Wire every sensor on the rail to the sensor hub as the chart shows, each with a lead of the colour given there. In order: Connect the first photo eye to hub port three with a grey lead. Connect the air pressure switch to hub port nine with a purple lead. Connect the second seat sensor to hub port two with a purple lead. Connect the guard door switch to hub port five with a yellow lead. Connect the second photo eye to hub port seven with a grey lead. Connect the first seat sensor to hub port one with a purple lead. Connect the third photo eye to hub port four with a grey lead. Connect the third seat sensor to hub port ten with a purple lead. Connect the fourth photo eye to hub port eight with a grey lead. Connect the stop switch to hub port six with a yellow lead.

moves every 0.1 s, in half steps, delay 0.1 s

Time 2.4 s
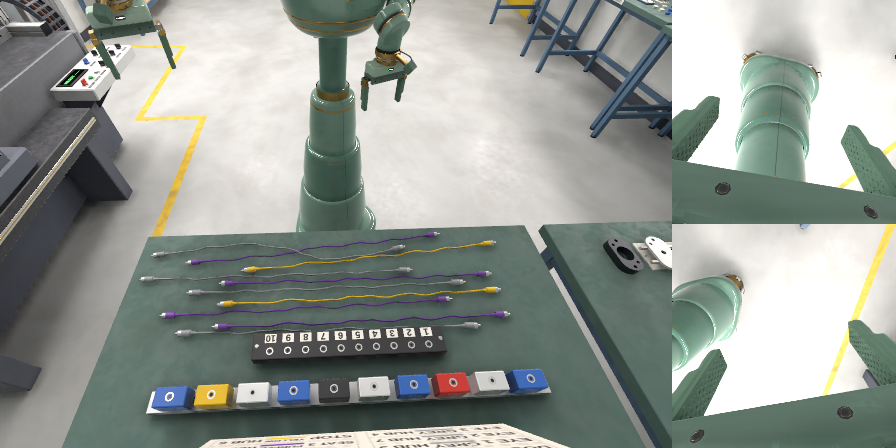C551 R391586433500600500410500456110e380538504 L536628473500600500410500456110e553575543

hold
Le521500494
Le554496485
Le576492474
Le582484466
Le581478462
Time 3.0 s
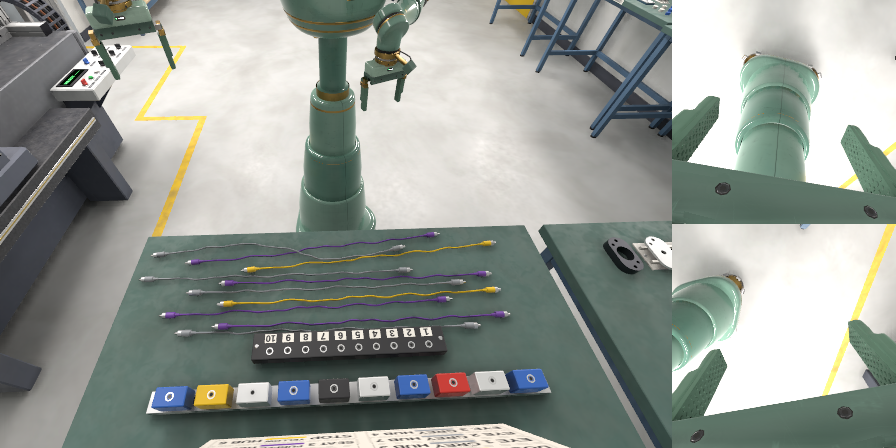C551 R391586433500600500410500456110e380538504 L536628472501600500410501456110e562574540

L500498500e579472456
Le574466452
Le567460450
Le559454445
Le552450443
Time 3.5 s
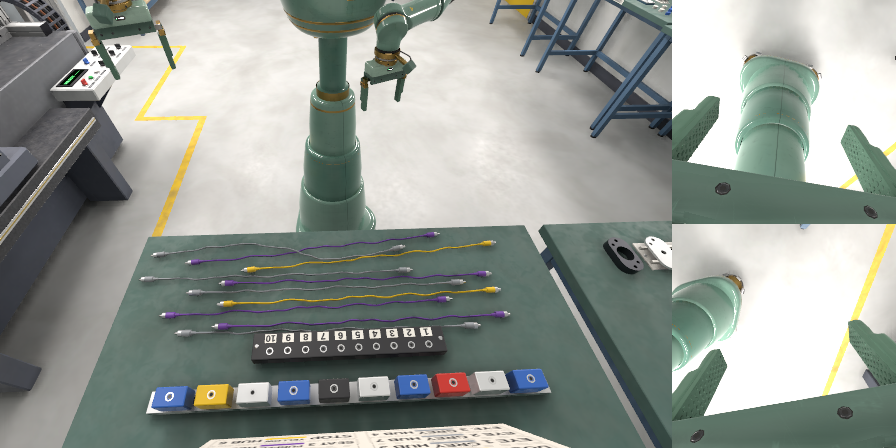C551 R391586433500600500410500456110e380538504 L536628472501600500410500456110e581567529

R501498502500500500460 L502498501501500502460e546446443
R509496495501494504460 L513488501504506501460e537452454
R521490488502486508460 L524474497508514500460
R535482477503478512460 L538460493513522496460
R546476472506474515465 L551450489515528496465
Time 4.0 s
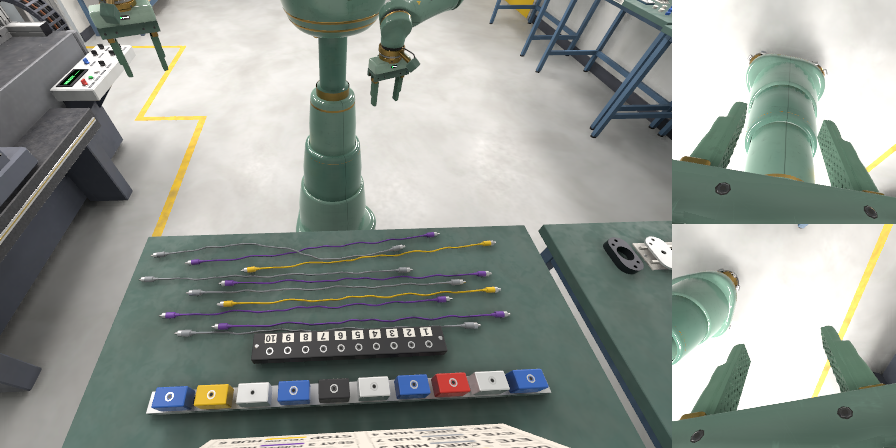C551 R394585431496600501414497450050e379537502 L540625472501600503408502462050e592555517

R551474469507470517500 L557444488517530495500
R555472466505468517500 L559444487519532494500
R555472466505468517500 L559446489519532493500
R555472466506468515500 L562446491519532493500
R551474469506470515500 L558446492519530494500
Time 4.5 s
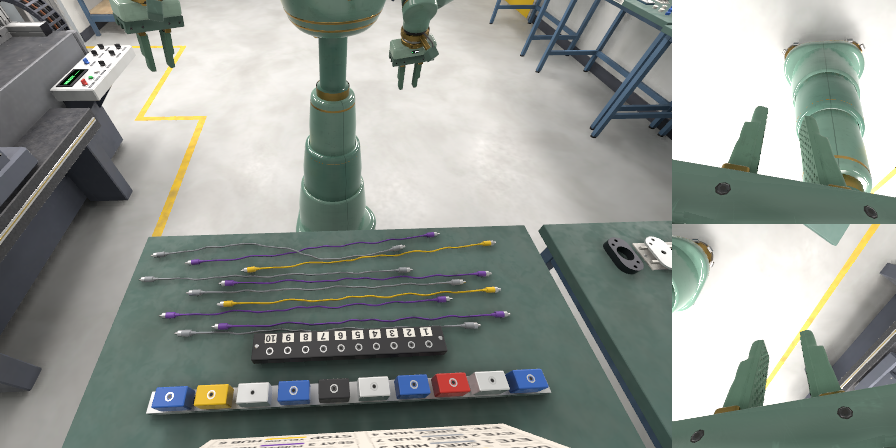C551 R407578423479598503432487427030e376523482 L554611470510598517401511490029e600544511

R549474467506472515500 L554444493517528495500e521446473
R543474469506474513500 L550448494515526494500
R537476471503476512500 L548450492515526494500
R540480472503476512500 L548452492515526496500
R547480470506472513500 L552448493515526496500
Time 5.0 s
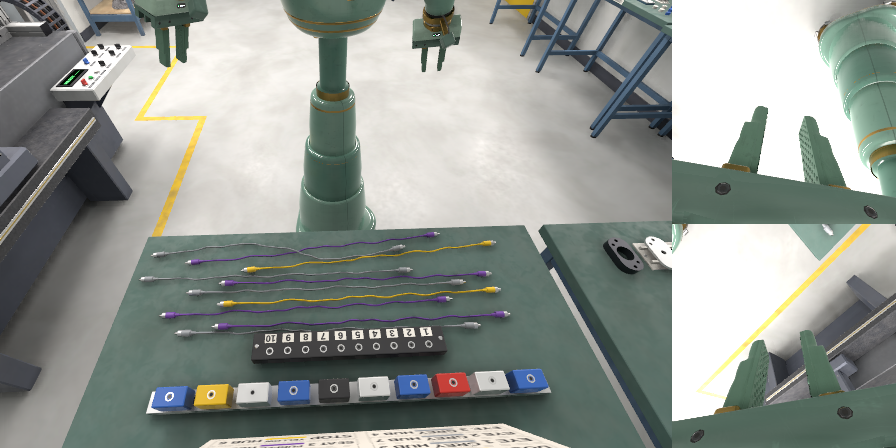C551 R419572415464593501454483413030e384491456 L568597468520594527403515517029e605532506

R550478465506470513500 L557444494517528493500
R554476462506468515500 L562442491517532493500
R556476463506468515500 L561444489519532493500
R556472463506468515500 L564444490519532493500
R555470466504468515500 L566444491519532493500
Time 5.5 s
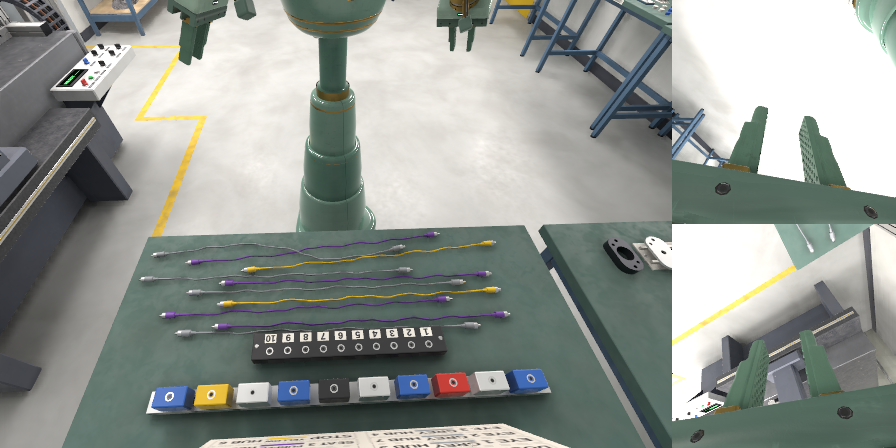C551 R432566405452588494483484403030e407475439 L584583465533588534412515545029e609520503

R555468466505468517500e571484471 L568442491517532493500e512438492
R556470463505468517500 L566440489517530493500e507428490
R555472461507468517500e562500478 L565440488517530493500e507432494
R555472461507468517500 L561442489519532493500
R554472464505468517500 L561442489519532493500e504448501
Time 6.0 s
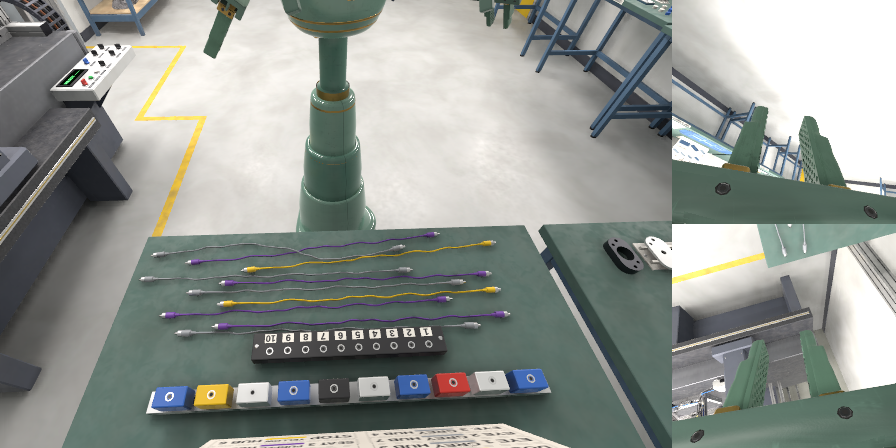C551 R447559395442580484514490401030e426471431 L601568463548580536429510570029e612504502

R557472465505468517500 L561440487517532493500e502444501
R551474469504472515500e549504490 L555446488515528494500
R546474470504474513500e531516491 L547452491515526494500e501460504
R531482477503480512500e512524492 L536464494511520495500
R523484479500484508500e506520492 L525468493507514496500
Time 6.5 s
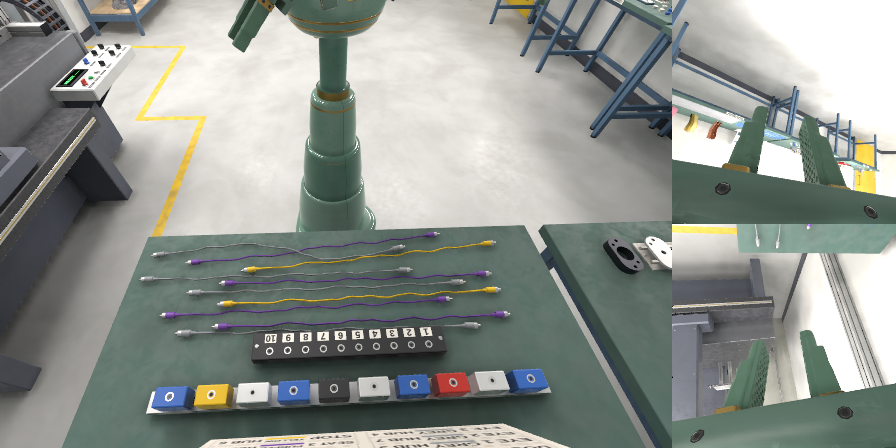C551 R461552387437572471540498408030e440472428 L616554460561572533451502587029e613492503

R511492488 L514484498506508498500
L506494500
hold
R501500502500500500500
hold
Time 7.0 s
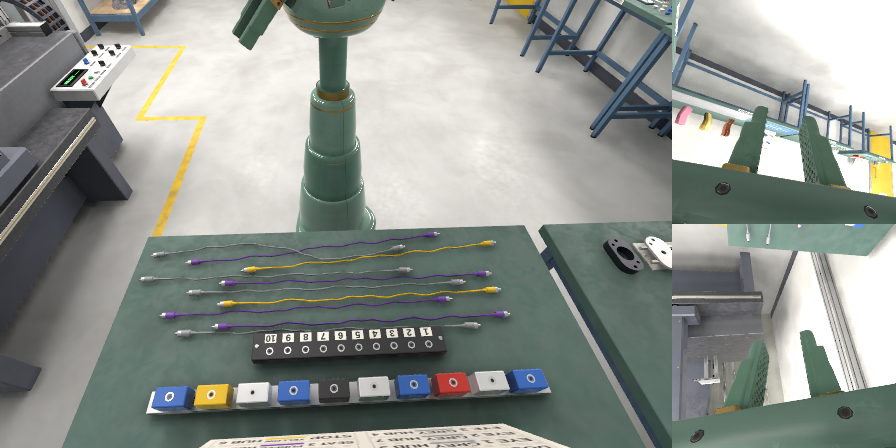C551 R463550384436570468544499410030e441475427 L619551459563571532455499590029e614490504

hold
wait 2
R498504501e498506501 L498502501e498496499
R498512499e498514501 L498510501e495496497
R498520499e498522501 L500518500e495502497
R498526501e498526501 L500526500e495512497
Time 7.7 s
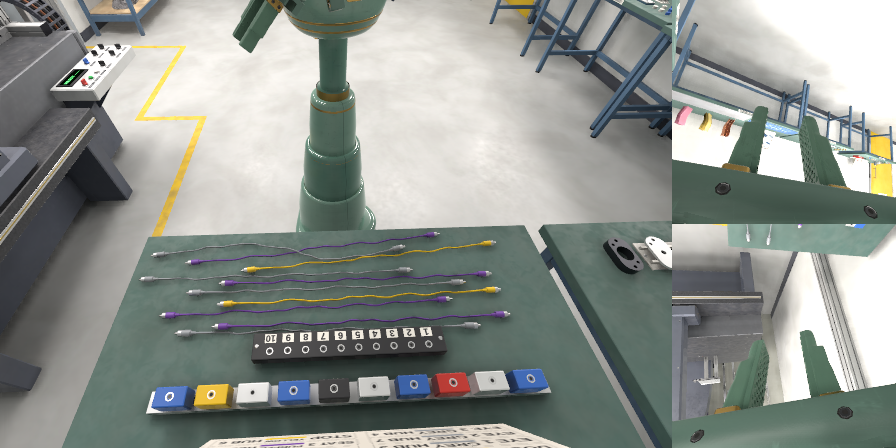C551 R463552384436570468544500410030e441476427 L618552459563571532455500589029e613490504

R501534502e498534501 L500532500e495522497
R501540502e500540500 L501540502e495528497
R500546500e502544499 L499548502e495534497
R500552500e501548498 L498552501e497538497
R500548500e501544498 L498548501e497538497
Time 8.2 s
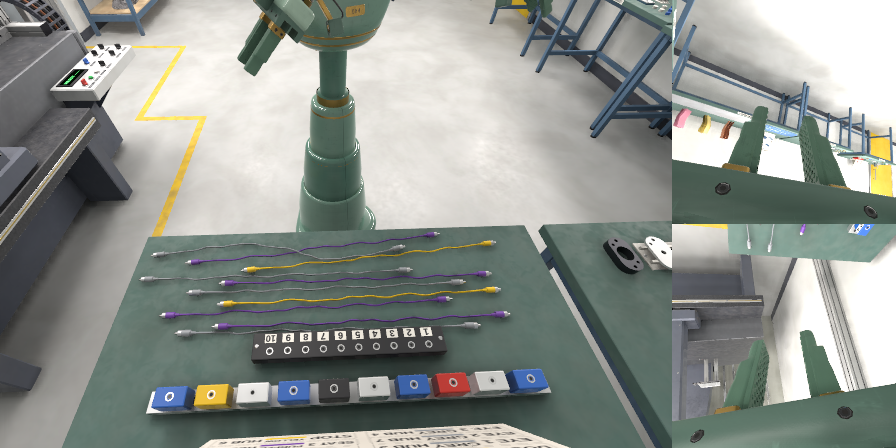C551 R463562384436570468544500410030e441486427 L619562459563571532455500589029e612496503

R500540500e500538500 L500540500e498534499
R501540502e500540500 L501540502e498534499
R499544502e498544501 L501544502e499538498
R499544502e498544499 L500542500e499538498
R500536500e498538501 L500536500e499534498
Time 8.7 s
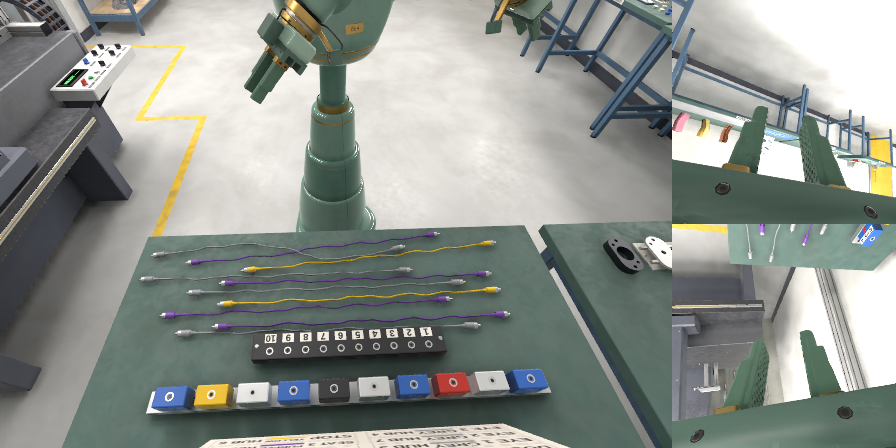C551 R463574384436570468544500410030e442497427 L619574459563571532455499589029e611506502

R500538500e500536500 L498538501e499532498
R501536502e500536500 L499536502e499532498
R501540502e500538500 L501540502e499534498
R500540500e500538500 L500540500e499536498
R498540501e500538500 L500540500e499536498
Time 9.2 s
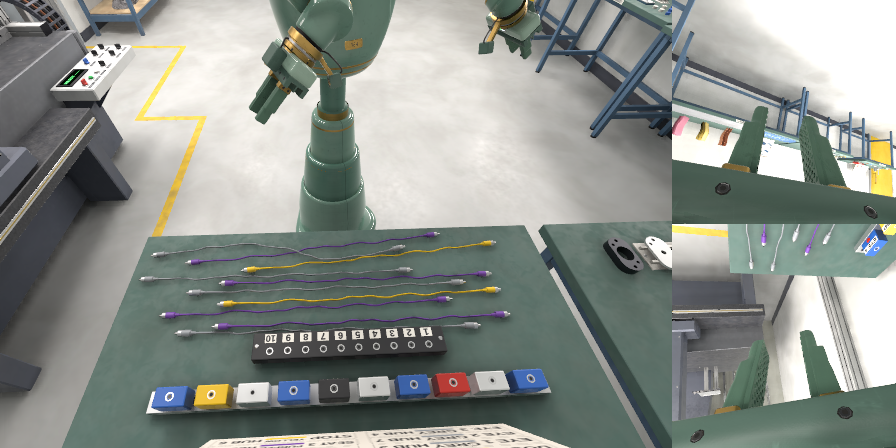C551 R463585384436570468544500410030e442507426 L619585459563571532455500589029e611515501

R498542501e499540498 L500542500e499538498
R499542502e499542498 L499542502e499538498
R501540502e499540498 L498540501e499538498
R500542500e501540498 L500542500e501538498
R500540500e501536498 L501540502e501534498
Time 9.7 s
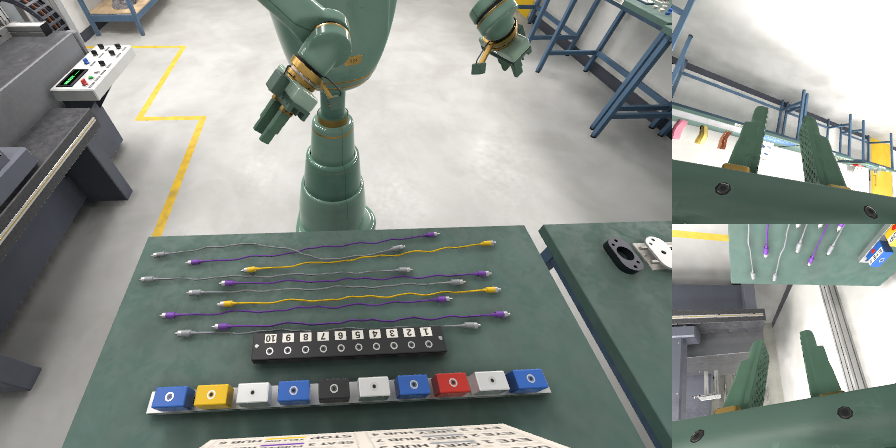C551 R463596384436570468544499410030e442518426 L618596459563571532455500589029e611525501

R500534500e499532498 L501534502e501530498
R501530502e499530498 L498530501e499528498
R499534502e499532498 L498534501e501530498
R498534501e501532498 L501534502e501530498
R500534500e501532498 L500534500e501530498
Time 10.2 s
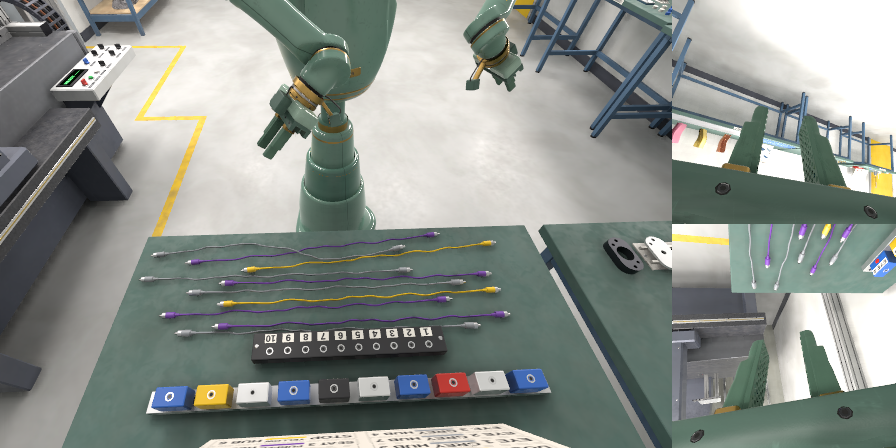C551 R463606384436570468544500410030e442527425 L618606459563571532455500590029e611534500

R502532501e501530498 L500532500e501530498
R501532502e501530498 L501534502e501530498
R500532500e501530498 L501532502e501528498
R498534501e501532498 L498534501e501530498
R498540501e501536498 L498538501e501534496
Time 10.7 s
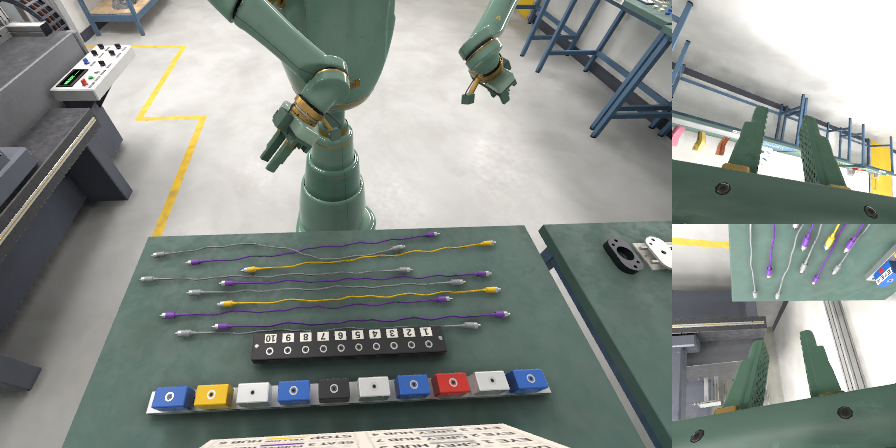C551 R463614384436570468544499410030e442535425 L619615459563571532455500589029e611541499

R500542500e501538496 L500542500e503536495
R501536502e501534496 L500536500e501532496
R501534502e501532498 L500536500e501530496
R499542502e503536495 L499542502e503534495
R500538500e503534495 L501538502e503530495
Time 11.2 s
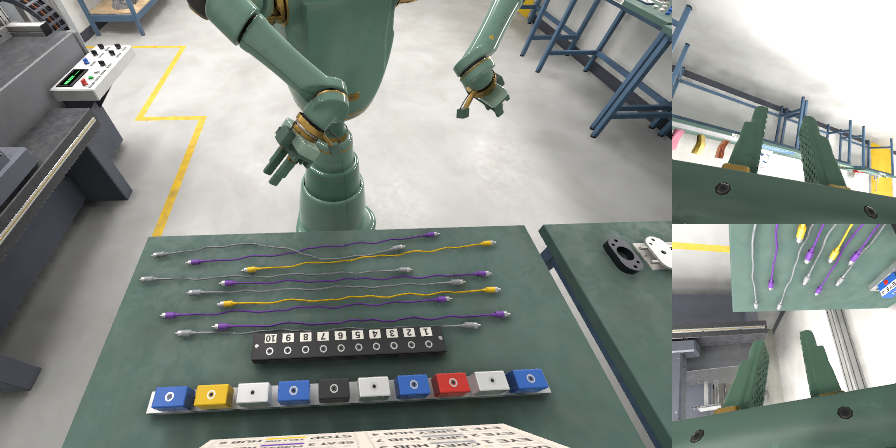C551 R463625384437570468544499410030e443545424 L619625459563571532455500589029e611550498

R500534500e501530496 L500532500e501526496
R499532502e501530498 L499532502e501526496
R499526502e498528499 L499528502e501524498
R501520502e498522499 L501520502e499516498
R500512500 L500510500
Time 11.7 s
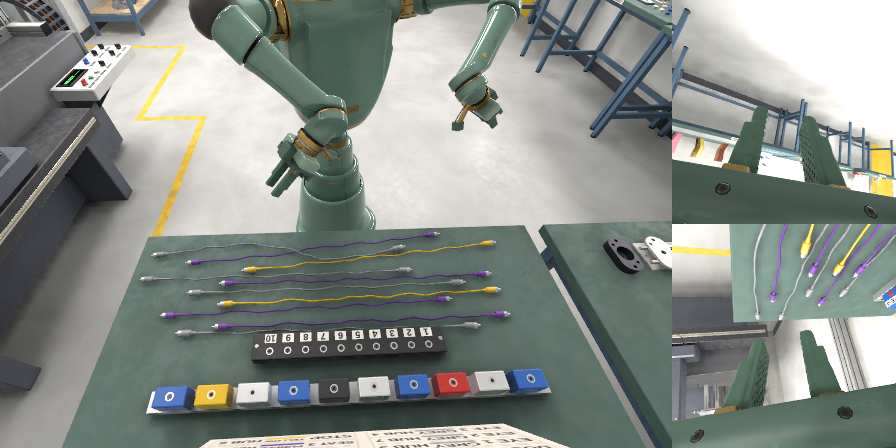C551 R463634384436570468544499410030e443553423 L618634459563571532455500590029e612558497

hold
hold
L499502502
hold
hold
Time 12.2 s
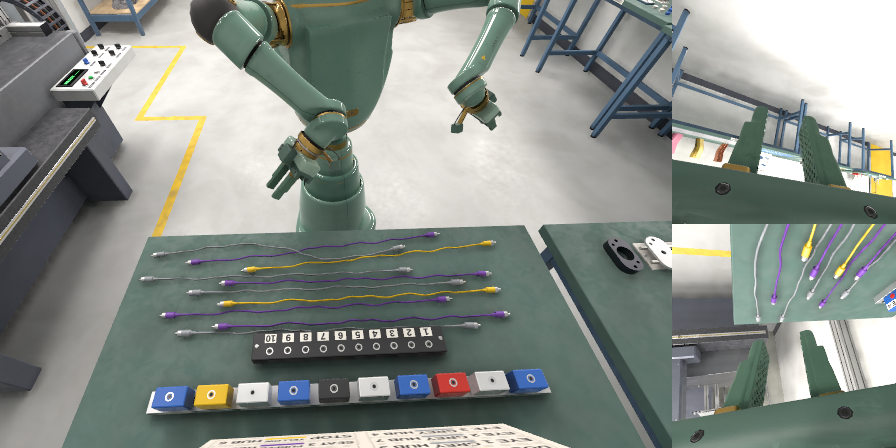C551 R463635384436570468544499410030e443554423 L618635459563571532455500589029e612558497

hold
R496498501
R489494499
R480488495498504499500
R469482494497508497500
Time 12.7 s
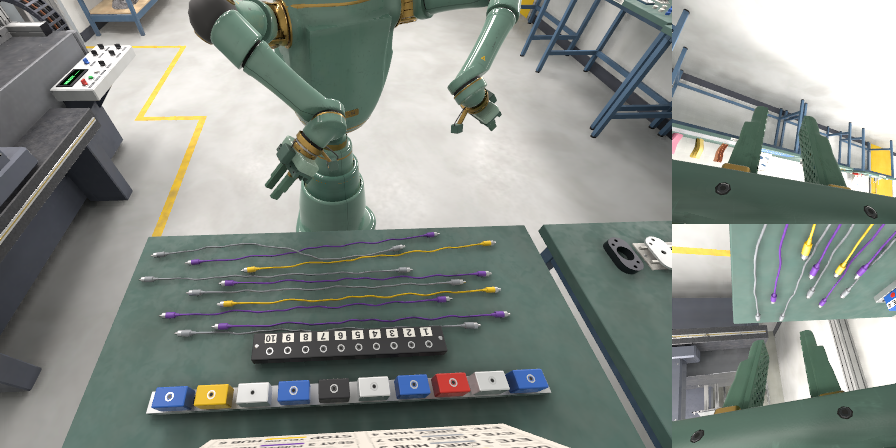C551 R462635384436570468544499410030e442554423 L619636459563571532455499589029e612559496

R457478494497512497500
R446474493497514497500
R436470494496516495500e452480522
R429470498496518493500
R422472504497520490500
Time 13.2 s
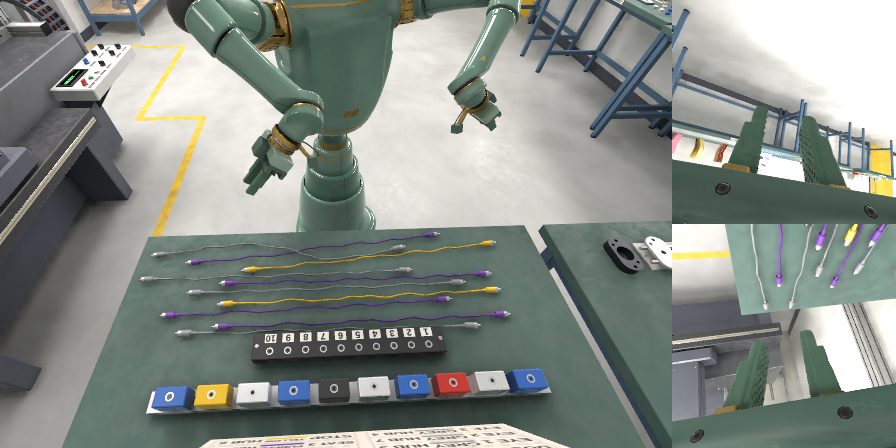C551 R448628382436572474533495406030e432550426 L618636459563571532455499589029e612559496

R417474509497522488500e427490536
R415482516498522486500
R419490521499522484500e422504545
R423500528502524479500
R435510533503524474500e421522550
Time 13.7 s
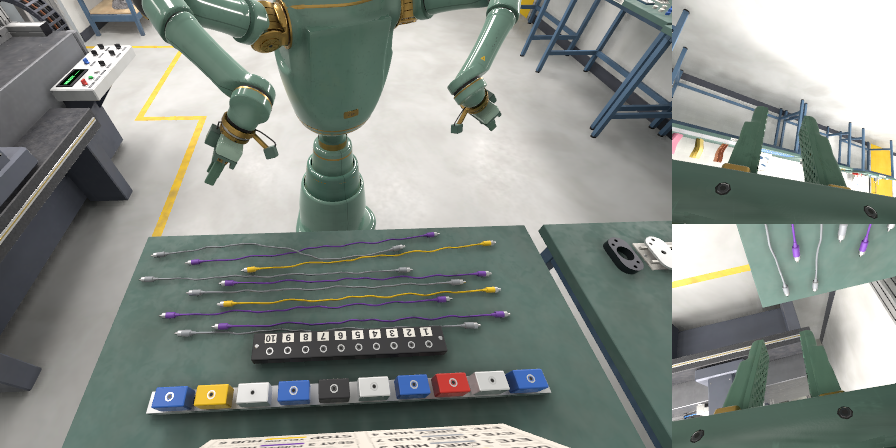C551 R426624385443581485512490401030e411549436 L618636459563571532455499589029e612559497

R448520536502524470500e429526550
R463528538501526466500
R481536537502524464500e442546544
R502542535505522461500
R523548531507518459500
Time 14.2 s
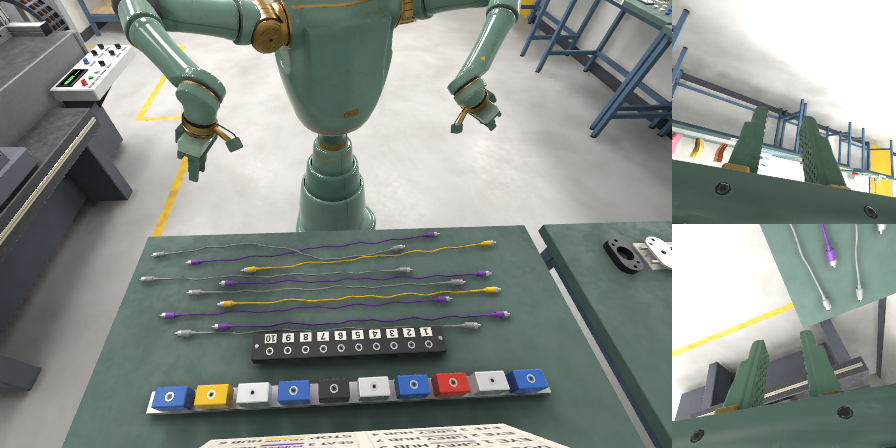C551 R416631394468595497488493401030e392559450 L618636459563571532455499589029e612559497

R547550526506514455500
R569548524505508453500e475580515
R593544521507502450500e487592504
R617534516509498452500
R628524511508492456500e514582477
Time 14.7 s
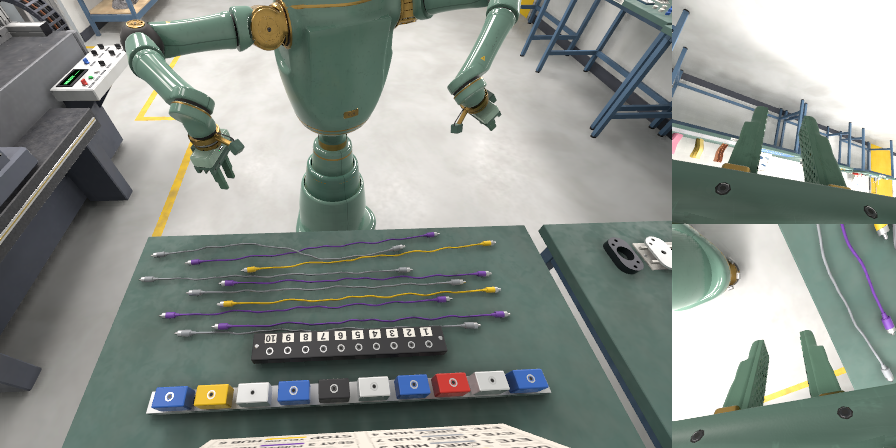C551 R434643401511599505480507402030e383579455 L618635459563571532455500589029e612559497

R616522512507486467500
R597518512503478482500e531554464
R584518511502474493500e540540457
R582512510498470499500e546528451
R581506508495468504500e553520447
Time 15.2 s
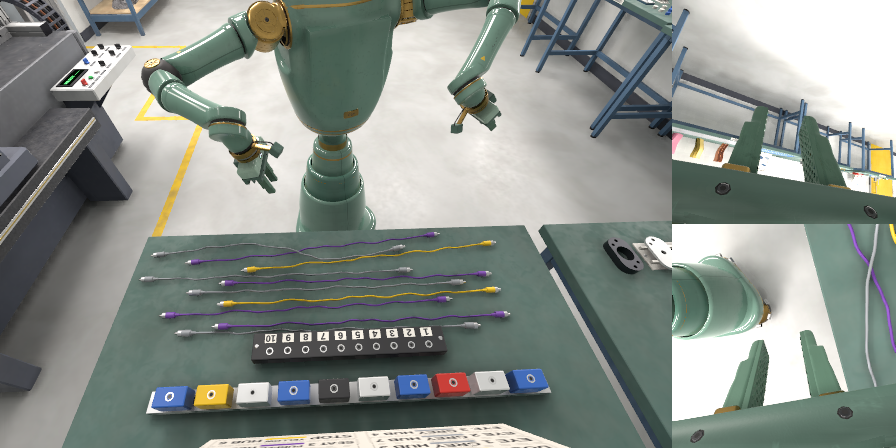C551 R461649404528595514499515401030e391597446 L618635459563571532455500589029e612559497

R581498506491466507500e559508444
R578490503490464509500e563494444
R571484500487464514500e566482446
R561478495482466518500e565470450
R552474491478468519500e562460455
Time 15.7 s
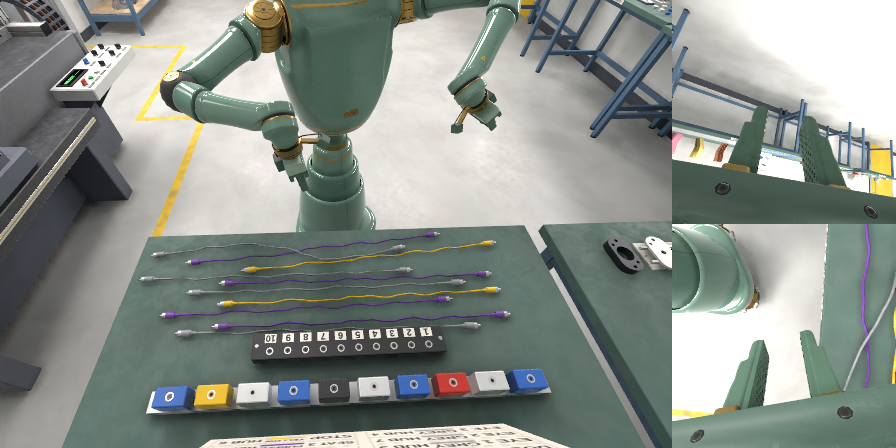C551 R482647405515598513530508405030e407597432 L618636459563571532455500589029e612558496

R542468486477470521500e559450460
R532464482476472524500e557444467
R525460478474474524500e557438473
R518456476472476525500e550434479
R511454472472480527500e548432486
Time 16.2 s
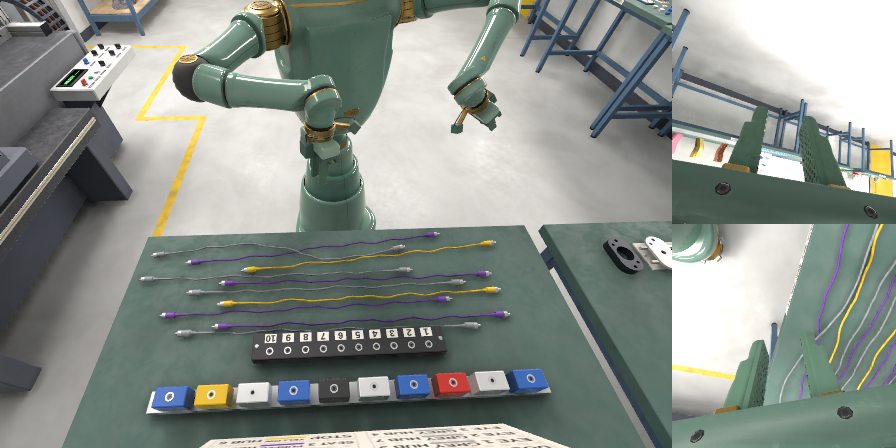C551 R491638400493599492553496415030e423584422 L618636459563571532455500589029e612558496

R504450470472484527500e543436492
R499446469474486524500e539434497
R490454472474490524500e532440503
R474460466474498526500
R443494469482512530500
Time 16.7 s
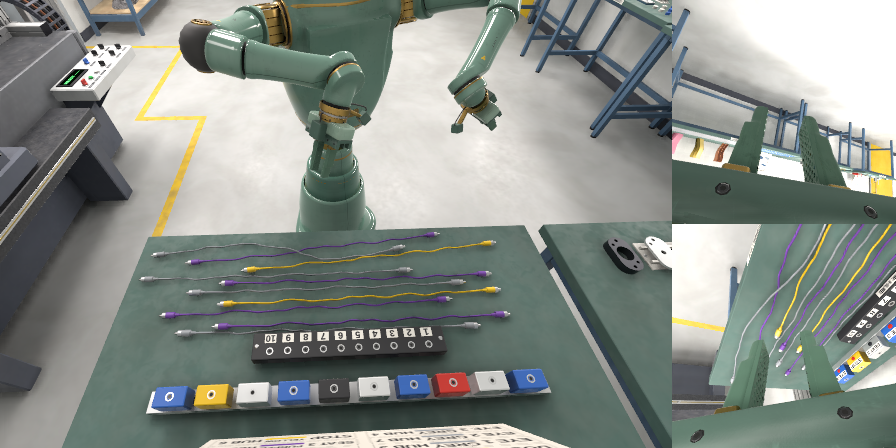C551 R491626392474590466565490425030e434567420 L618636459563571532455500589029e612558497

R418520469489524532500
R408540477492530531500
R413540486493528527500e497518497
R427532492494522523500
R444524495495516518500e493520496
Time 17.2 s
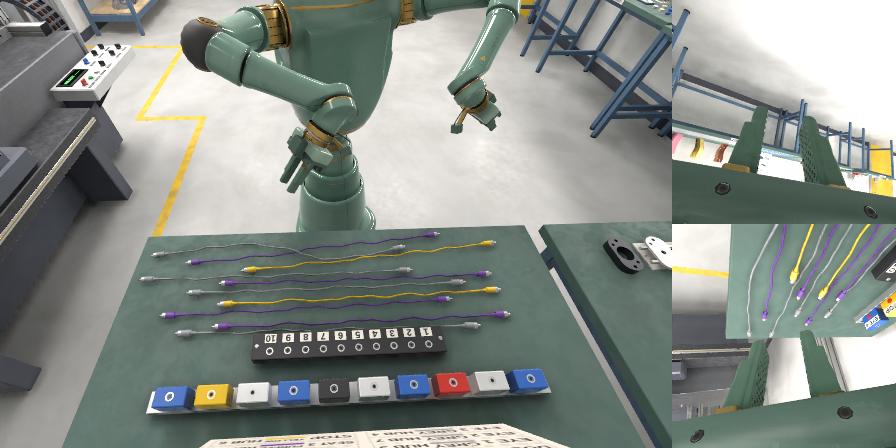C551 R472631385446577465552497414030e435566420 L618636459563571532455500590029e612559497

R464514498495510512500
R482508501498504507500
R492504502
hold
hold
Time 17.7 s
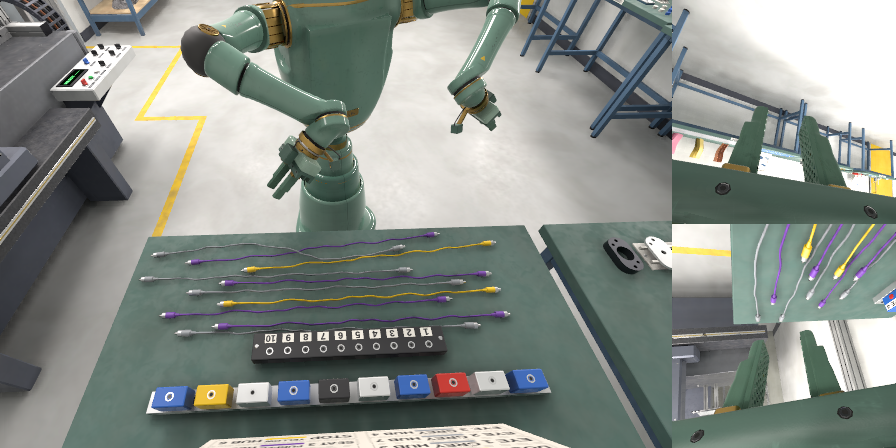C551 R463635384436570468545500411030e434569420 L618636459563571532455500589029e612559496

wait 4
B502500499
B504499497
B506498496
B508498495
B510498493
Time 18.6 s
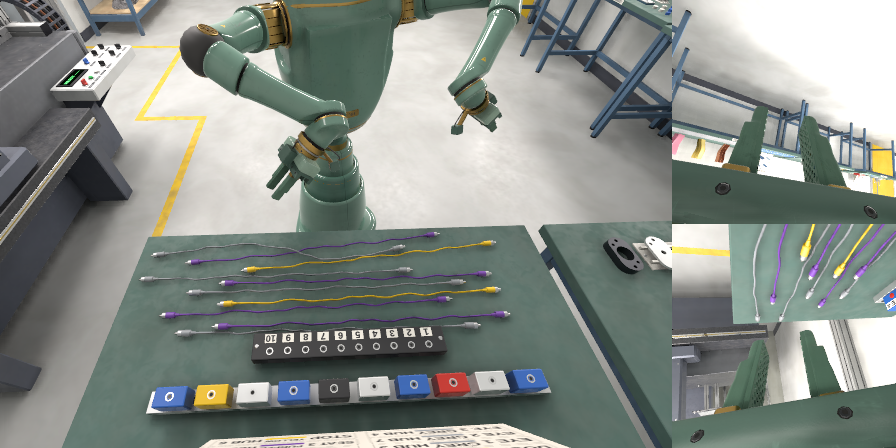C551 R463635383436570468544500410030e433569419 L618636457563571531456500590029e612559494

B511498492
B513497491
B515497490
B517497489
B518496488
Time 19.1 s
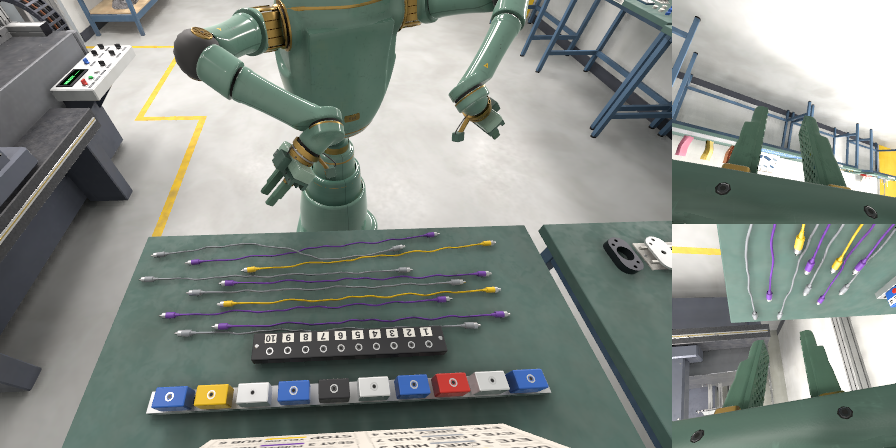C551 R460635378435570470541500409030e432569415 L617636447564571529459500591029e612559485

B519496487
B520496487
B522495486
B523495485
B524495484
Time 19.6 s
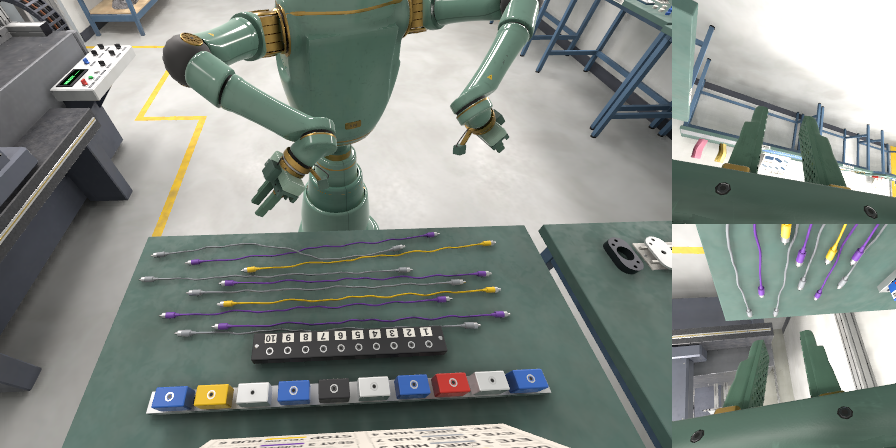C551 R455635370434570474537500407030e428569408 L616636431566571526463500593029e612559469

B525494483
B526494483
B526494482
B526494482
B527494482
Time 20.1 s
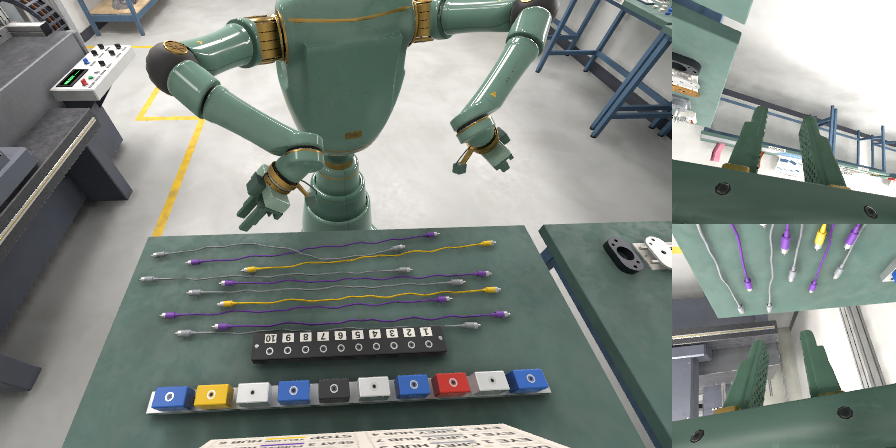C551 R448635359432570478531500405030e424569399 L612636411567571522469499595029e611559449

B527494482
B528494481
B528494481
B528494482
B528494482
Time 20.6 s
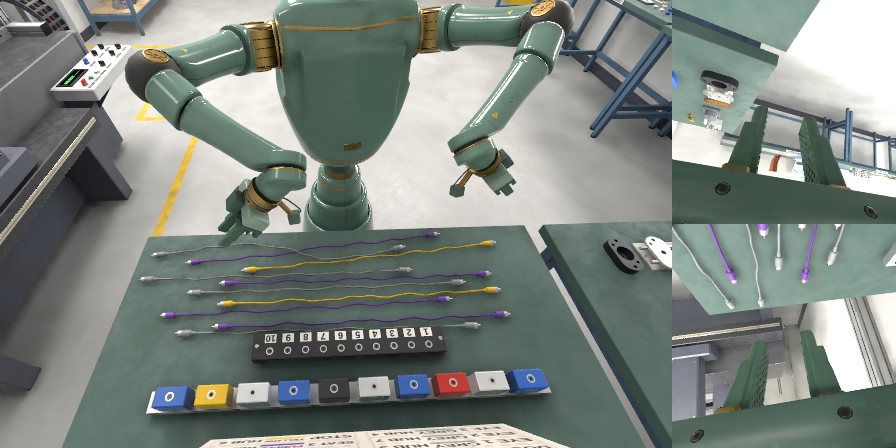C551 R439635349431570482524500403030e418569390 L607636389568571518476499597029e608559427

B527494482
B526494482
B526494482
B525494483
B524495484
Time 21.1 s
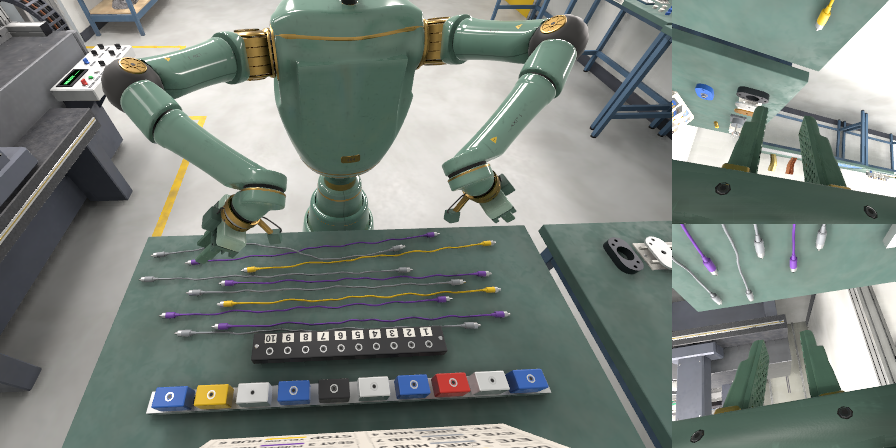C551 R431635339430570487518500402030e412569381 L600636368569571513482499598029e604559405

B523495485
B522495485
B521495486
B520496487
B519496488
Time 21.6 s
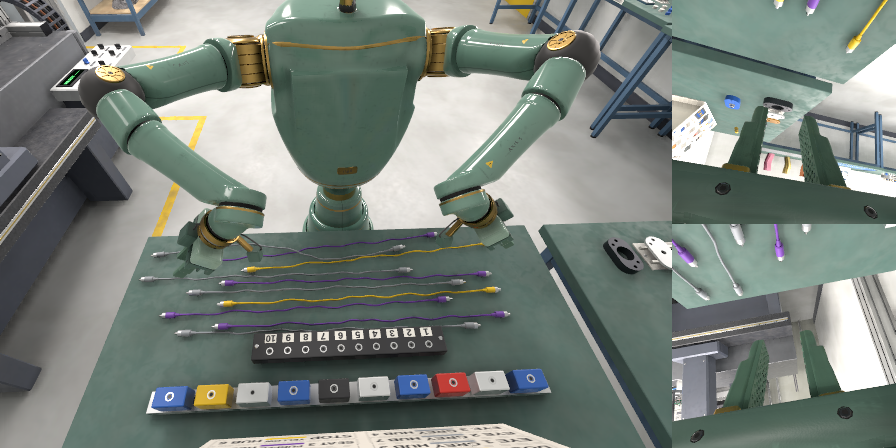C551 R422635331429570491512500401030e406569374 L594636350570571509488499599029e600559388

B517496489
B515497489
B513497490
B512497492
B511498494
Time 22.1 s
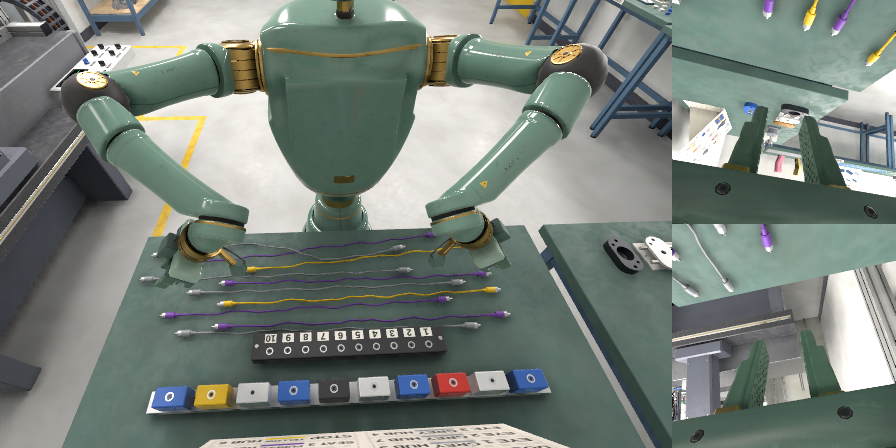C551 R416635326429570494508500400030e402569370 L588636338570571506492499600029e596559375

B509499494
B507499495
B505499497
hold
hold
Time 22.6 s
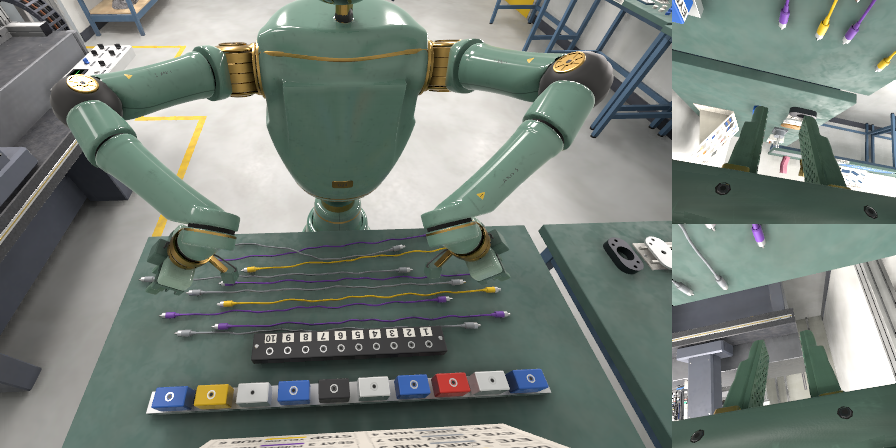C551 R413635323429570495506500400030e400569367 L585636332571571505494499600029e594559369

hold
R500512500500500500496 L499512498500500500496e505522494
R499528496 L498528492
R502540491 L498540486500502500500e502544487
R503544489 L497546482
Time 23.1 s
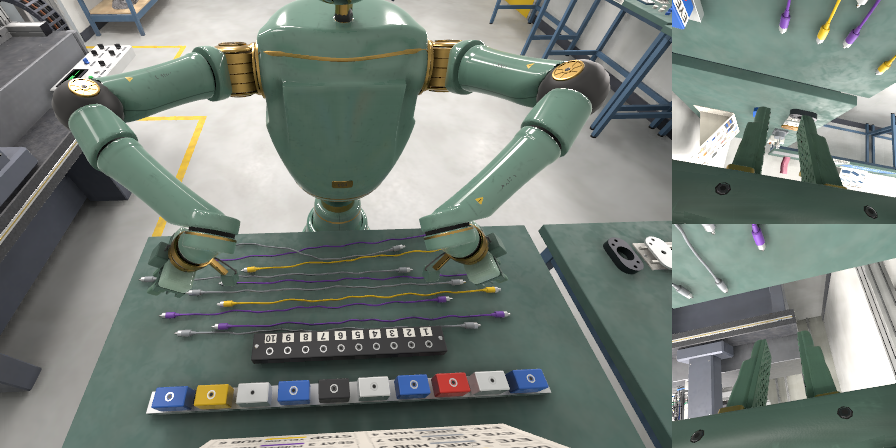C551 R413638323429570496506500400026e400571367 L585638331571571505494499600025e594562368

R503548489 L497550484
R501550489 L496550487498502501500
R499552490 L496550487
R497552490499502498500 L498552486
R497550490 L497552484500502500500
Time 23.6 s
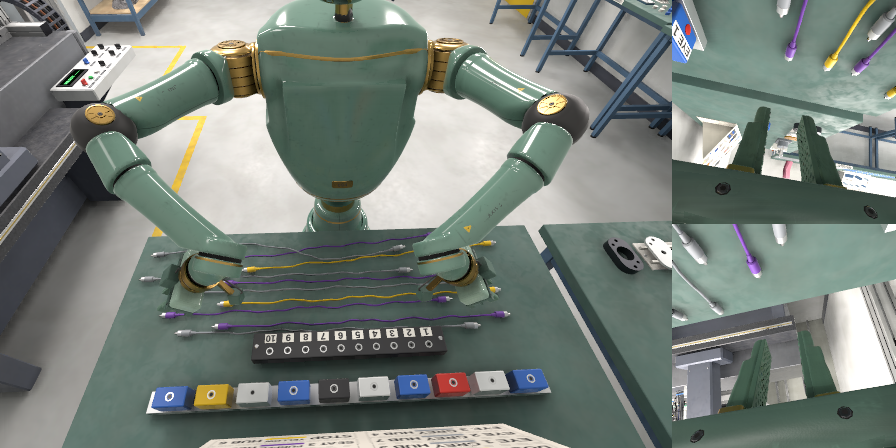C551 R414651319429570496506500400026e404580363 L584652326571571504495499600025e592574364

R497550488 L497552484500504500500
R497546490 L499546488
R498540492498500501500 L499538490
R499530496 L498530494498502501500
R499522498 L499522496
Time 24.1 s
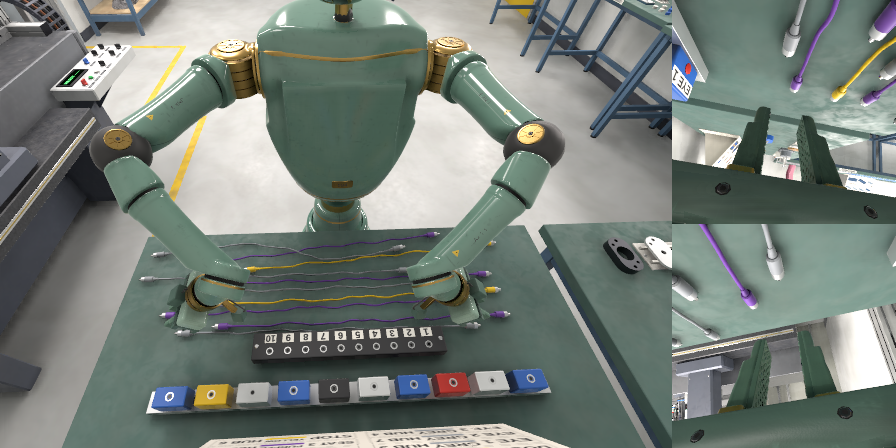C551 R413664317429570497505500400026e407589362 L584665322571571503496499600025e588585363

hold
R500502500 L500502500
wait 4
R501498502
hold
hold
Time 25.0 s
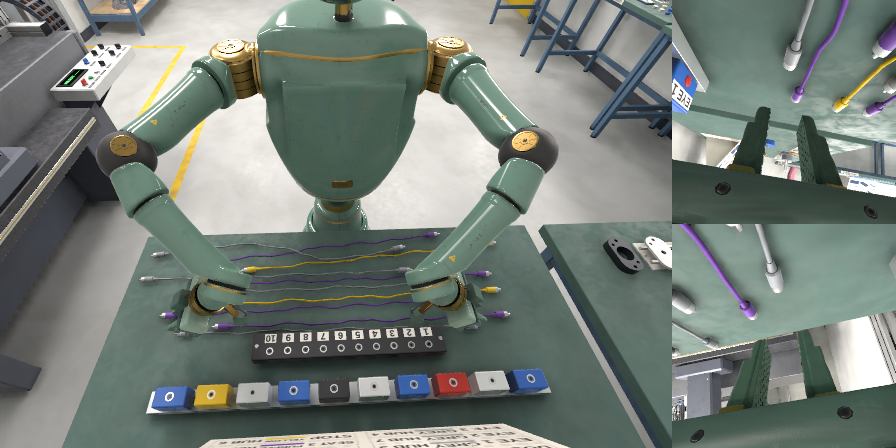C551 R413667316429570496505499400026e408591361 L584668322571571502497500600025e587587362

R498510501 L500512500e504518501
R498524501 L500524500e506536505
R498532501 L502532501
R500532500 L504530501
R498536501500502500500 L503532503
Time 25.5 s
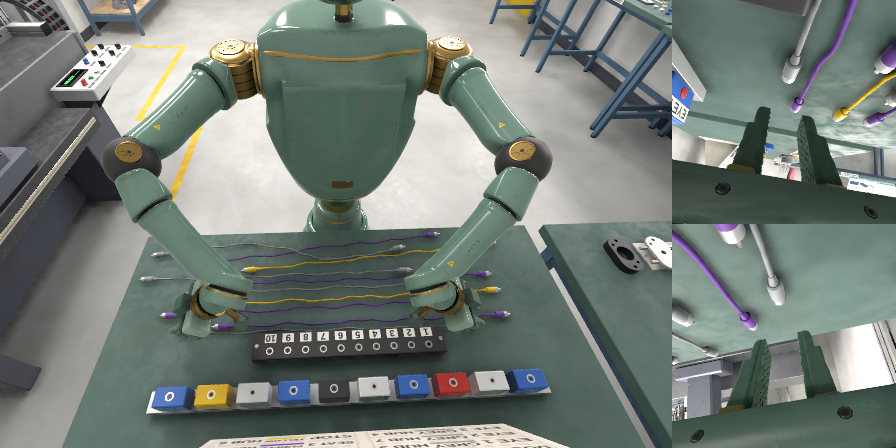C551 R412672316429570496505500400026e408593361 L584673322571571503497500600025e588593363

R496536499 L504530499
R495534497 L504532499
R497530497 L502530499
R498518499 L500518500
L498506501
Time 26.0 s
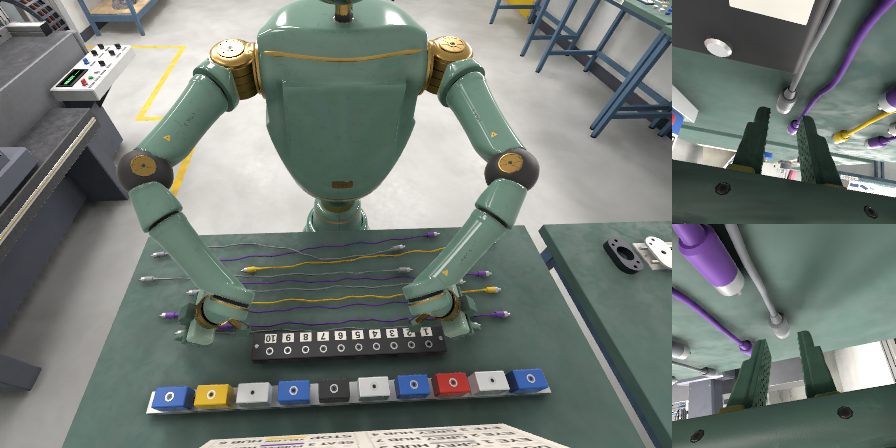C551 R411681315429570497504500400026e412600361 L585681321571571503497500600025e586599364

hold
hold
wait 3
R501500502 L501500502
R501502502 L501502502
R502504501 L501504502
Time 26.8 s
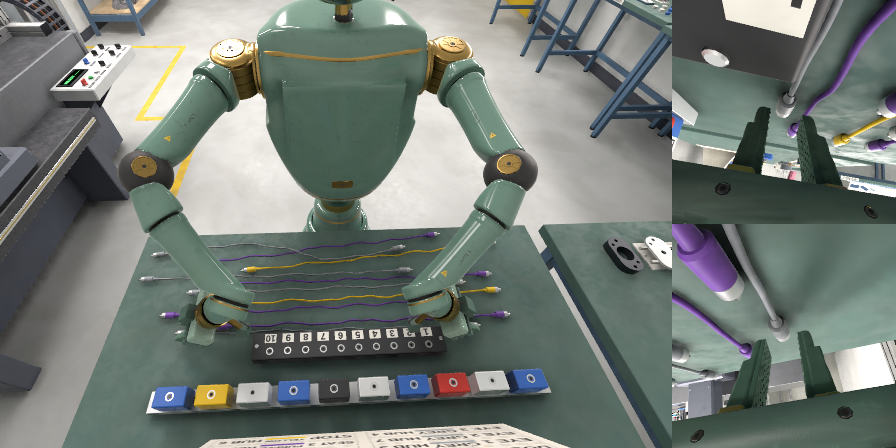C551 R411682315429570497504500400026e412600361 L585682322571571502497500600025e585600364

R502504501 L501506502
R500506500 L501506502
L500506500
R500504500
R501504502 L502504499
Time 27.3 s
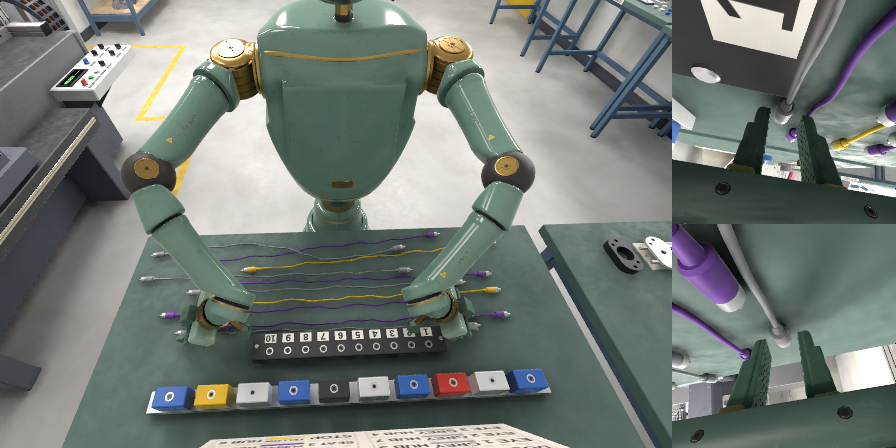C551 R411683315429570497504500400026e412601361 L585683322571571502497500600025e585601364

R502504501 L502504499
R502502501 L501504502
R500504500 L501504502
R500504500 L501504502
R501498502 L501498502
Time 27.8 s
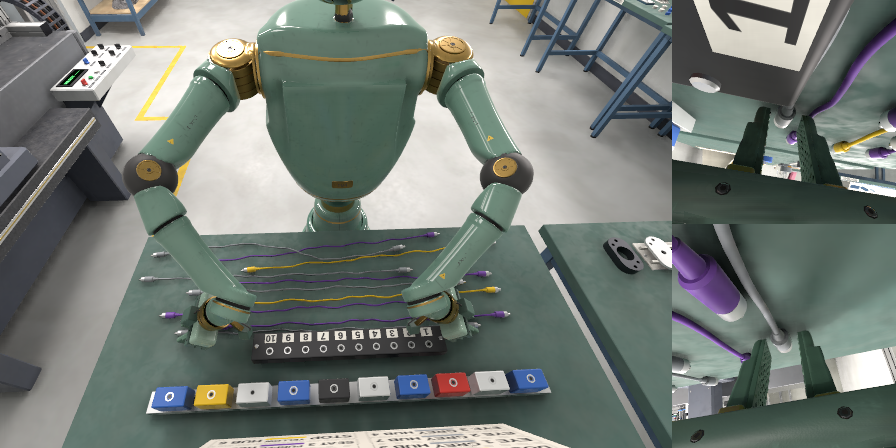C551 R412684315429570497504500400026e413602361 L585684321571571502497500600025e585602364

hold
hold
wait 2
L500500500
hold
R500500500
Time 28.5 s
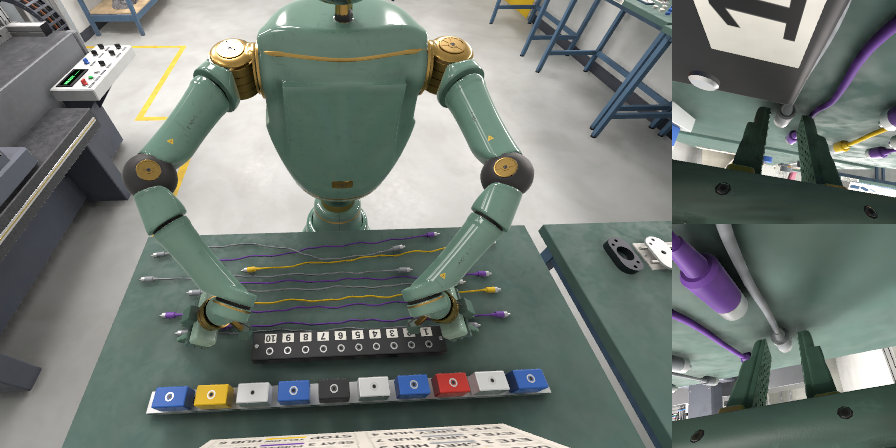C551 R412684315429570497504500400026e413602361 L585684322571571502497500600025e585602364

R500502500
R500502500
R500502500
R500502500
R501502502
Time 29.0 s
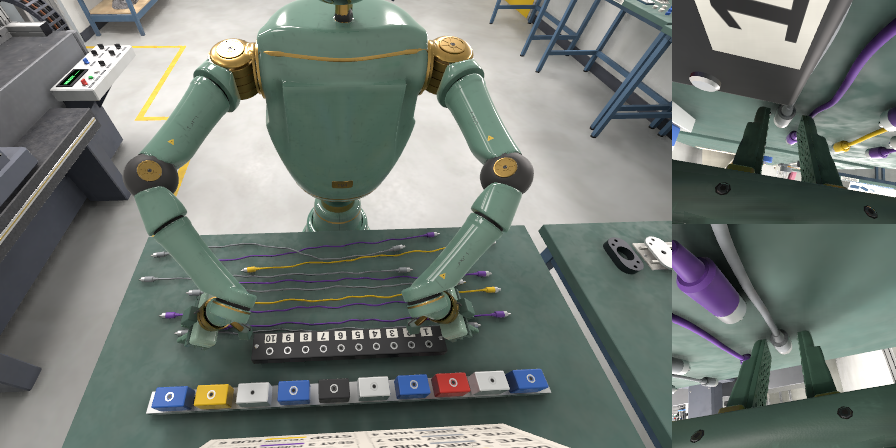C551 R412685315429570497504500400026e413602361 L585684322571571502497500600025e585602364

R499502502
R498504501
R500500500
hold
hold
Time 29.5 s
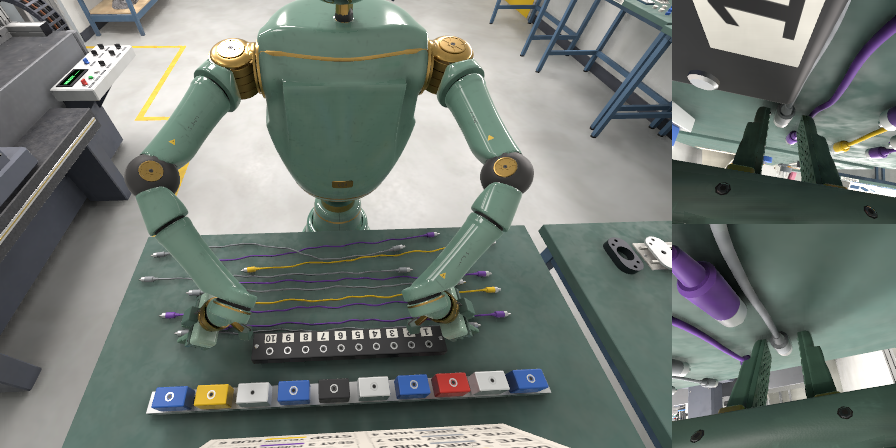C551 R412685315429570497504500400026e413603361 L585684322571571502497500600025e585602364

hold
hold
hold
R498500501500500500474 L500500500500500500474
hold
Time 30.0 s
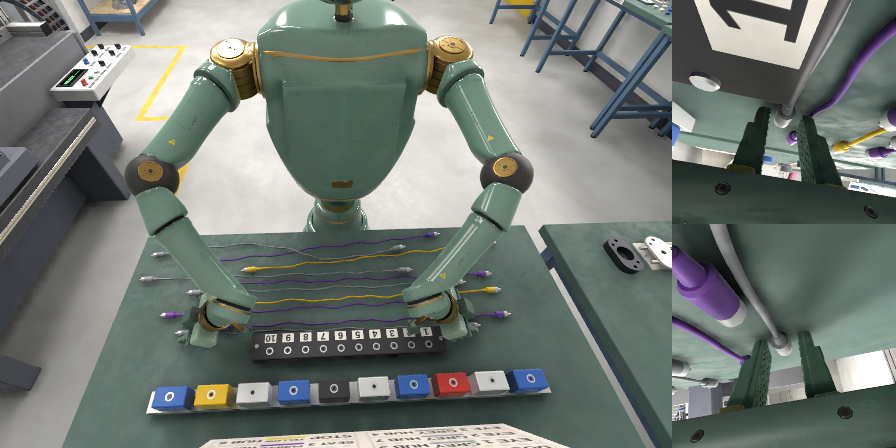C551 R412685315429570497504500400026e413603361 L585684322571571502497500600025e585602364

hold
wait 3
L500498500
R501498502
hold
hold
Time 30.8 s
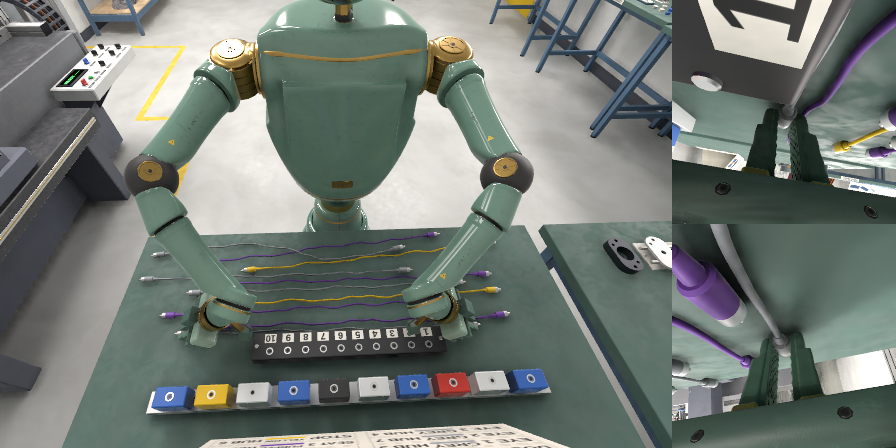C551 R412685315429570497504500400013e413603361 L585684321571571502497500600012e585602364

hold
R501498502
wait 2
R502482501 L497482503
R505464503 L495464506
R507444504 L496448507
R512436507499502498500 L495442510
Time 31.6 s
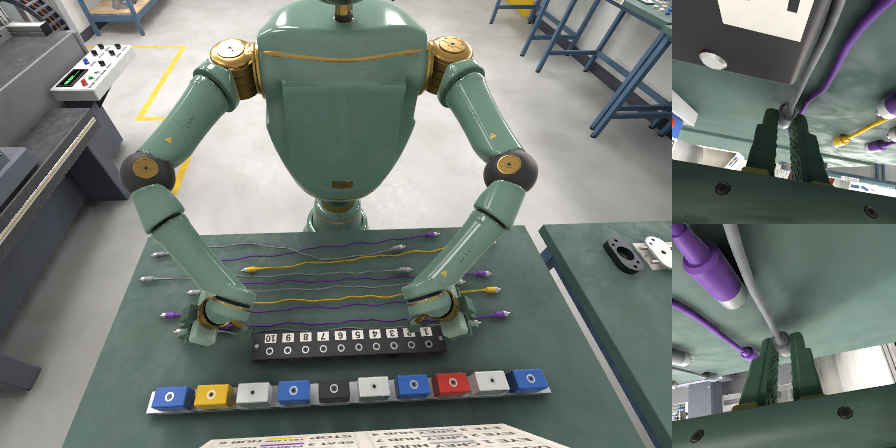C551 R412681316429570497504500400013e412600361 L585680322571571502497500600012e586599364

R524434510495506491500 L495438510495496506500
R532440511492510486500 L495442512491490513500
R539444514491512484500 L498446513490488515500
R544446514491512482500 L498448515490488517500
R551450517491512482500 L496450516488488518500
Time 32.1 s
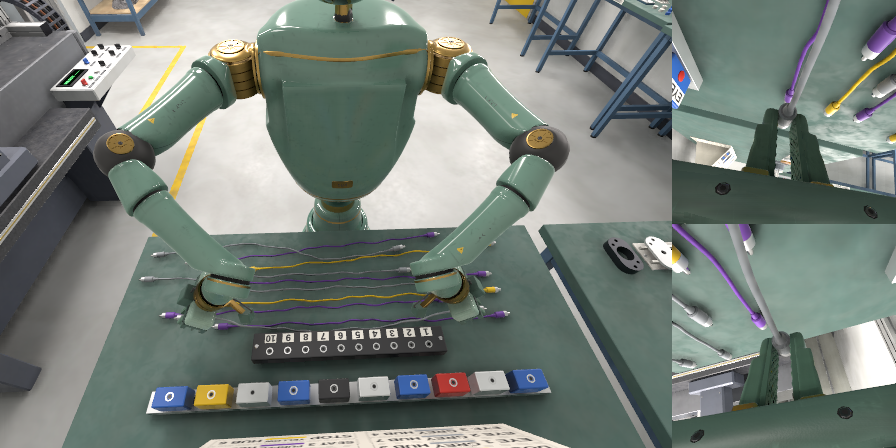C551 R419665318435576497498494400013e406589362 L583666324565576501492505600012e594587365

R556454519491510484500 L493450519488488518500
R558458521491510484500 L495454518490488515500
R560460520491510484500 L494456516490486515500
R562462520491510484500 L496458516488486518500
R563466517494510485500 L497462518488488518500
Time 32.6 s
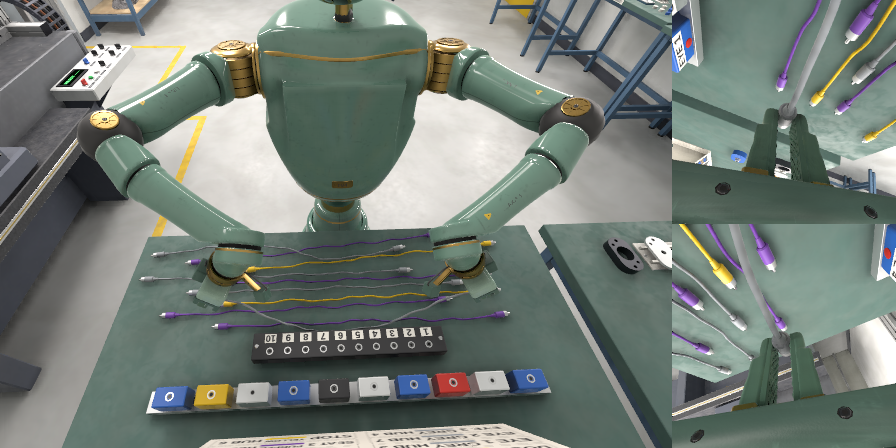C551 R433653323447585495488486402013e405580362 L582653329553585499480514597012e605576370

R566470519494510485500 L497464518488490518500
R568472518491510484500 L497468518490490515500
R566474519491510484500 L496474516490488515500
R568476518491510484500 L495478512488488518500
R568480520491510484500 L495482512488488518500
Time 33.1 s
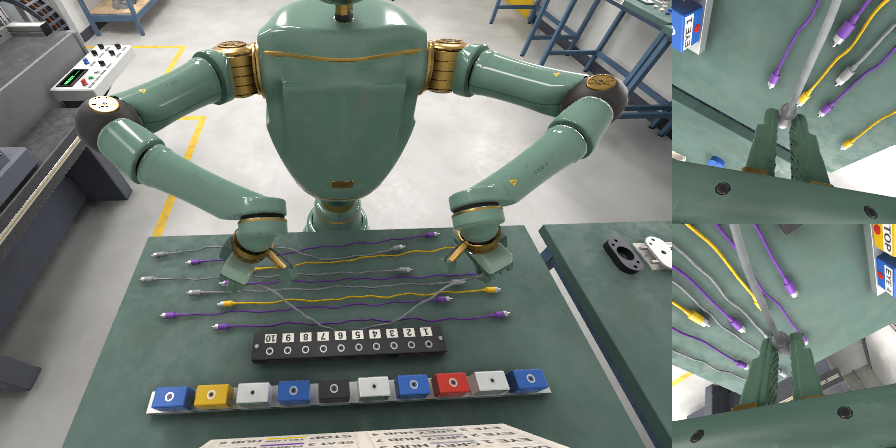C551 R451646328459591492477481405013e410574360 L581644333539592494468520592012e614571378

R570482519491510482500 L495484510488488518500
R570484517490510480500 L494488508488488516500
R570488517488510481500 L493490506488488516500
R568488518488512481500 L495492506488490518500
R568488518490512480500 L498492507488490518500
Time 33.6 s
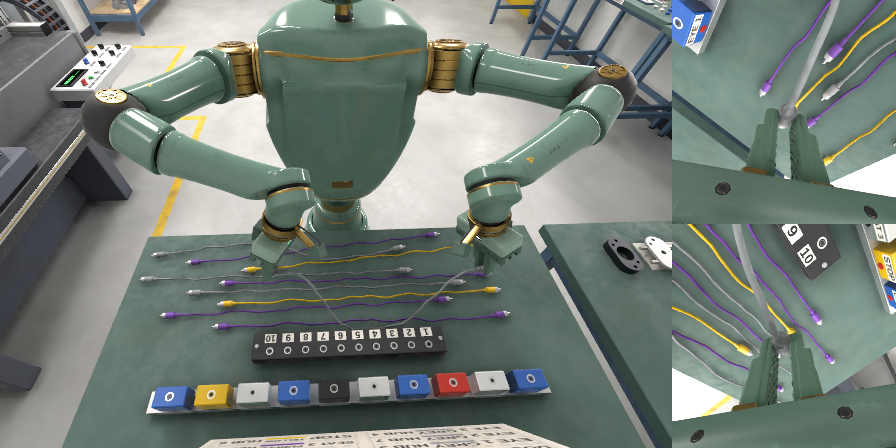C551 R469641332473595487465477409013e416570358 L579641335526596487454524586012e622570384

R570490517490512480500 L500492506488488518500
R570494517488512481500 L497490505488488516500
R571492517488512479500 L497492505488490518500
R571490515488512479500 L501492504488490518500
R573492516490510480500 L501494504488488518500
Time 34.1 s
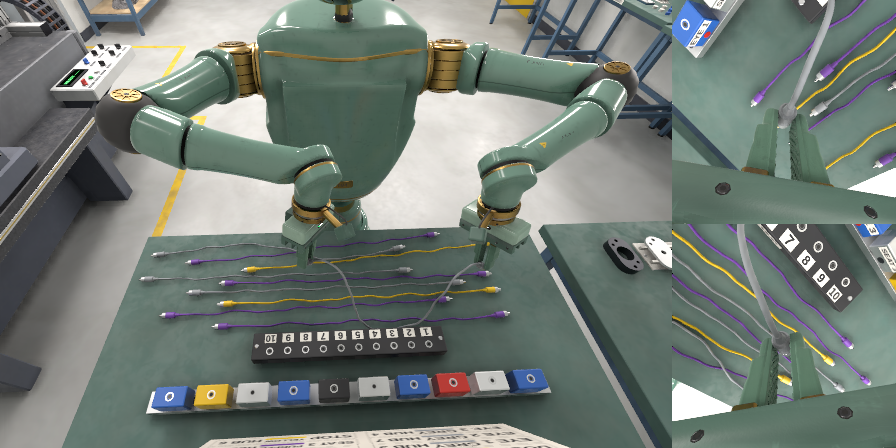C551 R487639337489597479450476417013e423569356 L579639336512597478442525578012e628573392

R572494519490510480500 L501496502488488516500
R565496517491510482500 L501498502490490515500
R556498513491508484500 L501496502491492513500
R543498511492506488500 L501496502493494510500
R527498509495504491500 L501498502494496508500
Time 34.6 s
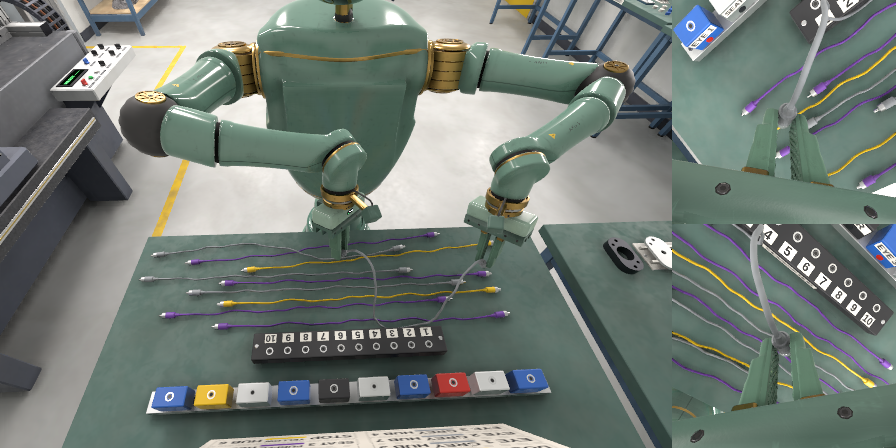C551 R505638341502596471439478424013e433569354 L579638337501595470432523569012e633576400

R514498504
L498500501498498501500
hold
hold
hold
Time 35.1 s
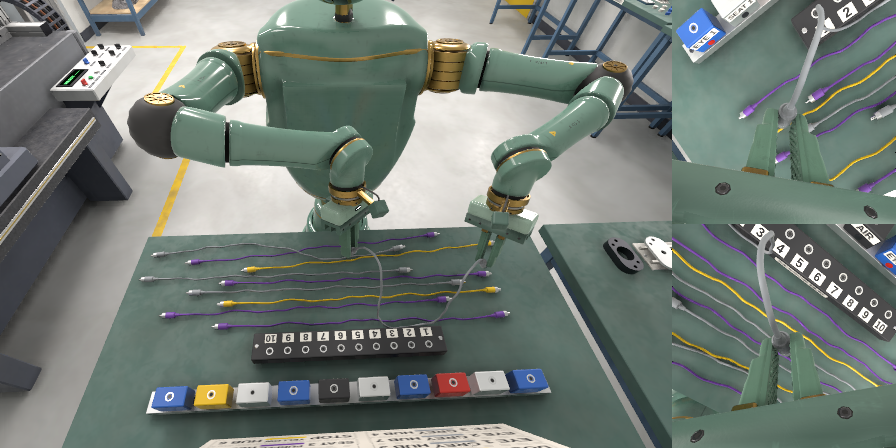C551 R509638342505595469437479425013e435569353 L579637336499594467429523567012e635576402

R498506515498502499500e498510499 L502506514501500502500
R498514528496504495500 L501514527497498505500
R496520538496504493500 L501522539495496506500
R496526545495504491500 L503528545494494508500
R499532540493506490500 L505532540493492510500
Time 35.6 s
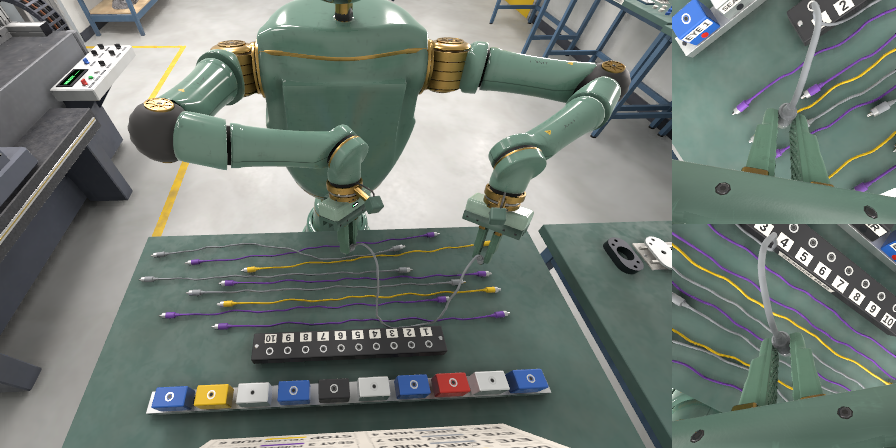C551 R508640347508594467435480427013e435571353 L579640341497594465428522565012e637578406

R502536529492508488500 L508532529491492513500
R505532511492510486500 L513528509490490515500
R509526495491510484500 L516520491490490515500
R514522483491508484500 L518514476490490515500
R518522474491510484500 L519510465488490516500
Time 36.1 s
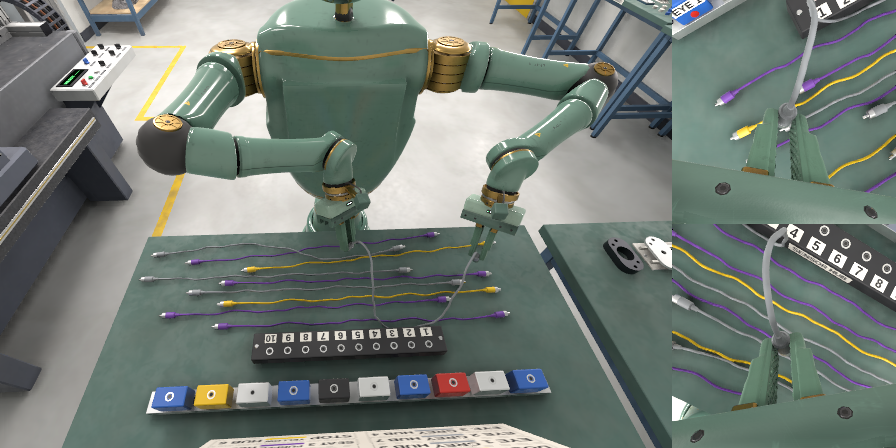C551 R509649352516590460427483434013e435578352 L582648346489590457420518558012e641583417

R520522469489510482500 L521508457488490516500
R522520467489510482500 L521508450488490516500
R522518462491508484500 L520508446488490516500
R523518458491508484500 L517506445490490515500
R524516460489510482500 L519506444490488515500
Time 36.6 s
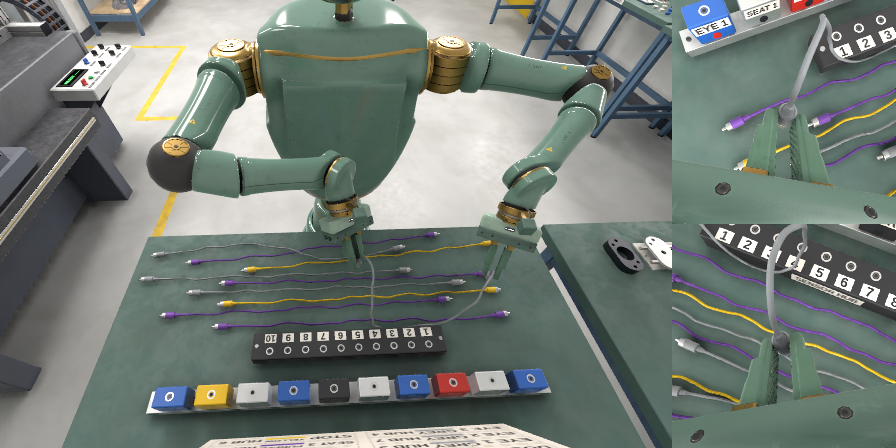C551 R515654344525583451420489442013e434588353 L587651334481583447413511548012e641585418

R524514462489510482500 L521508444487490514500
R528514461492508486500 L521510444489492512500
R530516458493506490500 L521510444492494509500e489502468
R530518454496504493500 L521510444496494507500
R532518453496502495500 L521508444497496505500
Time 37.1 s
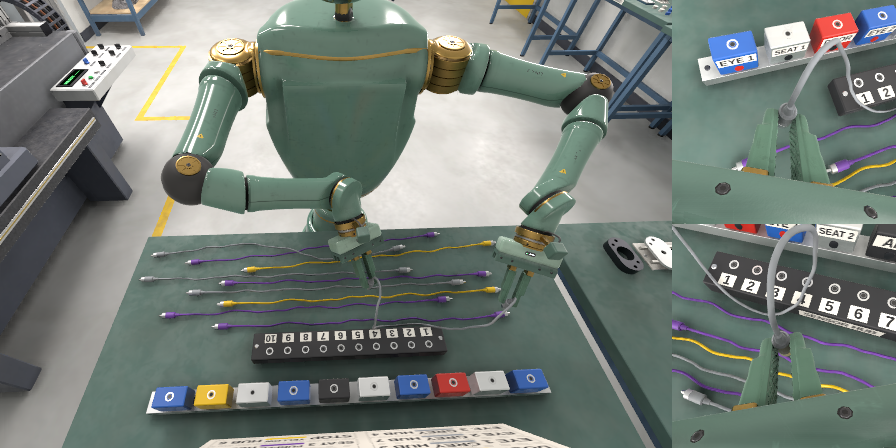C551 R522659333531576442414496449013e436597354 L593654319476575439409505541012e639587412

R533516457496502495500e529510498 L521508444497498503500
R534514459496502495500 L520504440497498503500
R531512456 L519504443497496503500
R528514452499502496500 L515504444497496503500
R523518450498502494500 L513508444497496503500
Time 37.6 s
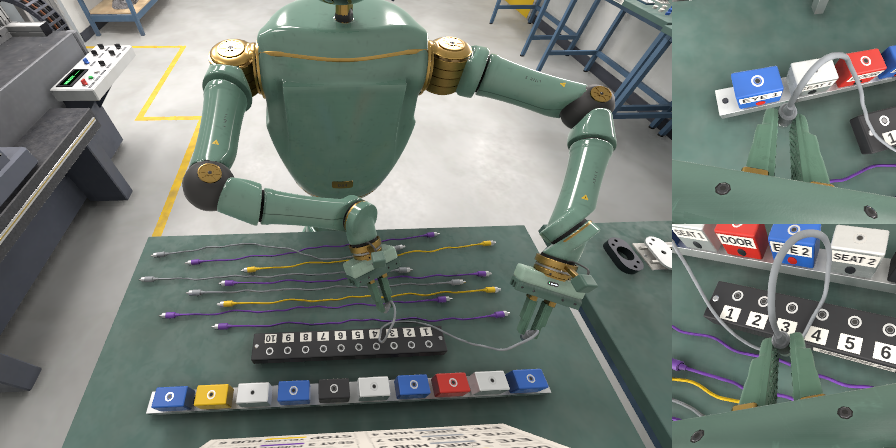C551 R531664321532573440413498451013e444600354 L599656304475573436407502538012e635589402

R516520447496502495500 L513510442497498503500e473510458
R510520454 L508516450497498503500
R504520463 L505518459
R503516474e514504504 L500518473
R502512485 L499514484
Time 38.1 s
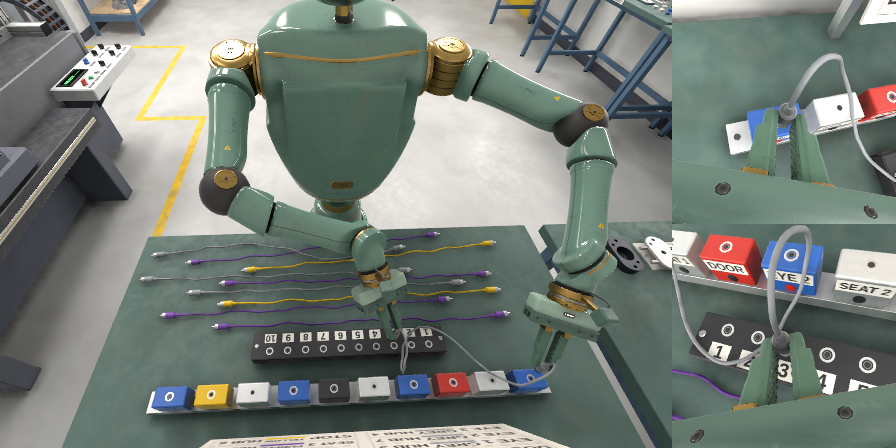C551 R535670309533571438412500452013e450605355 L601659290474571434407500536012e628593392

R500506492 L498508494
hold
hold
hold
hold
hold
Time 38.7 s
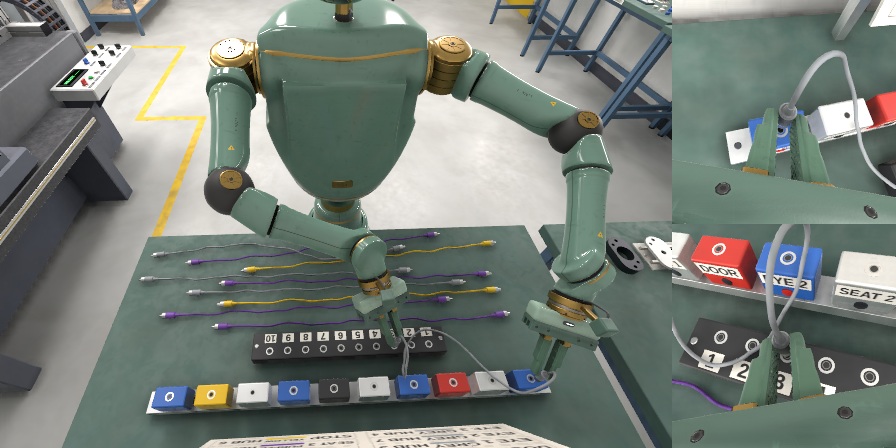C551 R535671306534571438412500452013e451605355 L601662288475571434407500536012e626594390

L500498500
hold
hold
L501498502
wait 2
R501500502 L499502502
R501502502 L499506504
R501504502 L500508506
R501504504 L500506506
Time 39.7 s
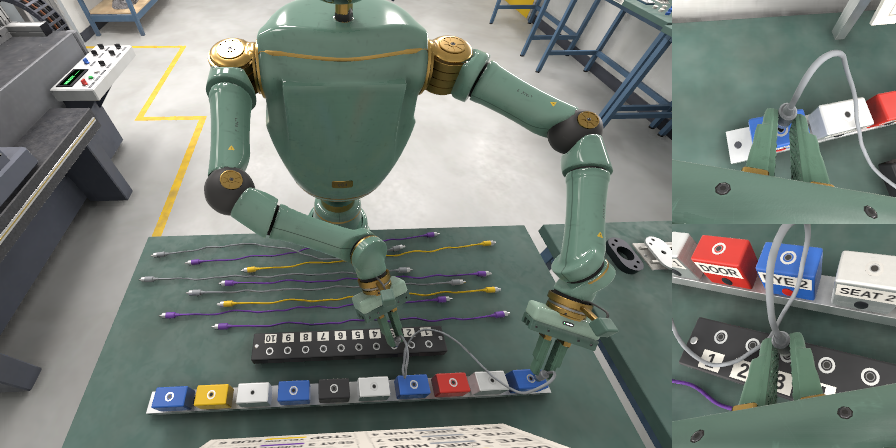C551 R535672306533571438412500452013e451605355 L601662288475571434407500536012e626595390

R503504503 L500506506
R503504503 L499508504
hold
hold
hold
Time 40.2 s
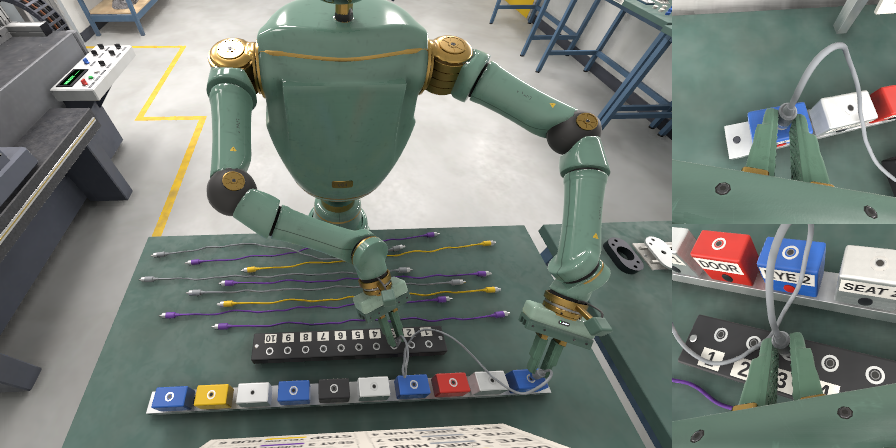C551 R536673307533571438412500452013e452606356 L601664289475571434407500536012e627596391

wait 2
L498500499
hold
L500502500
hold
L500502500
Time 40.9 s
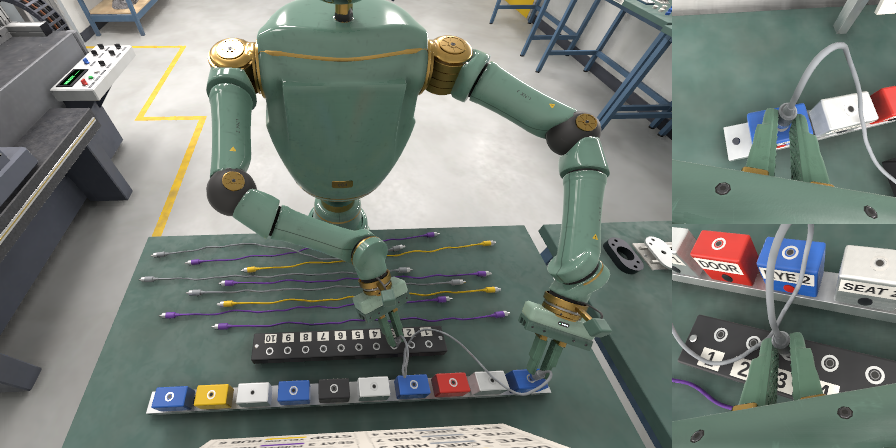C551 R536673307534571438412500452013e452606356 L601664289475571434407500536012e626596390

L500504500
L501506502
L501506502
L501506502
L500506500
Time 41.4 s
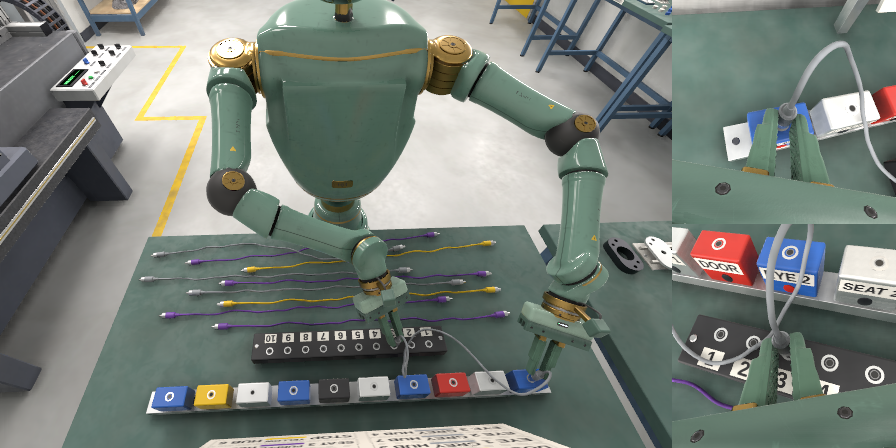C551 R536673307533571438412500452013e452606356 L601665289475570434407500536012e626596390

L500508500
L500508500
L500508500
L500510500
L500500500500500500500
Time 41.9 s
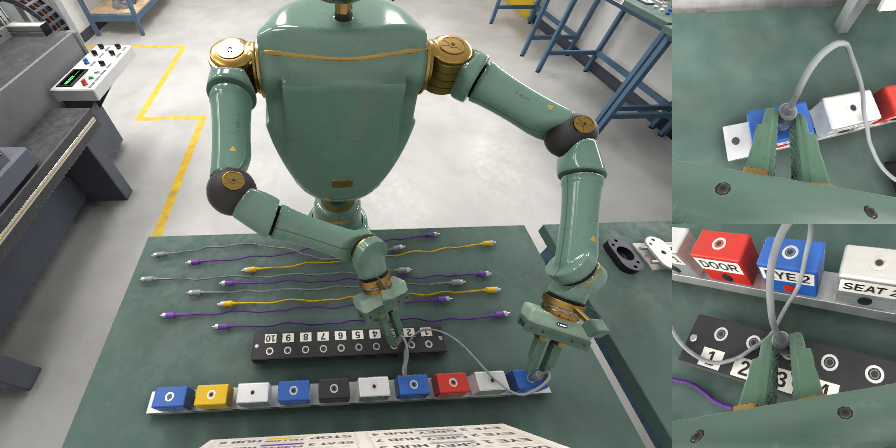C551 R536673307534571438412500452013e452606356 L601666289474570434407500536012e626597390

hold
hold
hold
hold
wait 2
L500500500501500498500
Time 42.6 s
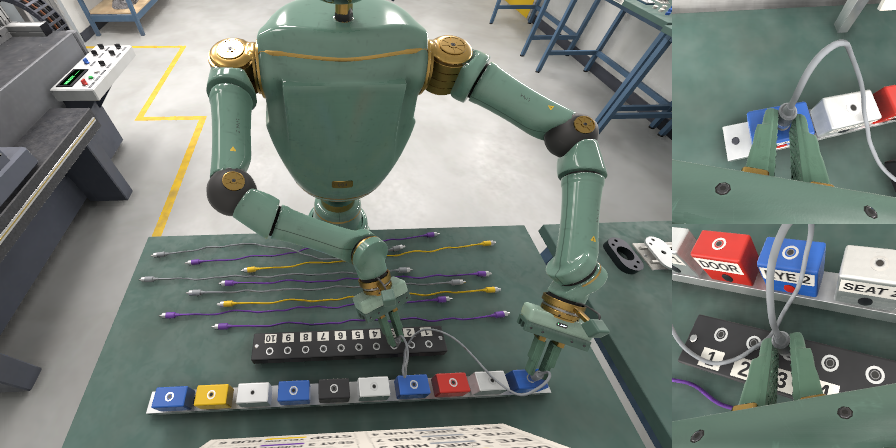C551 R536673307534571438412500452013e452606356 L601666289474570434407500536012e626597390

L500502500
L501504502
hold
L499506502
L499508502
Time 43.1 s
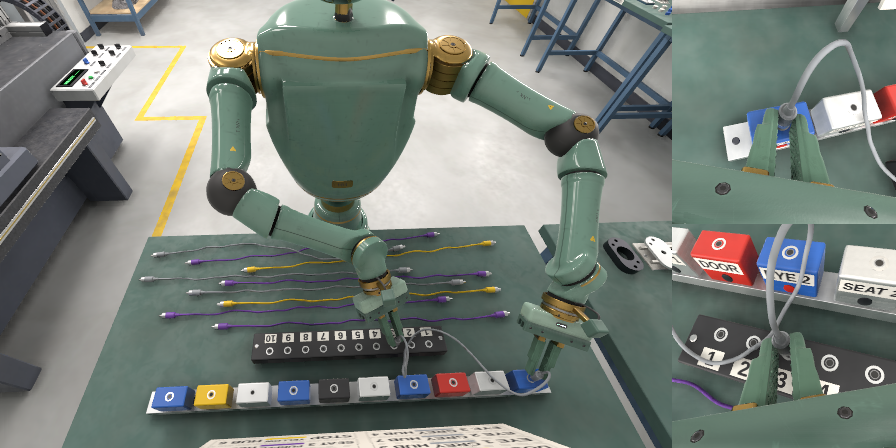C551 R536673307534571438412500452013e452606356 L601666289475571434407501536012e626597390

hold
L499510502
L497512503
L497514503
L499514502
L499516502
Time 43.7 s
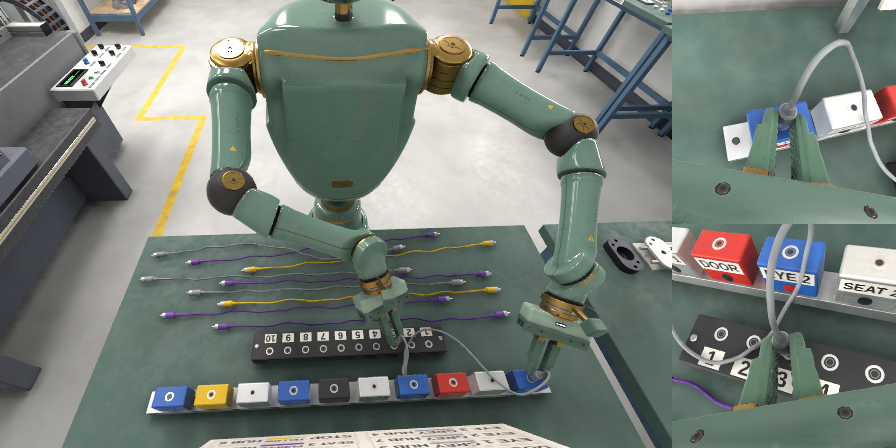C551 R536673307534571438412500452013e452606356 L601666289475570433407501536012e626597390

L499518502
hold
L499514504
hold
L499514504
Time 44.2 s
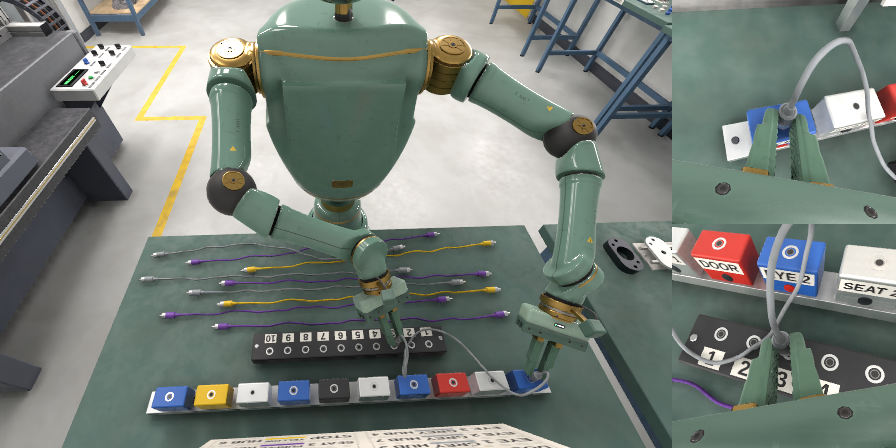C551 R536673307534571438412500452013e452606356 L601667289475570433407501536012e626598390

L499516504
hold
hold
L499514504
L499510504
L499506502
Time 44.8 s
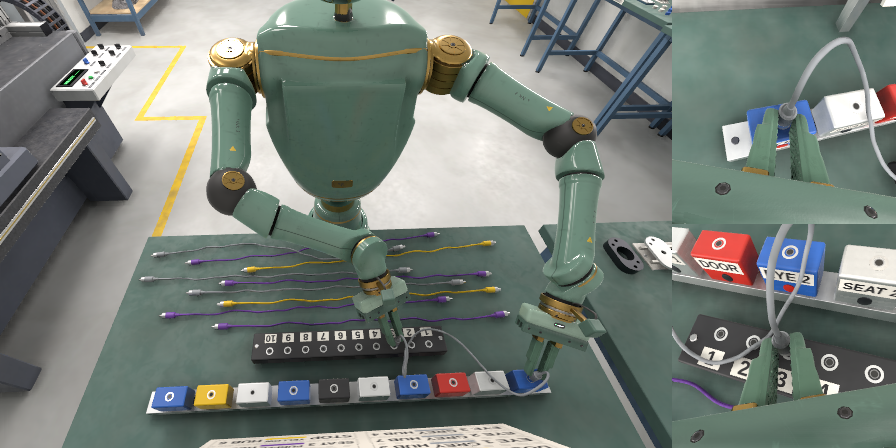C551 R536673307534571438412500452013e452606356 L601667289475570433407501536012e626598390

L499502502
L499500502
L499498502
L499496502
hold
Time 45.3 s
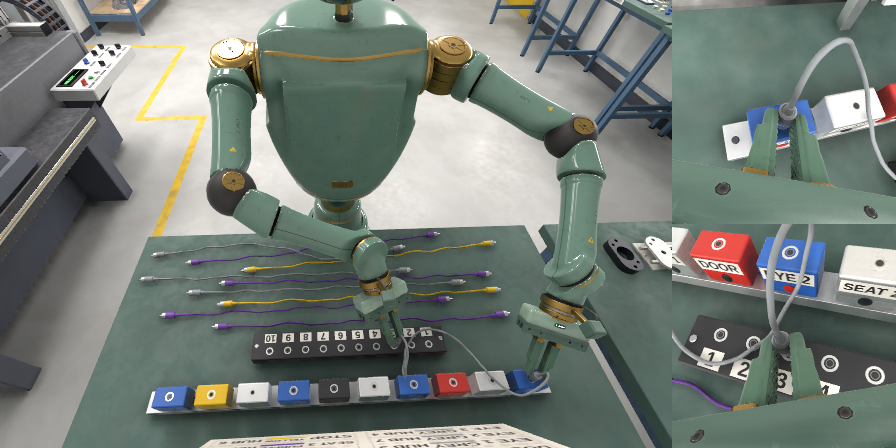C551 R536673307533571438412500452013e452606356 L601667289475571434407501536012e626597390

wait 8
R496500501
hold
hold
R499500502
R499502502
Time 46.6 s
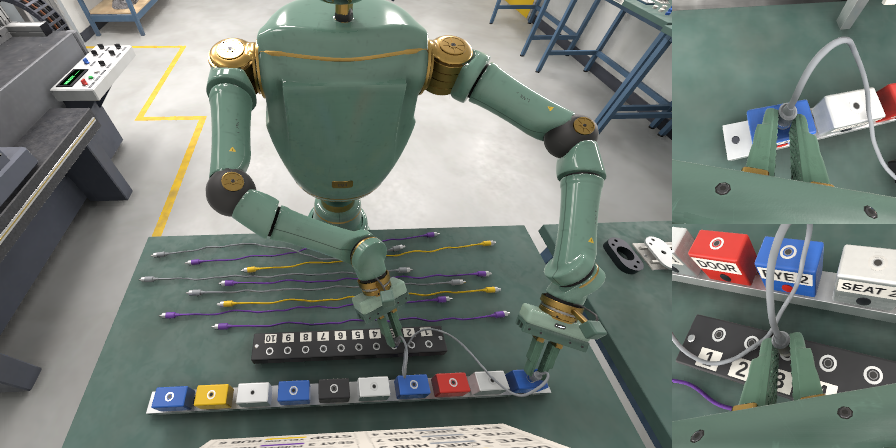C551 R535673307533571438412500452013e451606356 L601667289475571434407501536012e626597390

R498504501
R500504500
R500504500
R498504501
R500506500
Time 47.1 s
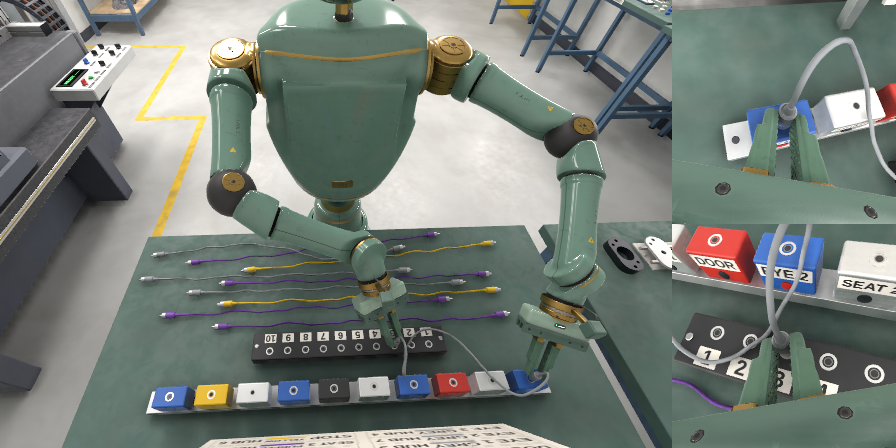C551 R535674307534571438412500452013e451607356 L601667289475571434407501536012e626597390

R500508500
R500508500
hold
R500508500
hold
R501510502
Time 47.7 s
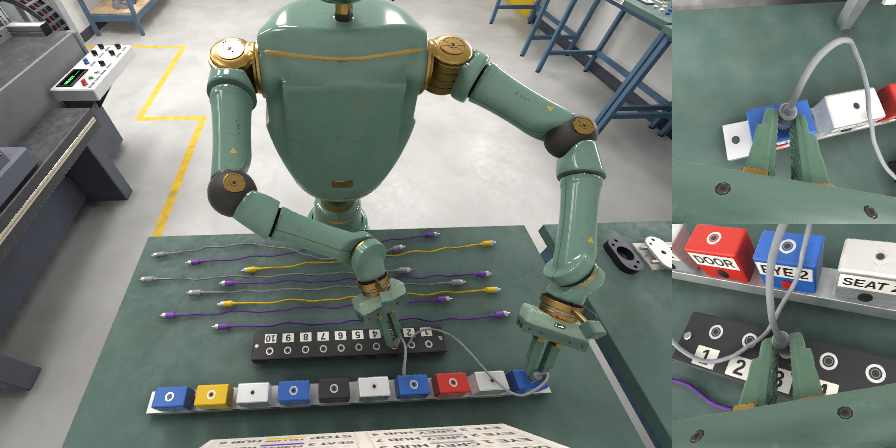C551 R535675307534571438412500452013e452607356 L601667289475571434407501536012e626597390

hold
R500512500
R502514499
R502516499
R502514499
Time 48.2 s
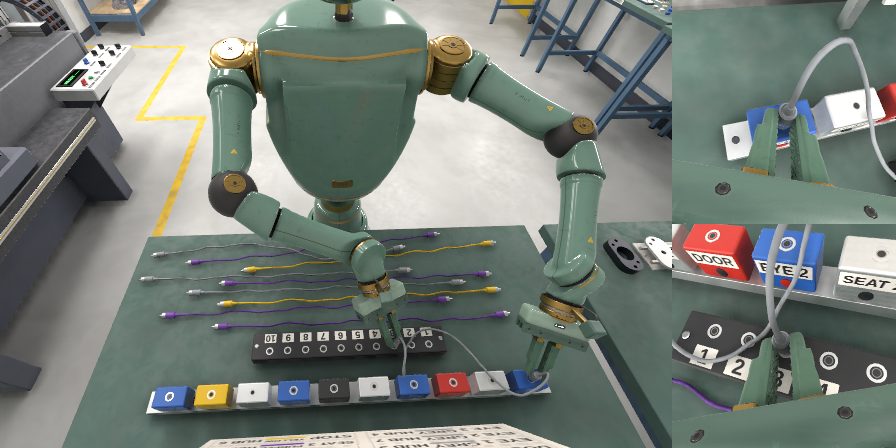C551 R535676307534571438412500452013e452608356 L601667289475571434407501536012e626597390

hold
R500514500
hold
R502516499
hold
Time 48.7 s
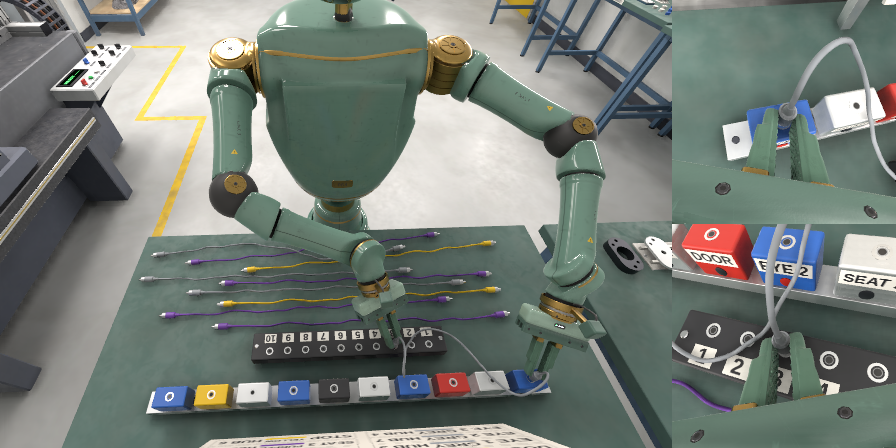C551 R535676307534570437412499452013e452609357 L601667289476571434407501536012e625597390

R500500500500500500500 L500500500500500500500
R500500500502500499500
R502500499
hold
hold
hold
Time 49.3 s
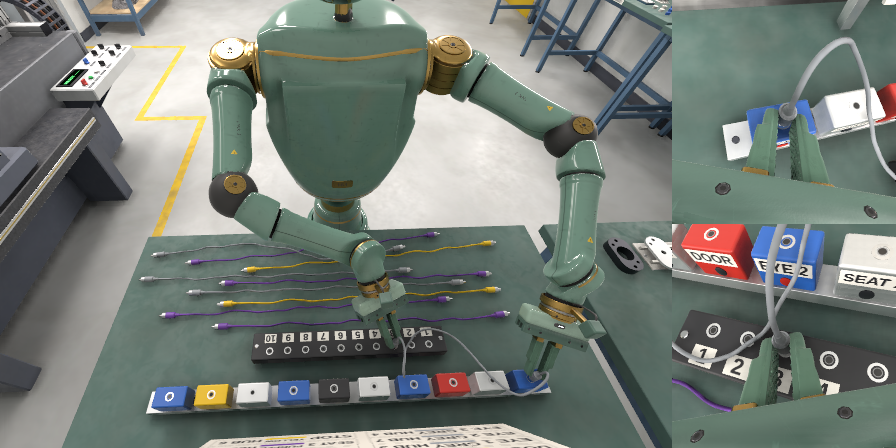C551 R535676307534571438412500452013e452609357 L601667289476571434407501536012e626597390

hold
R502498499
hold
hold
R502496499500500500500
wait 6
R500500500500500500500
hold
hold
hold
R500500500500500500515 L500500500500500500514
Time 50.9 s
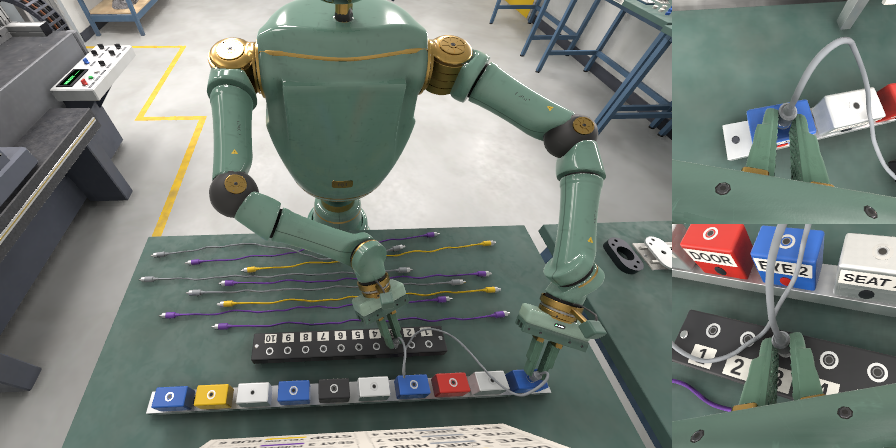C551 R535676307533571438412500453013e452608356 L601667289476571434407501536012e626597390

R500500500500500500513
hold
hold
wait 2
R497494505 L501496504
R493484512 L503488512
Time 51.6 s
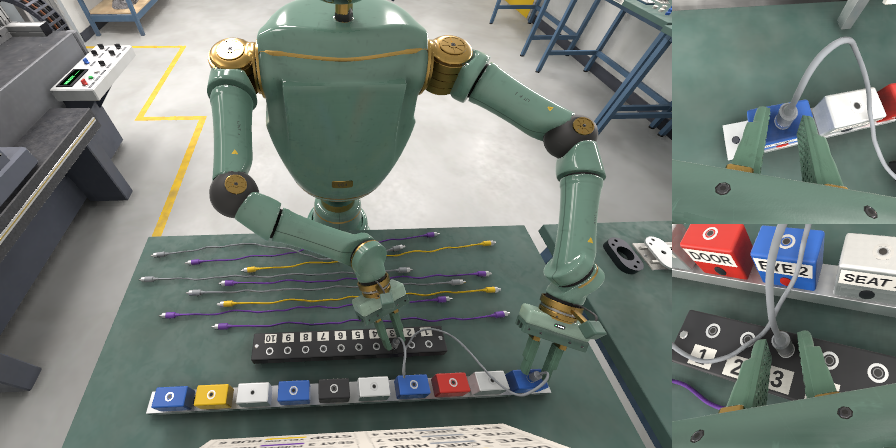C551 R535676307533571438412500453026e452608356 L601667289476571434407501536026e626597390

R491476519 L506478521
R490474522 L509474524
R489474520 L509476524
R491476519 L508478521
R490478517 L508478521
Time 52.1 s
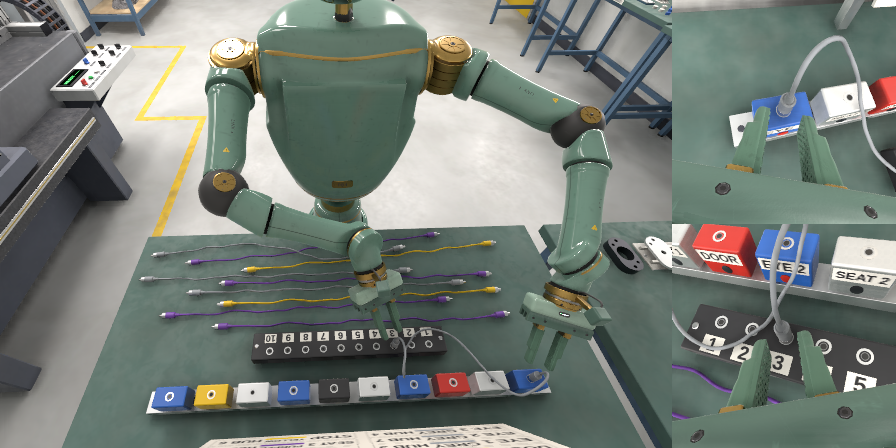C551 R533671311533571438412500452026e447606355 L603662293476571434407501536026e630594394

R489478520 L506476521
R490480517 L506480519
L503488512
hold
hold
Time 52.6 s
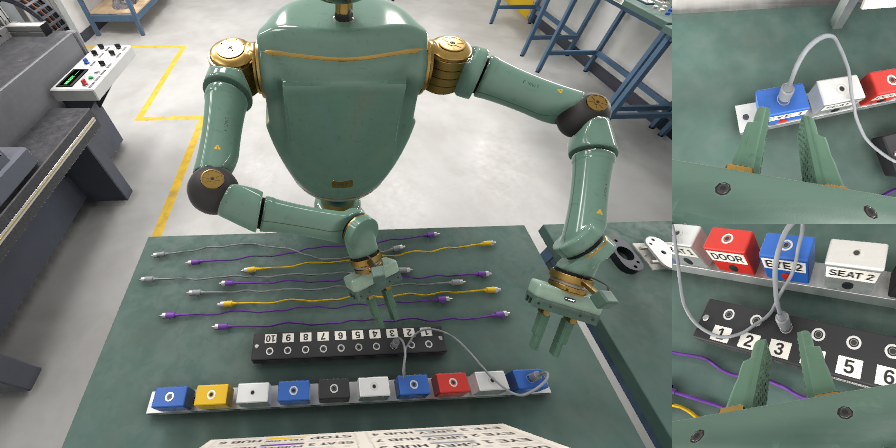C551 R531666315533571438412500452026e444604355 L604657298476571434407501536026e633591399

hold
R491492513504496505500e494482495 L499496504503504495500
R482484524507492510500 L500492508507508490500
R471476529509490516500 L501490512512510484500
R464474533512488521500 L503492516515512479500
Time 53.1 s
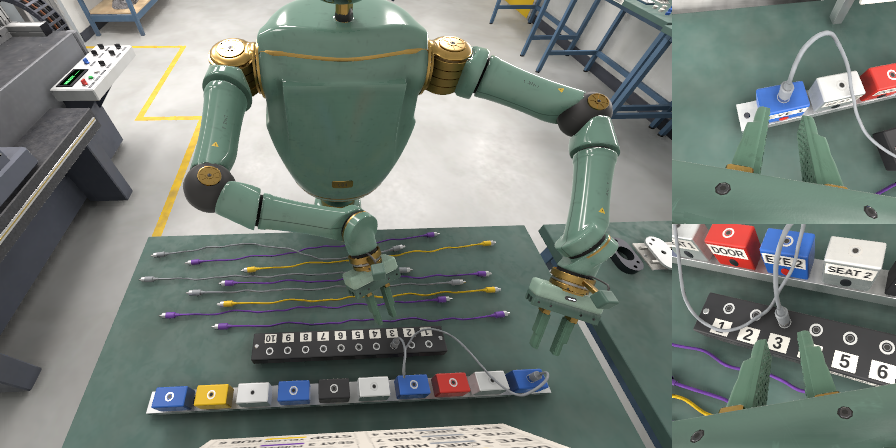C551 R529664317532574441413498450026e442601354 L605657298476573436408504538026e633590399

R459476531513486523500 L501492518515514479500
R457480525513486523500 L501492518515514479500
R455484517513486523500 L501494516517514479500
R451486512515486523500e481454499 L499494517515514479500
R448490509515486523500 L501496516515514479500
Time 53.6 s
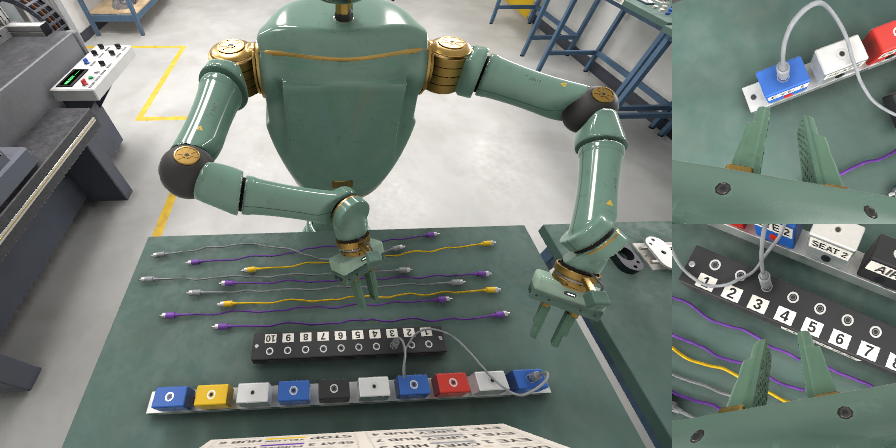C551 R519659324523585452422487439026e437590352 L605655303484585450415514551026e632586397

R444490508513486523500 L501494516515514479500
R440494507514486525500 L501496518517514479500
R437492506513488523500 L499496519517514479500
R435492506513488523500 L499496517514514477500
R436492508513486523500 L501496516514514477500
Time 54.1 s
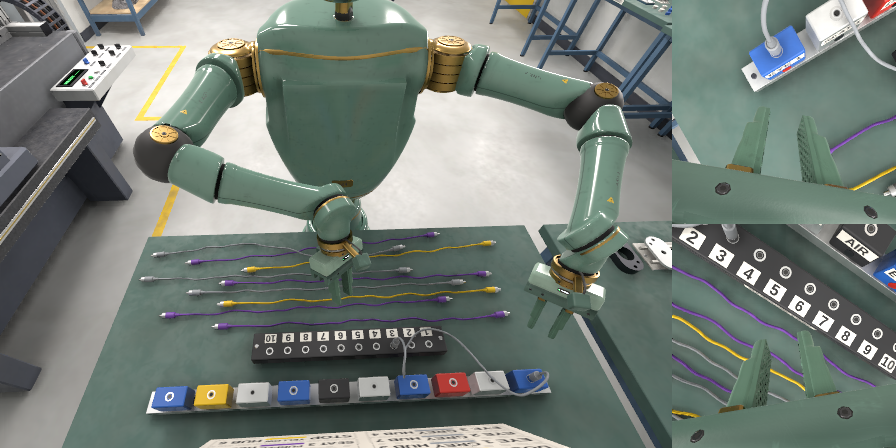C551 R504656326510593465434480428026e430581353 L605654307496593464426521564026e630582393

R436490508513486523500 L503498518517514479500
R433490507513486523500 L501498516515514479500
R431492505515486525500 L501498518515514479500e484482480
R433498505515488525500 L501498518515514479500
R436500502513488523500 L501498518517514479500
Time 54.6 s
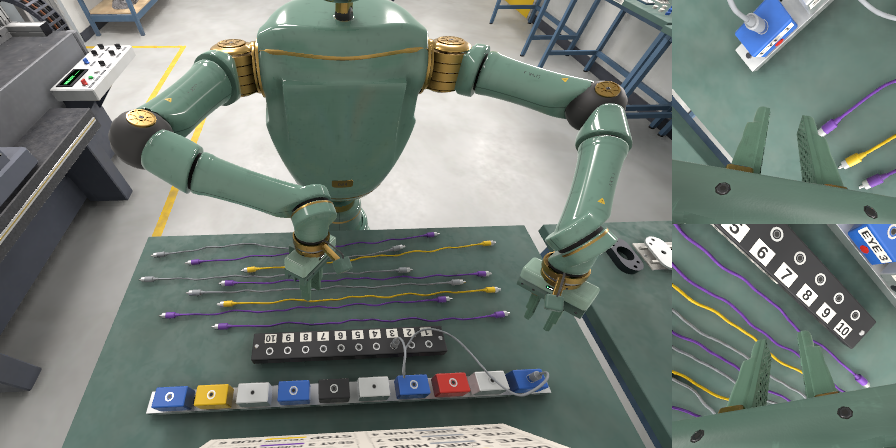C551 R487654327494597476448477418026e424576355 L606654312510597476440525576026e626579389

R437500499513486523500 L501500518517514479500
R437498499513486523500 L501500518515514479500
R437496499513486523500 L501500518515514479500
R436498495511488524500 L502500520515514479500
R433502492513488523500 L502502520515514479500
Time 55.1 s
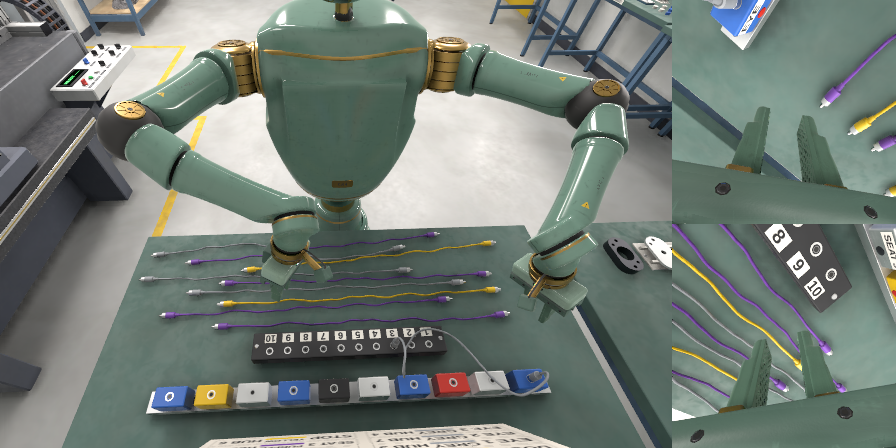C551 R470654327476596486464478409026e420573356 L606654317527596487455524586026e622576384

R431506493513486523500 L502508522515514479500
R429510491513486523500 L500510523516514477500
R426514490513486523500 L500514523516514477500
R427518486513488523500 L500518523515514479500
R429524485511488524500 L501524525515514479500
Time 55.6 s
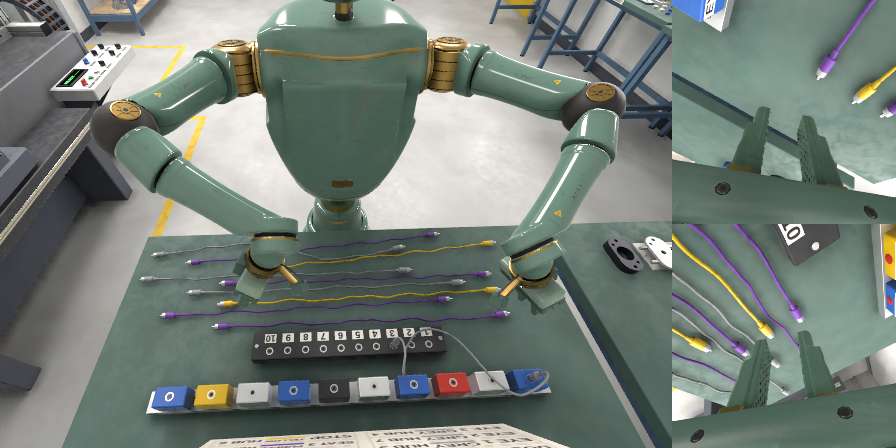C551 R451656324457590493480483403026e417574357 L606656322544590496472518594026e617576380

R435526485510486522500 L500524523515514479500e483524484
R442530486512486521500 L499526519515514479500
R451532487513486523500 L498530515515514479500
R464534490511486524500 L499534511515514479500e471534477
R479534493510486522500e524540491 L500536506515512479500e472546481
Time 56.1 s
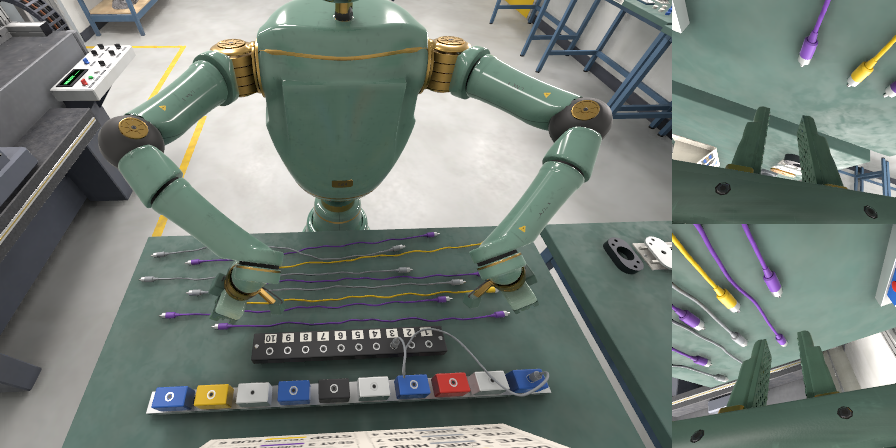C551 R435664320440580496495492400026e417581357 L606663327560580501487509599026e612581375

R491540498509488518500e523550493 L501544504512510482500
R499546502506492513500 L500548500507508488500
R501542504502496508500 L498542501504506493500
R503530503501498504500 L496528501503504497500
R503516503 L499514502
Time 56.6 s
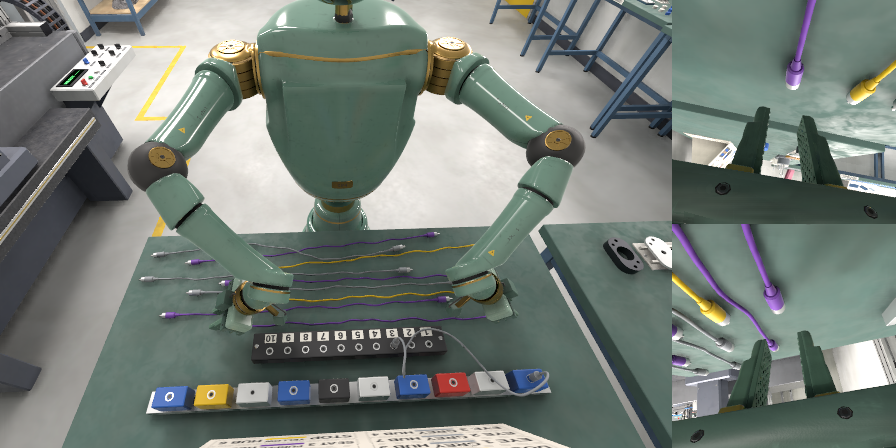C551 R432675319430571496504499400026e424592355 L606675328571571502496500600026e605592371

R501506502500498500500
hold
hold
hold
L500500500
R498502501 L500502500500496500500
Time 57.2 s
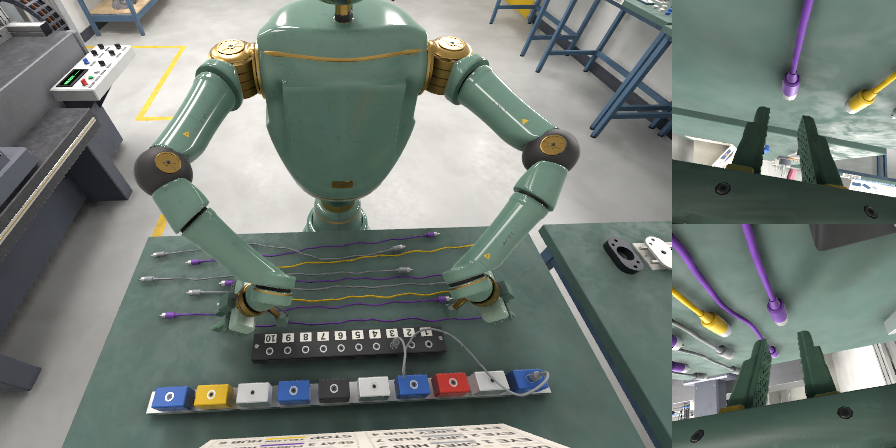C551 R432677320429571496505500400026e425594355 L606677328571571502497500600026e604593370

R500506500 L498504501500494500500
R500510500 L498504501500494500500
R502510499 L499506502500494500500
R500510500500502500500 L501508502500494500500
R501512502 L498510501500494500500
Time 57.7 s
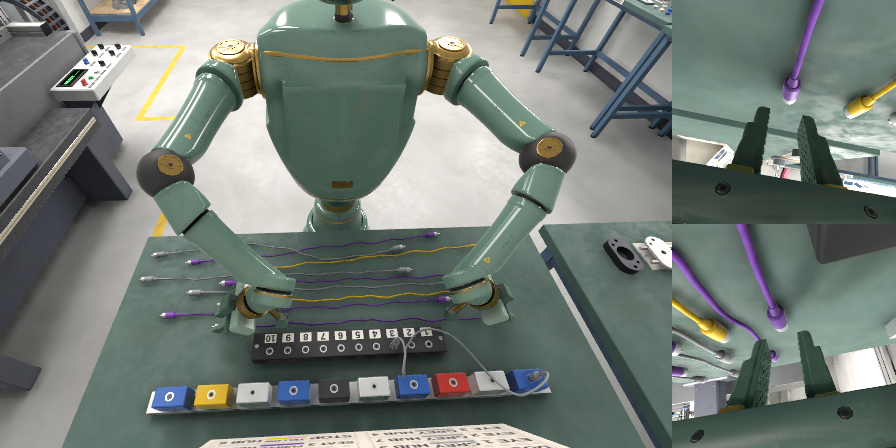C551 R432679319429571496505499400026e425595355 L606678328571571506493500600026e603595370

R501512502 L498510501500494500500
R500510500 L500510500498494501500
R500508500 L502510499498494501500
R501508502 L500512500500494500500
R501508502 L501512502
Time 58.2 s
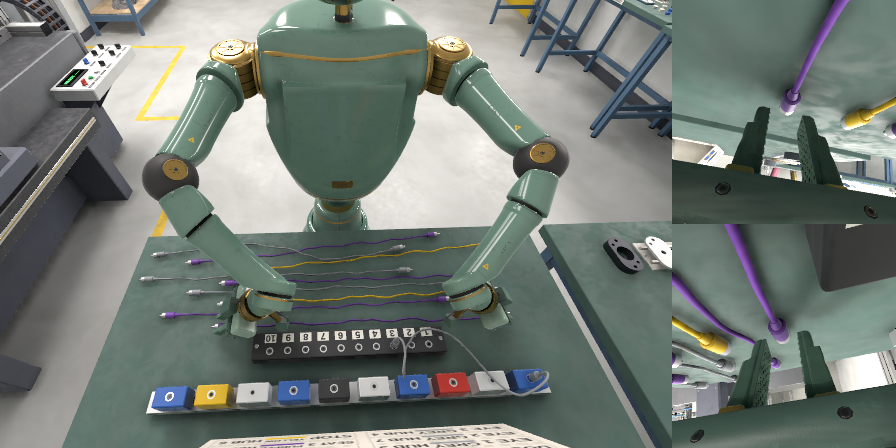C551 R432682319429571497504500400026e426598355 L606681328570571509487500599026e601597369

R498508501 L499512502500498500500
R500506500 L501510502
R500504500 L501510502
R500504500 L500508500
L500504500
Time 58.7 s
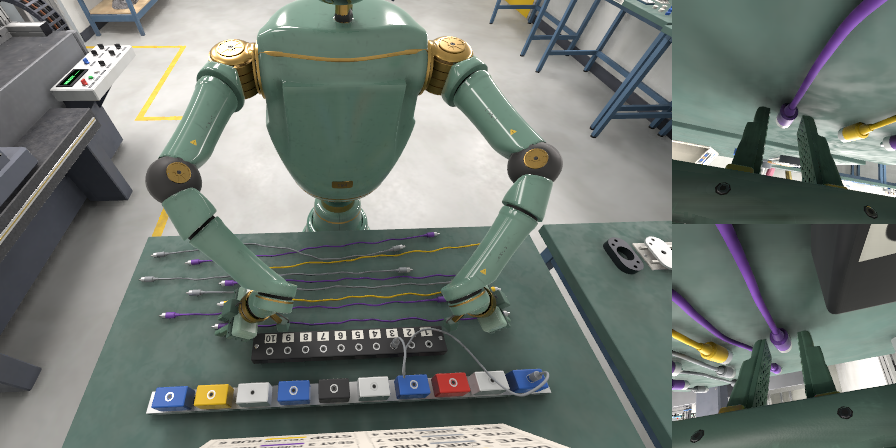C551 R432684319429571496505500400026e427599355 L606684328570571511485500599026e599600369

hold
R501500502 L501500502
hold
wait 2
R500498500500500500475 L500500500500500500474
hold
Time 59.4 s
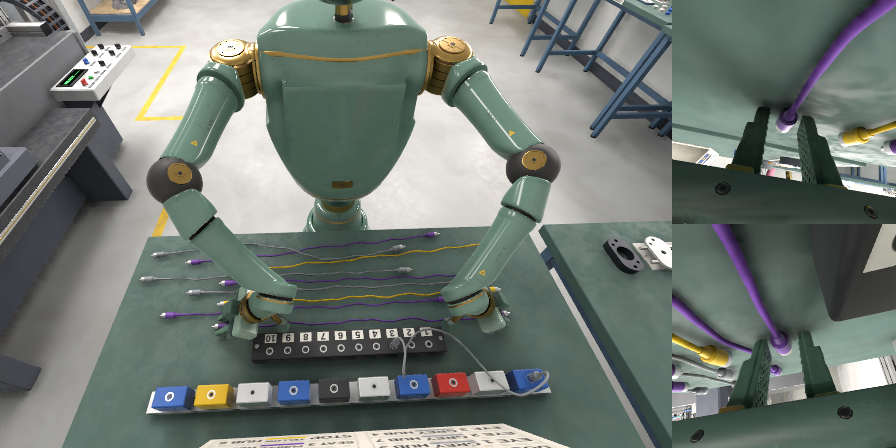C551 R432685319429571496505500400023e427600355 L606685328570571511485500599026e599600369

hold
hold
L501500502
hold
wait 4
R503482503 L498482501
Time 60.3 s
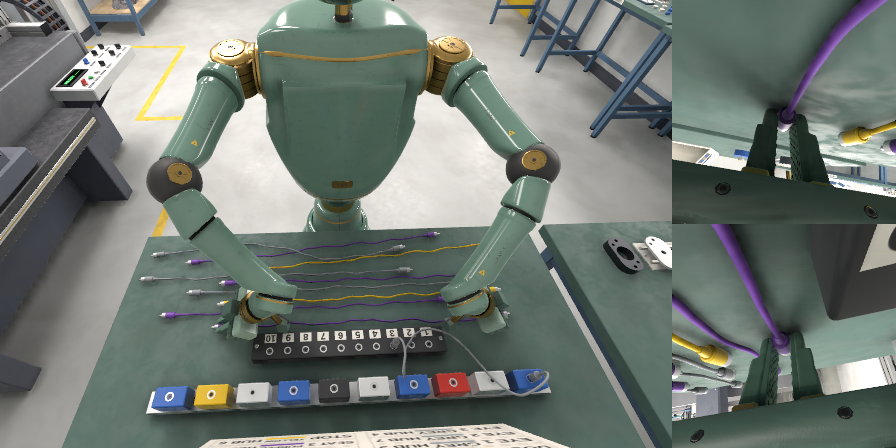C551 R432685319429571496505500400013e427600355 L606685328570570511485500599012e599600369

R506462505 L496464501
R504444505 L490444503
R502438508 L485436504
R505442509496506493500 L479440506495496506500
R507452509492510486500 L475450507489490513500
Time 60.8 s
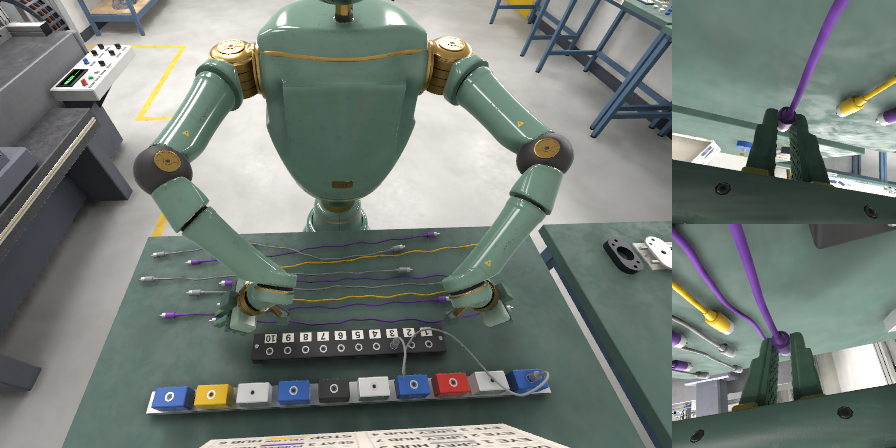C551 R433675320430571496505499400013e424592355 L604675328570571510485500599012e602593369

R509456508491512482500 L473456508486488517500
R508458506490512480500 L473458508487488518500
R509462508490512480500 L469460509487488518500
R509464508488512481500 L465460508487488518500
R509466508489512482500 L463464509487488518500
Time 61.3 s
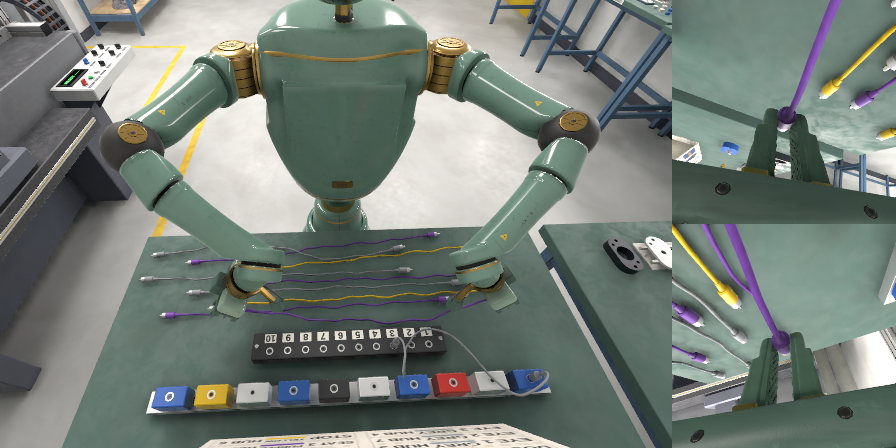C551 R436663322441581496494490401013e415582358 L597663330558581507475509596012e608583372

R506468507490512480500 L464466506487488518500
R506468507490512480500 L464466506487488518500
R506468507488512481500 L462466507487488518500
R506470507488512481500 L462468505487488518500
R506472507490512480500 L461470501487488518500
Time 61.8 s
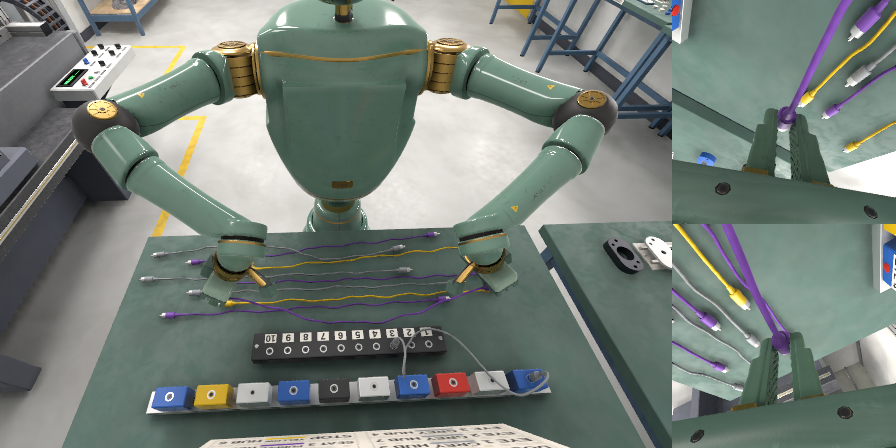C551 R437655324454589493483483403013e405576363 L588655331545589502464516592012e613576376

R506474505490512480500 L458472500487488518500
R507474502490512480500 L455474503485488519500
R509474502490512480500 L456474504485488519500
R509472502488512481500 L457474504486490517500
R509474504488512481500 L457476502487490518500
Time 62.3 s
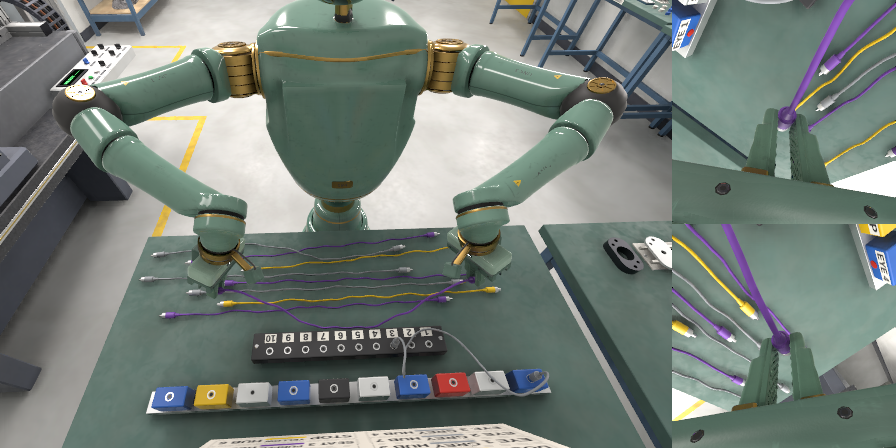C551 R439647325472595487467478408013e396573369 L575646332528596493450521584012e615573378

R509476502488512481500 L454476499485488519500
R507478502491512482500 L453476497485488519500
R507478502491512482500 L457478496486490517500
R505486503492508488500 L472486498493494510500
R502494501 L491496498497498505500
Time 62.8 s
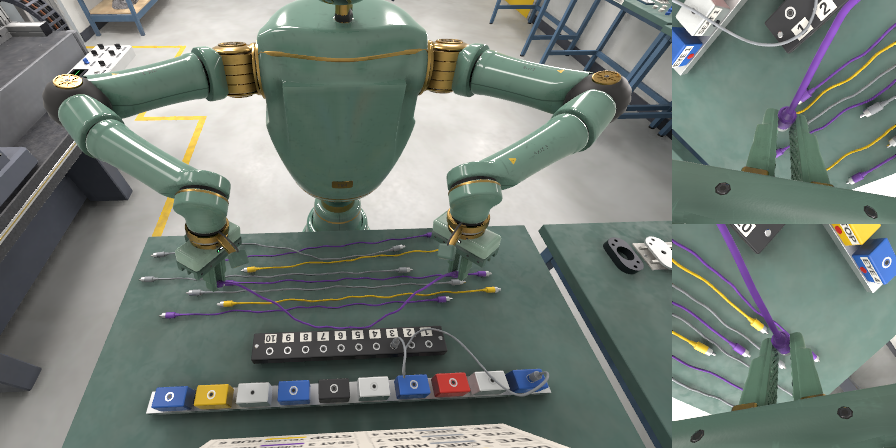C551 R441641325487597480453476415013e390573375 L564640331514597482438523575012e616571379

L500500500
hold
hold
hold
R502488501496504493500 L481490499494496508500
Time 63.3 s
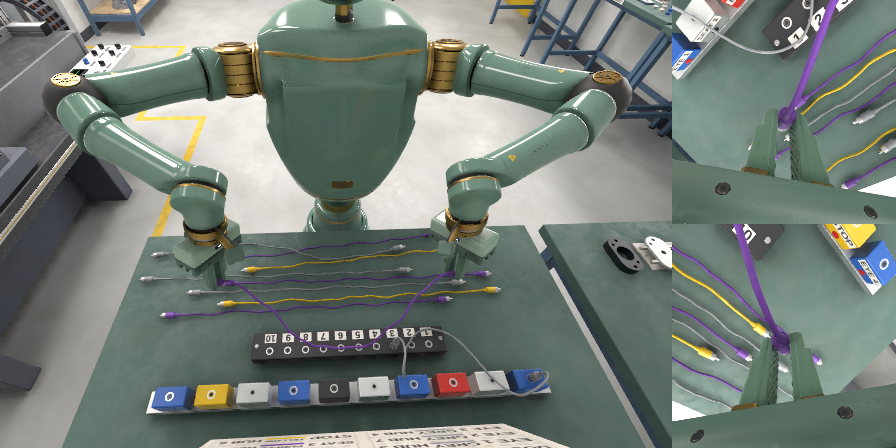C551 R442641325489597479452476416013e389573376 L563640331512597481437522575012e616571379

R506478500491510484500 L462480496488490516500
R508474498490512480500 L449474496487488518500
R511474495490512480500 L445472491487488518500
R514474492488512481500 L443472483485490519500
R518476491488512481500 L442476479484490517500
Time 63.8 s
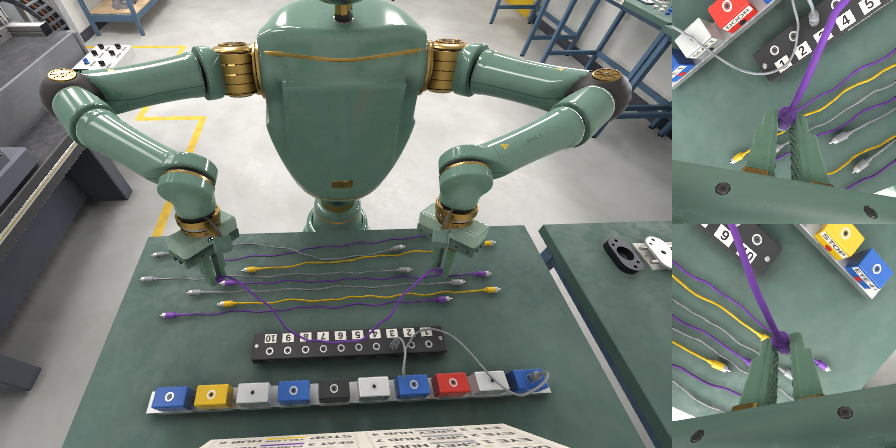C551 R444636324499596473442477422013e385573380 L553635329502596473429521567012e615570378

R520474490488510481500 L443478481485488519500
R521474488488510481500 L441476482485488519500
R523476487488512479500 L442476479485490519500
R525478486488512479500 L443478477485490519500e475496484
R525480485488512481500 L445482474487490518500
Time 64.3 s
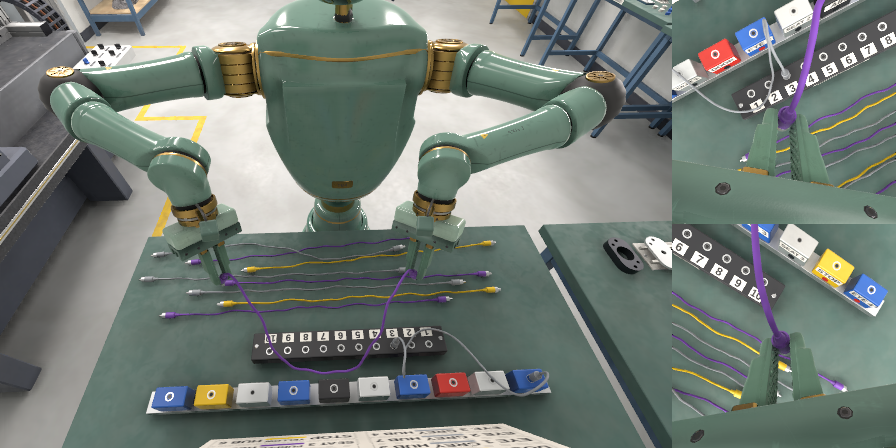C551 R449629321513592462430481431013e382574383 L537629324491591459419517557012e609569374

R527480484490512480500 L449484473487488518500
R527482484490512480500 L451484473485488519500
R524484483488510481500 L451484475485490519500
R521488479488510481500 L452488472484490517500
R519492474488512481500 L455494465486490517500
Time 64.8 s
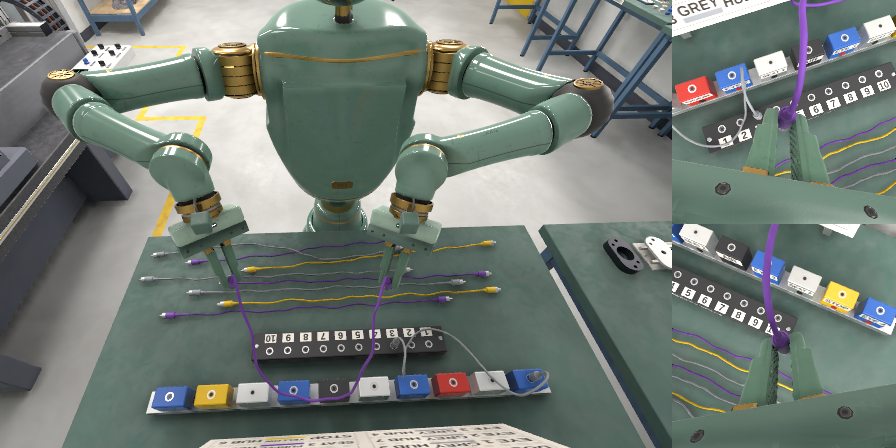C551 R456625317524584452421488440013e382575383 L524625316481582447412510546012e602570369

R520496461489512482500 L457498452489492513500
R521500450489508484500 L463500442492494509500
R520506440492506488500e521506473 L468504439493496506500
R517508437493506491500 L472508439493496506500
R519512434494504493500 L477510436493496506500
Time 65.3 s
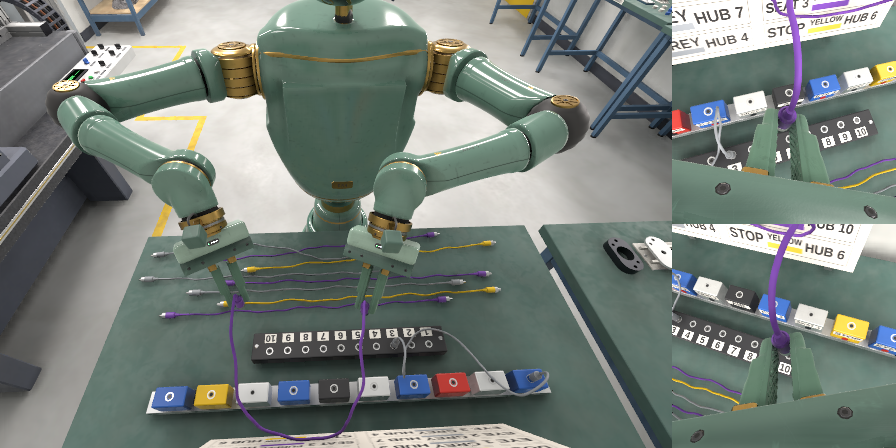C551 R461624305531576443414496448013e385578379 L513625303477576439408504539012e592575364

R517514435496504493500 L482510437493498506500
R511514438496504495500 L487510439495498506500
R510510447496504495500 L489512449495498504500
R507506460 L491510461497498503500
R504504472498502499500 L494506473
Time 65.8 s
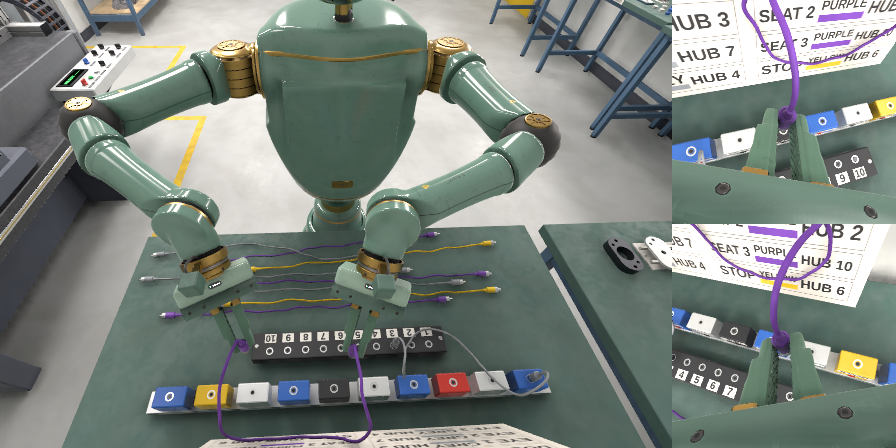C551 R465628289533572439412500452013e393581371 L508628287475572435407501537012e583581361

R502502487 L498502486498500501500
hold
hold
R498500501
hold
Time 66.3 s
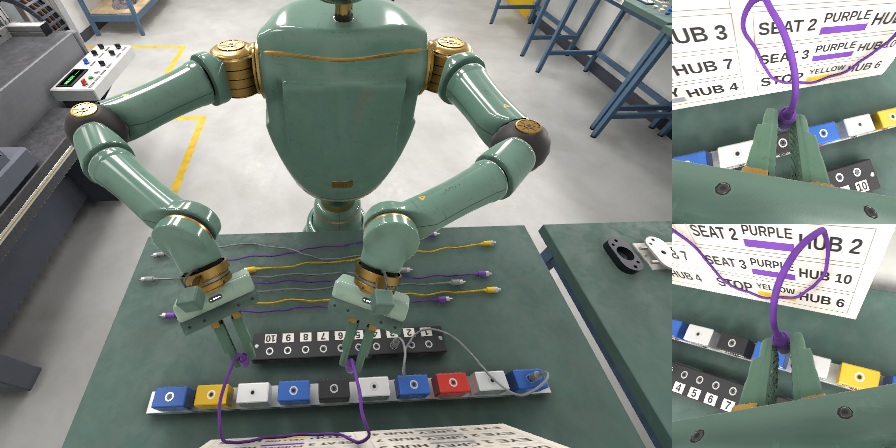C551 R466629285533571438412500453013e396582369 L507629283475571434407501536012e580583361

hold
R501498502
R501500502
R502510501 L496506501
R505522503 L494516500
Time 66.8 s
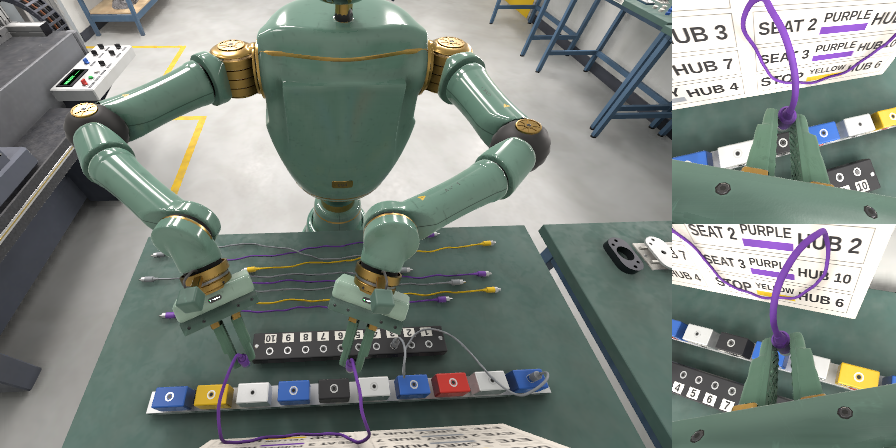C551 R466629285533571438412500453013e396582369 L507629283475571434407501536012e580583361

R506534505 L491526498
R507542509 L489530497
R509546508 L487532499e485512498
R510548505e507518496 L489530499
R509548504 L491530498
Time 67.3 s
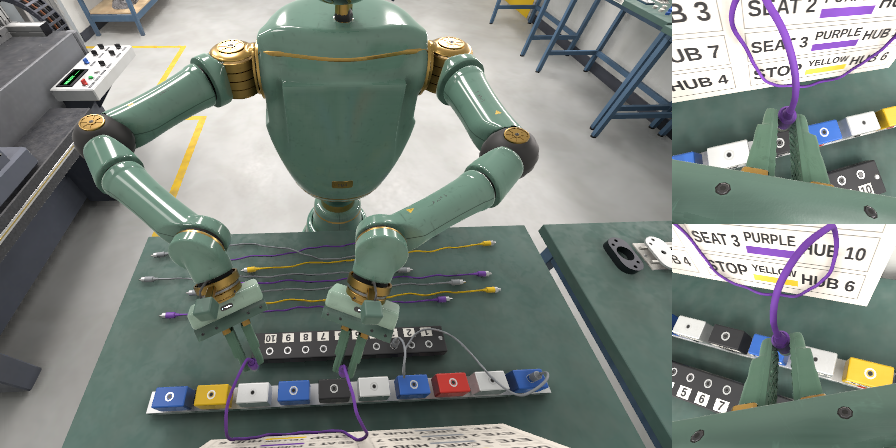C551 R468639286533571438412500453013e396587368 L504636283475571434407501536012e577586360

R508546506 L494532500
R507546510 L494532502
R510544514498500499500 L494530502
R512542519 L494534502
R514538527 L494536502
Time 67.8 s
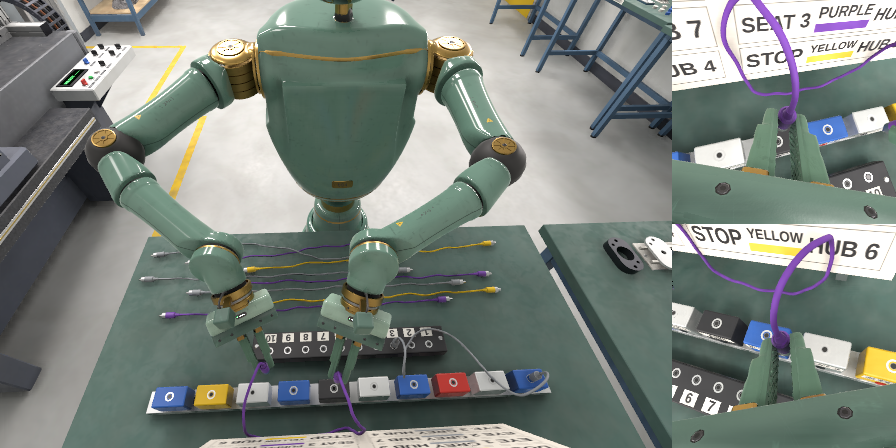C551 R470652288533571438412500452013e398593368 L502645282475571434407501536012e574591360

R516532533 L494532502
R517530537 L494530502
R515530537 L496530501
R515530537 L498532501
R511532537 L499532502
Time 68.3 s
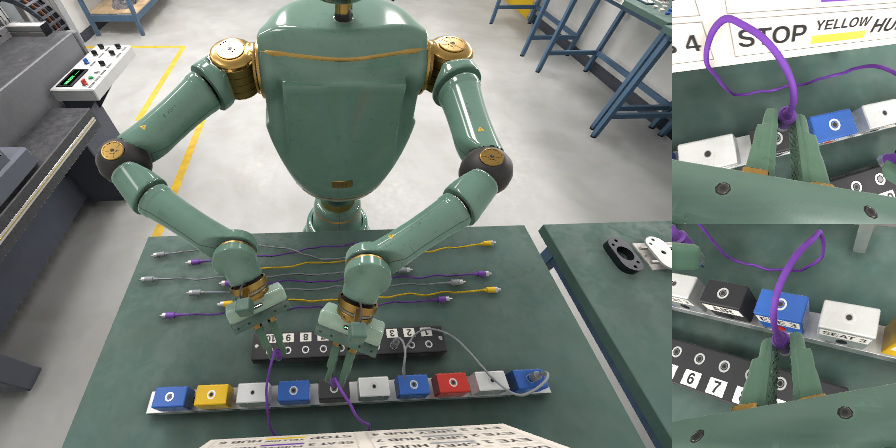C551 R474661297533571438412500453013e398600370 L501654282475571434407501536012e571597361

R506536534 L497532505
R501536525 L499530502
R501532518 L499526502
R499526513e502508501 L499520502
R498518509 L501512502
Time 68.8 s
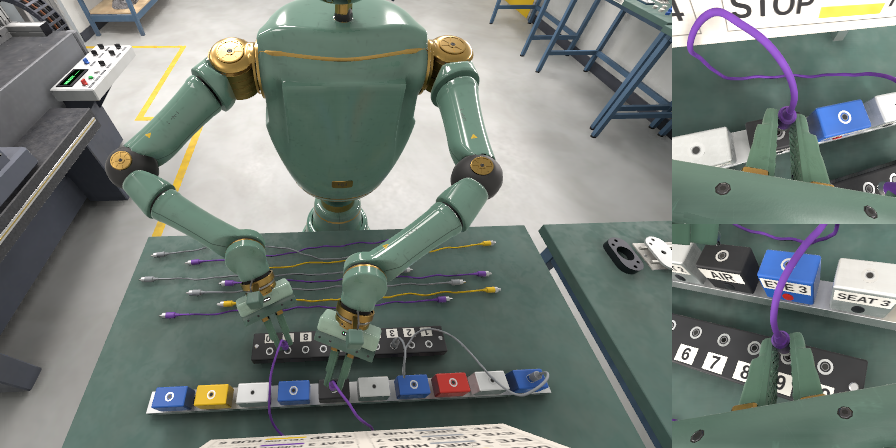C551 R475670304534571438412500452013e397607372 L500662283475571434407501536012e569602362

R499508504 L501506502
hold
hold
hold
hold
R500498500
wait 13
R502502499 L500500500
R504504499 L502502499
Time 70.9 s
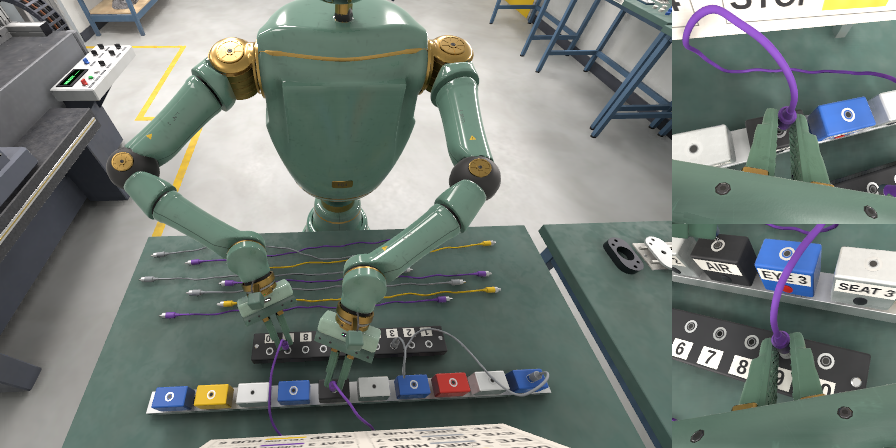C551 R475672304534571438412500452013e398607372 L500663283475571434407501536012e569603362

R504506499 L502506501
R503506497 L502506501
hold
hold
hold
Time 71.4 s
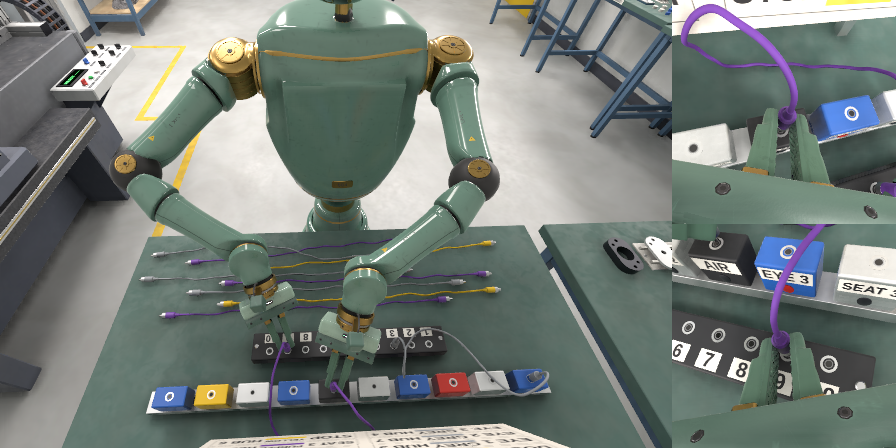C551 R475673304534571438412500452013e399608372 L501665283475571434407501536012e569604362

hold
R499498502
hold
hold
R501502502 L502500501e499494498
R501504502 L502504501
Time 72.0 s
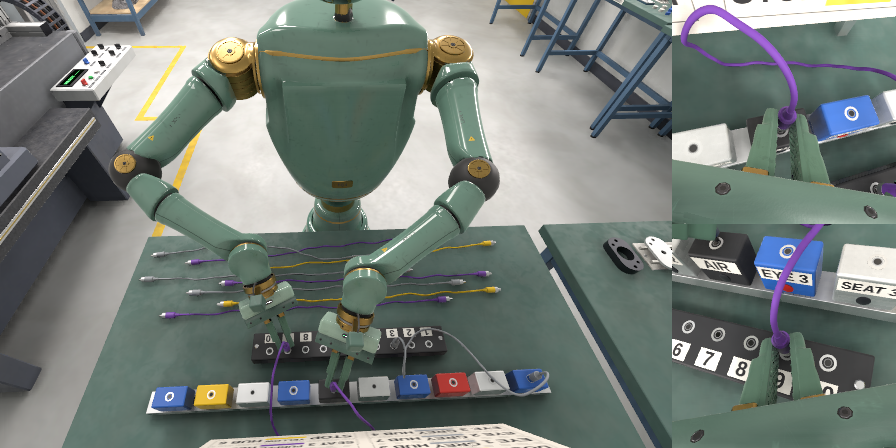C551 R475673304534571438412500452013e398608372 L501665283475571434407501536012e569604362

R501504502 L502506501
R500504500 L501508502
R500504500 L501510502
R500506500
R500506500 L500512500
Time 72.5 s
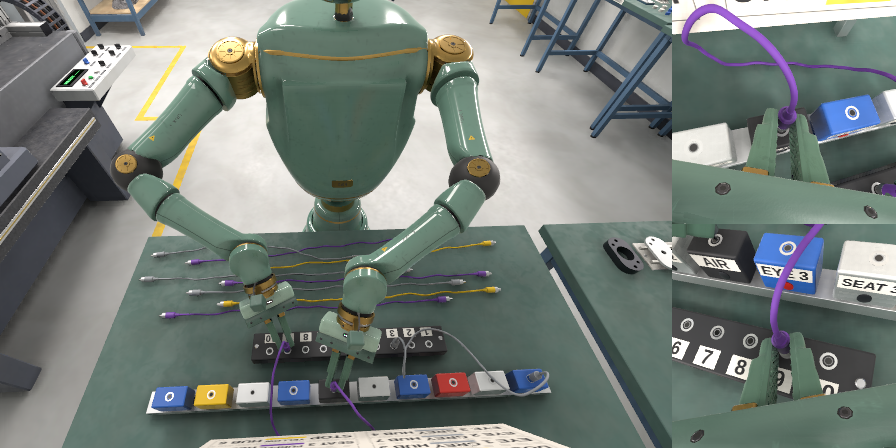C551 R475674304534570437412500452013e399609372 L501665283475570433407501536012e569603362

R502508499 L501512496
R502508499
R502510499 L501510498
R502512499 L501512498
R502512499 L501514498
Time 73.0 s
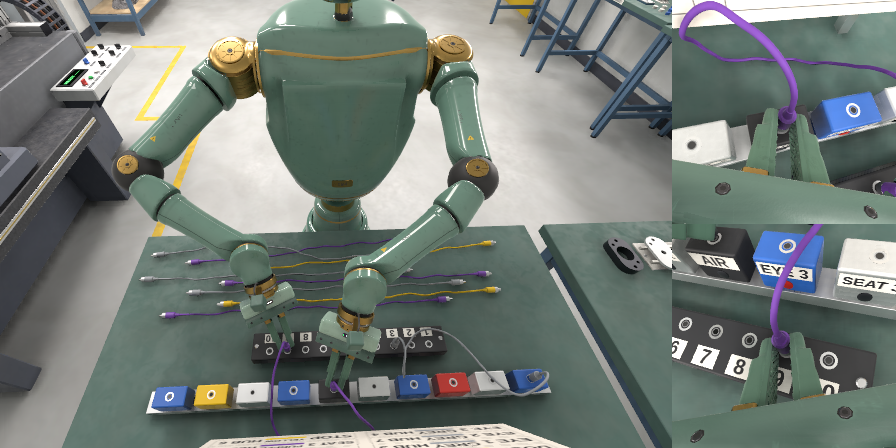C551 R475675304533570437412499453013e399609373 L501666283475570434407501536012e568604362

R502514499 L501516498
L501518498
R502516499 L501518498
R502514499 L501514498
R502514499 L502516499
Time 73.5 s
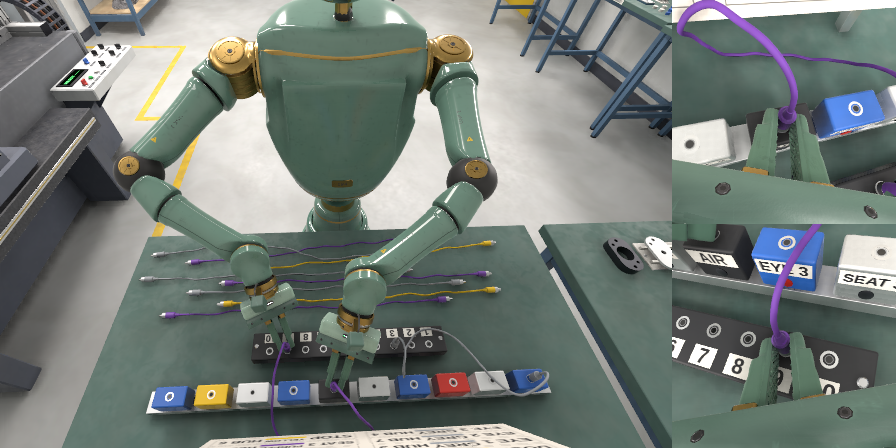C551 R475676304533570437412499453013e399610373 L501667283475570433407501536012e568605362

hold
hold
R502508499 L499512498
R502502499 L499508498
R502500499 L499506498
R502498499 L501504498
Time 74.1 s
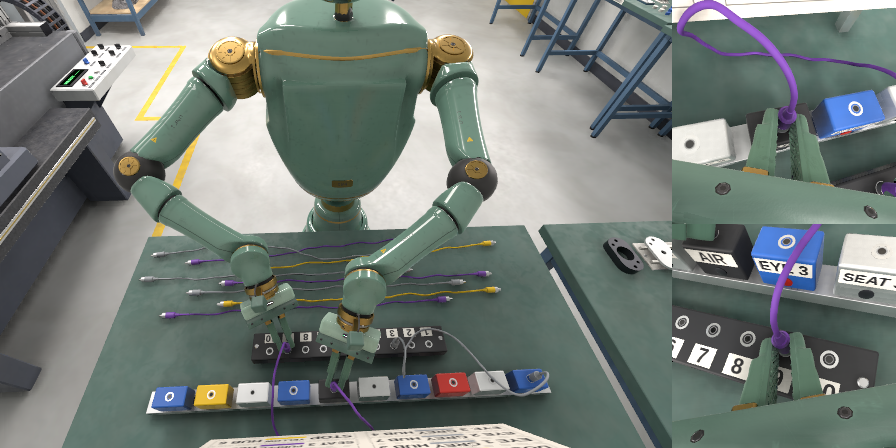C551 R475676304533570437412499453013e399610373 L501667283475570433407501536012e568605362

R502496501 L501502498
R502494501 L501500498
hold
hold
hold
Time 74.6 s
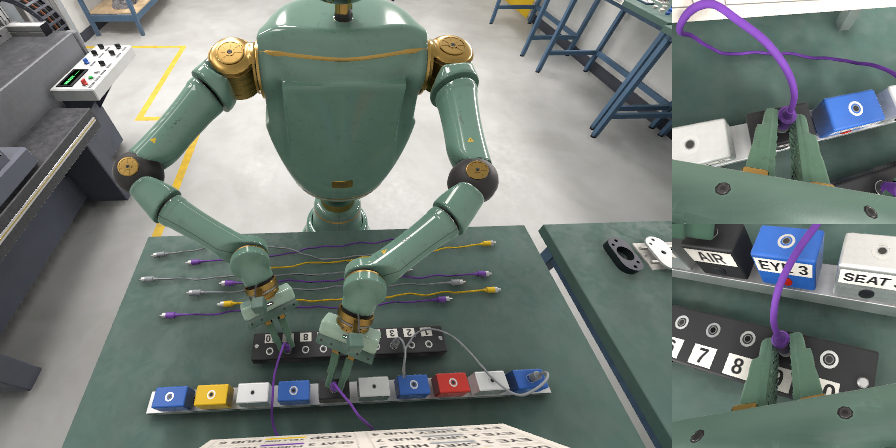C551 R475676304533571438412499453013e399610372 L501667283475571434407501536012e568604362

hold
hold
hold
hold
L501498498
hold
L501496498
hold
hold
hold
hold
hold
hold
hold
hold
R501498502500500500500 L501498502500500500500
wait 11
R501498502500500500514 L501498502500500500514
hold
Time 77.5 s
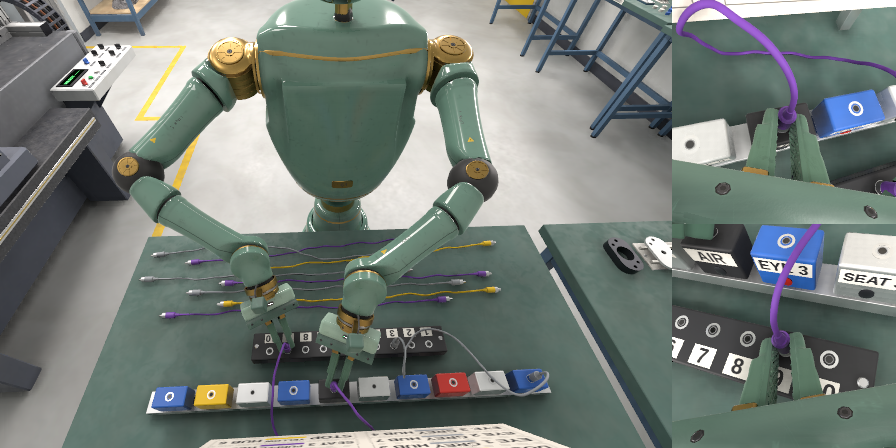C551 R475676304533571438412499453013e399610372 L501667283475571435407501536012e568604362

hold
hold
hold
hold
hold
hold
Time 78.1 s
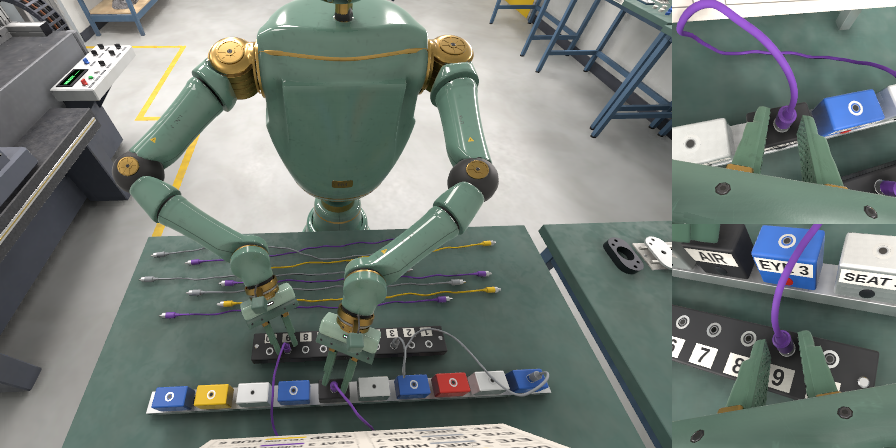C551 R475676304533571438412500453027e399610372 L501667283475571435407501536026e568604362

hold
R498490507 L504488505498500501500
R493480512 L508478512
R490474517499498498500 L511472518
R491474519 L509474523
R490476522500500500500 L509478523
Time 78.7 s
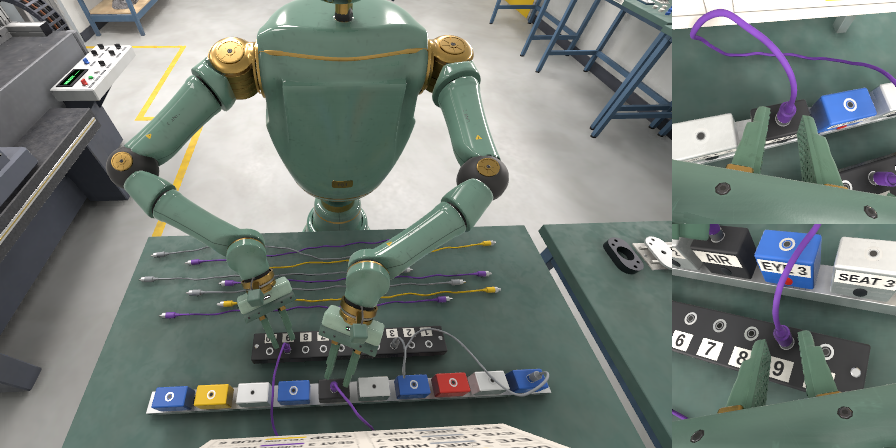C551 R474672307534571438412500452027e396608374 L503663286475571434407501536026e572603362

R490478522 L509480523
R490478522 L509478523
R489476520 L508478521
R493484512 L504484513
R497494505 L502494506500498500500
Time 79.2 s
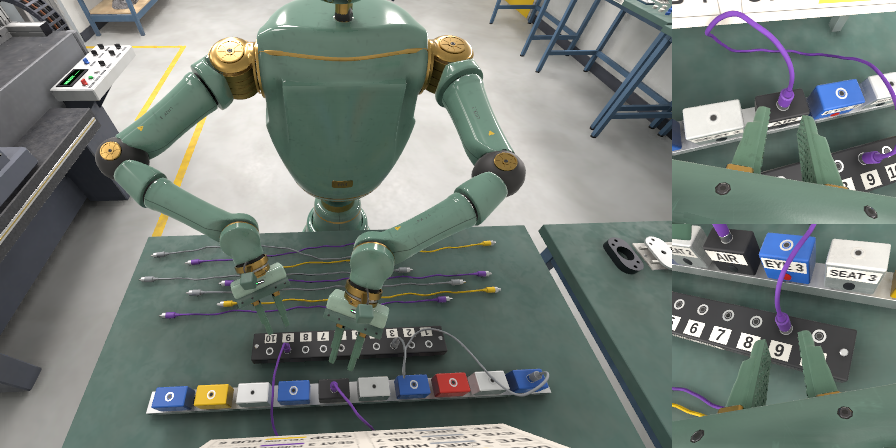C551 R471666312534571438412500452027e391605377 L504657292475571434407501536026e579600362

hold
hold
R487492512504496505500 L507492519505504494495
R474482524506492513500 L517482537509508489500
R462474536509488518500 L526470555512512484500e531452499
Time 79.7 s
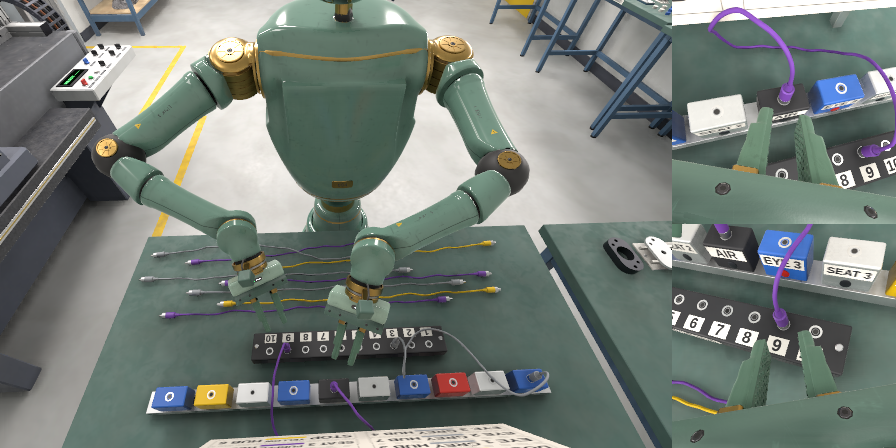C551 R469665314533573440413498451027e390603378 L505656294476573436407502537021e580599362

R458470541512486521500 L531464564515514479500
R455470538514486525500 L535466565516514477500
R454476534514486525500 L538474560518514476500
R457482525515484525500 L542486550518514476500
R459488518515484525500 L543494542519516478500
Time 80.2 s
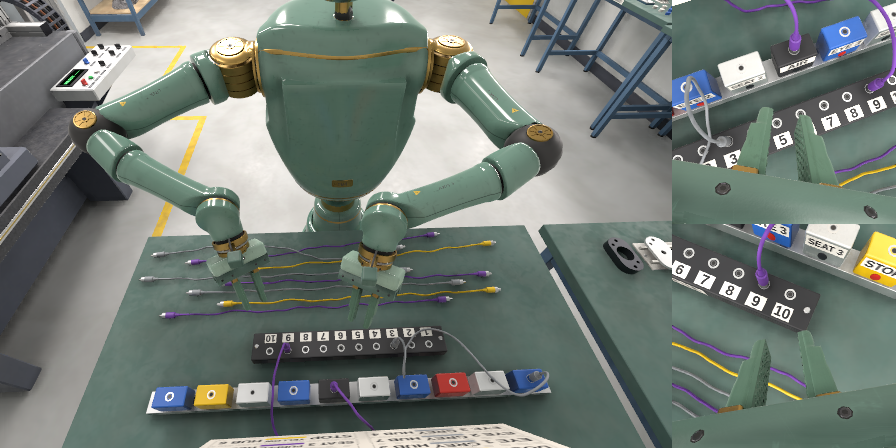C551 R457658323524584451421487440027e383592382 L514648310483584449414513549021e589586363

R459490510514486525500 L545500533519516478500
R462492505514486525500 L543504525516514477500
R461492503515484525500 L542506523516514477500
R463494500515484525500 L541504519518516476500
R461494501514486525500 L542504517518516476500
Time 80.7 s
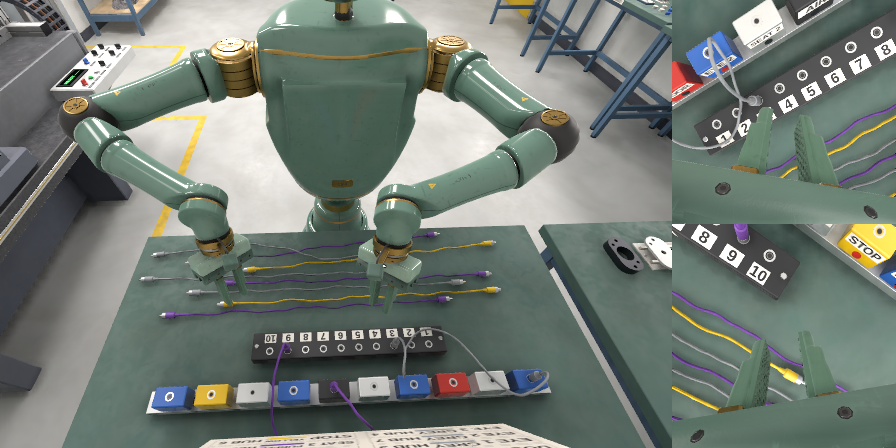C551 R447656325510593465435479427027e383586382 L525649317495593463425521563021e593580364

R459492503514486525500e507478490 L542504517518514476500
R457492504514486525500 L542506517516514477500
R457492502514486525500 L540508516516514477500
R459494501514486525500 L540508516516514477500
R459496501514484525500 L542508515516514477500
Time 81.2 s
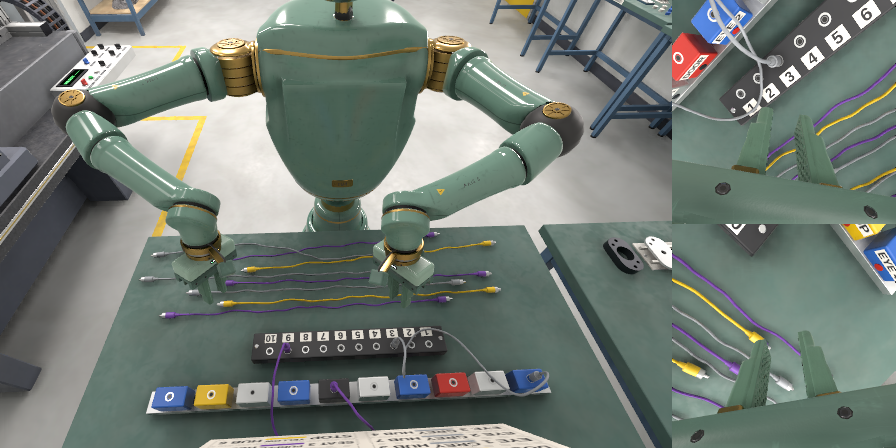C551 R436654325492597476451476417027e384582380 L536651322511597478440524576021e593577364

R459496501514484525500 L542508515517514479500
R457498502514486525500 L542508515517514479500
R457498502514486525500 L542508515516514477500
R459498501512486526500 L540510516516516477500
R455500503512486526500 L543512521516516477500
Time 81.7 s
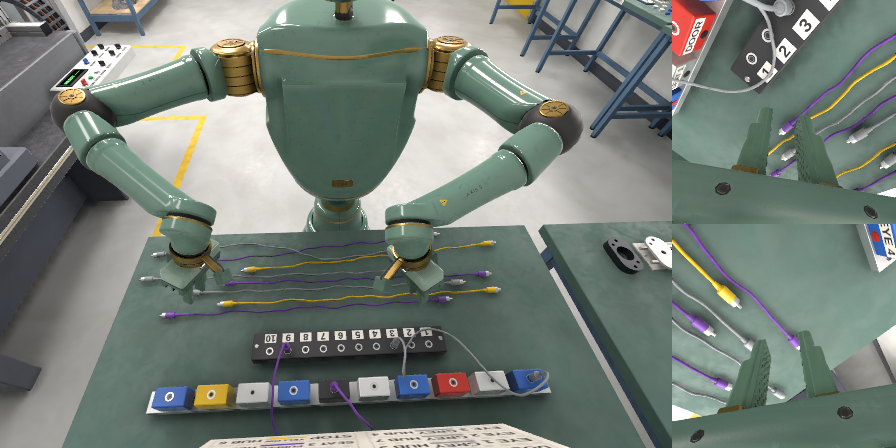C551 R425654325473595486468477408027e386580378 L547653326528595490456522587021e591576364

R451504504513486523500 L546512524516514477500
R447510505513484523500 L549514527516514477500
R445518503514484525500 L551518527516514477500
R447522503514486525500 L552522529516514477500
R449524502514486525500 L549526527517514479500
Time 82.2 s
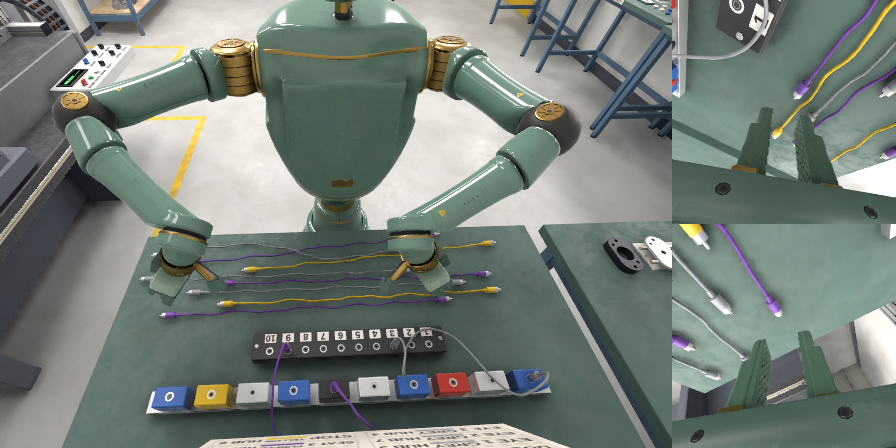C551 R411657326454588491486483402027e388580376 L560658332547588499472516595021e591577364

R451528502514486525500 L547528526517514479500
R454534501512484526500 L542530523516514477500
R465538502511484524500 L532532518516514477500
R471542502511486524500e523522479 L525538514517514479500
R484548503509488518500 L516544506512512482500
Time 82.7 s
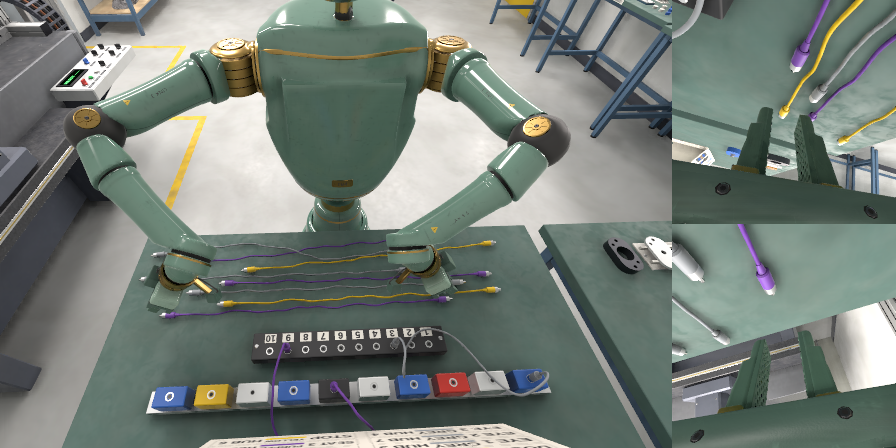C551 R400666326436577494502494400027e390585374 L570666338564577504487505599021e589581363

R495548504508492514500 L509550502509510487500
R499540502505494509500 L502542499506506492500e483546499
R501532502 L499532502e495544504
R501516502 L499518502
hold
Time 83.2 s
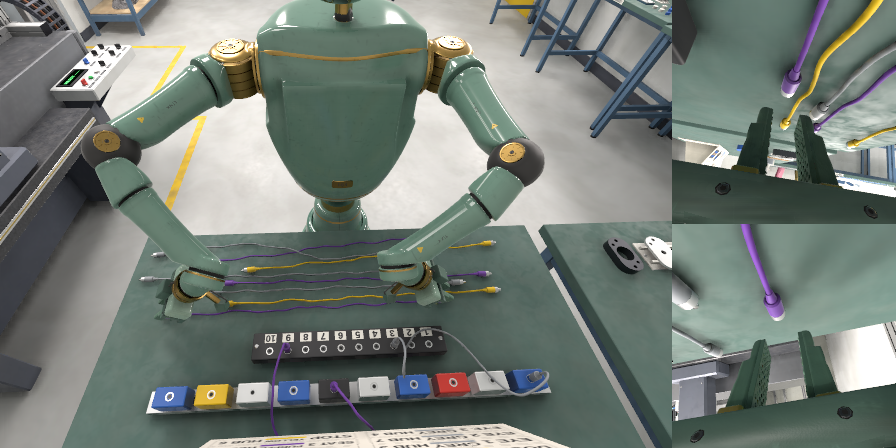C551 R398677326429571494509500400027e396592369 L572677338570571505493499600021e584593362

R500500500
R500500500
hold
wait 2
R501502502 L498502501
R502506501 L498506499499500498500
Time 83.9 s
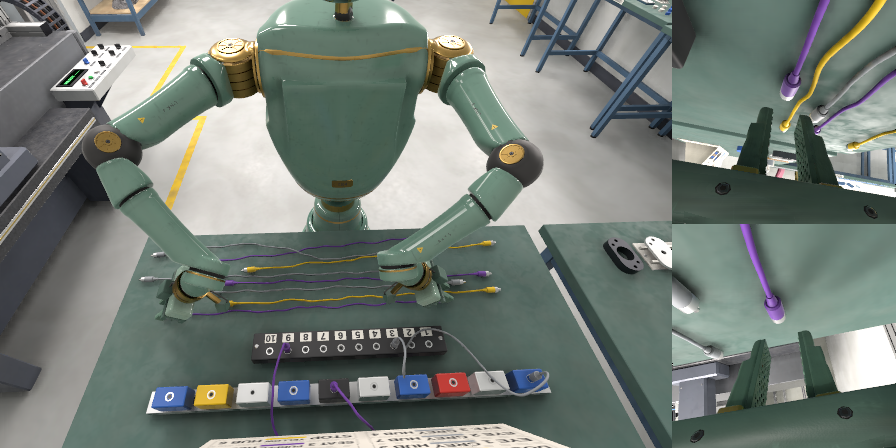C551 R398677326430571493509499400027e397592369 L572677338570571505493500600021e584594363

R504510501 L498508499
R504512501500502500500 L498510499
R503510503 L498512501
R503510503 L500512500
R501510504 L499510498
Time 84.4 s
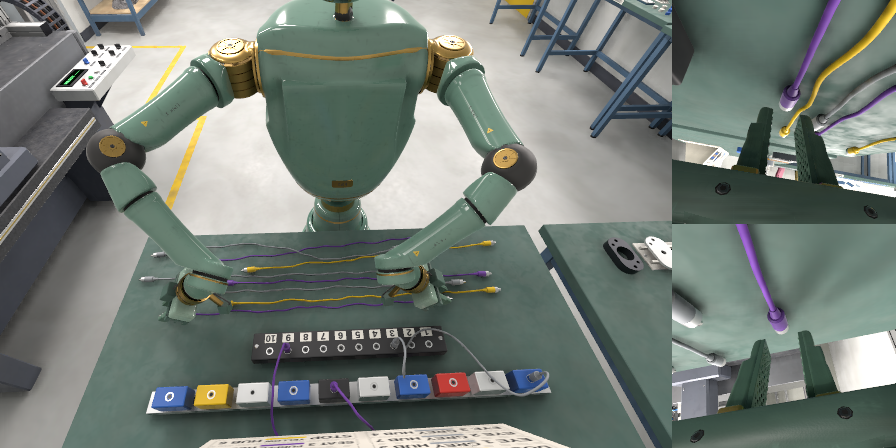C551 R399680326430571494508499400027e398594368 L571680338571570505493500600021e582596362

R501510502501502502500 L499510498
R501510502 L500512500
R501512502 L501512502
R500512500 L499510502
R500510500 L498508501500502500500
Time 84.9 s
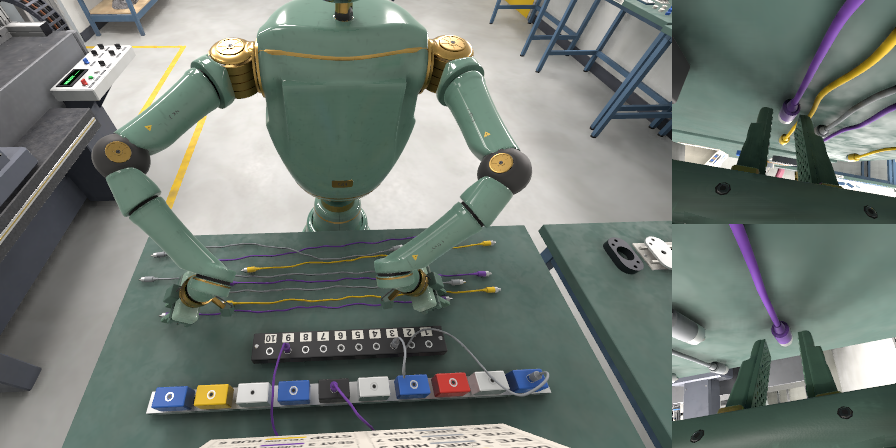C551 R399683327429570495507500400027e399596368 L571683338571570505493500600021e582599363

R501508502 L500508500
R501508502 L501508502
R498506501
L501504502
R501498502 L500500500
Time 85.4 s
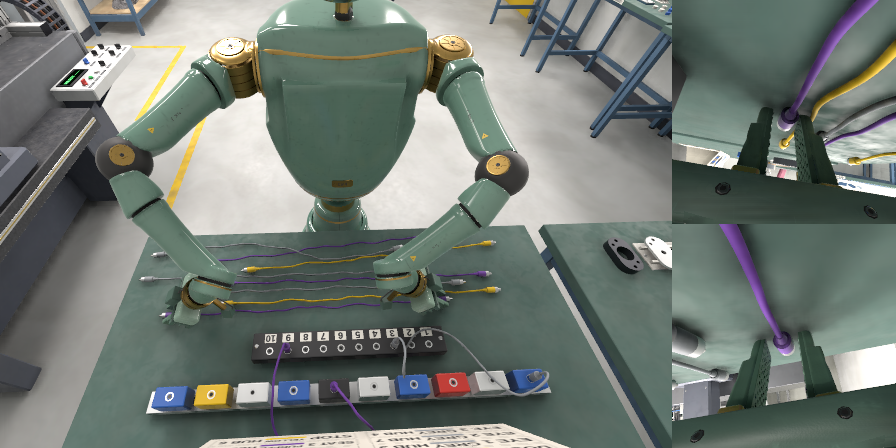C551 R399685327429570495507500400027e400598368 L571685338571570504494500600021e581600363

hold
R500498500
hold
hold
hold
R500500500500500500474 L500498500500500500479
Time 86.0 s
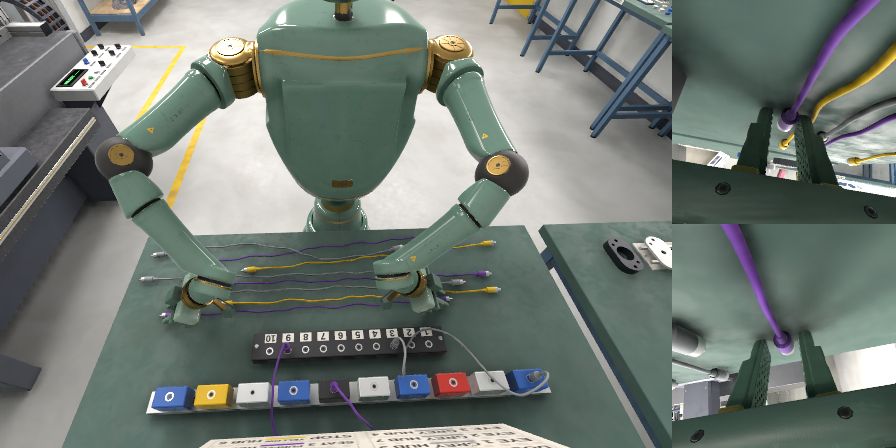C551 R399685327429570495507500400027e400598368 L571685338571570504494500600021e581600363

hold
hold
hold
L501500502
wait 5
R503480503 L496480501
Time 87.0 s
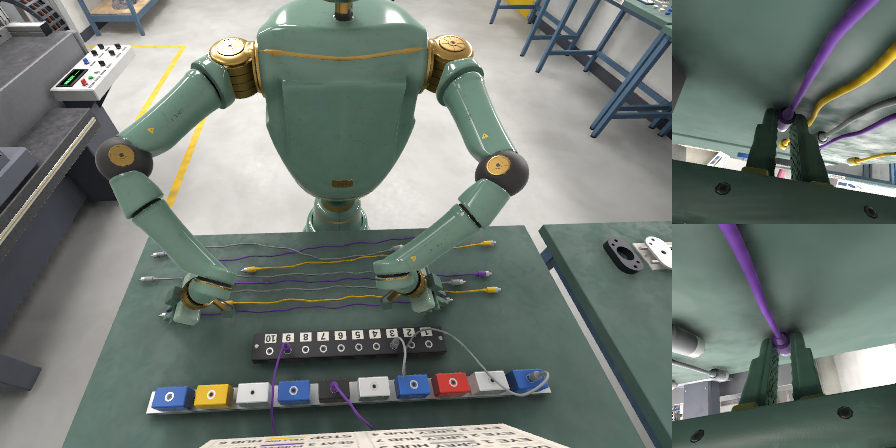C551 R399685327429570495507500400013e400598368 L571685338571570505494500600012e581600363

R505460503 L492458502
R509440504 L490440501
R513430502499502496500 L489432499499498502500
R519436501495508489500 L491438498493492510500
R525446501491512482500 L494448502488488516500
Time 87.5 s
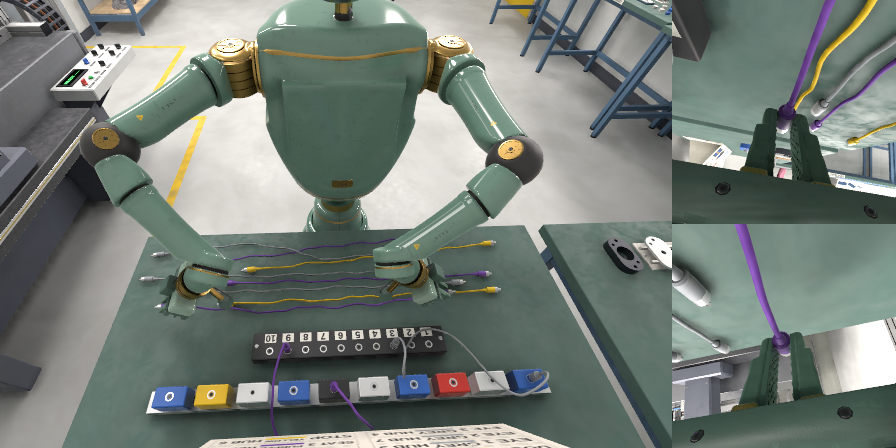C551 R402672327431572494506498400013e397591369 L569672337569572504493501600014e583591362

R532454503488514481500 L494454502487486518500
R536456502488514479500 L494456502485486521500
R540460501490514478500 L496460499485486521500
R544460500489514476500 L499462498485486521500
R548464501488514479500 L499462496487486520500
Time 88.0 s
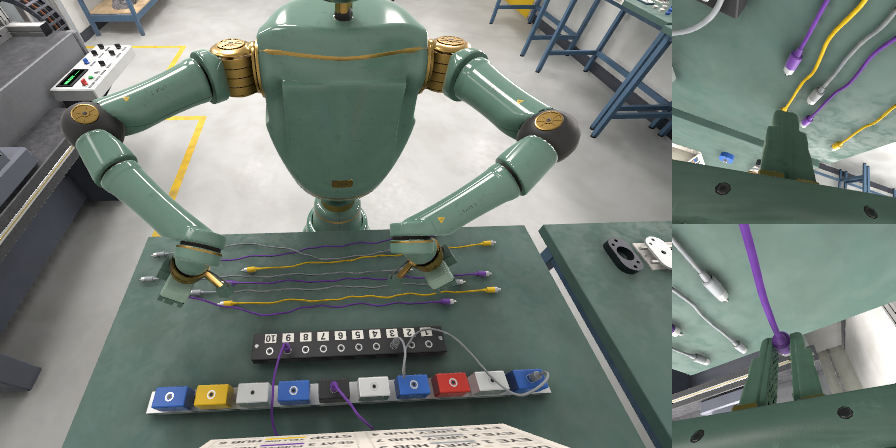C551 R411660327445583494492488401013e392583372 L568660337555583501480512597000e593580364

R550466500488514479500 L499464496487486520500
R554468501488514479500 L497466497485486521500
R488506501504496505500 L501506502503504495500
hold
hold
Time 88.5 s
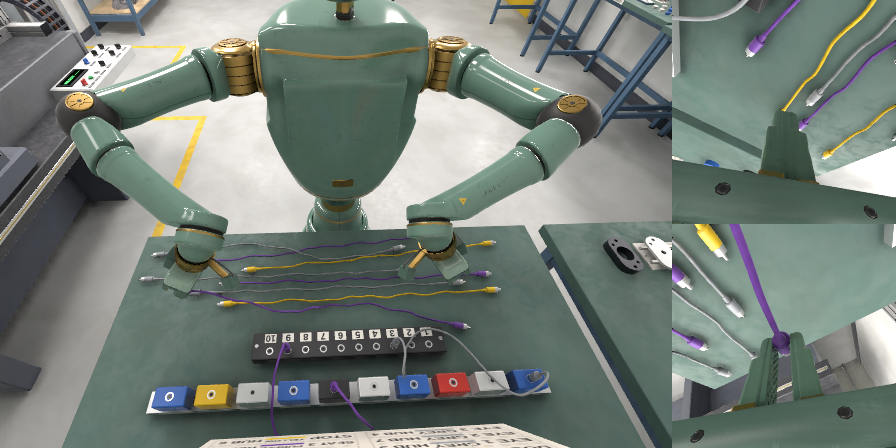C551 R416656328451587493486485402013e391580373 L568656337548588499474516595000e601576368

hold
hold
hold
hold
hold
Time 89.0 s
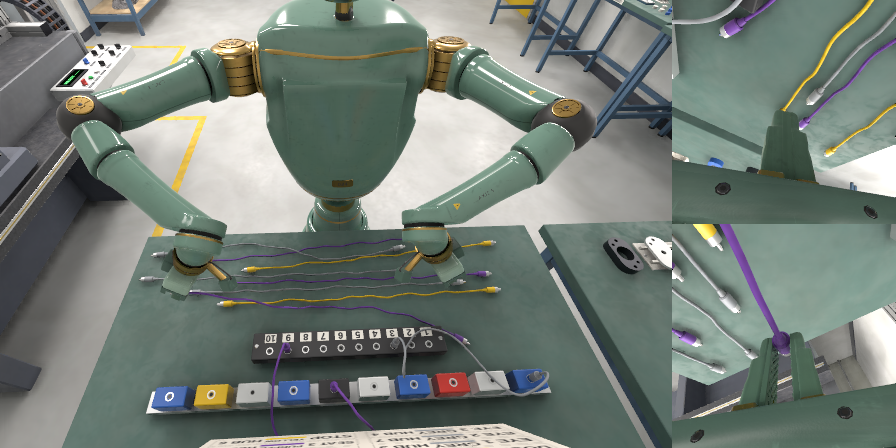C551 R416657327451587493487485402013e391581373 L568656337549587499475515595000e599576367

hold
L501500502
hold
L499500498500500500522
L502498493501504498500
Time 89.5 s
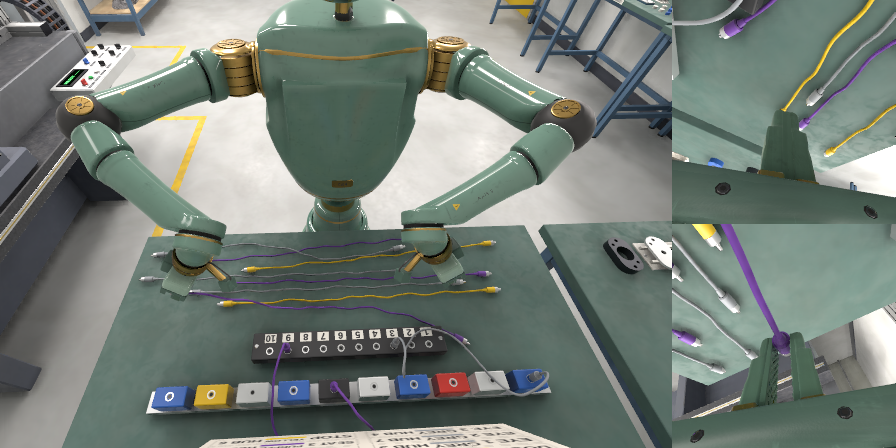C551 R416657327451587493487485402013e391581373 L567657337549587499475515596000e599577367

L505498488503510495500
L507500479502516493500
L507502475502520493500
L509502474502522491500
L510502476502520491500
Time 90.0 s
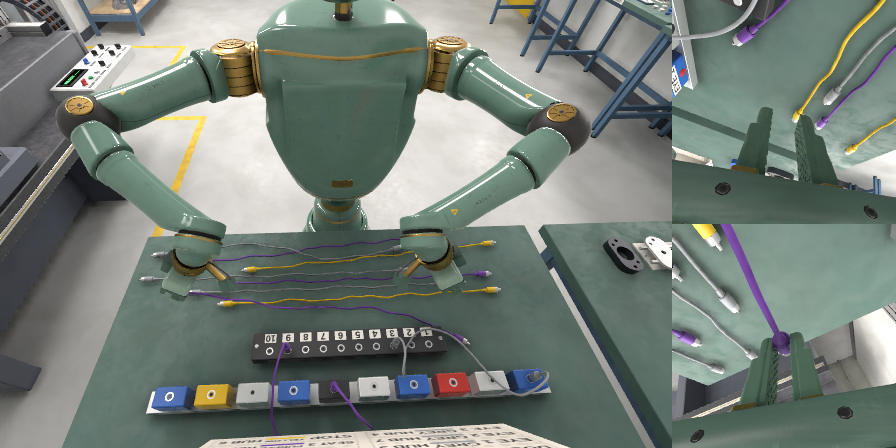C551 R416657327451587493487485402013e391581373 L569657332553585495487514598022e597578366

L508502477502520491500
L508504477502520493500
L508508477502520493500
L508510477502520491500
L506510477502522491500
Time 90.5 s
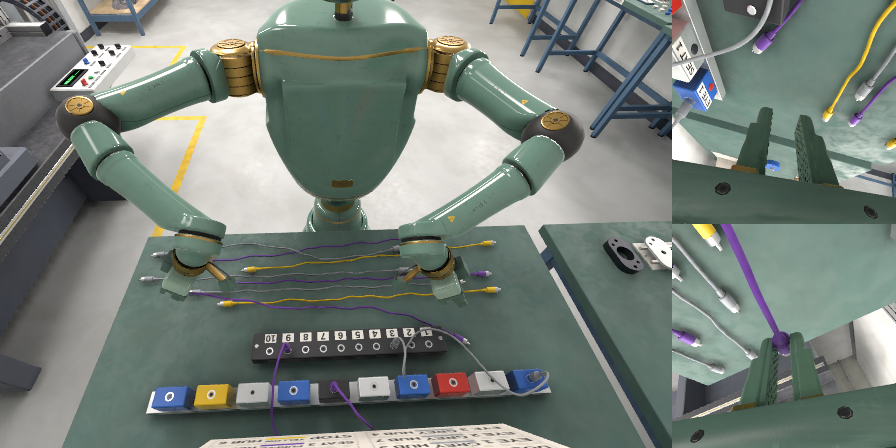C551 R416657327451587493487485402013e391581373 L571658325557581486507512599022e596581366

L507510479502522491500
L509508481502520491500
L509510481502520493500
L509512481502520493500
L509512481502520491500
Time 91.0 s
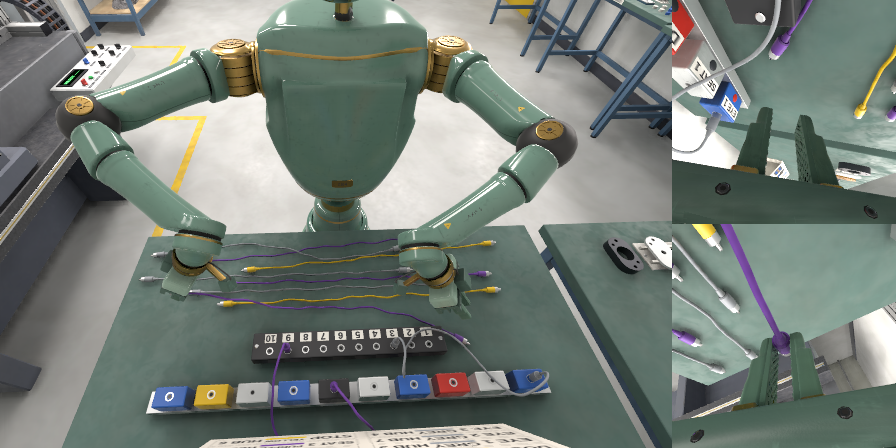C551 R416657327451587493487485402013e391581373 L574661320560577477526508596022e595585365

L508514483502522491500
L506518486502522491500
L508526485502520493500
L508532483502520493500
L506540486502518493500
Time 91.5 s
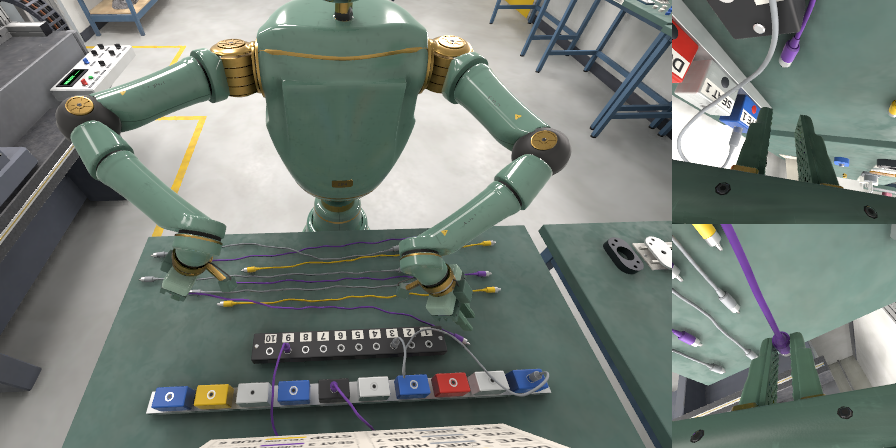C551 R416657327451587493487485402013e391581373 L576667315560573468544503590022e596590366

L505540488502514493500
L504532493501510496500
L501522498499508498500
L500512500
hold
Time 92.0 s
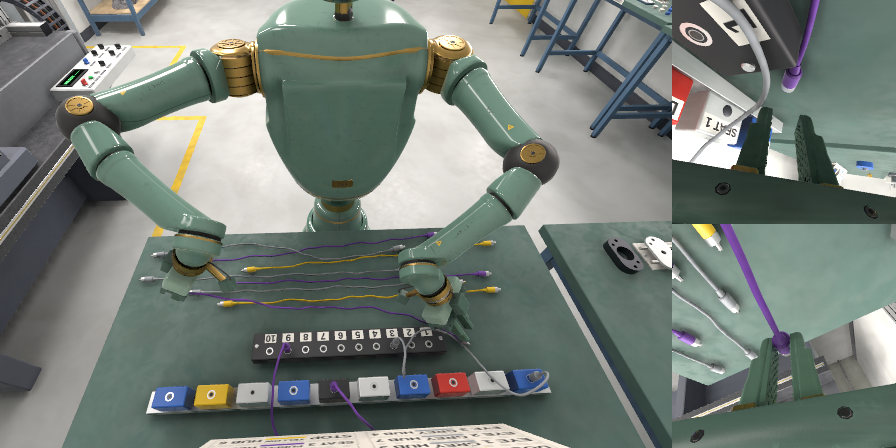C551 R416657327451587493487485402013e391581373 L577675313560571463553500585022e594596366

L500498500500500500500
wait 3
L501502502
L501506502
L502508501
L502510499
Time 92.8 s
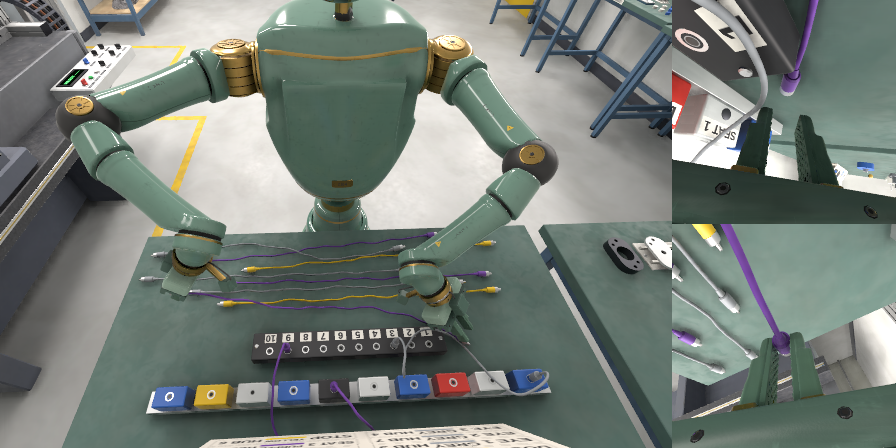C551 R416657327451587493487485402013e391581373 L577676313560571463553500585022e594597366

L501510502
L499510502
L499510502
L501512502
L502512501
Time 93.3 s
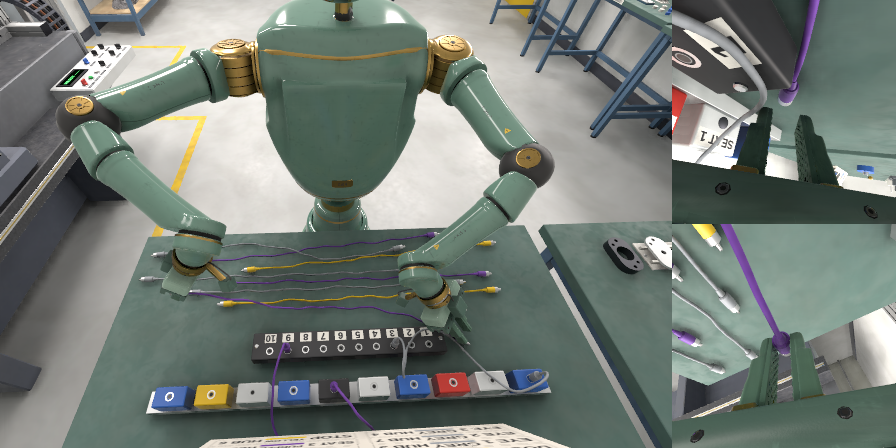C551 R416657327451587493487485402013e391581373 L577679313560571463553500585022e593599366

L502510501
L501510502
L498512501
L498512501
L500510500
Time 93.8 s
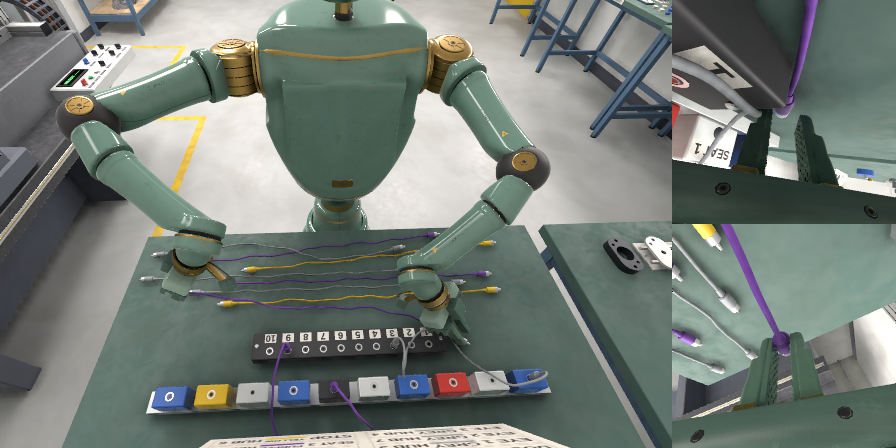C551 R416657327451587493487485402013e391581373 L577682313560571463553500585022e593601367

L500510500
L498508501
hold
hold
L501500502
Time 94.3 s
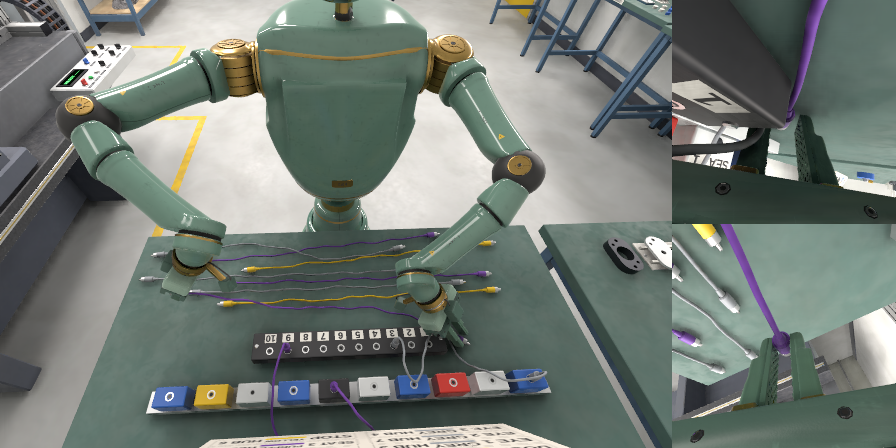C551 R416657327451587493487485402013e391581373 L577685313560571462553500585022e592603367

hold
hold
hold
hold
hold
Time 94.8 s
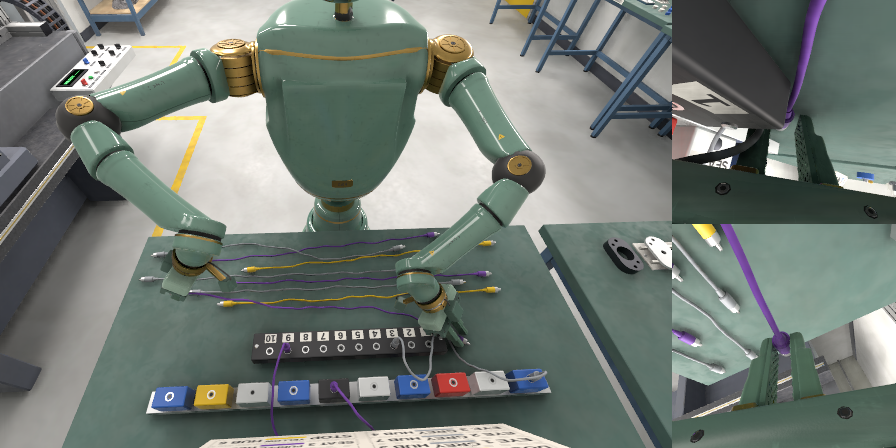C551 R416657327451587493487485402013e391581373 L577685313560571462553500585022e592603367

hold
L500500500500500500478
hold
hold
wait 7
R511496501497502497500 L500482508
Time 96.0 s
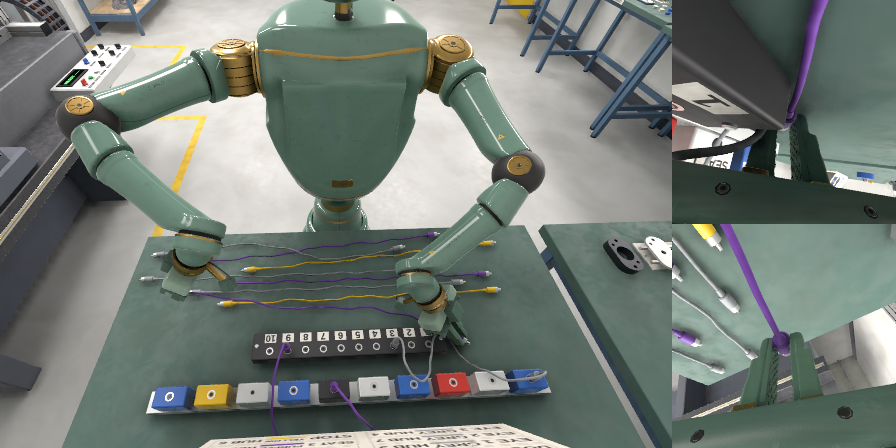C551 R416657327451587493487485402013e391581373 L577685313560571463553500585012e592603367

R523492502496504493500 L499464517
R532486503495506491500 L499446525
R537486506495508489500 L498440530500498500500
R539486505492508488500 L496444524499494504500
R540486503492508488500 L497452518496490509500
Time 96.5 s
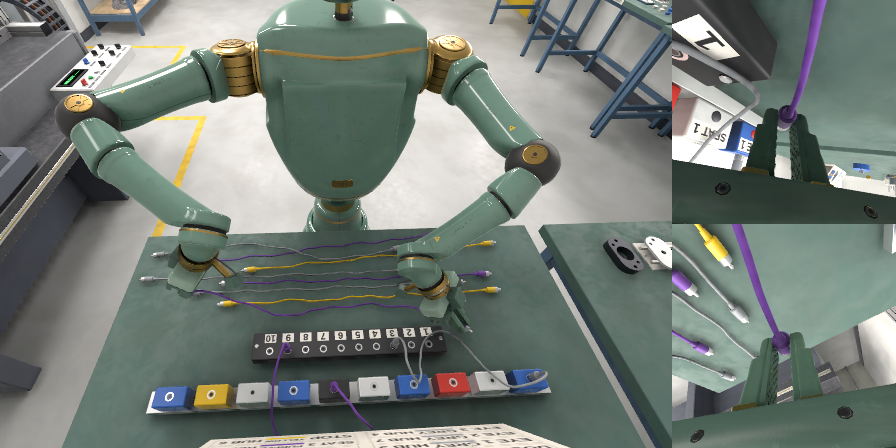C551 R422654328456590492482482403013e391579373 L576675317559571462554500584012e597596367

R540484503494508485500 L498456515494486516500
R540484501494508485500 L501460516495484518500
R537482500492508488500 L500464515495482520500
R537480498492506488500 L497468511495484518500
R539480497492506488500 L496468507493484519500
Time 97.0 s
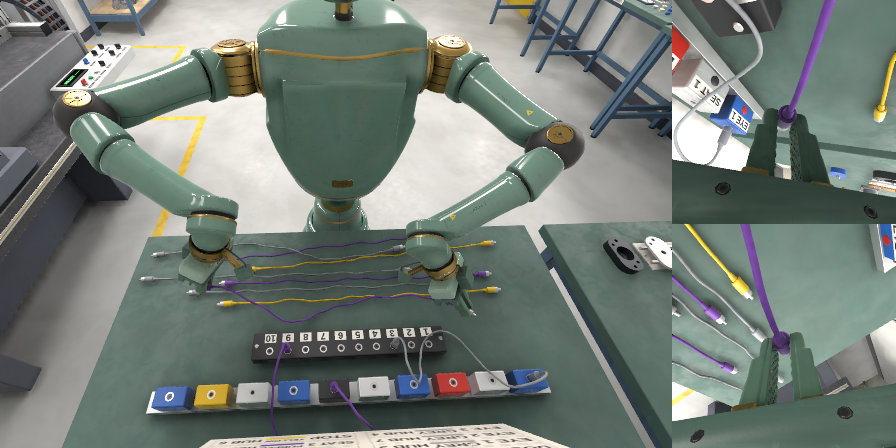C551 R432651328466593489472478406013e392577372 L576664322553577466542511590012e604588370

R539484499494508487500 L498470507493484519500
R541484499494508487500 L496472507493484521500
R543482496492508488500 L494474508493484521500
R543482496492508488500 L492474509493484521500
R541482499492508488500 L492476509495484520500
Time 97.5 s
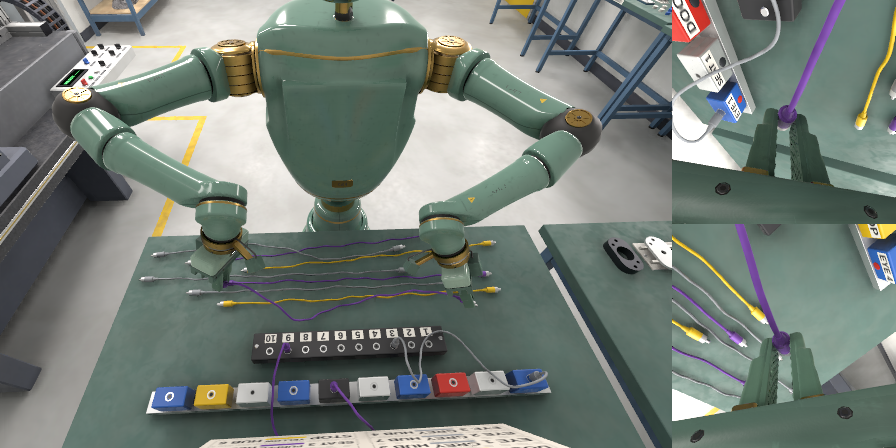C551 R443646327476596484463476410013e394576370 L575656324544584468525523594012e610584373

R539480499492506486500 L492476509495484520500
R539480499494506485500 L492474509493484521500
R539482499494508487500 L495476506493484521500
R541482499492508488500 L497480503493484519500
R541484499492508488500 L497480503495484518500
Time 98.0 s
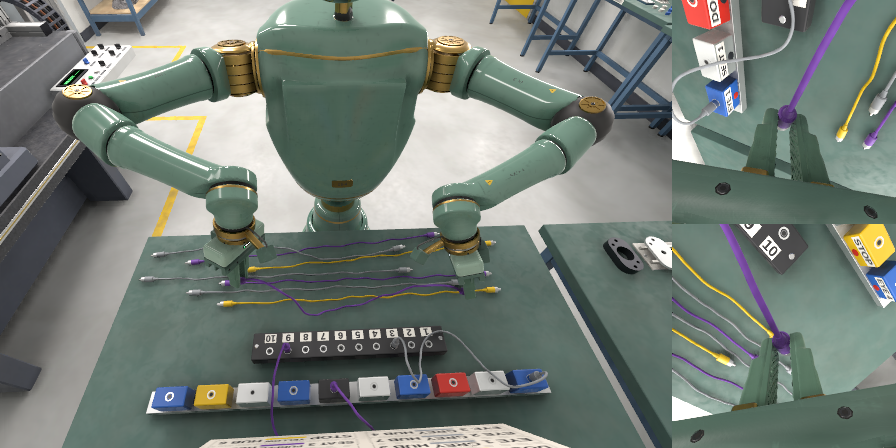C551 R454641327487597480454476414013e397574369 L572650325532589468506532595012e615581377

R541484497492508488500 L494478502493484521500
R538484495494506487500 L492478502493484521500
R538484495494506485500 L493478504493484521500
R538484495492508486500 L492478502493484521500
R539484497492508488500 L492478502493484521500
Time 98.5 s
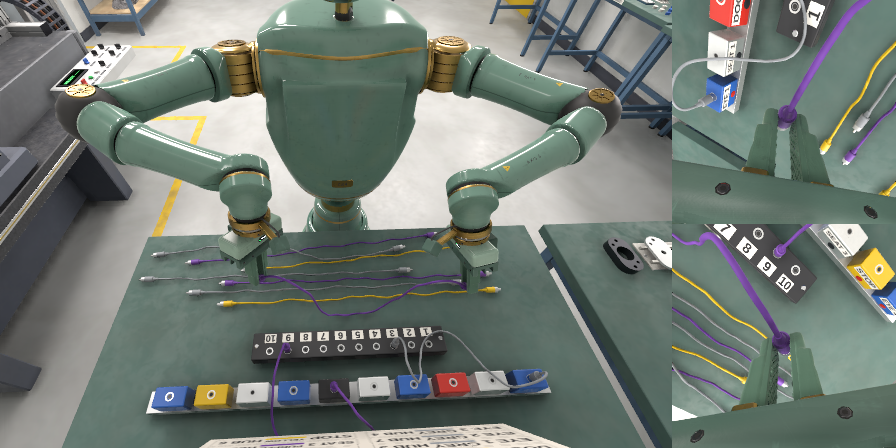C551 R464637326496597474446476419013e400573367 L571645326520592467486536592012e620579382

R537482498492508488500 L492478500495484520500
R536484496492508488500 L494478500495484520500
R536484494492508488500 L491478498493484521500
R538484495494506487500 L491478498493484519500
R538484495492506486500 L491478498493484519500
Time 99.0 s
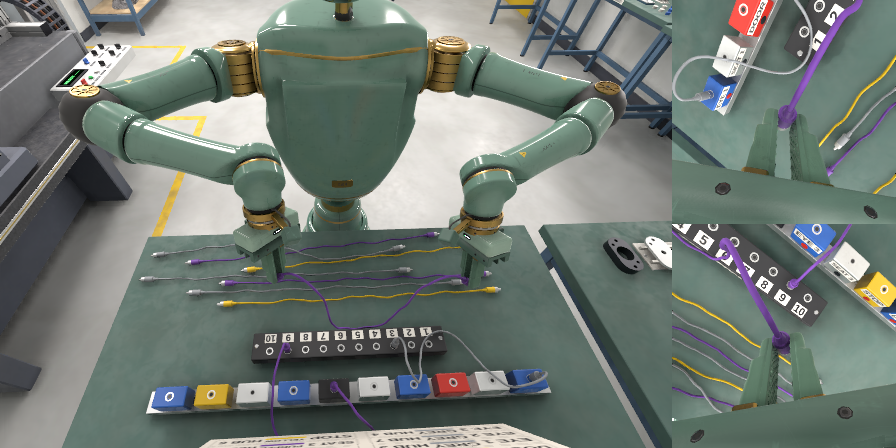C551 R474633324505595468437478426013e403572365 L569639326508593464465537586012e624579386

R536486494492508486500 L491478496493484521500e510492514
R535484492492508488500 L491480496493484521500
R537484491492508488500 L489480497493484521500
R538486493494508487500 L487482498493484521500
R536488494494506487500 L486480496493484519500
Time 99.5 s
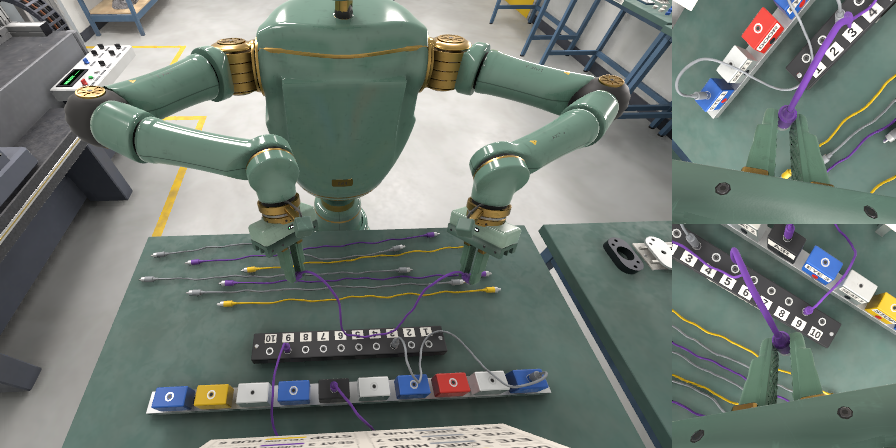C551 R484629323513591461430481432013e407571362 L566634325498591458447534577012e627577389

R533488493492506486500 L486480494493484519500
R535488490492508486500 L486480494493484521500
R535486490492508488500 L488478493493484521500
R535486490492508488500 L490478493493484521500
R532486489492506488500 L488480493493484521500
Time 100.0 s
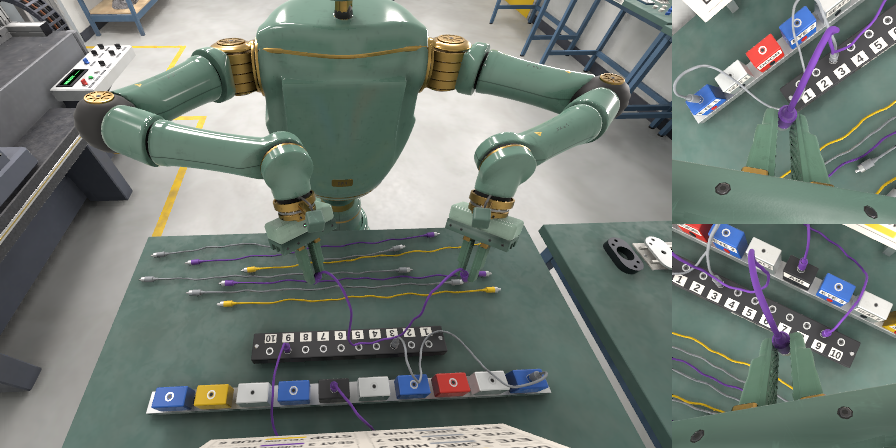C551 R493626320521587454423486438013e411572360 L563628323488587452430527566012e628578391

R532484489492506488500 L485480492493484521500
R532484489492508486500 L487480491493486519500
R533486491492508486500 L487482489493486519500
R529488492492506488500 L487484491493486519500
R525490493495506491500 L487488491494488516500
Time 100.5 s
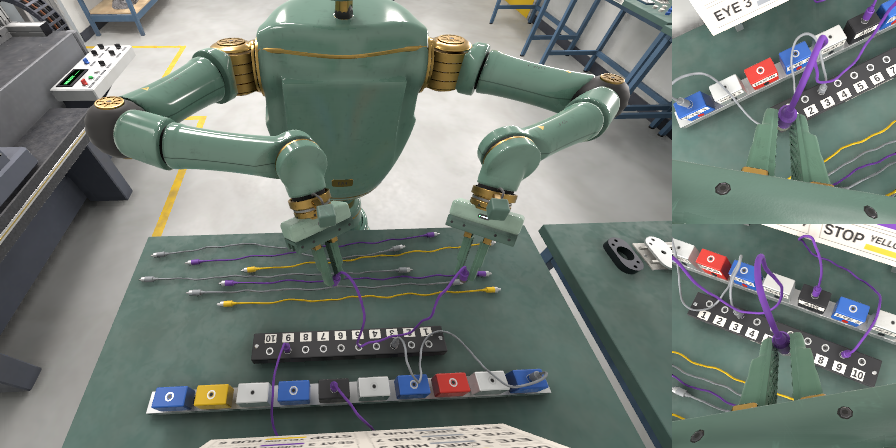C551 R502623317527580447418491444013e416573358 L559623320481581445417517554012e629579393

R519494493496504493500 L490492495495490512500
R515496494496504495500 L495494497496492509500
L498496499
R502498501
hold
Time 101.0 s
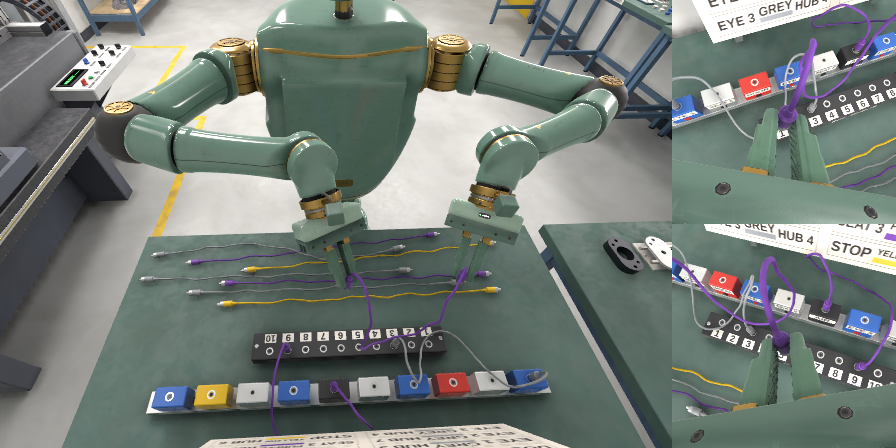C551 R507621315530577443415494448013e419574357 L557621318477577440412510546012e629580393

hold
hold
R500484494499500498500 L498482492499498502500e498502494
R504470484497502497500 L497464482498494507500
R507458473496504493500 L497452468496492509500
R509450466495504491500 L497446455495490512500
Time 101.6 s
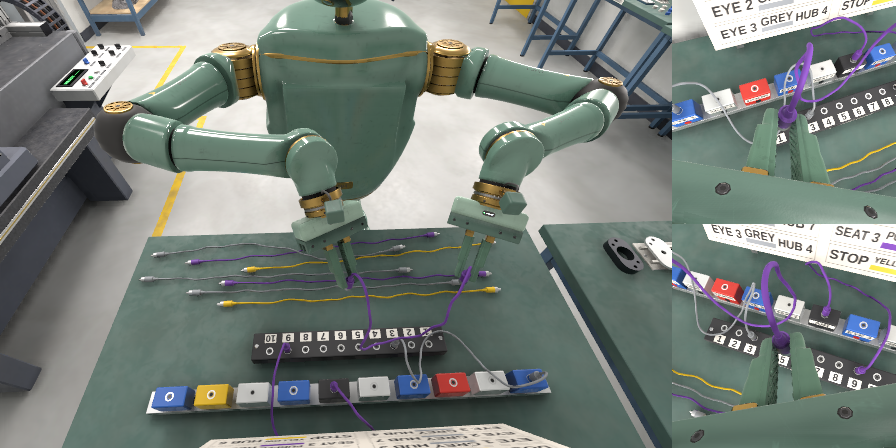C551 R507617313531576442414495448013e419574356 L557617316477575439410508544012e629580392

R509456460495506491500 L496456449496488514500
R510464454493506491500 L494470441496488514500
R510480447494504493500 L493490433
R509494443 L494504429497498503500
R506504442 L497514430
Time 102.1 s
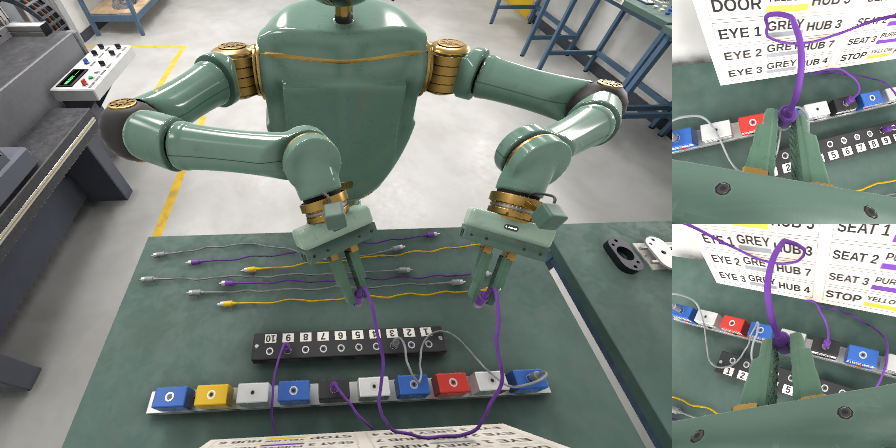C551 R510609301533571438412499452013e422573356 L556609300475571435407500536012e624578386

R508510441499500498500 L500522434
R508516441 L495538454
R508522448 L489554476
R509536466 L490564495
R512548484 L493570506
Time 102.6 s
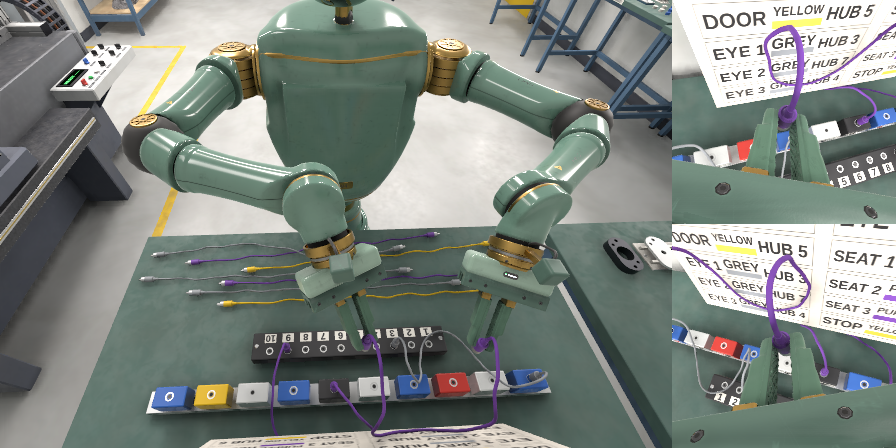C551 R512613286534571438412500452013e429577353 L554619287475571434407500536012e617583378

R512554497 L495570510e501528502
R511556501 L493570510
R511558501 L491566511
R511562501e512528499 L489568513
R509564502 L492568517
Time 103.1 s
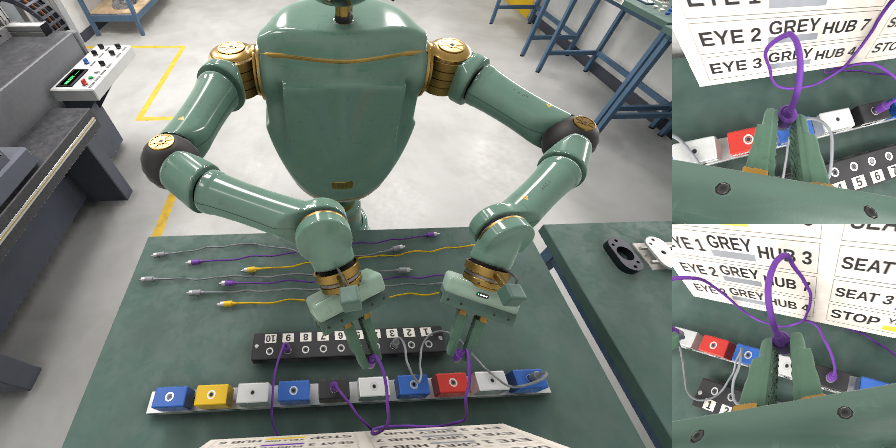C551 R515628284534571438412500452013e433586352 L552637289475571434407500536012e616591378

R509562504 L493568519
R511564501 L490566524
R512560499 L486562531
R513560501 L484556540
R511558503 L486550546
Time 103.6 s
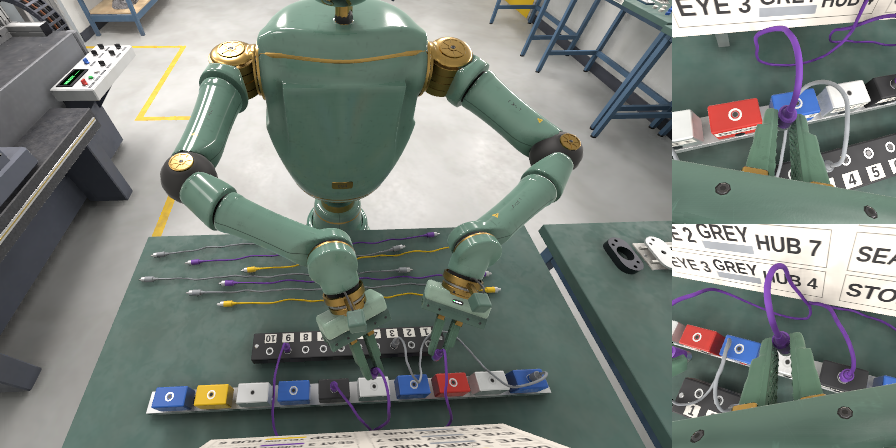C551 R518645284534571438412500452013e436595353 L549655296475571434407500536012e616601380

R511552503 L487540548
R511544501 L486530544
R508532500e517512501 L487520535
R504520499 L491514526
R500514500 L496514514
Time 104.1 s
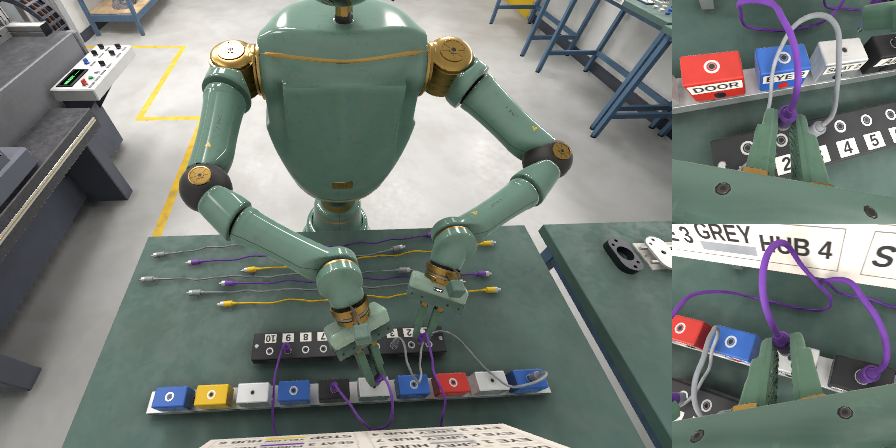C551 R521657284534571438412500452013e441602354 L546664306475571434407500536012e617609384

R499516502 L499516504
R501514502 L498514501e497500497
R501512502 L498512501
R500508500 L499510502
R498508501 L499510502
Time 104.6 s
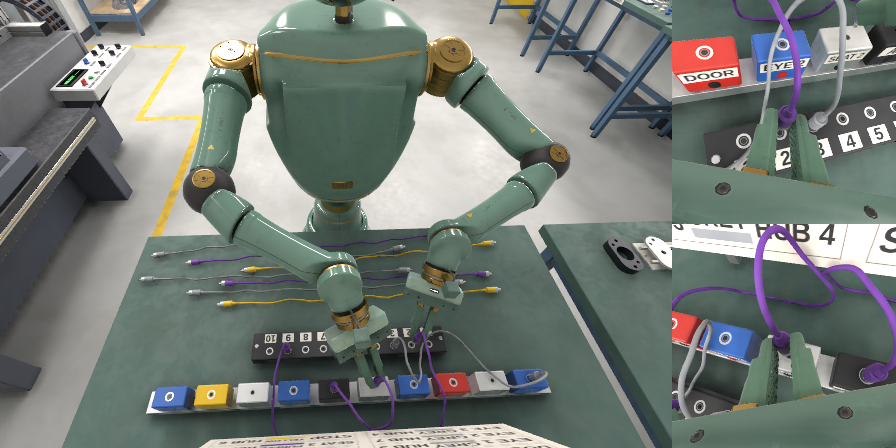C551 R521661284534571438412500452013e442604354 L545668307475571434407500536012e616610384

R500506500 L499506502
R500504500 L500504500
hold
hold
hold
R499502504 L499504502
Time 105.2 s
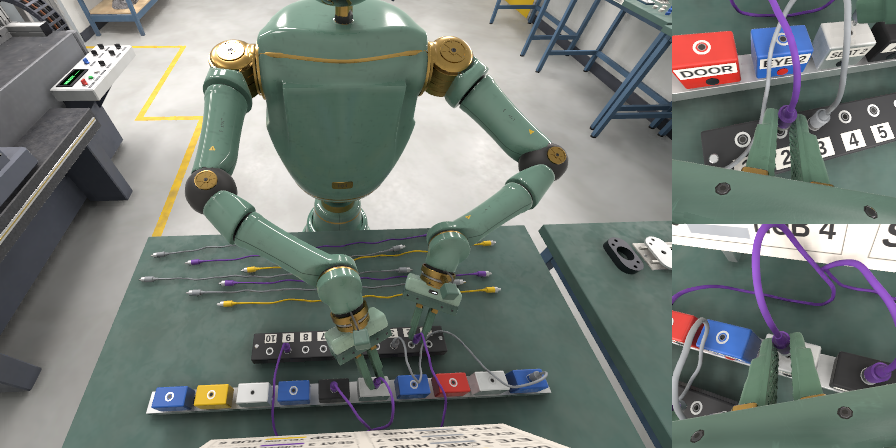C551 R521662284534571438412500452013e443605355 L545669307475571434407500536012e616611384

R499504504 L496510501
R499504504 L496512501
R501504502 L496512501
R500502500 L499512502
R499502498 L499510502
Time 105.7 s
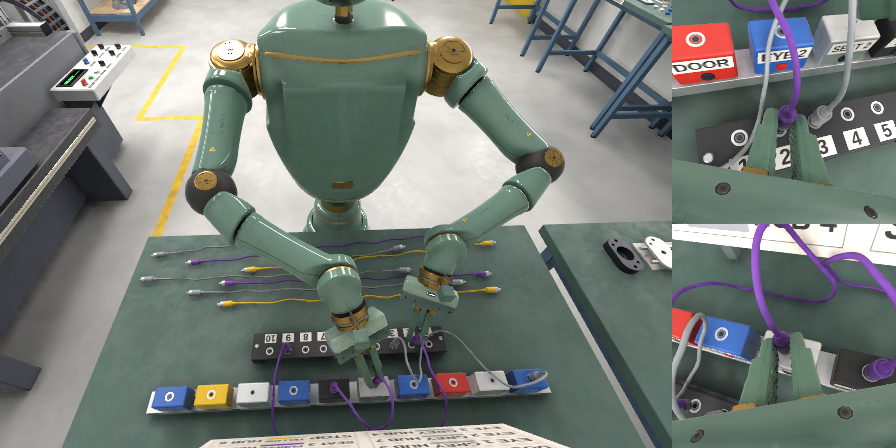C551 R521663284534571438412500452013e442605355 L545672307475571434407500536012e615613384

R500502500 L499506502
L499504502
R499500502
hold
hold
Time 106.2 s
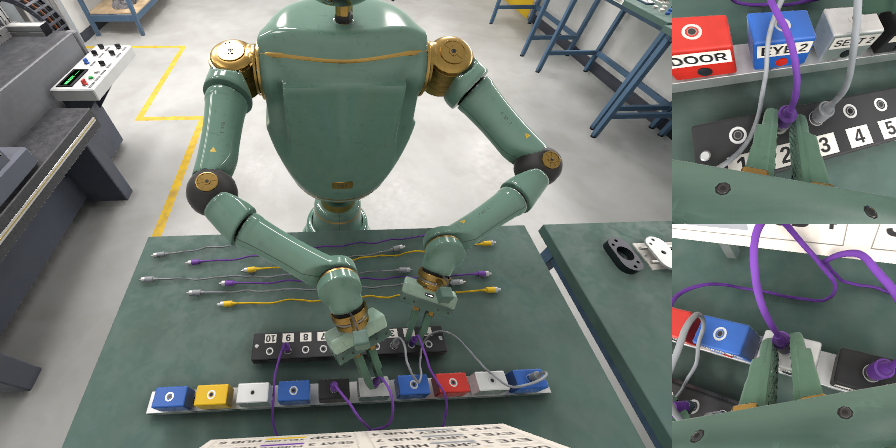C551 R521664284534571438412500452013e443606355 L544674308475571434407500536012e615614385

hold
L502498499
R502498501
R501500502 L502500499
R501502502 L501502498
R498504501
R500504500 L500502500
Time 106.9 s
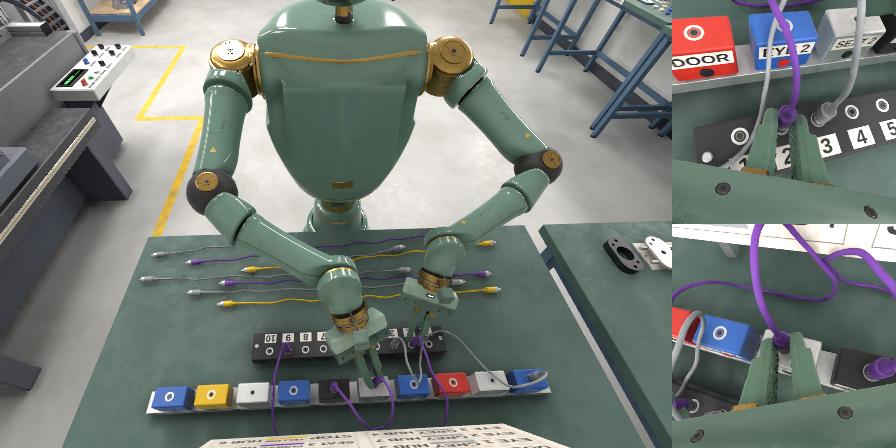C551 R521664284534571438412500452013e443606355 L545674307475571434407500536012e615614385

R500504500 L501502502
R501504502 L501504502
R501504502 L501506502
R501506502 L502508499
R501508502 L501508498
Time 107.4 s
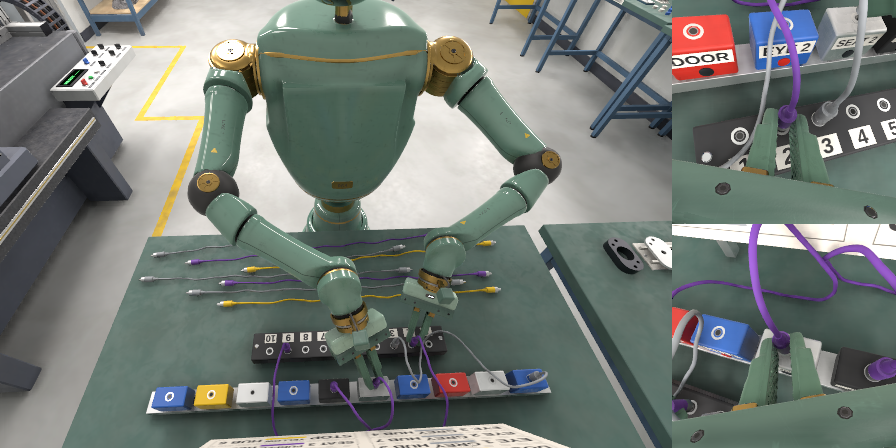C551 R521665284534570437412500452013e443607355 L545674308474571434407500536012e615614385

R501510502 L501508498
R500510500 L501508496
R498512501 L501510498
L501510498
R500514500 L501512498
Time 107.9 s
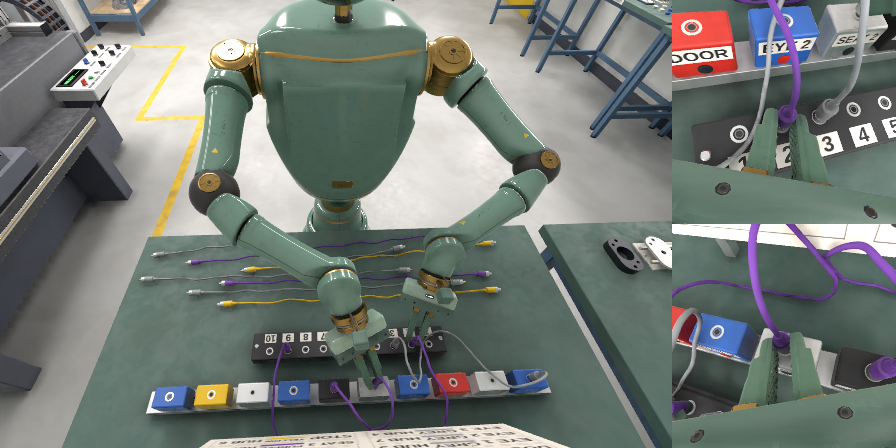C551 R521665284534570437412500452013e443607355 L545675308474570434407500536012e614615385

R500516500 L501514498
R500516500 L501516498
R500518500 L501516498
R501516502 L502516499
hold
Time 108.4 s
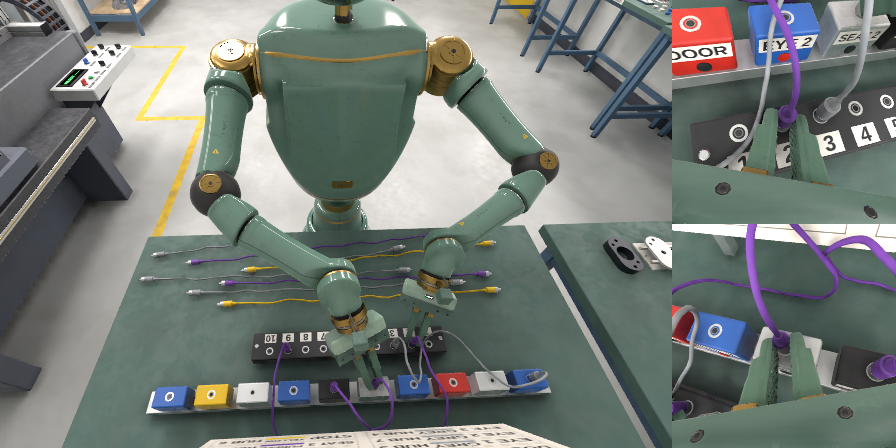C551 R521666284534570437412500452013e443608356 L545676308474570434407500536012e614615385

hold
R501508502 L499508498
R501504502 L499502498
R501500502 L499500498
R501498502 L500496500
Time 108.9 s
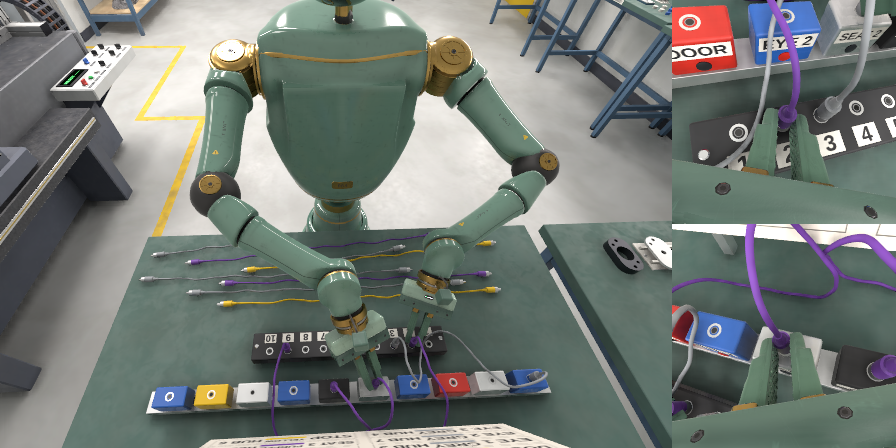C551 R521667284534570437412500452013e443608356 L545676308475571434407500536012e614615385

R501496502
R501494502 L501494498
hold
hold
hold
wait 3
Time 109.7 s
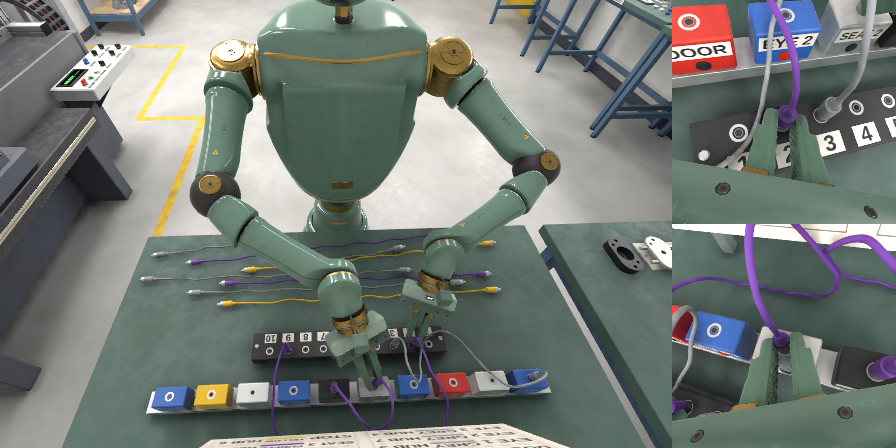C551 R521667284533571438412500452013e444608355 L545676307474571435407500536012e614615385

hold
R501498502500500500500 L501498502500500500500
hold
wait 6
R501498502500500500515 L501498502500500500515
R501498502500500500513 L501498502500500500513
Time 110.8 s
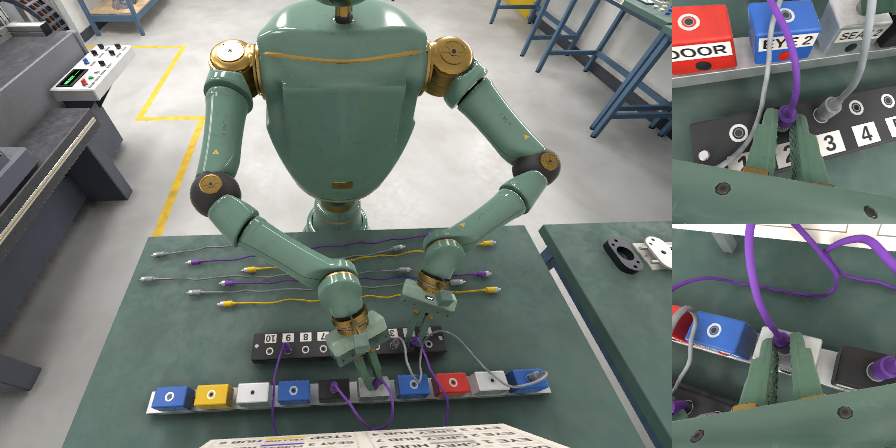C551 R521667284533571438412500452013e444608355 L545676307474571435407500537013e614615385

hold
hold
hold
hold
hold
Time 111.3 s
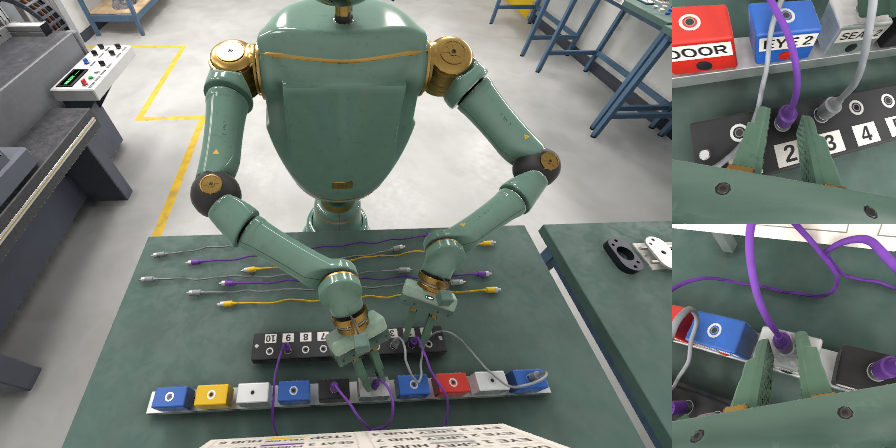C551 R521666284533571438412500452026e444608355 L545676308474571435407500536025e614615385

R498500501
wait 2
R499496502 L501496502
R495486510498500499500 L502486508498500501500
R490476517 L506476515
R488472522 L510474520
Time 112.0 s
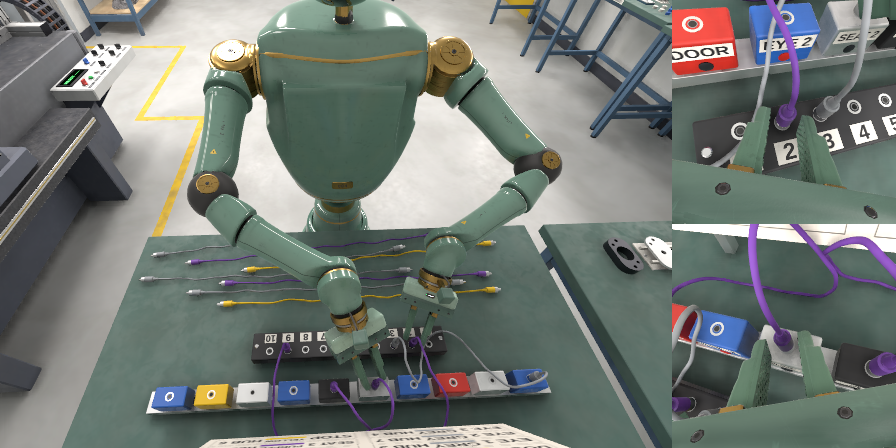C551 R521665286533571438412500452026e442607355 L545674309474571434407500537025e615614385

R486474523 L510474522
R488476522 L509476523
R489478520 L508476521
R492476521 L508476521
R492478521 L507476519
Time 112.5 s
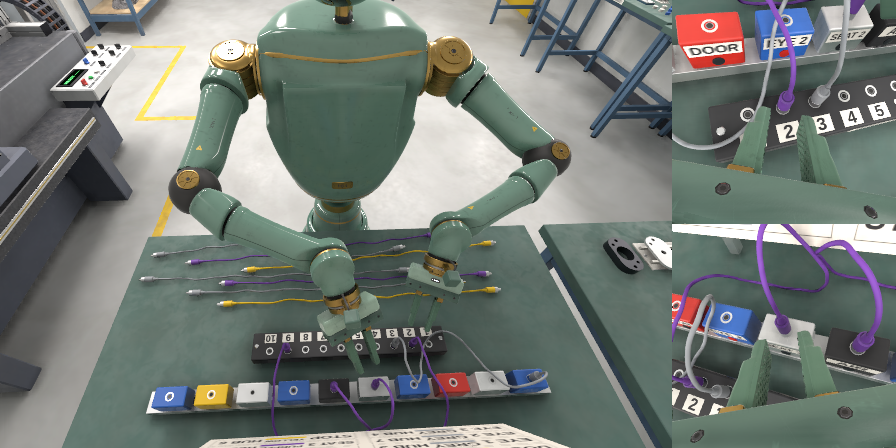C551 R517658291533570437412500453026e435605355 L548668314474571434407500537025e620611389

R494488514 L503486512
hold
L500500500
hold
R497496505501500502500 L503496503499500498500
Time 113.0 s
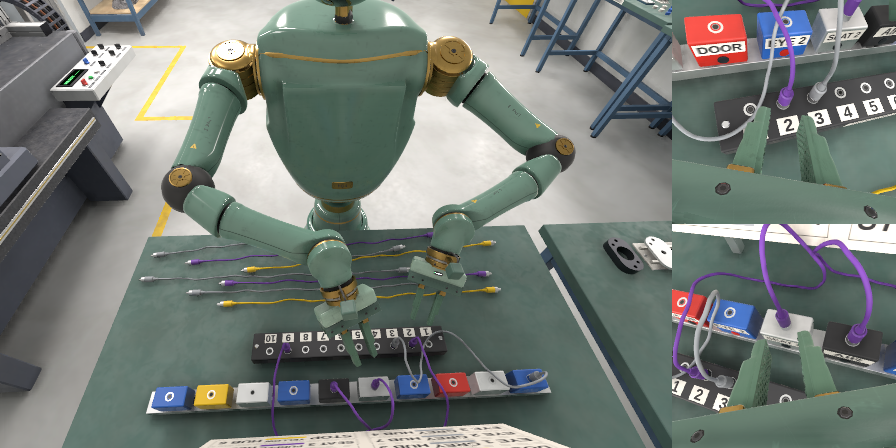C551 R516656293534571438412500452026e432604355 L549666316474571434407500536025e622610391

R488490518504496507500 L510490514504504493500
R476482532508492512500 L518482526509508487500
R464474548509488518500e466456497 L526472538512512484500
R455470559512486521500 L530466546515514479500
R451472560515486523500 L532468545517514479500
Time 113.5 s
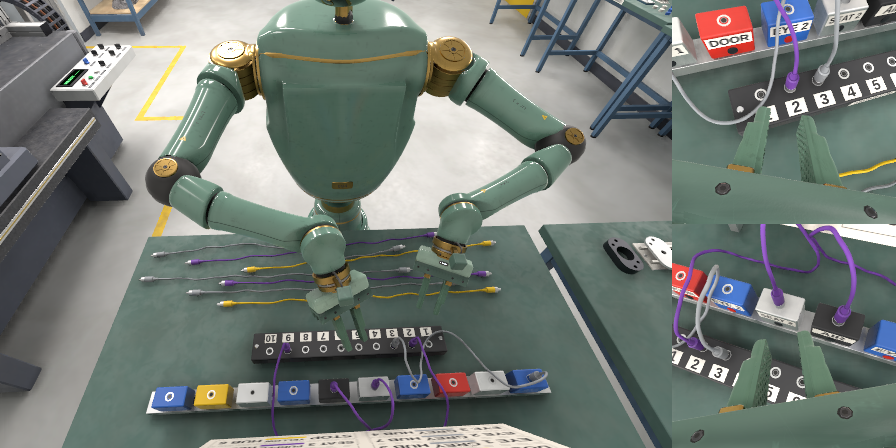C551 R510652301530577443416493447026e427599355 L553661322477577441410506543025e625605392

R448476557515486525500 L532474539516514477500
R447482547516486527500 L534484530518516476500
R446490536516486527500 L534488524518516476500
R448496528515484525500 L534492517518514476500
R448500521515484525500 L534494515516514477500
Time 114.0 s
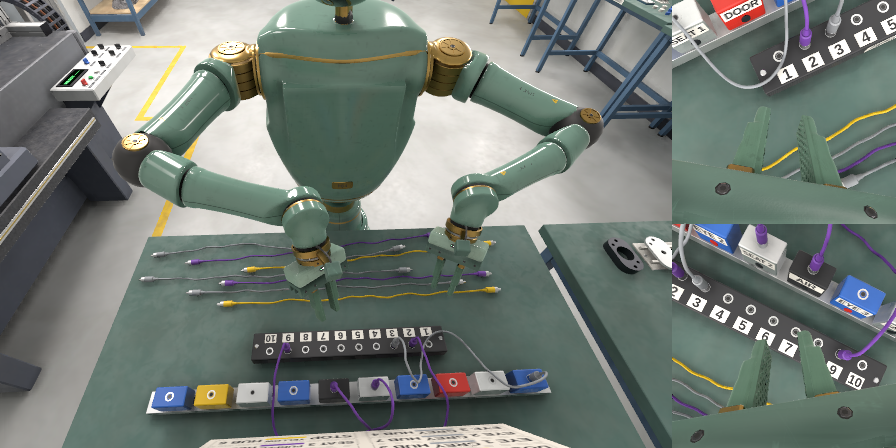C551 R497648313518589457426483435026e419588356 L561656331487589456419517556025e629595393

R451504518514486525500 L533494513517514479500e497472490
R449506519514486525500 L537494512516514477500
R449506517515486525500 L536494508516516477500
R450508514515486525500 L532494510516516477500
R449508512514486525500 L531496508518514476500
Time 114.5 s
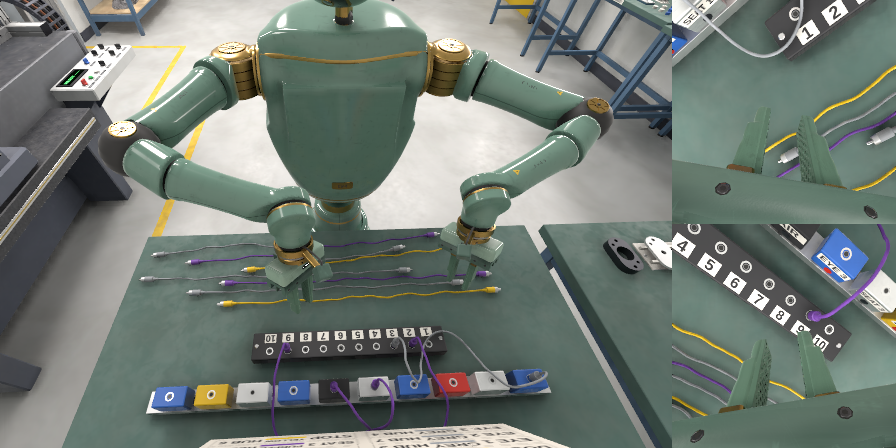C551 R483649318503595470440477423026e415583357 L571655334501595470432523570025e629589392

R449506512514486525500 L533496507516514477500
R449506512514486525500 L533496507516514477500
R449508512514486525500 L534496511516514477500
R449510512515486525500 L534496511516514477500
R452508514515486525500 L534498511516514477500
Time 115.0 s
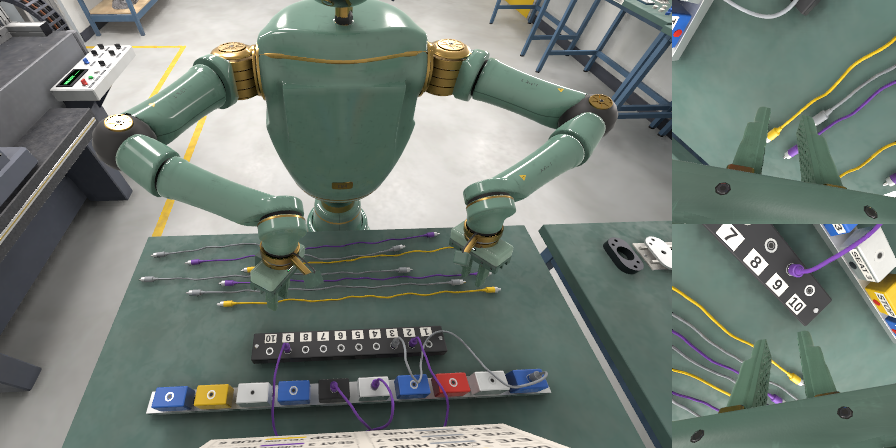C551 R470651321484597481457476413026e414580358 L579654336518597483447524581025e626586388

R453508516514484525500 L534498511516516477500
R451508516514484525500 L534498511517514479500
R447510519514486525500 L539500514516514477500
R446512522513486523500 L542502515516514477500
R443516525513486523500 L542508517516514477500
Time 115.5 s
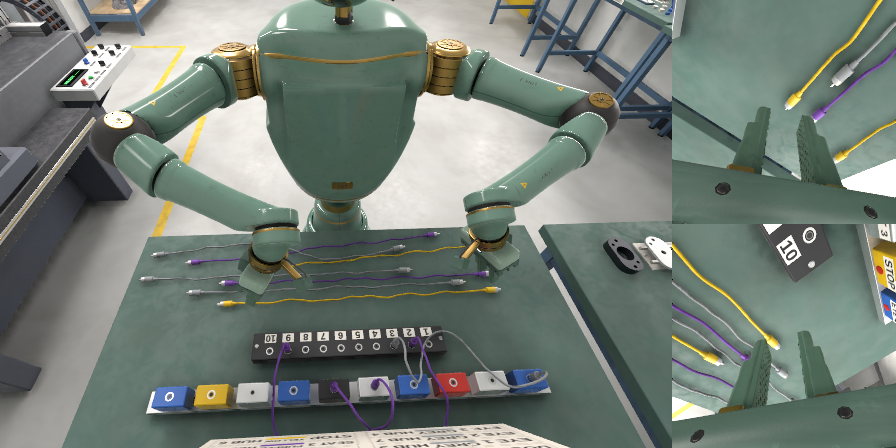C551 R457654325465593489475479406026e414579358 L589654339536593494464520591025e624584386

R439518526514486525500 L542514517516514477500
R436522525514486525500 L542522517516516477500
R438524524514486525500 L542530515514516477500
R443528525514486525500 L539534514515514479500
R450532521514486525500 L537534512514514477500
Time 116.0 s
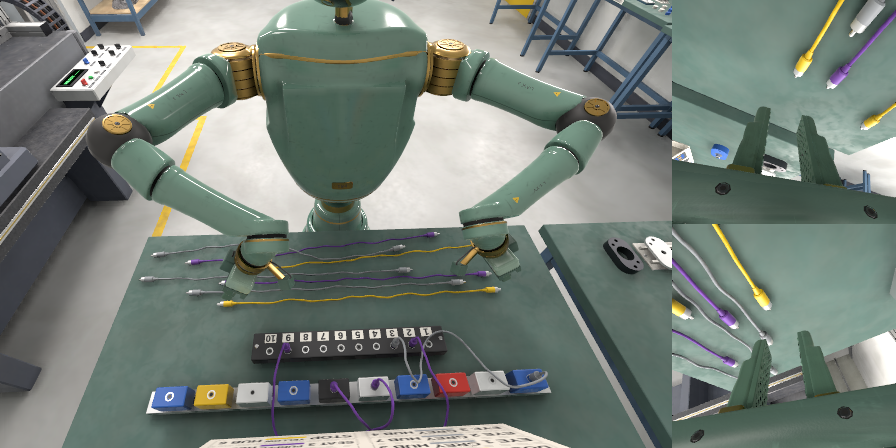C551 R440660331446584494491487401026e411580359 L601660343554584500480512597025e623585385

R460536514513486523500 L528538511516514477500
R470540511513486523500 L521542507515514479500
R483546507509488518500 L511548503512512482500
R495548506508492512500 L505548503509508487500
R501542502504496507500 L499540502506506492500
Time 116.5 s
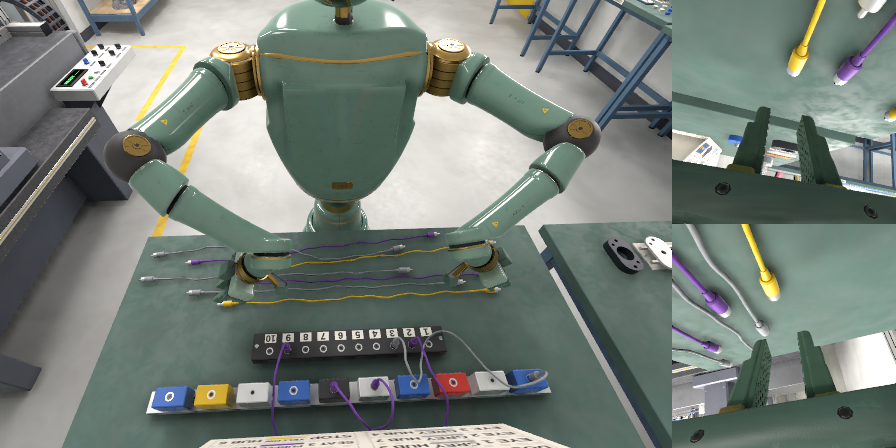C551 R432671334431573495505498400026e414587358 L607671345569572504493501600025e619592380

R502530501502496506500 L497530503
R502516501501498502500 L499516502
hold
hold
hold
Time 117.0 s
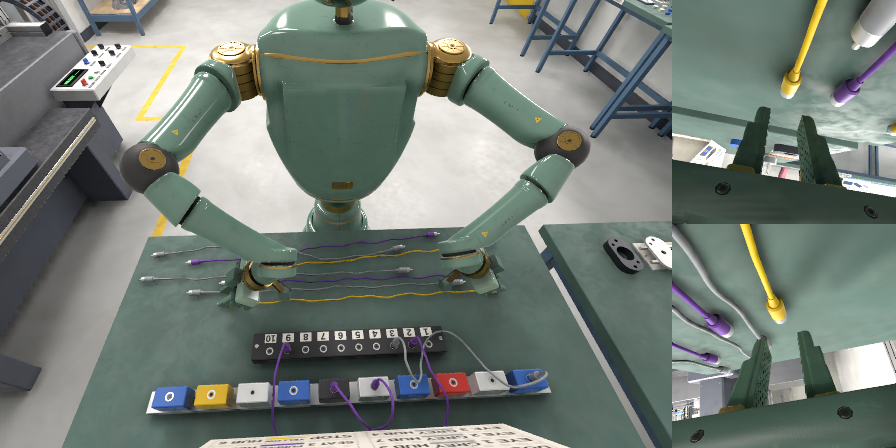C551 R433677334429570495507500400026e418593357 L606677345571571504495500600025e616597379

hold
R500502500 L500502500
R500506500 L498506501
R498510501 L498510501
R499512502 L498512501
R499512502 L501512502
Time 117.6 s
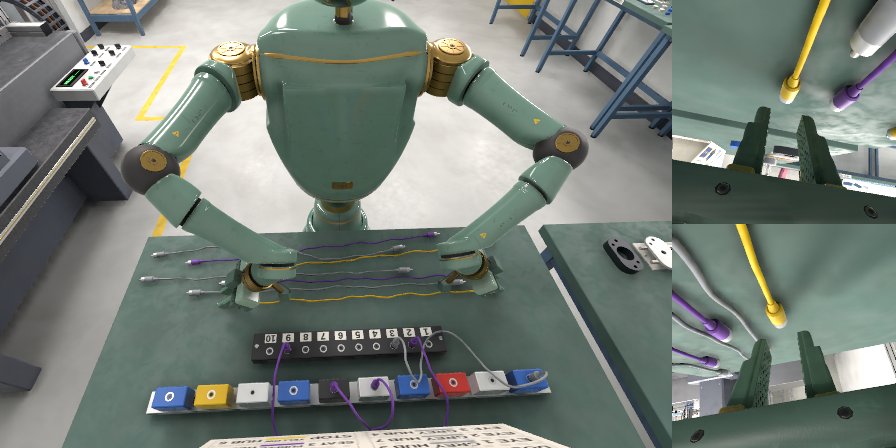C551 R432678334429570495507500400026e418594357 L606678345571571504495500600025e615598378

R501512502 L501510502
R500512500 L500508500
R500512500 L500510500
R500512500 L500510500
R500510500 L500510500
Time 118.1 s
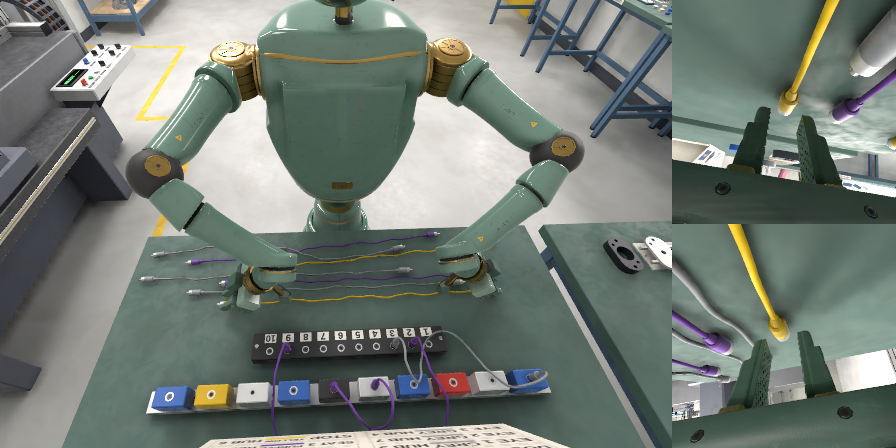C551 R432682334429570495507500400026e419596357 L606681345571571504495500600025e614600378

R501510502 L498510501
R501510502 L498512501
R501510502 L500510500
R501508502 L500508500
L500504500
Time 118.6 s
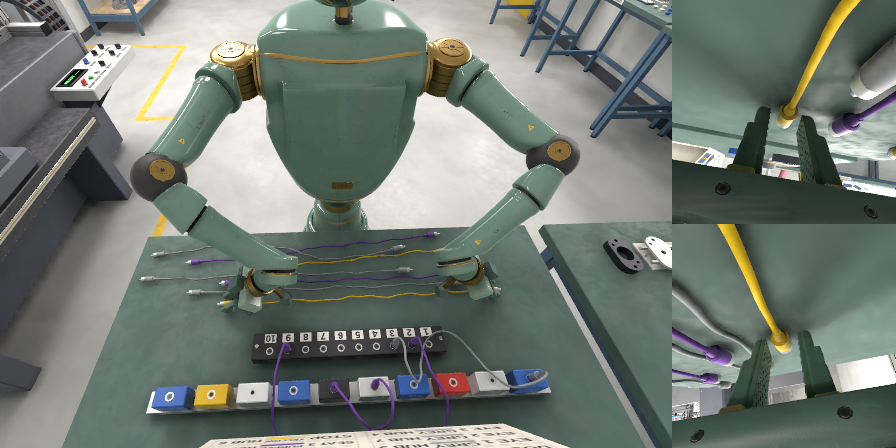C551 R432684334429570495507500400026e420599357 L606684345571571504495500600025e613602378

R498502501 L501502502
hold
hold
hold
R498502501500500500475 L500500500500498500474
hold
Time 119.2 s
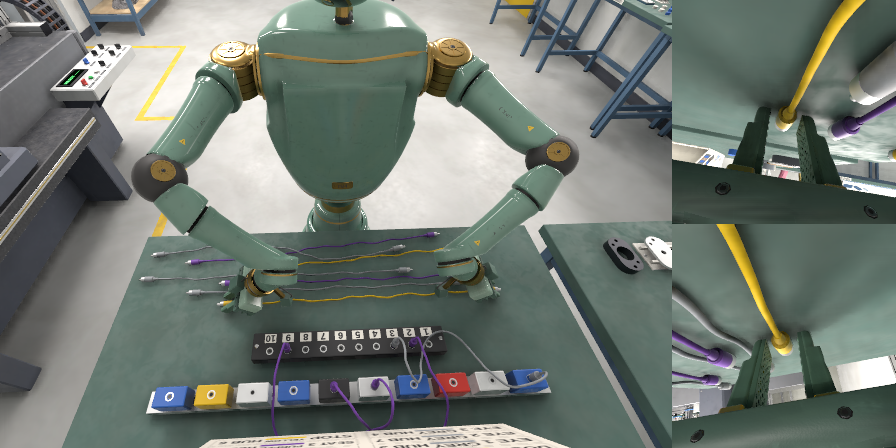C551 R433685334429570495507500400026e420599357 L606685345571571504495500600025e613602378

L500500500500500500500
hold
hold
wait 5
R502480501 L496478501
R505456503 L490456501
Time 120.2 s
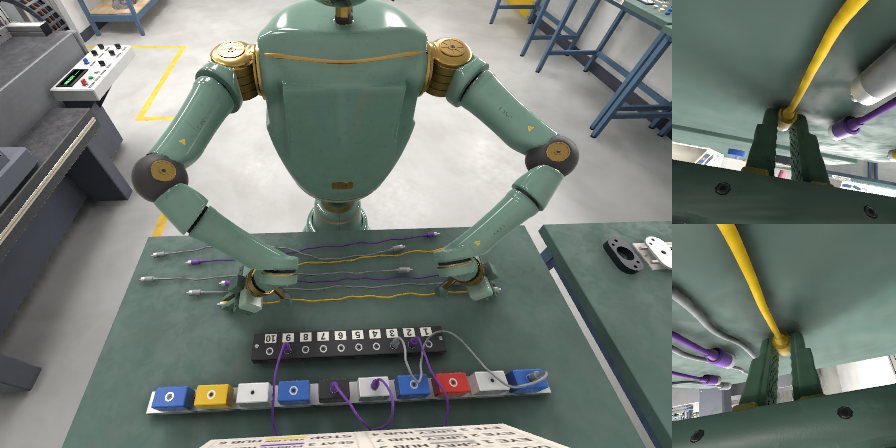C551 R433685334429570495507500400013e420599357 L606685345571571504494500600012e613602378

R509434504499502498500 L488436501499498502500
R514428504496504495500 L486430502497496503500
R521434502493508490500 L484434503493492510500
R523446502491512482500 L484444503488488518500
R527450499489516476500 L484450501485486521500
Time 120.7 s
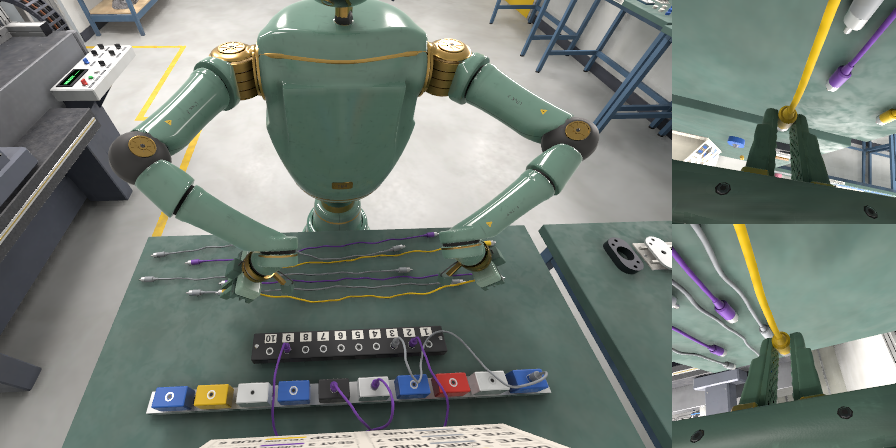C551 R436668335433574495503495400013e417587357 L602669345566575503491504600012e617592379

R527452499487516477500 L483452499485484521500
R531454499487514477500 L482456495485484521500
R533456499487514477500 L480460495486486523500
R535460498487514477500 L482460495484486523500
R537464500487514477500 L482460495483484521500
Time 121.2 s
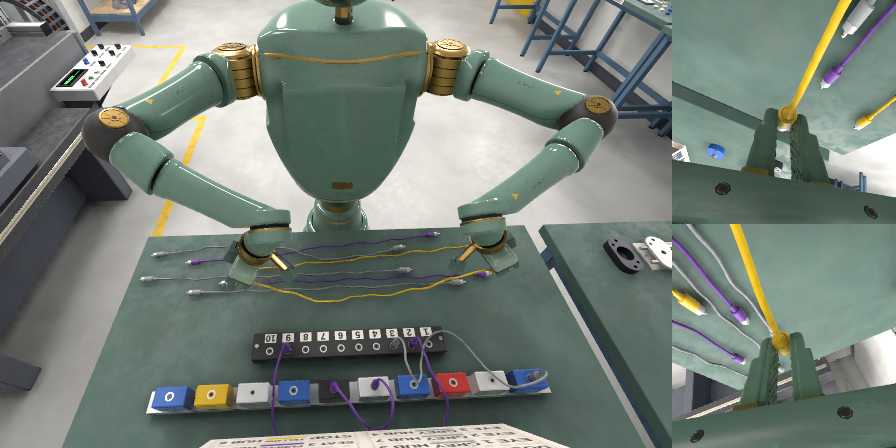C551 R444656334450587493487485402013e410578360 L598657344550587500476514596012e624585385

R539466499487514477500 L482462495485486521500
R541466499487516477500 L481464493485486521500
R541466499487514477500 L482468495486486523500
R539466497487514477500 L481468493484486523500
R540468495487514477500 L479468493483486521500
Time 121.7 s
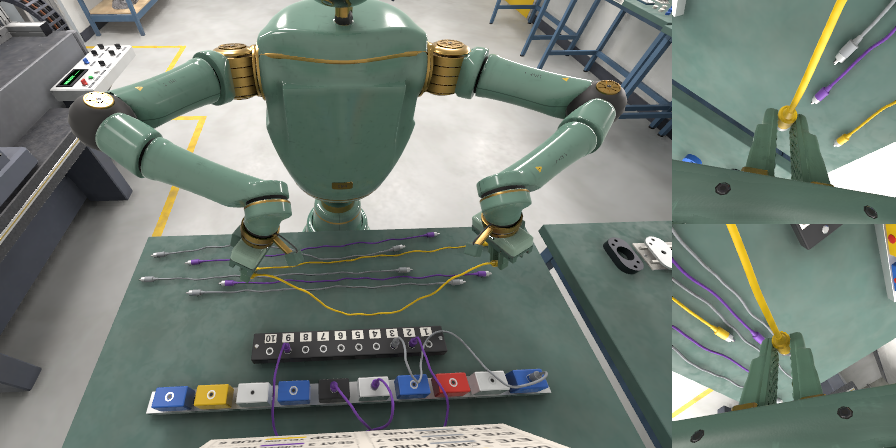C551 R455647334469594487471478407013e407573362 L593647342532594492460521589012e629581392

R542468494487514477500 L479470493485486521500
R543466496487514477500 L479468493485486521500
R545464497486514475500 L479466493486486523500
R545464497486514475500 L479464493486486523500
R545462497487514477500 L479464492483486521500
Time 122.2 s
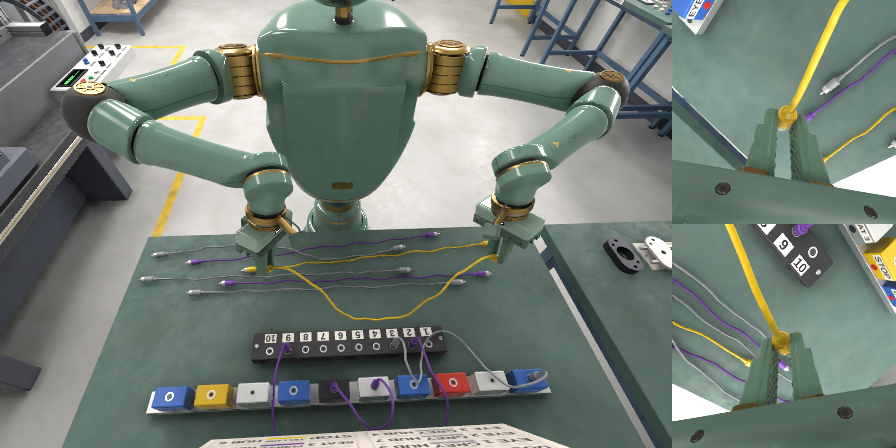C551 R467638332487597479453475415013e405570363 L587639340515597481444524579012e633579398

R546462493487514477500 L476462488483484521500
R547460489489514476500 L473462485484486523500
R547460484487514477500 L472460481484486523500
R549462484487514477500 L472462481485486521500
R554464485486512475500 L469460480485486521500
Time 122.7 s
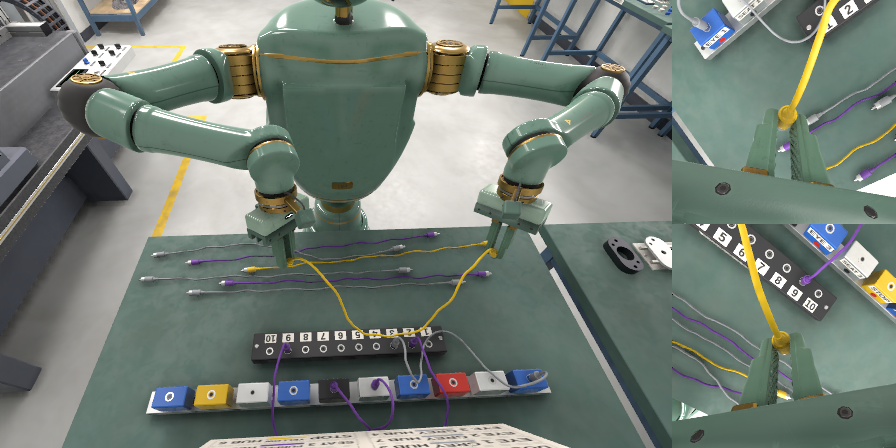C551 R479628330504595468438478425013e406567364 L580629336499595468429522567012e635578402

R558464483486512475500 L468460476484486523500
R558464479485514475500 L468462474484486523500
R560464477485514477500 L469464471483486521500
R562464476487514477500 L468464470483486521500
R560464477487514477500 L468462470483486521500
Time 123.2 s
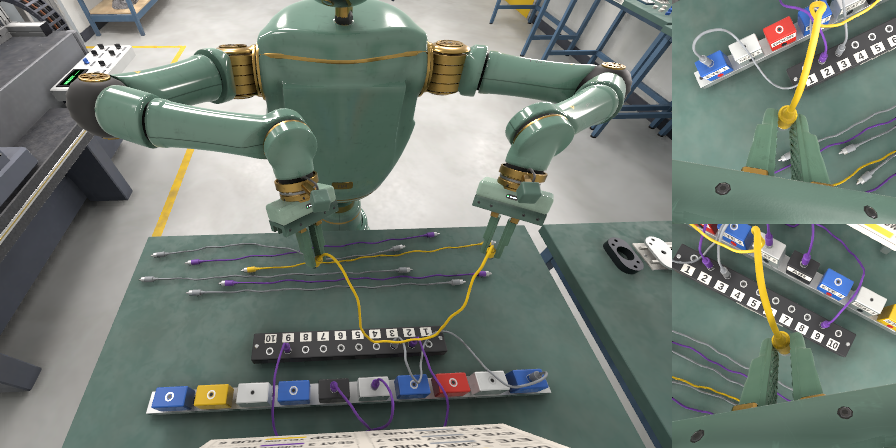C551 R494619324519588456425484436013e411566361 L572619329486588454417516554012e635577402

R554466476487512477500 L471466471485488521500
R546468478488510481500 L472470475487488518500
R537474483492508486500 L478478481489492513500
R526482488493506490500 L484484488492494509500
R513490494
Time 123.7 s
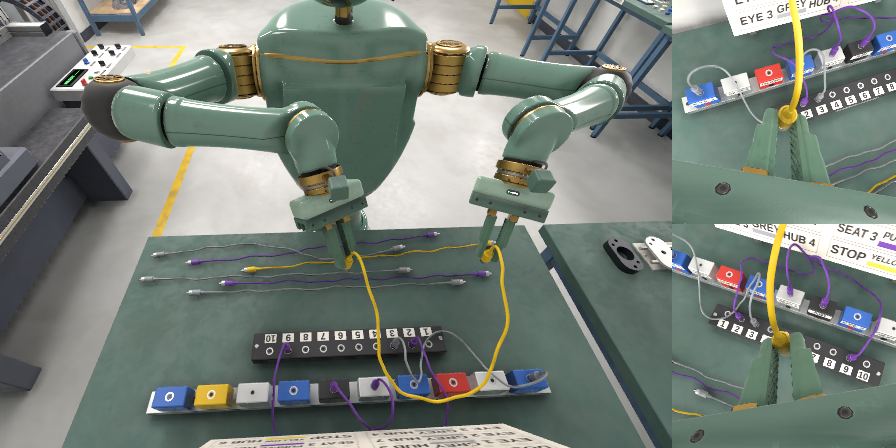C551 R507611319528579446417492445013e419565358 L565612322479579442411508544012e633577399

hold
hold
hold
hold
hold
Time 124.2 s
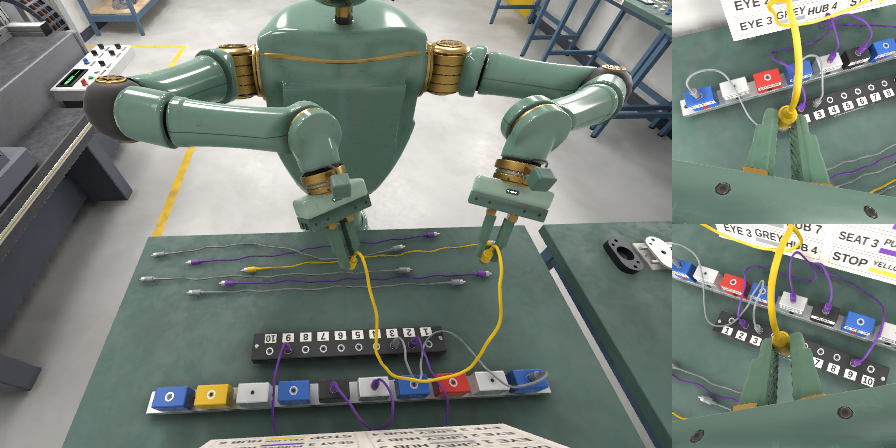C551 R508611318529578445416493446013e420565358 L565611322478578441410507543012e633577399

L498498501
hold
hold
hold
hold
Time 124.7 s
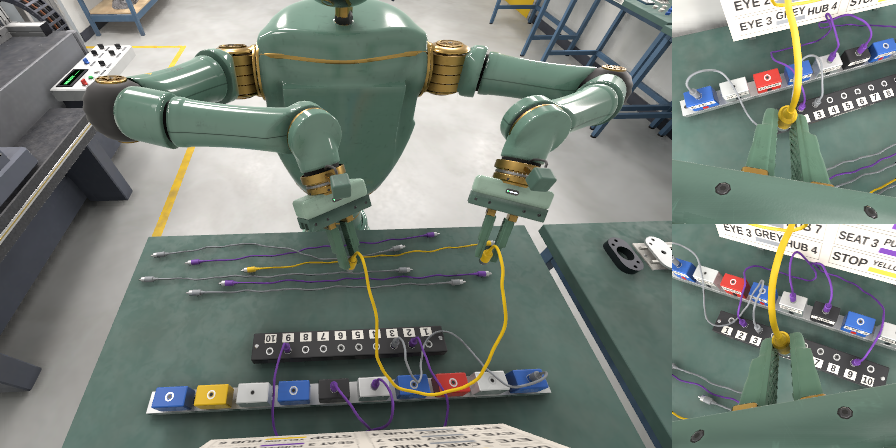C551 R508611318529578445416493446013e420565358 L565611322478578441410507543012e633577399

hold
hold
hold
hold
hold
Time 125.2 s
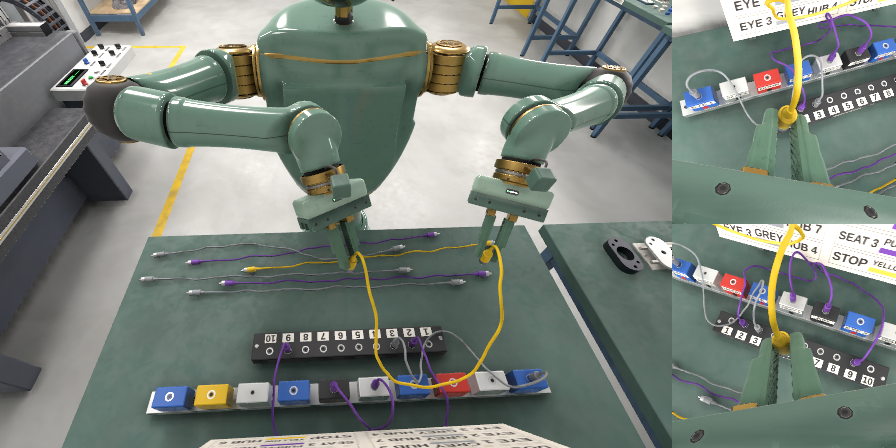C551 R508611318529578445416493446013e420565358 L565611322478578441410507543012e633577399

R503494482499502496500 L498496486499498502500
R505488461496504495500 L496492470497498505500
R509488443495506491500 L493490454494496508500
R515488435492506488500 L494492443493494510500e485498477
R515492429492508486500 L494492437493492510500
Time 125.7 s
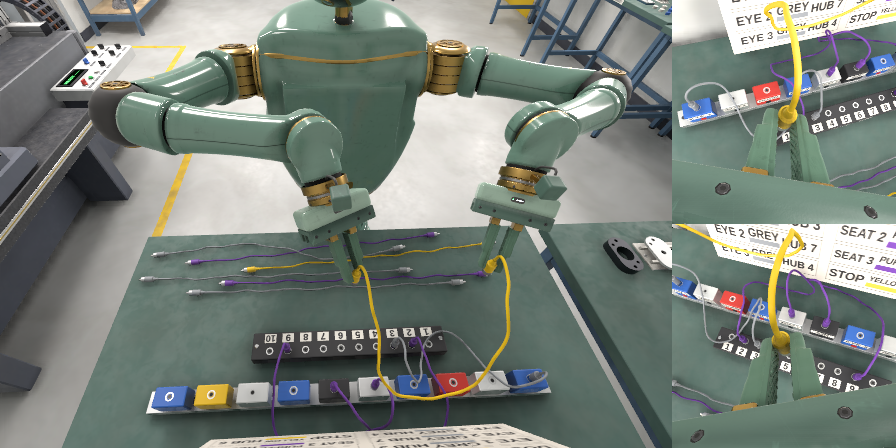C551 R510609309531576442414496449013e421566357 L564610315476576439409504541012e632577396

R513498428492508488500 L496492435493492510500
R511508428 L496500437494496508500
R509520431 L499508440495498504500
R508534441 L500516444496498501500
R506546455 L500524448
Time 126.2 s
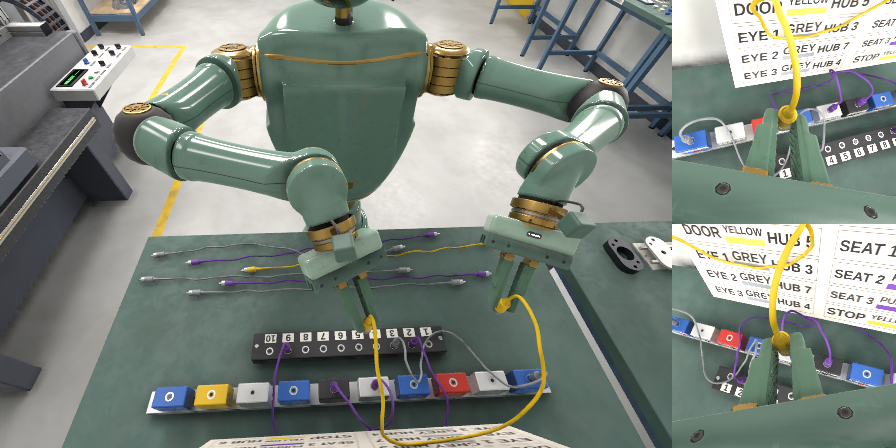C551 R513611290533571438412500452013e427573354 L563610298475572435407500537012e626579388

R505558476 L496534456
R505568494 L493542462498500501500
R505570509 L495550474
R503568518 L498556486
R502568520 L498558492
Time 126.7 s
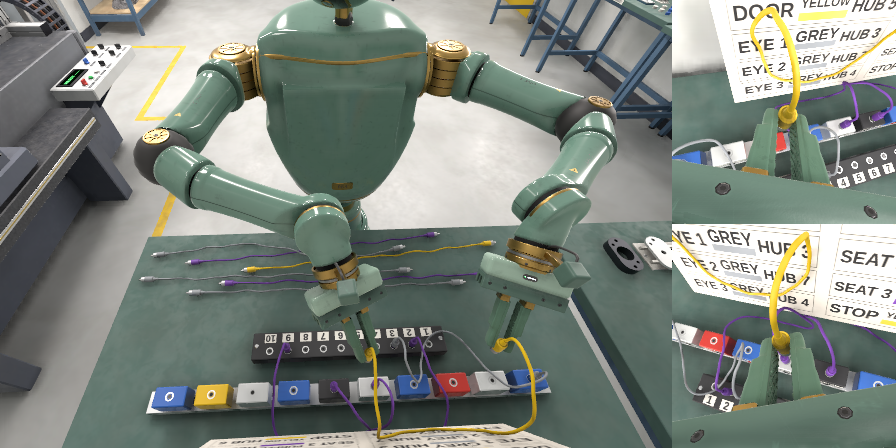C551 R514628287534571438412500452013e431583353 L562621288475571434407500537012e621584382

R500568521 L496558495
R502568522e499534504 L495558497
R504570522 L493560498
R503568526 L496560501
R501564531 L497564503
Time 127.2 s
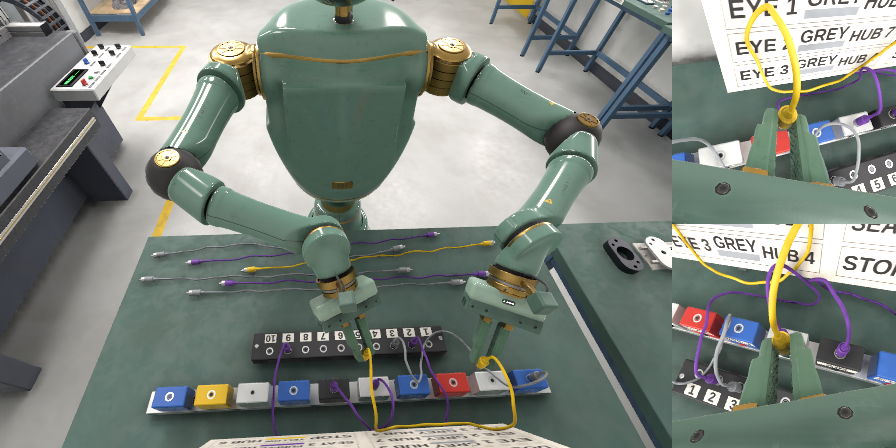C551 R515646292534571438412500452013e430593353 L561637286475571434407500536012e619591380

R498560538 L496560501
R498556542 L494558500
R498548544 L496554501
R499540540e494524508 L498546501
R500530529 L500534500
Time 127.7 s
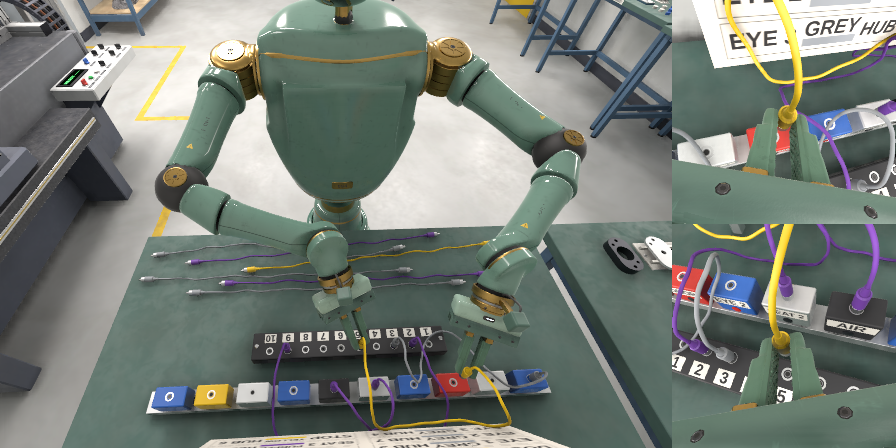C551 R515661302534571438412500452013e429604356 L560653286475571434407500536012e616599380

R502520520 L501524502
R501518510 L501518502
R501520504 L501518502e496502499
R500520500 L501516502
R500516500 L500514500
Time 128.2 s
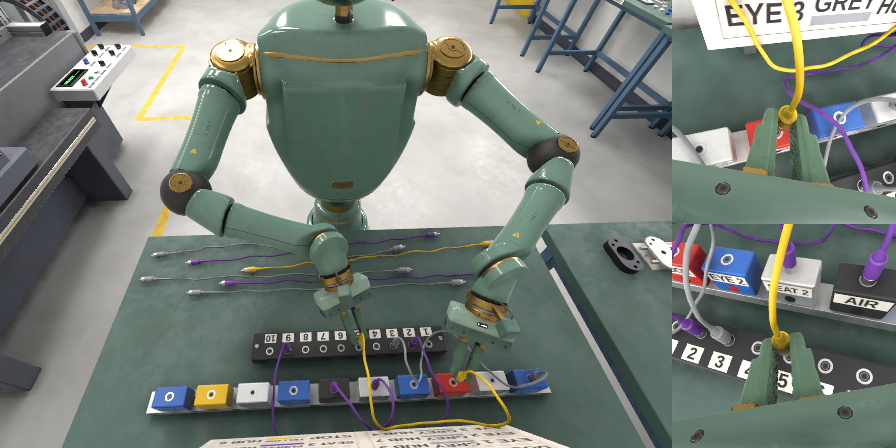C551 R515667306533571438412500452013e429608357 L560659286475571434407501536012e615603380

R501514502 L501514502
R501512502 L501512502
R501510502 L502510501
R500506500 L500508500
R500502500
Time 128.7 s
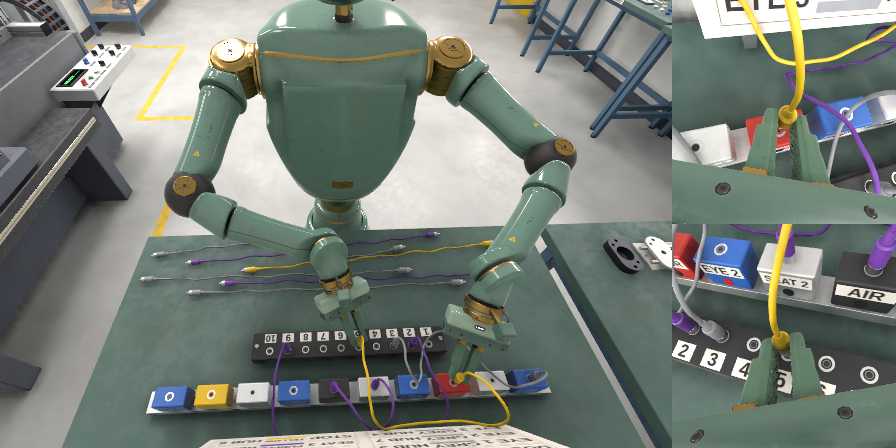C551 R515671306534571438412500452013e430610358 L561663286475571434407500536012e614604380

hold
L501498502
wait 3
L500500500
R499500502
L500502500
R501502502 L500502500
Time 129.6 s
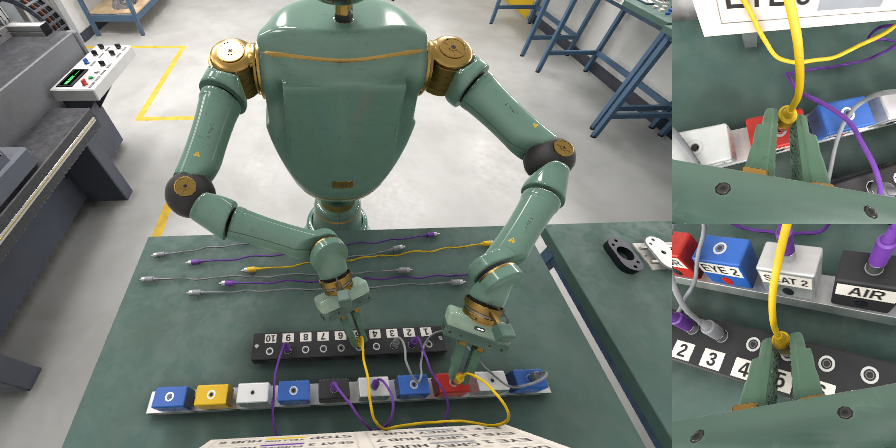C551 R515671306534571438412500452013e430611358 L561663286475571434407500536012e614604380

R502504499 L500504500
R502504499
R500504500 L501504502
R501504502 L499504502
R501504502 L499504502
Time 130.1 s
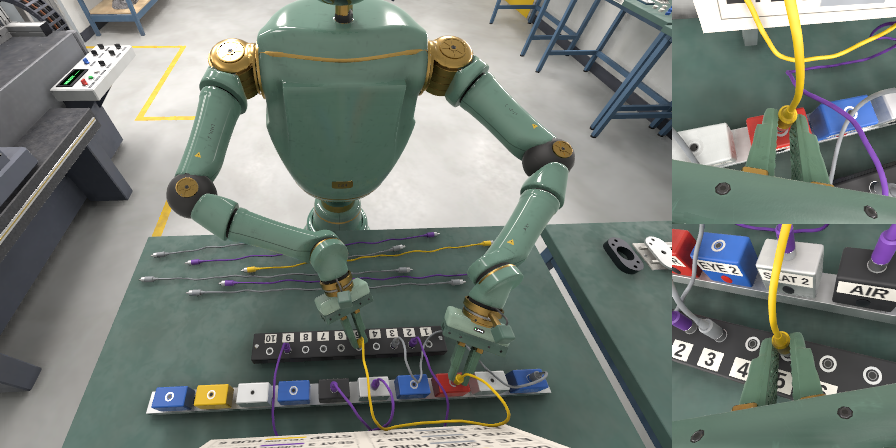C551 R515673306534571438412500452013e430611358 L561665286475571434407500536012e614605380

R500504500 L498504501
L500504500
R499504502 L500504500
R498504501 L500504500
R498506501 L500506500
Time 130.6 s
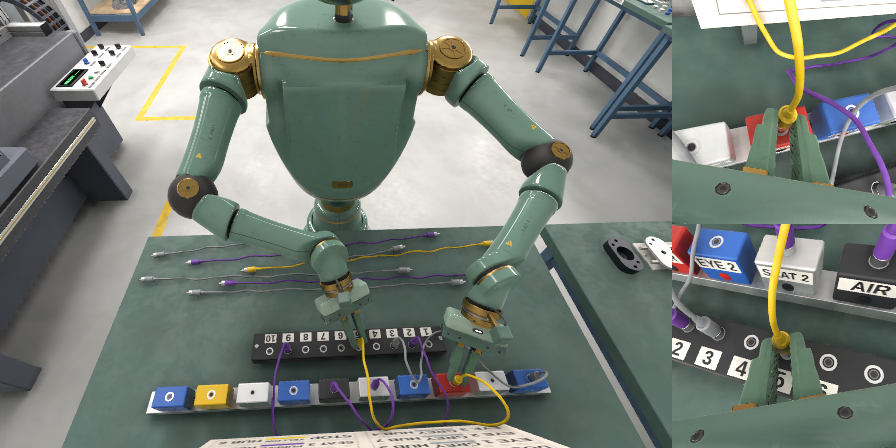C551 R515674306534571438412500452013e430612359 L561665286475571434407501536012e613606380

R498506501 L500508500
R500508500
R500508500 L498510501
R500508500 L498512501
R500510500 L498512499
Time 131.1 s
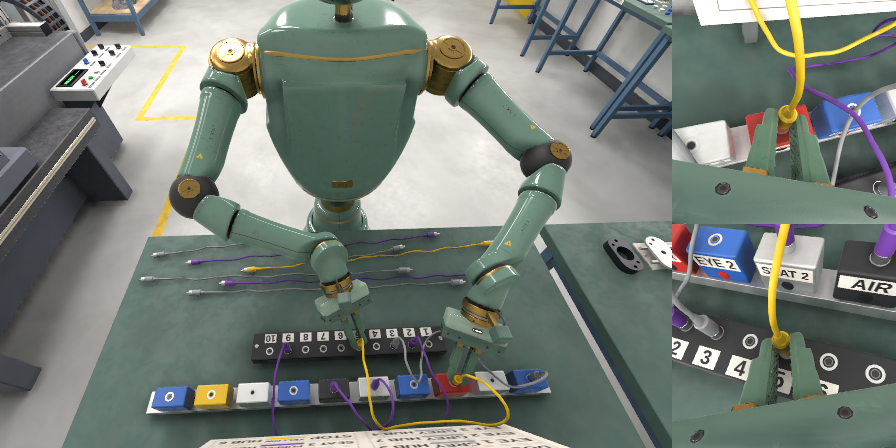C551 R515674306534570438412500452013e431613359 L561666286475570434407501536012e613606380

R498510501 L498512499
R498512501 L498514501
R498514501 L498516499
R498516501 L498518499
R500516500 L498516499
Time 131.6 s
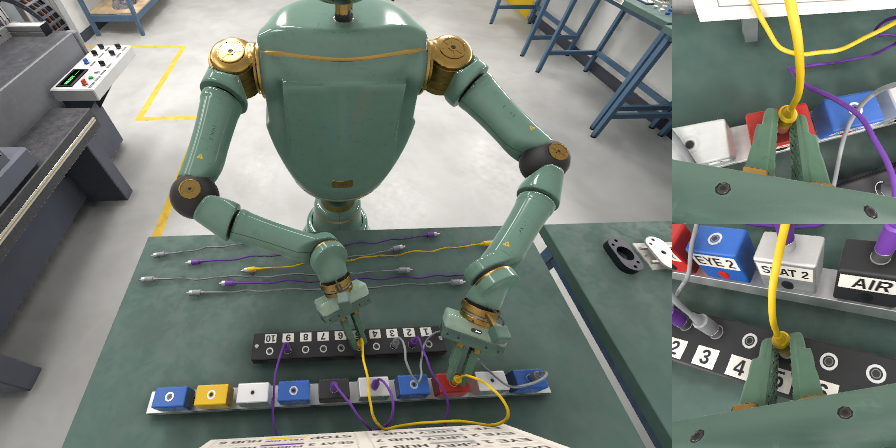C551 R515675306534570437412500452013e430614359 L561667286475570433407501536012e613607380

R500516500 L498516499
R500514500 L498516499
hold
L498518499
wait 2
R500508500 L498514499
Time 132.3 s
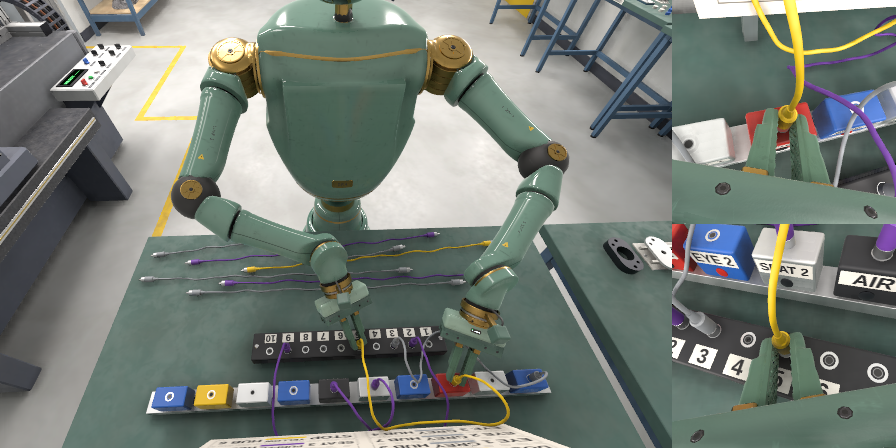C551 R515676306534570437412500452013e431614359 L561668286475569433407501536012e613608380

R499504498 L498512499
R499502498 L499508498
R499500498 L499504498
R500498500 L499502498
hold
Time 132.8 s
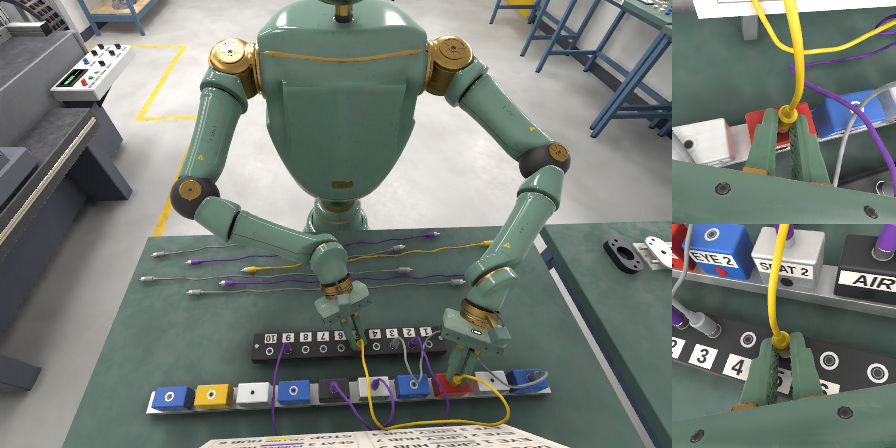C551 R515676306534571438412500452013e431614359 L561668286474570434407500536012e613607380

hold
L498502499
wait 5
L498498499
L498496499
L498494499
hold
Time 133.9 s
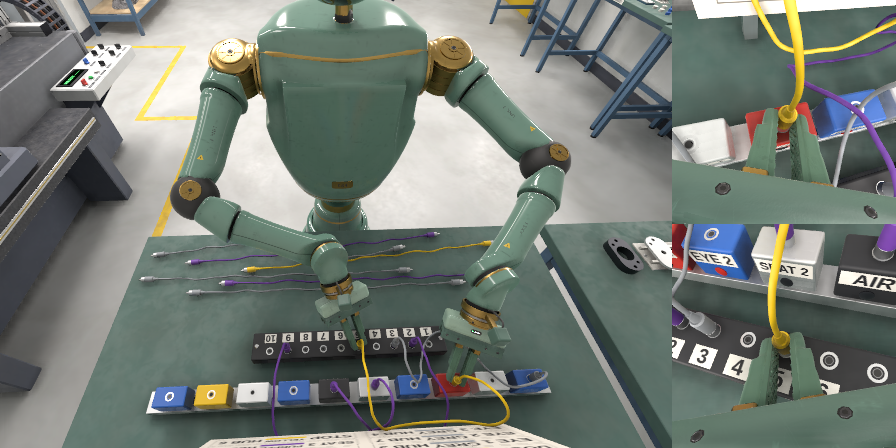C551 R515676306533571438412500452013e431614359 L561667286475571434407501536012e613607380

L498492499
hold
hold
hold
hold
hold
hold
L501498502500500500500
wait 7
R500498500498500501515 L501498502500500500515
R500498500498500501513 L501498502500500500513
hold
hold
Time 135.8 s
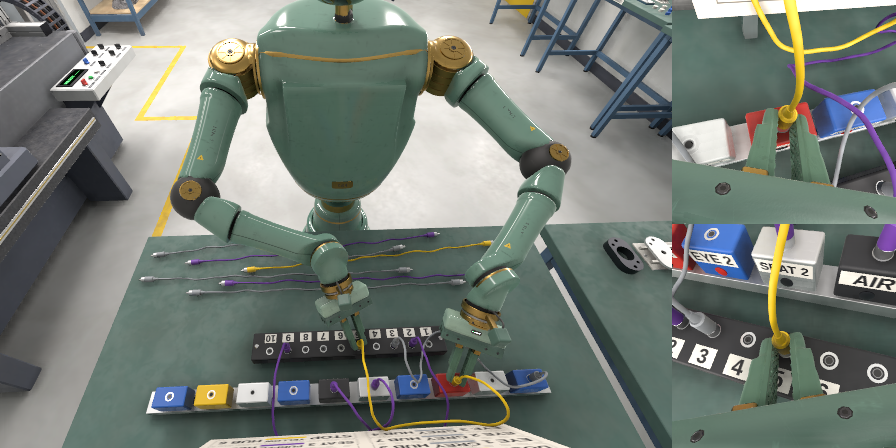C551 R515676306533571438412499452013e431614359 L561667286475571435407501536012e613607380

hold
hold
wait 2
R499498502 L499496502
R493490510 L503486510498500501500
R489480520 L507474517
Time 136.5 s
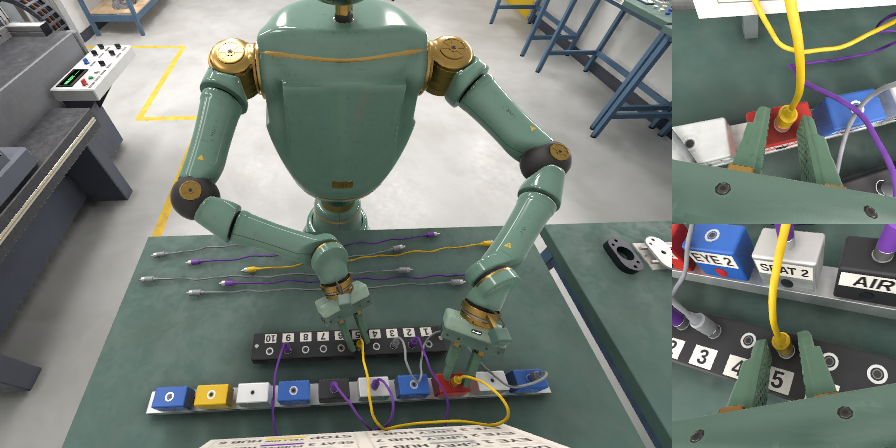C551 R515676306533571438412499452026e431614359 L561667286475571435407501536025e613606380

R490474522 L507472523
R490474522 L507474523
R489476520 L508478521
R490476522 L506478519
R490476522 L508478521
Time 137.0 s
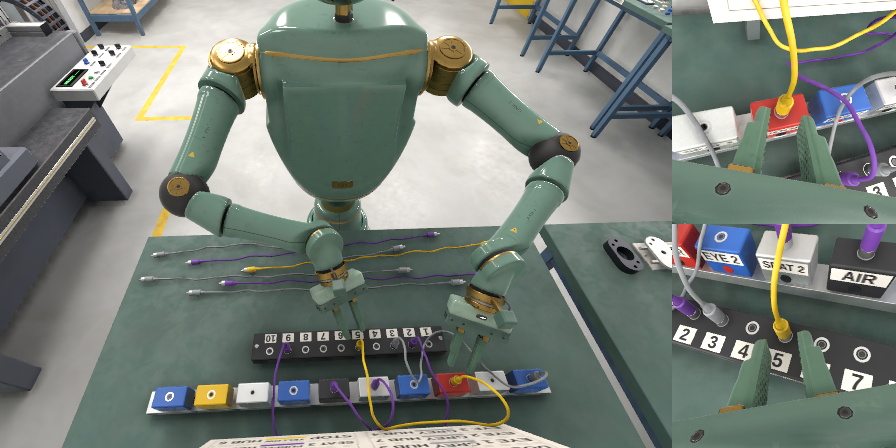C551 R512670311533571438412499452026e425612360 L563661291475571434407501536025e618604384

R491478519 L506478519
R493486510 L503486512
hold
L500500500
hold
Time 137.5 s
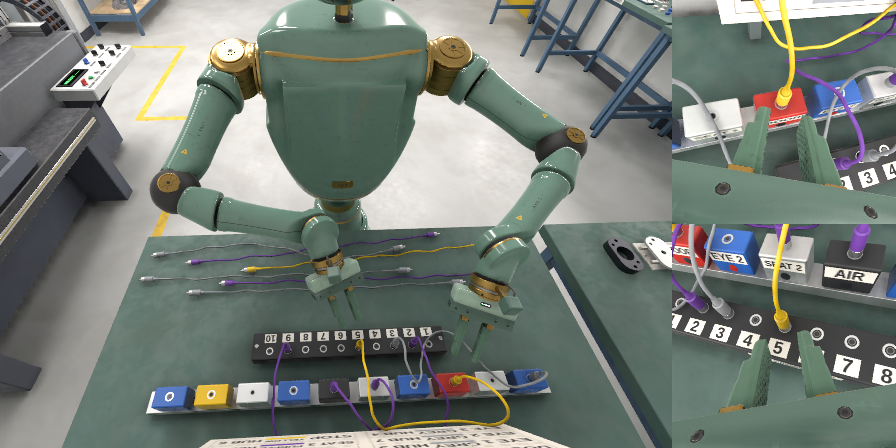C551 R510666314533571438412499452026e422610360 L564657295475571434407501536025e622602386

R497498503 L502496506500500500496
R482490511504496505500 L503490524505504494500
R467480522508492512500e474462495 L506480544509508489500
R451474531512488519500 L507470560512512482500
R444472537513486523500 L509464568515514479500
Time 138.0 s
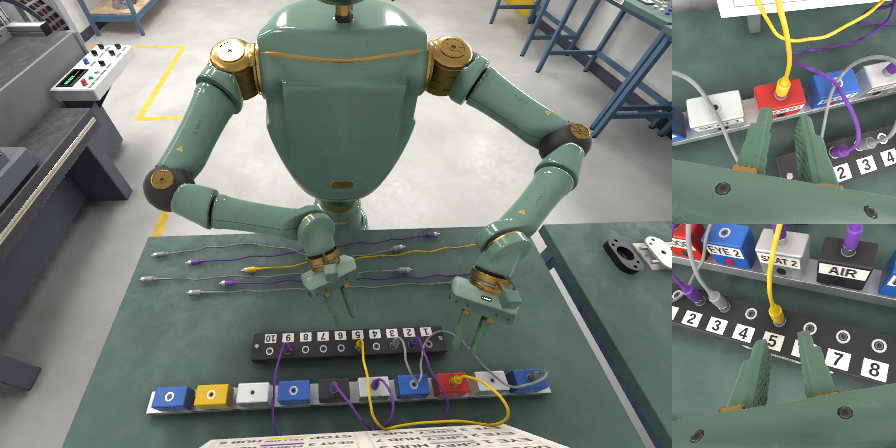C551 R507664316532574440414497450026e419607360 L565655299476574437408503539021e624600388

R442472537513486523500 L511466566516516477500
R442474536514486525500 L511474559518516476500
R442480529515486525500 L511486551518516476500
R443486525515486525500 L513496544518514476500
R443490519515484525500 L511502538519514478500e495476491
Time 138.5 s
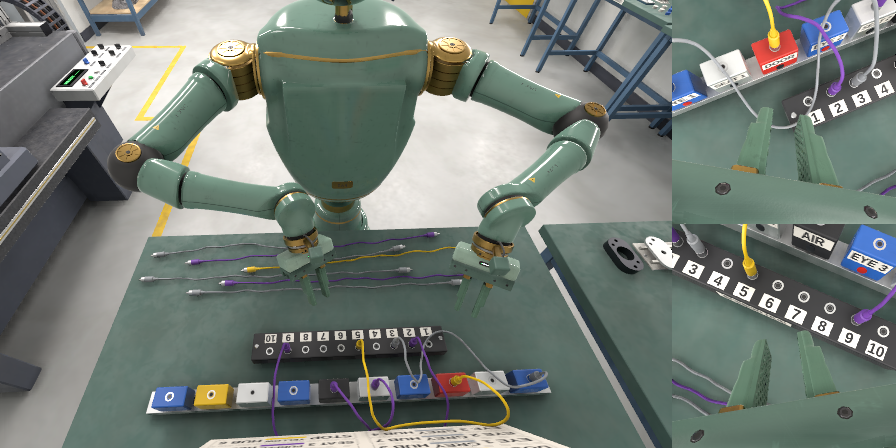C551 R492657325522585453423486438026e409594361 L567648315484586451416515552021e628591392

R441492513514484527500 L511504532517516479500
R442494508514486525500 L510504528516516477500
R441494506514486525500 L512504526516514477500
R440494509515486525500 L512504521516514477500
R441496511516486527500 L514506519518516476500
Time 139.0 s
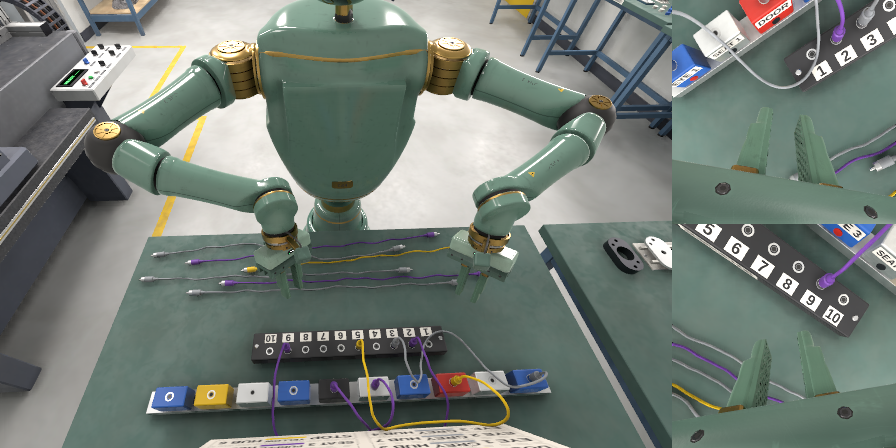C551 R477655328508594466436478426026e404586363 L570649323497594465428522565021e627587389

R441496511514486525500 L514506519518516476500
R440498509514486525500e491474507 L513506517516514477500
R440496509514486525500 L511508518516514477500
R440494507514486525500 L513508517517514479500
R440494509514486525500 L514508521517514479500
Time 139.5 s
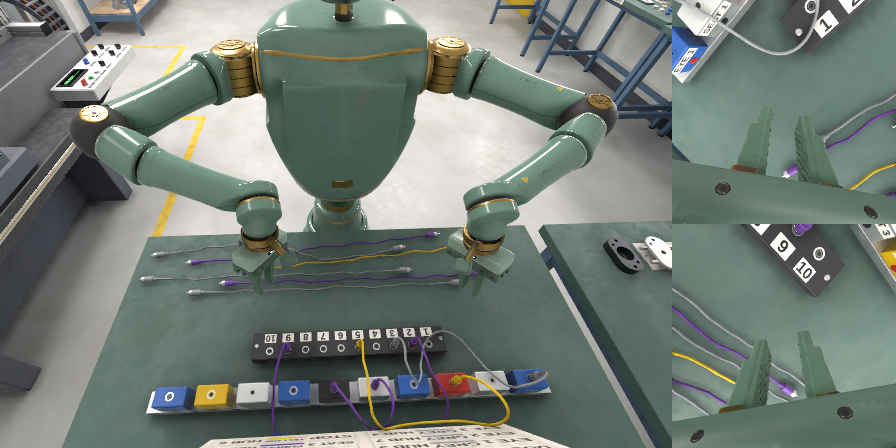C551 R461654331490597478452476416026e401580365 L574651328513597479443524578021e622584384

R441494511514484525500 L515508523516514477500
R441498513514484525500 L513508523514516477500
R439498513514486525500 L513508523516516477500
R437500512514486525500 L512510528516514477500
R432502511514486525500 L512514534516514477500
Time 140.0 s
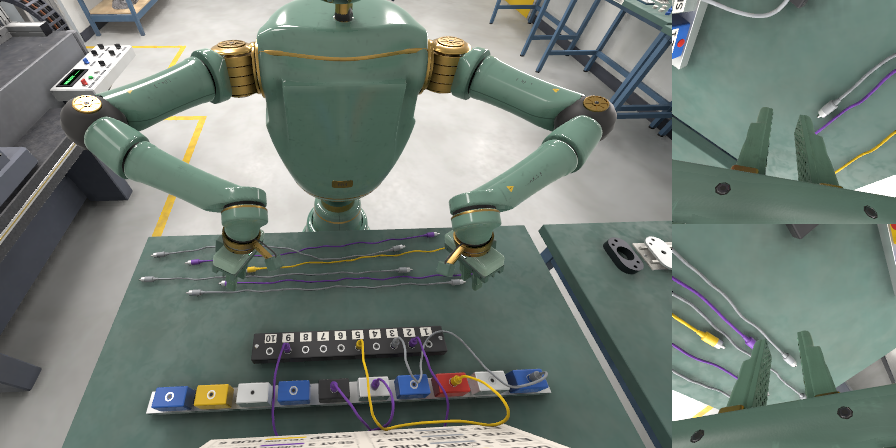C551 R445654333471595487470477407026e398577367 L577653334531595491459522589021e618582379

R423510516514486525500 L513516538516514477500
R419516521514486525500 L515518539516514477500
R419524523514486525500 L515522539517514479500
R424528520514486525500 L514526535517516479500
R432532517514486525500 L514530533516516477500
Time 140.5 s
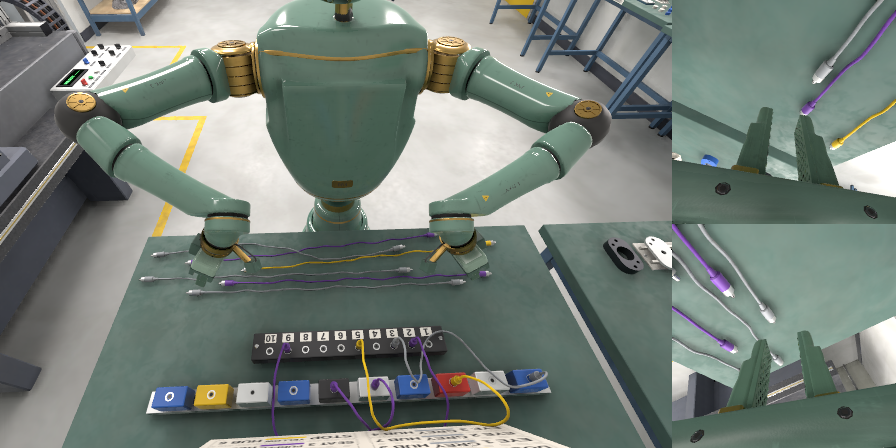C551 R425657337452587493487485402026e393578371 L581658343549587499476515596021e613582375

R440534515513486523500 L511534532514514477500
R451538512511486524500e501534498 L509538524515514479500
R463544511511486524500e509546493 L507540517515514479500
R483550505510488520500 L505546509513512482500
R496548501508492512500 L502546501509508487500
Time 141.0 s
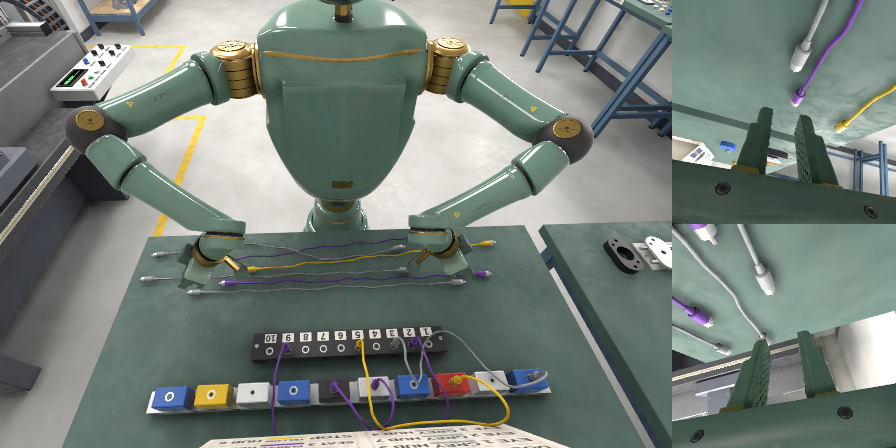C551 R410667341434575495502495400026e393586372 L584668351566575503491504600021e605587370

R502542501504496507500 L502542501504504493500
R502528499501496504500 L502528501501502498500
R501514502501498502500 L501514502
hold
L499500502500500500500
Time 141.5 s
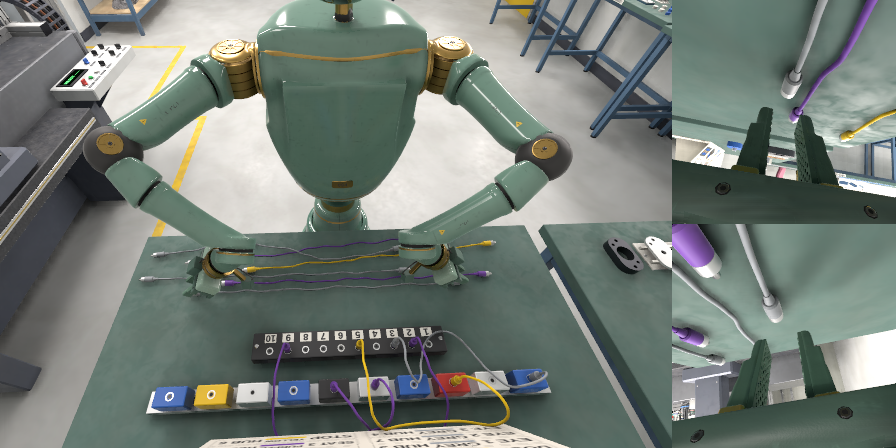C551 R410677341429570495507500400026e398593368 L585677351571571503495500600021e600594368

hold
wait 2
R500500500 L500500500
R501504502 L500504500
R502508501 L498506501
R502510501500502500500 L498508501
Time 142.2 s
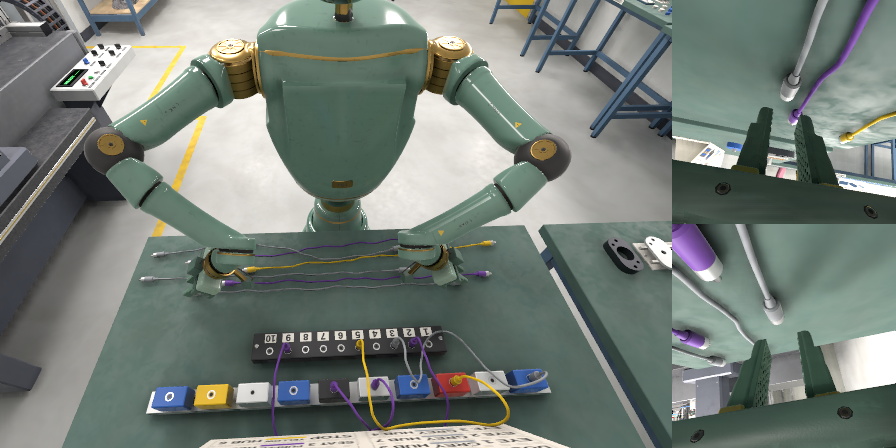C551 R410677341429570495507499400026e398593368 L584678351571571504495500600021e600595368

R502512501 L500510500
R501512502 L500512500
R501512502 L500512500
R501510502500502500500 L500512500
R501510504 L500510500
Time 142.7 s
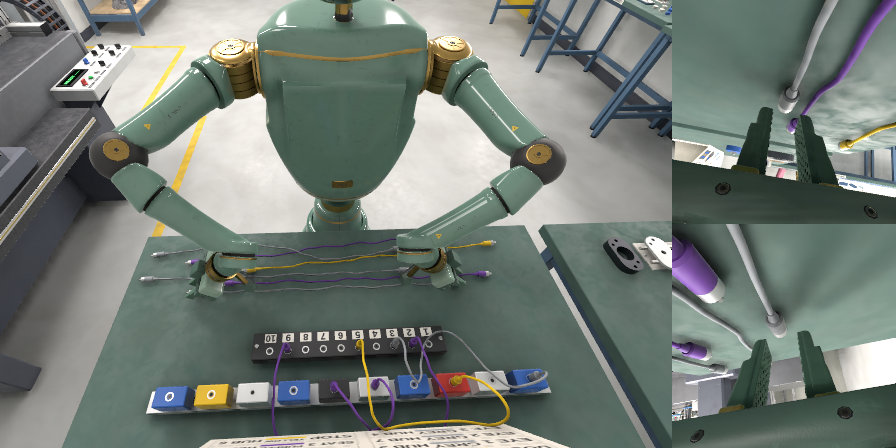C551 R410681341429570496506499400026e399595368 L584681351571571504495500600021e599597368

R501510504 L500510500
R501510502 L500510500
R500510500 L499510502
R500510500 L499510502
R501510502 L498508501
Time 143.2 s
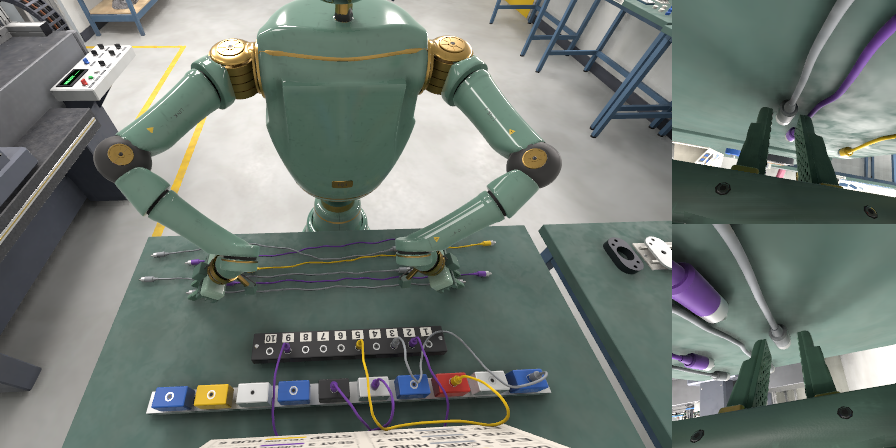C551 R410684341429570496505500400026e400597367 L584684351571571503495500600021e598599369

R501508502 L500504500
R500496500 L501500502
hold
hold
hold
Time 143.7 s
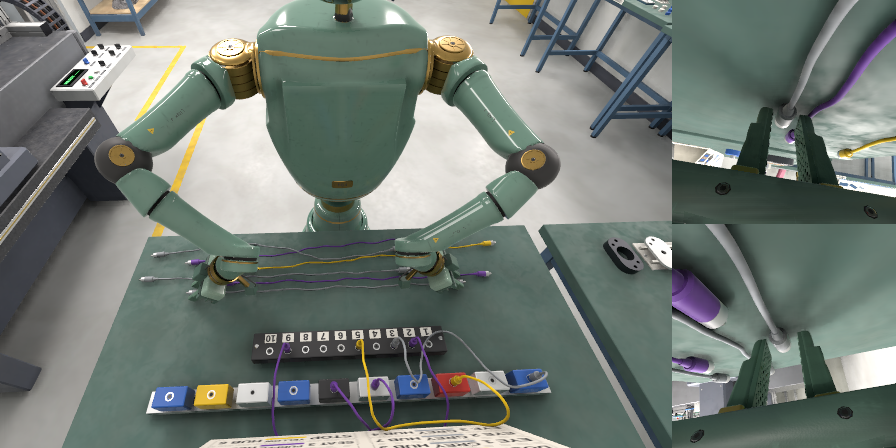C551 R410684341429570496505499400026e400598367 L584684351571570503495500600021e598600369

hold
L500500500
hold
R500500500 L499500498
L501500496
R500502500 L501500496
L501500496
hold
L501504498
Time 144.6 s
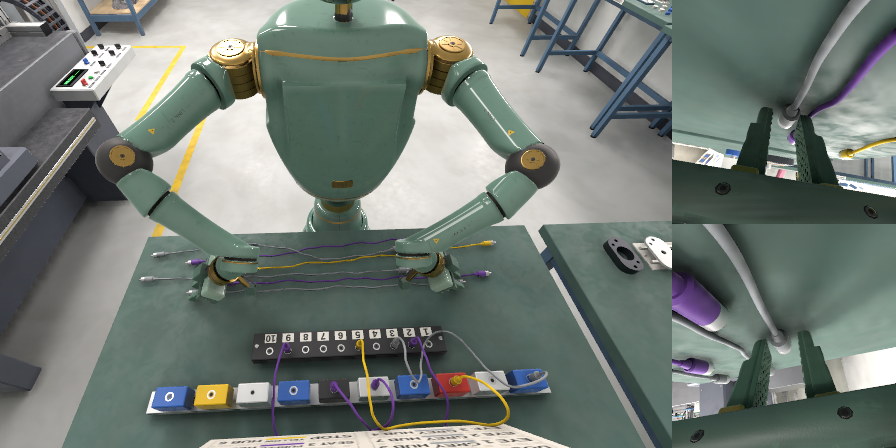C551 R410684341429570496505500400026e400598367 L584684350571571504495500600022e598600369

R502502499
L501506498
R500498500 L500500500500500500500
hold
hold
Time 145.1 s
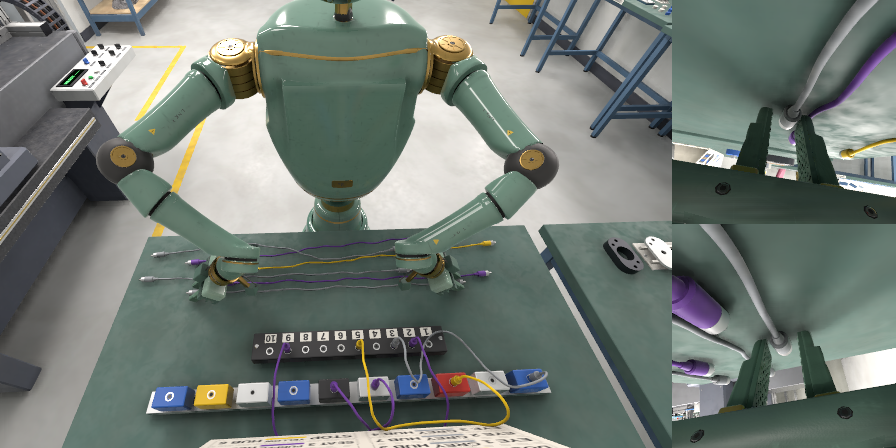C551 R410685341429570496505500400026e400598367 L584684350571570504495499600021e598600368

hold
hold
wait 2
L500498500
L499496498500500500497
hold
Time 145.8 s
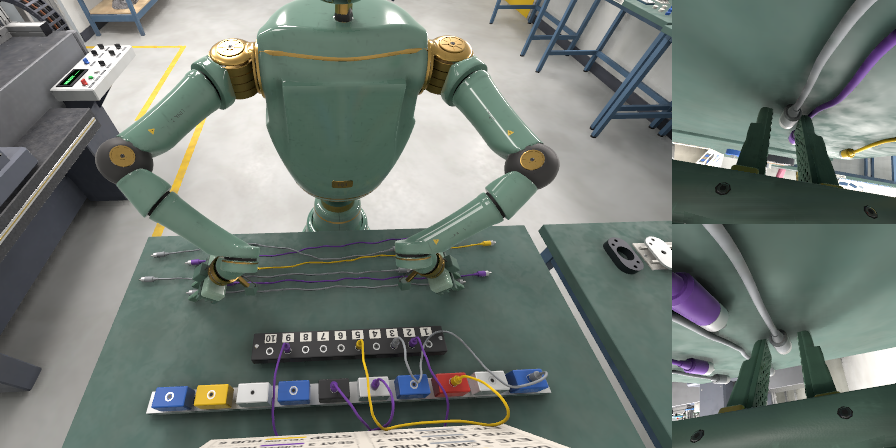C551 R410684341429570496505500400026e400598367 L584684350571570504495499600021e598600368

L501498496
L501498496
L503498495
L501500498
L501504498
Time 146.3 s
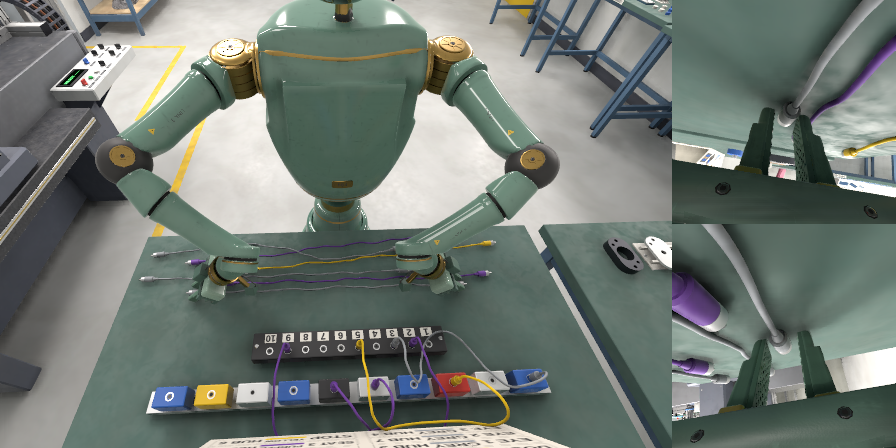C551 R410684341429570496505500400026e400598367 L584684348571570504495499600019e598600368

L500506500
L498504501
R500500500 L499504502
hold
R501500502 L501502502
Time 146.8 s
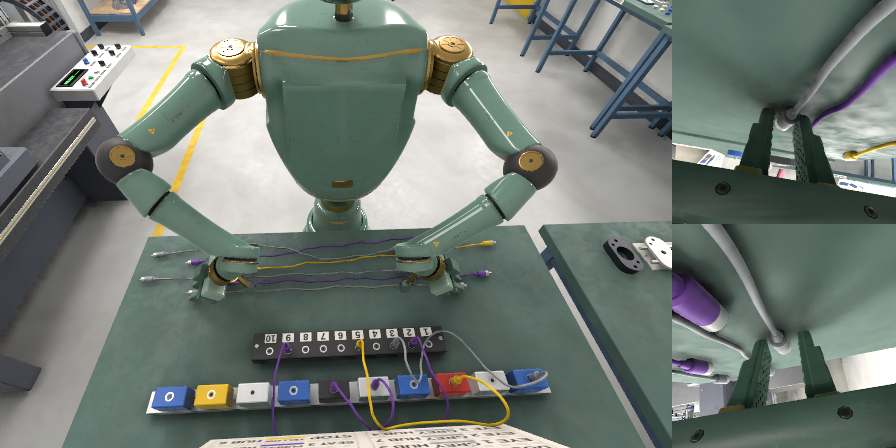C551 R410685341429570496505500400026e400598367 L584685348571570504495499600019e597601368

R501500502
hold
hold
R500500500500500500475 L501500502500500500481
hold
hold
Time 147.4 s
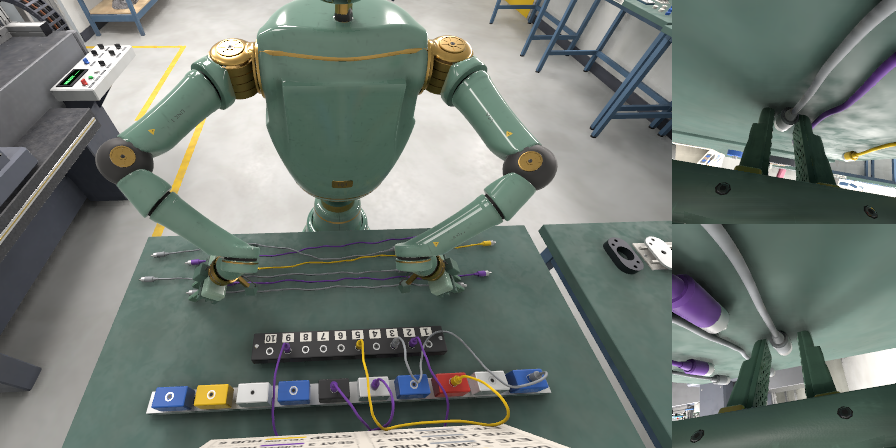C551 R410685341429570496505500400026e400598367 L584685348571570504495500600019e597601368

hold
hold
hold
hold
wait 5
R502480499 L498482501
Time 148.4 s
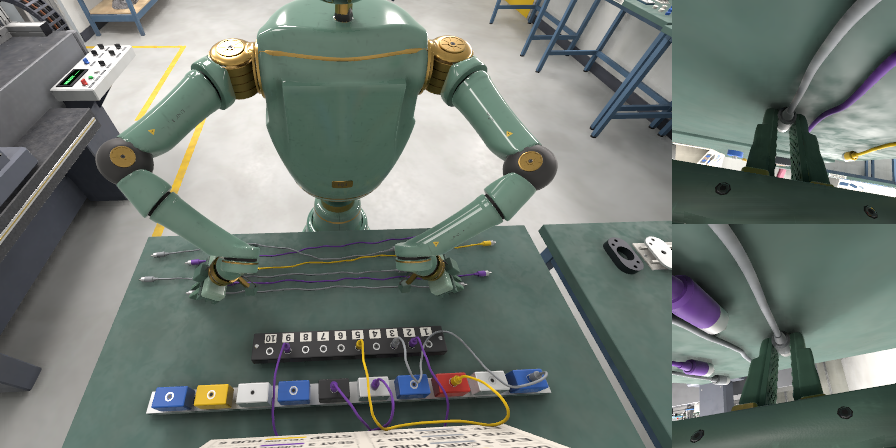C551 R410685341429570496505500400013e400598367 L584685348571570504495499600012e597601368

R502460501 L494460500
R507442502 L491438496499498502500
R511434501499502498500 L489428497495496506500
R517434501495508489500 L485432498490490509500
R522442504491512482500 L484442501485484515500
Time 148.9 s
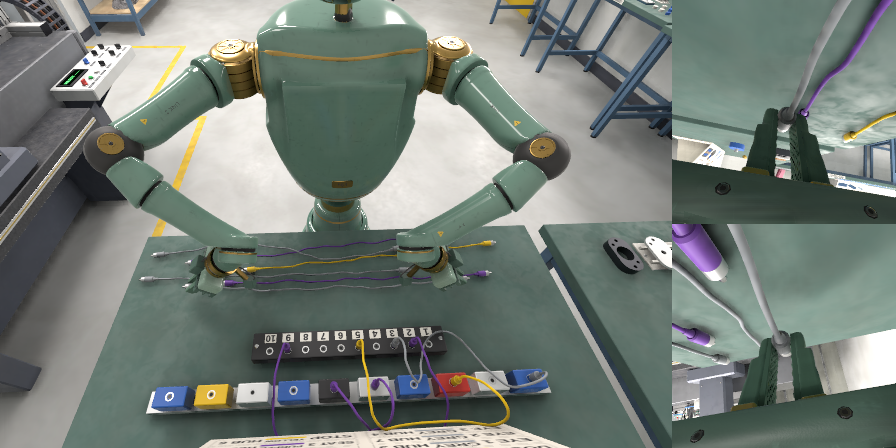C551 R412674341430571496505499400014e398591368 L582674348569572503494501600012e599592367

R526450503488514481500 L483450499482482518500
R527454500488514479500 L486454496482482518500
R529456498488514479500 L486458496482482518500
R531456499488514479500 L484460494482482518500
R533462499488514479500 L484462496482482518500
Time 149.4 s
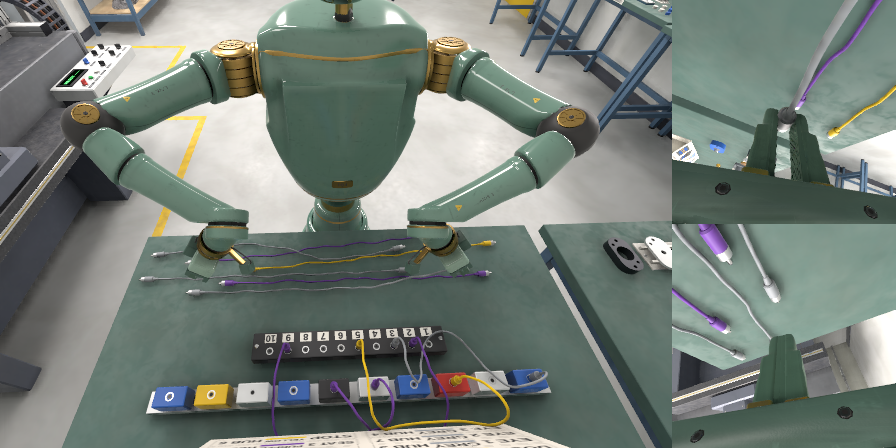C551 R418660342444582495492489401000e391582373 L578660347558582501478515596012e606581370

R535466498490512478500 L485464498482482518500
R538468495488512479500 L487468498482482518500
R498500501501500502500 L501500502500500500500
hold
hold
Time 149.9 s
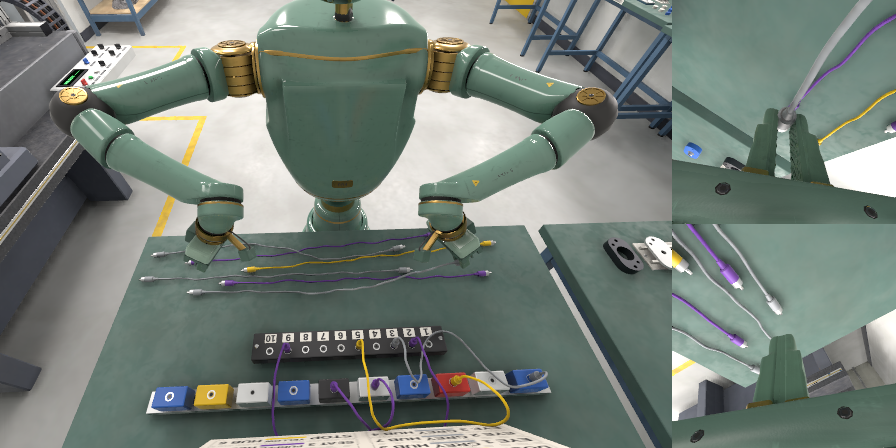C551 R425653341455589492482483403000e389578375 L575653346548588497465523591012e610576374

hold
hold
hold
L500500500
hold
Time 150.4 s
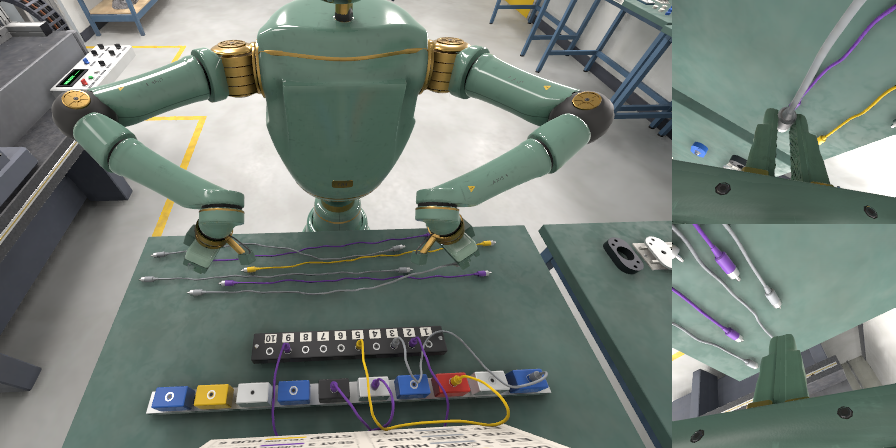C551 R424655341453588493484484403000e389579375 L576654346550587497467522592012e609576373

R501500502
hold
R496500501501498502526
R488502501504496505500
R478506502507494509500
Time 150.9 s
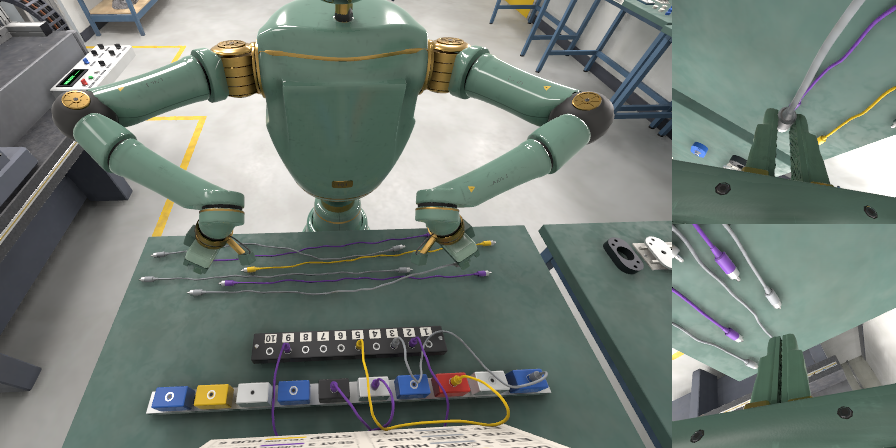C551 R424655341452588493484484403016e389579375 L576655346550587497467522592012e609576373

R471514502508492514500
R469522501509490518500
R472528498509488518500
R477530498509490518500
R480532502509490516500
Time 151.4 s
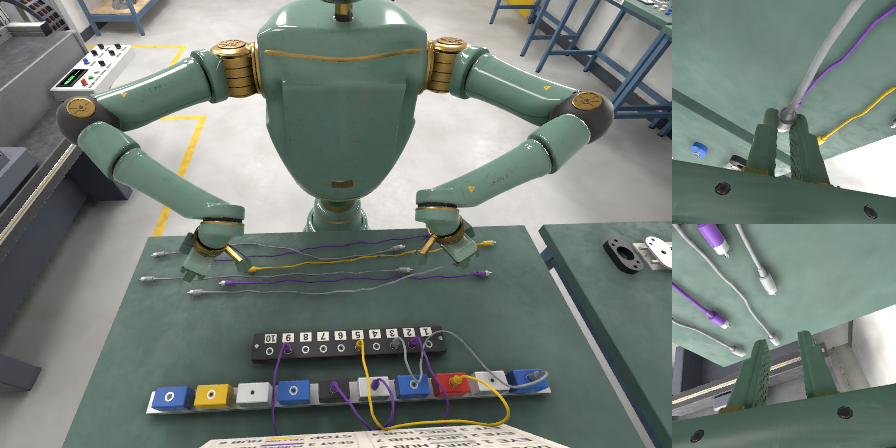C551 R417659341442581496494490401026e391582373 L576655346550587497467522592012e609576373

R480536504509490516500
R482540501509490516500
R485542500506490515500
R488544501505494509500
R492542502501496504500
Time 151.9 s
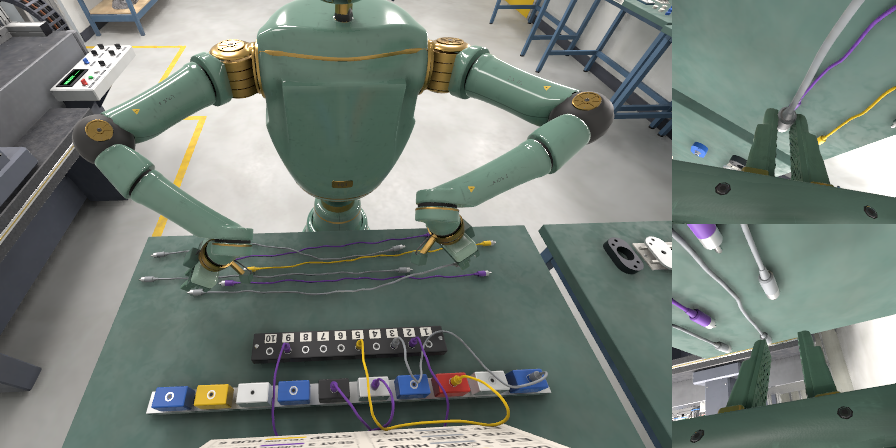C551 R411670341431572496503498400026e396588369 L576655346550587497467522592012e609576373

R494534502501498502500
R498522501
hold
R501502502500500500500
hold
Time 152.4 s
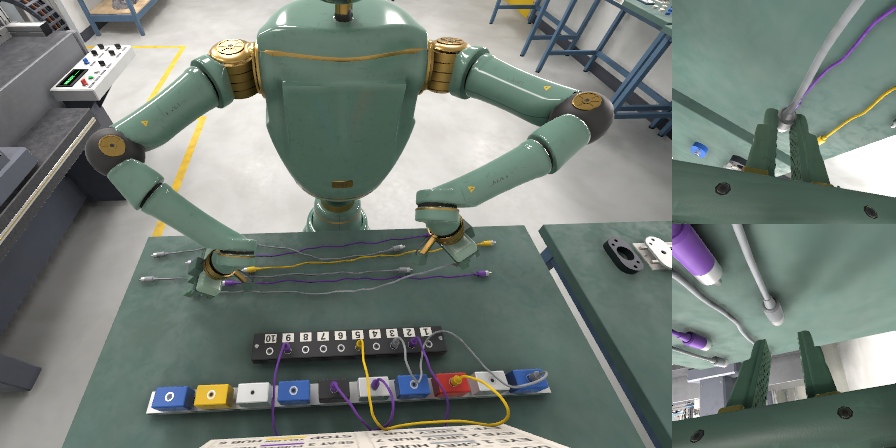C551 R410677341429570496505499400026e398593368 L576655346550587497467522592012e609576373

hold
R500498500
hold
R501500502
R502504501
R503506503
R501508502
R501510502
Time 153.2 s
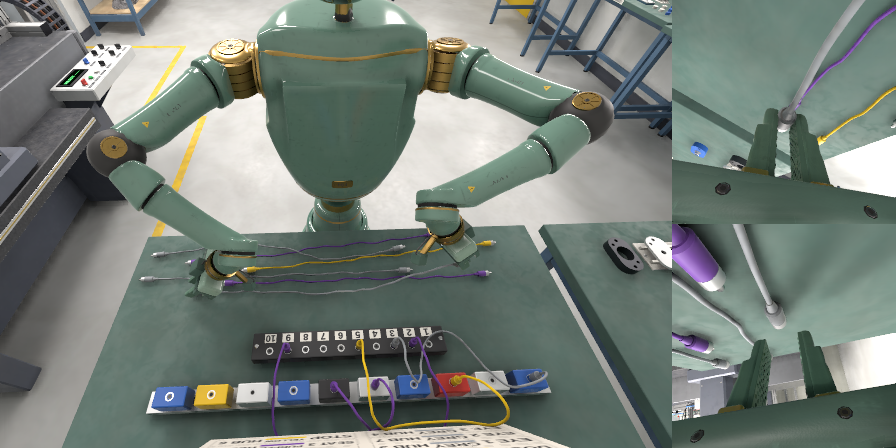C551 R411678341429570496505499400026e399594368 L576655346550587497467522592012e609576373

R501510502
R501510502
R501510502
R500512500
R502512499
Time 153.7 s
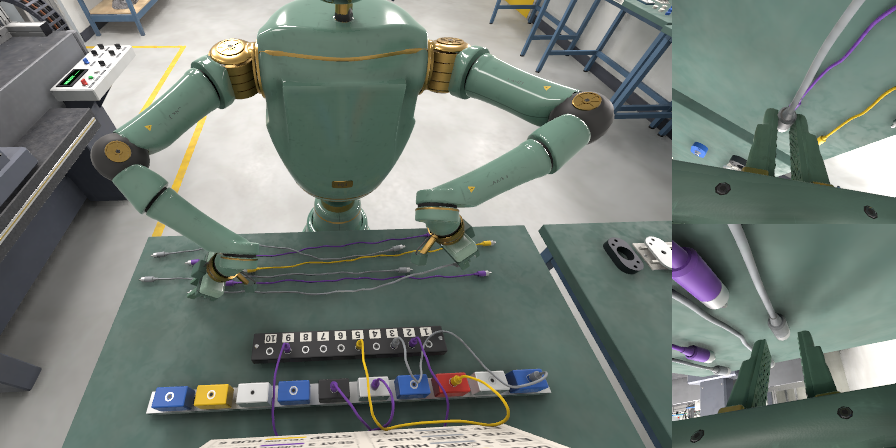C551 R411681342429570496505499400026e399596368 L576655346550587497467522592012e609576373

R502510501
R501508502
R501508502
R500506500
R500504500
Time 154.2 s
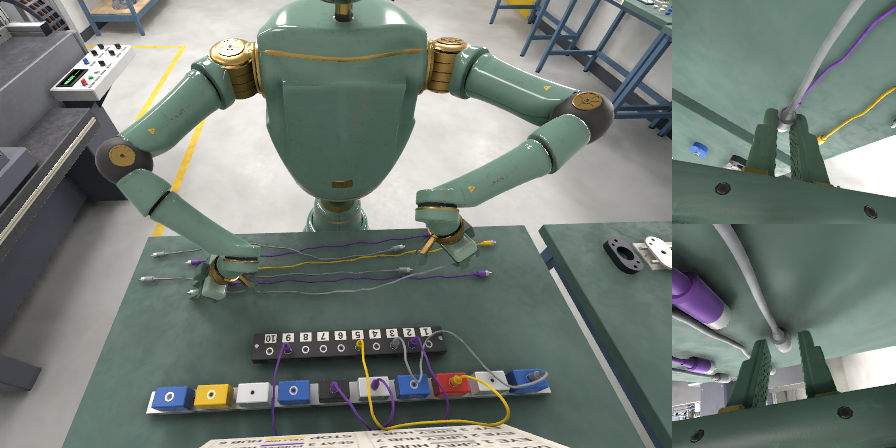C551 R411684342429570496505499400026e400598367 L576655346550587497467522592012e609576373

hold
R501500502
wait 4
R500500500
R500502500
hold
R498502501
hold
hold
hold
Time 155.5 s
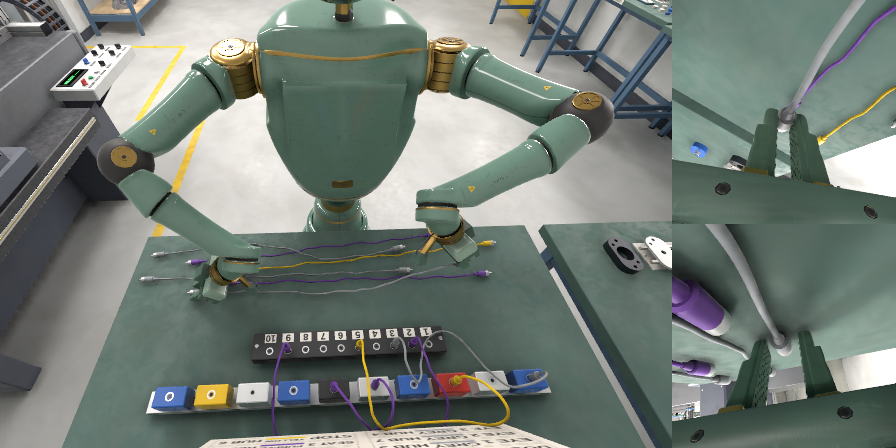C551 R411685342429570496505499400026e401598367 L576655346549587497467522592012e609576373

hold
hold
R498502501500500500474
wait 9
R500482500 L496494499497498503500
R502458499 L491486496493494506500
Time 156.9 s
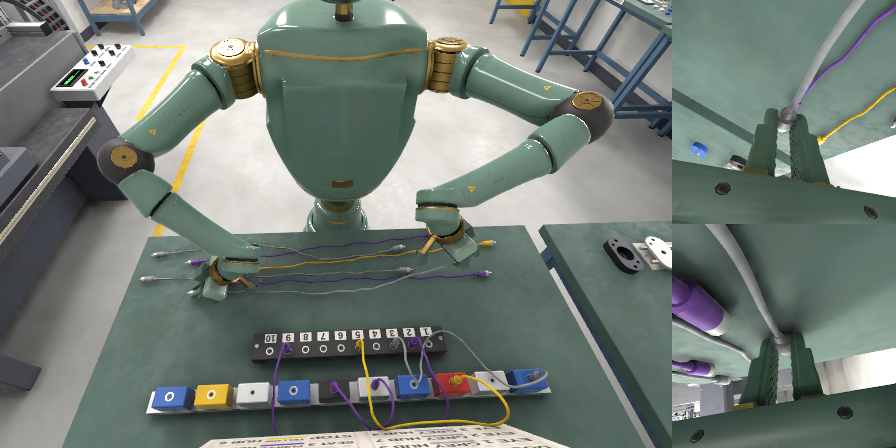C551 R411685342429570496505499400013e401598367 L576655346549587497467522592012e609576373

R509434504499502498500 L486478496490490509500
R516424506497504497500 L484472496487488512500
R520430505493508490500 L482472495485486515500
R523440502491512482500 L482474495485486515500
R527452500489514476500 L483474492485486515500
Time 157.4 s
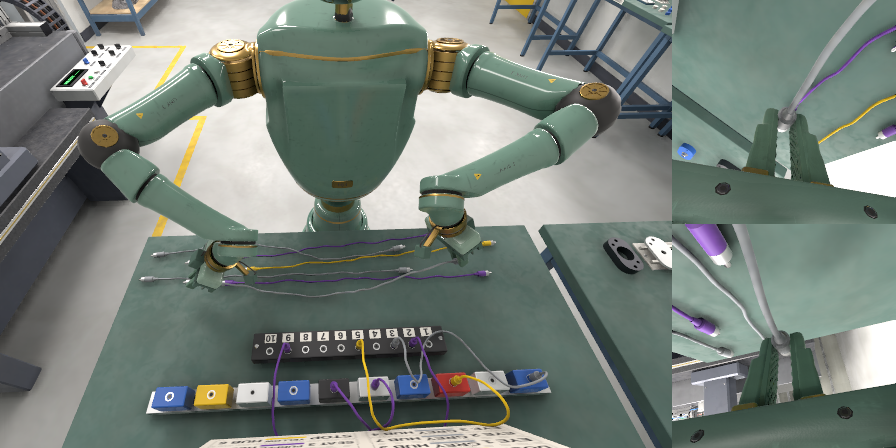C551 R414670342432573496503496400013e396588369 L572649345542590493457527586012e611573375

R531458499487514477500 L483472492485488515500
R533460499487514477500 L486474494487488514500
R533460499487514477500 L487476491487486514500
R535460498487514477500 L485476490485486515500
R538462495487514477500 L485476490485486515500
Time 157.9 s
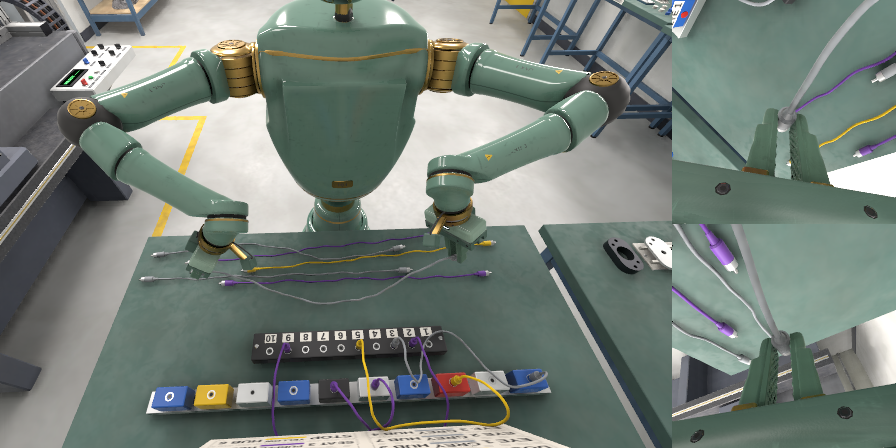C551 R422658342449586494488486402013e390581373 L568643343531594486443531576012e615570378

R542464494487514477500 L487476489485488515500
R544466494487514477500 L486474487485488513500
R541466492487514477500 L484474488485486513500
R539468491487514477500 L483476486487486514500
R541468490487514477500 L483476486487488514500
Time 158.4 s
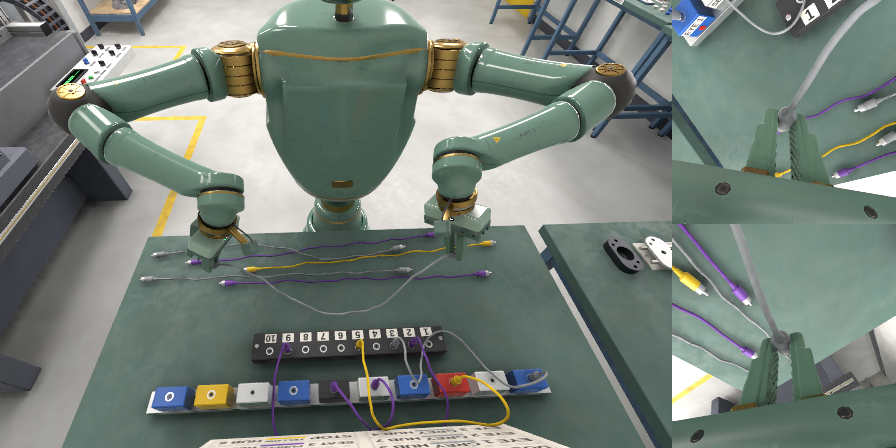C551 R433648340467594489472479406013e388577376 L564636339522595476430533564012e617568380

R545466491487514477500 L483474486485488515500
R545464491487514477500 L484476488485486515500
R543466492487514477500 L484476488485486515500
R545464491486514475500 L482476487485488513500
R549462488486514475500 L482476487485488513500
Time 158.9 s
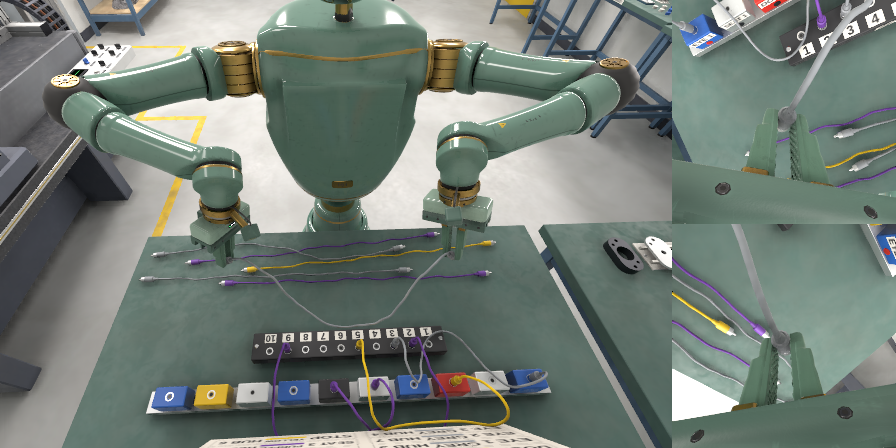C551 R444640338485597481455476414013e387574378 L559630335513593466419530550012e618567382

R549462484487514477500 L483474484485488515500
R551462483487514477500 L482474482485486515500
R551462481487514477500 L482476482485486515500
R550462477487514477500 L480476483485488515500
R553462474486512475500 L480474481485488515500
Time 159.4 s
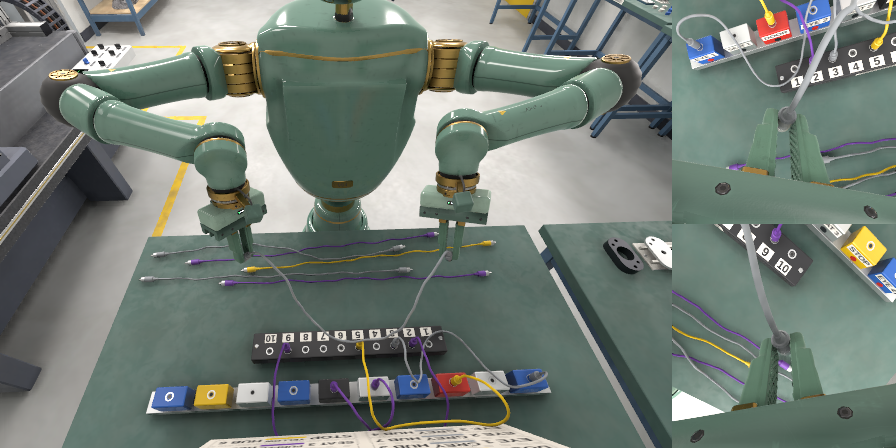C551 R458630334503595470439478424013e389572376 L555623331507589455410525536012e618565382

R556464471485512475500 L482474480485486515500
R556464469485514477500 L482474480485486515500
R558464469487514477500 L480474481485488513500
R559462466486514475500 L479474479485488513500
R559462466485514475500 L481476478487488514500
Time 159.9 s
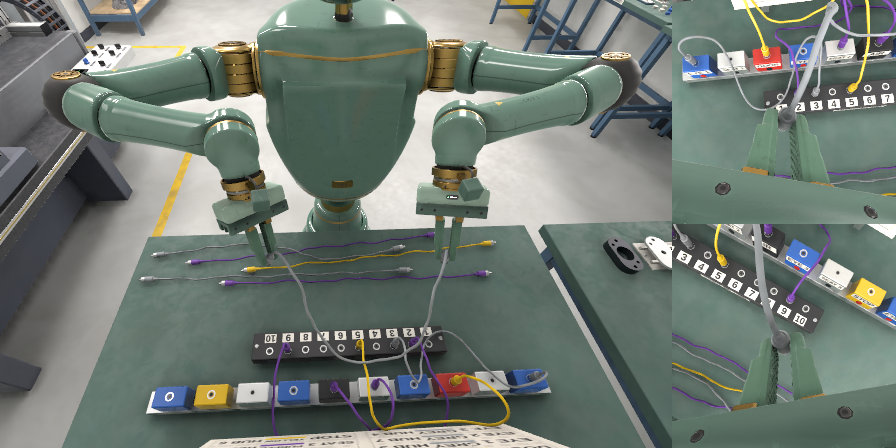C551 R472620326518589458426484435013e393570372 L550617325502583445404517522012e617564381

R555466467488512479500 L484478480487488514500
R548470472489510482500 L485482484489490512500
R537476477492508486500 L488486487490492507500
R527482486493506490500 L493490491493494504500
R513490494 L499494496
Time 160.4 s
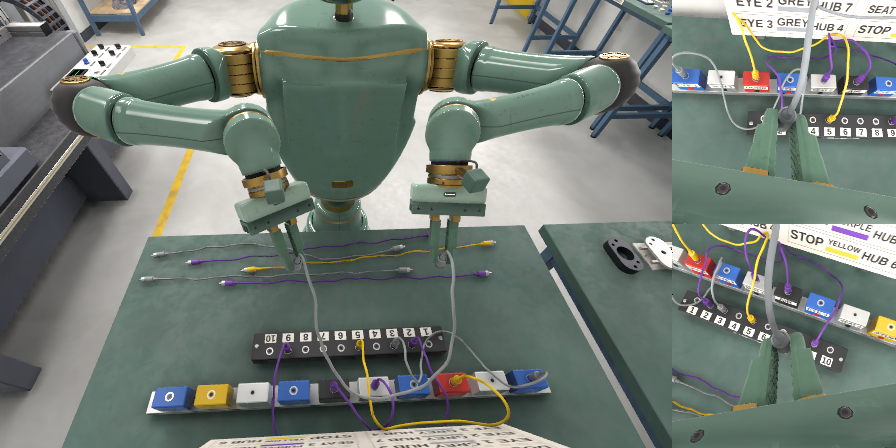C551 R486612318528580447417492444013e400569367 L545612320500577436401509511012e614564379

R504494499
R500498500 L500498500
hold
hold
hold
hold
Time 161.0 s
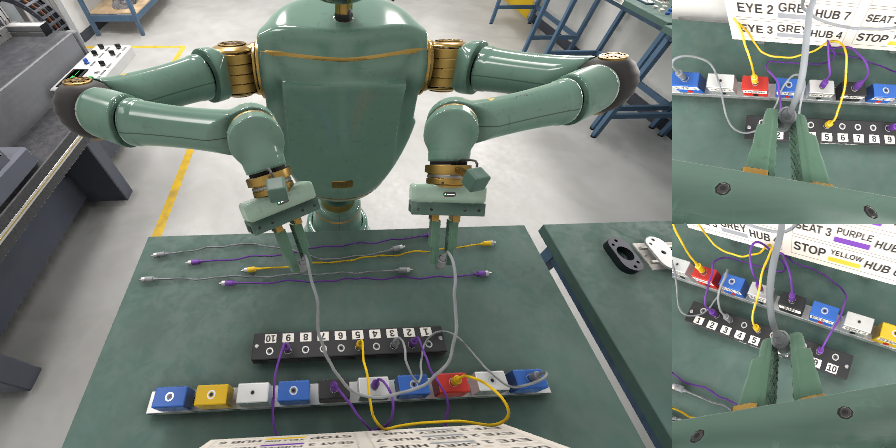C551 R487611317529578445416493446013e401569366 L545611319500576435401508510012e614564379

R502494485499502496500 L499496488499498502500
R505488467496504493500 L496492472497496503500
R508488450495504491500 L494490458495496506500
R513492436493506490500 L493490448493496506500
R514494433492508488500 L494492443491494507500
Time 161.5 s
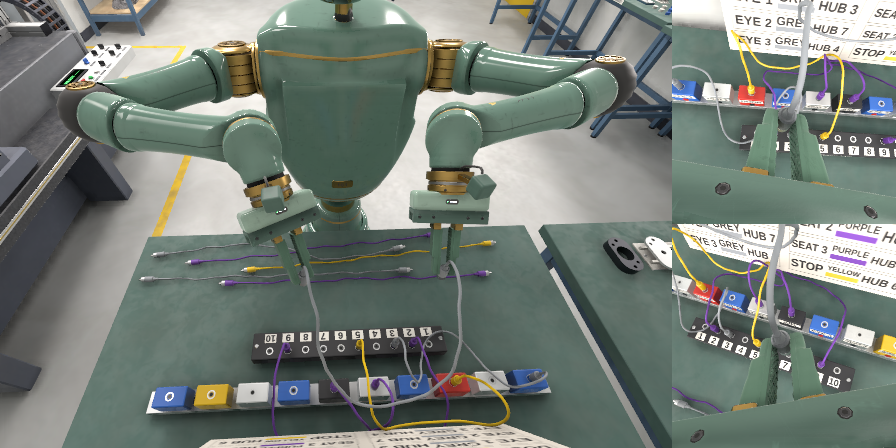C551 R489609309531576443415496448013e403571365 L544610313499575433400505507012e612564378

R512496434492508488500 L496494443491494507500
R511504437493504491500e523512485 L496498443493496506500
R509512437 L496502443495496504500
R512524440 L498510442
R512536449 L501520446
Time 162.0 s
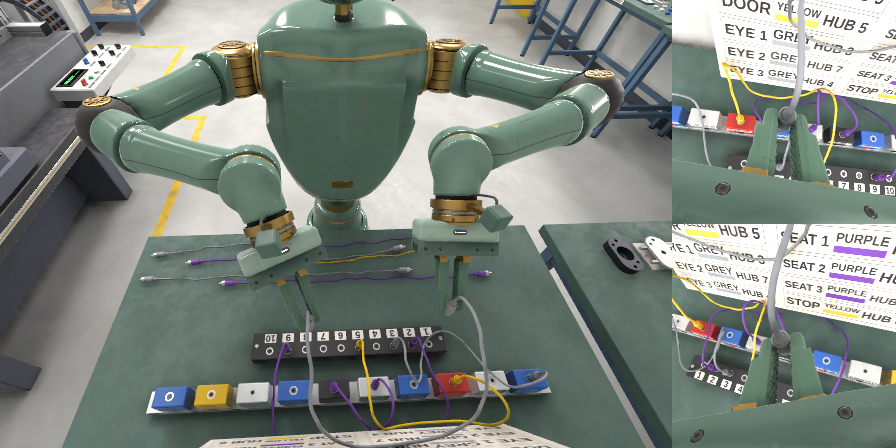C551 R492610291534571439412500452013e409574361 L543609297499571430400501502012e607568373

R511546466 L501530452
R510552483 L497540461
R508558500 L490546474
R505562509 L482548488
R502564514 L478550496
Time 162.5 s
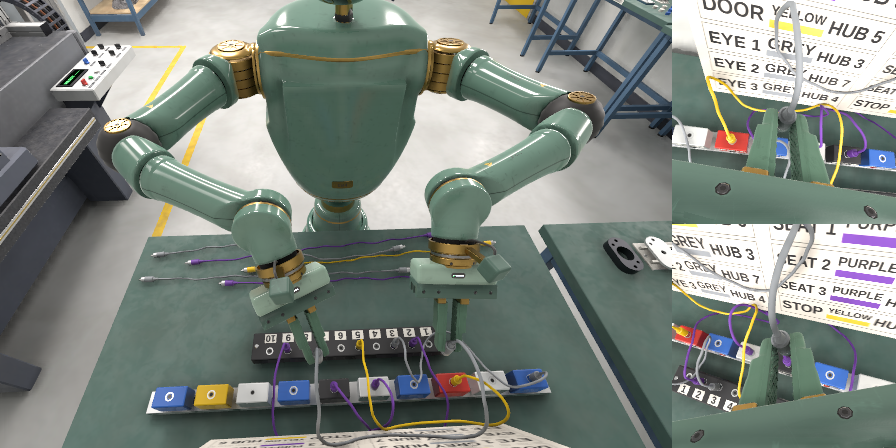C551 R495624285534571438412500452013e415582358 L542619286500571430400501502012e602575369

R498562515 L477550498
R498562515 L477550498
R501562516 L475550499e478522490
R504560520e499528504 L477552500
R503562526 L481554499
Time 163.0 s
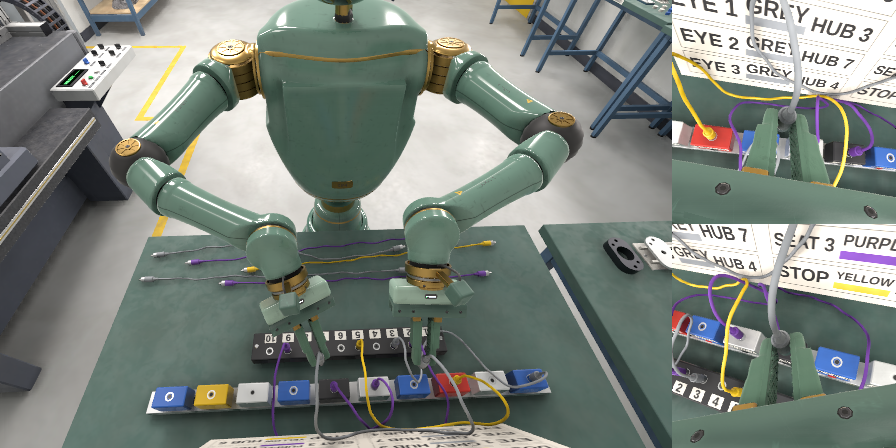C551 R495641289534571438412500452013e414592359 L536633285500571429400501502012e596582365

R501558531 L483554499
R497558532 L487558499
R496554537 L489556499
R498554542 L491554498
R500548542 L491548498
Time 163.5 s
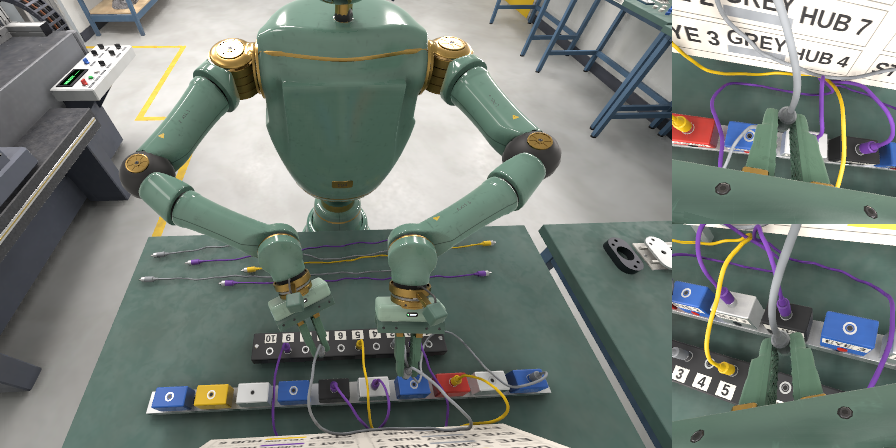C551 R495657297534571438413500452013e412601361 L532648285500571430400501502012e591590364

R502540537 L492542500
R504528530 L494532502
R502520522 L497522503
R499518513e501506502 L499518502
R499520504 L499520502
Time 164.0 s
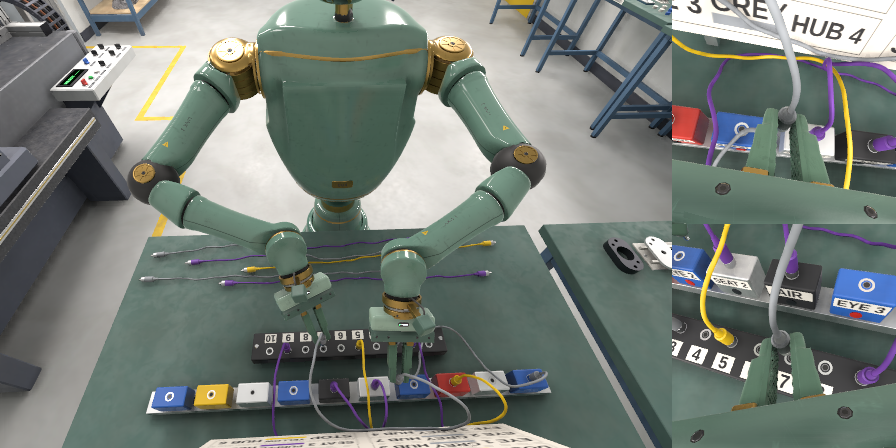C551 R495666305534571438412500452013e411608364 L531657284499571429400501502012e588597364

R500518500 L499520502e496504501
R502518499 L501516502
R501514502 L502512501
R499514502 L501514502
R498510501 L501512502
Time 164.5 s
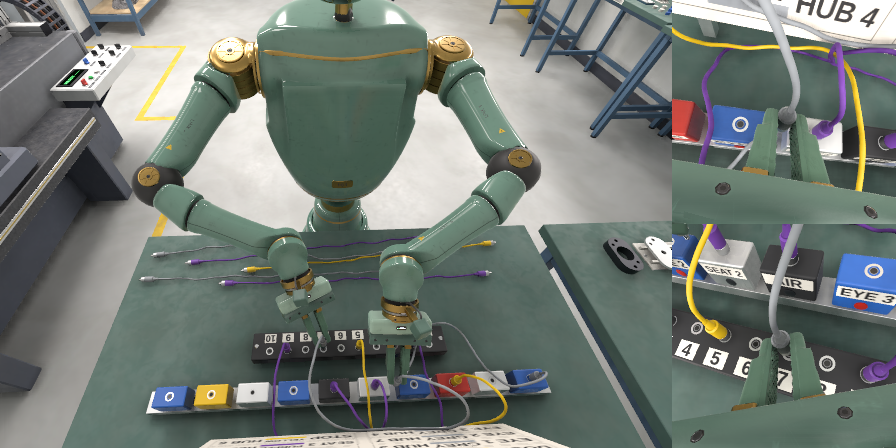C551 R495670305534571438413500452013e412610365 L531662285499571429400501502012e586599364

R500506500 L501508502
hold
R501500502 L501500502
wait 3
L502498501
L507498502
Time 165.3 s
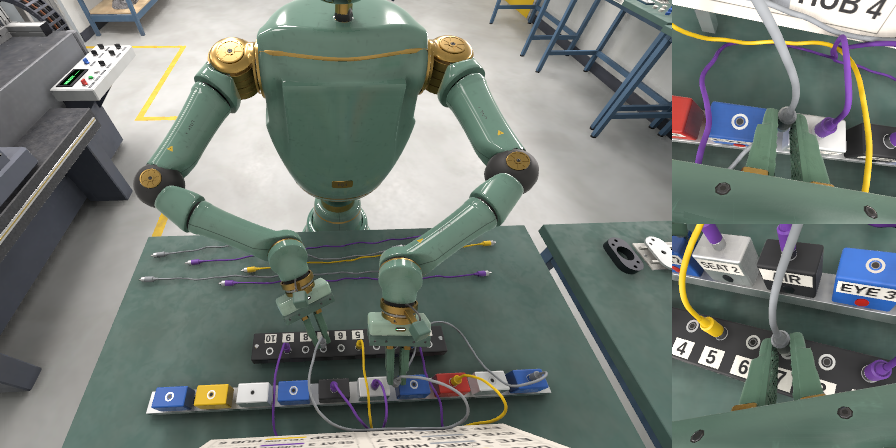C551 R495672305534571438412500452013e412611365 L531664285499571429400501502012e586600364

L511496501
L512496499
L512496499
L512496499
L512496499
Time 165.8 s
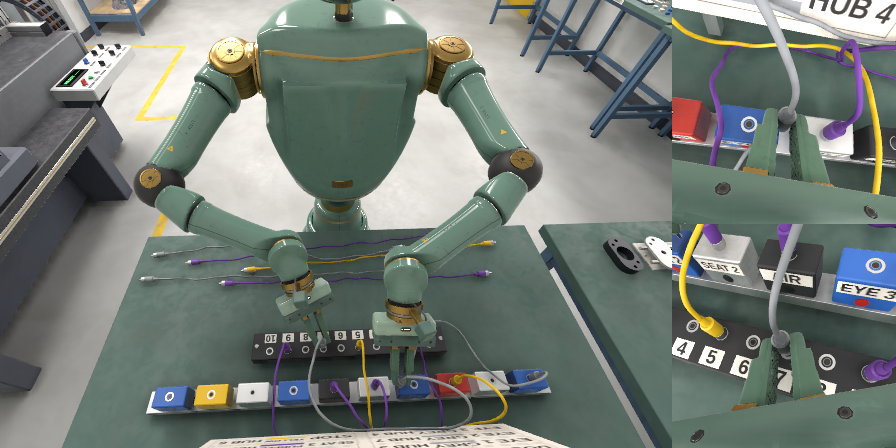C551 R495672305534571438412500452013e412611365 L533663285499571429400501502012e588600365

L512498499
L511498501
L511500501
L513500501
L513500501
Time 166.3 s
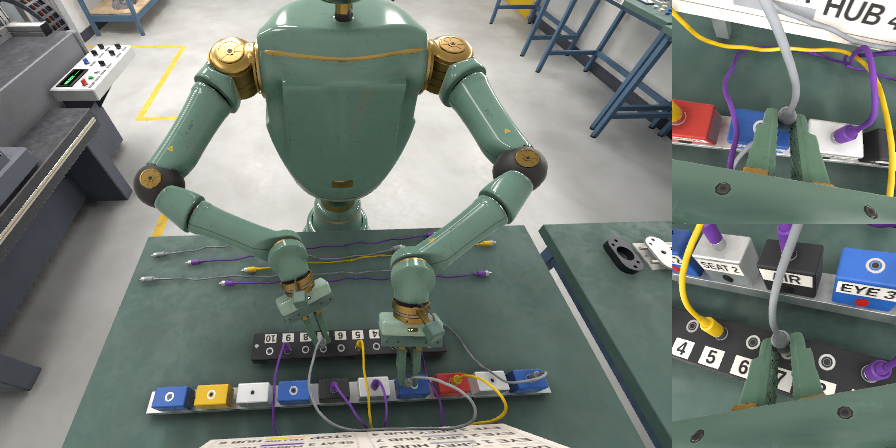C551 R495672305534571438412500452013e412611365 L536663284499571429400501502012e590599365

L513498501
L511498501
L509498502
L509498502
L508498500
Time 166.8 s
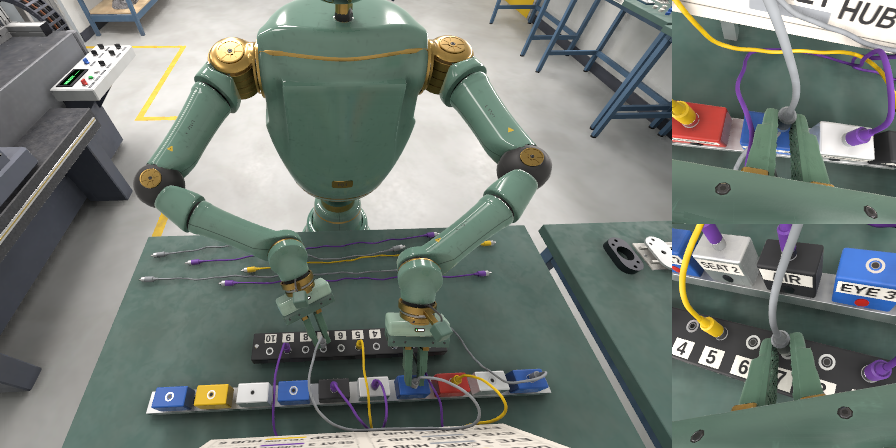C551 R495672305534571438412500452013e412611365 L539663284499571429400501502012e593599366

L508500500
hold
L502500501
L501498502
hold
hold
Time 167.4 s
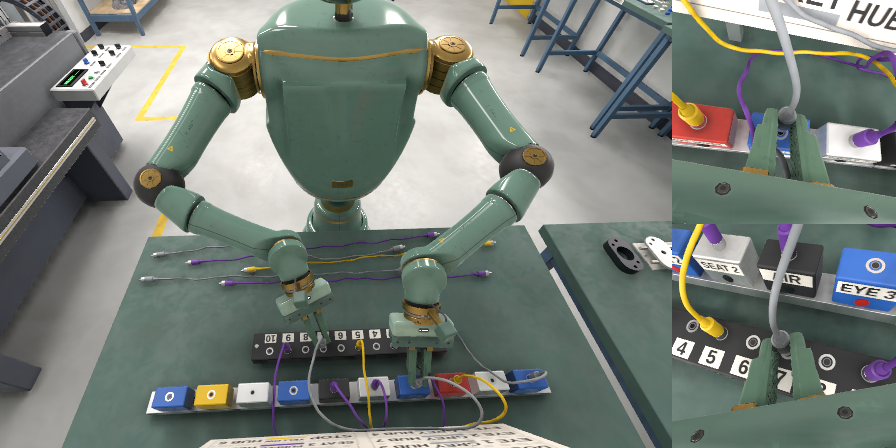C551 R495672305534571438412500452013e412611365 L541663284499571429400501502012e594599367

hold
R500502500 L499500502
R501504498 L497500505
R501504498
R500504500 L501500502
R499504502 L502502501
hold
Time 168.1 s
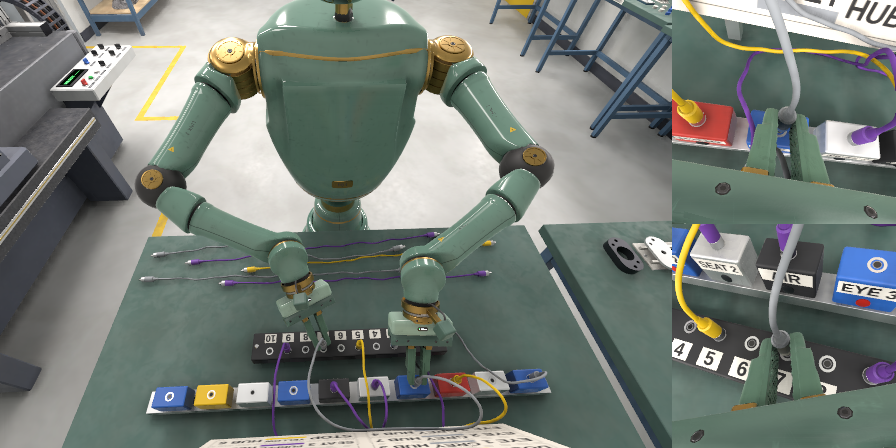C551 R495673305534571438413500452013e412612365 L541663285499571429400501502012e594599367

R501502502 L501502502
hold
hold
R498498501
hold
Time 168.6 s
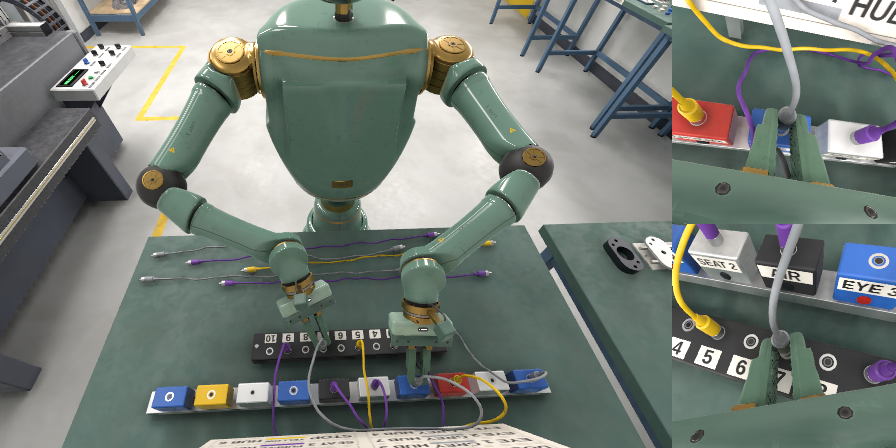C551 R495673305534571438412500452013e413612365 L541664285499571429400501502012e594600367

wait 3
R502500499
L499500502
R502502501 L499502502
R501504502 L498502501
L500502500
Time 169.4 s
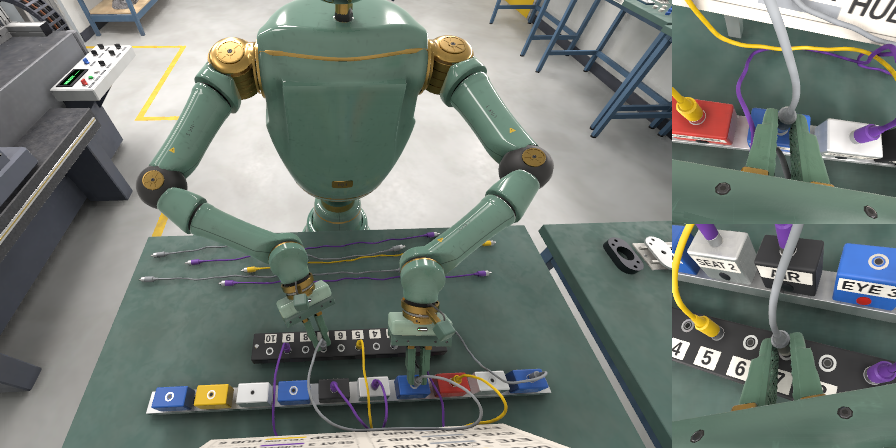C551 R495674305534571438412500452013e413612365 L541664285499571429400501502012e594600367

R500502500 L500502500
R500504500 L500504500
R502506499 L500506500e499496498
L500506500
R500506500 L500508500
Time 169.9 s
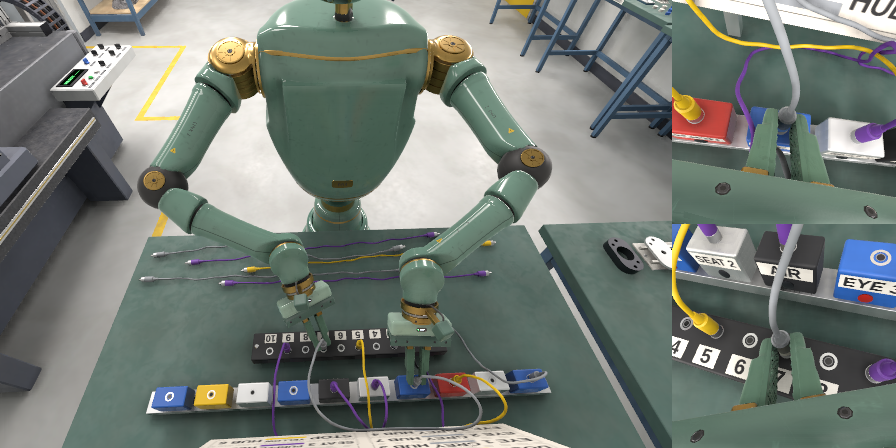C551 R495675305534571438412500452013e413613365 L541665285499571429400501502012e594600367

R502506499 L500508500
R502508499 L500510500
R502510499 L500512500
R502512499 L500514500
R502512499 L500514500502500501500
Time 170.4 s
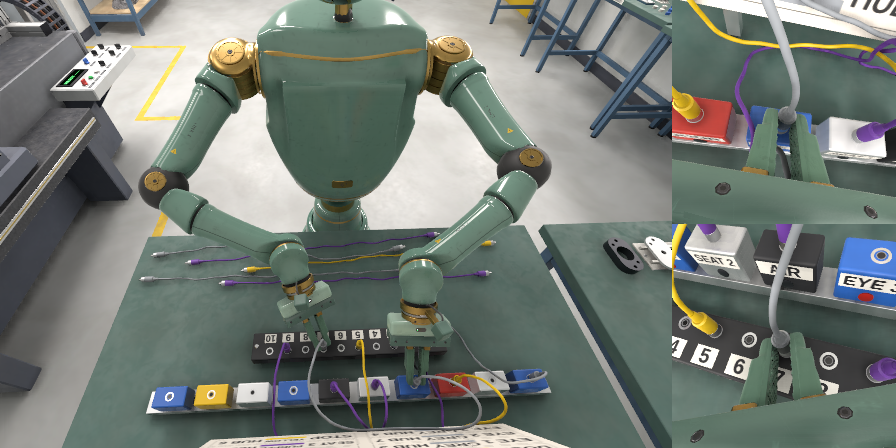C551 R495675305534570438412499452013e413614365 L541666285500570429400501502012e593600366

R502514499 L500516500
R502516499 L499518498
R501518498 L499518498
R501516498 L499514498
R501514498 L499514498
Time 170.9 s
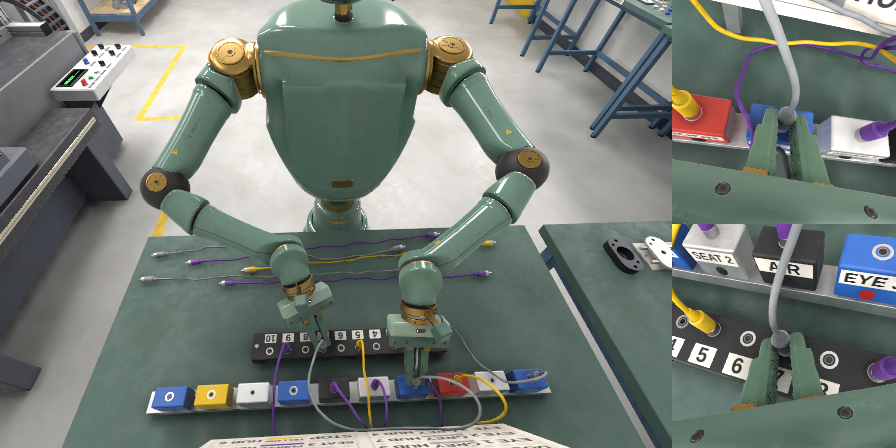C551 R495676305534570437412499452013e413615366 L541667285499570429400501502012e593601367

hold
hold
R501508498 L499508498
R503504497 L500504500
R503502497 L500500500
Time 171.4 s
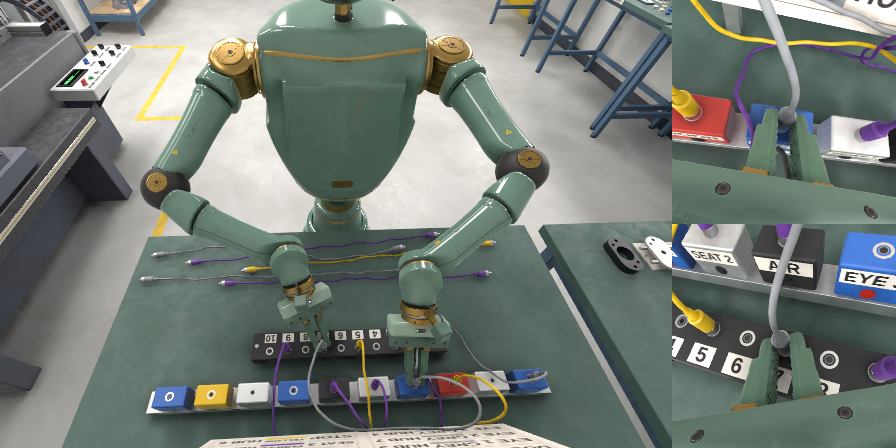C551 R495676305534570438412500452013e413615366 L541667285499570429400501502012e593601367

R503498497 L498496501
L498494501
hold
R501498498
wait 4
R501496498
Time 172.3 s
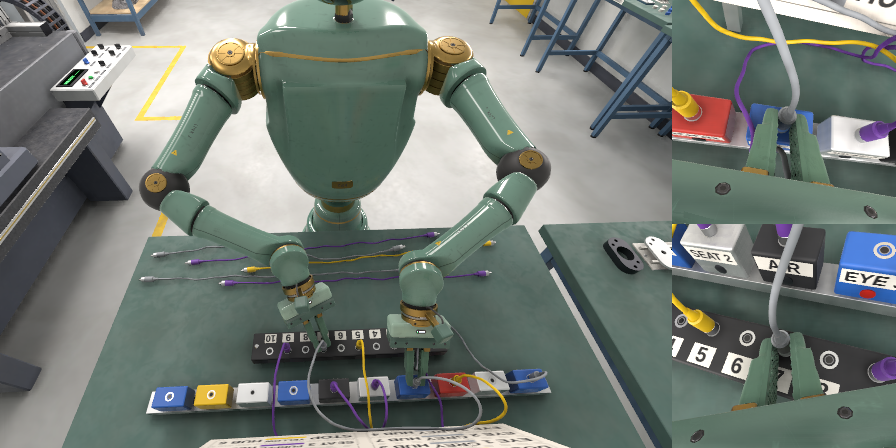C551 R495676305534571439412500452013e413614365 L541667285499571430400501502012e593601366

hold
R501494498
hold
hold
R501492498
hold
hold
hold
hold
hold
R501498502500500500500 L501498502500500500500
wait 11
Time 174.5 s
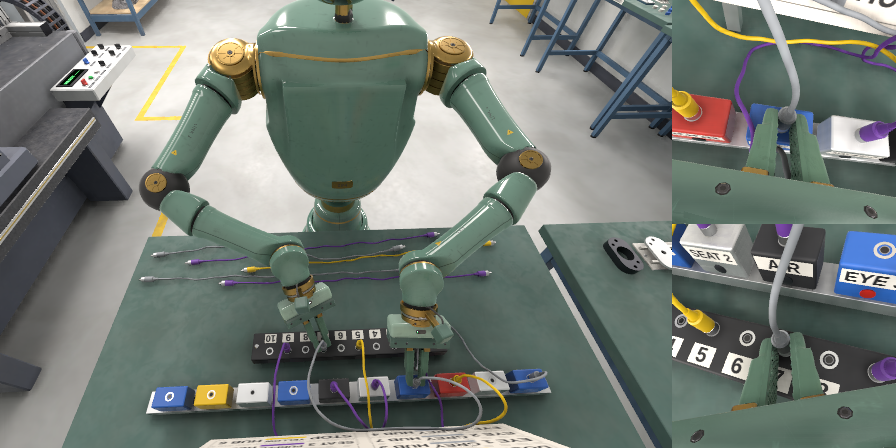C551 R495676305534572439412500452013e413614365 L541667285499572430400501502012e593601366

R501498502500500500515 L501498502500500500514
R501498502500500500513
hold
hold
hold
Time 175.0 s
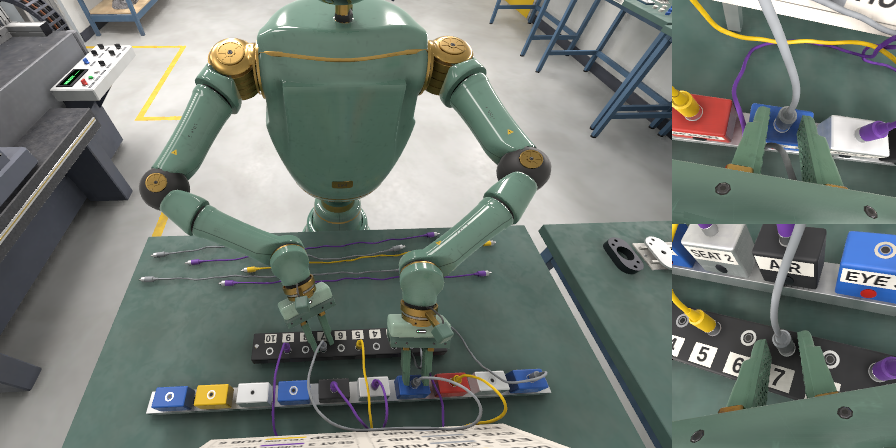C551 R495676305534572439412500452026e413614365 L541667285499572430400501502026e593601366

hold
R498498501 L501498502
R494488508498500499500 L499486511498500501500
R490476515 L500474521
R488470524 L501468525
R489470526 L501472527
R490470524 L501474527
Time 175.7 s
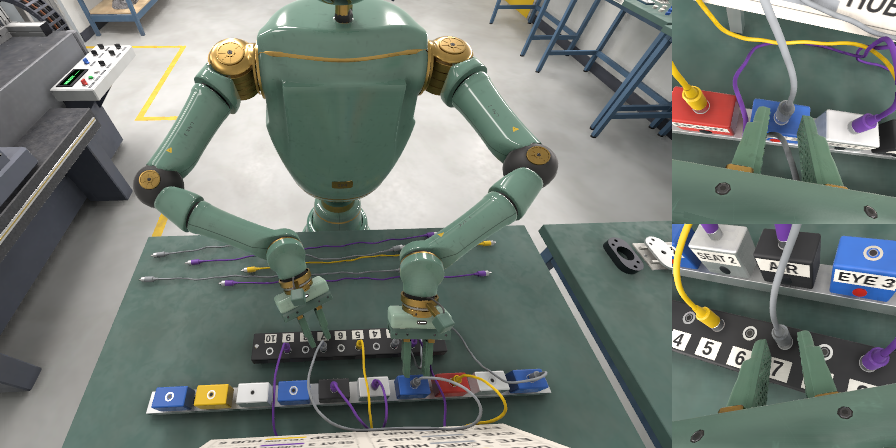C551 R493672308534571438412500452026e410613367 L541663288499571429400501502026e597599367

R490470522 L501474527
R488472522 L501472527
R486474525 L500474527
R490482517 L499482519
hold
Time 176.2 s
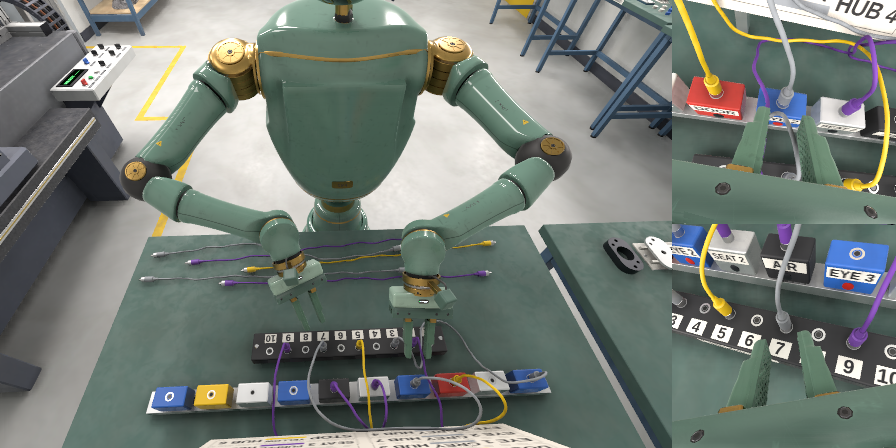C551 R490665314534571438412500452026e404610369 L541656296499571430400501502026e602596369

hold
L500500500
R499498502500500500495 L501498502
R492494509502498506500 L506492515503504497500
R484488517505494511500 L514484527508510491500e518472505
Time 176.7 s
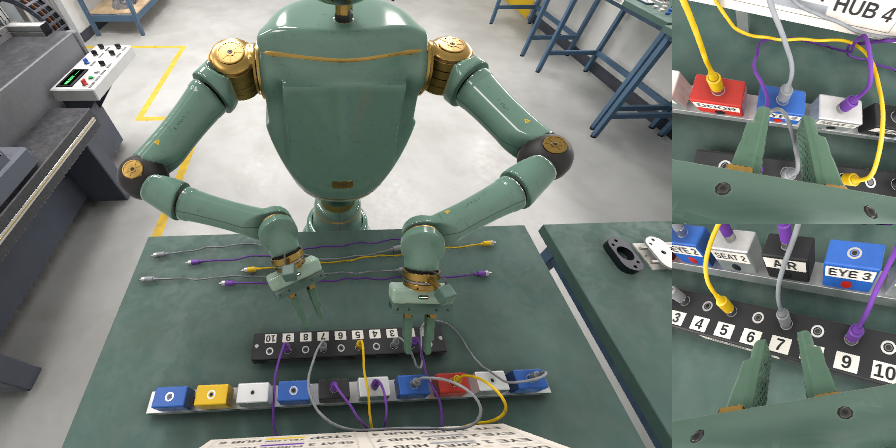C551 R490664315534571438412500452024e403609369 L541655296499571430400501502026e602595369

R477478528509490516500 L524476539513514486500
R471472535512488519500e482452497 L528470548516516483500
R469470536512488521500 L532470553520516482500
R468474534512488521500 L533472551520516482500
R467480530512486521500 L536480546520516482500
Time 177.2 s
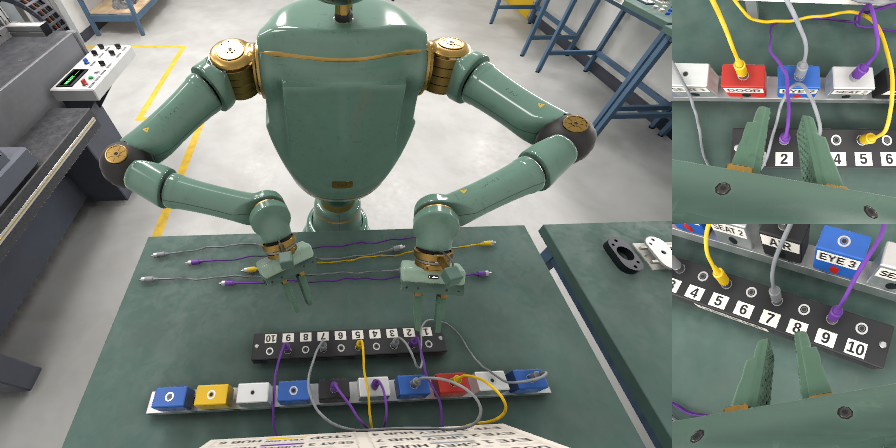C551 R483658322528580447418491444021e399600369 L547649307500579438402512515026e609586373

R468484528512486521500 L535490542520518482500
R469488523513488523500 L533496536520518482500
R471492521513488523500 L534500532520516482500
R470496517514486521500 L534502532520516482500
R467496516514486521500 L535504534518518482500
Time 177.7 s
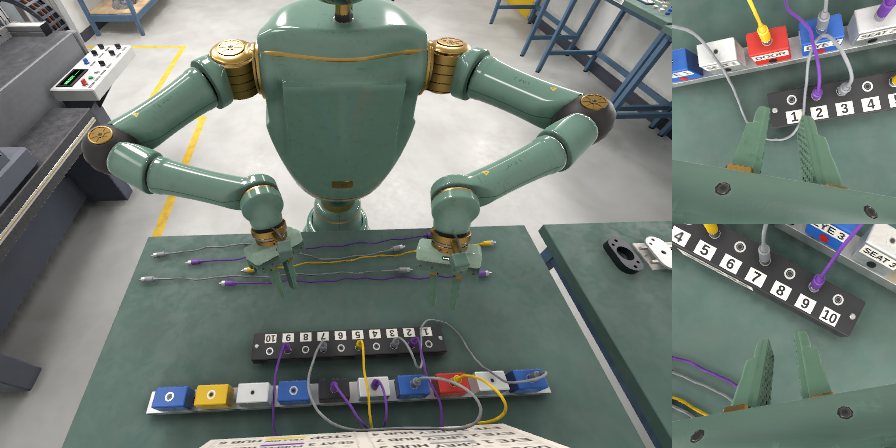C551 R475655329517589458427483434021e397592369 L556646317505588452408523533026e615579377

R467496514512488521500 L534504530518518482500
R468496513511488524500 L534508524520516482500
R470498511513488523500 L533508520520516482500
R470496511512488521500 L533506520518516482500
R470494511512488521500 L531506522518516482500
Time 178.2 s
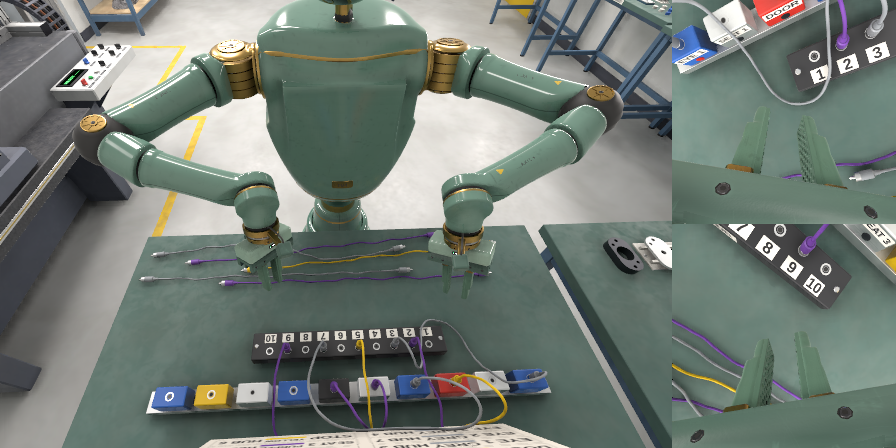C551 R466654332503595470440478423021e397586368 L565648324513593466419530551026e618577379

R468494511512486521500 L529508523517516480500
R467496509512486521500 L531508522517516480500
R467498509513488523500 L531508522518518482500
R470498511513488523500 L533510522520518482500
R470498513512488521500 L534512524520516482500
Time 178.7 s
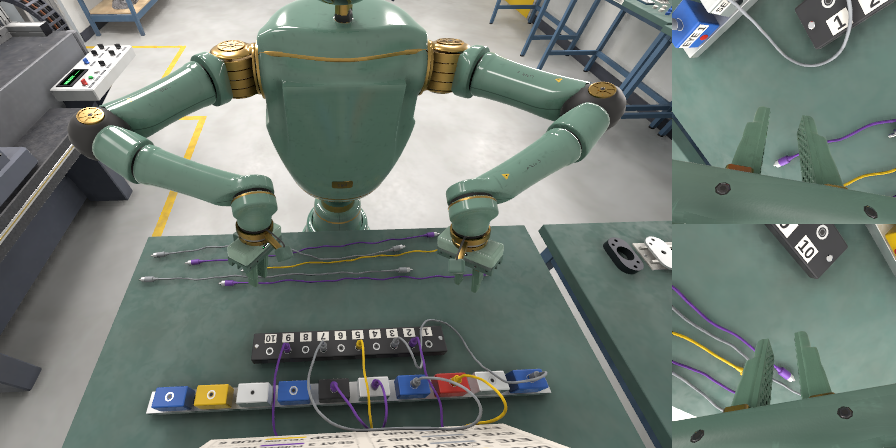C551 R458653334487597480455476414021e398582367 L573650330524595478434532568026e618576380

R468496513510488522500 L532512524518516482500
R467496514510488522500 L532512526518516482500
R467498516512486521500 L535514529518516482500
R465502516512486521500 L538512531517516480500
R464506519512488521500 L541512534517518480500
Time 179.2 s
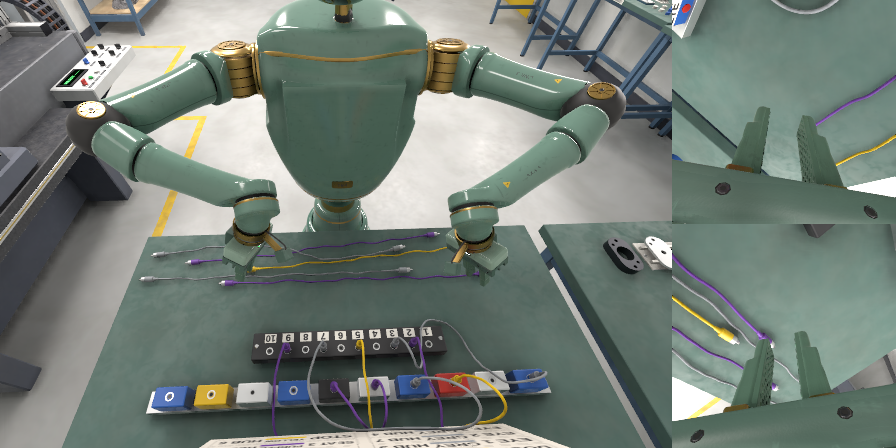C551 R449653338470594488470478407021e400579366 L582654337537592490451529582026e618576380

R460512522513488523500 L542512536518518482500
R459514524513488523500 L543514540520516482500
R457518525510488522500 L543518542520516482500
R459524524510488522500 L539520541518516482500
R461530524512486521500 L537522541518516482500
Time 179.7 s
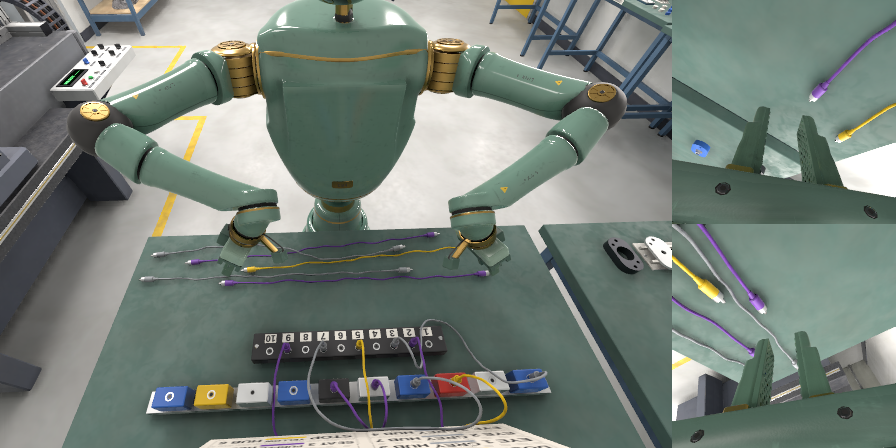C551 R439656343452588493485484402021e401579365 L593658347551586498469520593026e620577382

R466532520512486521500 L535526536517516480500e505526503
R470536517512488521500 L534530532517518480500
R479536512512488521500 L528532525518518482500e497536497
R484538511512488521500 L520532519518516482500e494540495
R491542507509490516500 L512538511515514485500
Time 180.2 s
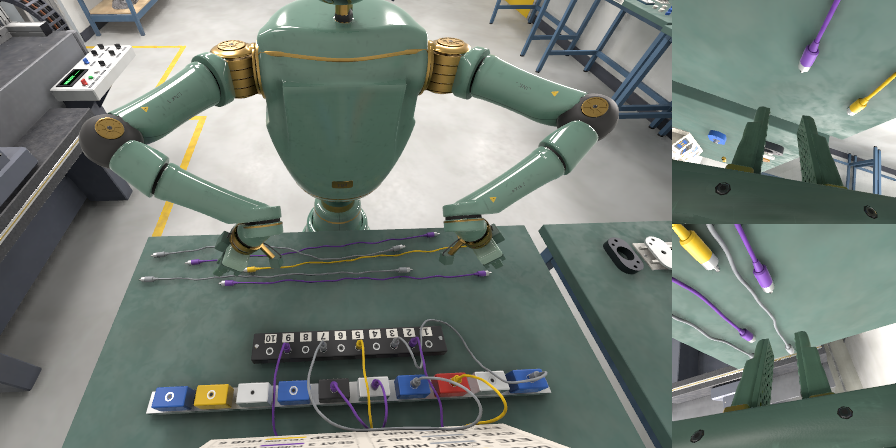C551 R430665348437577496499494400021e405584362 L602665356564577502487508599026e621584382

R497548503505492511500 L506544507511510488500
R499542502504496507500 L501542502507506494500
R499530502 L500534500503504497500
R501516502501498502500 L499520498
hold
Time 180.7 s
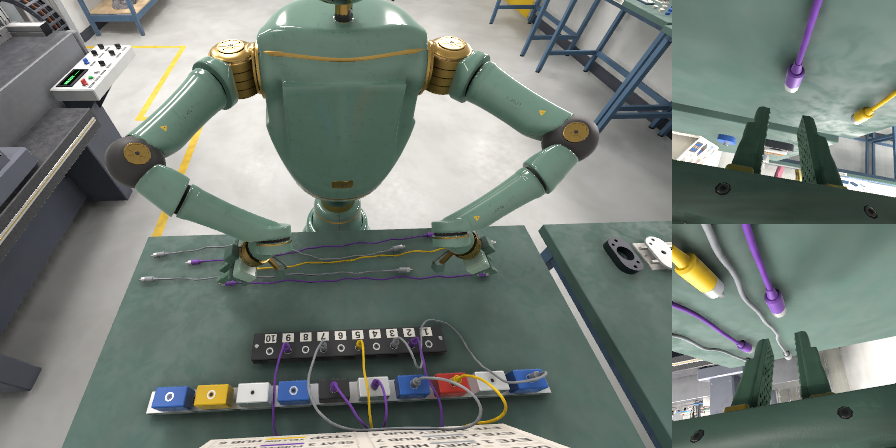C551 R429676349429570496505500400021e412592360 L604676357571570504495500600026e617593379

hold
hold
R500500500 L500500500
R500502500 L500502500500498500500
R502506499 L499506502500496500500
R502510501 L499508502500496500500
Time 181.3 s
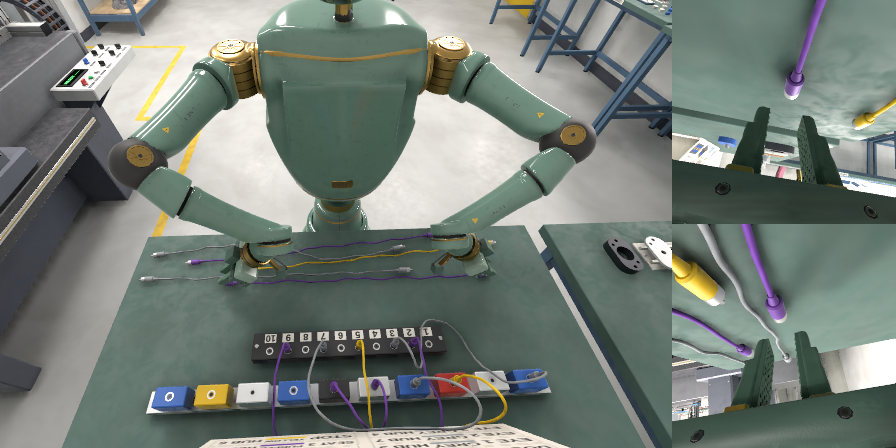C551 R429677349429570496506500400021e412593359 L604677357571570504495500600026e617593379

R502510501500502500500 L501508502500496500500
R502510499 L501508502500496500500
R502512499 L499508502500496500500
R500514500 L499508502500496500500
R500512500 L499510502500496500500
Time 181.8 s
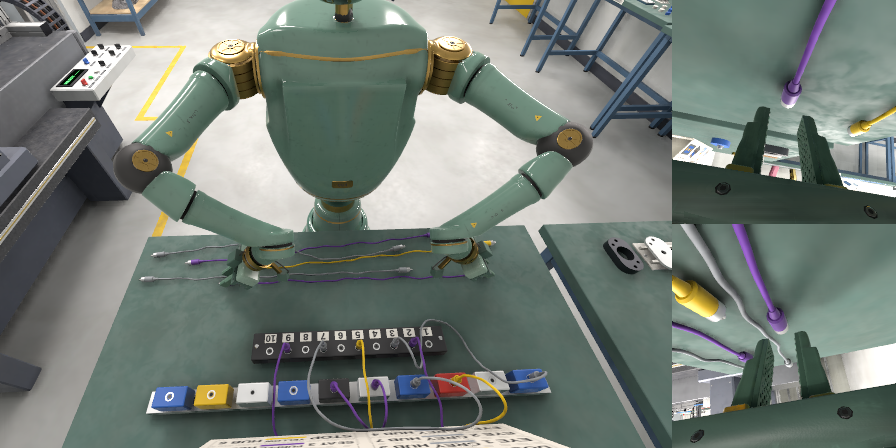C551 R430680348429570496505500400021e414595359 L604679357571570507491500600026e615595379

R499510498 L499510502500496500500
R499510498 L500510500
R499510496 L500510500
R501510496499500498500 L500512500
R501510498 L500512500
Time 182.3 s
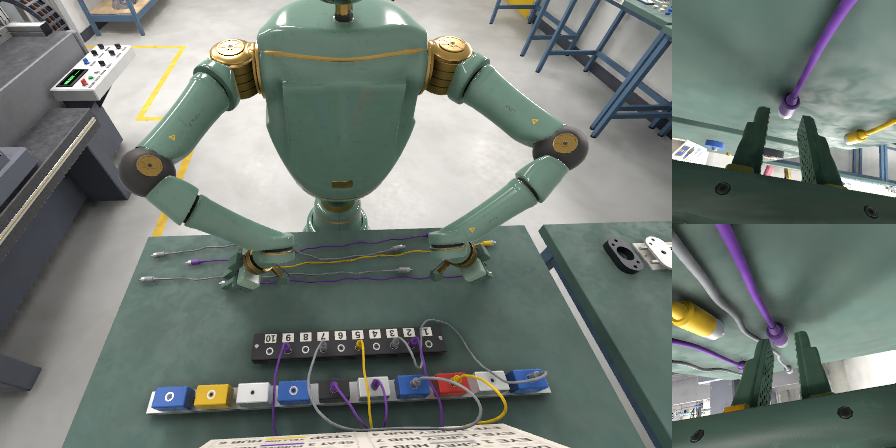C551 R430683348429570496505500400021e414598359 L604682357571570509489499599026e614597378

R500508500 L500510500
R501506502 L500508500
R501504502 L500506500
R500504500 L499504502
hold
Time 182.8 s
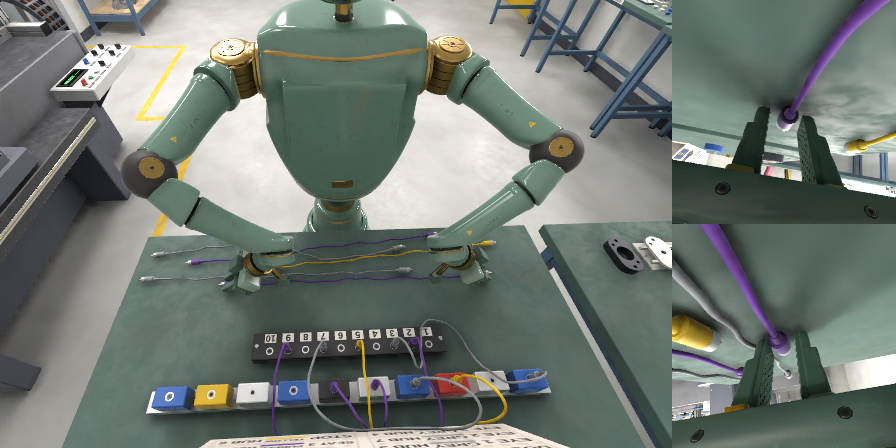C551 R430685347429570496505499400021e414599360 L604685357571570508489499599026e613599378

hold
L500502500
hold
hold
R500504500500500500479 L500502500500500500474
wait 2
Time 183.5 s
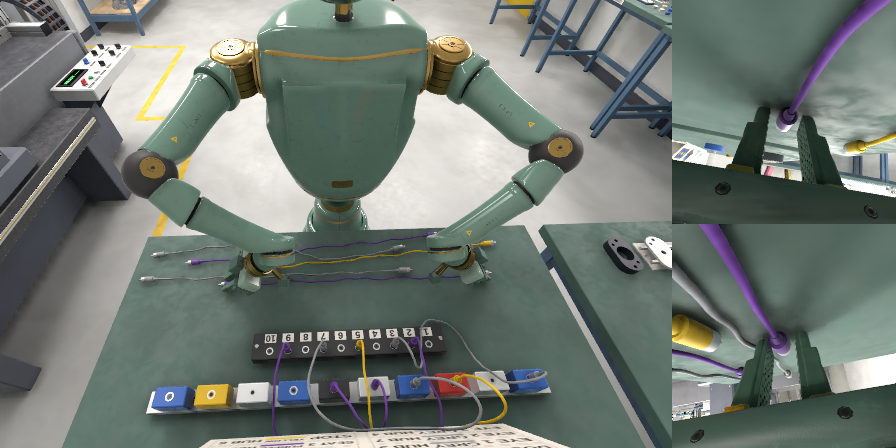C551 R430685347429570496505500400013e415599360 L604685357571570508489500599026e613599378

hold
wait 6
R502484501 L498482501
R504460501 L494460500
R509436502499502496500 L492438500499498502500
R516426504496504495500 L492426502495496506500
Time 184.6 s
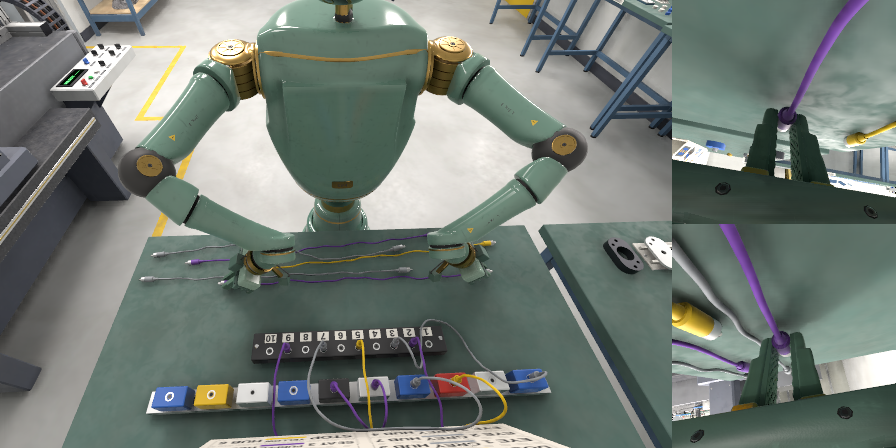C551 R430681347429571496505499400013e414596359 L603681357571570508489500599012e614596378

R524430505492508488500 L492430500491490511500
R533442505491514482500 L494442500486486517500
R538450504490516478500 L495450497483484520500
R542454500487516477500 L495452497483484520500
R546458499485514475500 L497456497483484520500
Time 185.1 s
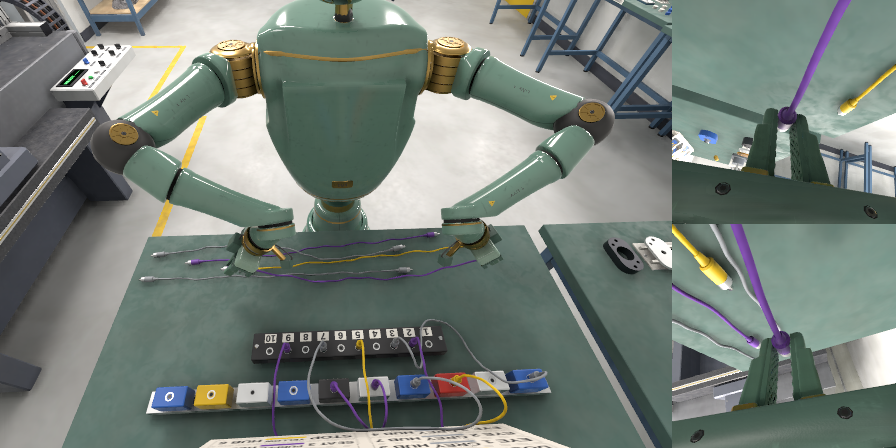C551 R437665348439579496496492400013e410583360 L601665357561579506480508598012e622584384

R549460496487514477500 L498460494483484520500
R555462495487514477500 L500462492481484520500
R560462493487514477500 L501464489481484520500
R564464490487514477500e508488498 L501466489483484520500
R568462489486514475500 L500468492483484520500
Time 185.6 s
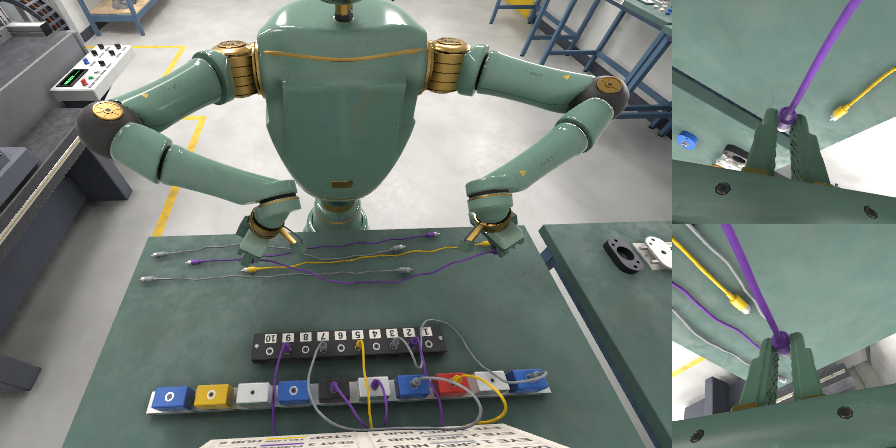C551 R451654347456590492480482404013e409575360 L601654355545589499463519591012e631579395

R568464489486514475500 L498468492483484520500
R569464488486514475500 L497468490481484520500
R571464488486514475500 L497468490481484520500
R571464488486514475500 L497468488483484520500
R571462488486514475500 L494466487483484520500
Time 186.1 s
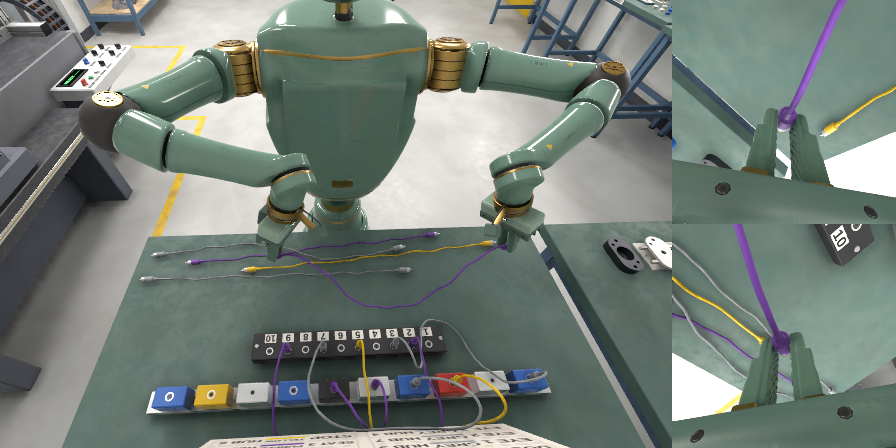C551 R469644344476596486463477410013e413571359 L600645352530595490446525580012e636578405

R568462489487514477500 L496464487483484520500
R566462489487514477500 L497464484481484520500
R568460489485514475500 L499462482481484520500
R570460484485514475500 L496462480481484520500
R573460479486514475500 L494460479483486520500
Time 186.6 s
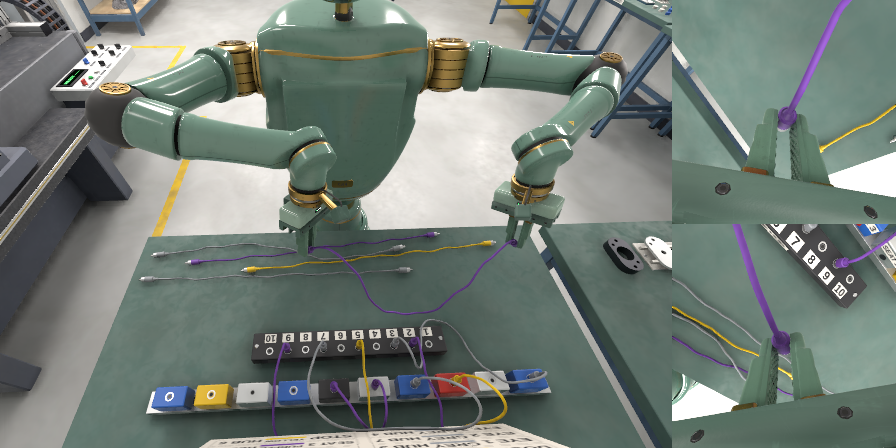C551 R488634341495597475446476419013e420567357 L599636348515596477431527567012e640577414

R576460474486514475500 L493460475483486520500
R575460472486514475500e537500489 L494462471481484520500
R575462472487514477500 L493464467481484520500
R578464473485514477500 L489464463481484520500
R579464469485512477500 L489462462481486520500
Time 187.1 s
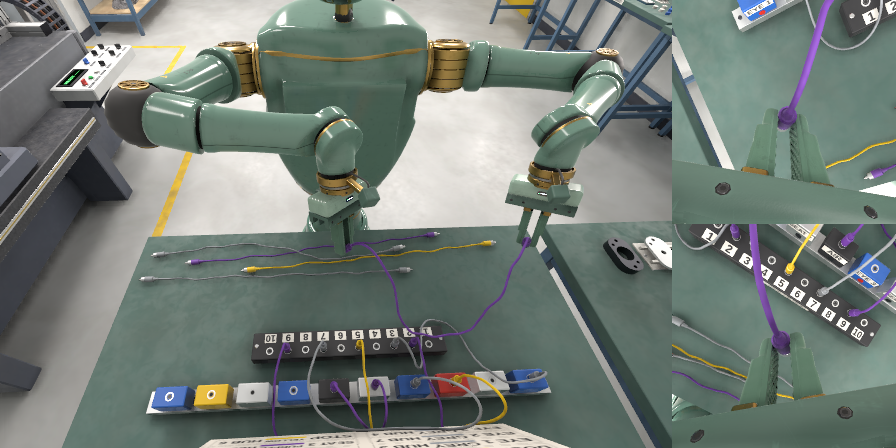C551 R508624334511593464431481430013e429565355 L598626341502593462417523552012e641578419

R577464465487512477500 L488462460481484520500
R574464462487512477500 L486462458481484520500
R574466462486512479500 L484464459481486520500
R569472466486510481500 L486466460482486518500
R561478472489510482500 L490470465485488515500
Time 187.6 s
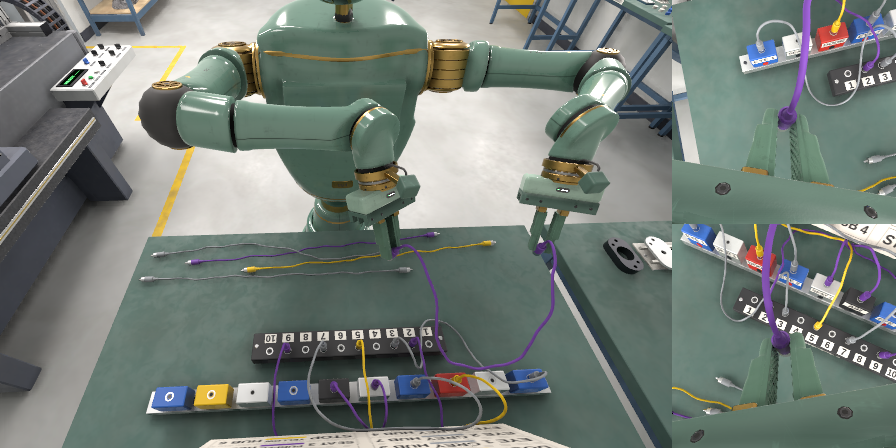C551 R528615325524584452421488440013e443565354 L594616330492584447408514536012e641577418

R544484479492508486500 L492478473489492512500
R529488485495504491500 L494484481492494509500
R514494492 L497490490495496506500
R506498498498500499500
R500498500
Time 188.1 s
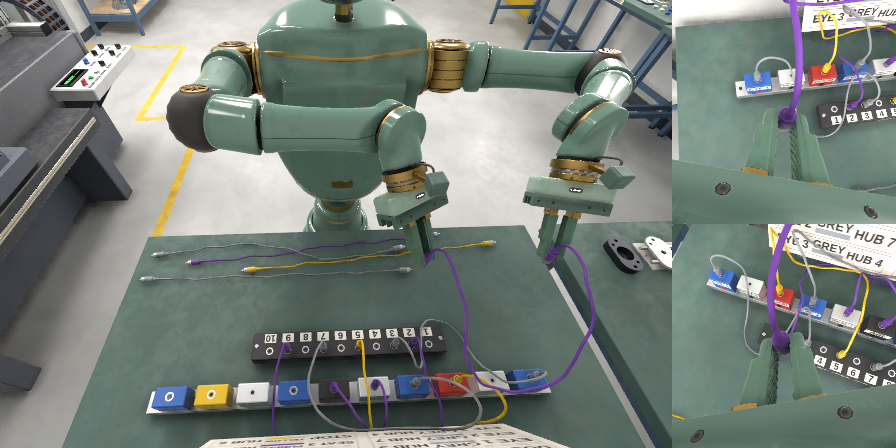C551 R539611320529579446416493446013e451566354 L593611323489578439404508528012e640576416

hold
hold
hold
hold
L498500501
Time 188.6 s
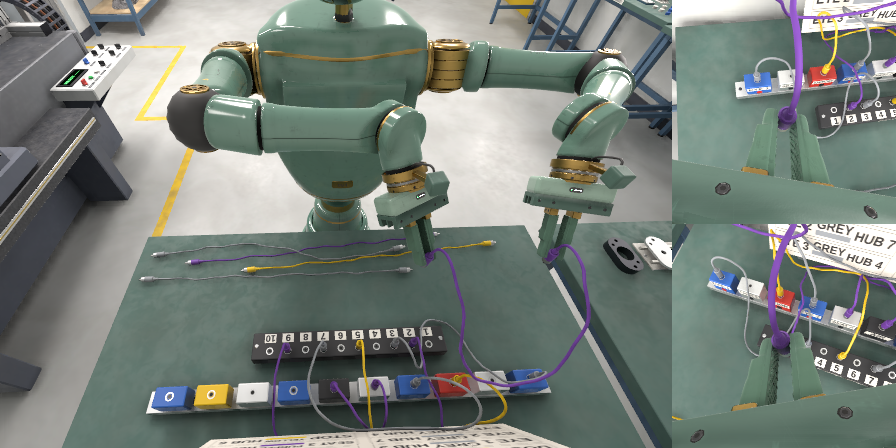C551 R539611320529578445416493446013e451566354 L593611323489578439404508528012e640576416

hold
hold
hold
hold
hold
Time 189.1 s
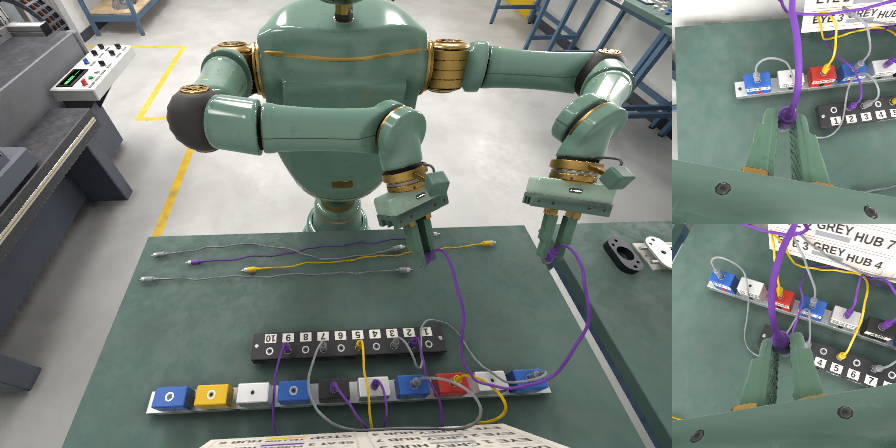C551 R539611320529578445416493446013e451566354 L593611323489578439404508528012e640576416

hold
hold
R502494487499502496500 L496494487498498501500
R506490469496504495500 L494492471495496504500
R509490452495504491500 L493492454493494506500
R512492440493506490500 L497492445492494509500
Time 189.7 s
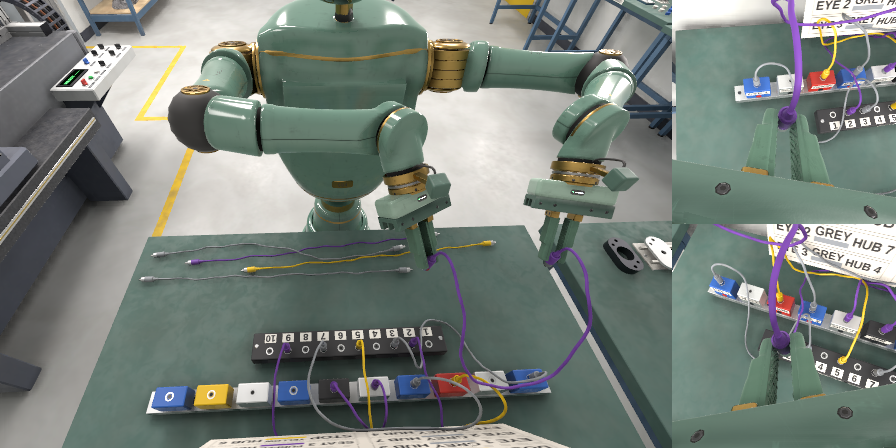C551 R540610317530577444415494447013e451566354 L592610320489577437404507526012e639576413

R514492433492506488500 L496492443490494509500
R515492435492506488500 L497494445490494509500e487494468
R511498437 L497498445491494507500
R507508438497502497500 L499504444495496504500
R506522440 L499514444
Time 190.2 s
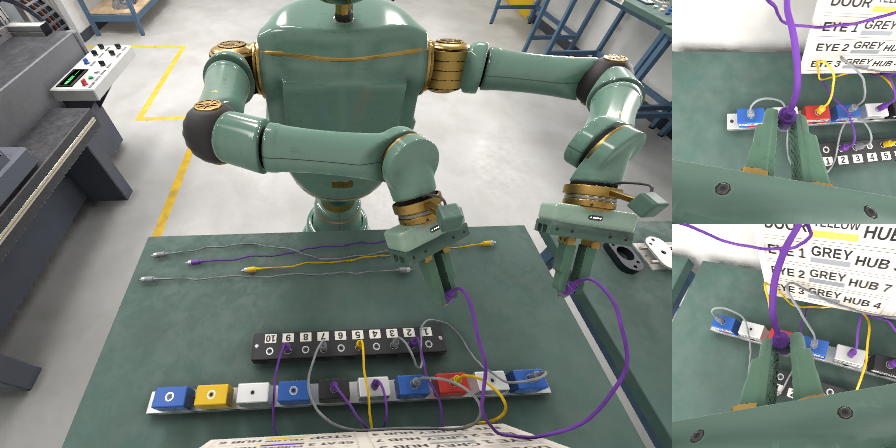C551 R544608300534572439413500451013e455572353 L591609305487572432402502521012e636575404

R507532446 L499522446
R510544462498500499500 L499530452498500501500
R512554482 L499536461
R509558504 L493544475
R510558520 L486550487
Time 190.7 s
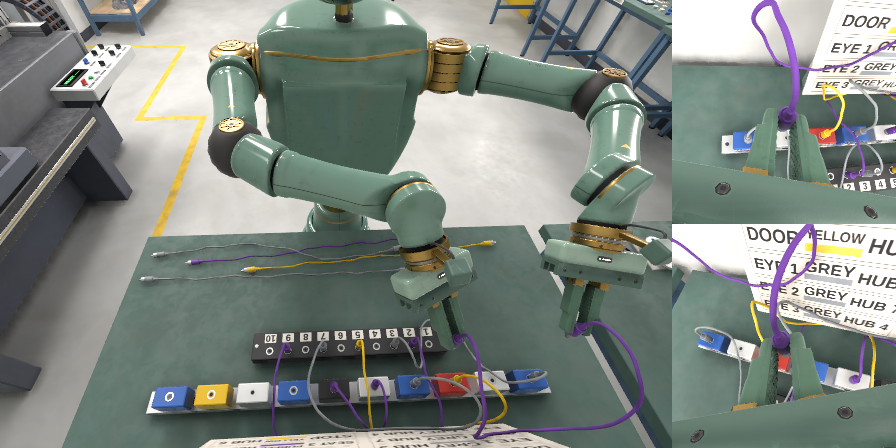C551 R546618288534571438412500452013e462580354 L591616291486571431402501520012e630577394

R509556531 L479554493
R509556533 L476552495
R509556531e502522501 L472550496e487514483
R511558530 L470550498
R513558530 L472550498
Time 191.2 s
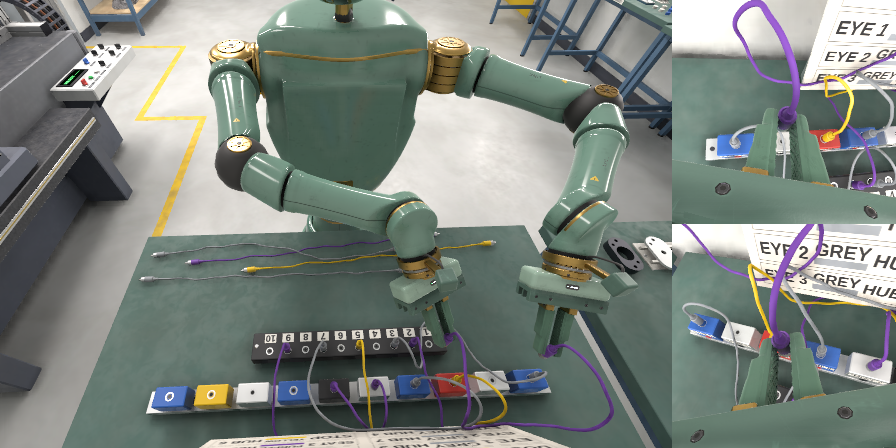C551 R548634295534571438412500452013e462588354 L586630288486571431402501520012e627583390

R515558529 L475552499
R516558527 L476552496
R517560524 L480552495
R517560522 L480550495
R517558522e522530512 L479552498
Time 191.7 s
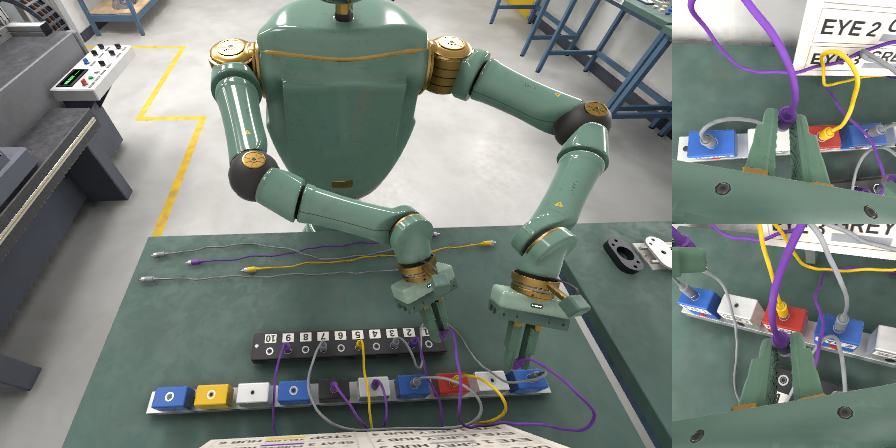C551 R552650302534571438412500452013e465597356 L579644287486571431402501520012e624589386

R516550520 L479546498
R516542518 L483540499
R513532515 L487530498
R509522510 L489522497
R504518507 L493518498
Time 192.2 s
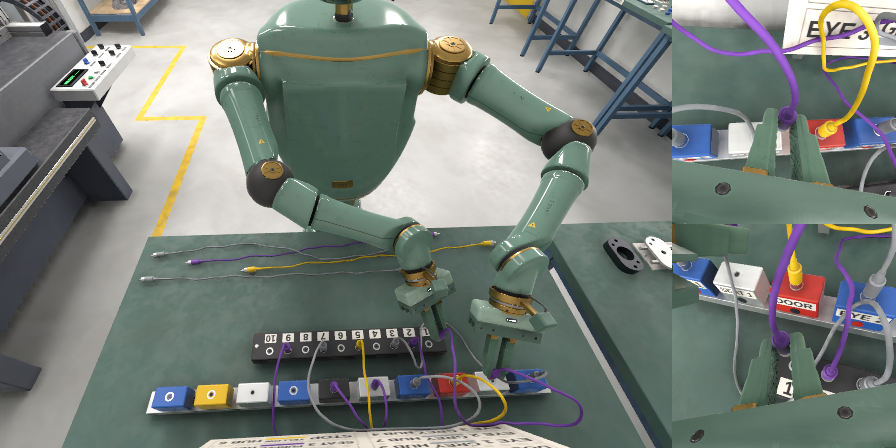C551 R557663306534571438412500452013e471604359 L574656286486571431402501520012e619595382

R502520506 L496520501e494504493
R499520502 L498518501
R498518501 L500516500
R498514501 L502514501
R498510501 L502512501
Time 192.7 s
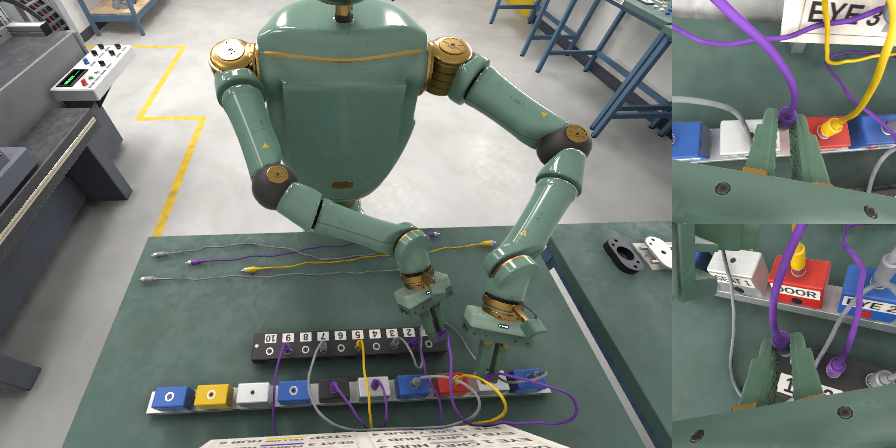C551 R557668307534571438412500452013e472607361 L573661286486571431402501520012e618597381

R498506501 L500510500
R499506498 L500508500
hold
hold
hold
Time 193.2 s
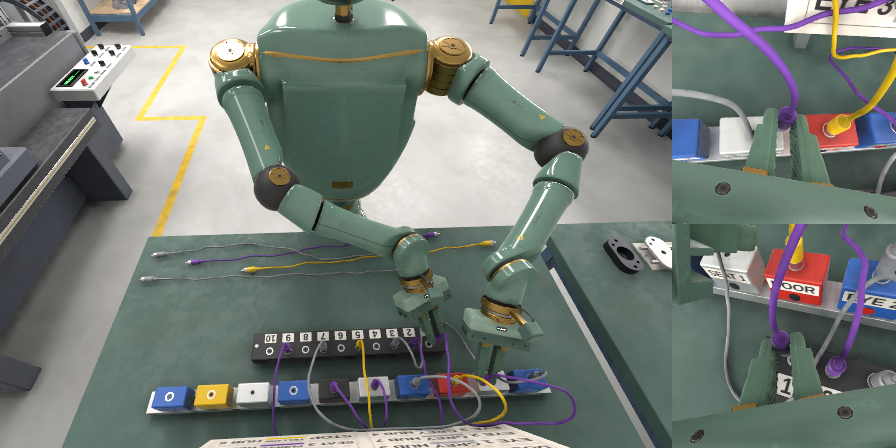C551 R557670307534571438412500452013e472609361 L574664285486571431402501520012e617599381

R499500502 L501498502
R498502501 L505498503
R498502501 L509498502
R497502503 L511498501
R495502504 L513498501
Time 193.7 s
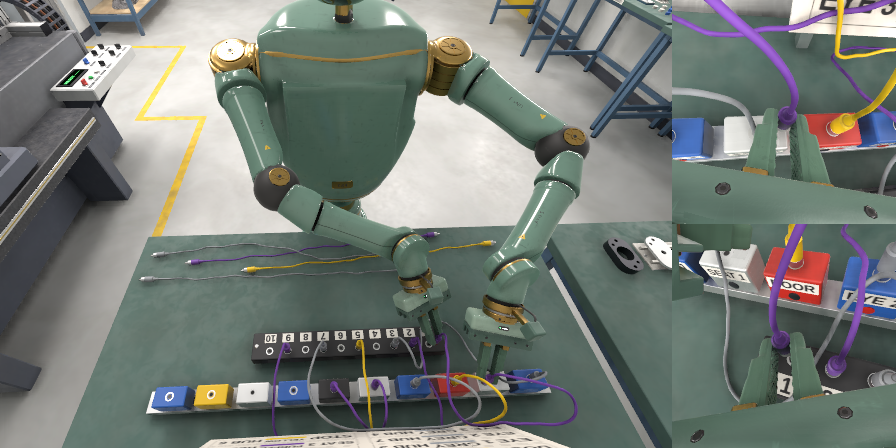C551 R557671307534571438413500452013e472609361 L575664286486571431402501520012e618599381

L511498503
R496502501 L511498503
R497504503e499494498 L511500503
R497504503 L511500503
R497502503 L509498504
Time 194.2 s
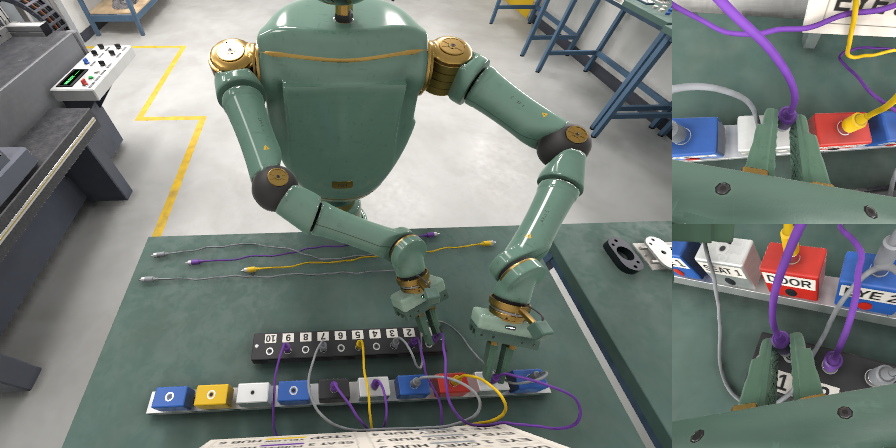C551 R556672307534571438413500452013e471609361 L578664286486571431402501520012e619598383

L509498504
L509500502
L507500502
R499500502 L505498503
hold
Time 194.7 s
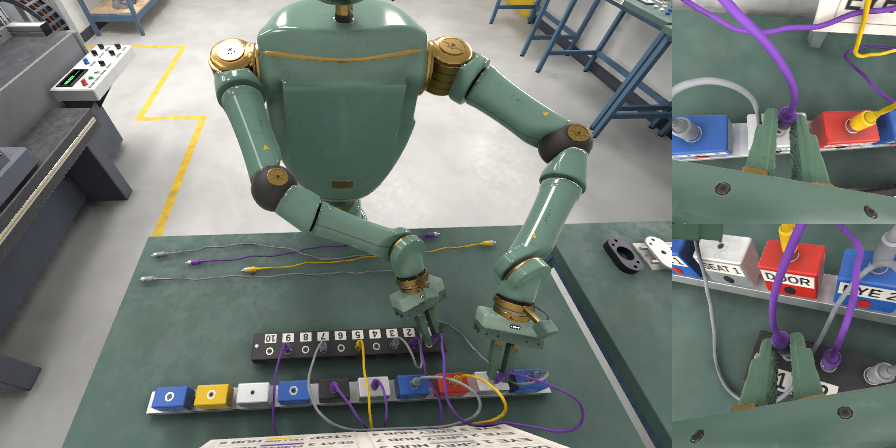C551 R555672308534571438412500452013e471608361 L580664287486571431402501520012e620598384

hold
R500498500
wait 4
L499500502
R498500501
R498502501 L501502502
L501502502
R501504502 L501504502
R501504502 L501504502
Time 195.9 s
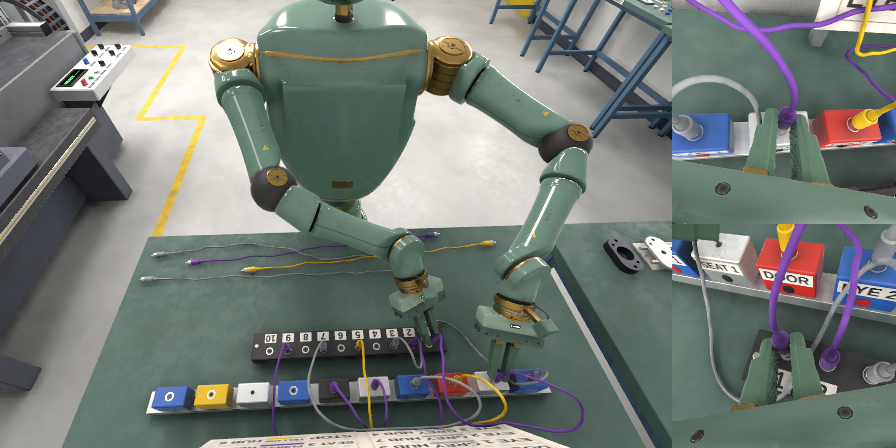C551 R555672308534571438412500452013e471609361 L581664287486571431402501520012e620598384

R501504502 L501504502
R499506502 L500502500
R500506500 L500504500
R500506500 L500504500
R501506502 L500504500
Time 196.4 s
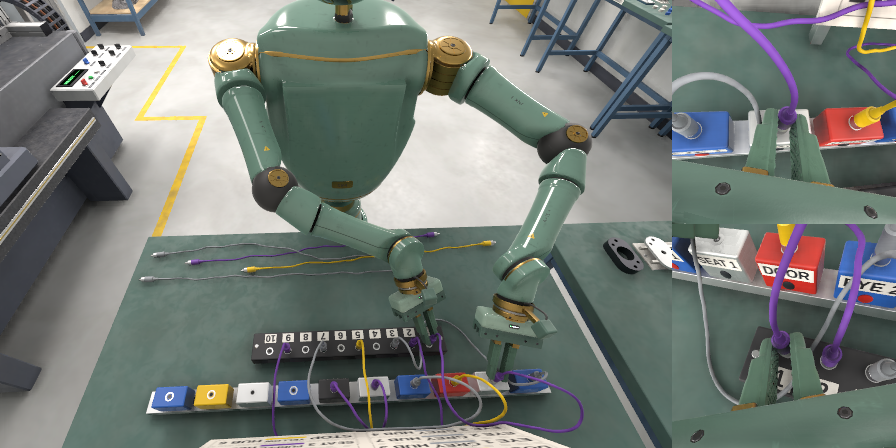C551 R555674308534571438412500452013e471610361 L581665287486571431402501520012e620599384

R501506502 L500506500
R501506502 L500506500
R501508502 L500508500
L500510500
R499508502 L500510500
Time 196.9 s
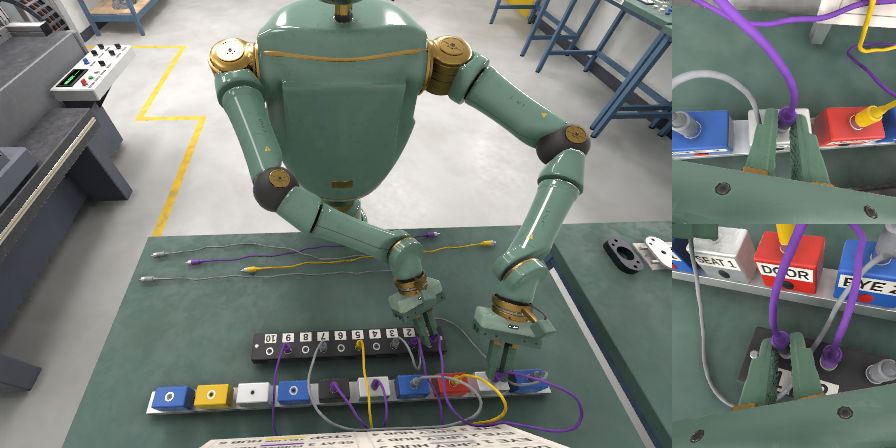C551 R555675308534570437412500452013e472610362 L581666287486571430402501520012e620599384

R498510501 L499512498
R498512501
R498512501 L502514499
R498514501 L502516499
R498516501 L502516499
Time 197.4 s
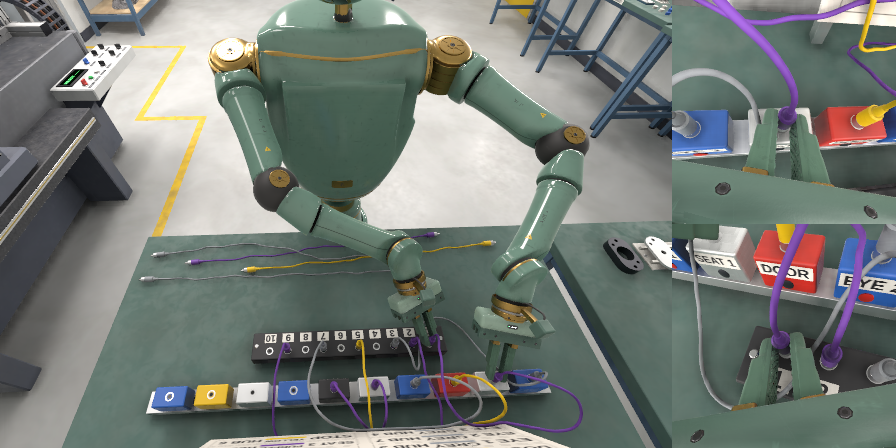C551 R555675308535570437413500452013e472611362 L581666287486570430402501520012e620600384

R498516501 L501516498
R498514501 L501516498
hold
R498512501 L501514498
hold
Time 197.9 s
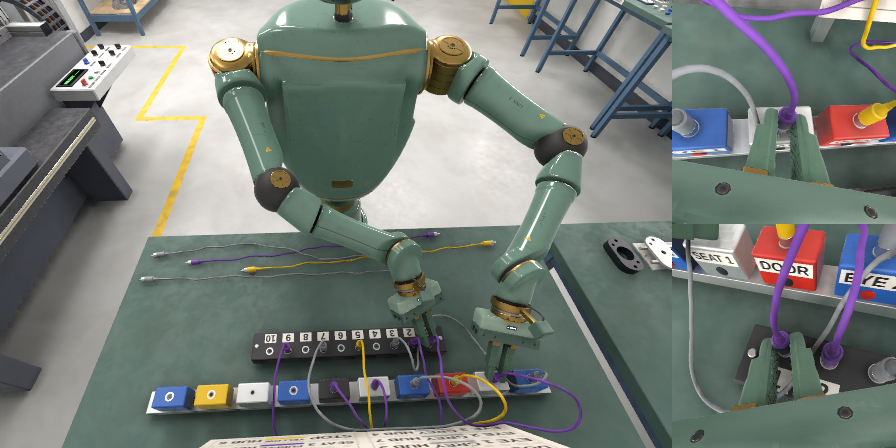C551 R555676308535570437413500452013e472612362 L581667287486570430402501520012e620600384

hold
R498508501 L499510498
R498504501 L499504498
R498500501 L499500498
R498496501 L499498498
L499496498
R500494500 L499494498
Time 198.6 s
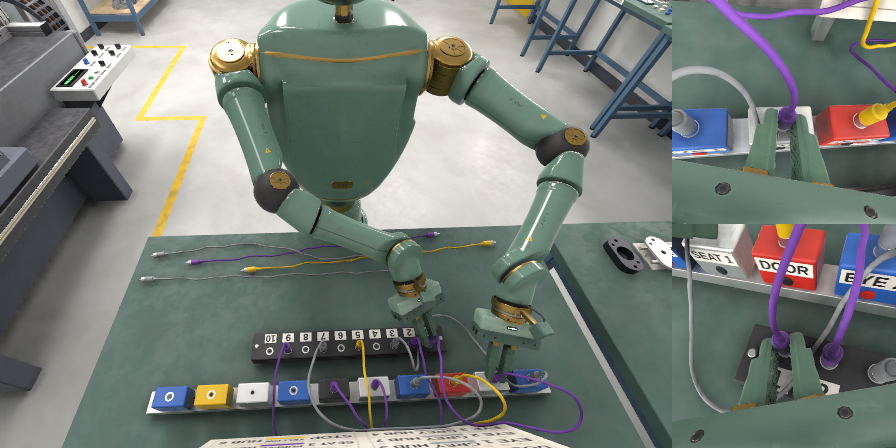C551 R555676308534571438413500451013e472611362 L581667287486571431402501520012e620600384

hold
hold
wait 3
R499498502500500500500 L499498502500500500500
hold
hold
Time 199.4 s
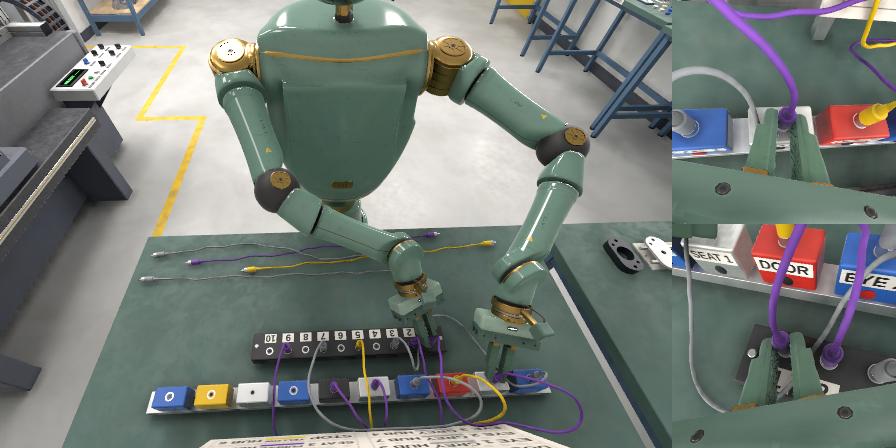C551 R555676308534572439413500452013e472611362 L581667287486572431402501520012e620600384

hold
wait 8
R499498502500500500514 L499498502500500500515
R499498502500500500510 L499498502500500500510
hold
R500500500
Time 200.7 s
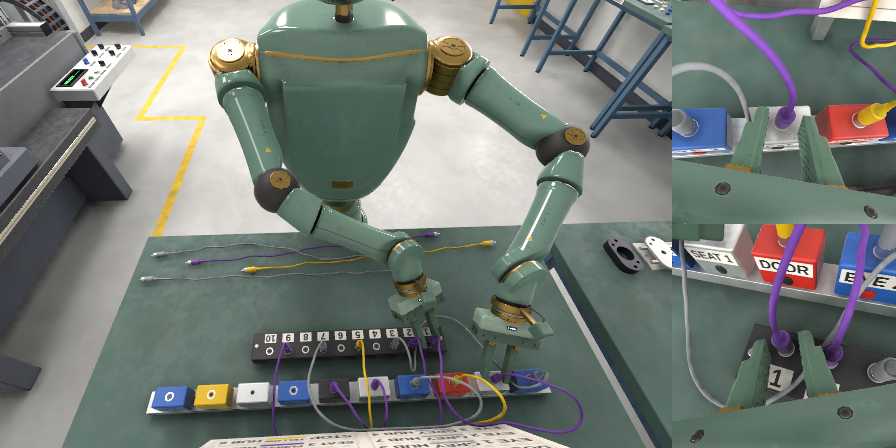C551 R555676308534571439413500452027e472611362 L580667287486571431402501520027e620600384

hold
hold
R499498502 L501498502
R496486507 L502486508498500501500
R491474513 L503476518
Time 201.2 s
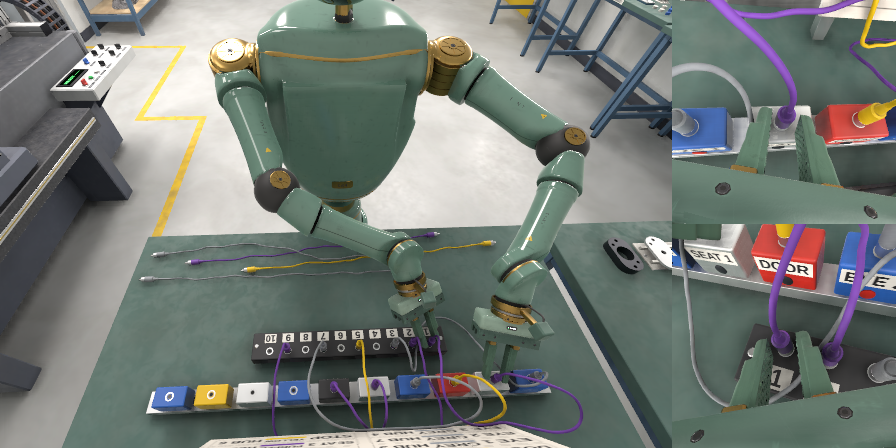C551 R555676308534571439413500452023e472611362 L581667287486572431402501520022e620600384

R489470520 L503470524
R488472524498500501500 L503472526
R488474524 L505474524
R488476522 L505474524
R488476522 L505474526
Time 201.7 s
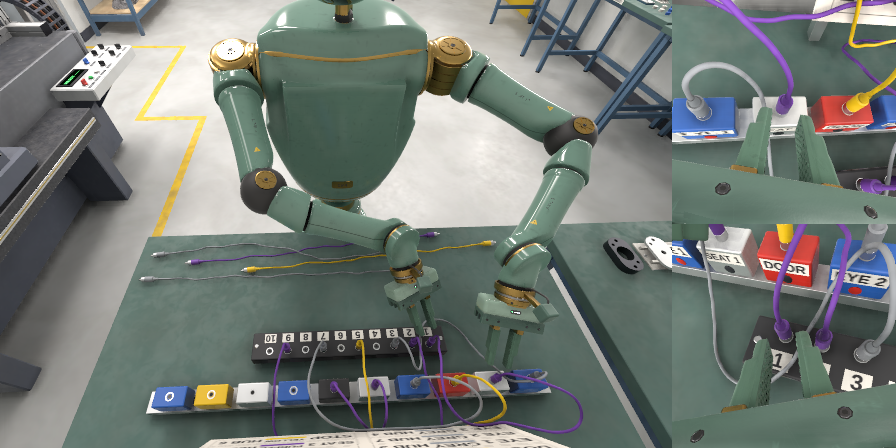C551 R552669313534571438413499452023e466609359 L582661293486571431402501520022e625597389

R488478522 L503476524
R494486516 L503484516
hold
hold
hold
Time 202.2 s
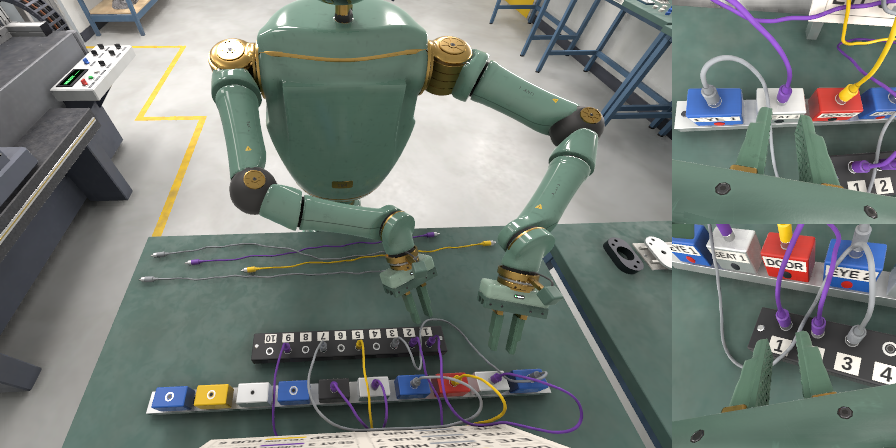C551 R550665317534571438412499452023e462607357 L583656297486571431402501520022e629594393

R479492506503498503503e483484490 L496492514503502495500
R456484515505494509500 L491484527508506491500
R437478520506490515500 L484476540513510488500
R426476525509488518500 L480474547515512485500
R420476525510488520500 L481472549516512485500
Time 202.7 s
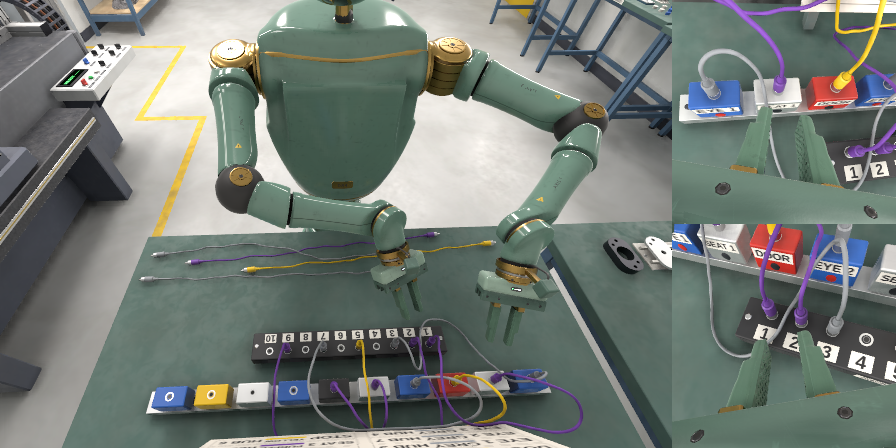C551 R543663319532575441415496448026e455603355 L581653302488575435403505524022e630592394

R419476523510488522500e438452489 L481474549516512485500
R417480524510486522500 L482480547516512485500e498470494
R416484526510486522500 L483486542516512483500
R412488527510486522500 L483492542518512482500
R412490527513488523500 L483498542518512484500
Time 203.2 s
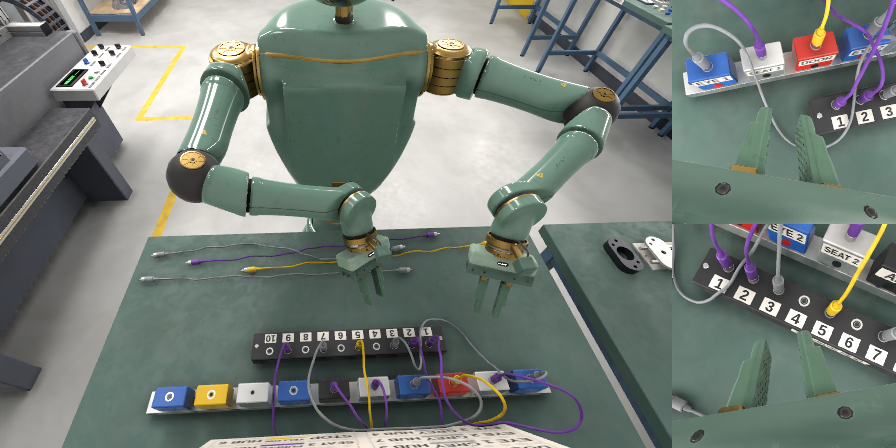C551 R521657326524584452423486437026e438592352 L576647314492585447408514536022e630585394

R413494529513488523500 L485502542518512484500
R413496531511486524500 L486506539516512485500
R411496532510486522500 L483506536516512483500
R409496532510486522500e447466517 L482504532516512483500
R411494532511486524500 L483504534516512485500
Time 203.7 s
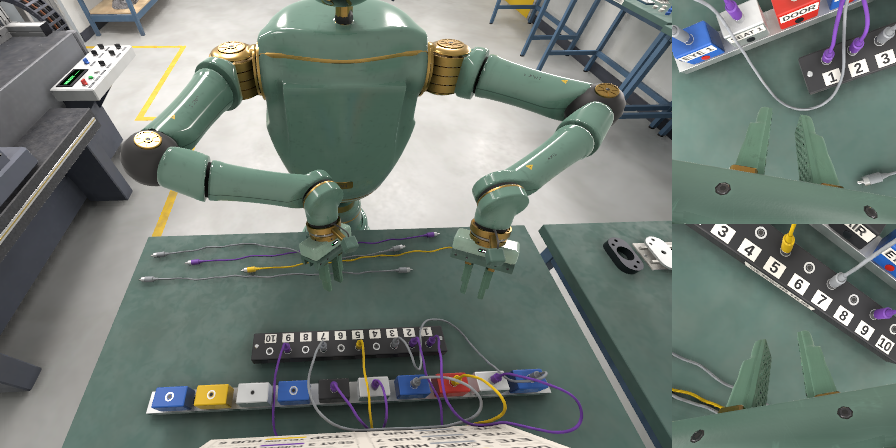C551 R498655333512592462435478427026e422585355 L572648325500592461415521548022e628581390

R413494529511486524500 L485504535516512485500
R415496529513488523500 L487506535516512485500
R412496527513488523500 L487504533516510485500
R412496525511486524500 L484504532516510483500
R412496525510486522500 L485508534516512483500
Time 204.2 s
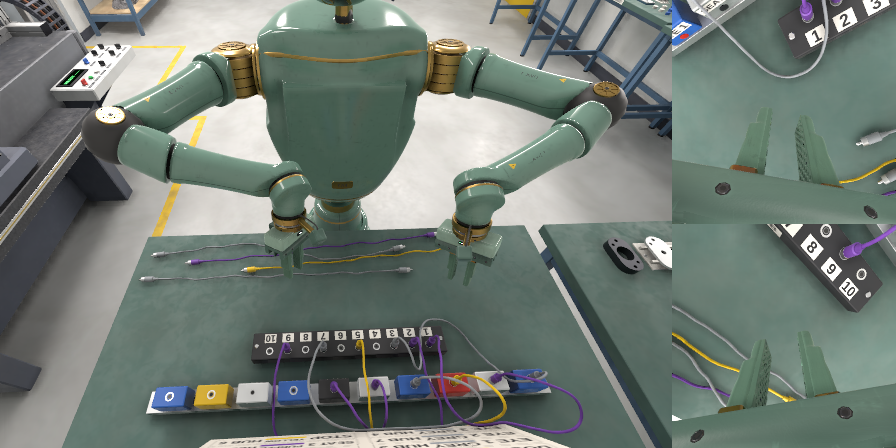C551 R475654341497596472450474417026e409577361 L568650333510596474424524560022e623578384

R410496528510486522500 L484508532516512485500
R409496530511486524500 L484506532516512485500
R409496530511486524500 L484506532516512485500
R411496532511488524500 L483508534516512485500
R411494532511488524500 L485510534516512483500
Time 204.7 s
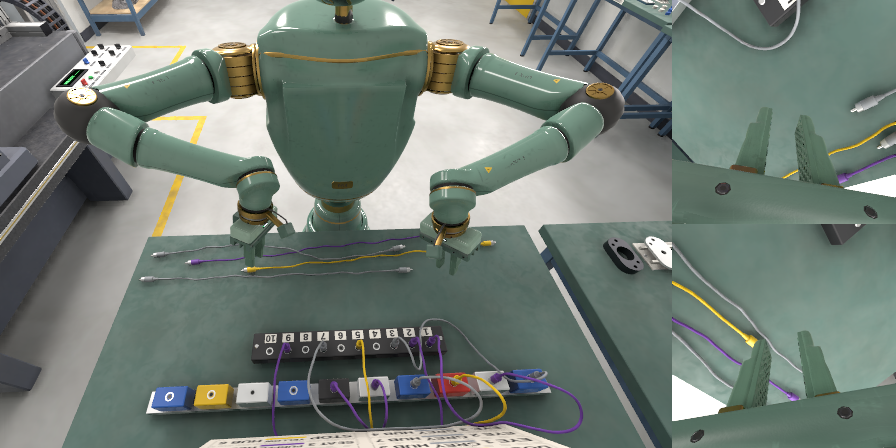C551 R452653348481596479466474410026e395574370 L564652342522597487435524572022e615575377

R413494529511486524500 L485510534516512483500
R410496528510486522500 L483510536516512485500
R406500527510488520500e447518561 L482510540516512485500
R406506527509490518500 L482510545516512485500
R408510528509490518500e448538573 L478508548516512485500
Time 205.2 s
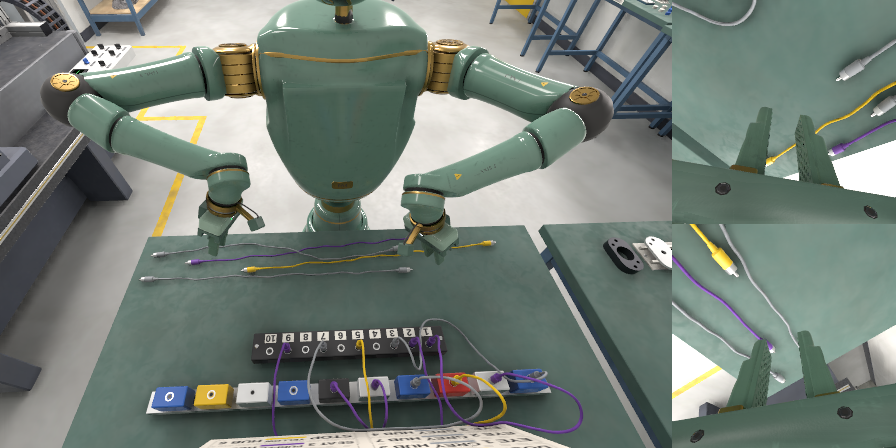C551 R429653355466593484482477404026e383575383 L560655351535594498447522582022e604573370

R412512525507490517500 L477510550516510485500
R411512524507490517500 L478514552516510483500
R414510525507490517500 L478518554516512483500
R416510526507490519500 L476522553516512485500
R418514526507490519500 L478524548516512485500
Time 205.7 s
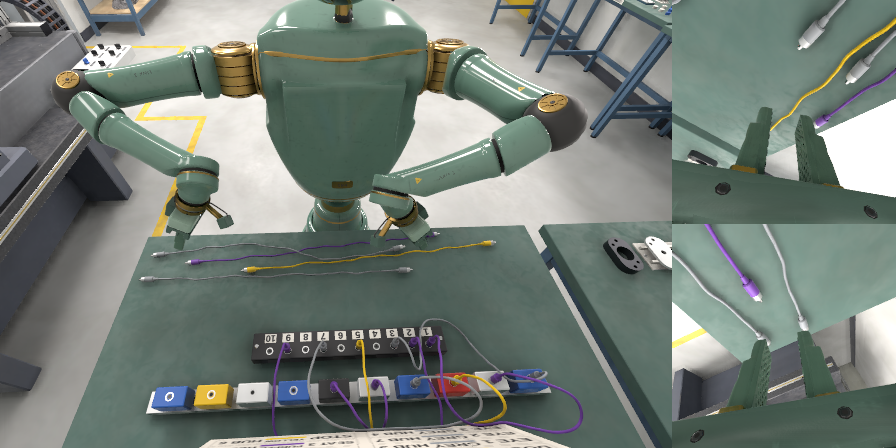C551 R405656361454588487494482402026e371583402 L554658364548587506459516590022e590573364

R420520525507490519500 L482526545516512485500
R418528528509490518500 L484526540516512485500
R423534528510488520500 L485528534516512485500
R432540524510486522500 L488532524516512485500
R447544517509484524500 L490536517515510485500
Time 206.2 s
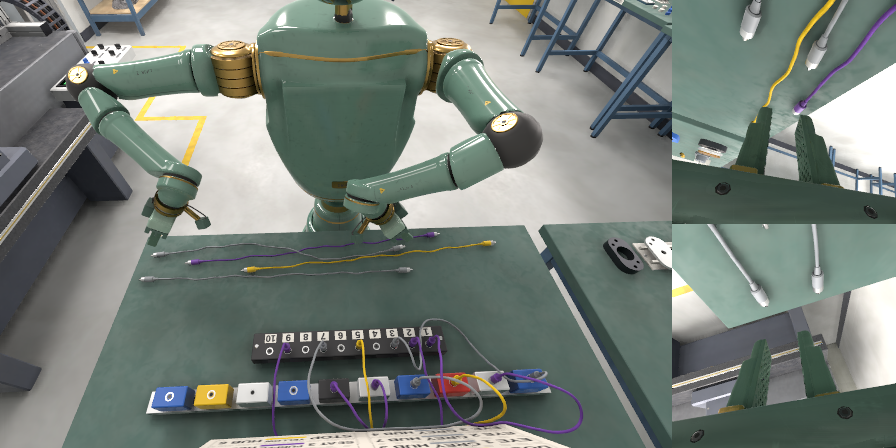C551 R384662368441580489506490401026e367587417 L549665375561578513471507595022e573579360

R469548509508488521500 L496540507512508490500e471548500
R488548503506490515500e508520464 L501542502509506493500
R498540501504494507500 L502538499
R501530502503498503500 L501526502501502498500
R501516502 L501512502
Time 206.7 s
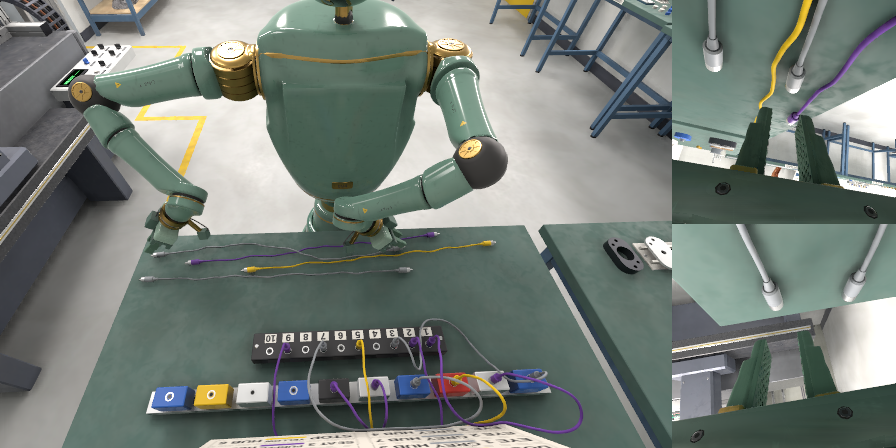C551 R376674370431571487517499401026e369591412 L548676377569571516478500597022e565591359

R502506501 L501504502
hold
L500500500
hold
hold
hold
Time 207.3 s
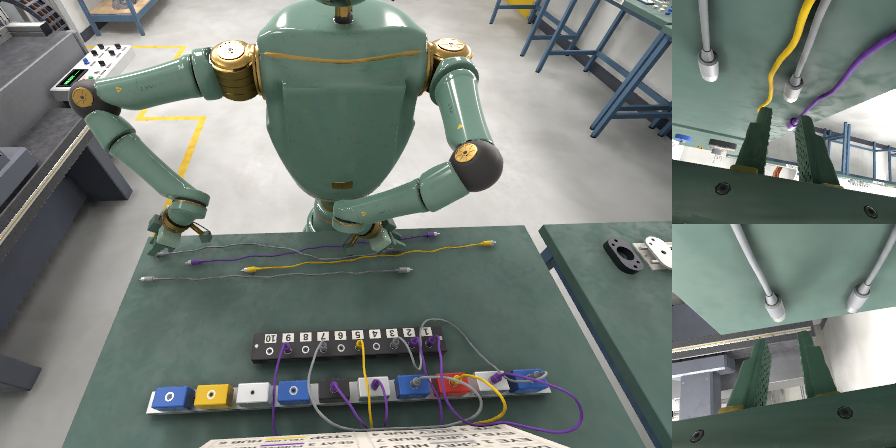C551 R376677370430571488517500401026e369591410 L548677378569570516478500598022e564592359

R501502502 L501502502
R501506502 L501504502500498500500
R501508502 L501506504500496500500
R501510502 L503508503500494500500
R502512501 L502510501500494500500
R502512501 L502510499500496500500
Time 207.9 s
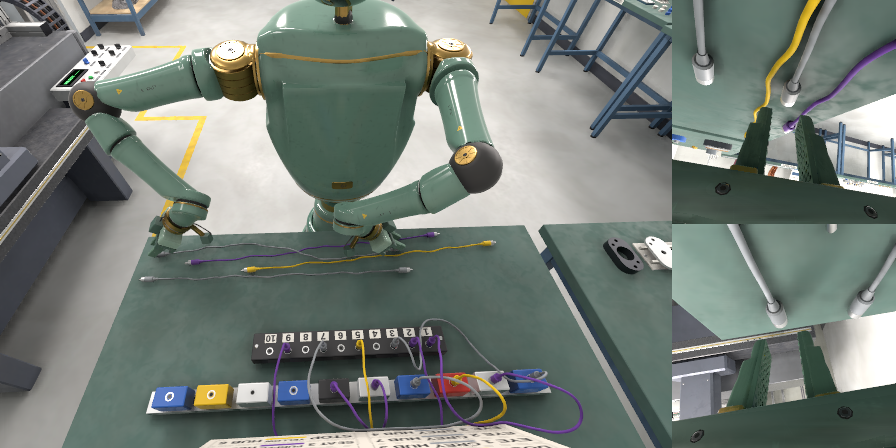C551 R376679370430571488517500401026e370592409 L548679378569570518475500597022e565593360

R502512501 L501510502500496500500
R501510504 L499510504500494500500
R501510502 L499510504
R501508502 L497510505
R502508501e502510501 L498510507
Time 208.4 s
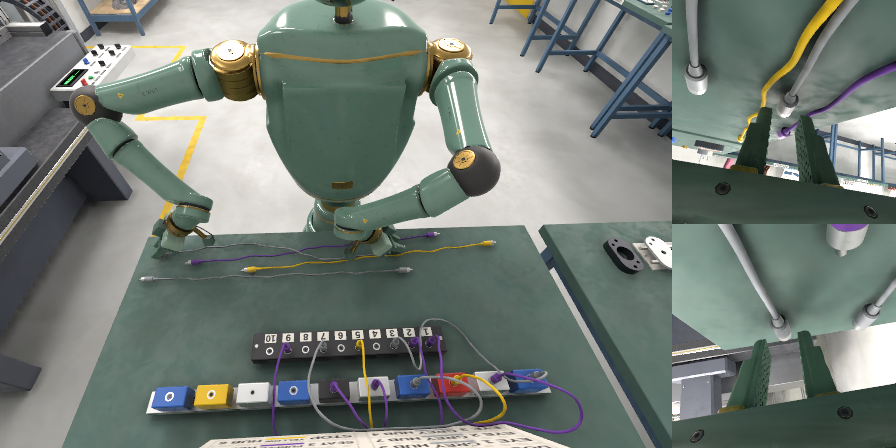C551 R377682371430571488517500401026e370593406 L548682379568570521471500596022e565596360

R502508499 L498508507
R501510502 L498508507
R498510501 L499508504
R498510501 L501510502
R500508500 L501510502
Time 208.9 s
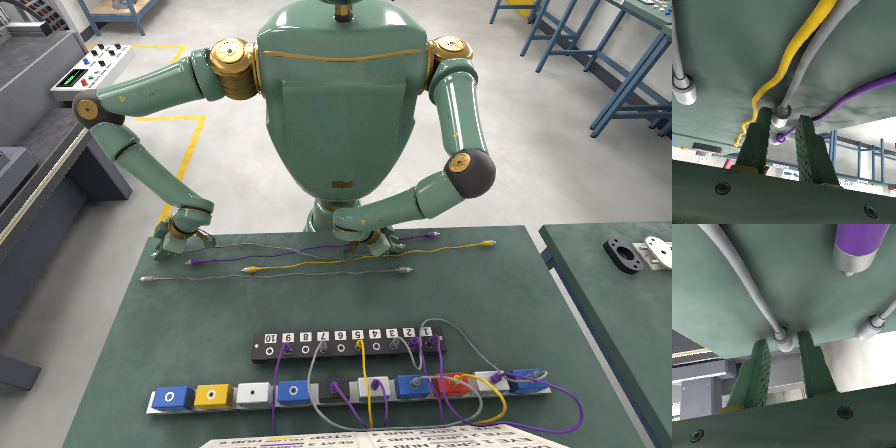C551 R377684371430571488517500401026e371595406 L547684380568570521471500596022e564598361

R500506500 L501508502
hold
hold
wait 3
R500504500499502498474 L501504502499500502477
R502504499
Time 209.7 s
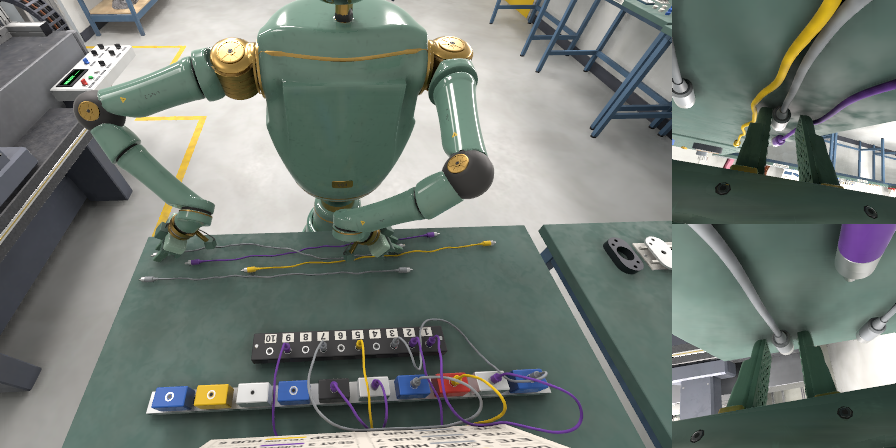C551 R377685371430570487517500401026e371596405 L547685380569570521472500596022e563599361

hold
hold
hold
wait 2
R503482497 L499484498
R505460496 L495464497
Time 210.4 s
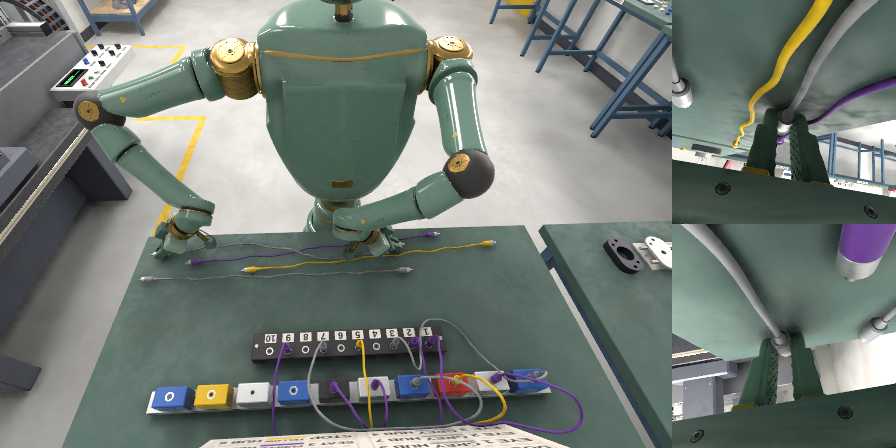C551 R377685371430570488516500401013e371596405 L547685380568570520472500596012e564599361

R508436500499500498500 L492440500e504454493
R513426501497504497500 L490428503498498501500
R519430501493510490500 L490430501491492507500
R527440499489514482500 L489440497487488512500
R533446493488516479500 L489448491484488517500
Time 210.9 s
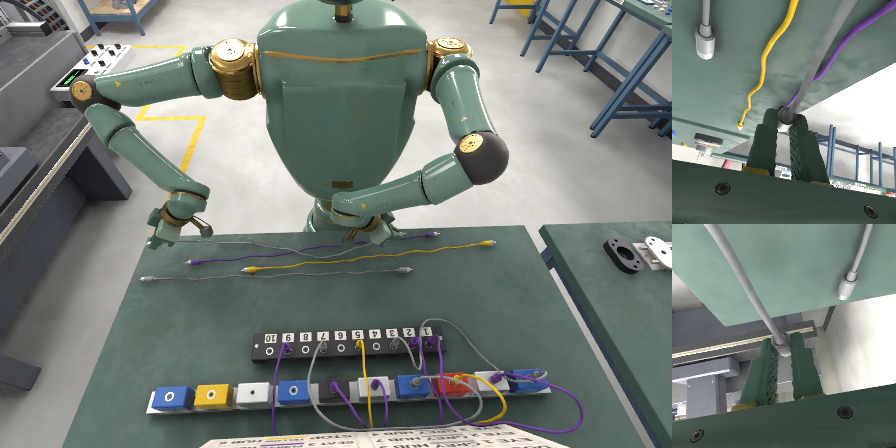C551 R380670371433573488513496401013e368590414 L545671380566573519470502595012e566586359

R540448486488516479500 L492452486482488518500
R543450483488518479500 L494452481482486518500
R545452483488518479500 L496452478482486516500
R550454479486516479500 L495454474482486516500e547462511
R552458479486516479500 L496456472482488516500
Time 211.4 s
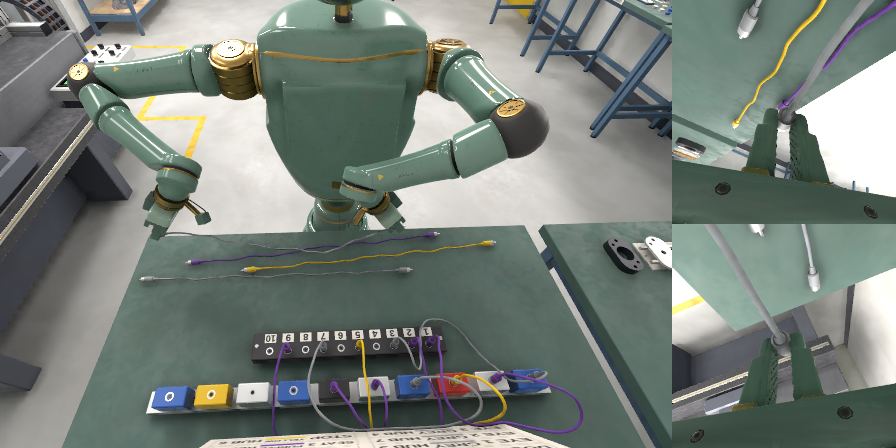C551 R390656367447584488496484401013e367586418 L543657376551585513457512590012e576572361

R557458475487516477500 L496458472482488518500
R556460471487516477500 L496458472482488518500
R557458467487516477500 L495458468482486518500
R559460466487518477500 L495460468482486516500
R561462466488518479500 L495464468482488516500
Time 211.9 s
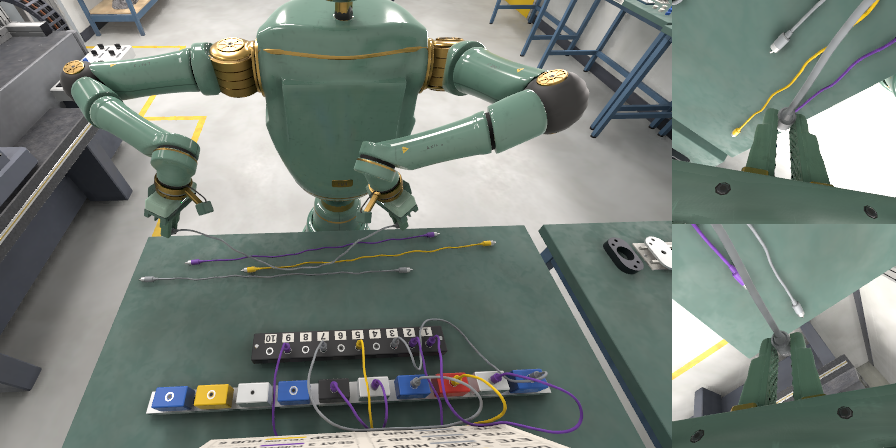C551 R405645360463591484477474406013e368584413 L541646368536593503445519581012e587563365

R560462464486516479500 L497466468482488516500
R558464464486516479500 L496466464480486518500
R559466466487516477500 L494466464480486518500
R558468464487516477500 L491466463480488518500
R557468465485516477500 L492466465482488516500
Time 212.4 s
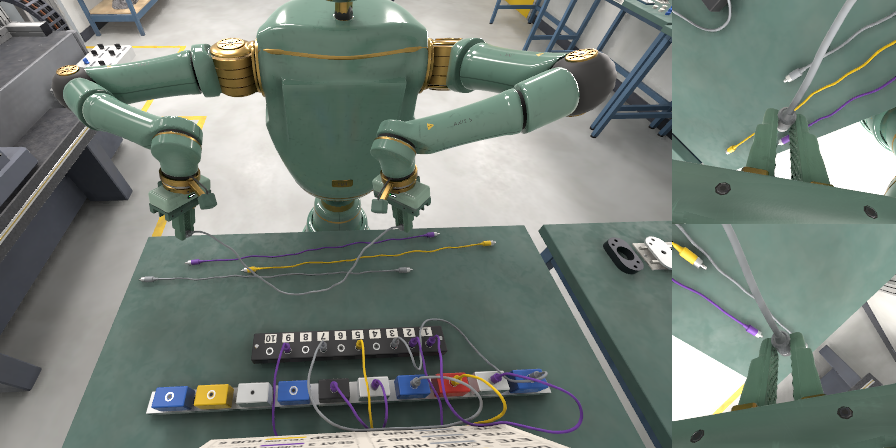C551 R421635351479595477457470415013e371582402 L540637358522597490432523570012e596558370

R556468463485516477500 L494466464482488516500
R556470463487516477500e514486469 L494466464480488518500
R555470466487516477500 L494468464480488518500
R555466466485516477500 L491468463482486518500
R555466466485516477500 L490468459482486518500
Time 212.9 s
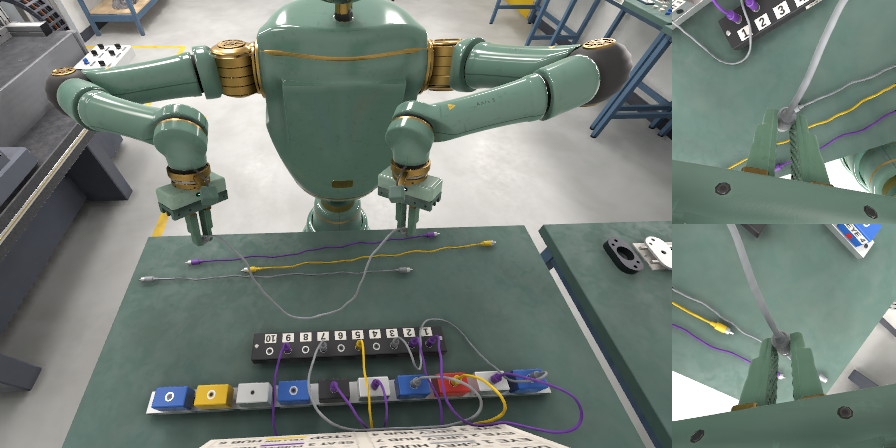C551 R436627341494595468439471426013e375579394 L538628349509596475421522558012e603557374

R557470465486516479500 L488470460482488518500
R560470462485516477500 L488470458480488516500
R561470460485516477500 L490472457480488516500
R559470460487516477500 L487472454480488518500
R557468461485516477500 L484472451480486518500
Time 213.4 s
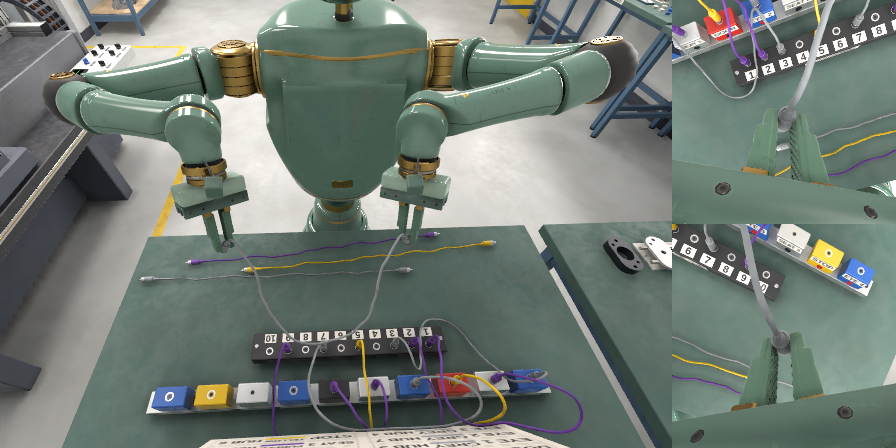C551 R451619332507590457423477440013e381577385 L535620337499591460412518544012e606557376

R557470459485516477500 L484474451480486518500
R556474457486516479500 L484476453482488516500
R554480457488514481500 L487478456484490515500
R547484461489512482500e529498471 L488480460485490513500
R535490471490508486500 L491486469486492510500
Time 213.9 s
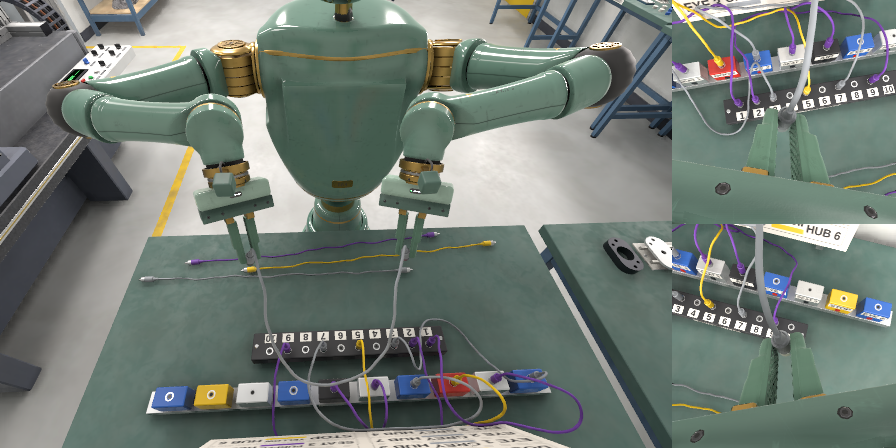C551 R466612320516582445412487455013e389576375 L531613324491583445406511531012e606559375

R524492483493506490500 L492490479490496509500
R512494492 L497494490
L499498498
hold
R499500502
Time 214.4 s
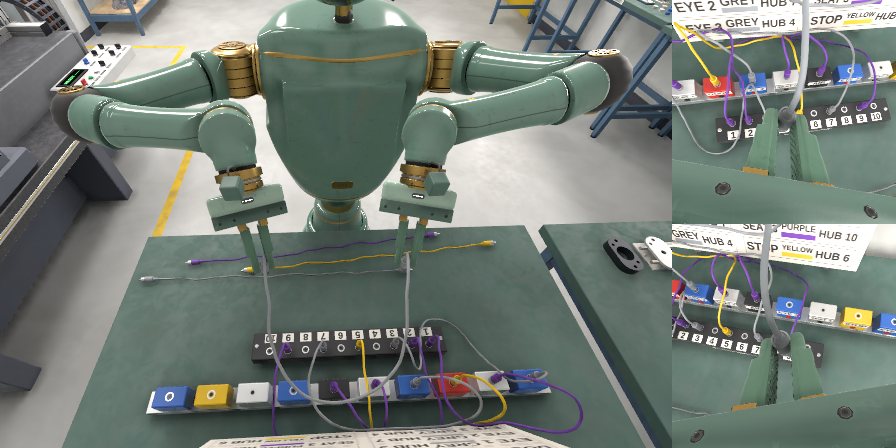C551 R472610316520578440409492459013e393576372 L530611319488578439404507527012e606560374

hold
hold
hold
R504496484498502499500 L499494482496498501500
R508492469496504495500 L497488461495496504500
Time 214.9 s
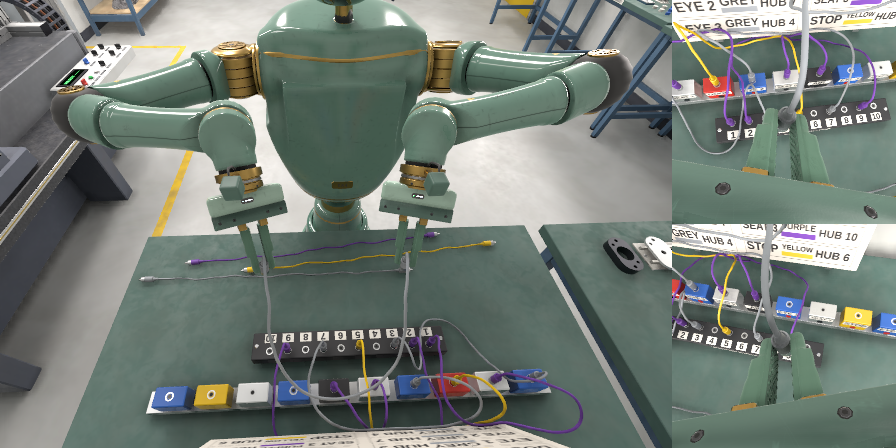C551 R472610316520578440409492459013e393576372 L530611319488578439404507527012e606560374

R511490453495506491500 L494488443492494509500
R513490444493508490500 L494488435490492509500
R512492440493508490500 L495490433488492510500
R510494439493508490500 L497492432488494510500
R510500441493506491500 L499506432
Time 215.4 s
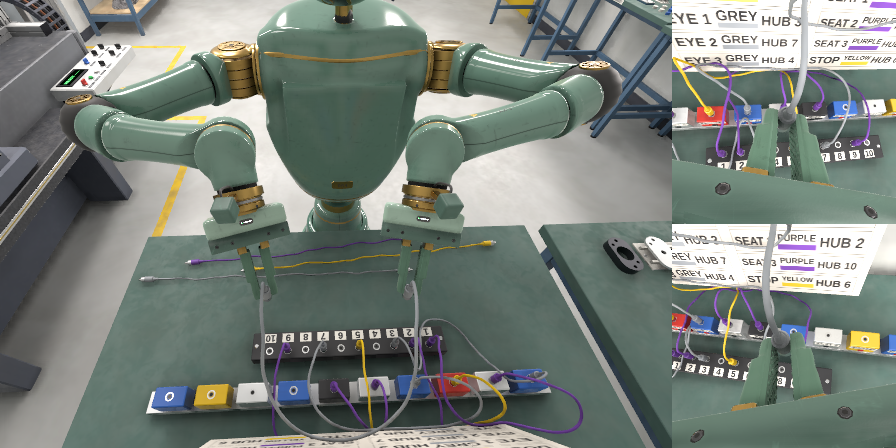C551 R475608302522573436406498466013e397578368 L529609303487573432402502521012e602564371

R511506443494504495500 L502520433
R509516445 L501536439
R510526449498500499500 L498546449
R508534456 L494554473
R505542465 L494562500
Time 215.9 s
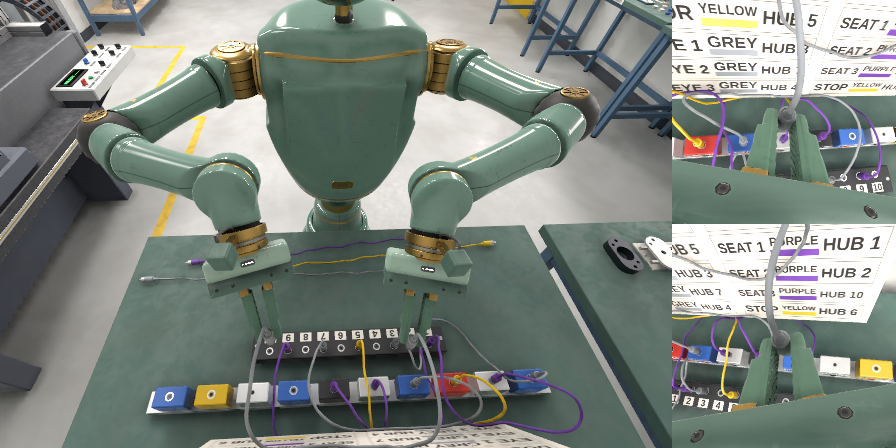C551 R478613287522571433405500468013e404582363 L529617287487571431402501520012e597572366

R502550479 L492566517
R503558489e508524498 L491568526
R505560496 L490566530
R504560501 L491564534
R503562503 L493564535
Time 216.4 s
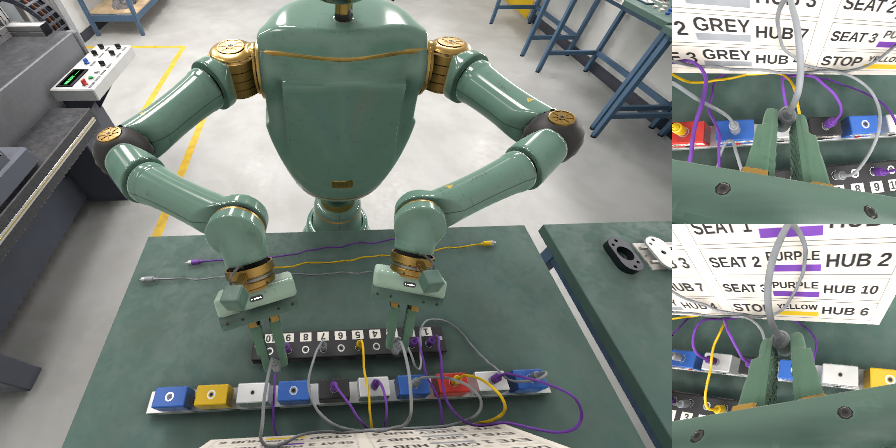C551 R479627282523571433405500468013e408588361 L526634292486571431402501520012e596581365

R502558501 L495562533e502532501
R505560503 L493562533
R507560502 L492560531
R507562502 L496564530
R507560502 L500566527
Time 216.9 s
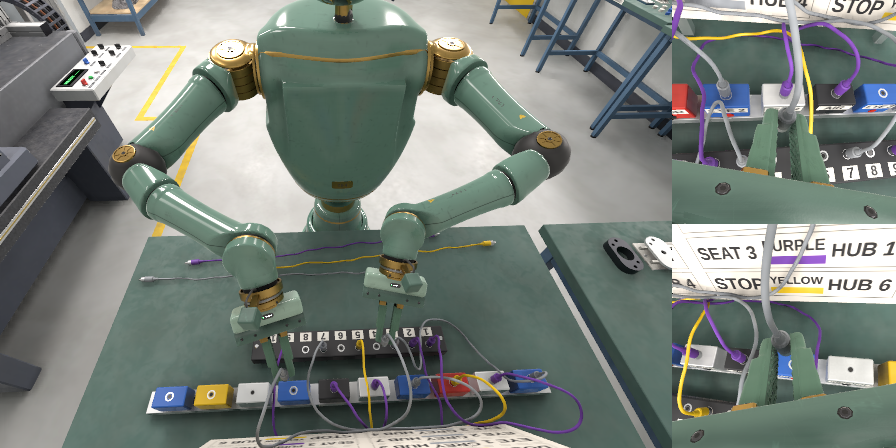C551 R480643283523571433405500468013e409597362 L525651300486571431402501520012e596591366

R504554501 L499560525e497534505
R502546501 L498552521
R502532501 L498538515
R501522502 L501528510
R500518500e504502499 L502522506
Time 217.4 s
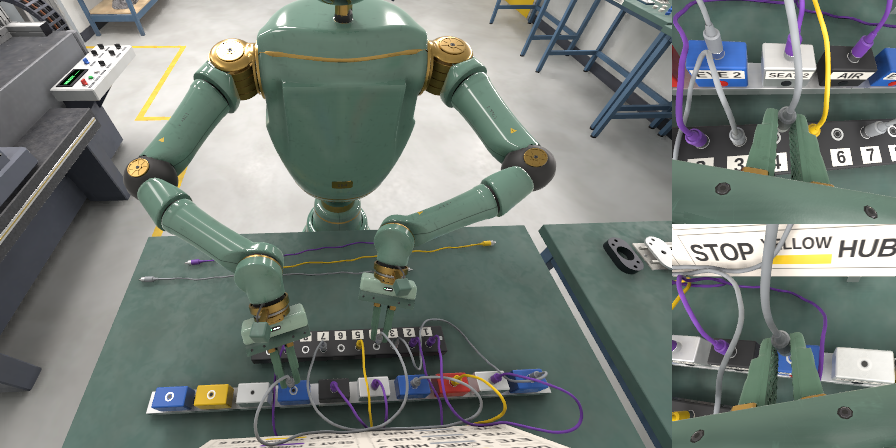C551 R482656282523571433405500468013e412605362 L524665305486571431402501520012e596600367

R498518501 L502520501
R498514501 L502516499
R498516501 L502516499
R500514500 L502514501
R500514500 L501512502
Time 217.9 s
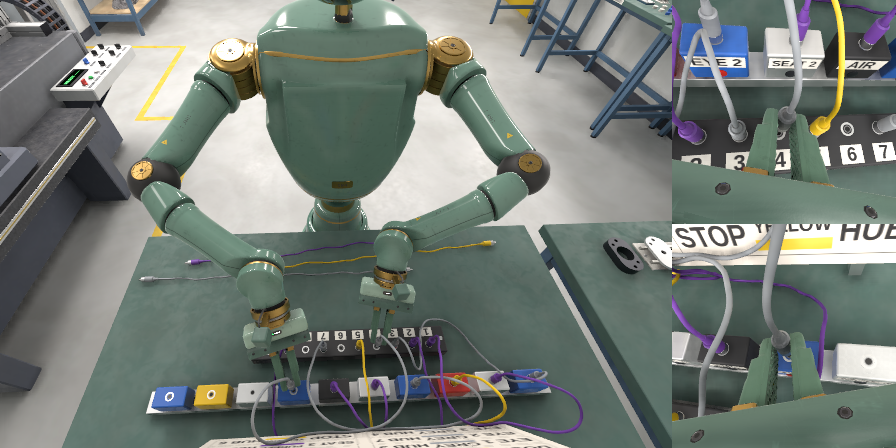C551 R481660282523571433405500468013e412606362 L525670306486571431402501520012e595604368

R500510500 L499510502
R501508502 L499508502
R501504502
hold
hold
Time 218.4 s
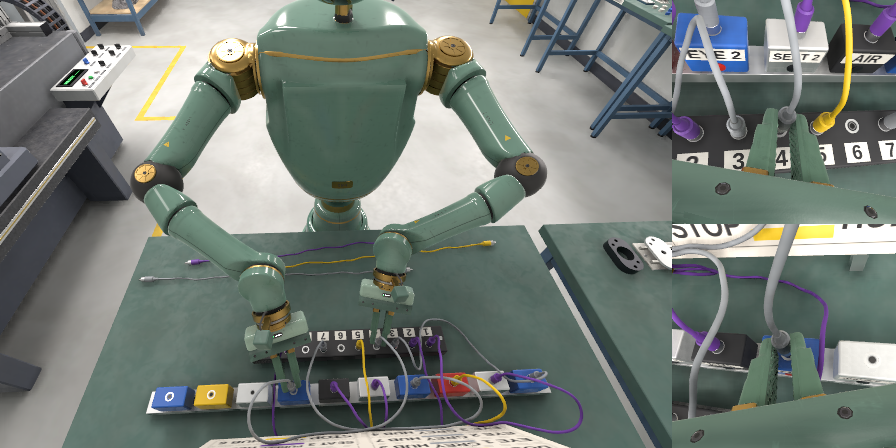C551 R481663282523571433405500468013e413608363 L525672306486571431402501520012e595605368

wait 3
R499498498
R499500498 L500500500
R502502499 L500502500
R502504501 L501504502
R501504502 L501504502
R498504501 L501504502
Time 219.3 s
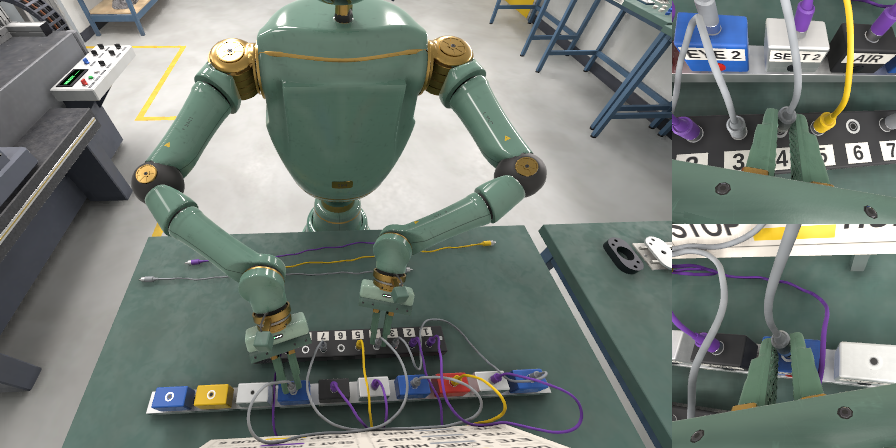C551 R481663282523571433405500468013e414608363 L525673306486571431402501520012e595606368

R498504501
R500504500 L500502500
R500504500 L502504499
R500504500
R500504500 L502504499
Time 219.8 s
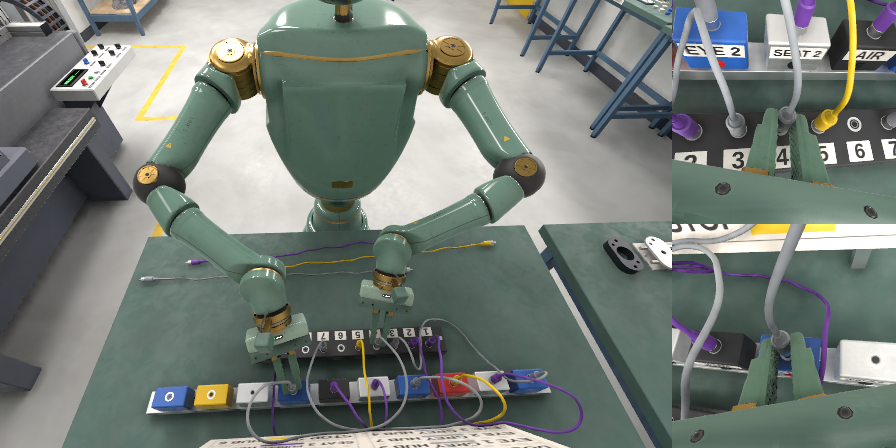C551 R481665282523571433405500468013e414609363 L525674306486571431402500520012e595606369

R502504499 L502506499
R499504498 L500506500
R499504498 L500506500
R499506498 L500508500
R499508498 L502510499e495498497
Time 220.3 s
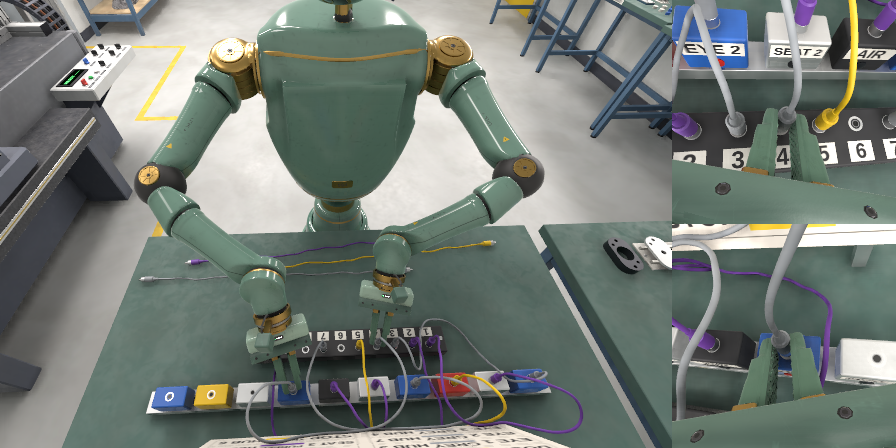C551 R481665282523571433405500468013e414609363 L525674306486571430402501520012e594607369

R499508498 L502510499
R499510498 L499512498
R499512498 L499514498
R499512498 L499514498
R499514498
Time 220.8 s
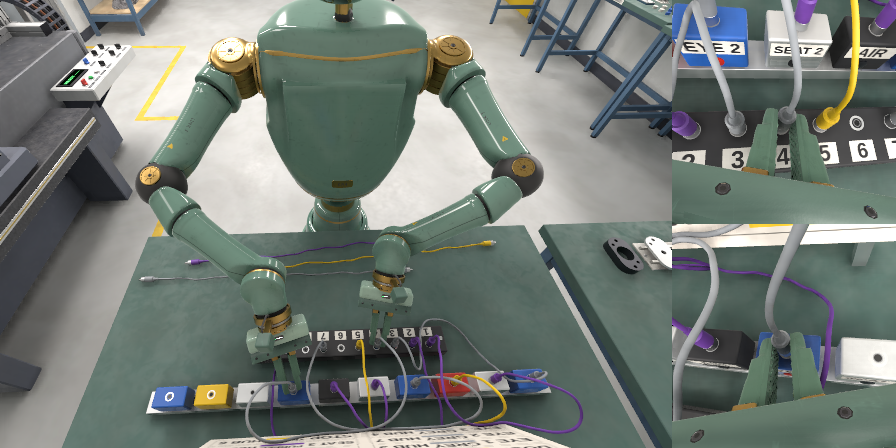C551 R481666282523570432405500468013e414610363 L525675306486570430402501520012e594607369

R499514498 L500516500
R499516498 L502514499
R499518498 L502514499
R499518498 L500514500
R499516498 L500514500
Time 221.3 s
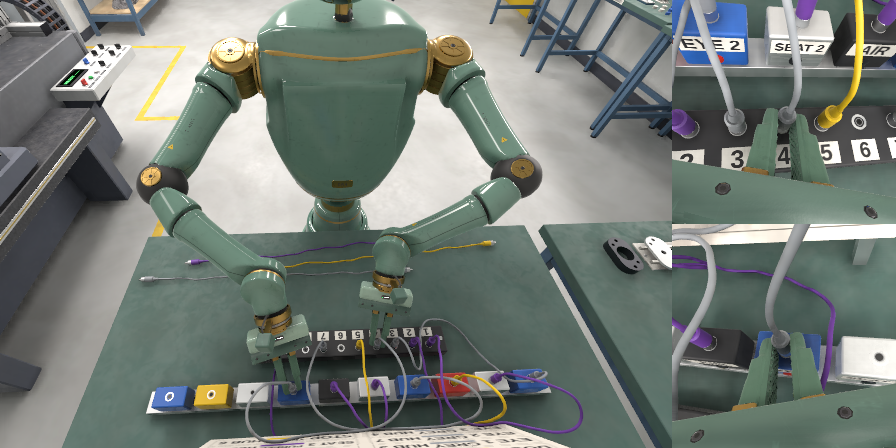C551 R481667282523570432405500468013e414610363 L525676306486570430402501520012e594607369

hold
hold
R498508501 L499510498
R498504501 L499506498
R498500501 L498502499
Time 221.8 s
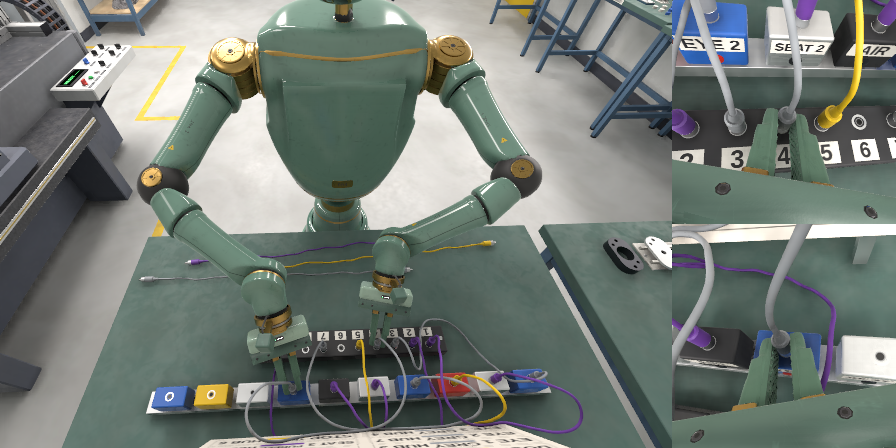C551 R481667282523570432405500468013e414611363 L525676306486570430402501520012e594608369

R498496501 L498500499
L498498501
R500494500 L500496500
hold
hold
hold
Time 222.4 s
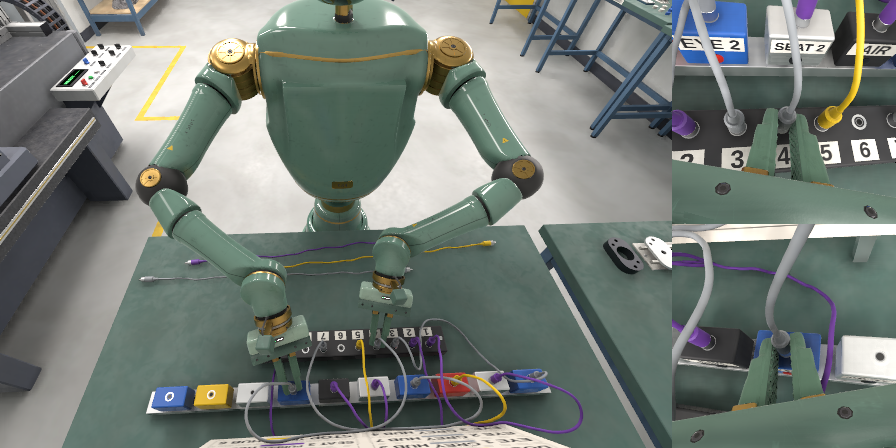C551 R481667282523571433405500468013e414610363 L525676306486571431402501520012e594607369

hold
hold
R501498502500500500500 L501498502500500500500
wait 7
R501498502500500500515 L501498502500500500514
R501498502500500500510 L501498502500500500510
hold
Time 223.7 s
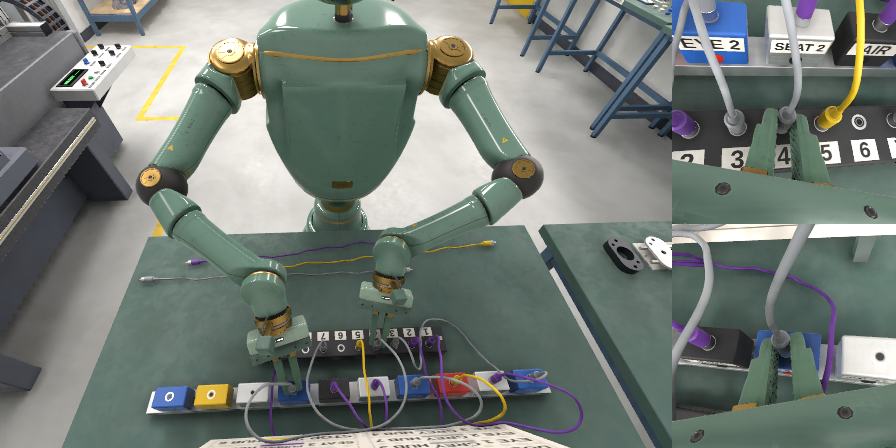C551 R481667282523571434405500468022e414610363 L525676306486571431402500520026e594607369

hold
hold
hold
R499496502 L501498502
R495486512498500501500 L503488510498500501500
R491476519 L505478517
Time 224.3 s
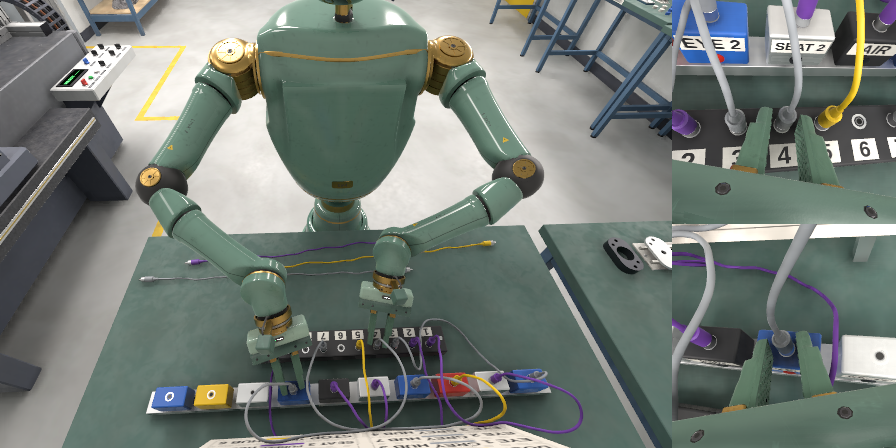C551 R481667282523571434405500468023e414610363 L525675307486571431402500520022e594607369

R490472524 L505472526
R490472522 L506470527
R492474523 L503472526
R493474525 L503472524
R495476526 L503474524
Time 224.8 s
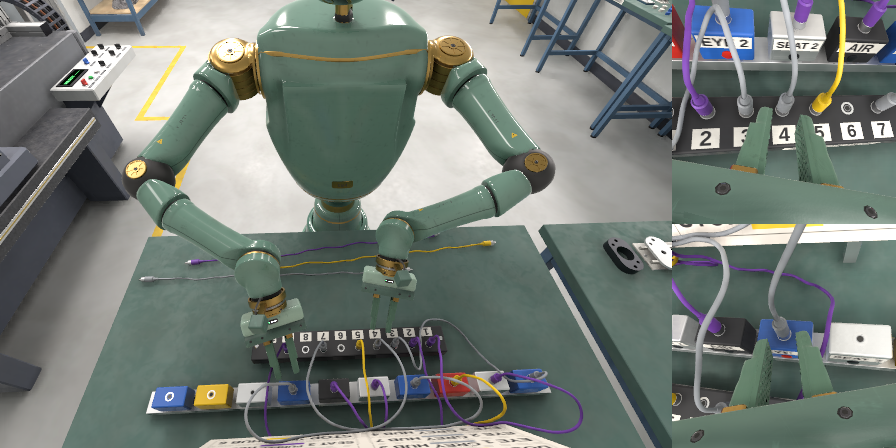C551 R479660289522571433405500468023e408608365 L526668313486571431402500520022e599604370

R495478524 L504476522
L504486513
R499496504
hold
hold
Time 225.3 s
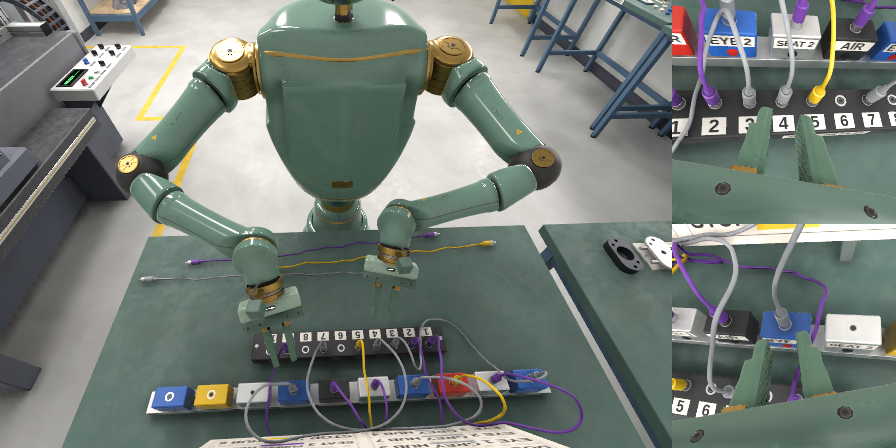C551 R478657292522571433405500468023e404606367 L527664317486571431402500520022e602603371

R490490515504496505503 L507492510505504494504e503480497
R477480529507492510500 L515482523509508489500
R464470542511488516500 L522474533513512486500
R460466549514484521500 L526474538516514483500
R459468553515482523500 L528474540517514480500
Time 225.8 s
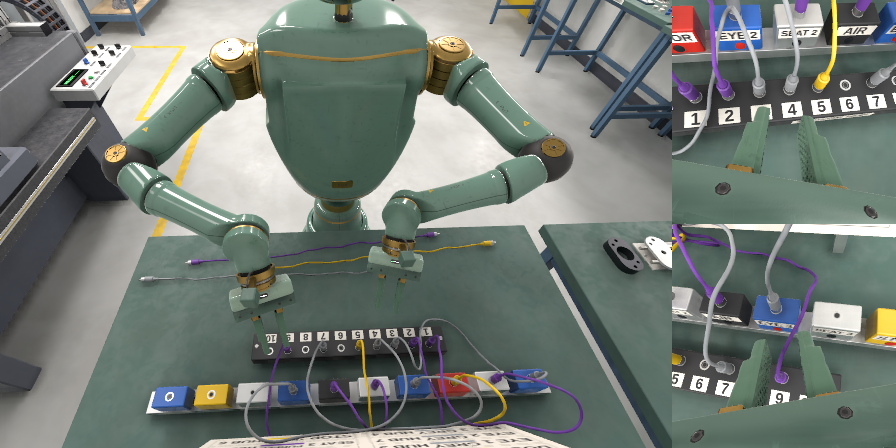C551 R472652299520576438408494462026e400602368 L530661322488576437404506527026e604597371

R459476551515482523500 L528476540519514480500
R458486548515484523500 L525480543519516480500
R457494546515484523500 L525486543519516480500
R456500544515484525500 L526490540519514480500
R456502542517484524500e484474511 L528494538519514478500
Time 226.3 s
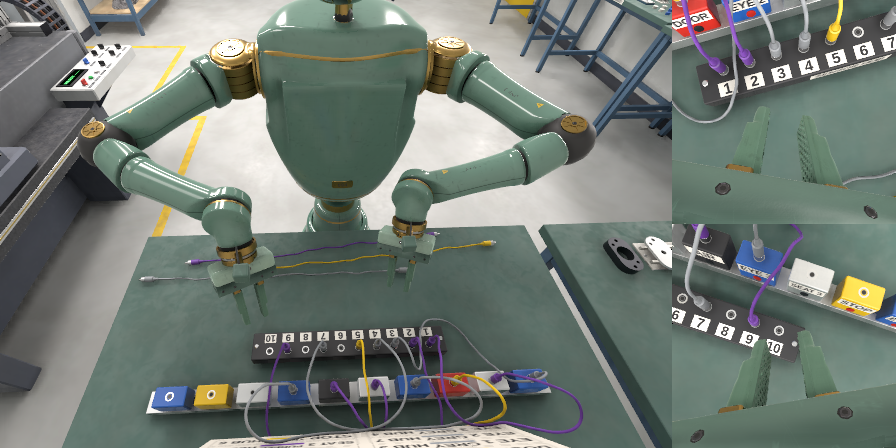C551 R462648311512586451418481446026e392593373 L537656332494587451411517542026e608587372

R457504537517484524500 L528498540519516478500
R458506535515484523500 L529498542519516480500
R460504534515482523500 L529496542519514480500e500470500
R461504536515482523500 L529496542519514480500
R458504535515484523500 L529498542519516480500
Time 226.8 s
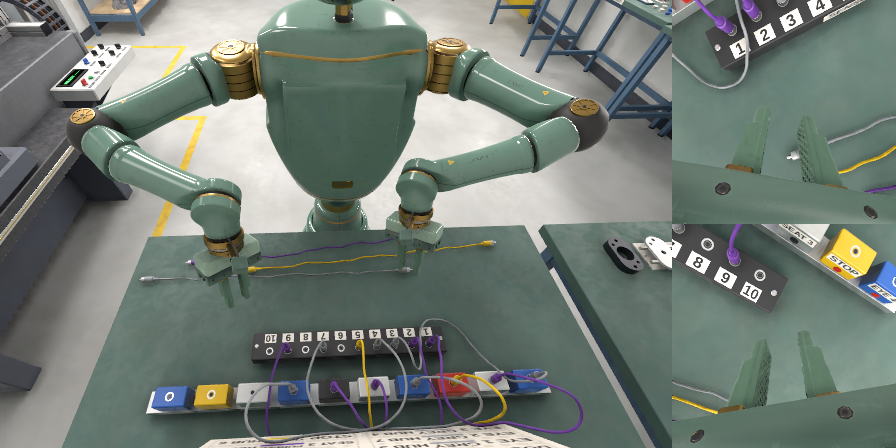C551 R451649321500593464432474432026e388588376 L544655343505594467421524557026e609579373

R458506535515484523500 L531498541517516480500
R460506534515484525500 L532498541517514480500
R460504534515484525500 L531496541519514480500
R461506536515484523500 L526496540519514480500
R462508536515484523500 L526498540519516478500
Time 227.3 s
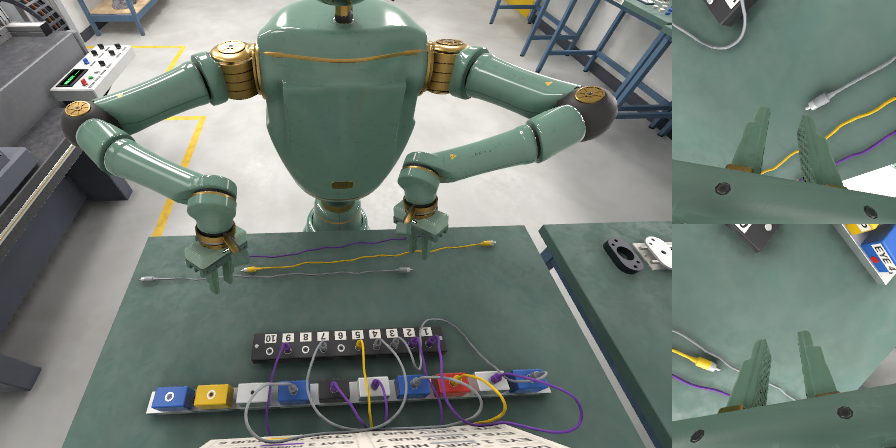C551 R440651330485596475449471419026e386586378 L552654354518596481435526571026e609574373

R461510536515484523500 L526498540519516478500
R461510536515484523500 L526500540517514480500
R457508539515484523500 L525500543517514480500
R458508541515484523500 L523500545519516480500
R453510545515484523500 L526502549519516480500
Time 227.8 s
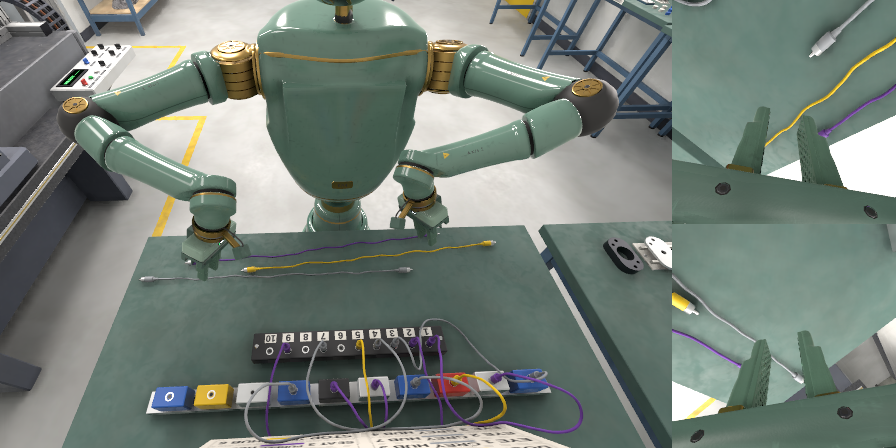C551 R429653339468593484468474409026e384585380 L559654365533594492451524584026e606570372

R447514548515484523500 L531506551517514480500
R448516552515484523500 L534512555517514480500
R448516557513484523500 L535518557517514480500
R446520557513484523500 L537524556519516480500
R447524553515484523500 L534528553519516480500
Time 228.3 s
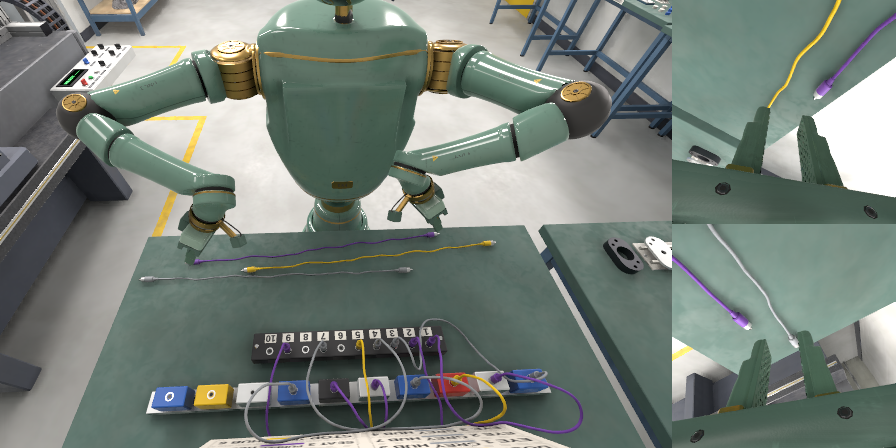C551 R415657353451587489488481403026e380586386 L567658379549587502467517593026e601570369

R453526547515484523500 L530532546517514480500
R460528543515484523500 L526534540517514480500
R469534536515484523500e508512491 L521538531517514480500e466550483
R476538526515484523500 L517540524517514480500e474562489
R485546515511488518500 L512546513515512485500e486570496
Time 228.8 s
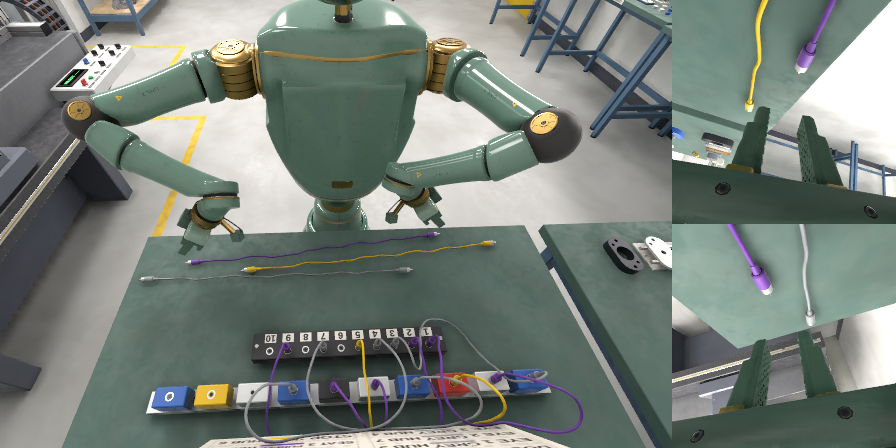C551 R404665364436576491505493400026e378590390 L574667389564576507482506598026e593579364

R491550507508492512500 L508550506509510489500e496572501
R496544501504494507500 L502542501505506494500e504562507
R500532500501496504500 L500530500503504497500
R501516502501498502500 L500516500
L500504500500500500500
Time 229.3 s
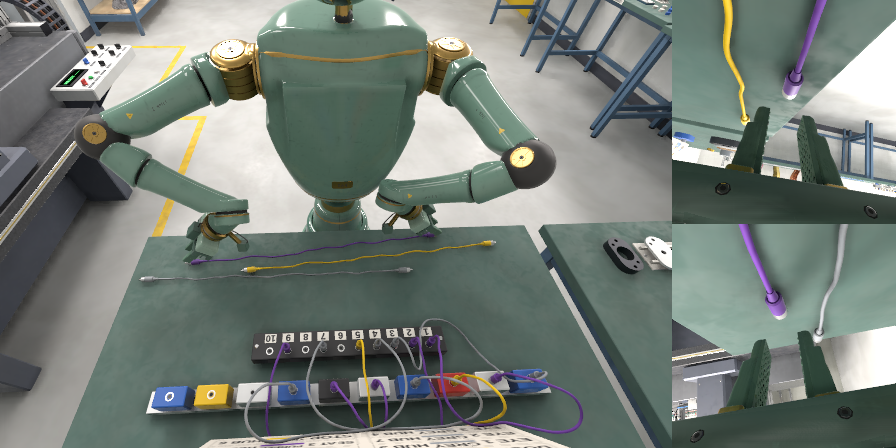C551 R403676365430571491512499401026e382597384 L576678390571570508489499599026e592595365

R500500500
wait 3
R500500500 L498500501
R501504498 L498502501
R501508498 L498506501500498500500
R502510499500498500500 L498508501500496500500
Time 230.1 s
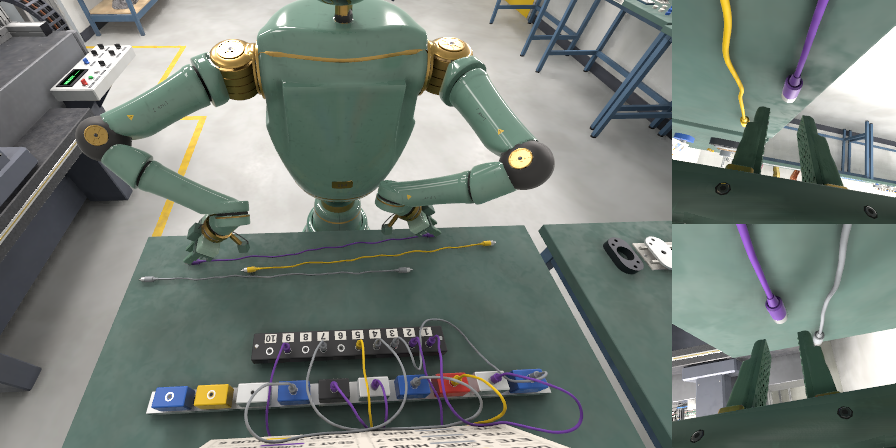C551 R403677364430571491512499401026e383597384 L575678390570570509488500599026e591596365

R502512501 L496510501
R502512501 L497510503500498500500
R502512499500498500500 L499508502500498500500
R499510498 L500508500
R500510500 L500508500500498500500e506512507
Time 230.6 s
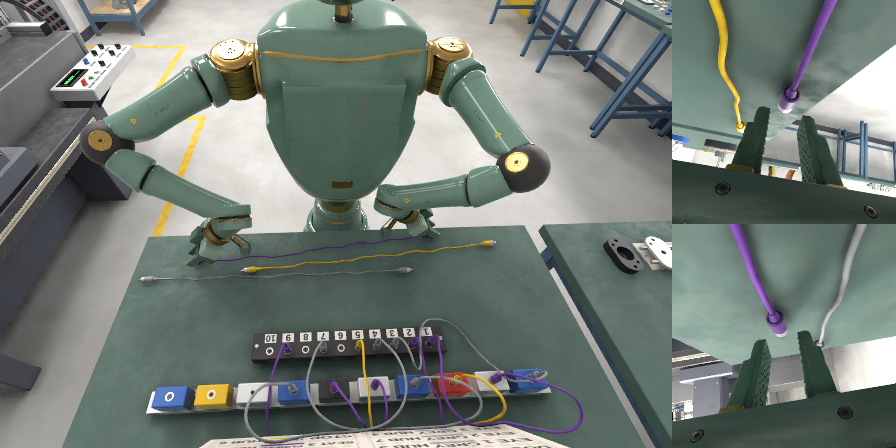C551 R403680364430571490514500401026e384599383 L575681390570570510486500599026e591598365

R500512500 L500510500
R498512501 L501510502e509520508
R498512501 L499510502
R500510500 L499510502e509520508
R502508501 L500508500
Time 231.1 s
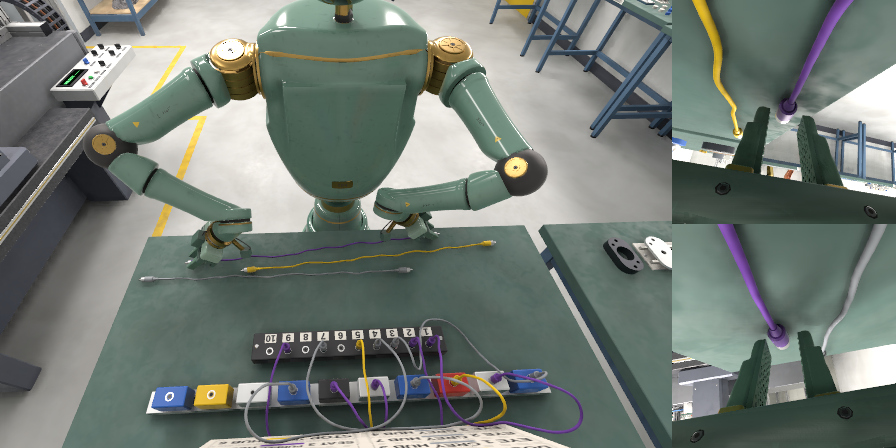C551 R403684364430570490514500401026e385601383 L575683390570570511485499599026e592602366

R503508503 L501508502
R501506502 L500506500
R500504500
hold
L500500500
hold
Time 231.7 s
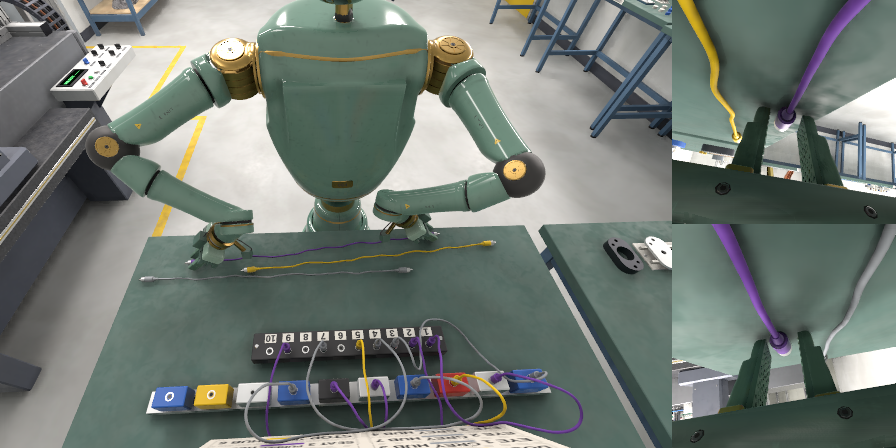C551 R403685364429570490514500401026e386602382 L575685390570570511485500599026e593604367

hold
hold
R500504500499500498474 L500500500500500500474
L499502498
R500502500
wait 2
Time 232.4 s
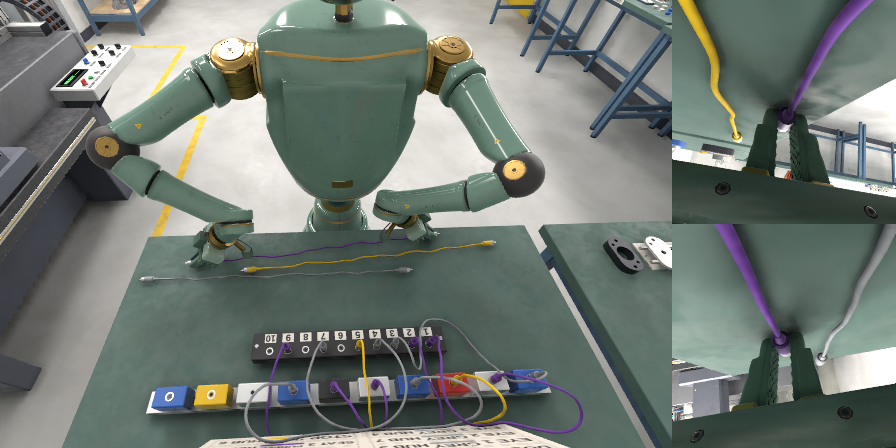C551 R403685364430570490514499401013e386602382 L575685390570570511485500599012e593604367

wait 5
R502482501 L498480499
R507460504 L495456497
R509438504499500498500 L489434497497498503500
R509428504499502496500 L482426497495496506500e503438489
R510430499499506488500 L474428491491492511500
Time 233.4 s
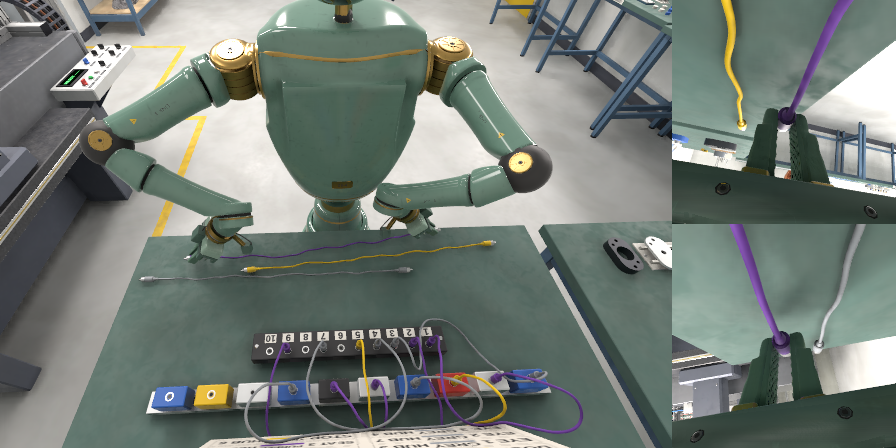C551 R404680365430571489514499401013e384598383 L574679390570571511485500599012e593597365

R515436494496508478500 L468438484486488517500
R516440491495510474500 L461444480483486521500
R515442487495510474500 L455446475483486521500
R514444483494510473500 L451446466483486521500e514456506
R513446480494510473500 L449446461483486521500
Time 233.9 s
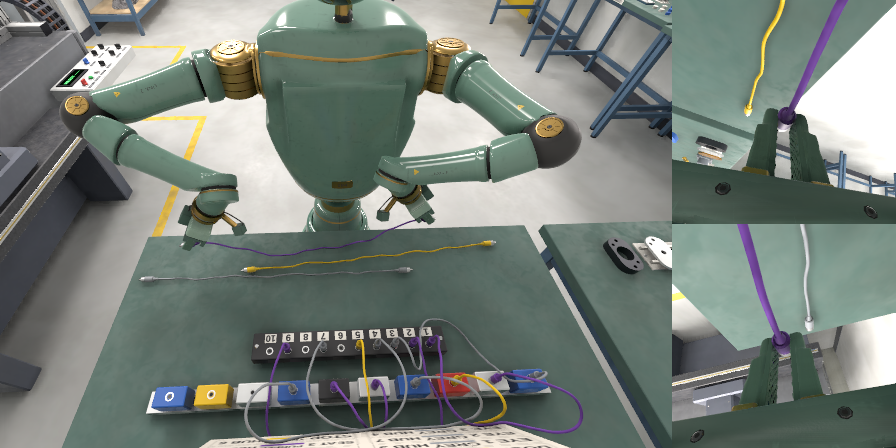C551 R408660363444583491507494400013e376588392 L564660385556582507474510596012e596581365

R512448478494510473500 L446450455482484524500
R510452478494508473500 L445456453481486522500
R512452478494508473500 L441456448481486522500
R516452475495510474500 L436454445481486522500e494480500
R516454470494510473500 L436454444484486523500
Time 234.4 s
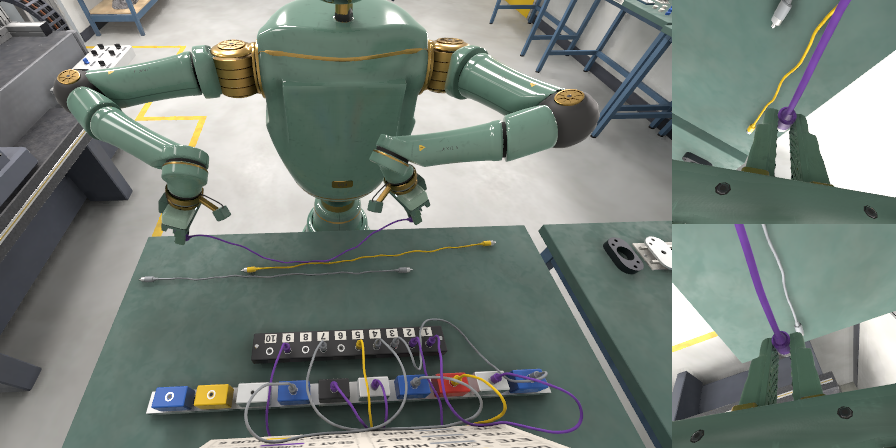C551 R412647357466594490496488401013e371583403 L550647373539592499459518589012e597572367

R518456468494510473500 L438456443482486524500
R516458468492510473500 L438458445481486522500
R516460470492510473500 L439460449481486522500
R516462470494510473500 L442462450482488524500
R516464470494508473500 L446464451482488524500
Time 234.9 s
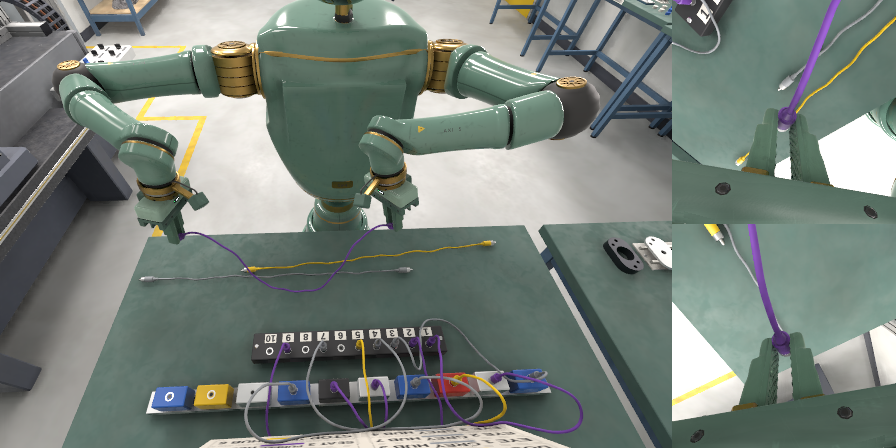C551 R416636349489599487483485402013e370581407 L533636358520597488443522580012e593567366

R520464467494508473500 L446466451481486522500
R521464465494510473500 L444464450481486522500e486504494
R524464460494510473500 L441464448482486524500
R527464455492510473500 L441466448482486524500
R528464452492508473500 L441468448479486523500
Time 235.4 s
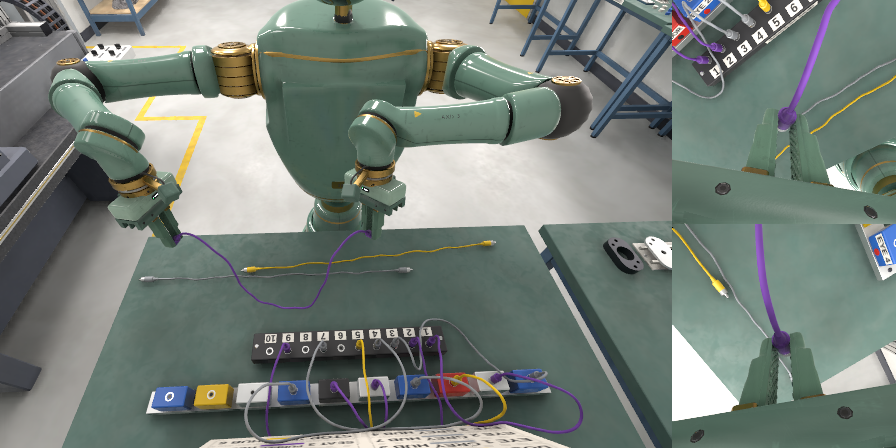C551 R421626340513598483472487405013e370580406 L518626345503596474430521568012e589567365

R525466451494508473500 L441470448479486523500
R527468451494510471500e507490481 L441472448481486522500
R529470450492510471500 L441470446482486524500
R527472449492510473500 L442472444480486524500
R528474446492510473500 L445474445479488523500e468522490
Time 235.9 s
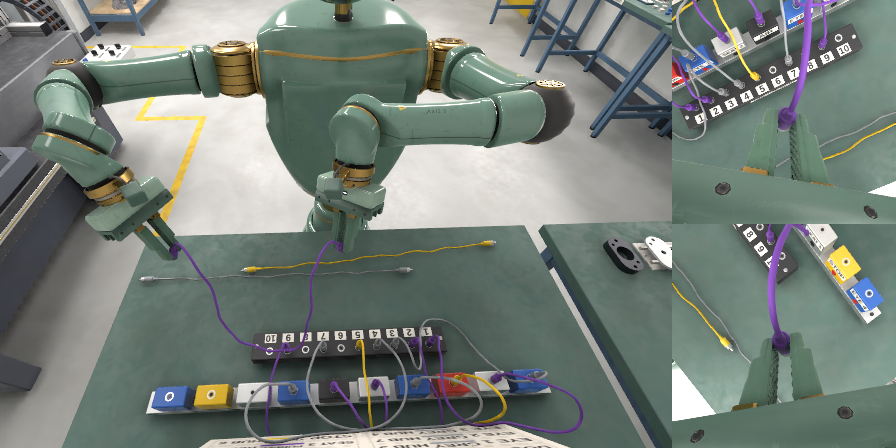C551 R429617327535590475461490409013e372578401 L503618330489590458418515555012e581567362

R525476449493508475500 L448476448483488520500
R520480455494508479500 L454482455485490519500
R515482466496506485500 L465486466487492514500
R512486476497504488500 L475492478490494509500
L487498491
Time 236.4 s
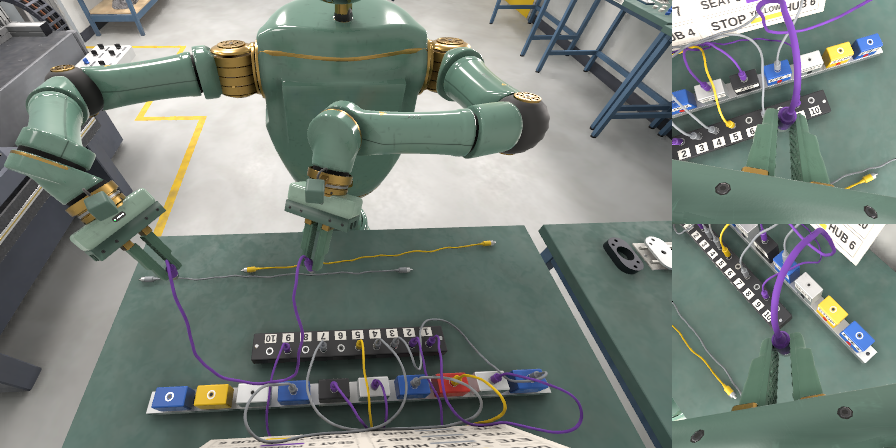C551 R435612314550580468453495412013e375578395 L490612318479580444411508544012e573571360

R501498498 L496500499499500502500
hold
hold
hold
hold
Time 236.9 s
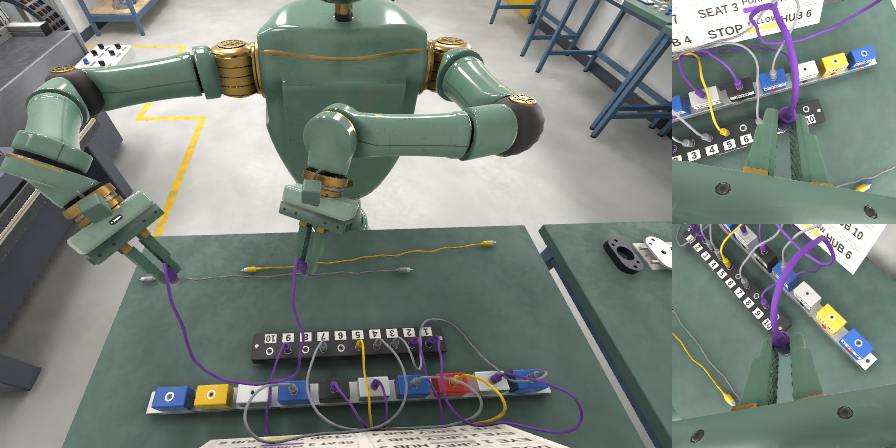C551 R436611312552579467452496412013e375578395 L488612316478579442410506543012e572572360

R502494485499502496500 L499494482497498503500
R505488467498502494500 L495490462495496506500
R510488449499502490500 L494490441494494508500
R513492438499504488500e525496457 L495492431491494511500
R515494435497506488500 L494494429489494512500
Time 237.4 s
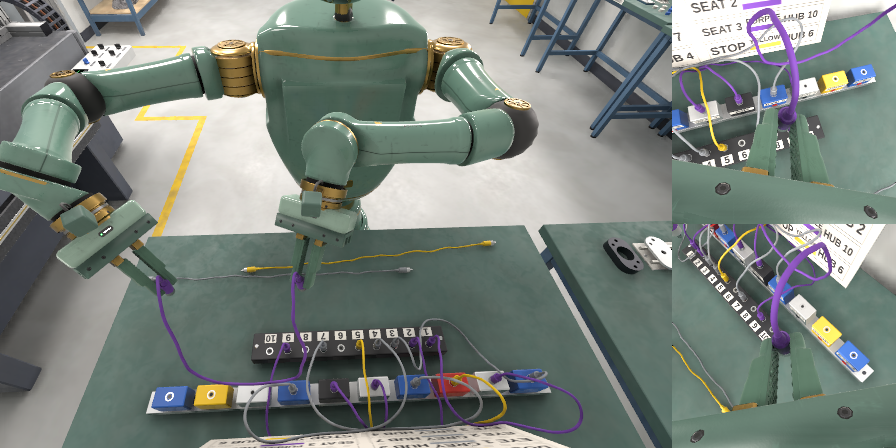C551 R437609304556576467451498413013e377578390 L487610307477576439408504540012e570573360

R513492436495506489500 L494496429491494511500
R510500439495504491500 L493510433493496506500
R508510440 L492528442
R508522441 L492544457
R509534445 L488554472
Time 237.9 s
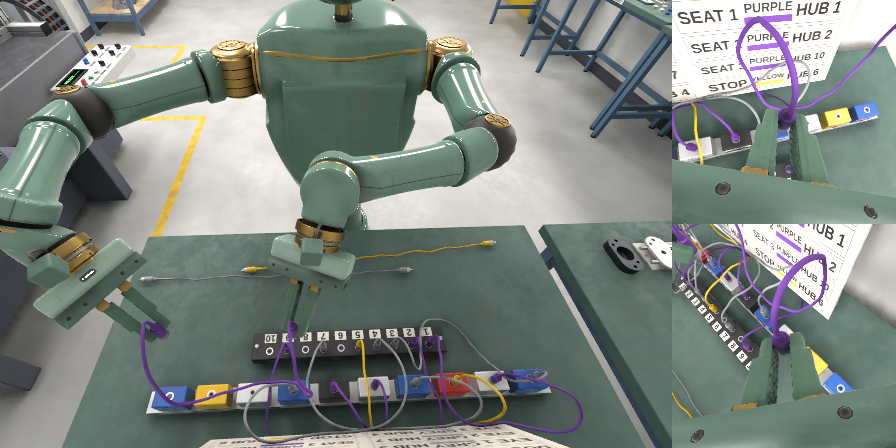C551 R440610288561571464448500414013e386579378 L485614290475571435407501536012e564580359

R510544462 L479558493
R510550476 L472558512
R510558491e510520491 L467556524
R514562498 L467554528
R519562501 L467554530
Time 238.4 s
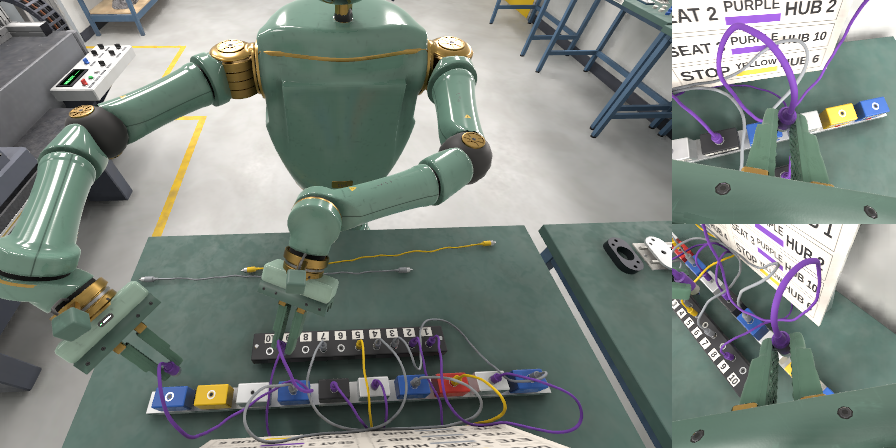C551 R443623280560571463448500415013e393584371 L479629290475571434407501536012e558588360

R523564500 L468556532
R525562499 L469556530e479526506
R527560500 L472558527
R531558499 L476562524
R533556499e519520488 L477562521
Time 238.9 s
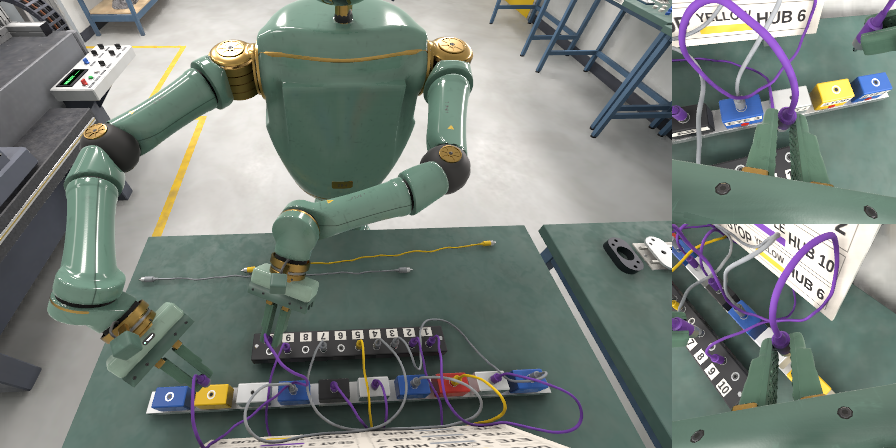C551 R449640280560571463448500415013e396592369 L471644297475571434407501536012e552596361

R536554502 L478564519
R537550506 L480562516
R538544508 L484558515
R533532505 L491550511
R526524505 L495540510e490516509
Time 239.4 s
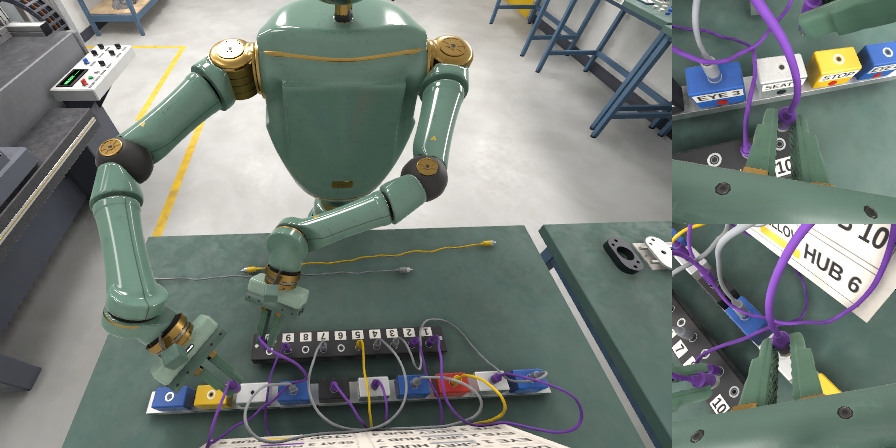C551 R458653280560571463448500415013e400598367 L466661301475571434407501536012e545605365

R518516505 L498530509
R509516504 L500524506
R502518501 L499522504
R500518500 L499518502
R500516500 L501516502
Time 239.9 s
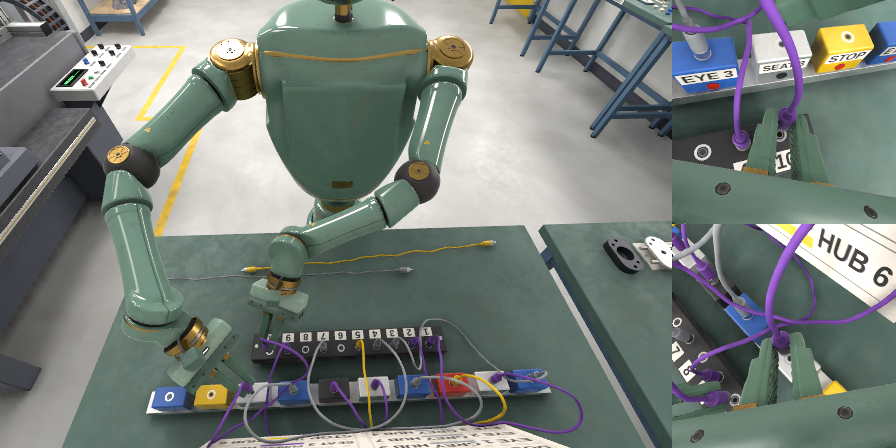C551 R462659281560571463448500415013e403601366 L465669303475571434407501536012e543609367

R501514502 L501514502
R501510502 L502512501
R501508502 L502510499
R501506502 L500508500
R500504500
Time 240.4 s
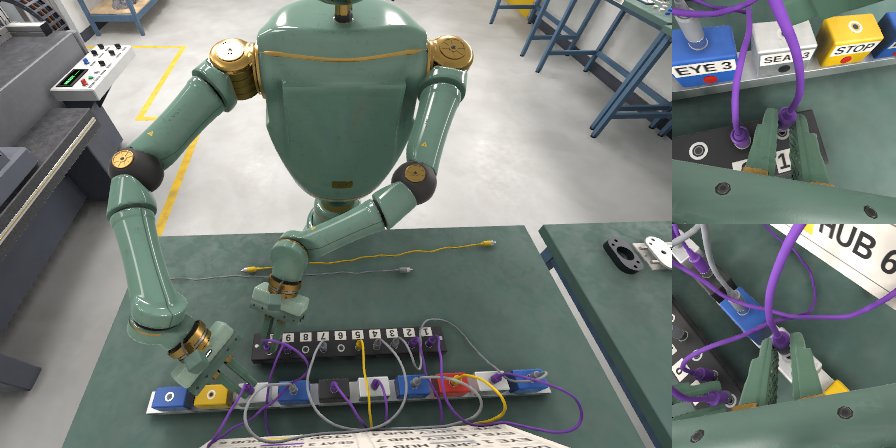C551 R462662281560571463448500415013e404603366 L465672303475571434407501536012e542611368

hold
L501498502
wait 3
R499500502 L499498502
R499502502
L497500505
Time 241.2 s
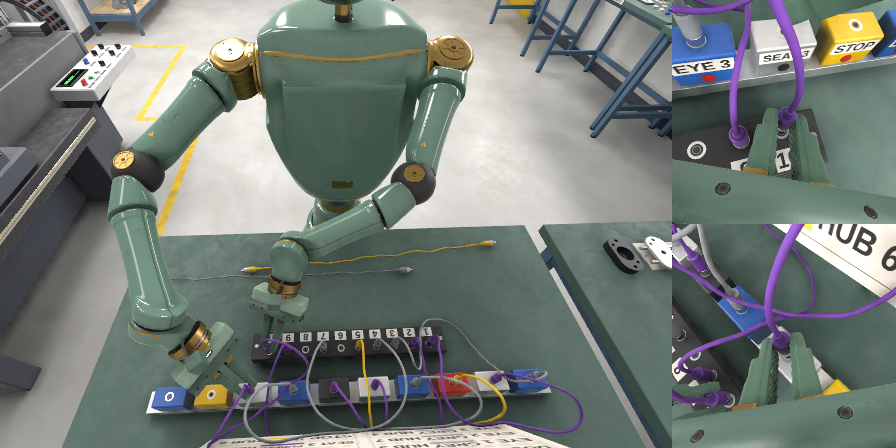C551 R462662281560571463448500415013e404604366 L465672303475571434407501536012e542612369

R500502500 L499502504
R500502500 L499502502
R501502502 L501502502
R501502502
hold
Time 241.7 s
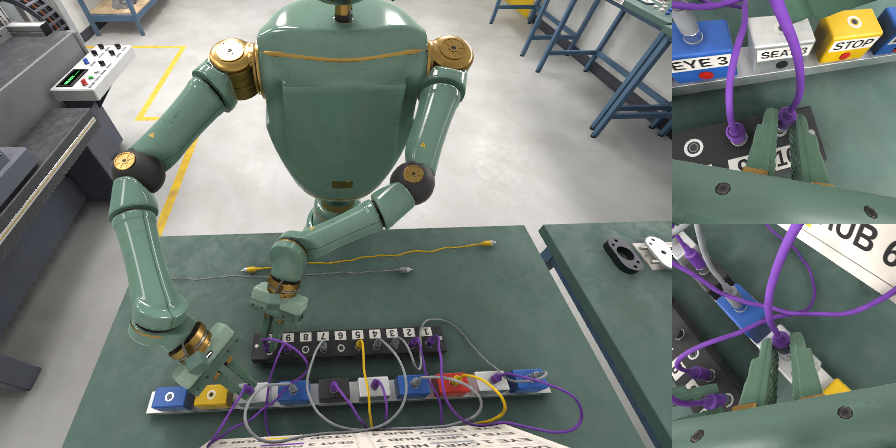C551 R461663281560571463448500415013e404604366 L465673303475571434407501536012e541612369

hold
hold
R501500502
hold
hold
R500498500
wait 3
R501500502 L501500502
R501502502 L501502502
R501504502 L501504502
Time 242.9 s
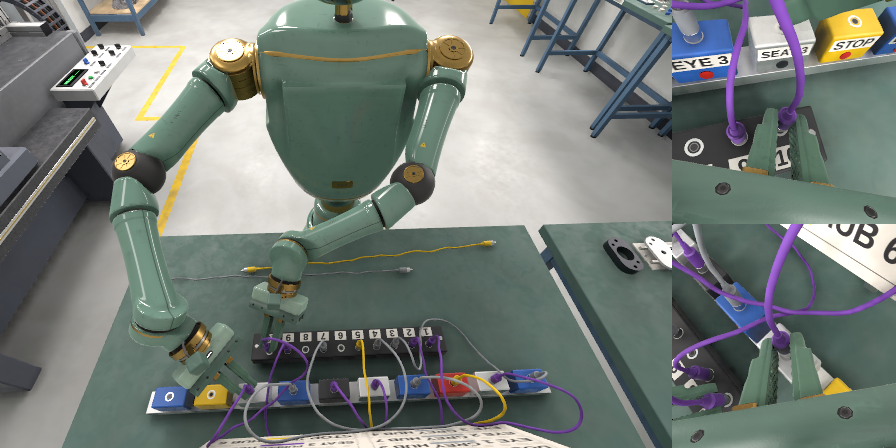C551 R461664281560571463448500415013e404604367 L465673303475571434407501536012e541612369

R502504501 L500504500
R501504502 L500504500
R500504500 L500506500
R498506501 L500506500
R498508501 L500508500
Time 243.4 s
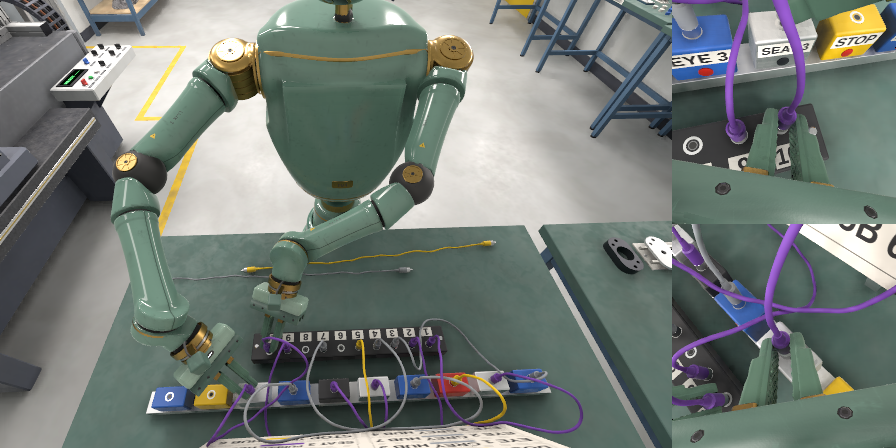C551 R461665281560571463448500415013e404605367 L465674304475571434407501536012e541613369

R498508501
R498508501 L500508500
R498510501 L500510500
R498512499 L500510500
R498512499502500501500 L500512500
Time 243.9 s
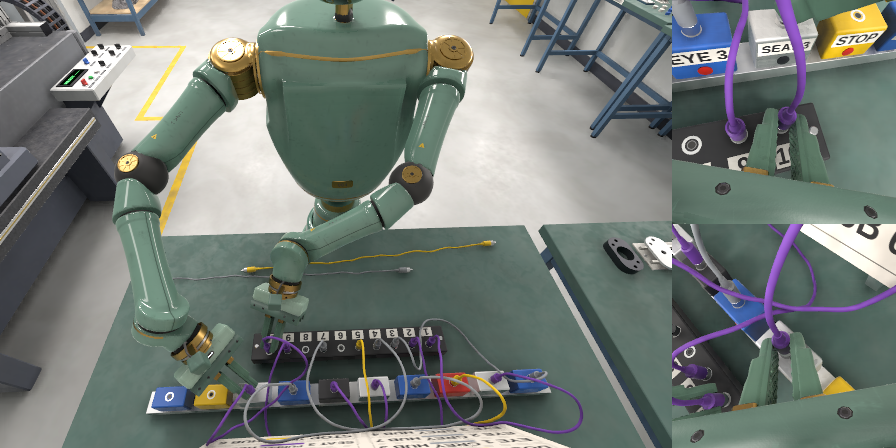C551 R461666281561570462448500415013e405606367 L465675304475570434407501536012e541613370

R498514499 L498514501
R498516499 L498516501
R498516499 L498516501
R499516498 L498514499
R500514500
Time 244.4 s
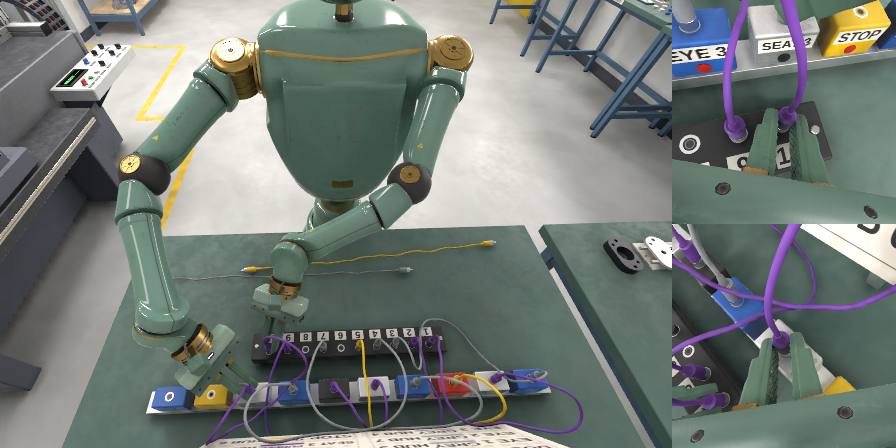C551 R461667281561570463448500415013e405607367 L465676304475570433407502536012e540614370

hold
L498514499
hold
hold
R498508501 L498506499
R498504499 L498500499
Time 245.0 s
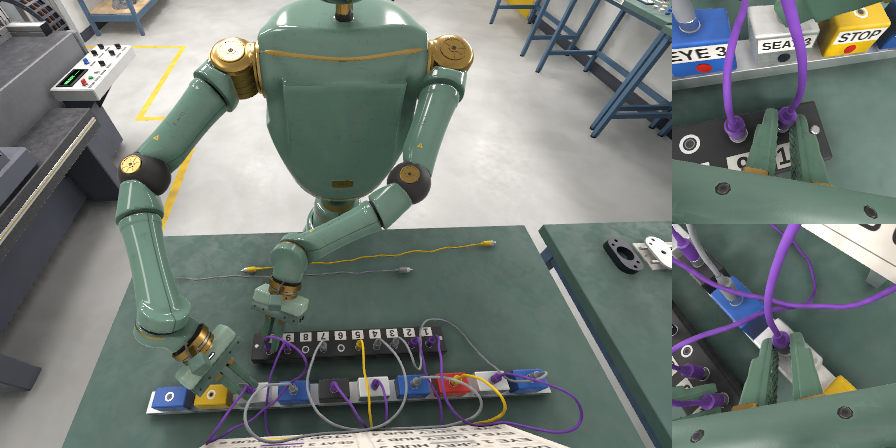C551 R461667281561570462447500415013e405607367 L465676304475570433407502536012e540614370

R498502499 L498496499
R498500499 L498492499
hold
L498490499
hold
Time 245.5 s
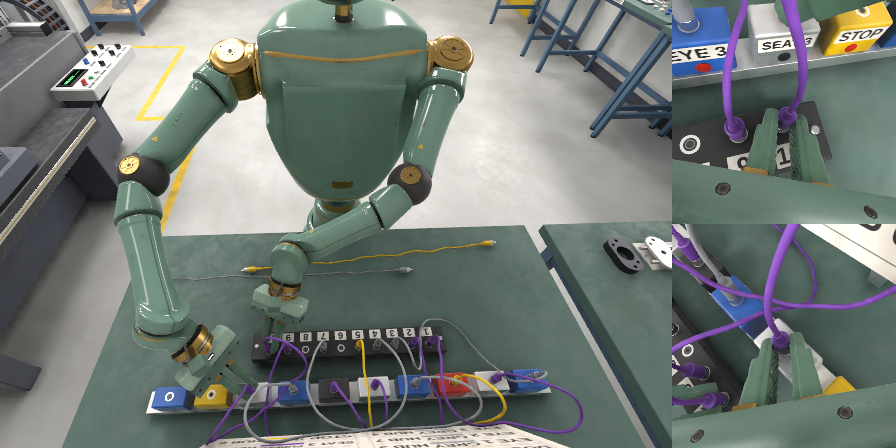C551 R461667281561571464448501415013e405607367 L465676304475572435407501536012e540614370

hold
hold
R500500500
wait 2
R498498501
R498496501e499492498
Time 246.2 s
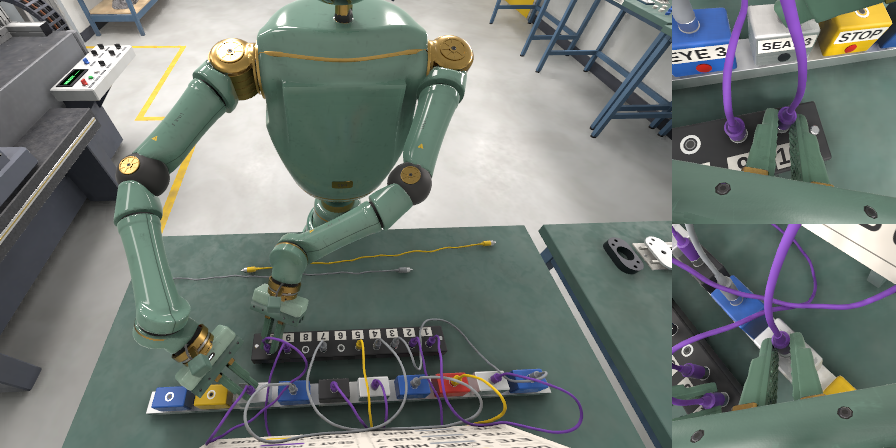C551 R461667281560571463448500415013e405606367 L465676304476572435407501536012e540614370

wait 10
L499494498
L499496498
L499498498
L499502498
L499504498
L499506498
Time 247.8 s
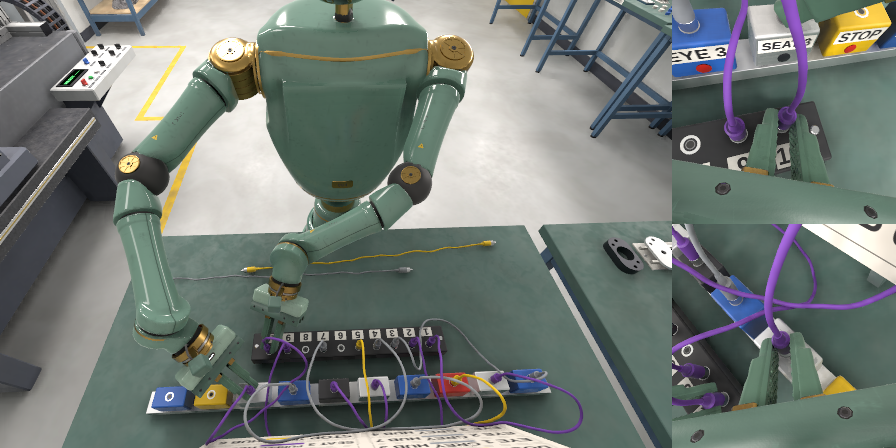C551 R461667281560571463448500415013e405606366 L465676304475571435407501536012e540614370

L499508498
L499510498
L498510499
L498510499
hold
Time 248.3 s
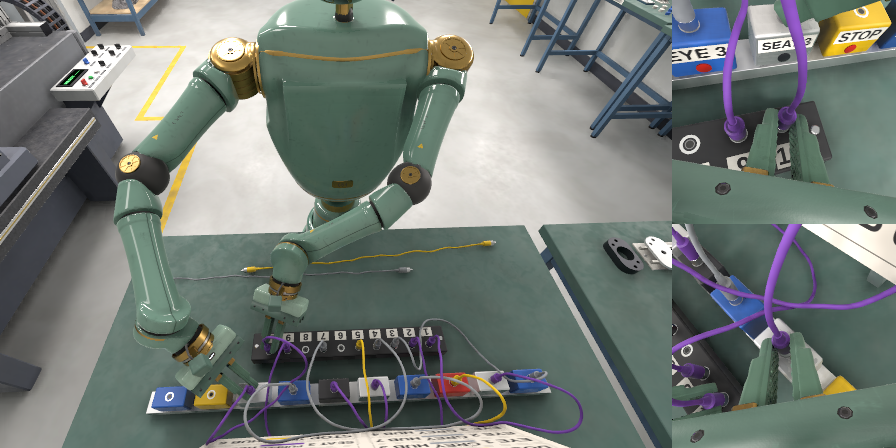C551 R461667281560571463448500415013e405606366 L465676304475571434407501536012e540614370

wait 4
L498508499
L499504496
L499500496e497492497
L499498496
hold
hold
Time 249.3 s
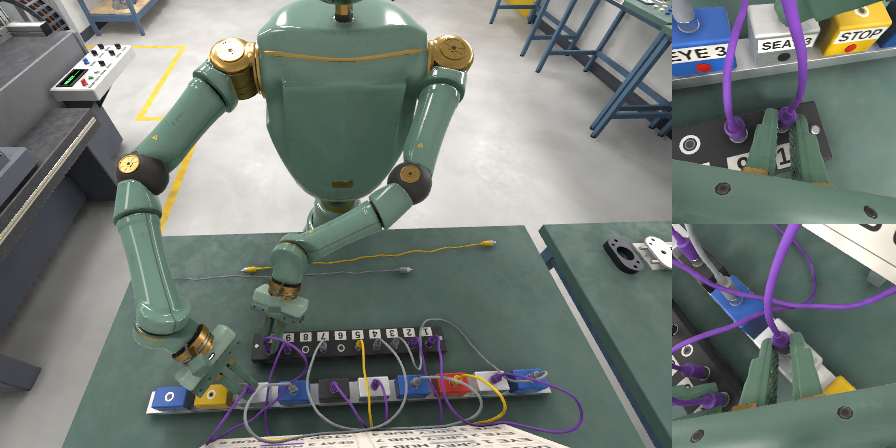C551 R461667281560571463448500415013e405606366 L465676304475572435407501536012e540613370

hold
hold
hold
hold
hold
L499496498
R498498501 L499494498
hold
hold
hold
hold
hold
R501498502500500500500 L501498502500500500500
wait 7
R501498502500500500515 L501498502500500500514
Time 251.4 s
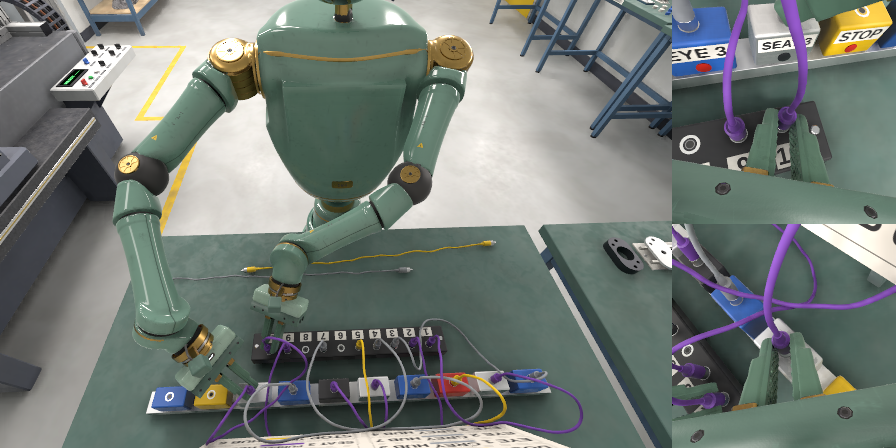C551 R461667281560571464448501415013e405606366 L465676304475572435407501536012e540613370

R501498502500500500509 L501498502500500500509
hold
hold
hold
hold
R499496502 L501496502
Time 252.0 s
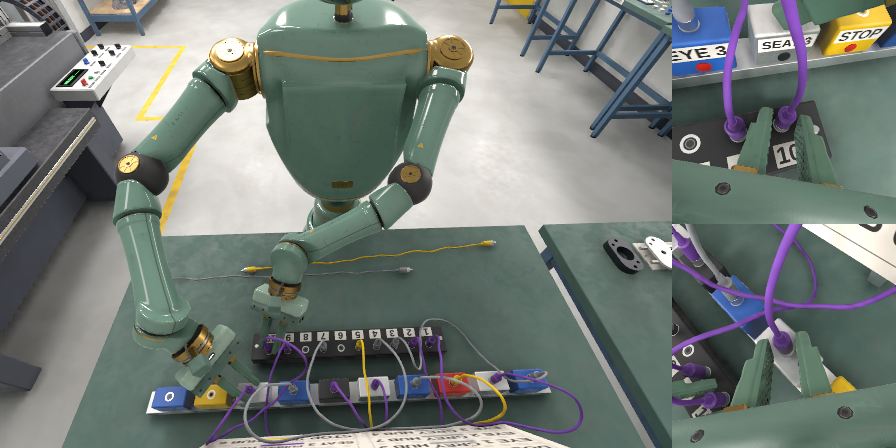C551 R461667281560571464448501415022e405606366 L465676304475572435407501536021e540613370

R491488507 L505484509498500501500
R482478511498500501500 L507474517
R479474514 L509472523
R479472514 L511474524
R479472512 L513474523
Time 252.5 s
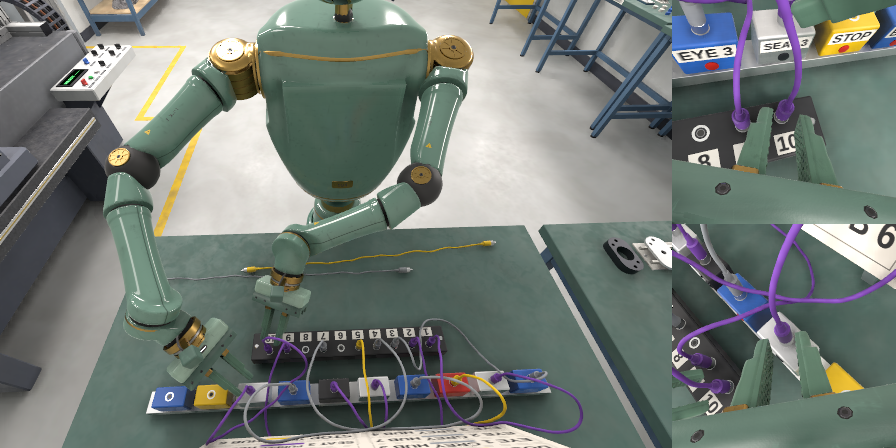C551 R458663284560571463448500415022e401603368 L466671307475571434407501537021e545612368

R479474512 L510476522
R479474514 L509476523
R481476514 L507476519
R490484509 L505484511
R497494503
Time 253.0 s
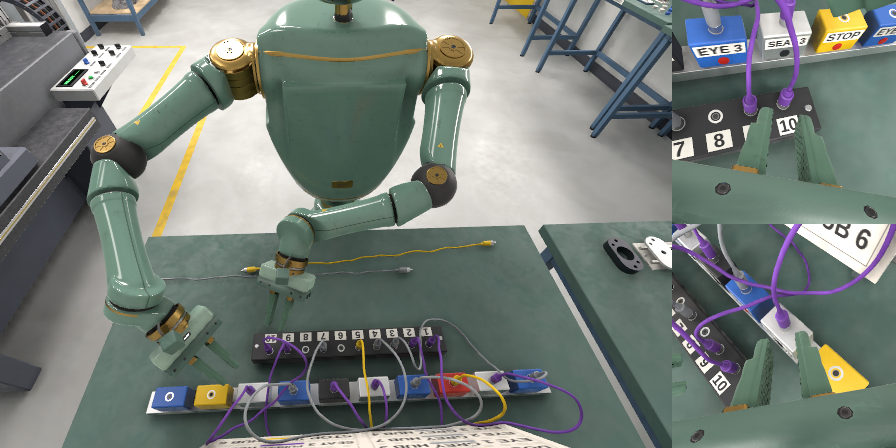C551 R452656287560571463448500415022e395600372 L469665313475571434407501537021e551610365

hold
hold
R493492519502498506504 L510492514503504495504e512486492
R481484537503496512500 L524482526507508490500
R470476548505494517500 L536472538512512484500
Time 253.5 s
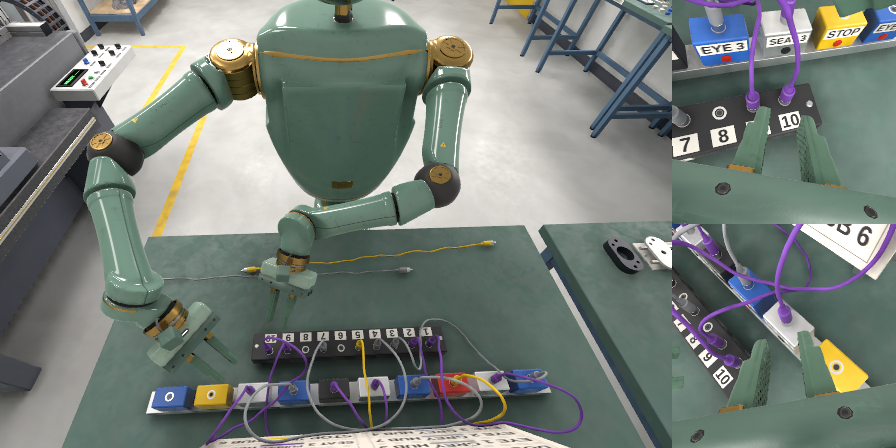C551 R451655289559573464449499414026e393598373 L470664314475573436408503538025e553609365

R464472554506494521500 L540468545515514479500
R457470560507492525500e464454533 L546468545516514477500
R453472561507492525500 L547474541516514477500
R454478557508492527500 L549480534518516476500
R454488551508490527500 L551488531518516476500
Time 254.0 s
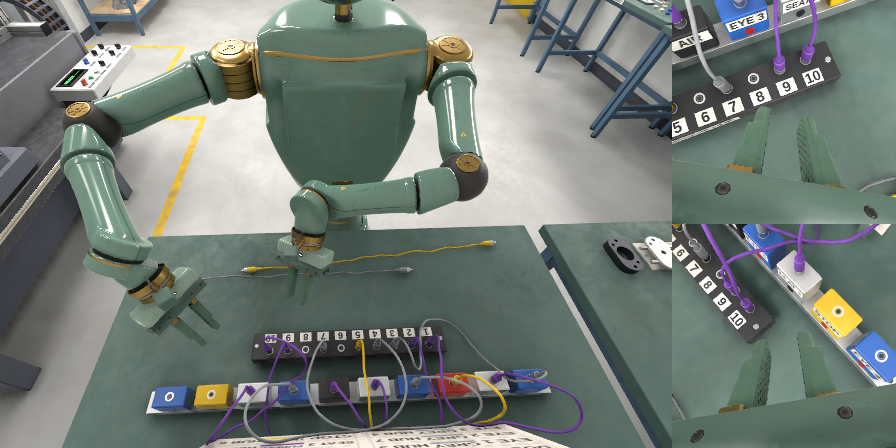C551 R440648304544585471454493411026e384588381 L481657325483584449415513551025e562600361

R454496544508490527500 L549494527516514477500
R453504540508492527500 L551498525516514477500
R452506537508492527500 L548496524518516474500
R453506532508492527500 L548496522518516474500
R454506530508490527500 L545496520516514477500
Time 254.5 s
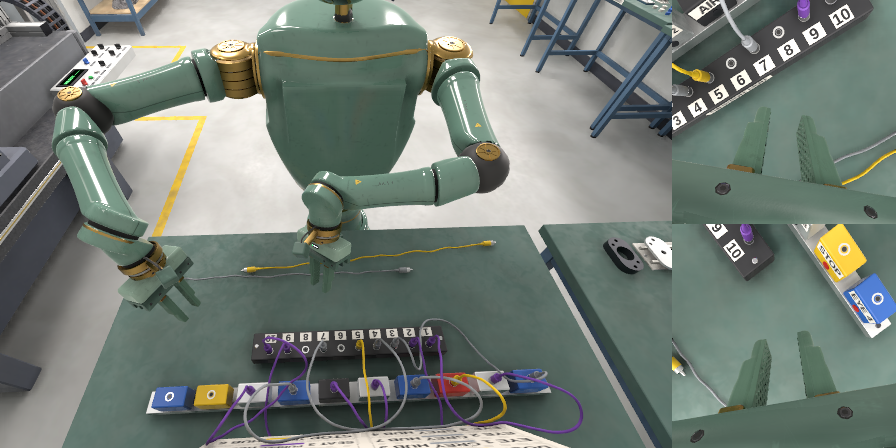C551 R429648313527594478462489408026e379584387 L493655331494592462425521563025e568594360

R453506526508492527500 L547498520516514477500
R457506525508492529500 L550496521518516476500
R459506524508492527500e500488500 L550494523518516476500
R460508526508492527500 L550494523516514477500
R456510527506492527500 L550496523516514477500
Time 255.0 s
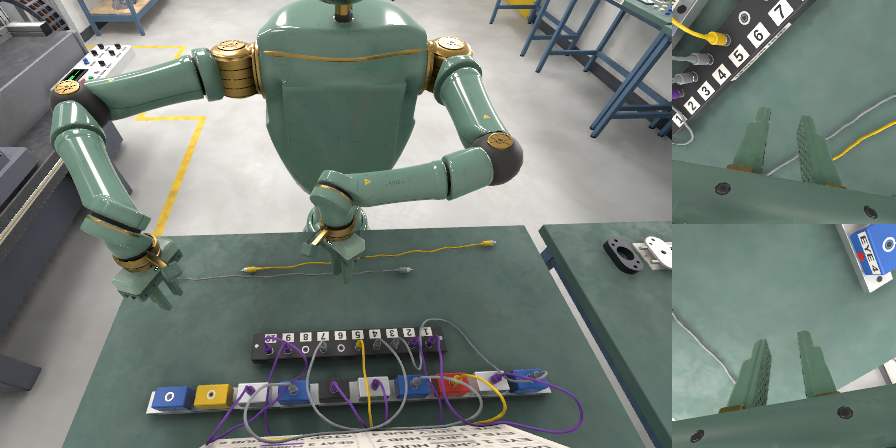C551 R416650321502599486474487404026e378582389 L507654337511597477441524577025e571588360

R458512527506492527500 L548498524516516477500
R455510525508492527500 L548498524516516477500
R456510527508492527500 L548498524516514475500
R453510530508492527500 L548500524518514474500
R450510535508492527500 L551502525516516477500
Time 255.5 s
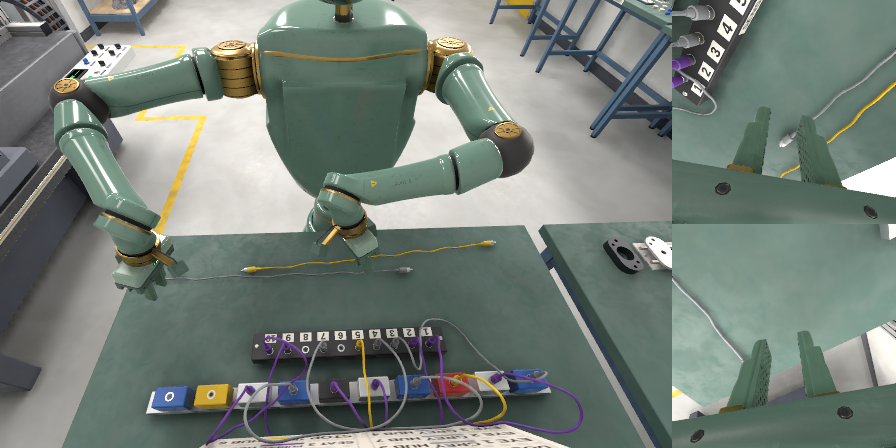C551 R405653328479597491484488402026e377582390 L520654343529595488458524587025e573583360

R446512538508492527500 L558506527516516477500
R442514544506492527500 L565510531516514477500
R442516546506492527500 L566514533516514477500
R442520550508492527500 L564520536516516477500
R444524551508492527500 L562526536516516477500
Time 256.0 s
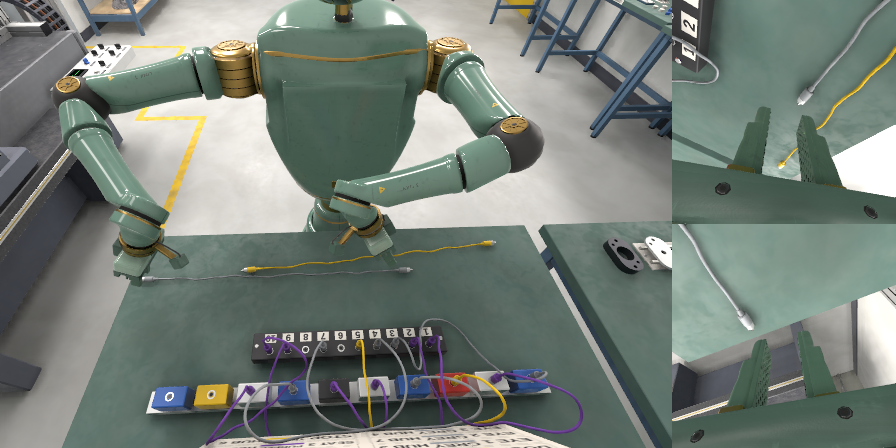C551 R390657338456590494494491401026e374583396 L535657351546589496475517595025e577581360

R448530550508492527500 L559532533518514476500e504522501
R453534545506492527500 L552538529516514477500
R461536536505492526500 L542542521516514477500
R470540527507492525500 L531544514514514477500
R484544515506494521500 L519546507513512482500
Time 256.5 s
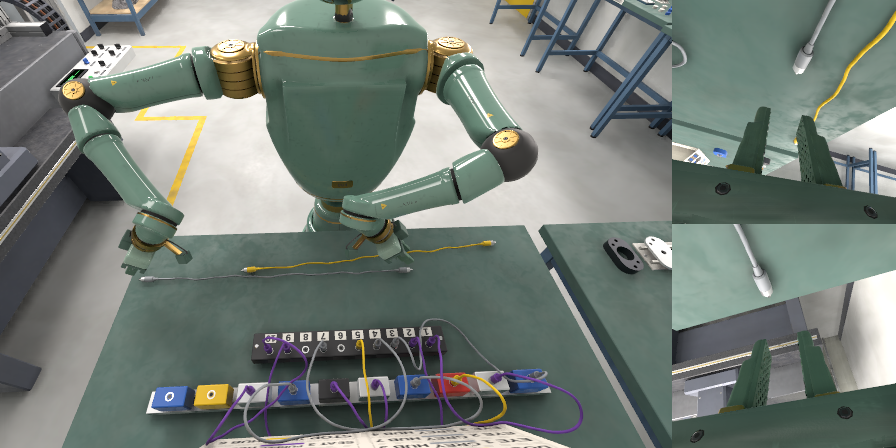C551 R377666350437577495503496400026e372587401 L549666359564577502491506599025e577586360

R493546506504496513500e517514464 L512548505509510487500
R501540502502498508500 L505544503504506493500
R502526499501498504500 L501532502503502495500
R502516501 L498516501
hold
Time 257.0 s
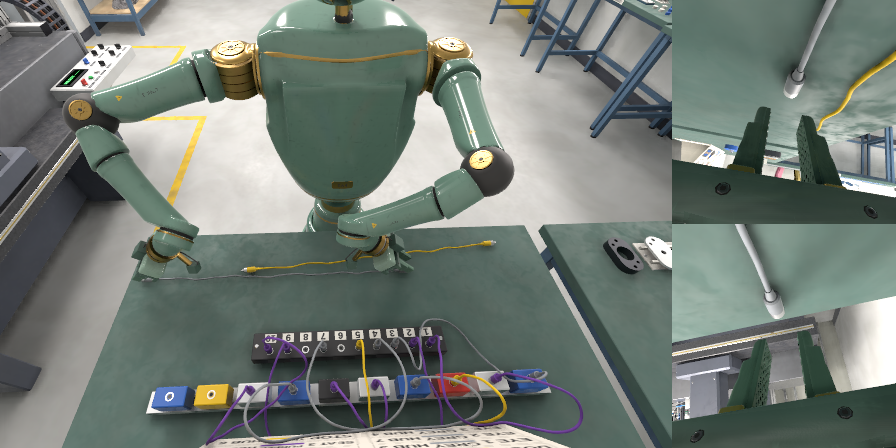C551 R376676351429571495507500400026e376591394 L551677359571570503497499600025e571596360

hold
L501500502
hold
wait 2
R501502502 L498500501
R501506502 L499504502
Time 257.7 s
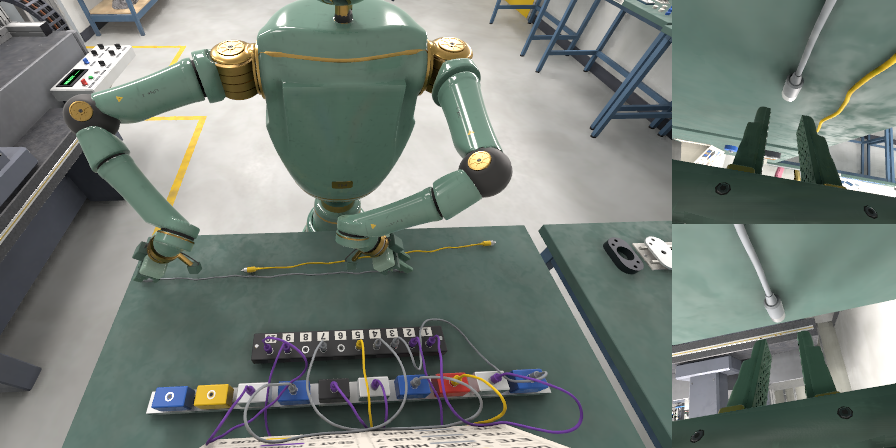C551 R376676351430571495507500400026e376591393 L551677359571570503497500600025e571597361

R501510502 L497508503
R501510502500502500500 L496510501
R502512501 L498510501
R502512501 L499510502
R502512501500502500500 L499510502500498500500
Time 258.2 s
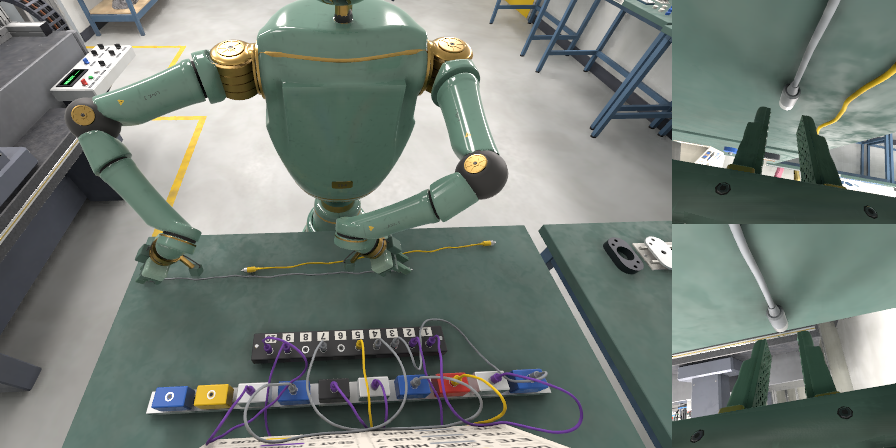C551 R376679351430571496506500400026e377592392 L550680360571570503497500600025e570599361

R501512502 L498510501e504514505
R501512502 L500510500
R501510502 L501510502
R501510502 L501510502
R500510500 L500510500
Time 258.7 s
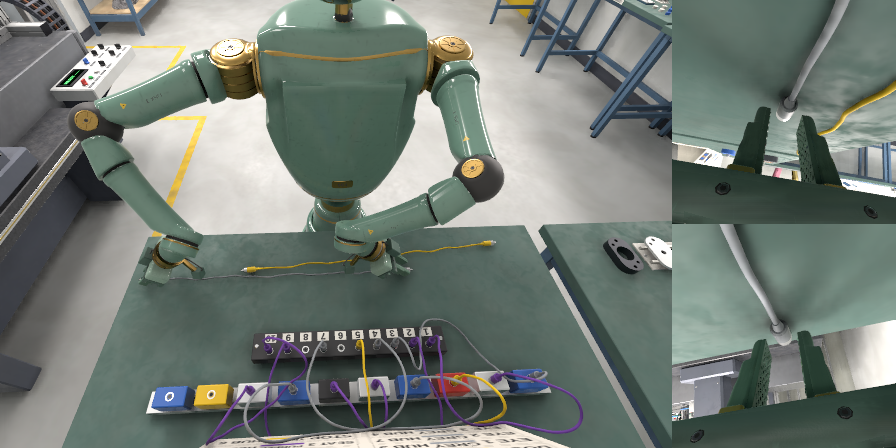C551 R376683351429571497505500400026e378593390 L550683360571570503496500600025e570602362

R502510499 L500510500
R502510499 L500510500
R502508501 L501508502
R501506502 L501504502
R501506502500500500500 L501504502
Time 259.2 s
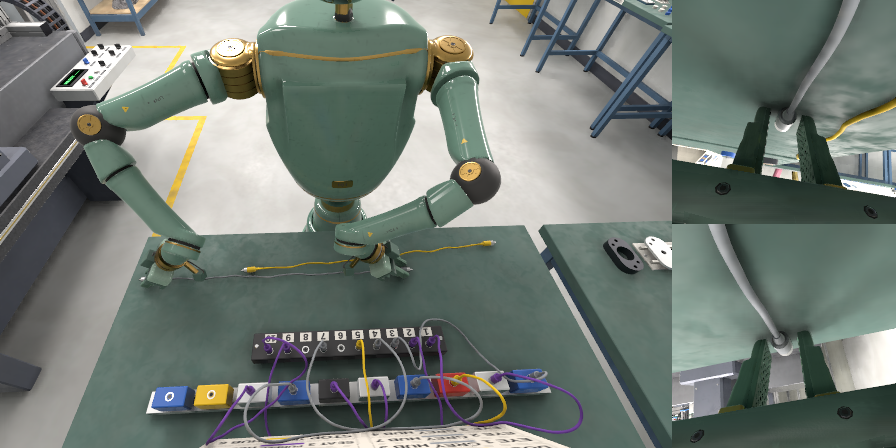C551 R376685351429571496505500400026e379595389 L550685360571570503496500600025e569604362

hold
hold
hold
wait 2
R501506502499500498474 L501504502501500502475
hold
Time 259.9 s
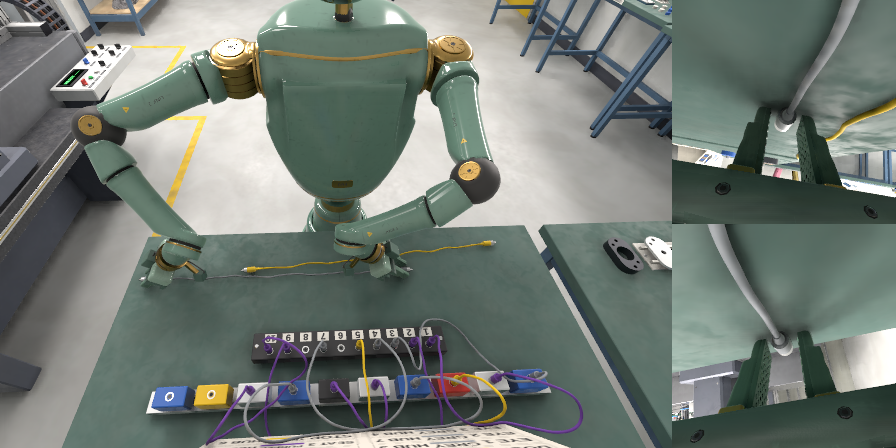C551 R376685351429570496505499400026e379595389 L550685360571570503496500600023e569604362

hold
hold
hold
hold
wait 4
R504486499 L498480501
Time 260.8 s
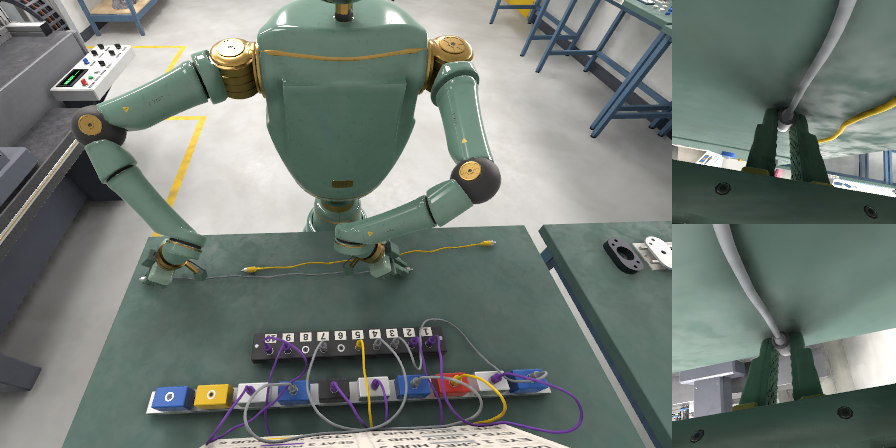C551 R376685351429570496505499400013e379595389 L550685360571570503496500600012e569604362

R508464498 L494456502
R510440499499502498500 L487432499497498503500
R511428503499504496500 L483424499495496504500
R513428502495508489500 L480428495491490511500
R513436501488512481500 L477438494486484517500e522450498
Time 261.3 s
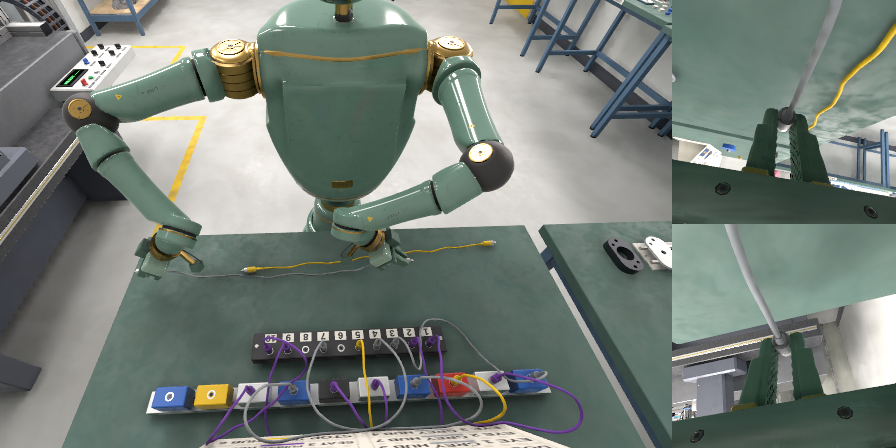C551 R379672351431573496503498400014e376590393 L547671359568573502494503600012e570593360

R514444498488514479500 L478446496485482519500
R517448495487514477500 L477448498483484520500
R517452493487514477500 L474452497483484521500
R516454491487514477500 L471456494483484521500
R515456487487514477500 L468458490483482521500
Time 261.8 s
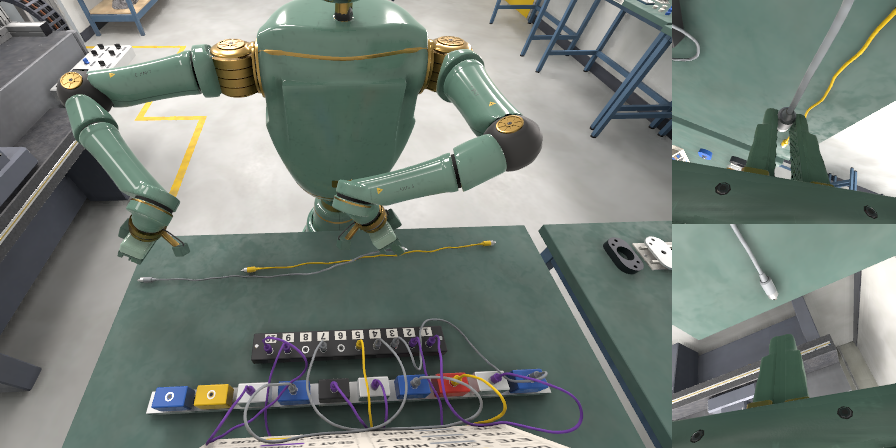C551 R383658350447585495489487401000e371585405 L540657358554584499477515596012e576580360

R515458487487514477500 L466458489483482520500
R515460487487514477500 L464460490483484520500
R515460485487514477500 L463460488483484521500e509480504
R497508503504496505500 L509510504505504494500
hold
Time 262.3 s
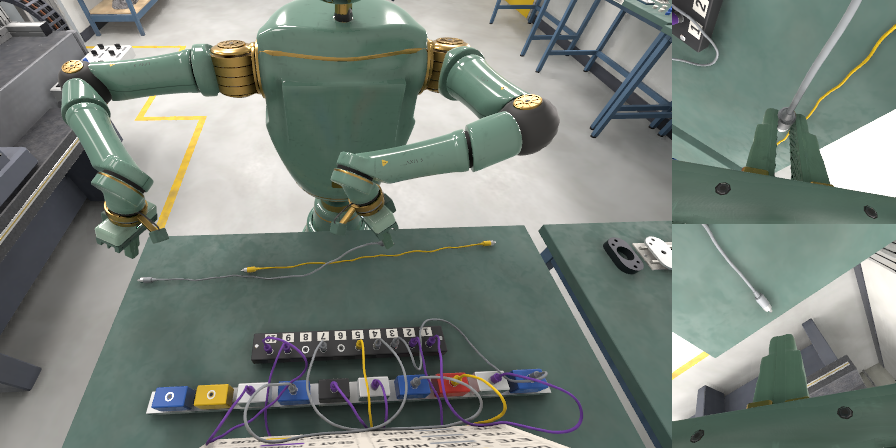C551 R387648347464593490475480405000e368583412 L531647355539592493461524589012e578572361

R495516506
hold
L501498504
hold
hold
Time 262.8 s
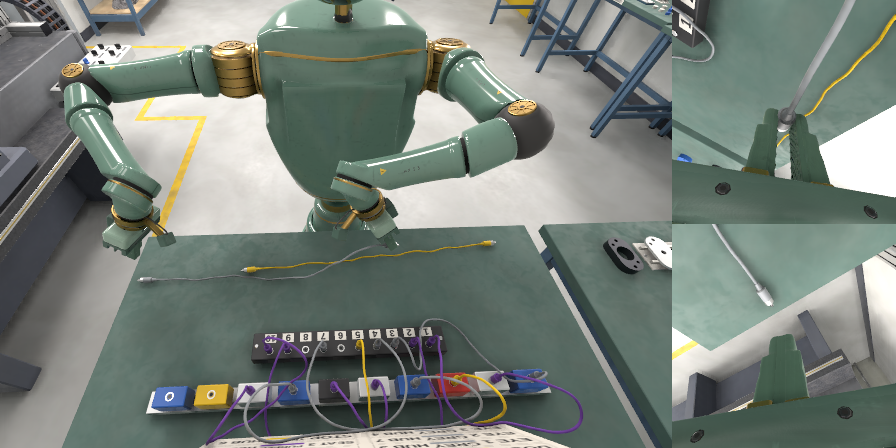C551 R385651348458590492480482404000e369584411 L535650356545589496467521592012e577574361

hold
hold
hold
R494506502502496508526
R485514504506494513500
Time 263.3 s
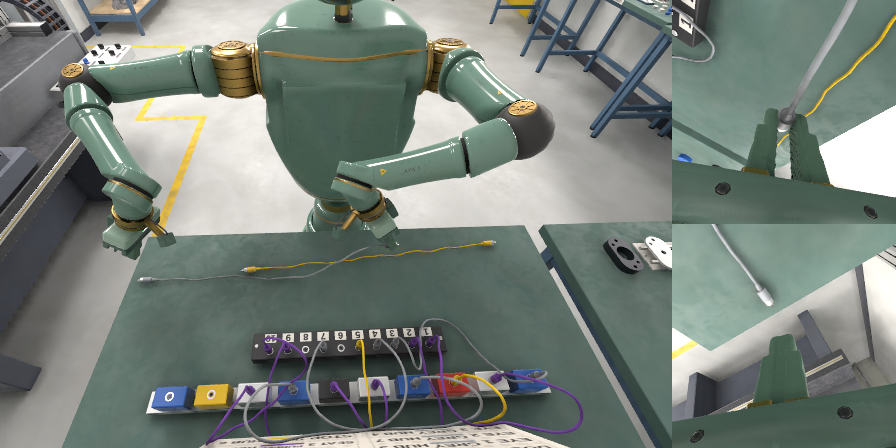C551 R385651348458590492481482404000e369584410 L535650356545589496467521592012e578574361

R477524509509490518500
R474534512512488521500
R476542511513486523500
R477546509513486523500
R479550508513486523500e514510463
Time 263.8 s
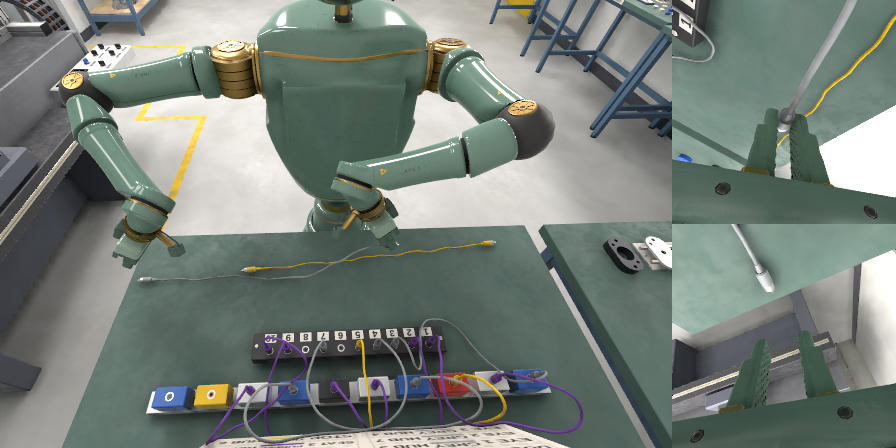C551 R380659350444583495492489401026e370586406 L535650356545589496467521592012e578574361

R483554507512486521500
R489556505509490516500
R493556506505492511500
R497546503504496507500
R496534501
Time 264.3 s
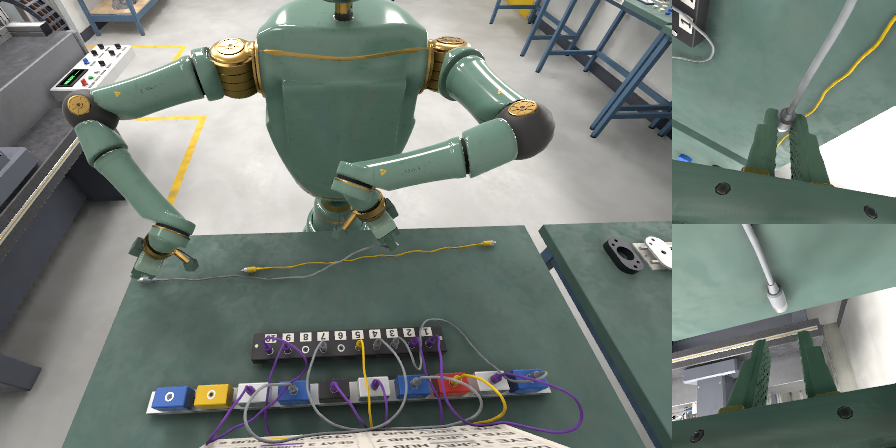C551 R375675351431572496504498400026e374590397 L535650356545589496467521592012e577574361

R500516500501498502500
hold
hold
hold
R500500500
R499504498
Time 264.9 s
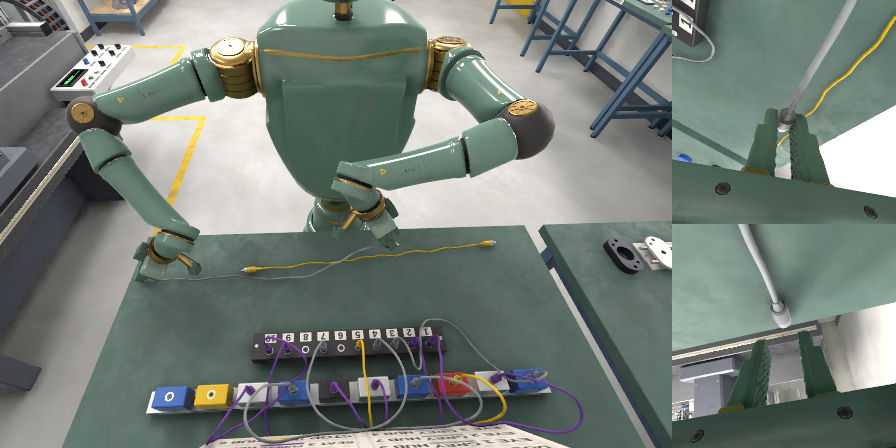C551 R375678351430571496505499400026e376592394 L535650356545589496467521592012e577574361

R501508498
R501510498
R501510498
R501510498
R502510499500502500500
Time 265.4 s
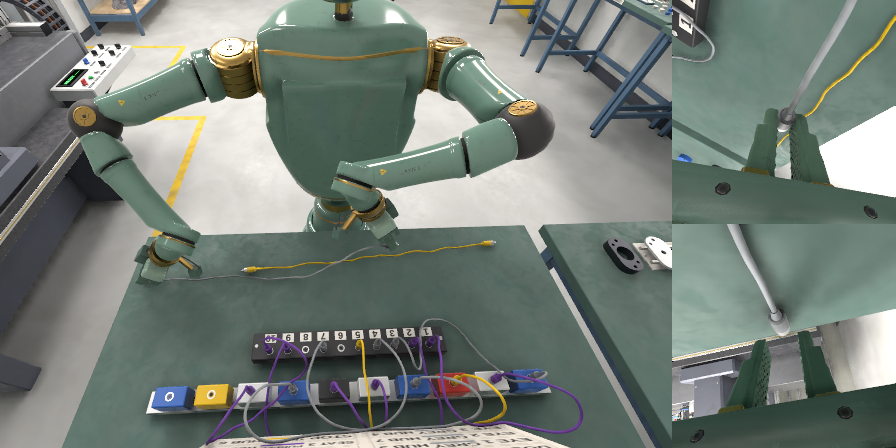C551 R375680351430571496504499400026e377593393 L535650356545589496467521592012e577574361

R500510500
R502510499
R502510499
R502510499
R500508500
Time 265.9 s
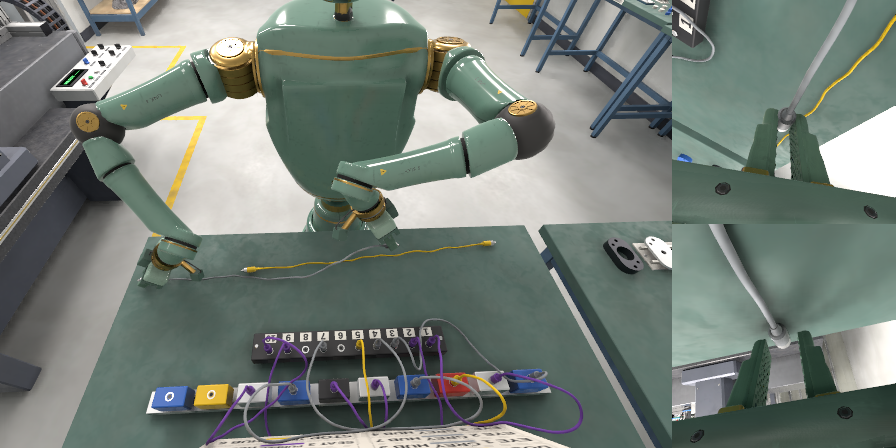C551 R376683350430571497504499400026e378595391 L535650356545589496467521592012e577574361

R500506500
R500506500
hold
R500502500
hold
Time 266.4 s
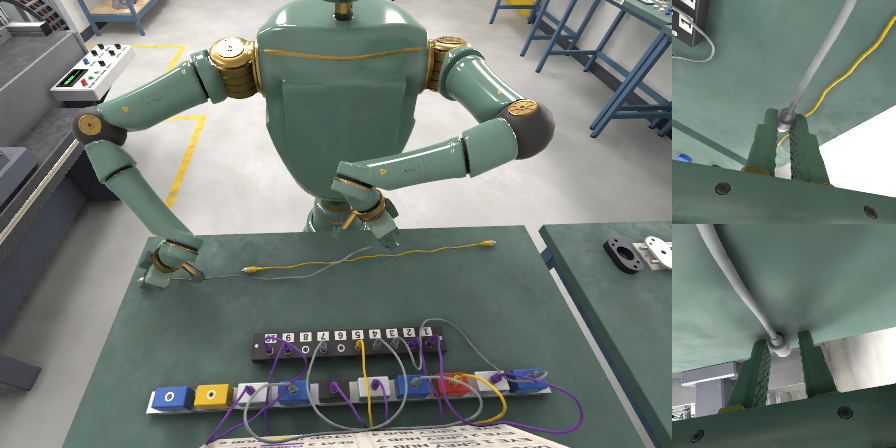C551 R376685350430571497504499400026e379596390 L535650356545589496467521592012e577574361

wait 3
R501502502499500498474
R499504504
hold
R499504502500500500500
hold
hold
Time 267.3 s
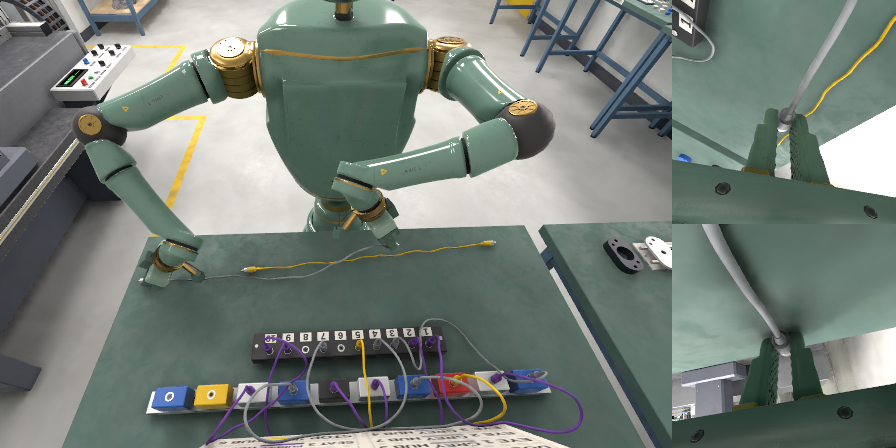C551 R376685350430571497504499400013e379596390 L535650356545589496467521592012e577574361

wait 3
R497500503
R497498503
R497494503
R501488502
R502482499
R500480500
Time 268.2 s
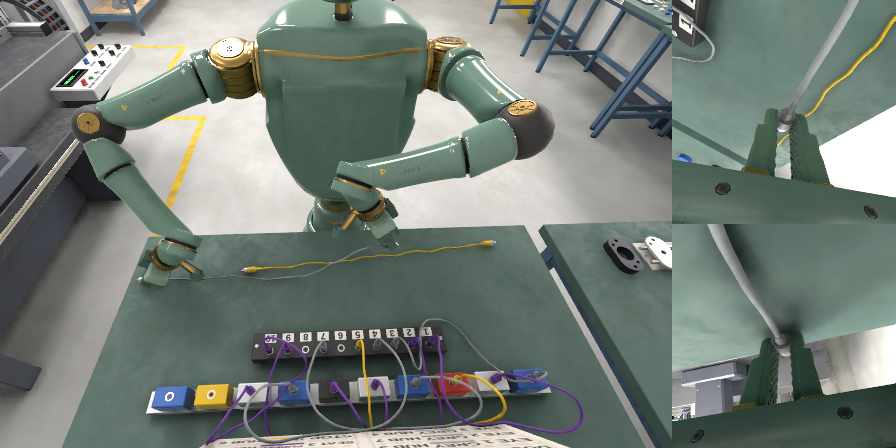C551 R375684351430571497504499400013e378595391 L535650356545589496467521592012e577574361

R501478502
R502474501
R504470501e495484504
R506470500
R506470500
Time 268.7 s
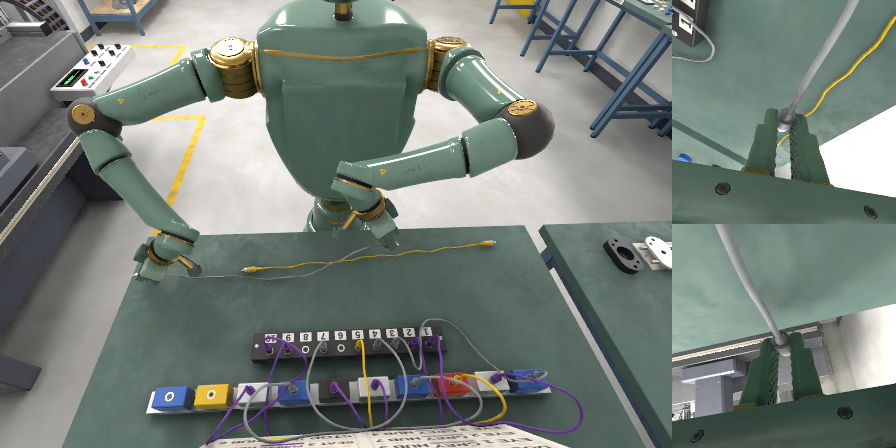C551 R376678351430571496504499400013e376592393 L535650356545589496467521592012e577574361

R506474500
R504484501
hold
hold
hold
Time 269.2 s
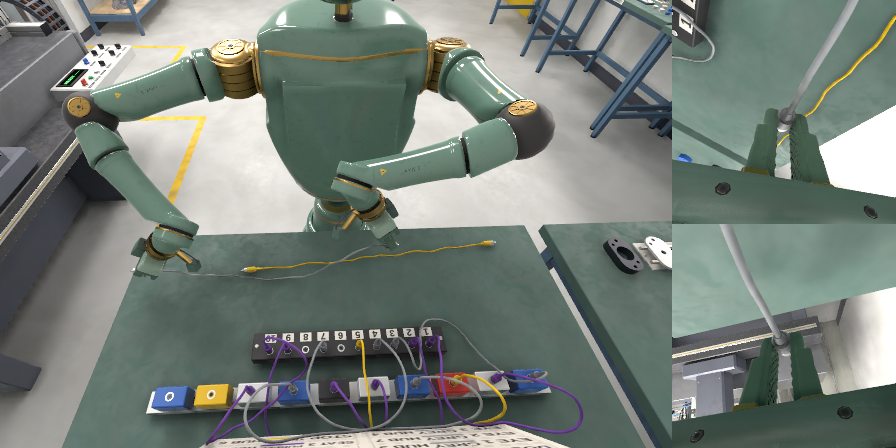C551 R377672351430571497504499400013e375590394 L535650356545589496467521592012e578574361

R502488501496502495500 L494492500497496505500
R505474503493506490500 L487484499492494509500
R509460504491510482500 L482476497489490512500
R513452501488514479500 L477472494487488514500
R515450496487514477500 L475472493488488516500
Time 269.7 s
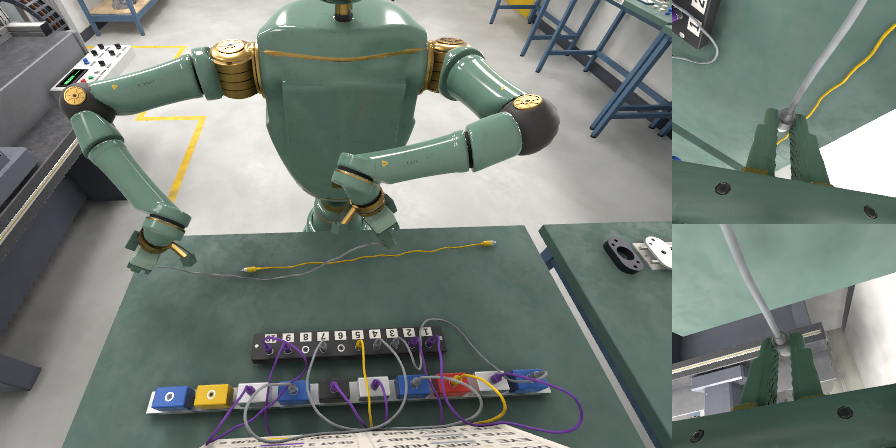C551 R379666351437577496498493400013e373588399 L532647355539592493460524588012e578572361

R517452493488514479500 L475472493488488516500
R516454491488514479500 L476470488488488516500
R516456489487514477500 L475470486487488514500
R516458489487514477500 L475472484487488514500
R518458489487514477500 L475472484486488517500
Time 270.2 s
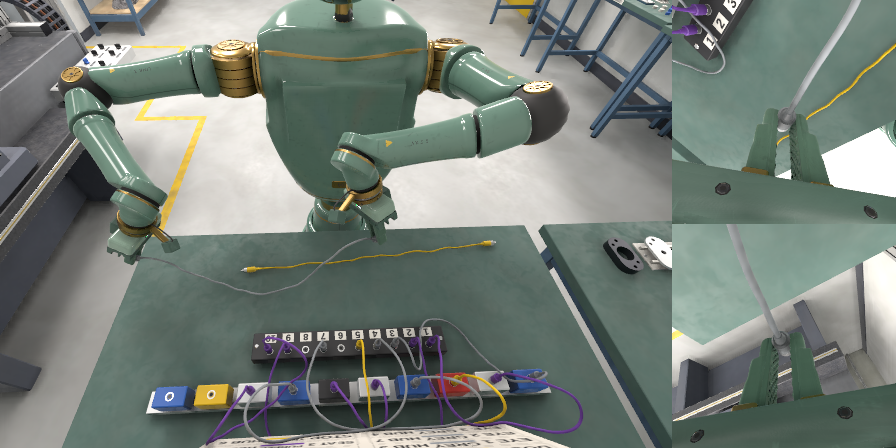C551 R383654349454588493483484403013e369585409 L525639352528595486447528580012e580567362

R519458486487514477500 L475474484486488517500
R520458484488512479500 L475476486488488516500
R518458482488512479500 L473476485487488514500
R519458480487514477500 L471476485487488514500
R518460482487514477500 L472478483486490517500
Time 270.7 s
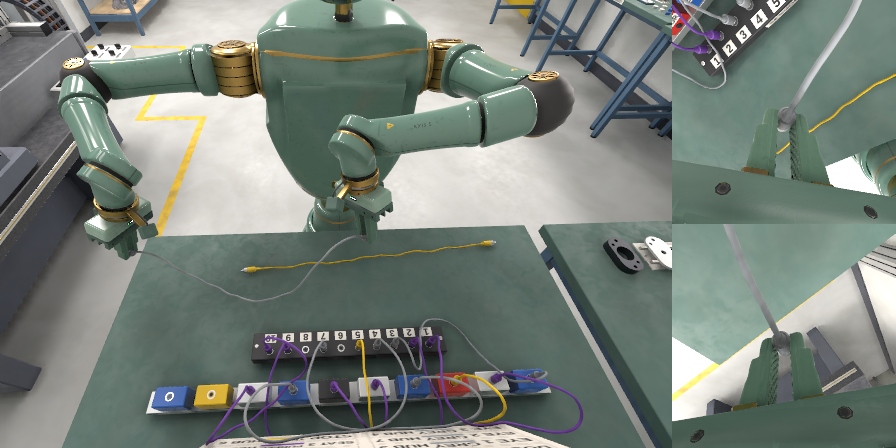C551 R388643344472595487467478408013e368583414 L518633348517596477435529570012e580564363

R518460482487514477500 L472478481486488517500
R520460482487514477500 L473476479488488516500
R522464481488512479500 L473476479487488514500e498500499
R519466478488512479500 L474476476485488515500
R518464476487514477500 L472476475486488517500
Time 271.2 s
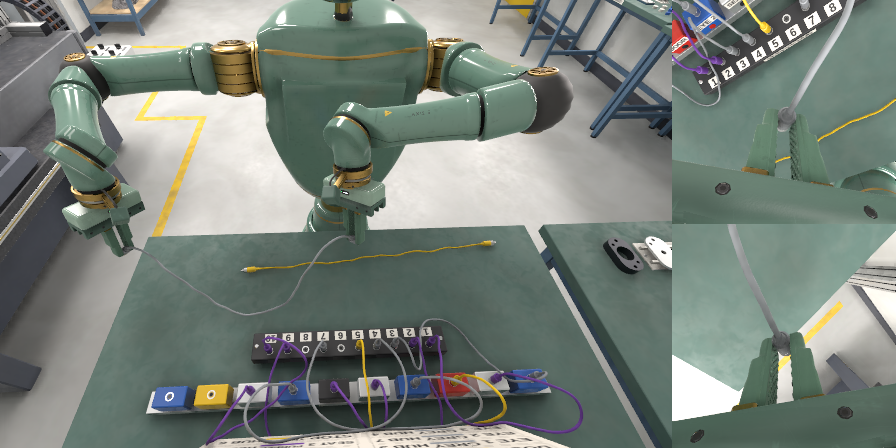C551 R393633339490597479452476416013e368582416 L511627342507594467424527559012e579562363

R518464476487514477500 L473478472488488516500
R519464474488514479500 L473478470488490516500
R525464470487514477500 L473478470485490515500
R528466467485514477500 L473478472485488515500
R527470465485514477500 L473478470486488517500
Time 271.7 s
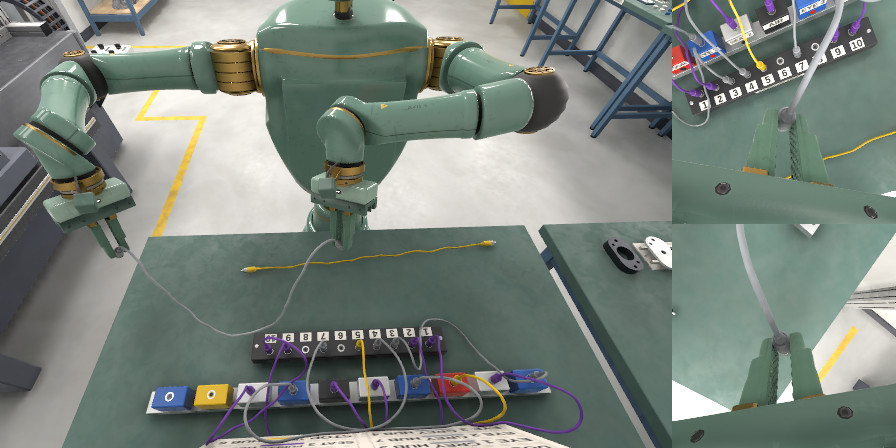C551 R399624332507594468436479426013e368580416 L503621334498590456415522548012e577562363

R527472463487512477500 L474478466486488517500
R528472461487512477500 L473478464488488516500
R528468459488514479500 L473478464488488516500
R528468459486514479500 L472478467485488515500
R529468456485514477500 L470476469485488515500
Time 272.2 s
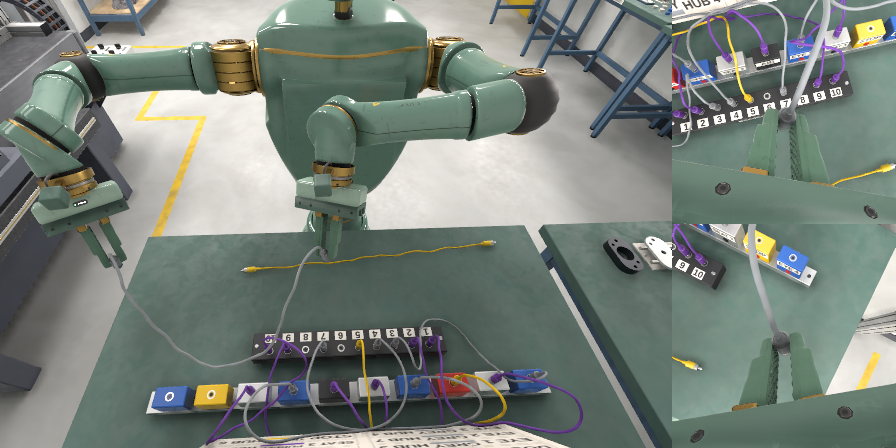C551 R406616321521587456424486437013e368579413 L496615325492583445407514535012e573562362

R526474459488512479500 L473480470487490514500
R523478464489510482500 L477484471489492512500
R517484472492508486500 L485490477490494509500
R512488482493506491500 L492492486494496508500
R506492492496504495500 L496494493
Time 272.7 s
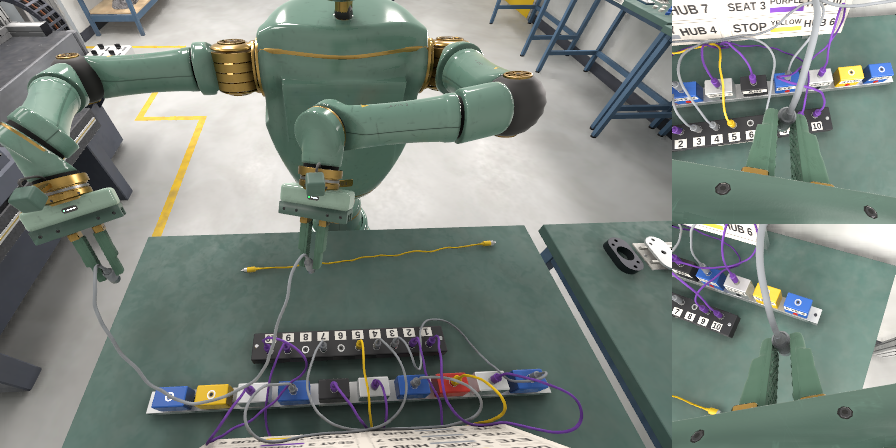C551 R412611312529579446417493445013e369578409 L490611318488576437404507526012e569563362

hold
hold
hold
L501500502
hold
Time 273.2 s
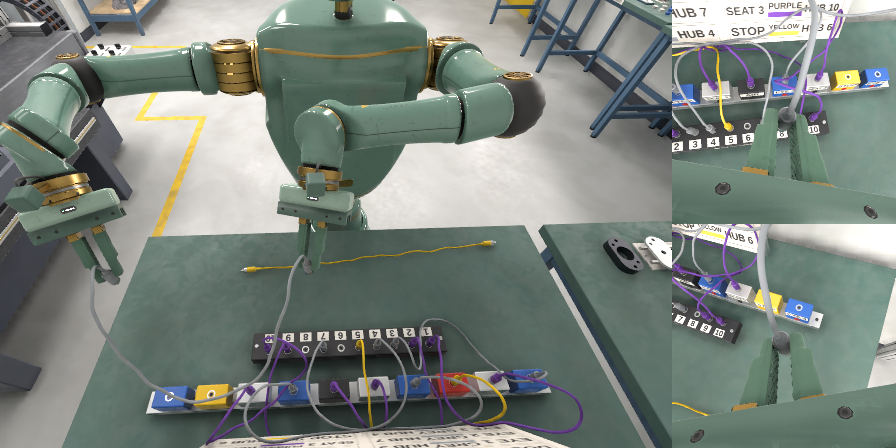C551 R412610311530578445416494446013e369578408 L490611317488576436404506526012e569564362

hold
R504494486498500499500e504510486 L499494484498498501500
R510490470496502495500 L498490463495496504500
R513492452496504493500 L496490443493494506500
R514490442493506491500 L495490433492494509500
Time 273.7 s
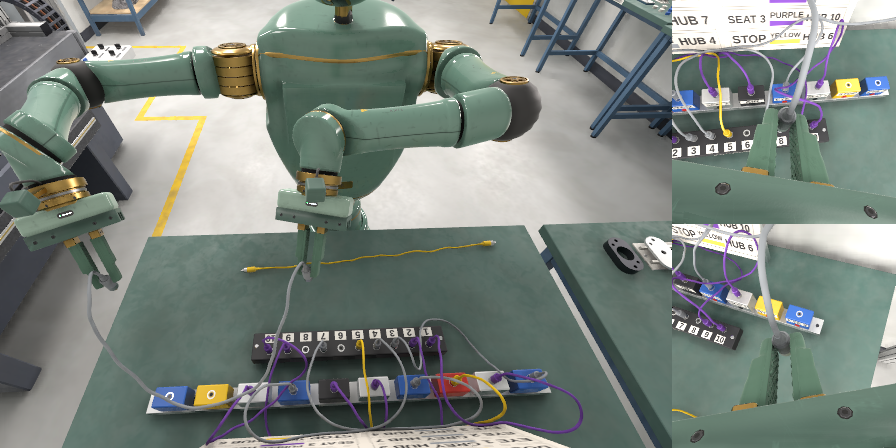C551 R413609308531577444415495447013e370580406 L490610313488575435403506524012e568565361

R512494440493508490500 L497496432492494509500
R510498441493508490500 L499498432492494509500
R510502441493506491500 L497506432
R511506443 L497514432
R509514445 L499528438
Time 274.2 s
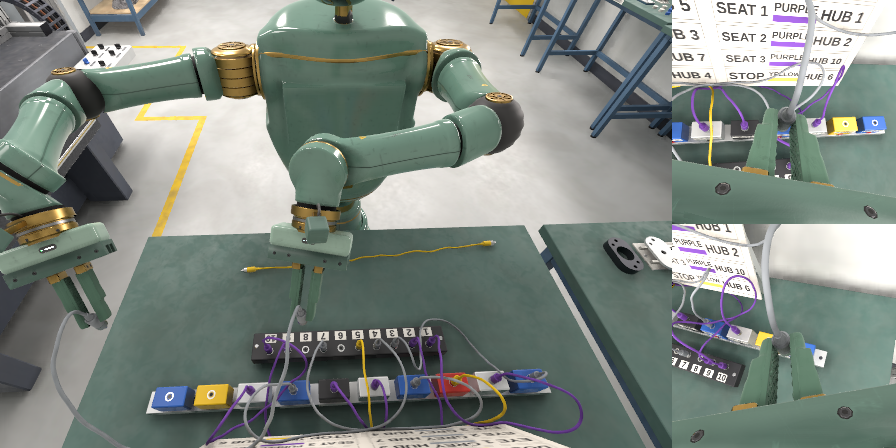C551 R417609291534571438412500452013e375579395 L489610293487571431402501519012e564571360

R508520448498500499500 L500540450
R506532455e522504462 L497556474
R504542463 L494566500e493532498
R503550482 L491568519
R504556499 L489564528
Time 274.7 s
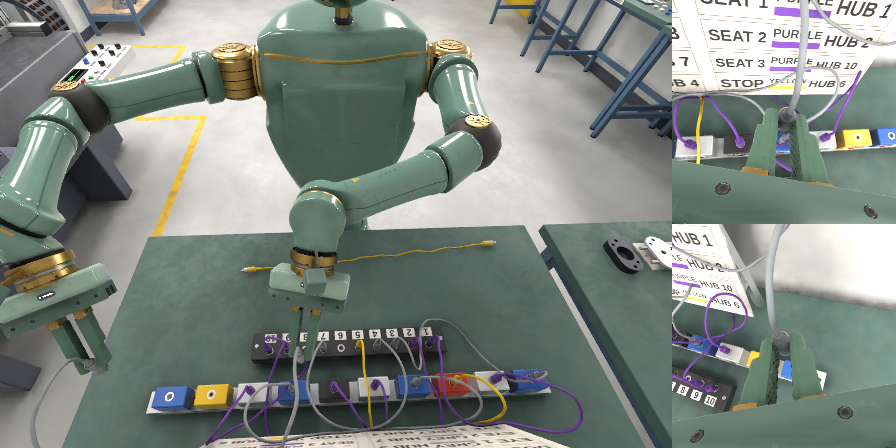C551 R418617279535570438412501452013e381580384 L488624285487570430402501519012e558580359

R504560505 L492566531
R505558503 L494566529
R506558500 L497566526
R506558500 L496564528
R505558503 L496562530e499528502
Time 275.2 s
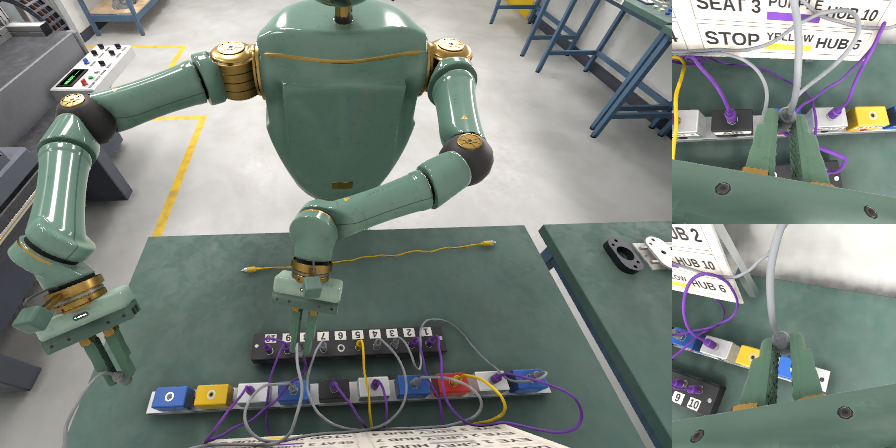C551 R420633279535570438412500452013e382586383 L486641293487570430402501519012e559589359

R505558503 L496562530
R507560502 L496564530
R508560500 L496564530
R506554498 L495556526
R503544497 L496548524
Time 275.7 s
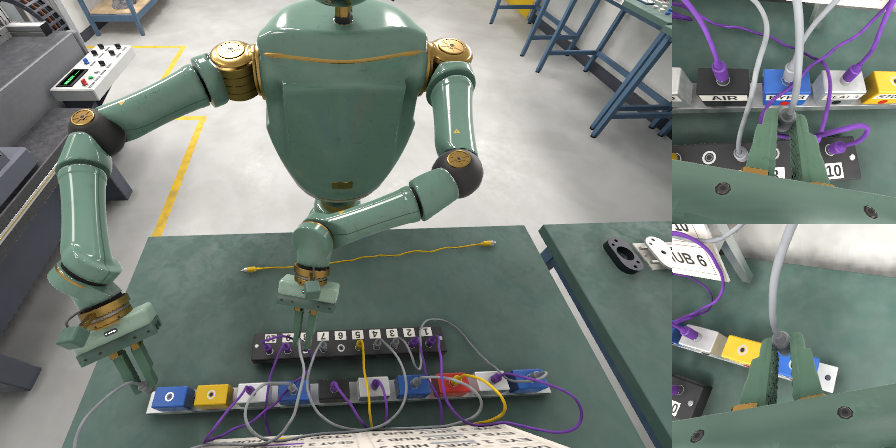C551 R421649279535570438412500452013e384592381 L485658300487571430402501519012e558598361

R501532498 L500538521e497518505
R500522500 L503526516
R501518502 L502520508
R502518501 L501520502
R501518502 L500520500
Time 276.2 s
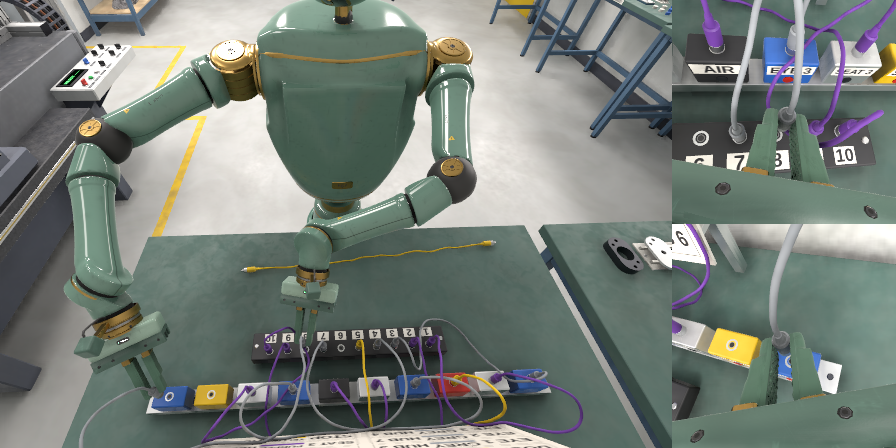C551 R422656279534570437412500452013e385596380 L484667304487570430402501519012e557603362

R501518504 L501520502
R501514502 L501516502
R500512500 L500512500
R500510500 L501508498
R501508502 L500506500
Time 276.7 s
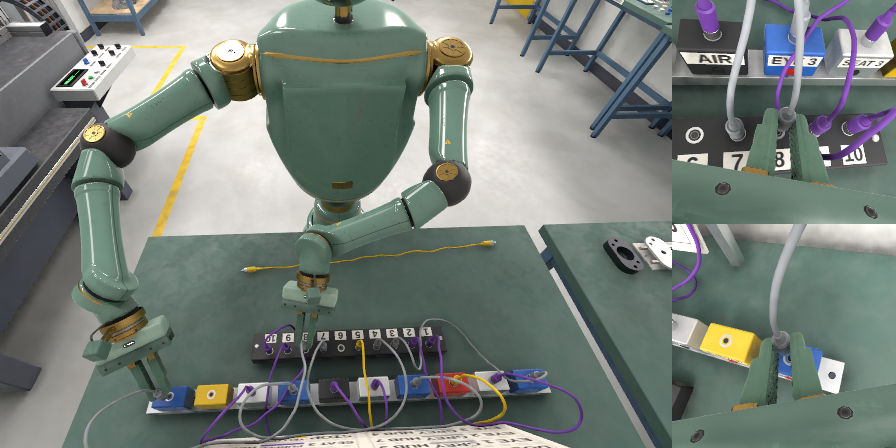C551 R422661279535570437412500452013e386598380 L484671304487571430402501519012e556606363

hold
hold
hold
hold
L503494510
L506488519
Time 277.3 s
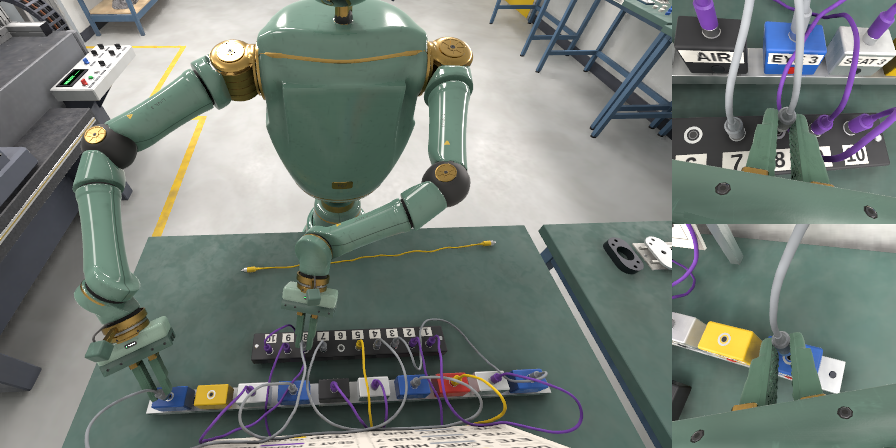C551 R422662279534570437412500452013e387599380 L484672304487571430402501519012e556607363

L507480525
L506474529e517482493
L504472530
R500500500 L506470527
L505470524
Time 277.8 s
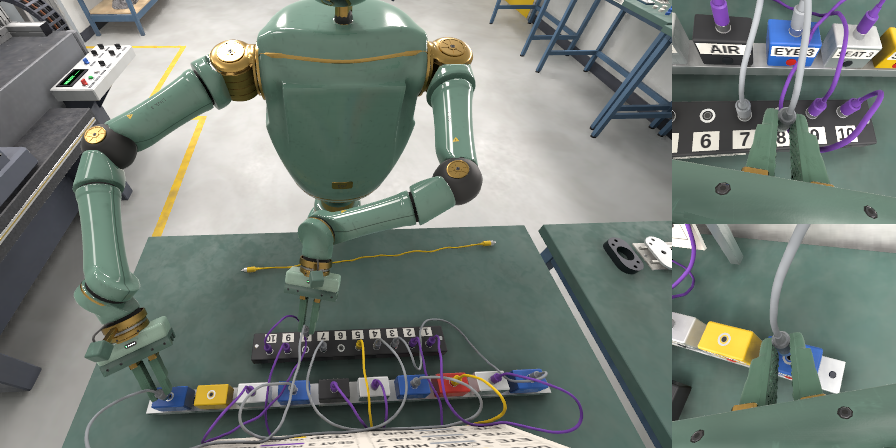C551 R422662279534570437412500452013e387599380 L486666311487570430402501520012e560604362

L502468522
L501470518
L501474516
L499478513
L499484511
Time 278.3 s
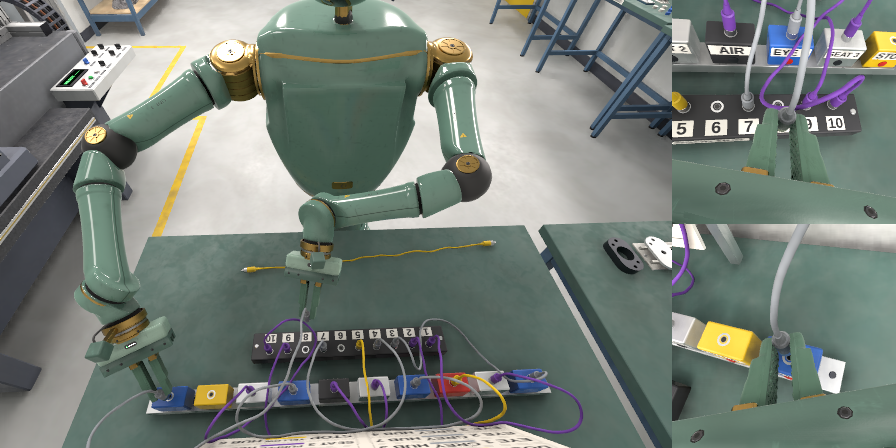C551 R422662279534570437412500452013e387599379 L486659316487570430402501520012e563601361

hold
L501496502
hold
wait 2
L501510502
L499522502e494508502
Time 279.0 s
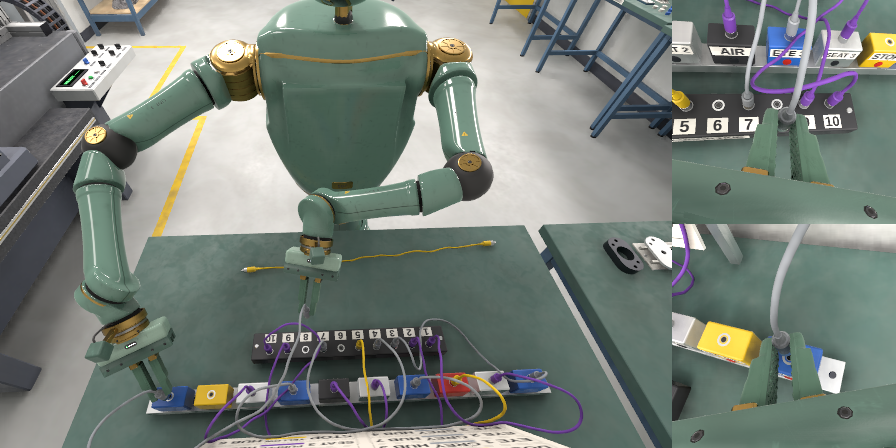C551 R422662279534570437412500452013e387599379 L486657317487571430402501519012e564600361

L495534504
L490540503
L491542498
L493538490
R501500502 L496532478
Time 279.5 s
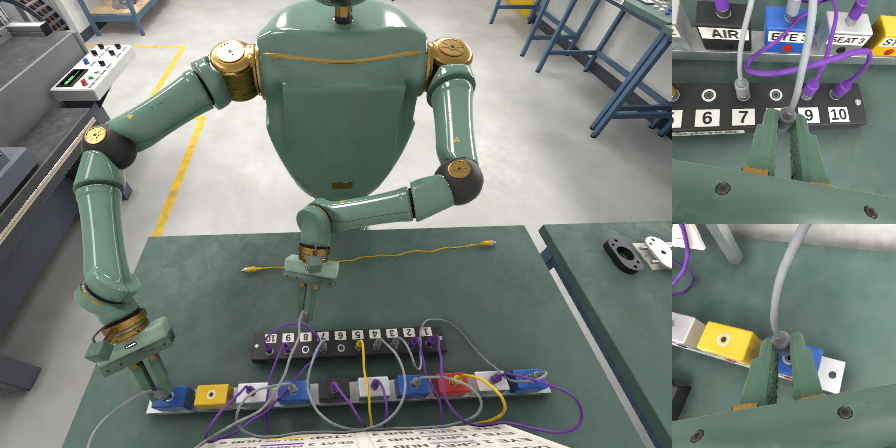C551 R422662279534570437412500452013e387599379 L485666317487571430402501519012e561604362

L499522467e488504503
R499502502 L500514465
R498502501 L501506466
R501504502 L501502475
L501500481
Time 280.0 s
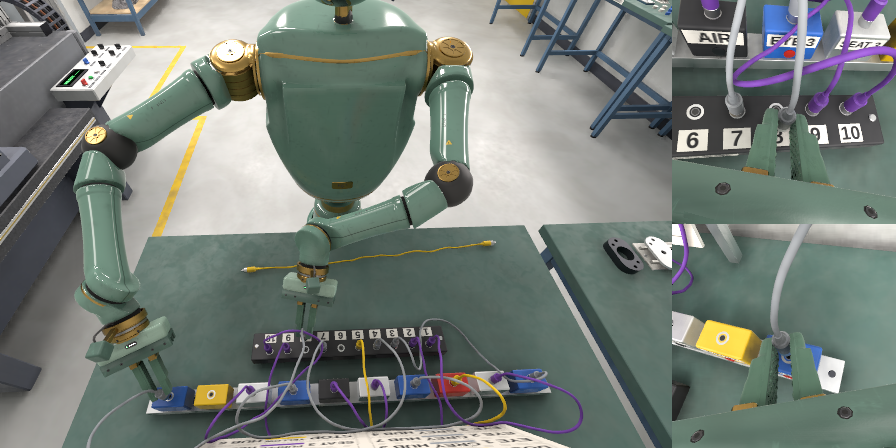C551 R421662279534570437412500452013e387599380 L484672309487571430402501519012e557607363

R501502502 L501498487
R499502502 L502498491
L502500493
R501502502 L505500494
R500502500 L503500497
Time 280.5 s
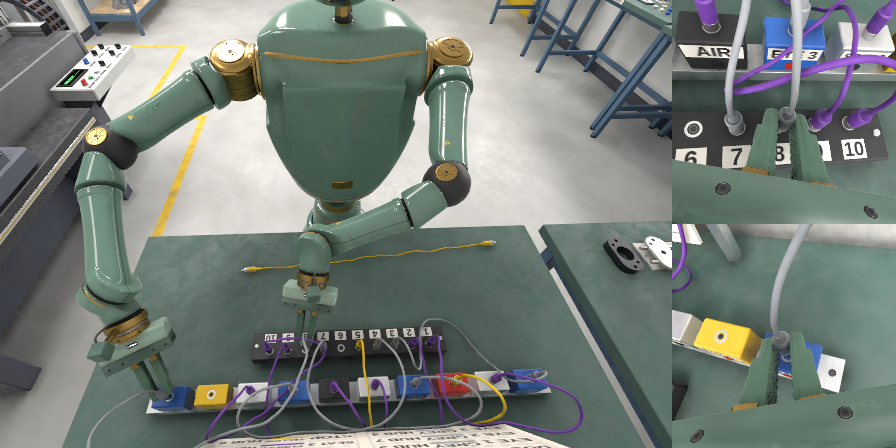C551 R421663279534570437412500452013e387600380 L484672305487571430402501519012e556607363

R500502500 L499498498
hold
hold
hold
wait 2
L502500499
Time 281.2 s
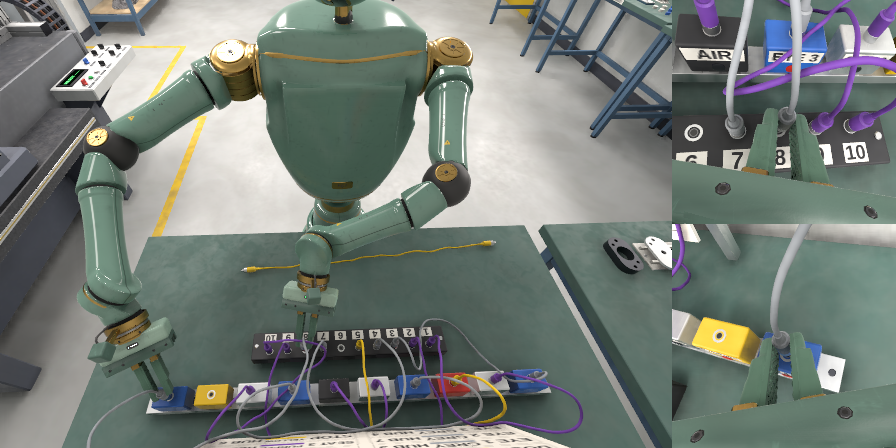C551 R421664279534570437412500452013e387600380 L484672304487571430402501519012e556607363

hold
R501500502
R501502502 L501502502
R501504502 L501504502
R501504502
R502504501 L502504499
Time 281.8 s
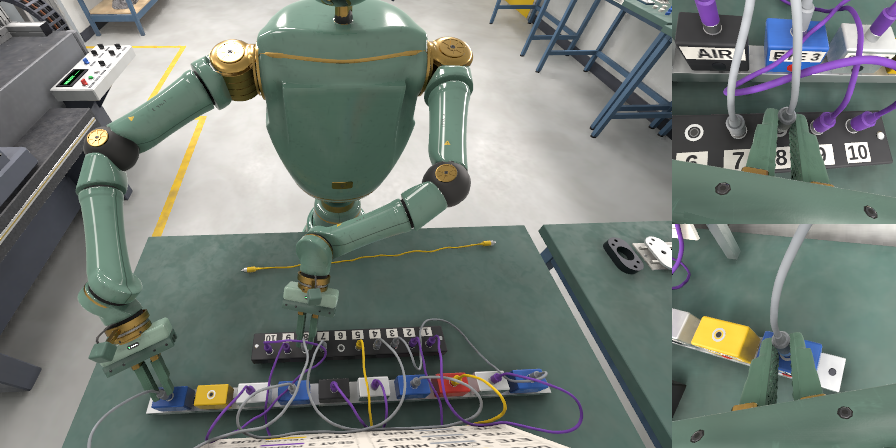C551 R421665279534570437412500452013e387600380 L485673304487570430402501519012e556607363

R502506499 L502506499
L501506502
R502504499
R502506499 L500504500
R502508501 L501506498
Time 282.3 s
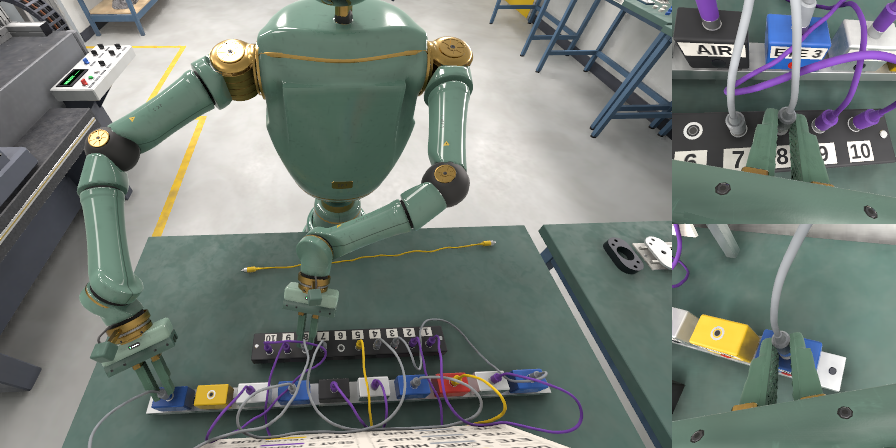C551 R421665279534570437412500452013e387601380 L485674304487570430402501519012e556608363

R502510499 L501508498
R502512499 L499508498
L499510498
R504510499 L500510500
R504512499 L502512499
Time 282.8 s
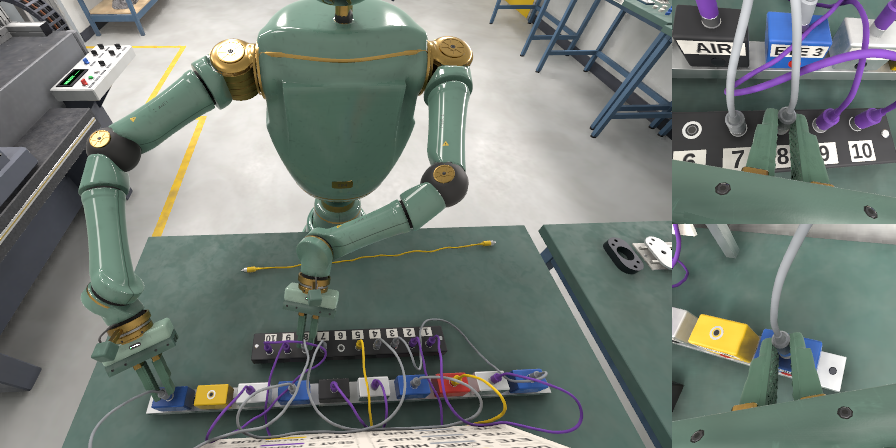C551 R421666279534569437412500452013e387601380 L485674304487570430402501519012e556609364

R503514497 L502512499
R501516498 L502514499
R501516498 L499516498
R501518498 L499516498
R501516498502500501500 L499512498e494498500
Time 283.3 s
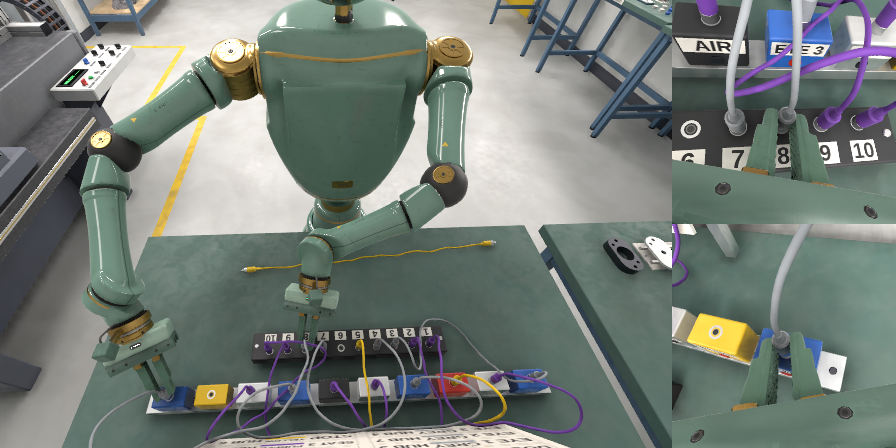C551 R421666279535569437412500452013e388602379 L485676304486570429402501519012e556609364

R501514498 L499512498
R501516498
L499514498
hold
hold
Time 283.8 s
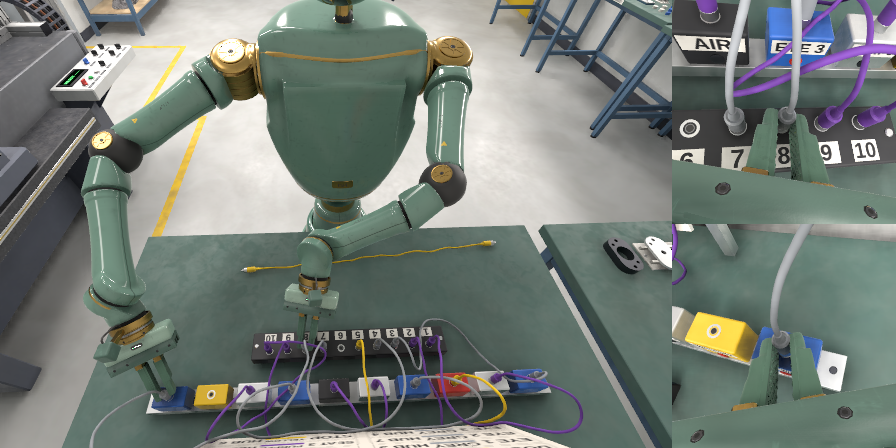C551 R421667279534569436412500452013e388603379 L485676304487569429402501519012e555609364

R502512499e503494495 L501508498
R502506499 L502504499
R502504499 L502500499
R502500501 L502498499
R502498499
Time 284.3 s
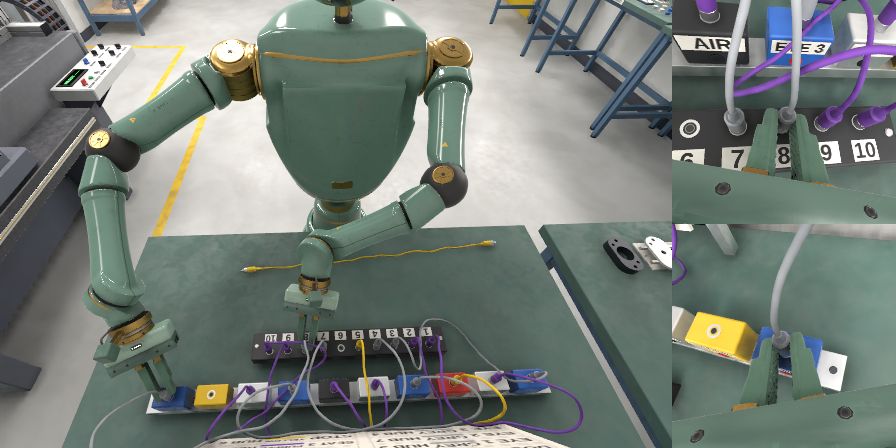C551 R421667279534570437412500452013e388601379 L485676304486570430402501520012e556609364

hold
L502496499
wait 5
R504496499
hold
hold
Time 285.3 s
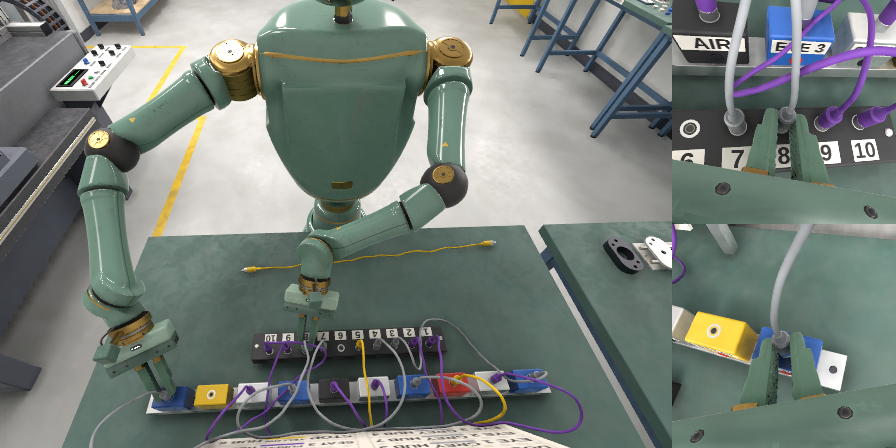C551 R421667279534570438412500452013e388601379 L485676304487571431402500520012e556608364

R502496499
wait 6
R501498502500500500500 L501498502500500500500
hold
hold
hold
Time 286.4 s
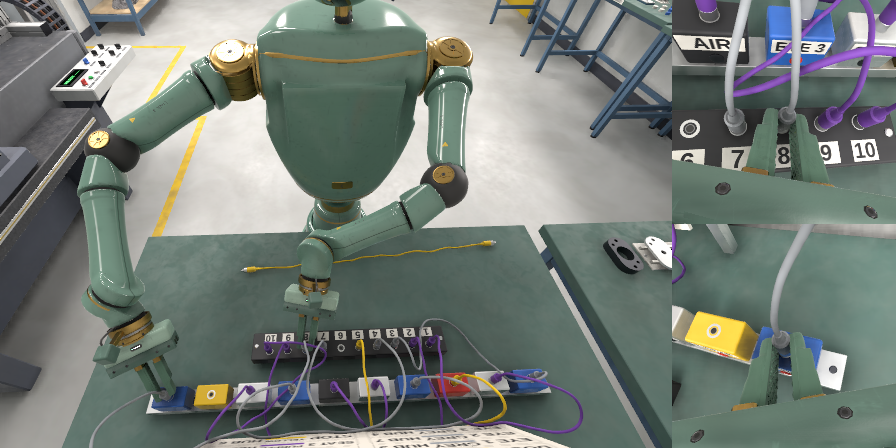C551 R421667279534571438412500452013e388601379 L485676304487571431402500519012e556608364

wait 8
R501498502500500500514 L501498502500500500515
R501498502500500500510 L501498502500500500510
hold
hold
hold
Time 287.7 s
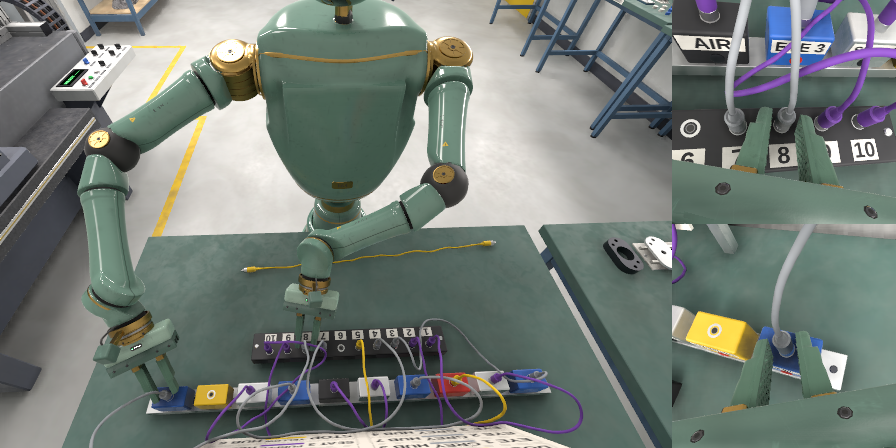C551 R421667279534571438412500452023e388601379 L485676304487571431402500519022e556608364

hold
L501498502
R496488507 L501490510
R492476515 L503480518498500501500
R492472521 L507474523
R490474524 L507474525
R490474524 L507474525
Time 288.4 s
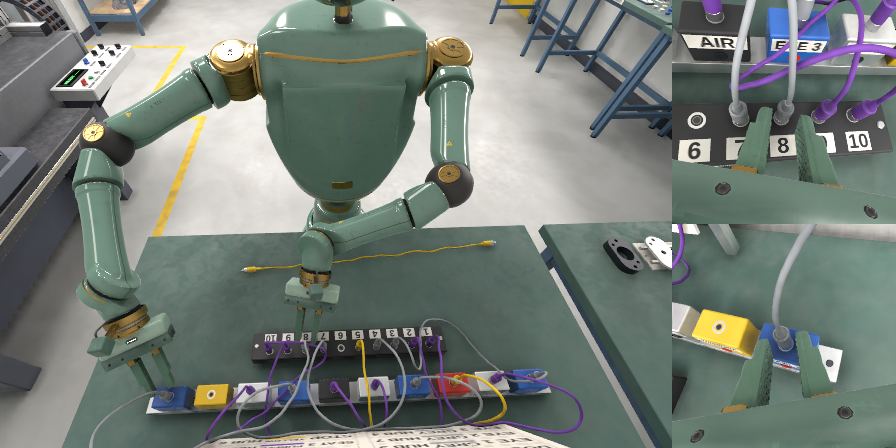C551 R420663282534571438412500452023e385598382 L485672308486570430402500520022e559607363

R490474524 L507474525
R488474522499500498500 L505474526
R488478522 L505474526
R492486515 L504482515
hold
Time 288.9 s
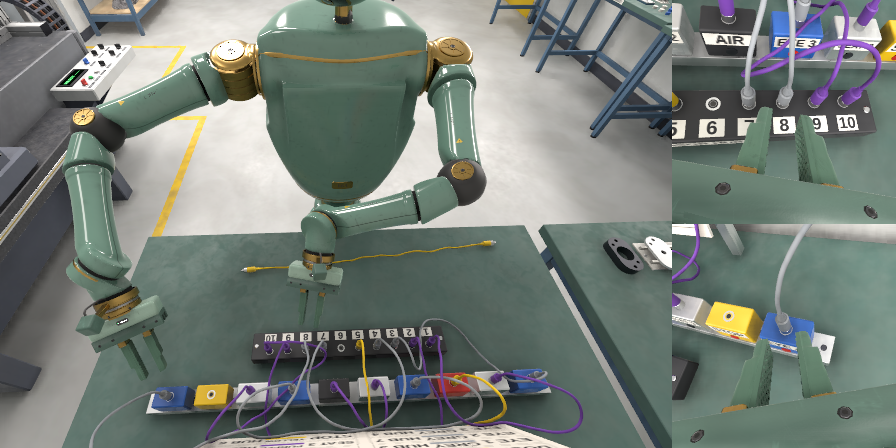C551 R417657288534570438412501452023e379594388 L487666314486570430402500520022e563604362

hold
hold
R504490515502496506504 L516492512505504494503e513480494
R509480531506492513500 L536482523509508489500
R513472544509490518500 L557472531515510485500
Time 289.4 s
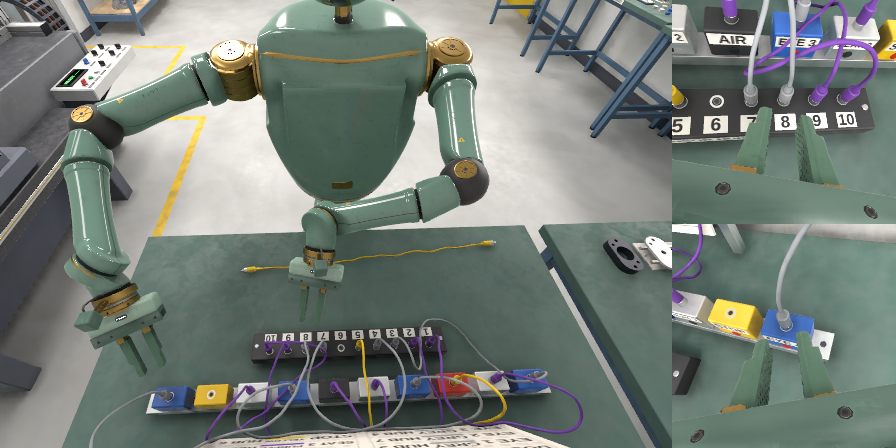C551 R417656289534571438413500451027e378593389 L488664316487571431402502521025e564603361

R514470550512486521500 L567470539518514482500
R513472552513484523500 L572470542519516480500
R512474551513484523500 L574474541519516478500
R513484546513486523500 L574482541519514480500e554454505
R515490544513486523500 L576490541519514478500
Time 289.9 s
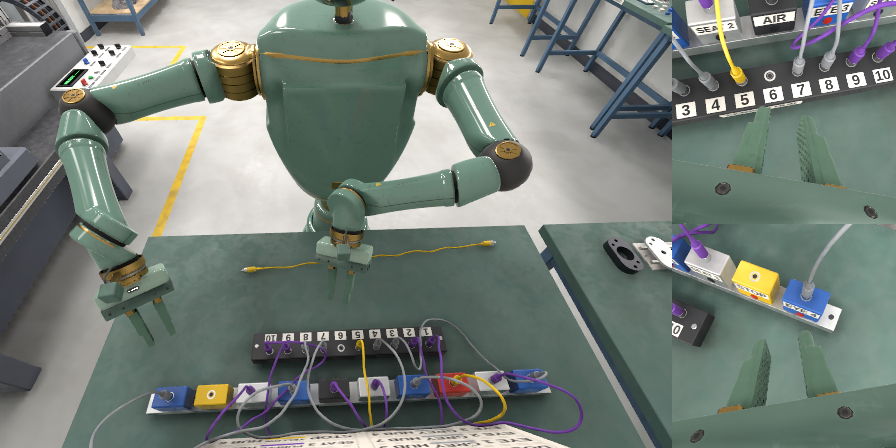C551 R420649302526582449420489441027e375588394 L505657326491582444407512534025e580592361

R516496541513484523500 L576494539521516477500
R516500541513484523500 L574494539521516479500
R515504539513484523500e507486488 L574492539521514479500
R512504536513486523500 L572494540519514480500
R512504534511486524500 L574494539519516478500
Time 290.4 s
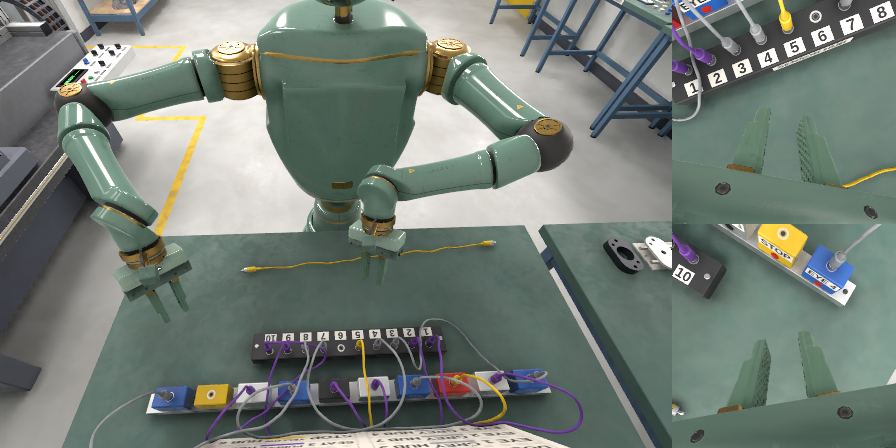C551 R423648313513591461433480429027e376585393 L524655336500592460416521549025e593583364

R514506533514486525500 L576498539521516477500
R515504531513484523500 L575496537519516480500
R517506530513484523500 L575498537519516480500
R515506531511486524500 L576496539521514477500
R515508531513486523500 L573494537521514477500
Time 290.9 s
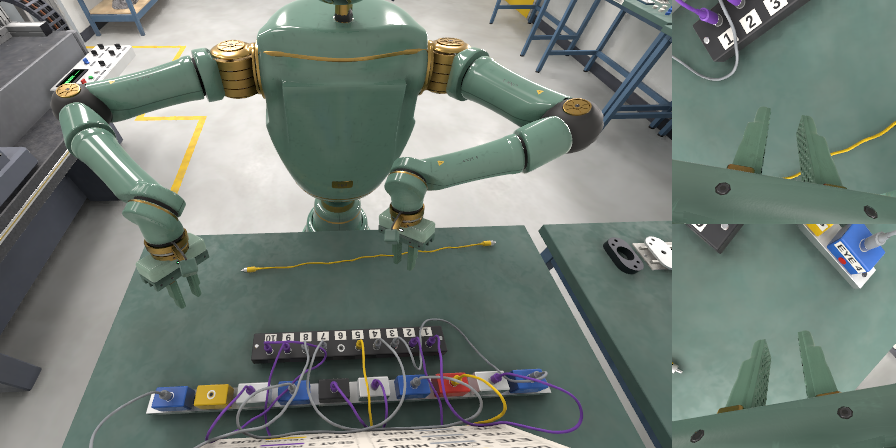C551 R427649321497596472448475418027e379583388 L543654346512596475429526565025e605577370

R513508532513486523500 L573496535519516478500
R514506533513486523500 L575498537519516480500
R516506535513486523500 L579498537521516477500
R519508536513484523500 L579496537521516477500
R518510534511484524500 L578500538519514478500
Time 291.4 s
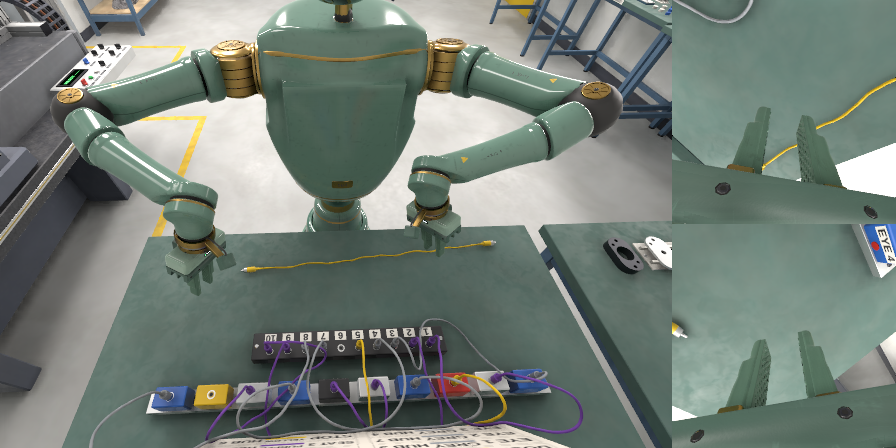C551 R431651330480596481465475410027e384581381 L563654356527596489444525579025e613573376

R517510537511486524500 L581504541519514480500
R518512543513486523500e537486462 L582504545517514480500
R518514547513486523500 L580506546515514481500
R519516551513486523500 L581510543515512481500e543518542
R519520553513486523500 L583514543516512483500e546536551
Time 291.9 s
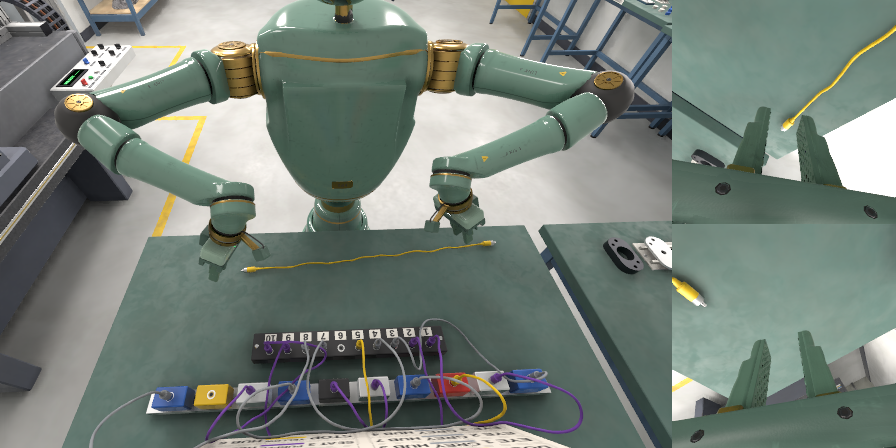C551 R435655340462591487483479404027e393579371 L583655367542591499459520589025e623573385

R521522552513486523500 L581520543516512483500e548548557
R522522548511486524500 L581522541515512481500e538544554
R521530544513486523500 L576526541517514480500e531544551
R517534537513486523500 L571530538517516480500
R511536532513486523500 L561538530519516478500
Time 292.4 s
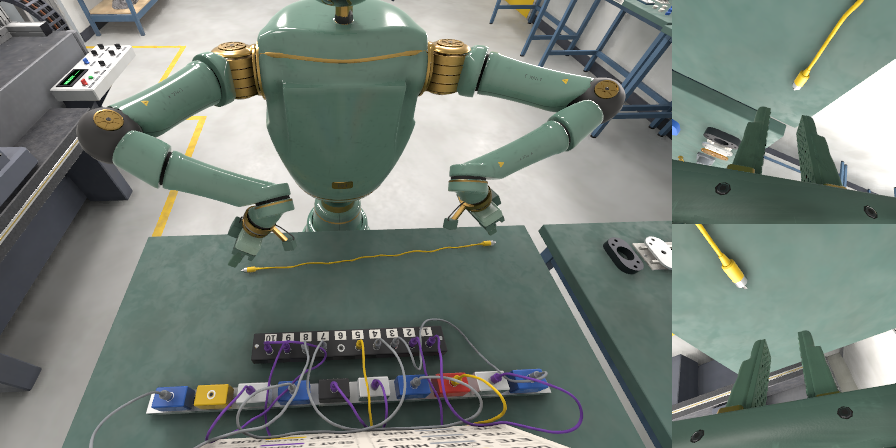C551 R441661353444582490500487401027e408580361 L604660378556583506472512595025e634584400

R507538525510486522500 L550544521517514479500e501536502
R506544513509488518500 L529550513514512483500e494546493
R504546505508492512500 L512550507511510488500
R502540501504494507500 L504542501506506492500
R501532502 L502532501503502497500
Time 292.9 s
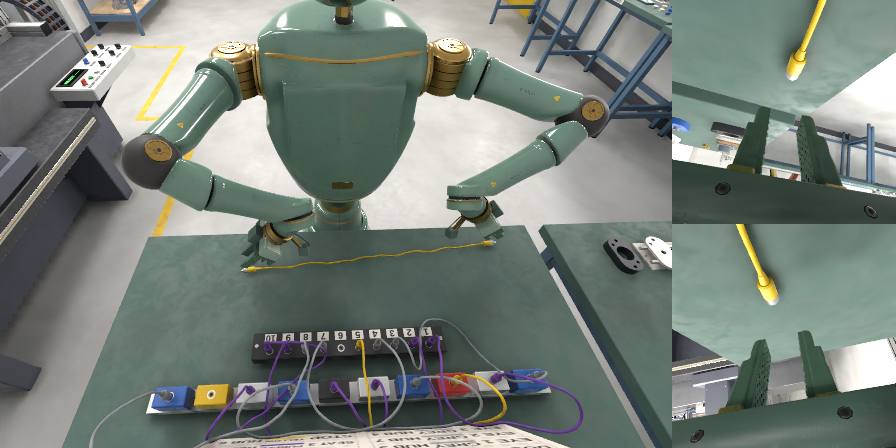C551 R443672358431572490512498401027e423588355 L615672383569572509485501599025e634593400

R501516502501498502500 L500518500
R500504500
R500500500
hold
hold
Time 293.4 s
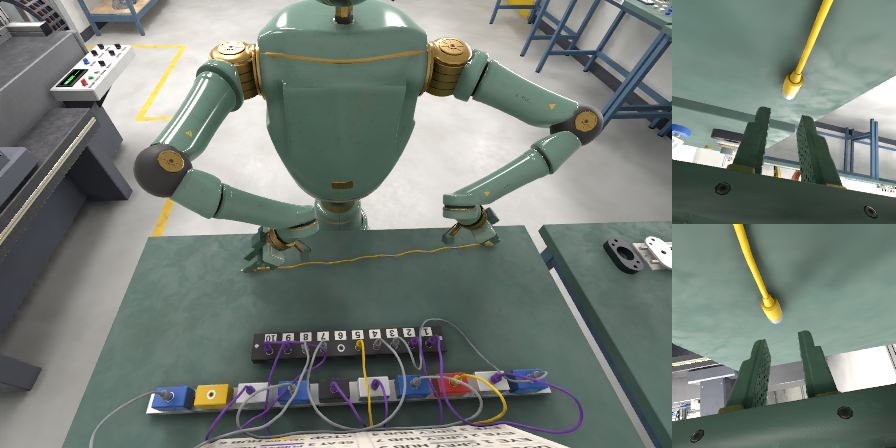C551 R443676358430570489514499401027e426592354 L615677383570571510486500599025e632596398

R501500502 L501500502
R501504502 L501504502
R499508502500502500500 L500508500
R499508502 L498508501
R499508502 L498510501500502500500
R499510502 L499512502
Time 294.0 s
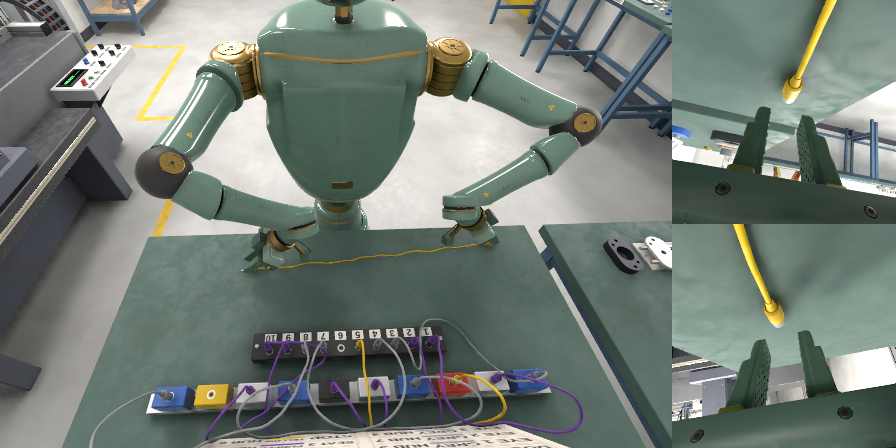C551 R443678358430570490513499401027e426593354 L615678383570571510486500599025e632597398

R499510502 L498512501
R499512504 L498510501
R501512502 L500510500
R501512502 L500512500
R500512500 L498512501
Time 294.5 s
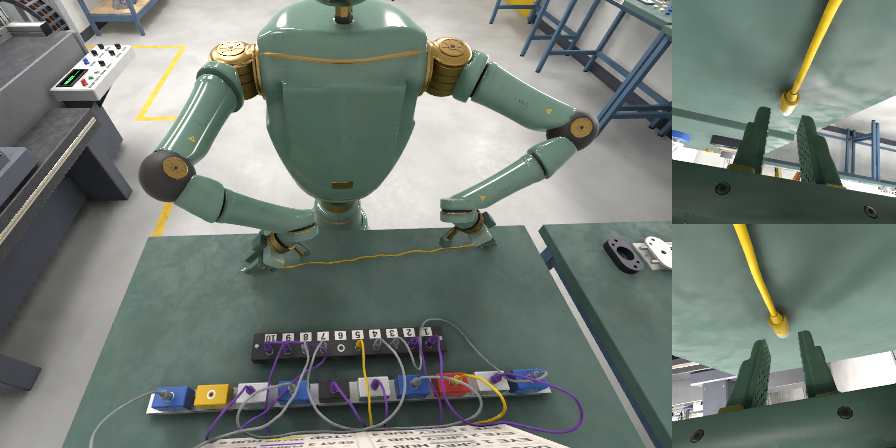C551 R442681359430570490513499401027e426596355 L615681383570571509487500599025e631599397

R498512501 L498510501
R500512500 L499510502
R500510500 L501510502
R502510499 L501508502
R500506500 L501506502
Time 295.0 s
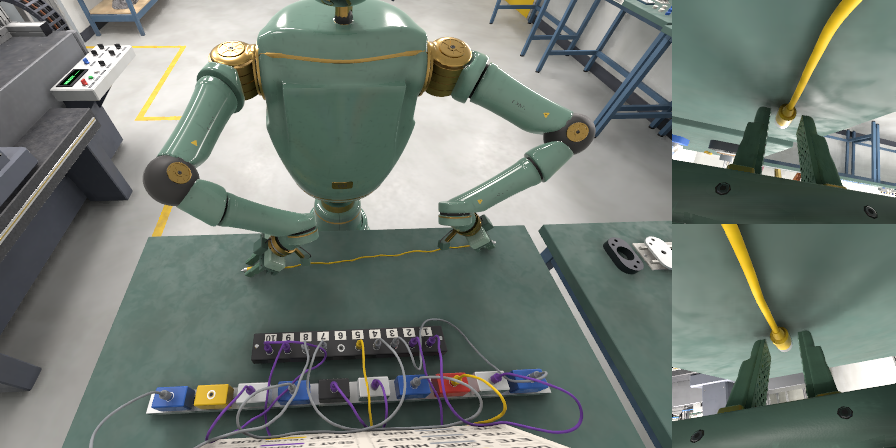C551 R442684359430570490513499401027e426598355 L615684383570571509487500599025e630601397

R500504500 L499504502
L499504502
hold
hold
hold
hold
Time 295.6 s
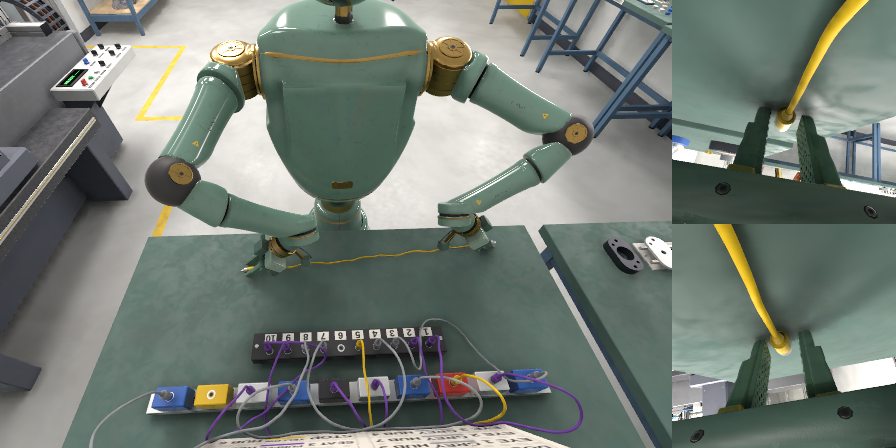C551 R443685359429570490513499401027e427599355 L615685383571570509487500599025e630601396

R498504501499500498473 L499504502500500500475
hold
hold
R499504498
hold
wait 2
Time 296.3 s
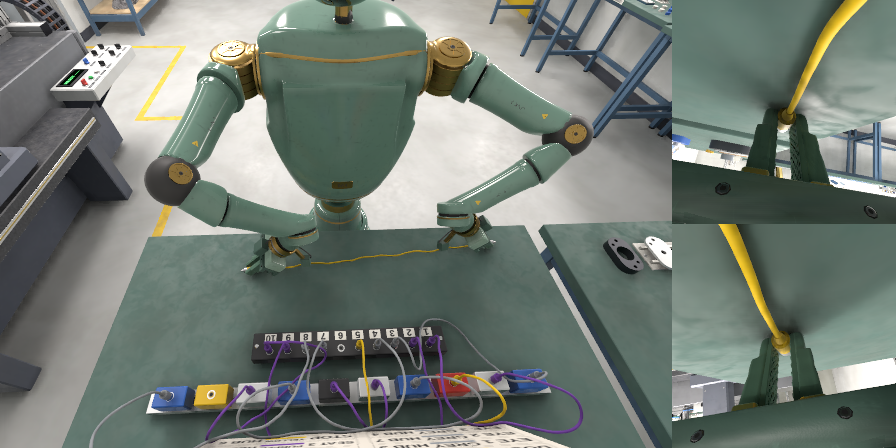C551 R443685359430570490513499401013e427599355 L614685383571570509487500599012e629601396

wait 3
R499502498 L501502502
R499498498 L501498502
R499494498 L500494500
R499490502 L500490500
R499486502 L500486500
R500482500 L500480500
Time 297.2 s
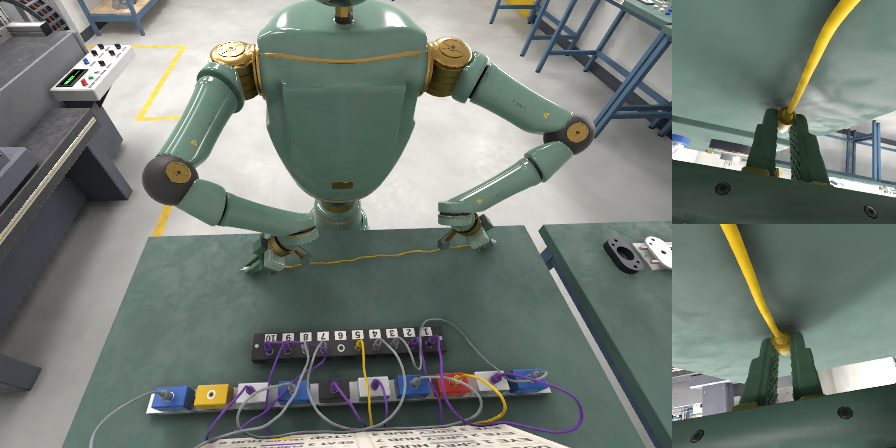C551 R442684359430571490513499401013e426598355 L614684383571570509487500599012e630601396

R504468499e498480499 L498468501
R509454502500502500500 L494454502500498500500
R509444502498504494500 L484442501495496506500
R507440502495508489500 L472436498492492509500
R500438500491512484500 L463438494487488514500
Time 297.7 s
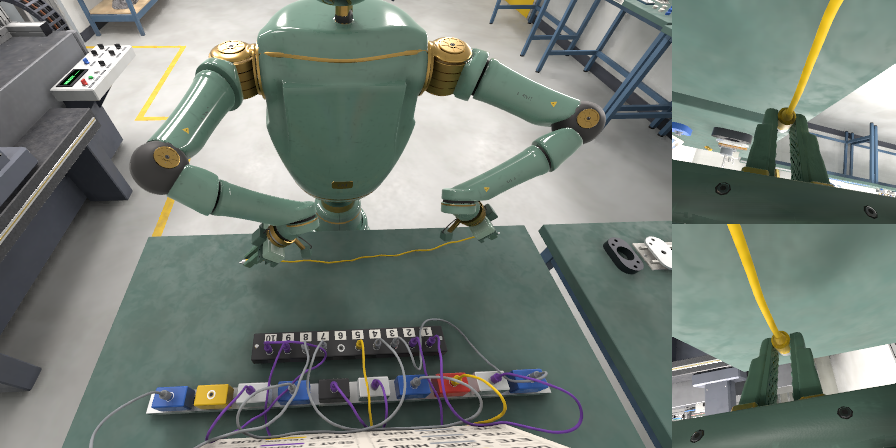C551 R444673359432573490511498401013e425590354 L612672383568573509485502599012e632595398

R496442495490514480500 L457442489484486517500
R492448494490514478500 L454448484482484518500
R490450495488514479500 L450450479482484518500
R489450491487516477500e428474539 L445450476483484520500
R487452489489516476500 L443450475483484520500
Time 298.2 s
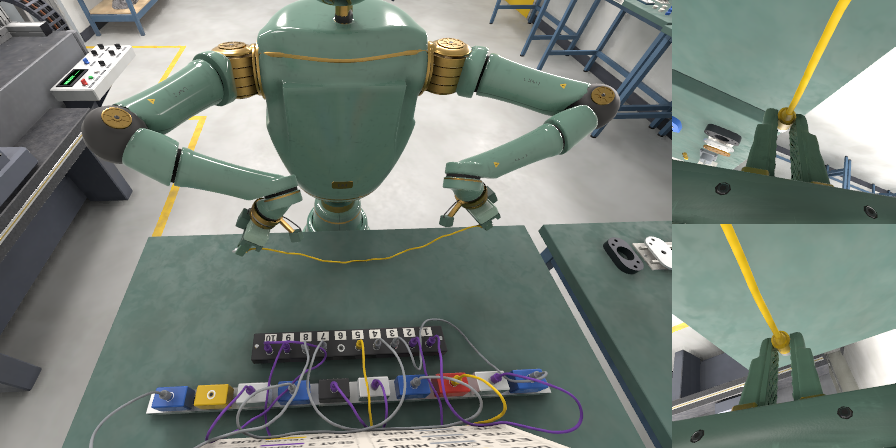C551 R443658358446584490497486401013e411577359 L600658378555583505471514595012e633586399

R482454488490514478500 L440454473483484520500
R482456487488514479500 L437458468483486520500
R483456486487516477500 L434460467483486520500
R483456484487516477500 L434460465481484520500
R482458482487514477500 L431460464481484520500
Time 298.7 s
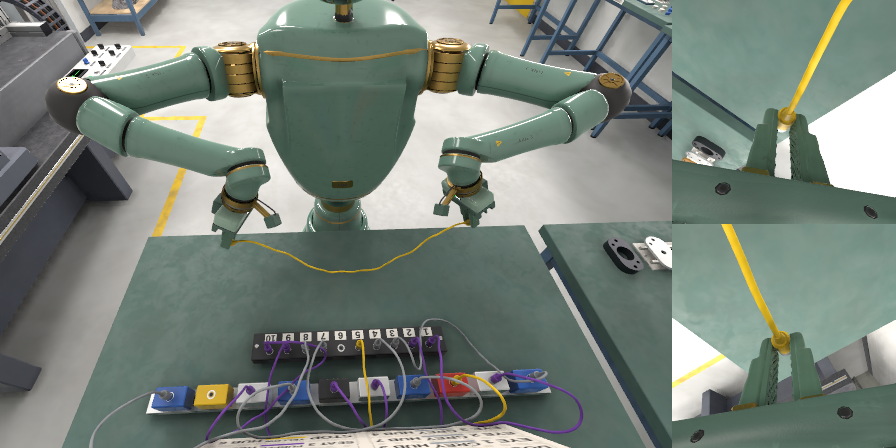C551 R439646354464592487480478405013e392572373 L584646370540592497455522587012e630578393

R482462482490514478500 L429462464483486520500
R484464482489514476500 L427464463483486520500
R486464481487516477500 L428466458481486522500e471490471
R488464481487514477500 L432466457481486522500
R492464479488514479500 L438464459481486520500
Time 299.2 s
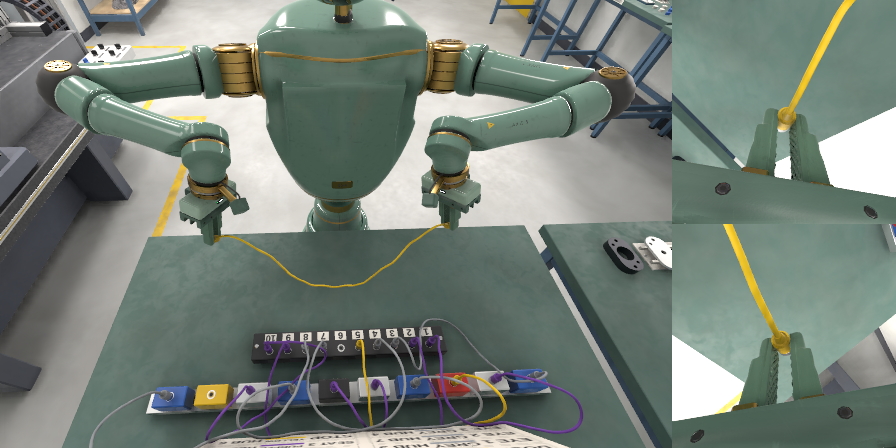C551 R434636349482596480462475411013e379573388 L565637360524596486440526575012e622572385

R495464474487514477500 L438464459481484520500
R494464473487516477500 L436466460481484520500
R494466471489514476500 L436466458481486520500
R495468468489514476500 L438464458481486520500
R496470464487514477500 L440466457483486520500
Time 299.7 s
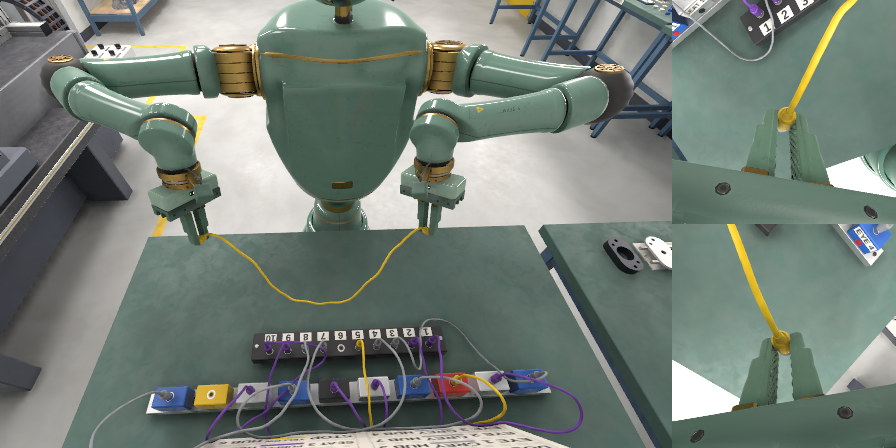C551 R433627341500596471445476420013e374575398 L548627348510595472425526561012e614568378

R497472461487516477500 L437470456481486520500
R494470458487516477500 L437470454481486520500
R492470457487514477500 L436468452481486520500e464504475
R496470456487514477500 L434468450481484520500
R499472452487514477500 L432472453481484520500
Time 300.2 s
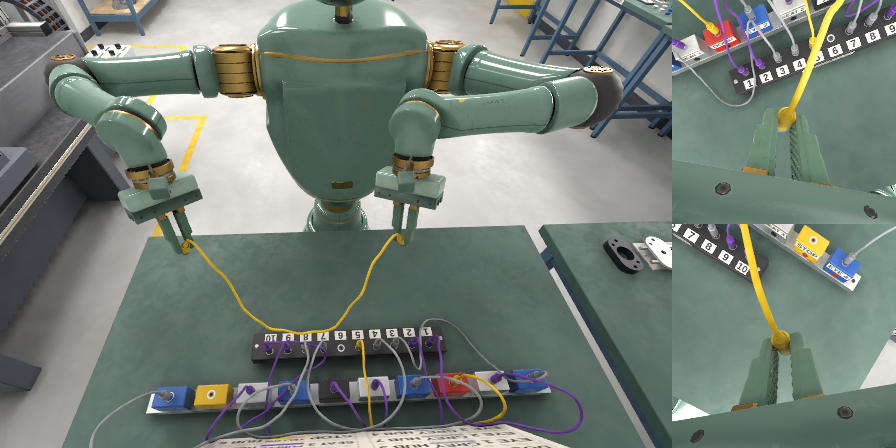C551 R431619330515590460430481431013e372576403 L531619336498590457414520546012e605566372

R500472448487514477500 L431474449481486520500
R499472446487514477500 L432476445481486520500
R500476448488514479500 L441480446482486518500
R502480456489512482500 L451484454484488517500
R503486468492510486500 L463486467487492512500
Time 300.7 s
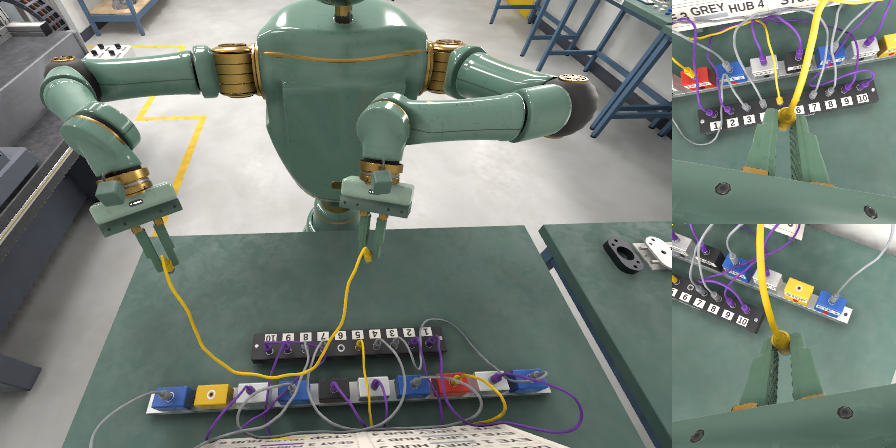C551 R431612317527581449419490442013e372577402 L514612322491582443406512531012e592566366

R502490479493506490500 L477490478490494509500
R501494489 L488496489
L497498497
hold
hold
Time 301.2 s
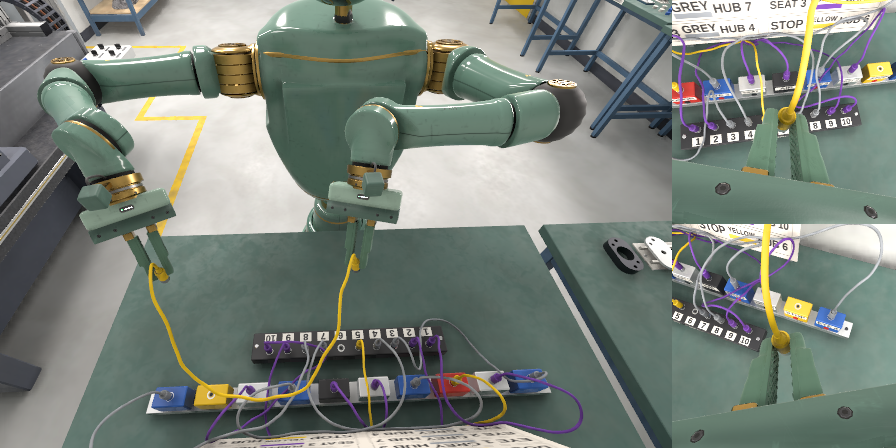C551 R432611313530578444416493445013e372577401 L509611318489578438404508527012e587568364

hold
hold
L502500501
hold
hold
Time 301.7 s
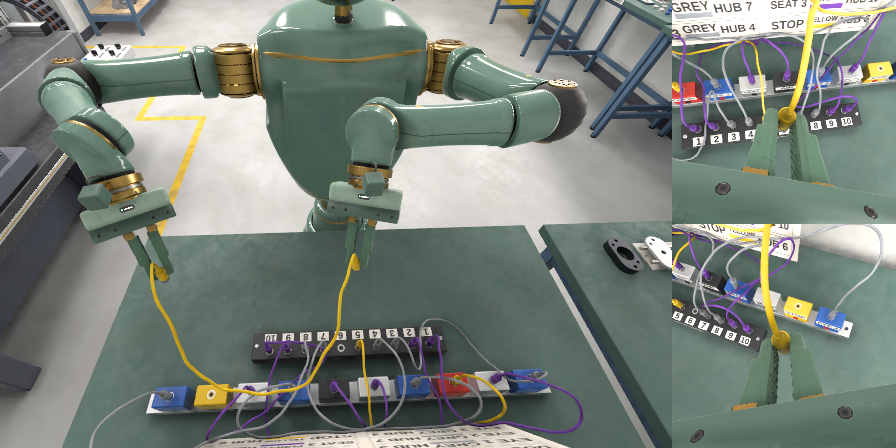C551 R432611313530578444417493445013e372577401 L510611318489578438404508527012e588568364

hold
hold
R505494488499502496500 L499496484497498503500
R509488473498504494500 L498492463495496506500
R513488457496506493500 L495490447492494509500
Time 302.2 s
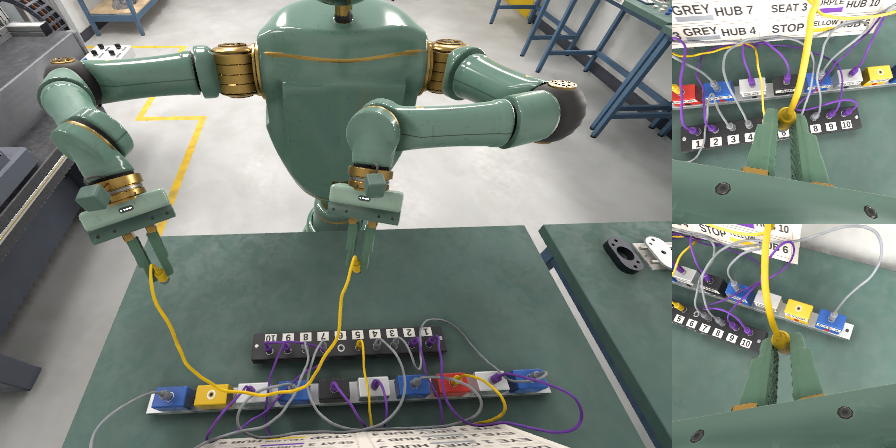C551 R432610311530577444416494446013e372577400 L510610316489577437404507526012e588568364

R515490450495506491500e516490468 L494488437490494509500
R512492447493506490500 L495488431488492510500
R507494446493506490500 L497492430490492509500
R507498444495506491500 L498506434493496506500
R510500441496504493500 L498520436
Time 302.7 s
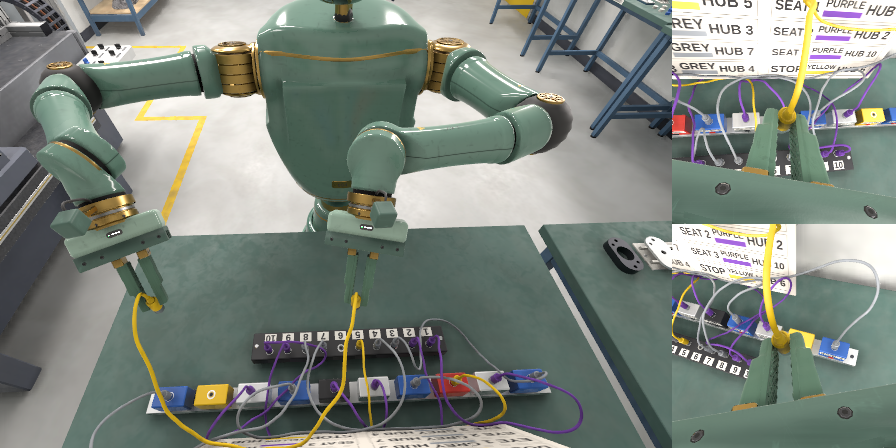C551 R435608297534572439413499451013e377575392 L508609299487572431402501520012e584572362

R511508443 L501532439
R510516447 L502538449
R508524456498502501500e524502466 L499548482
R507530465 L494554514
R506540477 L493554540
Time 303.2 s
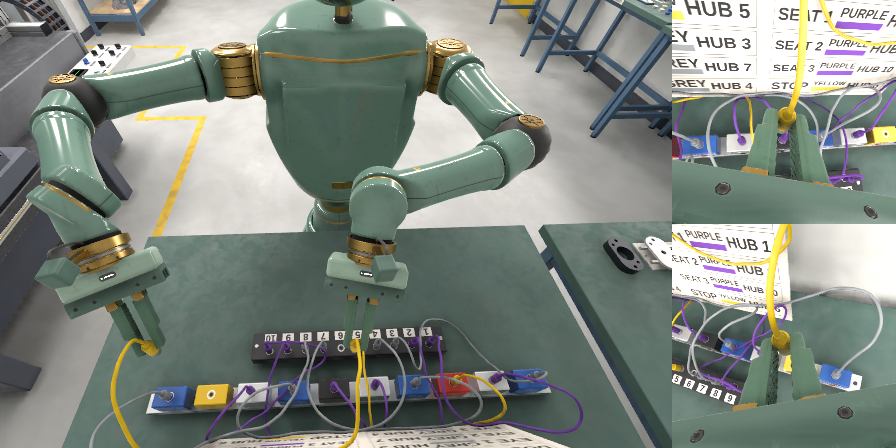C551 R438613283534571438412500452013e383576382 L508619288487571431402501520012e579580360

R507548488 L490542553
R505554496 L489544557
R504554501 L492544550
R503556503 L492552546e503520503
R503558503 L493556541
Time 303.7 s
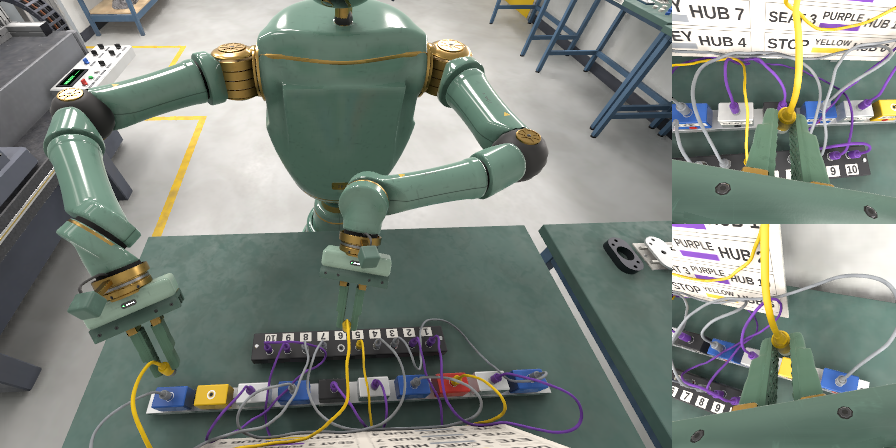C551 R439626281534570438412500452013e386581378 L506632300487571430402501520012e582587361

R502558501 L495556539
R504558499 L495556535
R505552496 L499558525
R505550496 L500564521
R504554499 L499568513e495538506
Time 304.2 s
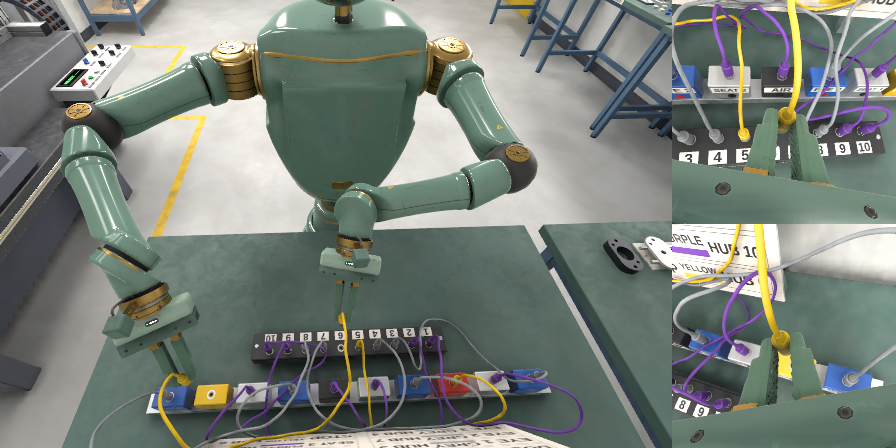C551 R440641280534570438412500452013e387586377 L505647309487571431402501520012e582596362

R504556501 L499566502
R502550501e510516493 L498560494
R502542501 L500550492
R502532501 L500538494
R501524502 L500528494
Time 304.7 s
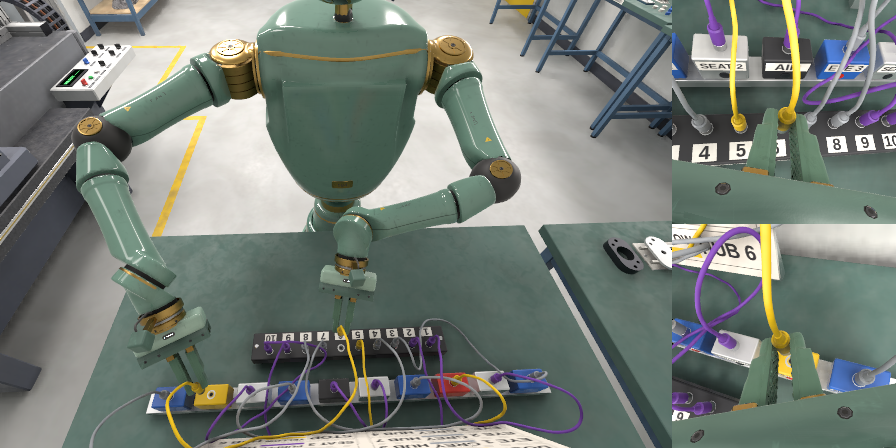C551 R441654280534570438412500452013e390591375 L504663308487571431402501520012e580604364

R500518500 L502520491
R500516500 L502518493
R501516502 L502516493
R501516502 L500514494
R500514500 L501512496
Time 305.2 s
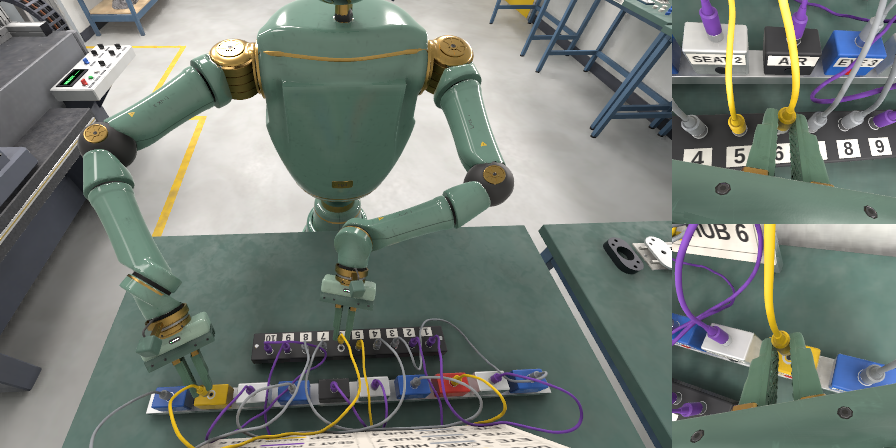C551 R441660280534570438412500452013e391594374 L504669306487571431402501520012e578608365

R500512500 L499512498
R501510502 L499510498
R501508502 L499506496
L499502498
hold
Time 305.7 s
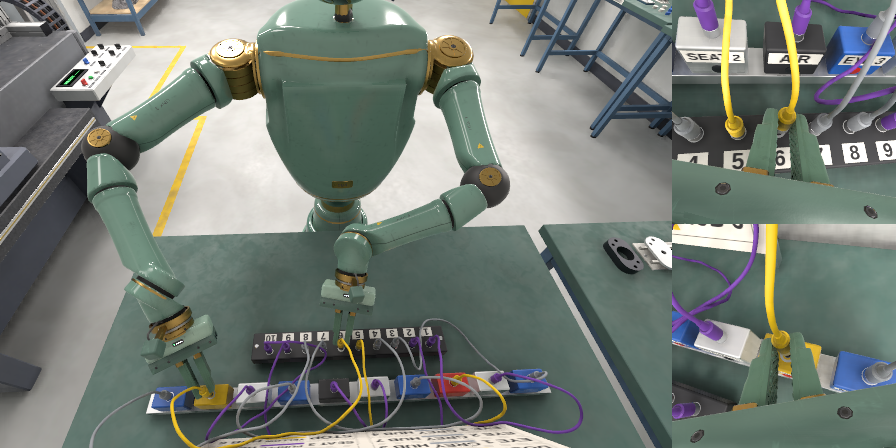C551 R441663280534570438412500452013e392596374 L504672305487571431402501520012e577610365

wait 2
L502500501
R502498501
L502500501
R501500502 L502502501
L501504502
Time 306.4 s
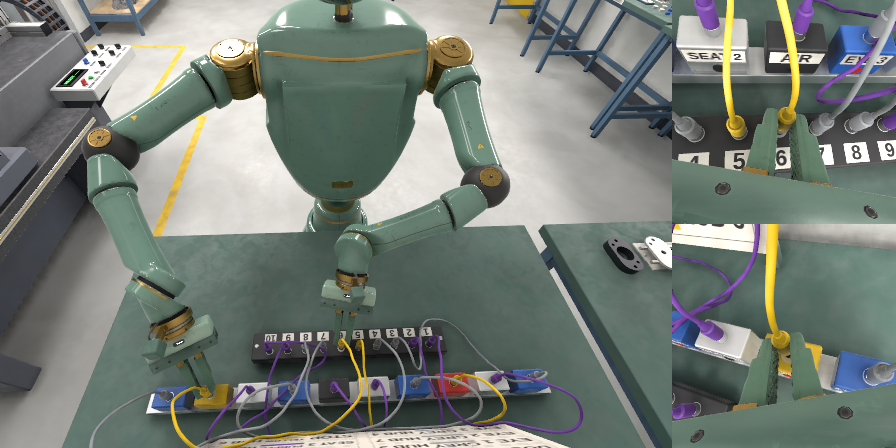C551 R442663280534570438412500452013e392596374 L505672305487571431402501520012e577610365

R500504500 L501504502
R500504500 L500504500e499498496
R502504501 L500504500
R501504502
R501502502 L502502501
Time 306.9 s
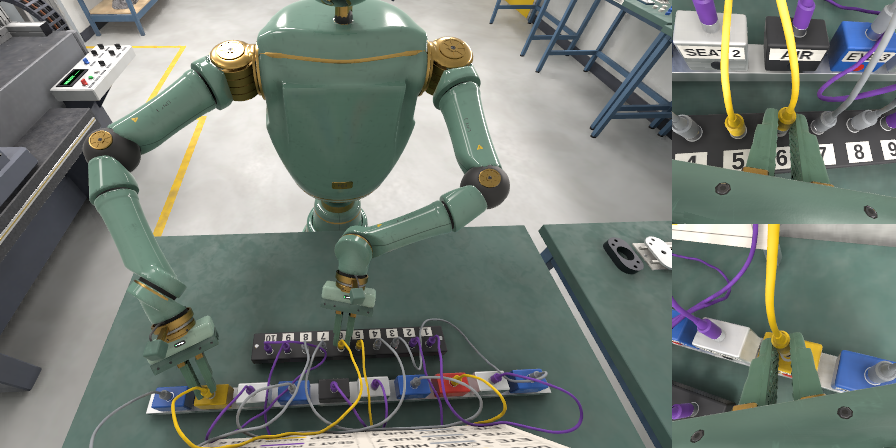C551 R442664280534570438412500452013e392597374 L505673305487571431402501520012e577610365

R501504502 L501504502
R500506500 L502506501
R500506500 L502506501
R501504502 L503506503
R501506502 L503508503
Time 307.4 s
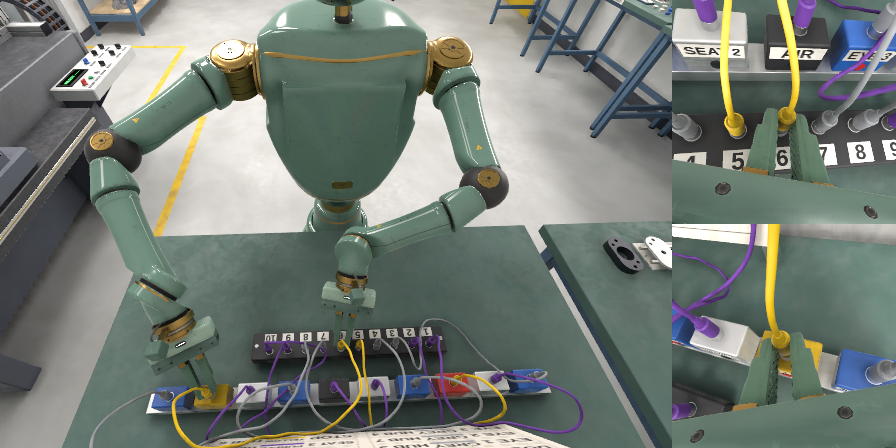C551 R441665280534570437412500452013e392598373 L505674305486570430402501520012e577611365

R502508501
R502508499 L503508503
R500510500 L502510501
R500512500 L502512501
R500514500 L502512501
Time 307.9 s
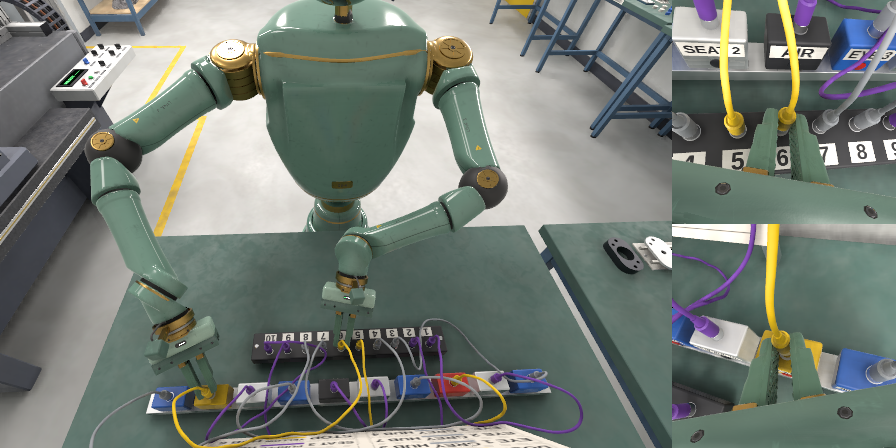C551 R441665280534570437412500453013e392598374 L505674305486570430402501520012e577611365

R500516500 L502514499
R500518500 L502516499
R500520500 L502516499
R503516497 L502514499
R503518497 L502514499
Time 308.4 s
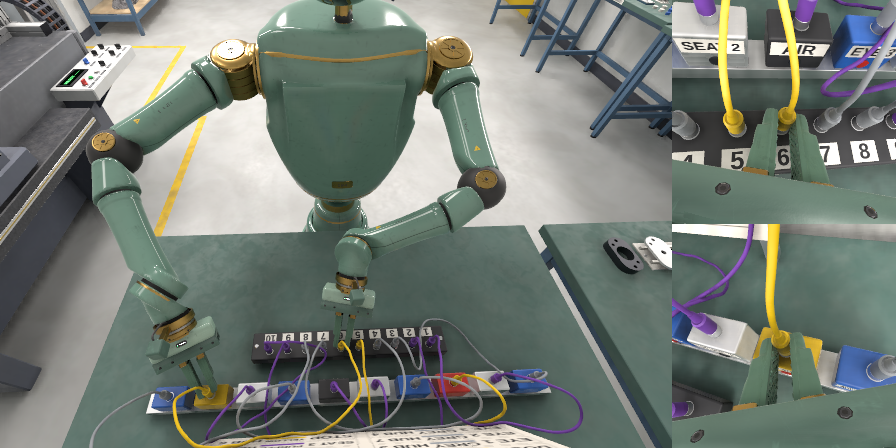C551 R441666281534570437412500452013e392599374 L505676305486570430402501520012e577612365

R503518497e508500491 L502516499
hold
R503514497
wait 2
R501508498 L502512499
R501504498 L502508499
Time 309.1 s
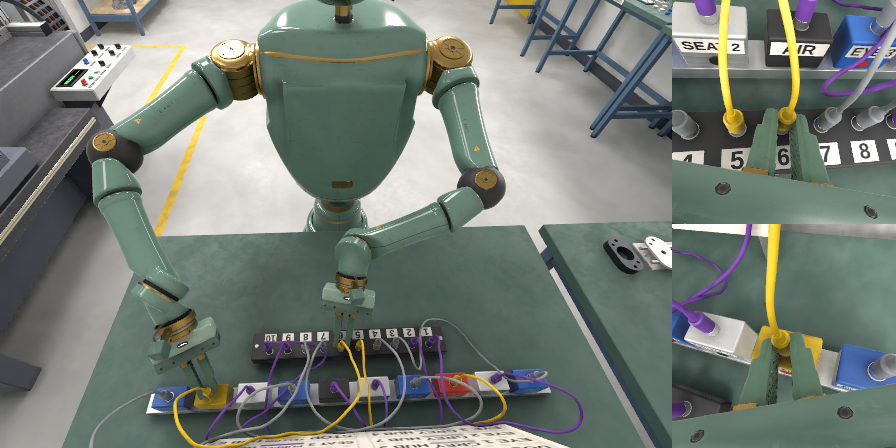C551 R441667281534570437412500453013e393598373 L505676305486569429402501520012e577612365

R501500498 L502504499
R501498498 L502502499
R501496498 L500500500
hold
hold
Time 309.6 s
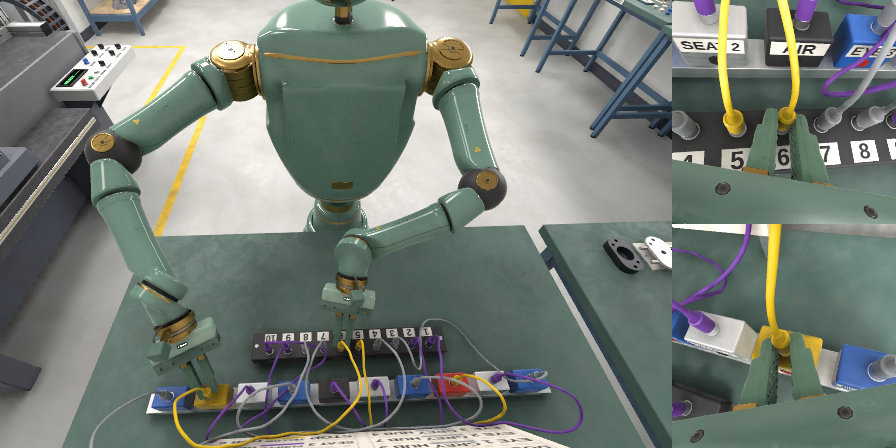C551 R441667280534571438412500452013e393598373 L505676305487570430402501520012e577612365

hold
hold
hold
hold
hold
L500498500
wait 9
R501496498500500500515 L500498500498500501514
R501496498500500500510 L500498500498500501510
hold
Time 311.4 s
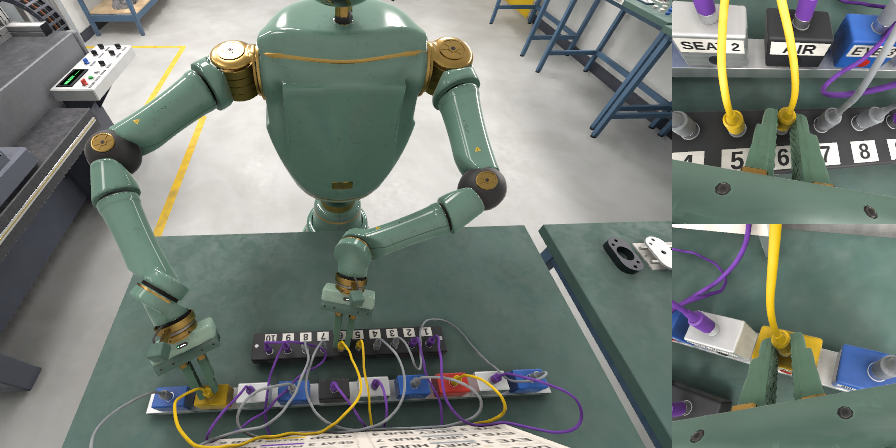C551 R441667280534571438412500452014e393598373 L505676305487571431402501520013e577612365

hold
hold
hold
R498492507 L502494508
R492482515 L505484517e510488499
R487474520 L505476524
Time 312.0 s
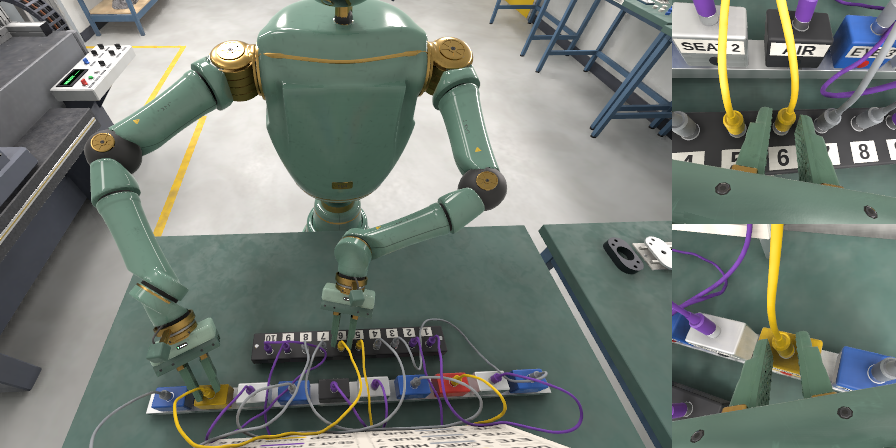C551 R441666280534571438412500452023e392597373 L505675305487570430402501520022e577612365

R488472524 L506474527
R491476526 L506476527
R490476524 L505476526
R488476522 L503476524
R490474522 L505474524
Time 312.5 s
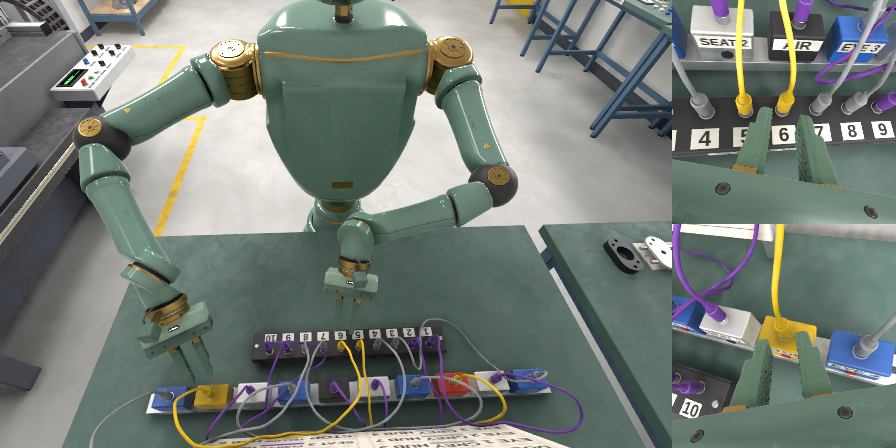C551 R438660286534571438412500452023e386593379 L506669312487570430402501520022e582609365

R495480518 L503478518
R498490509
hold
L500500500
hold
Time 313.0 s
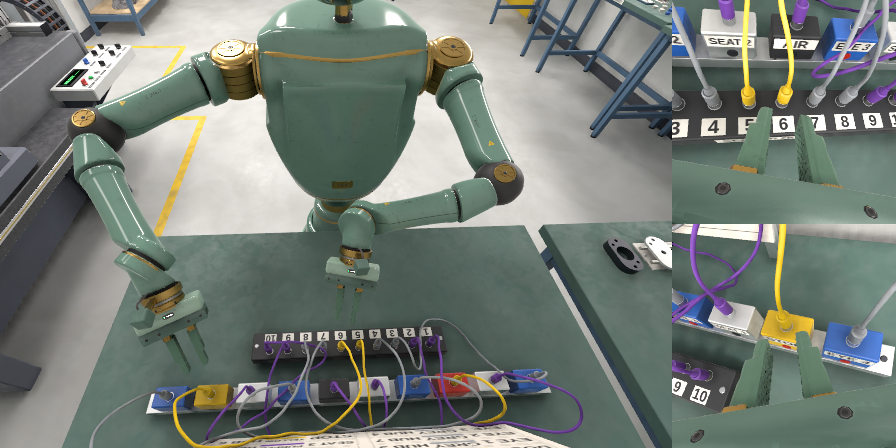C551 R437656289534571438412500452023e383592382 L507665315487570430402501520022e584608365

R495494510 L503496510
R486488523 L505488524e508492498
R480482539 L507482538
R477478550 L509480547
R477480557499500498516 L514480554500498500516
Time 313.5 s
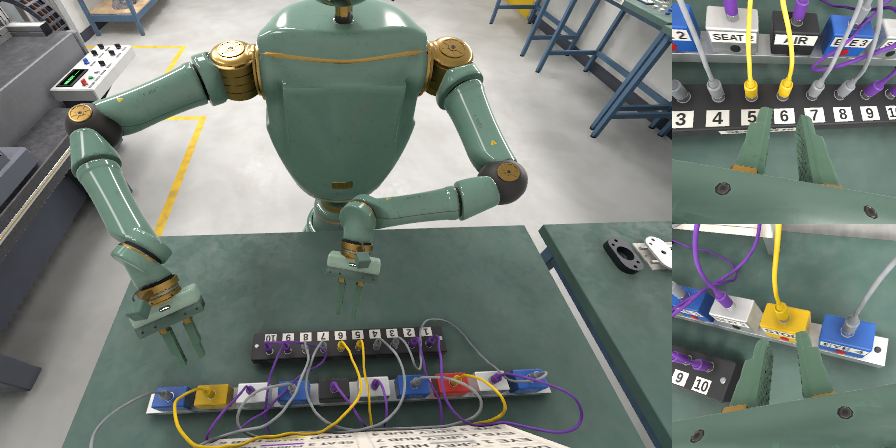C551 R434654294534571438412500452023e380591386 L507663320487570430402501520022e585607365

R478488560 L520482557502494499500
R477496565500500500530 L527484557500492500527e516502506
R476498569 L533488557500488500500
R476500569500498500517 L538488554500486500517
R476500569 L540488553500486500500
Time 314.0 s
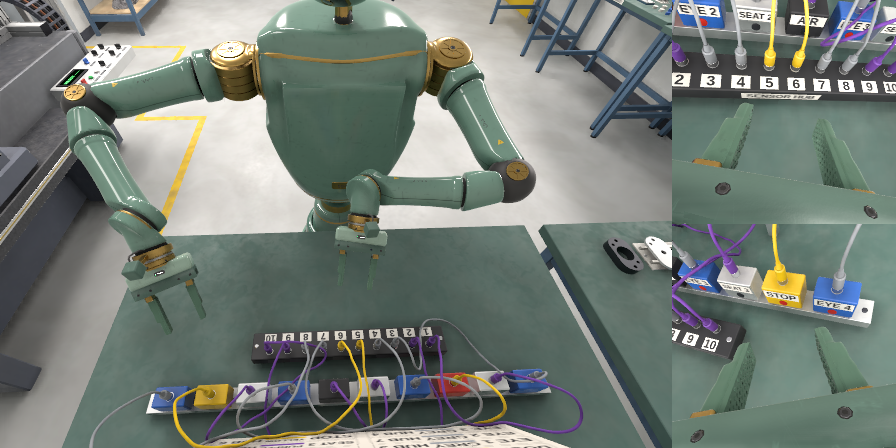C551 R427651310534570437412500453055e372589402 L513658334490570430401500515054e590608367

R476500567500500500517 L543488548500488500517
R474498568 L548490542499488498500e527504513
R477496565 L550492536499488498500
R481498557 L544494531500488500500
R486500546 L537498527502490499500
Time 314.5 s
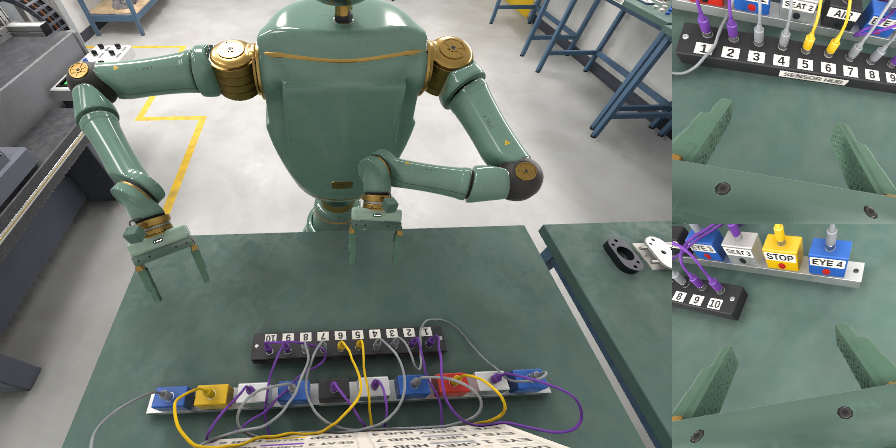C551 R421651328534570437412500453089e367586420 L525655346497570429400500504088e597610371

R489500532 L530500518
R493502519502500499505 L520502511499496498504
R496502509 L510502505
R499500502500500500497
L500500500500500500497
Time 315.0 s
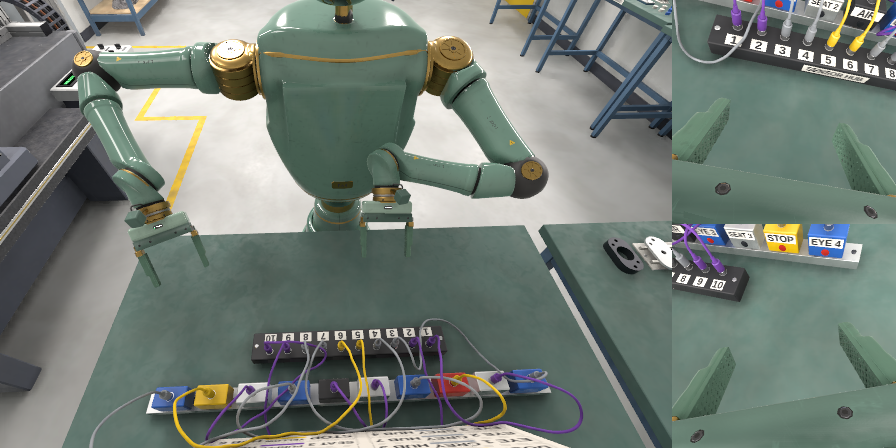C551 R418651335534571438412500453094e366584428 L531655351501570429400501499092e601612374

hold
hold
hold
hold
hold
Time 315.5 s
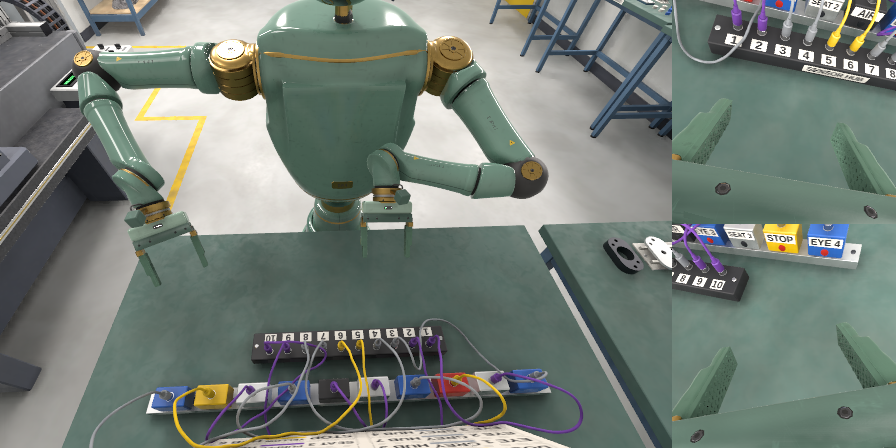C551 R418651335534570438412500453091e366584428 L531655351501570429400501499089e601612374

hold
hold
hold
hold
hold
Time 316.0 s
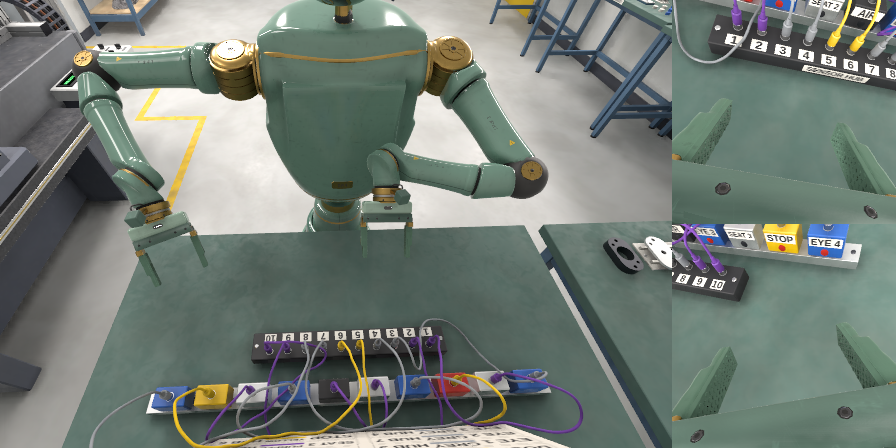C551 R418651335534570438412500453091e366584428 L531655351501570429400501499089e601612374

done
